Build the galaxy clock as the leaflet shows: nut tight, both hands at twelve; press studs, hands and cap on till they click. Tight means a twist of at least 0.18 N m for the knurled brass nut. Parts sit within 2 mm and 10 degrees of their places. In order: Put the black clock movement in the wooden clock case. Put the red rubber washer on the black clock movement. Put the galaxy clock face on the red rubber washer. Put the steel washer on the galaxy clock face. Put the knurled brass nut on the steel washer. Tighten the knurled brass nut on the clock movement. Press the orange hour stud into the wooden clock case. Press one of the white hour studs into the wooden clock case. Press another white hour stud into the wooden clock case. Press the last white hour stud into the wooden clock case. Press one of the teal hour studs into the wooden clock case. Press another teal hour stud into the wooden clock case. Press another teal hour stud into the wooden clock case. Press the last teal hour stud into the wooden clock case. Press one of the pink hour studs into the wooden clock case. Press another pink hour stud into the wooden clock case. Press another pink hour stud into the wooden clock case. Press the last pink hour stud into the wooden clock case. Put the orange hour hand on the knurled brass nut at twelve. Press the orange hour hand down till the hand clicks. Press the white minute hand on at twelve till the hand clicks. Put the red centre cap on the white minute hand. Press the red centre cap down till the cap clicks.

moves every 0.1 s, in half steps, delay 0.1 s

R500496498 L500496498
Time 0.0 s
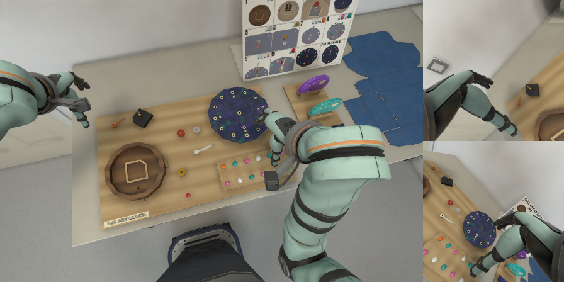C569 R529602288500600499475501597080t513490603i518589604m503589605e547619229 L429598307500600500525500403081t513510603i518411604m503410605e390569227

Re490500499
Re469500494
Re455498492
Re462498495
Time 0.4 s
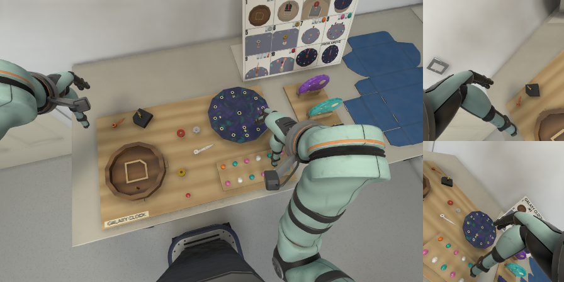C569 R529602288500600499475501597080t513490603i518589604m503589605e543619228 L429598308500600500525500403081t513510603i518411604m503410605e390569227

hold
hold
hold
hold
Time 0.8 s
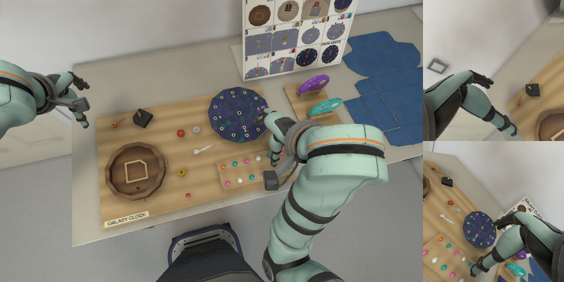C569 R528601288500600499475501597080t513490603i518589604m503589605e538618227 L429598308500600500525500403081t513510603i518411604m503410605e390570227

hold
R502498498
hold
Re492500501
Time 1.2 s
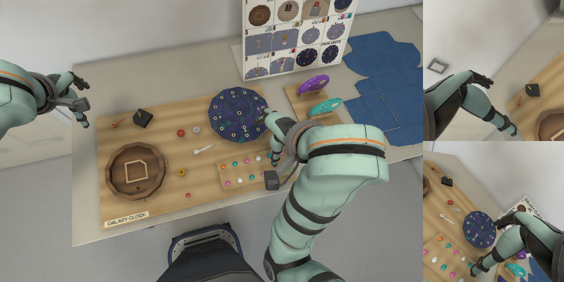C569 R529602288500600499475501597080t513490603i518589604m503589605e538618227 L429598307500600500525500403081t513510603i518411604m503410605e390570227

hold
hold
hold
hold
hold
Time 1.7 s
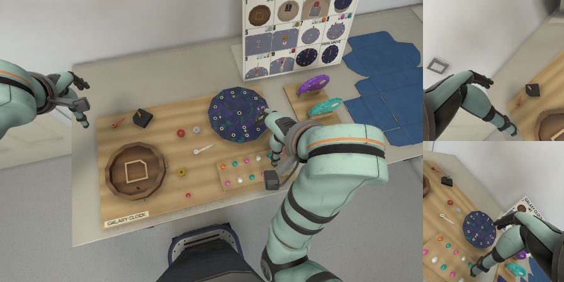C569 R529602288500600499475501597080t513490603i518589604m503589605e537618227 L429598308500600500525500403081t513510603i518411604m503410605e390570227

hold
L502498498
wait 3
B501493500
B503481500
B505468501
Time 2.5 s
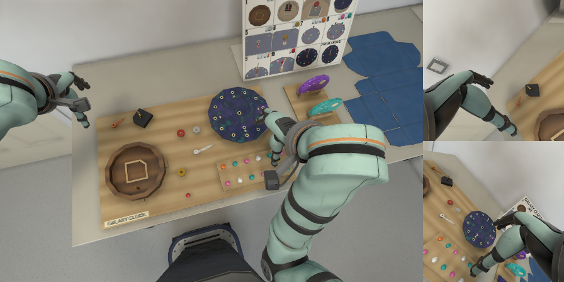C569 R529601288500600500475501597080t513490603i518589604m503589605e538618228 L429598308501600500525500403081t513510603i518411604m503410605e391570228

B506457501
B507448500
B508442500
B509442501
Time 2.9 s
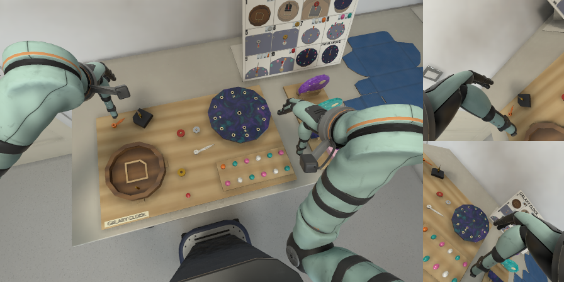C569 R546602295500600499475501597080t513490603i518589604m503589605e555618235 L447598315500600500525500403081t513510603i518411604m503410605e408570235

B509445501
B507451501
B505461501
B504474500
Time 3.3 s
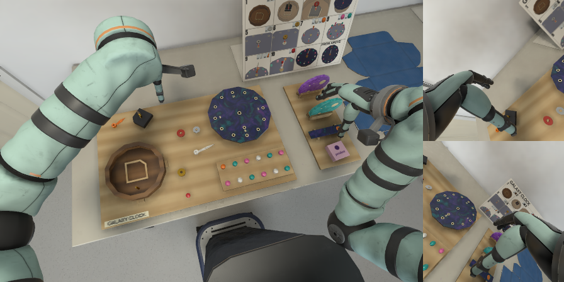C569 R569602305500600499475501597080t513490603i518589604m503589605e577618244 L470598325500600500525500403081t513510603i518411604m503410605e430570243

B502488500
R489494492 L489498492
hold
hold
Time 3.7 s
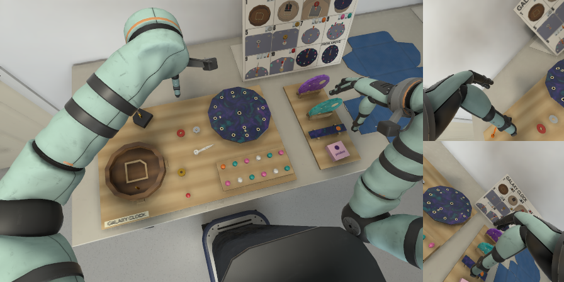C569 R576602308500600499475501597080t513490603i518589604m503589605e583618247 L476598327500600500525500403081t513510603i518411604m503410605e436570246

hold
hold
hold
hold
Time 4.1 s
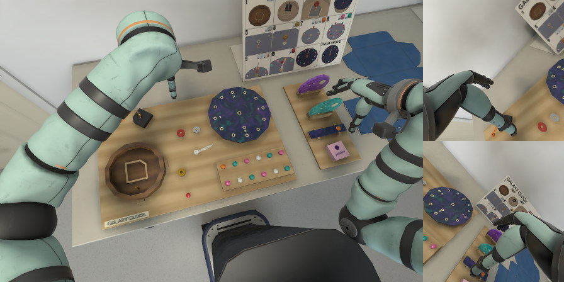C569 R575602307500600499475501597080t513490603i518589604m503589605e583618247 L475598327500600500525500403081t513510603i518411604m503410605e436570246

hold
hold
E501500
E514498
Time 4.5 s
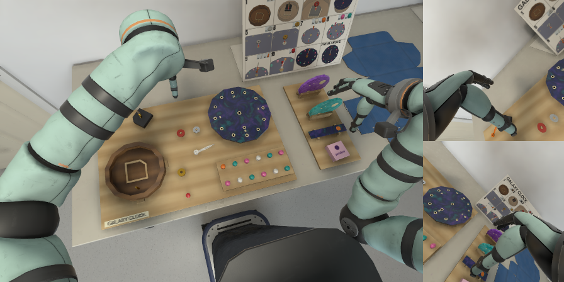C569 R575602307500600499475501597080t513490603i518589604m503589605e583618247 L475598327500600500525500403081t513510603i518411604m503410605e436570246

E542494
E573490
E593487
E592488
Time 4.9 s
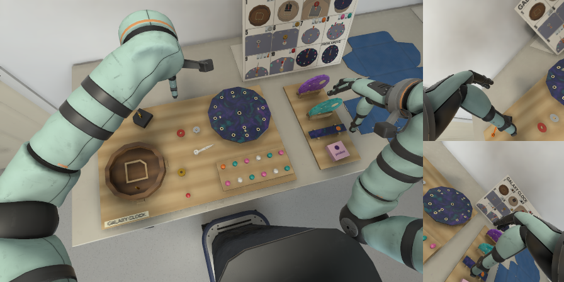C569 R575602307500600499475501597080t513490603i518589604m503589605e583618247 L475598327500600500525500403081t513510603i518411604m503410605e436570246

E570491
hold
hold
hold
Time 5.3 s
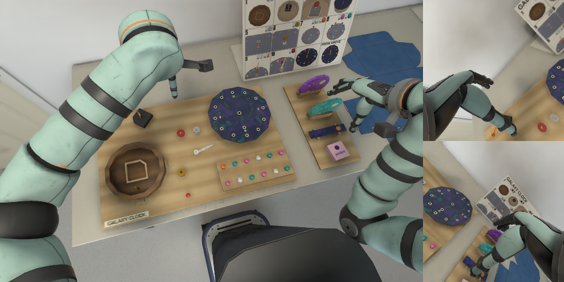C569 R575602307500600499475501597080t513490603i518589604m503589605e583618247 L475598327500600500525500403081t513510603i518411604m503410605e436570246

hold
hold
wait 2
L490512500500492500500t500495501i500505501m500505500
L476528502500482500500
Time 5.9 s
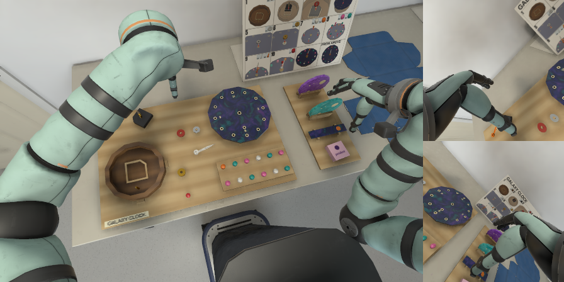C569 R575602307500600499475501597080t513490603i518589604m503589605e583618247 L475598327500600500525500403081t513510603i518411604m503410605e436570246

L463542503500476500500i500505501m500505500
L454552505500470500500t500495501m500501500
L451554506502468501500t500486502i500508502m500504501
L452556504502466501500t500496501i500502500m500501500
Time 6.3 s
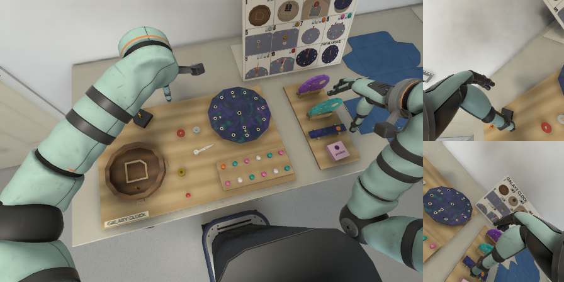C569 R575602307500600499475501597080t513490603i518589604m503589605e583618247 L467607328501600499542499409076t513505605i518417606m504416605e437574244

L452556504502466501500t500491501i500506501m500504500
L451556506500466503500t500486500i500509501m500506500
L451556506499468502500t500506499i500497499m500500499
L452556504500468500500m500498499
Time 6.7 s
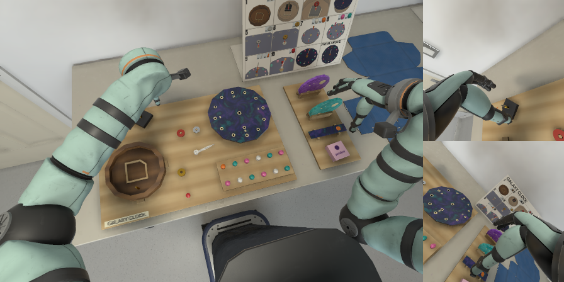C569 R575602307500600499475501597080t513490603i518589604m503589605e583618247 L456620330500600500564500423058t513493606i518425607m504420605e439579244

L452556504502466501500i500492498m500497500
L454554505502466501500
L456550505502470501500t500502499
L462546504502474501500
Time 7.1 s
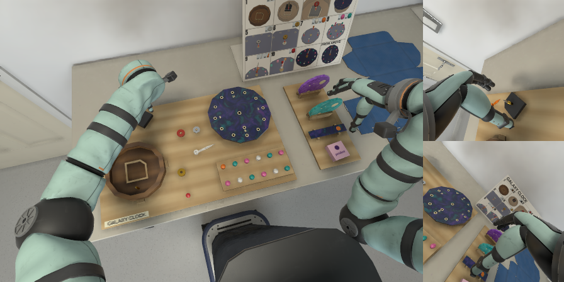C569 R575602307500600499475501597080t513490603i518589604m503589605e583618247 L445633331501600499581499442072t513503605i518418605m504418605e443582245

L473534503502482501500
L484520501502490501500
L493508500
L498500499502498501500
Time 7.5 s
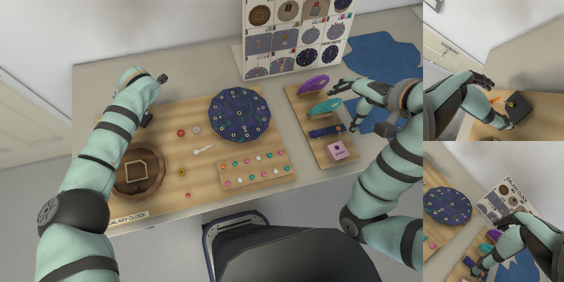C569 R575602307500600499475501597080t513490603i518589604m503589605e583618247 L438642332501600500589499454073t513503604i518418605m504418605e448584248

hold
hold
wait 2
L504494498
hold
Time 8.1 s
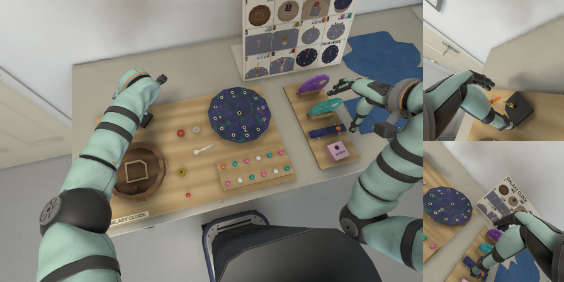C569 R575602307500600499475501597080t513490603i518589604m503589605e583618247 L438642332500600500589500455073t513503604i518418605m504418605e448584248

L502494497
hold
hold
L504508501
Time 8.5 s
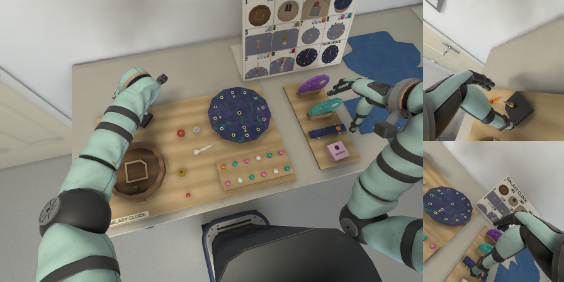C569 R575602307500600499475501597080t513490603i518589604m503589605e583618247 L438642332500600500589500455073t513503604i518418605m504418605e448584248

L505524504
L503540502
L503550500
L501548498
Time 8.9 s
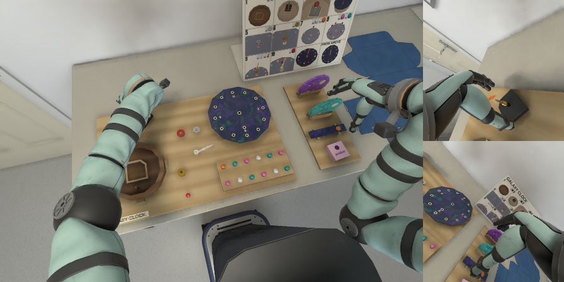C569 R575602307500600499475501597080t513490603i518589604m503589605e583618247 L439649333500600500589500455073t513503604i518418605m504418605e452585249

L500542497
L501530496500500500500
L502516497
L501506498
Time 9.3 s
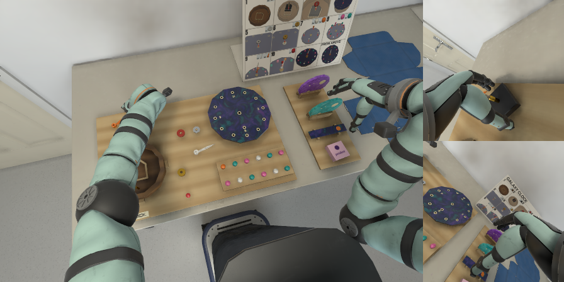C569 R575602307500600499475501597080t513490603i518589604m503589605e583618247 L438658333500600500589500455073t513503604i518418605m504418605e458587252

hold
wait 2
Lt500494500i500506500m500505500
hold
Lt500495500i500506500m500505500
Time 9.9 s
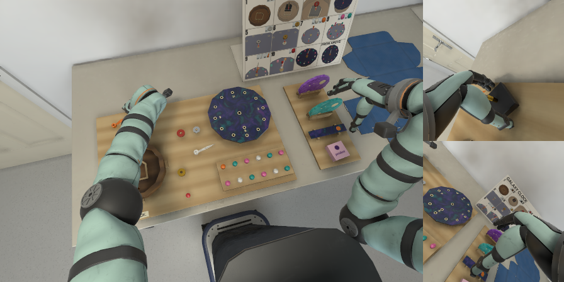C569 R575602307500600499475501597080t513490603i518589604m503589605e583618247 L439659333500600500589500455067t513500604i518421605m504421605e459587252

Lt500495500i500506500m500505500
Lt500494500i500506500m500505500
Li500506500m500505500
Lt500495500i500506500m500505500
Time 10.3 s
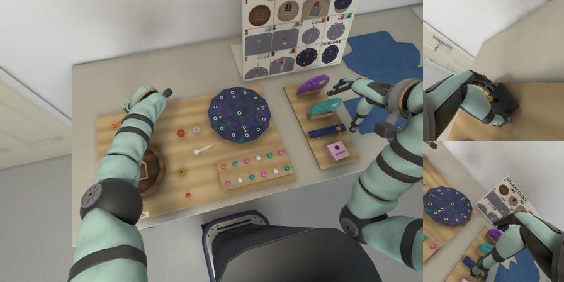C569 R575602307500600499475501597080t513490603i518589604m503589605e583618247 L439659333500600500589500455054t513494604i518428605m504427605e459587252

Lt500501500i500501500m500505500
Lt500495500i500503500m500501500
Lt500487500i500507500m500502500
Lt501479498i500511499m500504499
Lt501479498i500512499m500506499
Lt501479498i499514499m500507499
L502490497
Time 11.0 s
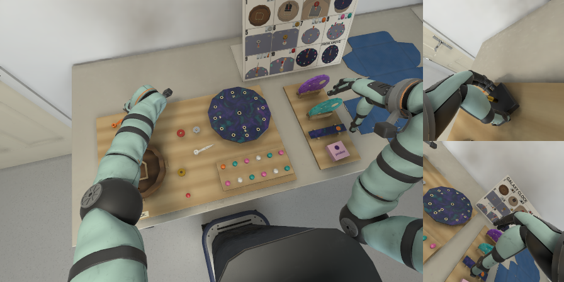C569 R575602307500600499475501597080t513490603i518589604m503589605e583618247 L439659333500600500589500455051t513493605i518429605m504429605e459587252

L501478496
L502470491500504500500e465494487
L501466486500514500500e449496475
L500468480500524500500e446500465
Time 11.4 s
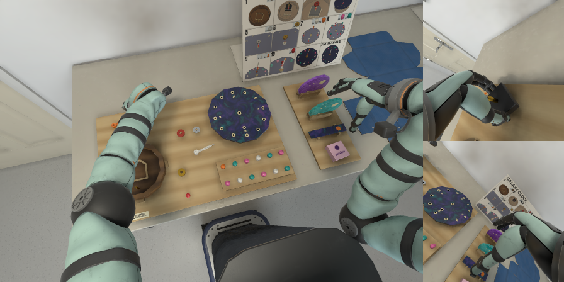C569 R575602307500600499475501597080t513490603i518589604m503589605e583618247 L439655333500600500589500453051t513493605i517430605m503429605e455587250

L501474478500532500500e449498462
L502482477500536500500e450496463
L502486477498536499500
L502486477498536499500
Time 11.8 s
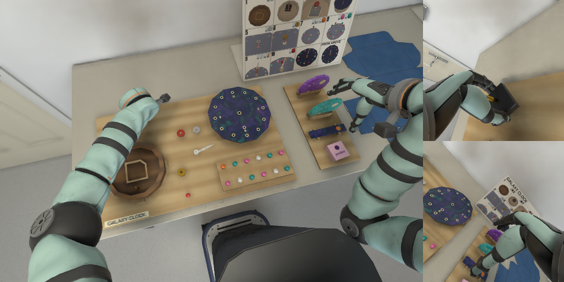C569 R575602307500600499475501597080t513490603i518589604m503589605e583618247 L439651329499600500576501435051t513493605i517430605m503429605e443586242

L501488476500536500500
L501490476500536500500
L502490474501536498500
L502492474501536498500
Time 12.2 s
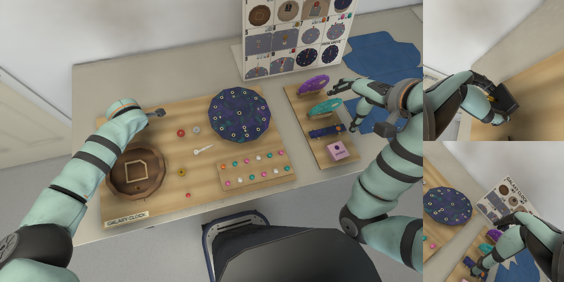C569 R575602307500600499475501597080t513490603i518589604m503589605e583618247 L439649324499600500555500417051t513493605i517430605m503429605e434585234

L503492475498536499500
L503494475498536499500
L501494476500536500500
L501494476500536500500
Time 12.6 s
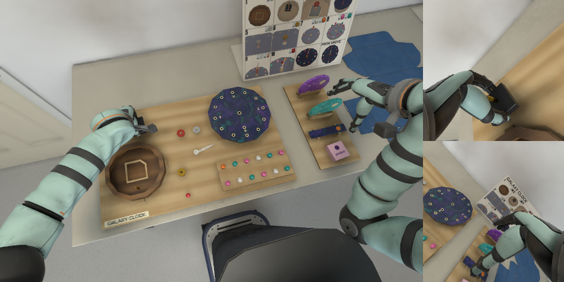C569 R575602307500600499475501597080t513490603i518589604m503589605e583618247 L439648318500600500531500405051t513493605i517430605m503429605e428582227

L502496474500536500500
L502496474498536499500
L503496475498538499500
L503496475500536500500
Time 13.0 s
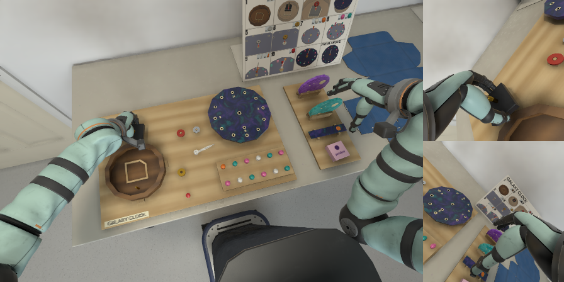C569 R575602307500600499475501597080t513490603i518589604m503589605e583618247 L439648313499600500503500400051t513493605i517430605m503429605e423577223

L503496475501536498500
L502496474498536499500
L501496476498536499500
L502496477500536500500e495492494
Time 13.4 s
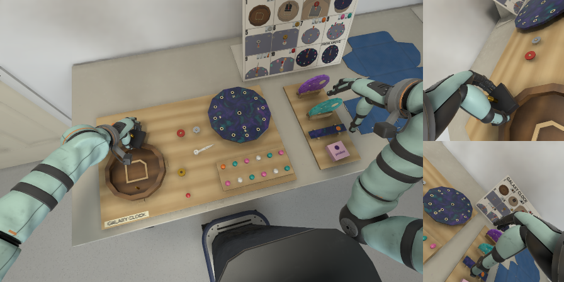C569 R575602307500600499475501597080t513490603i518589604m503589605e583618247 L439648308500600500475500403051t513493605i517430605m503429605e420573220

L503496475500536500500
L503496475500536500500
L503496475500536500500
L502498474498536499500
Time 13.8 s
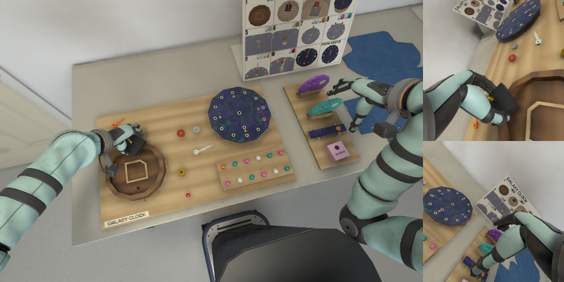C569 R575602307500600499475501597080t513490603i518589604m503589605e583618247 L439648303500600500450500413051t512493605i517430605m503429605e419573218

L503498475500536500500
L503498475500536500500
L503498475500538500500
L503498475500536500500
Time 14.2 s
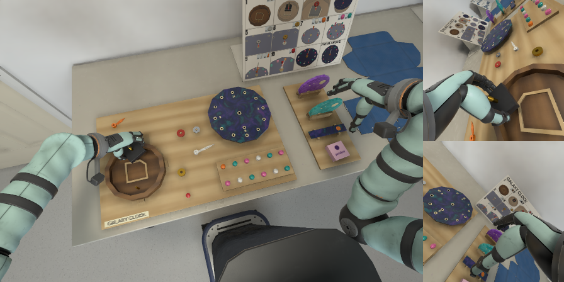C569 R575602307500600499475501597080t513490603i518589604m503589605e583618247 L440648297500600500428500430051t512493605i517430605m503429605e419576216

L503498475500536500500
L503500475499536502500
L503500475499536502500
L503502472498534499500
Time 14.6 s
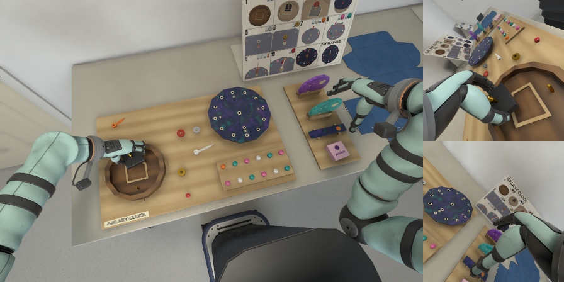C569 R575602307500600499475501597080t513490603i518589604m503589605e583618247 L440648292500600501412500453051t513493605i517430605m503429605e420577216

L503508470498528499500
L503514472499520502500
L504518481
L503516490
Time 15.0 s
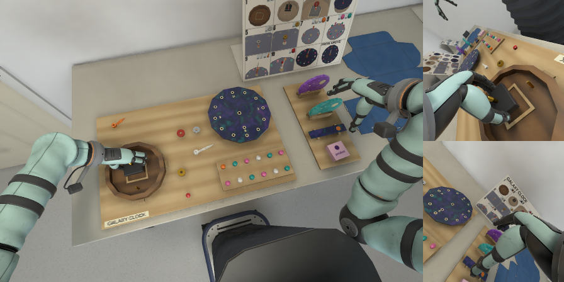C569 R575602307500600499475501597080t513490603i518589604m503589605e583618247 L440651286500600500404500473051t513493605i517430605m503429605e421579216

hold
hold
hold
L502502497
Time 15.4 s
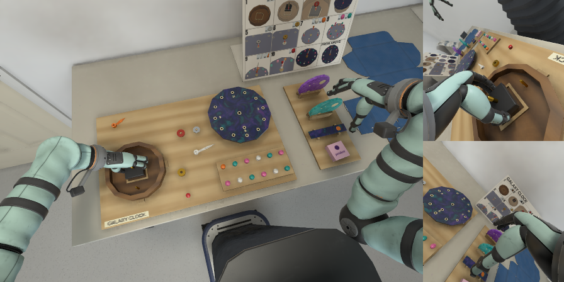C569 R575602307500600499475501597080t513490603i518589604m503589605e583618247 L440653285500600500404500474051t513493605i517430605m503429605e421580216

L504506495
L504506495503500500500e500500500
L502506497
L504506498
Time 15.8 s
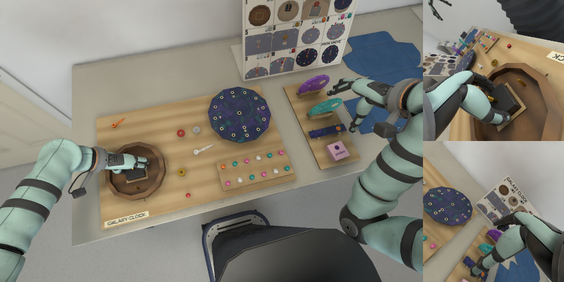C569 R575602307500600499475501597080t513490603i518589604m503589605e583618247 L440655285500600501404500474051t513493605i517430605m503429605e422581216

L503504500
L501502498
L503502500
L503502500
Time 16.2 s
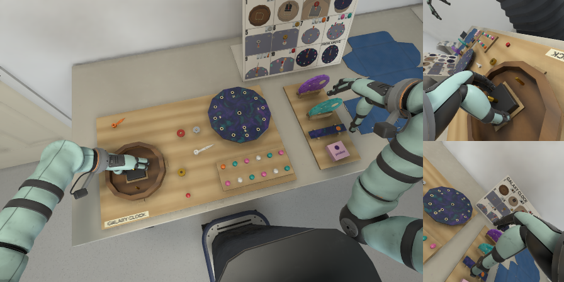C569 R575602307500600499475501597080t513490603i518589604m503589605e583618247 L440657285500600501404500474051t512493605i517430605m503429605e422581216

hold
L502498497
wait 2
Lt502484498i500510499m500505499
L503498500t500495500i500503500m500502500
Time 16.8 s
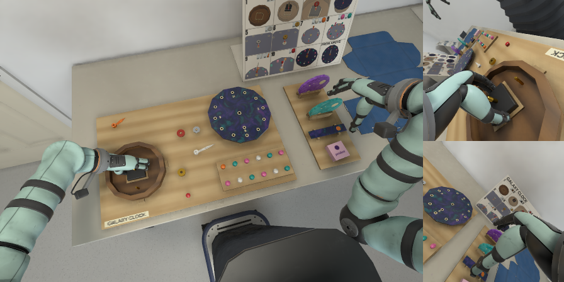C569 R575602307500600499475501597080t513490603i518589604m503589605e583618247 L440658285500600501404500474052t512493605i517429605m503429605e422582216

Lt500501500i500499500m500499500
Lt500501500i500499500m500499500
L501498498t500501500i500498500m500498500
Lt500502500i500498500m500497500
Lt500505500i500494500m500494500
Lt500505500i500494500m500494500
hold
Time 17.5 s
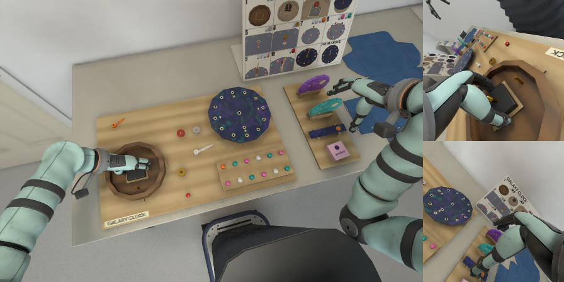C569 R575602307500600499475501597080t513490603i518589604m503589605e583618247 L440658285500600501404500474062t512498605i518424606m503423606e423582216

hold
L503494500
L503484500
L501470498
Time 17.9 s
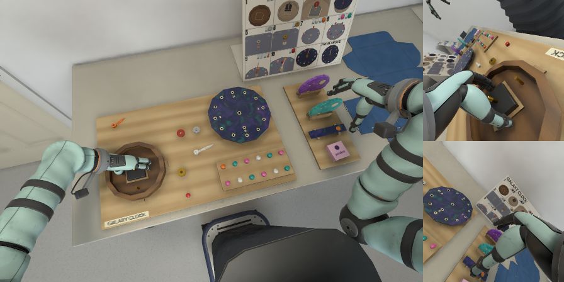C569 R575602307500600499475501597080t513490603i518589604m503589605e583618247 L440657285500600501404500474067t512500605i518421605m503421606e422582216

L502448497
L504432498t501500500
L504436498
L501448498
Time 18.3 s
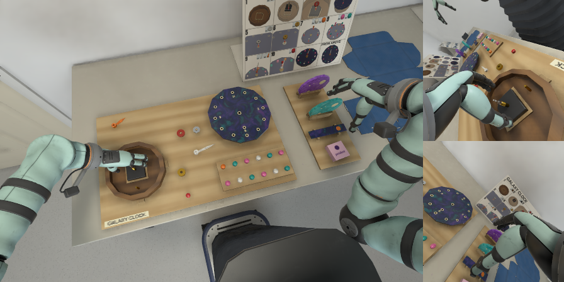C569 R575602307500600499475501597080t513490603i518589604m503589605e583618247 L440646285500600501404500474067t512500605i518421605m503421606e419576214

L503468500
L503488500
hold
hold
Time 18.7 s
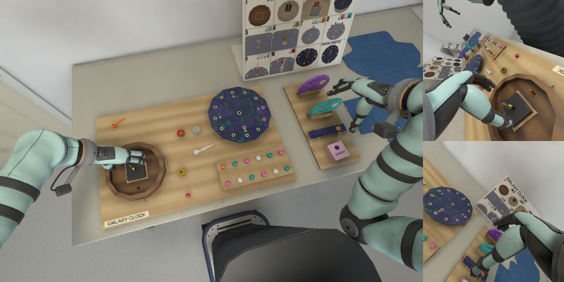C569 R575602307500600499475501597080t513490603i518589604m503589605e583618247 L440641285500600501404500474067t513500605i518421605m503421606e417573213

L518496513500488500500t500498500i500502500m500502500
L533496529500476500500t500492500i500508500m500508500
L541498538500468500500t500489500i500511500m500512500
L546498542500464500500t500498500i500501500m500500499
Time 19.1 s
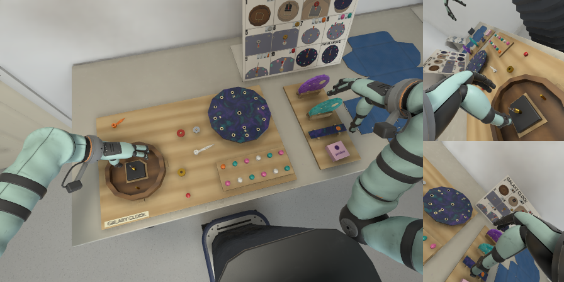C569 R574602307500600499475501597080t513490603i518589604m503589605e583618247 L445641289500600501407500462057t513496605i517426606m503425606e418573214

L547496545500464500500t500492500i500504500m500502500e507496525
L548496546500464500500t500498500i500504500m500504500
L548496546500464500500t500497500i500504500m500505500
L549496544502462501500i500501500m500501500
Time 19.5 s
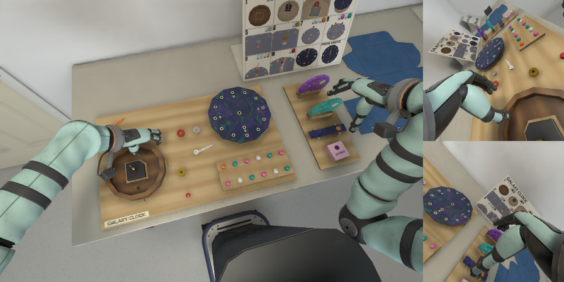C569 R575602307500600499475501597080t513490603i518589604m503589605e583618247 L454641299500600500421500438046t513490605i517432606m503431605e420573219

L549498544502462501500t500491499i500505499m500502499
L549502544503464500500t500499500i500501500m500502500
L548508543502464501500t500496500i500504500m500503500
L545516541500462500500t500503500i500498500m500501500
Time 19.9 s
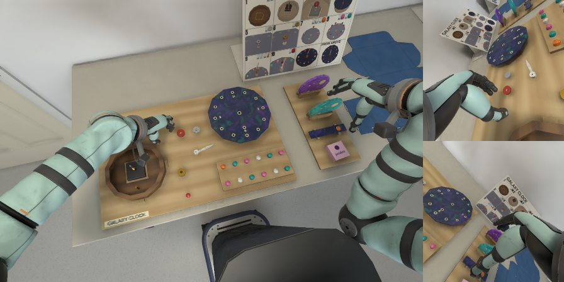C569 R575602307500600499475501597080t513490603i518589604m503589605e583618247 L465642309500600500441500419039t513486605i517435605m503433605e423573227

L540530537500462500500
L533540532502464501500m500499500
L522550521502470501500
L514556511502478501500
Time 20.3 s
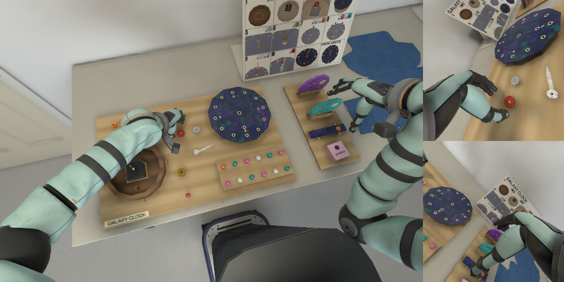C569 R575602307500600499475501597080t513490603i518589604m503589605e583618247 L473650317501600500466500406042t513488604i517433605m503433605e431579235

L508548503500488503500
L501534498
L498518499
hold
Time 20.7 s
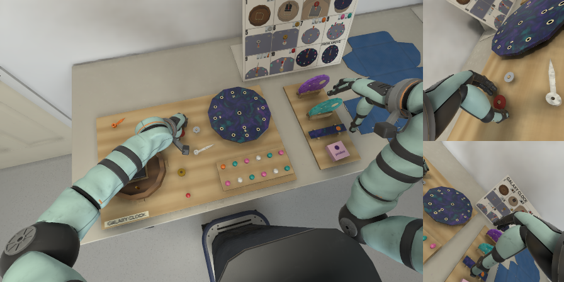C569 R575602307500600499475501597080t513490603i518589604m503589605e583618247 L474659318500600499473499404042t513488604i518433605m503433605e437586236

hold
hold
Lt500495500i500505500m500505500
Li500510500m500510500
Lt500495500i500505500m500505500
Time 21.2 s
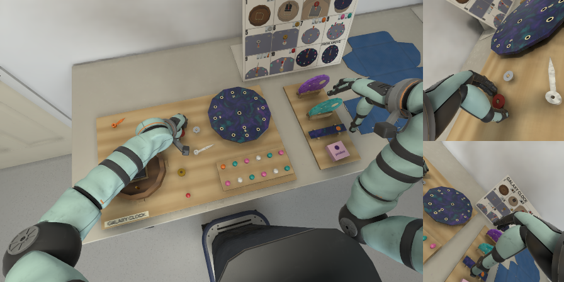C569 R575602307500600499475501597080t513490603i518589604m503589605e583618247 L474660318500600500473500404038t513486605i517436605m503436605e437587236

Lt500496500i500505500m500505500
Lt500496500
Lt500496500
Li500502500
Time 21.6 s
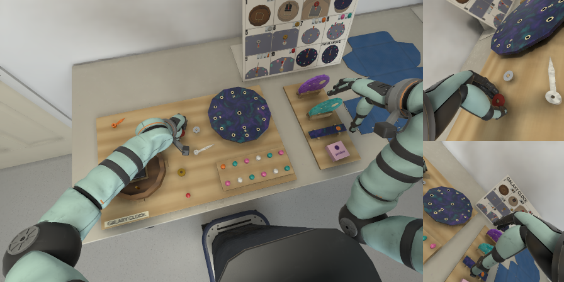C569 R575602307500600499475501597080t513490603i518589604m503589605e583618247 L474660318500600500473500404026t513481605i517442605m503442605e437587236

Lt500492498i500505499m500503499
Lt501487497i500509498m500505499
Lt500493498i500505499m500502499
Lt500493499i500505499m500503500
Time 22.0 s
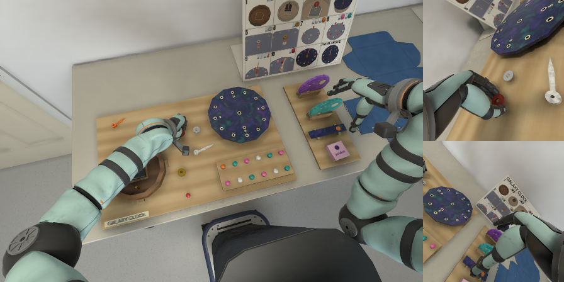C569 R575602307500600499475501597080t513490603i518589604m503589605e583618247 L474660318500600500473500404022t513478604i518444605m503444605e437587236

Lt500494499
Lt500494499i500504499m500502500
L501490498t500496499i500502499
L501478498t500497499m500501499
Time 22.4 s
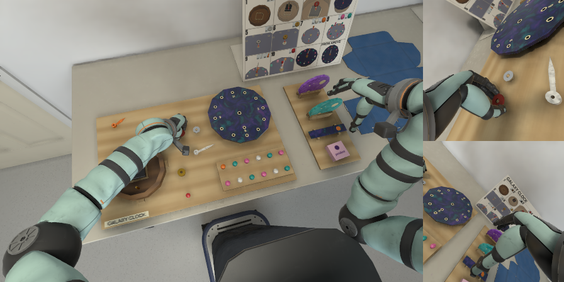C569 R575602307500600499475501597080t513490603i518589604m503589605e583618247 L474660318500600500473499404022t513479604i518444605m503444605e437587236

L499460494
L496440489t500498500i499501500
L478430476t500495500i499502500
L458430456t501492498i500505499m500502499
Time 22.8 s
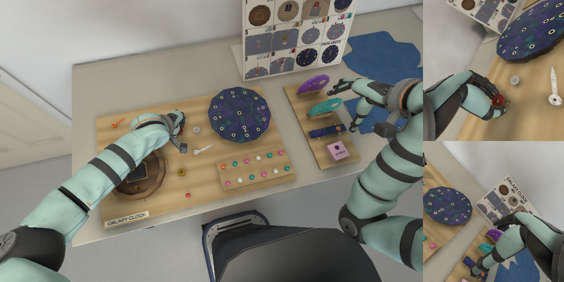C569 R575602307500600499475501597080t513490603i518589604m503589605e583618247 L473650317500600500473500404023t513480604i518444605m503444605e433583234

L441446439i500505499
L429470428t500495499i500504500
L424488421t500497500i500503500m501502500
L422496420t500496499i500503499
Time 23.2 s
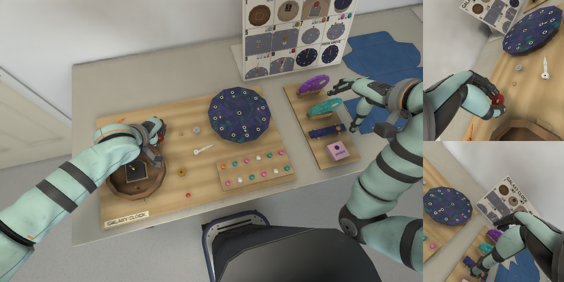C569 R575602307500600499475501597080t513490603i518589604m503589605e583618247 L459641304499600500473500404022t513479604i518444606m503444605e421574222

L427498424t500496499i500502499m500501500
L436498432t500497500
L452500447t500498500i500501500
L469506467500500500500
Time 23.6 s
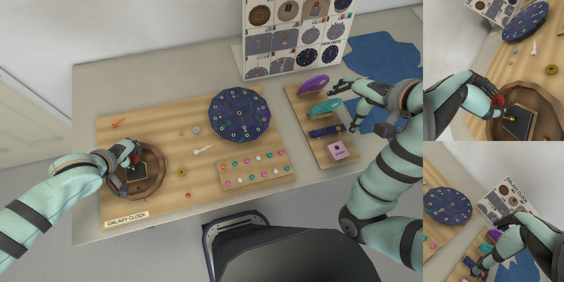C569 R574602307500600499475501597080t513490603i518589604m503589605e583618247 L443641288500600500473500404023t513480605i518444605m503444605e414565206

L488506483t500498500
L498502493t500499500i500501500
L501498498
Lm501500500
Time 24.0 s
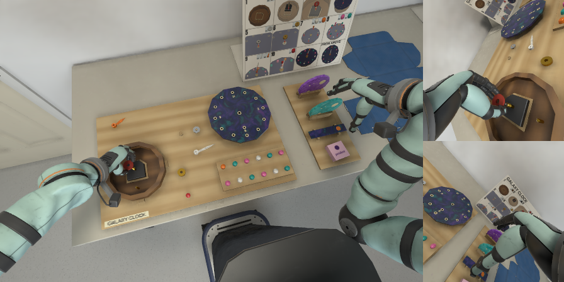C569 R575602307500600499475501597080t513490603i518589604m503589605e583618247 L440642285500600500473500404024t513480605i518444606m503444605e413563202

hold
L501502498
L503510500
L503518502500500497500i499500500m499500500
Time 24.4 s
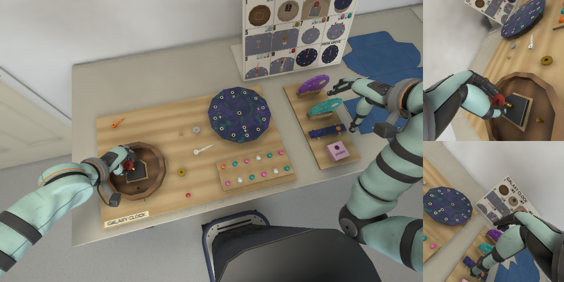C569 R575602307500600499475501597080t513490603i518589604m503589605e583618247 L440643285500600500473500404024t513480605i518444606m504443605e413563202

L502524501
L503524500
L502518497
L502510497
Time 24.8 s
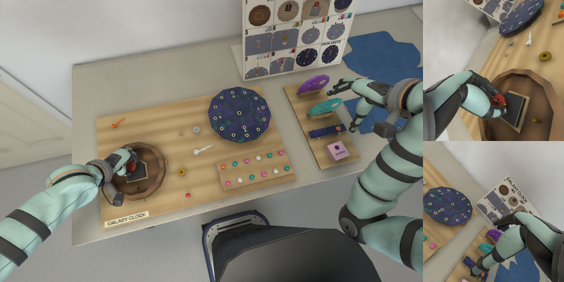C569 R575602307500600499475501597080t513490603i518589604m503589605e583618247 L440649286501600500473500404024t513480605i517443606m503443605e414567204

L503504500
L503502500
L503502500t500499500
L501502498
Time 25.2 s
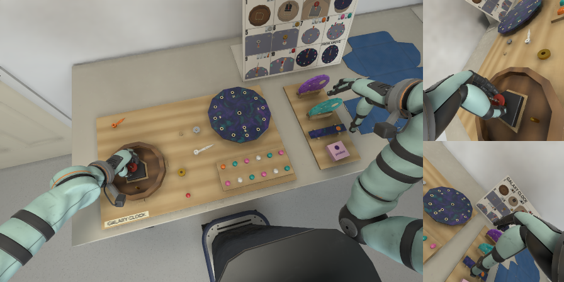C569 R575602307500600499475501597080t513490603i518589604m503589605e583618247 L440651286501600500473500404024t513480605i517443606m503443605e414568204

hold
hold
hold
L503504500
L503514500
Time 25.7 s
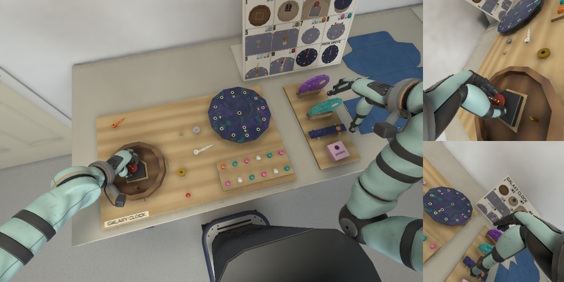C569 R575602307500600499475501597080t513490603i518589604m503589605e583618247 L440651286501600500473500404024t513480605i517443606m503443605e414569204

L504516498
L502512497
L501504498
hold
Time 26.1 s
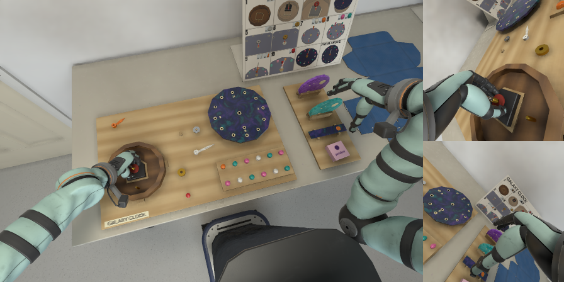C569 R575602307500600499475501597080t513490603i518589604m503589605e583618247 L440655285501600500473500404024t513481605i517443606m503443605e415571205

hold
R499500504t500502501i500498501m500497500e521502505
R496502512500502503500t500508501i500492501m500492500e539504514 L503494500t500499500
R493506522t500511501i500489501m500488500e558502523 L503480500t500501500i500499500m500499500
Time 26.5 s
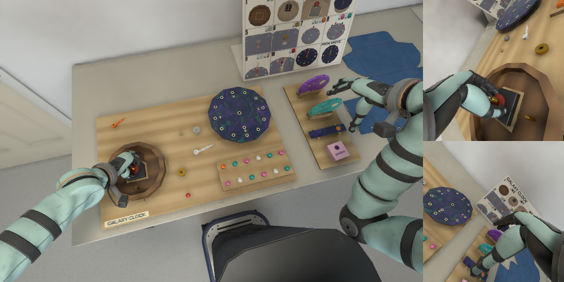C569 R574602308500600499475501597080t513490603i518589604m503589605e584619247 L440655286501600500473500404024t513481605i517443606m503443605e415571205

R487510530499502504500t500513500i500488500m500488500e570498530 L504460501t500502500i500498500m500498500
R483510537500502507500t500511500i500489500m500488500e574492535 L509438504t500503500i500497500m500497500
R479512542500504507500t500512500i500489500m500488500e570486537 L520424513500498500500t500504500i500495500m500496500
R479514545500504507500t500503500i500499500m500498500e555484536 L539430529501490498500t500504500i500494500m500495500
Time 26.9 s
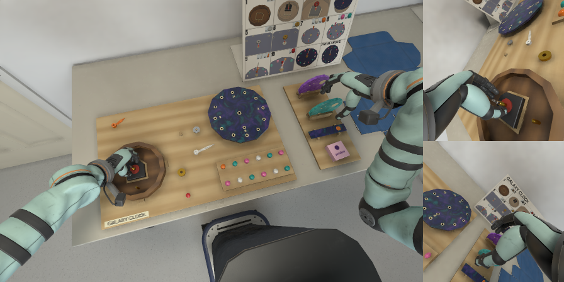C569 R571604314498600499477501597057t513504604i518574605m503574605e598618254 L441647286501600500473500404028t513482605i517442606m503441605e414567204

R481516546498504509500t500511499i500495499m500498499e536484529 L555446543501482496500
R480514547498504509500t500501500i500498500m500498500 L565456550500476493500t500501500
R478514546500504507500t500504500i500495500m500495500 L568460553500476493500
R477514545501504508500i500496500m500496500 L569464554502476494500
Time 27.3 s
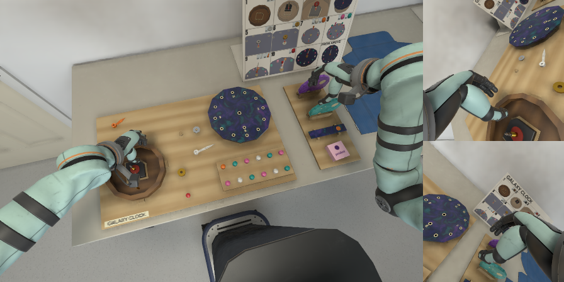C569 R566608325493600497480502598042t513514604i518567605m503569605e605614261 L452635295504600500485501401037t513486605i517436606m503437605e415567209

R478514543501502508500t500509499i500494500 L569464554501476496500e528522566
R479512542500502507500t501521496i500487498m500494499 L569464554499476494500
R481512539501504506500t500503500i500497500m500498500 L569464554500478493500i500501500
R484508535501504506500t500493501i500504500 L569464554502478494500
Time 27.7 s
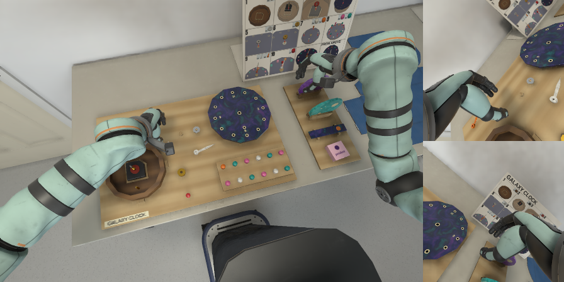C569 R560612335488599496482502598027t513522604i518560605m503564605e605612265 L467628307509600501503501400037t513486605i517436606m503437605e421572223

R486508529i500507501m500502501 L569464551502476494500
R488506523499502504500 L569464551499476494500
R490504517 L565466550499478494500
R493500512500502503500 L558470543499482494500
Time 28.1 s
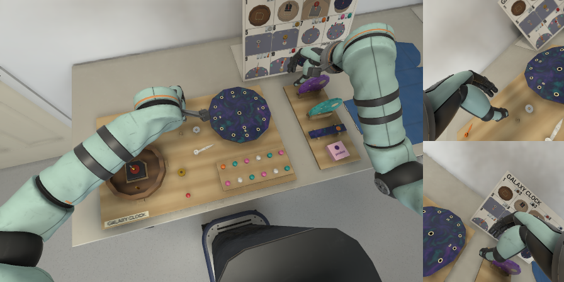C569 R557615342485599495484502599035t513516604i518563605m503564605e603609269 L482621319513599503521500402036t513486605i517437606m503437605e432575238

R497500508 L547476535501486496500
L535482523501488496500
R500496497502500501500 L522486514500492497500
R500496497 L509492504
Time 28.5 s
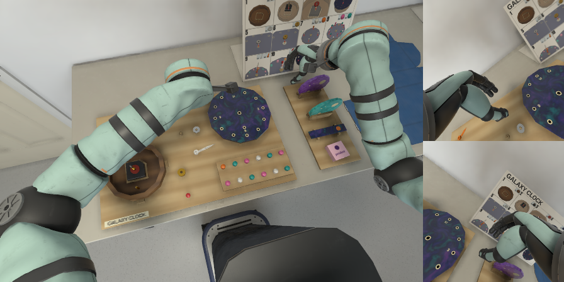C569 R556615344484599495485502599036t513515604i518563605m503564605e602608270 L492616328517599504532498405036t513486605i517437606m503437605e442575248

L503494500
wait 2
L500498497
hold
R501496496 L500498497
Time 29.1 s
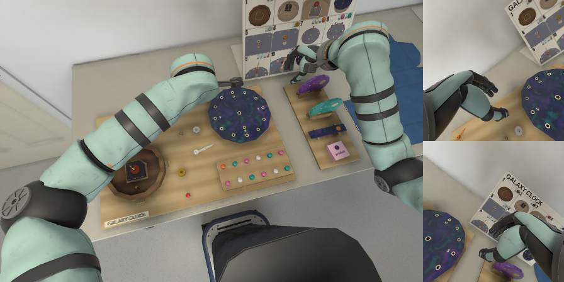C569 R555615344483599496485502599036t513515604i518563605m503564605e603608270 L494615329517599504534498406036t513486605i517437606m503437605e443574250

R501494496 L498498496
hold
hold
hold
R501500498 L501500498
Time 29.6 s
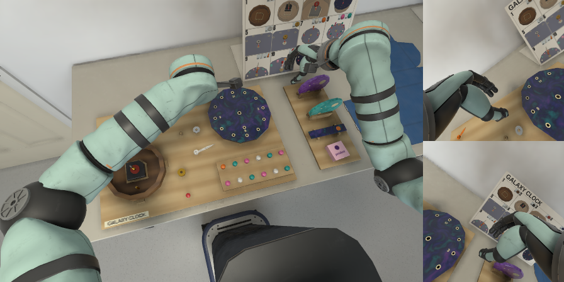C569 R555615344483599496485502599036t513515604i518563605m503564605e603608270 L493615329517599504534498406036t513486605i517437606m503437605e443574249

R502510497e496514499 L501512498e503522500
R501526496e490532500 L501526498e504546501
R500540497e487548500 L500540497e504562501
R500548500e488552499 L500548500e504568501
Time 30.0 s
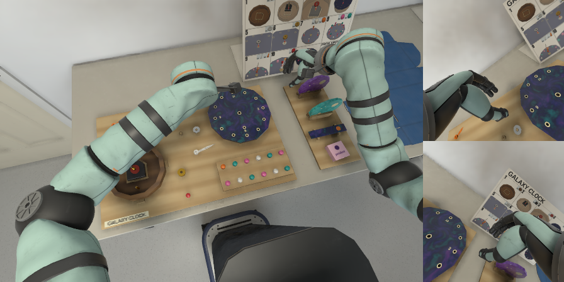C569 R556620344483599496485502599036t513515604i518563605m503564605e602612269 L493620329517599504534498406036t513486605i517437606m503437605e443579249

R500548500500500500500e490550500 L500550500e504566501
R501544498e490548500 L500546497e502562501
R501538498500500500500e490546503 L502538497e500556503
R501536496e490546503 L502534497e502554504
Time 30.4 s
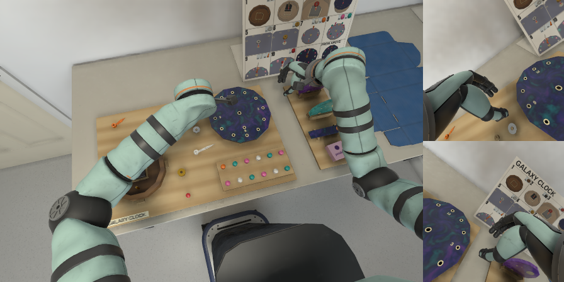C569 R556631344483599495485502599036t513515604i518563605m503564605e600623269 L493632329517598504534498406036t513486605i517437606m503437605e444594249

R500536497e490546503 L500536497e501552506
R501536498e489546504 L501534498e501552506
R501534498e488546503 L501534498e501554506
R500536497e486546502 L501536498e501556506
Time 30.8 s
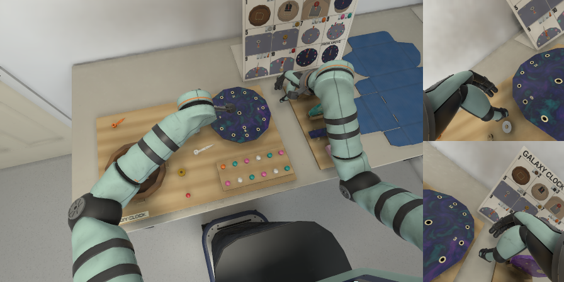C569 R556640344483598495485502599036t513515604i518563605m503564605e598634269 L493640329517599504533498406036t513486605i517437606m503437605e444606250

R500534497e483548502 L500536497e501556506
R501530498e479548505 L500530497e501556506
R501518498e475542507 L501518498e501552508
R500504497e475524504 L501504498e505534506
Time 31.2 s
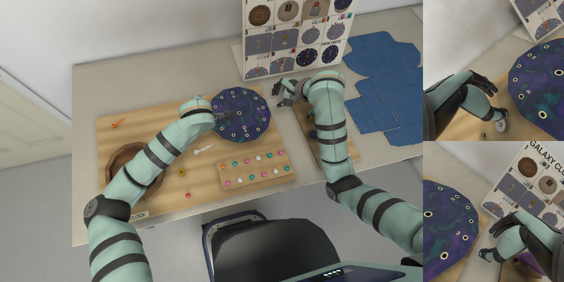C569 R556648344483598495485502599036t513515604i518563605m503564605e594645269 L493648329517598504534498406036t513486605i517437606m503437605e443618251

R500496497e486506499
hold
hold
hold
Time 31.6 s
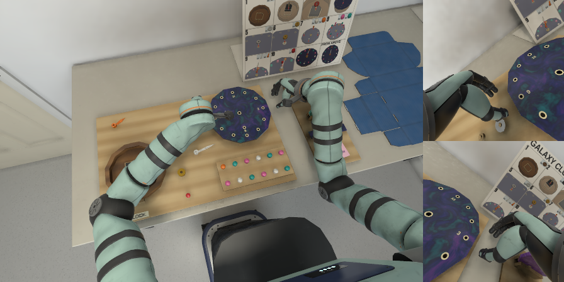C569 R555648344483598496485502599036t513515604i518563605m503564605e591648269 L493648329517598504534498406036t513486605i517437606m503437605e444622251

R502514501e523502502 L503512500
R499526502e543502502 L504526498
R498536499e547504500 L507534498
R497538498502500501500e544504498 L507534498
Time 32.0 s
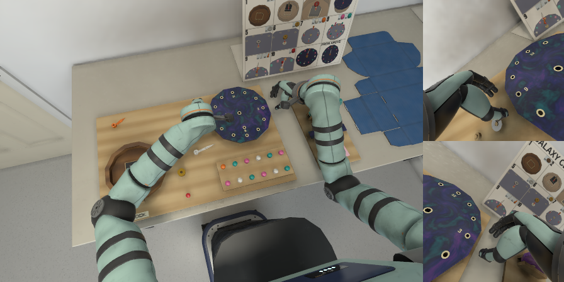C569 R555652344484599495485502599036t513515604i518563605m503564605e595648269 L494652329517599504534498406036t513486605i517437606m503437605e444623251

R498530496e530504497 L506528499
R496518495 L503518500
R494510495 L506510499
R491502496 L510502500
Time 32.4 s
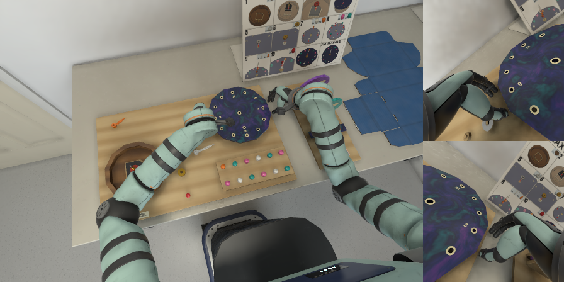C569 R554658344483599496485501599036t513515604i518563605m503564605e601649268 L495658329517599504534498406036t513486605i517437606m503437605e446626250

R488498496 L512498501
R488498496e506494509 L512496501
L508496499
hold
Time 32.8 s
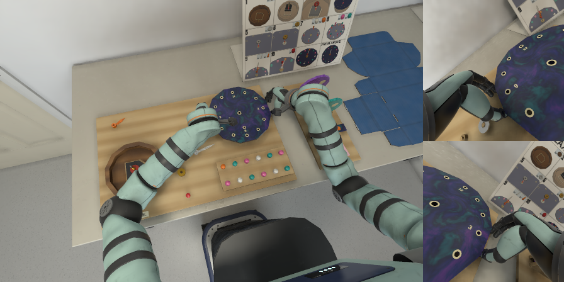C569 R552658344484599496486501599036t511515604i517563605m503564605e601649269 L497658330517599504534498406036t511486605i517437606m503437605e447627251

L504498498t503499499i501500499
R498496496t502499500 Li502499499
R498494496 L504494498
R497490498t503499500 L504490498t504500500i502500500
R497480498i501501500e502492511 L504480498
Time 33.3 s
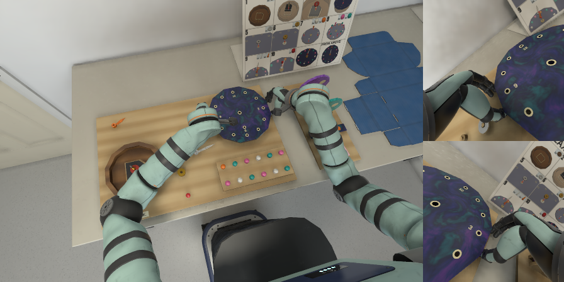C569 R552658344484599496486502599036t511515604i517564605m503564605e602649269 L497658330517599504534498406036t511484604i517436605m503437605e448627251

R496468495i502501500e502488517 L502468497503500500500t504501500
R490452493t504499501e490486520 L499452494
R481438489e477484525 L490438490t504501501
R459434475e476480529 L468434476t505500501
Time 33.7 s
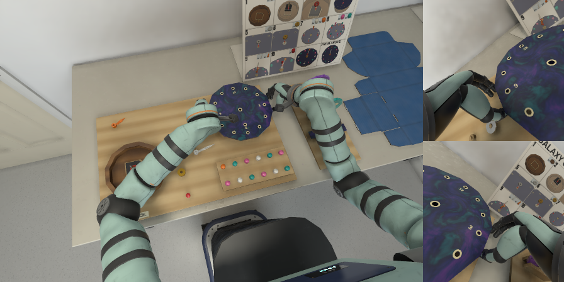C569 R552651343483599496486502599036t511515605i517564605m503564605e602647271 L496651329516599505534499406036t512485604i518436605m503437605e447625251

R437440461t504499500e476476532 L446442462t505500501i501501501
R420460450i501500500e472480524 L429462452
R410480443t505498500e473480523 L419480445
R407490441e477478525 L415492444498500499500
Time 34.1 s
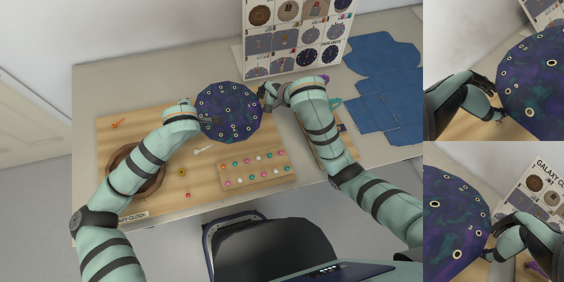C569 R538641335484599496486501599036t511515605i518564605m503564605e596643277 L482641321516598505534499406036t512485605i518436606m503437605e436620246

R407492441e469476525 L416496445
R408494442499498502500t505498500e467470528 L418496446t505501500
R408494442t506498500i502500500e465460534 L417496444
R408494442e461452536 L417494444
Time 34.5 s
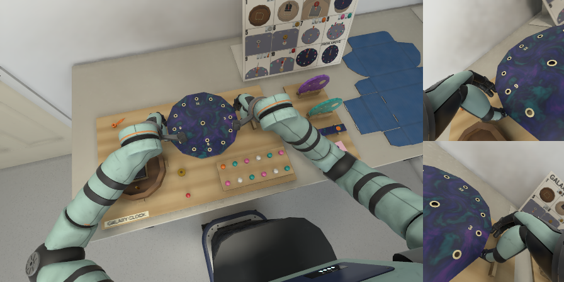C569 R518641324484599496486501599036t512515604i518564605m503564605e590638282 L463641309517598505534499406036t512485605i518437606m503437605e423617228

R408494442e454446535 L417494444t506500500i501500499
R410494440i501500500e448442533 L419496445
R410496440t506499500e440436530 L421496446
R410494443e430442513 L419496445
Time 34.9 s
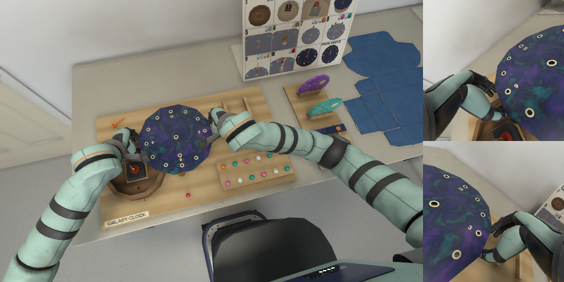C569 R499641312485599497486501599036t512515604i518564605m503564605e581627289 L443641297517598505534499406036t512485605i518437605m503437605e414611208

R410492443e421460489 L419496445e490468423
R411492442e417470474 L421494446e497472430
R414494441500498503500e423454480 L422496447e501474438
R424496448t507499500e434440488 L433498456t506501499e503482450
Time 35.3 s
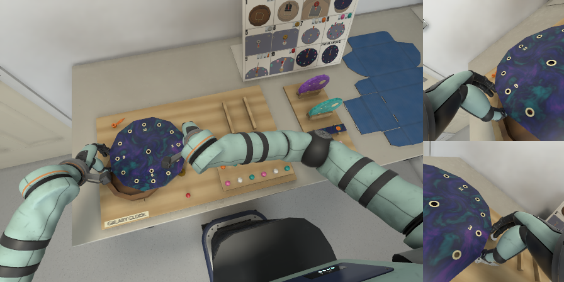C569 R480641301485599496485502599036t512515604i518563605m503564605e564618289 L424641286517598505534499406036t512485605i518437605m503437605e412603190

R439500458e446442490 L447500463i501499500e505492464
R460502470e463458490 L468504476
R476504482e477476491 L486506485t507501500
Re488488493 L498502493
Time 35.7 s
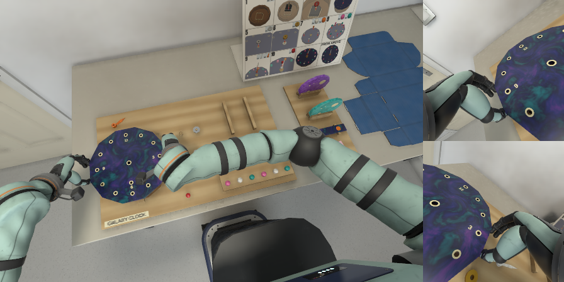C569 R468643294484599497485501599036t512515604i518563605m503564605e553607286 L412643279517598505534498406036t512485604i518436605m503437605e413601181

Rt507499501 Lt507501501i501500501
R499494494
hold
hold
R498502493499500502500t507500500 L507502498
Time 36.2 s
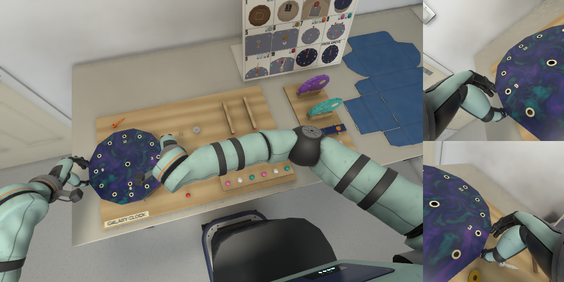C569 R468643293484599496485501599036t513515605i518563605m503564605e552605286 L412643279517598504534498406036t512485604i518437606m503437605e413601181

R499510492497500500500e493492500 L507512498498500499500
R499516492i501501501e493488500 L508518499497500498500
R498518496498500499500e492492497 L507522500
R498514496e492492497 L507516500
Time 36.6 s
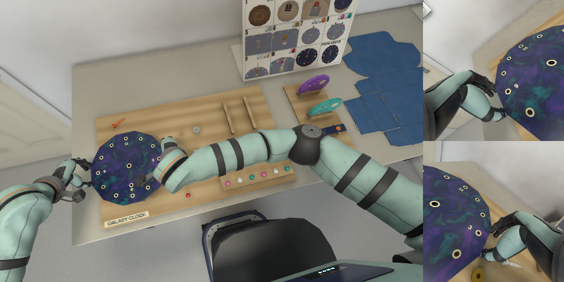C569 R467647293485599495485502599036t513515605i518564606m503564605e552605286 L411647278517598503534497406036t512485604i518437606m503437605e413603181

R499508494e494492498 L508510499
R499500494499500502500e494492498 Lt507501501
Ri500500499
Rt507499500 Li502499499
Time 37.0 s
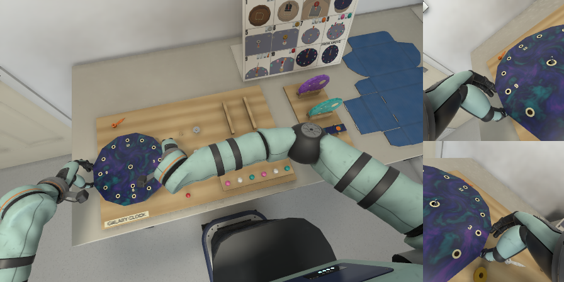C569 R467650293485599494485503599036t513515605i518564606m503564605e552603287 L411650278518598503534497406036t512485605i518436606m503437605e414605181

L509494502
Rt507499500i501500500 Lt507501500
R499496494 L509496502498502499500i501499500
R501496496499502502500e494488498 L509496502
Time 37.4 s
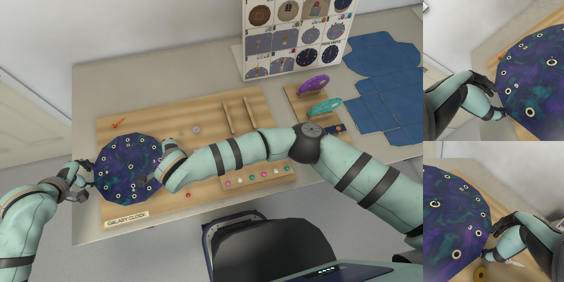C569 R468650293485599494485503599036t512515605i517564605m503564605e552603287 L412650278518598502534496406036t513485605i518436605m503437605e414605181

R500498497e493482500 L509498502
R498500496e491484498 L509500502
R499500494i501500500e491488498 L507502500t507502500
R499500494e491488498 L507502500t507502499i500500501
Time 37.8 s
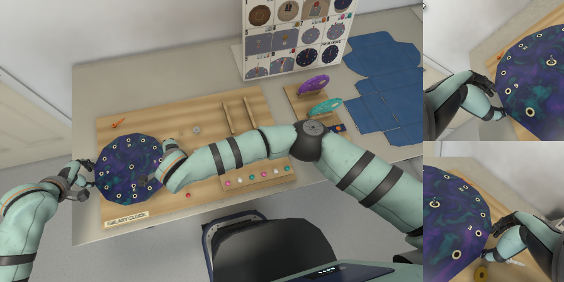C569 R468651293485599494486504599036t512515605i518564605m503564605e552601288 L412651279518598501533495406036t513485605i518436605m503437605e414605182

hold
Rt507499499
hold
hold
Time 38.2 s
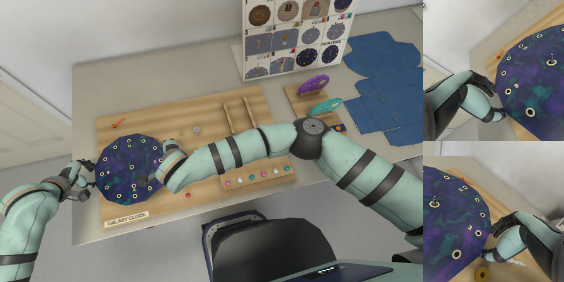C569 R468651293485599494486504599036t512515604i518564605m503564605e551599288 L412652279518598501533495406036t513485604i518437606m503437605e414606182

R499500494 L508500499
R498506496i501500500e492492494 L508504499503500500500
R498506496502498501500t507499501e488484496 L508504499
R498504493t508499501e491488496 L507504500t507502501
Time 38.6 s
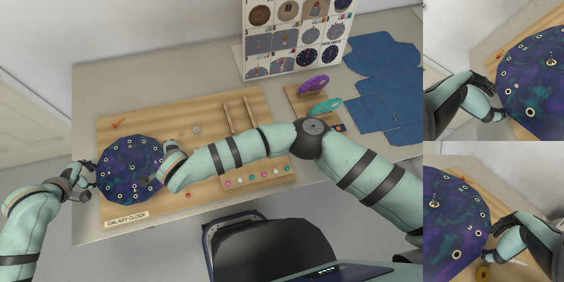C569 R468653293485599494486504599036t512515604i518564605m503564605e551599288 L412653279518598502533496406036t513485604i517437606m503437605e414607182

R498504493e489492494 L507506500
R499504494e489490494 L508504499
R499504494e488492493 L508504499i501498499
R498504496e490492493 L507504500t507501500
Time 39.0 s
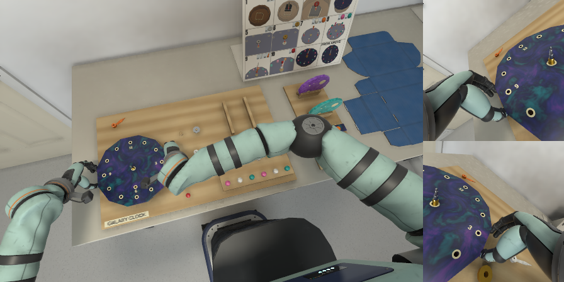C569 R468655293485599495485503599036t513515604i518564605m503564605e550596288 L412655279518598502533496406036t513486605i517437606m503437605e415608182

L507502500
Li502498500
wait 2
R501496496 L506496499i501498501
R505496496 L501496498t506501500
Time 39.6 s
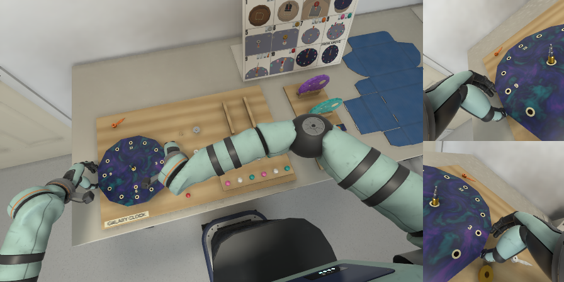C569 R468656293485599495485503599036t513515604i518563605m503564605e550595288 L412656279518598502533496406036t513485604i518436605m503437605e415609182

R511496498 L495496496
R516494499i500500501 L491494496
R511486498t503500500i499500500 L492484497i499501500
R506472499t499500501 L500472497t499500500
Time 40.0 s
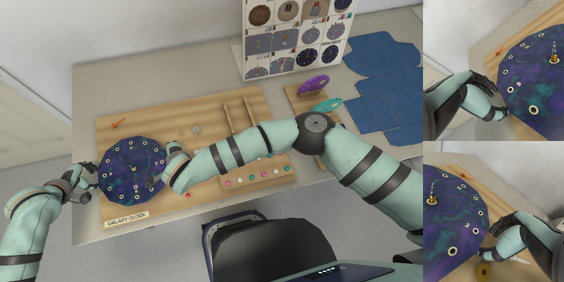C569 R470656293484599495485503599037t519514605i519564605m503564605e552595289 L410656278518598503533496406038t518486604i519435606m503437605e415609181

R503454500t495501500 L504452498t495499500
R503440500t494501500 L503438500
R502442497 L501440498t496499500i500501500
R504452498 L504450498
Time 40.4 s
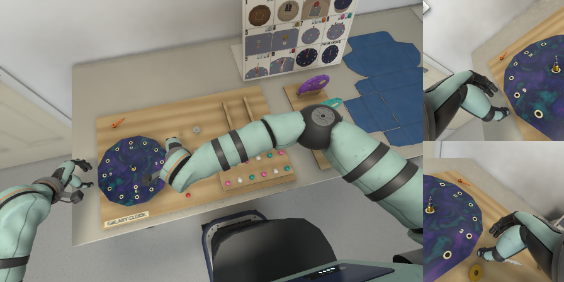C569 R470647293484599495485503599036t515515605i518563605m503564605e552590291 L409647278518598503533497406037t515485604i518436606m503437605e413603181

R503472500t499500500 L504470498t499500500
R501488498
hold
hold
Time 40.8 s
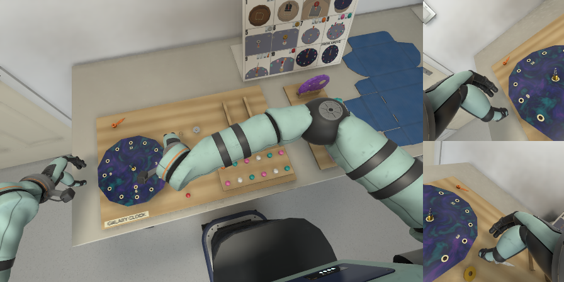C569 R470641293484599495485503599036t513515605i518563605m503564605e553587292 L410641278518598503533497406036t513485604i518436606m503437605e412598181

hold
hold
R506498499
L504494498
hold
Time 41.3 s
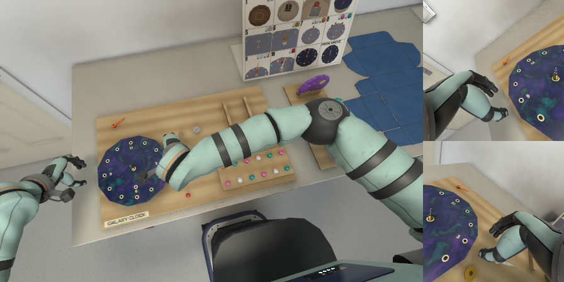C569 R470641293484599495485503599036t513515605i518563605m503564605e553587292 L410641278518598503533496406036t513485604i518436606m503437605e412598181

R503496500 L503496500
hold
hold
R522486504 L523496509t500502500i500499500m500498500e499510512
R546474509501500498500 L546496522500500503500
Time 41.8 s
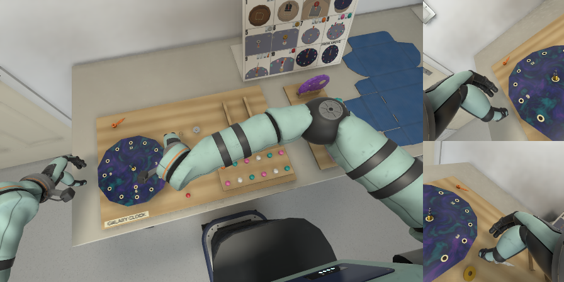C569 R470641293484599494485503599036t513515605i518563605m503564605e553587292 L410641278518598503533496406036t513485604i518436606m503437605e412598181

R571460518502498497500 L571496538501502506500t500501500
R589452524501498496500 L589496548500504507500i500499500
R598452525501498496500 L596496551501504506500e501534573
R601454525502498494500 L596496551501502506500
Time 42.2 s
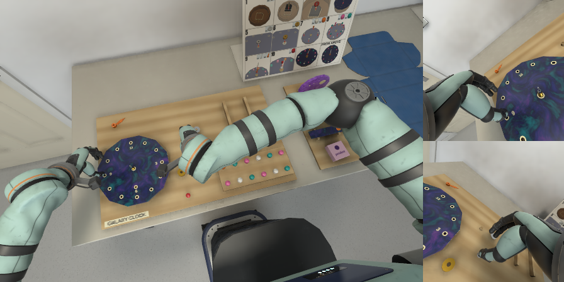C569 R484634297486599496484502599036t513515605i518564605m503564605e565581300 L424641286515599502532497405039t513486604i518435606m503435605e411600190

R601458525502498494500 L596496551501502506500
R601462525500498493500 L595496550501504506500
R604466525499498494500 L596496551499504504500
R607470527501498496500 L596496552499504504500
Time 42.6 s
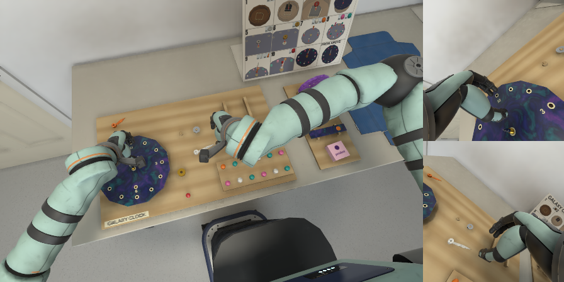C569 R506625303489599497482501598036t513515605i518564605m503564605e585573306 L444641298510599502530499405039t513486604i518435606m503435605e413608209

R609476528502498494500 L596496551501504506500
R607480527502498494500 L597496550501504506500e553532597
R608484525500498493500 L597500550501504506500
R608488525 L595508550501504506500
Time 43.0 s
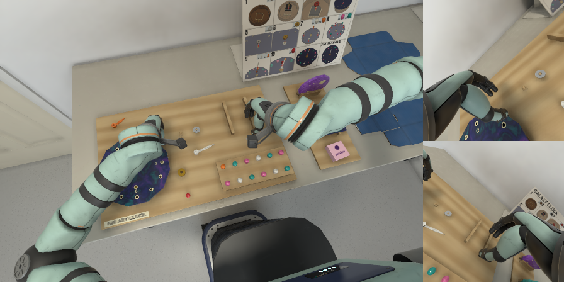C569 R529620309491600498480500598036t513515605i518564605m503564605e609570306 L465641309506600501528499404039t513486604i518435606m503435605e422615230

R607490527501498496500 L587526547501502506500
R607490527502498494500 L576546539501502506500
R607488527502498494500 L551560525499502504500
R605488526502498494500 L526566512500502503500
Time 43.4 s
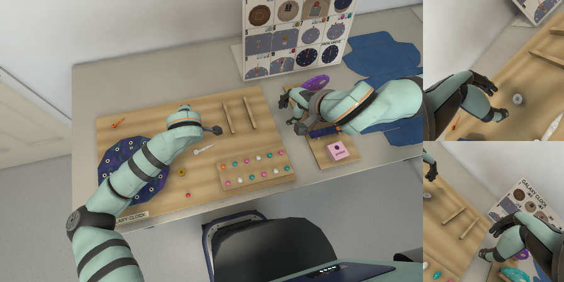C569 R552618315495600499479500598036t513515605i518564605m503564605e634569297 L484648320501600500526500403039t513486604i518435606m503435605e437620246

R604490525502498494500 L509554502
R601490525501498496500 L500536497
R592490524501498496500 L497518498
R577490520501498496500
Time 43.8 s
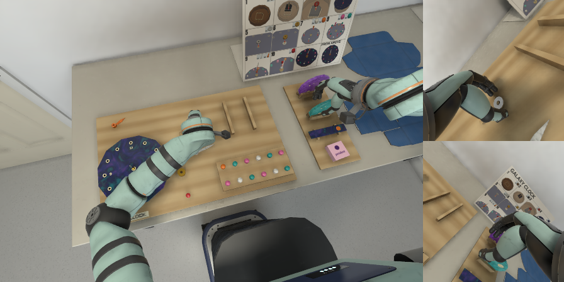C569 R576617321498600500477500597036t513515605i518564605m503564605e655566280 L488659322500600500525500403039t513486604i518435606m503435605e441625246

R556492514
R537494507
R518496503501500498500
hold
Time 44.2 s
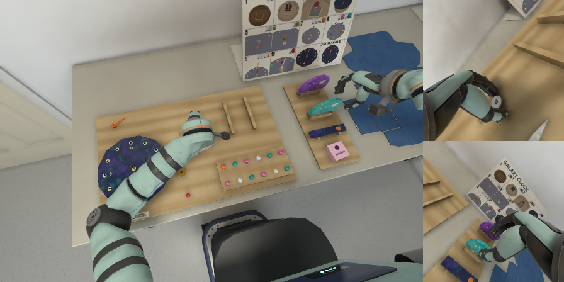C569 R589616325499600500476500597036t513515605i518564605m503564605e662563269 L488660322500600500525500403039t513486604i518435606m503435605e441626246

hold
hold
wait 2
R495496496 L497496498
R494496495 L495498496
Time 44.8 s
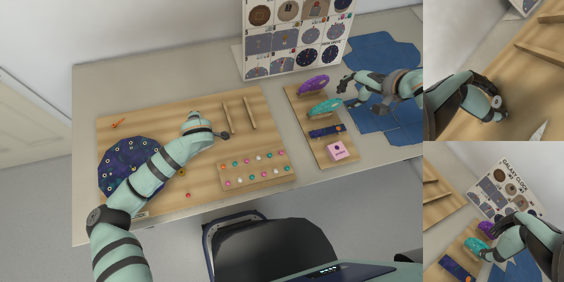C569 R590616325500600500476500597036t513515605i518564605m503564605e662563268 L488660322500600500525500403039t513486604i518435606m503435605e441626246

hold
hold
hold
L501496498t500495500i500505500m500505500
L501494498i500506500
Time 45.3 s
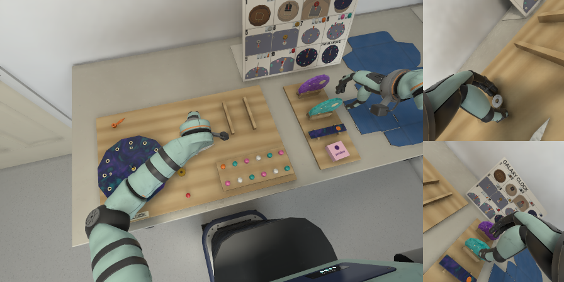C569 R589615325500600500476500597036t513515605i518564605m503564605e662563269 L487660322500600500525500403039t513486604i518435606m503435605e441626245

Lt500495500i500506500m500505500
Lt500496500i500506500m500505500
Lt500496500m500505500
Lt500496500
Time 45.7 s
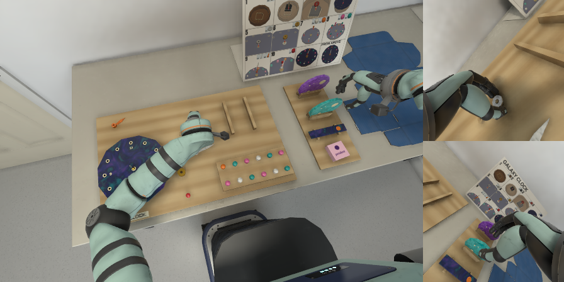C569 R589615325500600500476500597036t513515605i518564605m503564605e662563269 L487660322500600500525500403027t513481605i518442606m503441605e441626246

Lt500498499i500503499m500501499
Lt500493498i500506498m500503499
Lt500499500i500501500m500501500
Lt500494499i500504499m500502500
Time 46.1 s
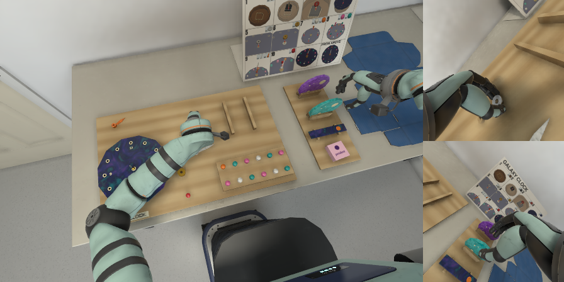C569 R589615325500600500476500597036t513515605i518564605m503564605e662563269 L487660322500600500525500403019t513477604i518446605m503444605e441626246

Lt501489497i499507498m501503499
Lt501487497i499508498m501504499
L497494498t501490498
L497484498t500492498i500505499
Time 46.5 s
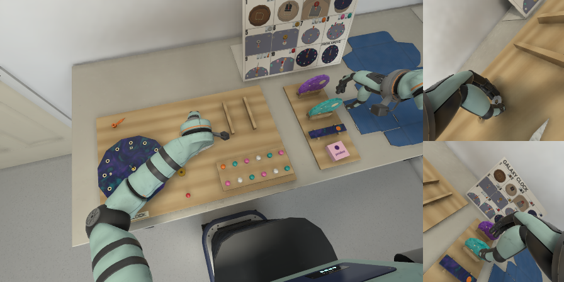C569 R589615325500600500476500597036t513515605i518564605m503564605e662563269 L488660322500600500525500403016t514476604i518448605m504445605e441626246

L497470498t499494498i500504499m500503499
L492450494t498495499
L484434485t499501500i500499500
L464432468t499506502i500493501m500497501
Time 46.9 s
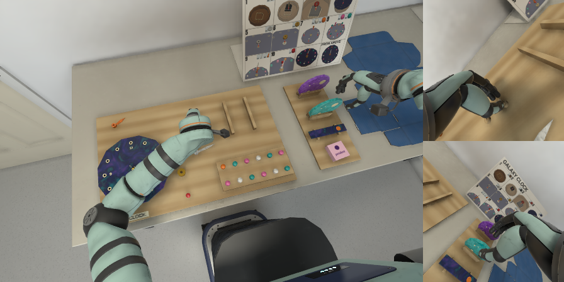C569 R589615325500600500476500597036t513515605i518564605m503564605e662563269 L487654322500600500525500403008t513470603i518452604m504448604e440624247

L443438453
L425458440t500504501
L414480431
L411492429
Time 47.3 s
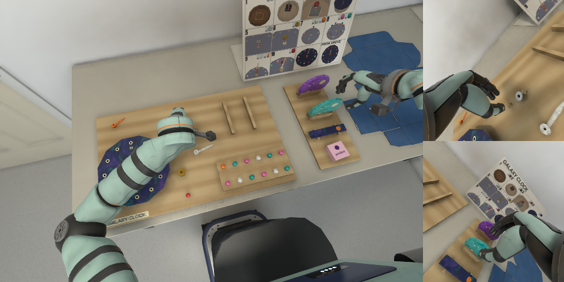C569 R589615325500600500476500597036t513515605i518564605m503564605e662563269 L475642313500600501525501403018t512476604i518445605m504445605e429618239

L411496429
L412498430
L414500431
L424500438
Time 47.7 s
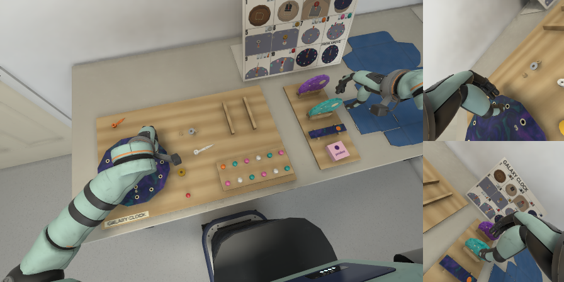C569 R589615325500600500476500597036t513515605i518564605m503564605e662563269 L456641298500600501525501403019t513476604i518445605m504445605e416611217

L435500447
L455504464
L475506479
L490504490
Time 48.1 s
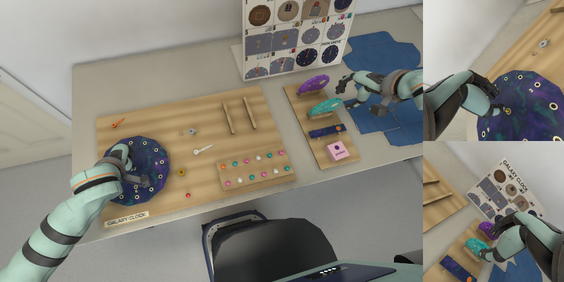C569 R589615324500600500476500597036t513515605i518564605m503564605e662563269 L442642287500600501524501403019t513476604i518445605m504445605e411603198

hold
hold
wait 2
R501498498 Lt500503500i500497500m500497500
Lt500509500i500491500m500491500
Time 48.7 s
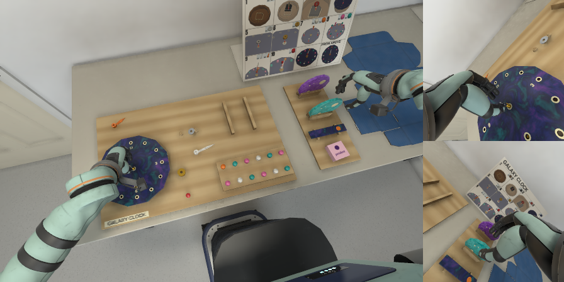C569 R589615325500600500476500597036t513515605i518564605m503564605e662563269 L441643286500600500525500403019t513476604i518445605m504445605e411602197

Lt500510500i500491500m500491500
hold
hold
hold
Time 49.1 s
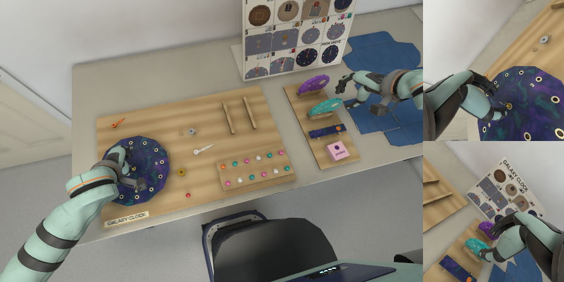C569 R589616325500600500476500597036t513515605i518564605m503564605e662563269 L440643286500600500525500403037t512485604i518436605m504436605e411602197

L501496498
L501490498
L501486498
hold
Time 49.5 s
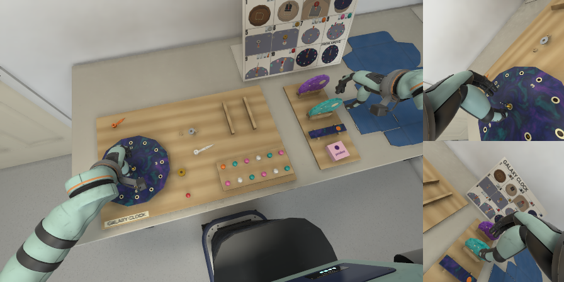C569 R589616325500600500476500597036t513515605i518564605m503564605e662563269 L441642286500600500525500403039t512487604i518435605m504435605e411601197

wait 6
Li500499500
Lt500506501i499493501m500509496
Lt500514501i497485501m500520484
Lt500520499i496480499m501525468
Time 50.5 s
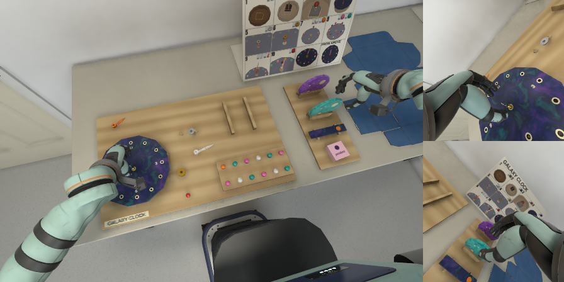C569 R589616325500600500476500597036t513515605i518564605m503564605e662563269 L441641286500600500525500403042t512490605i517431606m504441603e411601197

Lt500518498i496484498m501518465
Li498491498m501508475
hold
Lm500500496
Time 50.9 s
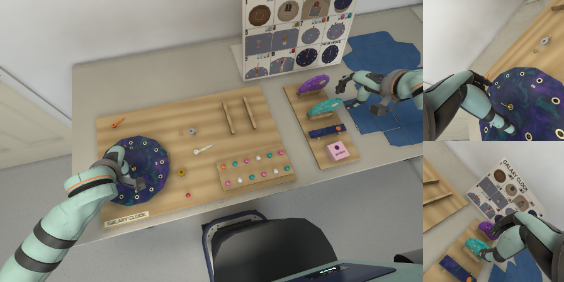C569 R589616325500600500476500597036t513515605i518564605m503564605e662563269 L441641286500600500525500403060t512510603i513411604m505463565e411601197

hold
L506496502t501492500i500505501
L513496510t501488497i500510499
L523498519t500487493i499511494
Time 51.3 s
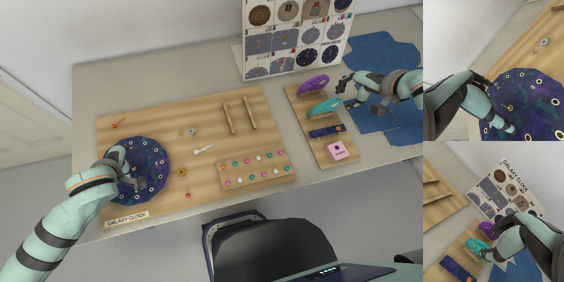C569 R589615325500600500476500597036t513515605i518564605m503564605e662563269 L442641286500600500525500403054t513506604i513415605m505463563e411601198

L533498529t500487488i500513487
L543496537t500489489i500510488
L549496541t500490493i501510493
L551496543t500499499i500500501m500500499
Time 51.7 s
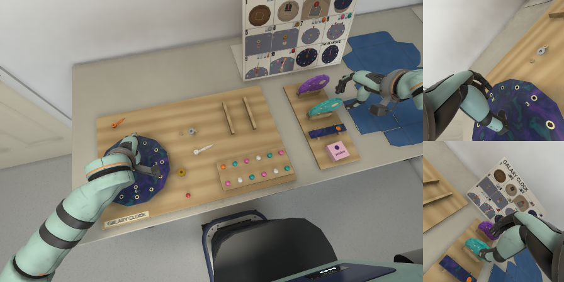C569 R589616325500600500476500597036t513515605i518564605m503564605e662563269 L449641294500600500525500403029t513489592i513432592m505463563e413606208

L551496543t500499500i500502500
L553496542t500498499i500503498
L552498544t500493498i501508496m500500498
L551498543t500498499i500502499m501500500
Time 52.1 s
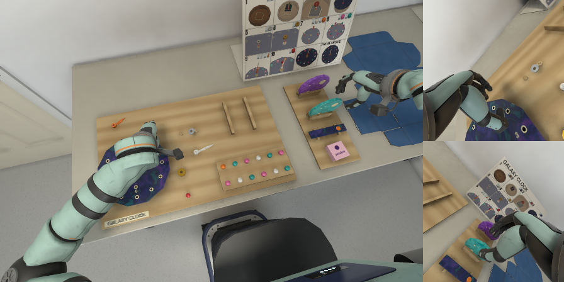C569 R589616325500600500476500597036t513515605i518564605m503564605e662563269 L461641303500600500525500403024t513486591i513436591m505463562e418612223

L551498543t500499500i500502500
L551502543t500501500i499498501m500500501
L549510541i500498501
L546520539t500501500
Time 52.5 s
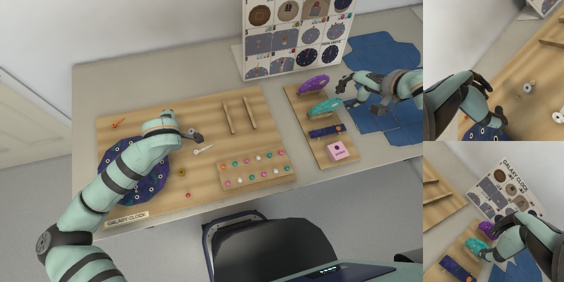C569 R589616325500600500476500597036t513515605i518564605m503564605e662563269 L472642314500600500525500403021t513484590i514437591m505463562e426615237

L542532534
L531540525
L520542517
L511542508
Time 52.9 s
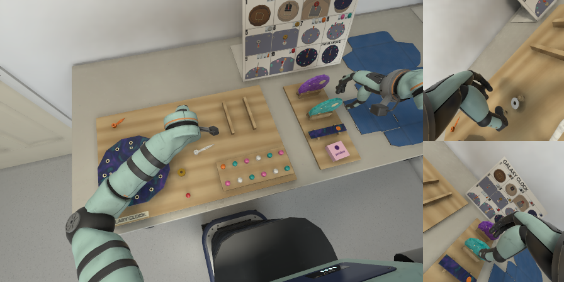C569 R589616325500600500476500597036t513515605i518564605m503564605e662563269 L480650321500600500525500403023t513485590i514436592m505463562e435620244

L506536502
L503528500500502500500
L500518500
L500508497
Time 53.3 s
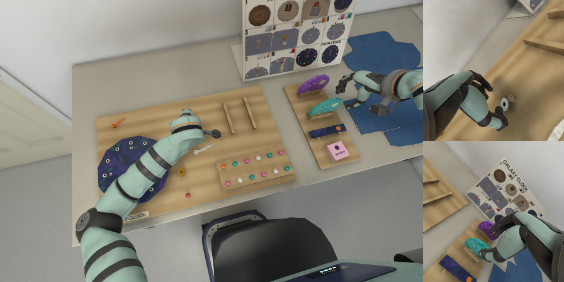C569 R589616325500600500476500597036t513515605i518564605m503564605e662563269 L482658322500600500524500403023t513485590i514436592m505463562e437624244

hold
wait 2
L498498499
L497498498
L493498490
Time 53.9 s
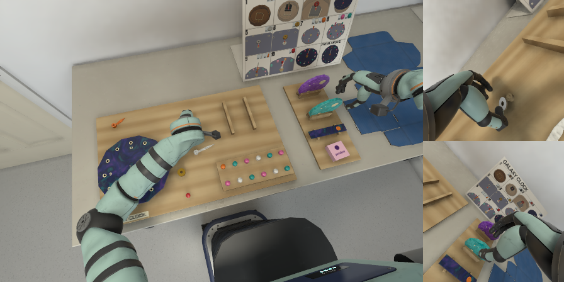C569 R589616325500600500476500597036t513515605i518564605m503564605e662563269 L482659322500600500524500403023t513485590i514436592m505463562e438624244

L488496486
L491496488
hold
hold
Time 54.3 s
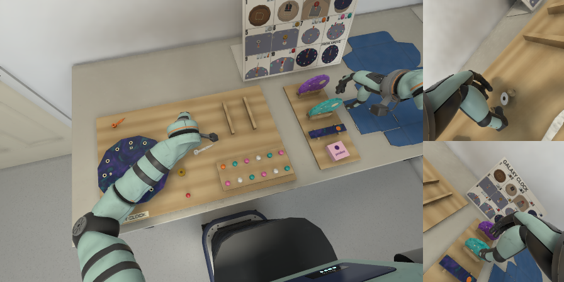C569 R589616325500600500476500597036t513515605i518564605m503564605e662563269 L480659320500600500524500403023t513485590i514436592m505463562e436624242

hold
L495496494
L490496490
L488498489501498498500
L493498490
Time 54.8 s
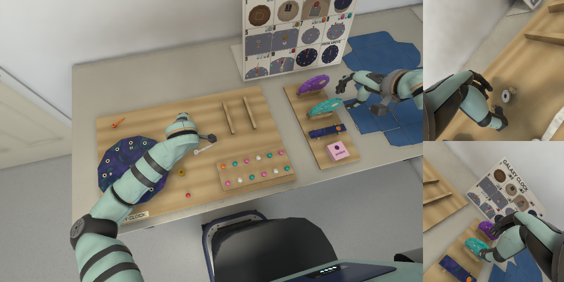C569 R589616325500600500476500597036t513515605i518564605m503564605e662563269 L479659319500600500524500403023t513485590i514436592m505463562e435624241

L496498492500500500500
hold
hold
L496496495500514500500
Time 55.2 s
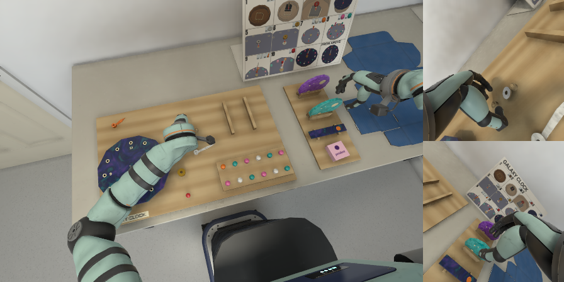C569 R589616325500600500476500597036t513515605i518564605m503564605e662563269 L478659318500600500525500403023t513485590i514436592m505463562e434624239

L490496490500530500500
L487496488500534500500
L488496489501532498500
L493498492501520498500
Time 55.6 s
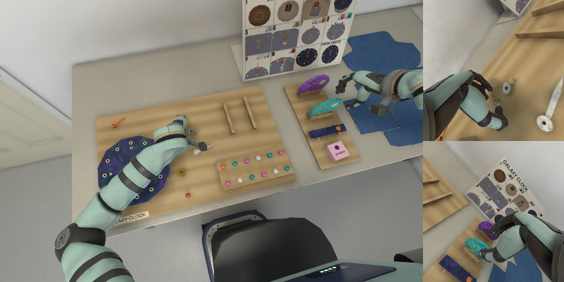C569 R589616325500600500476500597036t513515605i518564605m503564605e662563269 L476659316500600500504500400023t513485590i514436592m505463562e430622236

hold
hold
hold
L514496511
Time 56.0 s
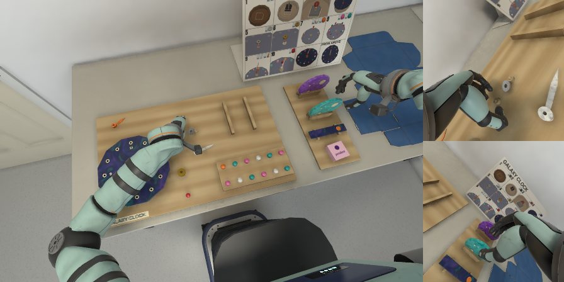C569 R589616325500600500476500597036t513515605i518564605m503564605e662563269 L475659316500600500498500400023t513485590i514436592m505463562e428621234

L527496525
L527498527
L523498522
L514496511
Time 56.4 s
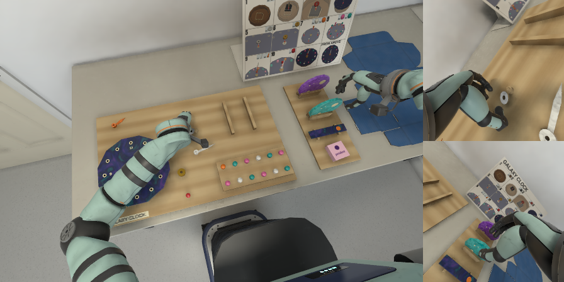C569 R589616325500600500476500597036t513515605i518564605m503564605e662563269 L480659321500600500499500400023t513485590i514436592m505463562e432622239

hold
L498496496500500500500
hold
L498498499
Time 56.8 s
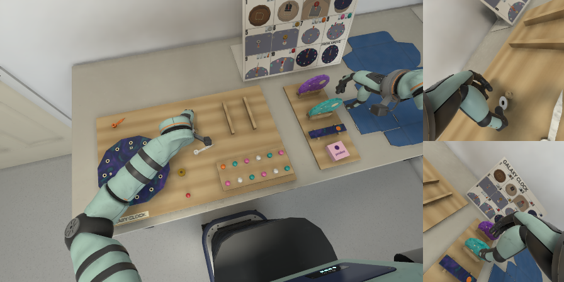C569 R589616325500600500476500597036t513515605i518564605m503564605e662563269 L482659322500600500498500400023t513485590i514436592m505463562e434622241

L498498499
L489496494
L478496489
L476498489
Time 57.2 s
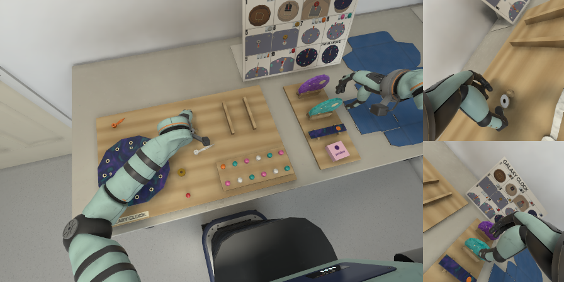C569 R589616325500600500476500597036t513515605i518564605m503564605e662563269 L480659322500600500499500400023t513485590i514436592m505463562e433622241

L480498493
L489496494
hold
hold
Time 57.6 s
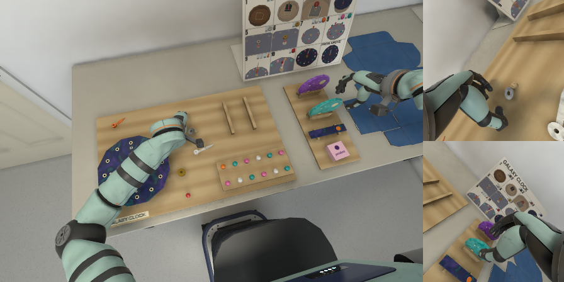C569 R589616325500600500476500597036t513515605i518564605m503564605e662563269 L476659320500600500499500400023t513485590i514436592m505463562e431621238

hold
L506500499501500488500t500499500i500502499
L511502498501500476500t500496500i500505499m500500499
L513504500500500470500t500499500i500502500m500501500
L513504500500498470500t501496499i501504499m500500499
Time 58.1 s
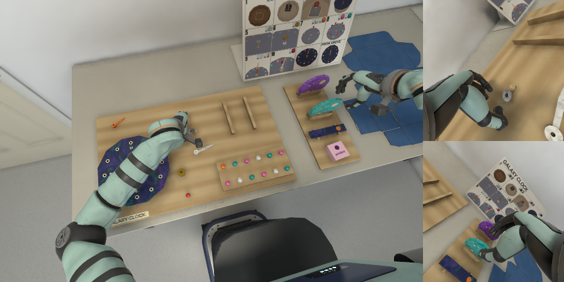C569 R589616325500600500476500597036t513515605i518564605m503564605e662563269 L478660320509600500499500400021t513484590i514438591m505463562e430622237

L511508498501498468500t501501500i500498500m500500501
L510510500500500470500
L508512499500500480500t500502501
L507512498500500490500
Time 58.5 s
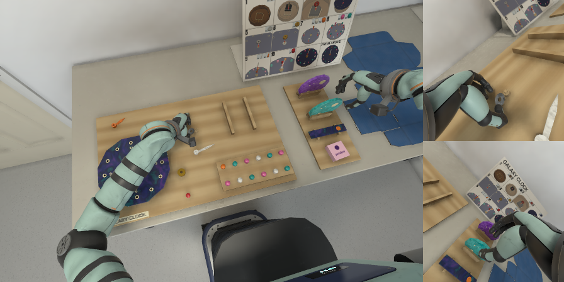C569 R589616325500600500476500597036t513515605i518564605m503564605e662563269 L481662321532595499499500400019t514483590i514438591m505463562e430625233

L504508498501500496500
Li500500501
L500496497
hold
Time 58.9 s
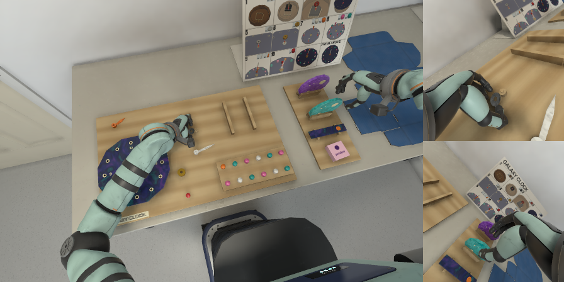C569 R589616325500600500476500597036t513515605i518564605m503564605e662563269 L483664321536593500499500400021t514484591i514437592m505463562e431626232

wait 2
Lt500495500i500505500
hold
Li500505500
Li501505500
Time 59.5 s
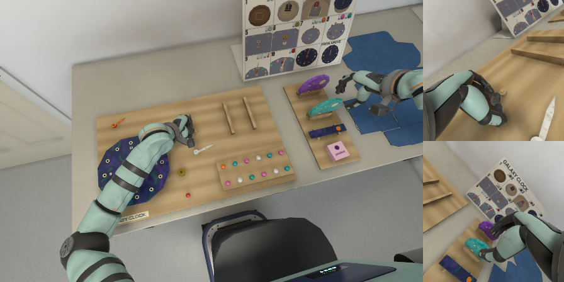C569 R589616325500600500476500597036t513515605i518564605m503564605e662563269 L482664321536593500499500400015t514480591i514442592m505463562e431626232

Lt501498500i501505500
Li501505500
Lt500497500i500505500
Lt500500499i500501499
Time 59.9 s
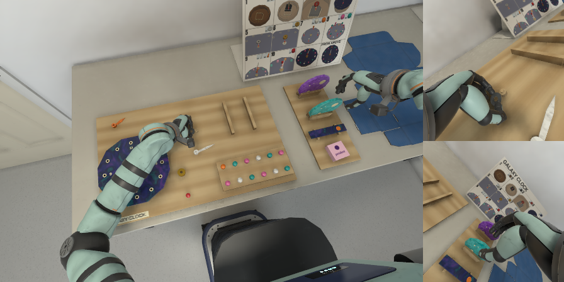C569 R589616325500600500476500597036t513515605i518564605m503564605e662563269 L482664321536593500499500400011t515478591i515447592m505463562e431626232

Li500501499m500500498
Lt500498499i501503499m500500497
Lt500497499i500503499
Lm500500498
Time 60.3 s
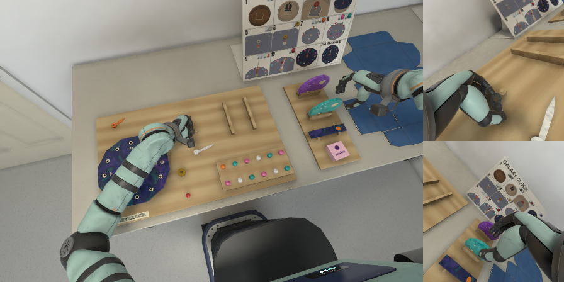C569 R589616325500600500476500597036t513515605i518564605m503564605e662563269 L482664321536593500499500400010t514478591i515447592m505463560e431626232

hold
Lm500500499
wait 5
L501486498
L500470497
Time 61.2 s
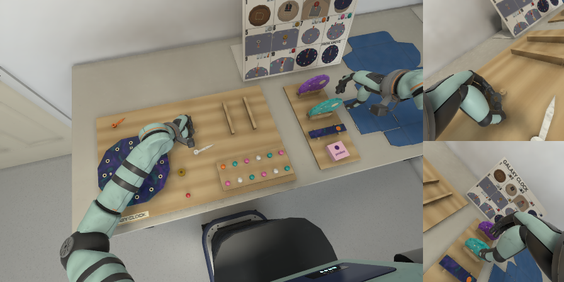C569 R589616325500600500476500597036t513515605i518564605m503564605e662563269 L482664321536593500499500400010t514478591i515447592m505463559e431626232

L496450495499500502500
L488436489498500506500
L470428473497500510500
L452430457495502514500
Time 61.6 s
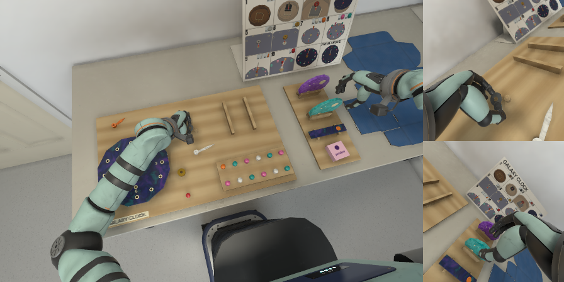C569 R589616325500600500476500597036t513515605i518564605m503564605e662563269 L481654320534594499499499400010t514478591i515447592m505463559e428621233

L435450444494502515500
L423472436494502518500
L418486432494502518500
L417494431492502517500
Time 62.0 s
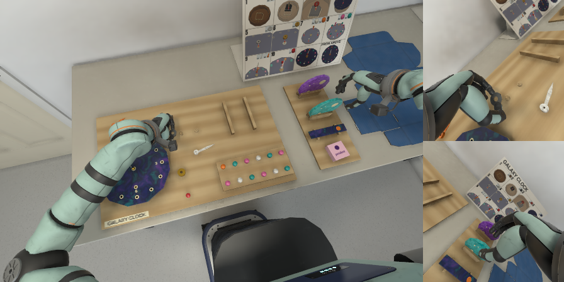C569 R589616325500600500476500597036t513515605i518564605m503564605e662563269 L468644309523597496499496400010t514478591i515447592m505463559e418610225

L417498431492500517500
L421498432492500517500
L429498438494502515500
L439500448495502514500
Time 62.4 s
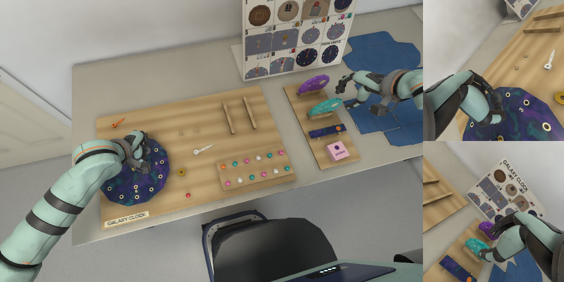C569 R589616325500600500476500597036t513515605i518564605m503564605e662563269 L450643294510599492499492400010t514478591i515447592m505463559e411598208

L457504463496500509500e497478468
L475506479496500505500
L490504490
L498500496499500502500
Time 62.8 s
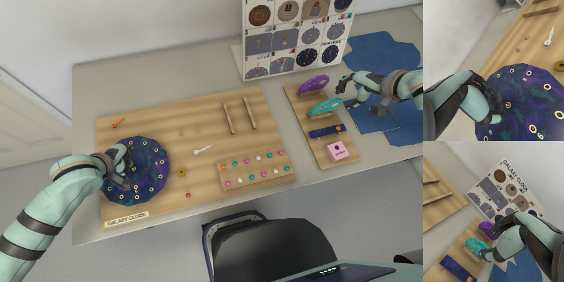C569 R589616325500600500476500597036t513515605i518564605m503564605e662563269 L439644286503599489499489401010t514478591i515447592m505463559e409592199

hold
hold
L501506498
L503516500498500499500
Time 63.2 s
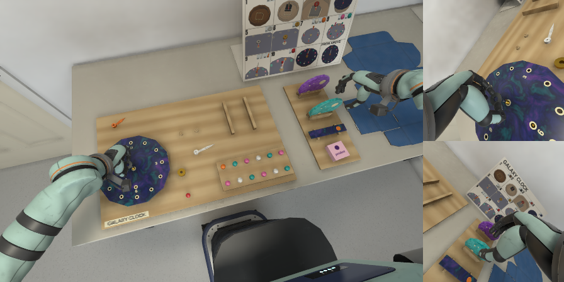C569 R589616325500600500476500597036t513515605i518564605m503564605e662563269 L439645286503599489499489401010t514478591i515447592m505463559e409592199

L501524498
L501526498
L501522498
L500514497500500500500
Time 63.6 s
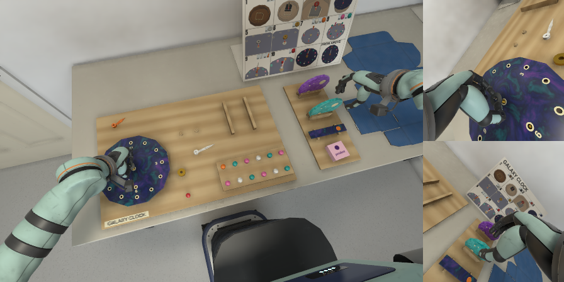C569 R589616325500600500476500597036t513515605i518564605m503564605e662563269 L439650286503599488499488401010t514478591i515447592m505463559e410595200

L501508498
L501504498
L501502498
L501502498
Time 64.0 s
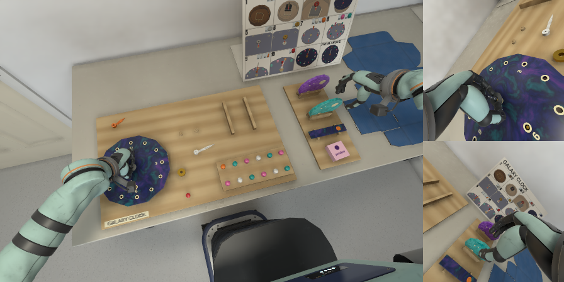C569 R589615325500600500476500597036t513515605i518564605m503564605e662563269 L439653286504599487499488401010t514478591i515447592m505463559e410597200

hold
L500498497
L500498497
hold
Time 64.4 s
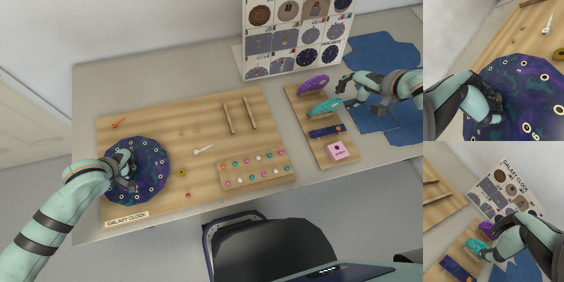C569 R589616325500600500476500597036t513515605i518564605m503564605e662563269 L439654286504599488499488401010t514478591i515447592m505463559e410598200

L501498498
L501504498506500502500
L501508496512500504500
L501504496510500503500
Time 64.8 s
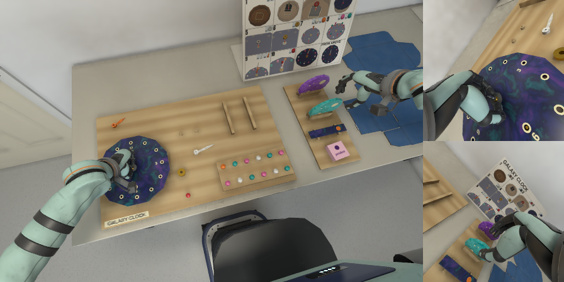C569 R589616325500600500476500597036t513515605i518564605m503564605e662563269 L439654286503599489499489401010t514478591i515447592m505463559e410598199

hold
hold
hold
Lt500499499i500501500
L501498498t499500500i500501500
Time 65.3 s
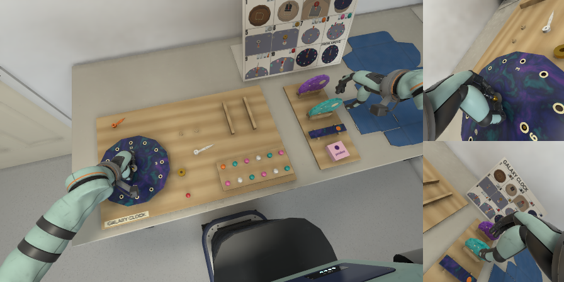C569 R589616325500600500476500597036t513515605i518564605m503564605e662563269 L439655286502600494499494400010t514478591i515447592m505463559e410599197

Lt500501500i500499500
Lt500502500i500498500
Lt500503500i500497500
Lt500503500i500497500
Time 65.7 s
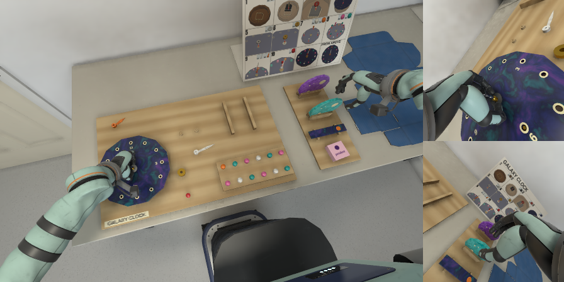C569 R589615325500600500476500597036t513515605i518564605m503564605e662563269 L439655286502600494499494400011t514479591i515446592m505463559e410599197

Lt499507499i499491499m500500502
Lt499505500m500500503
Lt499503500
Lm500500502
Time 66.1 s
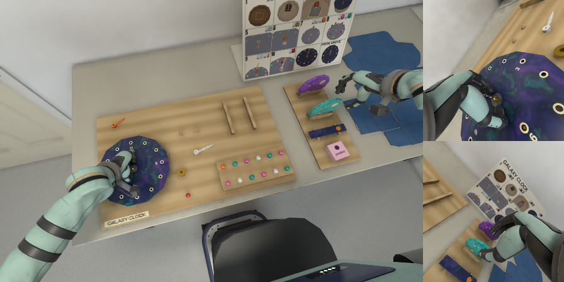C569 R589616325500600500476500597036t513515605i518564605m503564605e662563269 L439655286502600494499494400021t513485591i514438591m505463560e410599197

L501490498
L501480498
L501464498
L501448498
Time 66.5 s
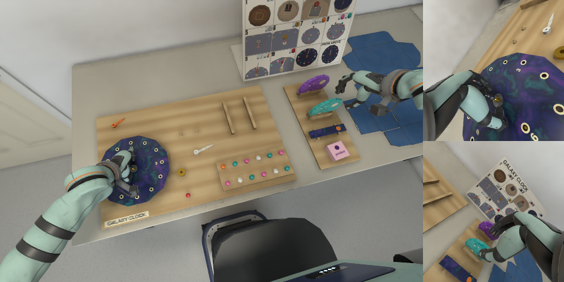C569 R589616325500600500476500597036t513515605i518564605m503564605e662563269 L439654286502600494499494400023t513485591i514436591m505463562e410598197

L501444498
L501448498
L500464497
L500482497
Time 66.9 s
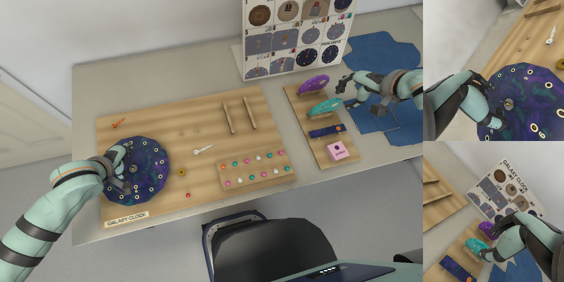C569 R589615325500600500476500597036t513515605i518564605m503564605e662563269 L439643286502600494499494400023t513485591i514436591m505463562e409590197

hold
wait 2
Li500499502m500500501
Lt501504506i500494508m500499510
Lt502512512i502485513m499488529
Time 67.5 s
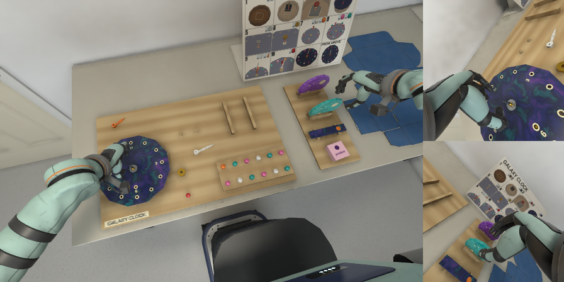C569 R589616325500600500476500597036t513515605i518564605m503564605e662563269 L439641286502600494499494400023t513485591i514436592m505463562e409588197

Lt501520512i503479510m499469539
Lt501520506i505484505m500452531
Lt498513501i505492501m501463514
Lt498506499i504498500m501477502
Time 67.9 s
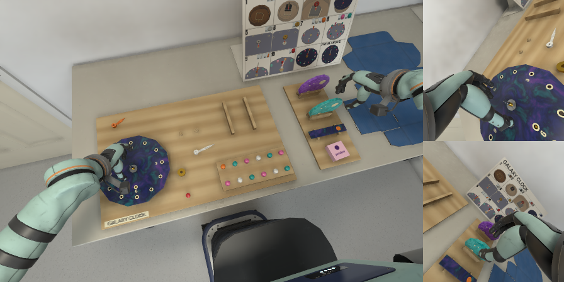C569 R589616325500600500476500597036t513515605i518564605m503564605e662563269 L439641286502600494499494400067t515504604i516413605m504436603e409588197

Li502499500m501489499
hold
L506498499t500493501i500508501m500507500
L511498498500498500500t500489501i500512501m500512500
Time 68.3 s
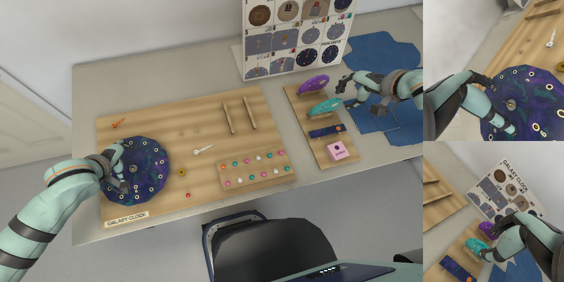C569 R589616325500600500476500597036t513515605i518564605m503564605e662563269 L439641286502600494499494400081t513510603i520411604m505411605e409588197

L522496497502496501500t500488501i500511500m500512500
L532496497502494501500t500488500i500506499m500512500
L544498495502494501500t500489500i500507499m500511500
L551498495502492501500t500495500i500509500m500505500
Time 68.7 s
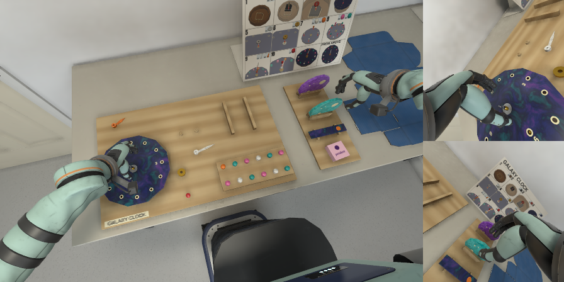C569 R589615325500600500476500597036t513515605i518564605m503564605e662563269 L444641286501600494502494400059t513497605i520424606m505425605e409590199

L555498496503492500500t500496500i500504500m500504500
L557498497503492500500t500501500m500501500
L558500496502492501500t500497500i500500499m500503500
L556500494503490502500t500499500i500502500m500501500
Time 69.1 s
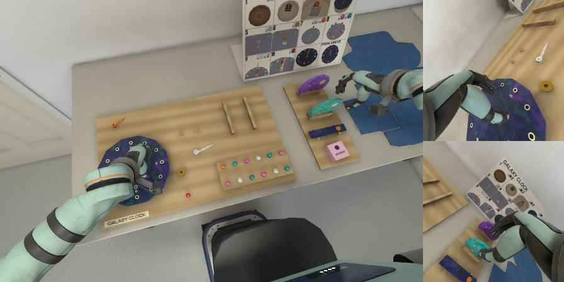C569 R589616325500600500476500597036t513515605i518564605m503564605e662563269 L455641285501600496508496400047t513491605i520431606m505432605e410596205

L555504496504490501500i500501500m500501500
L555510496503492500500t500497499i500502500m500502499
L551516495502492501500t500499500i500501500m500501500
L542522497502492501500t500497500i500502500m500502500
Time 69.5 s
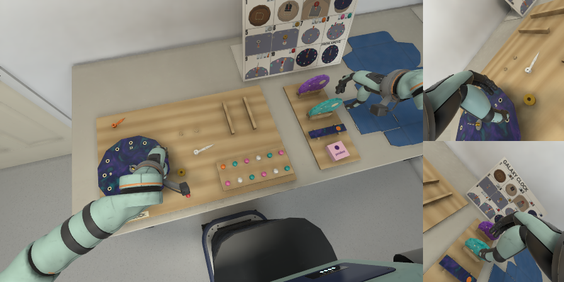C569 R589616325500600500476500597036t513515605i518564605m503564605e662563269 L468643285501600499516498401043t513489605i520432605m505434605e413604214

L532526497503494500500t499500500i500501500m500499500
L522528497503494500500
L515528496
L508524496
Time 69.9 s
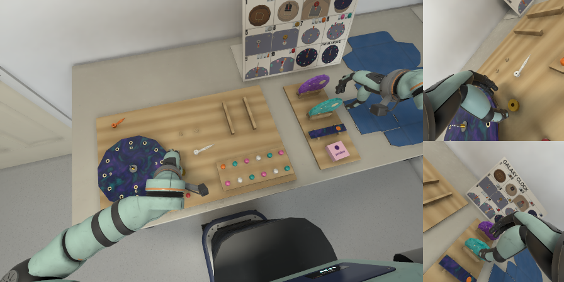C569 R589616325500600500476500597036t513515605i518564605m503564605e662563269 L475649284500600500521500402041t512488604i520434605m505434605e417613220

L504518498
L501512498t501500500
L500506497
hold
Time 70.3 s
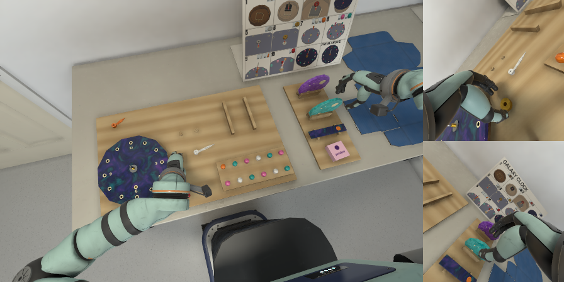C569 R589616325500600500476500597036t513515605i518564605m503564605e662563269 L476654284500600500521500402042t512488604i520434605m505434605e419616219

hold
L501498498
hold
L500504497
L500518497
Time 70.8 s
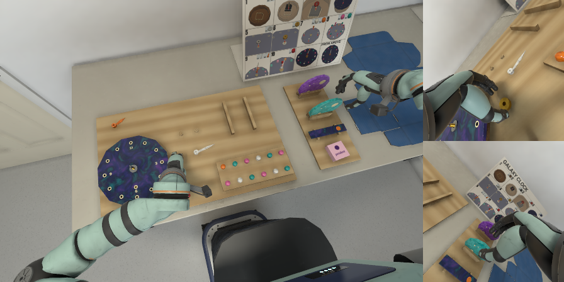C569 R589616325500600500476500597036t513515605i518564605m503564605e662563269 L476654284500600500521500402042t513488604i520434605m505434605e419617219

L501526498
L501522498
L500514497
hold
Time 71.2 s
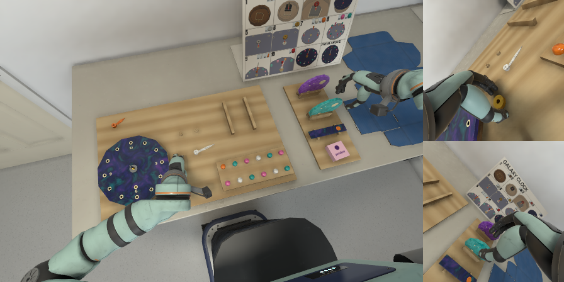C569 R589616325500600500476500597036t513515605i518564605m503564605e662563269 L476660284500600500521500402042t513488604i520434605m505434605e420619218

L500500497
hold
hold
Lt500495500i500505500m500505500
hold
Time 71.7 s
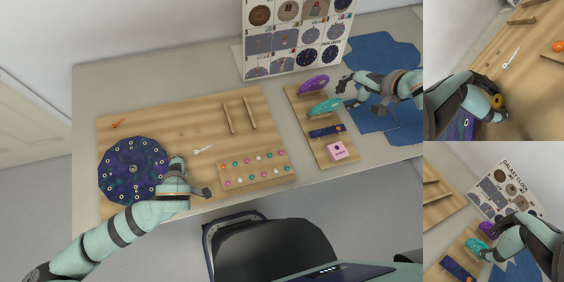C569 R589616325500600500476500597036t513515605i518564605m503564605e662563269 L476660284500600500521500402041t513488604i520434605m505434605e420620217

Lt500495500i500505500m500505500
Lt500496500i500505500m500505500
Lt500496500i500505500m500504500
Lt500496500i500505500m500504500
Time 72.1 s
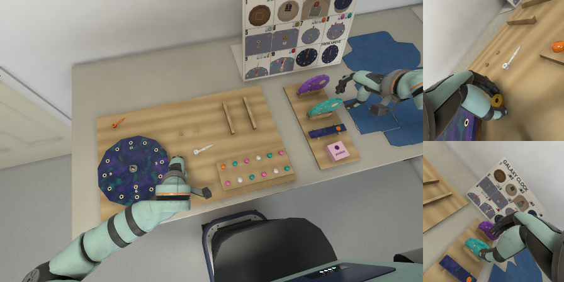C569 R589616325500600500476500597036t513515605i518564605m503564605e662563269 L476660284500600500521500402029t513482604i520441605m505441605e420620217

Lt500496500i500505500m500504500
Lt499496500i500505500m500504500
Lt499496500i500505500m500505500
Lt500498500i500501500m500501500
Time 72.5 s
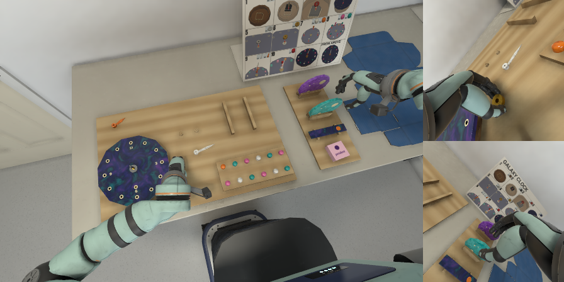C569 R589616325500600500476500597036t513515605i518564605m503564605e662563269 L476660284500600500521500402021t513479605i520446606m505444605e420620217

Lt501492498i499502499m500502499
Lt502487496i499504498m500504497
Lt502486496i499506498m500506497
Li499508498m500507498
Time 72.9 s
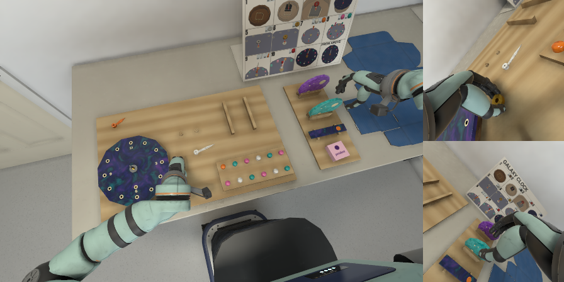C569 R589616325500600500476500597036t513515605i518564605m503564605e662563269 L476660284500600500521500402019t513477604i520446605m505444605e420620217

Lt501488497
Lm500507498
hold
L500490500
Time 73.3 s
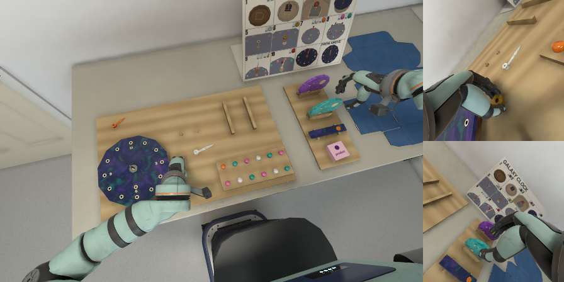C569 R589616325500600500476500597036t513515605i518564605m503564605e662563269 L476660284500600500521500402019t513477604i520447605m505445605e420620217

L500480500
L498466499500496500500
L495450496499492502500
L490442497499484502500
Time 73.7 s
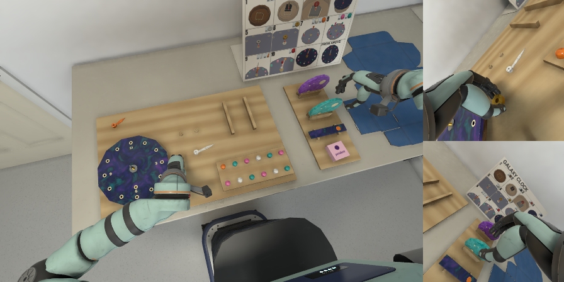C569 R589616325500600500476500597036t513515605i518564605m503564605e662563269 L476655284500600500523500403019t513477604i520447605m505445605e420618218

L481444499500472500500
L470450500500466500500
L463458500500464500500
L454468501500464500500
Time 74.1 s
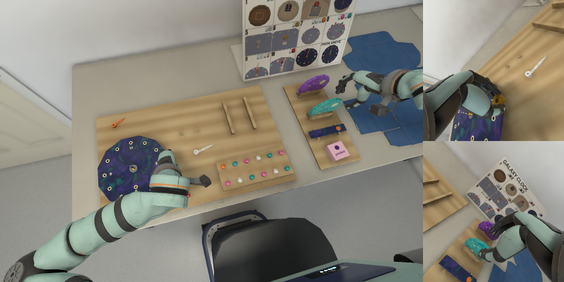C569 R589616325500600500476500597036t513515605i518564605m503564605e662563269 L471644284500600500543500410019t513477604i520447605m505445605e418612223

L447476501500464500500
L444484498499466502500
L443490500499466502500
L443496500500464500500
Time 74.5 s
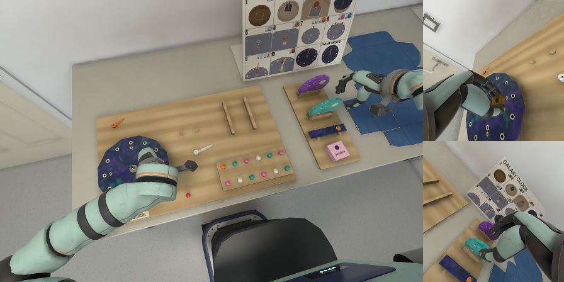C569 R589616325500600500476500597036t513515605i518564605m503564605e662563269 L459640285500600500565500424019t513477604i520447605m505445605e415605222

L443498500500464500500
L443498500500466503500
L443498500500466503500
L453500500500470500500e498494493
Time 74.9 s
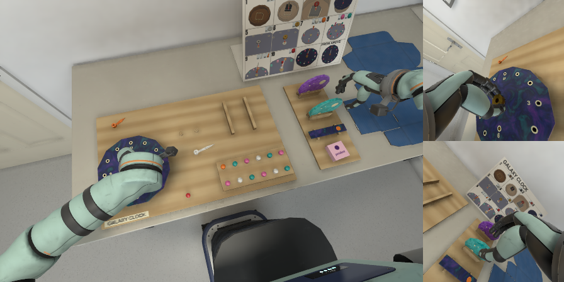C569 R589616325500600500476500597036t513515605i518564605m503564605e662563269 L446640285500600500583500445019t513477604i520447605m505445605e413600220

L468502499500480500500
L484504498502490501500
L494502498
hold
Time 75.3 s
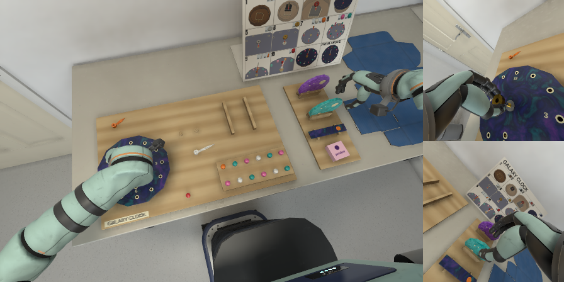C569 R589616325500600500476500597036t513515605i518564605m503564605e662563269 L440641285500600500590500456019t513477604i520447605m505445605e413599218

hold
L501504498499500502500
L500514500
L500520500
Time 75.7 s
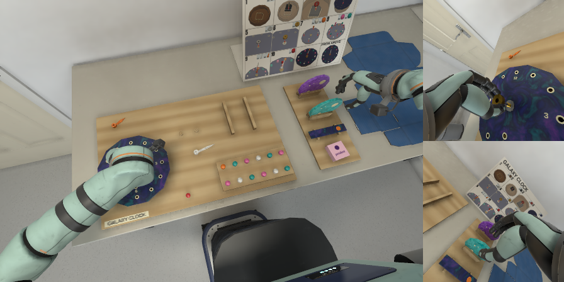C569 R589616325500600500476500597036t513515605i518564605m503564605e662563269 L440642286499600500590500456019t513477604i520447605m505445605e413599218

L500522497502500501500
L501518496
L502512497
L501506498
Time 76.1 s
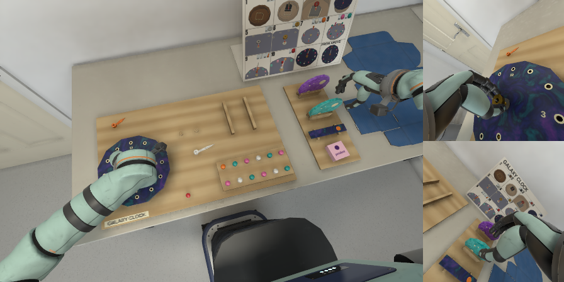C569 R589616325500600500476500597036t513515605i518564605m503564605e662563269 L440647286499600500590501456019t513477604i520447605m505445605e413603218

L500504497
L500504497
L501502498
L501500498
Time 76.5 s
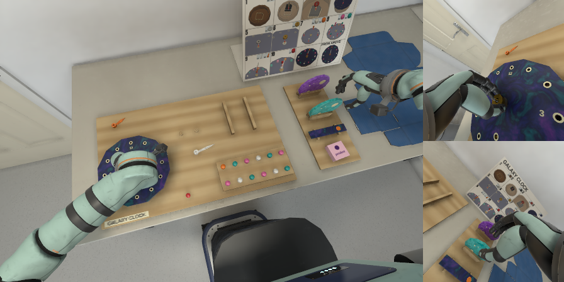C569 R589616325500600500476500597036t513515605i518564605m503564605e662563269 L440649286499600500590501456019t513477604i520447605m505445605e414604218

hold
hold
hold
L500500500
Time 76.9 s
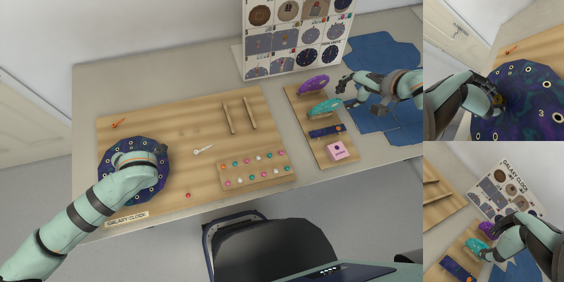C569 R589616325500600500476500597036t513515605i518564605m503564605e662563269 L440649286499600500590501456019t513477604i520447605m505445605e414604218

L501502498
L500502497
L500500497500506500500
L501498498500534500500
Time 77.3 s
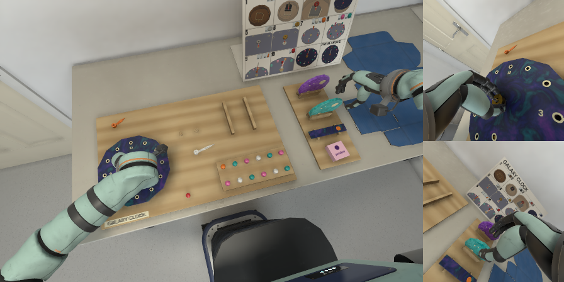C569 R589616325500600500476500597036t513515605i518564605m503564605e662563269 L440650286499600500590501456019t513477604i520447605m505445605e414605217

L501498498500564500500
L500498497500578500500
L501496496501580498500
L501496498501582498500
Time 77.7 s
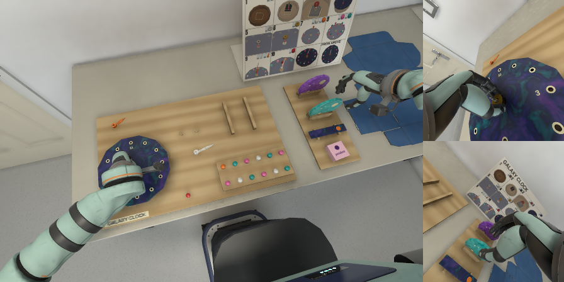C569 R589615325500600500476500597036t513515605i518564605m503564605e662563269 L440650286499600500560500420019t514477604i520447605m505445605e411601208

L501496498501582498500
L501496498501582498500
L502498497501582498500t499487496
L501498496501580498500
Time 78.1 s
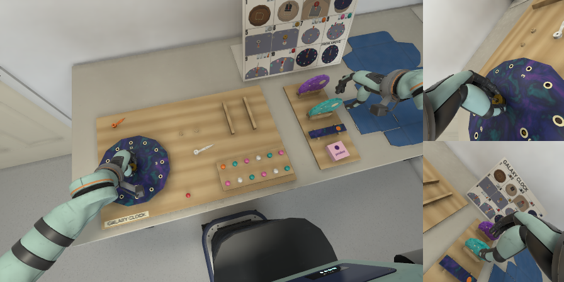C569 R589615325500600500476500597036t513515605i518564605m503564605e662563269 L440650285499600500502500400019t514477604i520447605m505445605e409591198

L500496497501580498500
L498496499501580498500
L500496500501580498500
L501496498501580498500
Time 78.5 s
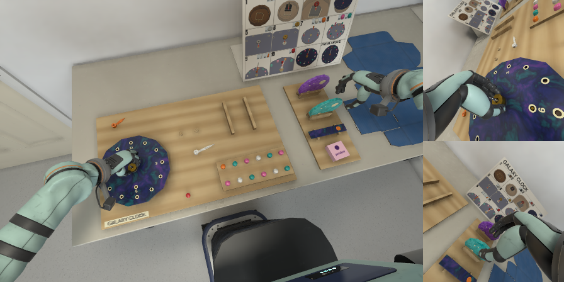C569 R589616325500600500476500597036t513515605i518564605m503564605e662563269 L440650285500600500445500416019t513477604i520447605m505445605e409586198

L501496498500580500500
L501496498500582500500
L501496498498582499500
L501496498498580499500
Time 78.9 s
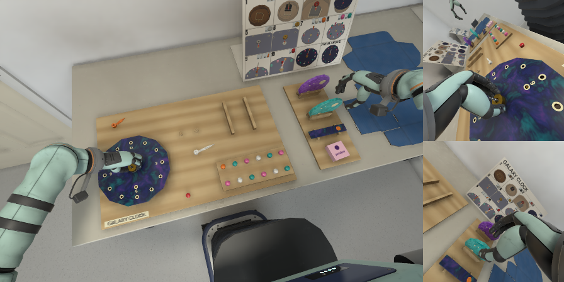C569 R589615325500600500476500597036t513515605i518564605m503564605e662563269 L440650285501600501407501463019t513477604i520447605m505445605e410595206

L501496498500582500500
L503496500499582502500
L503496500499580502500
L500496500499580502500
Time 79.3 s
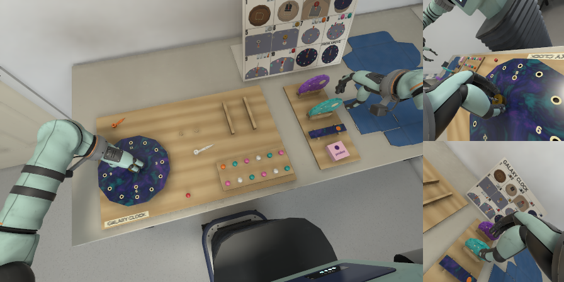C569 R589615325500600500476500597036t513515605i518564605m503564605e662563269 L440650285501600500403501523019t513477604i520447605m505445605e413600220

L500496500499576502500
L503496500499548502500
L503496500500518500500
L501496498
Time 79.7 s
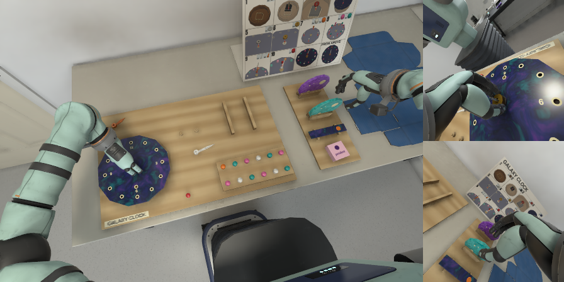C569 R589616325500600500476500597036t513515605i518564605m503564605e662563269 L440650285501600500421501562019t513477604i520447605m505445605e417599231

hold
Lt500490497i499505498m500505498
Lt500497499i500502499m500502499
Lt500501500i500499500m500499500
Lt500501500i500499500m500499500
Lt500502500i500498500m500498500
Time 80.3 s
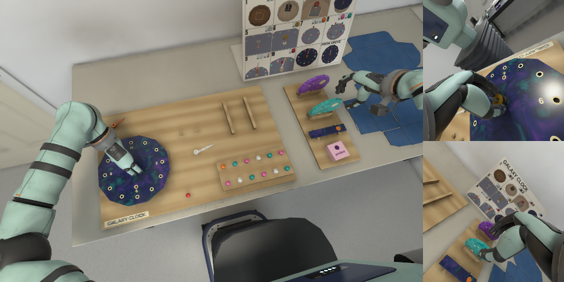C569 R589616325500600500476500597036t513515605i518564605m503564605e662563269 L440650285502600500422501562021t514479604i520445605m505444605e417599231

Lt500502500i500498500m500498500
Lt500505500i500493500m500495500
Lt499504500m500495500
Lt499502500
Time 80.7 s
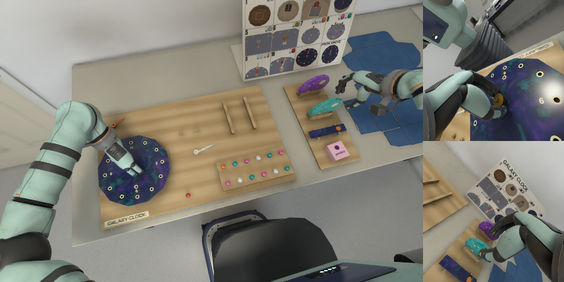C569 R589616325500600500476500597036t513515605i518564605m503564605e662563269 L440650285502600500422501562029t513482604i520441605m505441605e417599231

hold
L500498497500494500500
L500498497499460502500
L502496497500426503500
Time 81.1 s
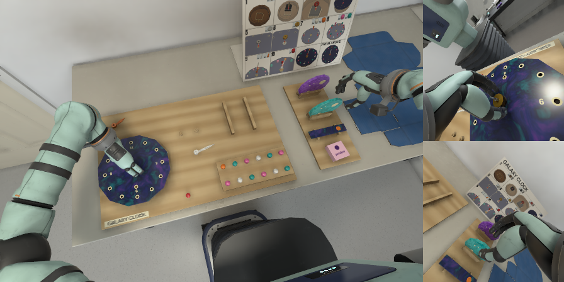C569 R589616325500600500476500597036t513515605i518564605m503564605e662563269 L440650286501600499418501558033t513483604i520438605m505438605e417599231

L501496496502410501500
L501498496501406498500
L500498497501406498500
L500498497502406501500
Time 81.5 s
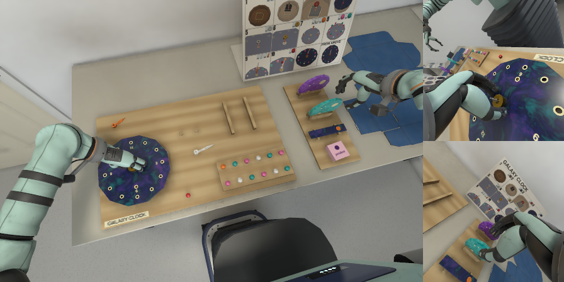C569 R589615325500600500476500597036t513515605i518564605m503564605e662563269 L440650285500600500400500494033t513483604i520438605m505438605e412599217

L501498498502406501500
L501498498501406498500
L501496498501406498500
L502496497503406500500
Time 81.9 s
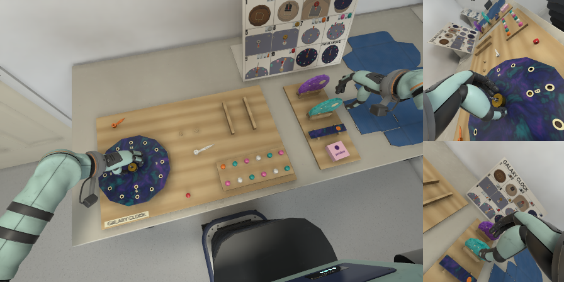C569 R589616325500600500476500597036t513515605i518564605m503564605e662563269 L440651285500600499429499430033t513483604i520438605m505438605e409593202

L504498498503408500500
L504498498501412498500
L504496498500410500500
L502496501502406501500
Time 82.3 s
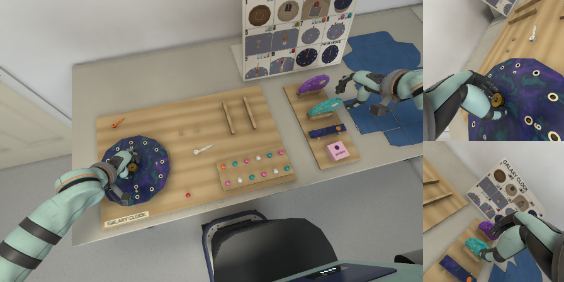C569 R589615325500600500476500597036t513515605i518564605m503564605e662563269 L440651285500600499489499401033t513483604i520438605m505438605e409586197

L499496502503406502500
L500496500503406502500
L500496500500406503500
L500496500499406502500
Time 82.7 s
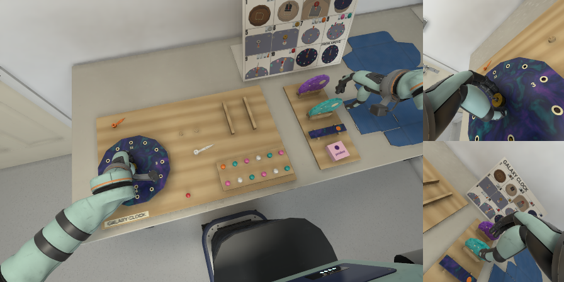C569 R589615325500600500476500597036t513515605i518564605m503564605e662563269 L440651285501600500557499418033t513483604i520438605m505438605e410596203

L501496498499406502500
L501496498499410504500
L500496500499442504500
hold
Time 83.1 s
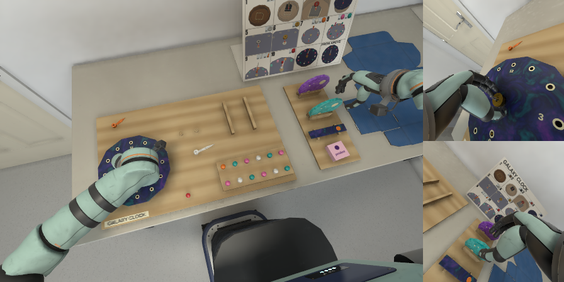C569 R589616325500600500476500597036t513515605i518564605m503564605e662563269 L440651286501600500596500471033t513483604i520438605m505438605e414604219

hold
hold
Lt500498500i500503500m500502500
Lt500495500i500505500m500505500
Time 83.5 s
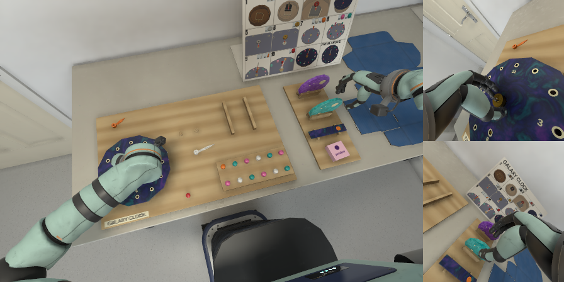C569 R589615325500600500476500597036t513515605i518564605m503564605e662563269 L440651285500600500597500474033t513483604i520438605m505438605e415603222

Li500505500m500505500
Lt500496500i500505500m500505500
Lt500496500
Lm500502499
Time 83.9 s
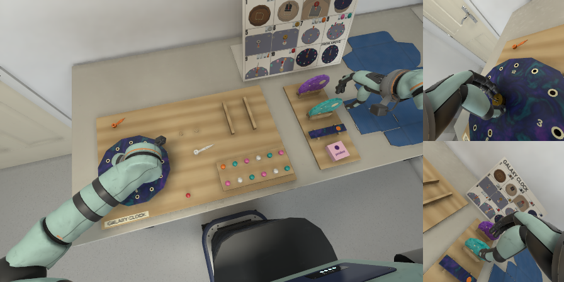C569 R589616325500600500476500597036t513515605i518564605m503564605e662563269 L440651286500600500597500474023t513479604i520444605m505443605e415603222

Lt501492498i499503499m500504498
Lt501488496i499506498m500506497
L501496498500504500500
L501496498500534500500t501488497i499507498m500507498
L501498498500570500500
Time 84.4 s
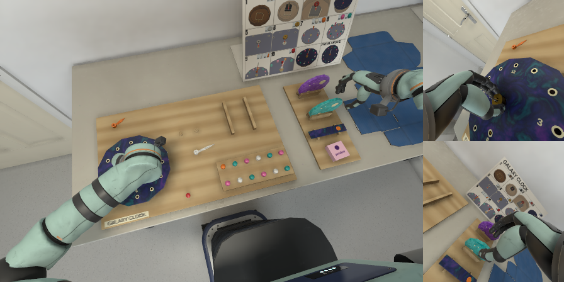C569 R589616325500600500476500597036t513515605i518564605m503564605e662563269 L440651286500600499595500470019t513477604i520445605m506444605e415603222

L500498497501590498500t500488497
L500496497501594498500
L501496498503596500500e482448430
L500498500503596500500
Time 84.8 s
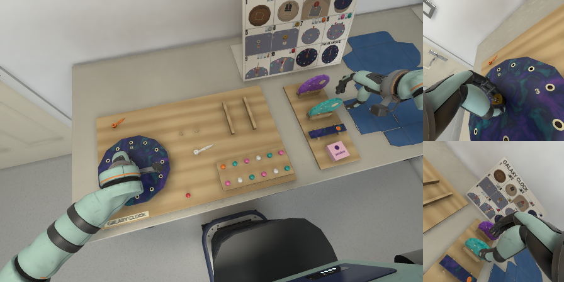C569 R589615325500600500476500597036t513515605i518564605m503564605e662563269 L440651286500600499557499418019t513477604i520446605m506445605e411602207

L500496500501594498500
L501498498500594497500
L501498498501594498500
L500496500501594498500
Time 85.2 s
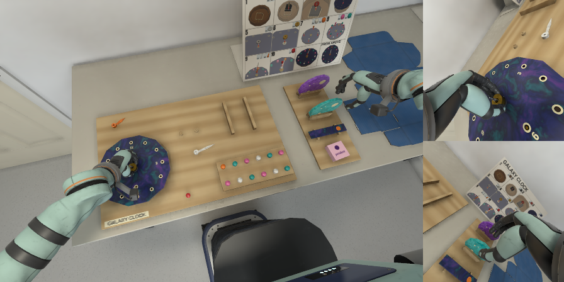C569 R589615325500600500476500597036t513515605i518564605m503564605e662563269 L440651285499600499488499401019t513477604i520446605m506445605e409590198

L499496502501592498500
L502496501501592498500
L503496500500594497500
L503496500500594497500
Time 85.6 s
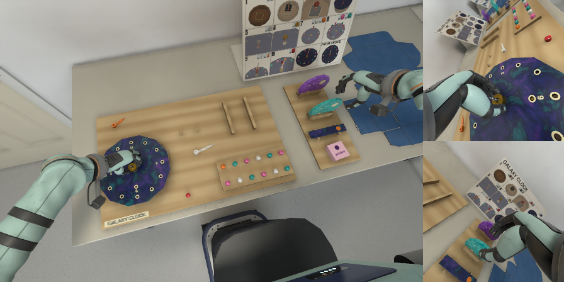C569 R589615325500600500476500597036t513515605i518564605m503564605e662563269 L440651286498600500427499432019t514478604i520446605m506446605e409590201

L504496501500594497500
L504496501498594499500
L504496501498594499500t498487496i499505499m499505498
L504496498499594502500
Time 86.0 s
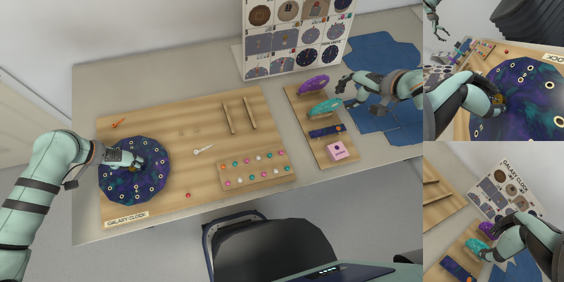C569 R589615325500600500476500597036t513515605i518564605m503564605e662563269 L440651286500600501400500496019t514478604i520446605m506446605e412599214

L506496499499596502500
L504496501499592502500
L504496501499558502500
L503496500497522500500
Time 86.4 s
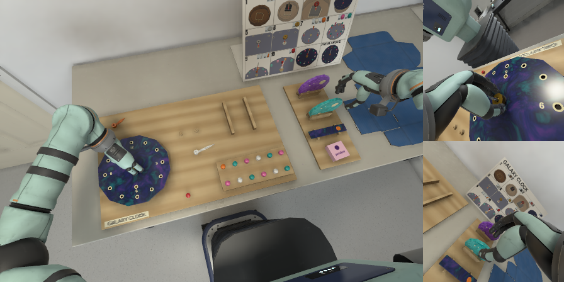C569 R589615325500600500476500597036t513515605i518564605m503564605e662563269 L440651286500600501419500559019t514477604i520445605m505445605e416600229

L504496498
hold
Lt498490498i500505499m500504499
Lt499496499i500502499m500502499
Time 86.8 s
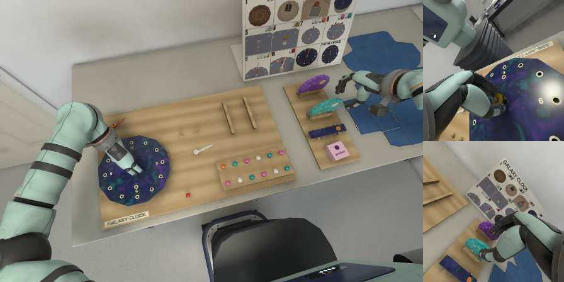C569 R589615325500600500476500597036t513515605i518564605m503564605e662563269 L440651286500600500422500562019t514477604i520445605m505445605e417600231

Lt500501500i500499500m500499500
Lt500501500
Lt500501500i499498500m500498500
Lt499502500i500497500m500497500
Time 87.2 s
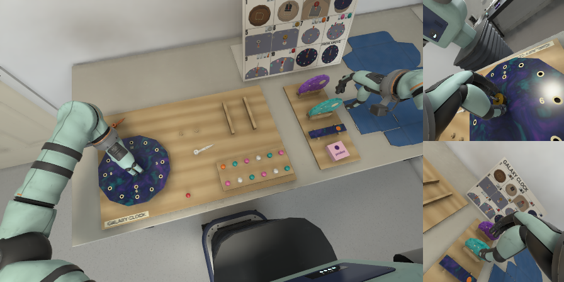C569 R589616325500600500476500597036t513515605i518564605m503564605e662563269 L440651286500600500422500562023t514480604i520444605m505444605e417600231

Lt499504500i500494500m500495500
Lt499504500m500495500
hold
Lt499501500
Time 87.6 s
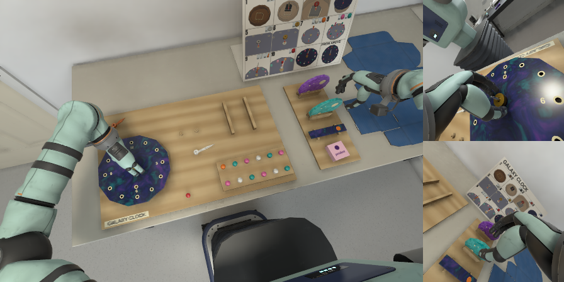C569 R589616325500600500476500597036t513515605i518564605m503564605e662563269 L441651286500600500422500562032t514483604i520438605m505439605e417600232

L501498498502496501500
L501498498502464501500
L501496498500428500500
L501496498501412498500
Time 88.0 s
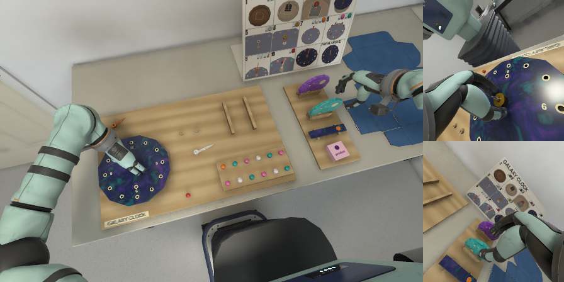C569 R589616325500600500476500597036t513515605i518564605m503564605e662563269 L441651286499600500411500546033t513484604i520438605m505438605e416600229

L500498500501406498500
L500498500501406498500
L500498500501406498500
L500498500501406498500
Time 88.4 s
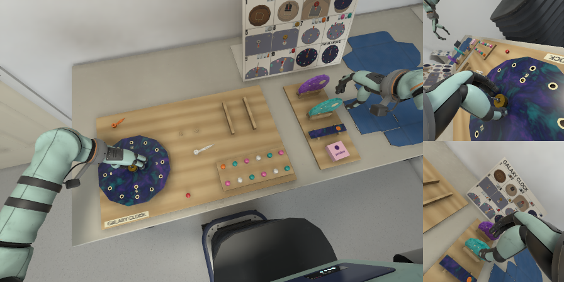C569 R589615325500600500476500597036t513515605i518564605m503564605e662563269 L441651286499600500402499478033t513484604i520438605m505438605e412599214

L500496500501406498500
L500496497502406501500
L500498497502406501500
L501496498503406500500
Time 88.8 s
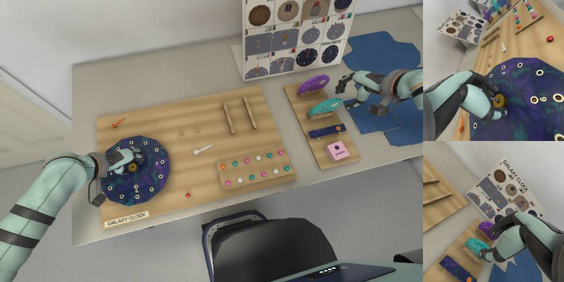C569 R589615325500600500476500597036t513515605i518564605m503564605e662563269 L440651286499600499441498419033t513484604i520438605m505438605e409591201

L502496497501406498500
L502498497501406498500
L500496500503406500500
L498496499503406502500
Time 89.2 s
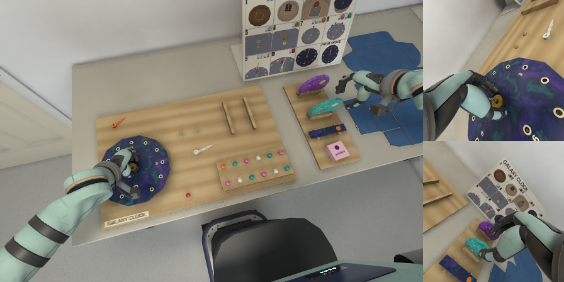C569 R589616325500600500476500597036t513515605i518564605m503564605e662563269 L440651286501600498507498400033t513484604i520438605m505438605e409588199

L498496499502406504500
L500496497500404503500
L500496497500404500500
L501498498499406502500
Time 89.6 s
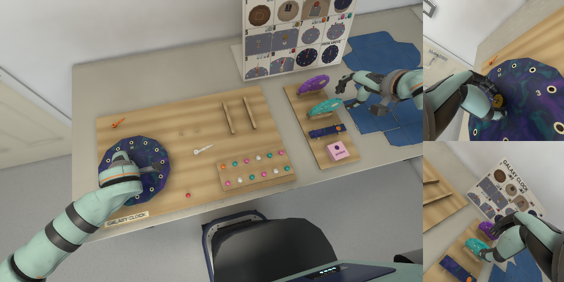C569 R589615325500600500476500597036t513515605i518564605m503564605e662563269 L440651286501600500571499430033t513484604i520438605m505438605e411599207

L502496497499410504500
L501494498499442504500
hold
hold
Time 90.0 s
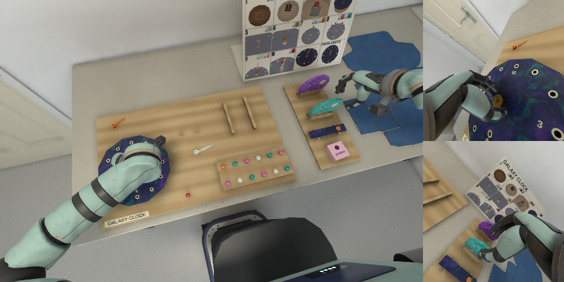C569 R589616325500600500476500597036t513515605i518564605m503564605e662563269 L440650286500600500597500474033t513484604i520438605m505438605e415603222

hold
hold
hold
Lt500495500i500505500m500504500
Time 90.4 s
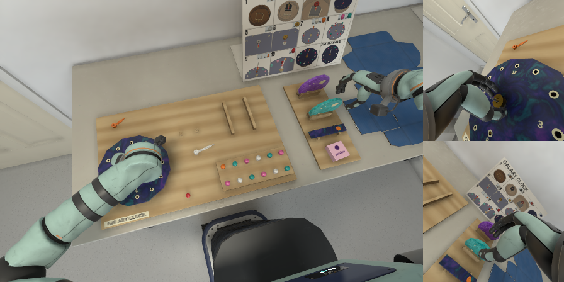C569 R589615325500600500476500597036t513515605i518564605m503564605e662563269 L440650286500600500597500475033t513484604i520438605m505438605e415603223

hold
Lt500495500i500505500m500504500
Lt500496500i500504500m500504500
Li500502500m500501500
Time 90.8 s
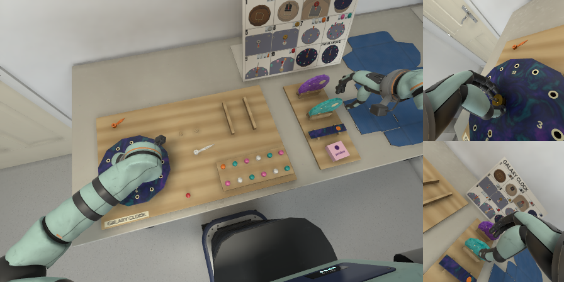C569 R589616325500600500476500597036t513515605i518564605m503564605e662563269 L440650286500600500597500474024t513479604i520443605m505442605e415603223

Lt500493498i499503499m500502499
Lt501488497i499505498m500504498
Lt501490497
L500498497500516500500t501490498i500506499m500505499
L501498498500554500500t500490497
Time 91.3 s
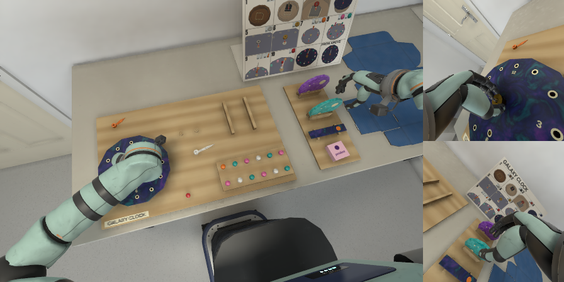C569 R589616325500600500476500597036t513515605i518564605m503564605e662563269 L440650286500600499597500475019t513477604i520445605m505444604e415603223

L501498498501582498500t500489497
L500498497501594498500t500488497m500505499
L500498500502596501500m500506498
L500498500503596500500t499488497e485444436
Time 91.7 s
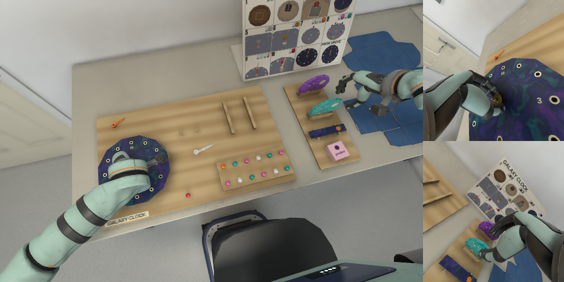C569 R589615325500600500476500597036t513515605i518564605m503564605e662563269 L440651286500600499571499429019t514476604i520446605m505444605e412603209

L500498500501596498500
L502498501501594498500
L502498501501594498500t499489497i499503499m500504499
L500498500501594498500t500490497i499502499
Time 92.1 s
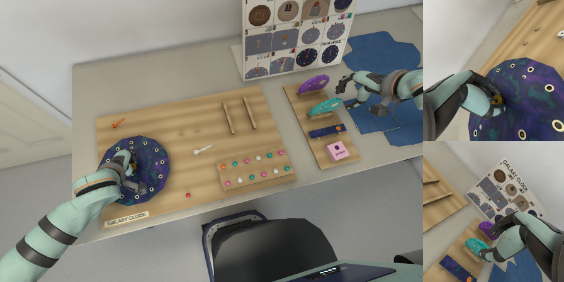C569 R589615325500600500476500597036t513515605i518564605m503564605e662563269 L441651286499600499506499400018t513477604i520447605m505445604e409591198

L499496502501594498500m500503499
L500496503501594498500t499490497
L502498501502594497500t498487497i499503499
L504496501501594496500i499504499
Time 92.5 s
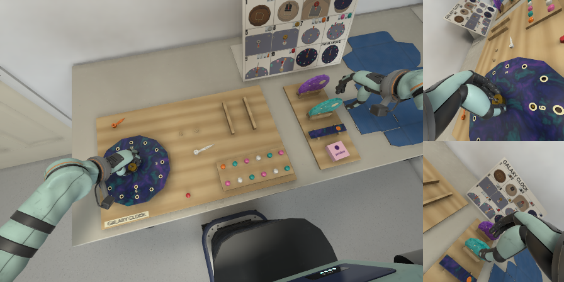C569 R589615325500600500476500597036t513515605i518564605m503564605e662563269 L440651286498600499440498420019t514478604i520447605m505446604e409589200

L504496501500594497500t498487496m501503499
L504496501500594500500
L507496500500596500500
L507496500500596500500
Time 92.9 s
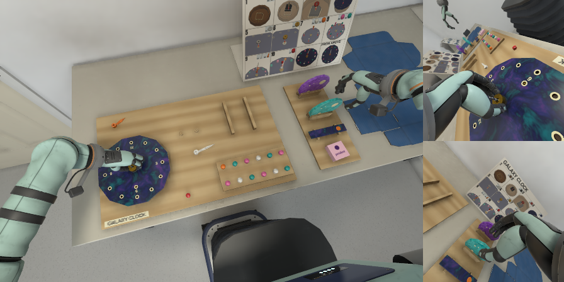C569 R589615325500600500476500597036t513515605i518564605m503564605e662563269 L440651285500600501402500478019t514477604i520446605m505445604e411598212

L506496499499594502500
L506496499499594502500
L506496499499578502500
L506496499499540502500
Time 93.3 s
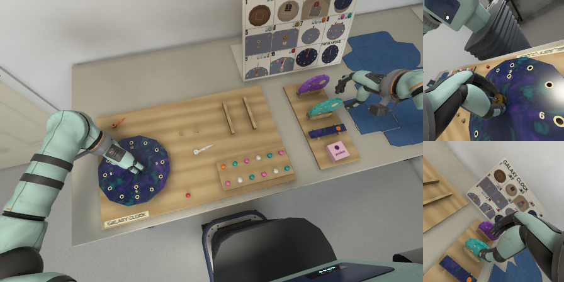C569 R589615325500600500476500597036t513515605i518564605m503564605e662563269 L440651285500600501412500547019t514477604i520446605m506445604e416600227

hold
hold
hold
Lt498493498i500503499m500502499
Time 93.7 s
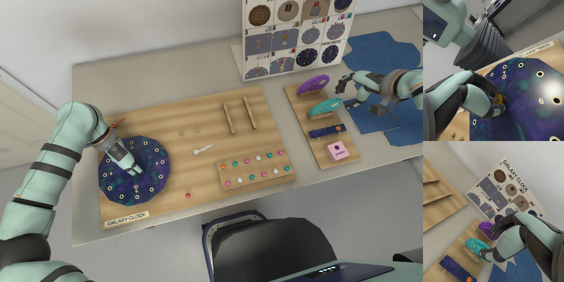C569 R589615325500600500476500597036t513515605i518564605m503564605e662563269 L440651285500600500422500562019t514477604i520446605m506445604e417600231

Lt500499500i500501500m500501500
Lt500501500i500499500m500499500
Lt500501500i500498500m500498500
Lt499501500i500497500m500497500
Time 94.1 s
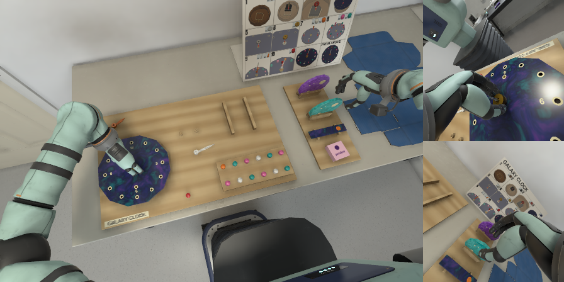C569 R589615325500600500476500597036t513515605i518564605m503564605e662563269 L440651285500600500422500562021t515479604i520445605m506445604e417600231

Lt499502500i500497500m500496500
Lt499503499i500496500m500496500
hold
Lt500501500i500497500
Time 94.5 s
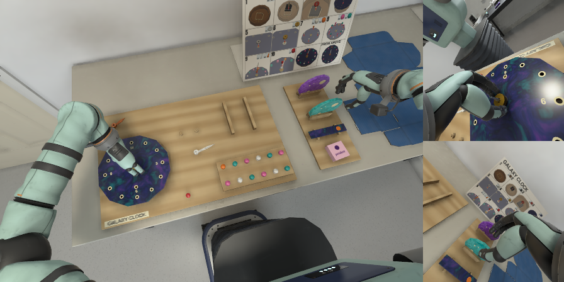C569 R589616325500600500476500597036t513515605i518564605m503564605e662563269 L441651286500600500422500562028t514482604i520442605m506441604e417600231

Lm500499500
L501498498500482500500t499500501m500498501
L501498498500446500500i500499500
L501498498500418500500
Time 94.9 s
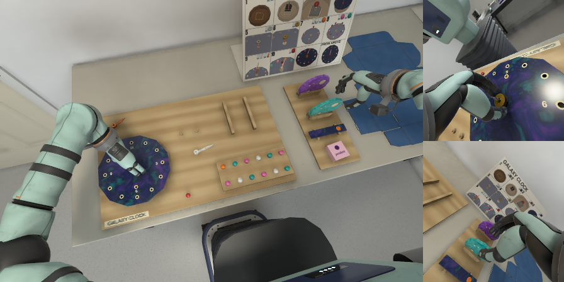C569 R589616325500600500476500597036t513515605i518564605m503564605e662563269 L441651286500600500415500553032t513483604i520439605m506439605e417600230

L500496500501408498500
L500496500501406498500
L500496500501406498500
L500498500503406500500
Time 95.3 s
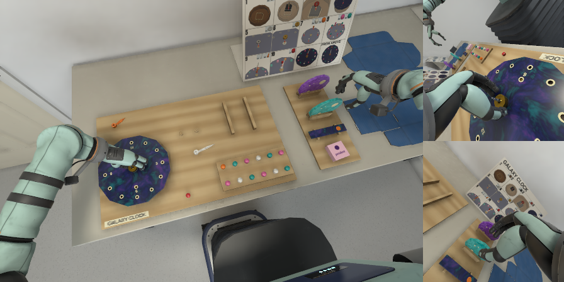C569 R589615325500600500476500597036t513515605i518564605m503564605e662563269 L441651286500600499401500486033t513483605i520438605m506438605e412600216

L500498500502406501500
L501496498500406500500
L501496498503406500500
L501496498503406500500
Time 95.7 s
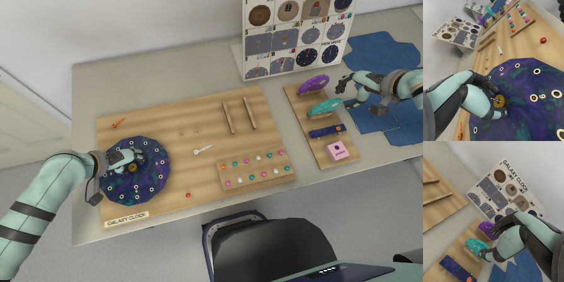C569 R589615325500600500476500597036t513515605i518564605m503564605e662563269 L441651286499600499434498425033t512484605i520438605m506438605e409593203

L501498498501408498500
L501498498501408498500
L501496498502406501500
L498494499503404502500
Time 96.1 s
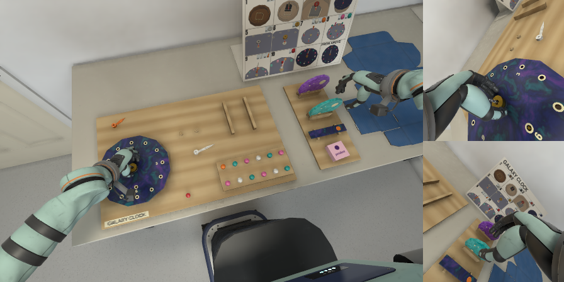C569 R589616325500600500476500597036t513515605i518564605m503564605e662563269 L441651286501600498498498400033t513483605i520438605m506438605e409587199

L497496498503404502500
L497496498502406501500
L500496497500406503500
L500496497500406503500
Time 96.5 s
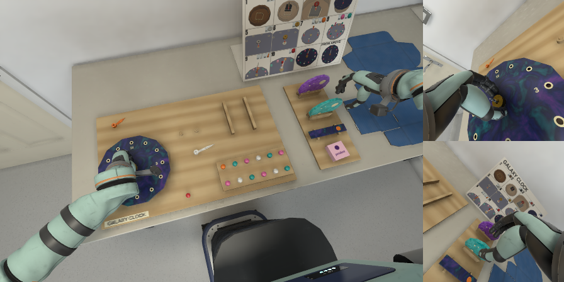C569 R589615325500600500476500597036t513515605i518564605m503564605e662563269 L440651286502600500564499423033t513483605i520438605m506438605e410597206

L500496497499406502500
L501496498498424503500
L503494500499462504500
hold
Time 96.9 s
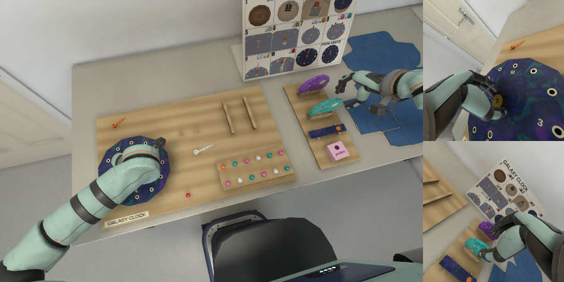C569 R589616325500600500476500597036t513515605i518564605m503564605e662563269 L440651286501600500596499473033t513483605i520438605m506438605e414603221

hold
hold
hold
Lt500497500i500502500m500502500
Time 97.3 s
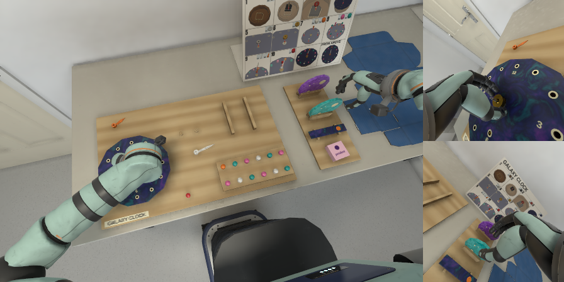C569 R589615325500600500476500597036t513515605i518564605m503564605e662563269 L440650286500600500597500474033t513483605i520438605m506438605e415603223

Lt500494500i500505500m500505500
L500498497m500505500
Lt500495500i500505500m500505500
Lt500497499i500501500m500502499
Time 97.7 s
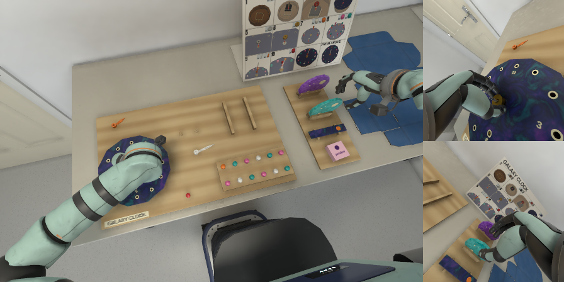C569 R589616325500600500476500597036t513515605i518564605m503564605e662563269 L440651286500600500597500474023t513479605i520443605m506443605e415603223

Lt500492498i499502500m500503499
Lt501488497i499504499m499505498
Lt501487497m499506498
L500496497500504500500t501487497i500505499m500507498
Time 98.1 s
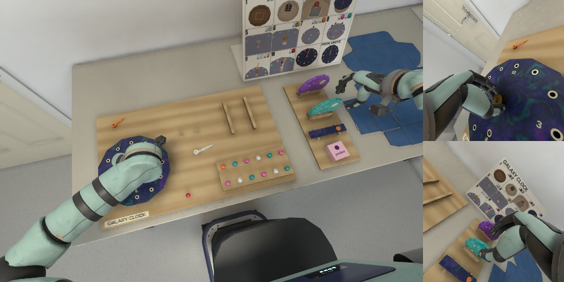C569 R589616325500600500476500597036t513515605i518564605m503564605e662563269 L440651286500600500597500474020t513476604i520445605m505443605e415603223

L500498497500534500500i500505499m500508498
L501498498500570500500t500490497m500507498
L500498497500590500500t499489497
L498498499501596498500t499490497i499503499m500505498
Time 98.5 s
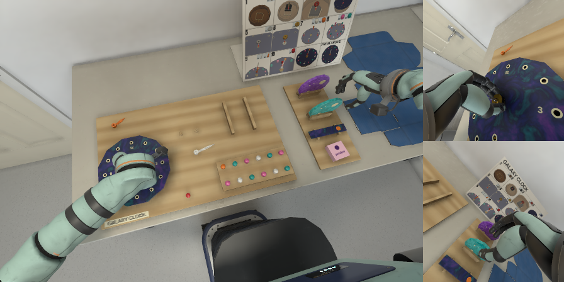C569 R589616325500600500476500597036t513515605i518564605m503564605e662563269 L440651286500600499582499443018t514476604i520446605m505444605e413604216

L500496500503596500500t498491497
L500498500503596500500t498492498
L501498498501594498500t498491497
L501498498501596498500t499487496m500505498
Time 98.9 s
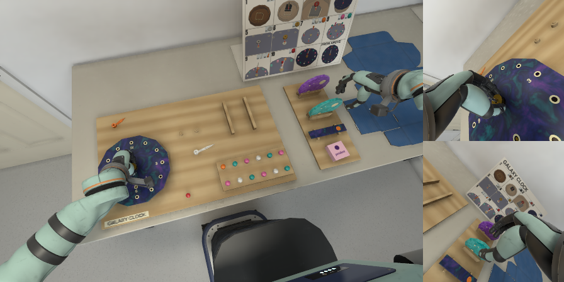C569 R589615325500600500476500597036t513515605i518564605m503564605e662563269 L440651286500600499524499403019t514477604i520446605m505445605e410596201

L501496498501596498500i500504499m500506498
L500496500501594498500t499487496
L499496502501592498500
L499496502501592498500
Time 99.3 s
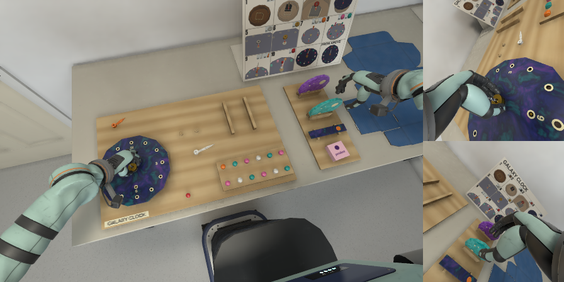C569 R589615325500600500476500597036t513515605i518564605m503564605e662563269 L440651285499600499455498411018t514476604i520446605m505445605e409587198

L502496501501594498500
L502496501501596498500
L503496502500596497500
L504496501500596497500
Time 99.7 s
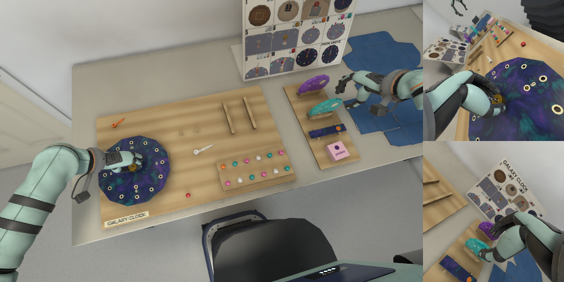C569 R589615325500600500476500597036t513515605i518564605m503564605e662563269 L440651285499600500408500461018t514476604i520446605m505445605e410595206

L504496501500594500500
L504496501500594500500
L506496499500596500500
L506496499499590502500t497487496
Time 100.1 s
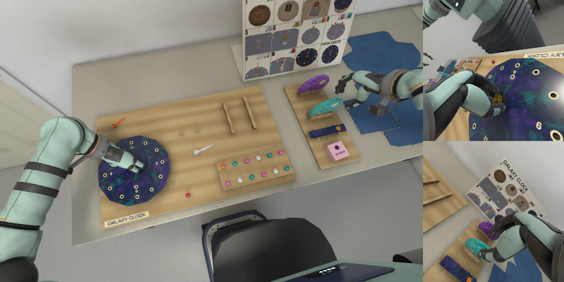C569 R589615325500600500476500597036t513515605i518564605m503564605e662563269 L440651285501600500405501531018t514476604i520446605m505445605e414600222

L504496501499560502500
hold
L506496499
hold
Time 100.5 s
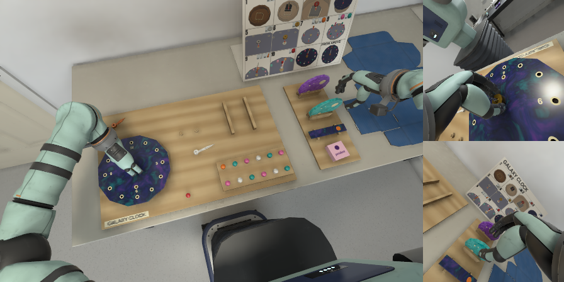C569 R589615325500600500476500597036t513515605i518564605m503564605e662563269 L440651285500600500422500562018t514476604i520446605m505445605e417600231

Lt497490497i499503499m500505498
Lt499496499i500501499m500502499
Lt500501500i500499500m500499500
Lt500501500i500499500m500499500
Lt499501500i500498500m500498500
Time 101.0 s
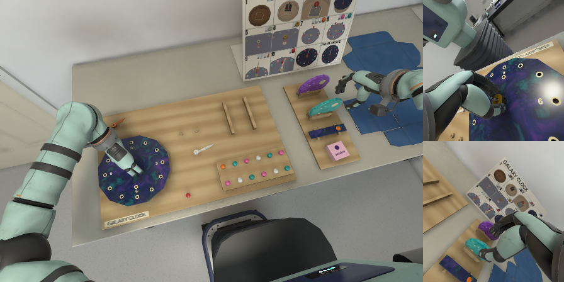C569 R589615325500600500476500597036t513515605i518564605m503564605e662563269 L440651285500600500422500562020t515478604i521445605m505444605e417600231

Lt499502500i500498500m500497500
Lt499504500i500495500m500495500
Lt498504500
Li500496500
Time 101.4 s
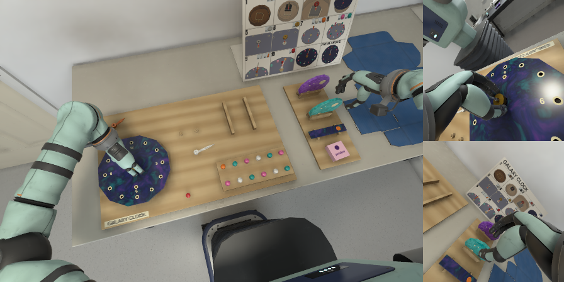C569 R589616325500600500476500597036t513515605i518564605m503564605e662563269 L440651286500600500422500562027t515481604i521442605m505441605e417600231

hold
L500496497500496500500t499500500
L501498498500466500500
L504498498502428501500
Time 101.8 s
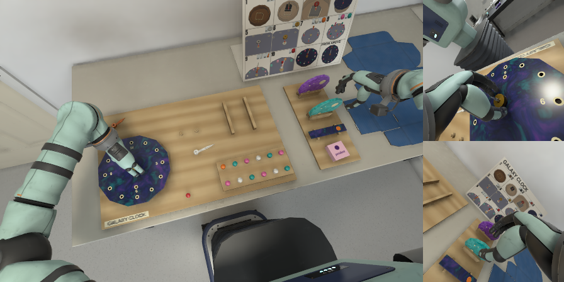C569 R589616325500600500476500597036t513515605i518564605m503564605e662563269 L441650285500600500421500561032t513484604i521439605m505438605e417600231

L501498498502410501500
L501498498501406498500
L501498498501406498500
L500496500501406498500
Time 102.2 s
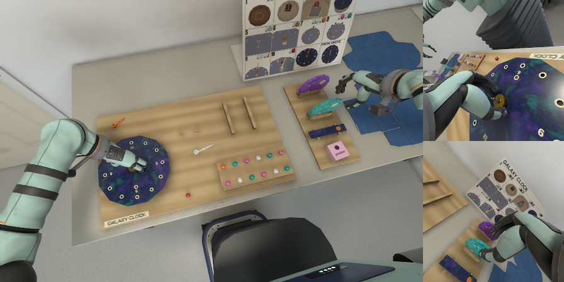C569 R589615325500600500476500597036t513515605i518564605m503564605e662563269 L441651286499600500400499504032t513483604i521438605m505438605e413600218

L502496501501406498500
L502498501503406500500
L500498500502406501500
L501498498503406500500
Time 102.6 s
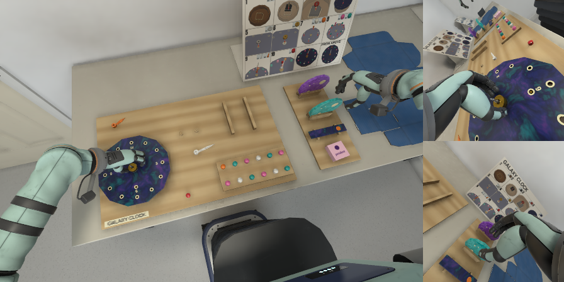C569 R589616325500600500476500597036t513515605i518564605m503564605e662563269 L441651286499600499422499438032t512484604i521438605m505438605e410594203

L501496498503406500500
L502496497501408498500
L501498498501408498500
L498498499502406501500
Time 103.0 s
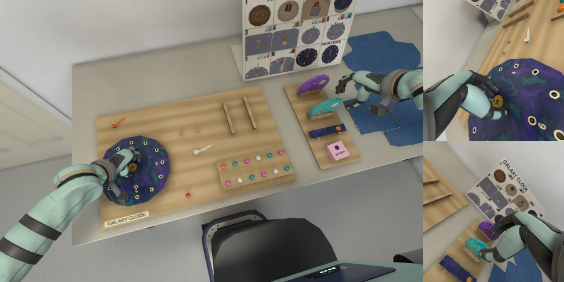C569 R589615325500600500476500597036t513515605i518564605m503564605e662563269 L441651286500600499481499402032t512483604i521438605m505438605e409587198

L496496499503404502500
L497496500503404502500
L498496499500404503500
L500496497499406502500
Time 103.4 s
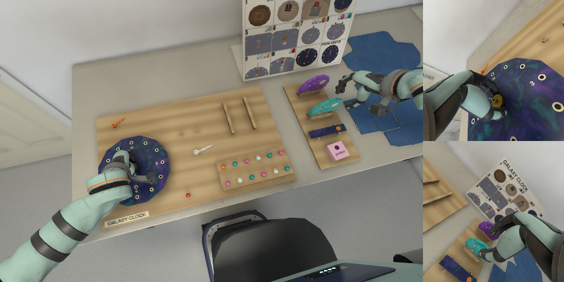C569 R589615325500600500476500597036t513515605i518564605m503564605e662563269 L440651286501600500550499413032t512483604i521438605m505438605e410597204

L500496497499406502500
L500496497500410503500
L501496498499444504500
L501496498498480503500
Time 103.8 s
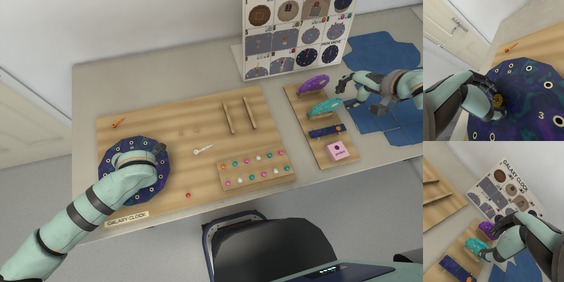C569 R589616325500600500476500597036t513515605i518564605m503564605e662563269 L440651286501600501594499466032t512483604i521438605m505438605e414604219

L500496497499496502500
hold
Lt500497500i499501500m500502500
Lt500495500i499504500m500504500
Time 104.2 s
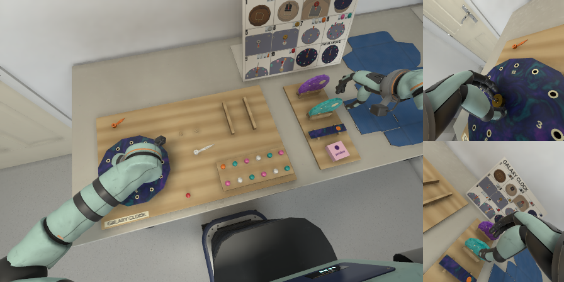C569 R589615325500600500476500597036t513515605i518564605m503564605e662563269 L440651286500600500597500475032t512483604i521438605m505438605e415604222

Lt500495500m500504500
Lt500495500i500503500m500504500
Li500503500m500504500
Lt500501500i500503501
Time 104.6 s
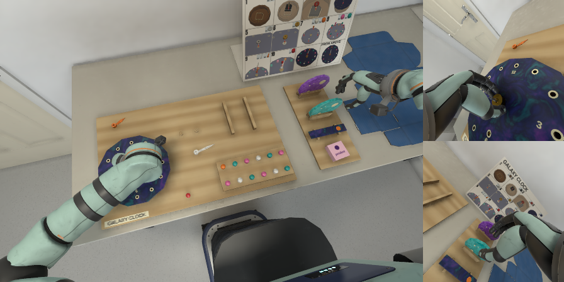C569 R589616325500600500476500597036t513515605i518564605m503564605e662563269 L440651286500600500597500475024t513479605i520442605m505443605e415604223

Lt501496499i500500501m500501499
Lt501491498i500501500m500502499
L501498498500504500500t501487496i499503498m500504498
L501498498500534500500t501488497
L498498499500570500500t501488497i500504499m500506498e486504435
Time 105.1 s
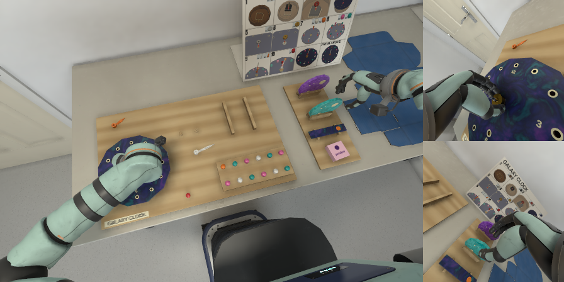C569 R589616325500600500476500597036t513515605i518564605m503564605e662563269 L440651286500600500596500473020t513477604i520444605m505444605e415604222

L498498499501590498500i500505499m500507498
L500498500501594498500t500487496
L500498500503594500500
L502498501503596500500i499503499
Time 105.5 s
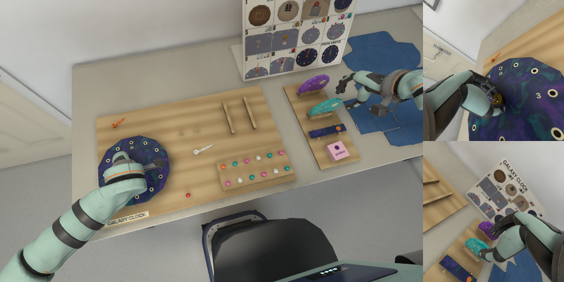C569 R589615324500600500476500597036t513515605i518564605m503564605e662563269 L440651286500600499564499423019t513477604i520445605m505445605e411601207

L503496500501596498500
L503498500500594497500
L503498500501594498500
L502496501501594498500
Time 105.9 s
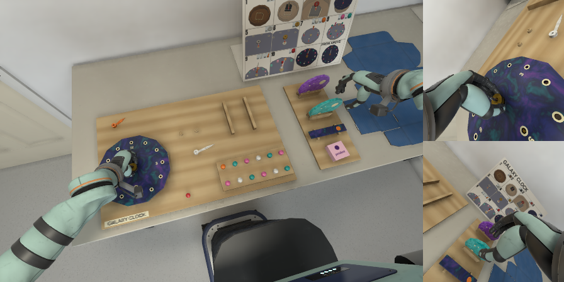C569 R589615325500600500476500597036t513515605i518564605m503564605e662563269 L440651286499600499497499400019t513477604i519445604m505445605e409589198

L502496501501592498500
L503496500501592496500
L504496501500594497500
L504496501500594497500t498487496
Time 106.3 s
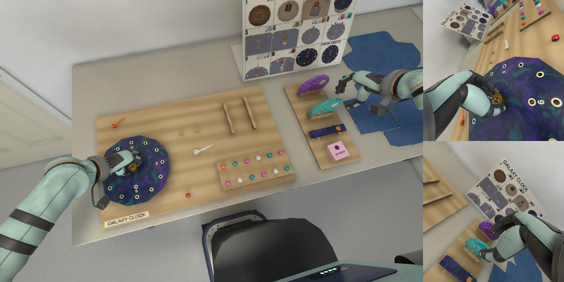C569 R589615325500600500476500597036t513515605i518564605m503564605e662563269 L440651286499600500433499426019t514477604i519445604m505445605e409590201

L506496499500594497500
L506496499498594499500
L506496499498594499500
L506496499500596500500
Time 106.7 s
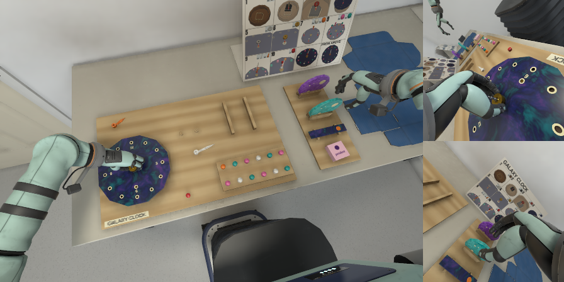C569 R589615325500600500476500597036t513515605i518564605m503564605e662563269 L440651285500600501401500487019t514477604i519445604m505445605e411598214

L506496499499594502500
L505496496499590502500
L504496498499560502500
hold
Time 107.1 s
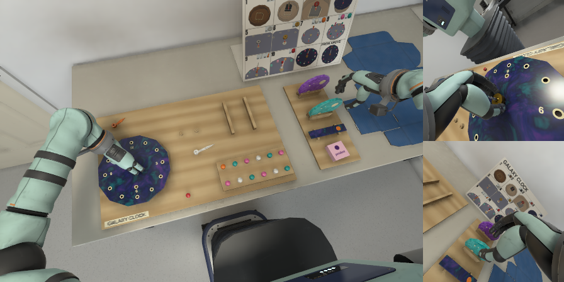C569 R589615325500600500476500597036t513515605i518564605m503564605e662563269 L440651285500600501416500554019t513477604i519445604m505445605e416600229

hold
hold
Lt498489498i500503500m500504499
Lt499496499i500501500m500502499
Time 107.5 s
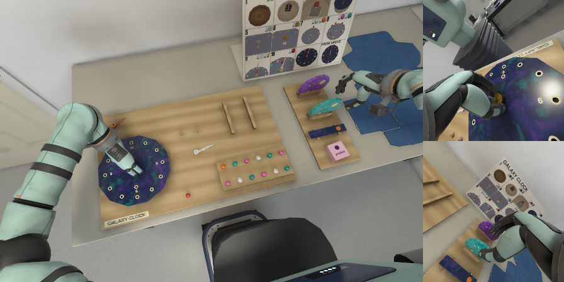C569 R589615325500600500476500597036t513515605i518564605m503564605e662563269 L440651285500600501421500562019t514477604i520445604m505445605e417599231

Lt500501500i500499500m500499500
hold
L504496498t500501500i500498500m500498500
Lt500501500i500497500m500497500
Lt500503500i500496500m500496500
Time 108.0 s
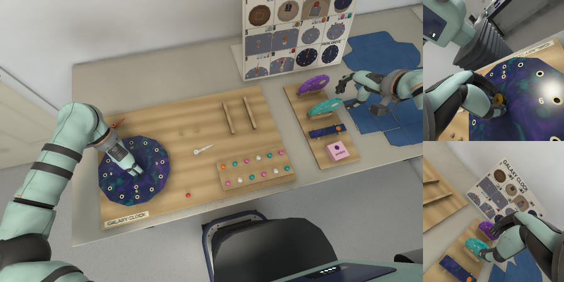C569 R589616325500600500476500597036t513515605i518564605m503564605e662563269 L440651285500600500421500562023t514479604i520444605m505444605e417599231

Li500498500
hold
Lt499501500i500499500m500498500
L501498498500496500500t499501500
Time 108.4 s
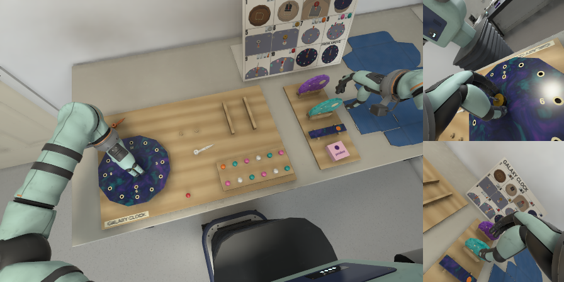C569 R589616325500600500476500597036t513515605i518564605m503564605e662563269 L441651285500600500421500562029t514482604i520440605m505440605e417599231

L501498498500466500500i500498500
L503498500500428500500
L501498498500410500500t500501500m500499500
L501496498501406498500
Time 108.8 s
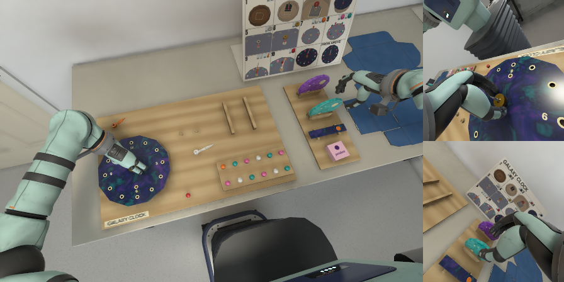C569 R589616325500600500476500597036t513515605i518564605m503564605e662563269 L441651286499600500405500530032t513483604i520439605m505439605e415600226

L500496500501406498500
L500498500501406498500
L500498500502406501500
L502496501502406501500
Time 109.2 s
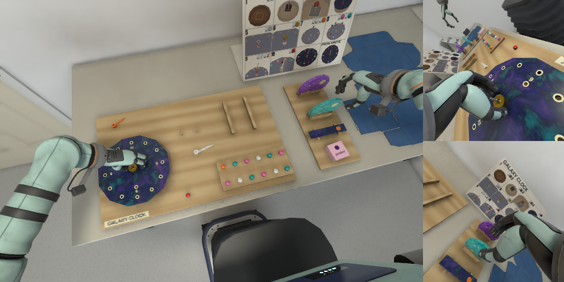C569 R589615325500600500476500597036t513515605i518564605m503564605e662563269 L441651286499600499408499461033t513484604i520438605m505438605e411598210

L500496500503406500500
L501498498503406500500
L502498497501406498500t500499500
L501496498501408498500
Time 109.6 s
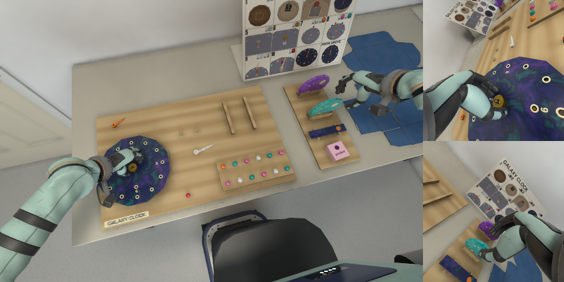C569 R589615325500600500476500597036t513515605i518564605m503564605e662563269 L441651286499600499456498410033t513484604i520438605m505438605e409589200

L498496499503408500500
L498496499502404501500
L498496499502404501500
L498496499503404502500
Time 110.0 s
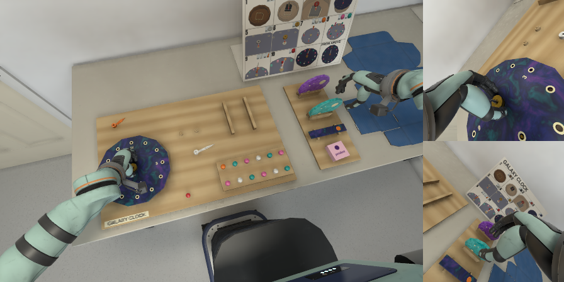C569 R589615325500600500476500597036t513515605i518564605m503564605e662563269 L440651286501600499525498403032t513483604i520438605m505438605e409590200

L497496498500406503500
L498496496500406503500
L500498497500406503500
L501496498499410502500
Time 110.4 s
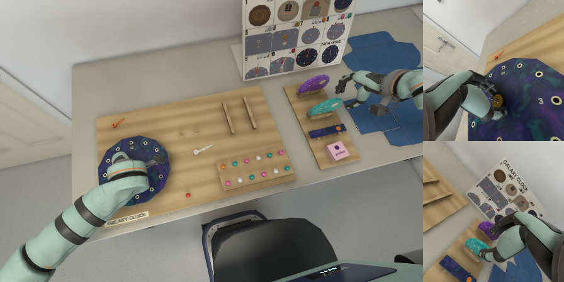C569 R589616325500600500476500597036t513515605i518564605m503564605e662563269 L440651286501600500582499443032t513483604i520438605m505438605e412602211

L501496498499442504500
L500496500499478504500
L500496497
hold
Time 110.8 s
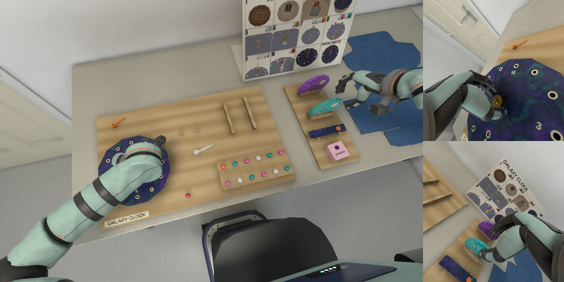C569 R589616325500600500476500597036t513515605i518564605m503564605e662563269 L440651286500600500597500475032t513483604i520438605m505438605e415604222

Lt500498500m500501500
Lt500495500i500503500m500504500
hold
Lt500496500i500503500m500504500
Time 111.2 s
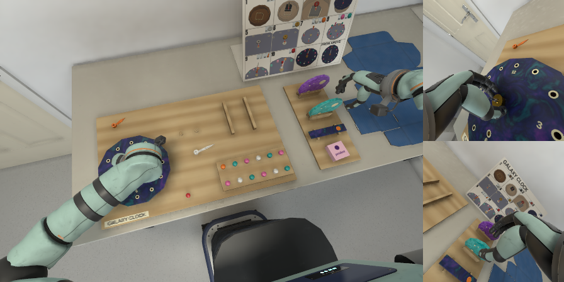C569 R589616325500600500476500597036t513515605i518564605m503564605e662563269 L440651286500600500597500475028t513480604i520440605m505440605e415603223

Lt500496500i500503500m500504500
Lt500501500i500503501
Li500503501
Lt500496499i500499500m500501500
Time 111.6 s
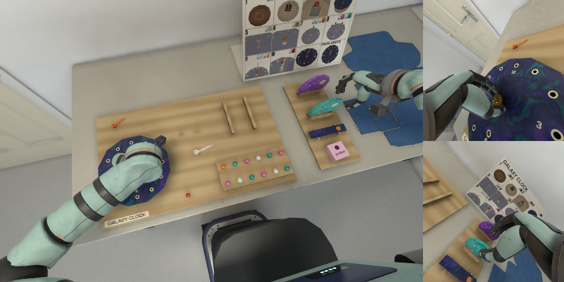C569 R589616325500600500476500597036t513515605i518564605m503564605e662563269 L440651286500600500597500475023t513479605i520443605m505444605e415603223

Lt501490498i500501499m500503499
Lt501485496i499504498m500505498
L500496497500504500500m500506498
L498498499500536500500m499507497
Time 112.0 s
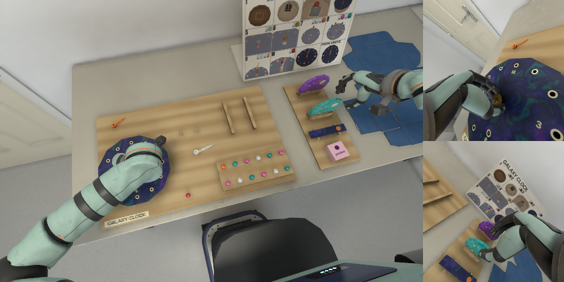C569 R589616325500600500476500597036t513515605i518564605m503564605e662563269 L440651286500600500597500475019t513476604i519445604m506444605e415603223

L498498499500572500500t500488497e485504436
L500496497500590500500
L501496498501594498500m500506498
L501498498501596498500
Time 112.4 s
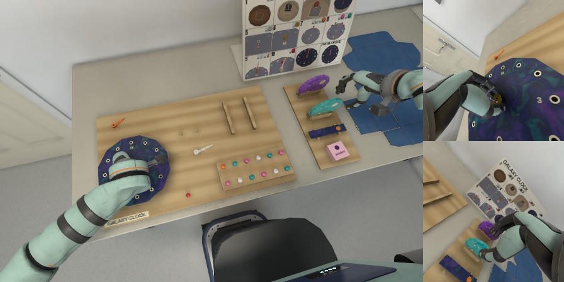C569 R589615325500600500476500597036t513515605i518564605m503564605e662563269 L440651286500600499571499429019t514476604i519445604m504445604e412603212

L500498500503596500500
L502496501503594500500
L503498500501594498500
L501498498501596498500t498488497i500503500
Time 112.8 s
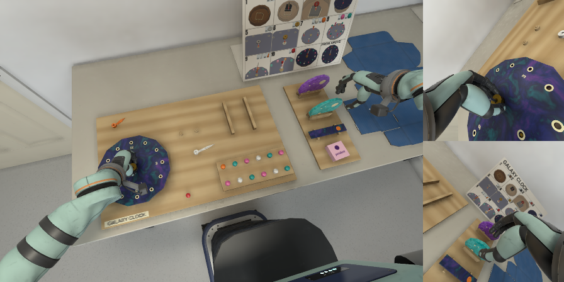C569 R589615325500600500476500597036t513515605i518564605m503564605e662563269 L441651286499600499506499400018t514476604i519446604m505445604e409592199

L500496500501594498500
L499496502501592498500
L502496501501594498500
L502496501501594498500t497487496i500502499
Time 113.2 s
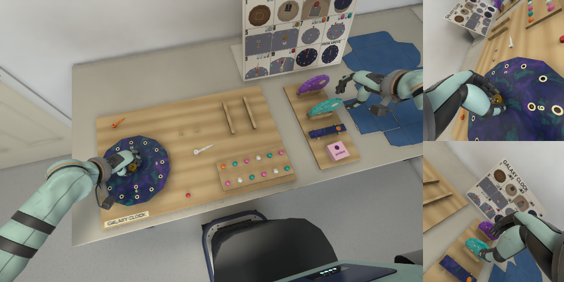C569 R589615325500600500476500597036t513515605i518564605m503564605e662563269 L440651285499600499440499420019t514477604i519446605m505445604e409587199

L503498500500594497500
L504496501500594497500
L504496501498596499500
L506496499500596500500
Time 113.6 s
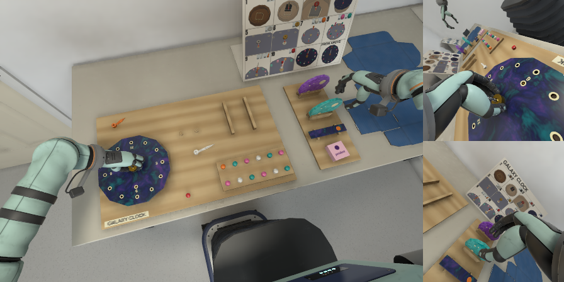C569 R589615325500600500476500597036t513515605i518564605m503564605e662563269 L440651285500600500402500478018t514477604i520446604m505445604e410597210

L506496499500594500500
L506496499500594500500t496487496
L506496499499590502500
L506496499499560502500
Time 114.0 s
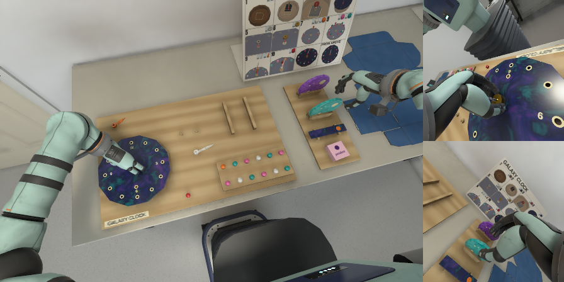C569 R589615325500600500476500597036t513515605i518564605m503564605e662563269 L440651285500600501412500547019t514477604i520446604m505445604e415600225

hold
L507496498500506500500
hold
hold
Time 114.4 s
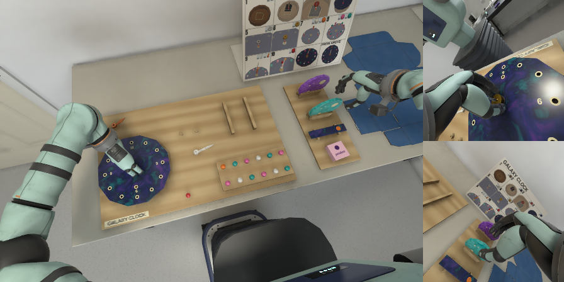C569 R589615325500600500476500597036t513515605i518564605m503564605e662563269 L440651285500600501422499562019t514477604i520446604m505445605e417599230

Lt497492498i500501500m500503499
Lt500499500i500501500m500501500
Lt500501500i500499500m500499500
Lt500501500i500498500m500498500
Lt499501500i500497500m500497500
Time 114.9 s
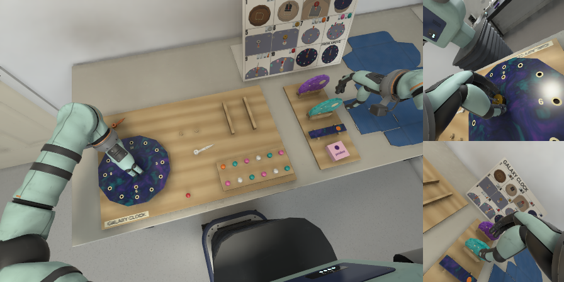C569 R589615325500600500476500597036t513515605i518564605m503564605e662563269 L440651285500600501422500562022t515479605i520445604m505444605e417599231

Lt499501500i500497500m500497500
Lt499502499i500497500m500497500
Lt498502499
Li500499500
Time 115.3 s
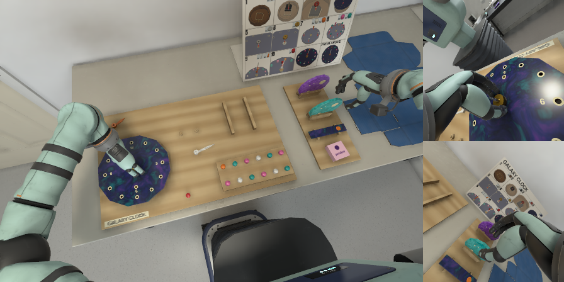C569 R589616325500600500476500597036t513515605i518564605m503564605e662563269 L441651285500600500422500562028t514482605i520442604m505441605e417599231

Lm500499500
L501498498500484500500
L503498500500448500500t501499500
L503498500500420500500
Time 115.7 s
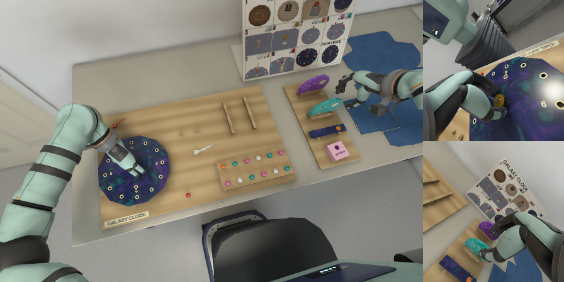C569 R589616325500600500476500597036t513515605i518564605m503564605e662563269 L441651285500600500416500554030t513483604i520441604m505440605e417600230

L501496498500408500500
L501496498500406500500
L501498498501406498500
L500498500501406498500
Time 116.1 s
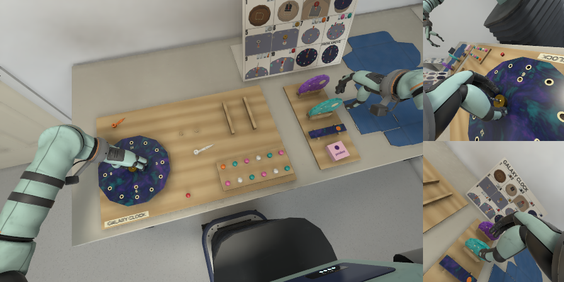C569 R589615325500600500476500597036t513515605i518564605m503564605e662563269 L441651286499600499401499489030t513483604i520441604m505440605e412599217

L500496500503406500500
L502496501503406500500
L503498500501406498500t500498500
L501498498501406498500
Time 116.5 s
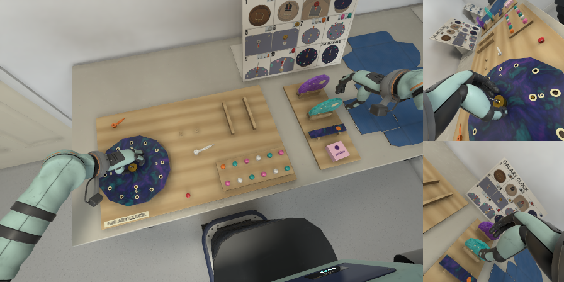C569 R589615325500600500476500597036t513515605i518564605m503564605e662563269 L441651286499600499432499426030t513483604i520441604m505439605e409593203

L501496498502406501500
L501496498502408501500
L501496498503406500500
L498496499503404500500t500501500i500499500
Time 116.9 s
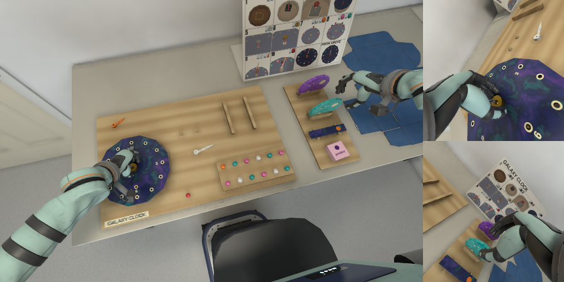C569 R589616325500600500476500597036t513515605i518564605m503564605e662563269 L441651286500600498496498400029t513482604i520441604m505439605e409587199

L496496499502404501500i500498500m500499500
L497496498500406503500
L498496499500406503500t499501500i500498500
L500496497500404503500i500499500
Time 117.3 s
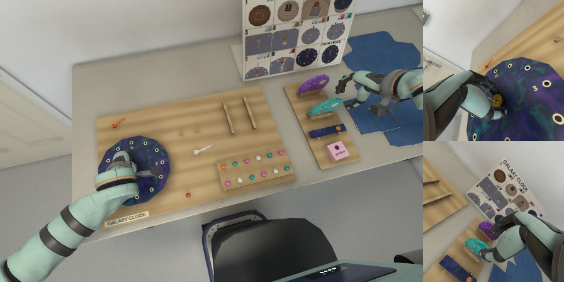C569 R589615325500600500476500597036t513515605i518564605m503564605e662563269 L440651286501600500563499422031t513483604i520439605m505439605e410597205

L500496497499406504500i500499501
L500494497499422504500
L501494498500458503500m501499500
hold
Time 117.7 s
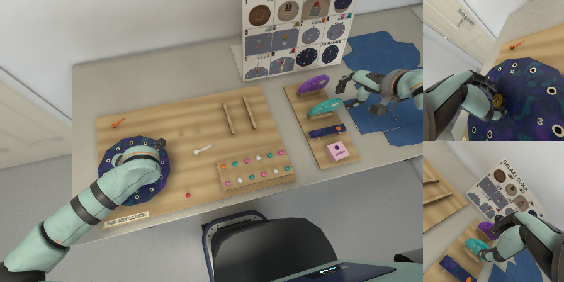C569 R589616325500600500476500597036t513515605i518564605m503564605e662563269 L440651286501600500596500472032t513483604i520438605m505439605e414604221

L500498497499498502500
hold
hold
Lt500496500i500505500m500504500
Li500506500
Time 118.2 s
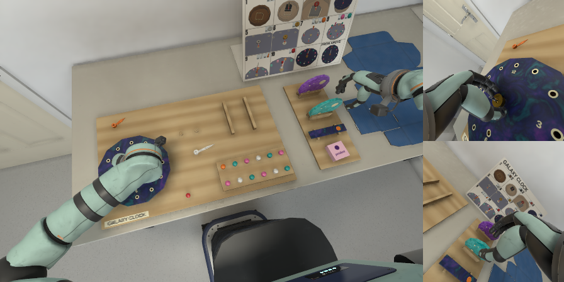C569 R589615325500600500476500597036t513515605i518564605m503564605e662563269 L440651286500600500597500475033t513483604i520438605m506438605e415603223

Lt500496500i500506499m500504500
L500496497t500496500i500504499m500504500
Li500502500m500504500
Lm499500500
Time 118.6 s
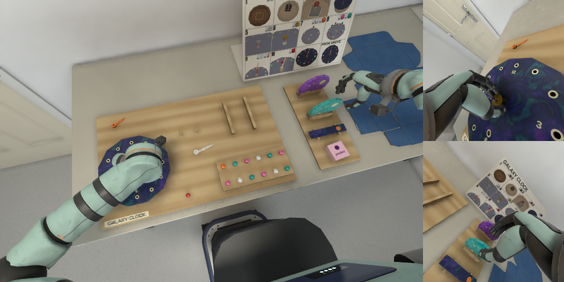C569 R589616325500600500476500597036t513515605i518564605m503564605e662563269 L440651286500600500597500475022t513479604i520445605m506443605e415603223

Lt501494498i499503499m500501499
Lt501492498i499504499m500502499
L501498498500514500500t501490498i499505499m500504499
L501498498500550500500t500492498
L500498497500580500500
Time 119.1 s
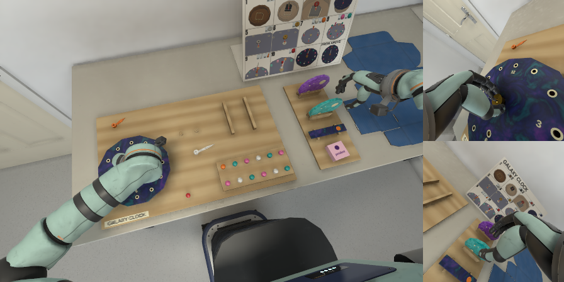C569 R589616325500600500476500597036t513515605i518564605m503564605e662563269 L440651286500600500596500471020t513477604i520445605m505444605e415604222

L500498497501592498500t500491498i500506499m500504499
L501498498501596498500t500489497e479452425
L501498498500596500500t500488497i499506498m500505499
L500498500501596498500
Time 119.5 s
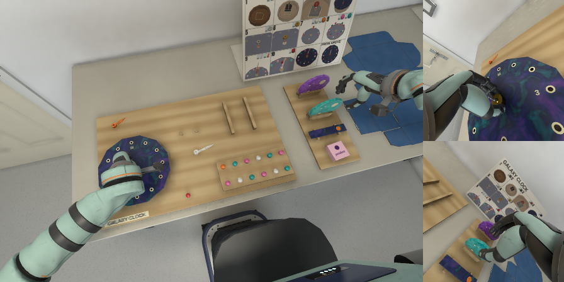C569 R589615325500600500476500597036t513515605i518564605m503564605e662563269 L440651286500600499558499419019t513477604i520446605m505445605e411600206

L500498500501594498500t500487497i499507498
L501498498501594498500
L501498498501594498500
L500496500501592498500t500488497i499505499
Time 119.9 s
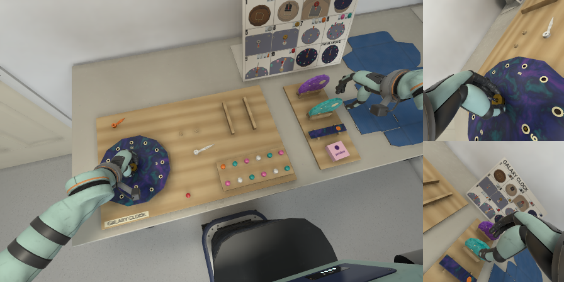C569 R589615325500600500476500597036t513515605i518564605m503564605e662563269 L440651286499600499490499401018t513477604i520447605m505445605e409588198

L500496500501592498500t500490498i499504499m500503499
L502498501500594497500t500491498
L503498500500596497500t499493498i499504499m500502499
L503496500500596497500i499503499m500501500
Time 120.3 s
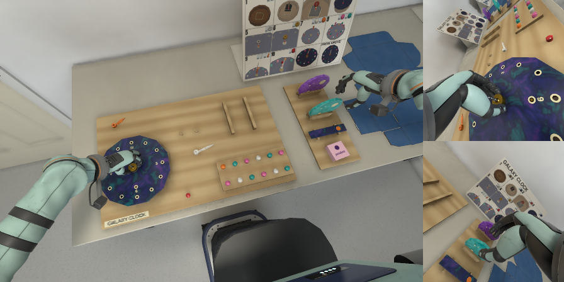C569 R589615325500600500476500597036t513515605i518564605m503564605e662563269 L440651286499600500428499431019t514478605i520447605m505445605e409590202

L503498500500594497500t498494499
L504498498498594499500t498492499
L504496498500594500500t499491498i499505499m500502499
L504496498500596500500i499504499
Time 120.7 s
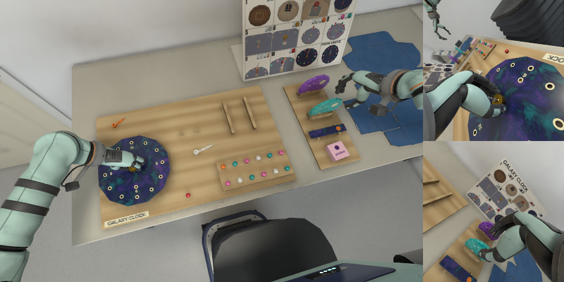C569 R589615325500600500476500597036t513515605i518564605m503564605e662563269 L440651285500600500400500494020t513478605i520446605m505445605e412598215

L504498498499596502500t499493498
L504496501499580502500t498494499i500503499m500501500
L504496501499542502500
L504496498499514502500t498493498
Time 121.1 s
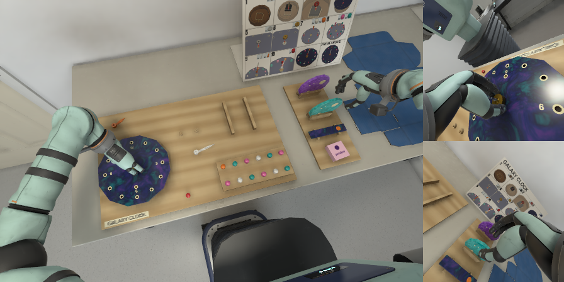C569 R589616325500600500476500597036t513515605i518564605m503564605e662563269 L440651285501600501418500558020t514478605i520446605m505445605e416600230

hold
Lt498495498
Lt499496499i499502499
Lt500499500i500501500m500501500
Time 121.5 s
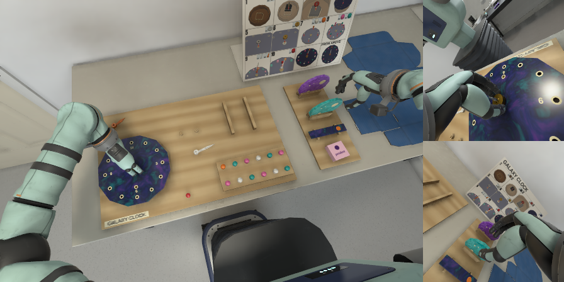C569 R589615325500600500476500597036t513515605i518564605m503564605e662563269 L440651285500600500422500563020t513479604i520446605m505445605e417599231

Lt500500501i500499500m500499500
Lt500501500i500499500m500498500
Lt500501500i500498500m500497500
L501498498t500502499i500497500m500497500
Lt500505500i500493500m500495500
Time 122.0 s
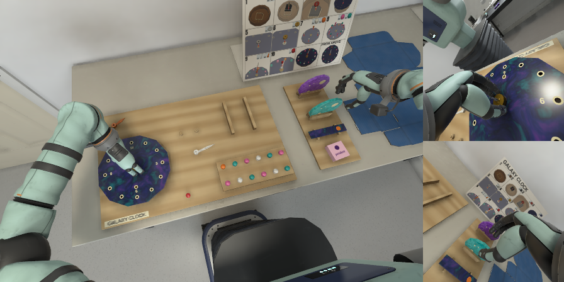C569 R589616325500600500476500597036t513515605i518564605m503564605e662563269 L441651285500600500422500563024t513481605i520445605m505443605e417599231

Lt499504500
Lt499502500m500497500
hold
L501496498500492500500t500499500
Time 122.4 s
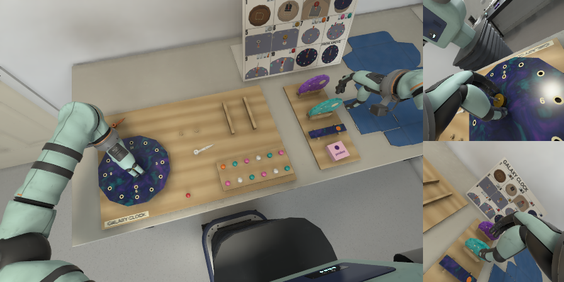C569 R589616325500600500476500597036t513515605i518564605m503564605e662563269 L441651285500600500422500563033t513484605i520438605m505439605e417599231

L501498498500460500500
L503498500500426500500
L501498498500410500500
L500496500500406500500
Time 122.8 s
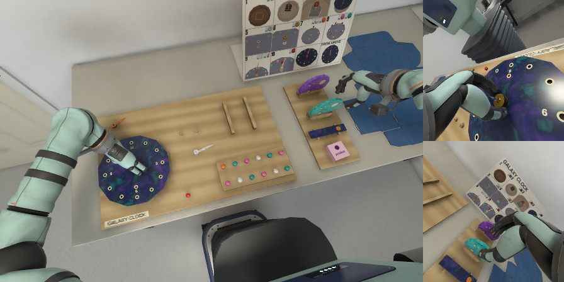C569 R589616325500600500476500597036t513515605i518564605m503564605e662563269 L441651286500600500407500537033t513484605i520438605m505438605e415600226

L500496500501404498500
L500498500503406500500
L500498500503406500500
L500496500501406498500
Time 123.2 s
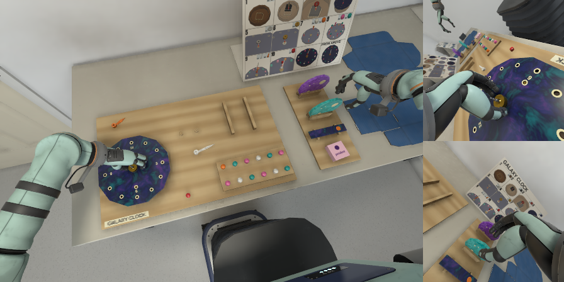C569 R589615325500600500476500597036t513515605i518564605m503564605e662563269 L441651286499600499405499468033t513484605i520438605m505438605e411597210

L500496500500406500500
L500498497502406501500
L500496497503406500500
L502496497503406500500
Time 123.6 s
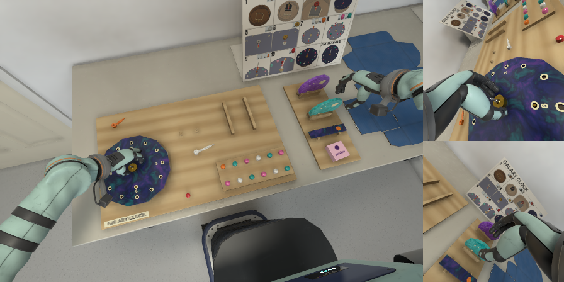C569 R589615325500600500476500597036t513515605i518564605m503564605e662563269 L440651286499600499449498414033t513484605i520438605m505438605e409588200

L501498498502408501500
L497496500503406500500
L497496500503404500500
L498496499502404501500
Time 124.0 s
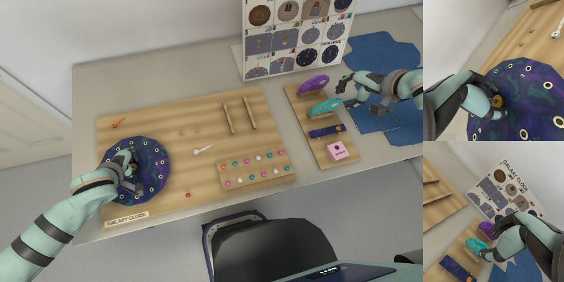C569 R589616325500600500476500597036t513515605i518564605m503564605e662563269 L440651286501600499517499402033t513484605i520438605m505438605e409590200

L500496497500406503500
L500496497499406504500
L500496497499406504500
L500496497500412503500
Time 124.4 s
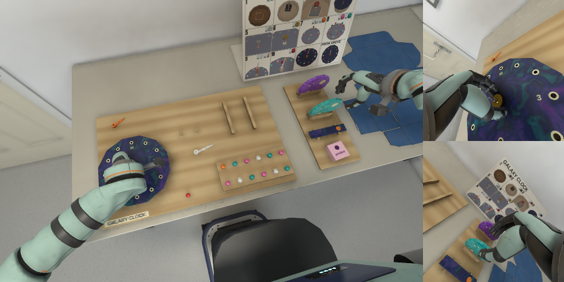C569 R589615325500600500476500597036t513515605i518564605m503564605e662563269 L440651286501600500578499437033t513484605i520438605m505438605e412601212

L498494499500446503500
hold
hold
L500496497499500502500
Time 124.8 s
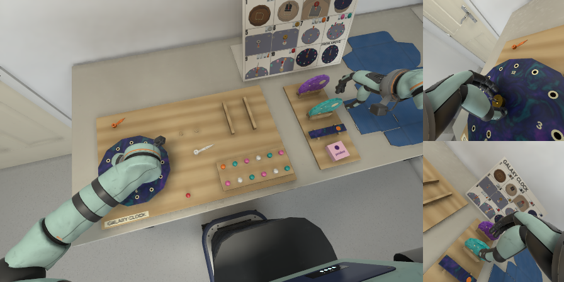C569 R589616325500600500476500597036t513515605i518564605m503564605e662563269 L440651286500600500597500474033t513484605i520438605m505438605e415603222

hold
hold
L501498498t500496500i500503500m500503500
Lt500491500i500508500m500508500
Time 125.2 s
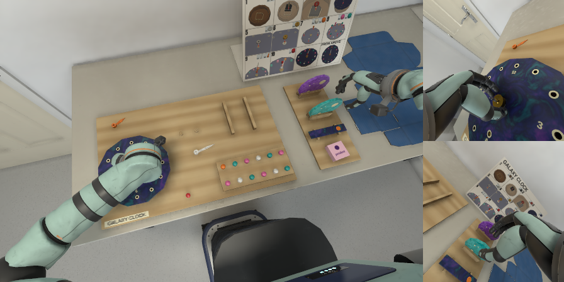C569 R589616325500600500476500597036t513515605i518564605m503564605e662563269 L440651286500600500597500474033t513484605i520438605m505438605e415603223

Lt500496499i499502500m500501500
Lt501486496i499507498m500506498
Lt502475491i498511496m500511495
Lt503473489i499513496m500513495
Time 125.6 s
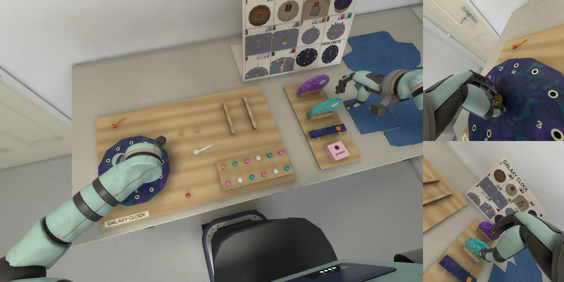C569 R589616325500600500476500597036t513515605i518564605m503564605e662563269 L440651286500600500597500474022t513477604i520443605m505443605e415603223

L498496499500506500500
L498496499500534500500t503472487i498512496m499514494
L498498499501566498500t502471487i498512496
L500498497501582498500
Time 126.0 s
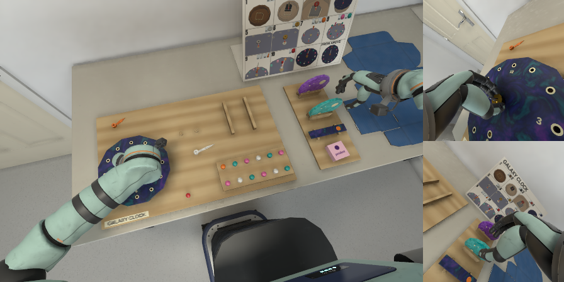C569 R589616325500600500476500597036t513515605i518564605m503564605e662563269 L440651286500600499593500464017t514475604i520446604m505444604e414604220

L498496499502586501500
L500496500502588501500
L500496500501588498500e486444442
L499498502501588498500
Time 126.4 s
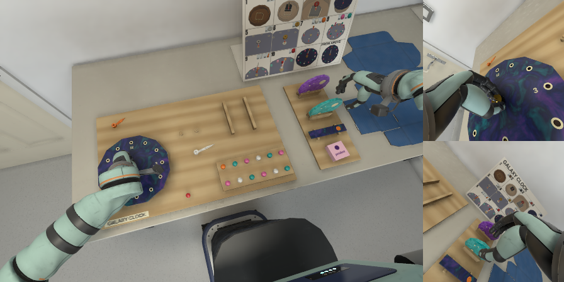C569 R589615325500600500476500597036t513515605i518564605m503564605e662563269 L440651286499600499554500416016t515474604i520447604m505445604e411599205

L502498501501586498500
L502498501501586498500
L502498501501586498500
L500496503501586498500t499471487i498509497
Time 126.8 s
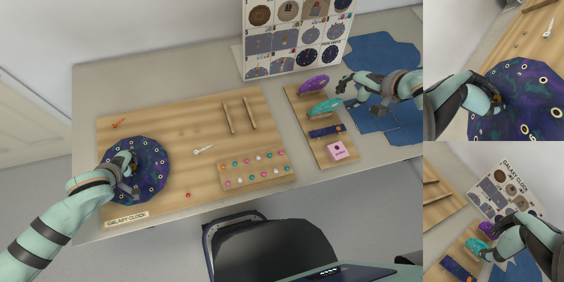C569 R589615325500600500476500597036t513515605i518564605m503564605e662563269 L441651285499600499492499400016t516475604i520448604m505445604e409588198

L500496503501584498500
L502496504502586497500
L503496502502582497500
L505496504502552497500t496471486m500511495
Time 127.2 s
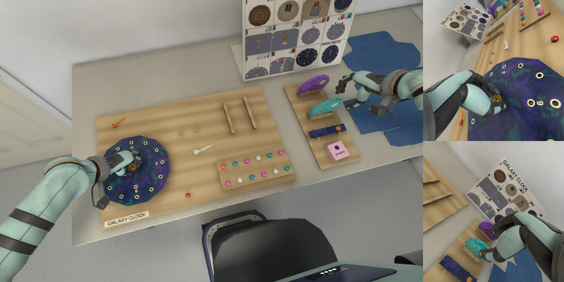C569 R589615325500600500476500597036t513515605i518564605m503564605e662563269 L440651285499600499434499425016t517475604i519447604m505446604e409590201

hold
hold
L505496504502500501500
hold
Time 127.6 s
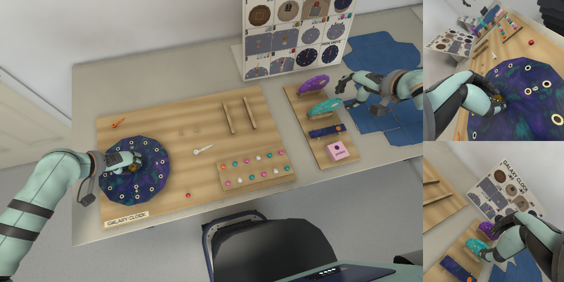C569 R589615324500600500476500597036t513515605i518564605m503564605e662563269 L440651285500600500418500442016t517475604i519447604m504446604e409593204

Lt495471486
Lt496478492i499507498m500509497
Lt498492498i500503499m500503499
Lt500501500i500499500m500499500
Lm500498500
L503496502t499500499i500498500m500497500
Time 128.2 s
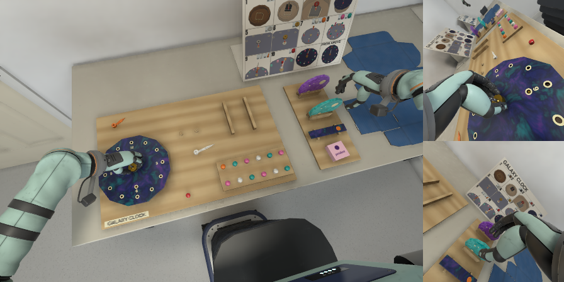C569 R589615325500600500476500597036t513515605i518564605m503564605e662563269 L441651285500600500418500442018t518477604i520447604m504446604e409593204

Lt499500499i500497500m500497500
Lt498504499i500494500m500495500
Lt496504500i500495501m501496501
Lt494504500i500496501m501497501
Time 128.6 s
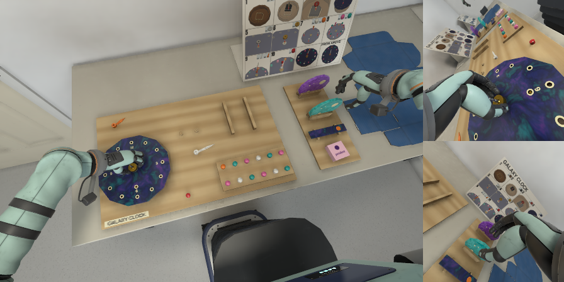C569 R589615325500600500476500597036t513515605i518564605m503564605e662563269 L441651286500600500418500442026t518481604i519443604m504442604e409593204

Lt495502501i500497501m501498501
L501496498500494500500t498500500
L501498498500462500500t500499500
L500498497499430502500t500499500
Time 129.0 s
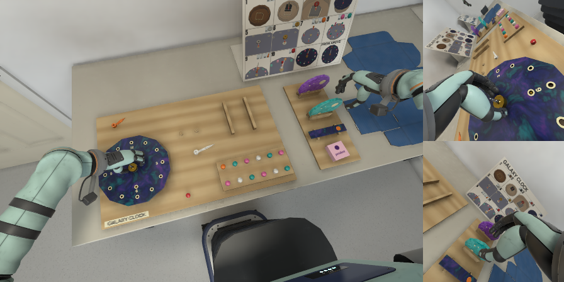C569 R589616325500600500476500597036t513515605i518564605m503564605e662563269 L441651286500600500419500441033t513485604i520439605m505439605e409593204

L501498496499416502500
L502496497500412500500
L504496498503412500500
L503496500503412500500
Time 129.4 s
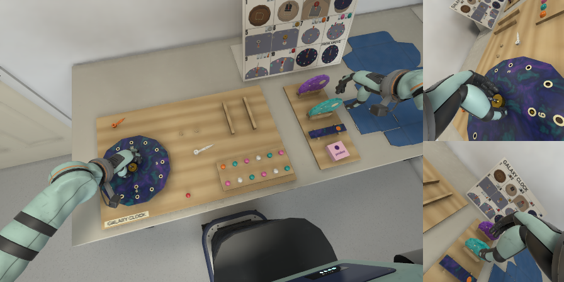C569 R589615325500600500476500597036t513515605i518564605m503564605e662563269 L441651286499600498466498406033t513484604i519438605m505438605e409585199

L500496500503412500500
L498496499502410501500
L498496499500410503500
L498496499500410503500
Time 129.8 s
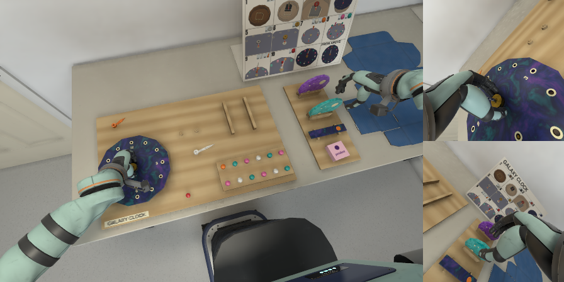C569 R589615325500600500476500597036t513515605i518564605m503564605e662563269 L441651286501600499532499405032t513484604i519438605m505438605e409591201

L498496499500412503500
L500496497500418503500
L500496497499450504500
L501496498498482503500
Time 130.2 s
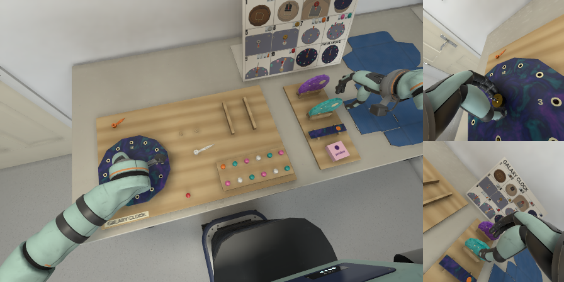C569 R589616325500600500476500597036t513515605i518564605m503564605e662563269 L440651286501600501583500445032t513484604i519438605m505438605e412601214

hold
L500498497500500500500
hold
hold
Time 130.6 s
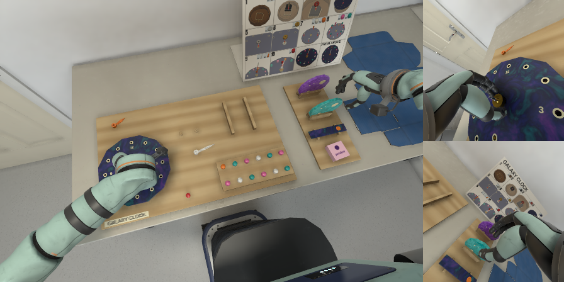C569 R589615325500600500476500597036t513515605i518564605m503564605e662563269 L440651286500600500587500451032t513484604i519438605m505438605e413602216

Lt500498500i501503500m500503500
Lt500492500i501508500m500508500
Lt500496500i500504500m500503500
Lt501491499i499504499m500504499
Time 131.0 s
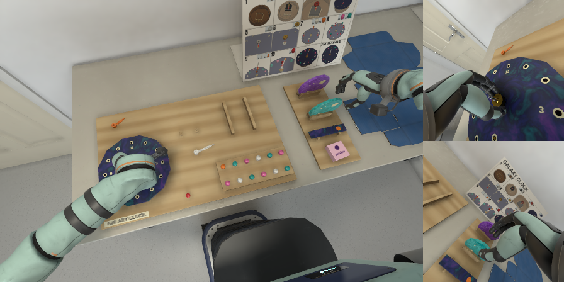C569 R589616325500600500476500597036t513515605i518564605m503564605e662563269 L440651286500600500587500451024t513480604i520443606m505443605e413602216

Lt502480494i498509497m500509496
Lt503473489i498513495m499513494
L498496499500504500500
L498496499500530500500t502474489i499514496m499513495
L500496500500558500500t503472488i498514495
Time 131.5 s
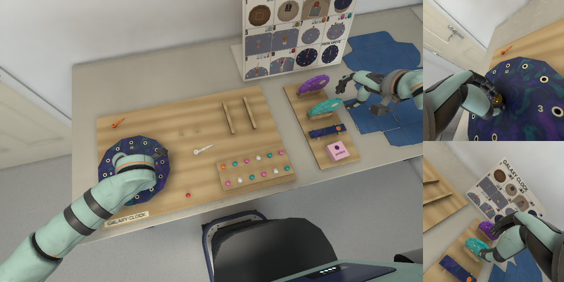C569 R589616325500600500476500597036t513515605i518564605m503564605e662563269 L440651286500600500585500447017t513476604i519446604m504445604e413602216

L500496500500570500500t502471487i498515495m500514495
L500496500501572498500i498514495
L500496500503572500500m501513494
L500496500502572501500
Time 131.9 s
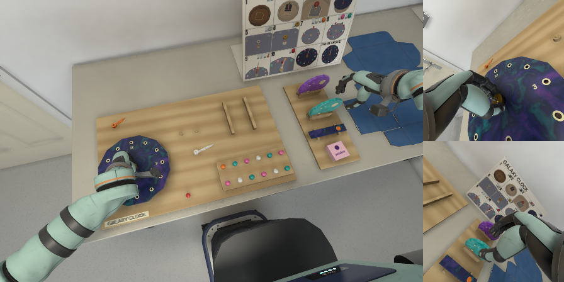C569 R589615325500600500476500597036t513515605i518564605m503564605e662563269 L440651286500600499549499413017t514476604i520446605m504446605e410597205

L502498501500574500500
L502496501501568498500
L502496501501542498500
L502496501
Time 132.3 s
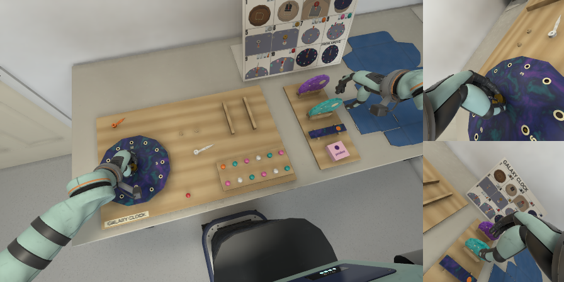C569 R589615325500600500476500597036t513515605i518564605m503564605e662563269 L440651286499600500501500400017t515476604i520447605m505447604e409588198

Lt500469486
hold
L503496500501504498500
L503496500501522498500
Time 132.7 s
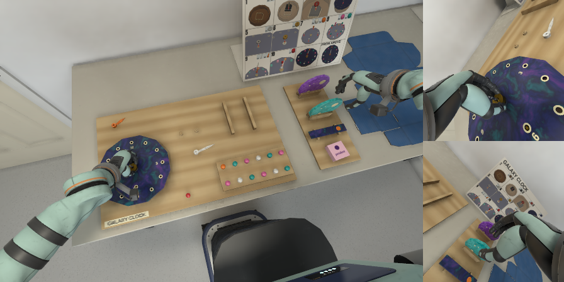C569 R589615325500600500476500597036t513515605i518564605m503564605e662563269 L440651286500600500498500400017t515476604i520447605m505447604e409587198

L503496500500538500500
L504496501502544501500t499469486m500512495
L504496501502544501500
L502496501501528498500
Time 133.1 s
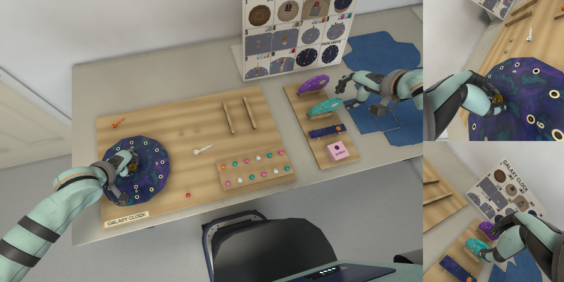C569 R589615325500600500476500597036t513515605i518564605m503564605e662563269 L440651286500600500471500404017t516476604i520447604m506447604e409585198

L500496503501510498500
Lt496470486i498511496
hold
L502496501500504500500
L502496501500514500500
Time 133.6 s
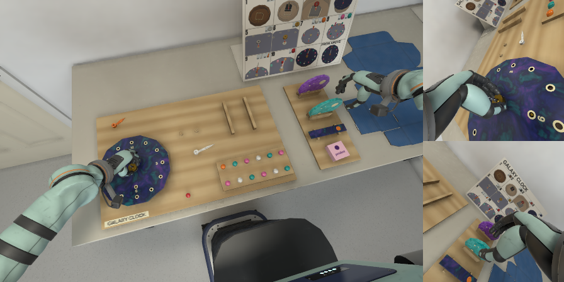C569 R589615325500600500476500597036t513515605i518564605m503564605e662563269 L440651286500600500464500407016t516476604i520448604m506446605e409585199

L502496501500526500500
L502496501500532500500
L502496501500532500500
L502496501500520500500t495470486
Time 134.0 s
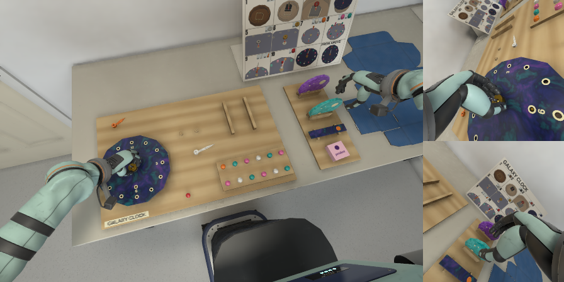C569 R589615325500600500476500597036t513515605i518564605m503564605e662563269 L440651286500600500449500414016t516476604i520448604m506446605e409586199

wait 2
Lt496477491i499508497m499509496
Lt498492498i500503499m500503499
Lt500501500i500499500m500499500
Lt500501500i500499500
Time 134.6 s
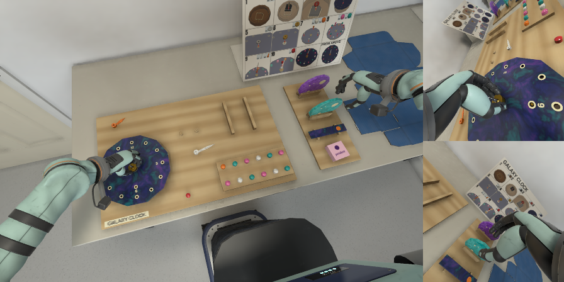C569 R589615325500600500476500597036t513515605i518564605m503564605e662563269 L440651286500600500442500418017t517477604i521448604m505446605e409587200

Lt499501500i500498500m500498500
Lt499501500i500497500m500497500
Lt498504499i500494500m500494500
Lt496505499i500494500m500494500
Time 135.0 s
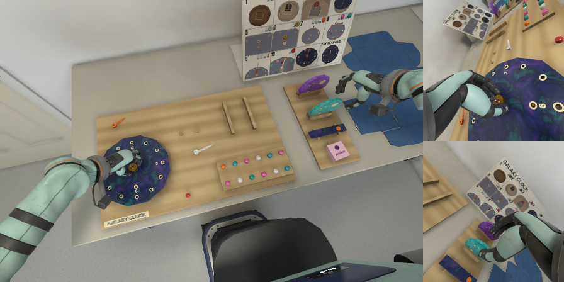C569 R589616325500600500476500597036t513515605i518564605m503564605e662563269 L441651286500600500442500418023t518480605i521445604m506444605e409587200

Lt495504500i500495501
Lt497501501
L501498498502494501500
L500498497499462502500
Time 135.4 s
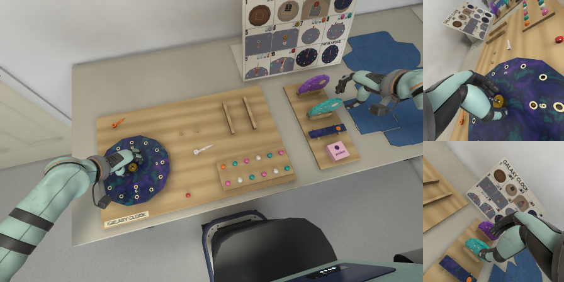C569 R589616325500600500476500597036t513515605i518564605m503564605e662563269 L440651286500600500442500418033t513484604i521439605m506438605e409587200

L499498494499428502500
L501498496500410500500
L502498497501406498500i499499500
L500496500502402501500
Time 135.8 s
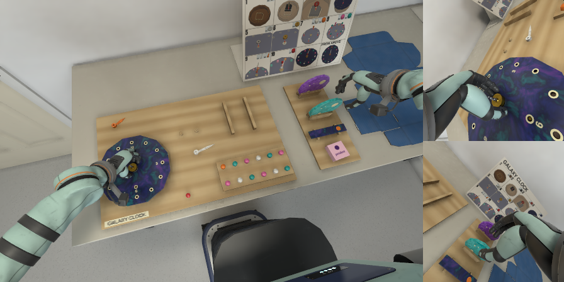C569 R589615325500600500476500597036t513515605i518564605m503564605e662563269 L440651285500600498484498401033t513484605i521439605m506438605e409584199

L499496502502400501500
L500496500502398501500
L500496497500400503500
L501496498499430504500
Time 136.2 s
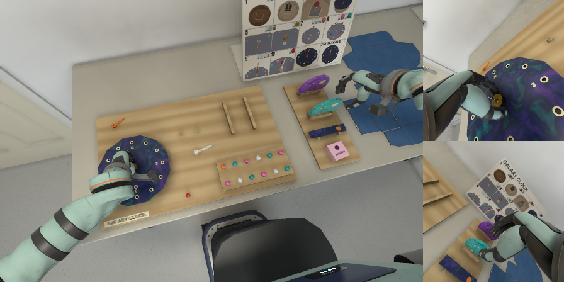C569 R589615325500600500476500597036t513515605i518564605m503564605e662563269 L440651286502600500556499417033t513484605i520438605m506438605e410595205

L501496498499472504500
hold
hold
hold
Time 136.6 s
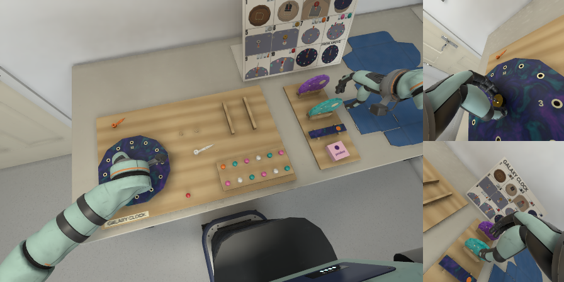C569 R589616325500600500476500597036t513515605i518564605m503564605e662563269 L440651286500600500579500439033t513484605i520438605m506438605e412600212

hold
Lt500495500i500504500m500503501
Lt500494500i500510500m500509501
Lt500494500i500508500m500510500
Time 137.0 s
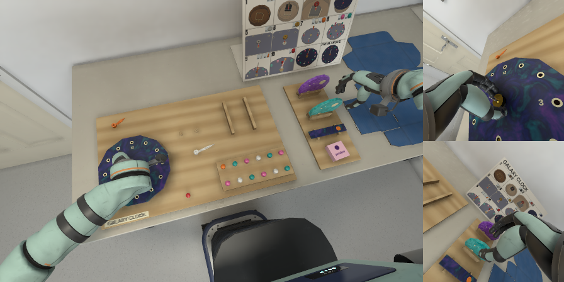C569 R589616325500600500476500597036t513515605i518564605m503564605e662563269 L440651286500600500579500438032t513483605i520438605m506438605e412600213

Lt500494500i500506500m500506500
Lt500496499i500502499m500502499
Lt501484495i499507498m499507497
Lt502473489i498513495m499513493
Lt503468485i498516494m499516492
L501496498500504500500
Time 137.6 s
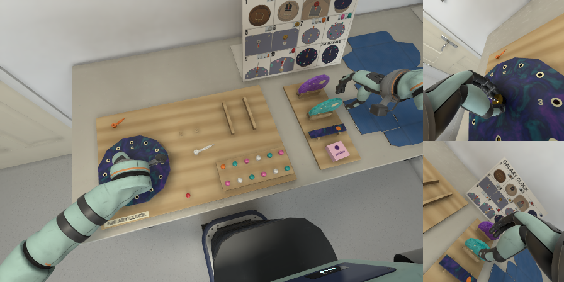C569 R589616325500600500476500597036t513515605i518564605m503564605e662563269 L440651286500600500579500438018t513476604i520446605m505445605e412600213

L500496500500520500500t504469486i497517494m499517493
L500496500500536500500m499517492
L500496500500542500500i497516494m500516493
L501496498500542500500t501471487i498515494m500514493
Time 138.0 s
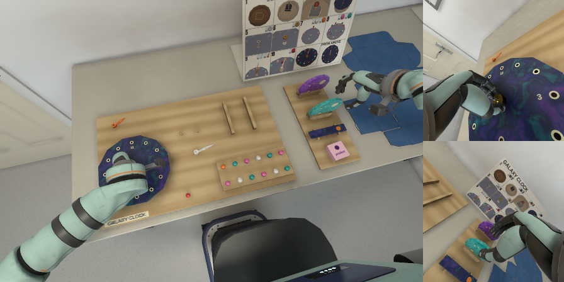C569 R589615325500600500476500597036t513515605i518564605m503564605e662563269 L440651286500600500569500428017t515476604i519447605m504447605e411598209

L501496498501544498500t499472489i499514495m500512495
L503496500501538498500t497474489m500511495
L503496500500522500500t496475490i499514495
Lt495476491i498513496m500510496
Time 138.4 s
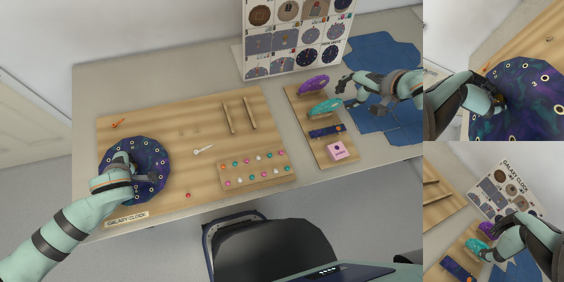C569 R589615325500600500476500597036t513515605i518564605m503564605e662563269 L440651286500600500544500410017t518476604i520446605m505448605e409593203

Li498512496m500509496
Lt494477491
Lt496484495i499508497m500506497
Lt499496499i500502499m500502499
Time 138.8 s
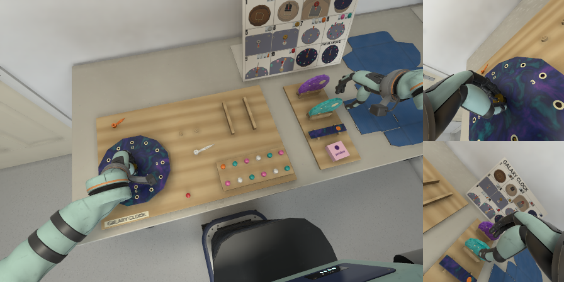C569 R589615325500600500476500597036t513515605i518564605m503564605e662563269 L440651286500600500541500409017t517477604i520447605m505447605e409593202

Lt501501500i500499500m500499500
Lt501501500i500498500
Lt500501500i500498500m500498500
Lt500502500i500497500m500498500
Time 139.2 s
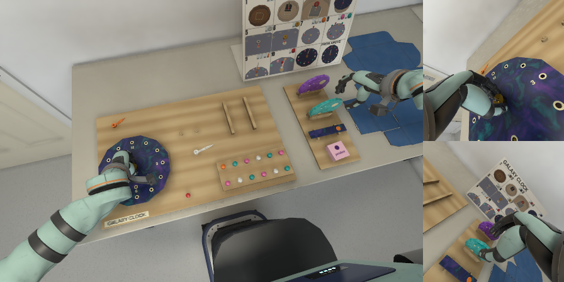C569 R589615325500600500476500597036t513515605i518564605m503564605e662563269 L440651286500600500541500409021t517479605i521445605m505445605e409593203

Lt499506500i500494500m500493500
Lt497505500i499494500m500493500
Lt497503500m500495500
Lt497500500
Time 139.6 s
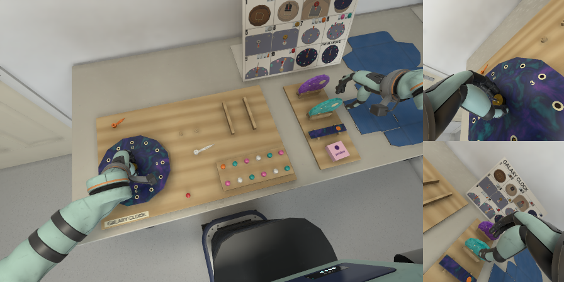C569 R589616325500600500476500597036t513515605i518564605m503564605e662563269 L440651286500600500541500409031t516483605i520440605m505440605e409593203

L501498498500492500500
L501498498500466500500
L501498498500444500500t499500500
L502498497500438500500
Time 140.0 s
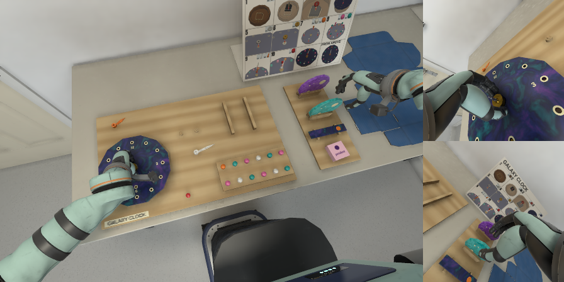C569 R589615325500600500476500597036t513515605i518564605m503564605e662563269 L440651286500600500551500414033t514484605i520438605m505438605e410595205

L502496497499444502500
L501496498500468503500
hold
hold
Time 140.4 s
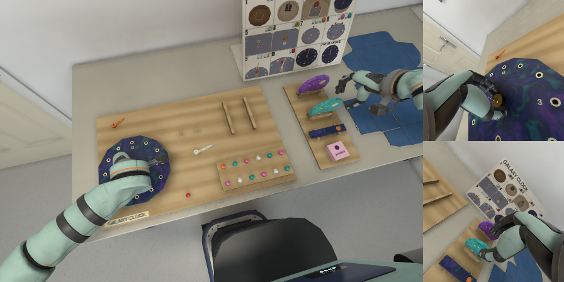C569 R589616325500600500476500597036t513515605i518564605m503564605e662563269 L440651286500600500579500438033t513484605i520438605m505438605e412601213

hold
hold
Lt500495500i500504500m500504500
Lt500490500i500509500m500510500
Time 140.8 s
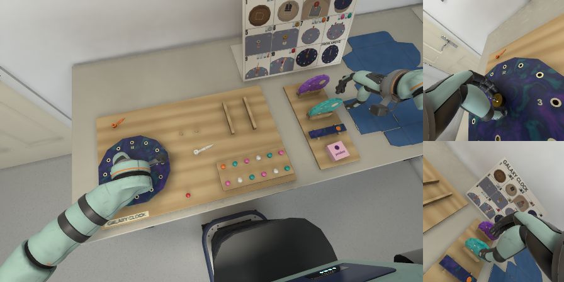C569 R589615325500600500476500597036t513515605i518564605m503564605e662563269 L440651286500600500579500439033t513484605i520438605m505438605e412601213

Lt500494499i500502500m500503499
Lt500499500i500501500m500501500
Li500505500m500501500
Lt500490498i500506499m500506499
Lt502478493i499511497m500511496
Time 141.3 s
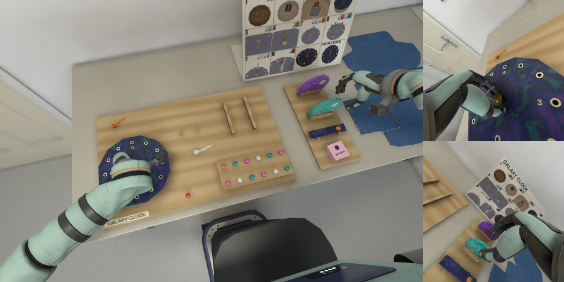C569 R589616325500600500476500597036t513515605i518564605m503564605e662563269 L440651286500600500579500439023t513479605i520443606m505443606e412601213

Lt503471488i498513495m500514494
L501496498500504500500i498513495
L500496497500520500500t502471487i498514495m499516493
L500496497500536500500
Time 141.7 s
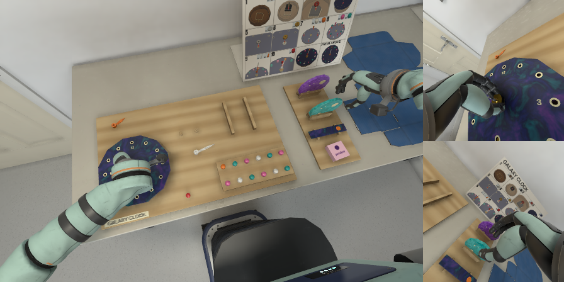C569 R589616325500600500476500597036t513515605i518564605m503564605e662563269 L441651286500600500578500438017t514475604i520447605m506444605e412601213

L500496497500542500500t502470486i497515495m499517493
L500496497500544500500
L498496499501544498500t499470486
L501496498501538498500t497471487i498515494m501515493
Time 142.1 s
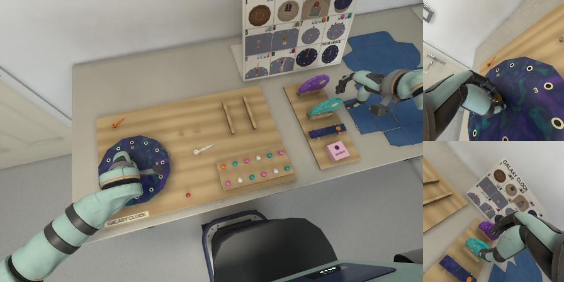C569 R589615325500600500476500597036t513515605i518564605m503564605e662563269 L440651286499600499557500418015t518474604i520447605m503446605e410597206

L501496498500522500500t495472487i498514494m501513493
Lt493474488i498514495m501512494
Lt492475489i498513495
Lt491475489
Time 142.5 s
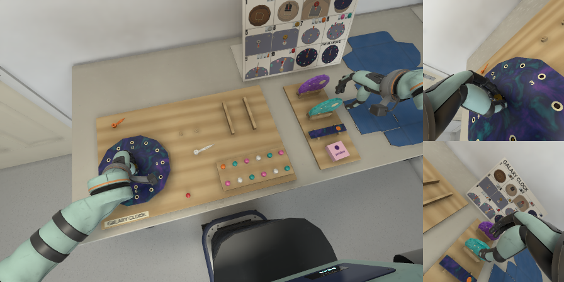C569 R589615325500600500476500597036t513515605i518564605m503564605e662563269 L440651286500600500542500409014t520474604i519447605m503447605e409594203

Lt496484495i499508498m501508497
Lt499496499i500502499m500502499
Lt500501500i500499500m500499500
Li500499500m500499500
Lt499501500i500498500m500498500
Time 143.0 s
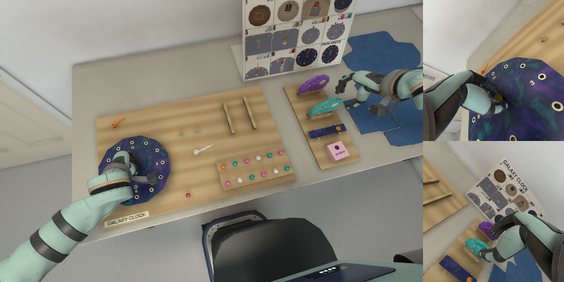C569 R589615325500600500476500597036t513515605i518564605m503564605e662563269 L440651286500600500542500409018t520476604i520445605m503445605e409594203

Lt499502500i500498500m500498500
Lt498507500i500493500m500493500
Lt495512500i500491500m501489500
Lt495509500m502492500
Lt495504500
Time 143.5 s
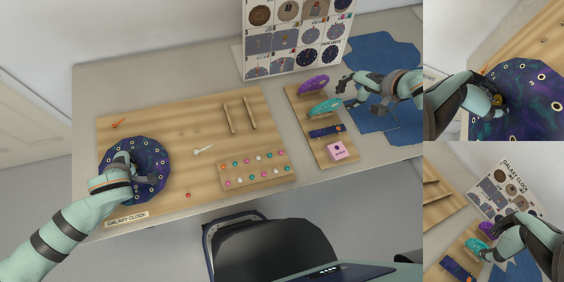C569 R589616325500600500476500597036t513515605i518564605m503564605e662563269 L440651286500600500541500409036t517485605i520437605m504436605e409594203

hold
hold
L501492498
L501478498
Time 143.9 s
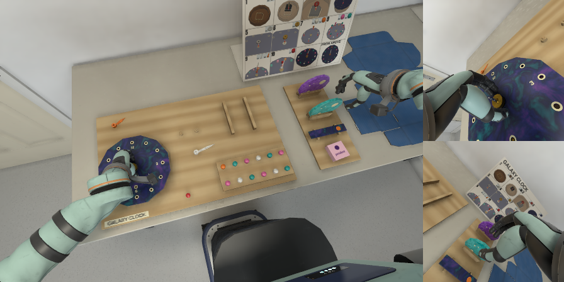C569 R589616325500600500476500597036t513515605i518564605m503564605e662563269 L440651286500600500541500409040t513487605i520435605m505434605e409594203

L500464497
L501452498
L501452498
L501470498
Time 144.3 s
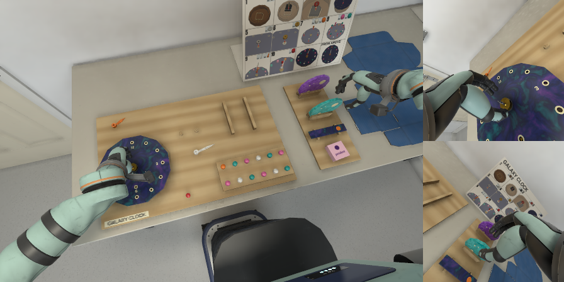C569 R589615325500600500476500597036t513515605i518564605m503564605e662563269 L440643286500600500541500409040t513487605i520435605m505434605e409589202

hold
hold
L500498497
Lt500501500i500498500m500502499
Lt499507501i498491502m499512494
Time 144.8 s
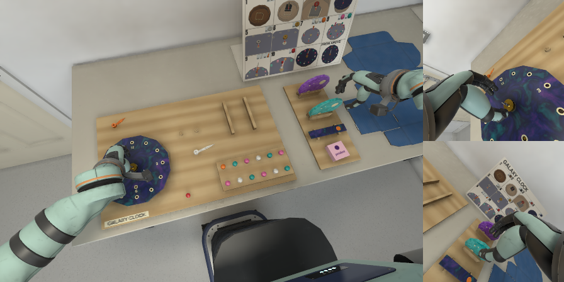C569 R589616325500600500476500597036t513515605i518564605m503564605e662563269 L440641286500600500541500409040t513487605i520435605m505434605e409587202

Lt499516501i496485501m499524480
Lt500520499i494481498m500526467
Lt500516498i495486497m502514468
Lm501505478
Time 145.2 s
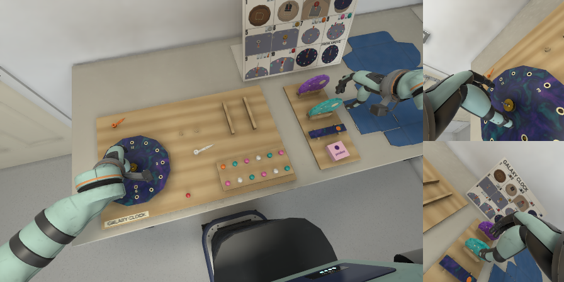C569 R589616325500600500476500597036t513515605i518564605m503564605e662563269 L440641286500600500541500409052t513504605i515417605m505461578e409587202

Lm500502492
Lm500501496
Li500499500
L508496499500502500500t500492500i499509499
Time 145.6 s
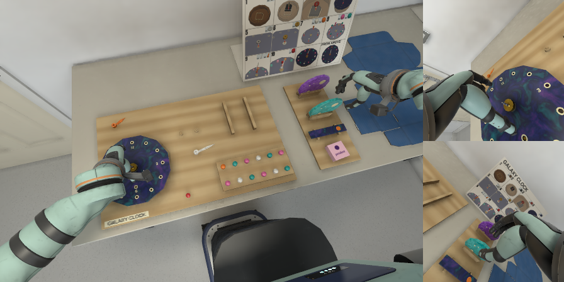C569 R589616325500600500476500597036t513515605i518564605m503564605e662563269 L440641286500600500541500409060t513510603i513412604m505464563e409587202

L518496499500504500500t500488496i499516491
L534498501500510500500t500485490i500515489
L553498502500514500500t500488487i501511488
L566498502500518500500t500489490i501510494
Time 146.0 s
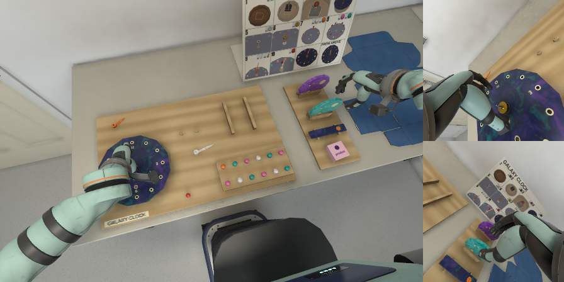C569 R589615325500600500476500597036t513515605i518564605m503564605e662563269 L446641286500600500536500407036t513495598i513429595m505463563e409589204

L573496502500520500500t501489495i501510498
L576498502501520498500t501490498i500505500
L576498502501520498500t501496499i501504500
L576498502500520500500t500499500i500502500
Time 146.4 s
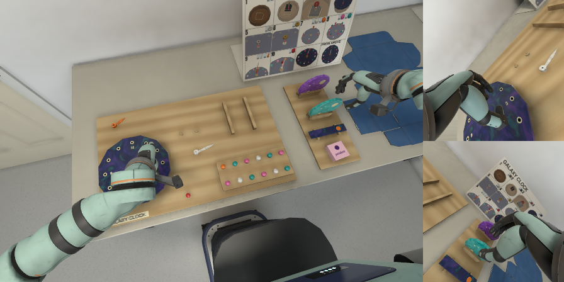C569 R589616325500600500476500597036t513515605i518564605m503564605e662563269 L462641287500600500522500403019t514483590i514439592m505463563e411596212

L575496503500520500500
L575496503500522500500t500499500
L576498502500522500500t500498499i501504499m500500499
L576498502500520497500t500499500i500501500m500500499
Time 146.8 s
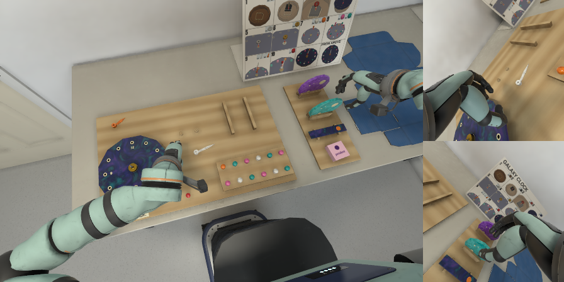C569 R589616325500600500476500597036t513515605i518564605m503564605e662563269 L479641288499600500506500400017t514482590i514441591m505463563e415603224

L573498502500520497500t500499500i500499500m501500500
L573502502500520500500m500500501
L573510502500520500500
L569520501501520498500
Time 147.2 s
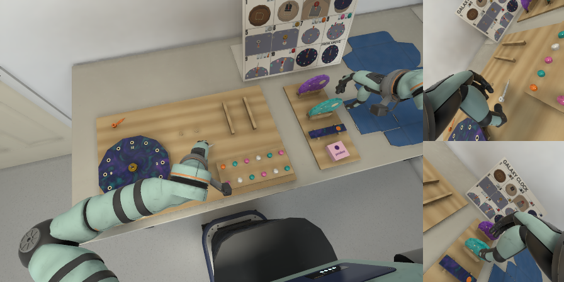C569 R589616325500600500476500597036t513515605i518564605m503564605e662563269 L495642288499600499491499400016t514481590i514441591m505463562e423609237

L562534501501520498500
L548546499501520498500
L531552498501518498500
L517550498501512498500
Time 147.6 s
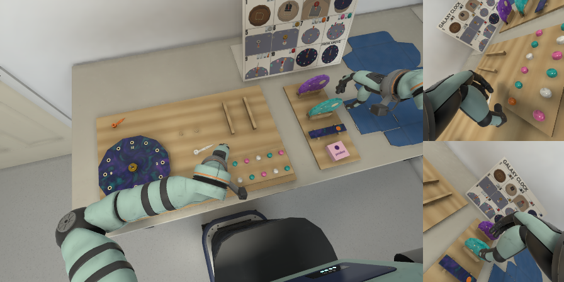C569 R589616325500600500476500597036t513515605i518564605m503564605e662563269 L508651289500600500476500403016t514480590i514440591m505463563e432617243

L507544498
L501534498
L500522497500500500500
L500512497
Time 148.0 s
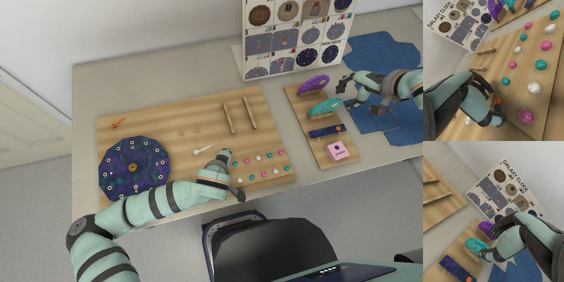C569 R589616325500600500476500597036t513515605i518564605m503564605e662563269 L509660289500600500473500404016t514480590i514440591m505463563e433624239

hold
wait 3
Lt500498500i500503500
L498498499t501495500i501505500
hold
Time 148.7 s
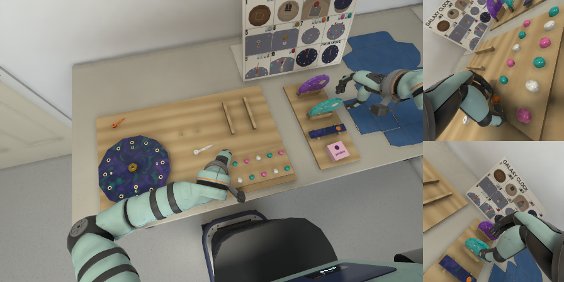C569 R589616325500600500476500597036t513515605i518564605m503564605e662563269 L509661289500600500473500404014t514480590i514442591m505463563e434624239

Li501505500
Li500505500
Lt500499500i500505500
Lt500498500i500505500
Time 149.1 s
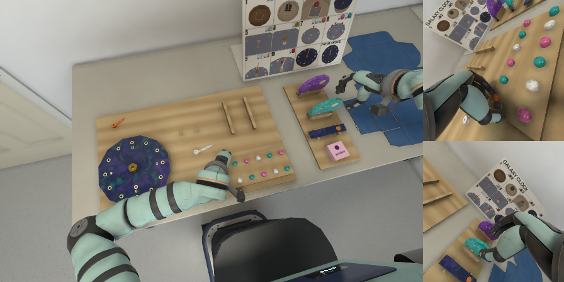C569 R589616325500600500476500597036t513515605i518564605m503564605e662563269 L509662289500600500473500404007t515476590i515448592m505463563e434624239

Lt500499500i500501500
Lt500499499i500502499m500500499
Lt501497498i501504497m500500497
Lt501496498
Lt501495498i501506498m500500497
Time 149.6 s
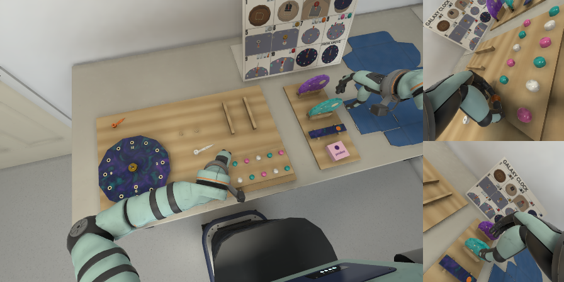C569 R589616325500600500476500597036t513515605i518564605m503564605e662563269 L509662289500600500473500404006t515475590i515450591m505463562e434624239

Lm500500497
hold
Lt500494498i501506497m500500497
hold
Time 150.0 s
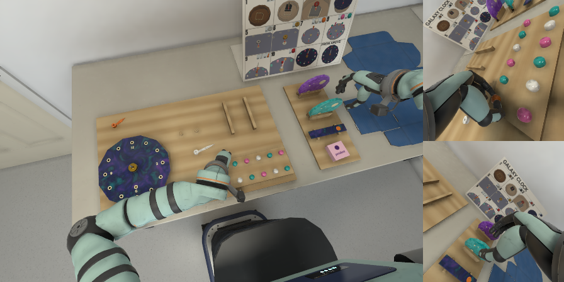C569 R589616325500600500476500597036t513515605i518564605m503564605e662563269 L509662289500600500473500404005t515474590i515450592m505463558e434624239

Lm500500497
hold
hold
L498486496m500499498
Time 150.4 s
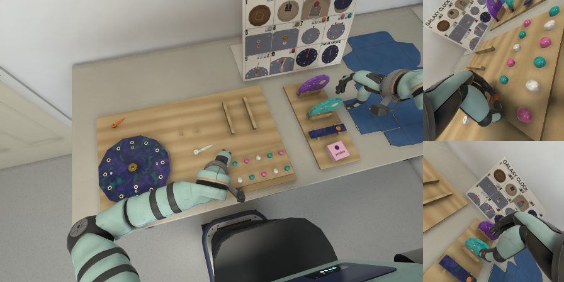C569 R589616325500600500476500597036t513515605i518564605m503564605e662563269 L509662289500600500473500404005t515474590i515450592m505463554e434624239

L497474498
L490458500
L476448505
L450452510
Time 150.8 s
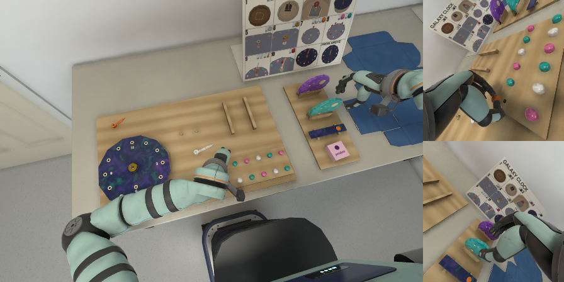C569 R589616325500600500476500597036t513515605i518564605m503564605e662563269 L508655289500600500473500404005t515474590i515450592m505462553e432622240

L426462515
L411474519
L403486520
L402494522
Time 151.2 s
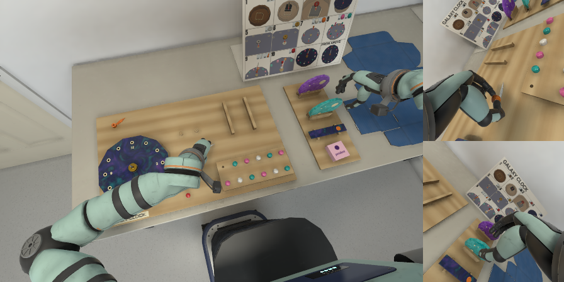C569 R589616325500600500476500597036t513515605i518564605m503564605e662563269 L491648294500600500473500404005t515474590i515450592m505462553e422611234

L402498522
L402498522
L403498523
L403498523
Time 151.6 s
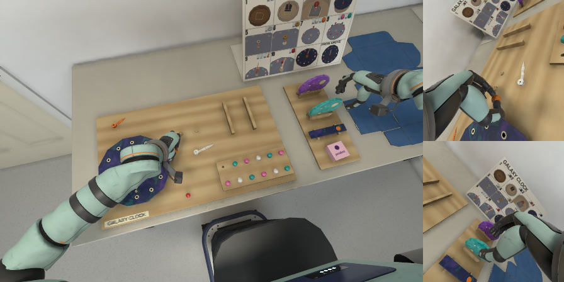C569 R589616325500600500476500597036t513515605i518564605m503564605e662563269 L469648299500600500473500404005t515474590i515451592m505462553e414603222

L405498521
L405498521
L407500521
L417504518
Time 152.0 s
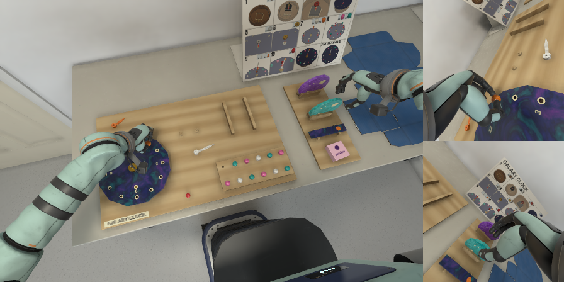C569 R589616325500600500476500597036t513515605i518564605m503564605e662563269 L448648304500600500473500404005t515474590i515451592m505462553e412597216

L433508513
L460514507
L480518503
hold
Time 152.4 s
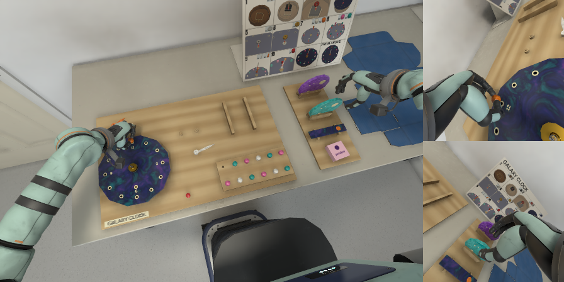C569 R589616325500600500476500597036t513515605i518564605m503564605e662563269 L436651307501600500473500404005t515474590i515451591m505462553e411597215

hold
hold
L501498498
hold
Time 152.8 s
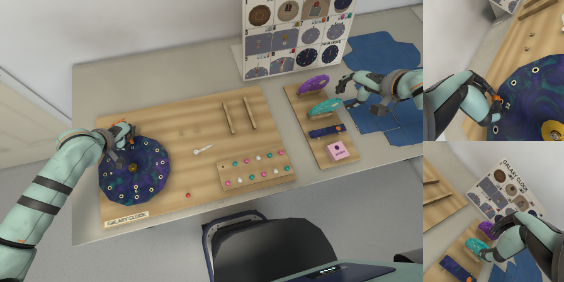C569 R589615325500600500476500597036t513515605i518564605m503564605e662563269 L435652307500600500473500404005t515474590i515451591m505462553e411598215

L500500500
L498504499
L498504499
L501502498
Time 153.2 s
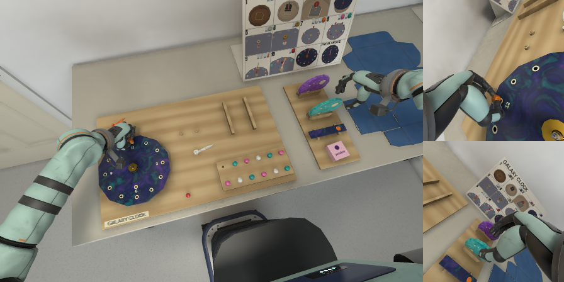C569 R589616325500600500476500597036t513515605i518564605m503564605e662563269 L435653308500600500473500404005t515474590i515451591m505462553e412598215

L501502498
L501502498
L501502498
hold
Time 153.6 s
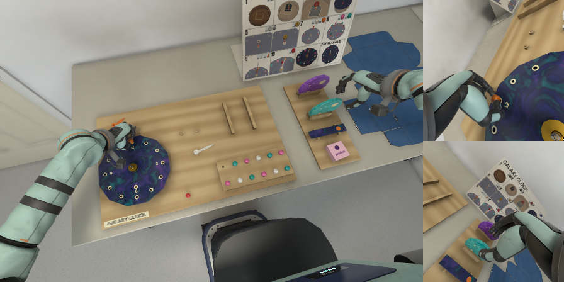C569 R589615325500600500476500597036t513515605i518564605m503564605e662563269 L435654308500600500473500404005t515474590i515451591m505462553e412599215

hold
L500498497
L501496496
hold
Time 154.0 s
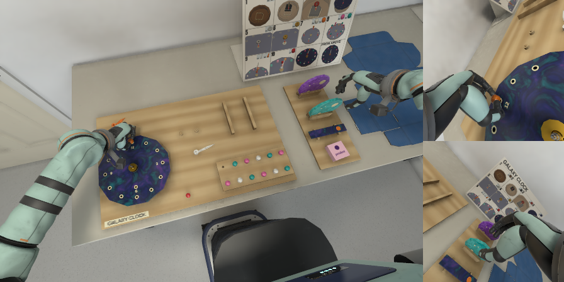C569 R589616325500600500476500597036t513515605i518564605m503564605e662563269 L435654308500600500473500404005t515474590i515451591m505462553e412599215

L500498497
hold
hold
hold
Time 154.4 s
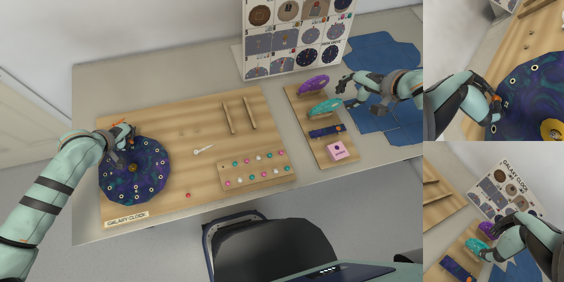C569 R589615325500600500476500597036t513515605i518564605m503564605e662563269 L435654307500600500473500404005t515474590i515451591m505462553e412598215

hold
L501498498
hold
hold
hold
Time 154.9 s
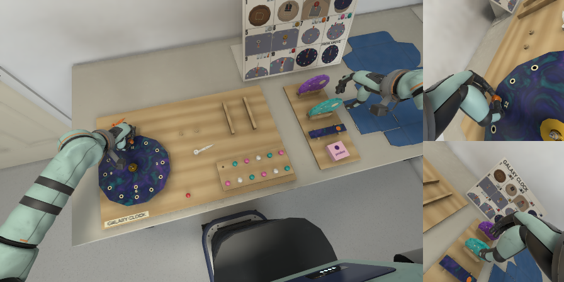C569 R589615325500600500476500597036t513515605i518564605m503564605e662563269 L435654307500600500473500404005t515474590i515451592m505462553e412598215

L501500498
L501502498t501496499i501504498
Lt500498499i500503498m500500501
Li500503499m500500502
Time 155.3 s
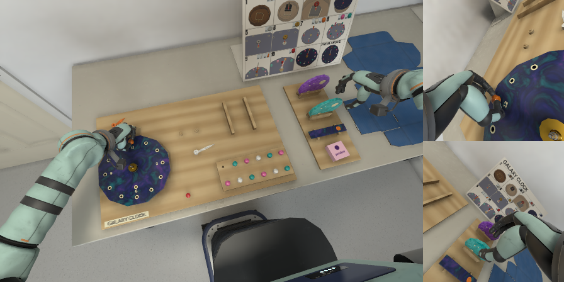C569 R589616325500600500476500597036t513515605i518564605m503564605e662563269 L435654307500600500473500404005t515474590i515450592m505462553e412599215

Lm500501502
Lm500501502
hold
L500498497
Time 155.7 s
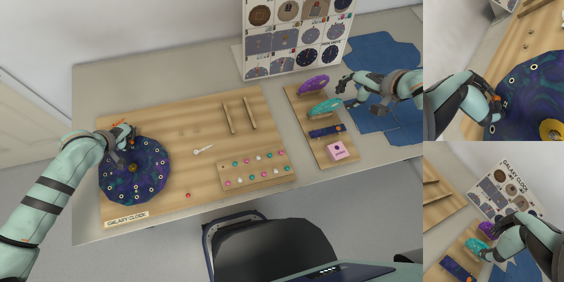C569 R589616325500600500476500597036t513515605i518564605m503564605e662563269 L435654307500600500473500404005t515474590i515450592m505463555e412599215

L500500497t500497499
L501502498i501504498
L501504498
Lm500499499
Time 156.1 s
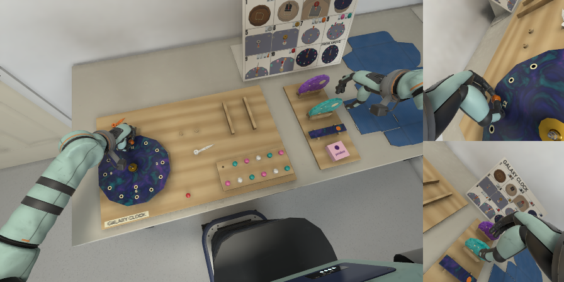C569 R589615325500600500476500597036t513515605i518564605m503564605e662563269 L435655307500600500473500404005t515474590i515450592m505463555e412599215

Lt501496499
L500498497i501505497m500499498
L500494497t501495498
L501492498t500494498i501506497
L501492498m500500499
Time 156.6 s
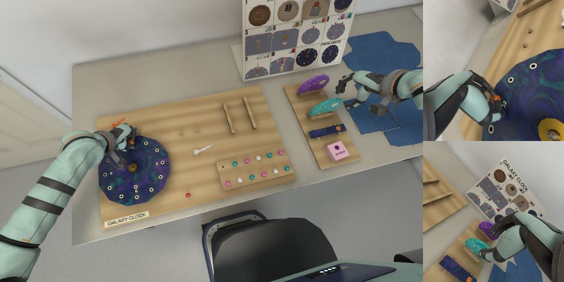C569 R589616325500600500476500597036t513515605i518564605m503564605e662563269 L435655307500600500473500404005t515474590i515450592m505462554e412599215

L501492498t500493498i501507497
hold
L501494498
hold
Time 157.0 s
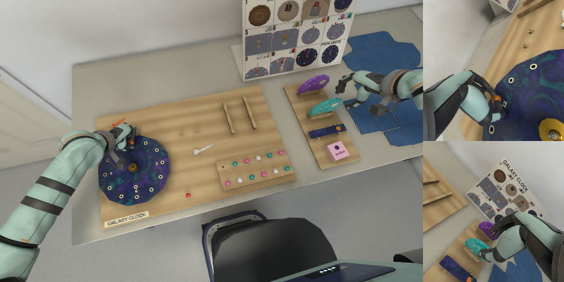C569 R589615325500600500476500597036t513515605i518564605m503564605e662563269 L435655307500600500473500404005t515474591i515451592m505462553e412599215

Lt501495498i501506497
Lt500498499i500502499
Lt500501500i500499500
Lt500502500i500498500
Lt500502500i500497500
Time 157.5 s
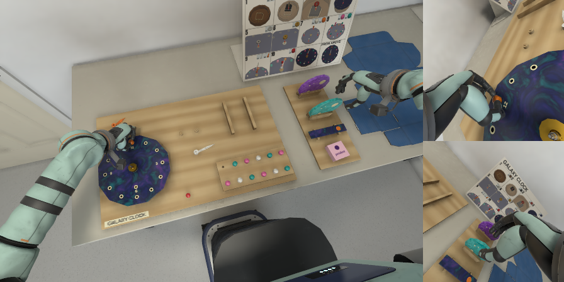C569 R589615325500600500476500597036t513515605i518564605m503564605e662563269 L435654307500600500473500404006t515475591i515450592m505462553e412599215

Lt500503500i500497500m500500501
Lt499507500i499491499m500501504
Lt499505499m500502506
Lt499503500m500501506
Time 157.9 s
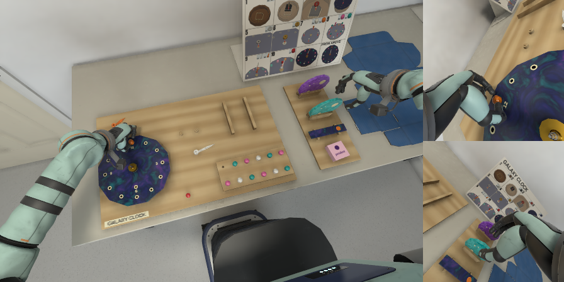C569 R589616325500600500476500597036t513515605i518564605m503564605e662563269 L435654307500600500473500404014t514480591i515444592m505463555e412599215

Lm500500505
L502494497
L512484494m500500502
L527472490i500501500
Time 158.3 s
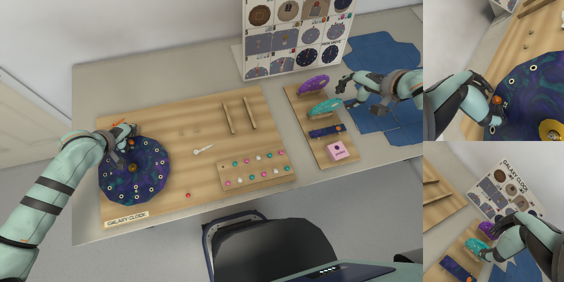C569 R589616325500600500476500597036t513515605i518564605m503564605e662563269 L435654307500600500473500404017t514481591i514440591m505463561e412599215

L558476478m500500501
L588486468
L601492465
L603496465
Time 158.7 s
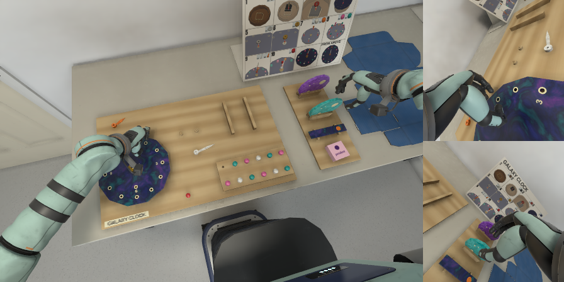C569 R589615325500600500476500597036t513515605i518564605m503564605e662563269 L450650302500600500473500404017t514481591i514441591m505464562e411597214

L603498465
L603498465
L602496466
L603496465
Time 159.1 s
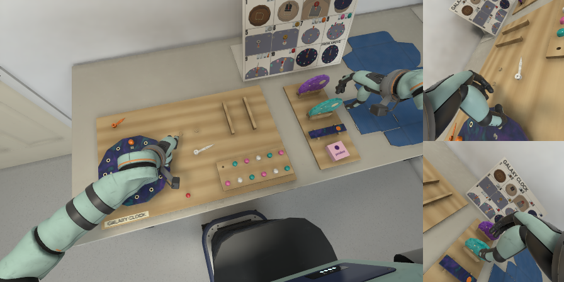C569 R589616325500600500476500597036t513515605i518564605m503564605e662563269 L473650295500600500473500404017t514481591i514441591m505464562e413602219

L603496465
L602498463
L602498463
L602498466
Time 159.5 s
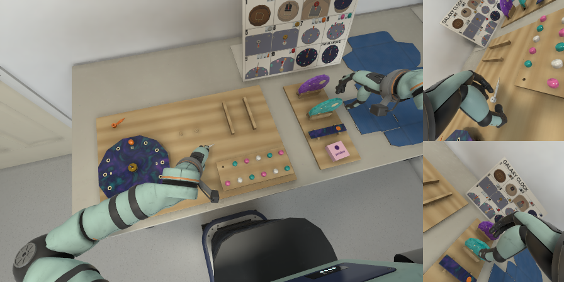C569 R589616325500600500476500597036t513515605i518564605m503564605e662563269 L495650287500600500473500404017t514481591i514441591m505464562e421612230

L601504465
L596514464
L577530473
L554544481
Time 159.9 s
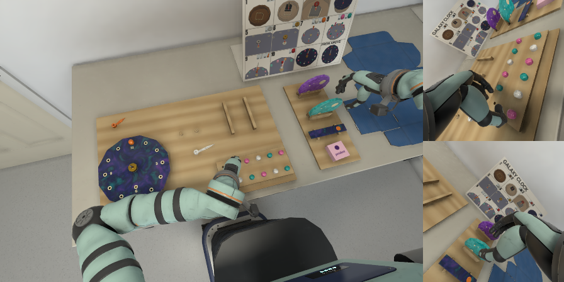C569 R589616325500600500476500597036t513515605i518564605m503564605e662563269 L517653280500600500473500404017t514481591i514441591m505464562e436623244

L527542487
L508530493
L498516496
hold
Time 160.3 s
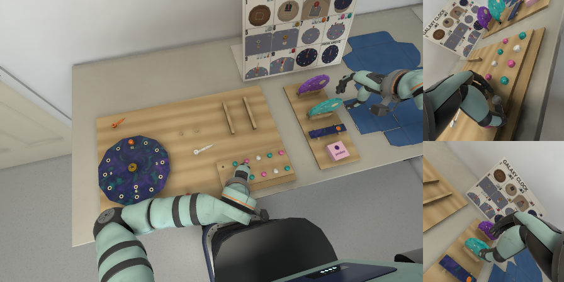C569 R589616325500600500476500597036t513515605i518564605m503564605e662563269 L522661278500600500473500404017t514481591i514441591m505464562e443630243

hold
hold
Lt501495499i501505500
hold
Li500505500
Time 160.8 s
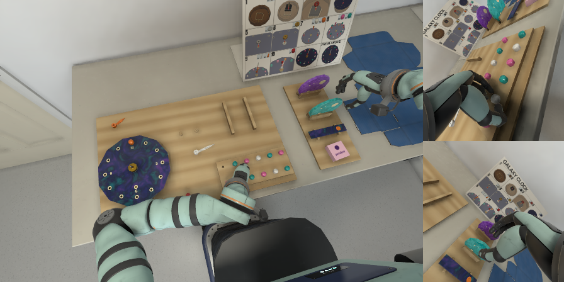C569 R589616325500600500476500597036t513515605i518564605m503564605e662563269 L522662278500600500473500404013t514479591i515443591m505464562e443630243

Lt500497500i500505500
Li500505500
Lt500498500i501505500
Lt500499500i500503500
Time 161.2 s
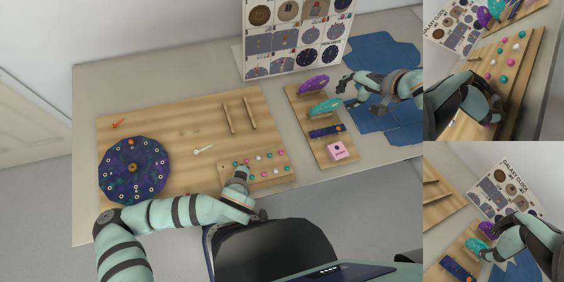C569 R589616325500600500476500597036t513515605i518564605m503564605e662563269 L522662278500600500473500404007t515476590i515449592m505464562e443630243

Lt500500499i500501499
Lt500497498i500503497m500500498
Lt500495498i501505497m500500497
hold
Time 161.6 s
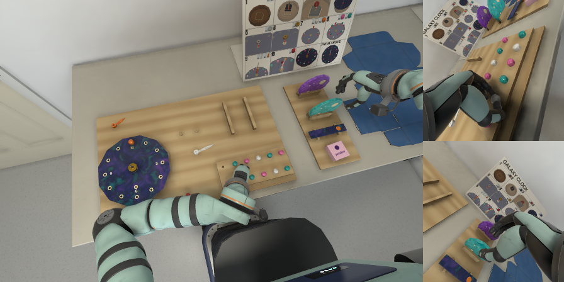C569 R589616325500600500476500597036t513515605i518564605m503564605e662563269 L522662278500600500473500404005t514475590i515450591m505464561e443630243

Lt501495498i501506498m500500497
hold
Lt501495498m500500497
hold
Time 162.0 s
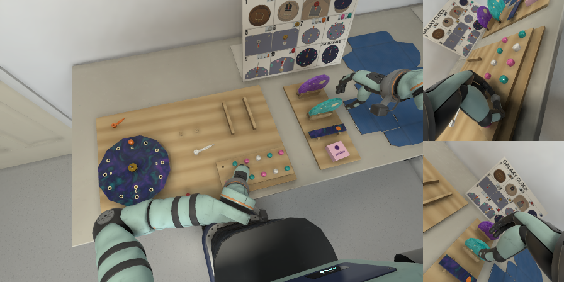C569 R589616325500600500476500597036t513515605i518564605m503564605e662563269 L522662278500600500473500404005t515474590i515450591m505463558e443630243

L500490497
L500478497m500500498
L490464500
L476450502
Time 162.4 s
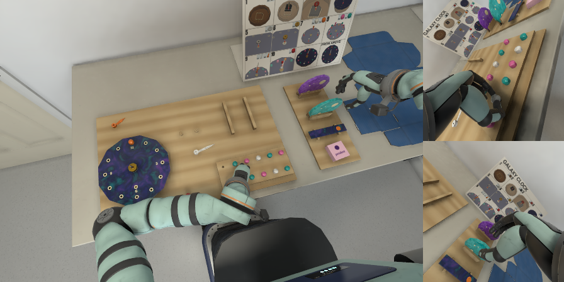C569 R589616325500600500476500597036t513515605i518564605m503564605e662563269 L522659278500600500473500404005t515474590i515450592m505463555e443630244

L451450509m500499498
L422460514
L402474517
L394488519
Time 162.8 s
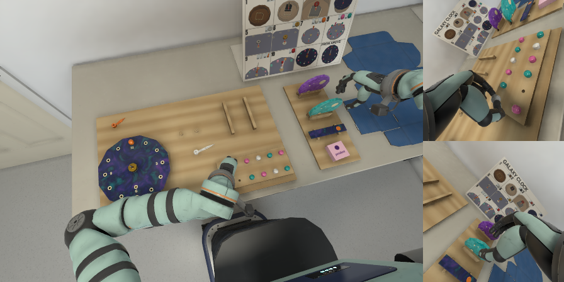C569 R589616325500600500476500597036t513515605i518564605m503564605e662563269 L509650281500600500473500404005t515474590i515450592m505462553e433621242

L391496519
L393498520
L396498520
L396498520
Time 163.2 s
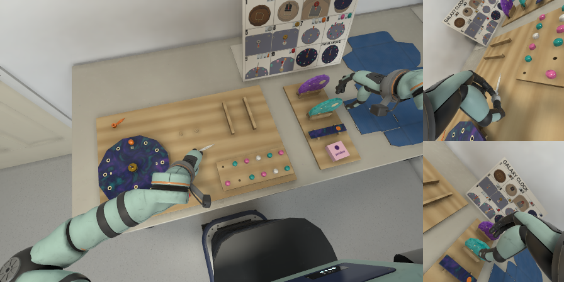C569 R589615325500600500476500597036t513515605i518564605m503564605e662563269 L485649286500600500473500404005t515474590i515450592m505462553e418609225

L400500518502500501500
L411504516
L434508511
L462514507
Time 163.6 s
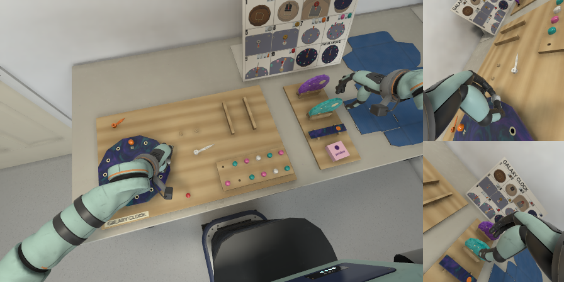C569 R589615325500600500476500597036t513515605i518564605m503564605e662563269 L465650290500600500472500404005t515474590i515450592m505462553e411599212

L483512502
L494506498
hold
hold
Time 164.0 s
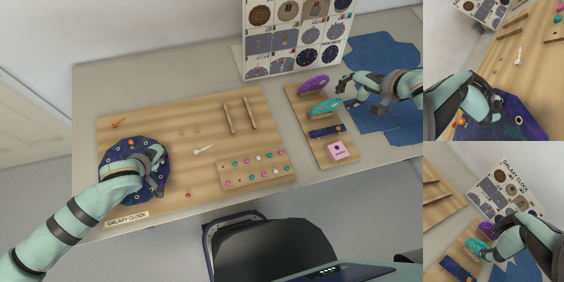C569 R589616325500600500476500597036t513515605i518564605m503564605e662563269 L461652291500600500473500404005t515474590i515450592m505462553e411598210

L501498498
L501502498
L501504498
L501502498
L501502498
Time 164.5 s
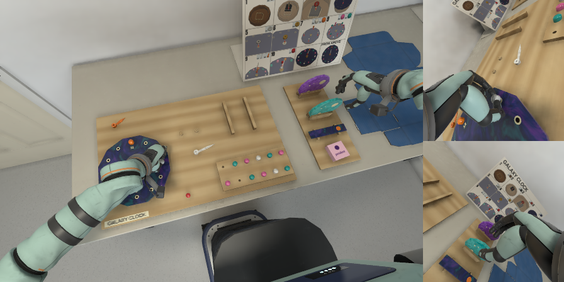C569 R589616325500600500476500597036t513515605i518564605m503564605e662563269 L461653291500600500473500404005t515474590i515450592m505462553e411599210

L500502497
hold
hold
L501502496
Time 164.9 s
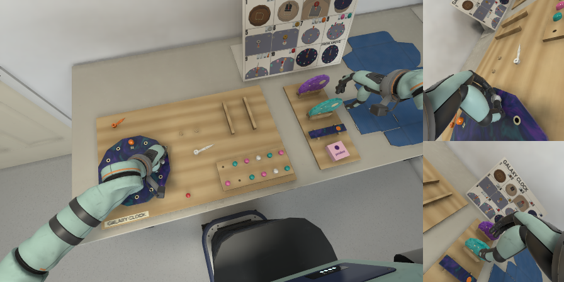C569 R589616325500600500476500597036t513515605i518564605m503564605e662563269 L461654291500600500473500404005t515474590i515450592m505462553e411599210

L501506498
L501506498
L500506497
hold
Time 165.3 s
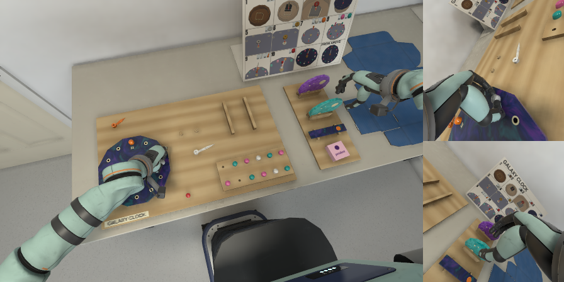C569 R589616325500600500476500597036t513515605i518564605m503564605e662563269 L461655291500600500473500404005t515474590i515450592m505462553e411600210

hold
L501498498
L501494498
L500492497
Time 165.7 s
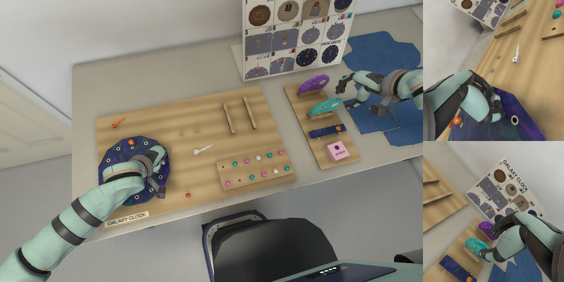C569 R589616325500600500476500597036t513515605i518564605m503564605e662563269 L461655291500600500473500404005t515474590i515450592m505462553e411600209

L500492497
hold
L501494498i502507496
hold
hold
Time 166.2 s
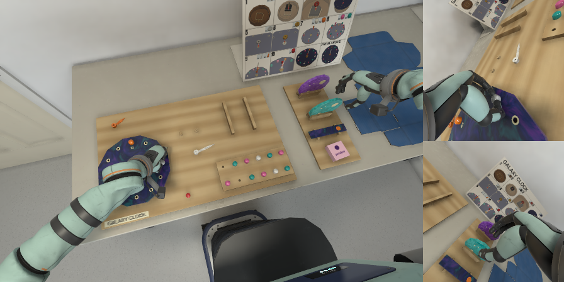C569 R589616325500600500476500597036t513515605i518564605m503564605e662563269 L461655291500600500473500404005t515474590i515450592m505462553e411600209

L501494498
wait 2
Lt500496499i500505497
Lt500499499i500502499
Lt500501500i500499500
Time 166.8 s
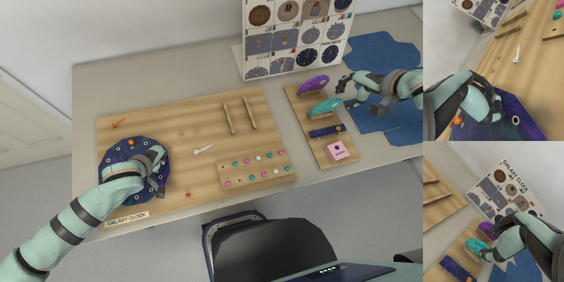C569 R589615325500600500476500597036t513515605i518564605m503564605e662563269 L461655291500600500473500404005t515474590i516450592m505462553e411600209

Lt500501500i500498500
Lt500503500i500497500
Lt500504500i500494500m500500501
Lt499506500i499492500m500501505
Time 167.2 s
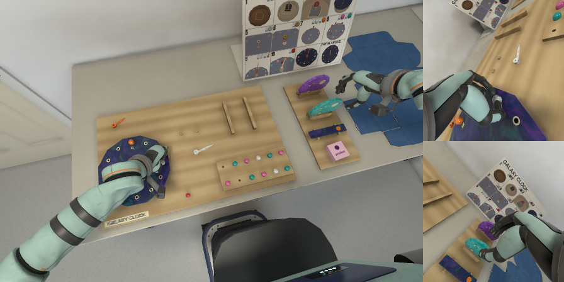C569 R589616325500600500476500597036t513515605i518564605m503564605e662563269 L461654291500600500473500404008t515476590i516449592m505462553e411599210

Lt499504500i498493500m500500505
Lt499502500m500500505
Lm500500505
L502494497
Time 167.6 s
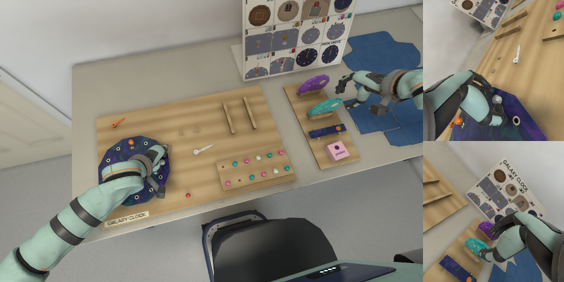C569 R589616325500600500476500597036t513515605i518564605m503564605e662563269 L461654291500600500473500404017t514481590i514441592m505463558e411599210

L511482498
L527472500m500500501
L559476504
L588486506
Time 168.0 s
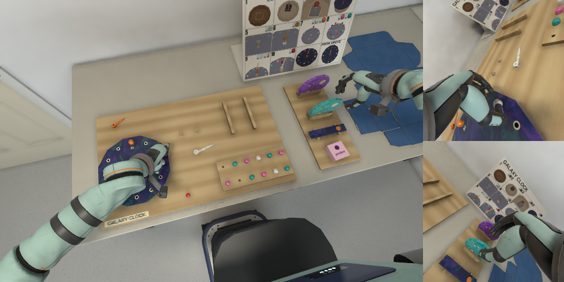C569 R589615325500600500476500597036t513515605i518564605m503564605e662563269 L464651291500600500473500404017t514481590i514440592m505463562e411599211

L602492506
L607496507
L607496507
L605496506
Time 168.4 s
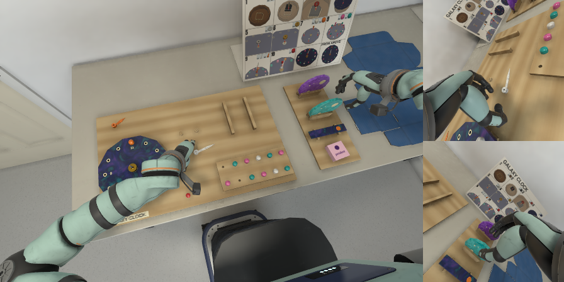C569 R589616325500600500476500597036t513515605i518564605m503564605e662563269 L485650292500600500473500404017t514481590i514440592m505463562e418609227

L605496506
L605496506
L605498506
L604500505
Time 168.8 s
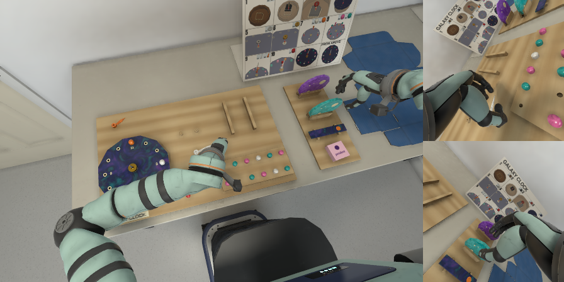C569 R589616325500600500476500597036t513515605i518564605m503564605e662563269 L508650294499600500473500404017t514481590i514440592m505463562e433618245

L602504506
L596514504
L576530502
L552542501
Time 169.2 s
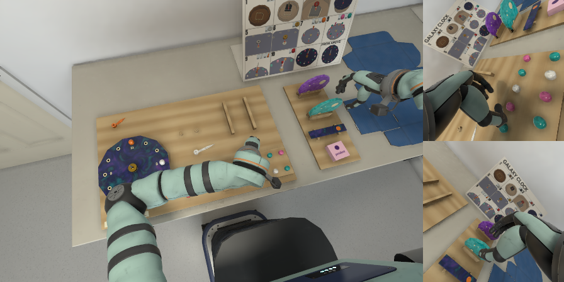C569 R589616325500600500476500597036t513515605i518564605m503564605e662563269 L531652296499600500473500404017t514481590i514440592m505463562e453623257

L524540498
L504532498
L497516498
hold
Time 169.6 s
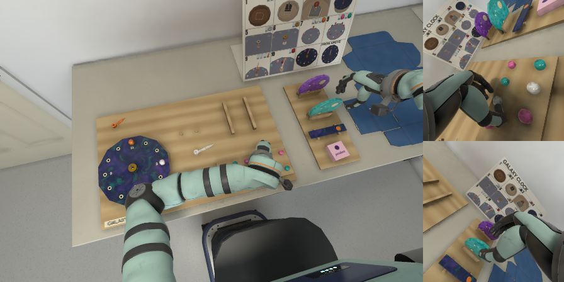C569 R589616325500600500476500597036t513515605i518564605m503564605e662563269 L539661296499600500473500404017t514481590i514440592m505463562e460627257

hold
hold
hold
hold
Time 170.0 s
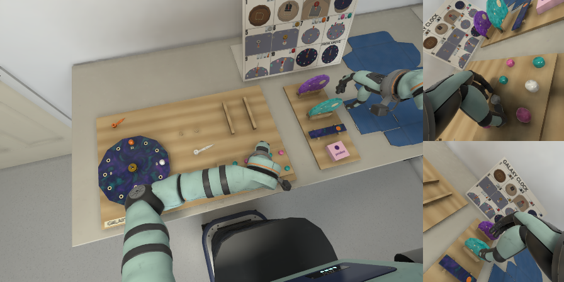C569 R589616325500600500476500597036t513515605i518564605m503564605e662563269 L539661296500600500473500404017t514481590i514440592m505463562e460628257

L497498498
hold
L497496498
hold
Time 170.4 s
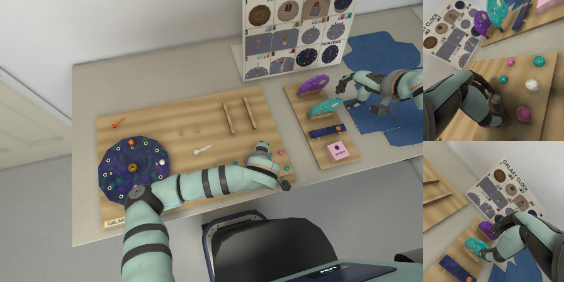C569 R589616325500600500476500597036t513515605i518564605m503564605e662563269 L538662296500600500473500404017t514481590i514440592m505463562e459628257

hold
Lt500497500i500503500
Lt500495500i500505500
Li500505500
Li501505500
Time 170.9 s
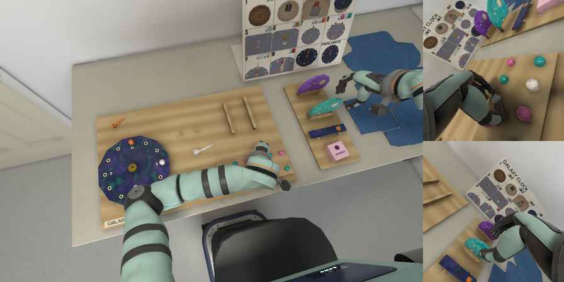C569 R589616325500600500476500597036t513515605i518564605m503564605e662563269 L538661296500600500473500404012t514478590i514443592m505463562e459628257

Li501505500
Lt501498500i501505500
Lt500498500i500505500
Lt500497500i500505500
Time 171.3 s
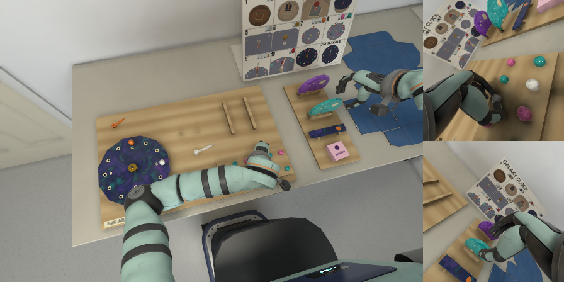C569 R589616325500600500476500597036t513515605i518564605m503564605e662563269 L538661296500600500473500404007t515476590i515449592m505463562e459628257

Lt500500499i500502498
Lt500497498i501504497m500500498
Lt500495497i501505496m500500497
hold
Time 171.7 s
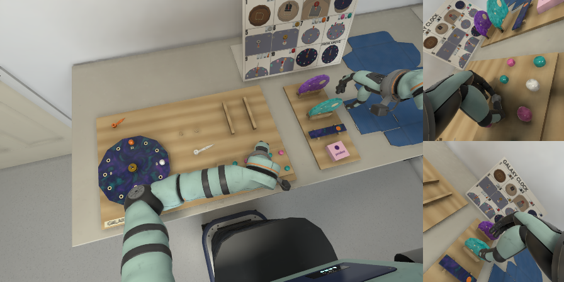C569 R589616325500600500476500597036t513515605i518564605m503564605e662563269 L538661296500600500473500404006t514475590i515451591m505463561e459628257

Lt501494498i501506497m500500497
hold
Lm500500497
L500496497
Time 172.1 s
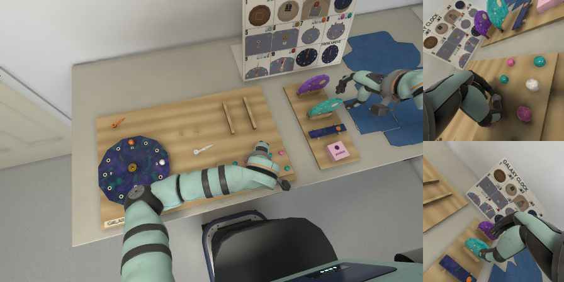C569 R589616325500600500476500597036t513515605i518564605m503564605e662563269 L538661296500600500473500404005t515474590i515450591m505463558e459628257

L500486497
L497470498t500495498m500500498
L485454494
L467444488e468472506
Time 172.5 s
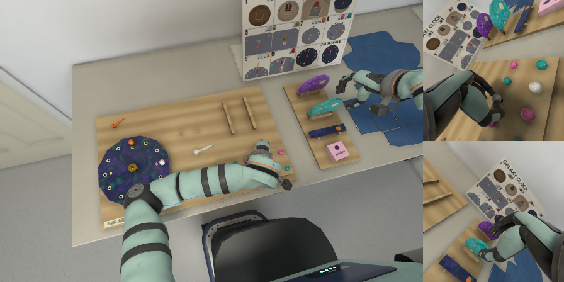C569 R589616325500600500476500597036t513515605i518564605m503564605e662563269 L538657296500600500473500404005t515474590i515450591m506463555e459627257

L438450476m500499498
L412464467
L399480462
L394492461
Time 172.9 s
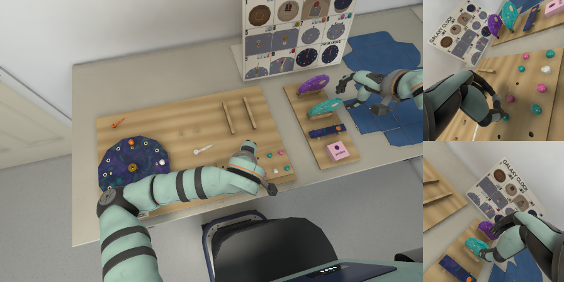C569 R589616325500600500476500597036t513515605i518564605m503564605e662563269 L523648291500600501473501404005t515474590i515450591m506462553e447621254

L394496461
L396498463
L394500461
L394500461
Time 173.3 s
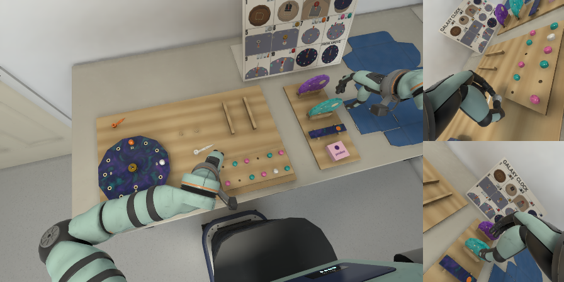C569 R589616325500600500476500597036t513515605i518564605m503564605e662563269 L500648283500600501472501404005t515474590i515451591m506462553e426616237

L394498461
L394498461e450434376
L396498463e467422383
L396500463
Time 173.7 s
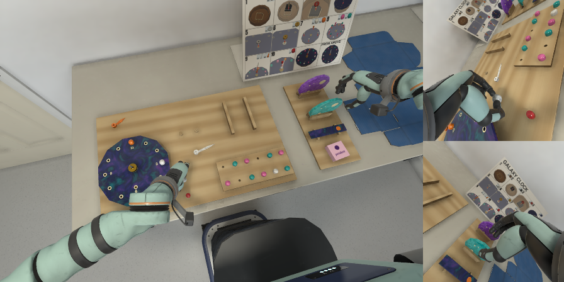C569 R589615325500600500476500597036t513515605i518564605m503564605e662563269 L476648275500600500472500404005t515474590i515451591m506462553e412603210

L396500463
L400500463498500499500t500494498i501506498
L411502466
L426506472
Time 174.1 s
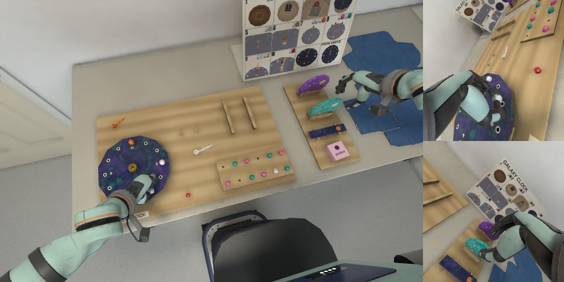C569 R589615325500600500476500597036t513515605i518564605m503564605e662563269 L454648267500600500472500404005t514474590i515451592m506462553e410576190

L450514483
L474518491
L491510496
L498502496
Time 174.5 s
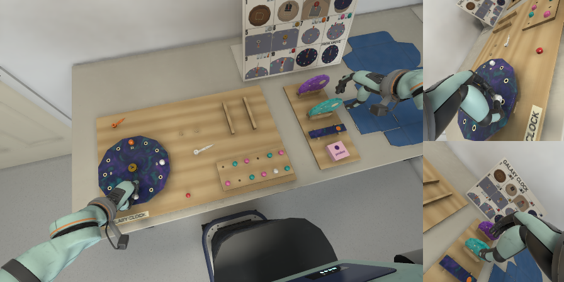C569 R589616325500600500476500597036t513515605i518564605m503564605e662563269 L444652265501600500472500404005t514474590i515451592m506462553e412566188

hold
hold
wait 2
L504496498
hold
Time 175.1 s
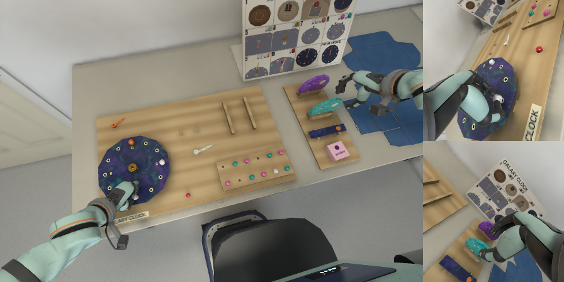C569 R589615325500600500476500597036t513515605i518564605m503564605e662563269 L444652264500600500472500404005t514474591i515451592m506462553e412566188

hold
L501498498
hold
hold
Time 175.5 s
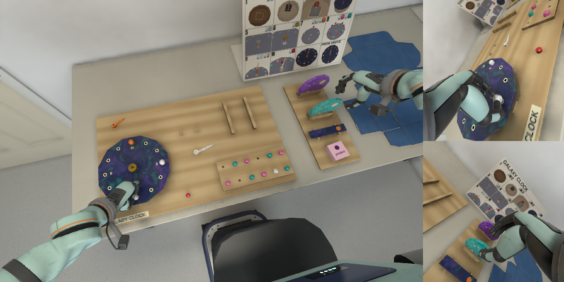C569 R589616325500600500476500597036t513515605i518564605m503564605e662563269 L445652264500600500472500404005t514474591i515451592m506462553e412566188

L500500500
L500502500502500501500
L500502500
L501502498
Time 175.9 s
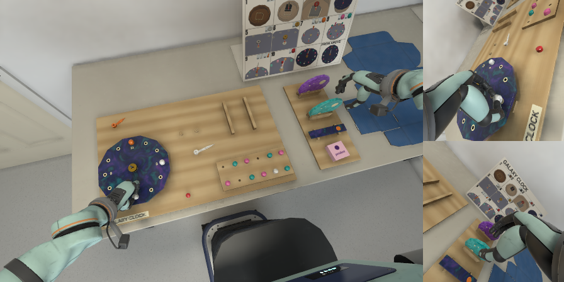C569 R589616325500600500476500597036t513515605i518564605m503564605e662563269 L444653265500600500472500404005t514474591i515451592m506462553e412567188

L501502498
L501502498
L500502497
L500502497
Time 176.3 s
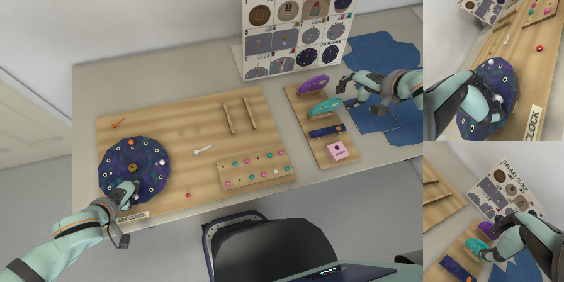C569 R589615325500600500476500597036t513515605i518564605m503564605e662563269 L444653265500600500472500404005t514474590i515451592m506462553e411568188

hold
hold
L500498497
L501496496
hold
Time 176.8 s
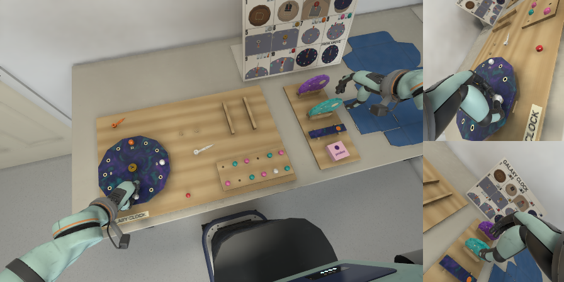C569 R589616325500600500476500597036t513515605i518564605m503564605e662563269 L444653265500600500472500404005t514474590i515451592m506462553e412568188

L500498497
hold
hold
hold
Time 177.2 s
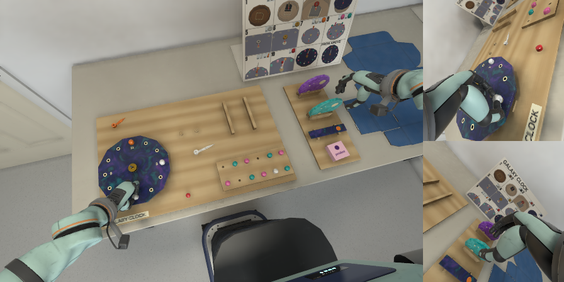C569 R589615325500600500476500597036t513515605i518564605m503564605e662563269 L444653265500600500472500404005t514474590i515451592m506462553e412568187

hold
L502498497
hold
L501498498
hold
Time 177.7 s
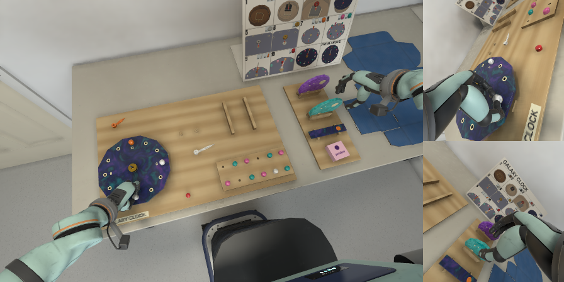C569 R589615325500600500476500597036t513515605i518564605m503564605e662563269 L444653264500600500472500404005t514474590i515451592m506462553e412568187

L501500498
L501502498
hold
hold
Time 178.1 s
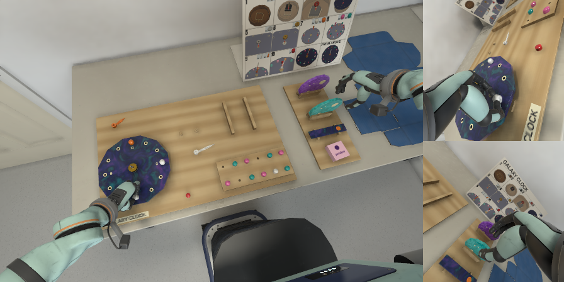C569 R589615325500600500476500597036t513515605i518564605m503564605e662563269 L444654265500600500472500404005t514474590i515451592m506462553e411569187

hold
L500500497
L500504497
L501506498
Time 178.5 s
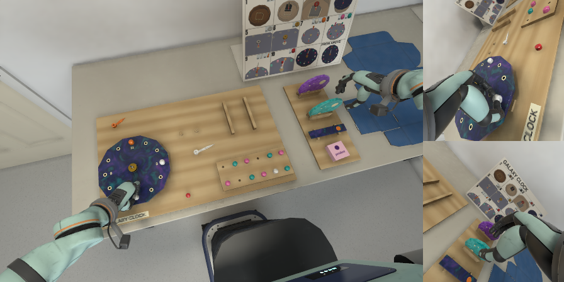C569 R589616325500600500476500597036t513515605i518564605m503564605e662563269 L444654264500600500472500404005t514474590i515451592m506462553e411569187

L501504498
L500504497
hold
L500500497
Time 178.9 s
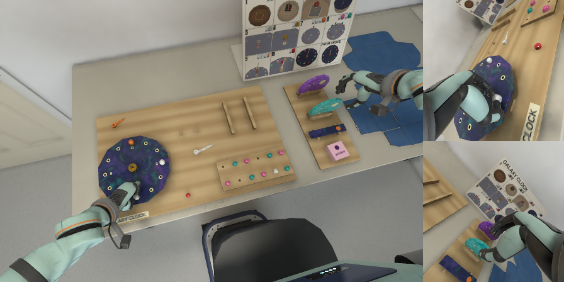C569 R589615325500600500476500597036t513515605i518564605m503564605e662563269 L444655264500600500472500404005t514474590i515450592m506462553e411570187

L501496498
L501494498
L500492497
hold
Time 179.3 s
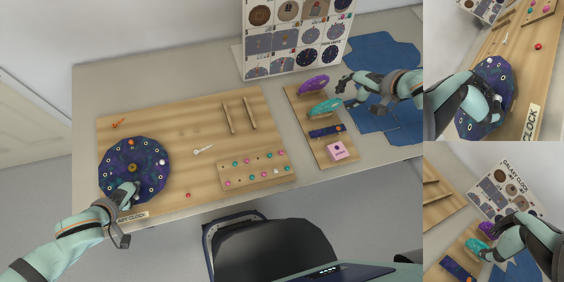C569 R589616325500600500476500597036t513515605i518564605m503564605e662563269 L444655265500600500472500404005t514474590i515451592m506462553e411569187

Lt501493497i501508496
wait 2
Lt501496498i501504498
Lt500500499i500500499
Lt500501500i500499500
Lt500502500i500498500
Lt500503500i500497500
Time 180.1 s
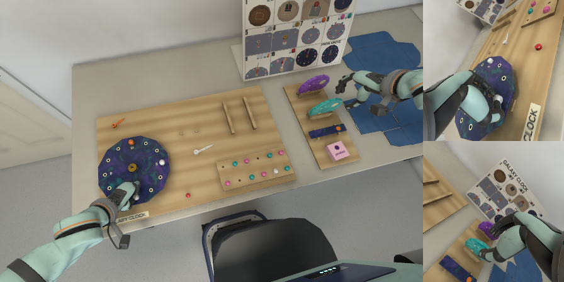C569 R589615325500600500476500597036t513515605i518564605m503564605e662563269 L444654264500600500472500404006t514474590i515450592m506462553e411569187

Lt500504500i500497500
Lt500507501i499491500m500501503
Lt500505500m500500505
Lt500502500i499495499m500500505
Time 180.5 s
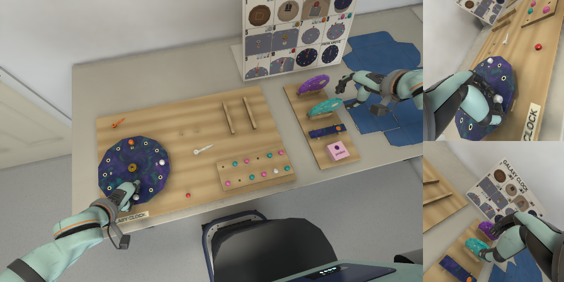C569 R589616325500600500476500597036t513515605i518564605m503564605e662563269 L444654264500600500472500404014t514480591i515444592m506463554e411569187

Lm500500505
L501492498m500501504
L501482498m500501504
L501468498
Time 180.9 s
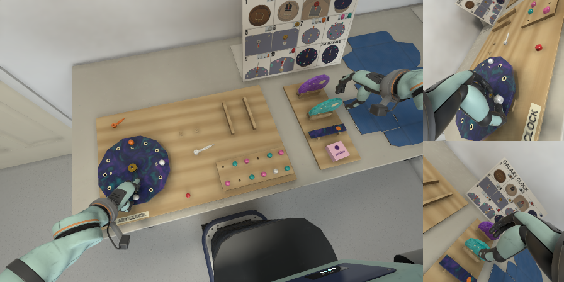C569 R589615325500600500476500597036t513515605i518564605m503564605e662563269 L444653264500600500472500404016t514481590i514441591m506463561e412568187

L501452498
L501448498
L502452497
L502466497
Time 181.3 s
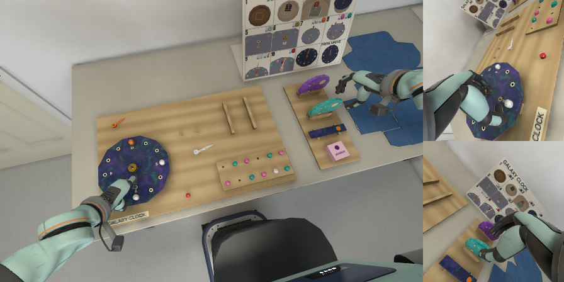C569 R589615325500600500476500597036t513515605i518564605m503564605e662563269 L444644265500600500472500404016t514481590i514441591m506464562e415558188

hold
hold
hold
hold
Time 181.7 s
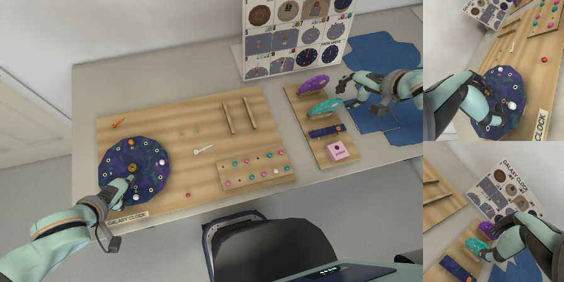C569 R589616325500600500476500597036t513515605i518564605m503564605e662563269 L444641264500600500472500404016t514481590i514441591m506464562e417553187

hold
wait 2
L500498497 B496502500
B486509500
B475518501
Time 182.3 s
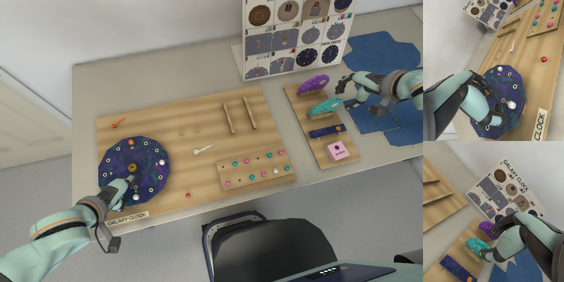C569 R589616324500600500476500597036t513515605i518564605m503564605e662563268 L444641264500600500472500404016t514481590i514441591m506464562e417553187

B469522501
B470521500
B479515500
hold
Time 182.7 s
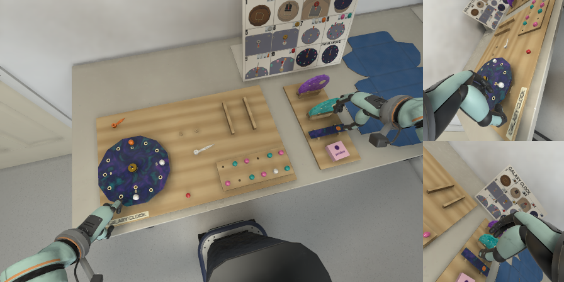C569 R583614307500600501476499597036t513515605i518564605m503564605e657563254 L438641247500600501472501404016t514481590i514441591m506464562e412552173

hold
hold
hold
R497490488
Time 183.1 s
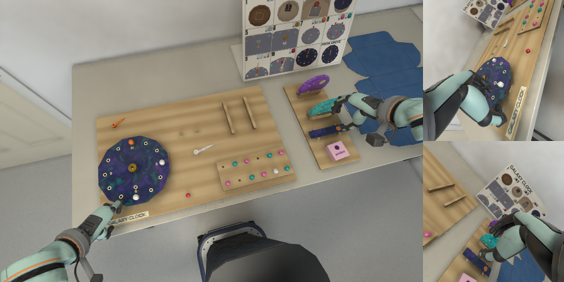C569 R583617310500600500476500597036t513515605i518564605m503564605e656563253 L438641249500600500472500404016t514481590i514441591m506464562e410554171

hold
hold
hold
hold
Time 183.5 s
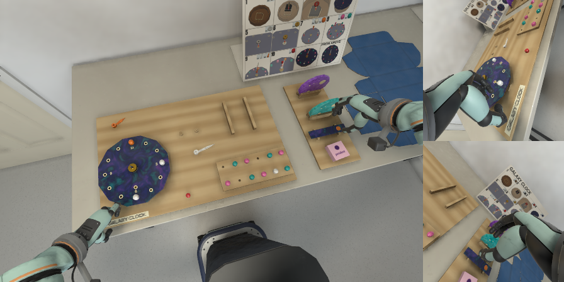C569 R582615307500600501476499597036t513515605i518564605m503564605e656563252 L438641247500600501473501404016t514481590i514441591m506464562e411553170

hold
E497495
E486478
E474458
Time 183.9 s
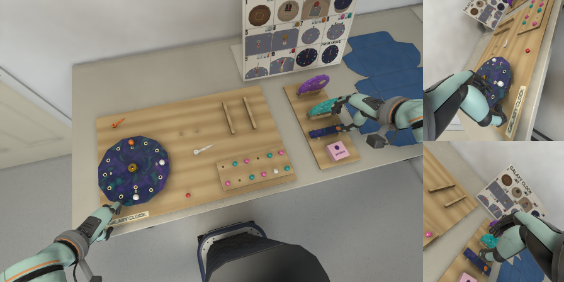C569 R583616308500600500476500597036t513515605i518564605m503564605e656563253 L438641248500600500473500404016t514481590i514441591m506464562e411553171

E468450
E476462
hold
hold
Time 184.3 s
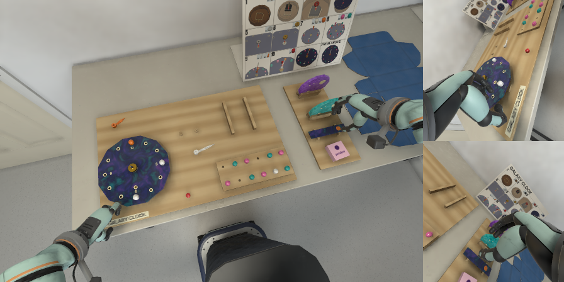C569 R583615308500600500476500597036t513515605i518564605m503564605e655563253 L438641248500600500473500404016t514481590i514441591m506464562e411553171

hold
hold
hold
hold
L524500506
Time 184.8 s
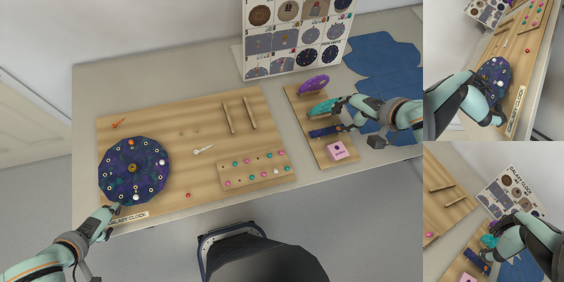C569 R583615308500600500476500597036t513515605i518564605m503564605e656563253 L438641247500600500473500404016t514481590i514441591m506464562e411553171

L550502514
L574502523
L589504529
L579502526
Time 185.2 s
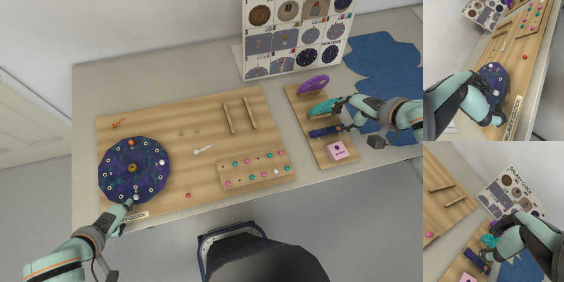C569 R583615308500600500476500597036t513515605i518564605m503564605e656563253 L448642251500600500473500404016t514481590i514441591m506464562e405567172

L562500521e495632538
L555500517e523686529
L550502514e570746527
L548502513e627754539
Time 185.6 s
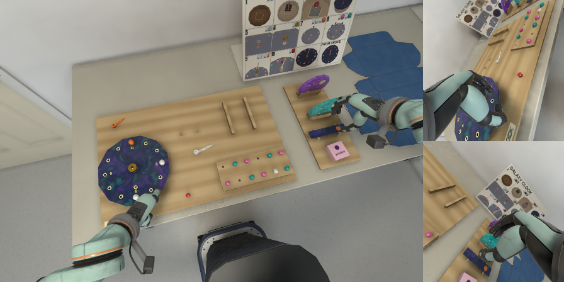C569 R583615308500600500476500597036t513515605i518564605m503564605e656563253 L463643256500600500472500404016t514481590i514441591m506464562e405601180

L551504515e640692553
L557502518e596596558
L563502519e550536562
L579504523e541520573
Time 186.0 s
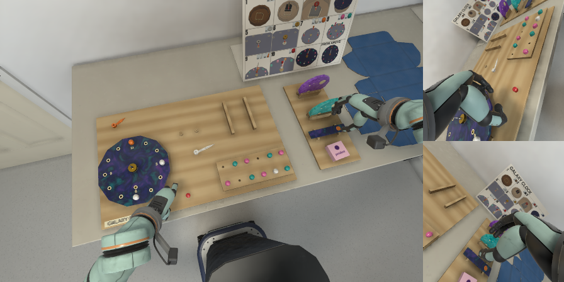C569 R583615308500600500476500597036t513515605i518564605m503564605e655563253 L474644260501600500473501404016t514481590i514441591m506464562e429641190

L595506530e554518583
R499496497 L602504534e566516583
L603504532e575514576
L603506532e577510568
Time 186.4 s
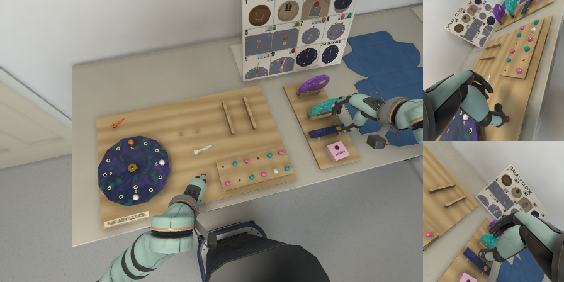C569 R583615308500600500476500597036t513515605i518564605m503564605e656563253 L494645267500600500473500404016t514481590i514441591m506464562e441645207

L603506532e581504561
L603504532
L603504532e562482562
L603506532e538456576
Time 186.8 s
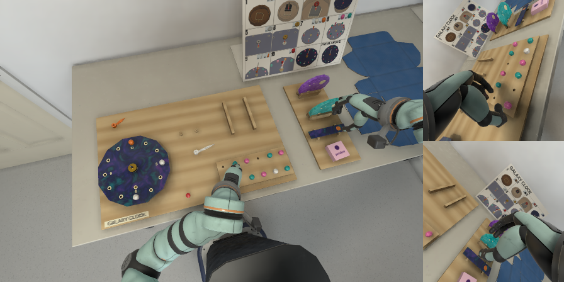C569 R583615308500600500476500597036t513515605i518564605m503564605e656563253 L517647274499600500473500404016t514481590i514441591m506464562e459646221

L601508533e527440584
L596514533e539446570
L591524530e556468543
L574538523e549486518
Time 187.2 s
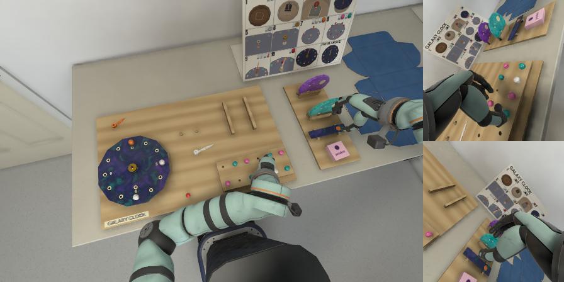C569 R583616308500600500476500597036t513515605i518564605m503564605e655563253 L540650282498600500473500404016t514481590i514441591m506464562e469636238

L549548516
L521542507
L503532502
L498516499
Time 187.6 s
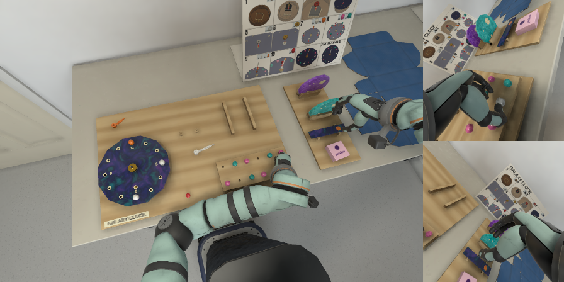C569 R583615308500600500476500597036t513515605i518564605m503564605e655563253 L552659286499600500473500404016t514481590i514441591m506464562e477634240

L497504498
hold
hold
hold
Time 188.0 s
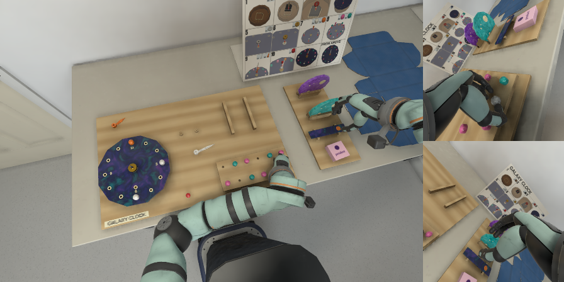C569 R583615308500600500476500597036t513515605i518564605m503564605e655563253 L552662286500600500473500404016t514481590i514441591m506464562e476635239

hold
L497496498
L495496497
L497496498
hold
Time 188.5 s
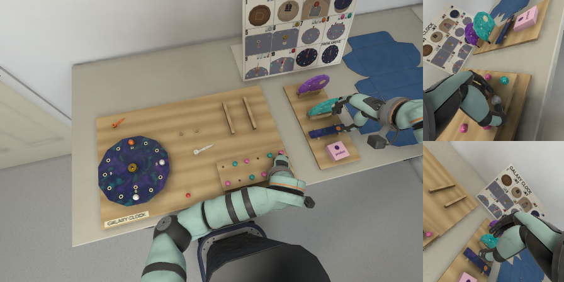C569 R583615308500600500476500597036t513515605i518564605m503564605e655563253 L551662286500600500472500404016t514481590i514441591m506464562e476635239

hold
hold
L498498495t501495500i501505500
L497498494
Li500505500
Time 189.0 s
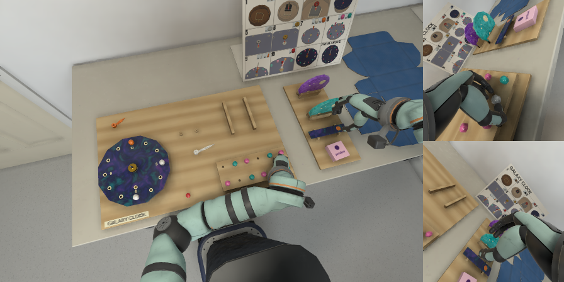C569 R583615308500600500476500597036t513515605i518564605m503564605e655563253 L551662286500600500473500404013t514479591i514443591m506464562e476635239

L497496496i500505500
Lt500498500i501505500
L499496497t500498500i501505500
Li500503500
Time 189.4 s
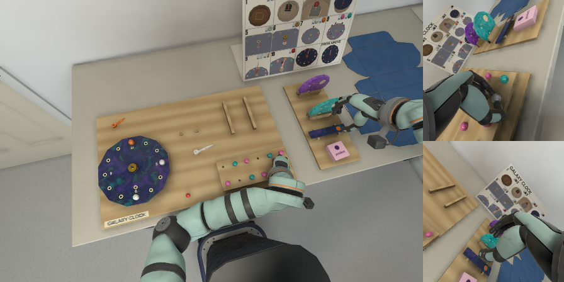C569 R583615308500600500476500597036t513515605i518564605m503564605e655563253 L551662285500600500473500404006t515475591i515449592m506464562e476635239

Lt500500499i500501499
Lt500497498i500503498m500500498
Lt500495497i501505497m500500497
hold
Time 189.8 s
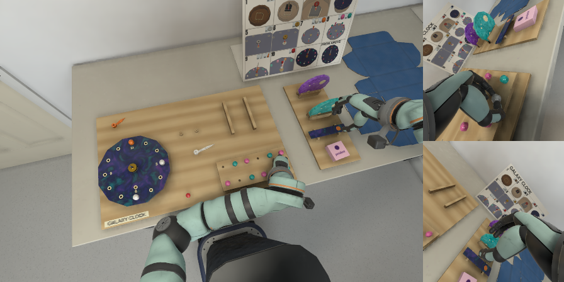C569 R583615308500600500476500597036t513515605i518564605m503564605e655563253 L551661285500600500473500404006t515475590i515450591m506464561e476635239

Li501505498m500500497
L499496497t500498500i500503499m500500497
L499486497
L497470498m500500498
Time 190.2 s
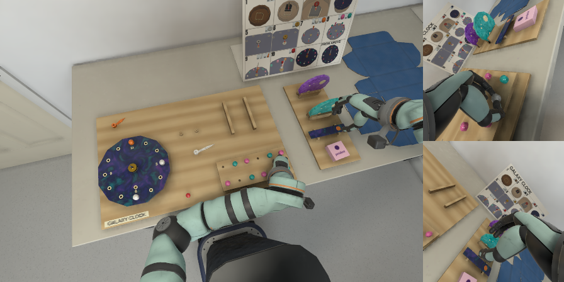C569 R583615308500600500476500597036t513515605i518564605m503564605e655563253 L551661285500600500473500404005t515474590i515450591m506464558e476635239

L492452498
L483440497e493482517
L459434495e460462530
L432436494t501497499i501504499m500499499e432454528
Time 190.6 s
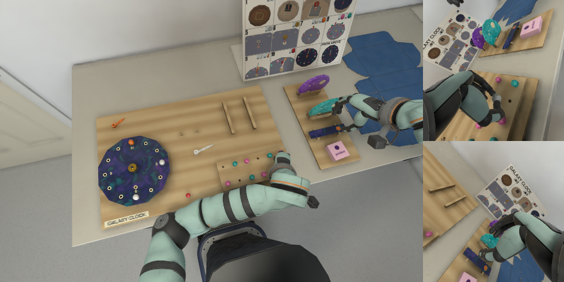C569 R583615308500600500476500597036t513515605i518564605m503564605e655563253 L548651285500600500472500404005t515475590i515450591m506464556e475633241

L411456496t501496498i501504498e419472505
L398476494i501505498m500499498
L394490493t501495498
L391496494t501494498i501506497m500500498
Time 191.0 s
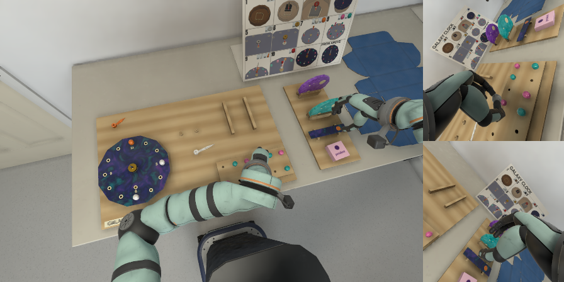C569 R583615308500600500476500597036t513515605i518564605m503564605e655563253 L529643285500600501472501404005t515474590i515451591m506462555e458627242

L394498493
L394498493
L391498494t501493497i501506497
L391498494
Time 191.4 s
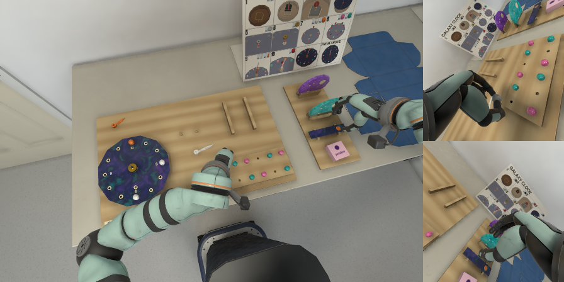C569 R583615308500600500476500597036t513515605i518564605m503564605e656563252 L505643284500600501472501404005t515474590i515451591m506462553e439627232

L394498493e434490433
L394498493e442488431
L394500493e445482430
L395498494e453478433
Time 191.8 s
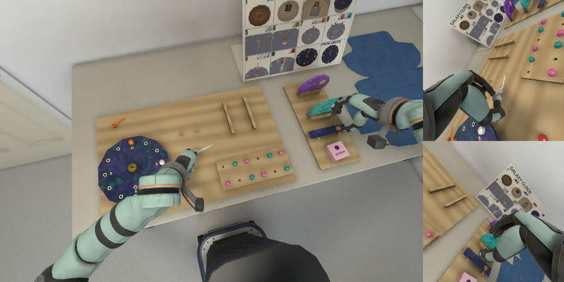C569 R583615308500600500476500597036t513515605i518564605m503564605e656563252 L482643283500600500472500404005t515474590i515451591m506463553e423624217

L395498494e461478435
L395498494e466476438
L395498494e470476442
L394498493e476478448
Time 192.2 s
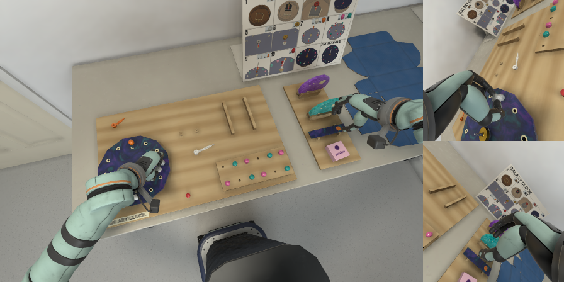C569 R583615308500600500476500597036t513515605i518564605m503564605e656563252 L459643282500600500472500404005t515474590i515451591m506463553e414619202

L394498493e481480455
L395498494e486482463
L397502495e491486470
L400510495e496492479
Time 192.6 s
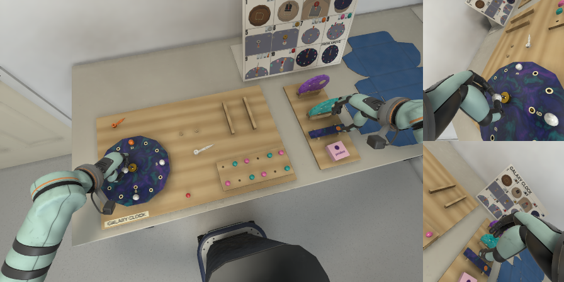C569 R583615308500600500476500597036t513515605i518564605m503564605e656563253 L435643281500600500472500404005t515474590i515451591m506463553e409614191

L419524494e501506487
L438534495
L465534497
L488528498
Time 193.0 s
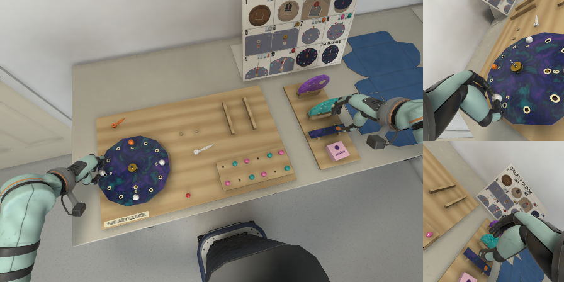C569 R582615308500600500476500597036t513515605i518564605m503564605e656563253 L418649281501600500472500404005t515474590i515451591m506463553e409614187

L499514497t500495498
Lt500497499i500504498
Li500503499m500500501
Lm500500502
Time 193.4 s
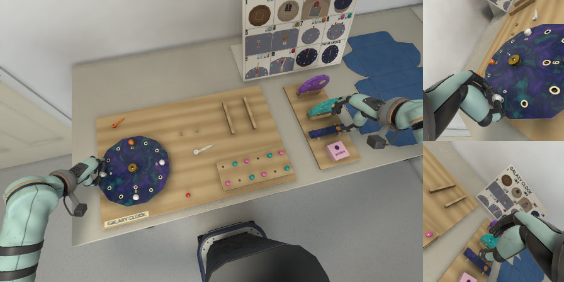C569 R583615308500600500476500597036t513515605i518564605m503564605e656563253 L418652281500600500473500404005t515474590i515451592m506463553e410616186

hold
Lm500500502
L503496499
L504496500
hold
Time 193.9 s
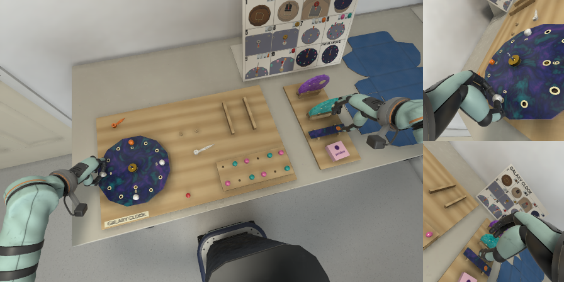C569 R583615308500600500476500597036t513515605i518564605m503564605e656563253 L418652281500600500473500404005t515474590i515451592m506463556e410616186

hold
hold
L499498497
L499500497
L499500497
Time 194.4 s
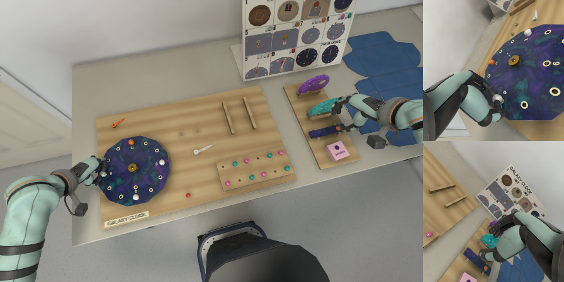C569 R583615308500600500476500597036t513515605i518564605m503564605e656563253 L418652281500600500473500404005t515474590i515451592m506463556e410616187

L499500497
L501502498
L501502498
L501500498
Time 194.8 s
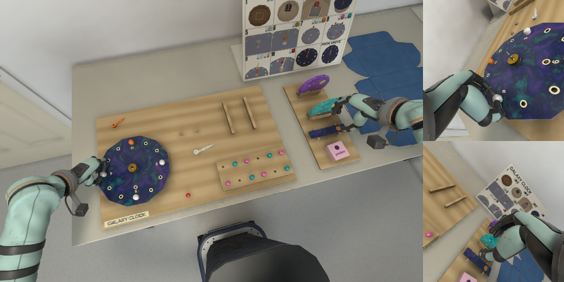C569 R583615308500600500476500597036t513515605i518564605m503564605e656563253 L418653281500600500472500404005t515474590i515451592m506463556e410617186

hold
hold
L501500498
L501504498
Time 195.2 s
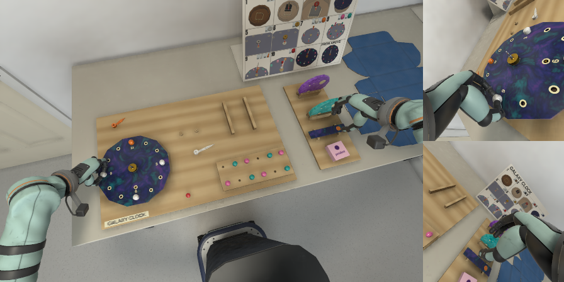C569 R583615308500600500476500597036t513515605i518564605m503564605e656563253 L418654281500600500473500404005t515474590i515451592m506463556e410617186

L501506498
L501504498
L502502497
Li501505498
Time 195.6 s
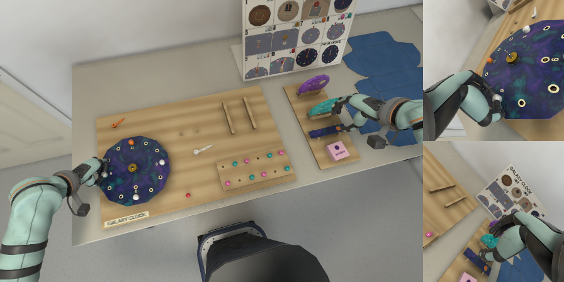C569 R583615308500600500476500597036t513515605i518564605m503564605e656563253 L418655281500600500473500404005t515474590i515450592m506463556e411618186

L499498497i501505497m500500499
L499494497t501496500i501506497
L499492497t501495499m500500498
L501492498i501506497m500500498
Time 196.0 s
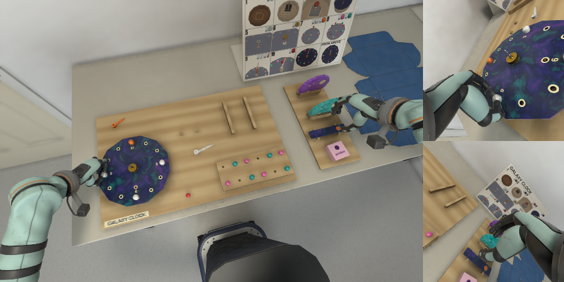C569 R583615308500600500476500597036t513515605i518564605m503564605e656563253 L418654281500600500473500404005t515474591i515451592m506463555e410618186

hold
hold
L501498498
L501502498
L501506498
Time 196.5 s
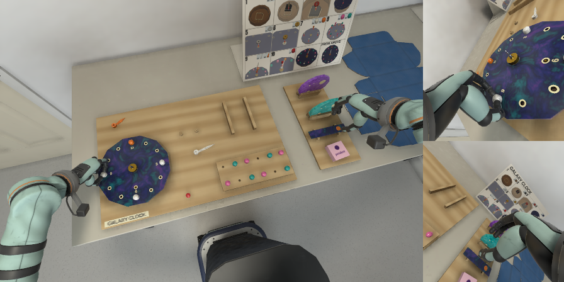C569 R583615308500600500476500597036t513515605i518564605m503564605e656563253 L418654281500600500473500404005t515474591i515451592m506463553e410617186

L501508498
hold
Lt501494498i501507496
L499500497
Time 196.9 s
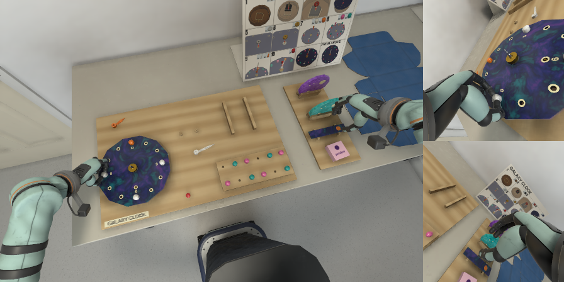C569 R583615308500600500476500597036t513515605i518564605m503564605e656563253 L418655281500600500473500404005t515474590i515450592m506463553e411618186

L499494497
L499492497
L501492498500500500500
L502492497
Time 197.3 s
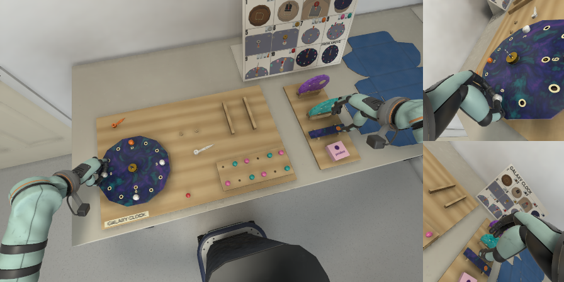C569 R583615308500600500476500597036t513515605i518564605m503564605e656563253 L418655281500600500473500404005t515474590i515451592m506463553e410617186

hold
L501494498
hold
Lt501496498i501505497
Lt500498499i500502499
Lt500501500i500499500
Li500498500
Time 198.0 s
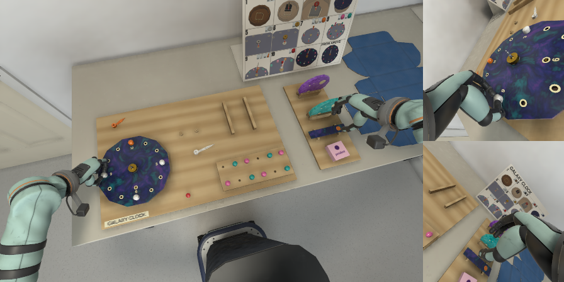C569 R582615308500600500476500597036t513515605i518564605m503564605e656563253 L418654281500600500473500404005t515474591i515451592m506463553e410617186

Lt500503500i500497500
Lt499505500i499493500m500501503
Lt499507500i499491500m500500505
Lt499504500m500501506
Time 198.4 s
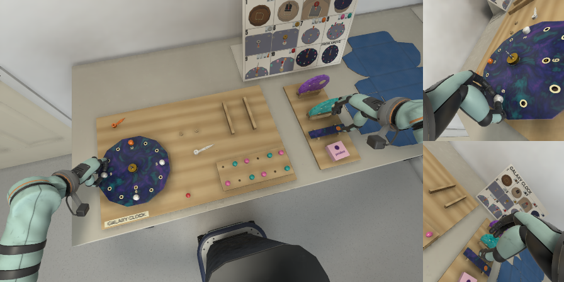C569 R583615308500600500476500597036t513515605i518564605m503564605e656563253 L418654281500600500473500404011t515478591i515446592m506463555e410617186

Lm500500505
Lm500500504
L501494498
L504476497
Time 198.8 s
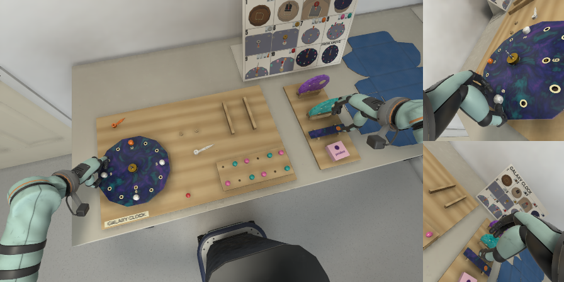C569 R583615308500600500476500597036t513515605i518564605m503564605e656563253 L418654281500600500473500404016t514481591i514440592m506463561e410617186

L514458499
L544454504
L574458507e499494522
L594472509
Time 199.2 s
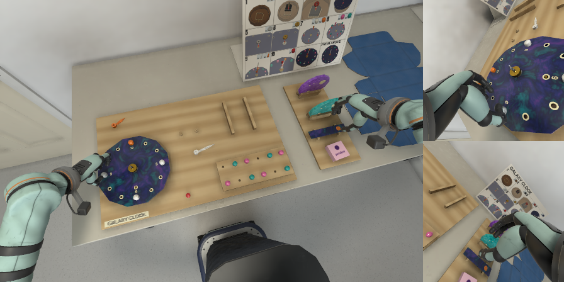C569 R582615308500600500476500597036t513515605i518564605m503564605e656563253 L424646281500600500473500404016t514481591i514440592m506463562e409614187

L603486509
L604492510
L603496509e521522548
L603498509e525526553
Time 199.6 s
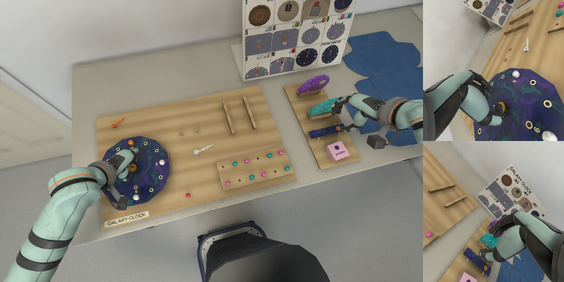C569 R583615308500600500476500597036t513515605i518564605m503564605e656563253 L447644284499600500473500404016t514481591i514440592m506463562e410615195

L603498509e529524559
L603496509e534524562
L602496511e539522565
L603496509e545520566
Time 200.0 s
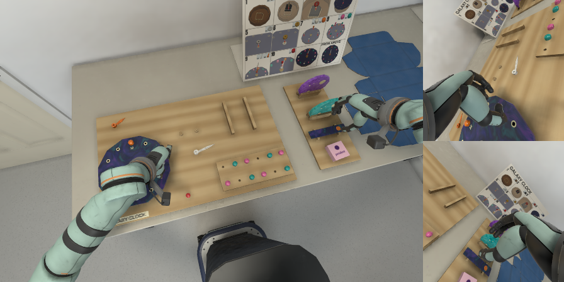C569 R583615308500600500476500597036t513515605i518564605m503564605e656563253 L469644286500600500473500404016t514481591i514440592m506463562e417620207

L603496509e552520568
L603496509e557518566
L603498509e562516565
L601500508e567514560
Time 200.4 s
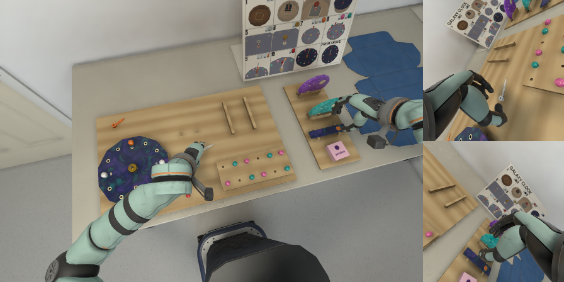C569 R583615308500600500476500597036t513515605i518564605m503564605e656563253 L492644289500600500473500404016t514481591i514440592m506463562e428624222

L598506509
L592526508
L579544505
L554556502
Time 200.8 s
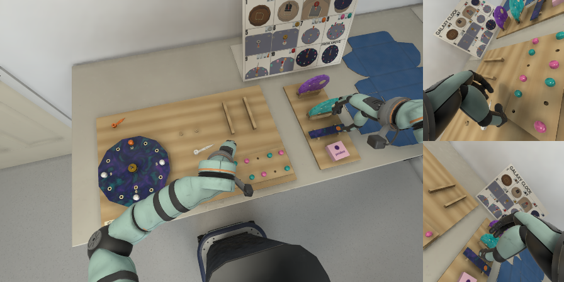C569 R583616308500600500476500597036t513515605i518564605m503564605e656563253 L513648291499600500473499404016t514481591i514440592m506463562e443628234

L527560501
L508548498
L499532497
L497516498
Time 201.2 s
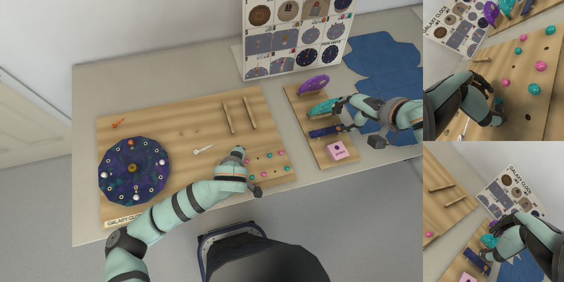C569 R583615308500600500476500597036t513515605i518564605m503564605e656563253 L519660292500600500473500404016t514481591i514440592m506463562e450633233

hold
L499498497
hold
hold
hold
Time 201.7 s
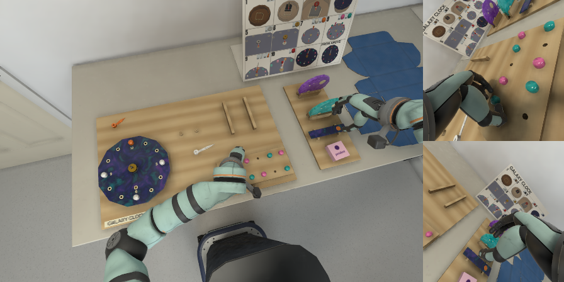C569 R583615308500600500476500597036t513515605i518564605m503564605e656563253 L519662292500600500473500404016t514481591i514440592m506463562e450634232

L497496498
L495498497
hold
hold
hold
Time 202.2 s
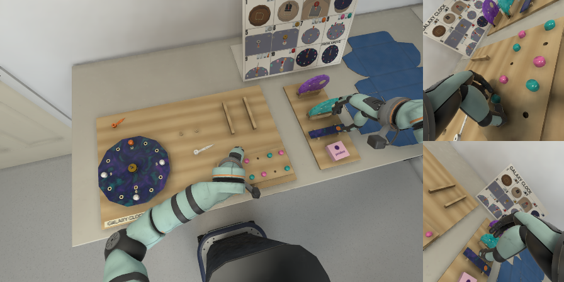C569 R583615308500600500476500597036t513515605i518564605m503564605e656563253 L519662291500600500473500404016t514481591i514440592m506463562e450634232

Lt500495500i500505500
hold
Li500505500
Li500505500
Lt500499500i500505500
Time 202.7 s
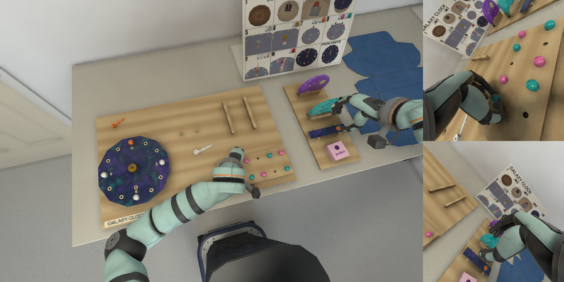C569 R583615308500600500476500597036t513515605i518564605m503564605e656563253 L519662291500600500473500404009t514476591i514445592m506463562e450634232

Lt500498500i500505500
Lt501497500i501505500
Lt500500499i500501499
Lt500498498i501503498m500500499
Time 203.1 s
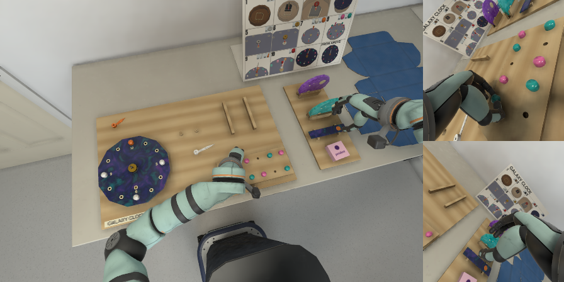C569 R583615308500600500476500597036t513515605i518564605m503564605e656563253 L519662291500600500473500404006t515475591i515450593m506463562e450634232

Lt500495497i501505496m500500497
Li501505497
Lt501494498i501506497m500500497
Li501506498m500500497
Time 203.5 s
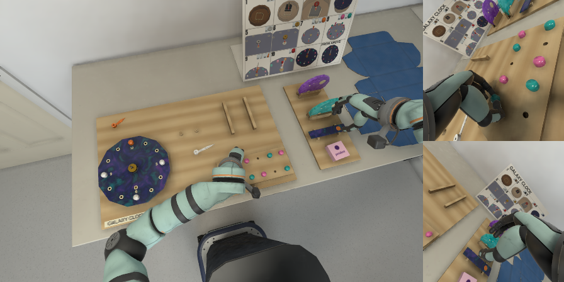C569 R583615308500600500476500597036t513515605i518564605m503564605e656563253 L519662291500600500473500404005t514474590i515450591m506463559e450634232

hold
Lm500500497
L499490497
L498478499
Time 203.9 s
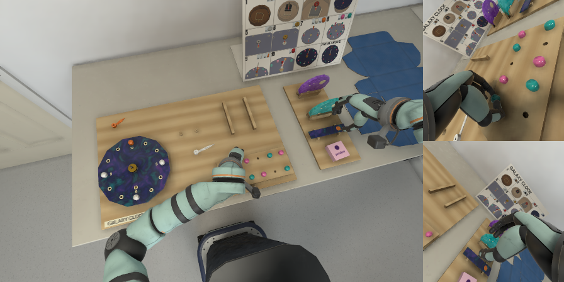C569 R583615308500600500476500597036t513515605i518564605m503564605e656563253 L519662291500600500473500404005t515474590i515450592m506463556e450634232

L490462501i501506497m500500498
L476448502
L450450507
L420462513
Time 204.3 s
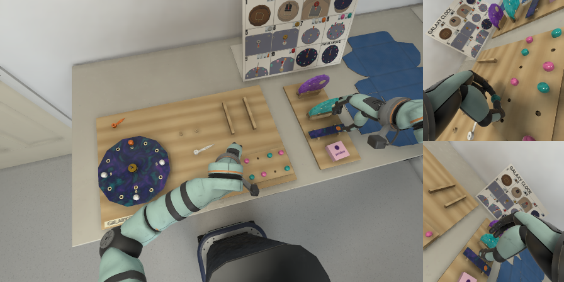C569 R583615308500600500476500597036t513515605i518564605m503564605e656563253 L515653292500600500472500404005t515474590i515450592m506463554e448631233

L402474516m500499499
L394486519
L393494520
L394496519
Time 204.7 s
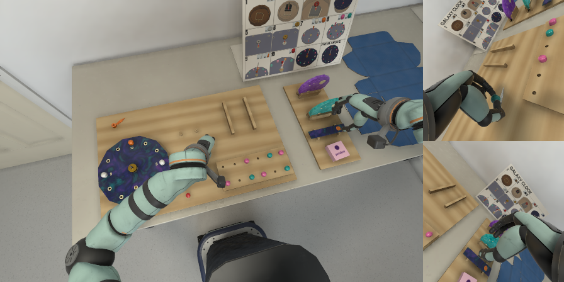C569 R583615308500600500476500597036t513515605i518564605m503564605e656563253 L494649297500600500472500404005t515474590i515450592m506462553e435626228

L394498519
L394498519
L394498519
L395498520
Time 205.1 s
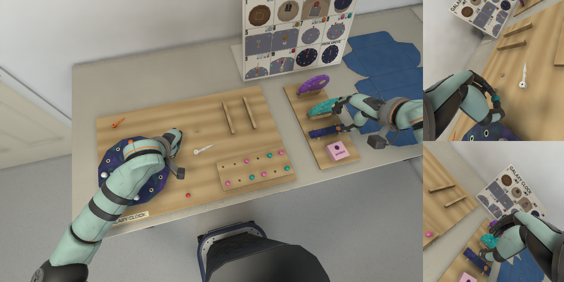C569 R583615308500600500476500597036t513515605i518564605m503564605e656563252 L470649301500600500472500404005t515474590i515451592m506462553e424621220

L401500518
L413504516e489494487
L434508511e497502494
L462512506
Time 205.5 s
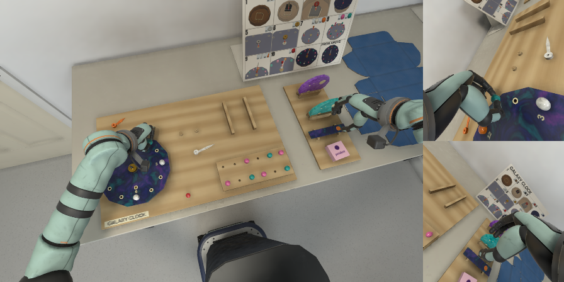C569 R583615308500600500476500597036t513515605i518564605m503564605e656563252 L450650306500600500472500404005t515474590i515451592m506462553e419618215

L483512502
hold
hold
hold
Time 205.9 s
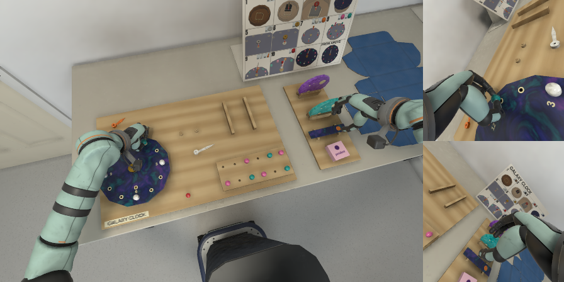C569 R583615308500600500476500597036t513515605i518564605m503564605e656563252 L446652306500600500472500404005t515474590i515450592m506462553e419619215

hold
hold
L503496499
hold
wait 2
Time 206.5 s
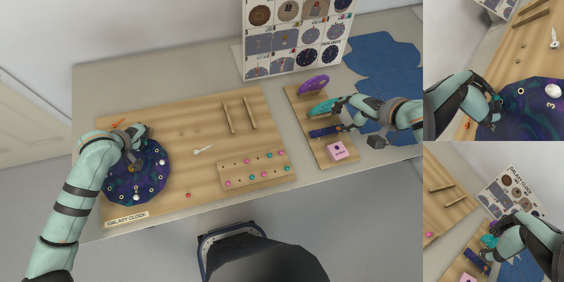C569 R583615308500600500476500597036t513515605i518564605m503564605e656563252 L446652307500600500473500404005t515474590i515450592m506462553e419619215

L499500497
L499504497
L499504497
L499502497
L501502498
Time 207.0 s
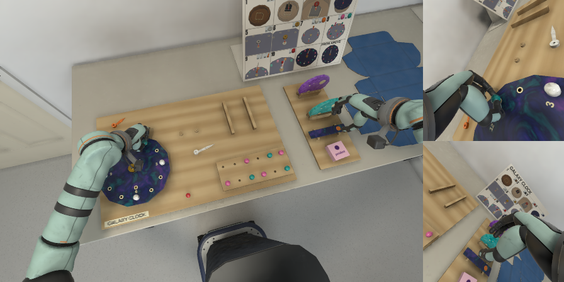C569 R583615308500600500476500597036t513515605i518564605m503564605e656563252 L446653306500600500472500404005t515474590i515450592m506462553e419619215

L501502498
hold
hold
L499502497
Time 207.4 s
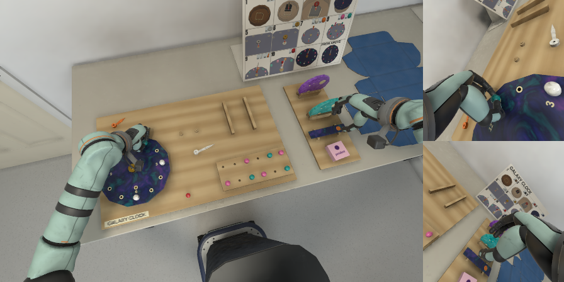C569 R583615308500600500476500597036t513515605i518564605m503564605e656563252 L446654307500600500473500404005t515474590i515450592m506462553e419619214

L499506497
L501506498
L501504498
Lt500495498i502507496
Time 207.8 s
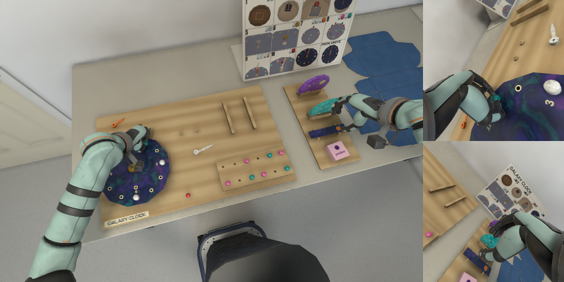C569 R583615308500600500476500597036t513515605i518564605m503564605e656563252 L446655307500600500473500404005t515474590i515450592m506462553e420620214

L499500497500502500500
L499496497
L499492497
L502490497
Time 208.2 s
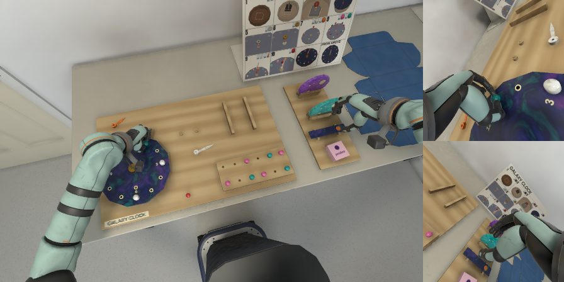C569 R583615308500600500476500597036t513515605i518564605m503564605e656563253 L446656307500600500472500404005t515474590i516450592m506462553e420620214

L502490497
L499490497
L499492497
hold
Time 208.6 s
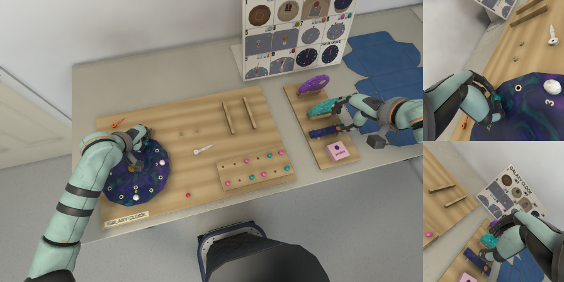C569 R583615308500600500476500597036t513515605i518564605m503564605e656563252 L446655307500600500472500404005t515474590i517450592m506462553e419620214

hold
Lt500498499i500504498
Lt500499500i500501500
Lt500501500i500499500
Lt500502500i500498500
Lt500503500i500497499
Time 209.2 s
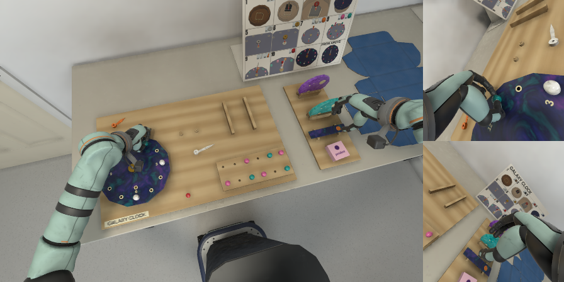C569 R583615308500600500476500597036t513515605i518564605m503564605e656563252 L446654307500600500472500404006t515475590i516450592m506462553e419619214

Lt500503500i500497500
Lt499506501i499492500m500501504
Lt499504500i498493500m500502506
Lt499502500m500501507
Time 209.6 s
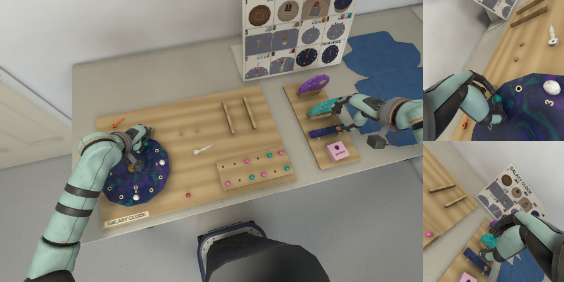C569 R583615308500600500476500597036t513515605i518564605m503564605e656563252 L446654306500600500472500404012t515479591i516445592m506463553e419619214

Lm499500505
L506490497m499499504
L516476493
L540472486500502500500
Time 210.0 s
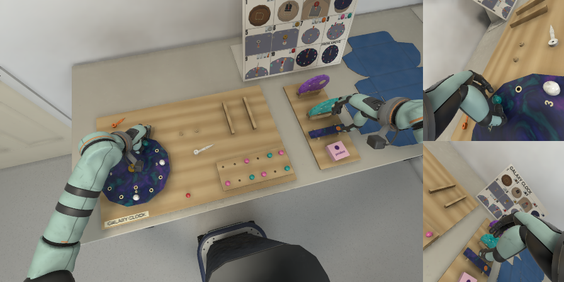C569 R583615308500600500476500597036t513515605i518564605m503564605e656563252 L447654306500600500472500404016t514481591i514440592m505464561e419619215

L574480477500506500500
L594490470500508500500
L603494468500510500500
L603496468499510497500
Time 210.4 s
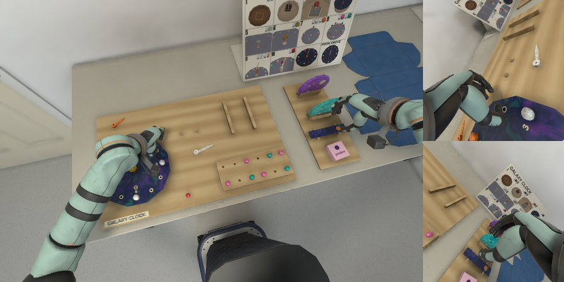C569 R583615308500600500476500597036t513515605i518564605m503564605e656563252 L461650302500600500468500405017t514481591i514440592m505463562e420619216

L603498468499510497500
L600498469500510500500e536524527
L600496469500508500500
L601496467500508500500
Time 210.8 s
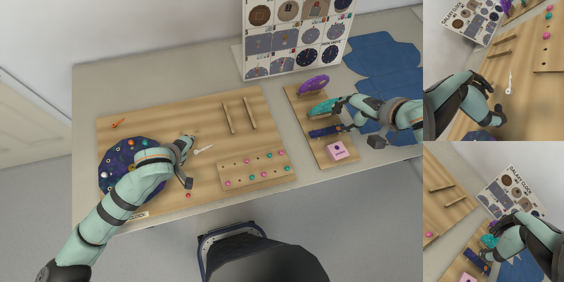C569 R583615308500600500476500597036t513515605i518564605m503564605e656563253 L484650295500600500461500408017t514481591i514440592m505463562e426624221

L603498468500510500500
L600498469499510497500
L600496469499510497500
L601500467500510500500
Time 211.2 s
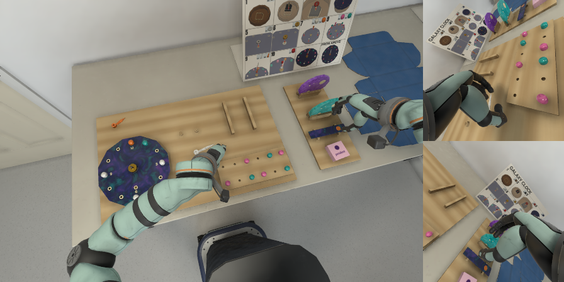C569 R583615308500600500476500597036t513515605i518564605m503564605e656563253 L506650289500600500455500410017t514481591i514440592m505463562e436628228

L598508468500510500500
L585524472500508500500
L562538479501506498500
L537542486
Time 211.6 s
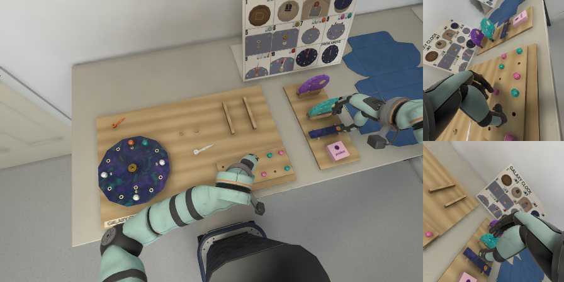C569 R583615308500600500476500597036t513515605i518564605m503564605e656563253 L527653282499600500449500414017t514481591i514440592m505463562e450631235

L514536492
L500522496
L499508497
L499500497500500500500
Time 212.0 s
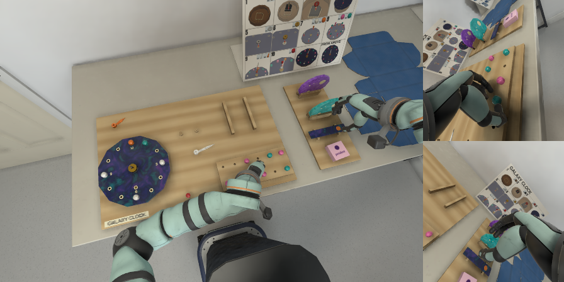C569 R583615308500600500476500597036t513515605i518564605m503564605e656563253 L532661281500600500448500414017t514481591i514440592m505463562e454636232

hold
hold
hold
hold
L497496498
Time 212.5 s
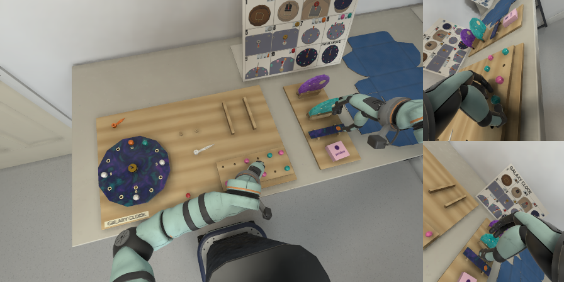C569 R583615308500600500476500597036t513515605i518564605m503564605e656563253 L532662281500600500448500414017t514481591i514440592m505463562e454636232

hold
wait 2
Lt501495500i500505500
hold
Li500505500
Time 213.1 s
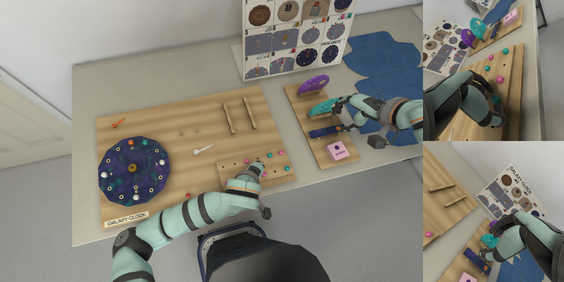C569 R583615308500600500476500597036t513515605i518564605m503564605e656563253 L532661281500600500448500414015t514480591i514441592m505463562e453636232

Li500505500
Lt500499500i501505500
Lt500498500i501505500
Lt500497500i501505500
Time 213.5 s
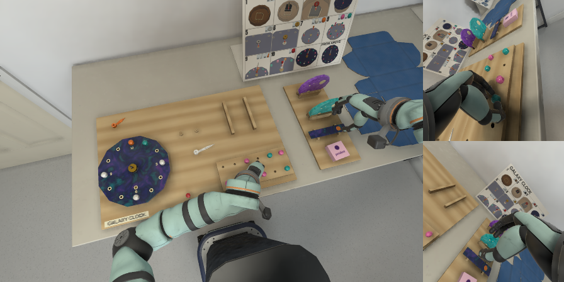C569 R583615308500600500476500597036t513515605i518564605m503564605e656563253 L532661281500600500448500414008t515476591i515447592m505463562e453636232

Lt500498500
Lt500499499i500502499
Lt500497498i500504497m500500498
Lt501495497i501506496m500500497
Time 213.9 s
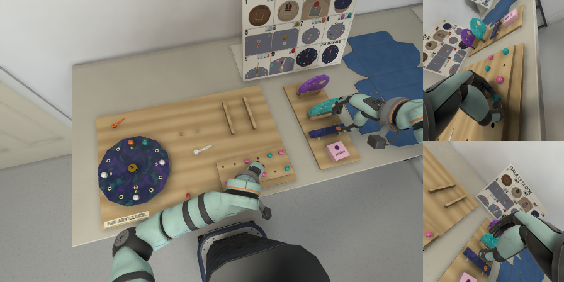C569 R583615308500600500476500597036t513515605i518564605m503564605e656563253 L532661281500600500448500414006t514475591i515450593m505463562e453636232

Li501505497
Lt501493497i501506497m500500497
L497492496t500494498
L497480496m500500497
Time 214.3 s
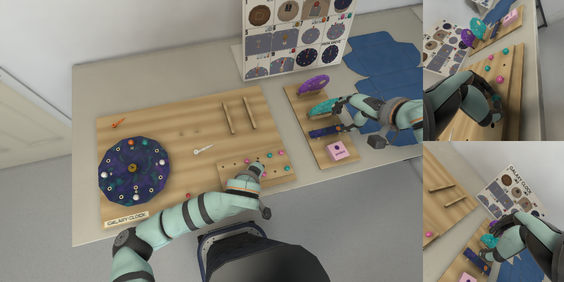C569 R583615308500600500476500597036t513515605i518564605m503564605e656563253 L532661281500600500448500414005t515474590i515451592m505463559e453636232

L490464497i501507497
L478450499
L454450497m501500498
L424460497
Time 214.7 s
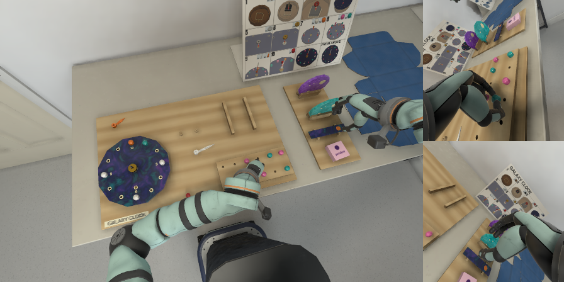C569 R583615308500600500476500597036t513515605i518564605m503564605e656563253 L530655281500600500448500414005t515474590i515451592m505463556e451633234

L403474497e426482464
L395488494m500499498e424486451
L394496493e424484444
L393498495e428480440
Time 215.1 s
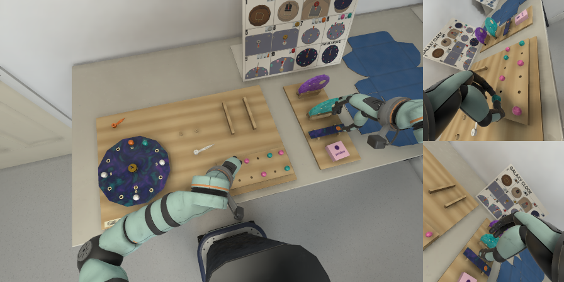C569 R583615308500600500476500597036t513515605i518564605m503564605e656563253 L511649280500600500448501414005t515474590i515451592m506463554e436629227

L395496496e435474436
L393498495e440472435
L395498496e447472434
L395500496e455470436
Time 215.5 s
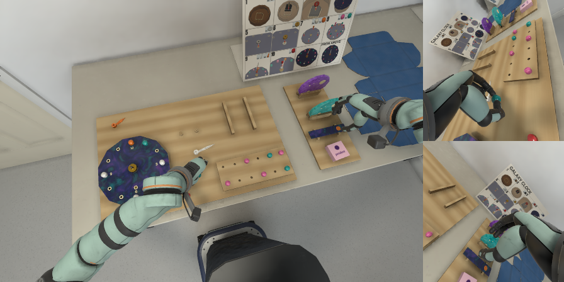C569 R583615308500600500476500597036t513515605i518564605m503564605e656563252 L487649280501600500448500415005t515474590i515451592m506462553e421624213

L402502496e465472444
L415504496e473478453
L437506497e484488466
L463512497
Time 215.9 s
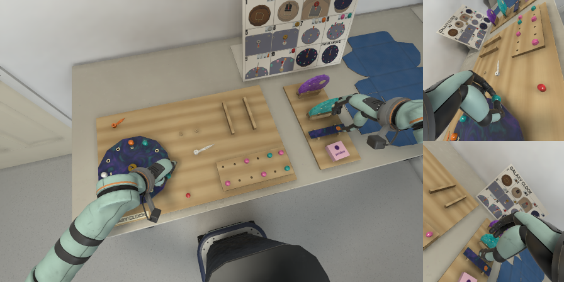C569 R583615308500600500476500597036t513515605i518564605m503564605e656563253 L466650279501600500448500415005t515474590i515451592m506462553e413618200

L483512497
hold
hold
hold
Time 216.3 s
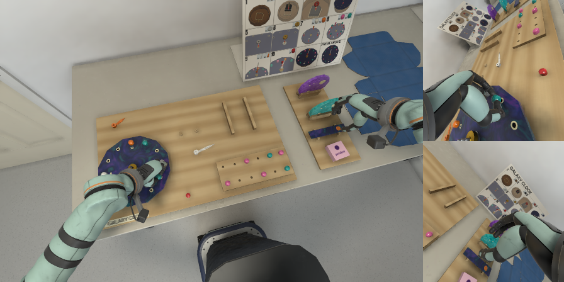C569 R583615308500600500476500597036t513515605i518564605m503564605e656563253 L461652279500600500448500414005t515474590i515451592m506462553e412618196

hold
hold
L503498499
hold
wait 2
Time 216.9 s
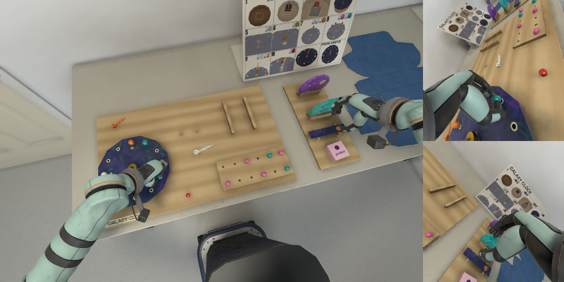C569 R583615308500600500476500597036t513515605i518564605m503564605e656563253 L461652279500600500448500414005t515475590i515451592m506462553e412618197

L501500498
L501502498
L501504498
hold
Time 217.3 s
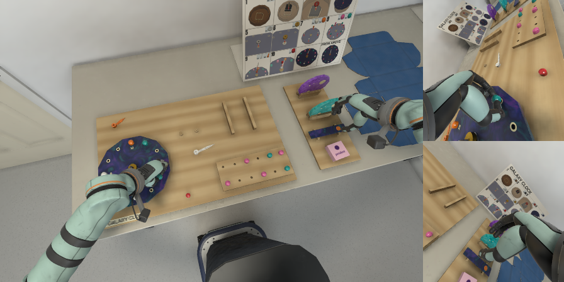C569 R583615308500600500476500597036t513515605i518564605m503564605e656563253 L461653279500600500448500414005t515475590i515451592m506462553e412618197

L501502498
L501502498
L501502498
hold
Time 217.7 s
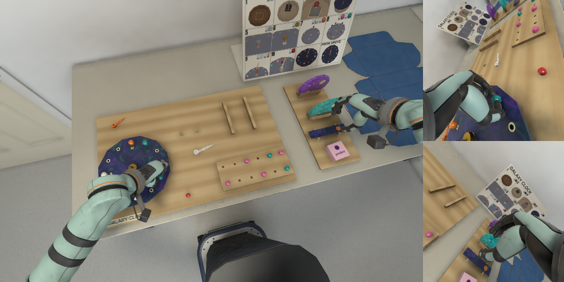C569 R583615308500600500476500597036t513515605i518564605m503564605e656563253 L461654279500600500448500414005t514475590i515451592m506462553e413619197

hold
hold
L499500497
L499502497
L500504500
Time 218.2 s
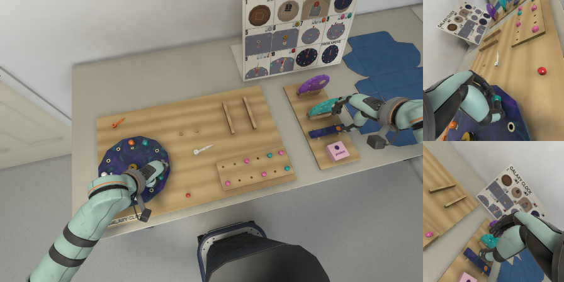C569 R583615308500600500476500597036t513515605i518564605m503564605e656563253 L461655279500600500448500414005t514475590i515451592m506462553e413619196

L501506498
hold
hold
L501498498
L501494498
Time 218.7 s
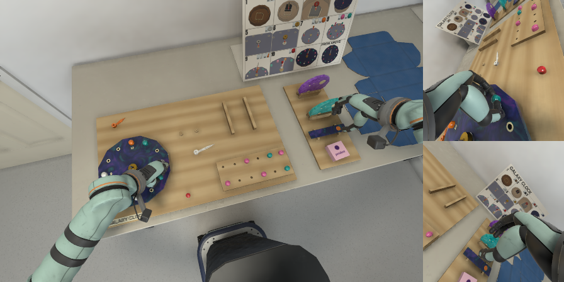C569 R583615308500600500476500597036t513515605i518564605m503564605e656563253 L461655279500600500448500414005t514475590i515451592m506462553e413620196

L499492497
L501490498
L501492498
hold
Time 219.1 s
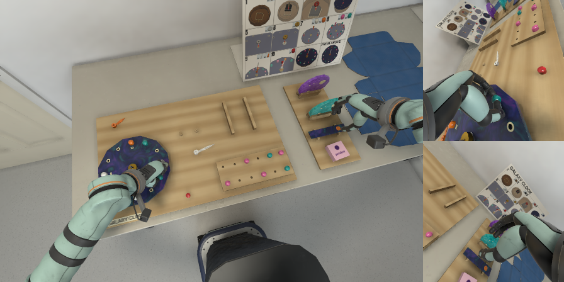C569 R583615308500600500476500597036t513515605i518564605m503564605e656563253 L461655279500600500448500414005t514475591i515451592m506462553e413619197

hold
Lt501497499i501503498
Lt501500500i500501500
Lt500501500i500499500
Lt500502500i500498500
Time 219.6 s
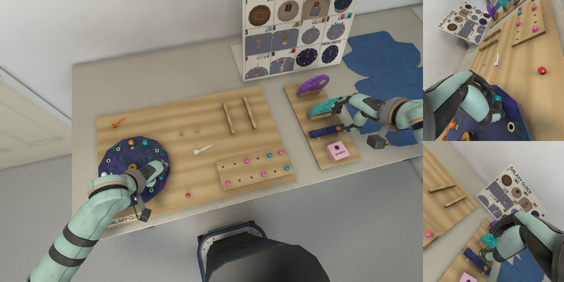C569 R583615308500600500476500597036t513515605i518564605m503564605e656563253 L461654279500600500448500414006t515475591i515451592m506462553e413619197

Lt499503500i499497500
Lt499504500i499495500m500500501
Lt499507501i499491500m500501504
Lt500503500m500500505
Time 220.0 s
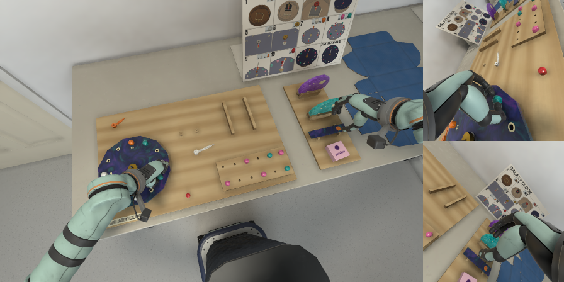C569 R583615308500600500476500597036t513515605i518564605m503564605e656563253 L461654279500600500448500414012t514479591i515447592m506462553e413619197

Lm500500505
Lm500500505
L505490498i500500499
L515476502m500501503
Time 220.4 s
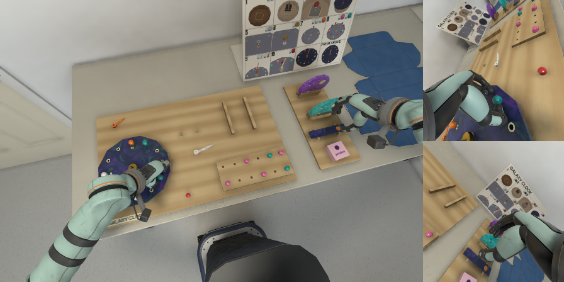C569 R583615308500600500476500597036t513515605i518564605m503564605e656563253 L461654279500600500448500414017t514481591i514440592m506463560e413619197

L541474509
L576482515
L597490520
L602494522e549530576
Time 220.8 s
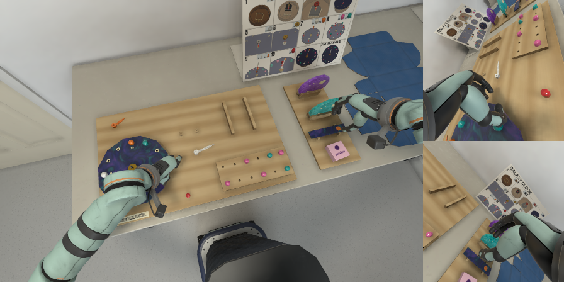C569 R583615308500600500476500597036t513515605i518564605m503564605e656563253 L473650282500600500448500414016t514481591i514441591m506464562e415619204

L603496521e558530573
L603496521e563524572
L603496521e568520570
L603496521
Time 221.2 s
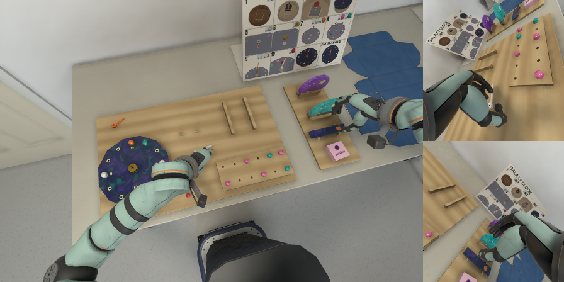C569 R583615308500600500476500597036t513515605i518564605m503564605e656563253 L496650287500600500448500414016t514481591i514441591m506464562e427625220

L603496521
L603496521
L601498520
L601498520
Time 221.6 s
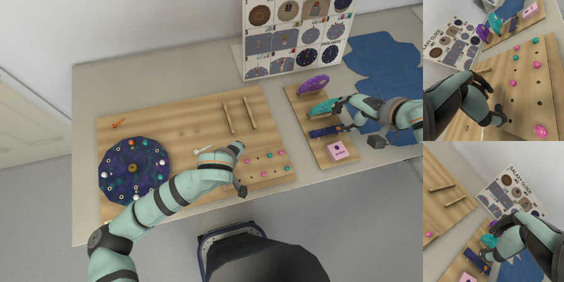C569 R583615308500600500476500597036t513515605i518564605m503564605e656563253 L519650292500600500448499414016t514481591i514441591m506464562e444627235

L598502521
L598508521
L584522517
L562540512
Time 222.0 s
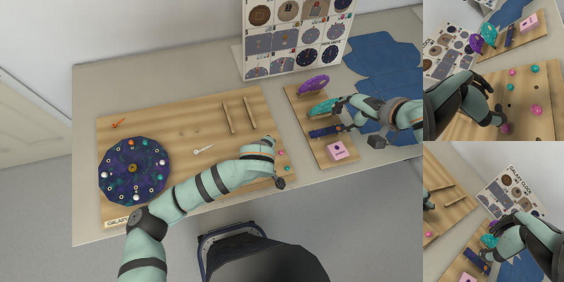C569 R583615308500600500476500597036t513515605i518564605m503564605e656563253 L541652297499600499448499414016t514481591i514441591m506464562e463626244

L536544506
L513536501
L501522498
L497508498
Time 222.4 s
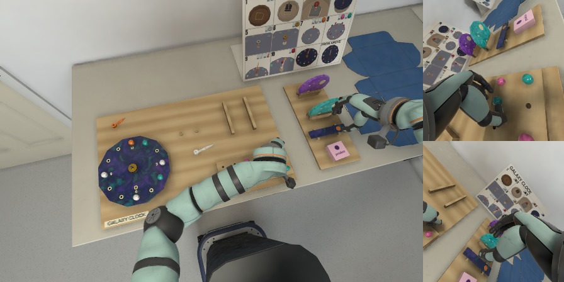C569 R583615308500600500476500597036t513515605i518564605m503564605e655563253 L549661299500600500448500414016t514481591i514441591m506464562e472628244

L497500498
hold
hold
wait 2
L495498497
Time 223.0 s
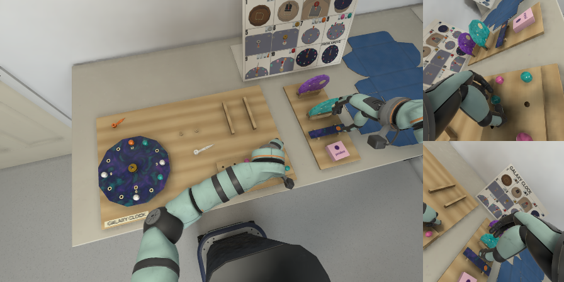C569 R583615308500600500476500597036t513515605i518564605m503564605e656563253 L548662299500600500448500414016t514481591i514441591m506464562e471629244

hold
hold
hold
Lt500495500i500505501
hold
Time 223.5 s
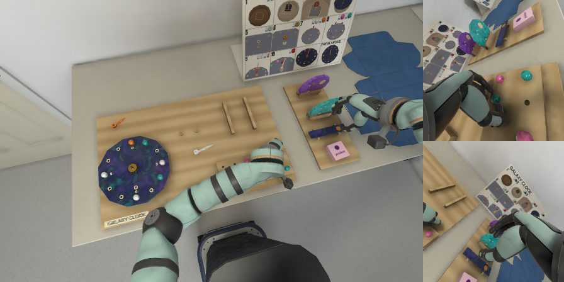C569 R583615308500600500476500597036t513515605i518564605m503564605e656563253 L548662299500600500448500414016t514481591i514441591m506464562e471629243

Li501505500
Li501506500
Lt501498500i501506500
Li500505500
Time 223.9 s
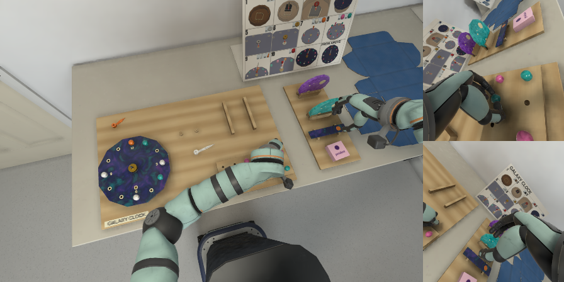C569 R583615308500600500476500597036t513515605i518564605m503564605e656563253 L548662299500600500448500414007t514476591i515448592m506464562e471629243

Lt500499500
Lt500500499i501502498
Lt500497498i501504497m500500498
Lt500495497i501506496m500500497
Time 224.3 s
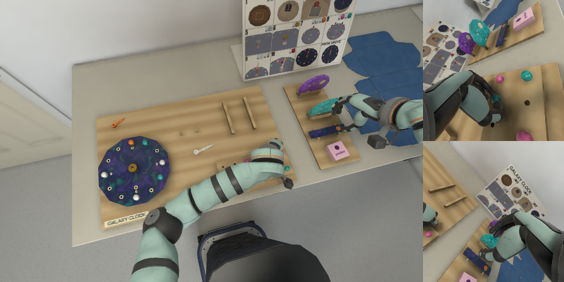C569 R583615308500600500476500597036t513515605i518564605m503564605e656563253 L548662299500600500448500414006t515476591i515450592m506464562e471629244

hold
Lt500495498i501507497m500500497
hold
Lm500500497
hold
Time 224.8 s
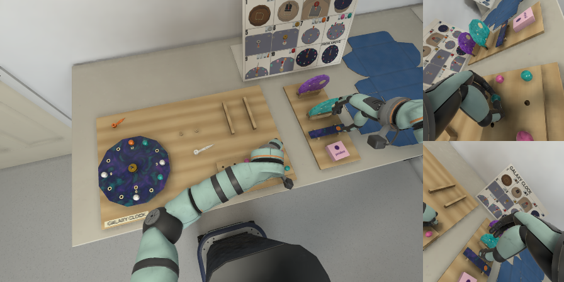C569 R583615308500600500476500597036t513515605i518564605m503564605e656563253 L548662299500600500448500414005t515474590i515451592m506463558e471629243

L499490497
L499478497m500500498
L495462497
L490446494
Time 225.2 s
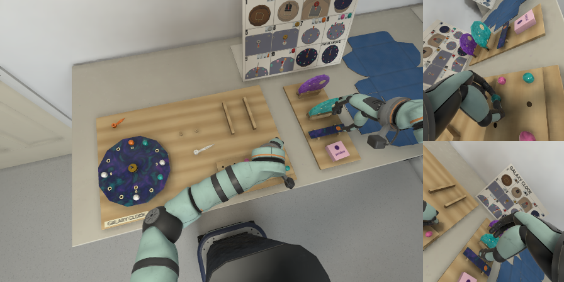C569 R583615308500600500476500597036t513515605i518564605m503564605e656563253 L548659299500600500448500414005t515474590i515451592m506463555e471629244

L474436490m500499498e475472516
L450432483e450470511
L426444477
L408466472
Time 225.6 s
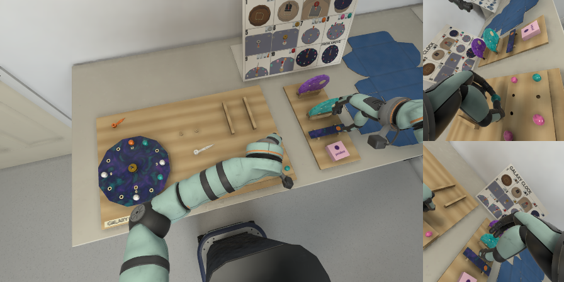C569 R583616308500600500476500597036t513515605i518564605m503564605e656563253 L540646296500600501448501414005t515474590i515451592m506462553e465624246

L401482468
L399492467
L399498467
L398498469
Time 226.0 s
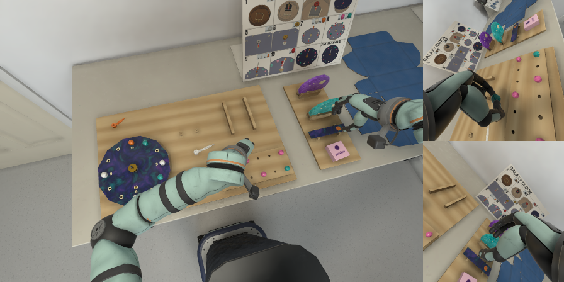C569 R583615308500600500476500597036t513515605i518564605m503564605e656563253 L519643290501600501448501414005t515474590i515451592m506462553e446623239

L397498468
L398500466e427494430
L398500466e433492424
L397500468e436484421
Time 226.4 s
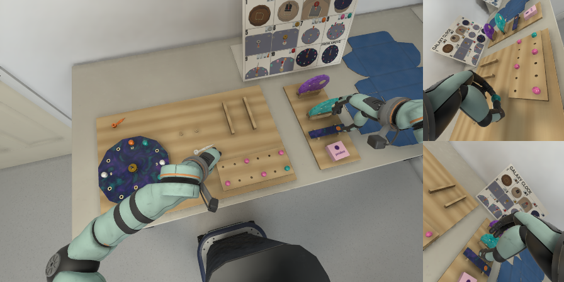C569 R583615308500600500476500597036t513515605i518564605m503564605e656563252 L497643283501600501448501414005t514474590i515451592m506462553e429622225

L398498469e440478419
L399498467e447474418
L399498467e454472415
L398500469e462468417
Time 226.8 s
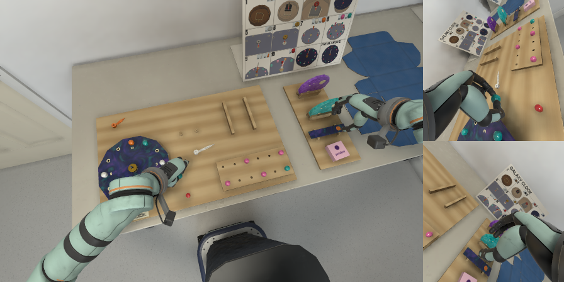C569 R583615308500600500476500597036t513515605i518564605m503564605e656563252 L475642277501600500448501415005t514474590i515451592m506462553e415618207

L398500469e470466419
L401498468e477466423
L401502468e483468428
L401508468e489474434
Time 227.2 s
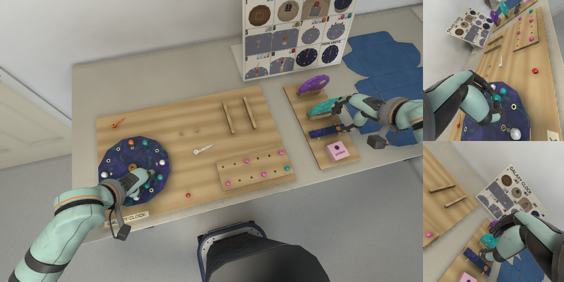C569 R583615308500600500476500597036t513515605i518564605m503564605e656563253 L452643270501600500448501415005t514474590i515451592m506462553e408611188

L413518472e497488448
L432530478e504504463
L456536485
L482532492
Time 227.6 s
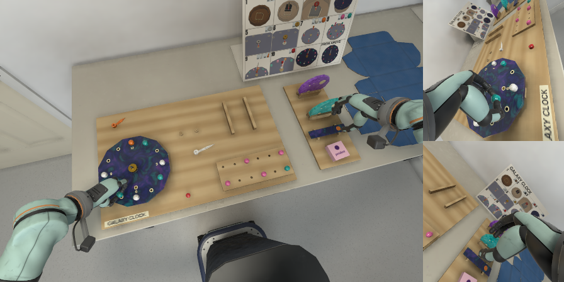C569 R582615308500600500476500597036t513515605i518564605m503564605e656563253 L435648265501600500448501415005t514474590i515451592m506462553e407608175

L495520497
L501508498
hold
hold
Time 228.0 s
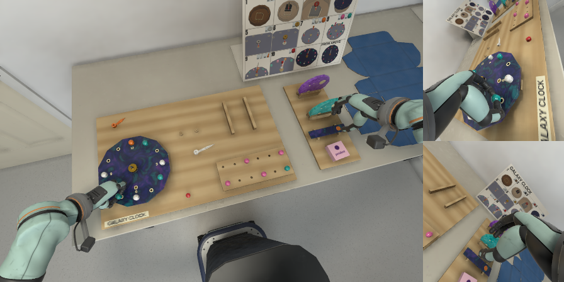C569 R583615308500600500476500597036t513515605i518564605m503564605e656563253 L433652265500600500448500414005t514474590i515451592m506462553e408611174

hold
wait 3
L503498499
hold
hold
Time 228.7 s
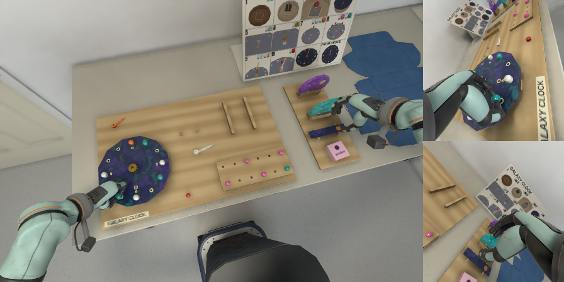C569 R583615308500600500476500597036t513515605i518564605m503564605e656563253 L433652265500600500448500414005t514474590i515451592m506462553e408611174

hold
L501500498
L501504498
L500504500
L500502500
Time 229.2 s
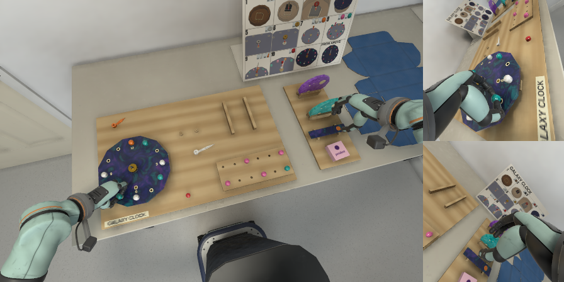C569 R583615308500600500476500597036t513515605i518564605m503564605e656563253 L434653265500600500448500414005t514474590i515451592m506462553e408611174

L501502498
L501502498
hold
L501498498
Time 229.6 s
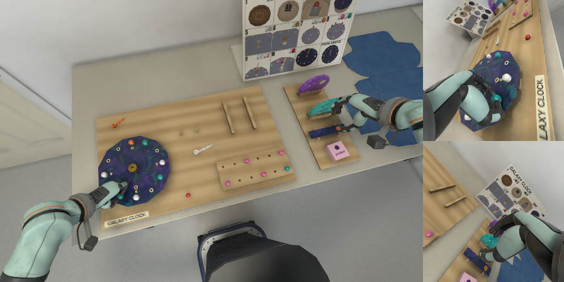C569 R583615308500600500476500597036t513515605i518564605m503564605e656563253 L434654265500600500448500414005t514474590i515451592m506462553e408612174

hold
hold
L501500498
L501502498
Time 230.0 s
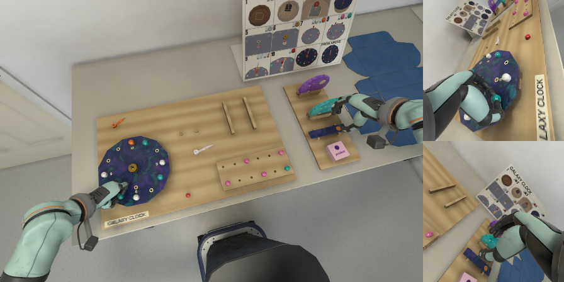C569 R583615308500600500476500597036t513515605i518564605m503564605e656563253 L434655265500600500448500414005t514474590i515451592m506462553e408612174

L501506498
L501506498
hold
hold
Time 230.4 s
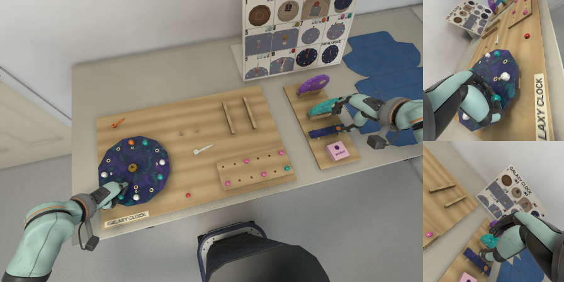C569 R583615308500600500476500597036t513515605i518564605m503564605e656563253 L434656265500600500448500414005t514474590i515451592m506462553e409613174

L501498498
L501494498
L501492498
L501492498
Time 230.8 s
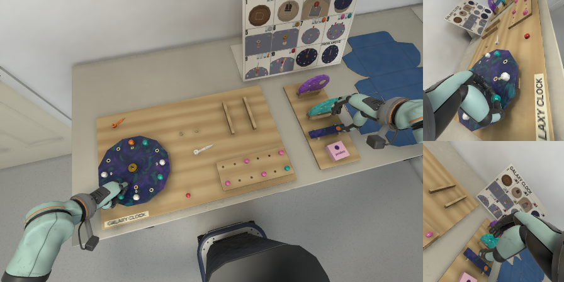C569 R582615308500600500476500597036t513515605i518564605m503564605e655563253 L433655265500600500448500414005t514474590i515451592m506462553e409613174

L501492498
hold
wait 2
Lt500498499i501504498
Lt500499500i500501500
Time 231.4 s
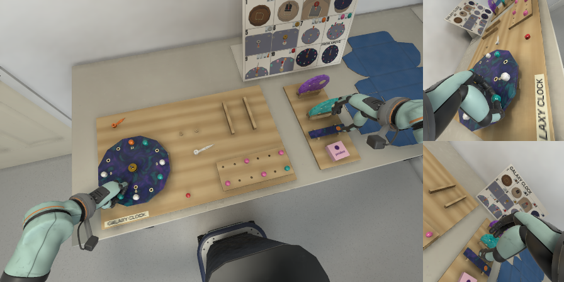C569 R583615308500600500476500597036t513515605i518564605m503564605e656563253 L433655265500600500448500414005t514474590i515451592m506462553e408612174

Lt500501500i500499500
Lt500502500i500498500
Lt500503500i500498499
Lt500503500i500497499
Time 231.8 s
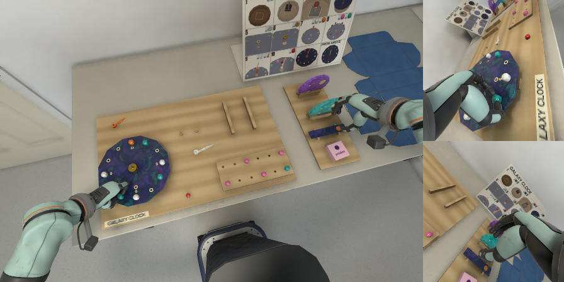C569 R583615308500600500476500597036t513515605i518564605m503564605e656563253 L433655265500600500448500414008t514476591i515449592m506462553e408612174

Lt499506501i499491500m500501503
Lt500503500i499492500m500501506
Li499495500m500501507
hold
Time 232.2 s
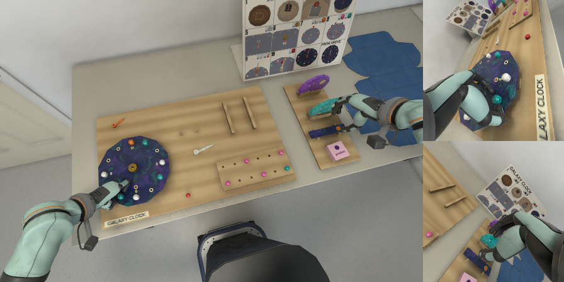C569 R583615308500600500476500597036t513515605i518564605m503564605e656563253 L433655265500600500448500414016t514481591i514441592m506464557e408612174

L507488499m499500504
L520474502
L544472506
L580480513e502512538
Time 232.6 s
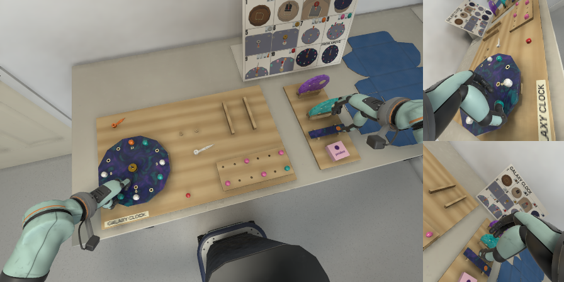C569 R582615308500600500476500597036t513515605i518564605m503564605e656563253 L437652266500600500448500414016t514481591i514441592m505464562e408611175

L602490518e509528553
L608494519e516534562
L609494517e522538567
L609496517e527540575
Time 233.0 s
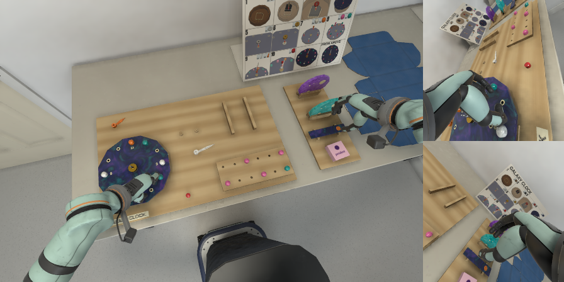C569 R583615308500600500476500597036t513515605i518564605m503564605e655563253 L458650270500600500448500414016t514481591i514441592m505464562e409615185

L608496516e536542579
L607496518e544540582
L607496518e552536584
L608496516e561532584
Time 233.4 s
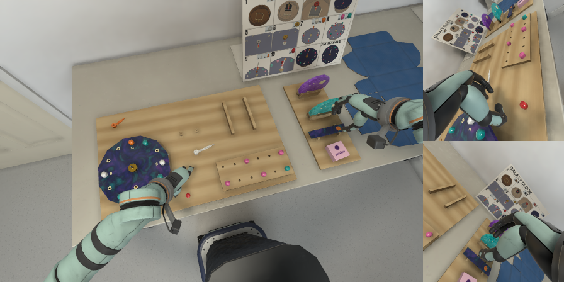C569 R583615308500600500476500597036t513515605i518564605m503564605e656563253 L482650274500600500448500414016t514481591i514441592m505464562e417624203

L608496516e567530581
L607496518e574524578
L607496518e581520573
L608496516
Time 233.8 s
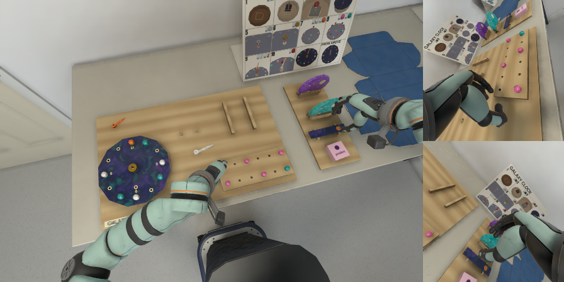C569 R583615308500600500476500597036t513515605i518564605m503564605e656563253 L506650278500600500448500414016t514481591i514441592m505464562e432630221

L606498515
L605498517
L605496517
L605496517
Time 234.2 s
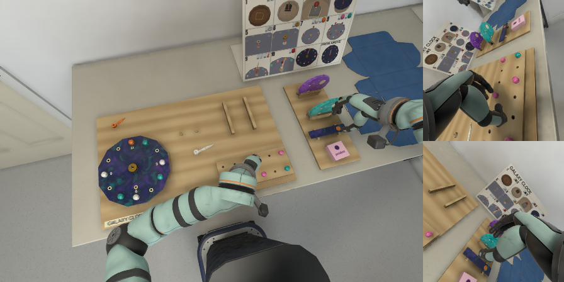C569 R583615308500600500476500597036t513515605i518564605m503564605e656563253 L530650282499600500448499414016t514481591i514441592m505464562e451632235

L605502517e582474546
L605508517e581468540
L590520516e575484521
L568538510e560502504
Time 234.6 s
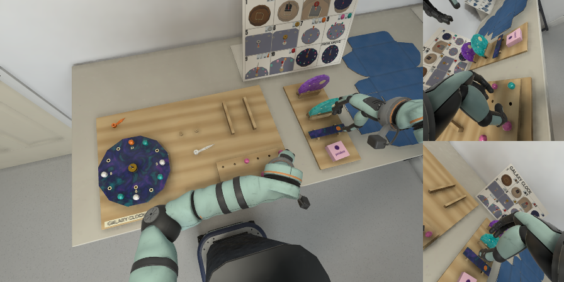C569 R583615308500600500476500597036t513515605i518564605m503564605e656563253 L554652286499600500448499414016t514481591i514441592m505464562e471628245

L540544506
L515538502
L500524500
L497510498
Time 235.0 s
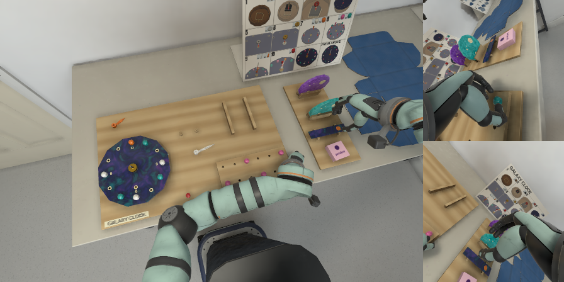C569 R583615308500600500476500597036t513515605i518564605m503564605e655563253 L562661288500600500448500414016t514481591i514441592m505464562e480629244

hold
hold
hold
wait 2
L495496497
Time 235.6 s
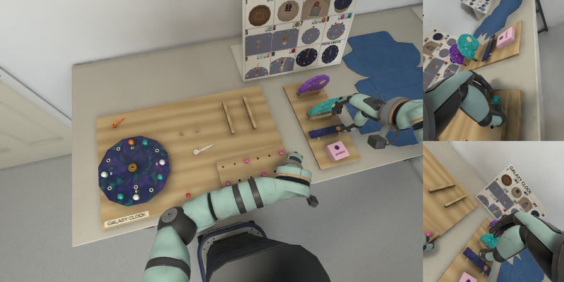C569 R583615308500600500476500597036t513515605i518564605m503564605e655563253 L561662288500600500448500414016t514481591i514441592m505464562e479629244

hold
hold
hold
Lt500495500i501505500
hold
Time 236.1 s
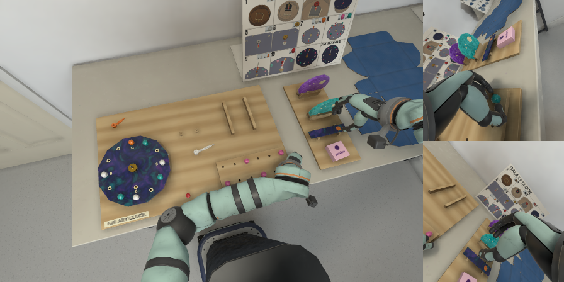C569 R583615308500600500476500597036t513515605i518564605m503564605e655563253 L561662288500600500448500414016t514481591i514441592m505464562e479629244

Li500505500
Li500505500
Lt500498500i500505500
Lt500498500i501506500
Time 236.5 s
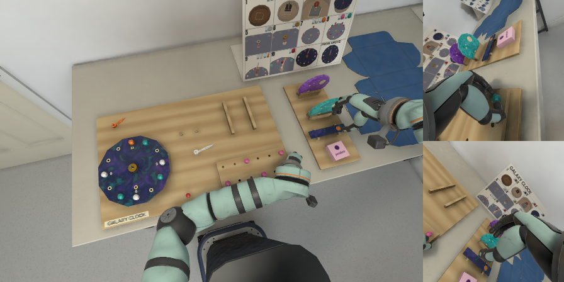C569 R583615308500600500476500597036t513515605i518564605m503564605e655563253 L561661288500600500448500414008t514476591i515447592m505464562e479629244

Lt500497500i501506500
Lt500501499i500501499
Lt500498498i500503497m500500499
Lt501496497i501505496m500500497
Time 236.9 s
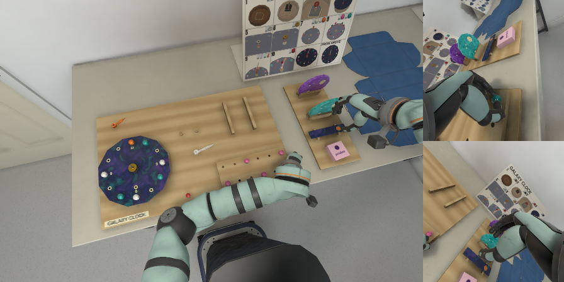C569 R583615308500600500476500597036t513515605i518564605m503564605e655563253 L561661288500600500448500414006t514476591i515450592m505464562e479629244

Lt501494497
Lt501494498i501506498m500500497
Lm500500497
hold
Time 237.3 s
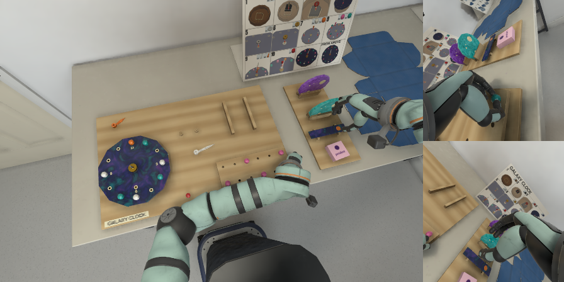C569 R583615308500600500476500597036t513515605i518564605m503564605e655563253 L561661288500600500448500414004t515474590i515450592m505464559e479629244

Li501506497m501500497
L498490499
L498478499
L495460497m500500498
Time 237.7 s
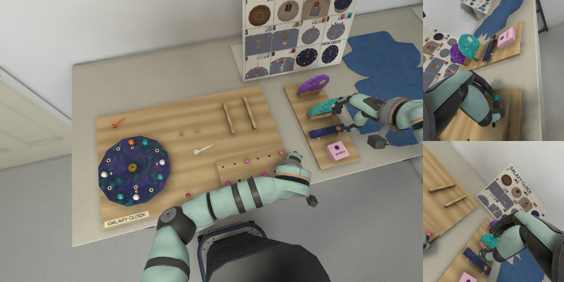C569 R583615308500600500476500597036t513515605i518564605m503564605e655563253 L561660288500600500448500414004t515474590i515451592m506464555e479629244

L486440497
L464432498
L436434499m500499499e443464521
L412448501e414458519
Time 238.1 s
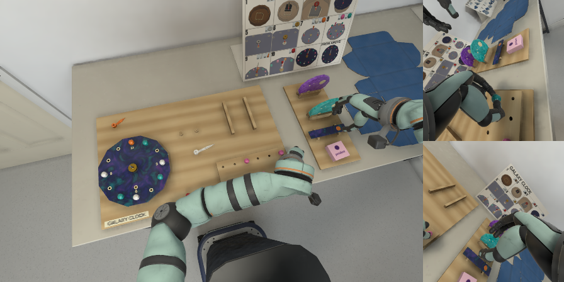C569 R583616308500600500476500597036t513515605i518564605m503564605e655563253 L555648288500600500448500414004t515474590i515451592m506464554e476626246

L396470502e405476498
L387486501
L387494501
L388498499
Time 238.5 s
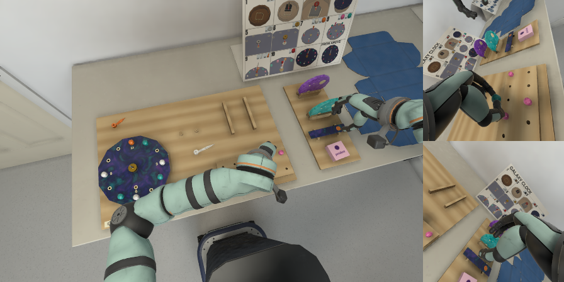C569 R583615308500600500476500597036t513515605i518564605m503564605e656563253 L533643289501600501448501414005t515474590i515451592m506463553e456621246

L388500499
L387500501
L386498503
L387498501e432490441
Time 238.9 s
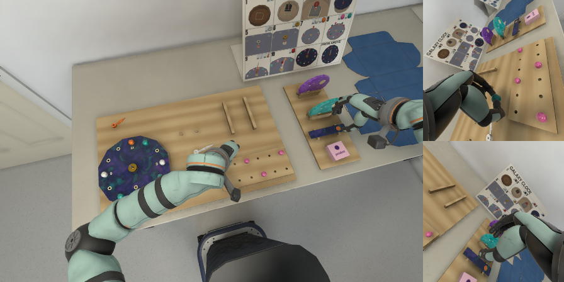C569 R583615308500600500476500597036t513515605i518564605m503564605e656563252 L508643290501600501448501414005t515474590i515451592m506463553e437620235

L387498501e440490439
L388498499e450494438
L388498499e458494440
L390498500e460488444
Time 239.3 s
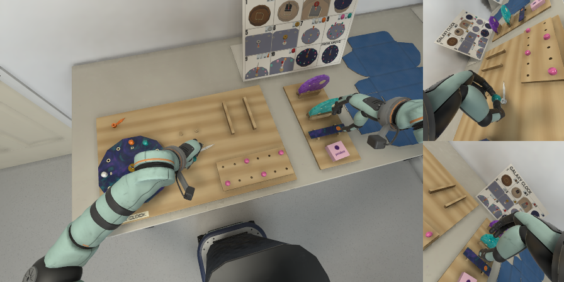C569 R583615308500600500476500597036t513515605i518564605m503564605e656563252 L484643290501600500448500415005t515474590i515451592m506463553e422618221

L389498502e464482450
L389498502e471480454
L390498500e475482459
L390498500e480482466
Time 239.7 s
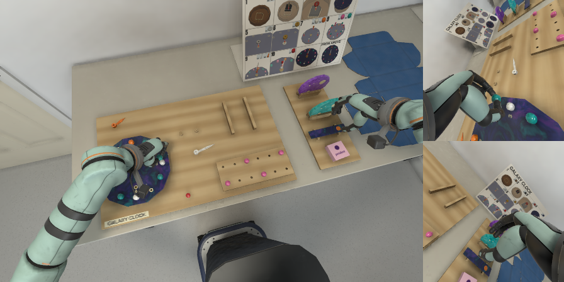C569 R583615308500600500476500597036t513515605i518564605m503564605e656563252 L459643291501600500448501415005t515474590i515451592m506463553e414615209

L390498500e485484473
L392498501e490488481
L392504501
L401516502
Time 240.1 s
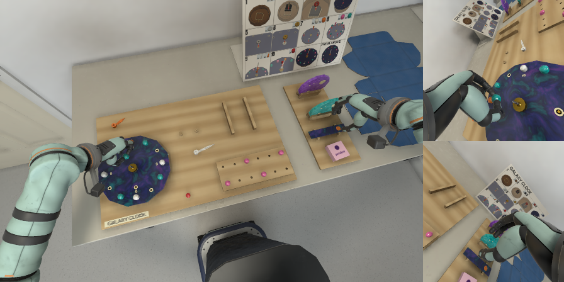C569 R583615308500600500476500597036t513515605i518564605m503564605e656563252 L435643292501600500448501415005t515474590i515451592m506463553e410611202

L418528500
L445534499
L475534500
L494524499
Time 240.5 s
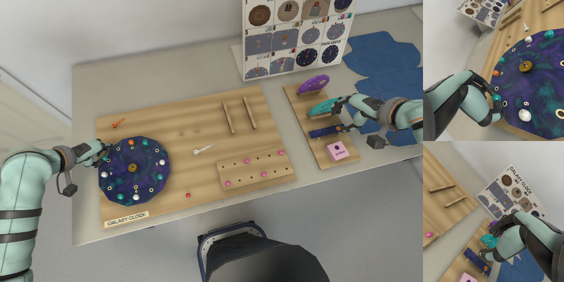C569 R582615308500600500476500597036t513515605i518564605m503564605e656563253 L419650292501600500448501415005t515474590i515451592m506463553e411612201

hold
hold
hold
hold
hold
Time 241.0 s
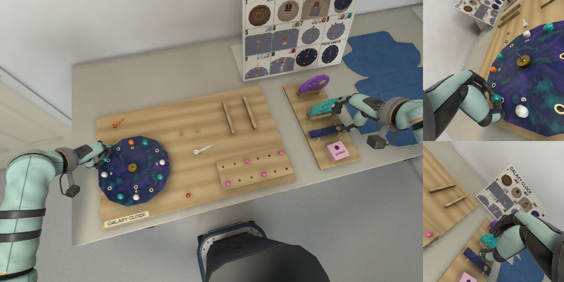C569 R583615308500600500476500597036t513515605i518564605m503564605e656563252 L418652292500600500448500414005t515474590i515451592m506463553e411614201

L504496497
L505496498
hold
hold
hold
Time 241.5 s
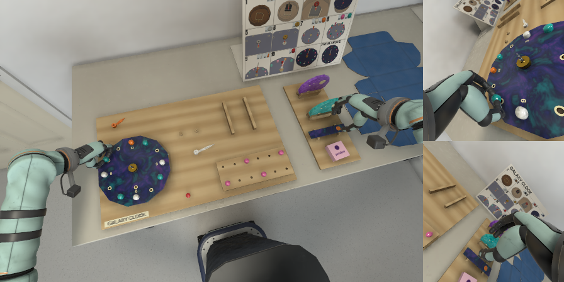C569 R583615308500600500476500597036t513515605i518564605m503564605e656563253 L419652292500600500448500414005t515474590i515451592m506463553e411614201

L501500498
L500502500
L498502499
L501502498
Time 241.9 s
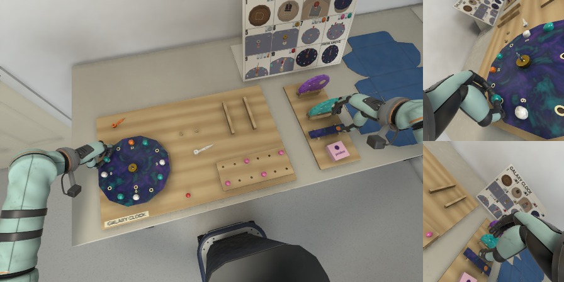C569 R583615308500600500476500597036t513515605i518564605m503564605e656563253 L419653293500600500448500414005t515474590i515451592m506463553e411614202

L502504497
L501502498
L501500498
hold
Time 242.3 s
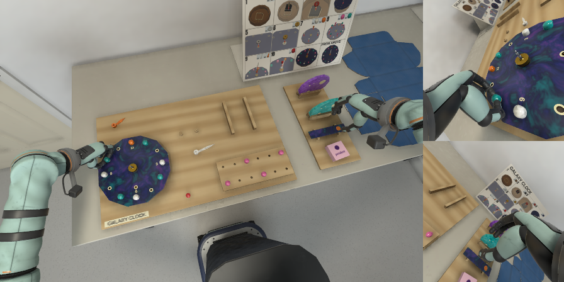C569 R583615308500600500476500597036t513515605i518564605m503564605e656563253 L419654293500600500448500414005t515474590i515451592m506463553e412615202

hold
hold
L501500498
L501502498
L501504498
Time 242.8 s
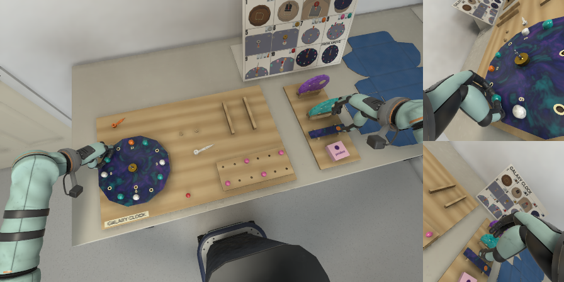C569 R583615308500600500476500597036t513515605i518564605m503564605e656563253 L419655292500600500448500414005t515474590i515451592m506463553e412615201

L501506498
hold
hold
L501498498
L501494498
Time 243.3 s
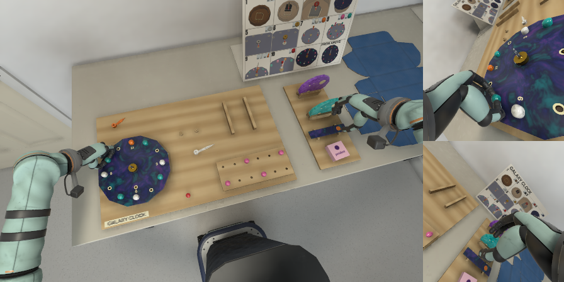C569 R583615308500600500476500597036t513515605i518564605m503564605e656563253 L419655292500600500448500414005t515474590i515451592m506463553e412615202

L501490498
L501490498
Lt500494498i501508496
hold
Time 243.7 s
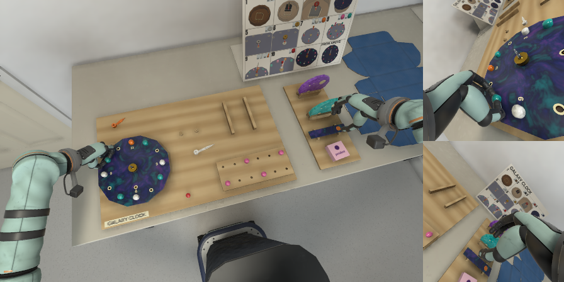C569 R582615308500600500476500597036t513515605i518564605m503564605e656563253 L419655293500600500448500414005t515474590i515451592m506463553e412615201

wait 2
Lt500497499i501504498
Lt500500499i500500499
Lt500501500i500499500
Lt500502500i500498500
Lt500503500i500497500
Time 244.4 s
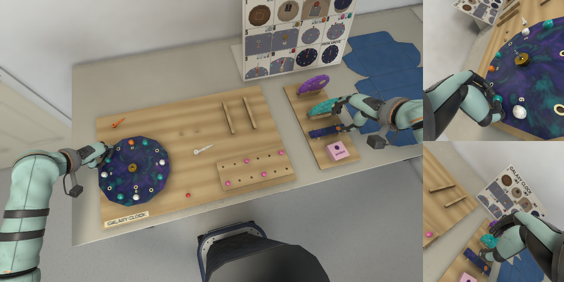C569 R583615308500600500476500597036t513515605i518564605m503564605e656563252 L419654293500600500448500414006t515475590i515451592m506463553e412615202

Lt500503500i500497500
Lt499507501i499491500m500501504
Lt499504500m500500505
Lt499502500m500500505
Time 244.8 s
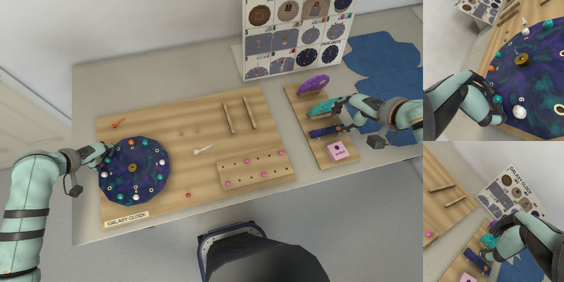C569 R583615308500600500476500597036t513515605i518564605m503564605e656563253 L419654293500600500448500414015t514481591i515444592m506463555e412615202

Lm500500505
L502484497t500499500m500500504
L506464497
L529452493m499500502
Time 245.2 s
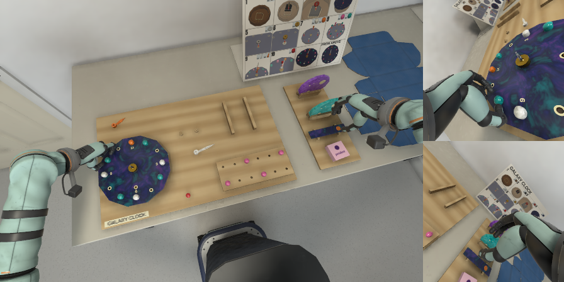C569 R583615308500600500476500597036t513515605i518564605m503564605e656563253 L419652292500600500448500414017t514481591i514440592m506463561e411614201

L564452488
L589464483m500500501
L602480481
L607490480e506512506
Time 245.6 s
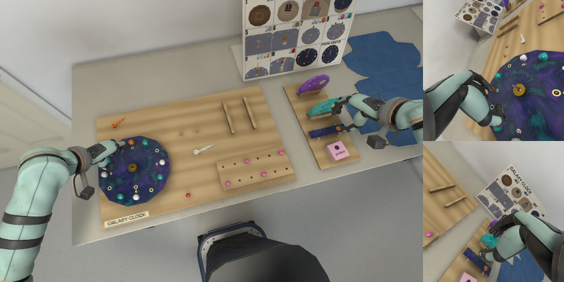C569 R583615308500600500476500597036t513515605i518564605m503564605e656563252 L434644290500600500448500414016t514481591i514440592m505463562e409610200

L606496479e509516512
L606498479e512516520
L607498480e516518529
L607498480e521520537
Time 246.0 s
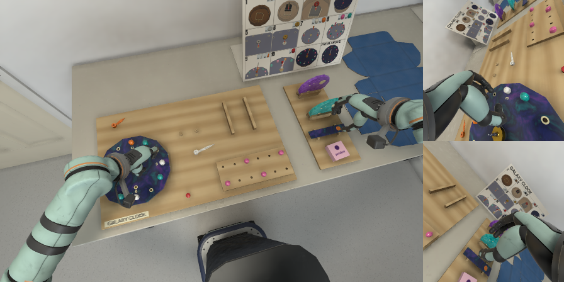C569 R583615308500600500476500597036t513515605i518564605m503564605e656563253 L457644286499600500449500414016t514481591i514440592m505463563e411613202

L606496479e525520541
L605496481e531522547
L605496481e538524555
L606498479e544526557
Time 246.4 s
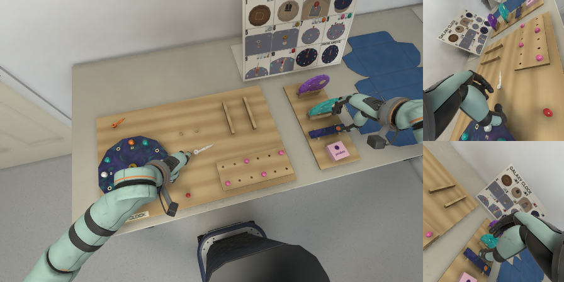C569 R583615308500600500476500597036t513515605i518564605m503564605e656563253 L481644282500600500448500414016t514481591i514440592m505463563e416617211

L606502479e552526559
L600512480500500500500e558530553
L595532482e563542540
L575548485
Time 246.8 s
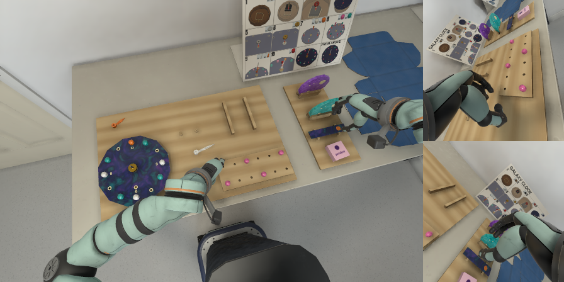C569 R583615308500600500476500597036t513515605i518564605m503564605e656563253 L503646277499600500449500414016t514481591i514440592m505463563e427623223

L545560489
L520558493
L505544496
L499524497
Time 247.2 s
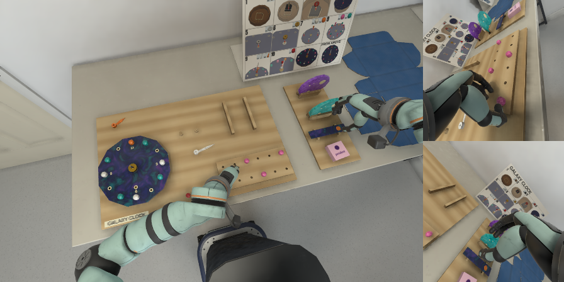C569 R583615308500600500476500597036t513515605i518564605m503564605e656563253 L513659276499600500449499414016t514481591i514440592m505463563e436632223

L499508497
hold
hold
hold
hold
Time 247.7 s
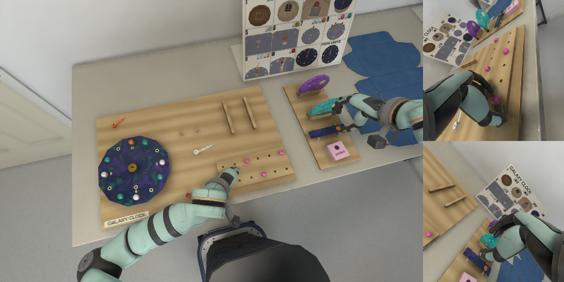C569 R583615308500600500476500597036t513515605i518564605m503564605e656563253 L513661276500600500448500414016t514481591i514440592m505463563e437634222

L497498498
hold
L497498498
hold
hold
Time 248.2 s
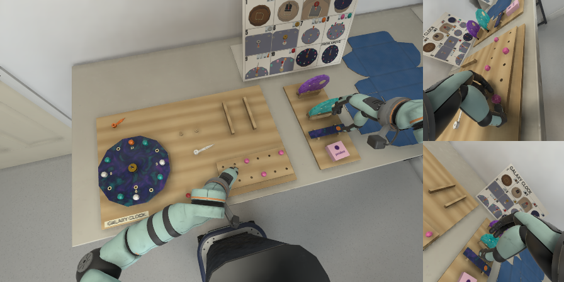C569 R583615308500600500476500597036t513515605i518564605m503564605e656563253 L512662276500600500448500414016t514481591i514440592m505463563e437634221

hold
Lt501495500i501505500
hold
Li500505500
Lt500498500i500505500
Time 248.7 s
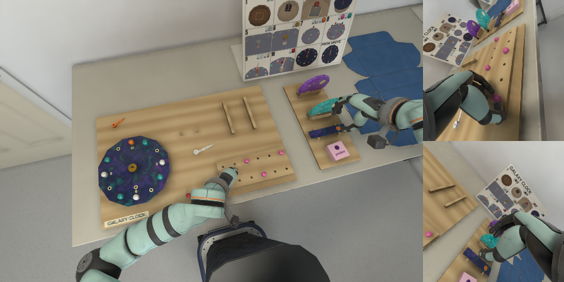C569 R583615308500600500476500597036t513515605i518564605m503564605e656563253 L512662276500600500448500414010t515477591i515444592m505463563e437634221

Li500505500
Lt500498500i501505500
Lt500497500i501506500
Lt500501499i500501499
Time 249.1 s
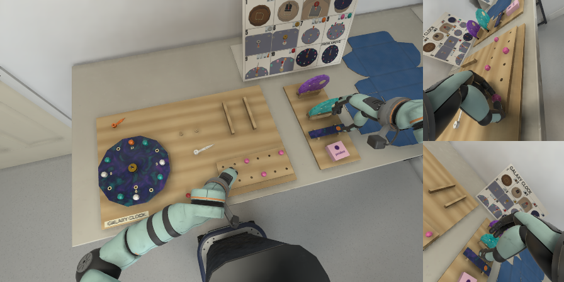C569 R583615308500600500476500597036t513515605i518564605m503564605e656563253 L512662276500600500448500414006t515475591i515449592m505463563e437634221

Lt500499499i500503498m500500499
Lt501496498i501504497m500500497
Lt501494497i501505497
Lm500500497
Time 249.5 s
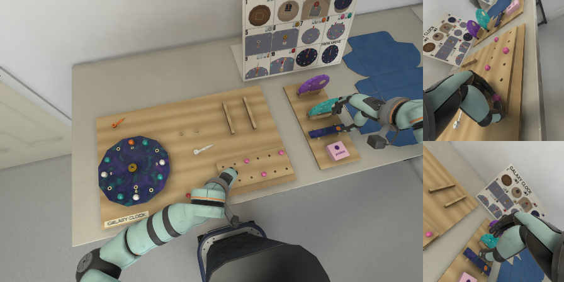C569 R583615308500600500476500597036t513515605i518564605m503564605e656563253 L512662276500600500448500414005t515475590i515451591m506463561e437634221

Lt500494498i501506497m500500497
hold
Lm500500497
hold
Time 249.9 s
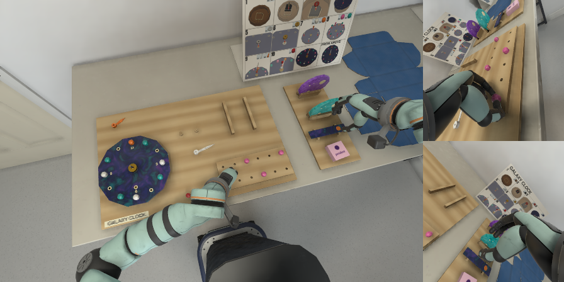C569 R583615308500600500476500597036t513515605i518564605m503564605e656563253 L512662276500600500448500414005t515474590i515450591m506463557e437634221

hold
L499484497m500500498
L497470498
L484456505
L468448512m500499498
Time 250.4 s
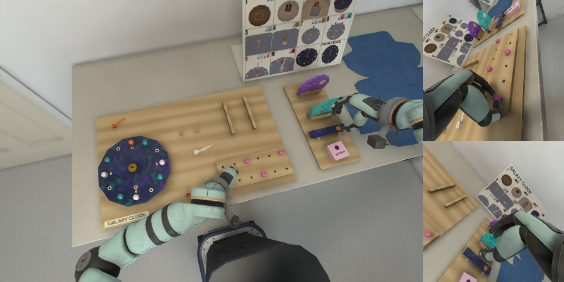C569 R583615308500600500476500597036t513515605i518564605m503564605e656563253 L512659276500600500448500414005t514474590i515451592m506463554e436633223

L441454524
L417468534
L403482538
L401492539e459476466
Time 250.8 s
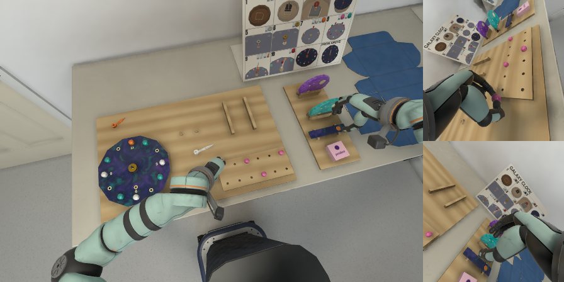C569 R583615308500600500476500597036t513515605i518564605m503564605e656563253 L500650281500600500448500414005t514474590i515451591m506462553e428624222

L400496540e469480469
L401496541e472480475
L401498541
L402500540
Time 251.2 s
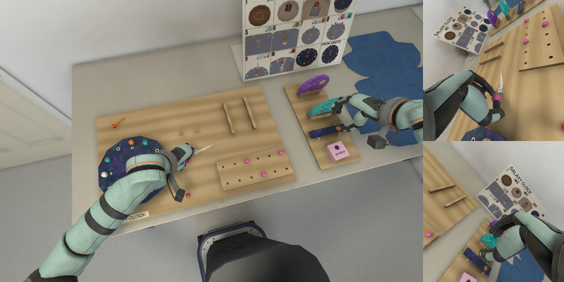C569 R583615308500600500476500597036t513515605i518564605m503564605e656563252 L478649291500600500448500414005t514474590i515451591m506462553e420619216

L412502535
L429504529
L453508519
L475512509
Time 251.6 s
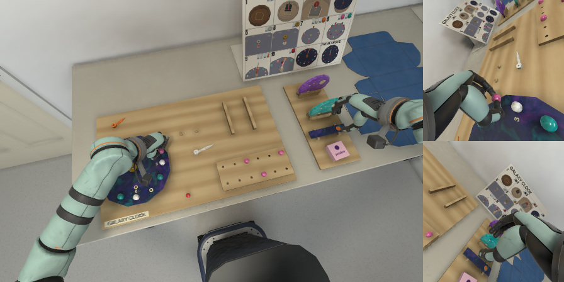C569 R583615308500600500476500597036t513515605i518564605m503564605e656563252 L459650299500600500448500414005t514474590i515451591m506462553e417616214

L490508501
L498502499
hold
hold
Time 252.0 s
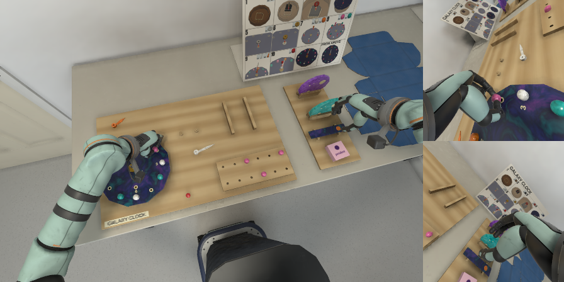C569 R583615308500600500476500597036t513515605i518564605m503564605e656563252 L456652301500600500448500414005t514474590i515451591m506462553e417616214

hold
hold
L501496498
L503496499
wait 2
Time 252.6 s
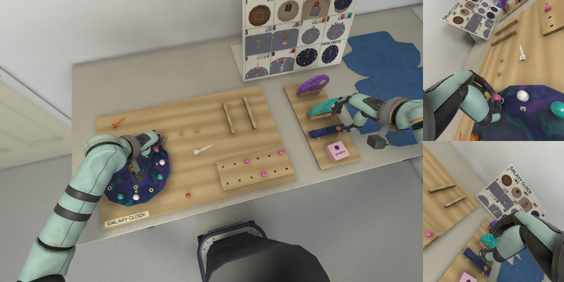C569 R583615308500600500476500597036t513515605i518564605m503564605e656563252 L456652301500600500448500414005t514474590i515451592m506462553e417616214

hold
L499500497
L499502497
L501504498
L501502498
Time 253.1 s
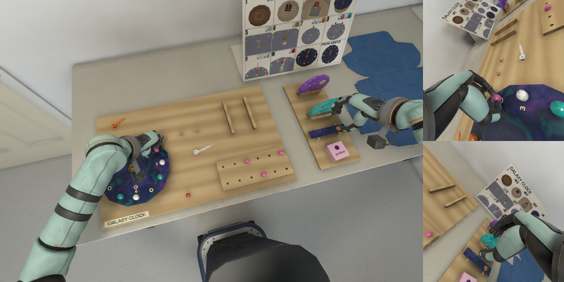C569 R583615308500600500476500597036t513515605i518564605m503564605e656563252 L456653301500600500449500414005t514474590i515451592m506462553e417617214

L499502497
L499502497
L501502498
hold
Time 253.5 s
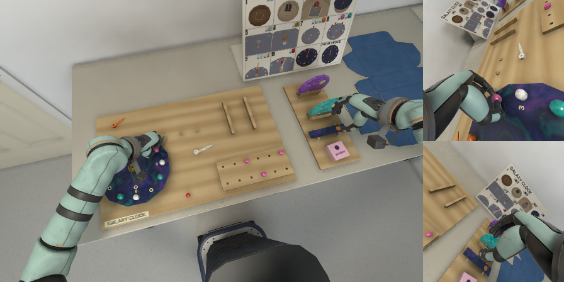C569 R583615308500600500476500597036t513515605i518564605m503564605e656563252 L456654301500600500448500414005t514474590i515451592m506462553e417617213

hold
hold
L499500497
L499502497
L501504498t502494498
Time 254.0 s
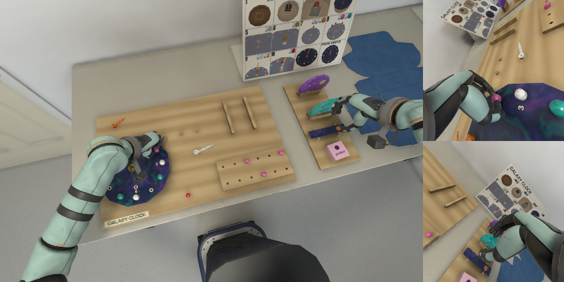C569 R583615308500600500476500597036t513515605i518564605m503564605e656563252 L456655301500600500448500414005t514474590i515451592m506462553e418618213

L501506498
hold
hold
L499496497
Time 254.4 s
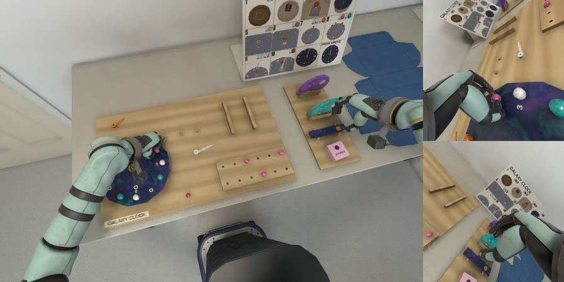C569 R583615308500600500476500597036t513515605i518564605m503564605e656563252 L456656301500600500448500414005t515474590i515451591m506462553e418618213

L499492497
L499490497
L501490498
hold
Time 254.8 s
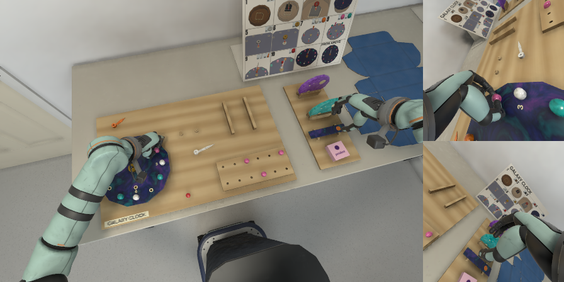C569 R583615308500600500476500597036t513515605i518564605m503564605e656563252 L456655301500600500448500414005t515474590i515450592m506462553e418618213

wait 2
Lt500497499i500503499
Lt500499500i500500501
Lt500501500i500499500
Lt500502500i500498499
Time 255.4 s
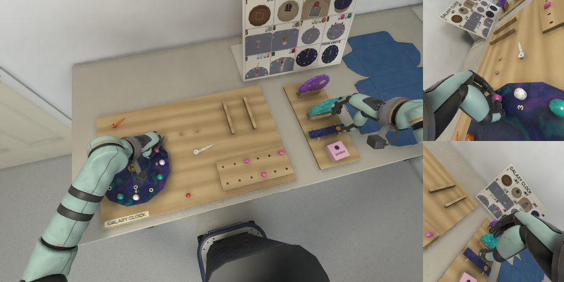C569 R583615308500600500476500597036t513515605i518564605m503564605e656563252 L456655301500600500448500414006t515474591i515450592m506462553e418618214

Lt500503500i500497499
Lt500504500i500495500m500500501
Lt499506500i499492500m500501505
L499496497t499504500
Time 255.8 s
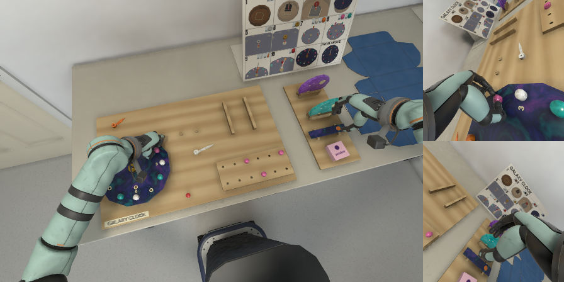C569 R583615308500600500476500597036t513515605i518564605m503564605e656563252 L456654301500600500448500414010t515477591i515447592m506462553e418617214

Lt499502500m500500505
Lm500500505
L505490496m500500504
L514478496500498500500m500500503
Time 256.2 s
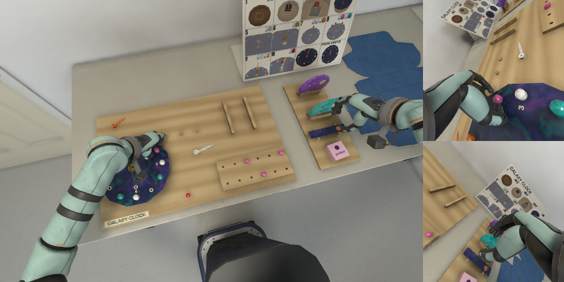C569 R583615308500600500476500597036t513515605i518564605m503564605e656563252 L456654301500600500448500414016t514481591i514441592m506463559e418617214

L537474495500494500500
L571480492500486500500
L594488491500480500500e527520529
L602494490501480498500
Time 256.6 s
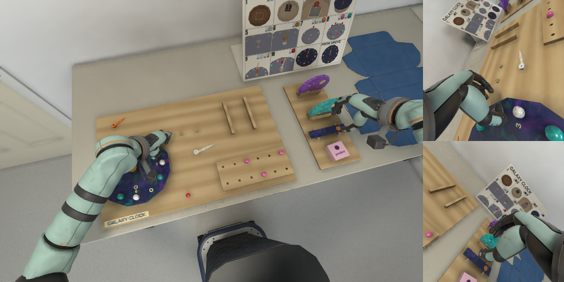C569 R583615308500600500476500597036t513515605i518564605m503564605e656563252 L464650300500600500453500412017t514481591i514440592m506463562e418617216

L600496489501480498500
L601496488500478500500
L601496487500478500500
L600498489500478500500
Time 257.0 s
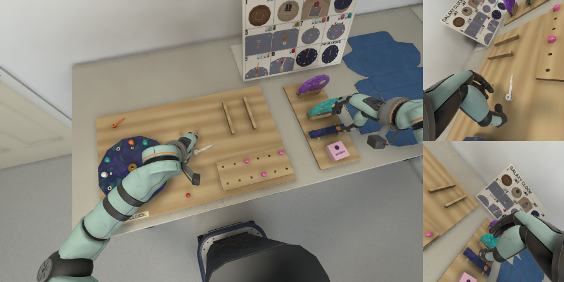C569 R583615308500600500476500597036t513515605i518564605m503564605e656563253 L487650298500600500468500405017t514481591i514440592m506463562e428622225

L600498489500478500500
L601498488501480498500
L599502487501480498500
L596510487500478500500
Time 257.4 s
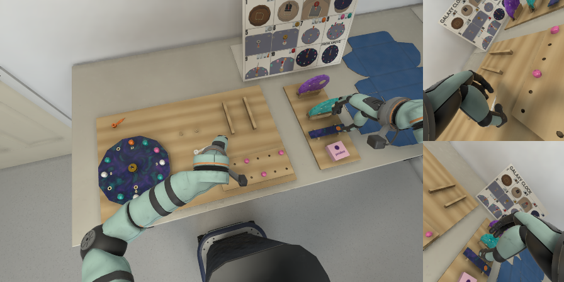C569 R583615308500600500476500597036t513515605i518564605m503564605e656563253 L509650296500600500484500401017t514481591i514440592m506463562e443626236

L581524490500482500500
L558538491500488500500
L532542492
L511534497501498498500
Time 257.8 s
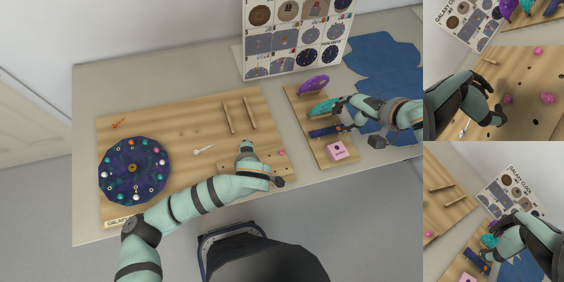C569 R583616308500600500476500597036t513515605i518564605m503564605e656563253 L527656294500600499498499400017t514481591i514440592m506463562e460631240

L501520498
L497506496
hold
hold
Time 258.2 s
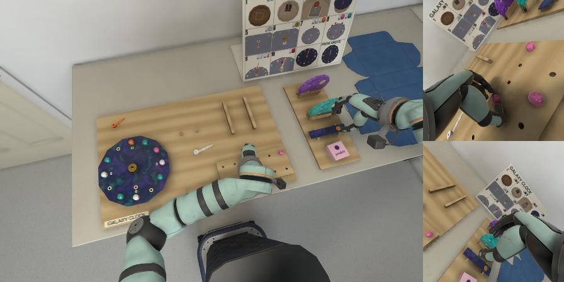C569 R583615308500600500476500597036t513515605i518564605m503564605e655563253 L528661294500600500499500400017t514481591i514440592m506463562e461632239

hold
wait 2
L497498498
hold
hold
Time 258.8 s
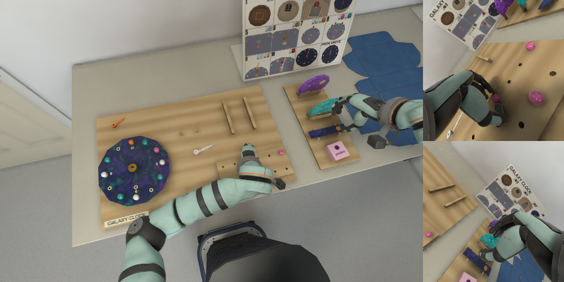C569 R583615308500600500476500597036t513515605i518564605m503564605e656563253 L528662294500600500498500400017t514481591i514440592m506463562e461633239

hold
Lt500495500i500505500
hold
Li501505500
Li501505500
Lt501498500i501505500
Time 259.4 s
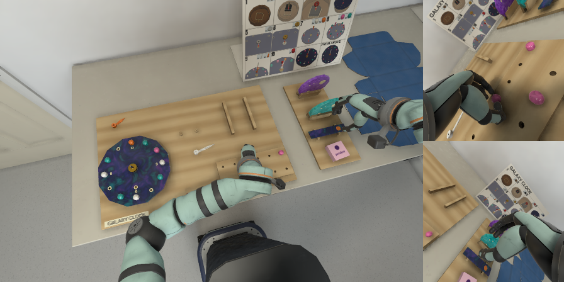C569 R583615308500600500476500597036t513515605i518564605m503564605e656563253 L528662294500600500498500400010t514477591i514445592m506463562e461633239

Li500505500
Lt500497500i500505500
Lt500500499i500501499
Lt500498498i501503498m500500499
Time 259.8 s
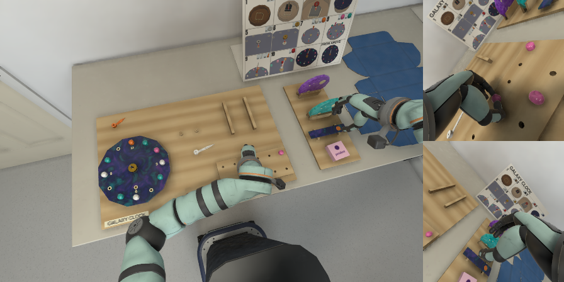C569 R583615308500600500476500597036t513515605i518564605m503564605e656563253 L528662294500600500498500400006t515475591i515450592m506463562e461633239

Lt500496497i501505496m500500497
Lt500495498i501505497
L499496497t501494498i501506497m500500497
Lm500500497
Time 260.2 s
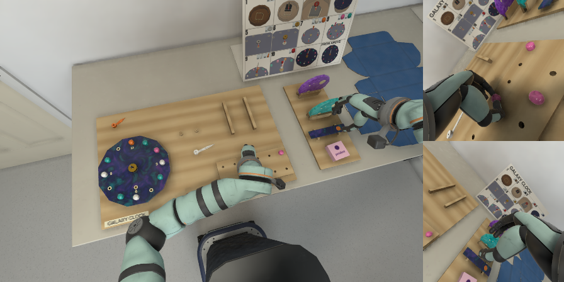C569 R583615308500600500476500597036t513515605i518564605m503564605e656563253 L528662294500600500498500400005t515474590i515450591m506463560e461633239

hold
Lt500495498m500500497
L499492497
L499480497
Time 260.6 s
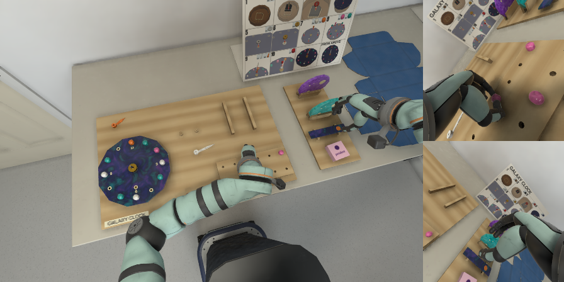C569 R583615308500600500476500597036t513515605i518564605m503564605e656563253 L528661294500600500498500400005t515474590i515450591m506463556e461633239

L493466496m500500498
L482454492
L460452485
L433458476
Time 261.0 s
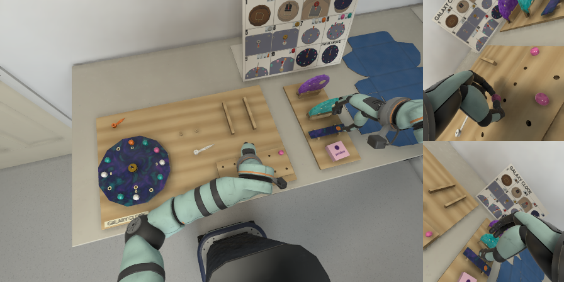C569 R583615308500600500476500597036t513515605i518564605m503564605e656563253 L527655293500600500498500400005t515474590i515450591m506463554e460631239

L414470470
L407484466
L402494466
L402498466
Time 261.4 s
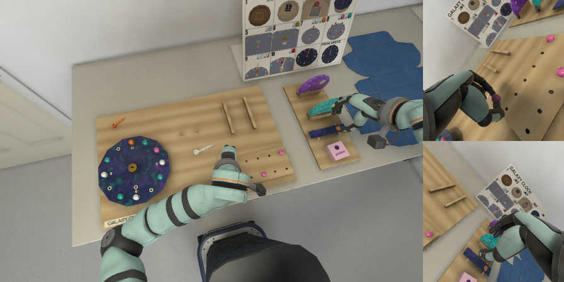C569 R583615308500600500476500597036t513515605i518564605m503564605e656563253 L510649288501600500498500400005t515474590i515450591m506463554e446631233

L403498464
L402498466
L402500466
L402500466
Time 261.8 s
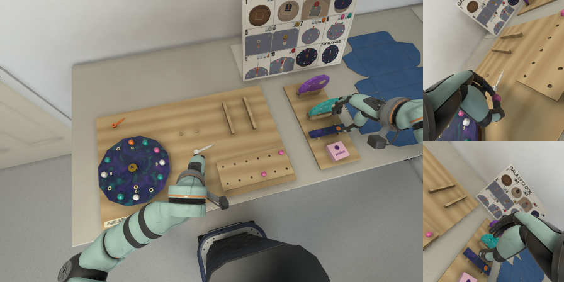C569 R583615308500600500476500597036t513515605i518564605m503564605e656563252 L488649281501600500498500400005t515474590i515451591m506463554e429629218

L402498466
L405498465
L413502467
L426504473
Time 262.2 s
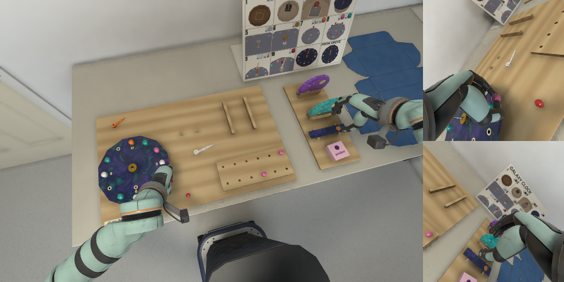C569 R583615308500600500476500597036t513515605i518564605m503564605e656563252 L467649273501600500498500400005t514474590i515451591m506463554e415622199

L444508481
L467514489
L485512494
hold
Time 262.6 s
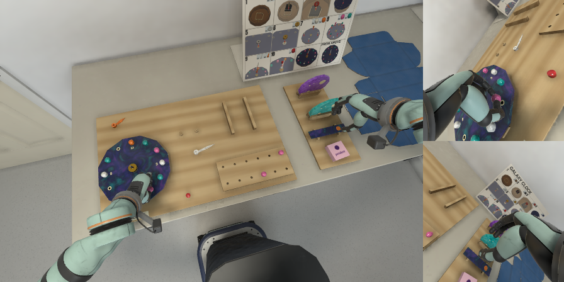C569 R583615308500600500476500597036t513515605i518564605m503564605e656563253 L455651269501600500498500400005t514474590i515451591m506463554e410616187

hold
hold
L501498498502500501500
hold
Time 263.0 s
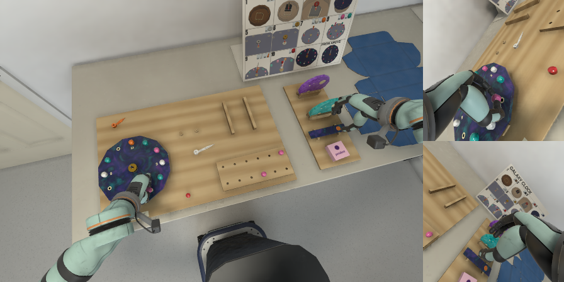C569 R583615308500600500476500597036t513515605i518564605m503564605e656563253 L454652269500600500498500400005t514474590i515451591m506463554e410616186

L501500498
L501502498
L501504498
L501502498
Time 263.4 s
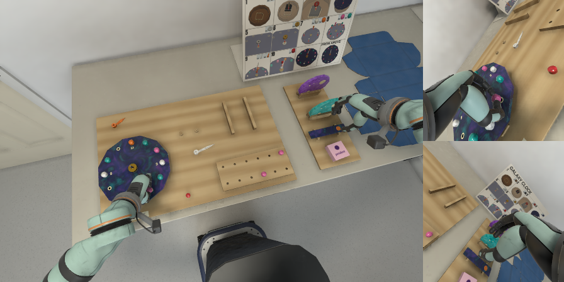C569 R583615308500600500476500597036t513515605i518564605m503564605e656563253 L454653269500600500498500400005t514474590i515451591m506463554e410617186

L501502498
L501504498
hold
hold
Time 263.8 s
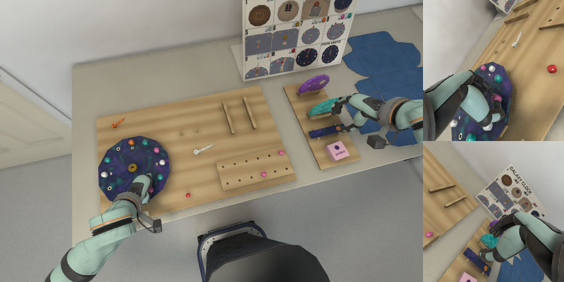C569 R583615308500600500476500597036t513515605i518564605m503564605e656563253 L454654269500600500498500400005t514474590i515450591m506463554e411618185

hold
hold
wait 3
L501500498
L501504498
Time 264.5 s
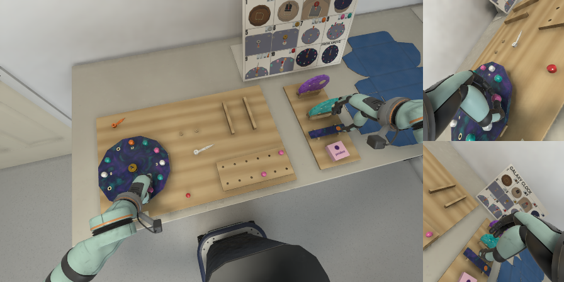C569 R583615308500600500476500597036t513515605i518564605m503564605e656563253 L454654269500600500498500400005t514474590i515450591m506463554e411618185

L501506498
L501506498
hold
hold
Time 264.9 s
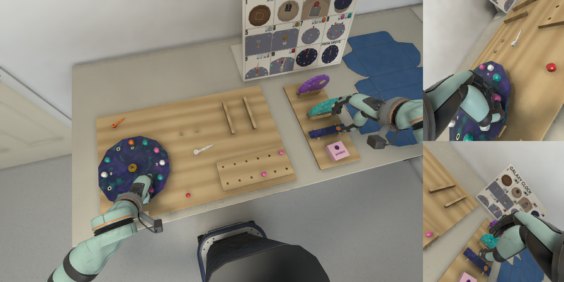C569 R583615308500600500476500597036t513515605i518564605m503564605e656563253 L454655269500600501498501400005t514474590i515450591m506463554e411619185

L501496498
L501492498
L501490498
L501490498
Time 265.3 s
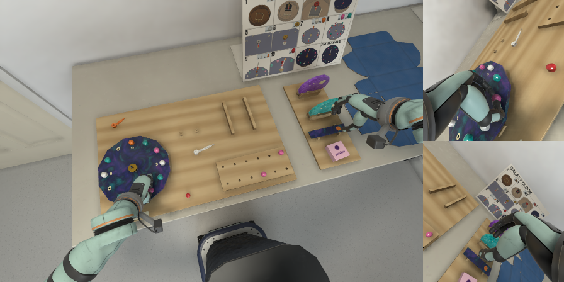C569 R583615308500600500476500597036t513515605i518564605m503564605e656563253 L454655269500600500498500400005t514474590i515450591m506463554e411619185

hold
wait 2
Lt500498499i500503498
Lt500499500i500501500
Lt500501500i500499500
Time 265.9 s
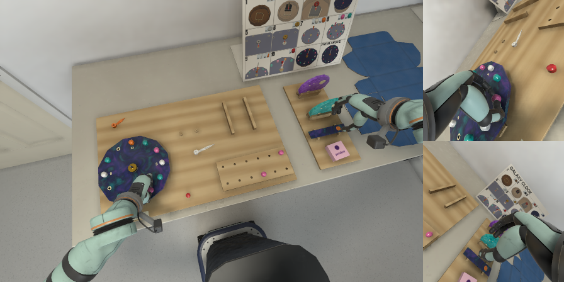C569 R583615308500600500476500597036t513515605i518564605m503564605e656563253 L454655269500600500498500400005t514474590i515450592m506463554e411618185

Lt500502500i500498500
Lt500503500i500497500
Lt499505500i499493500m500500502
Lt500506501i499492500m500500505
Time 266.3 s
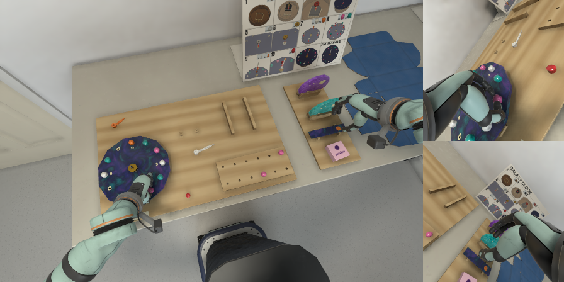C569 R583615308500600500476500597036t513515605i518564605m503564605e656563253 L455654269500600500498500400009t514477590i515448592m506463554e411618186

Lt500503500
Lm500500505
Lm500500504
L505490498
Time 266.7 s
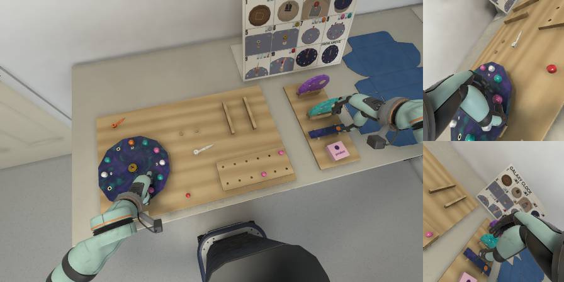C569 R583615308500600500476500597036t513515605i518564605m503564605e656563253 L454654269500600500498500400016t514481590i514441592m506463560e411618186

L516476500
L541472505m499500501
L575482510
L595490514m500500501
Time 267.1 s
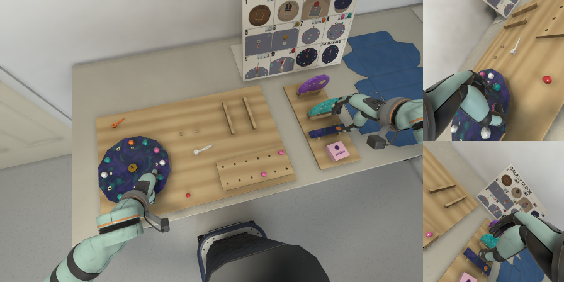C569 R583615308500600500476500597036t513515605i518564605m503564605e656563253 L461651270500600500498500400016t514481590i514440592m505463562e411618190

L603494516
L606496515
L604496514
L602496514
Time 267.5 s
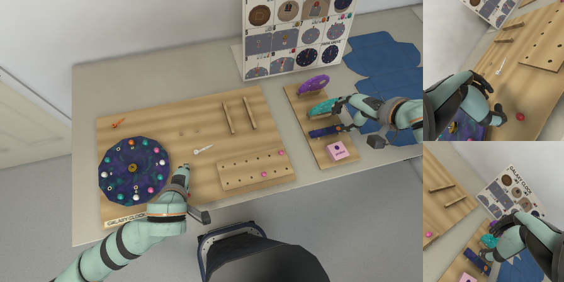C569 R583615308500600500476500597036t513515605i518564605m503564605e655563253 L484650274500600500499500400016t514481590i514440592m505463562e422627209

L602496514
L602496514
L602496514
L602496514
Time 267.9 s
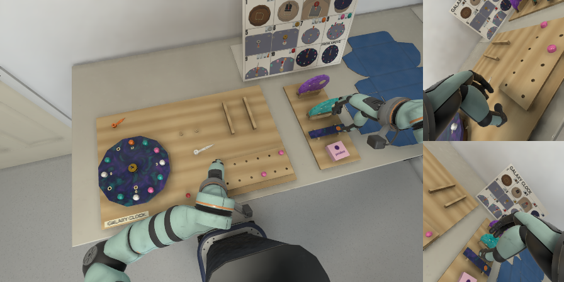C569 R583615308500600500476500597036t513515605i518564605m503564605e656563253 L507650278500600500499500400016t514481590i514440592m505463563e440633225

L602498514
L601502513
L598510513
L585522511
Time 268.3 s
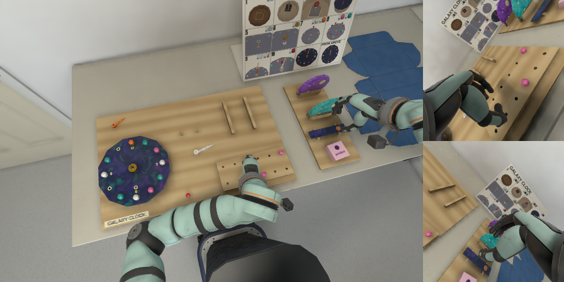C569 R583615308500600500476500597036t513515605i518564605m503564605e656563253 L530651281499600500499500400016t514481590i514440592m505463563e461635236

L562538507
L535542503
L512536500e496498503
L499524497
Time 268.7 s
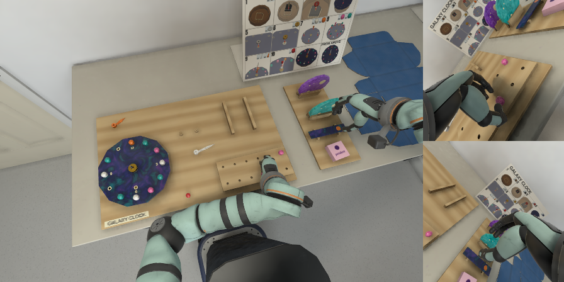C569 R583616308500600500476500597036t513515605i518564605m503564605e655563253 L542659283499600500499500400016t514481590i514440592m505463563e472635238

hold
hold
hold
hold
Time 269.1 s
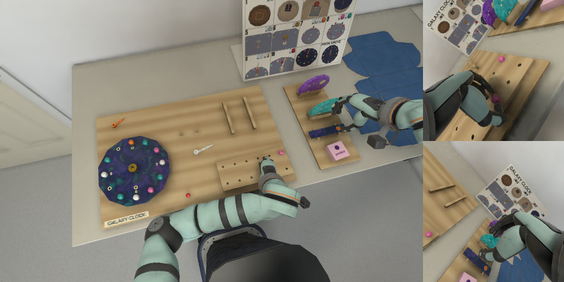C569 R583615308500600500476500597036t513515605i518564605m503564605e655563253 L542662283500600500498500400016t514481590i514440592m505463563e471635238

hold
L497496498
hold
hold
L498498499
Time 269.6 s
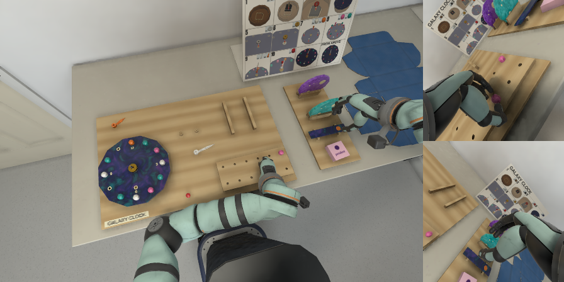C569 R583615308500600500476500597036t513515605i518564605m503564605e656563253 L541662283500600500498500400016t514481590i514440592m505463563e471635238

hold
Lt500498500i500503500
Lt500495500i500505500
Li500505500
Li501505500
Li501505500
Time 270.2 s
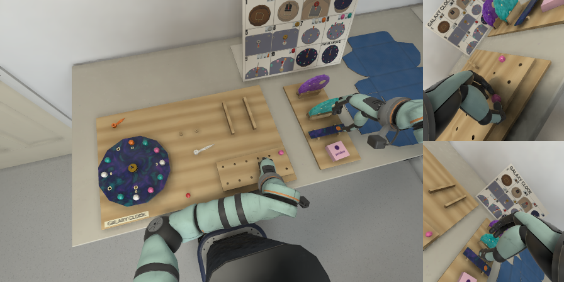C569 R583615308500600500476500597036t513515605i518564605m503564605e656563253 L541662283500600500498500400010t514476590i514445592m505463563e471635239

Lt501499500i501505500
Lt500498500i500505500
Li500501500
Lt500499499i500502498m500500499
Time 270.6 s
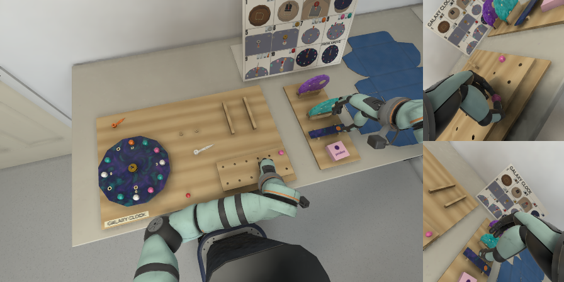C569 R583615308500600500476500597036t513515605i518564605m503564605e656563253 L541662283500600500498500400006t515475590i515450592m505463563e471635239

Lt500497498i501504497m500500497
Lt500495498i501506497
Lm500500497
Lt501495498i501506497m500500497
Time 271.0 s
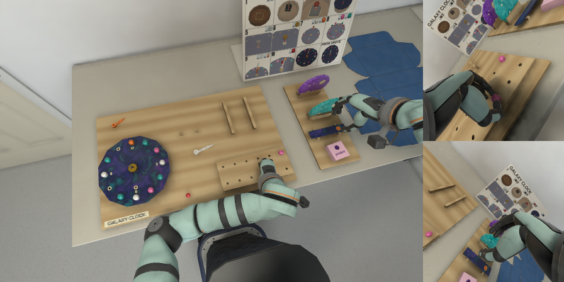C569 R583615308500600500476500597036t513515605i518564605m503564605e656563253 L541662283500600500498500400005t514474590i515450591m506463560e471635239

Lt501494498
Li501507497m500500497
L499494497
L499486497
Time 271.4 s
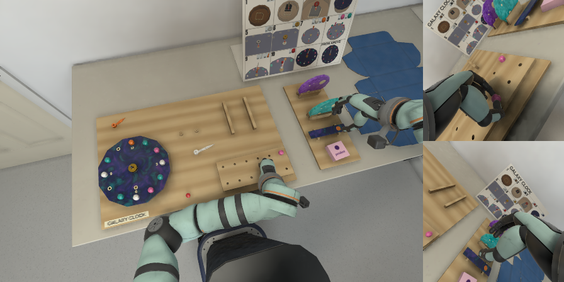C569 R583615308500600500476500597036t513515605i518564605m503564605e656563253 L541662283500600500498500400005t515474590i515451592m506463556e471635239

L497472496m500500498
L493454496
L483440497e499488511
L460434494m500499498e467466523
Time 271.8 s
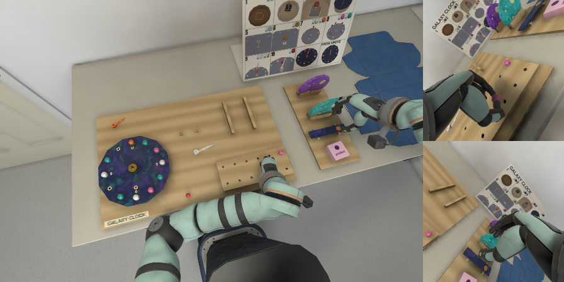C569 R583615308500600500476500597036t513515605i518564605m503564605e656563253 L540654283500600500498500400005t515474590i515451592m506463554e472635239

L436438492e432446531
L415456489e415458512
L401474488
L395488487
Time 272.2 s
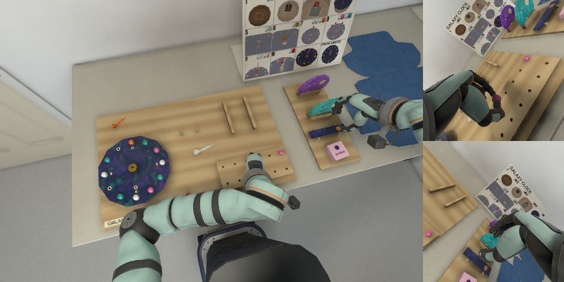C569 R583616308500600500476500597036t513515605i518564605m503564605e655563253 L525643281500600501498501400005t515474590i515451592m506462553e459627243

L396496485
L396498486e414498441
L395498487e423504429
L395498487e427500425
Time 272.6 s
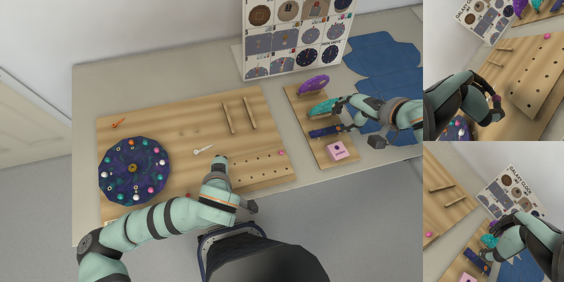C569 R583615308500600500476500597036t513515605i518564605m503564605e656563252 L503643279501600501498501400005t515474590i515451592m506462553e439626232

L395500487e428490423
L395500487e430482420
L395498487e437476419
L398498486e446472417
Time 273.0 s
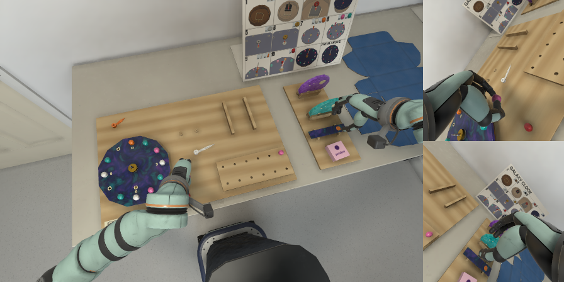C569 R583615308500600500476500597036t513515605i518564605m503564605e656563252 L480643277500600500498500400005t515474590i515451592m506462553e423624215

L398498486e454470417
L398498486e462470420
L398498486e469470423
L397498488e476468432
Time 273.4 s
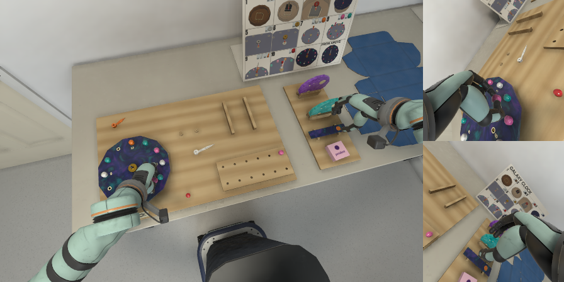C569 R583615308500600500476500597036t513515605i518564605m503564605e656563253 L457643274500600500498500400005t515474590i515451592m506462553e412618196

L397500488e482470437
L399504487e490478444
L404510488e496486454
L419524489e502500464
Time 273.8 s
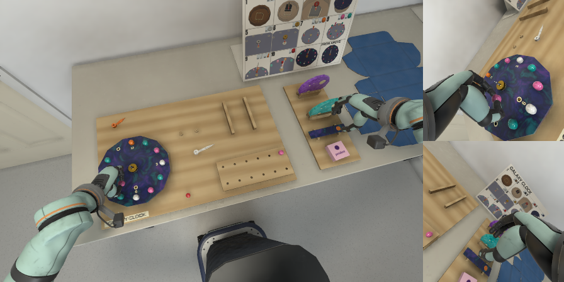C569 R583615308500600500476500597036t513515605i518564605m503564605e656563253 L434644272501600500498500400005t515474590i515451592m506462553e408612181

L440534492499500502500e505512478
L469534494
L490528497
L499514497
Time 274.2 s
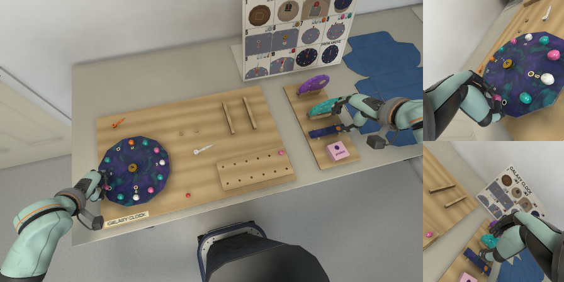C569 R582615308500600500476500597036t513515605i518564605m503564605e656563253 L423651271501600500498500400005t515474590i515451592m506462553e408613176

hold
hold
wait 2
L503498499
hold
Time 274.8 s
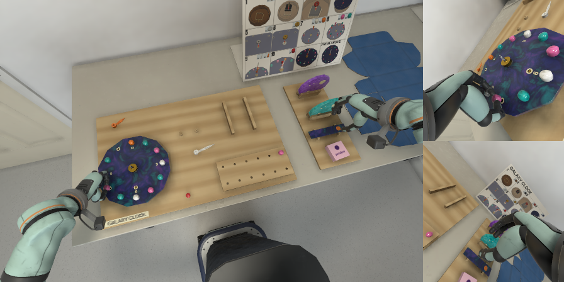C569 R583615308500600500476500597036t513515605i518564605m503564605e656563253 L423652271500600500498500400005t515474590i515451592m506462553e409614175

L503496499
hold
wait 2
L501500498
L501502498
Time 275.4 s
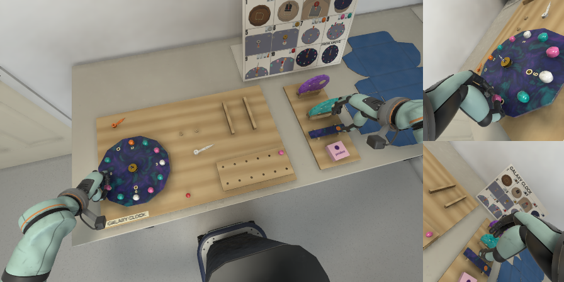C569 R583615308500600500476500597036t513515605i518564605m503564605e656563253 L423652271500600500498500400005t515474590i515451592m506462553e409614176

L499502497
L499502497
L501502498
L501502498
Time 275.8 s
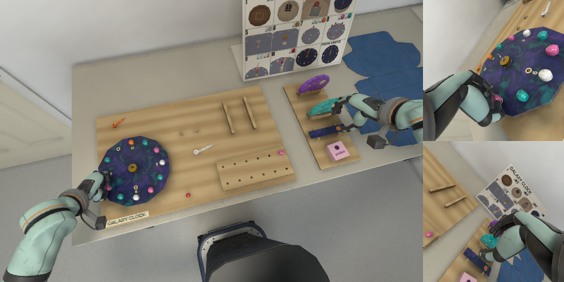C569 R583615308500600500476500597036t513515605i518564605m503564605e656563253 L423653271500600500498500400005t515474590i515451592m506462553e409615175

hold
hold
hold
L501500498
L501502498
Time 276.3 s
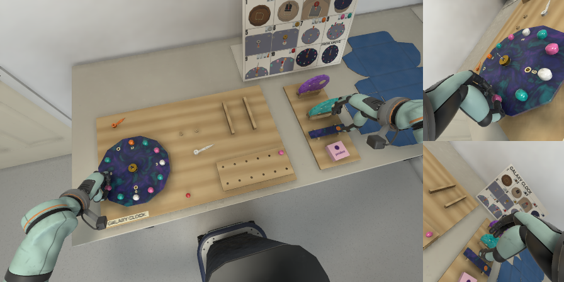C569 R583615308500600500476500597036t513515605i518564605m503564605e656563253 L423654271500600500498500400005t515474590i515451592m506462553e409615175

L501504498
L501506498
hold
hold
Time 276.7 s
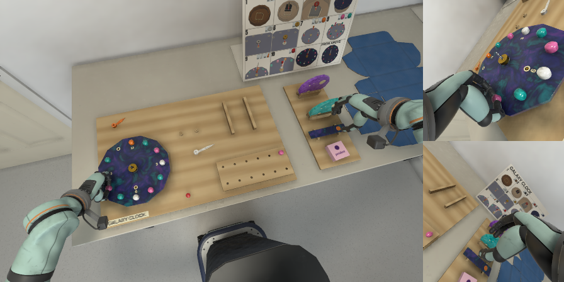C569 R583615308500600500476500597036t513515605i518564605m503564605e656563253 L423655271500600500498500400005t515474590i515451592m506462553e410616175

L501498498
L501492498
L501490498
L501490498
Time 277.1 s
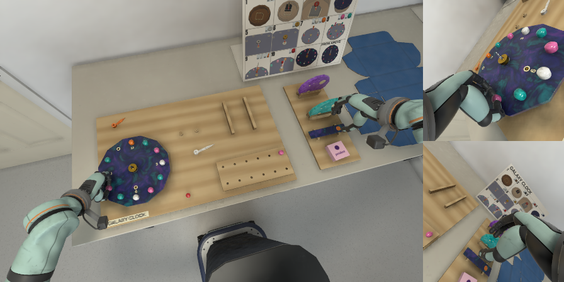C569 R582615308500600500476500597036t513515605i518564605m503564605e656563253 L423655271500600500498500400005t515474590i515451592m506462553e410616175

hold
hold
Lt499494497i501506497
hold
Lt500495498i501505498
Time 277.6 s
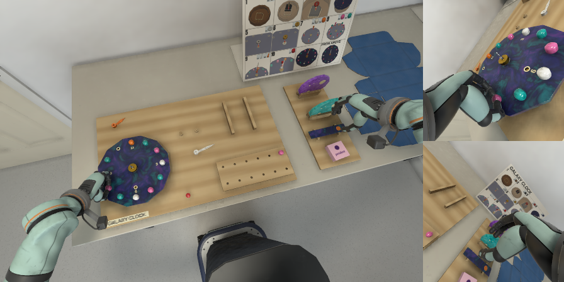C569 R583615308500600500476500597036t513515605i518564605m503564605e656563253 L423654271500600500498500400005t515474590i515451592m506462553e409615175

Lt500499499i500502499
Lt500501500i500499500
Lt501502500
L501496498t501503500i500498500
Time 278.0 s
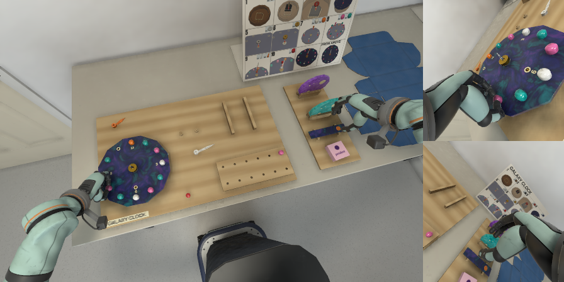C569 R583615308500600500476500597036t513515605i518564605m503564605e656563253 L423654271500600500498500400005t514474590i515451592m506462553e409615175

Lt500503500i500497499
Lt499507500i499491499m500501504
Lt499505500m500500505
Lt499502500m500500505
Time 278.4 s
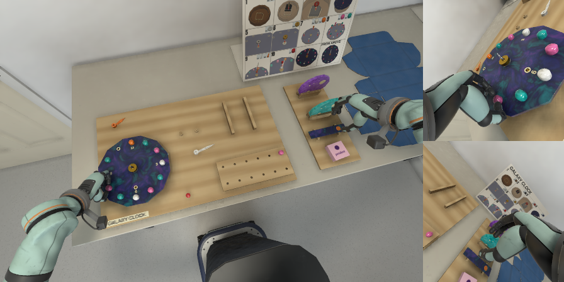C569 R583615308500600500476500597036t513515605i518564605m503564605e656563253 L423654271500600500498500400012t514479590i515446592m506462553e409615175

Lm500500505
L501494498t500499500m500501504
L503476499m500501504
L513458501
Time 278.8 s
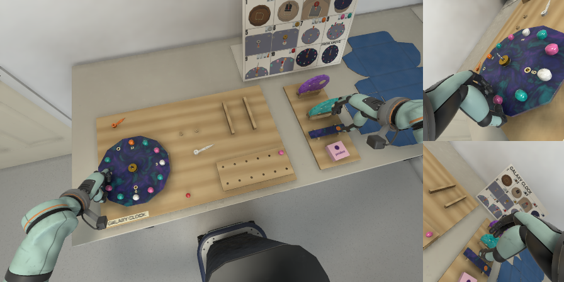C569 R583615308500600500476500597036t513515605i518564605m503564605e656563253 L423654271500600500498500400016t514481590i514441591m506463560e409615175

L544454508
L576458515
L594472520e504514555
L600486521e514530565
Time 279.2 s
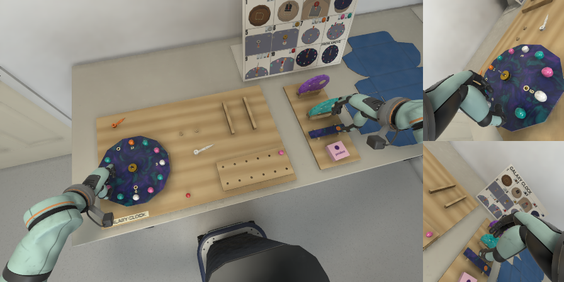C569 R582615308500600500476500597036t513515605i518564605m503564605e656563253 L432645273500600500498500400016t514481590i514441591m506464562e408611181

L602492522e519532572
L602494522e525530578
L603496521e533532580
L601496520
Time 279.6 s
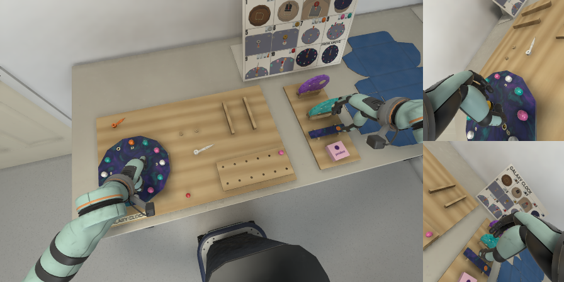C569 R583615308500600500476500597036t513515605i518564605m503564605e656563253 L455644278500600500498500400016t514481590i514441591m506464562e412618196

L603496521
L602498522
L600498521
L601496520
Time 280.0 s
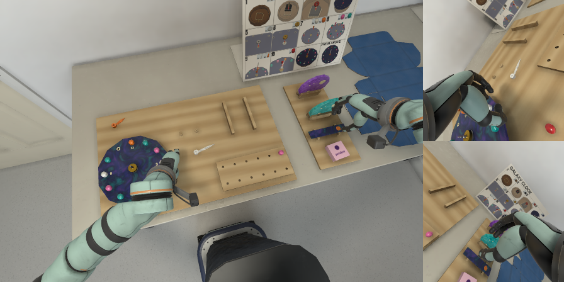C569 R583615308500600500476500597036t513515605i518564605m503564605e656563253 L477644283500600500498500400016t514481590i514441591m506464562e422623215

L601496520e575518571
L601496520
L600496521
L600496521
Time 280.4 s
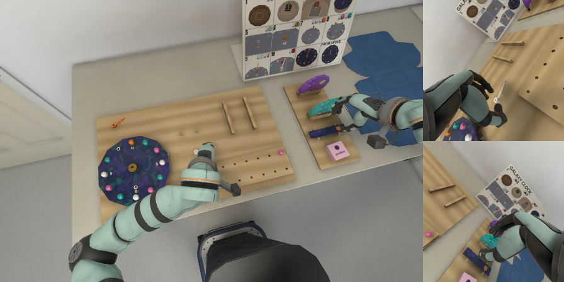C569 R583615308500600500476500597036t513515605i518564605m503564605e656563253 L500644288500600499498499400016t514481590i514441591m506464562e438626231

L599496519
L599496519
L600498521
L598498521
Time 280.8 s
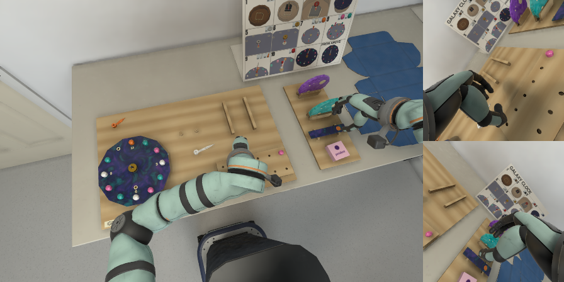C569 R583615308500600500476500597036t513515605i518564605m503564605e656563253 L522644293499600499498499400016t514481590i514441591m506464562e457626243

L598500521
L597506520
L591524518e576478515
L581544515e557466518
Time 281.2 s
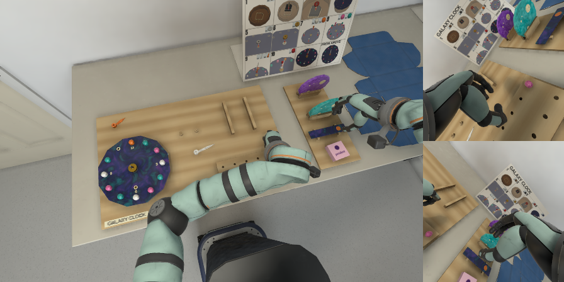C569 R583615308500600500476500597036t513515605i518564605m503564605e655563253 L545645298499600499498499400016t514481590i514441591m506464562e477622249

L553556511e531464518
L524560506e511472513
L506548501e500478512
L498532499e497482510
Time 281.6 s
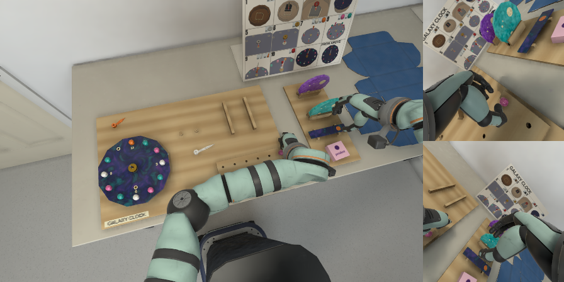C569 R583615308500600500476500597036t513515605i518564605m503564605e655563253 L558657301499600500498500400016t514481590i514441591m506464562e487615252

L497514498e497490505
hold
hold
hold
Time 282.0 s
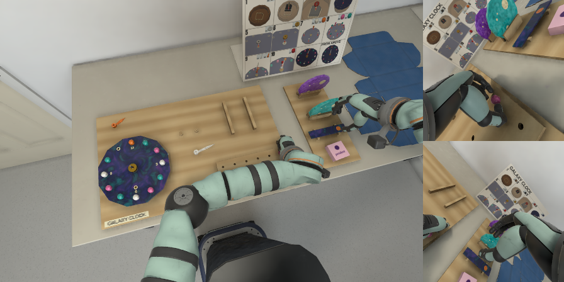C569 R583615308500600500476500597036t513515605i518564605m503564605e655563253 L558661301500600500498500400016t514481590i514441591m506464562e486613254

hold
L497498498
L495498497
hold
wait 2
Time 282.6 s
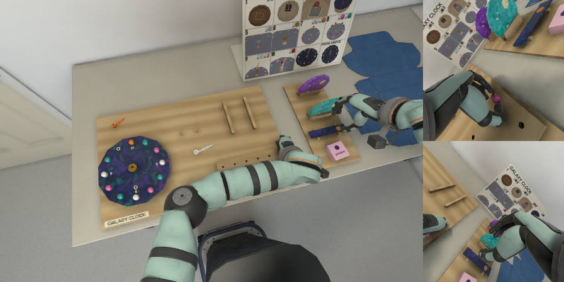C569 R583615308500600500476500597036t513515605i518564605m503564605e655563253 L557662301500600500498500400016t514481590i514441591m506464562e485613254

Lt501495500i501505500
hold
Li500505500
Li500505500
Lt500499500i500505500
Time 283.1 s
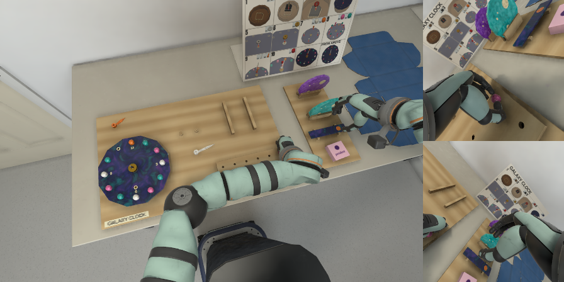C569 R583615308500600500476500597036t513515605i518564605m503564605e655563253 L557662301500600500498500400009t515476590i515446591m506464562e485613254

Lt500498500i501505500
Lt500497500i501505500
Lt500500499i500501500
Lt500498499i500502498m500500499
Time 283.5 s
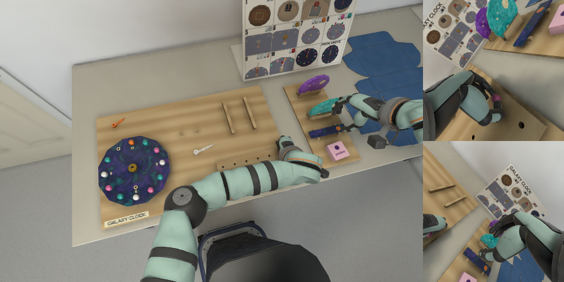C569 R583615308500600500476500597036t513515605i518564605m503564605e655563253 L557662301500600500498500400005t515475591i515450592m506464562e485613254

Lt501495498i501504497m500500497
Li501505497
Lt500494498i501506498m500500497
Lt500494498m500500497
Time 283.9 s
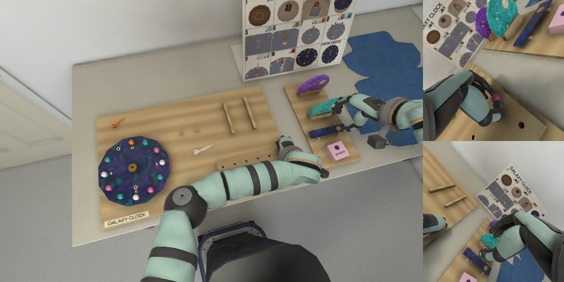C569 R583615308500600500476500597036t513515605i518564605m503564605e655563253 L557662301500600500498500400005t515474590i515451591m506463560e485613254

hold
Li501506497m500500497
L499490497
L499480497
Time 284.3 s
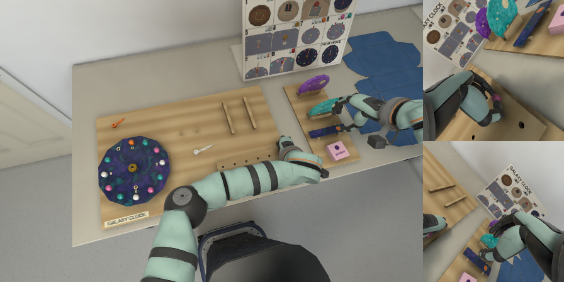C569 R583615308500600500476500597036t513515605i518564605m503564605e655563253 L557661301500600500498500400004t515474590i515451592m506463556e485613254

L495464497m500500498
L488444498
L471434498
L446432498m500499498
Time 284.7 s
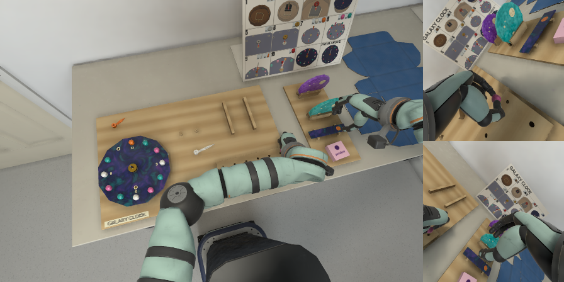C569 R583615308500600500476500597036t513515605i518564605m503564605e655563253 L556652301500600500498500400004t515474590i515451592m506463554e484610255

L421446497
L404468499e412488497
L395484499
L394492498
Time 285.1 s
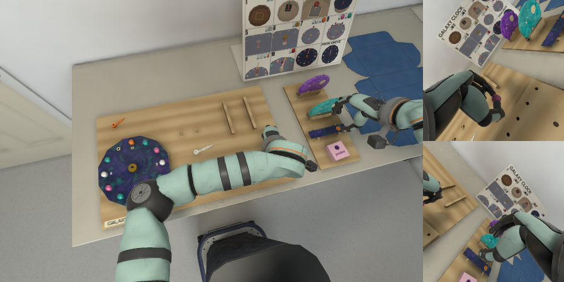C569 R583615308500600500476500597036t513515605i518564605m503564605e655563253 L538643301500600501498501400005t515474590i515451592m506462552e468607256

L392496497
L392498497
L394500498
L394498498
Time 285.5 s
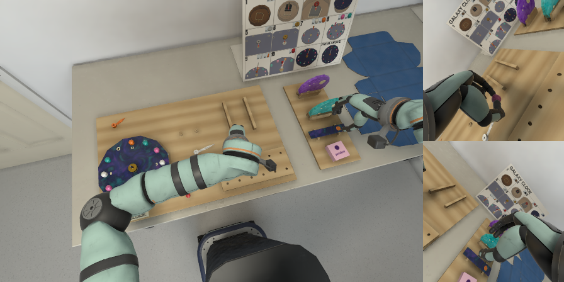C569 R583615308500600500476500597036t513515605i518564605m503564605e656563252 L515643301500600500498500400005t515474590i515451592m506462552e448607249

L394498498
L392498497
L394498498
L394498498
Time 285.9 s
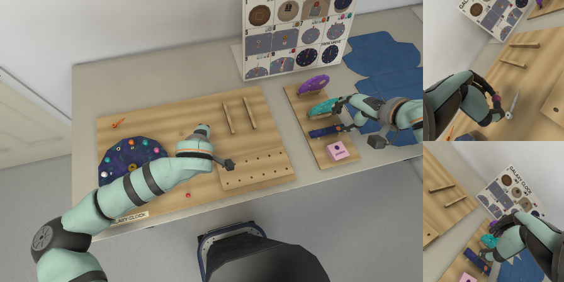C569 R583615308500600500476500597036t513515605i518564605m503564605e656563252 L491643301500600500498500400005t515474590i515451592m506462552e430606238

L394498498
L395498499
L395498499
L394496498
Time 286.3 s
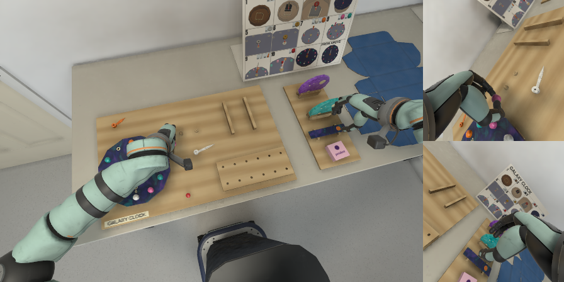C569 R583615308500600500476500597036t513515605i518564605m503564605e656563252 L468643302500600500498500400005t515474590i515451592m506462552e418603225

L394498498
L395498499
L396500497
L396506497
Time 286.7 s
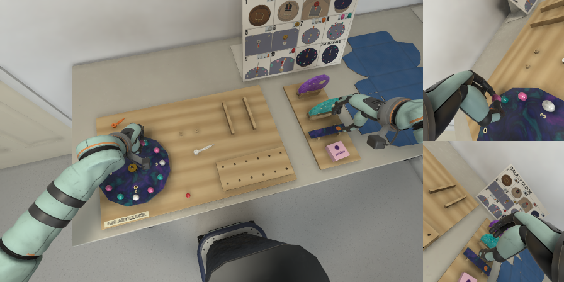C569 R583615308500600500476500597036t513515605i518564605m503564605e656563252 L445643302500600500498500400005t515474590i515451592m506462552e410599214

L407516499
L428530499
L453534499
L479530497
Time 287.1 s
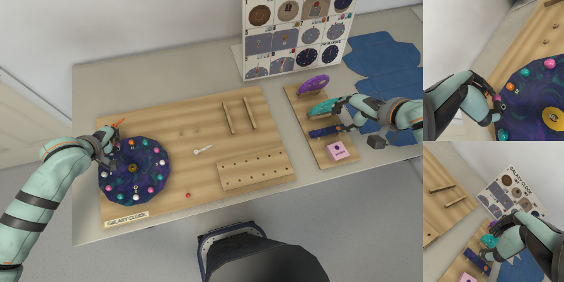C569 R583615308500600500476500597036t513515605i518564605m503564605e656563252 L426648302500600500498500400005t515474590i515451592m506462552e408598207

L495520497
L501508498
hold
hold
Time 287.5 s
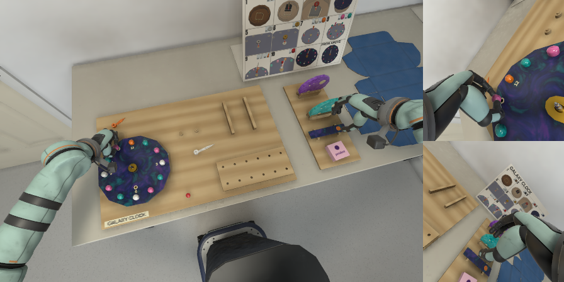C569 R583615308500600500476500597036t513515605i518564605m503564605e656563252 L424652302500600500498500400005t515474590i515451592m506462552e408600207

hold
hold
hold
L504496497
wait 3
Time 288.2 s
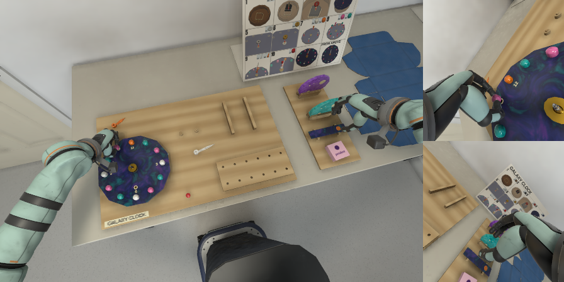C569 R583615308500600500476500597036t513515605i518564605m503564605e656563252 L425652302500600500498500400005t515474590i515451592m506462552e408600207

L501500498
L501502498
L501502498
L501502498
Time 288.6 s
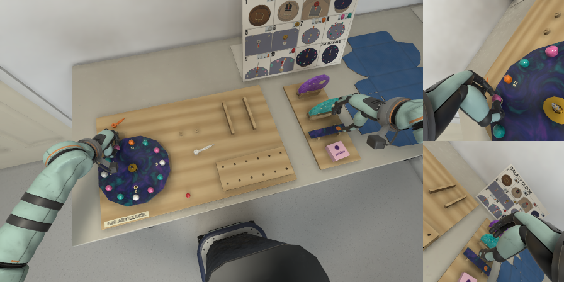C569 R583615308500600500476500597036t513515605i518564605m503564605e656563252 L425653302500600500498500400005t515474590i515451592m506462552e408601207

L501502498
L501502498
hold
hold
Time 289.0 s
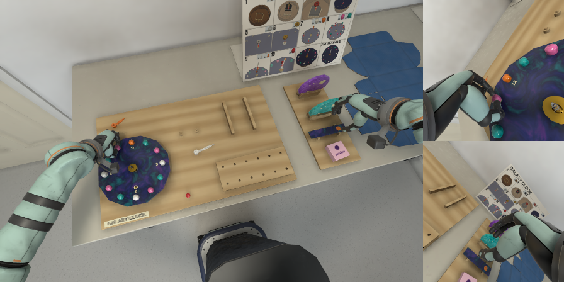C569 R583615308500600500476500597036t513515605i518564605m503564605e656563252 L425654302500600500498500400005t515474590i515451592m506462552e409601207

hold
L501500498
L499502497
L499504497
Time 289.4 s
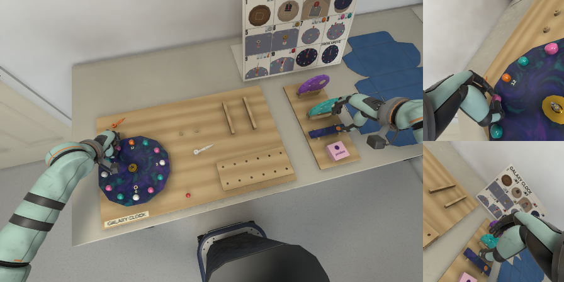C569 R583615308500600500476500597036t513515605i518564605m503564605e656563252 L425655302500600500498500400005t515474590i515451592m506462552e409602207

L501506498t502494498
hold
hold
L501498498
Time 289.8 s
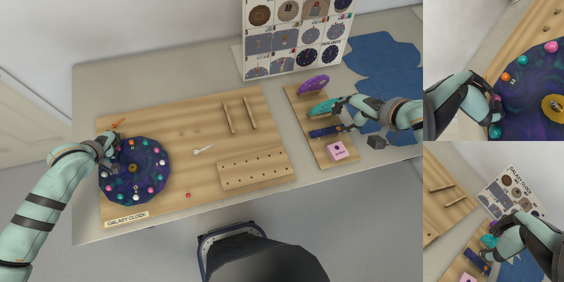C569 R583615308500600500476500597036t513515605i518564605m503564605e656563252 L425655302500600500498500400005t515474590i515451591m506462552e409602207

L501494498
L501490498
L501490498
hold
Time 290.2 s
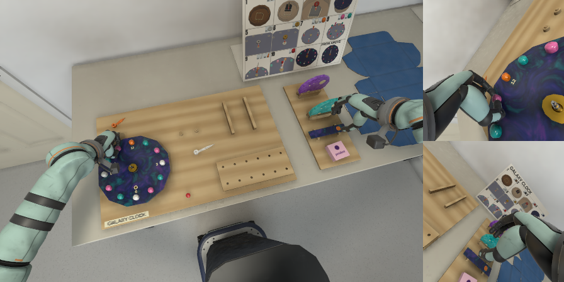C569 R582615308500600500476500597036t513515605i518564605m503564605e656563253 L425655302500600500498500400005t515474591i515451592m506462552e409602207

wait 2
L501494498
hold
Lt500497499i500503499
Lt500501500i500499500
hold
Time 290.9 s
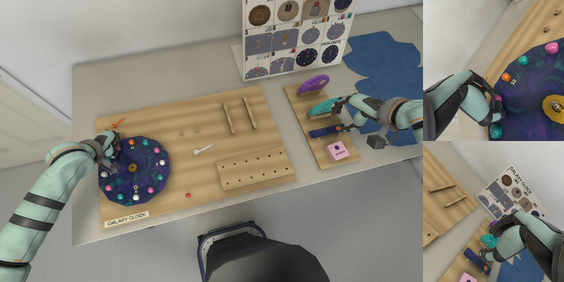C569 R583615308500600500476500597036t513515605i518564605m503564605e656563252 L425654302500600500498500400005t515474591i515451592m506462552e409602207

Lt500502500i500498500
Lt500503500i500497500
Lt499507500i499490499m500501504
Lt499505500m500502506
Lt499503500i499494500m500502506
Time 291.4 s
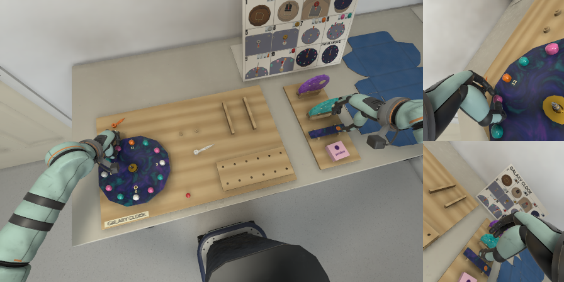C569 R583615308500600500476500597036t513515605i518564605m503564605e656563252 L425654302500600500498500400011t515478591i515446592m506463553e409602207

Lm500500505
Lm499499504
L499486502
L496474507
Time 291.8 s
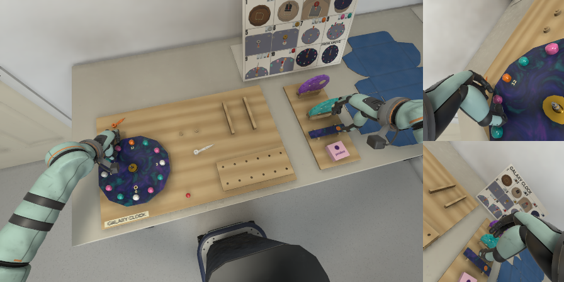C569 R583615308500600500476500597036t513515605i518564605m503564605e656563252 L425654302500600500498500400016t514481591i514440592m505464560e409602207

L485476531500496500500m500500501
L473484561500488500500
L467494576502484501500
L465502579502486501500
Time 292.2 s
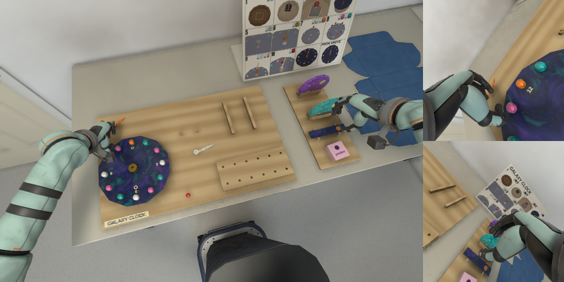C569 R583615308500600500476500597036t513515605i518564605m503564605e656563252 L421650309500600500502500400016t514481591i514440592m505464562e411601214

L472510567502488501500
L479520550502490501500
L486526529501494503500
L493524512
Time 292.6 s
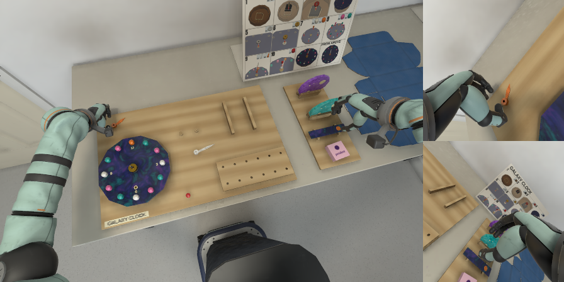C569 R583615308500600500476500597036t513515605i518564605m503564605e656563252 L415653324501600500511500401016t514481591i514440592m505464562e420603228

L499514502
L501504498
hold
hold
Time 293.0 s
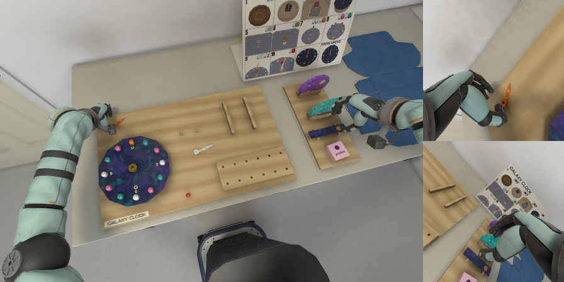C569 R583615308500600500476500597036t513515605i518564605m503564605e656563252 L414657326500600500512500401016t514481591i514440592m505464562e422605230

L501506498
L500514496
L500520496
L501524498
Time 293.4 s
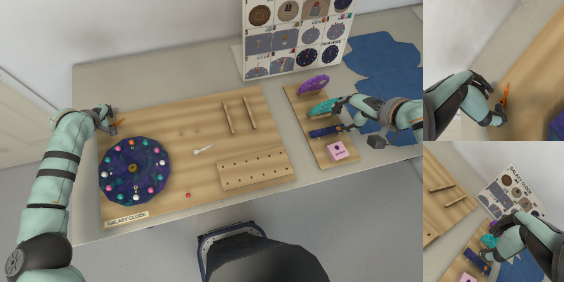C569 R583615308500600500476500597036t513515605i518564605m503564605e656563252 L414659326500600500512500401016t514481591i514440592m505464562e423606230

L501518498
L500512496
L502504497
hold
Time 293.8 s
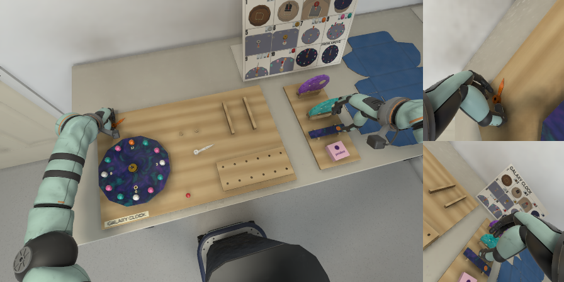C569 R583615308500600500476500597036t513515605i518564605m503564605e656563252 L414664326500600500512500401016t514481591i514440592m505464562e424608231

L501496498
hold
Lt500497500i500503500
Lt500495500i500505500
Li501505500
Lt500497500i501505500
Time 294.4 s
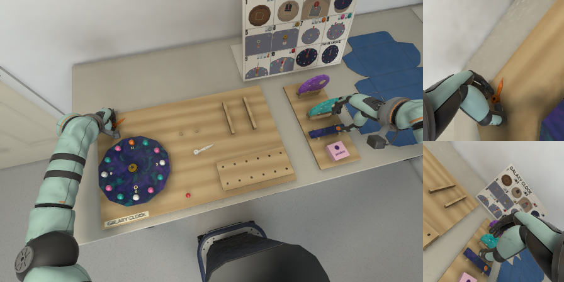C569 R583615308500600500476500597036t513515605i518564605m503564605e656563252 L414664326500600500512500401013t514479591i514443592m505464562e424608231

Lt500498500i501505500
Li500505500
Lt500498500i500505500
Lt500497500i500505500
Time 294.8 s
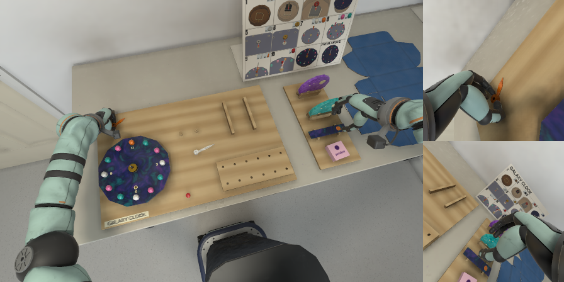C569 R583615308500600500476500597036t513515605i518564605m503564605e656563252 L414664326500600500512500401007t514475591i515448592m505464562e424608231

Lt500500499i500502499
Lt501498498i501503497m500500499
Lt501495497i501505496m500500497
hold
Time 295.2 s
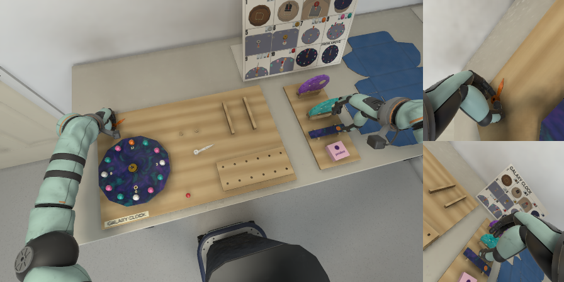C569 R583615308500600500476500597036t513515605i518564605m503564605e656563252 L414664326500600500512500401006t514475590i515451592m505464562e424608231

Lt500494498i501506498m500500497
Lt500495498i501505498m500500497
Lt500497499i500503499
Lt500498499m500500497
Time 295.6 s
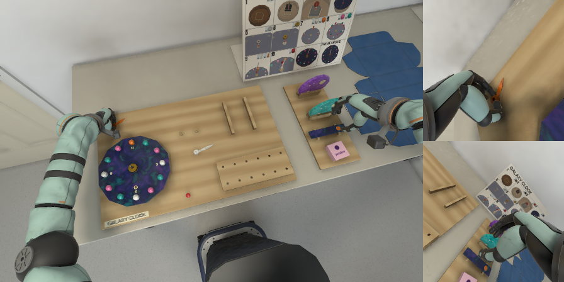C569 R583615308500600500476500597036t513515605i518564605m503564605e656563252 L414664326500600500512500401005t514475590i515451592m505464558e424608231

hold
L501494498m500499499
L501484498
L500470496t500497499
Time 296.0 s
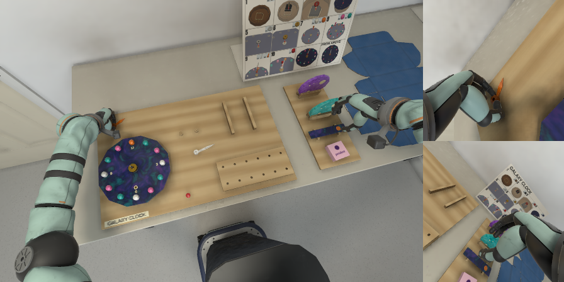C569 R583615308500600500476500597036t513515605i518564605m503564605e656563252 L414664326500600500512500401005t514475590i515451592m505463555e424608231

L501452494500498500500
L505436491500494500500e482468492
L510434483500482500500e475464484
L515440474501470498500t501496498i501504498m500500499
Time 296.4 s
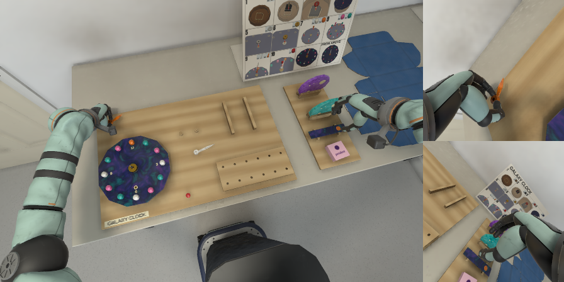C569 R583615308500600500476500597036t513515605i518564605m503564605e656563252 L414655326500600500514500401005t514475591i515451592m505463555e421604229

L522450464501464498500
L530462455500464500500t501495498i501505498m500500498
L534474448498464499500i501506497
L535484446498462499500t501494497
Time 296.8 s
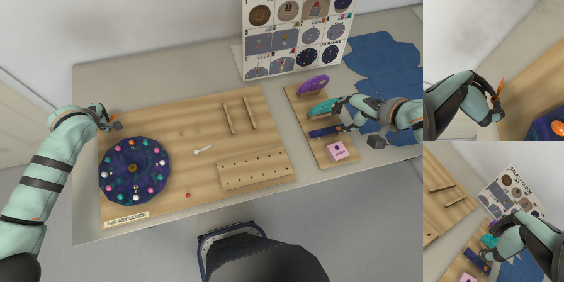C569 R583615308500600500476500597036t513515605i518564605m503564605e656563252 L419644318499600501538501408005t515475590i515451592m505463554e415598223

L536492444498462499500
L536496444498464499500
L536498444498464499500
L536498444498462499500
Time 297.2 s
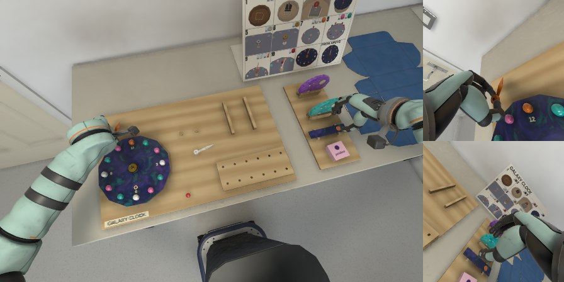C569 R583615308500600500476500597036t513515605i518564605m503564605e656563252 L427642307500600501562501422005t515474590i515451592m505463553e412596218

L537498443498462499500
L537498443497464501500
L536498444497464501500
L534500448498464499500
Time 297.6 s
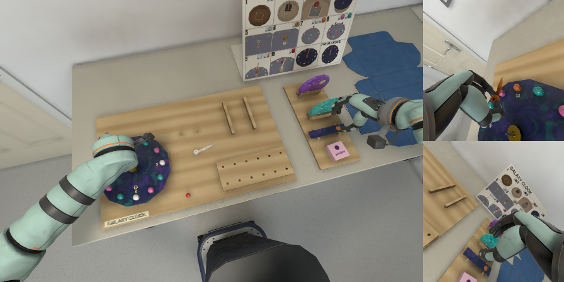C569 R583615308500600500476500597036t513515605i518564605m503564605e656563252 L434642294500600501582501442005t515474590i515451592m505463553e412595218

L527506460498474499500
L516508475497486501500
L508506486
L503500495498498499500
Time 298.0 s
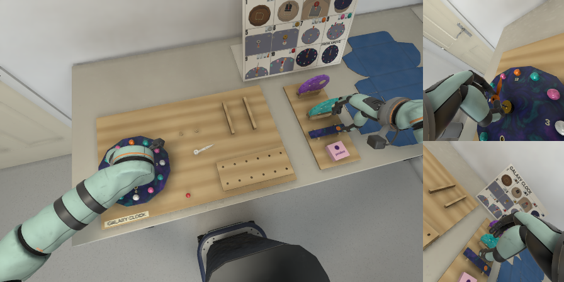C569 R583615308500600500476500597036t513515605i518564605m503564605e656563252 L440643286499600501591501459005t515474590i515451591m505463553e412594219

hold
hold
L499504497491504504500
L501512498483506509500t500496498i501505498m500499499
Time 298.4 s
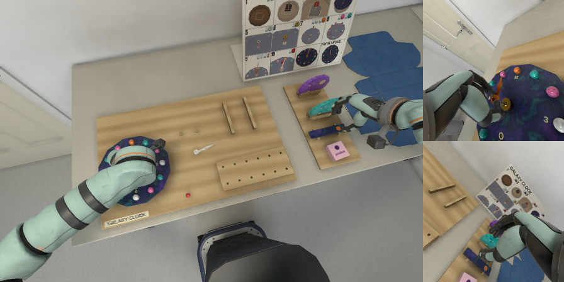C569 R583615308500600500476500597036t513515605i518564605m503564605e656563252 L440644285500600500592501460005t515474590i515451592m505463553e412594220

L500512500486504508500t500498499i501503499
L501510498493504505500i500503499m500500501
L501506498m500501502
L499504497m500501503
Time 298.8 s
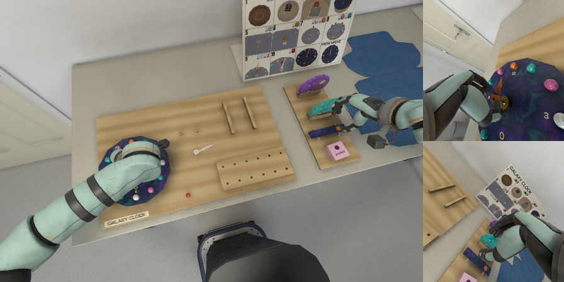C569 R583615308500600500476500597036t513515605i518564605m503564605e656563253 L440647285494599491590501457005t515474590i516451592m505462553e414595223

L499502497
L501502498
Li501504498
hold
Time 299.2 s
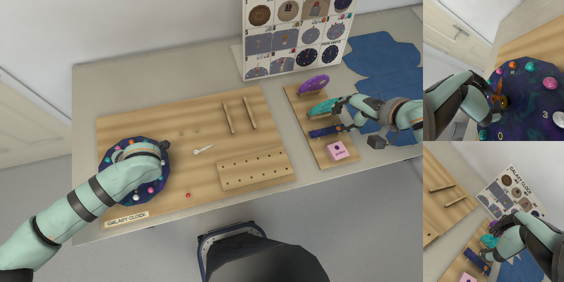C569 R583615308500600500476500597036t513515605i518564605m503564605e656563252 L440648285494599491590502456005t515474590i515450592m505463556e415596223

Lm500500499
Lt500497499
hold
L500498496507496495500
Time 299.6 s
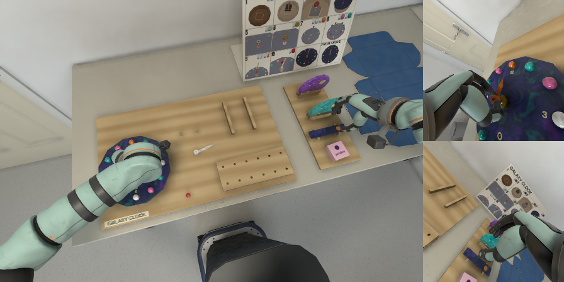C569 R583615308500600500476500597036t513515605i518564605m503564605e656563252 L440648285494599491590502456005t515474590i515450592m505463555e415596223

L499500497514492492500
L501500498513492493500m500499499
L501502498509494496500i501505498
L501502498
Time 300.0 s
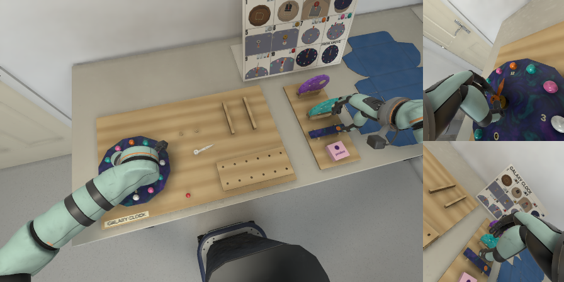C569 R583615308500600500476500597036t513515605i518564605m503564605e656563252 L440649285498600498592501460005t514474590i515450592m505463554e413597221

L501500498501500498500t501496498i501505497m500500499
L501498498501500498500
L500498500
hold
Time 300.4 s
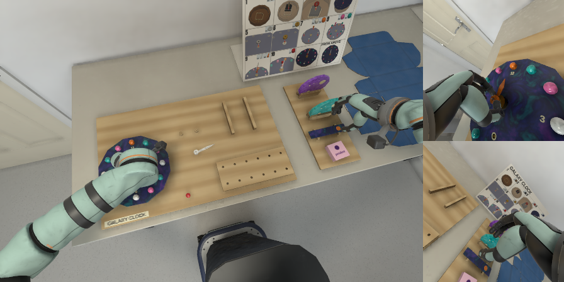C569 R583615308500600500476500597036t513515605i518564605m503564605e656563252 L440649286500600500592500461005t514474590i516451592m505462553e413597220

L499498497
L500498496
L501498494
L502498497
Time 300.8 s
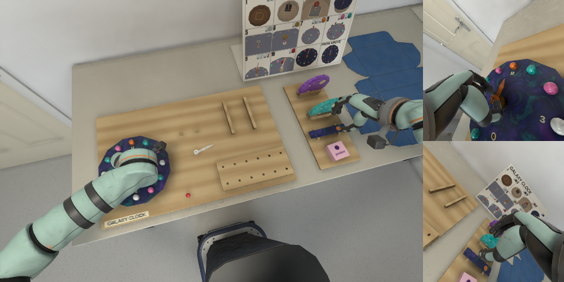C569 R583615308500600500476500597036t513515605i518564605m503564605e656563252 L440650286500600500592500461005t514474590i516451592m505462553e413597220

L504498497
L504496500
Lt501496499i501506497
L502498501t501495499i501507497
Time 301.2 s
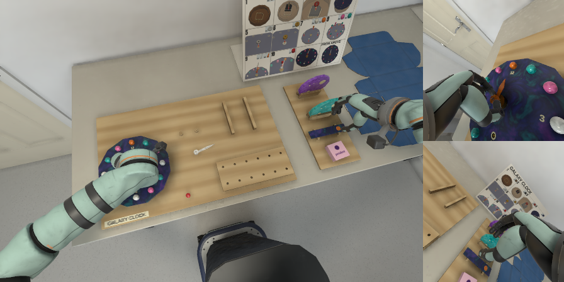C569 R582615308500600500476500597036t513515605i518564605m503564605e656563252 L440650285500600500592500462005t514474590i516450592m505462553e413597220

L500498500
L501500498
L501502498t501495498
hold
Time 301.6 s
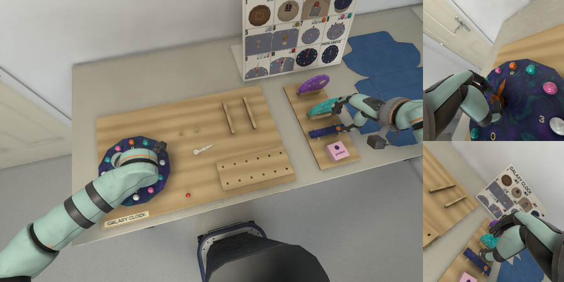C569 R583615308500600500476500597036t513515605i518564605m503564605e656563252 L440650286500600500592500461005t514474590i516451592m505462553e413598220

hold
L501498498500484500500
L501496498500472500500
L500496500499480502500
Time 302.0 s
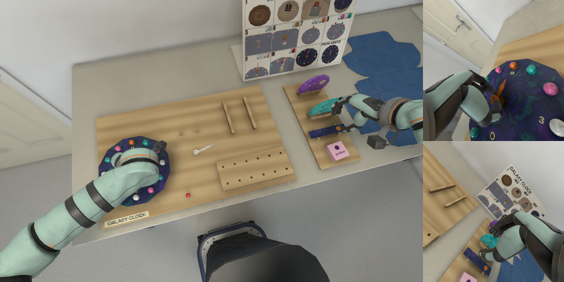C569 R583615308500600500476500597036t513515605i518564605m503564605e656563253 L440650286500600500594500466005t514474590i516451592m505462553e414597221

hold
hold
L499498497
L500498496
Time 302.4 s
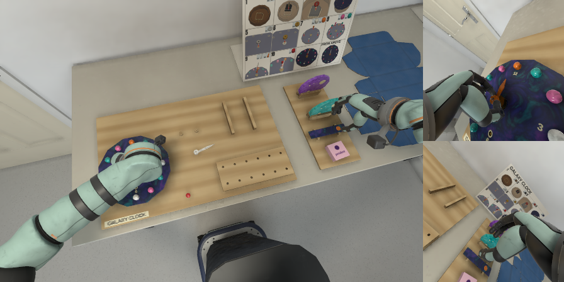C569 R583615308500600500476500597036t513515605i518564605m503564605e656563252 L440650286500600500597500474005t514474590i516451592m505462553e415596223

L501498494
L502498497
L504498497
L503498499
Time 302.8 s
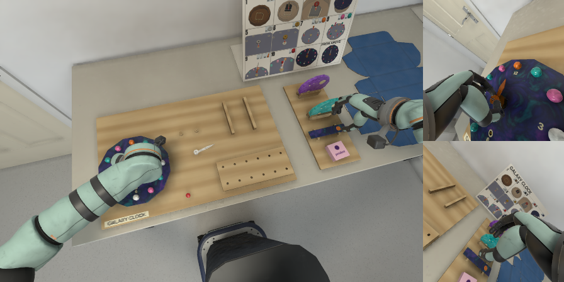C569 R583615308500600500476500597036t513515605i518564605m503564605e656563252 L440650285499600500597501474005t515474590i516451592m505462553e415596223

hold
L502500501
hold
L501502498
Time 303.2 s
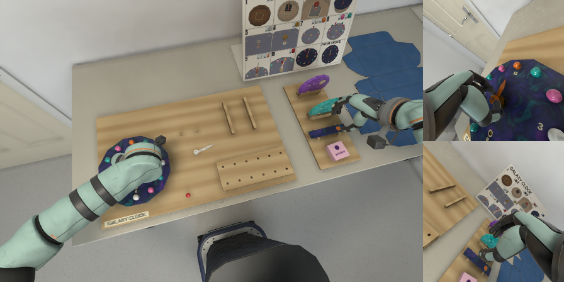C569 R583615308500600500476500597036t513515605i518564605m503564605e656563252 L440650286499600500597500474005t514474590i516451592m505462553e415596223

hold
L501504498
hold
hold
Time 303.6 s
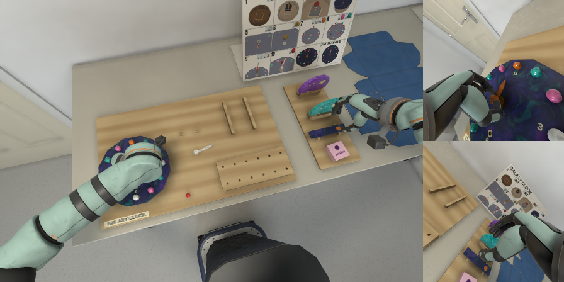C569 R583615308500600500476500597036t513515605i518564605m503564605e656563253 L440650286499600500597501474005t514474590i516451592m505462553e415597223

Lt502496499
L502498497t502495499i500507497
L502494497
L501492498
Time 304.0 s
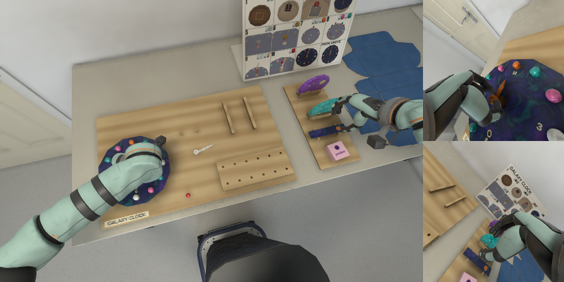C569 R583615308500600500476500597036t513515605i518564605m503564605e656563253 L440650286500600500597500474004t515473590i516451591m505462553e415597223

L501492498
hold
hold
hold
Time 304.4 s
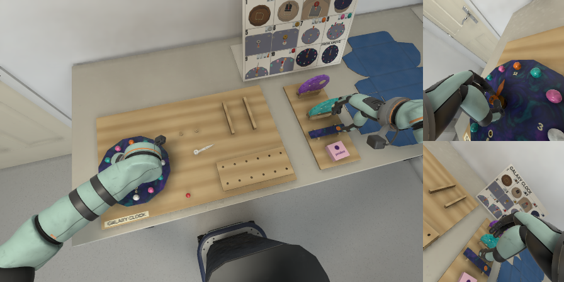C569 R583615308500600500476500597036t513515605i518564605m503564605e656563252 L440650286500600500597500474004t515473590i515451592m505462553e415596223

L503498499501508498500
L506500501501516498500
L505500503500512500500
hold
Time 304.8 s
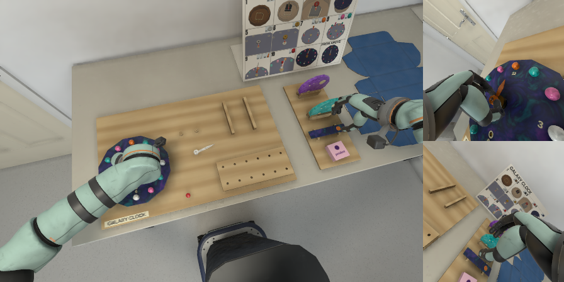C569 R583615308500600500476500597036t513515605i518564605m503564605e656563252 L440650286500600500595500469004t515473590i515451592m505462553e414597222

L502498497t500496499i501506497
L499498493t499496498i501505498
L499498490
L499498490t500496498i501505498
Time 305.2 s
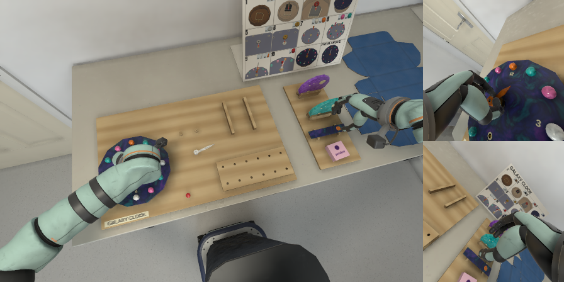C569 R583616308500600500476500597036t513515605i518564605m503564605e656563252 L441650286500600500594500467000t516470589i516455591m505462553e414597222

L499498493i501506498
L500498496t500496499
L501498498
L502498501
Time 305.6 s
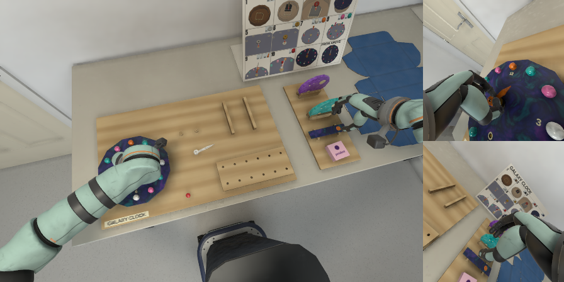C569 R583615308500600500476500597036t513515605i518564605m503564605e656563252 L440650286500600500594500467000t516470590i516455591m505462553e414597222

L501498498
L498498495t500494498i501506497
L498498492
L498498492
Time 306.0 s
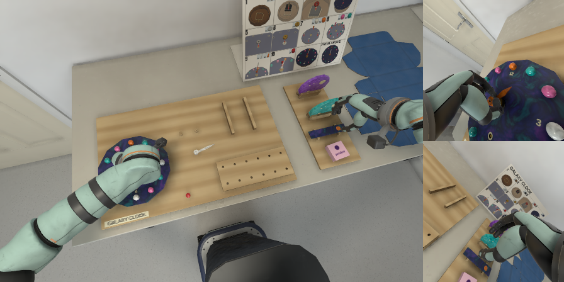C569 R583615308500600500476500597036t513515605i518564605m503564605e656563252 L440650286500600500594500467000t516470590i516455592m505462553e414597222

hold
L500500496
L502502497
hold
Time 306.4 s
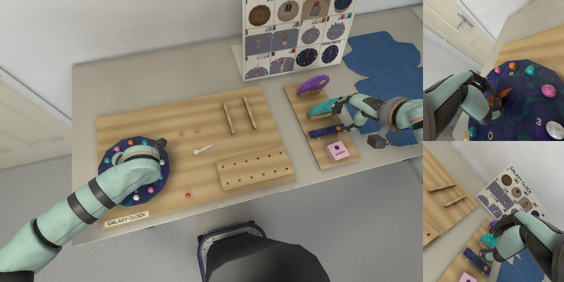C569 R583615308500600500476500597036t513515605i518564605m503564605e656563252 L440650286500600500594500467000t516470591i517455592m505462553e414597222

L499502497
hold
hold
L499498497t500495498i500505498
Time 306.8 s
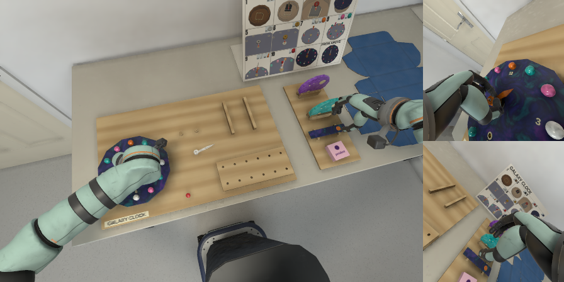C569 R583615308500600500476500597036t513515605i518564605m503564605e656563252 L440650286500600500594500467000t515470591i517455591m505462553e414597222

L501498498t500498499i500502499
L501498498t500501500i500499500
Lt500502500
L498496495t500503500i500498500
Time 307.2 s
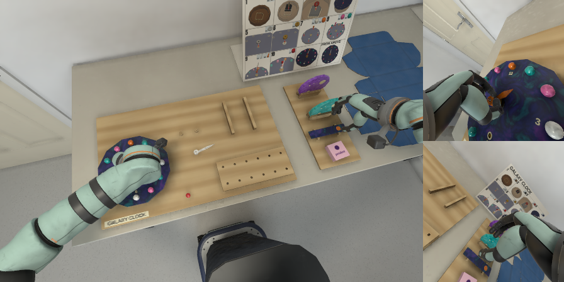C569 R583615308500600500476500597036t513515605i518564605m503564605e656563252 L440650286500600500594500467000t515471591i516455591m505462553e414597222

L498494492t500503500i500497500
L497494489t500506500i500492500m500500501
L497494489500506500500t499509500i498486499m500501505
L498494495500534500500t499507500i498486499m500500505
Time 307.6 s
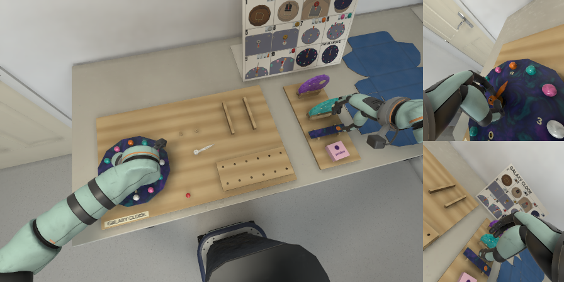C569 R583615308500600500476500597036t513515605i518564605m503564605e656563252 L440650285500600500594500467006t515474591i516450592m505462553e414597221

L498496499500564500500t499503500i498493500m500500505
L498498499500578500500i499500500m500500505
L498496499503580499500
L498496499503580499500
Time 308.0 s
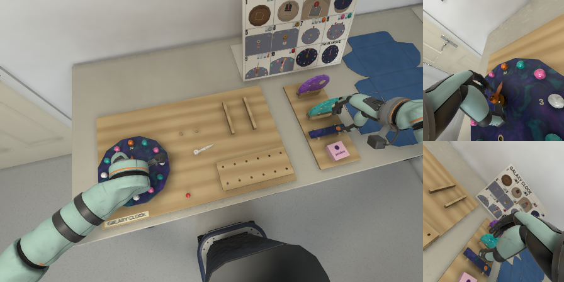C569 R583615308500600500476500597036t513515605i518564605m503564605e656563252 L440650285500600499574499433017t514481591i514439591m505463560e409598212

L500496500501574498500
L500496500503546499500
L500496500503518499500
hold
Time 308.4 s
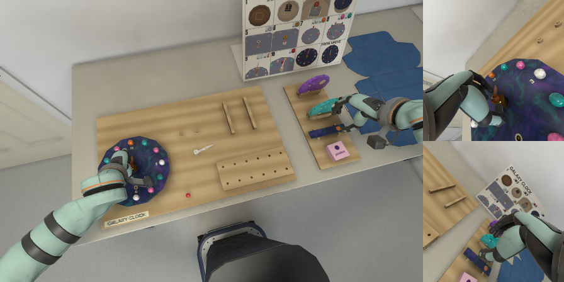C569 R583615308500600500476500597036t513515605i518564605m503564605e656563252 L440650285500600500533500406016t514480591i514440591m505463562e406595202

hold
L499498497494486499500m500500501
L499498497489474499500
L501496498488470500500
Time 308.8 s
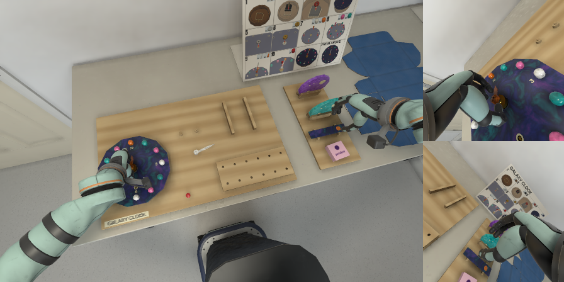C569 R583615308500600500476500597036t513515605i518564605m503564605e656563253 L440650285501600498535498406016t514480591i514440591m505463562e406594202

L501496498487470499500
L501496498486470501500
L500496500487470502500
L500496500487472502500
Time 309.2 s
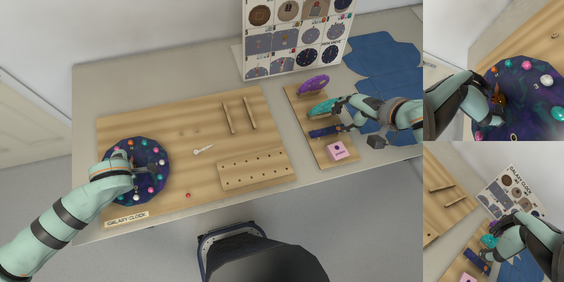C569 R583615308500600500476500597036t513515605i518564605m503564605e656563253 L440650285502599489556489418016t514480591i514440591m505463563e408595209

L499496497486472504500
L501498498486470504500
L501496498486470504500
L501496498485472506500
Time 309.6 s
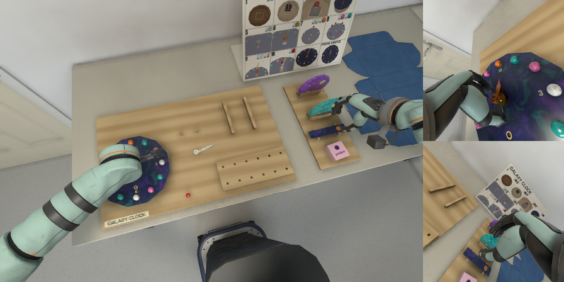C569 R583615308500600500476500597036t513515605i518564605m503564605e656563253 L440649285504598480573483434016t514480591i514440591m505463563e411594217

L498498499485472506500
L498496499485472506500
L501496498487474507500
L501496498493484505500
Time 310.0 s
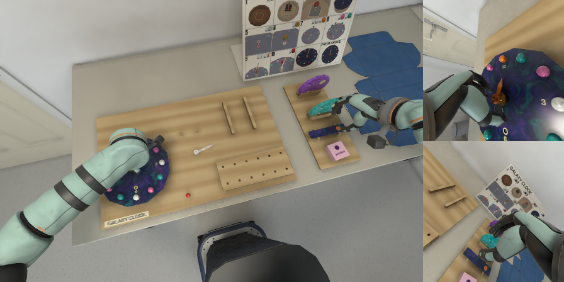C569 R583615308500600500476500597036t513515605i518564605m503564605e656563252 L439649285506595470586480453016t514480591i514440591m505463563e415592225

hold
hold
hold
hold
L499498497
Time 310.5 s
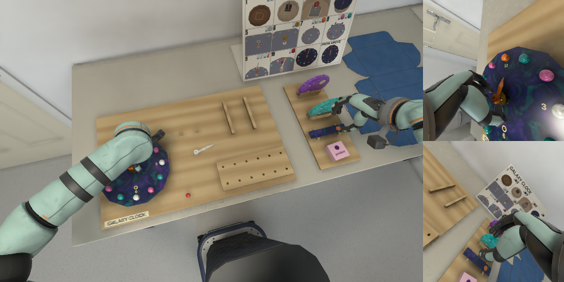C569 R583615308500600500476500597036t513515605i518564605m503564605e656563252 L440649285506594467589480460016t514480591i514440591m505463563e417590228

L497500496
hold
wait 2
Lt500495500i500504501
L501496498
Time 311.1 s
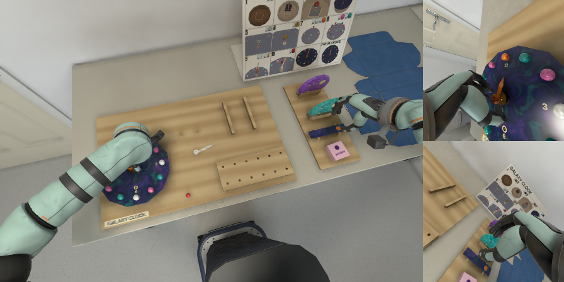C569 R583615308500600500476500597036t513515605i518564605m503564605e656563252 L439649284506594467589480460016t514480591i514441591m505463563e416590227

Lt501496500i501505500
Li501505500
Li501505500
Lt500498500i500505500
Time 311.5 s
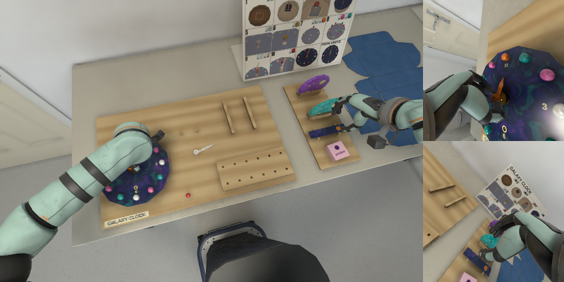C569 R583615308500600500476500597036t513515605i518564605m503564605e656563252 L439649284506594467589480460008t515476591i515447592m505463563e416590227

Lt500497500i500505500
Lt500498500i500501500
Lt500500498i501502498m500500499
Lt500497498i501504497m500500497
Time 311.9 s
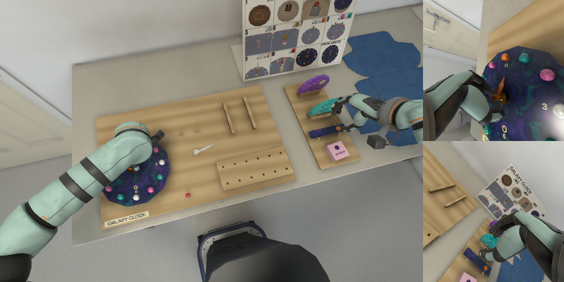C569 R583615308500600500476500597036t513515605i518564605m503564605e656563252 L439649284506594467589480460006t515474591i515449592m505463563e416590227

Lt500495497i501506496
Li501505498m500500497
L501498498502498501500t501495498i501506498m500500497
L501496498511494504500
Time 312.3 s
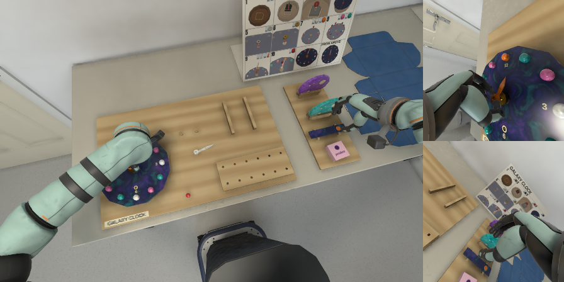C569 R583615308500600500476500597036t513515605i518564605m503564605e656563252 L439649284506594467590481460005t514474590i516451591m505463559e416590227

L502496497521492507500t501494498m500500497
L502496497526490510500
L502496497528488511500
L502496497528488511500m500500498
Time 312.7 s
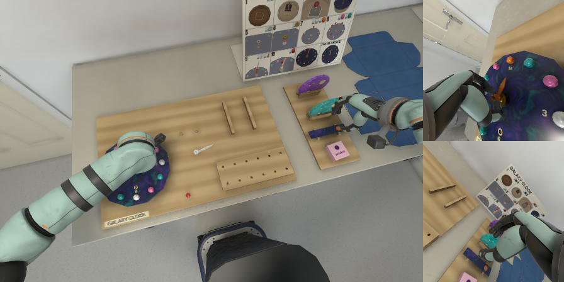C569 R583615308500600500476500597036t513515605i518564605m503564605e656563252 L440649285502599483593492464005t514474590i516451591m505463556e415590226

L502498497526490507500
L502498497516494504500
Lm500499498
hold
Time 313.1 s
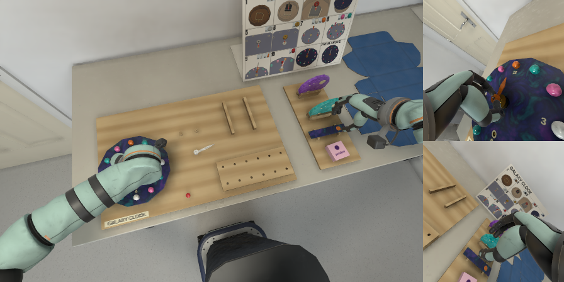C569 R583615308500600500476500597036t513515605i518564605m503564605e656563252 L440649285497600498595502469004t514474590i516451592m505463554e414590224

hold
L501498498
L501500498
L501502498
L501502498
hold
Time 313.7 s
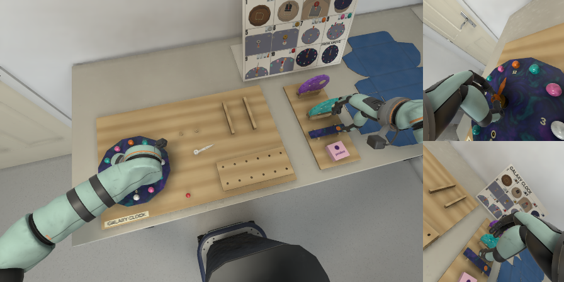C569 R583615308500600500476500597036t513515605i518564605m503564605e656563252 L440650285497600498595502469005t514474590i516451592m505462553e414591224

hold
L501498498
L501496498
L499496497
hold
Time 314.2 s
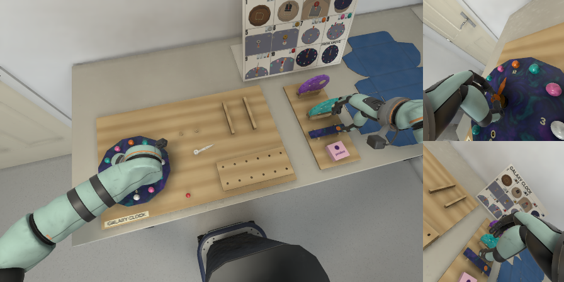C569 R583615308500600500476500597036t513515605i518564605m503564605e656563253 L440650285497600498595502469005t514474590i516451592m505462553e414591224

hold
L499498497
L499500497
hold
L501500498
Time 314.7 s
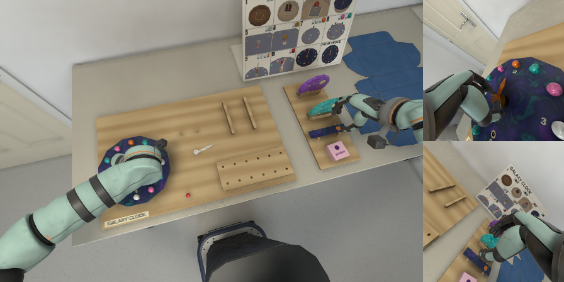C569 R583615308500600500476500597036t513515605i518564605m503564605e656563252 L440650285497600498595502469005t514474590i516451591m505462553e414591224

hold
hold
L498500499500512500500
L498500499500522500500
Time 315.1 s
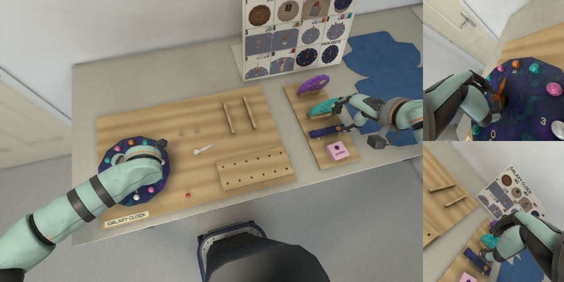C569 R583615308500600500476500597036t513515605i518564605m503564605e656563253 L440650285497600498595502468005t514474590i516451591m505462553e414591224

L498498499500526500500
L499498497500524500500
L501496498502502501500
L501498498500478500500
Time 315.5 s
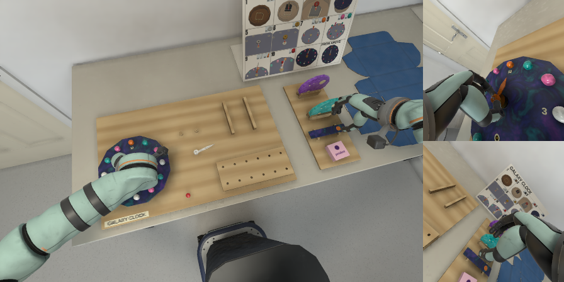C569 R583615308500600500476500597036t513515605i518564605m503564605e656563252 L439650285497600499588502453005t514474590i516451592m505462553e412592220

L501498498500468500500t502494498
L501496498500468500500
L501496498500480500500
hold
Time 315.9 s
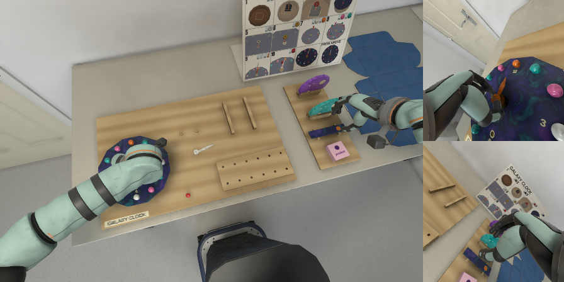C569 R583615308500600500476500597036t513515605i518564605m503564605e656563253 L440650285497600498596502473005t515474590i516451592m505462553e415591224

hold
L499502497
L499504497
L501502498
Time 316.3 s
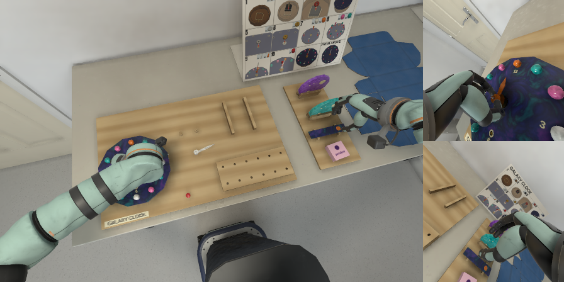C569 R583615308500600500476500597036t513515605i518564605m503564605e656563252 L439651285497600498597502474005t515474590i516451592m505462553e415591225

hold
hold
L501500498t501493497i501507497
Lt501491496i501509495
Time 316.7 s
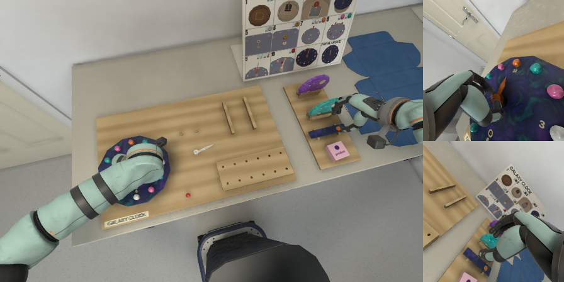C569 R583615308500600500476500597036t513515605i518564605m503564605e656563252 L440651285497600498597502474005t515474590i516451592m505462553e415591225

L501502498t502490496
L499502497t502489495i502510495
L500504496
L501506498
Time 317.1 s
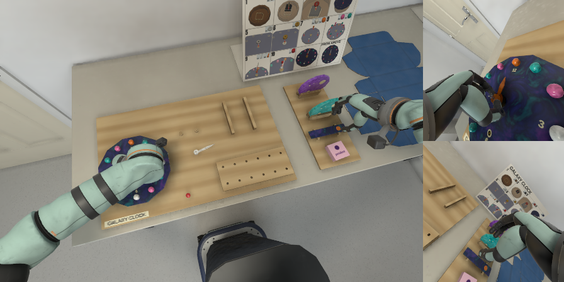C569 R583615308500600500476500597036t513515605i518564605m503564605e656563252 L439652285497600498597502474005t515474590i515451592m505462553e415592225

hold
L501504498
L501500498
L501496498
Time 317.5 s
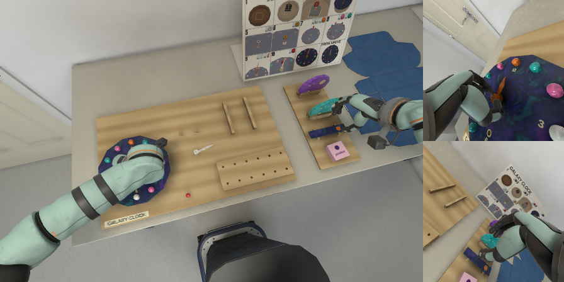C569 R583615308500600500476500597036t513515605i518564605m503564605e656563253 L440652285497600498597502474005t515474590i515451592m505462553e415592225

L501494498
hold
L501494498
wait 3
L501494498
L501490498
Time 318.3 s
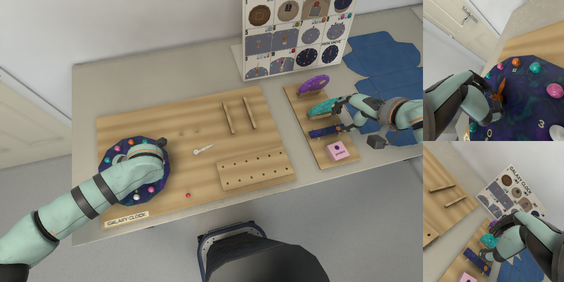C569 R583615308500600500476500597036t513515605i518564605m503564605e656563252 L440652285497600498597502474005t515474591i515451592m505462553e415592225

hold
hold
hold
L501496498t500495498i501506497
Lt500500499i500501500
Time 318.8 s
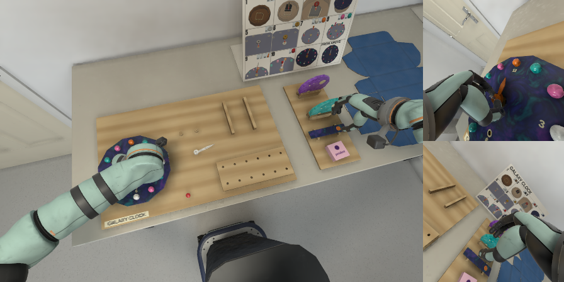C569 R583615308500600500476500597036t513515605i518564605m503564605e656563252 L440651285497600498597502474005t516474591i515451592m505462553e415591225

L505476498t500501500i500499500
L511456501t501502500i500498500
L526458507500512500500t500503500i500497499
L539470512500524500500t499507500i499491499m500501504
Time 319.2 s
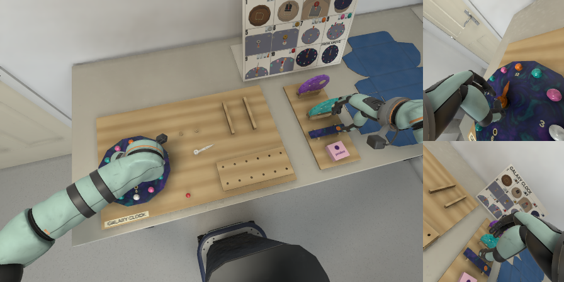C569 R583615308500600500476500597036t513515605i518564605m503564605e656563252 L441646286497600498596502473007t516475591i515449592m505462553e415589226

L543482513498532499500t499506501m500500505
L541490513499536497500t499503500i499494500m500500505
L539492512501536498500t499501500m500500505
L539494512501536498500m500501504
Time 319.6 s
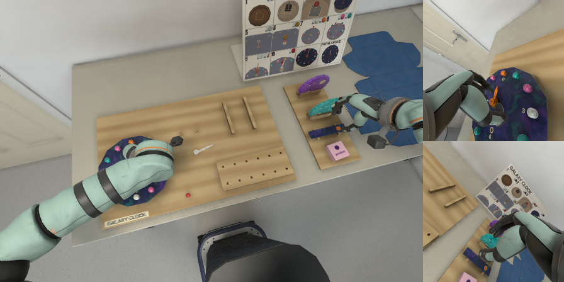C569 R583615308500600500476500597036t513515605i518564605m503564605e656563252 L451643289498600498587501450016t515481591i514441592m505462558e417589228

L542496512499538497500m500501504e507524504
L542496512499538497500e507526504
L539496512501536498500m500500501
L539498512501536498500
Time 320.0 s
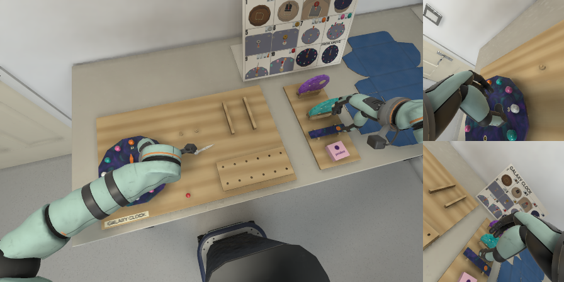C569 R583615308500600500476500597036t513515605i518564605m503564605e656563252 L460642292498600498569500428016t514481591i514441592m505464562e418593229

L541498513501536498500
L542498512501536498500
L542498512501536498500
L539498512501536498500
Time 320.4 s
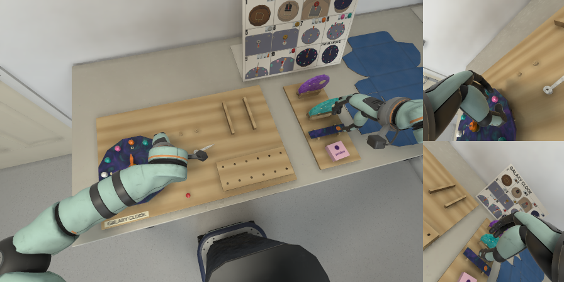C569 R583615308500600500476500597036t513515605i518564605m503564605e656563252 L469642295498600499547499411016t514481591i514441592m505463562e420596230

L539502512501536498500
L539506512501536498500
L537508512501536498500
L538512510501538498500
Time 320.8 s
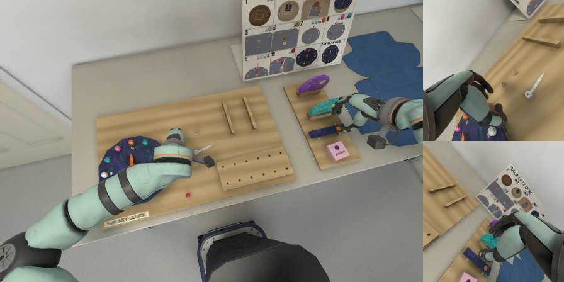C569 R583615308500600500476500597036t513515605i518564605m503564605e656563252 L478644299499600499521499402016t514481591i514441592m505463562e422599232

L534518510501538498500
L529524509501536498500
L524532506501534498500
L516536504501530498500
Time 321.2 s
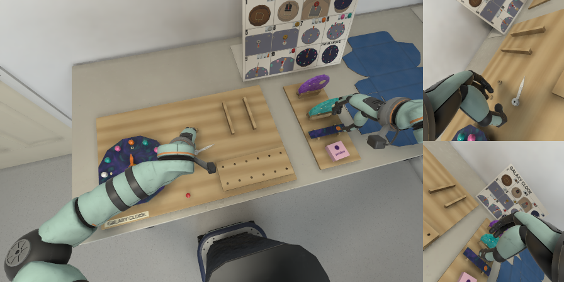C569 R583615308500600500476500597036t513515605i518564605m503564605e656563252 L485649301499600499492499400016t514481591i514441592m505463562e424603233

L509534500501518498500
L505528498
L501516498
hold
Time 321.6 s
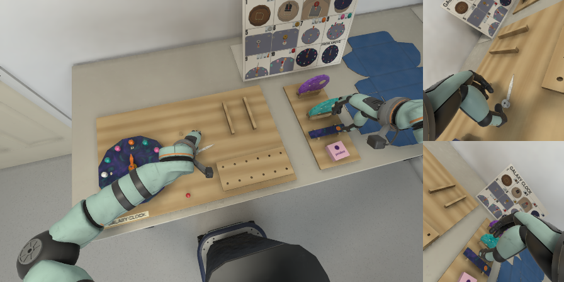C569 R583615308500600500476500597036t513515605i518564605m503564605e656563252 L487656302500600500481500402016t514481591i514441592m505463562e425608232

hold
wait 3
L497498496
L497500496
hold
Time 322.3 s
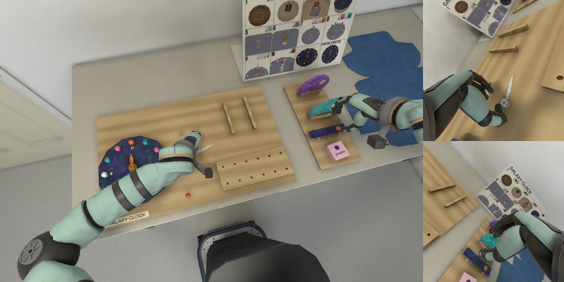C569 R583615308500600500476500597036t513515605i518564605m503564605e656563252 L487657302500600500481500402016t514481591i514441592m505463562e425608232

hold
hold
L499506497
L499514497
L499522497500498500500
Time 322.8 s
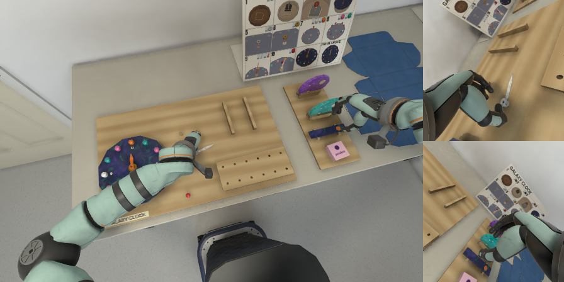C569 R583615308500600500476500597036t513515605i518564605m503564605e656563252 L487658302500600500481500402016t514481591i514441592m505463562e425609231

L501524498
L501518498
L499512497
hold
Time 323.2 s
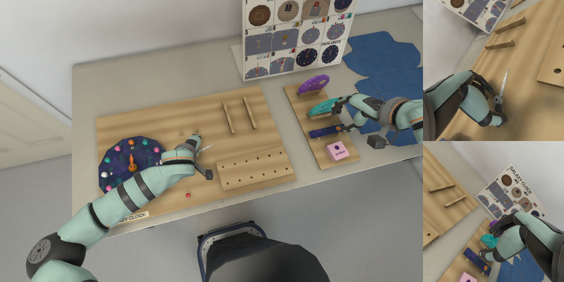C569 R583615308500600500476500597036t513515605i518564605m503564605e656563252 L487663302500600500482499402016t514481591i514441592m505463562e426612231

L499500497
hold
hold
Lt500497500i500503500
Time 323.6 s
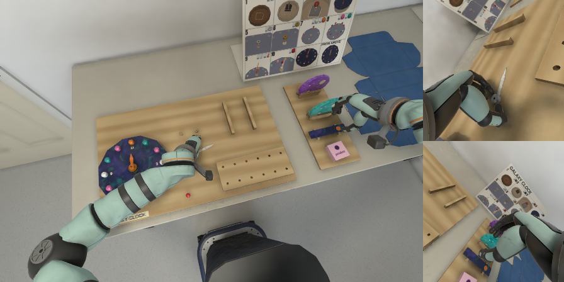C569 R583615308500600500476500597036t513515605i518564605m503564605e656563252 L487664302500600500482500402016t514481591i514441592m505463562e426613230

Lt501495500i501505500
Li501505500
Lt500497500i501505500
Lt500498500i501505500
Lt500498500i500505500
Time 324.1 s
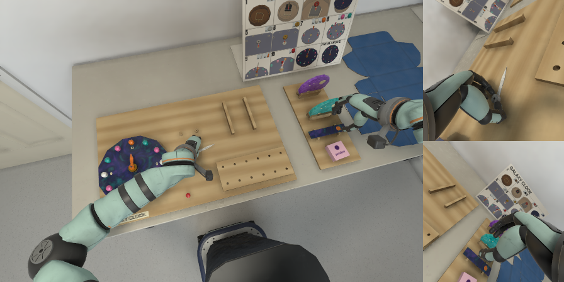C569 R583615308500600500476500597036t513515605i518564605m503564605e656563252 L487664302500600500482500402009t515476591i515446592m505463562e426613230

Lt500498500i500505500
Lt500501499i500501499
Lt500499498i501502498m500500499
Lt500496497i501504497m500500497
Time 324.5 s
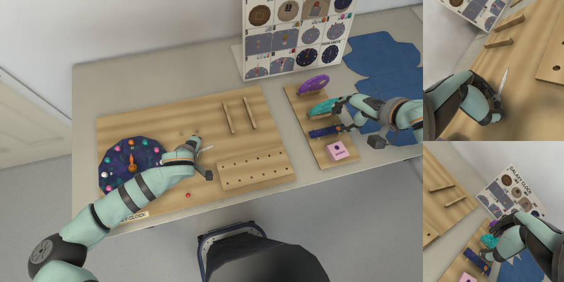C569 R583615308500600500476500597036t513515605i518564605m503564605e656563252 L487664302500600500482500402006t515475591i515450592m505463562e426613230

Lt501494498i501505498
Lm500500497
Lt501495499i501506498m500500497
hold
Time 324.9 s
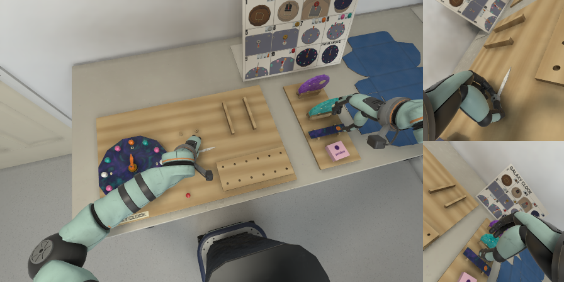C569 R583615308500600500476500597036t513515605i518564605m503564605e656563252 L487664302500600500482500402005t515474590i516451591m505463559e426613230

Lt501494498m500500497
L499494497
L499484497
L498470499i501506497m500500498
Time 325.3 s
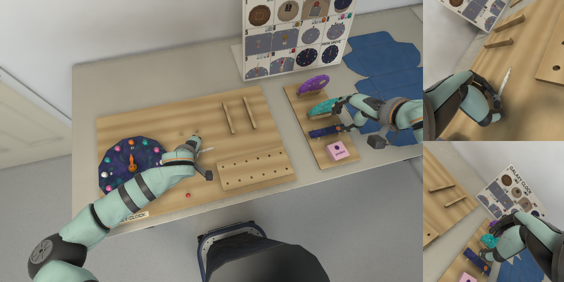C569 R583615308500600500476500597036t513515605i518564605m503564605e656563252 L487664302500600500482500402005t515474590i516451592m505463556e426612230

L497452498500498500500
L496440495500494500500
L491442495500482500500m500499499
L486450492500470500500
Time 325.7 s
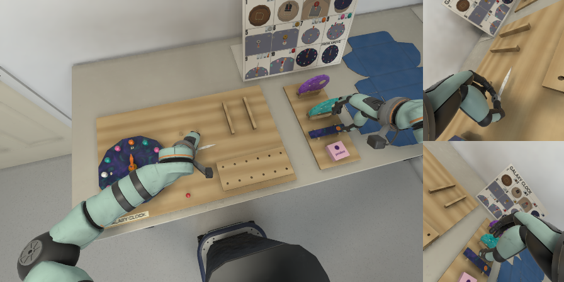C569 R583615308500600500476500597036t513515605i518564605m503564605e656563252 L486655302500600500484500401004t515474590i516451592m505463554e424608231

L478456490500464500500
L472462489500462500500e495472504
L467468486500462500500
L461474483499464502500
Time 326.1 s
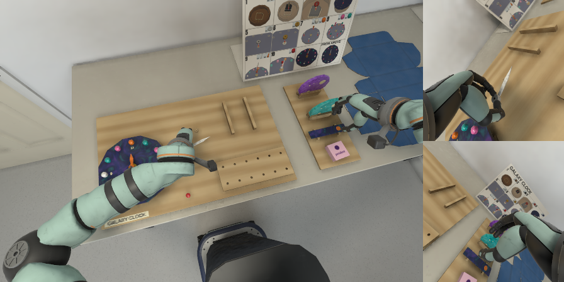C569 R583615308500600500476500597036t513515605i518564605m503564605e656563252 L482645300500600500510500401005t515474590i516451592m505462553e423602232

L457482483499464502500
L457486483500462500500
L457490483500462500500
L455494482499464502500
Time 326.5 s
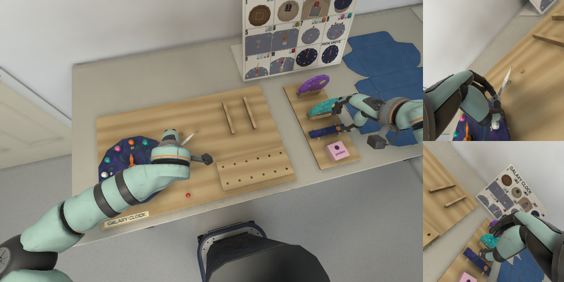C569 R583615308500600500476500597036t513515605i518564605m503564605e656563252 L473641297500600500538500407005t515474590i516451592m505462553e420598231

L455496482499464502500
L455496482500464500500
L455498482500464500500
L455498482499462502500
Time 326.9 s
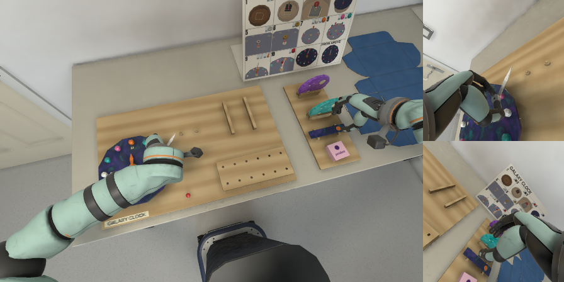C569 R583615308500600500476500597036t513515605i518564605m503564605e656563252 L463641293500600500562500421005t515474590i516451592m505462553e418595228

L457496483499462502500
L457496483500464500500
L455498482500464500500
L455498482500464500500
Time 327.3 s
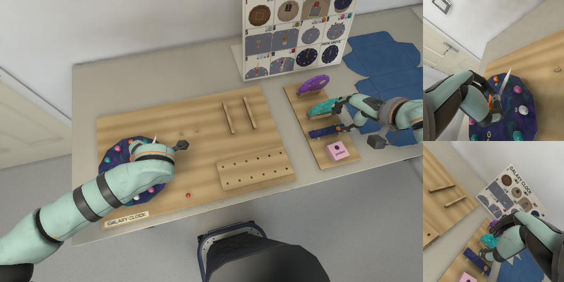C569 R583615308500600500476500597036t513515605i518564605m503564605e656563252 L453641290500600500581500442005t515474590i516451592m505462553e416592226

L455498482499464502500
L457500483499464502500
L467504486500472500500
L478506490500484500500
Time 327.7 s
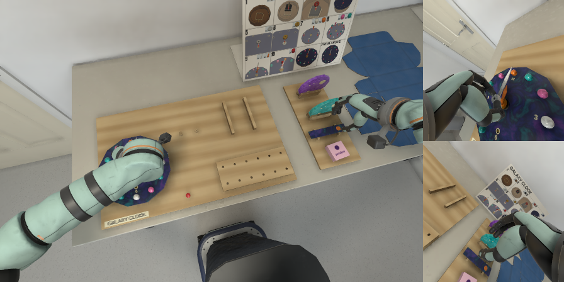C569 R583615308500600500476500597036t513515605i518564605m503564605e656563252 L443641287500600500594500467005t515474590i516451592m505462553e414588225

L488504493
hold
hold
hold
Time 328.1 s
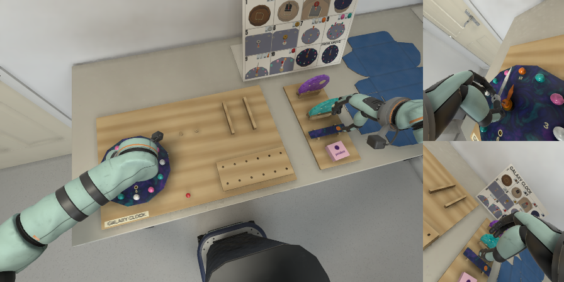C569 R583615308500600500476500597036t513515605i518564605m503564605e656563252 L440643285500600500596500473005t515474590i516451592m505462553e414588224

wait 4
L499504497
L498510495499500502500
L498512495
L499510497
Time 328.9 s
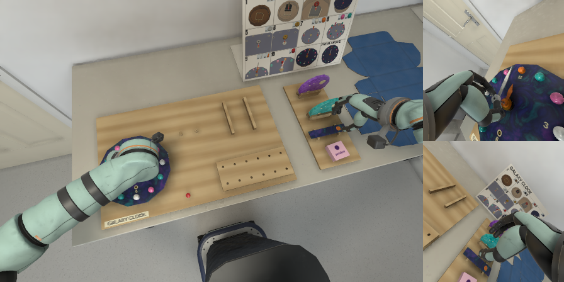C569 R583615308500600500476500597036t513515605i518564605m503564605e656563252 L440644285500600500596500473005t515474590i516451592m505462553e414588224

L501506498502500501500
L501504498
L499502497
L499502497
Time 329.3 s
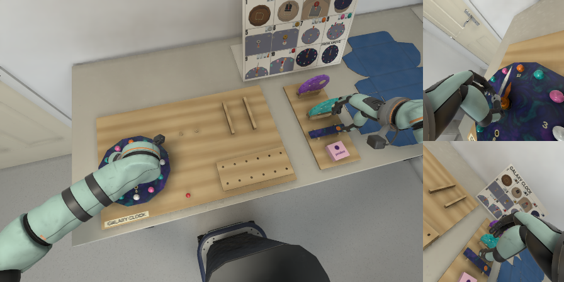C569 R583615308500600500476500597036t513515605i518564605m503564605e656563252 L440646285499600500596501473005t515474590i516451592m505462553e414590224

hold
L501500498
hold
hold
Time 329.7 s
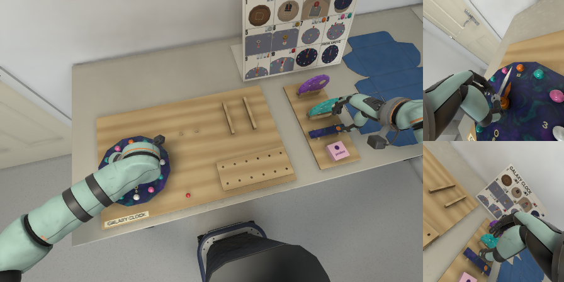C569 R583615308500600500476500597036t513515605i518564605m503564605e656563253 L440646285499600500596501473005t515474590i516451591m505462553e414590224

L501498498
L501496498
L499496497
L497496496500502500500
L499496497500508500500
L499498497500514500500
L498500499500516500500
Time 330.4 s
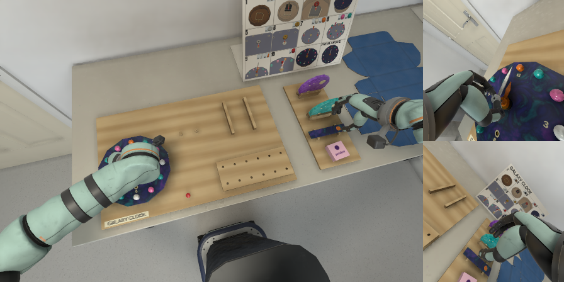C569 R583615308500600500476500597036t513515605i518564605m503564605e656563252 L440646285499600500596501471005t515474590i516451592m505462553e414590223

L498502499500514500500t502493497m500500499
L501500498500508500500
L501498498
hold
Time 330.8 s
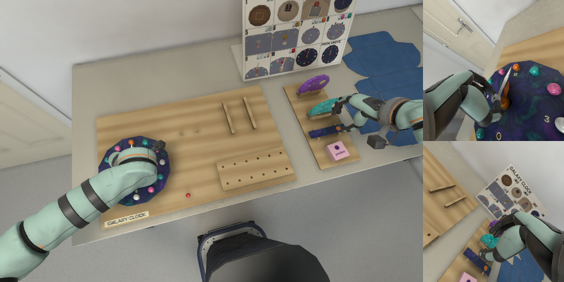C569 R583615308500600500476500597036t513515605i518564605m503564605e656563252 L439647285499600500592501462005t515474590i516451592m505462553e413591221

hold
L499500497
hold
L502500497500496500500
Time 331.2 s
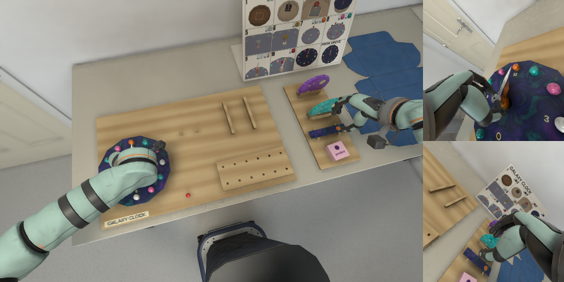C569 R583615308500600500476500597036t513515605i518564605m503564605e656563252 L439647285499600500592501462005t516474590i516451592m505462552e413591221

L502500497500492500500
L501500498502490501500
L501500498500488500500
L499500497500488500500
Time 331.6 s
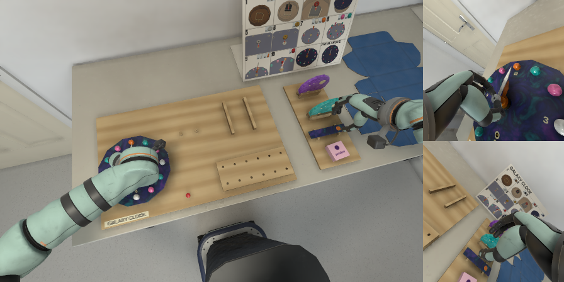C569 R583615308500600500476500597036t513515605i518564605m503564605e656563252 L440648285499600500594501466005t516474590i516451592m505462552e413591222

L499500497500490500500
hold
hold
L499500497500514500500
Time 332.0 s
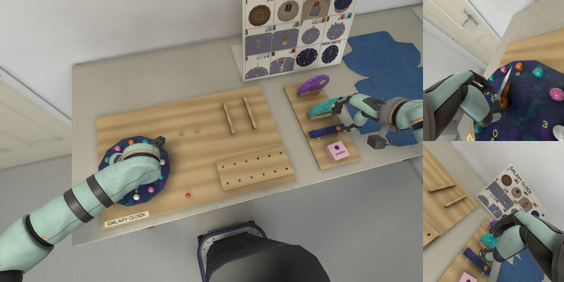C569 R583615308500600500476500597036t513515605i518564605m503564605e656563253 L440648285499600500596501473005t516474590i516451591m505462552e414591223

L500500500500526500500
L498500499500532500500
L498498499501528498500
L499500497500506500500
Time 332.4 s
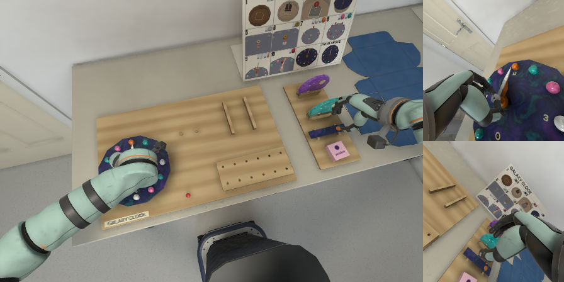C569 R583615308500600500476500597036t513515605i518564605m503564605e656563253 L439648285498600500591501458005t516474590i516451591m505462552e412592220

L501500498500482500500
L503498499500470500500
L501496498502470501500
L501496498502480501500
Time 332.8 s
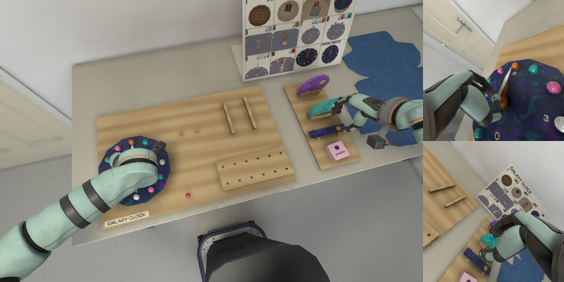C569 R583615308500600500476500597036t513515605i518564605m503564605e656563253 L439648285499600500594501465005t516474590i516451592m505462552e413592222

hold
hold
L502500497
L502502497
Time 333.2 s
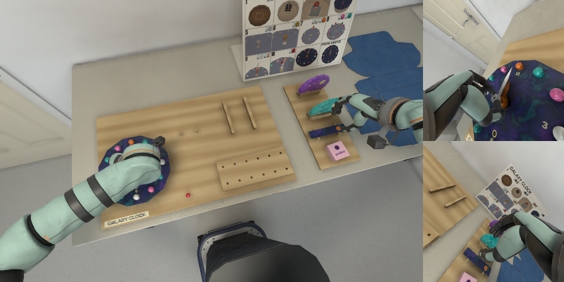C569 R583615308500600500476500597036t513515605i518564605m503564605e656563252 L439648285498600500596502473005t516474590i516451592m505462552e414591223

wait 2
L501498498
hold
Li500508496
L501500498t501491496i501510495
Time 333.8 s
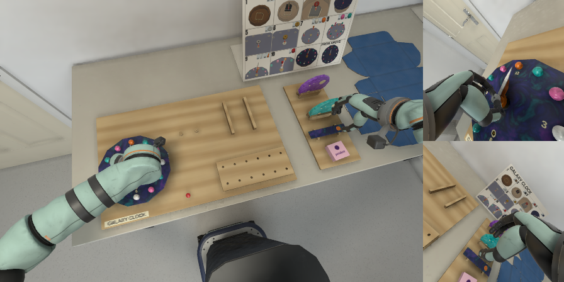C569 R583615308500600500476500597036t513515605i518564605m503564605e656563252 L440649285499600500596501473005t516474590i516451592m505462552e414591223

L499502497t501490496
L499502497
L501502498
L501504498
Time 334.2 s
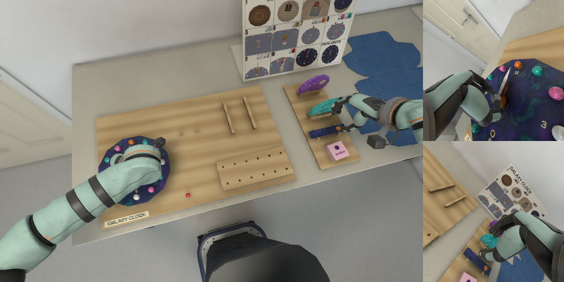C569 R583615308500600500476500597036t513515605i518564605m503564605e656563252 L439650285499600500596501473005t516474590i515451592m505462552e414592223

L501506498
hold
hold
L501502498
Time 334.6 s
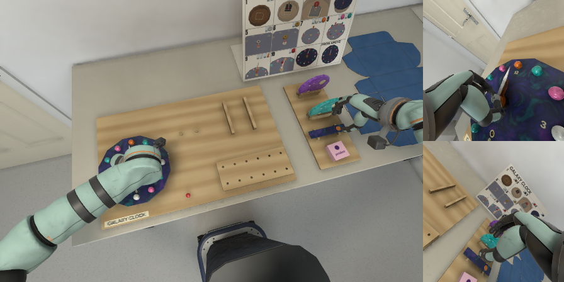C569 R583615308500600500476500597036t513515605i518564605m503564605e656563253 L440650285498600501596502473005t516474590i515451592m505462552e414592223

L499498497
L499496497
L501494498
hold
hold
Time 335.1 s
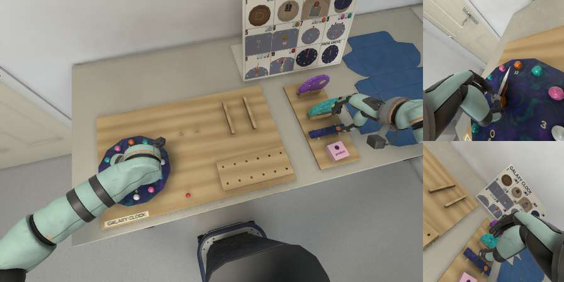C569 R583615308500600500476500597036t513515605i518564605m503564605e656563253 L439650285499600500596501473005t516474590i515451592m505462552e414592223

Lt500495498i501505497
Lt500500499i500501500
L502484497t500501500i500499500
L502470497t500502500i500498500
L501460498t500503500i500498499
L499456497t499507500i499492499m500501504
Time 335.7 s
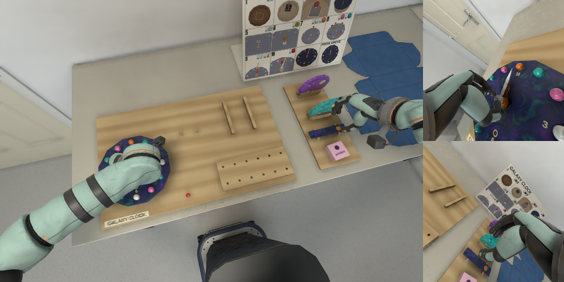C569 R583615308500600500476500597036t513515605i518564605m503564605e656563252 L440647285498600500596502473006t515475590i515450592m505462552e414590223

L499472497t499506501i499491500m500502506
Lt499503500i499493500m500502506
Lm500500505
Lm500499504
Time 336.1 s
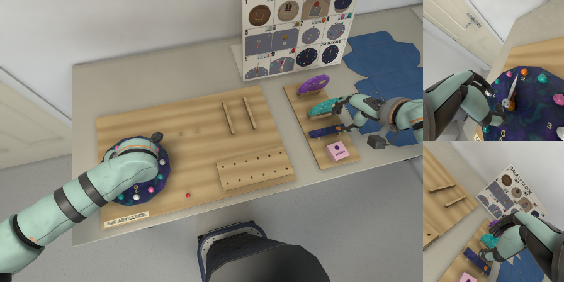C569 R583615308500600500476500597036t513515605i518564605m503564605e656563252 L440641285498600500596502473016t515481591i514441592m505464558e413586223

L499496497
Lt500501503i500497504m500500505e500510500
Lt500509510i501488511m499499518
Lt500520514i502478513m499481536
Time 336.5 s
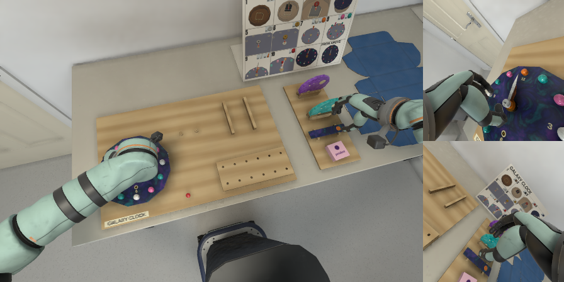C569 R583615308500600500476500597036t513515605i518564605m503564605e656563252 L440641285499600500596502473017t514481591i514439593m505464562e413587223

Lt499526509i505478508m500453538
Li505485501m501454524
Li504493499m501468508
Lt499504499m501484500
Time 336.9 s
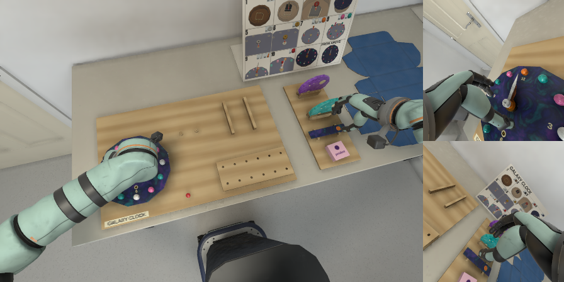C569 R583615308500600500476500597036t513515605i518564605m503564605e656563252 L439641285498600500596502473074t514506604i518413605m505426606e413587223

hold
L501498498t499496501i501502501m500499499
L507498495500504500500t500489501i500508501m500508499
L519498490500510500500t500485501i500512501m500511500
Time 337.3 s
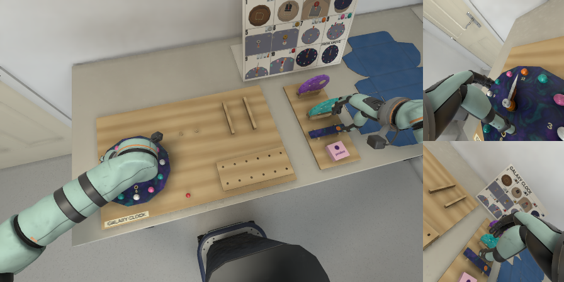C569 R583615308500600500476500597036t513515605i518564605m503564605e656563252 L440641285498600500596502473081t513509604i520412605m506412606e413587223

L531496485498516499500t500488500i500511500m500512500
L541496479498520499500t500489500i500510500m500512500
L545498477501522498500t500488500i500510500m500512500
L547498478501524498500t500494500i500510500m500512500
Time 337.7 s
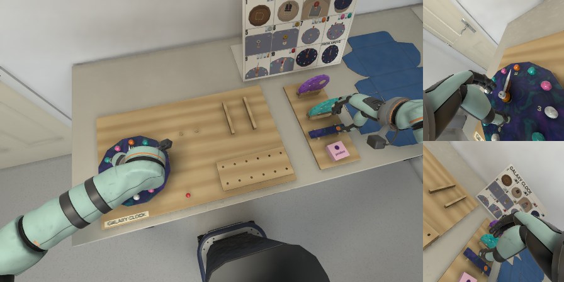C569 R583615308500600500476500597036t513515605i518564605m503564605e656563252 L446641282499600500593501462055t513493605i520426606m505426605e414587223

L547498478498524499500t500495500i500509500m500505500
L547498478498524499500t500497500m500505500
L547498478500524500500t500497500
L547498478500522500500t500499500i500503500
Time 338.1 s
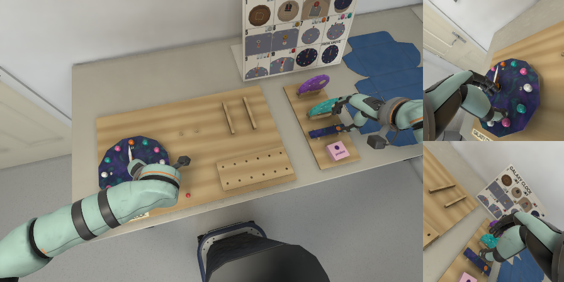C569 R583615308500600500476500597036t513515605i518564605m503564605e656563252 L456641277499600500584501446036t513485605i520437606m505436605e414589224

L547498478498522499500t500493499i500504499m500504499
L547498478499524497500t500499500i500500499m500501500
L547502478499524497500
L545506477500524500500t500502500i500498500e512524511
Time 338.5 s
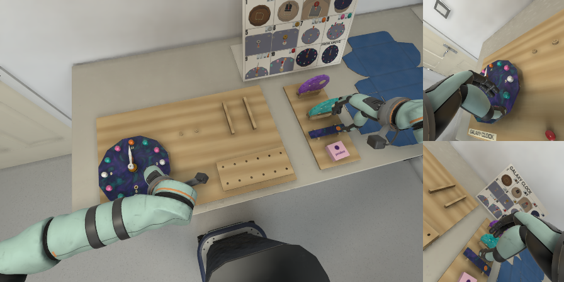C569 R583615308500600500476500597036t513515605i518564605m503564605e656563252 L467641273499600500573500432028t513481604i520441605m505440605e416590227

L545510477500524500500m500499500e513530510
L544516479501524498500
L538524482498524499500
L529530484498522499500
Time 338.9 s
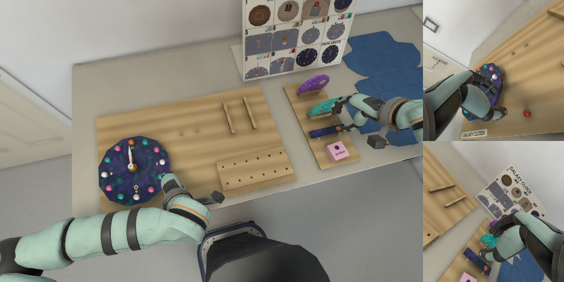C569 R583615308500600500476500597036t513515605i518564605m503564605e656563253 L477644269500600500559500420031t513483604i520439605m505439605e419596229

L520532488501516498500
L514532492501508498500
L506526494500504500500
L503518495
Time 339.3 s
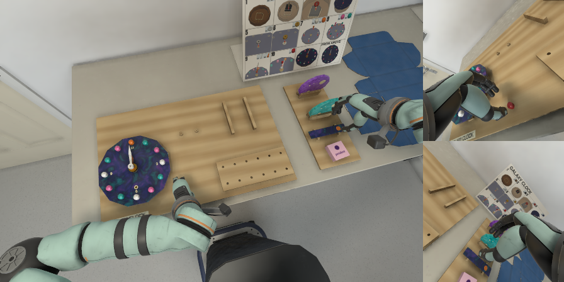C569 R583615308500600500476500597036t513515605i518564605m503564605e656563253 L482652266500600500549500413032t513483604i520439605m505439605e421604228

hold
L499500497
L498498499
hold
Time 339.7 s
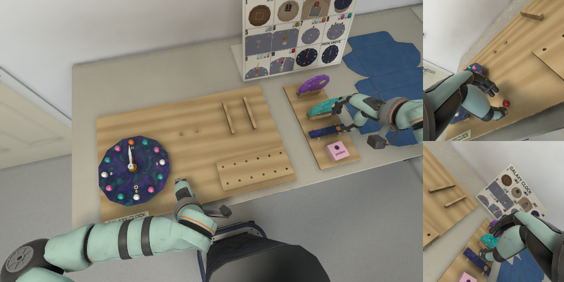C569 R583615308500600500476500597036t513515605i518564605m503564605e656563253 L482654266500600499548500412032t513483604i520439605m505439605e421606228

hold
L501508498
L501522498
L501526498
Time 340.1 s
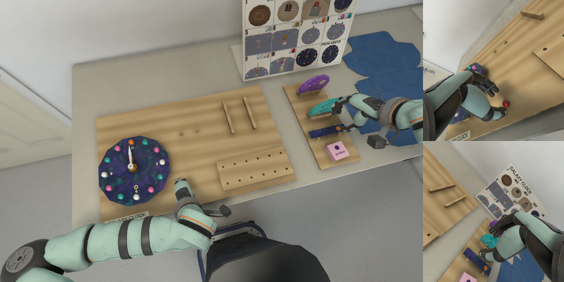C569 R583615308500600500476500597036t513515605i518564605m503564605e656563253 L482655266500600499549500413032t513483604i520439605m505439605e421607228

L499520497
L499512497
hold
hold
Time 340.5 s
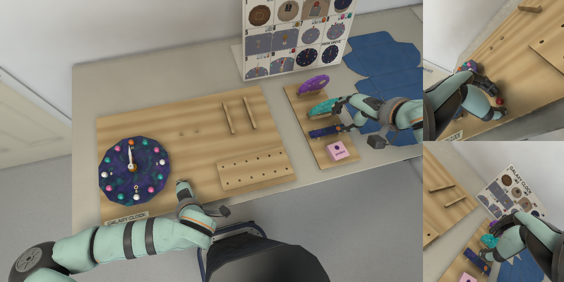C569 R583615308500600500476500597036t513515605i518564605m503564605e656563253 L482660266500600499549499413032t513483604i520439605m505439605e422610226

Lt500498500i500501500m500502500
Lt500495500i500504500m500505500
Lm500505500
Lt500496500i500504500m500505500
Lt500496500i500504500m500505500
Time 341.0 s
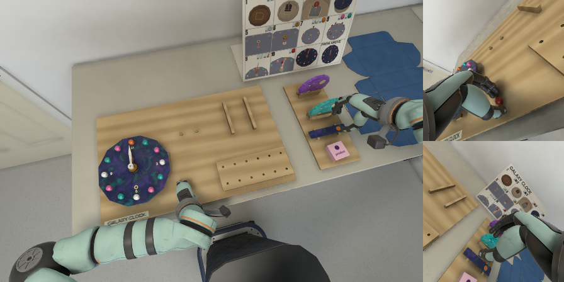C569 R583615308500600500476500597036t513515605i518564605m503564605e656563253 L482660266500600499548500413024t513479604i520442605m505443605e422610226

Lt500496500i500504500m500505500
Lt500496500i500504500m500505500
Lt500496500i500504500m500505500
Lt500496500i500504500m500505500
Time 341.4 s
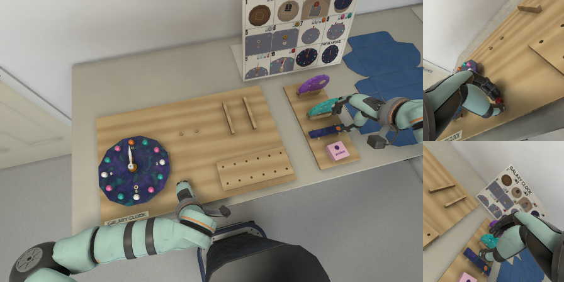C569 R583615308500600500476500597036t513515605i518564605m503564605e656563253 L482660266500600499548500413015t513475604i520446605m505448605e422610226

Lt500496500i500504500m500506500
Lt500501500i500504500m500500499
Li500504500
Li500505500
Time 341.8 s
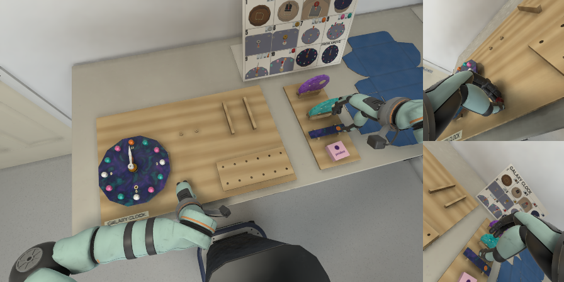C569 R583615308500600500476500597036t513515605i518564605m503564605e656563253 L482660266500600499548500413009t513474605i520451605m506452606e422610226

Li500505500
Lt500497499i500500499
Lt500492498i499501499m500502499
L499486497
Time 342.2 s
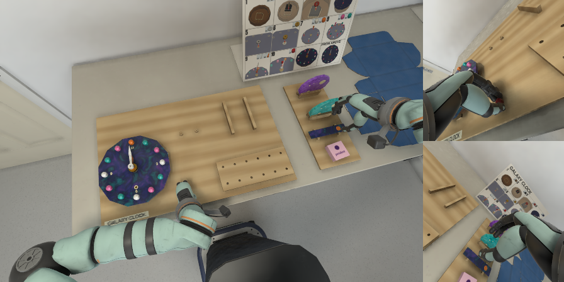C569 R583615308500600500476500597036t513515605i518564605m503564605e656563253 L482660266500600499548500413009t513475605i520455606m505451605e422610226

L498472499t501493498i499502499m500503499
L496454500t501493499i499504499m500504499
L489436503t501493498
L468426512t500492498i499504498m499505498
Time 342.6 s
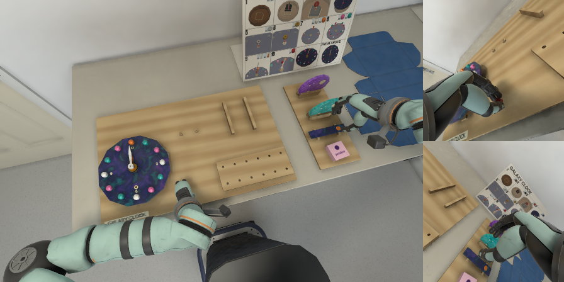C569 R583615308500600500476500597036t513515605i518564605m503564605e656563253 L482655266500600500548500413007t513472604i520454605m506451605e421607227

L442428525t500491497i499505498
L420446536t501490497m499506497
L407470540t501490497
L399486542t501489497i499505498m500506497
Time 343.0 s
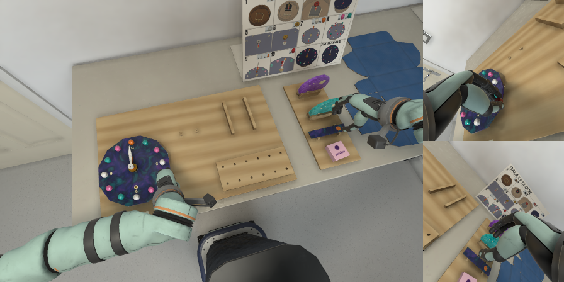C569 R583615308500600500476500597036t513515605i518564605m503564605e656563253 L471641272500600499548499413006t513471604i520454605m505451605e413594221

L398496544
L408498542
L421500536
L443504523
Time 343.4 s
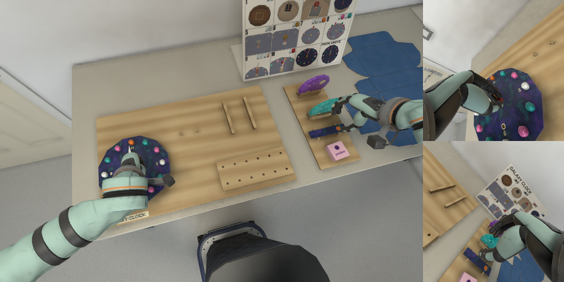C569 R583615308500600500476500597036t513515605i518564605m503564605e656563252 L449640282500600499548499412004t513470604i520454605m505452604e407590209

L467510514
L485506506
L496500500
hold
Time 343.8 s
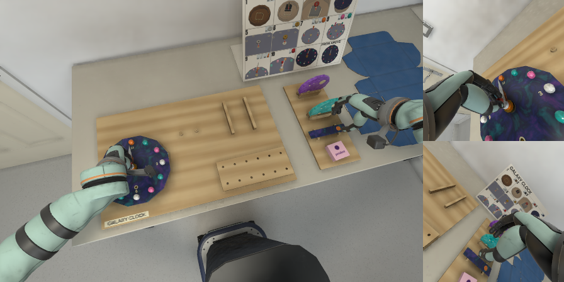C569 R583615308500600500476500597036t513515605i518564605m503564605e656563253 L440641286500600499548499412004t513470604i520454605m505452604e406590206

hold
L505500496505500512500
L506500494507500524500
L507500495509500530500
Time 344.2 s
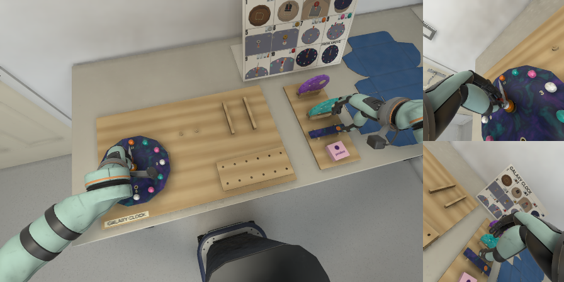C569 R583615308500600500476500597036t513515605i518564605m503564605e656563253 L440642286494600502548504413004t513470604i520454605m505452604e406591206

L507500495509500530500
L507500495509500530500
L507500495508500527500
L505498496505500516500
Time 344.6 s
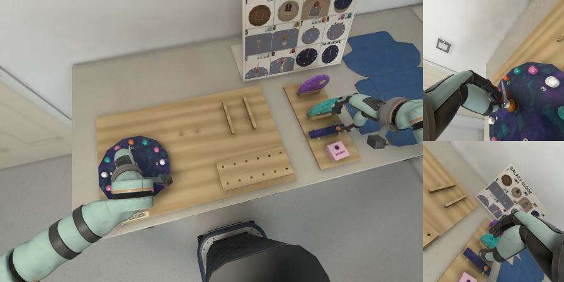C569 R583615308500600500476500597036t513515605i518564605m503564605e656563253 L441642285472596508545520413004t513470604i520454605m505452604e408595210

Lt501491497i499507498
hold
L499498497499500502500
hold
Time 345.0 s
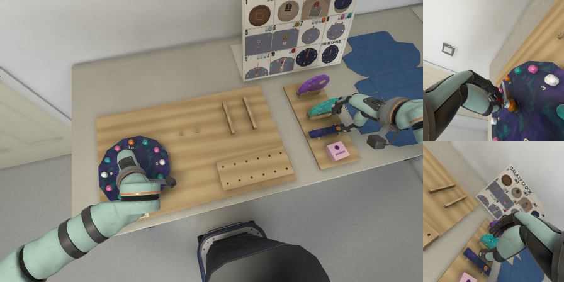C569 R583615308500600500476500597036t513515605i518564605m503564605e656563253 L441642285467594509544524414004t513470604i520455605m505452604e409597212

hold
L501498498508500498500
L499498497515500497500
L497498496511500497500
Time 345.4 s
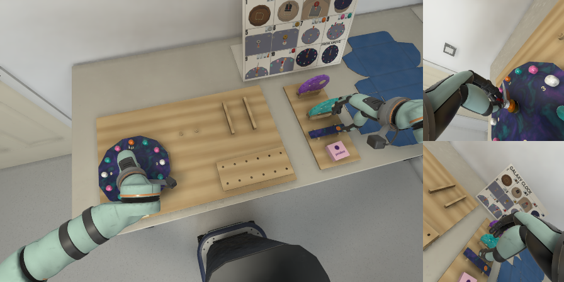C569 R583615308500600500476500597036t513515605i518564605m503564605e656563253 L441642285467594512544527415004t512470604i520455605m505452604e409597212

L499500497
hold
L501500498
L501502498
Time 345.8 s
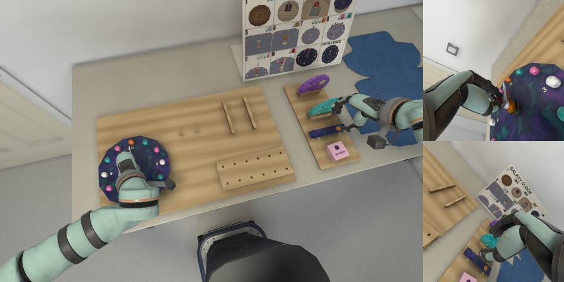C569 R583615308500600500476500597036t513515605i518564605m503564605e656563253 L441642285468594515545529415004t512470604i520455605m505452604e409597210

hold
hold
hold
L501500498t503490497
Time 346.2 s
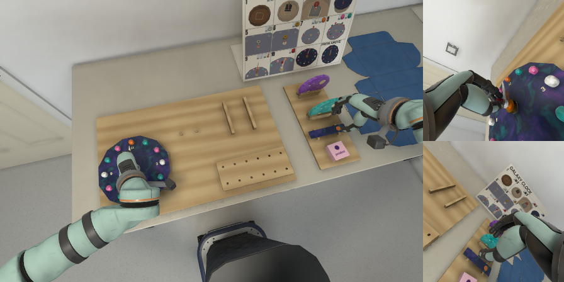C569 R583615308500600500476500597036t513515605i518564605m503564605e656563253 L441643285468594515545529415004t512470604i520455605m505452605e409598210

hold
hold
hold
Lt504484494i497509496m500509496
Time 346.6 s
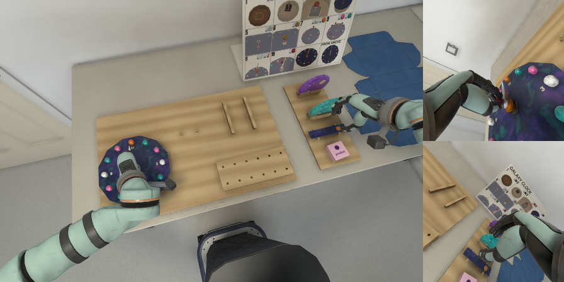C569 R583615308500600500476500597036t513515605i518564605m503564605e656563253 L441643285468594515545529415004t512470604i520455605m505452605e409598210

Lt504479491i497511494m500511494
L499500497
L501502498
L500504500i497508496m497513493
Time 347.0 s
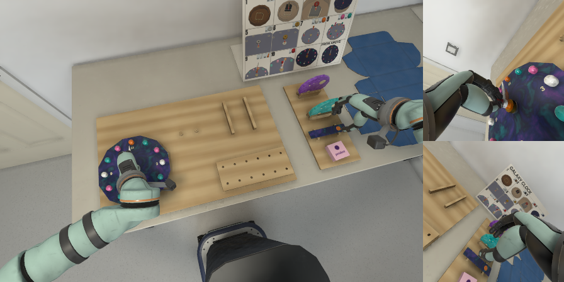C569 R583615308500600500476500597036t513515605i518564605m503564605e656563253 L441643285468594515545529415002t512469603i520458604m507451605e409598210

L498506499t506481492i497507497m497514492
L498506499
Li499505498m499516491
L497504498
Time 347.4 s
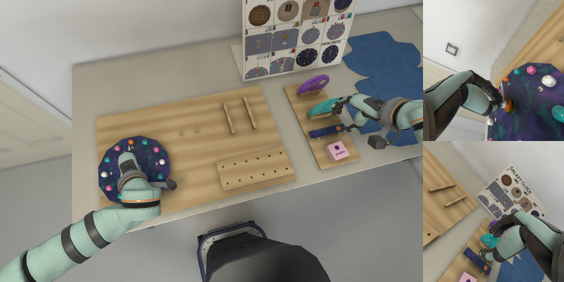C569 R583615308500600500476500597036t513515605i518564605m503564605e656563253 L441644285468594516545529415000t511467603i519461603m507450605e409598210

Li499504498m497515492
Lt506483493i499502499m496514493
L498500499t506486495i499501500
L498498499t506488496i499500501m496513494
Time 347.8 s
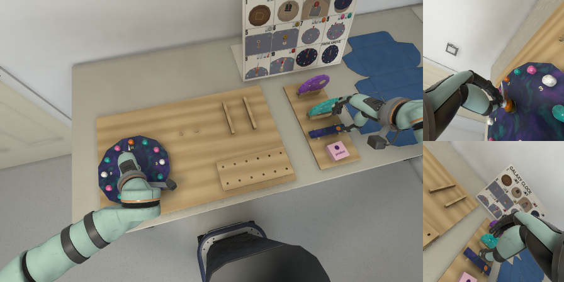C569 R583615308500600500476500597036t513515605i518564605m503564605e656563253 L441644285468594516545529415000t512467603i519461603m508450605e409598210

L497498498t505489496i499501500m498512494
L497496496t504490496
L499496497t503490497
L499494497t503491497
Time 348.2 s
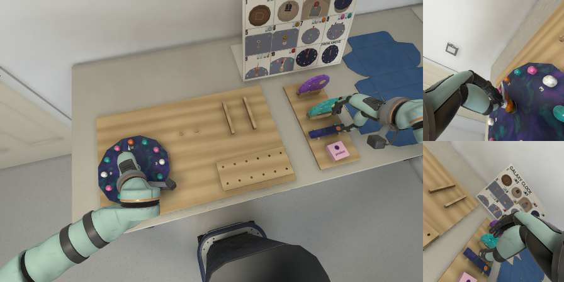C569 R583615308500600500476500597036t513515605i518564605m503564605e656563253 L441643285468594515545529415000t514467603i519459604m506451605e409598210

Lt502496499i500499500m499510495
hold
hold
Lt499493498i500501500m500505498
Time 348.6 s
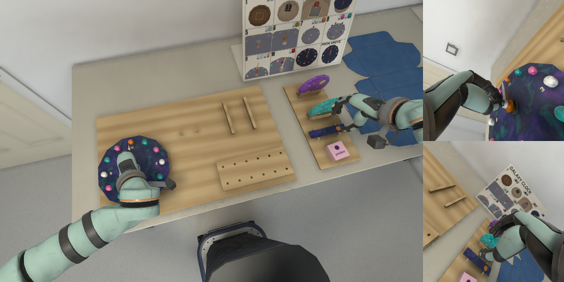C569 R583615308500600500476500597036t513515605i518564605m503564605e656563253 L441643285468594515545529415001t515469604i519458604m505452605e409598210

hold
L499500497
Lt499493498i499502499m499507497
L499502497
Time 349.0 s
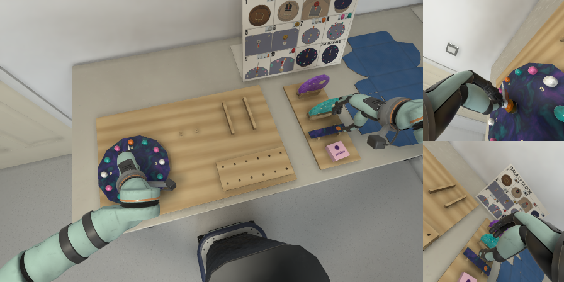C569 R583615308500600500476500597036t513515605i518564605m503564605e656563253 L441643285468594515545529415001t515468604i519458604m506451606e409598210

Lt500492497i499503499m499508497
Lt501491496m500509496
Lt501490496i499504498
hold
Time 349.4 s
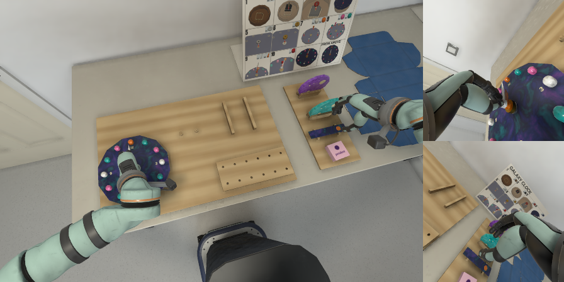C569 R583615308500600500476500597036t513515605i518564605m503564605e656563253 L441643285468594516545529415000t514467603i519458604m506451606e409598210

Lm499510495
Lt500493498i500503499m499507497
L499500497t500498499i500501500m500503499
L501498498t500501500i500499500m500499500
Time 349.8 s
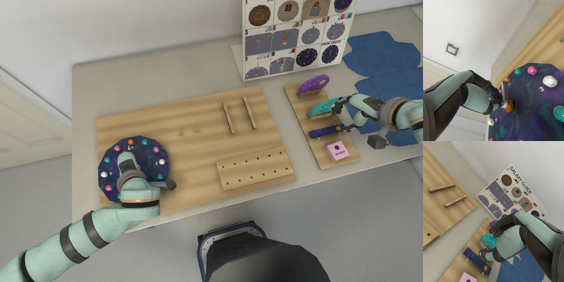C569 R583615308500600500476500597036t513515605i518564605m503564605e656563253 L441643285468594515545529415000t514467604i519458604m506451606e409598210

Lt500501500m500498500
Lt500501500i500498500m500498500
Lt500502500i500497500m500497500
L498498499499500497500t500506500i501491501m500494500
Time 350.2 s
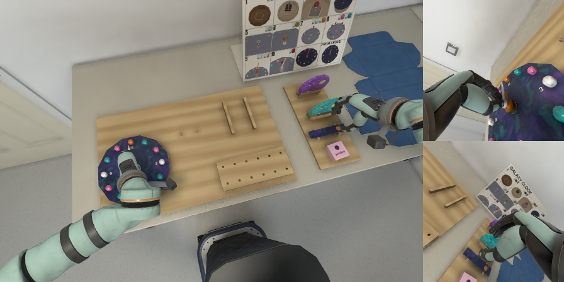C569 R583615308500600500476500597036t513515605i518564605m503564605e656563253 L441643285468594515545529415003t514469604i519457604m506449606e409598210

L496498500495500488500t499508501i501487501m500494500
L494496499489500478500t499506501i500488501m500497500
L494496499486500472500i500495500
L494496499486502472500i500499500m500501499
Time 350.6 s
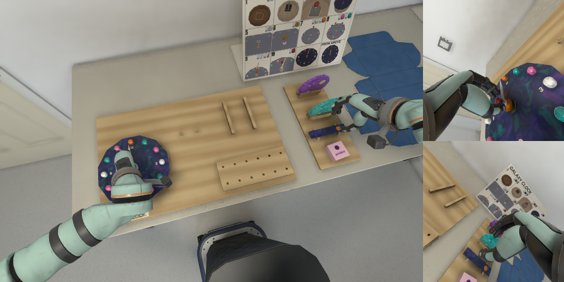C569 R583615308500600500476500597036t513515605i518564605m503564605e656563253 L441643285479597510547519414020t513476604i520444605m506443606e408596209

L493496501488502473500
L495496502488500473500
L497496501494500483500
hold
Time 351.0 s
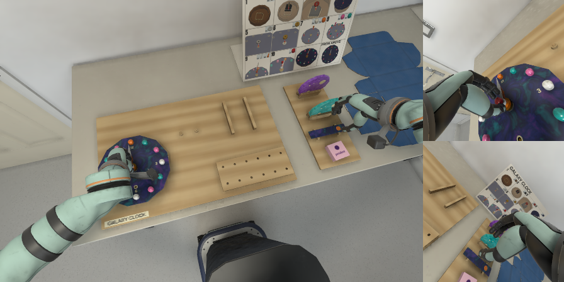C569 R583615308500600500476500597036t513515605i518564605m503564605e656563253 L440643286499600500549501413020t513477605i520444605m506444605e406591206

hold
L500496496500500500500t500497500i500502500m500502500
L498496495t500494500i500504500m500504500
Lm500504500
Lt499495500i500504500m500505500
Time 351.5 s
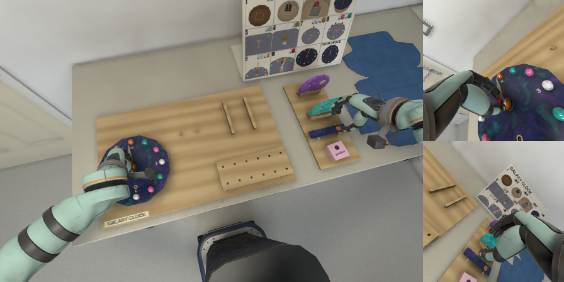C569 R583615308500600500476500597036t513515605i518564605m503564605e656563253 L440643285500600500549500413016t513475605i520446605m506446605e406591205

Lt499495500i500504500m500505500
Lt500498500i500504500m500503500
Lt500500499i500505500m499499500
Lt501492497i500502499m499503498
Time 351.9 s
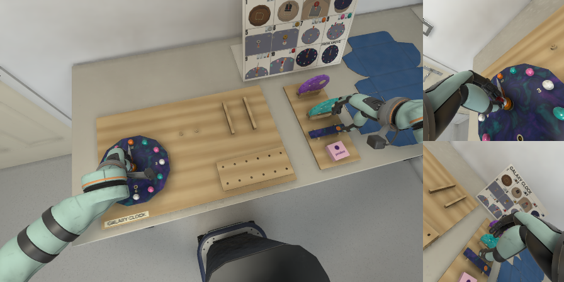C569 R583615308500600500476500597036t513515605i518564605m503564605e656563253 L440643285500600500549500413009t513471605i520450605m506450606e406591205

Lt501485495i499503498m499507497
Li499503498
Li499504499
hold
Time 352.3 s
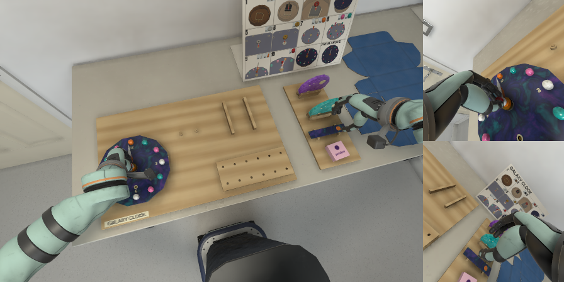C569 R583615308500600500476500597036t513515605i518564605m503564605e656563253 L440643285500600500549500413006t513469604i520451605m505450605e406591205

Li499505498
hold
hold
Lm500507497
Lt500486495i499505499m500508497
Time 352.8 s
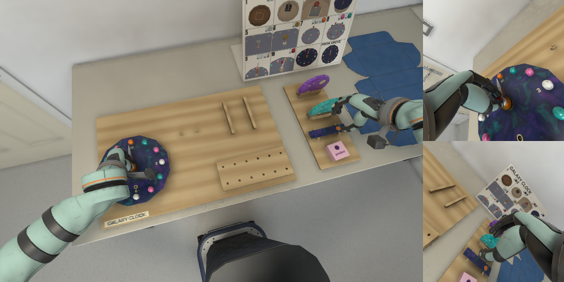C569 R583615308500600500476500597036t513515605i518564605m503564605e656563253 L440643285500600500549500413005t513469604i520451605m505450605e406591205

L499500497t500488496i499504499m500506497
L499504497
L501506498t500487495i499505498m500507497
L501506498t500485494i498506497m500508496
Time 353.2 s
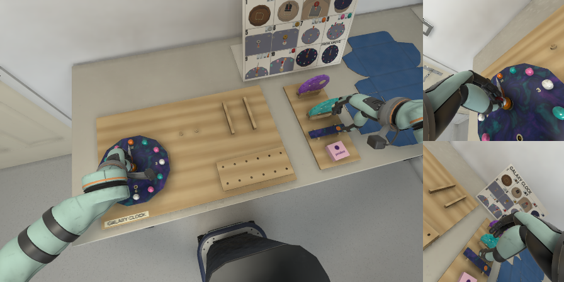C569 R583615308500600500476500597036t513515605i518564605m503564605e656563253 L440644285500600500549500413006t513469604i520451605m505450605e406591205

Lt501483493i498507497m500509496
hold
Lm499509496
hold
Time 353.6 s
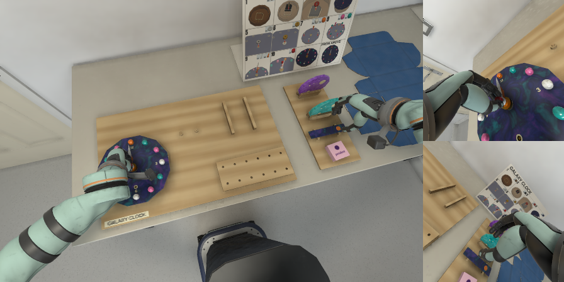C569 R583615308500600500476500597036t513515605i518564605m503564605e656563253 L440644285500600500549500413005t513469604i520451604m506450605e406591205

Lt500487495i499505498m499507497
L499500497t500496499i500502500m500502499
L499498497t500501500i500499500m501500500
Lt500501500i500499500m501499500
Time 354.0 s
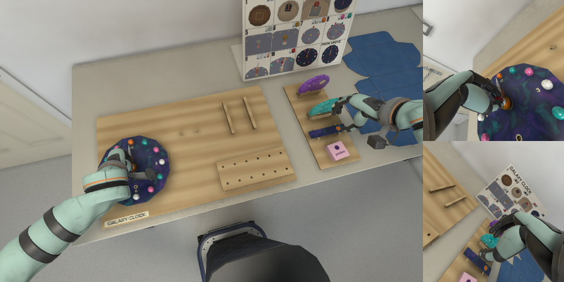C569 R583615308500600500476500597036t513515605i518564605m503564605e656563253 L440644285500600500549500413006t513469604i520451605m505450605e406591205

L499498497t500502500i500498500m501498500
L499494497t500502500i500497500m500497500
L501488498
L501482498
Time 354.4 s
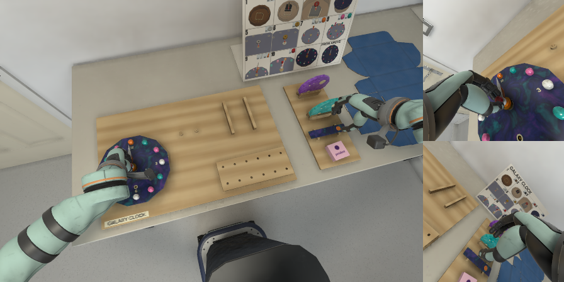C569 R583615308500600500476500597036t513515605i518564605m503564605e656563253 L440643285500600500549500413012t513472604i520448605m506447605e406591205

L501482498t500502500
L501488498t500502500
L501494498t500502500
Li500499501
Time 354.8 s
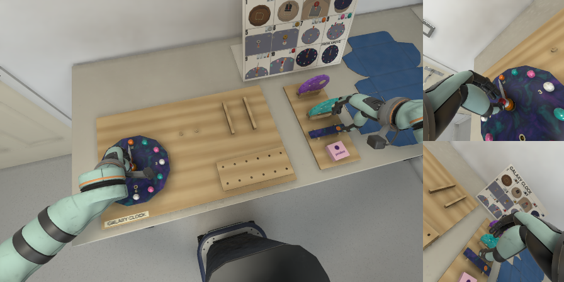C569 R583615308500600500476500597036t513515605i518564605m503564605e656563253 L440641285500600500549500413015t512474604i520447605m506446605e406590205

hold
Lt500497500i500501500m500503500
Lt500495500i500506500m500505500
Lt500495500
Lt500495500i500505500m500505500
Lt500495500i500506500m500505500
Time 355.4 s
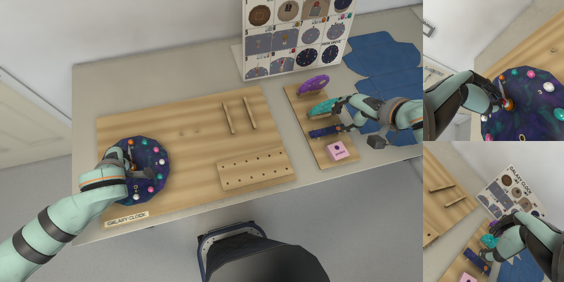C569 R583615308500600500476500597036t513515605i518564605m503564605e656563253 L440641285500600500549500413007t512470605i520451606m506451605e406589205

Lt500495500i500506500m500505500
Lt500495500m500505500
Lt500497499i499503499m500502499
Lt501492497i499505498m499504498
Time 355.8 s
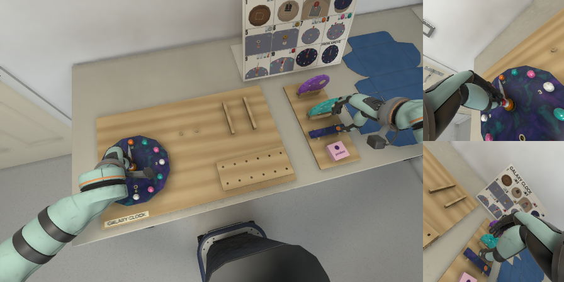C569 R583615308500600500476500597036t513515605i518564605m503564605e656563253 L440641285500600500549500413000t513465605i520457606m506456606e406590205

Lt501487495i498507497m499506497
Lt502486495i498507497m499507497
L500500500
L500502500
L501504498
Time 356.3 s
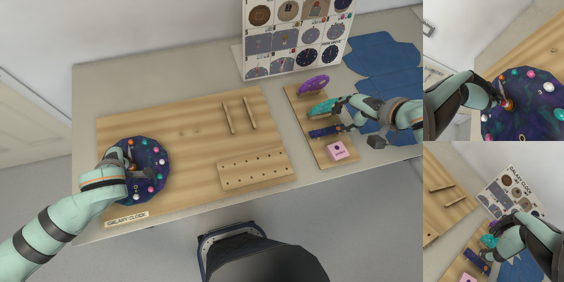C569 R583615308500600500476500597036t513515605i518564605m503564605e656563253 L440641285500600500549500413000t513462604i520458605m505458605e406590205

L501504498
L501506498
L499508497t501493497i499505498m500503499
L499508497t501495498i499504499m500502500
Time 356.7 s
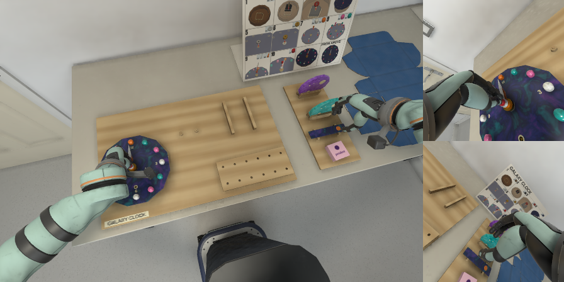C569 R583615308500600500476500597036t513515605i518564605m503564605e656563253 L440642285500600500549500413000t513462604i520458605m505459604e406590205

hold
hold
L501500498t501496498i499502499m500499500
L502494497t500502500i501495501m500494501
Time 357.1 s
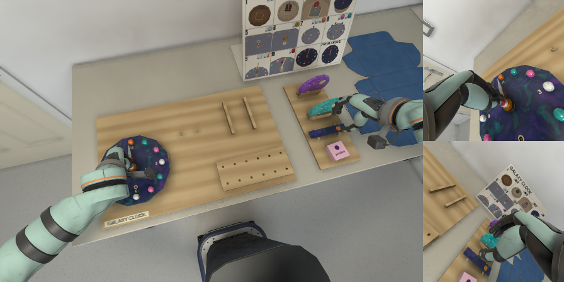C569 R583615308500600500476500597036t513515605i518564605m503564605e655563253 L440642285500600500549500413000t513464604i520459605m505460604e406590205

L499494497t500509500i501488501m500488501
L499496497t500511500m500488501
Li500489500m500489501
Li499494499m500495500
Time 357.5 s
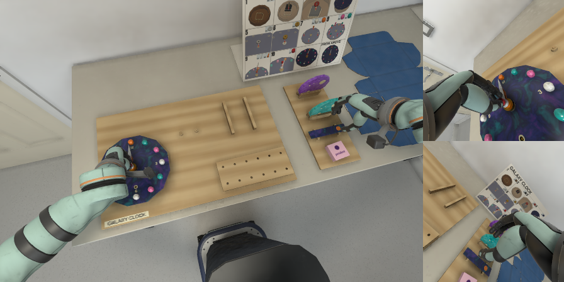C569 R583615308500600500476500597036t513515605i518564605m503564605e656563253 L440642285500600500549500413008t513471604i521451606m505450605e406590205

L501502498
L500506500
L500508500
L499506497
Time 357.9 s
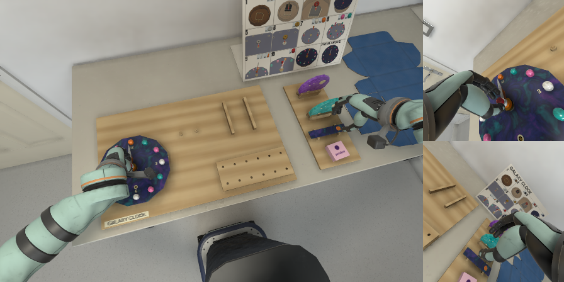C569 R583615308500600500476500597036t513515605i518564605m503564605e656563253 L440642285500600500549500413018t513475604i520445605m505445605e406591205

L499502497
hold
hold
Lt500498500i500503500m500502500
Lt500496500i500505500m500504500
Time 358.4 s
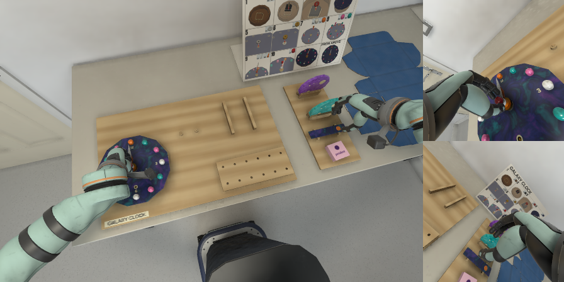C569 R583615308500600500476500597036t513515605i518564605m503564605e656563253 L440644285500600500549500413018t513476604i520445605m505445605e406591205

hold
Lt500496500i500505500m500504500
Li500505500m500504500
Lt500502500i500505500m500504500
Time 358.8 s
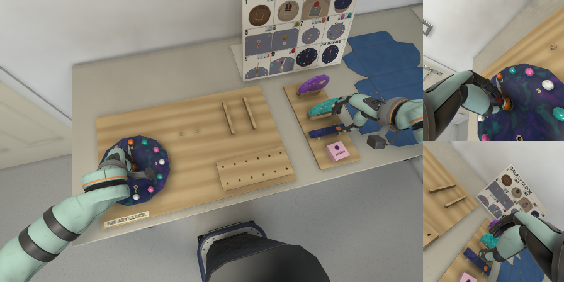C569 R583615308500600500476500597036t513515605i518564605m503564605e656563253 L440644285500600500549500413010t513472604i520451606m505449605e406591205

Lt500499500i500501500m501500500
Lt501493498i499502499m500501499
Lt501487496i499504498m500503498
Lt501487496i499505498m499504498
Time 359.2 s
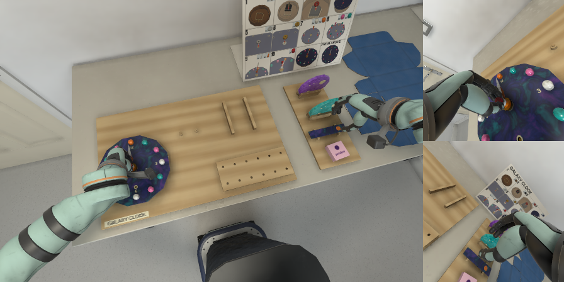C569 R583615308500600500476500597036t513515605i518564605m503564605e656563253 L440644286500600500549500413008t513472604i520452606m505450605e406591205

Li499506498m500505498
hold
hold
hold
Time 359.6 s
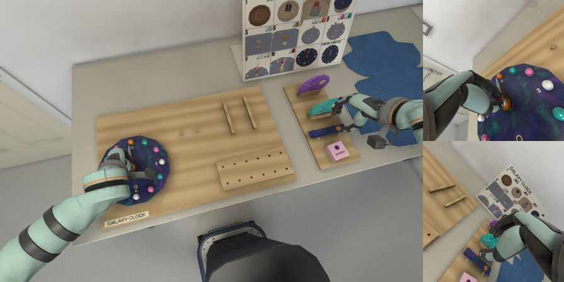C569 R583615308500600500476500597036t513515605i518564605m503564605e656563253 L440644285500600500549500413006t513470604i520453605m506450605e406591205

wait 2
L501496498
L501494498
hold
L499494497
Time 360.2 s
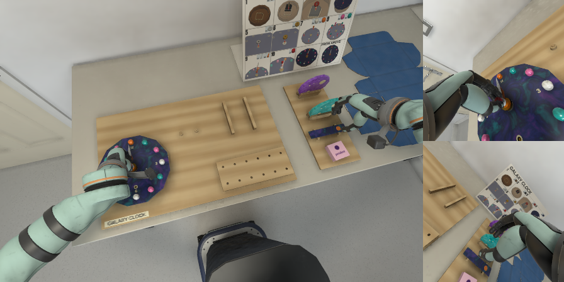C569 R583615308500600500476500597036t513515605i518564605m503564605e656563253 L440643286500600500549500413006t513470604i520453605m506450605e406591205

hold
hold
hold
L501494498
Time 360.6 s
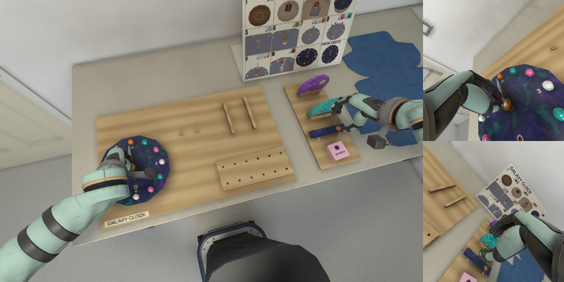C569 R583615308500600500476500597036t513515605i518564605m503564605e656563253 L440643285500600500549500413006t513470604i520453605m506450605e406591205

L501490498
L501486498
L499486497
L499490497
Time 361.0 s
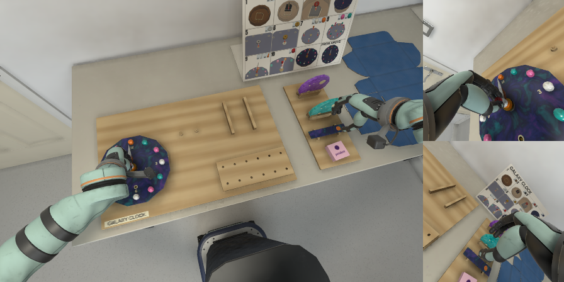C569 R583615308500600500476500597036t513515605i518564605m503564605e656563253 L440642285500600500549500413006t513470604i520453605m506450605e406590205

Lm499506498
hold
hold
L503502499
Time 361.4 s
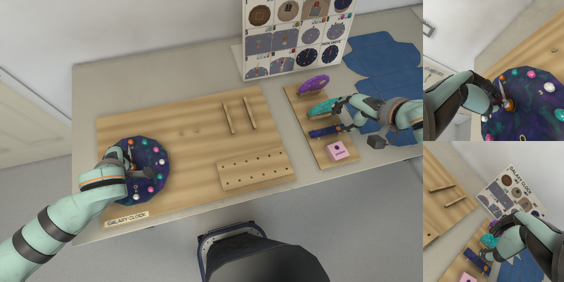C569 R583615308500600500476500597036t513515605i518564605m503564605e656563253 L440641285500600500549500413006t513470604i520453605m505450605e406590205

L503508499
L501508498
L499504497
hold
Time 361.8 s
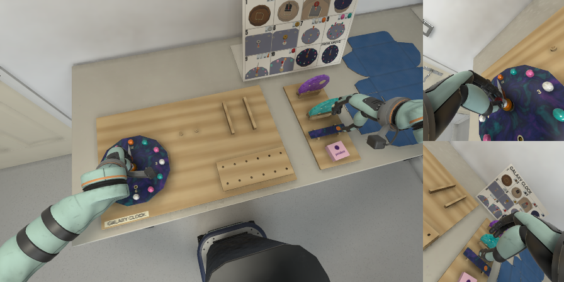C569 R583615308500600500476500597036t513515605i518564605m503564605e656563253 L440642286500600500549500413006t512470604i520453605m505450605e406591205

L501500498
L501502498
L501502498
hold
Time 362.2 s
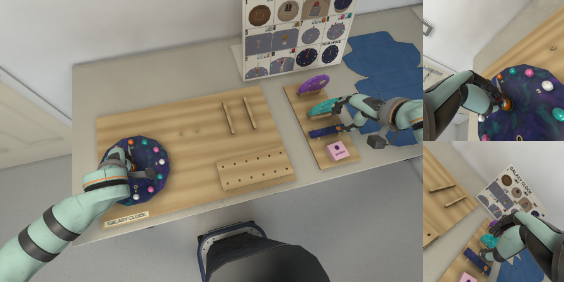C569 R583615308500600500476500597036t513515605i518564605m503564605e656563253 L440643286500600500549500413006t512470604i520453605m505450605e406591205

hold
hold
Lt501495499i499503499m500503499
Lt500501500i500501500m500501500
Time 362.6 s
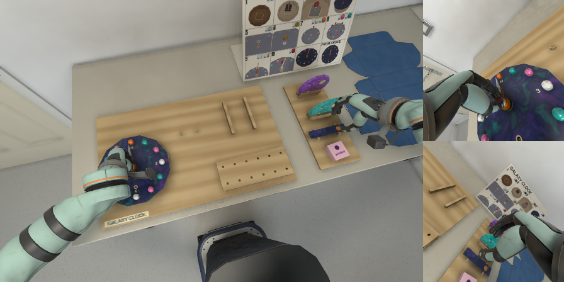C569 R583615308500600500476500597036t513515605i518564605m503564605e656563253 L440644286500600500549500413006t512470604i520453605m505450605e406591205

Li500499500m500499500
Lt500501500i500498500m500498500
Lt500501500i500497500m500497500
Lt500502500i500497500m500497500
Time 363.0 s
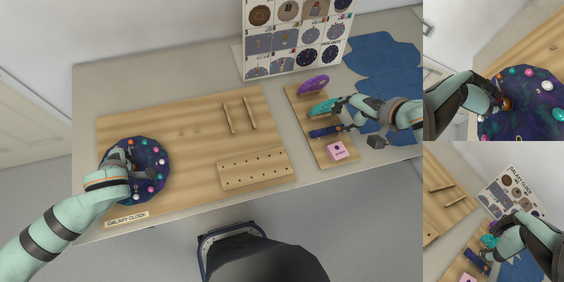C569 R583615308500600500476500597036t513515605i518564605m503564605e656563253 L440644286500600500549500413010t512472604i520451606m505448606e406591205

hold
Li500496500
Li500497500
hold
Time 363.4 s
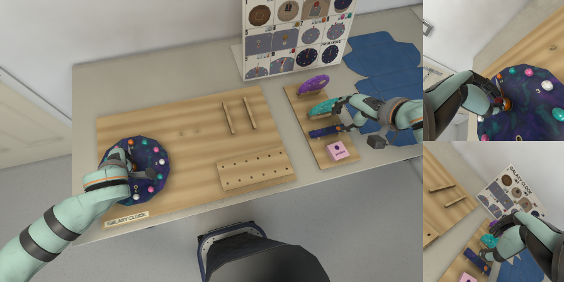C569 R583615308500600500476500597036t513515605i518564605m503564605e656563253 L440644286500600500549500413015t512474604i520447606m505446606e406591205

Lt501501500
hold
L499494497
L499488497
L500484500
L497482501
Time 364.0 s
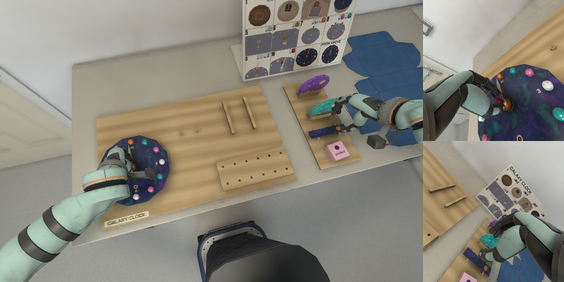C569 R583615308500600500476500597036t513515605i518564605m503564605e656563253 L440643285500600500549500413016t513475604i520446606m505446606e406591205

L497486501
hold
L501496498
hold
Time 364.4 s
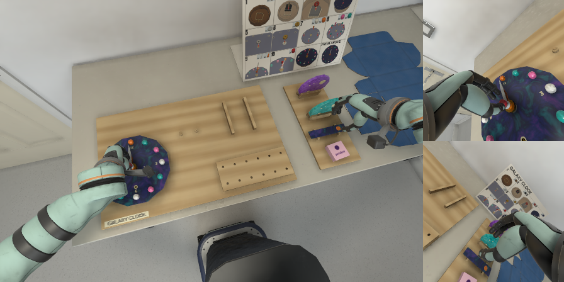C569 R583615308500600500476500597036t513515605i518564605m503564605e656563253 L440640286500600500549500413016t513475604i520446606m505446606e406590205

hold
Lt500496500i500506500m500505500
hold
Lt500496500i500507499m500506499
Lt500496500i500507499m500506499
Lt500496500i500506500m500505500
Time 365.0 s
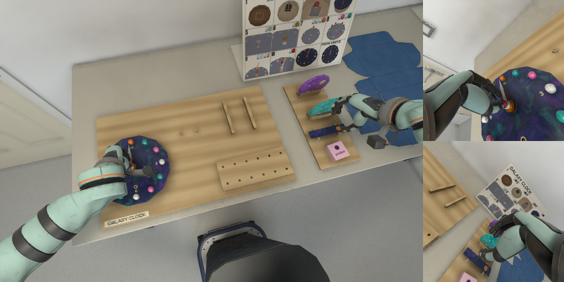C569 R583615308500600500476500597036t513515605i518564605m503564605e656563253 L440640286500600500549500413007t513471604i520452606m505451605e406590205

Lt500496500m500504500
Lt500496500m500504500
Lt500496500
Lt500498500i500501500m501500500
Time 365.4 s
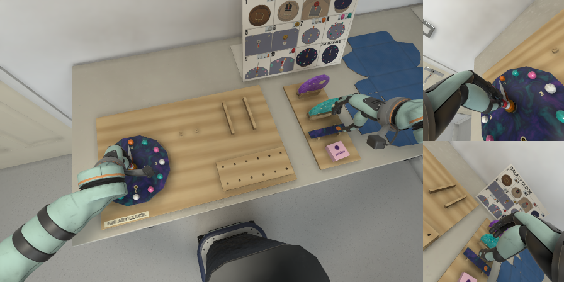C569 R583615308500600500476500597036t513515605i518564605m503564605e656563253 L440640286500600500549500413000t513467604i520457606m505456605e406590205

Lt500496499i499503499m500502499
Lt501491497i498506498m500504498
Lt501487495i498507497m499507497
L499498497t501487495
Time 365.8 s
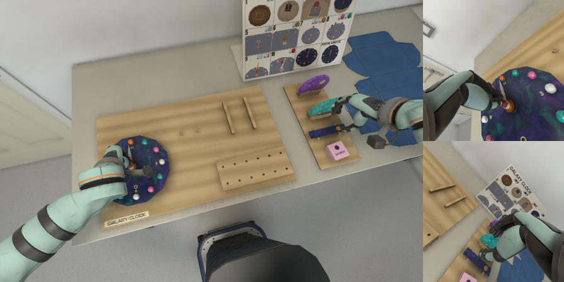C569 R583615308500600500476500597036t513515605i518564605m503564605e656563253 L440640286500600500549500413000t513465604i520459605m505458605e406590205

L499502497
L501504498
L501506498
L501508498
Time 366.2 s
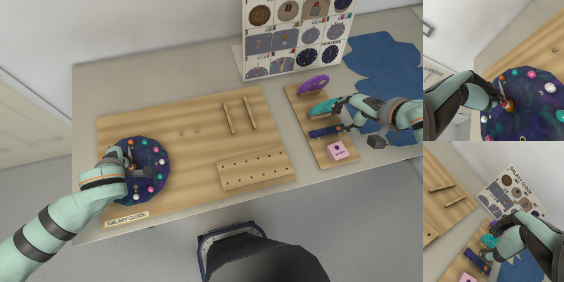C569 R583615308500600500476500597036t513515605i518564605m503564605e656563253 L440641286500600500549500413000t513463604i520459605m505460605e406590205

L499512497
L498512499
Lt501494498m500502499
Lt501496498i499505498m500501499
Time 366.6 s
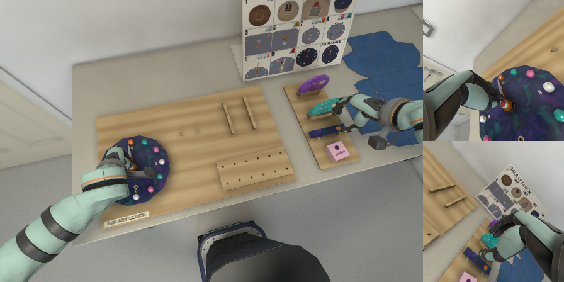C569 R583615308500600500476500597036t513515605i518564605m503564605e656563253 L440642286500600501549500413000t513463604i520459605m505460604e406591205

hold
Lm500501500
L498504499t501497499i498503499m500499500e499494502
L498496499t500503500i499496500m501494501
L498490499t500509501i500489501m501488502
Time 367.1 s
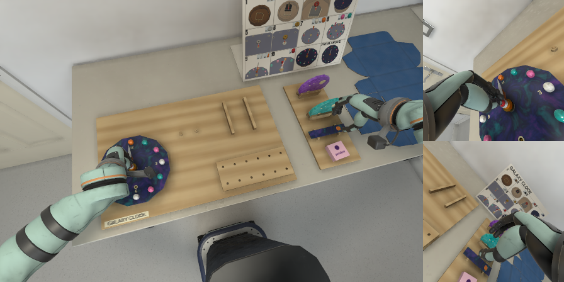C569 R583616308500600500476500597036t513515605i518564605m503564605e655563253 L440642286500600500549500413000t513464604i521459605m505459604e406590206

Lt500511501i501488501m500487502
L501494494i500489500m500491501
L502496492
L503500495
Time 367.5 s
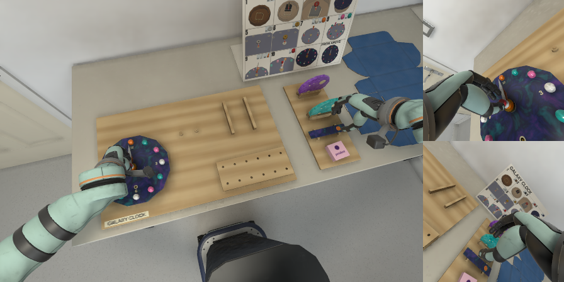C569 R583615308500600500476500597036t513515605i518564605m503564605e656563252 L440641286500600500549500413015t513475605i521447605m505446605e406589205

L502506497
L501510498
L500508500
L501504498
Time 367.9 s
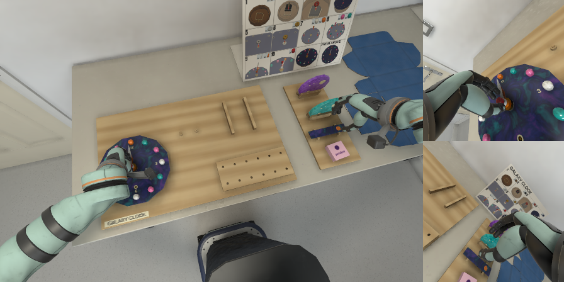C569 R583615308500600500476500597036t513515605i518564605m503564605e656563253 L440643285500600500549500413018t513476605i520445605m505445606e406590205

hold
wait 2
Lt500497500i500502500m500503500
Lt500494500i500504500m500506500
Li500504500
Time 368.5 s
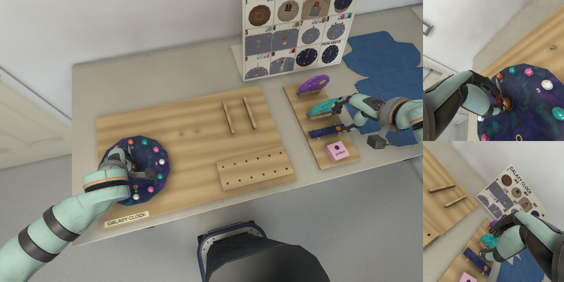C569 R583615308500600500476500597036t513515605i518564605m503564605e656563253 L440644285500600500549500413017t513475605i520445605m505446606e406590205

Lt500495500i500504500m500506500
Lt499500500i500504500m500500499
Li500505500m500500499
Lt500500499i500505500
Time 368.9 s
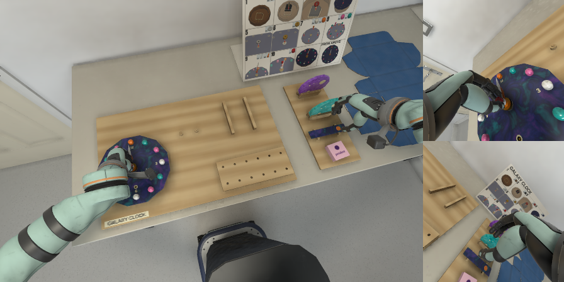C569 R583615308500600500476500597036t513515605i518564605m503564605e656563253 L440644285500600500549500413009t513472605i520450605m506449606e406590205

Lt500497499i499500500m500502499
L499498497t501492498i499501499m500504498
Lt501488496i498503498m500506497
L499498497499500502500t501486496i499506498m499507498
Lt501488496m499507498
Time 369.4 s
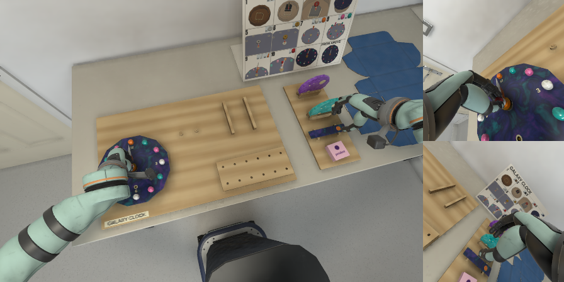C569 R583615308500600500476500597036t513515605i518564605m503564605e656563252 L440644285500600500549500413007t513470604i520452605m506449605e406590205

L498496499500500500500t500488496m499507497
hold
L499496497
L499494497
hold
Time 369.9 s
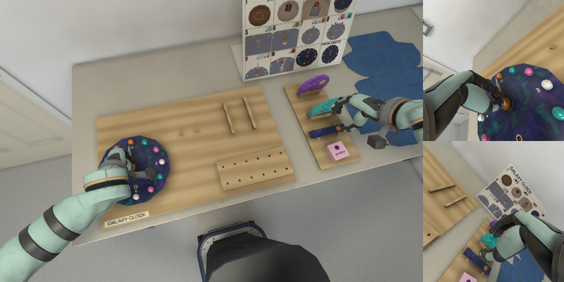C569 R583615308500600500476500597036t513515605i518564605m503564605e656563253 L440644285500600500549500413005t513470604i520453605m505450605e406590205

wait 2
Lt500493498i499503499m500504499
Lt500498500i500501500m500501500
L499486497t500501500i500499500m500499500
L499470497t500501500i500498500
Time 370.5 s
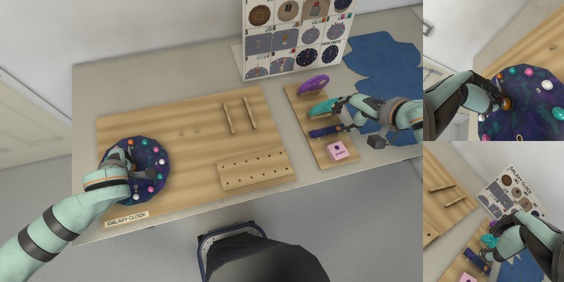C569 R583615308500600500476500597036t513515605i518564605m503564605e656563252 L440643285500600500549500413006t513470605i520453605m505450606e406590205

L497450489500504500500t500503500i500496500m500497500
L493436476500510500500t500509500i500490500m500492500
L483438452500516500500t499514500i500486500m500487500
L473446433500520500500t499516500i500484500m500485500
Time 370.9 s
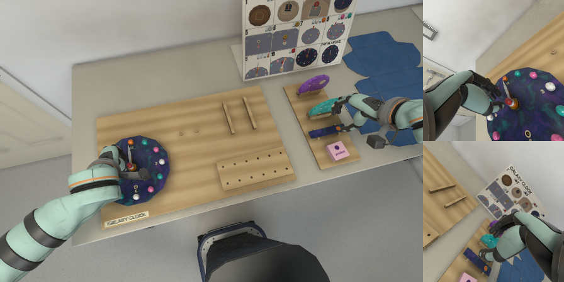C569 R583615308500600500476500597036t513515605i518564605m503564605e656563252 L439634283500600500545500411013t513473605i520448605m505446606e405584202

L469460423498520499500m500490500
L470472422498518499500
L474480431498516499500
L480486445498514499500
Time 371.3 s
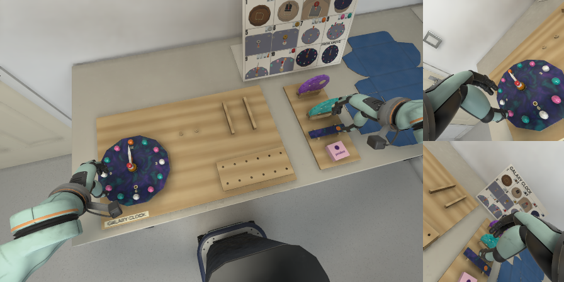C569 R583615308500600500476500597036t513515605i518564605m503564605e656563252 L433625268499600500532500405043t512488605i520433605m505432606e404568181

L485490462500510500500
L491492475500506500500
L496494486
hold
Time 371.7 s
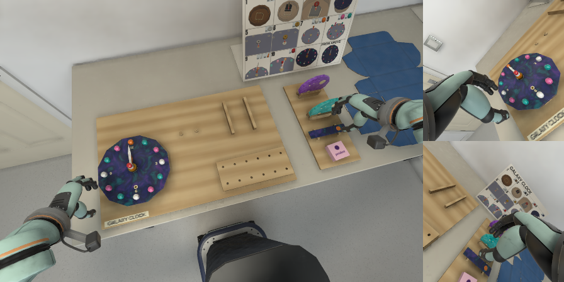C569 R583615308500600500476500597036t513515605i518564605m503564605e656563253 L430623259499600500524500403044t512489605i520433605m505432606e409557170

hold
hold
hold
hold
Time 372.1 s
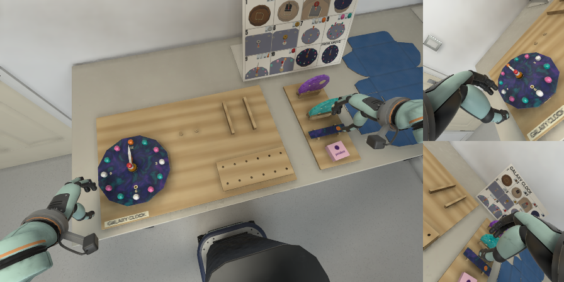C569 R583615308500600500476500597036t513515605i518564605m503564605e656563253 L429623258500600500524500403044t512489605i520433605m505432606e409556170

hold
hold
hold
hold
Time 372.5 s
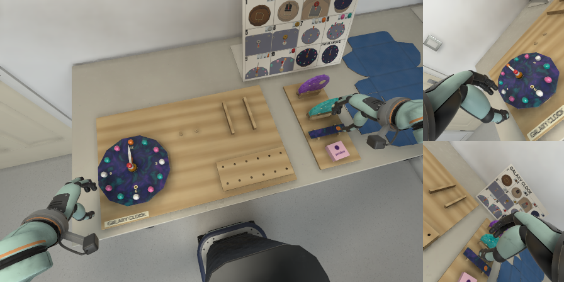C569 R583615308500600500476500597036t513515605i518564605m503564605e656563253 L429623258500600500524500403044t512489605i520433605m505432606e409556170

done
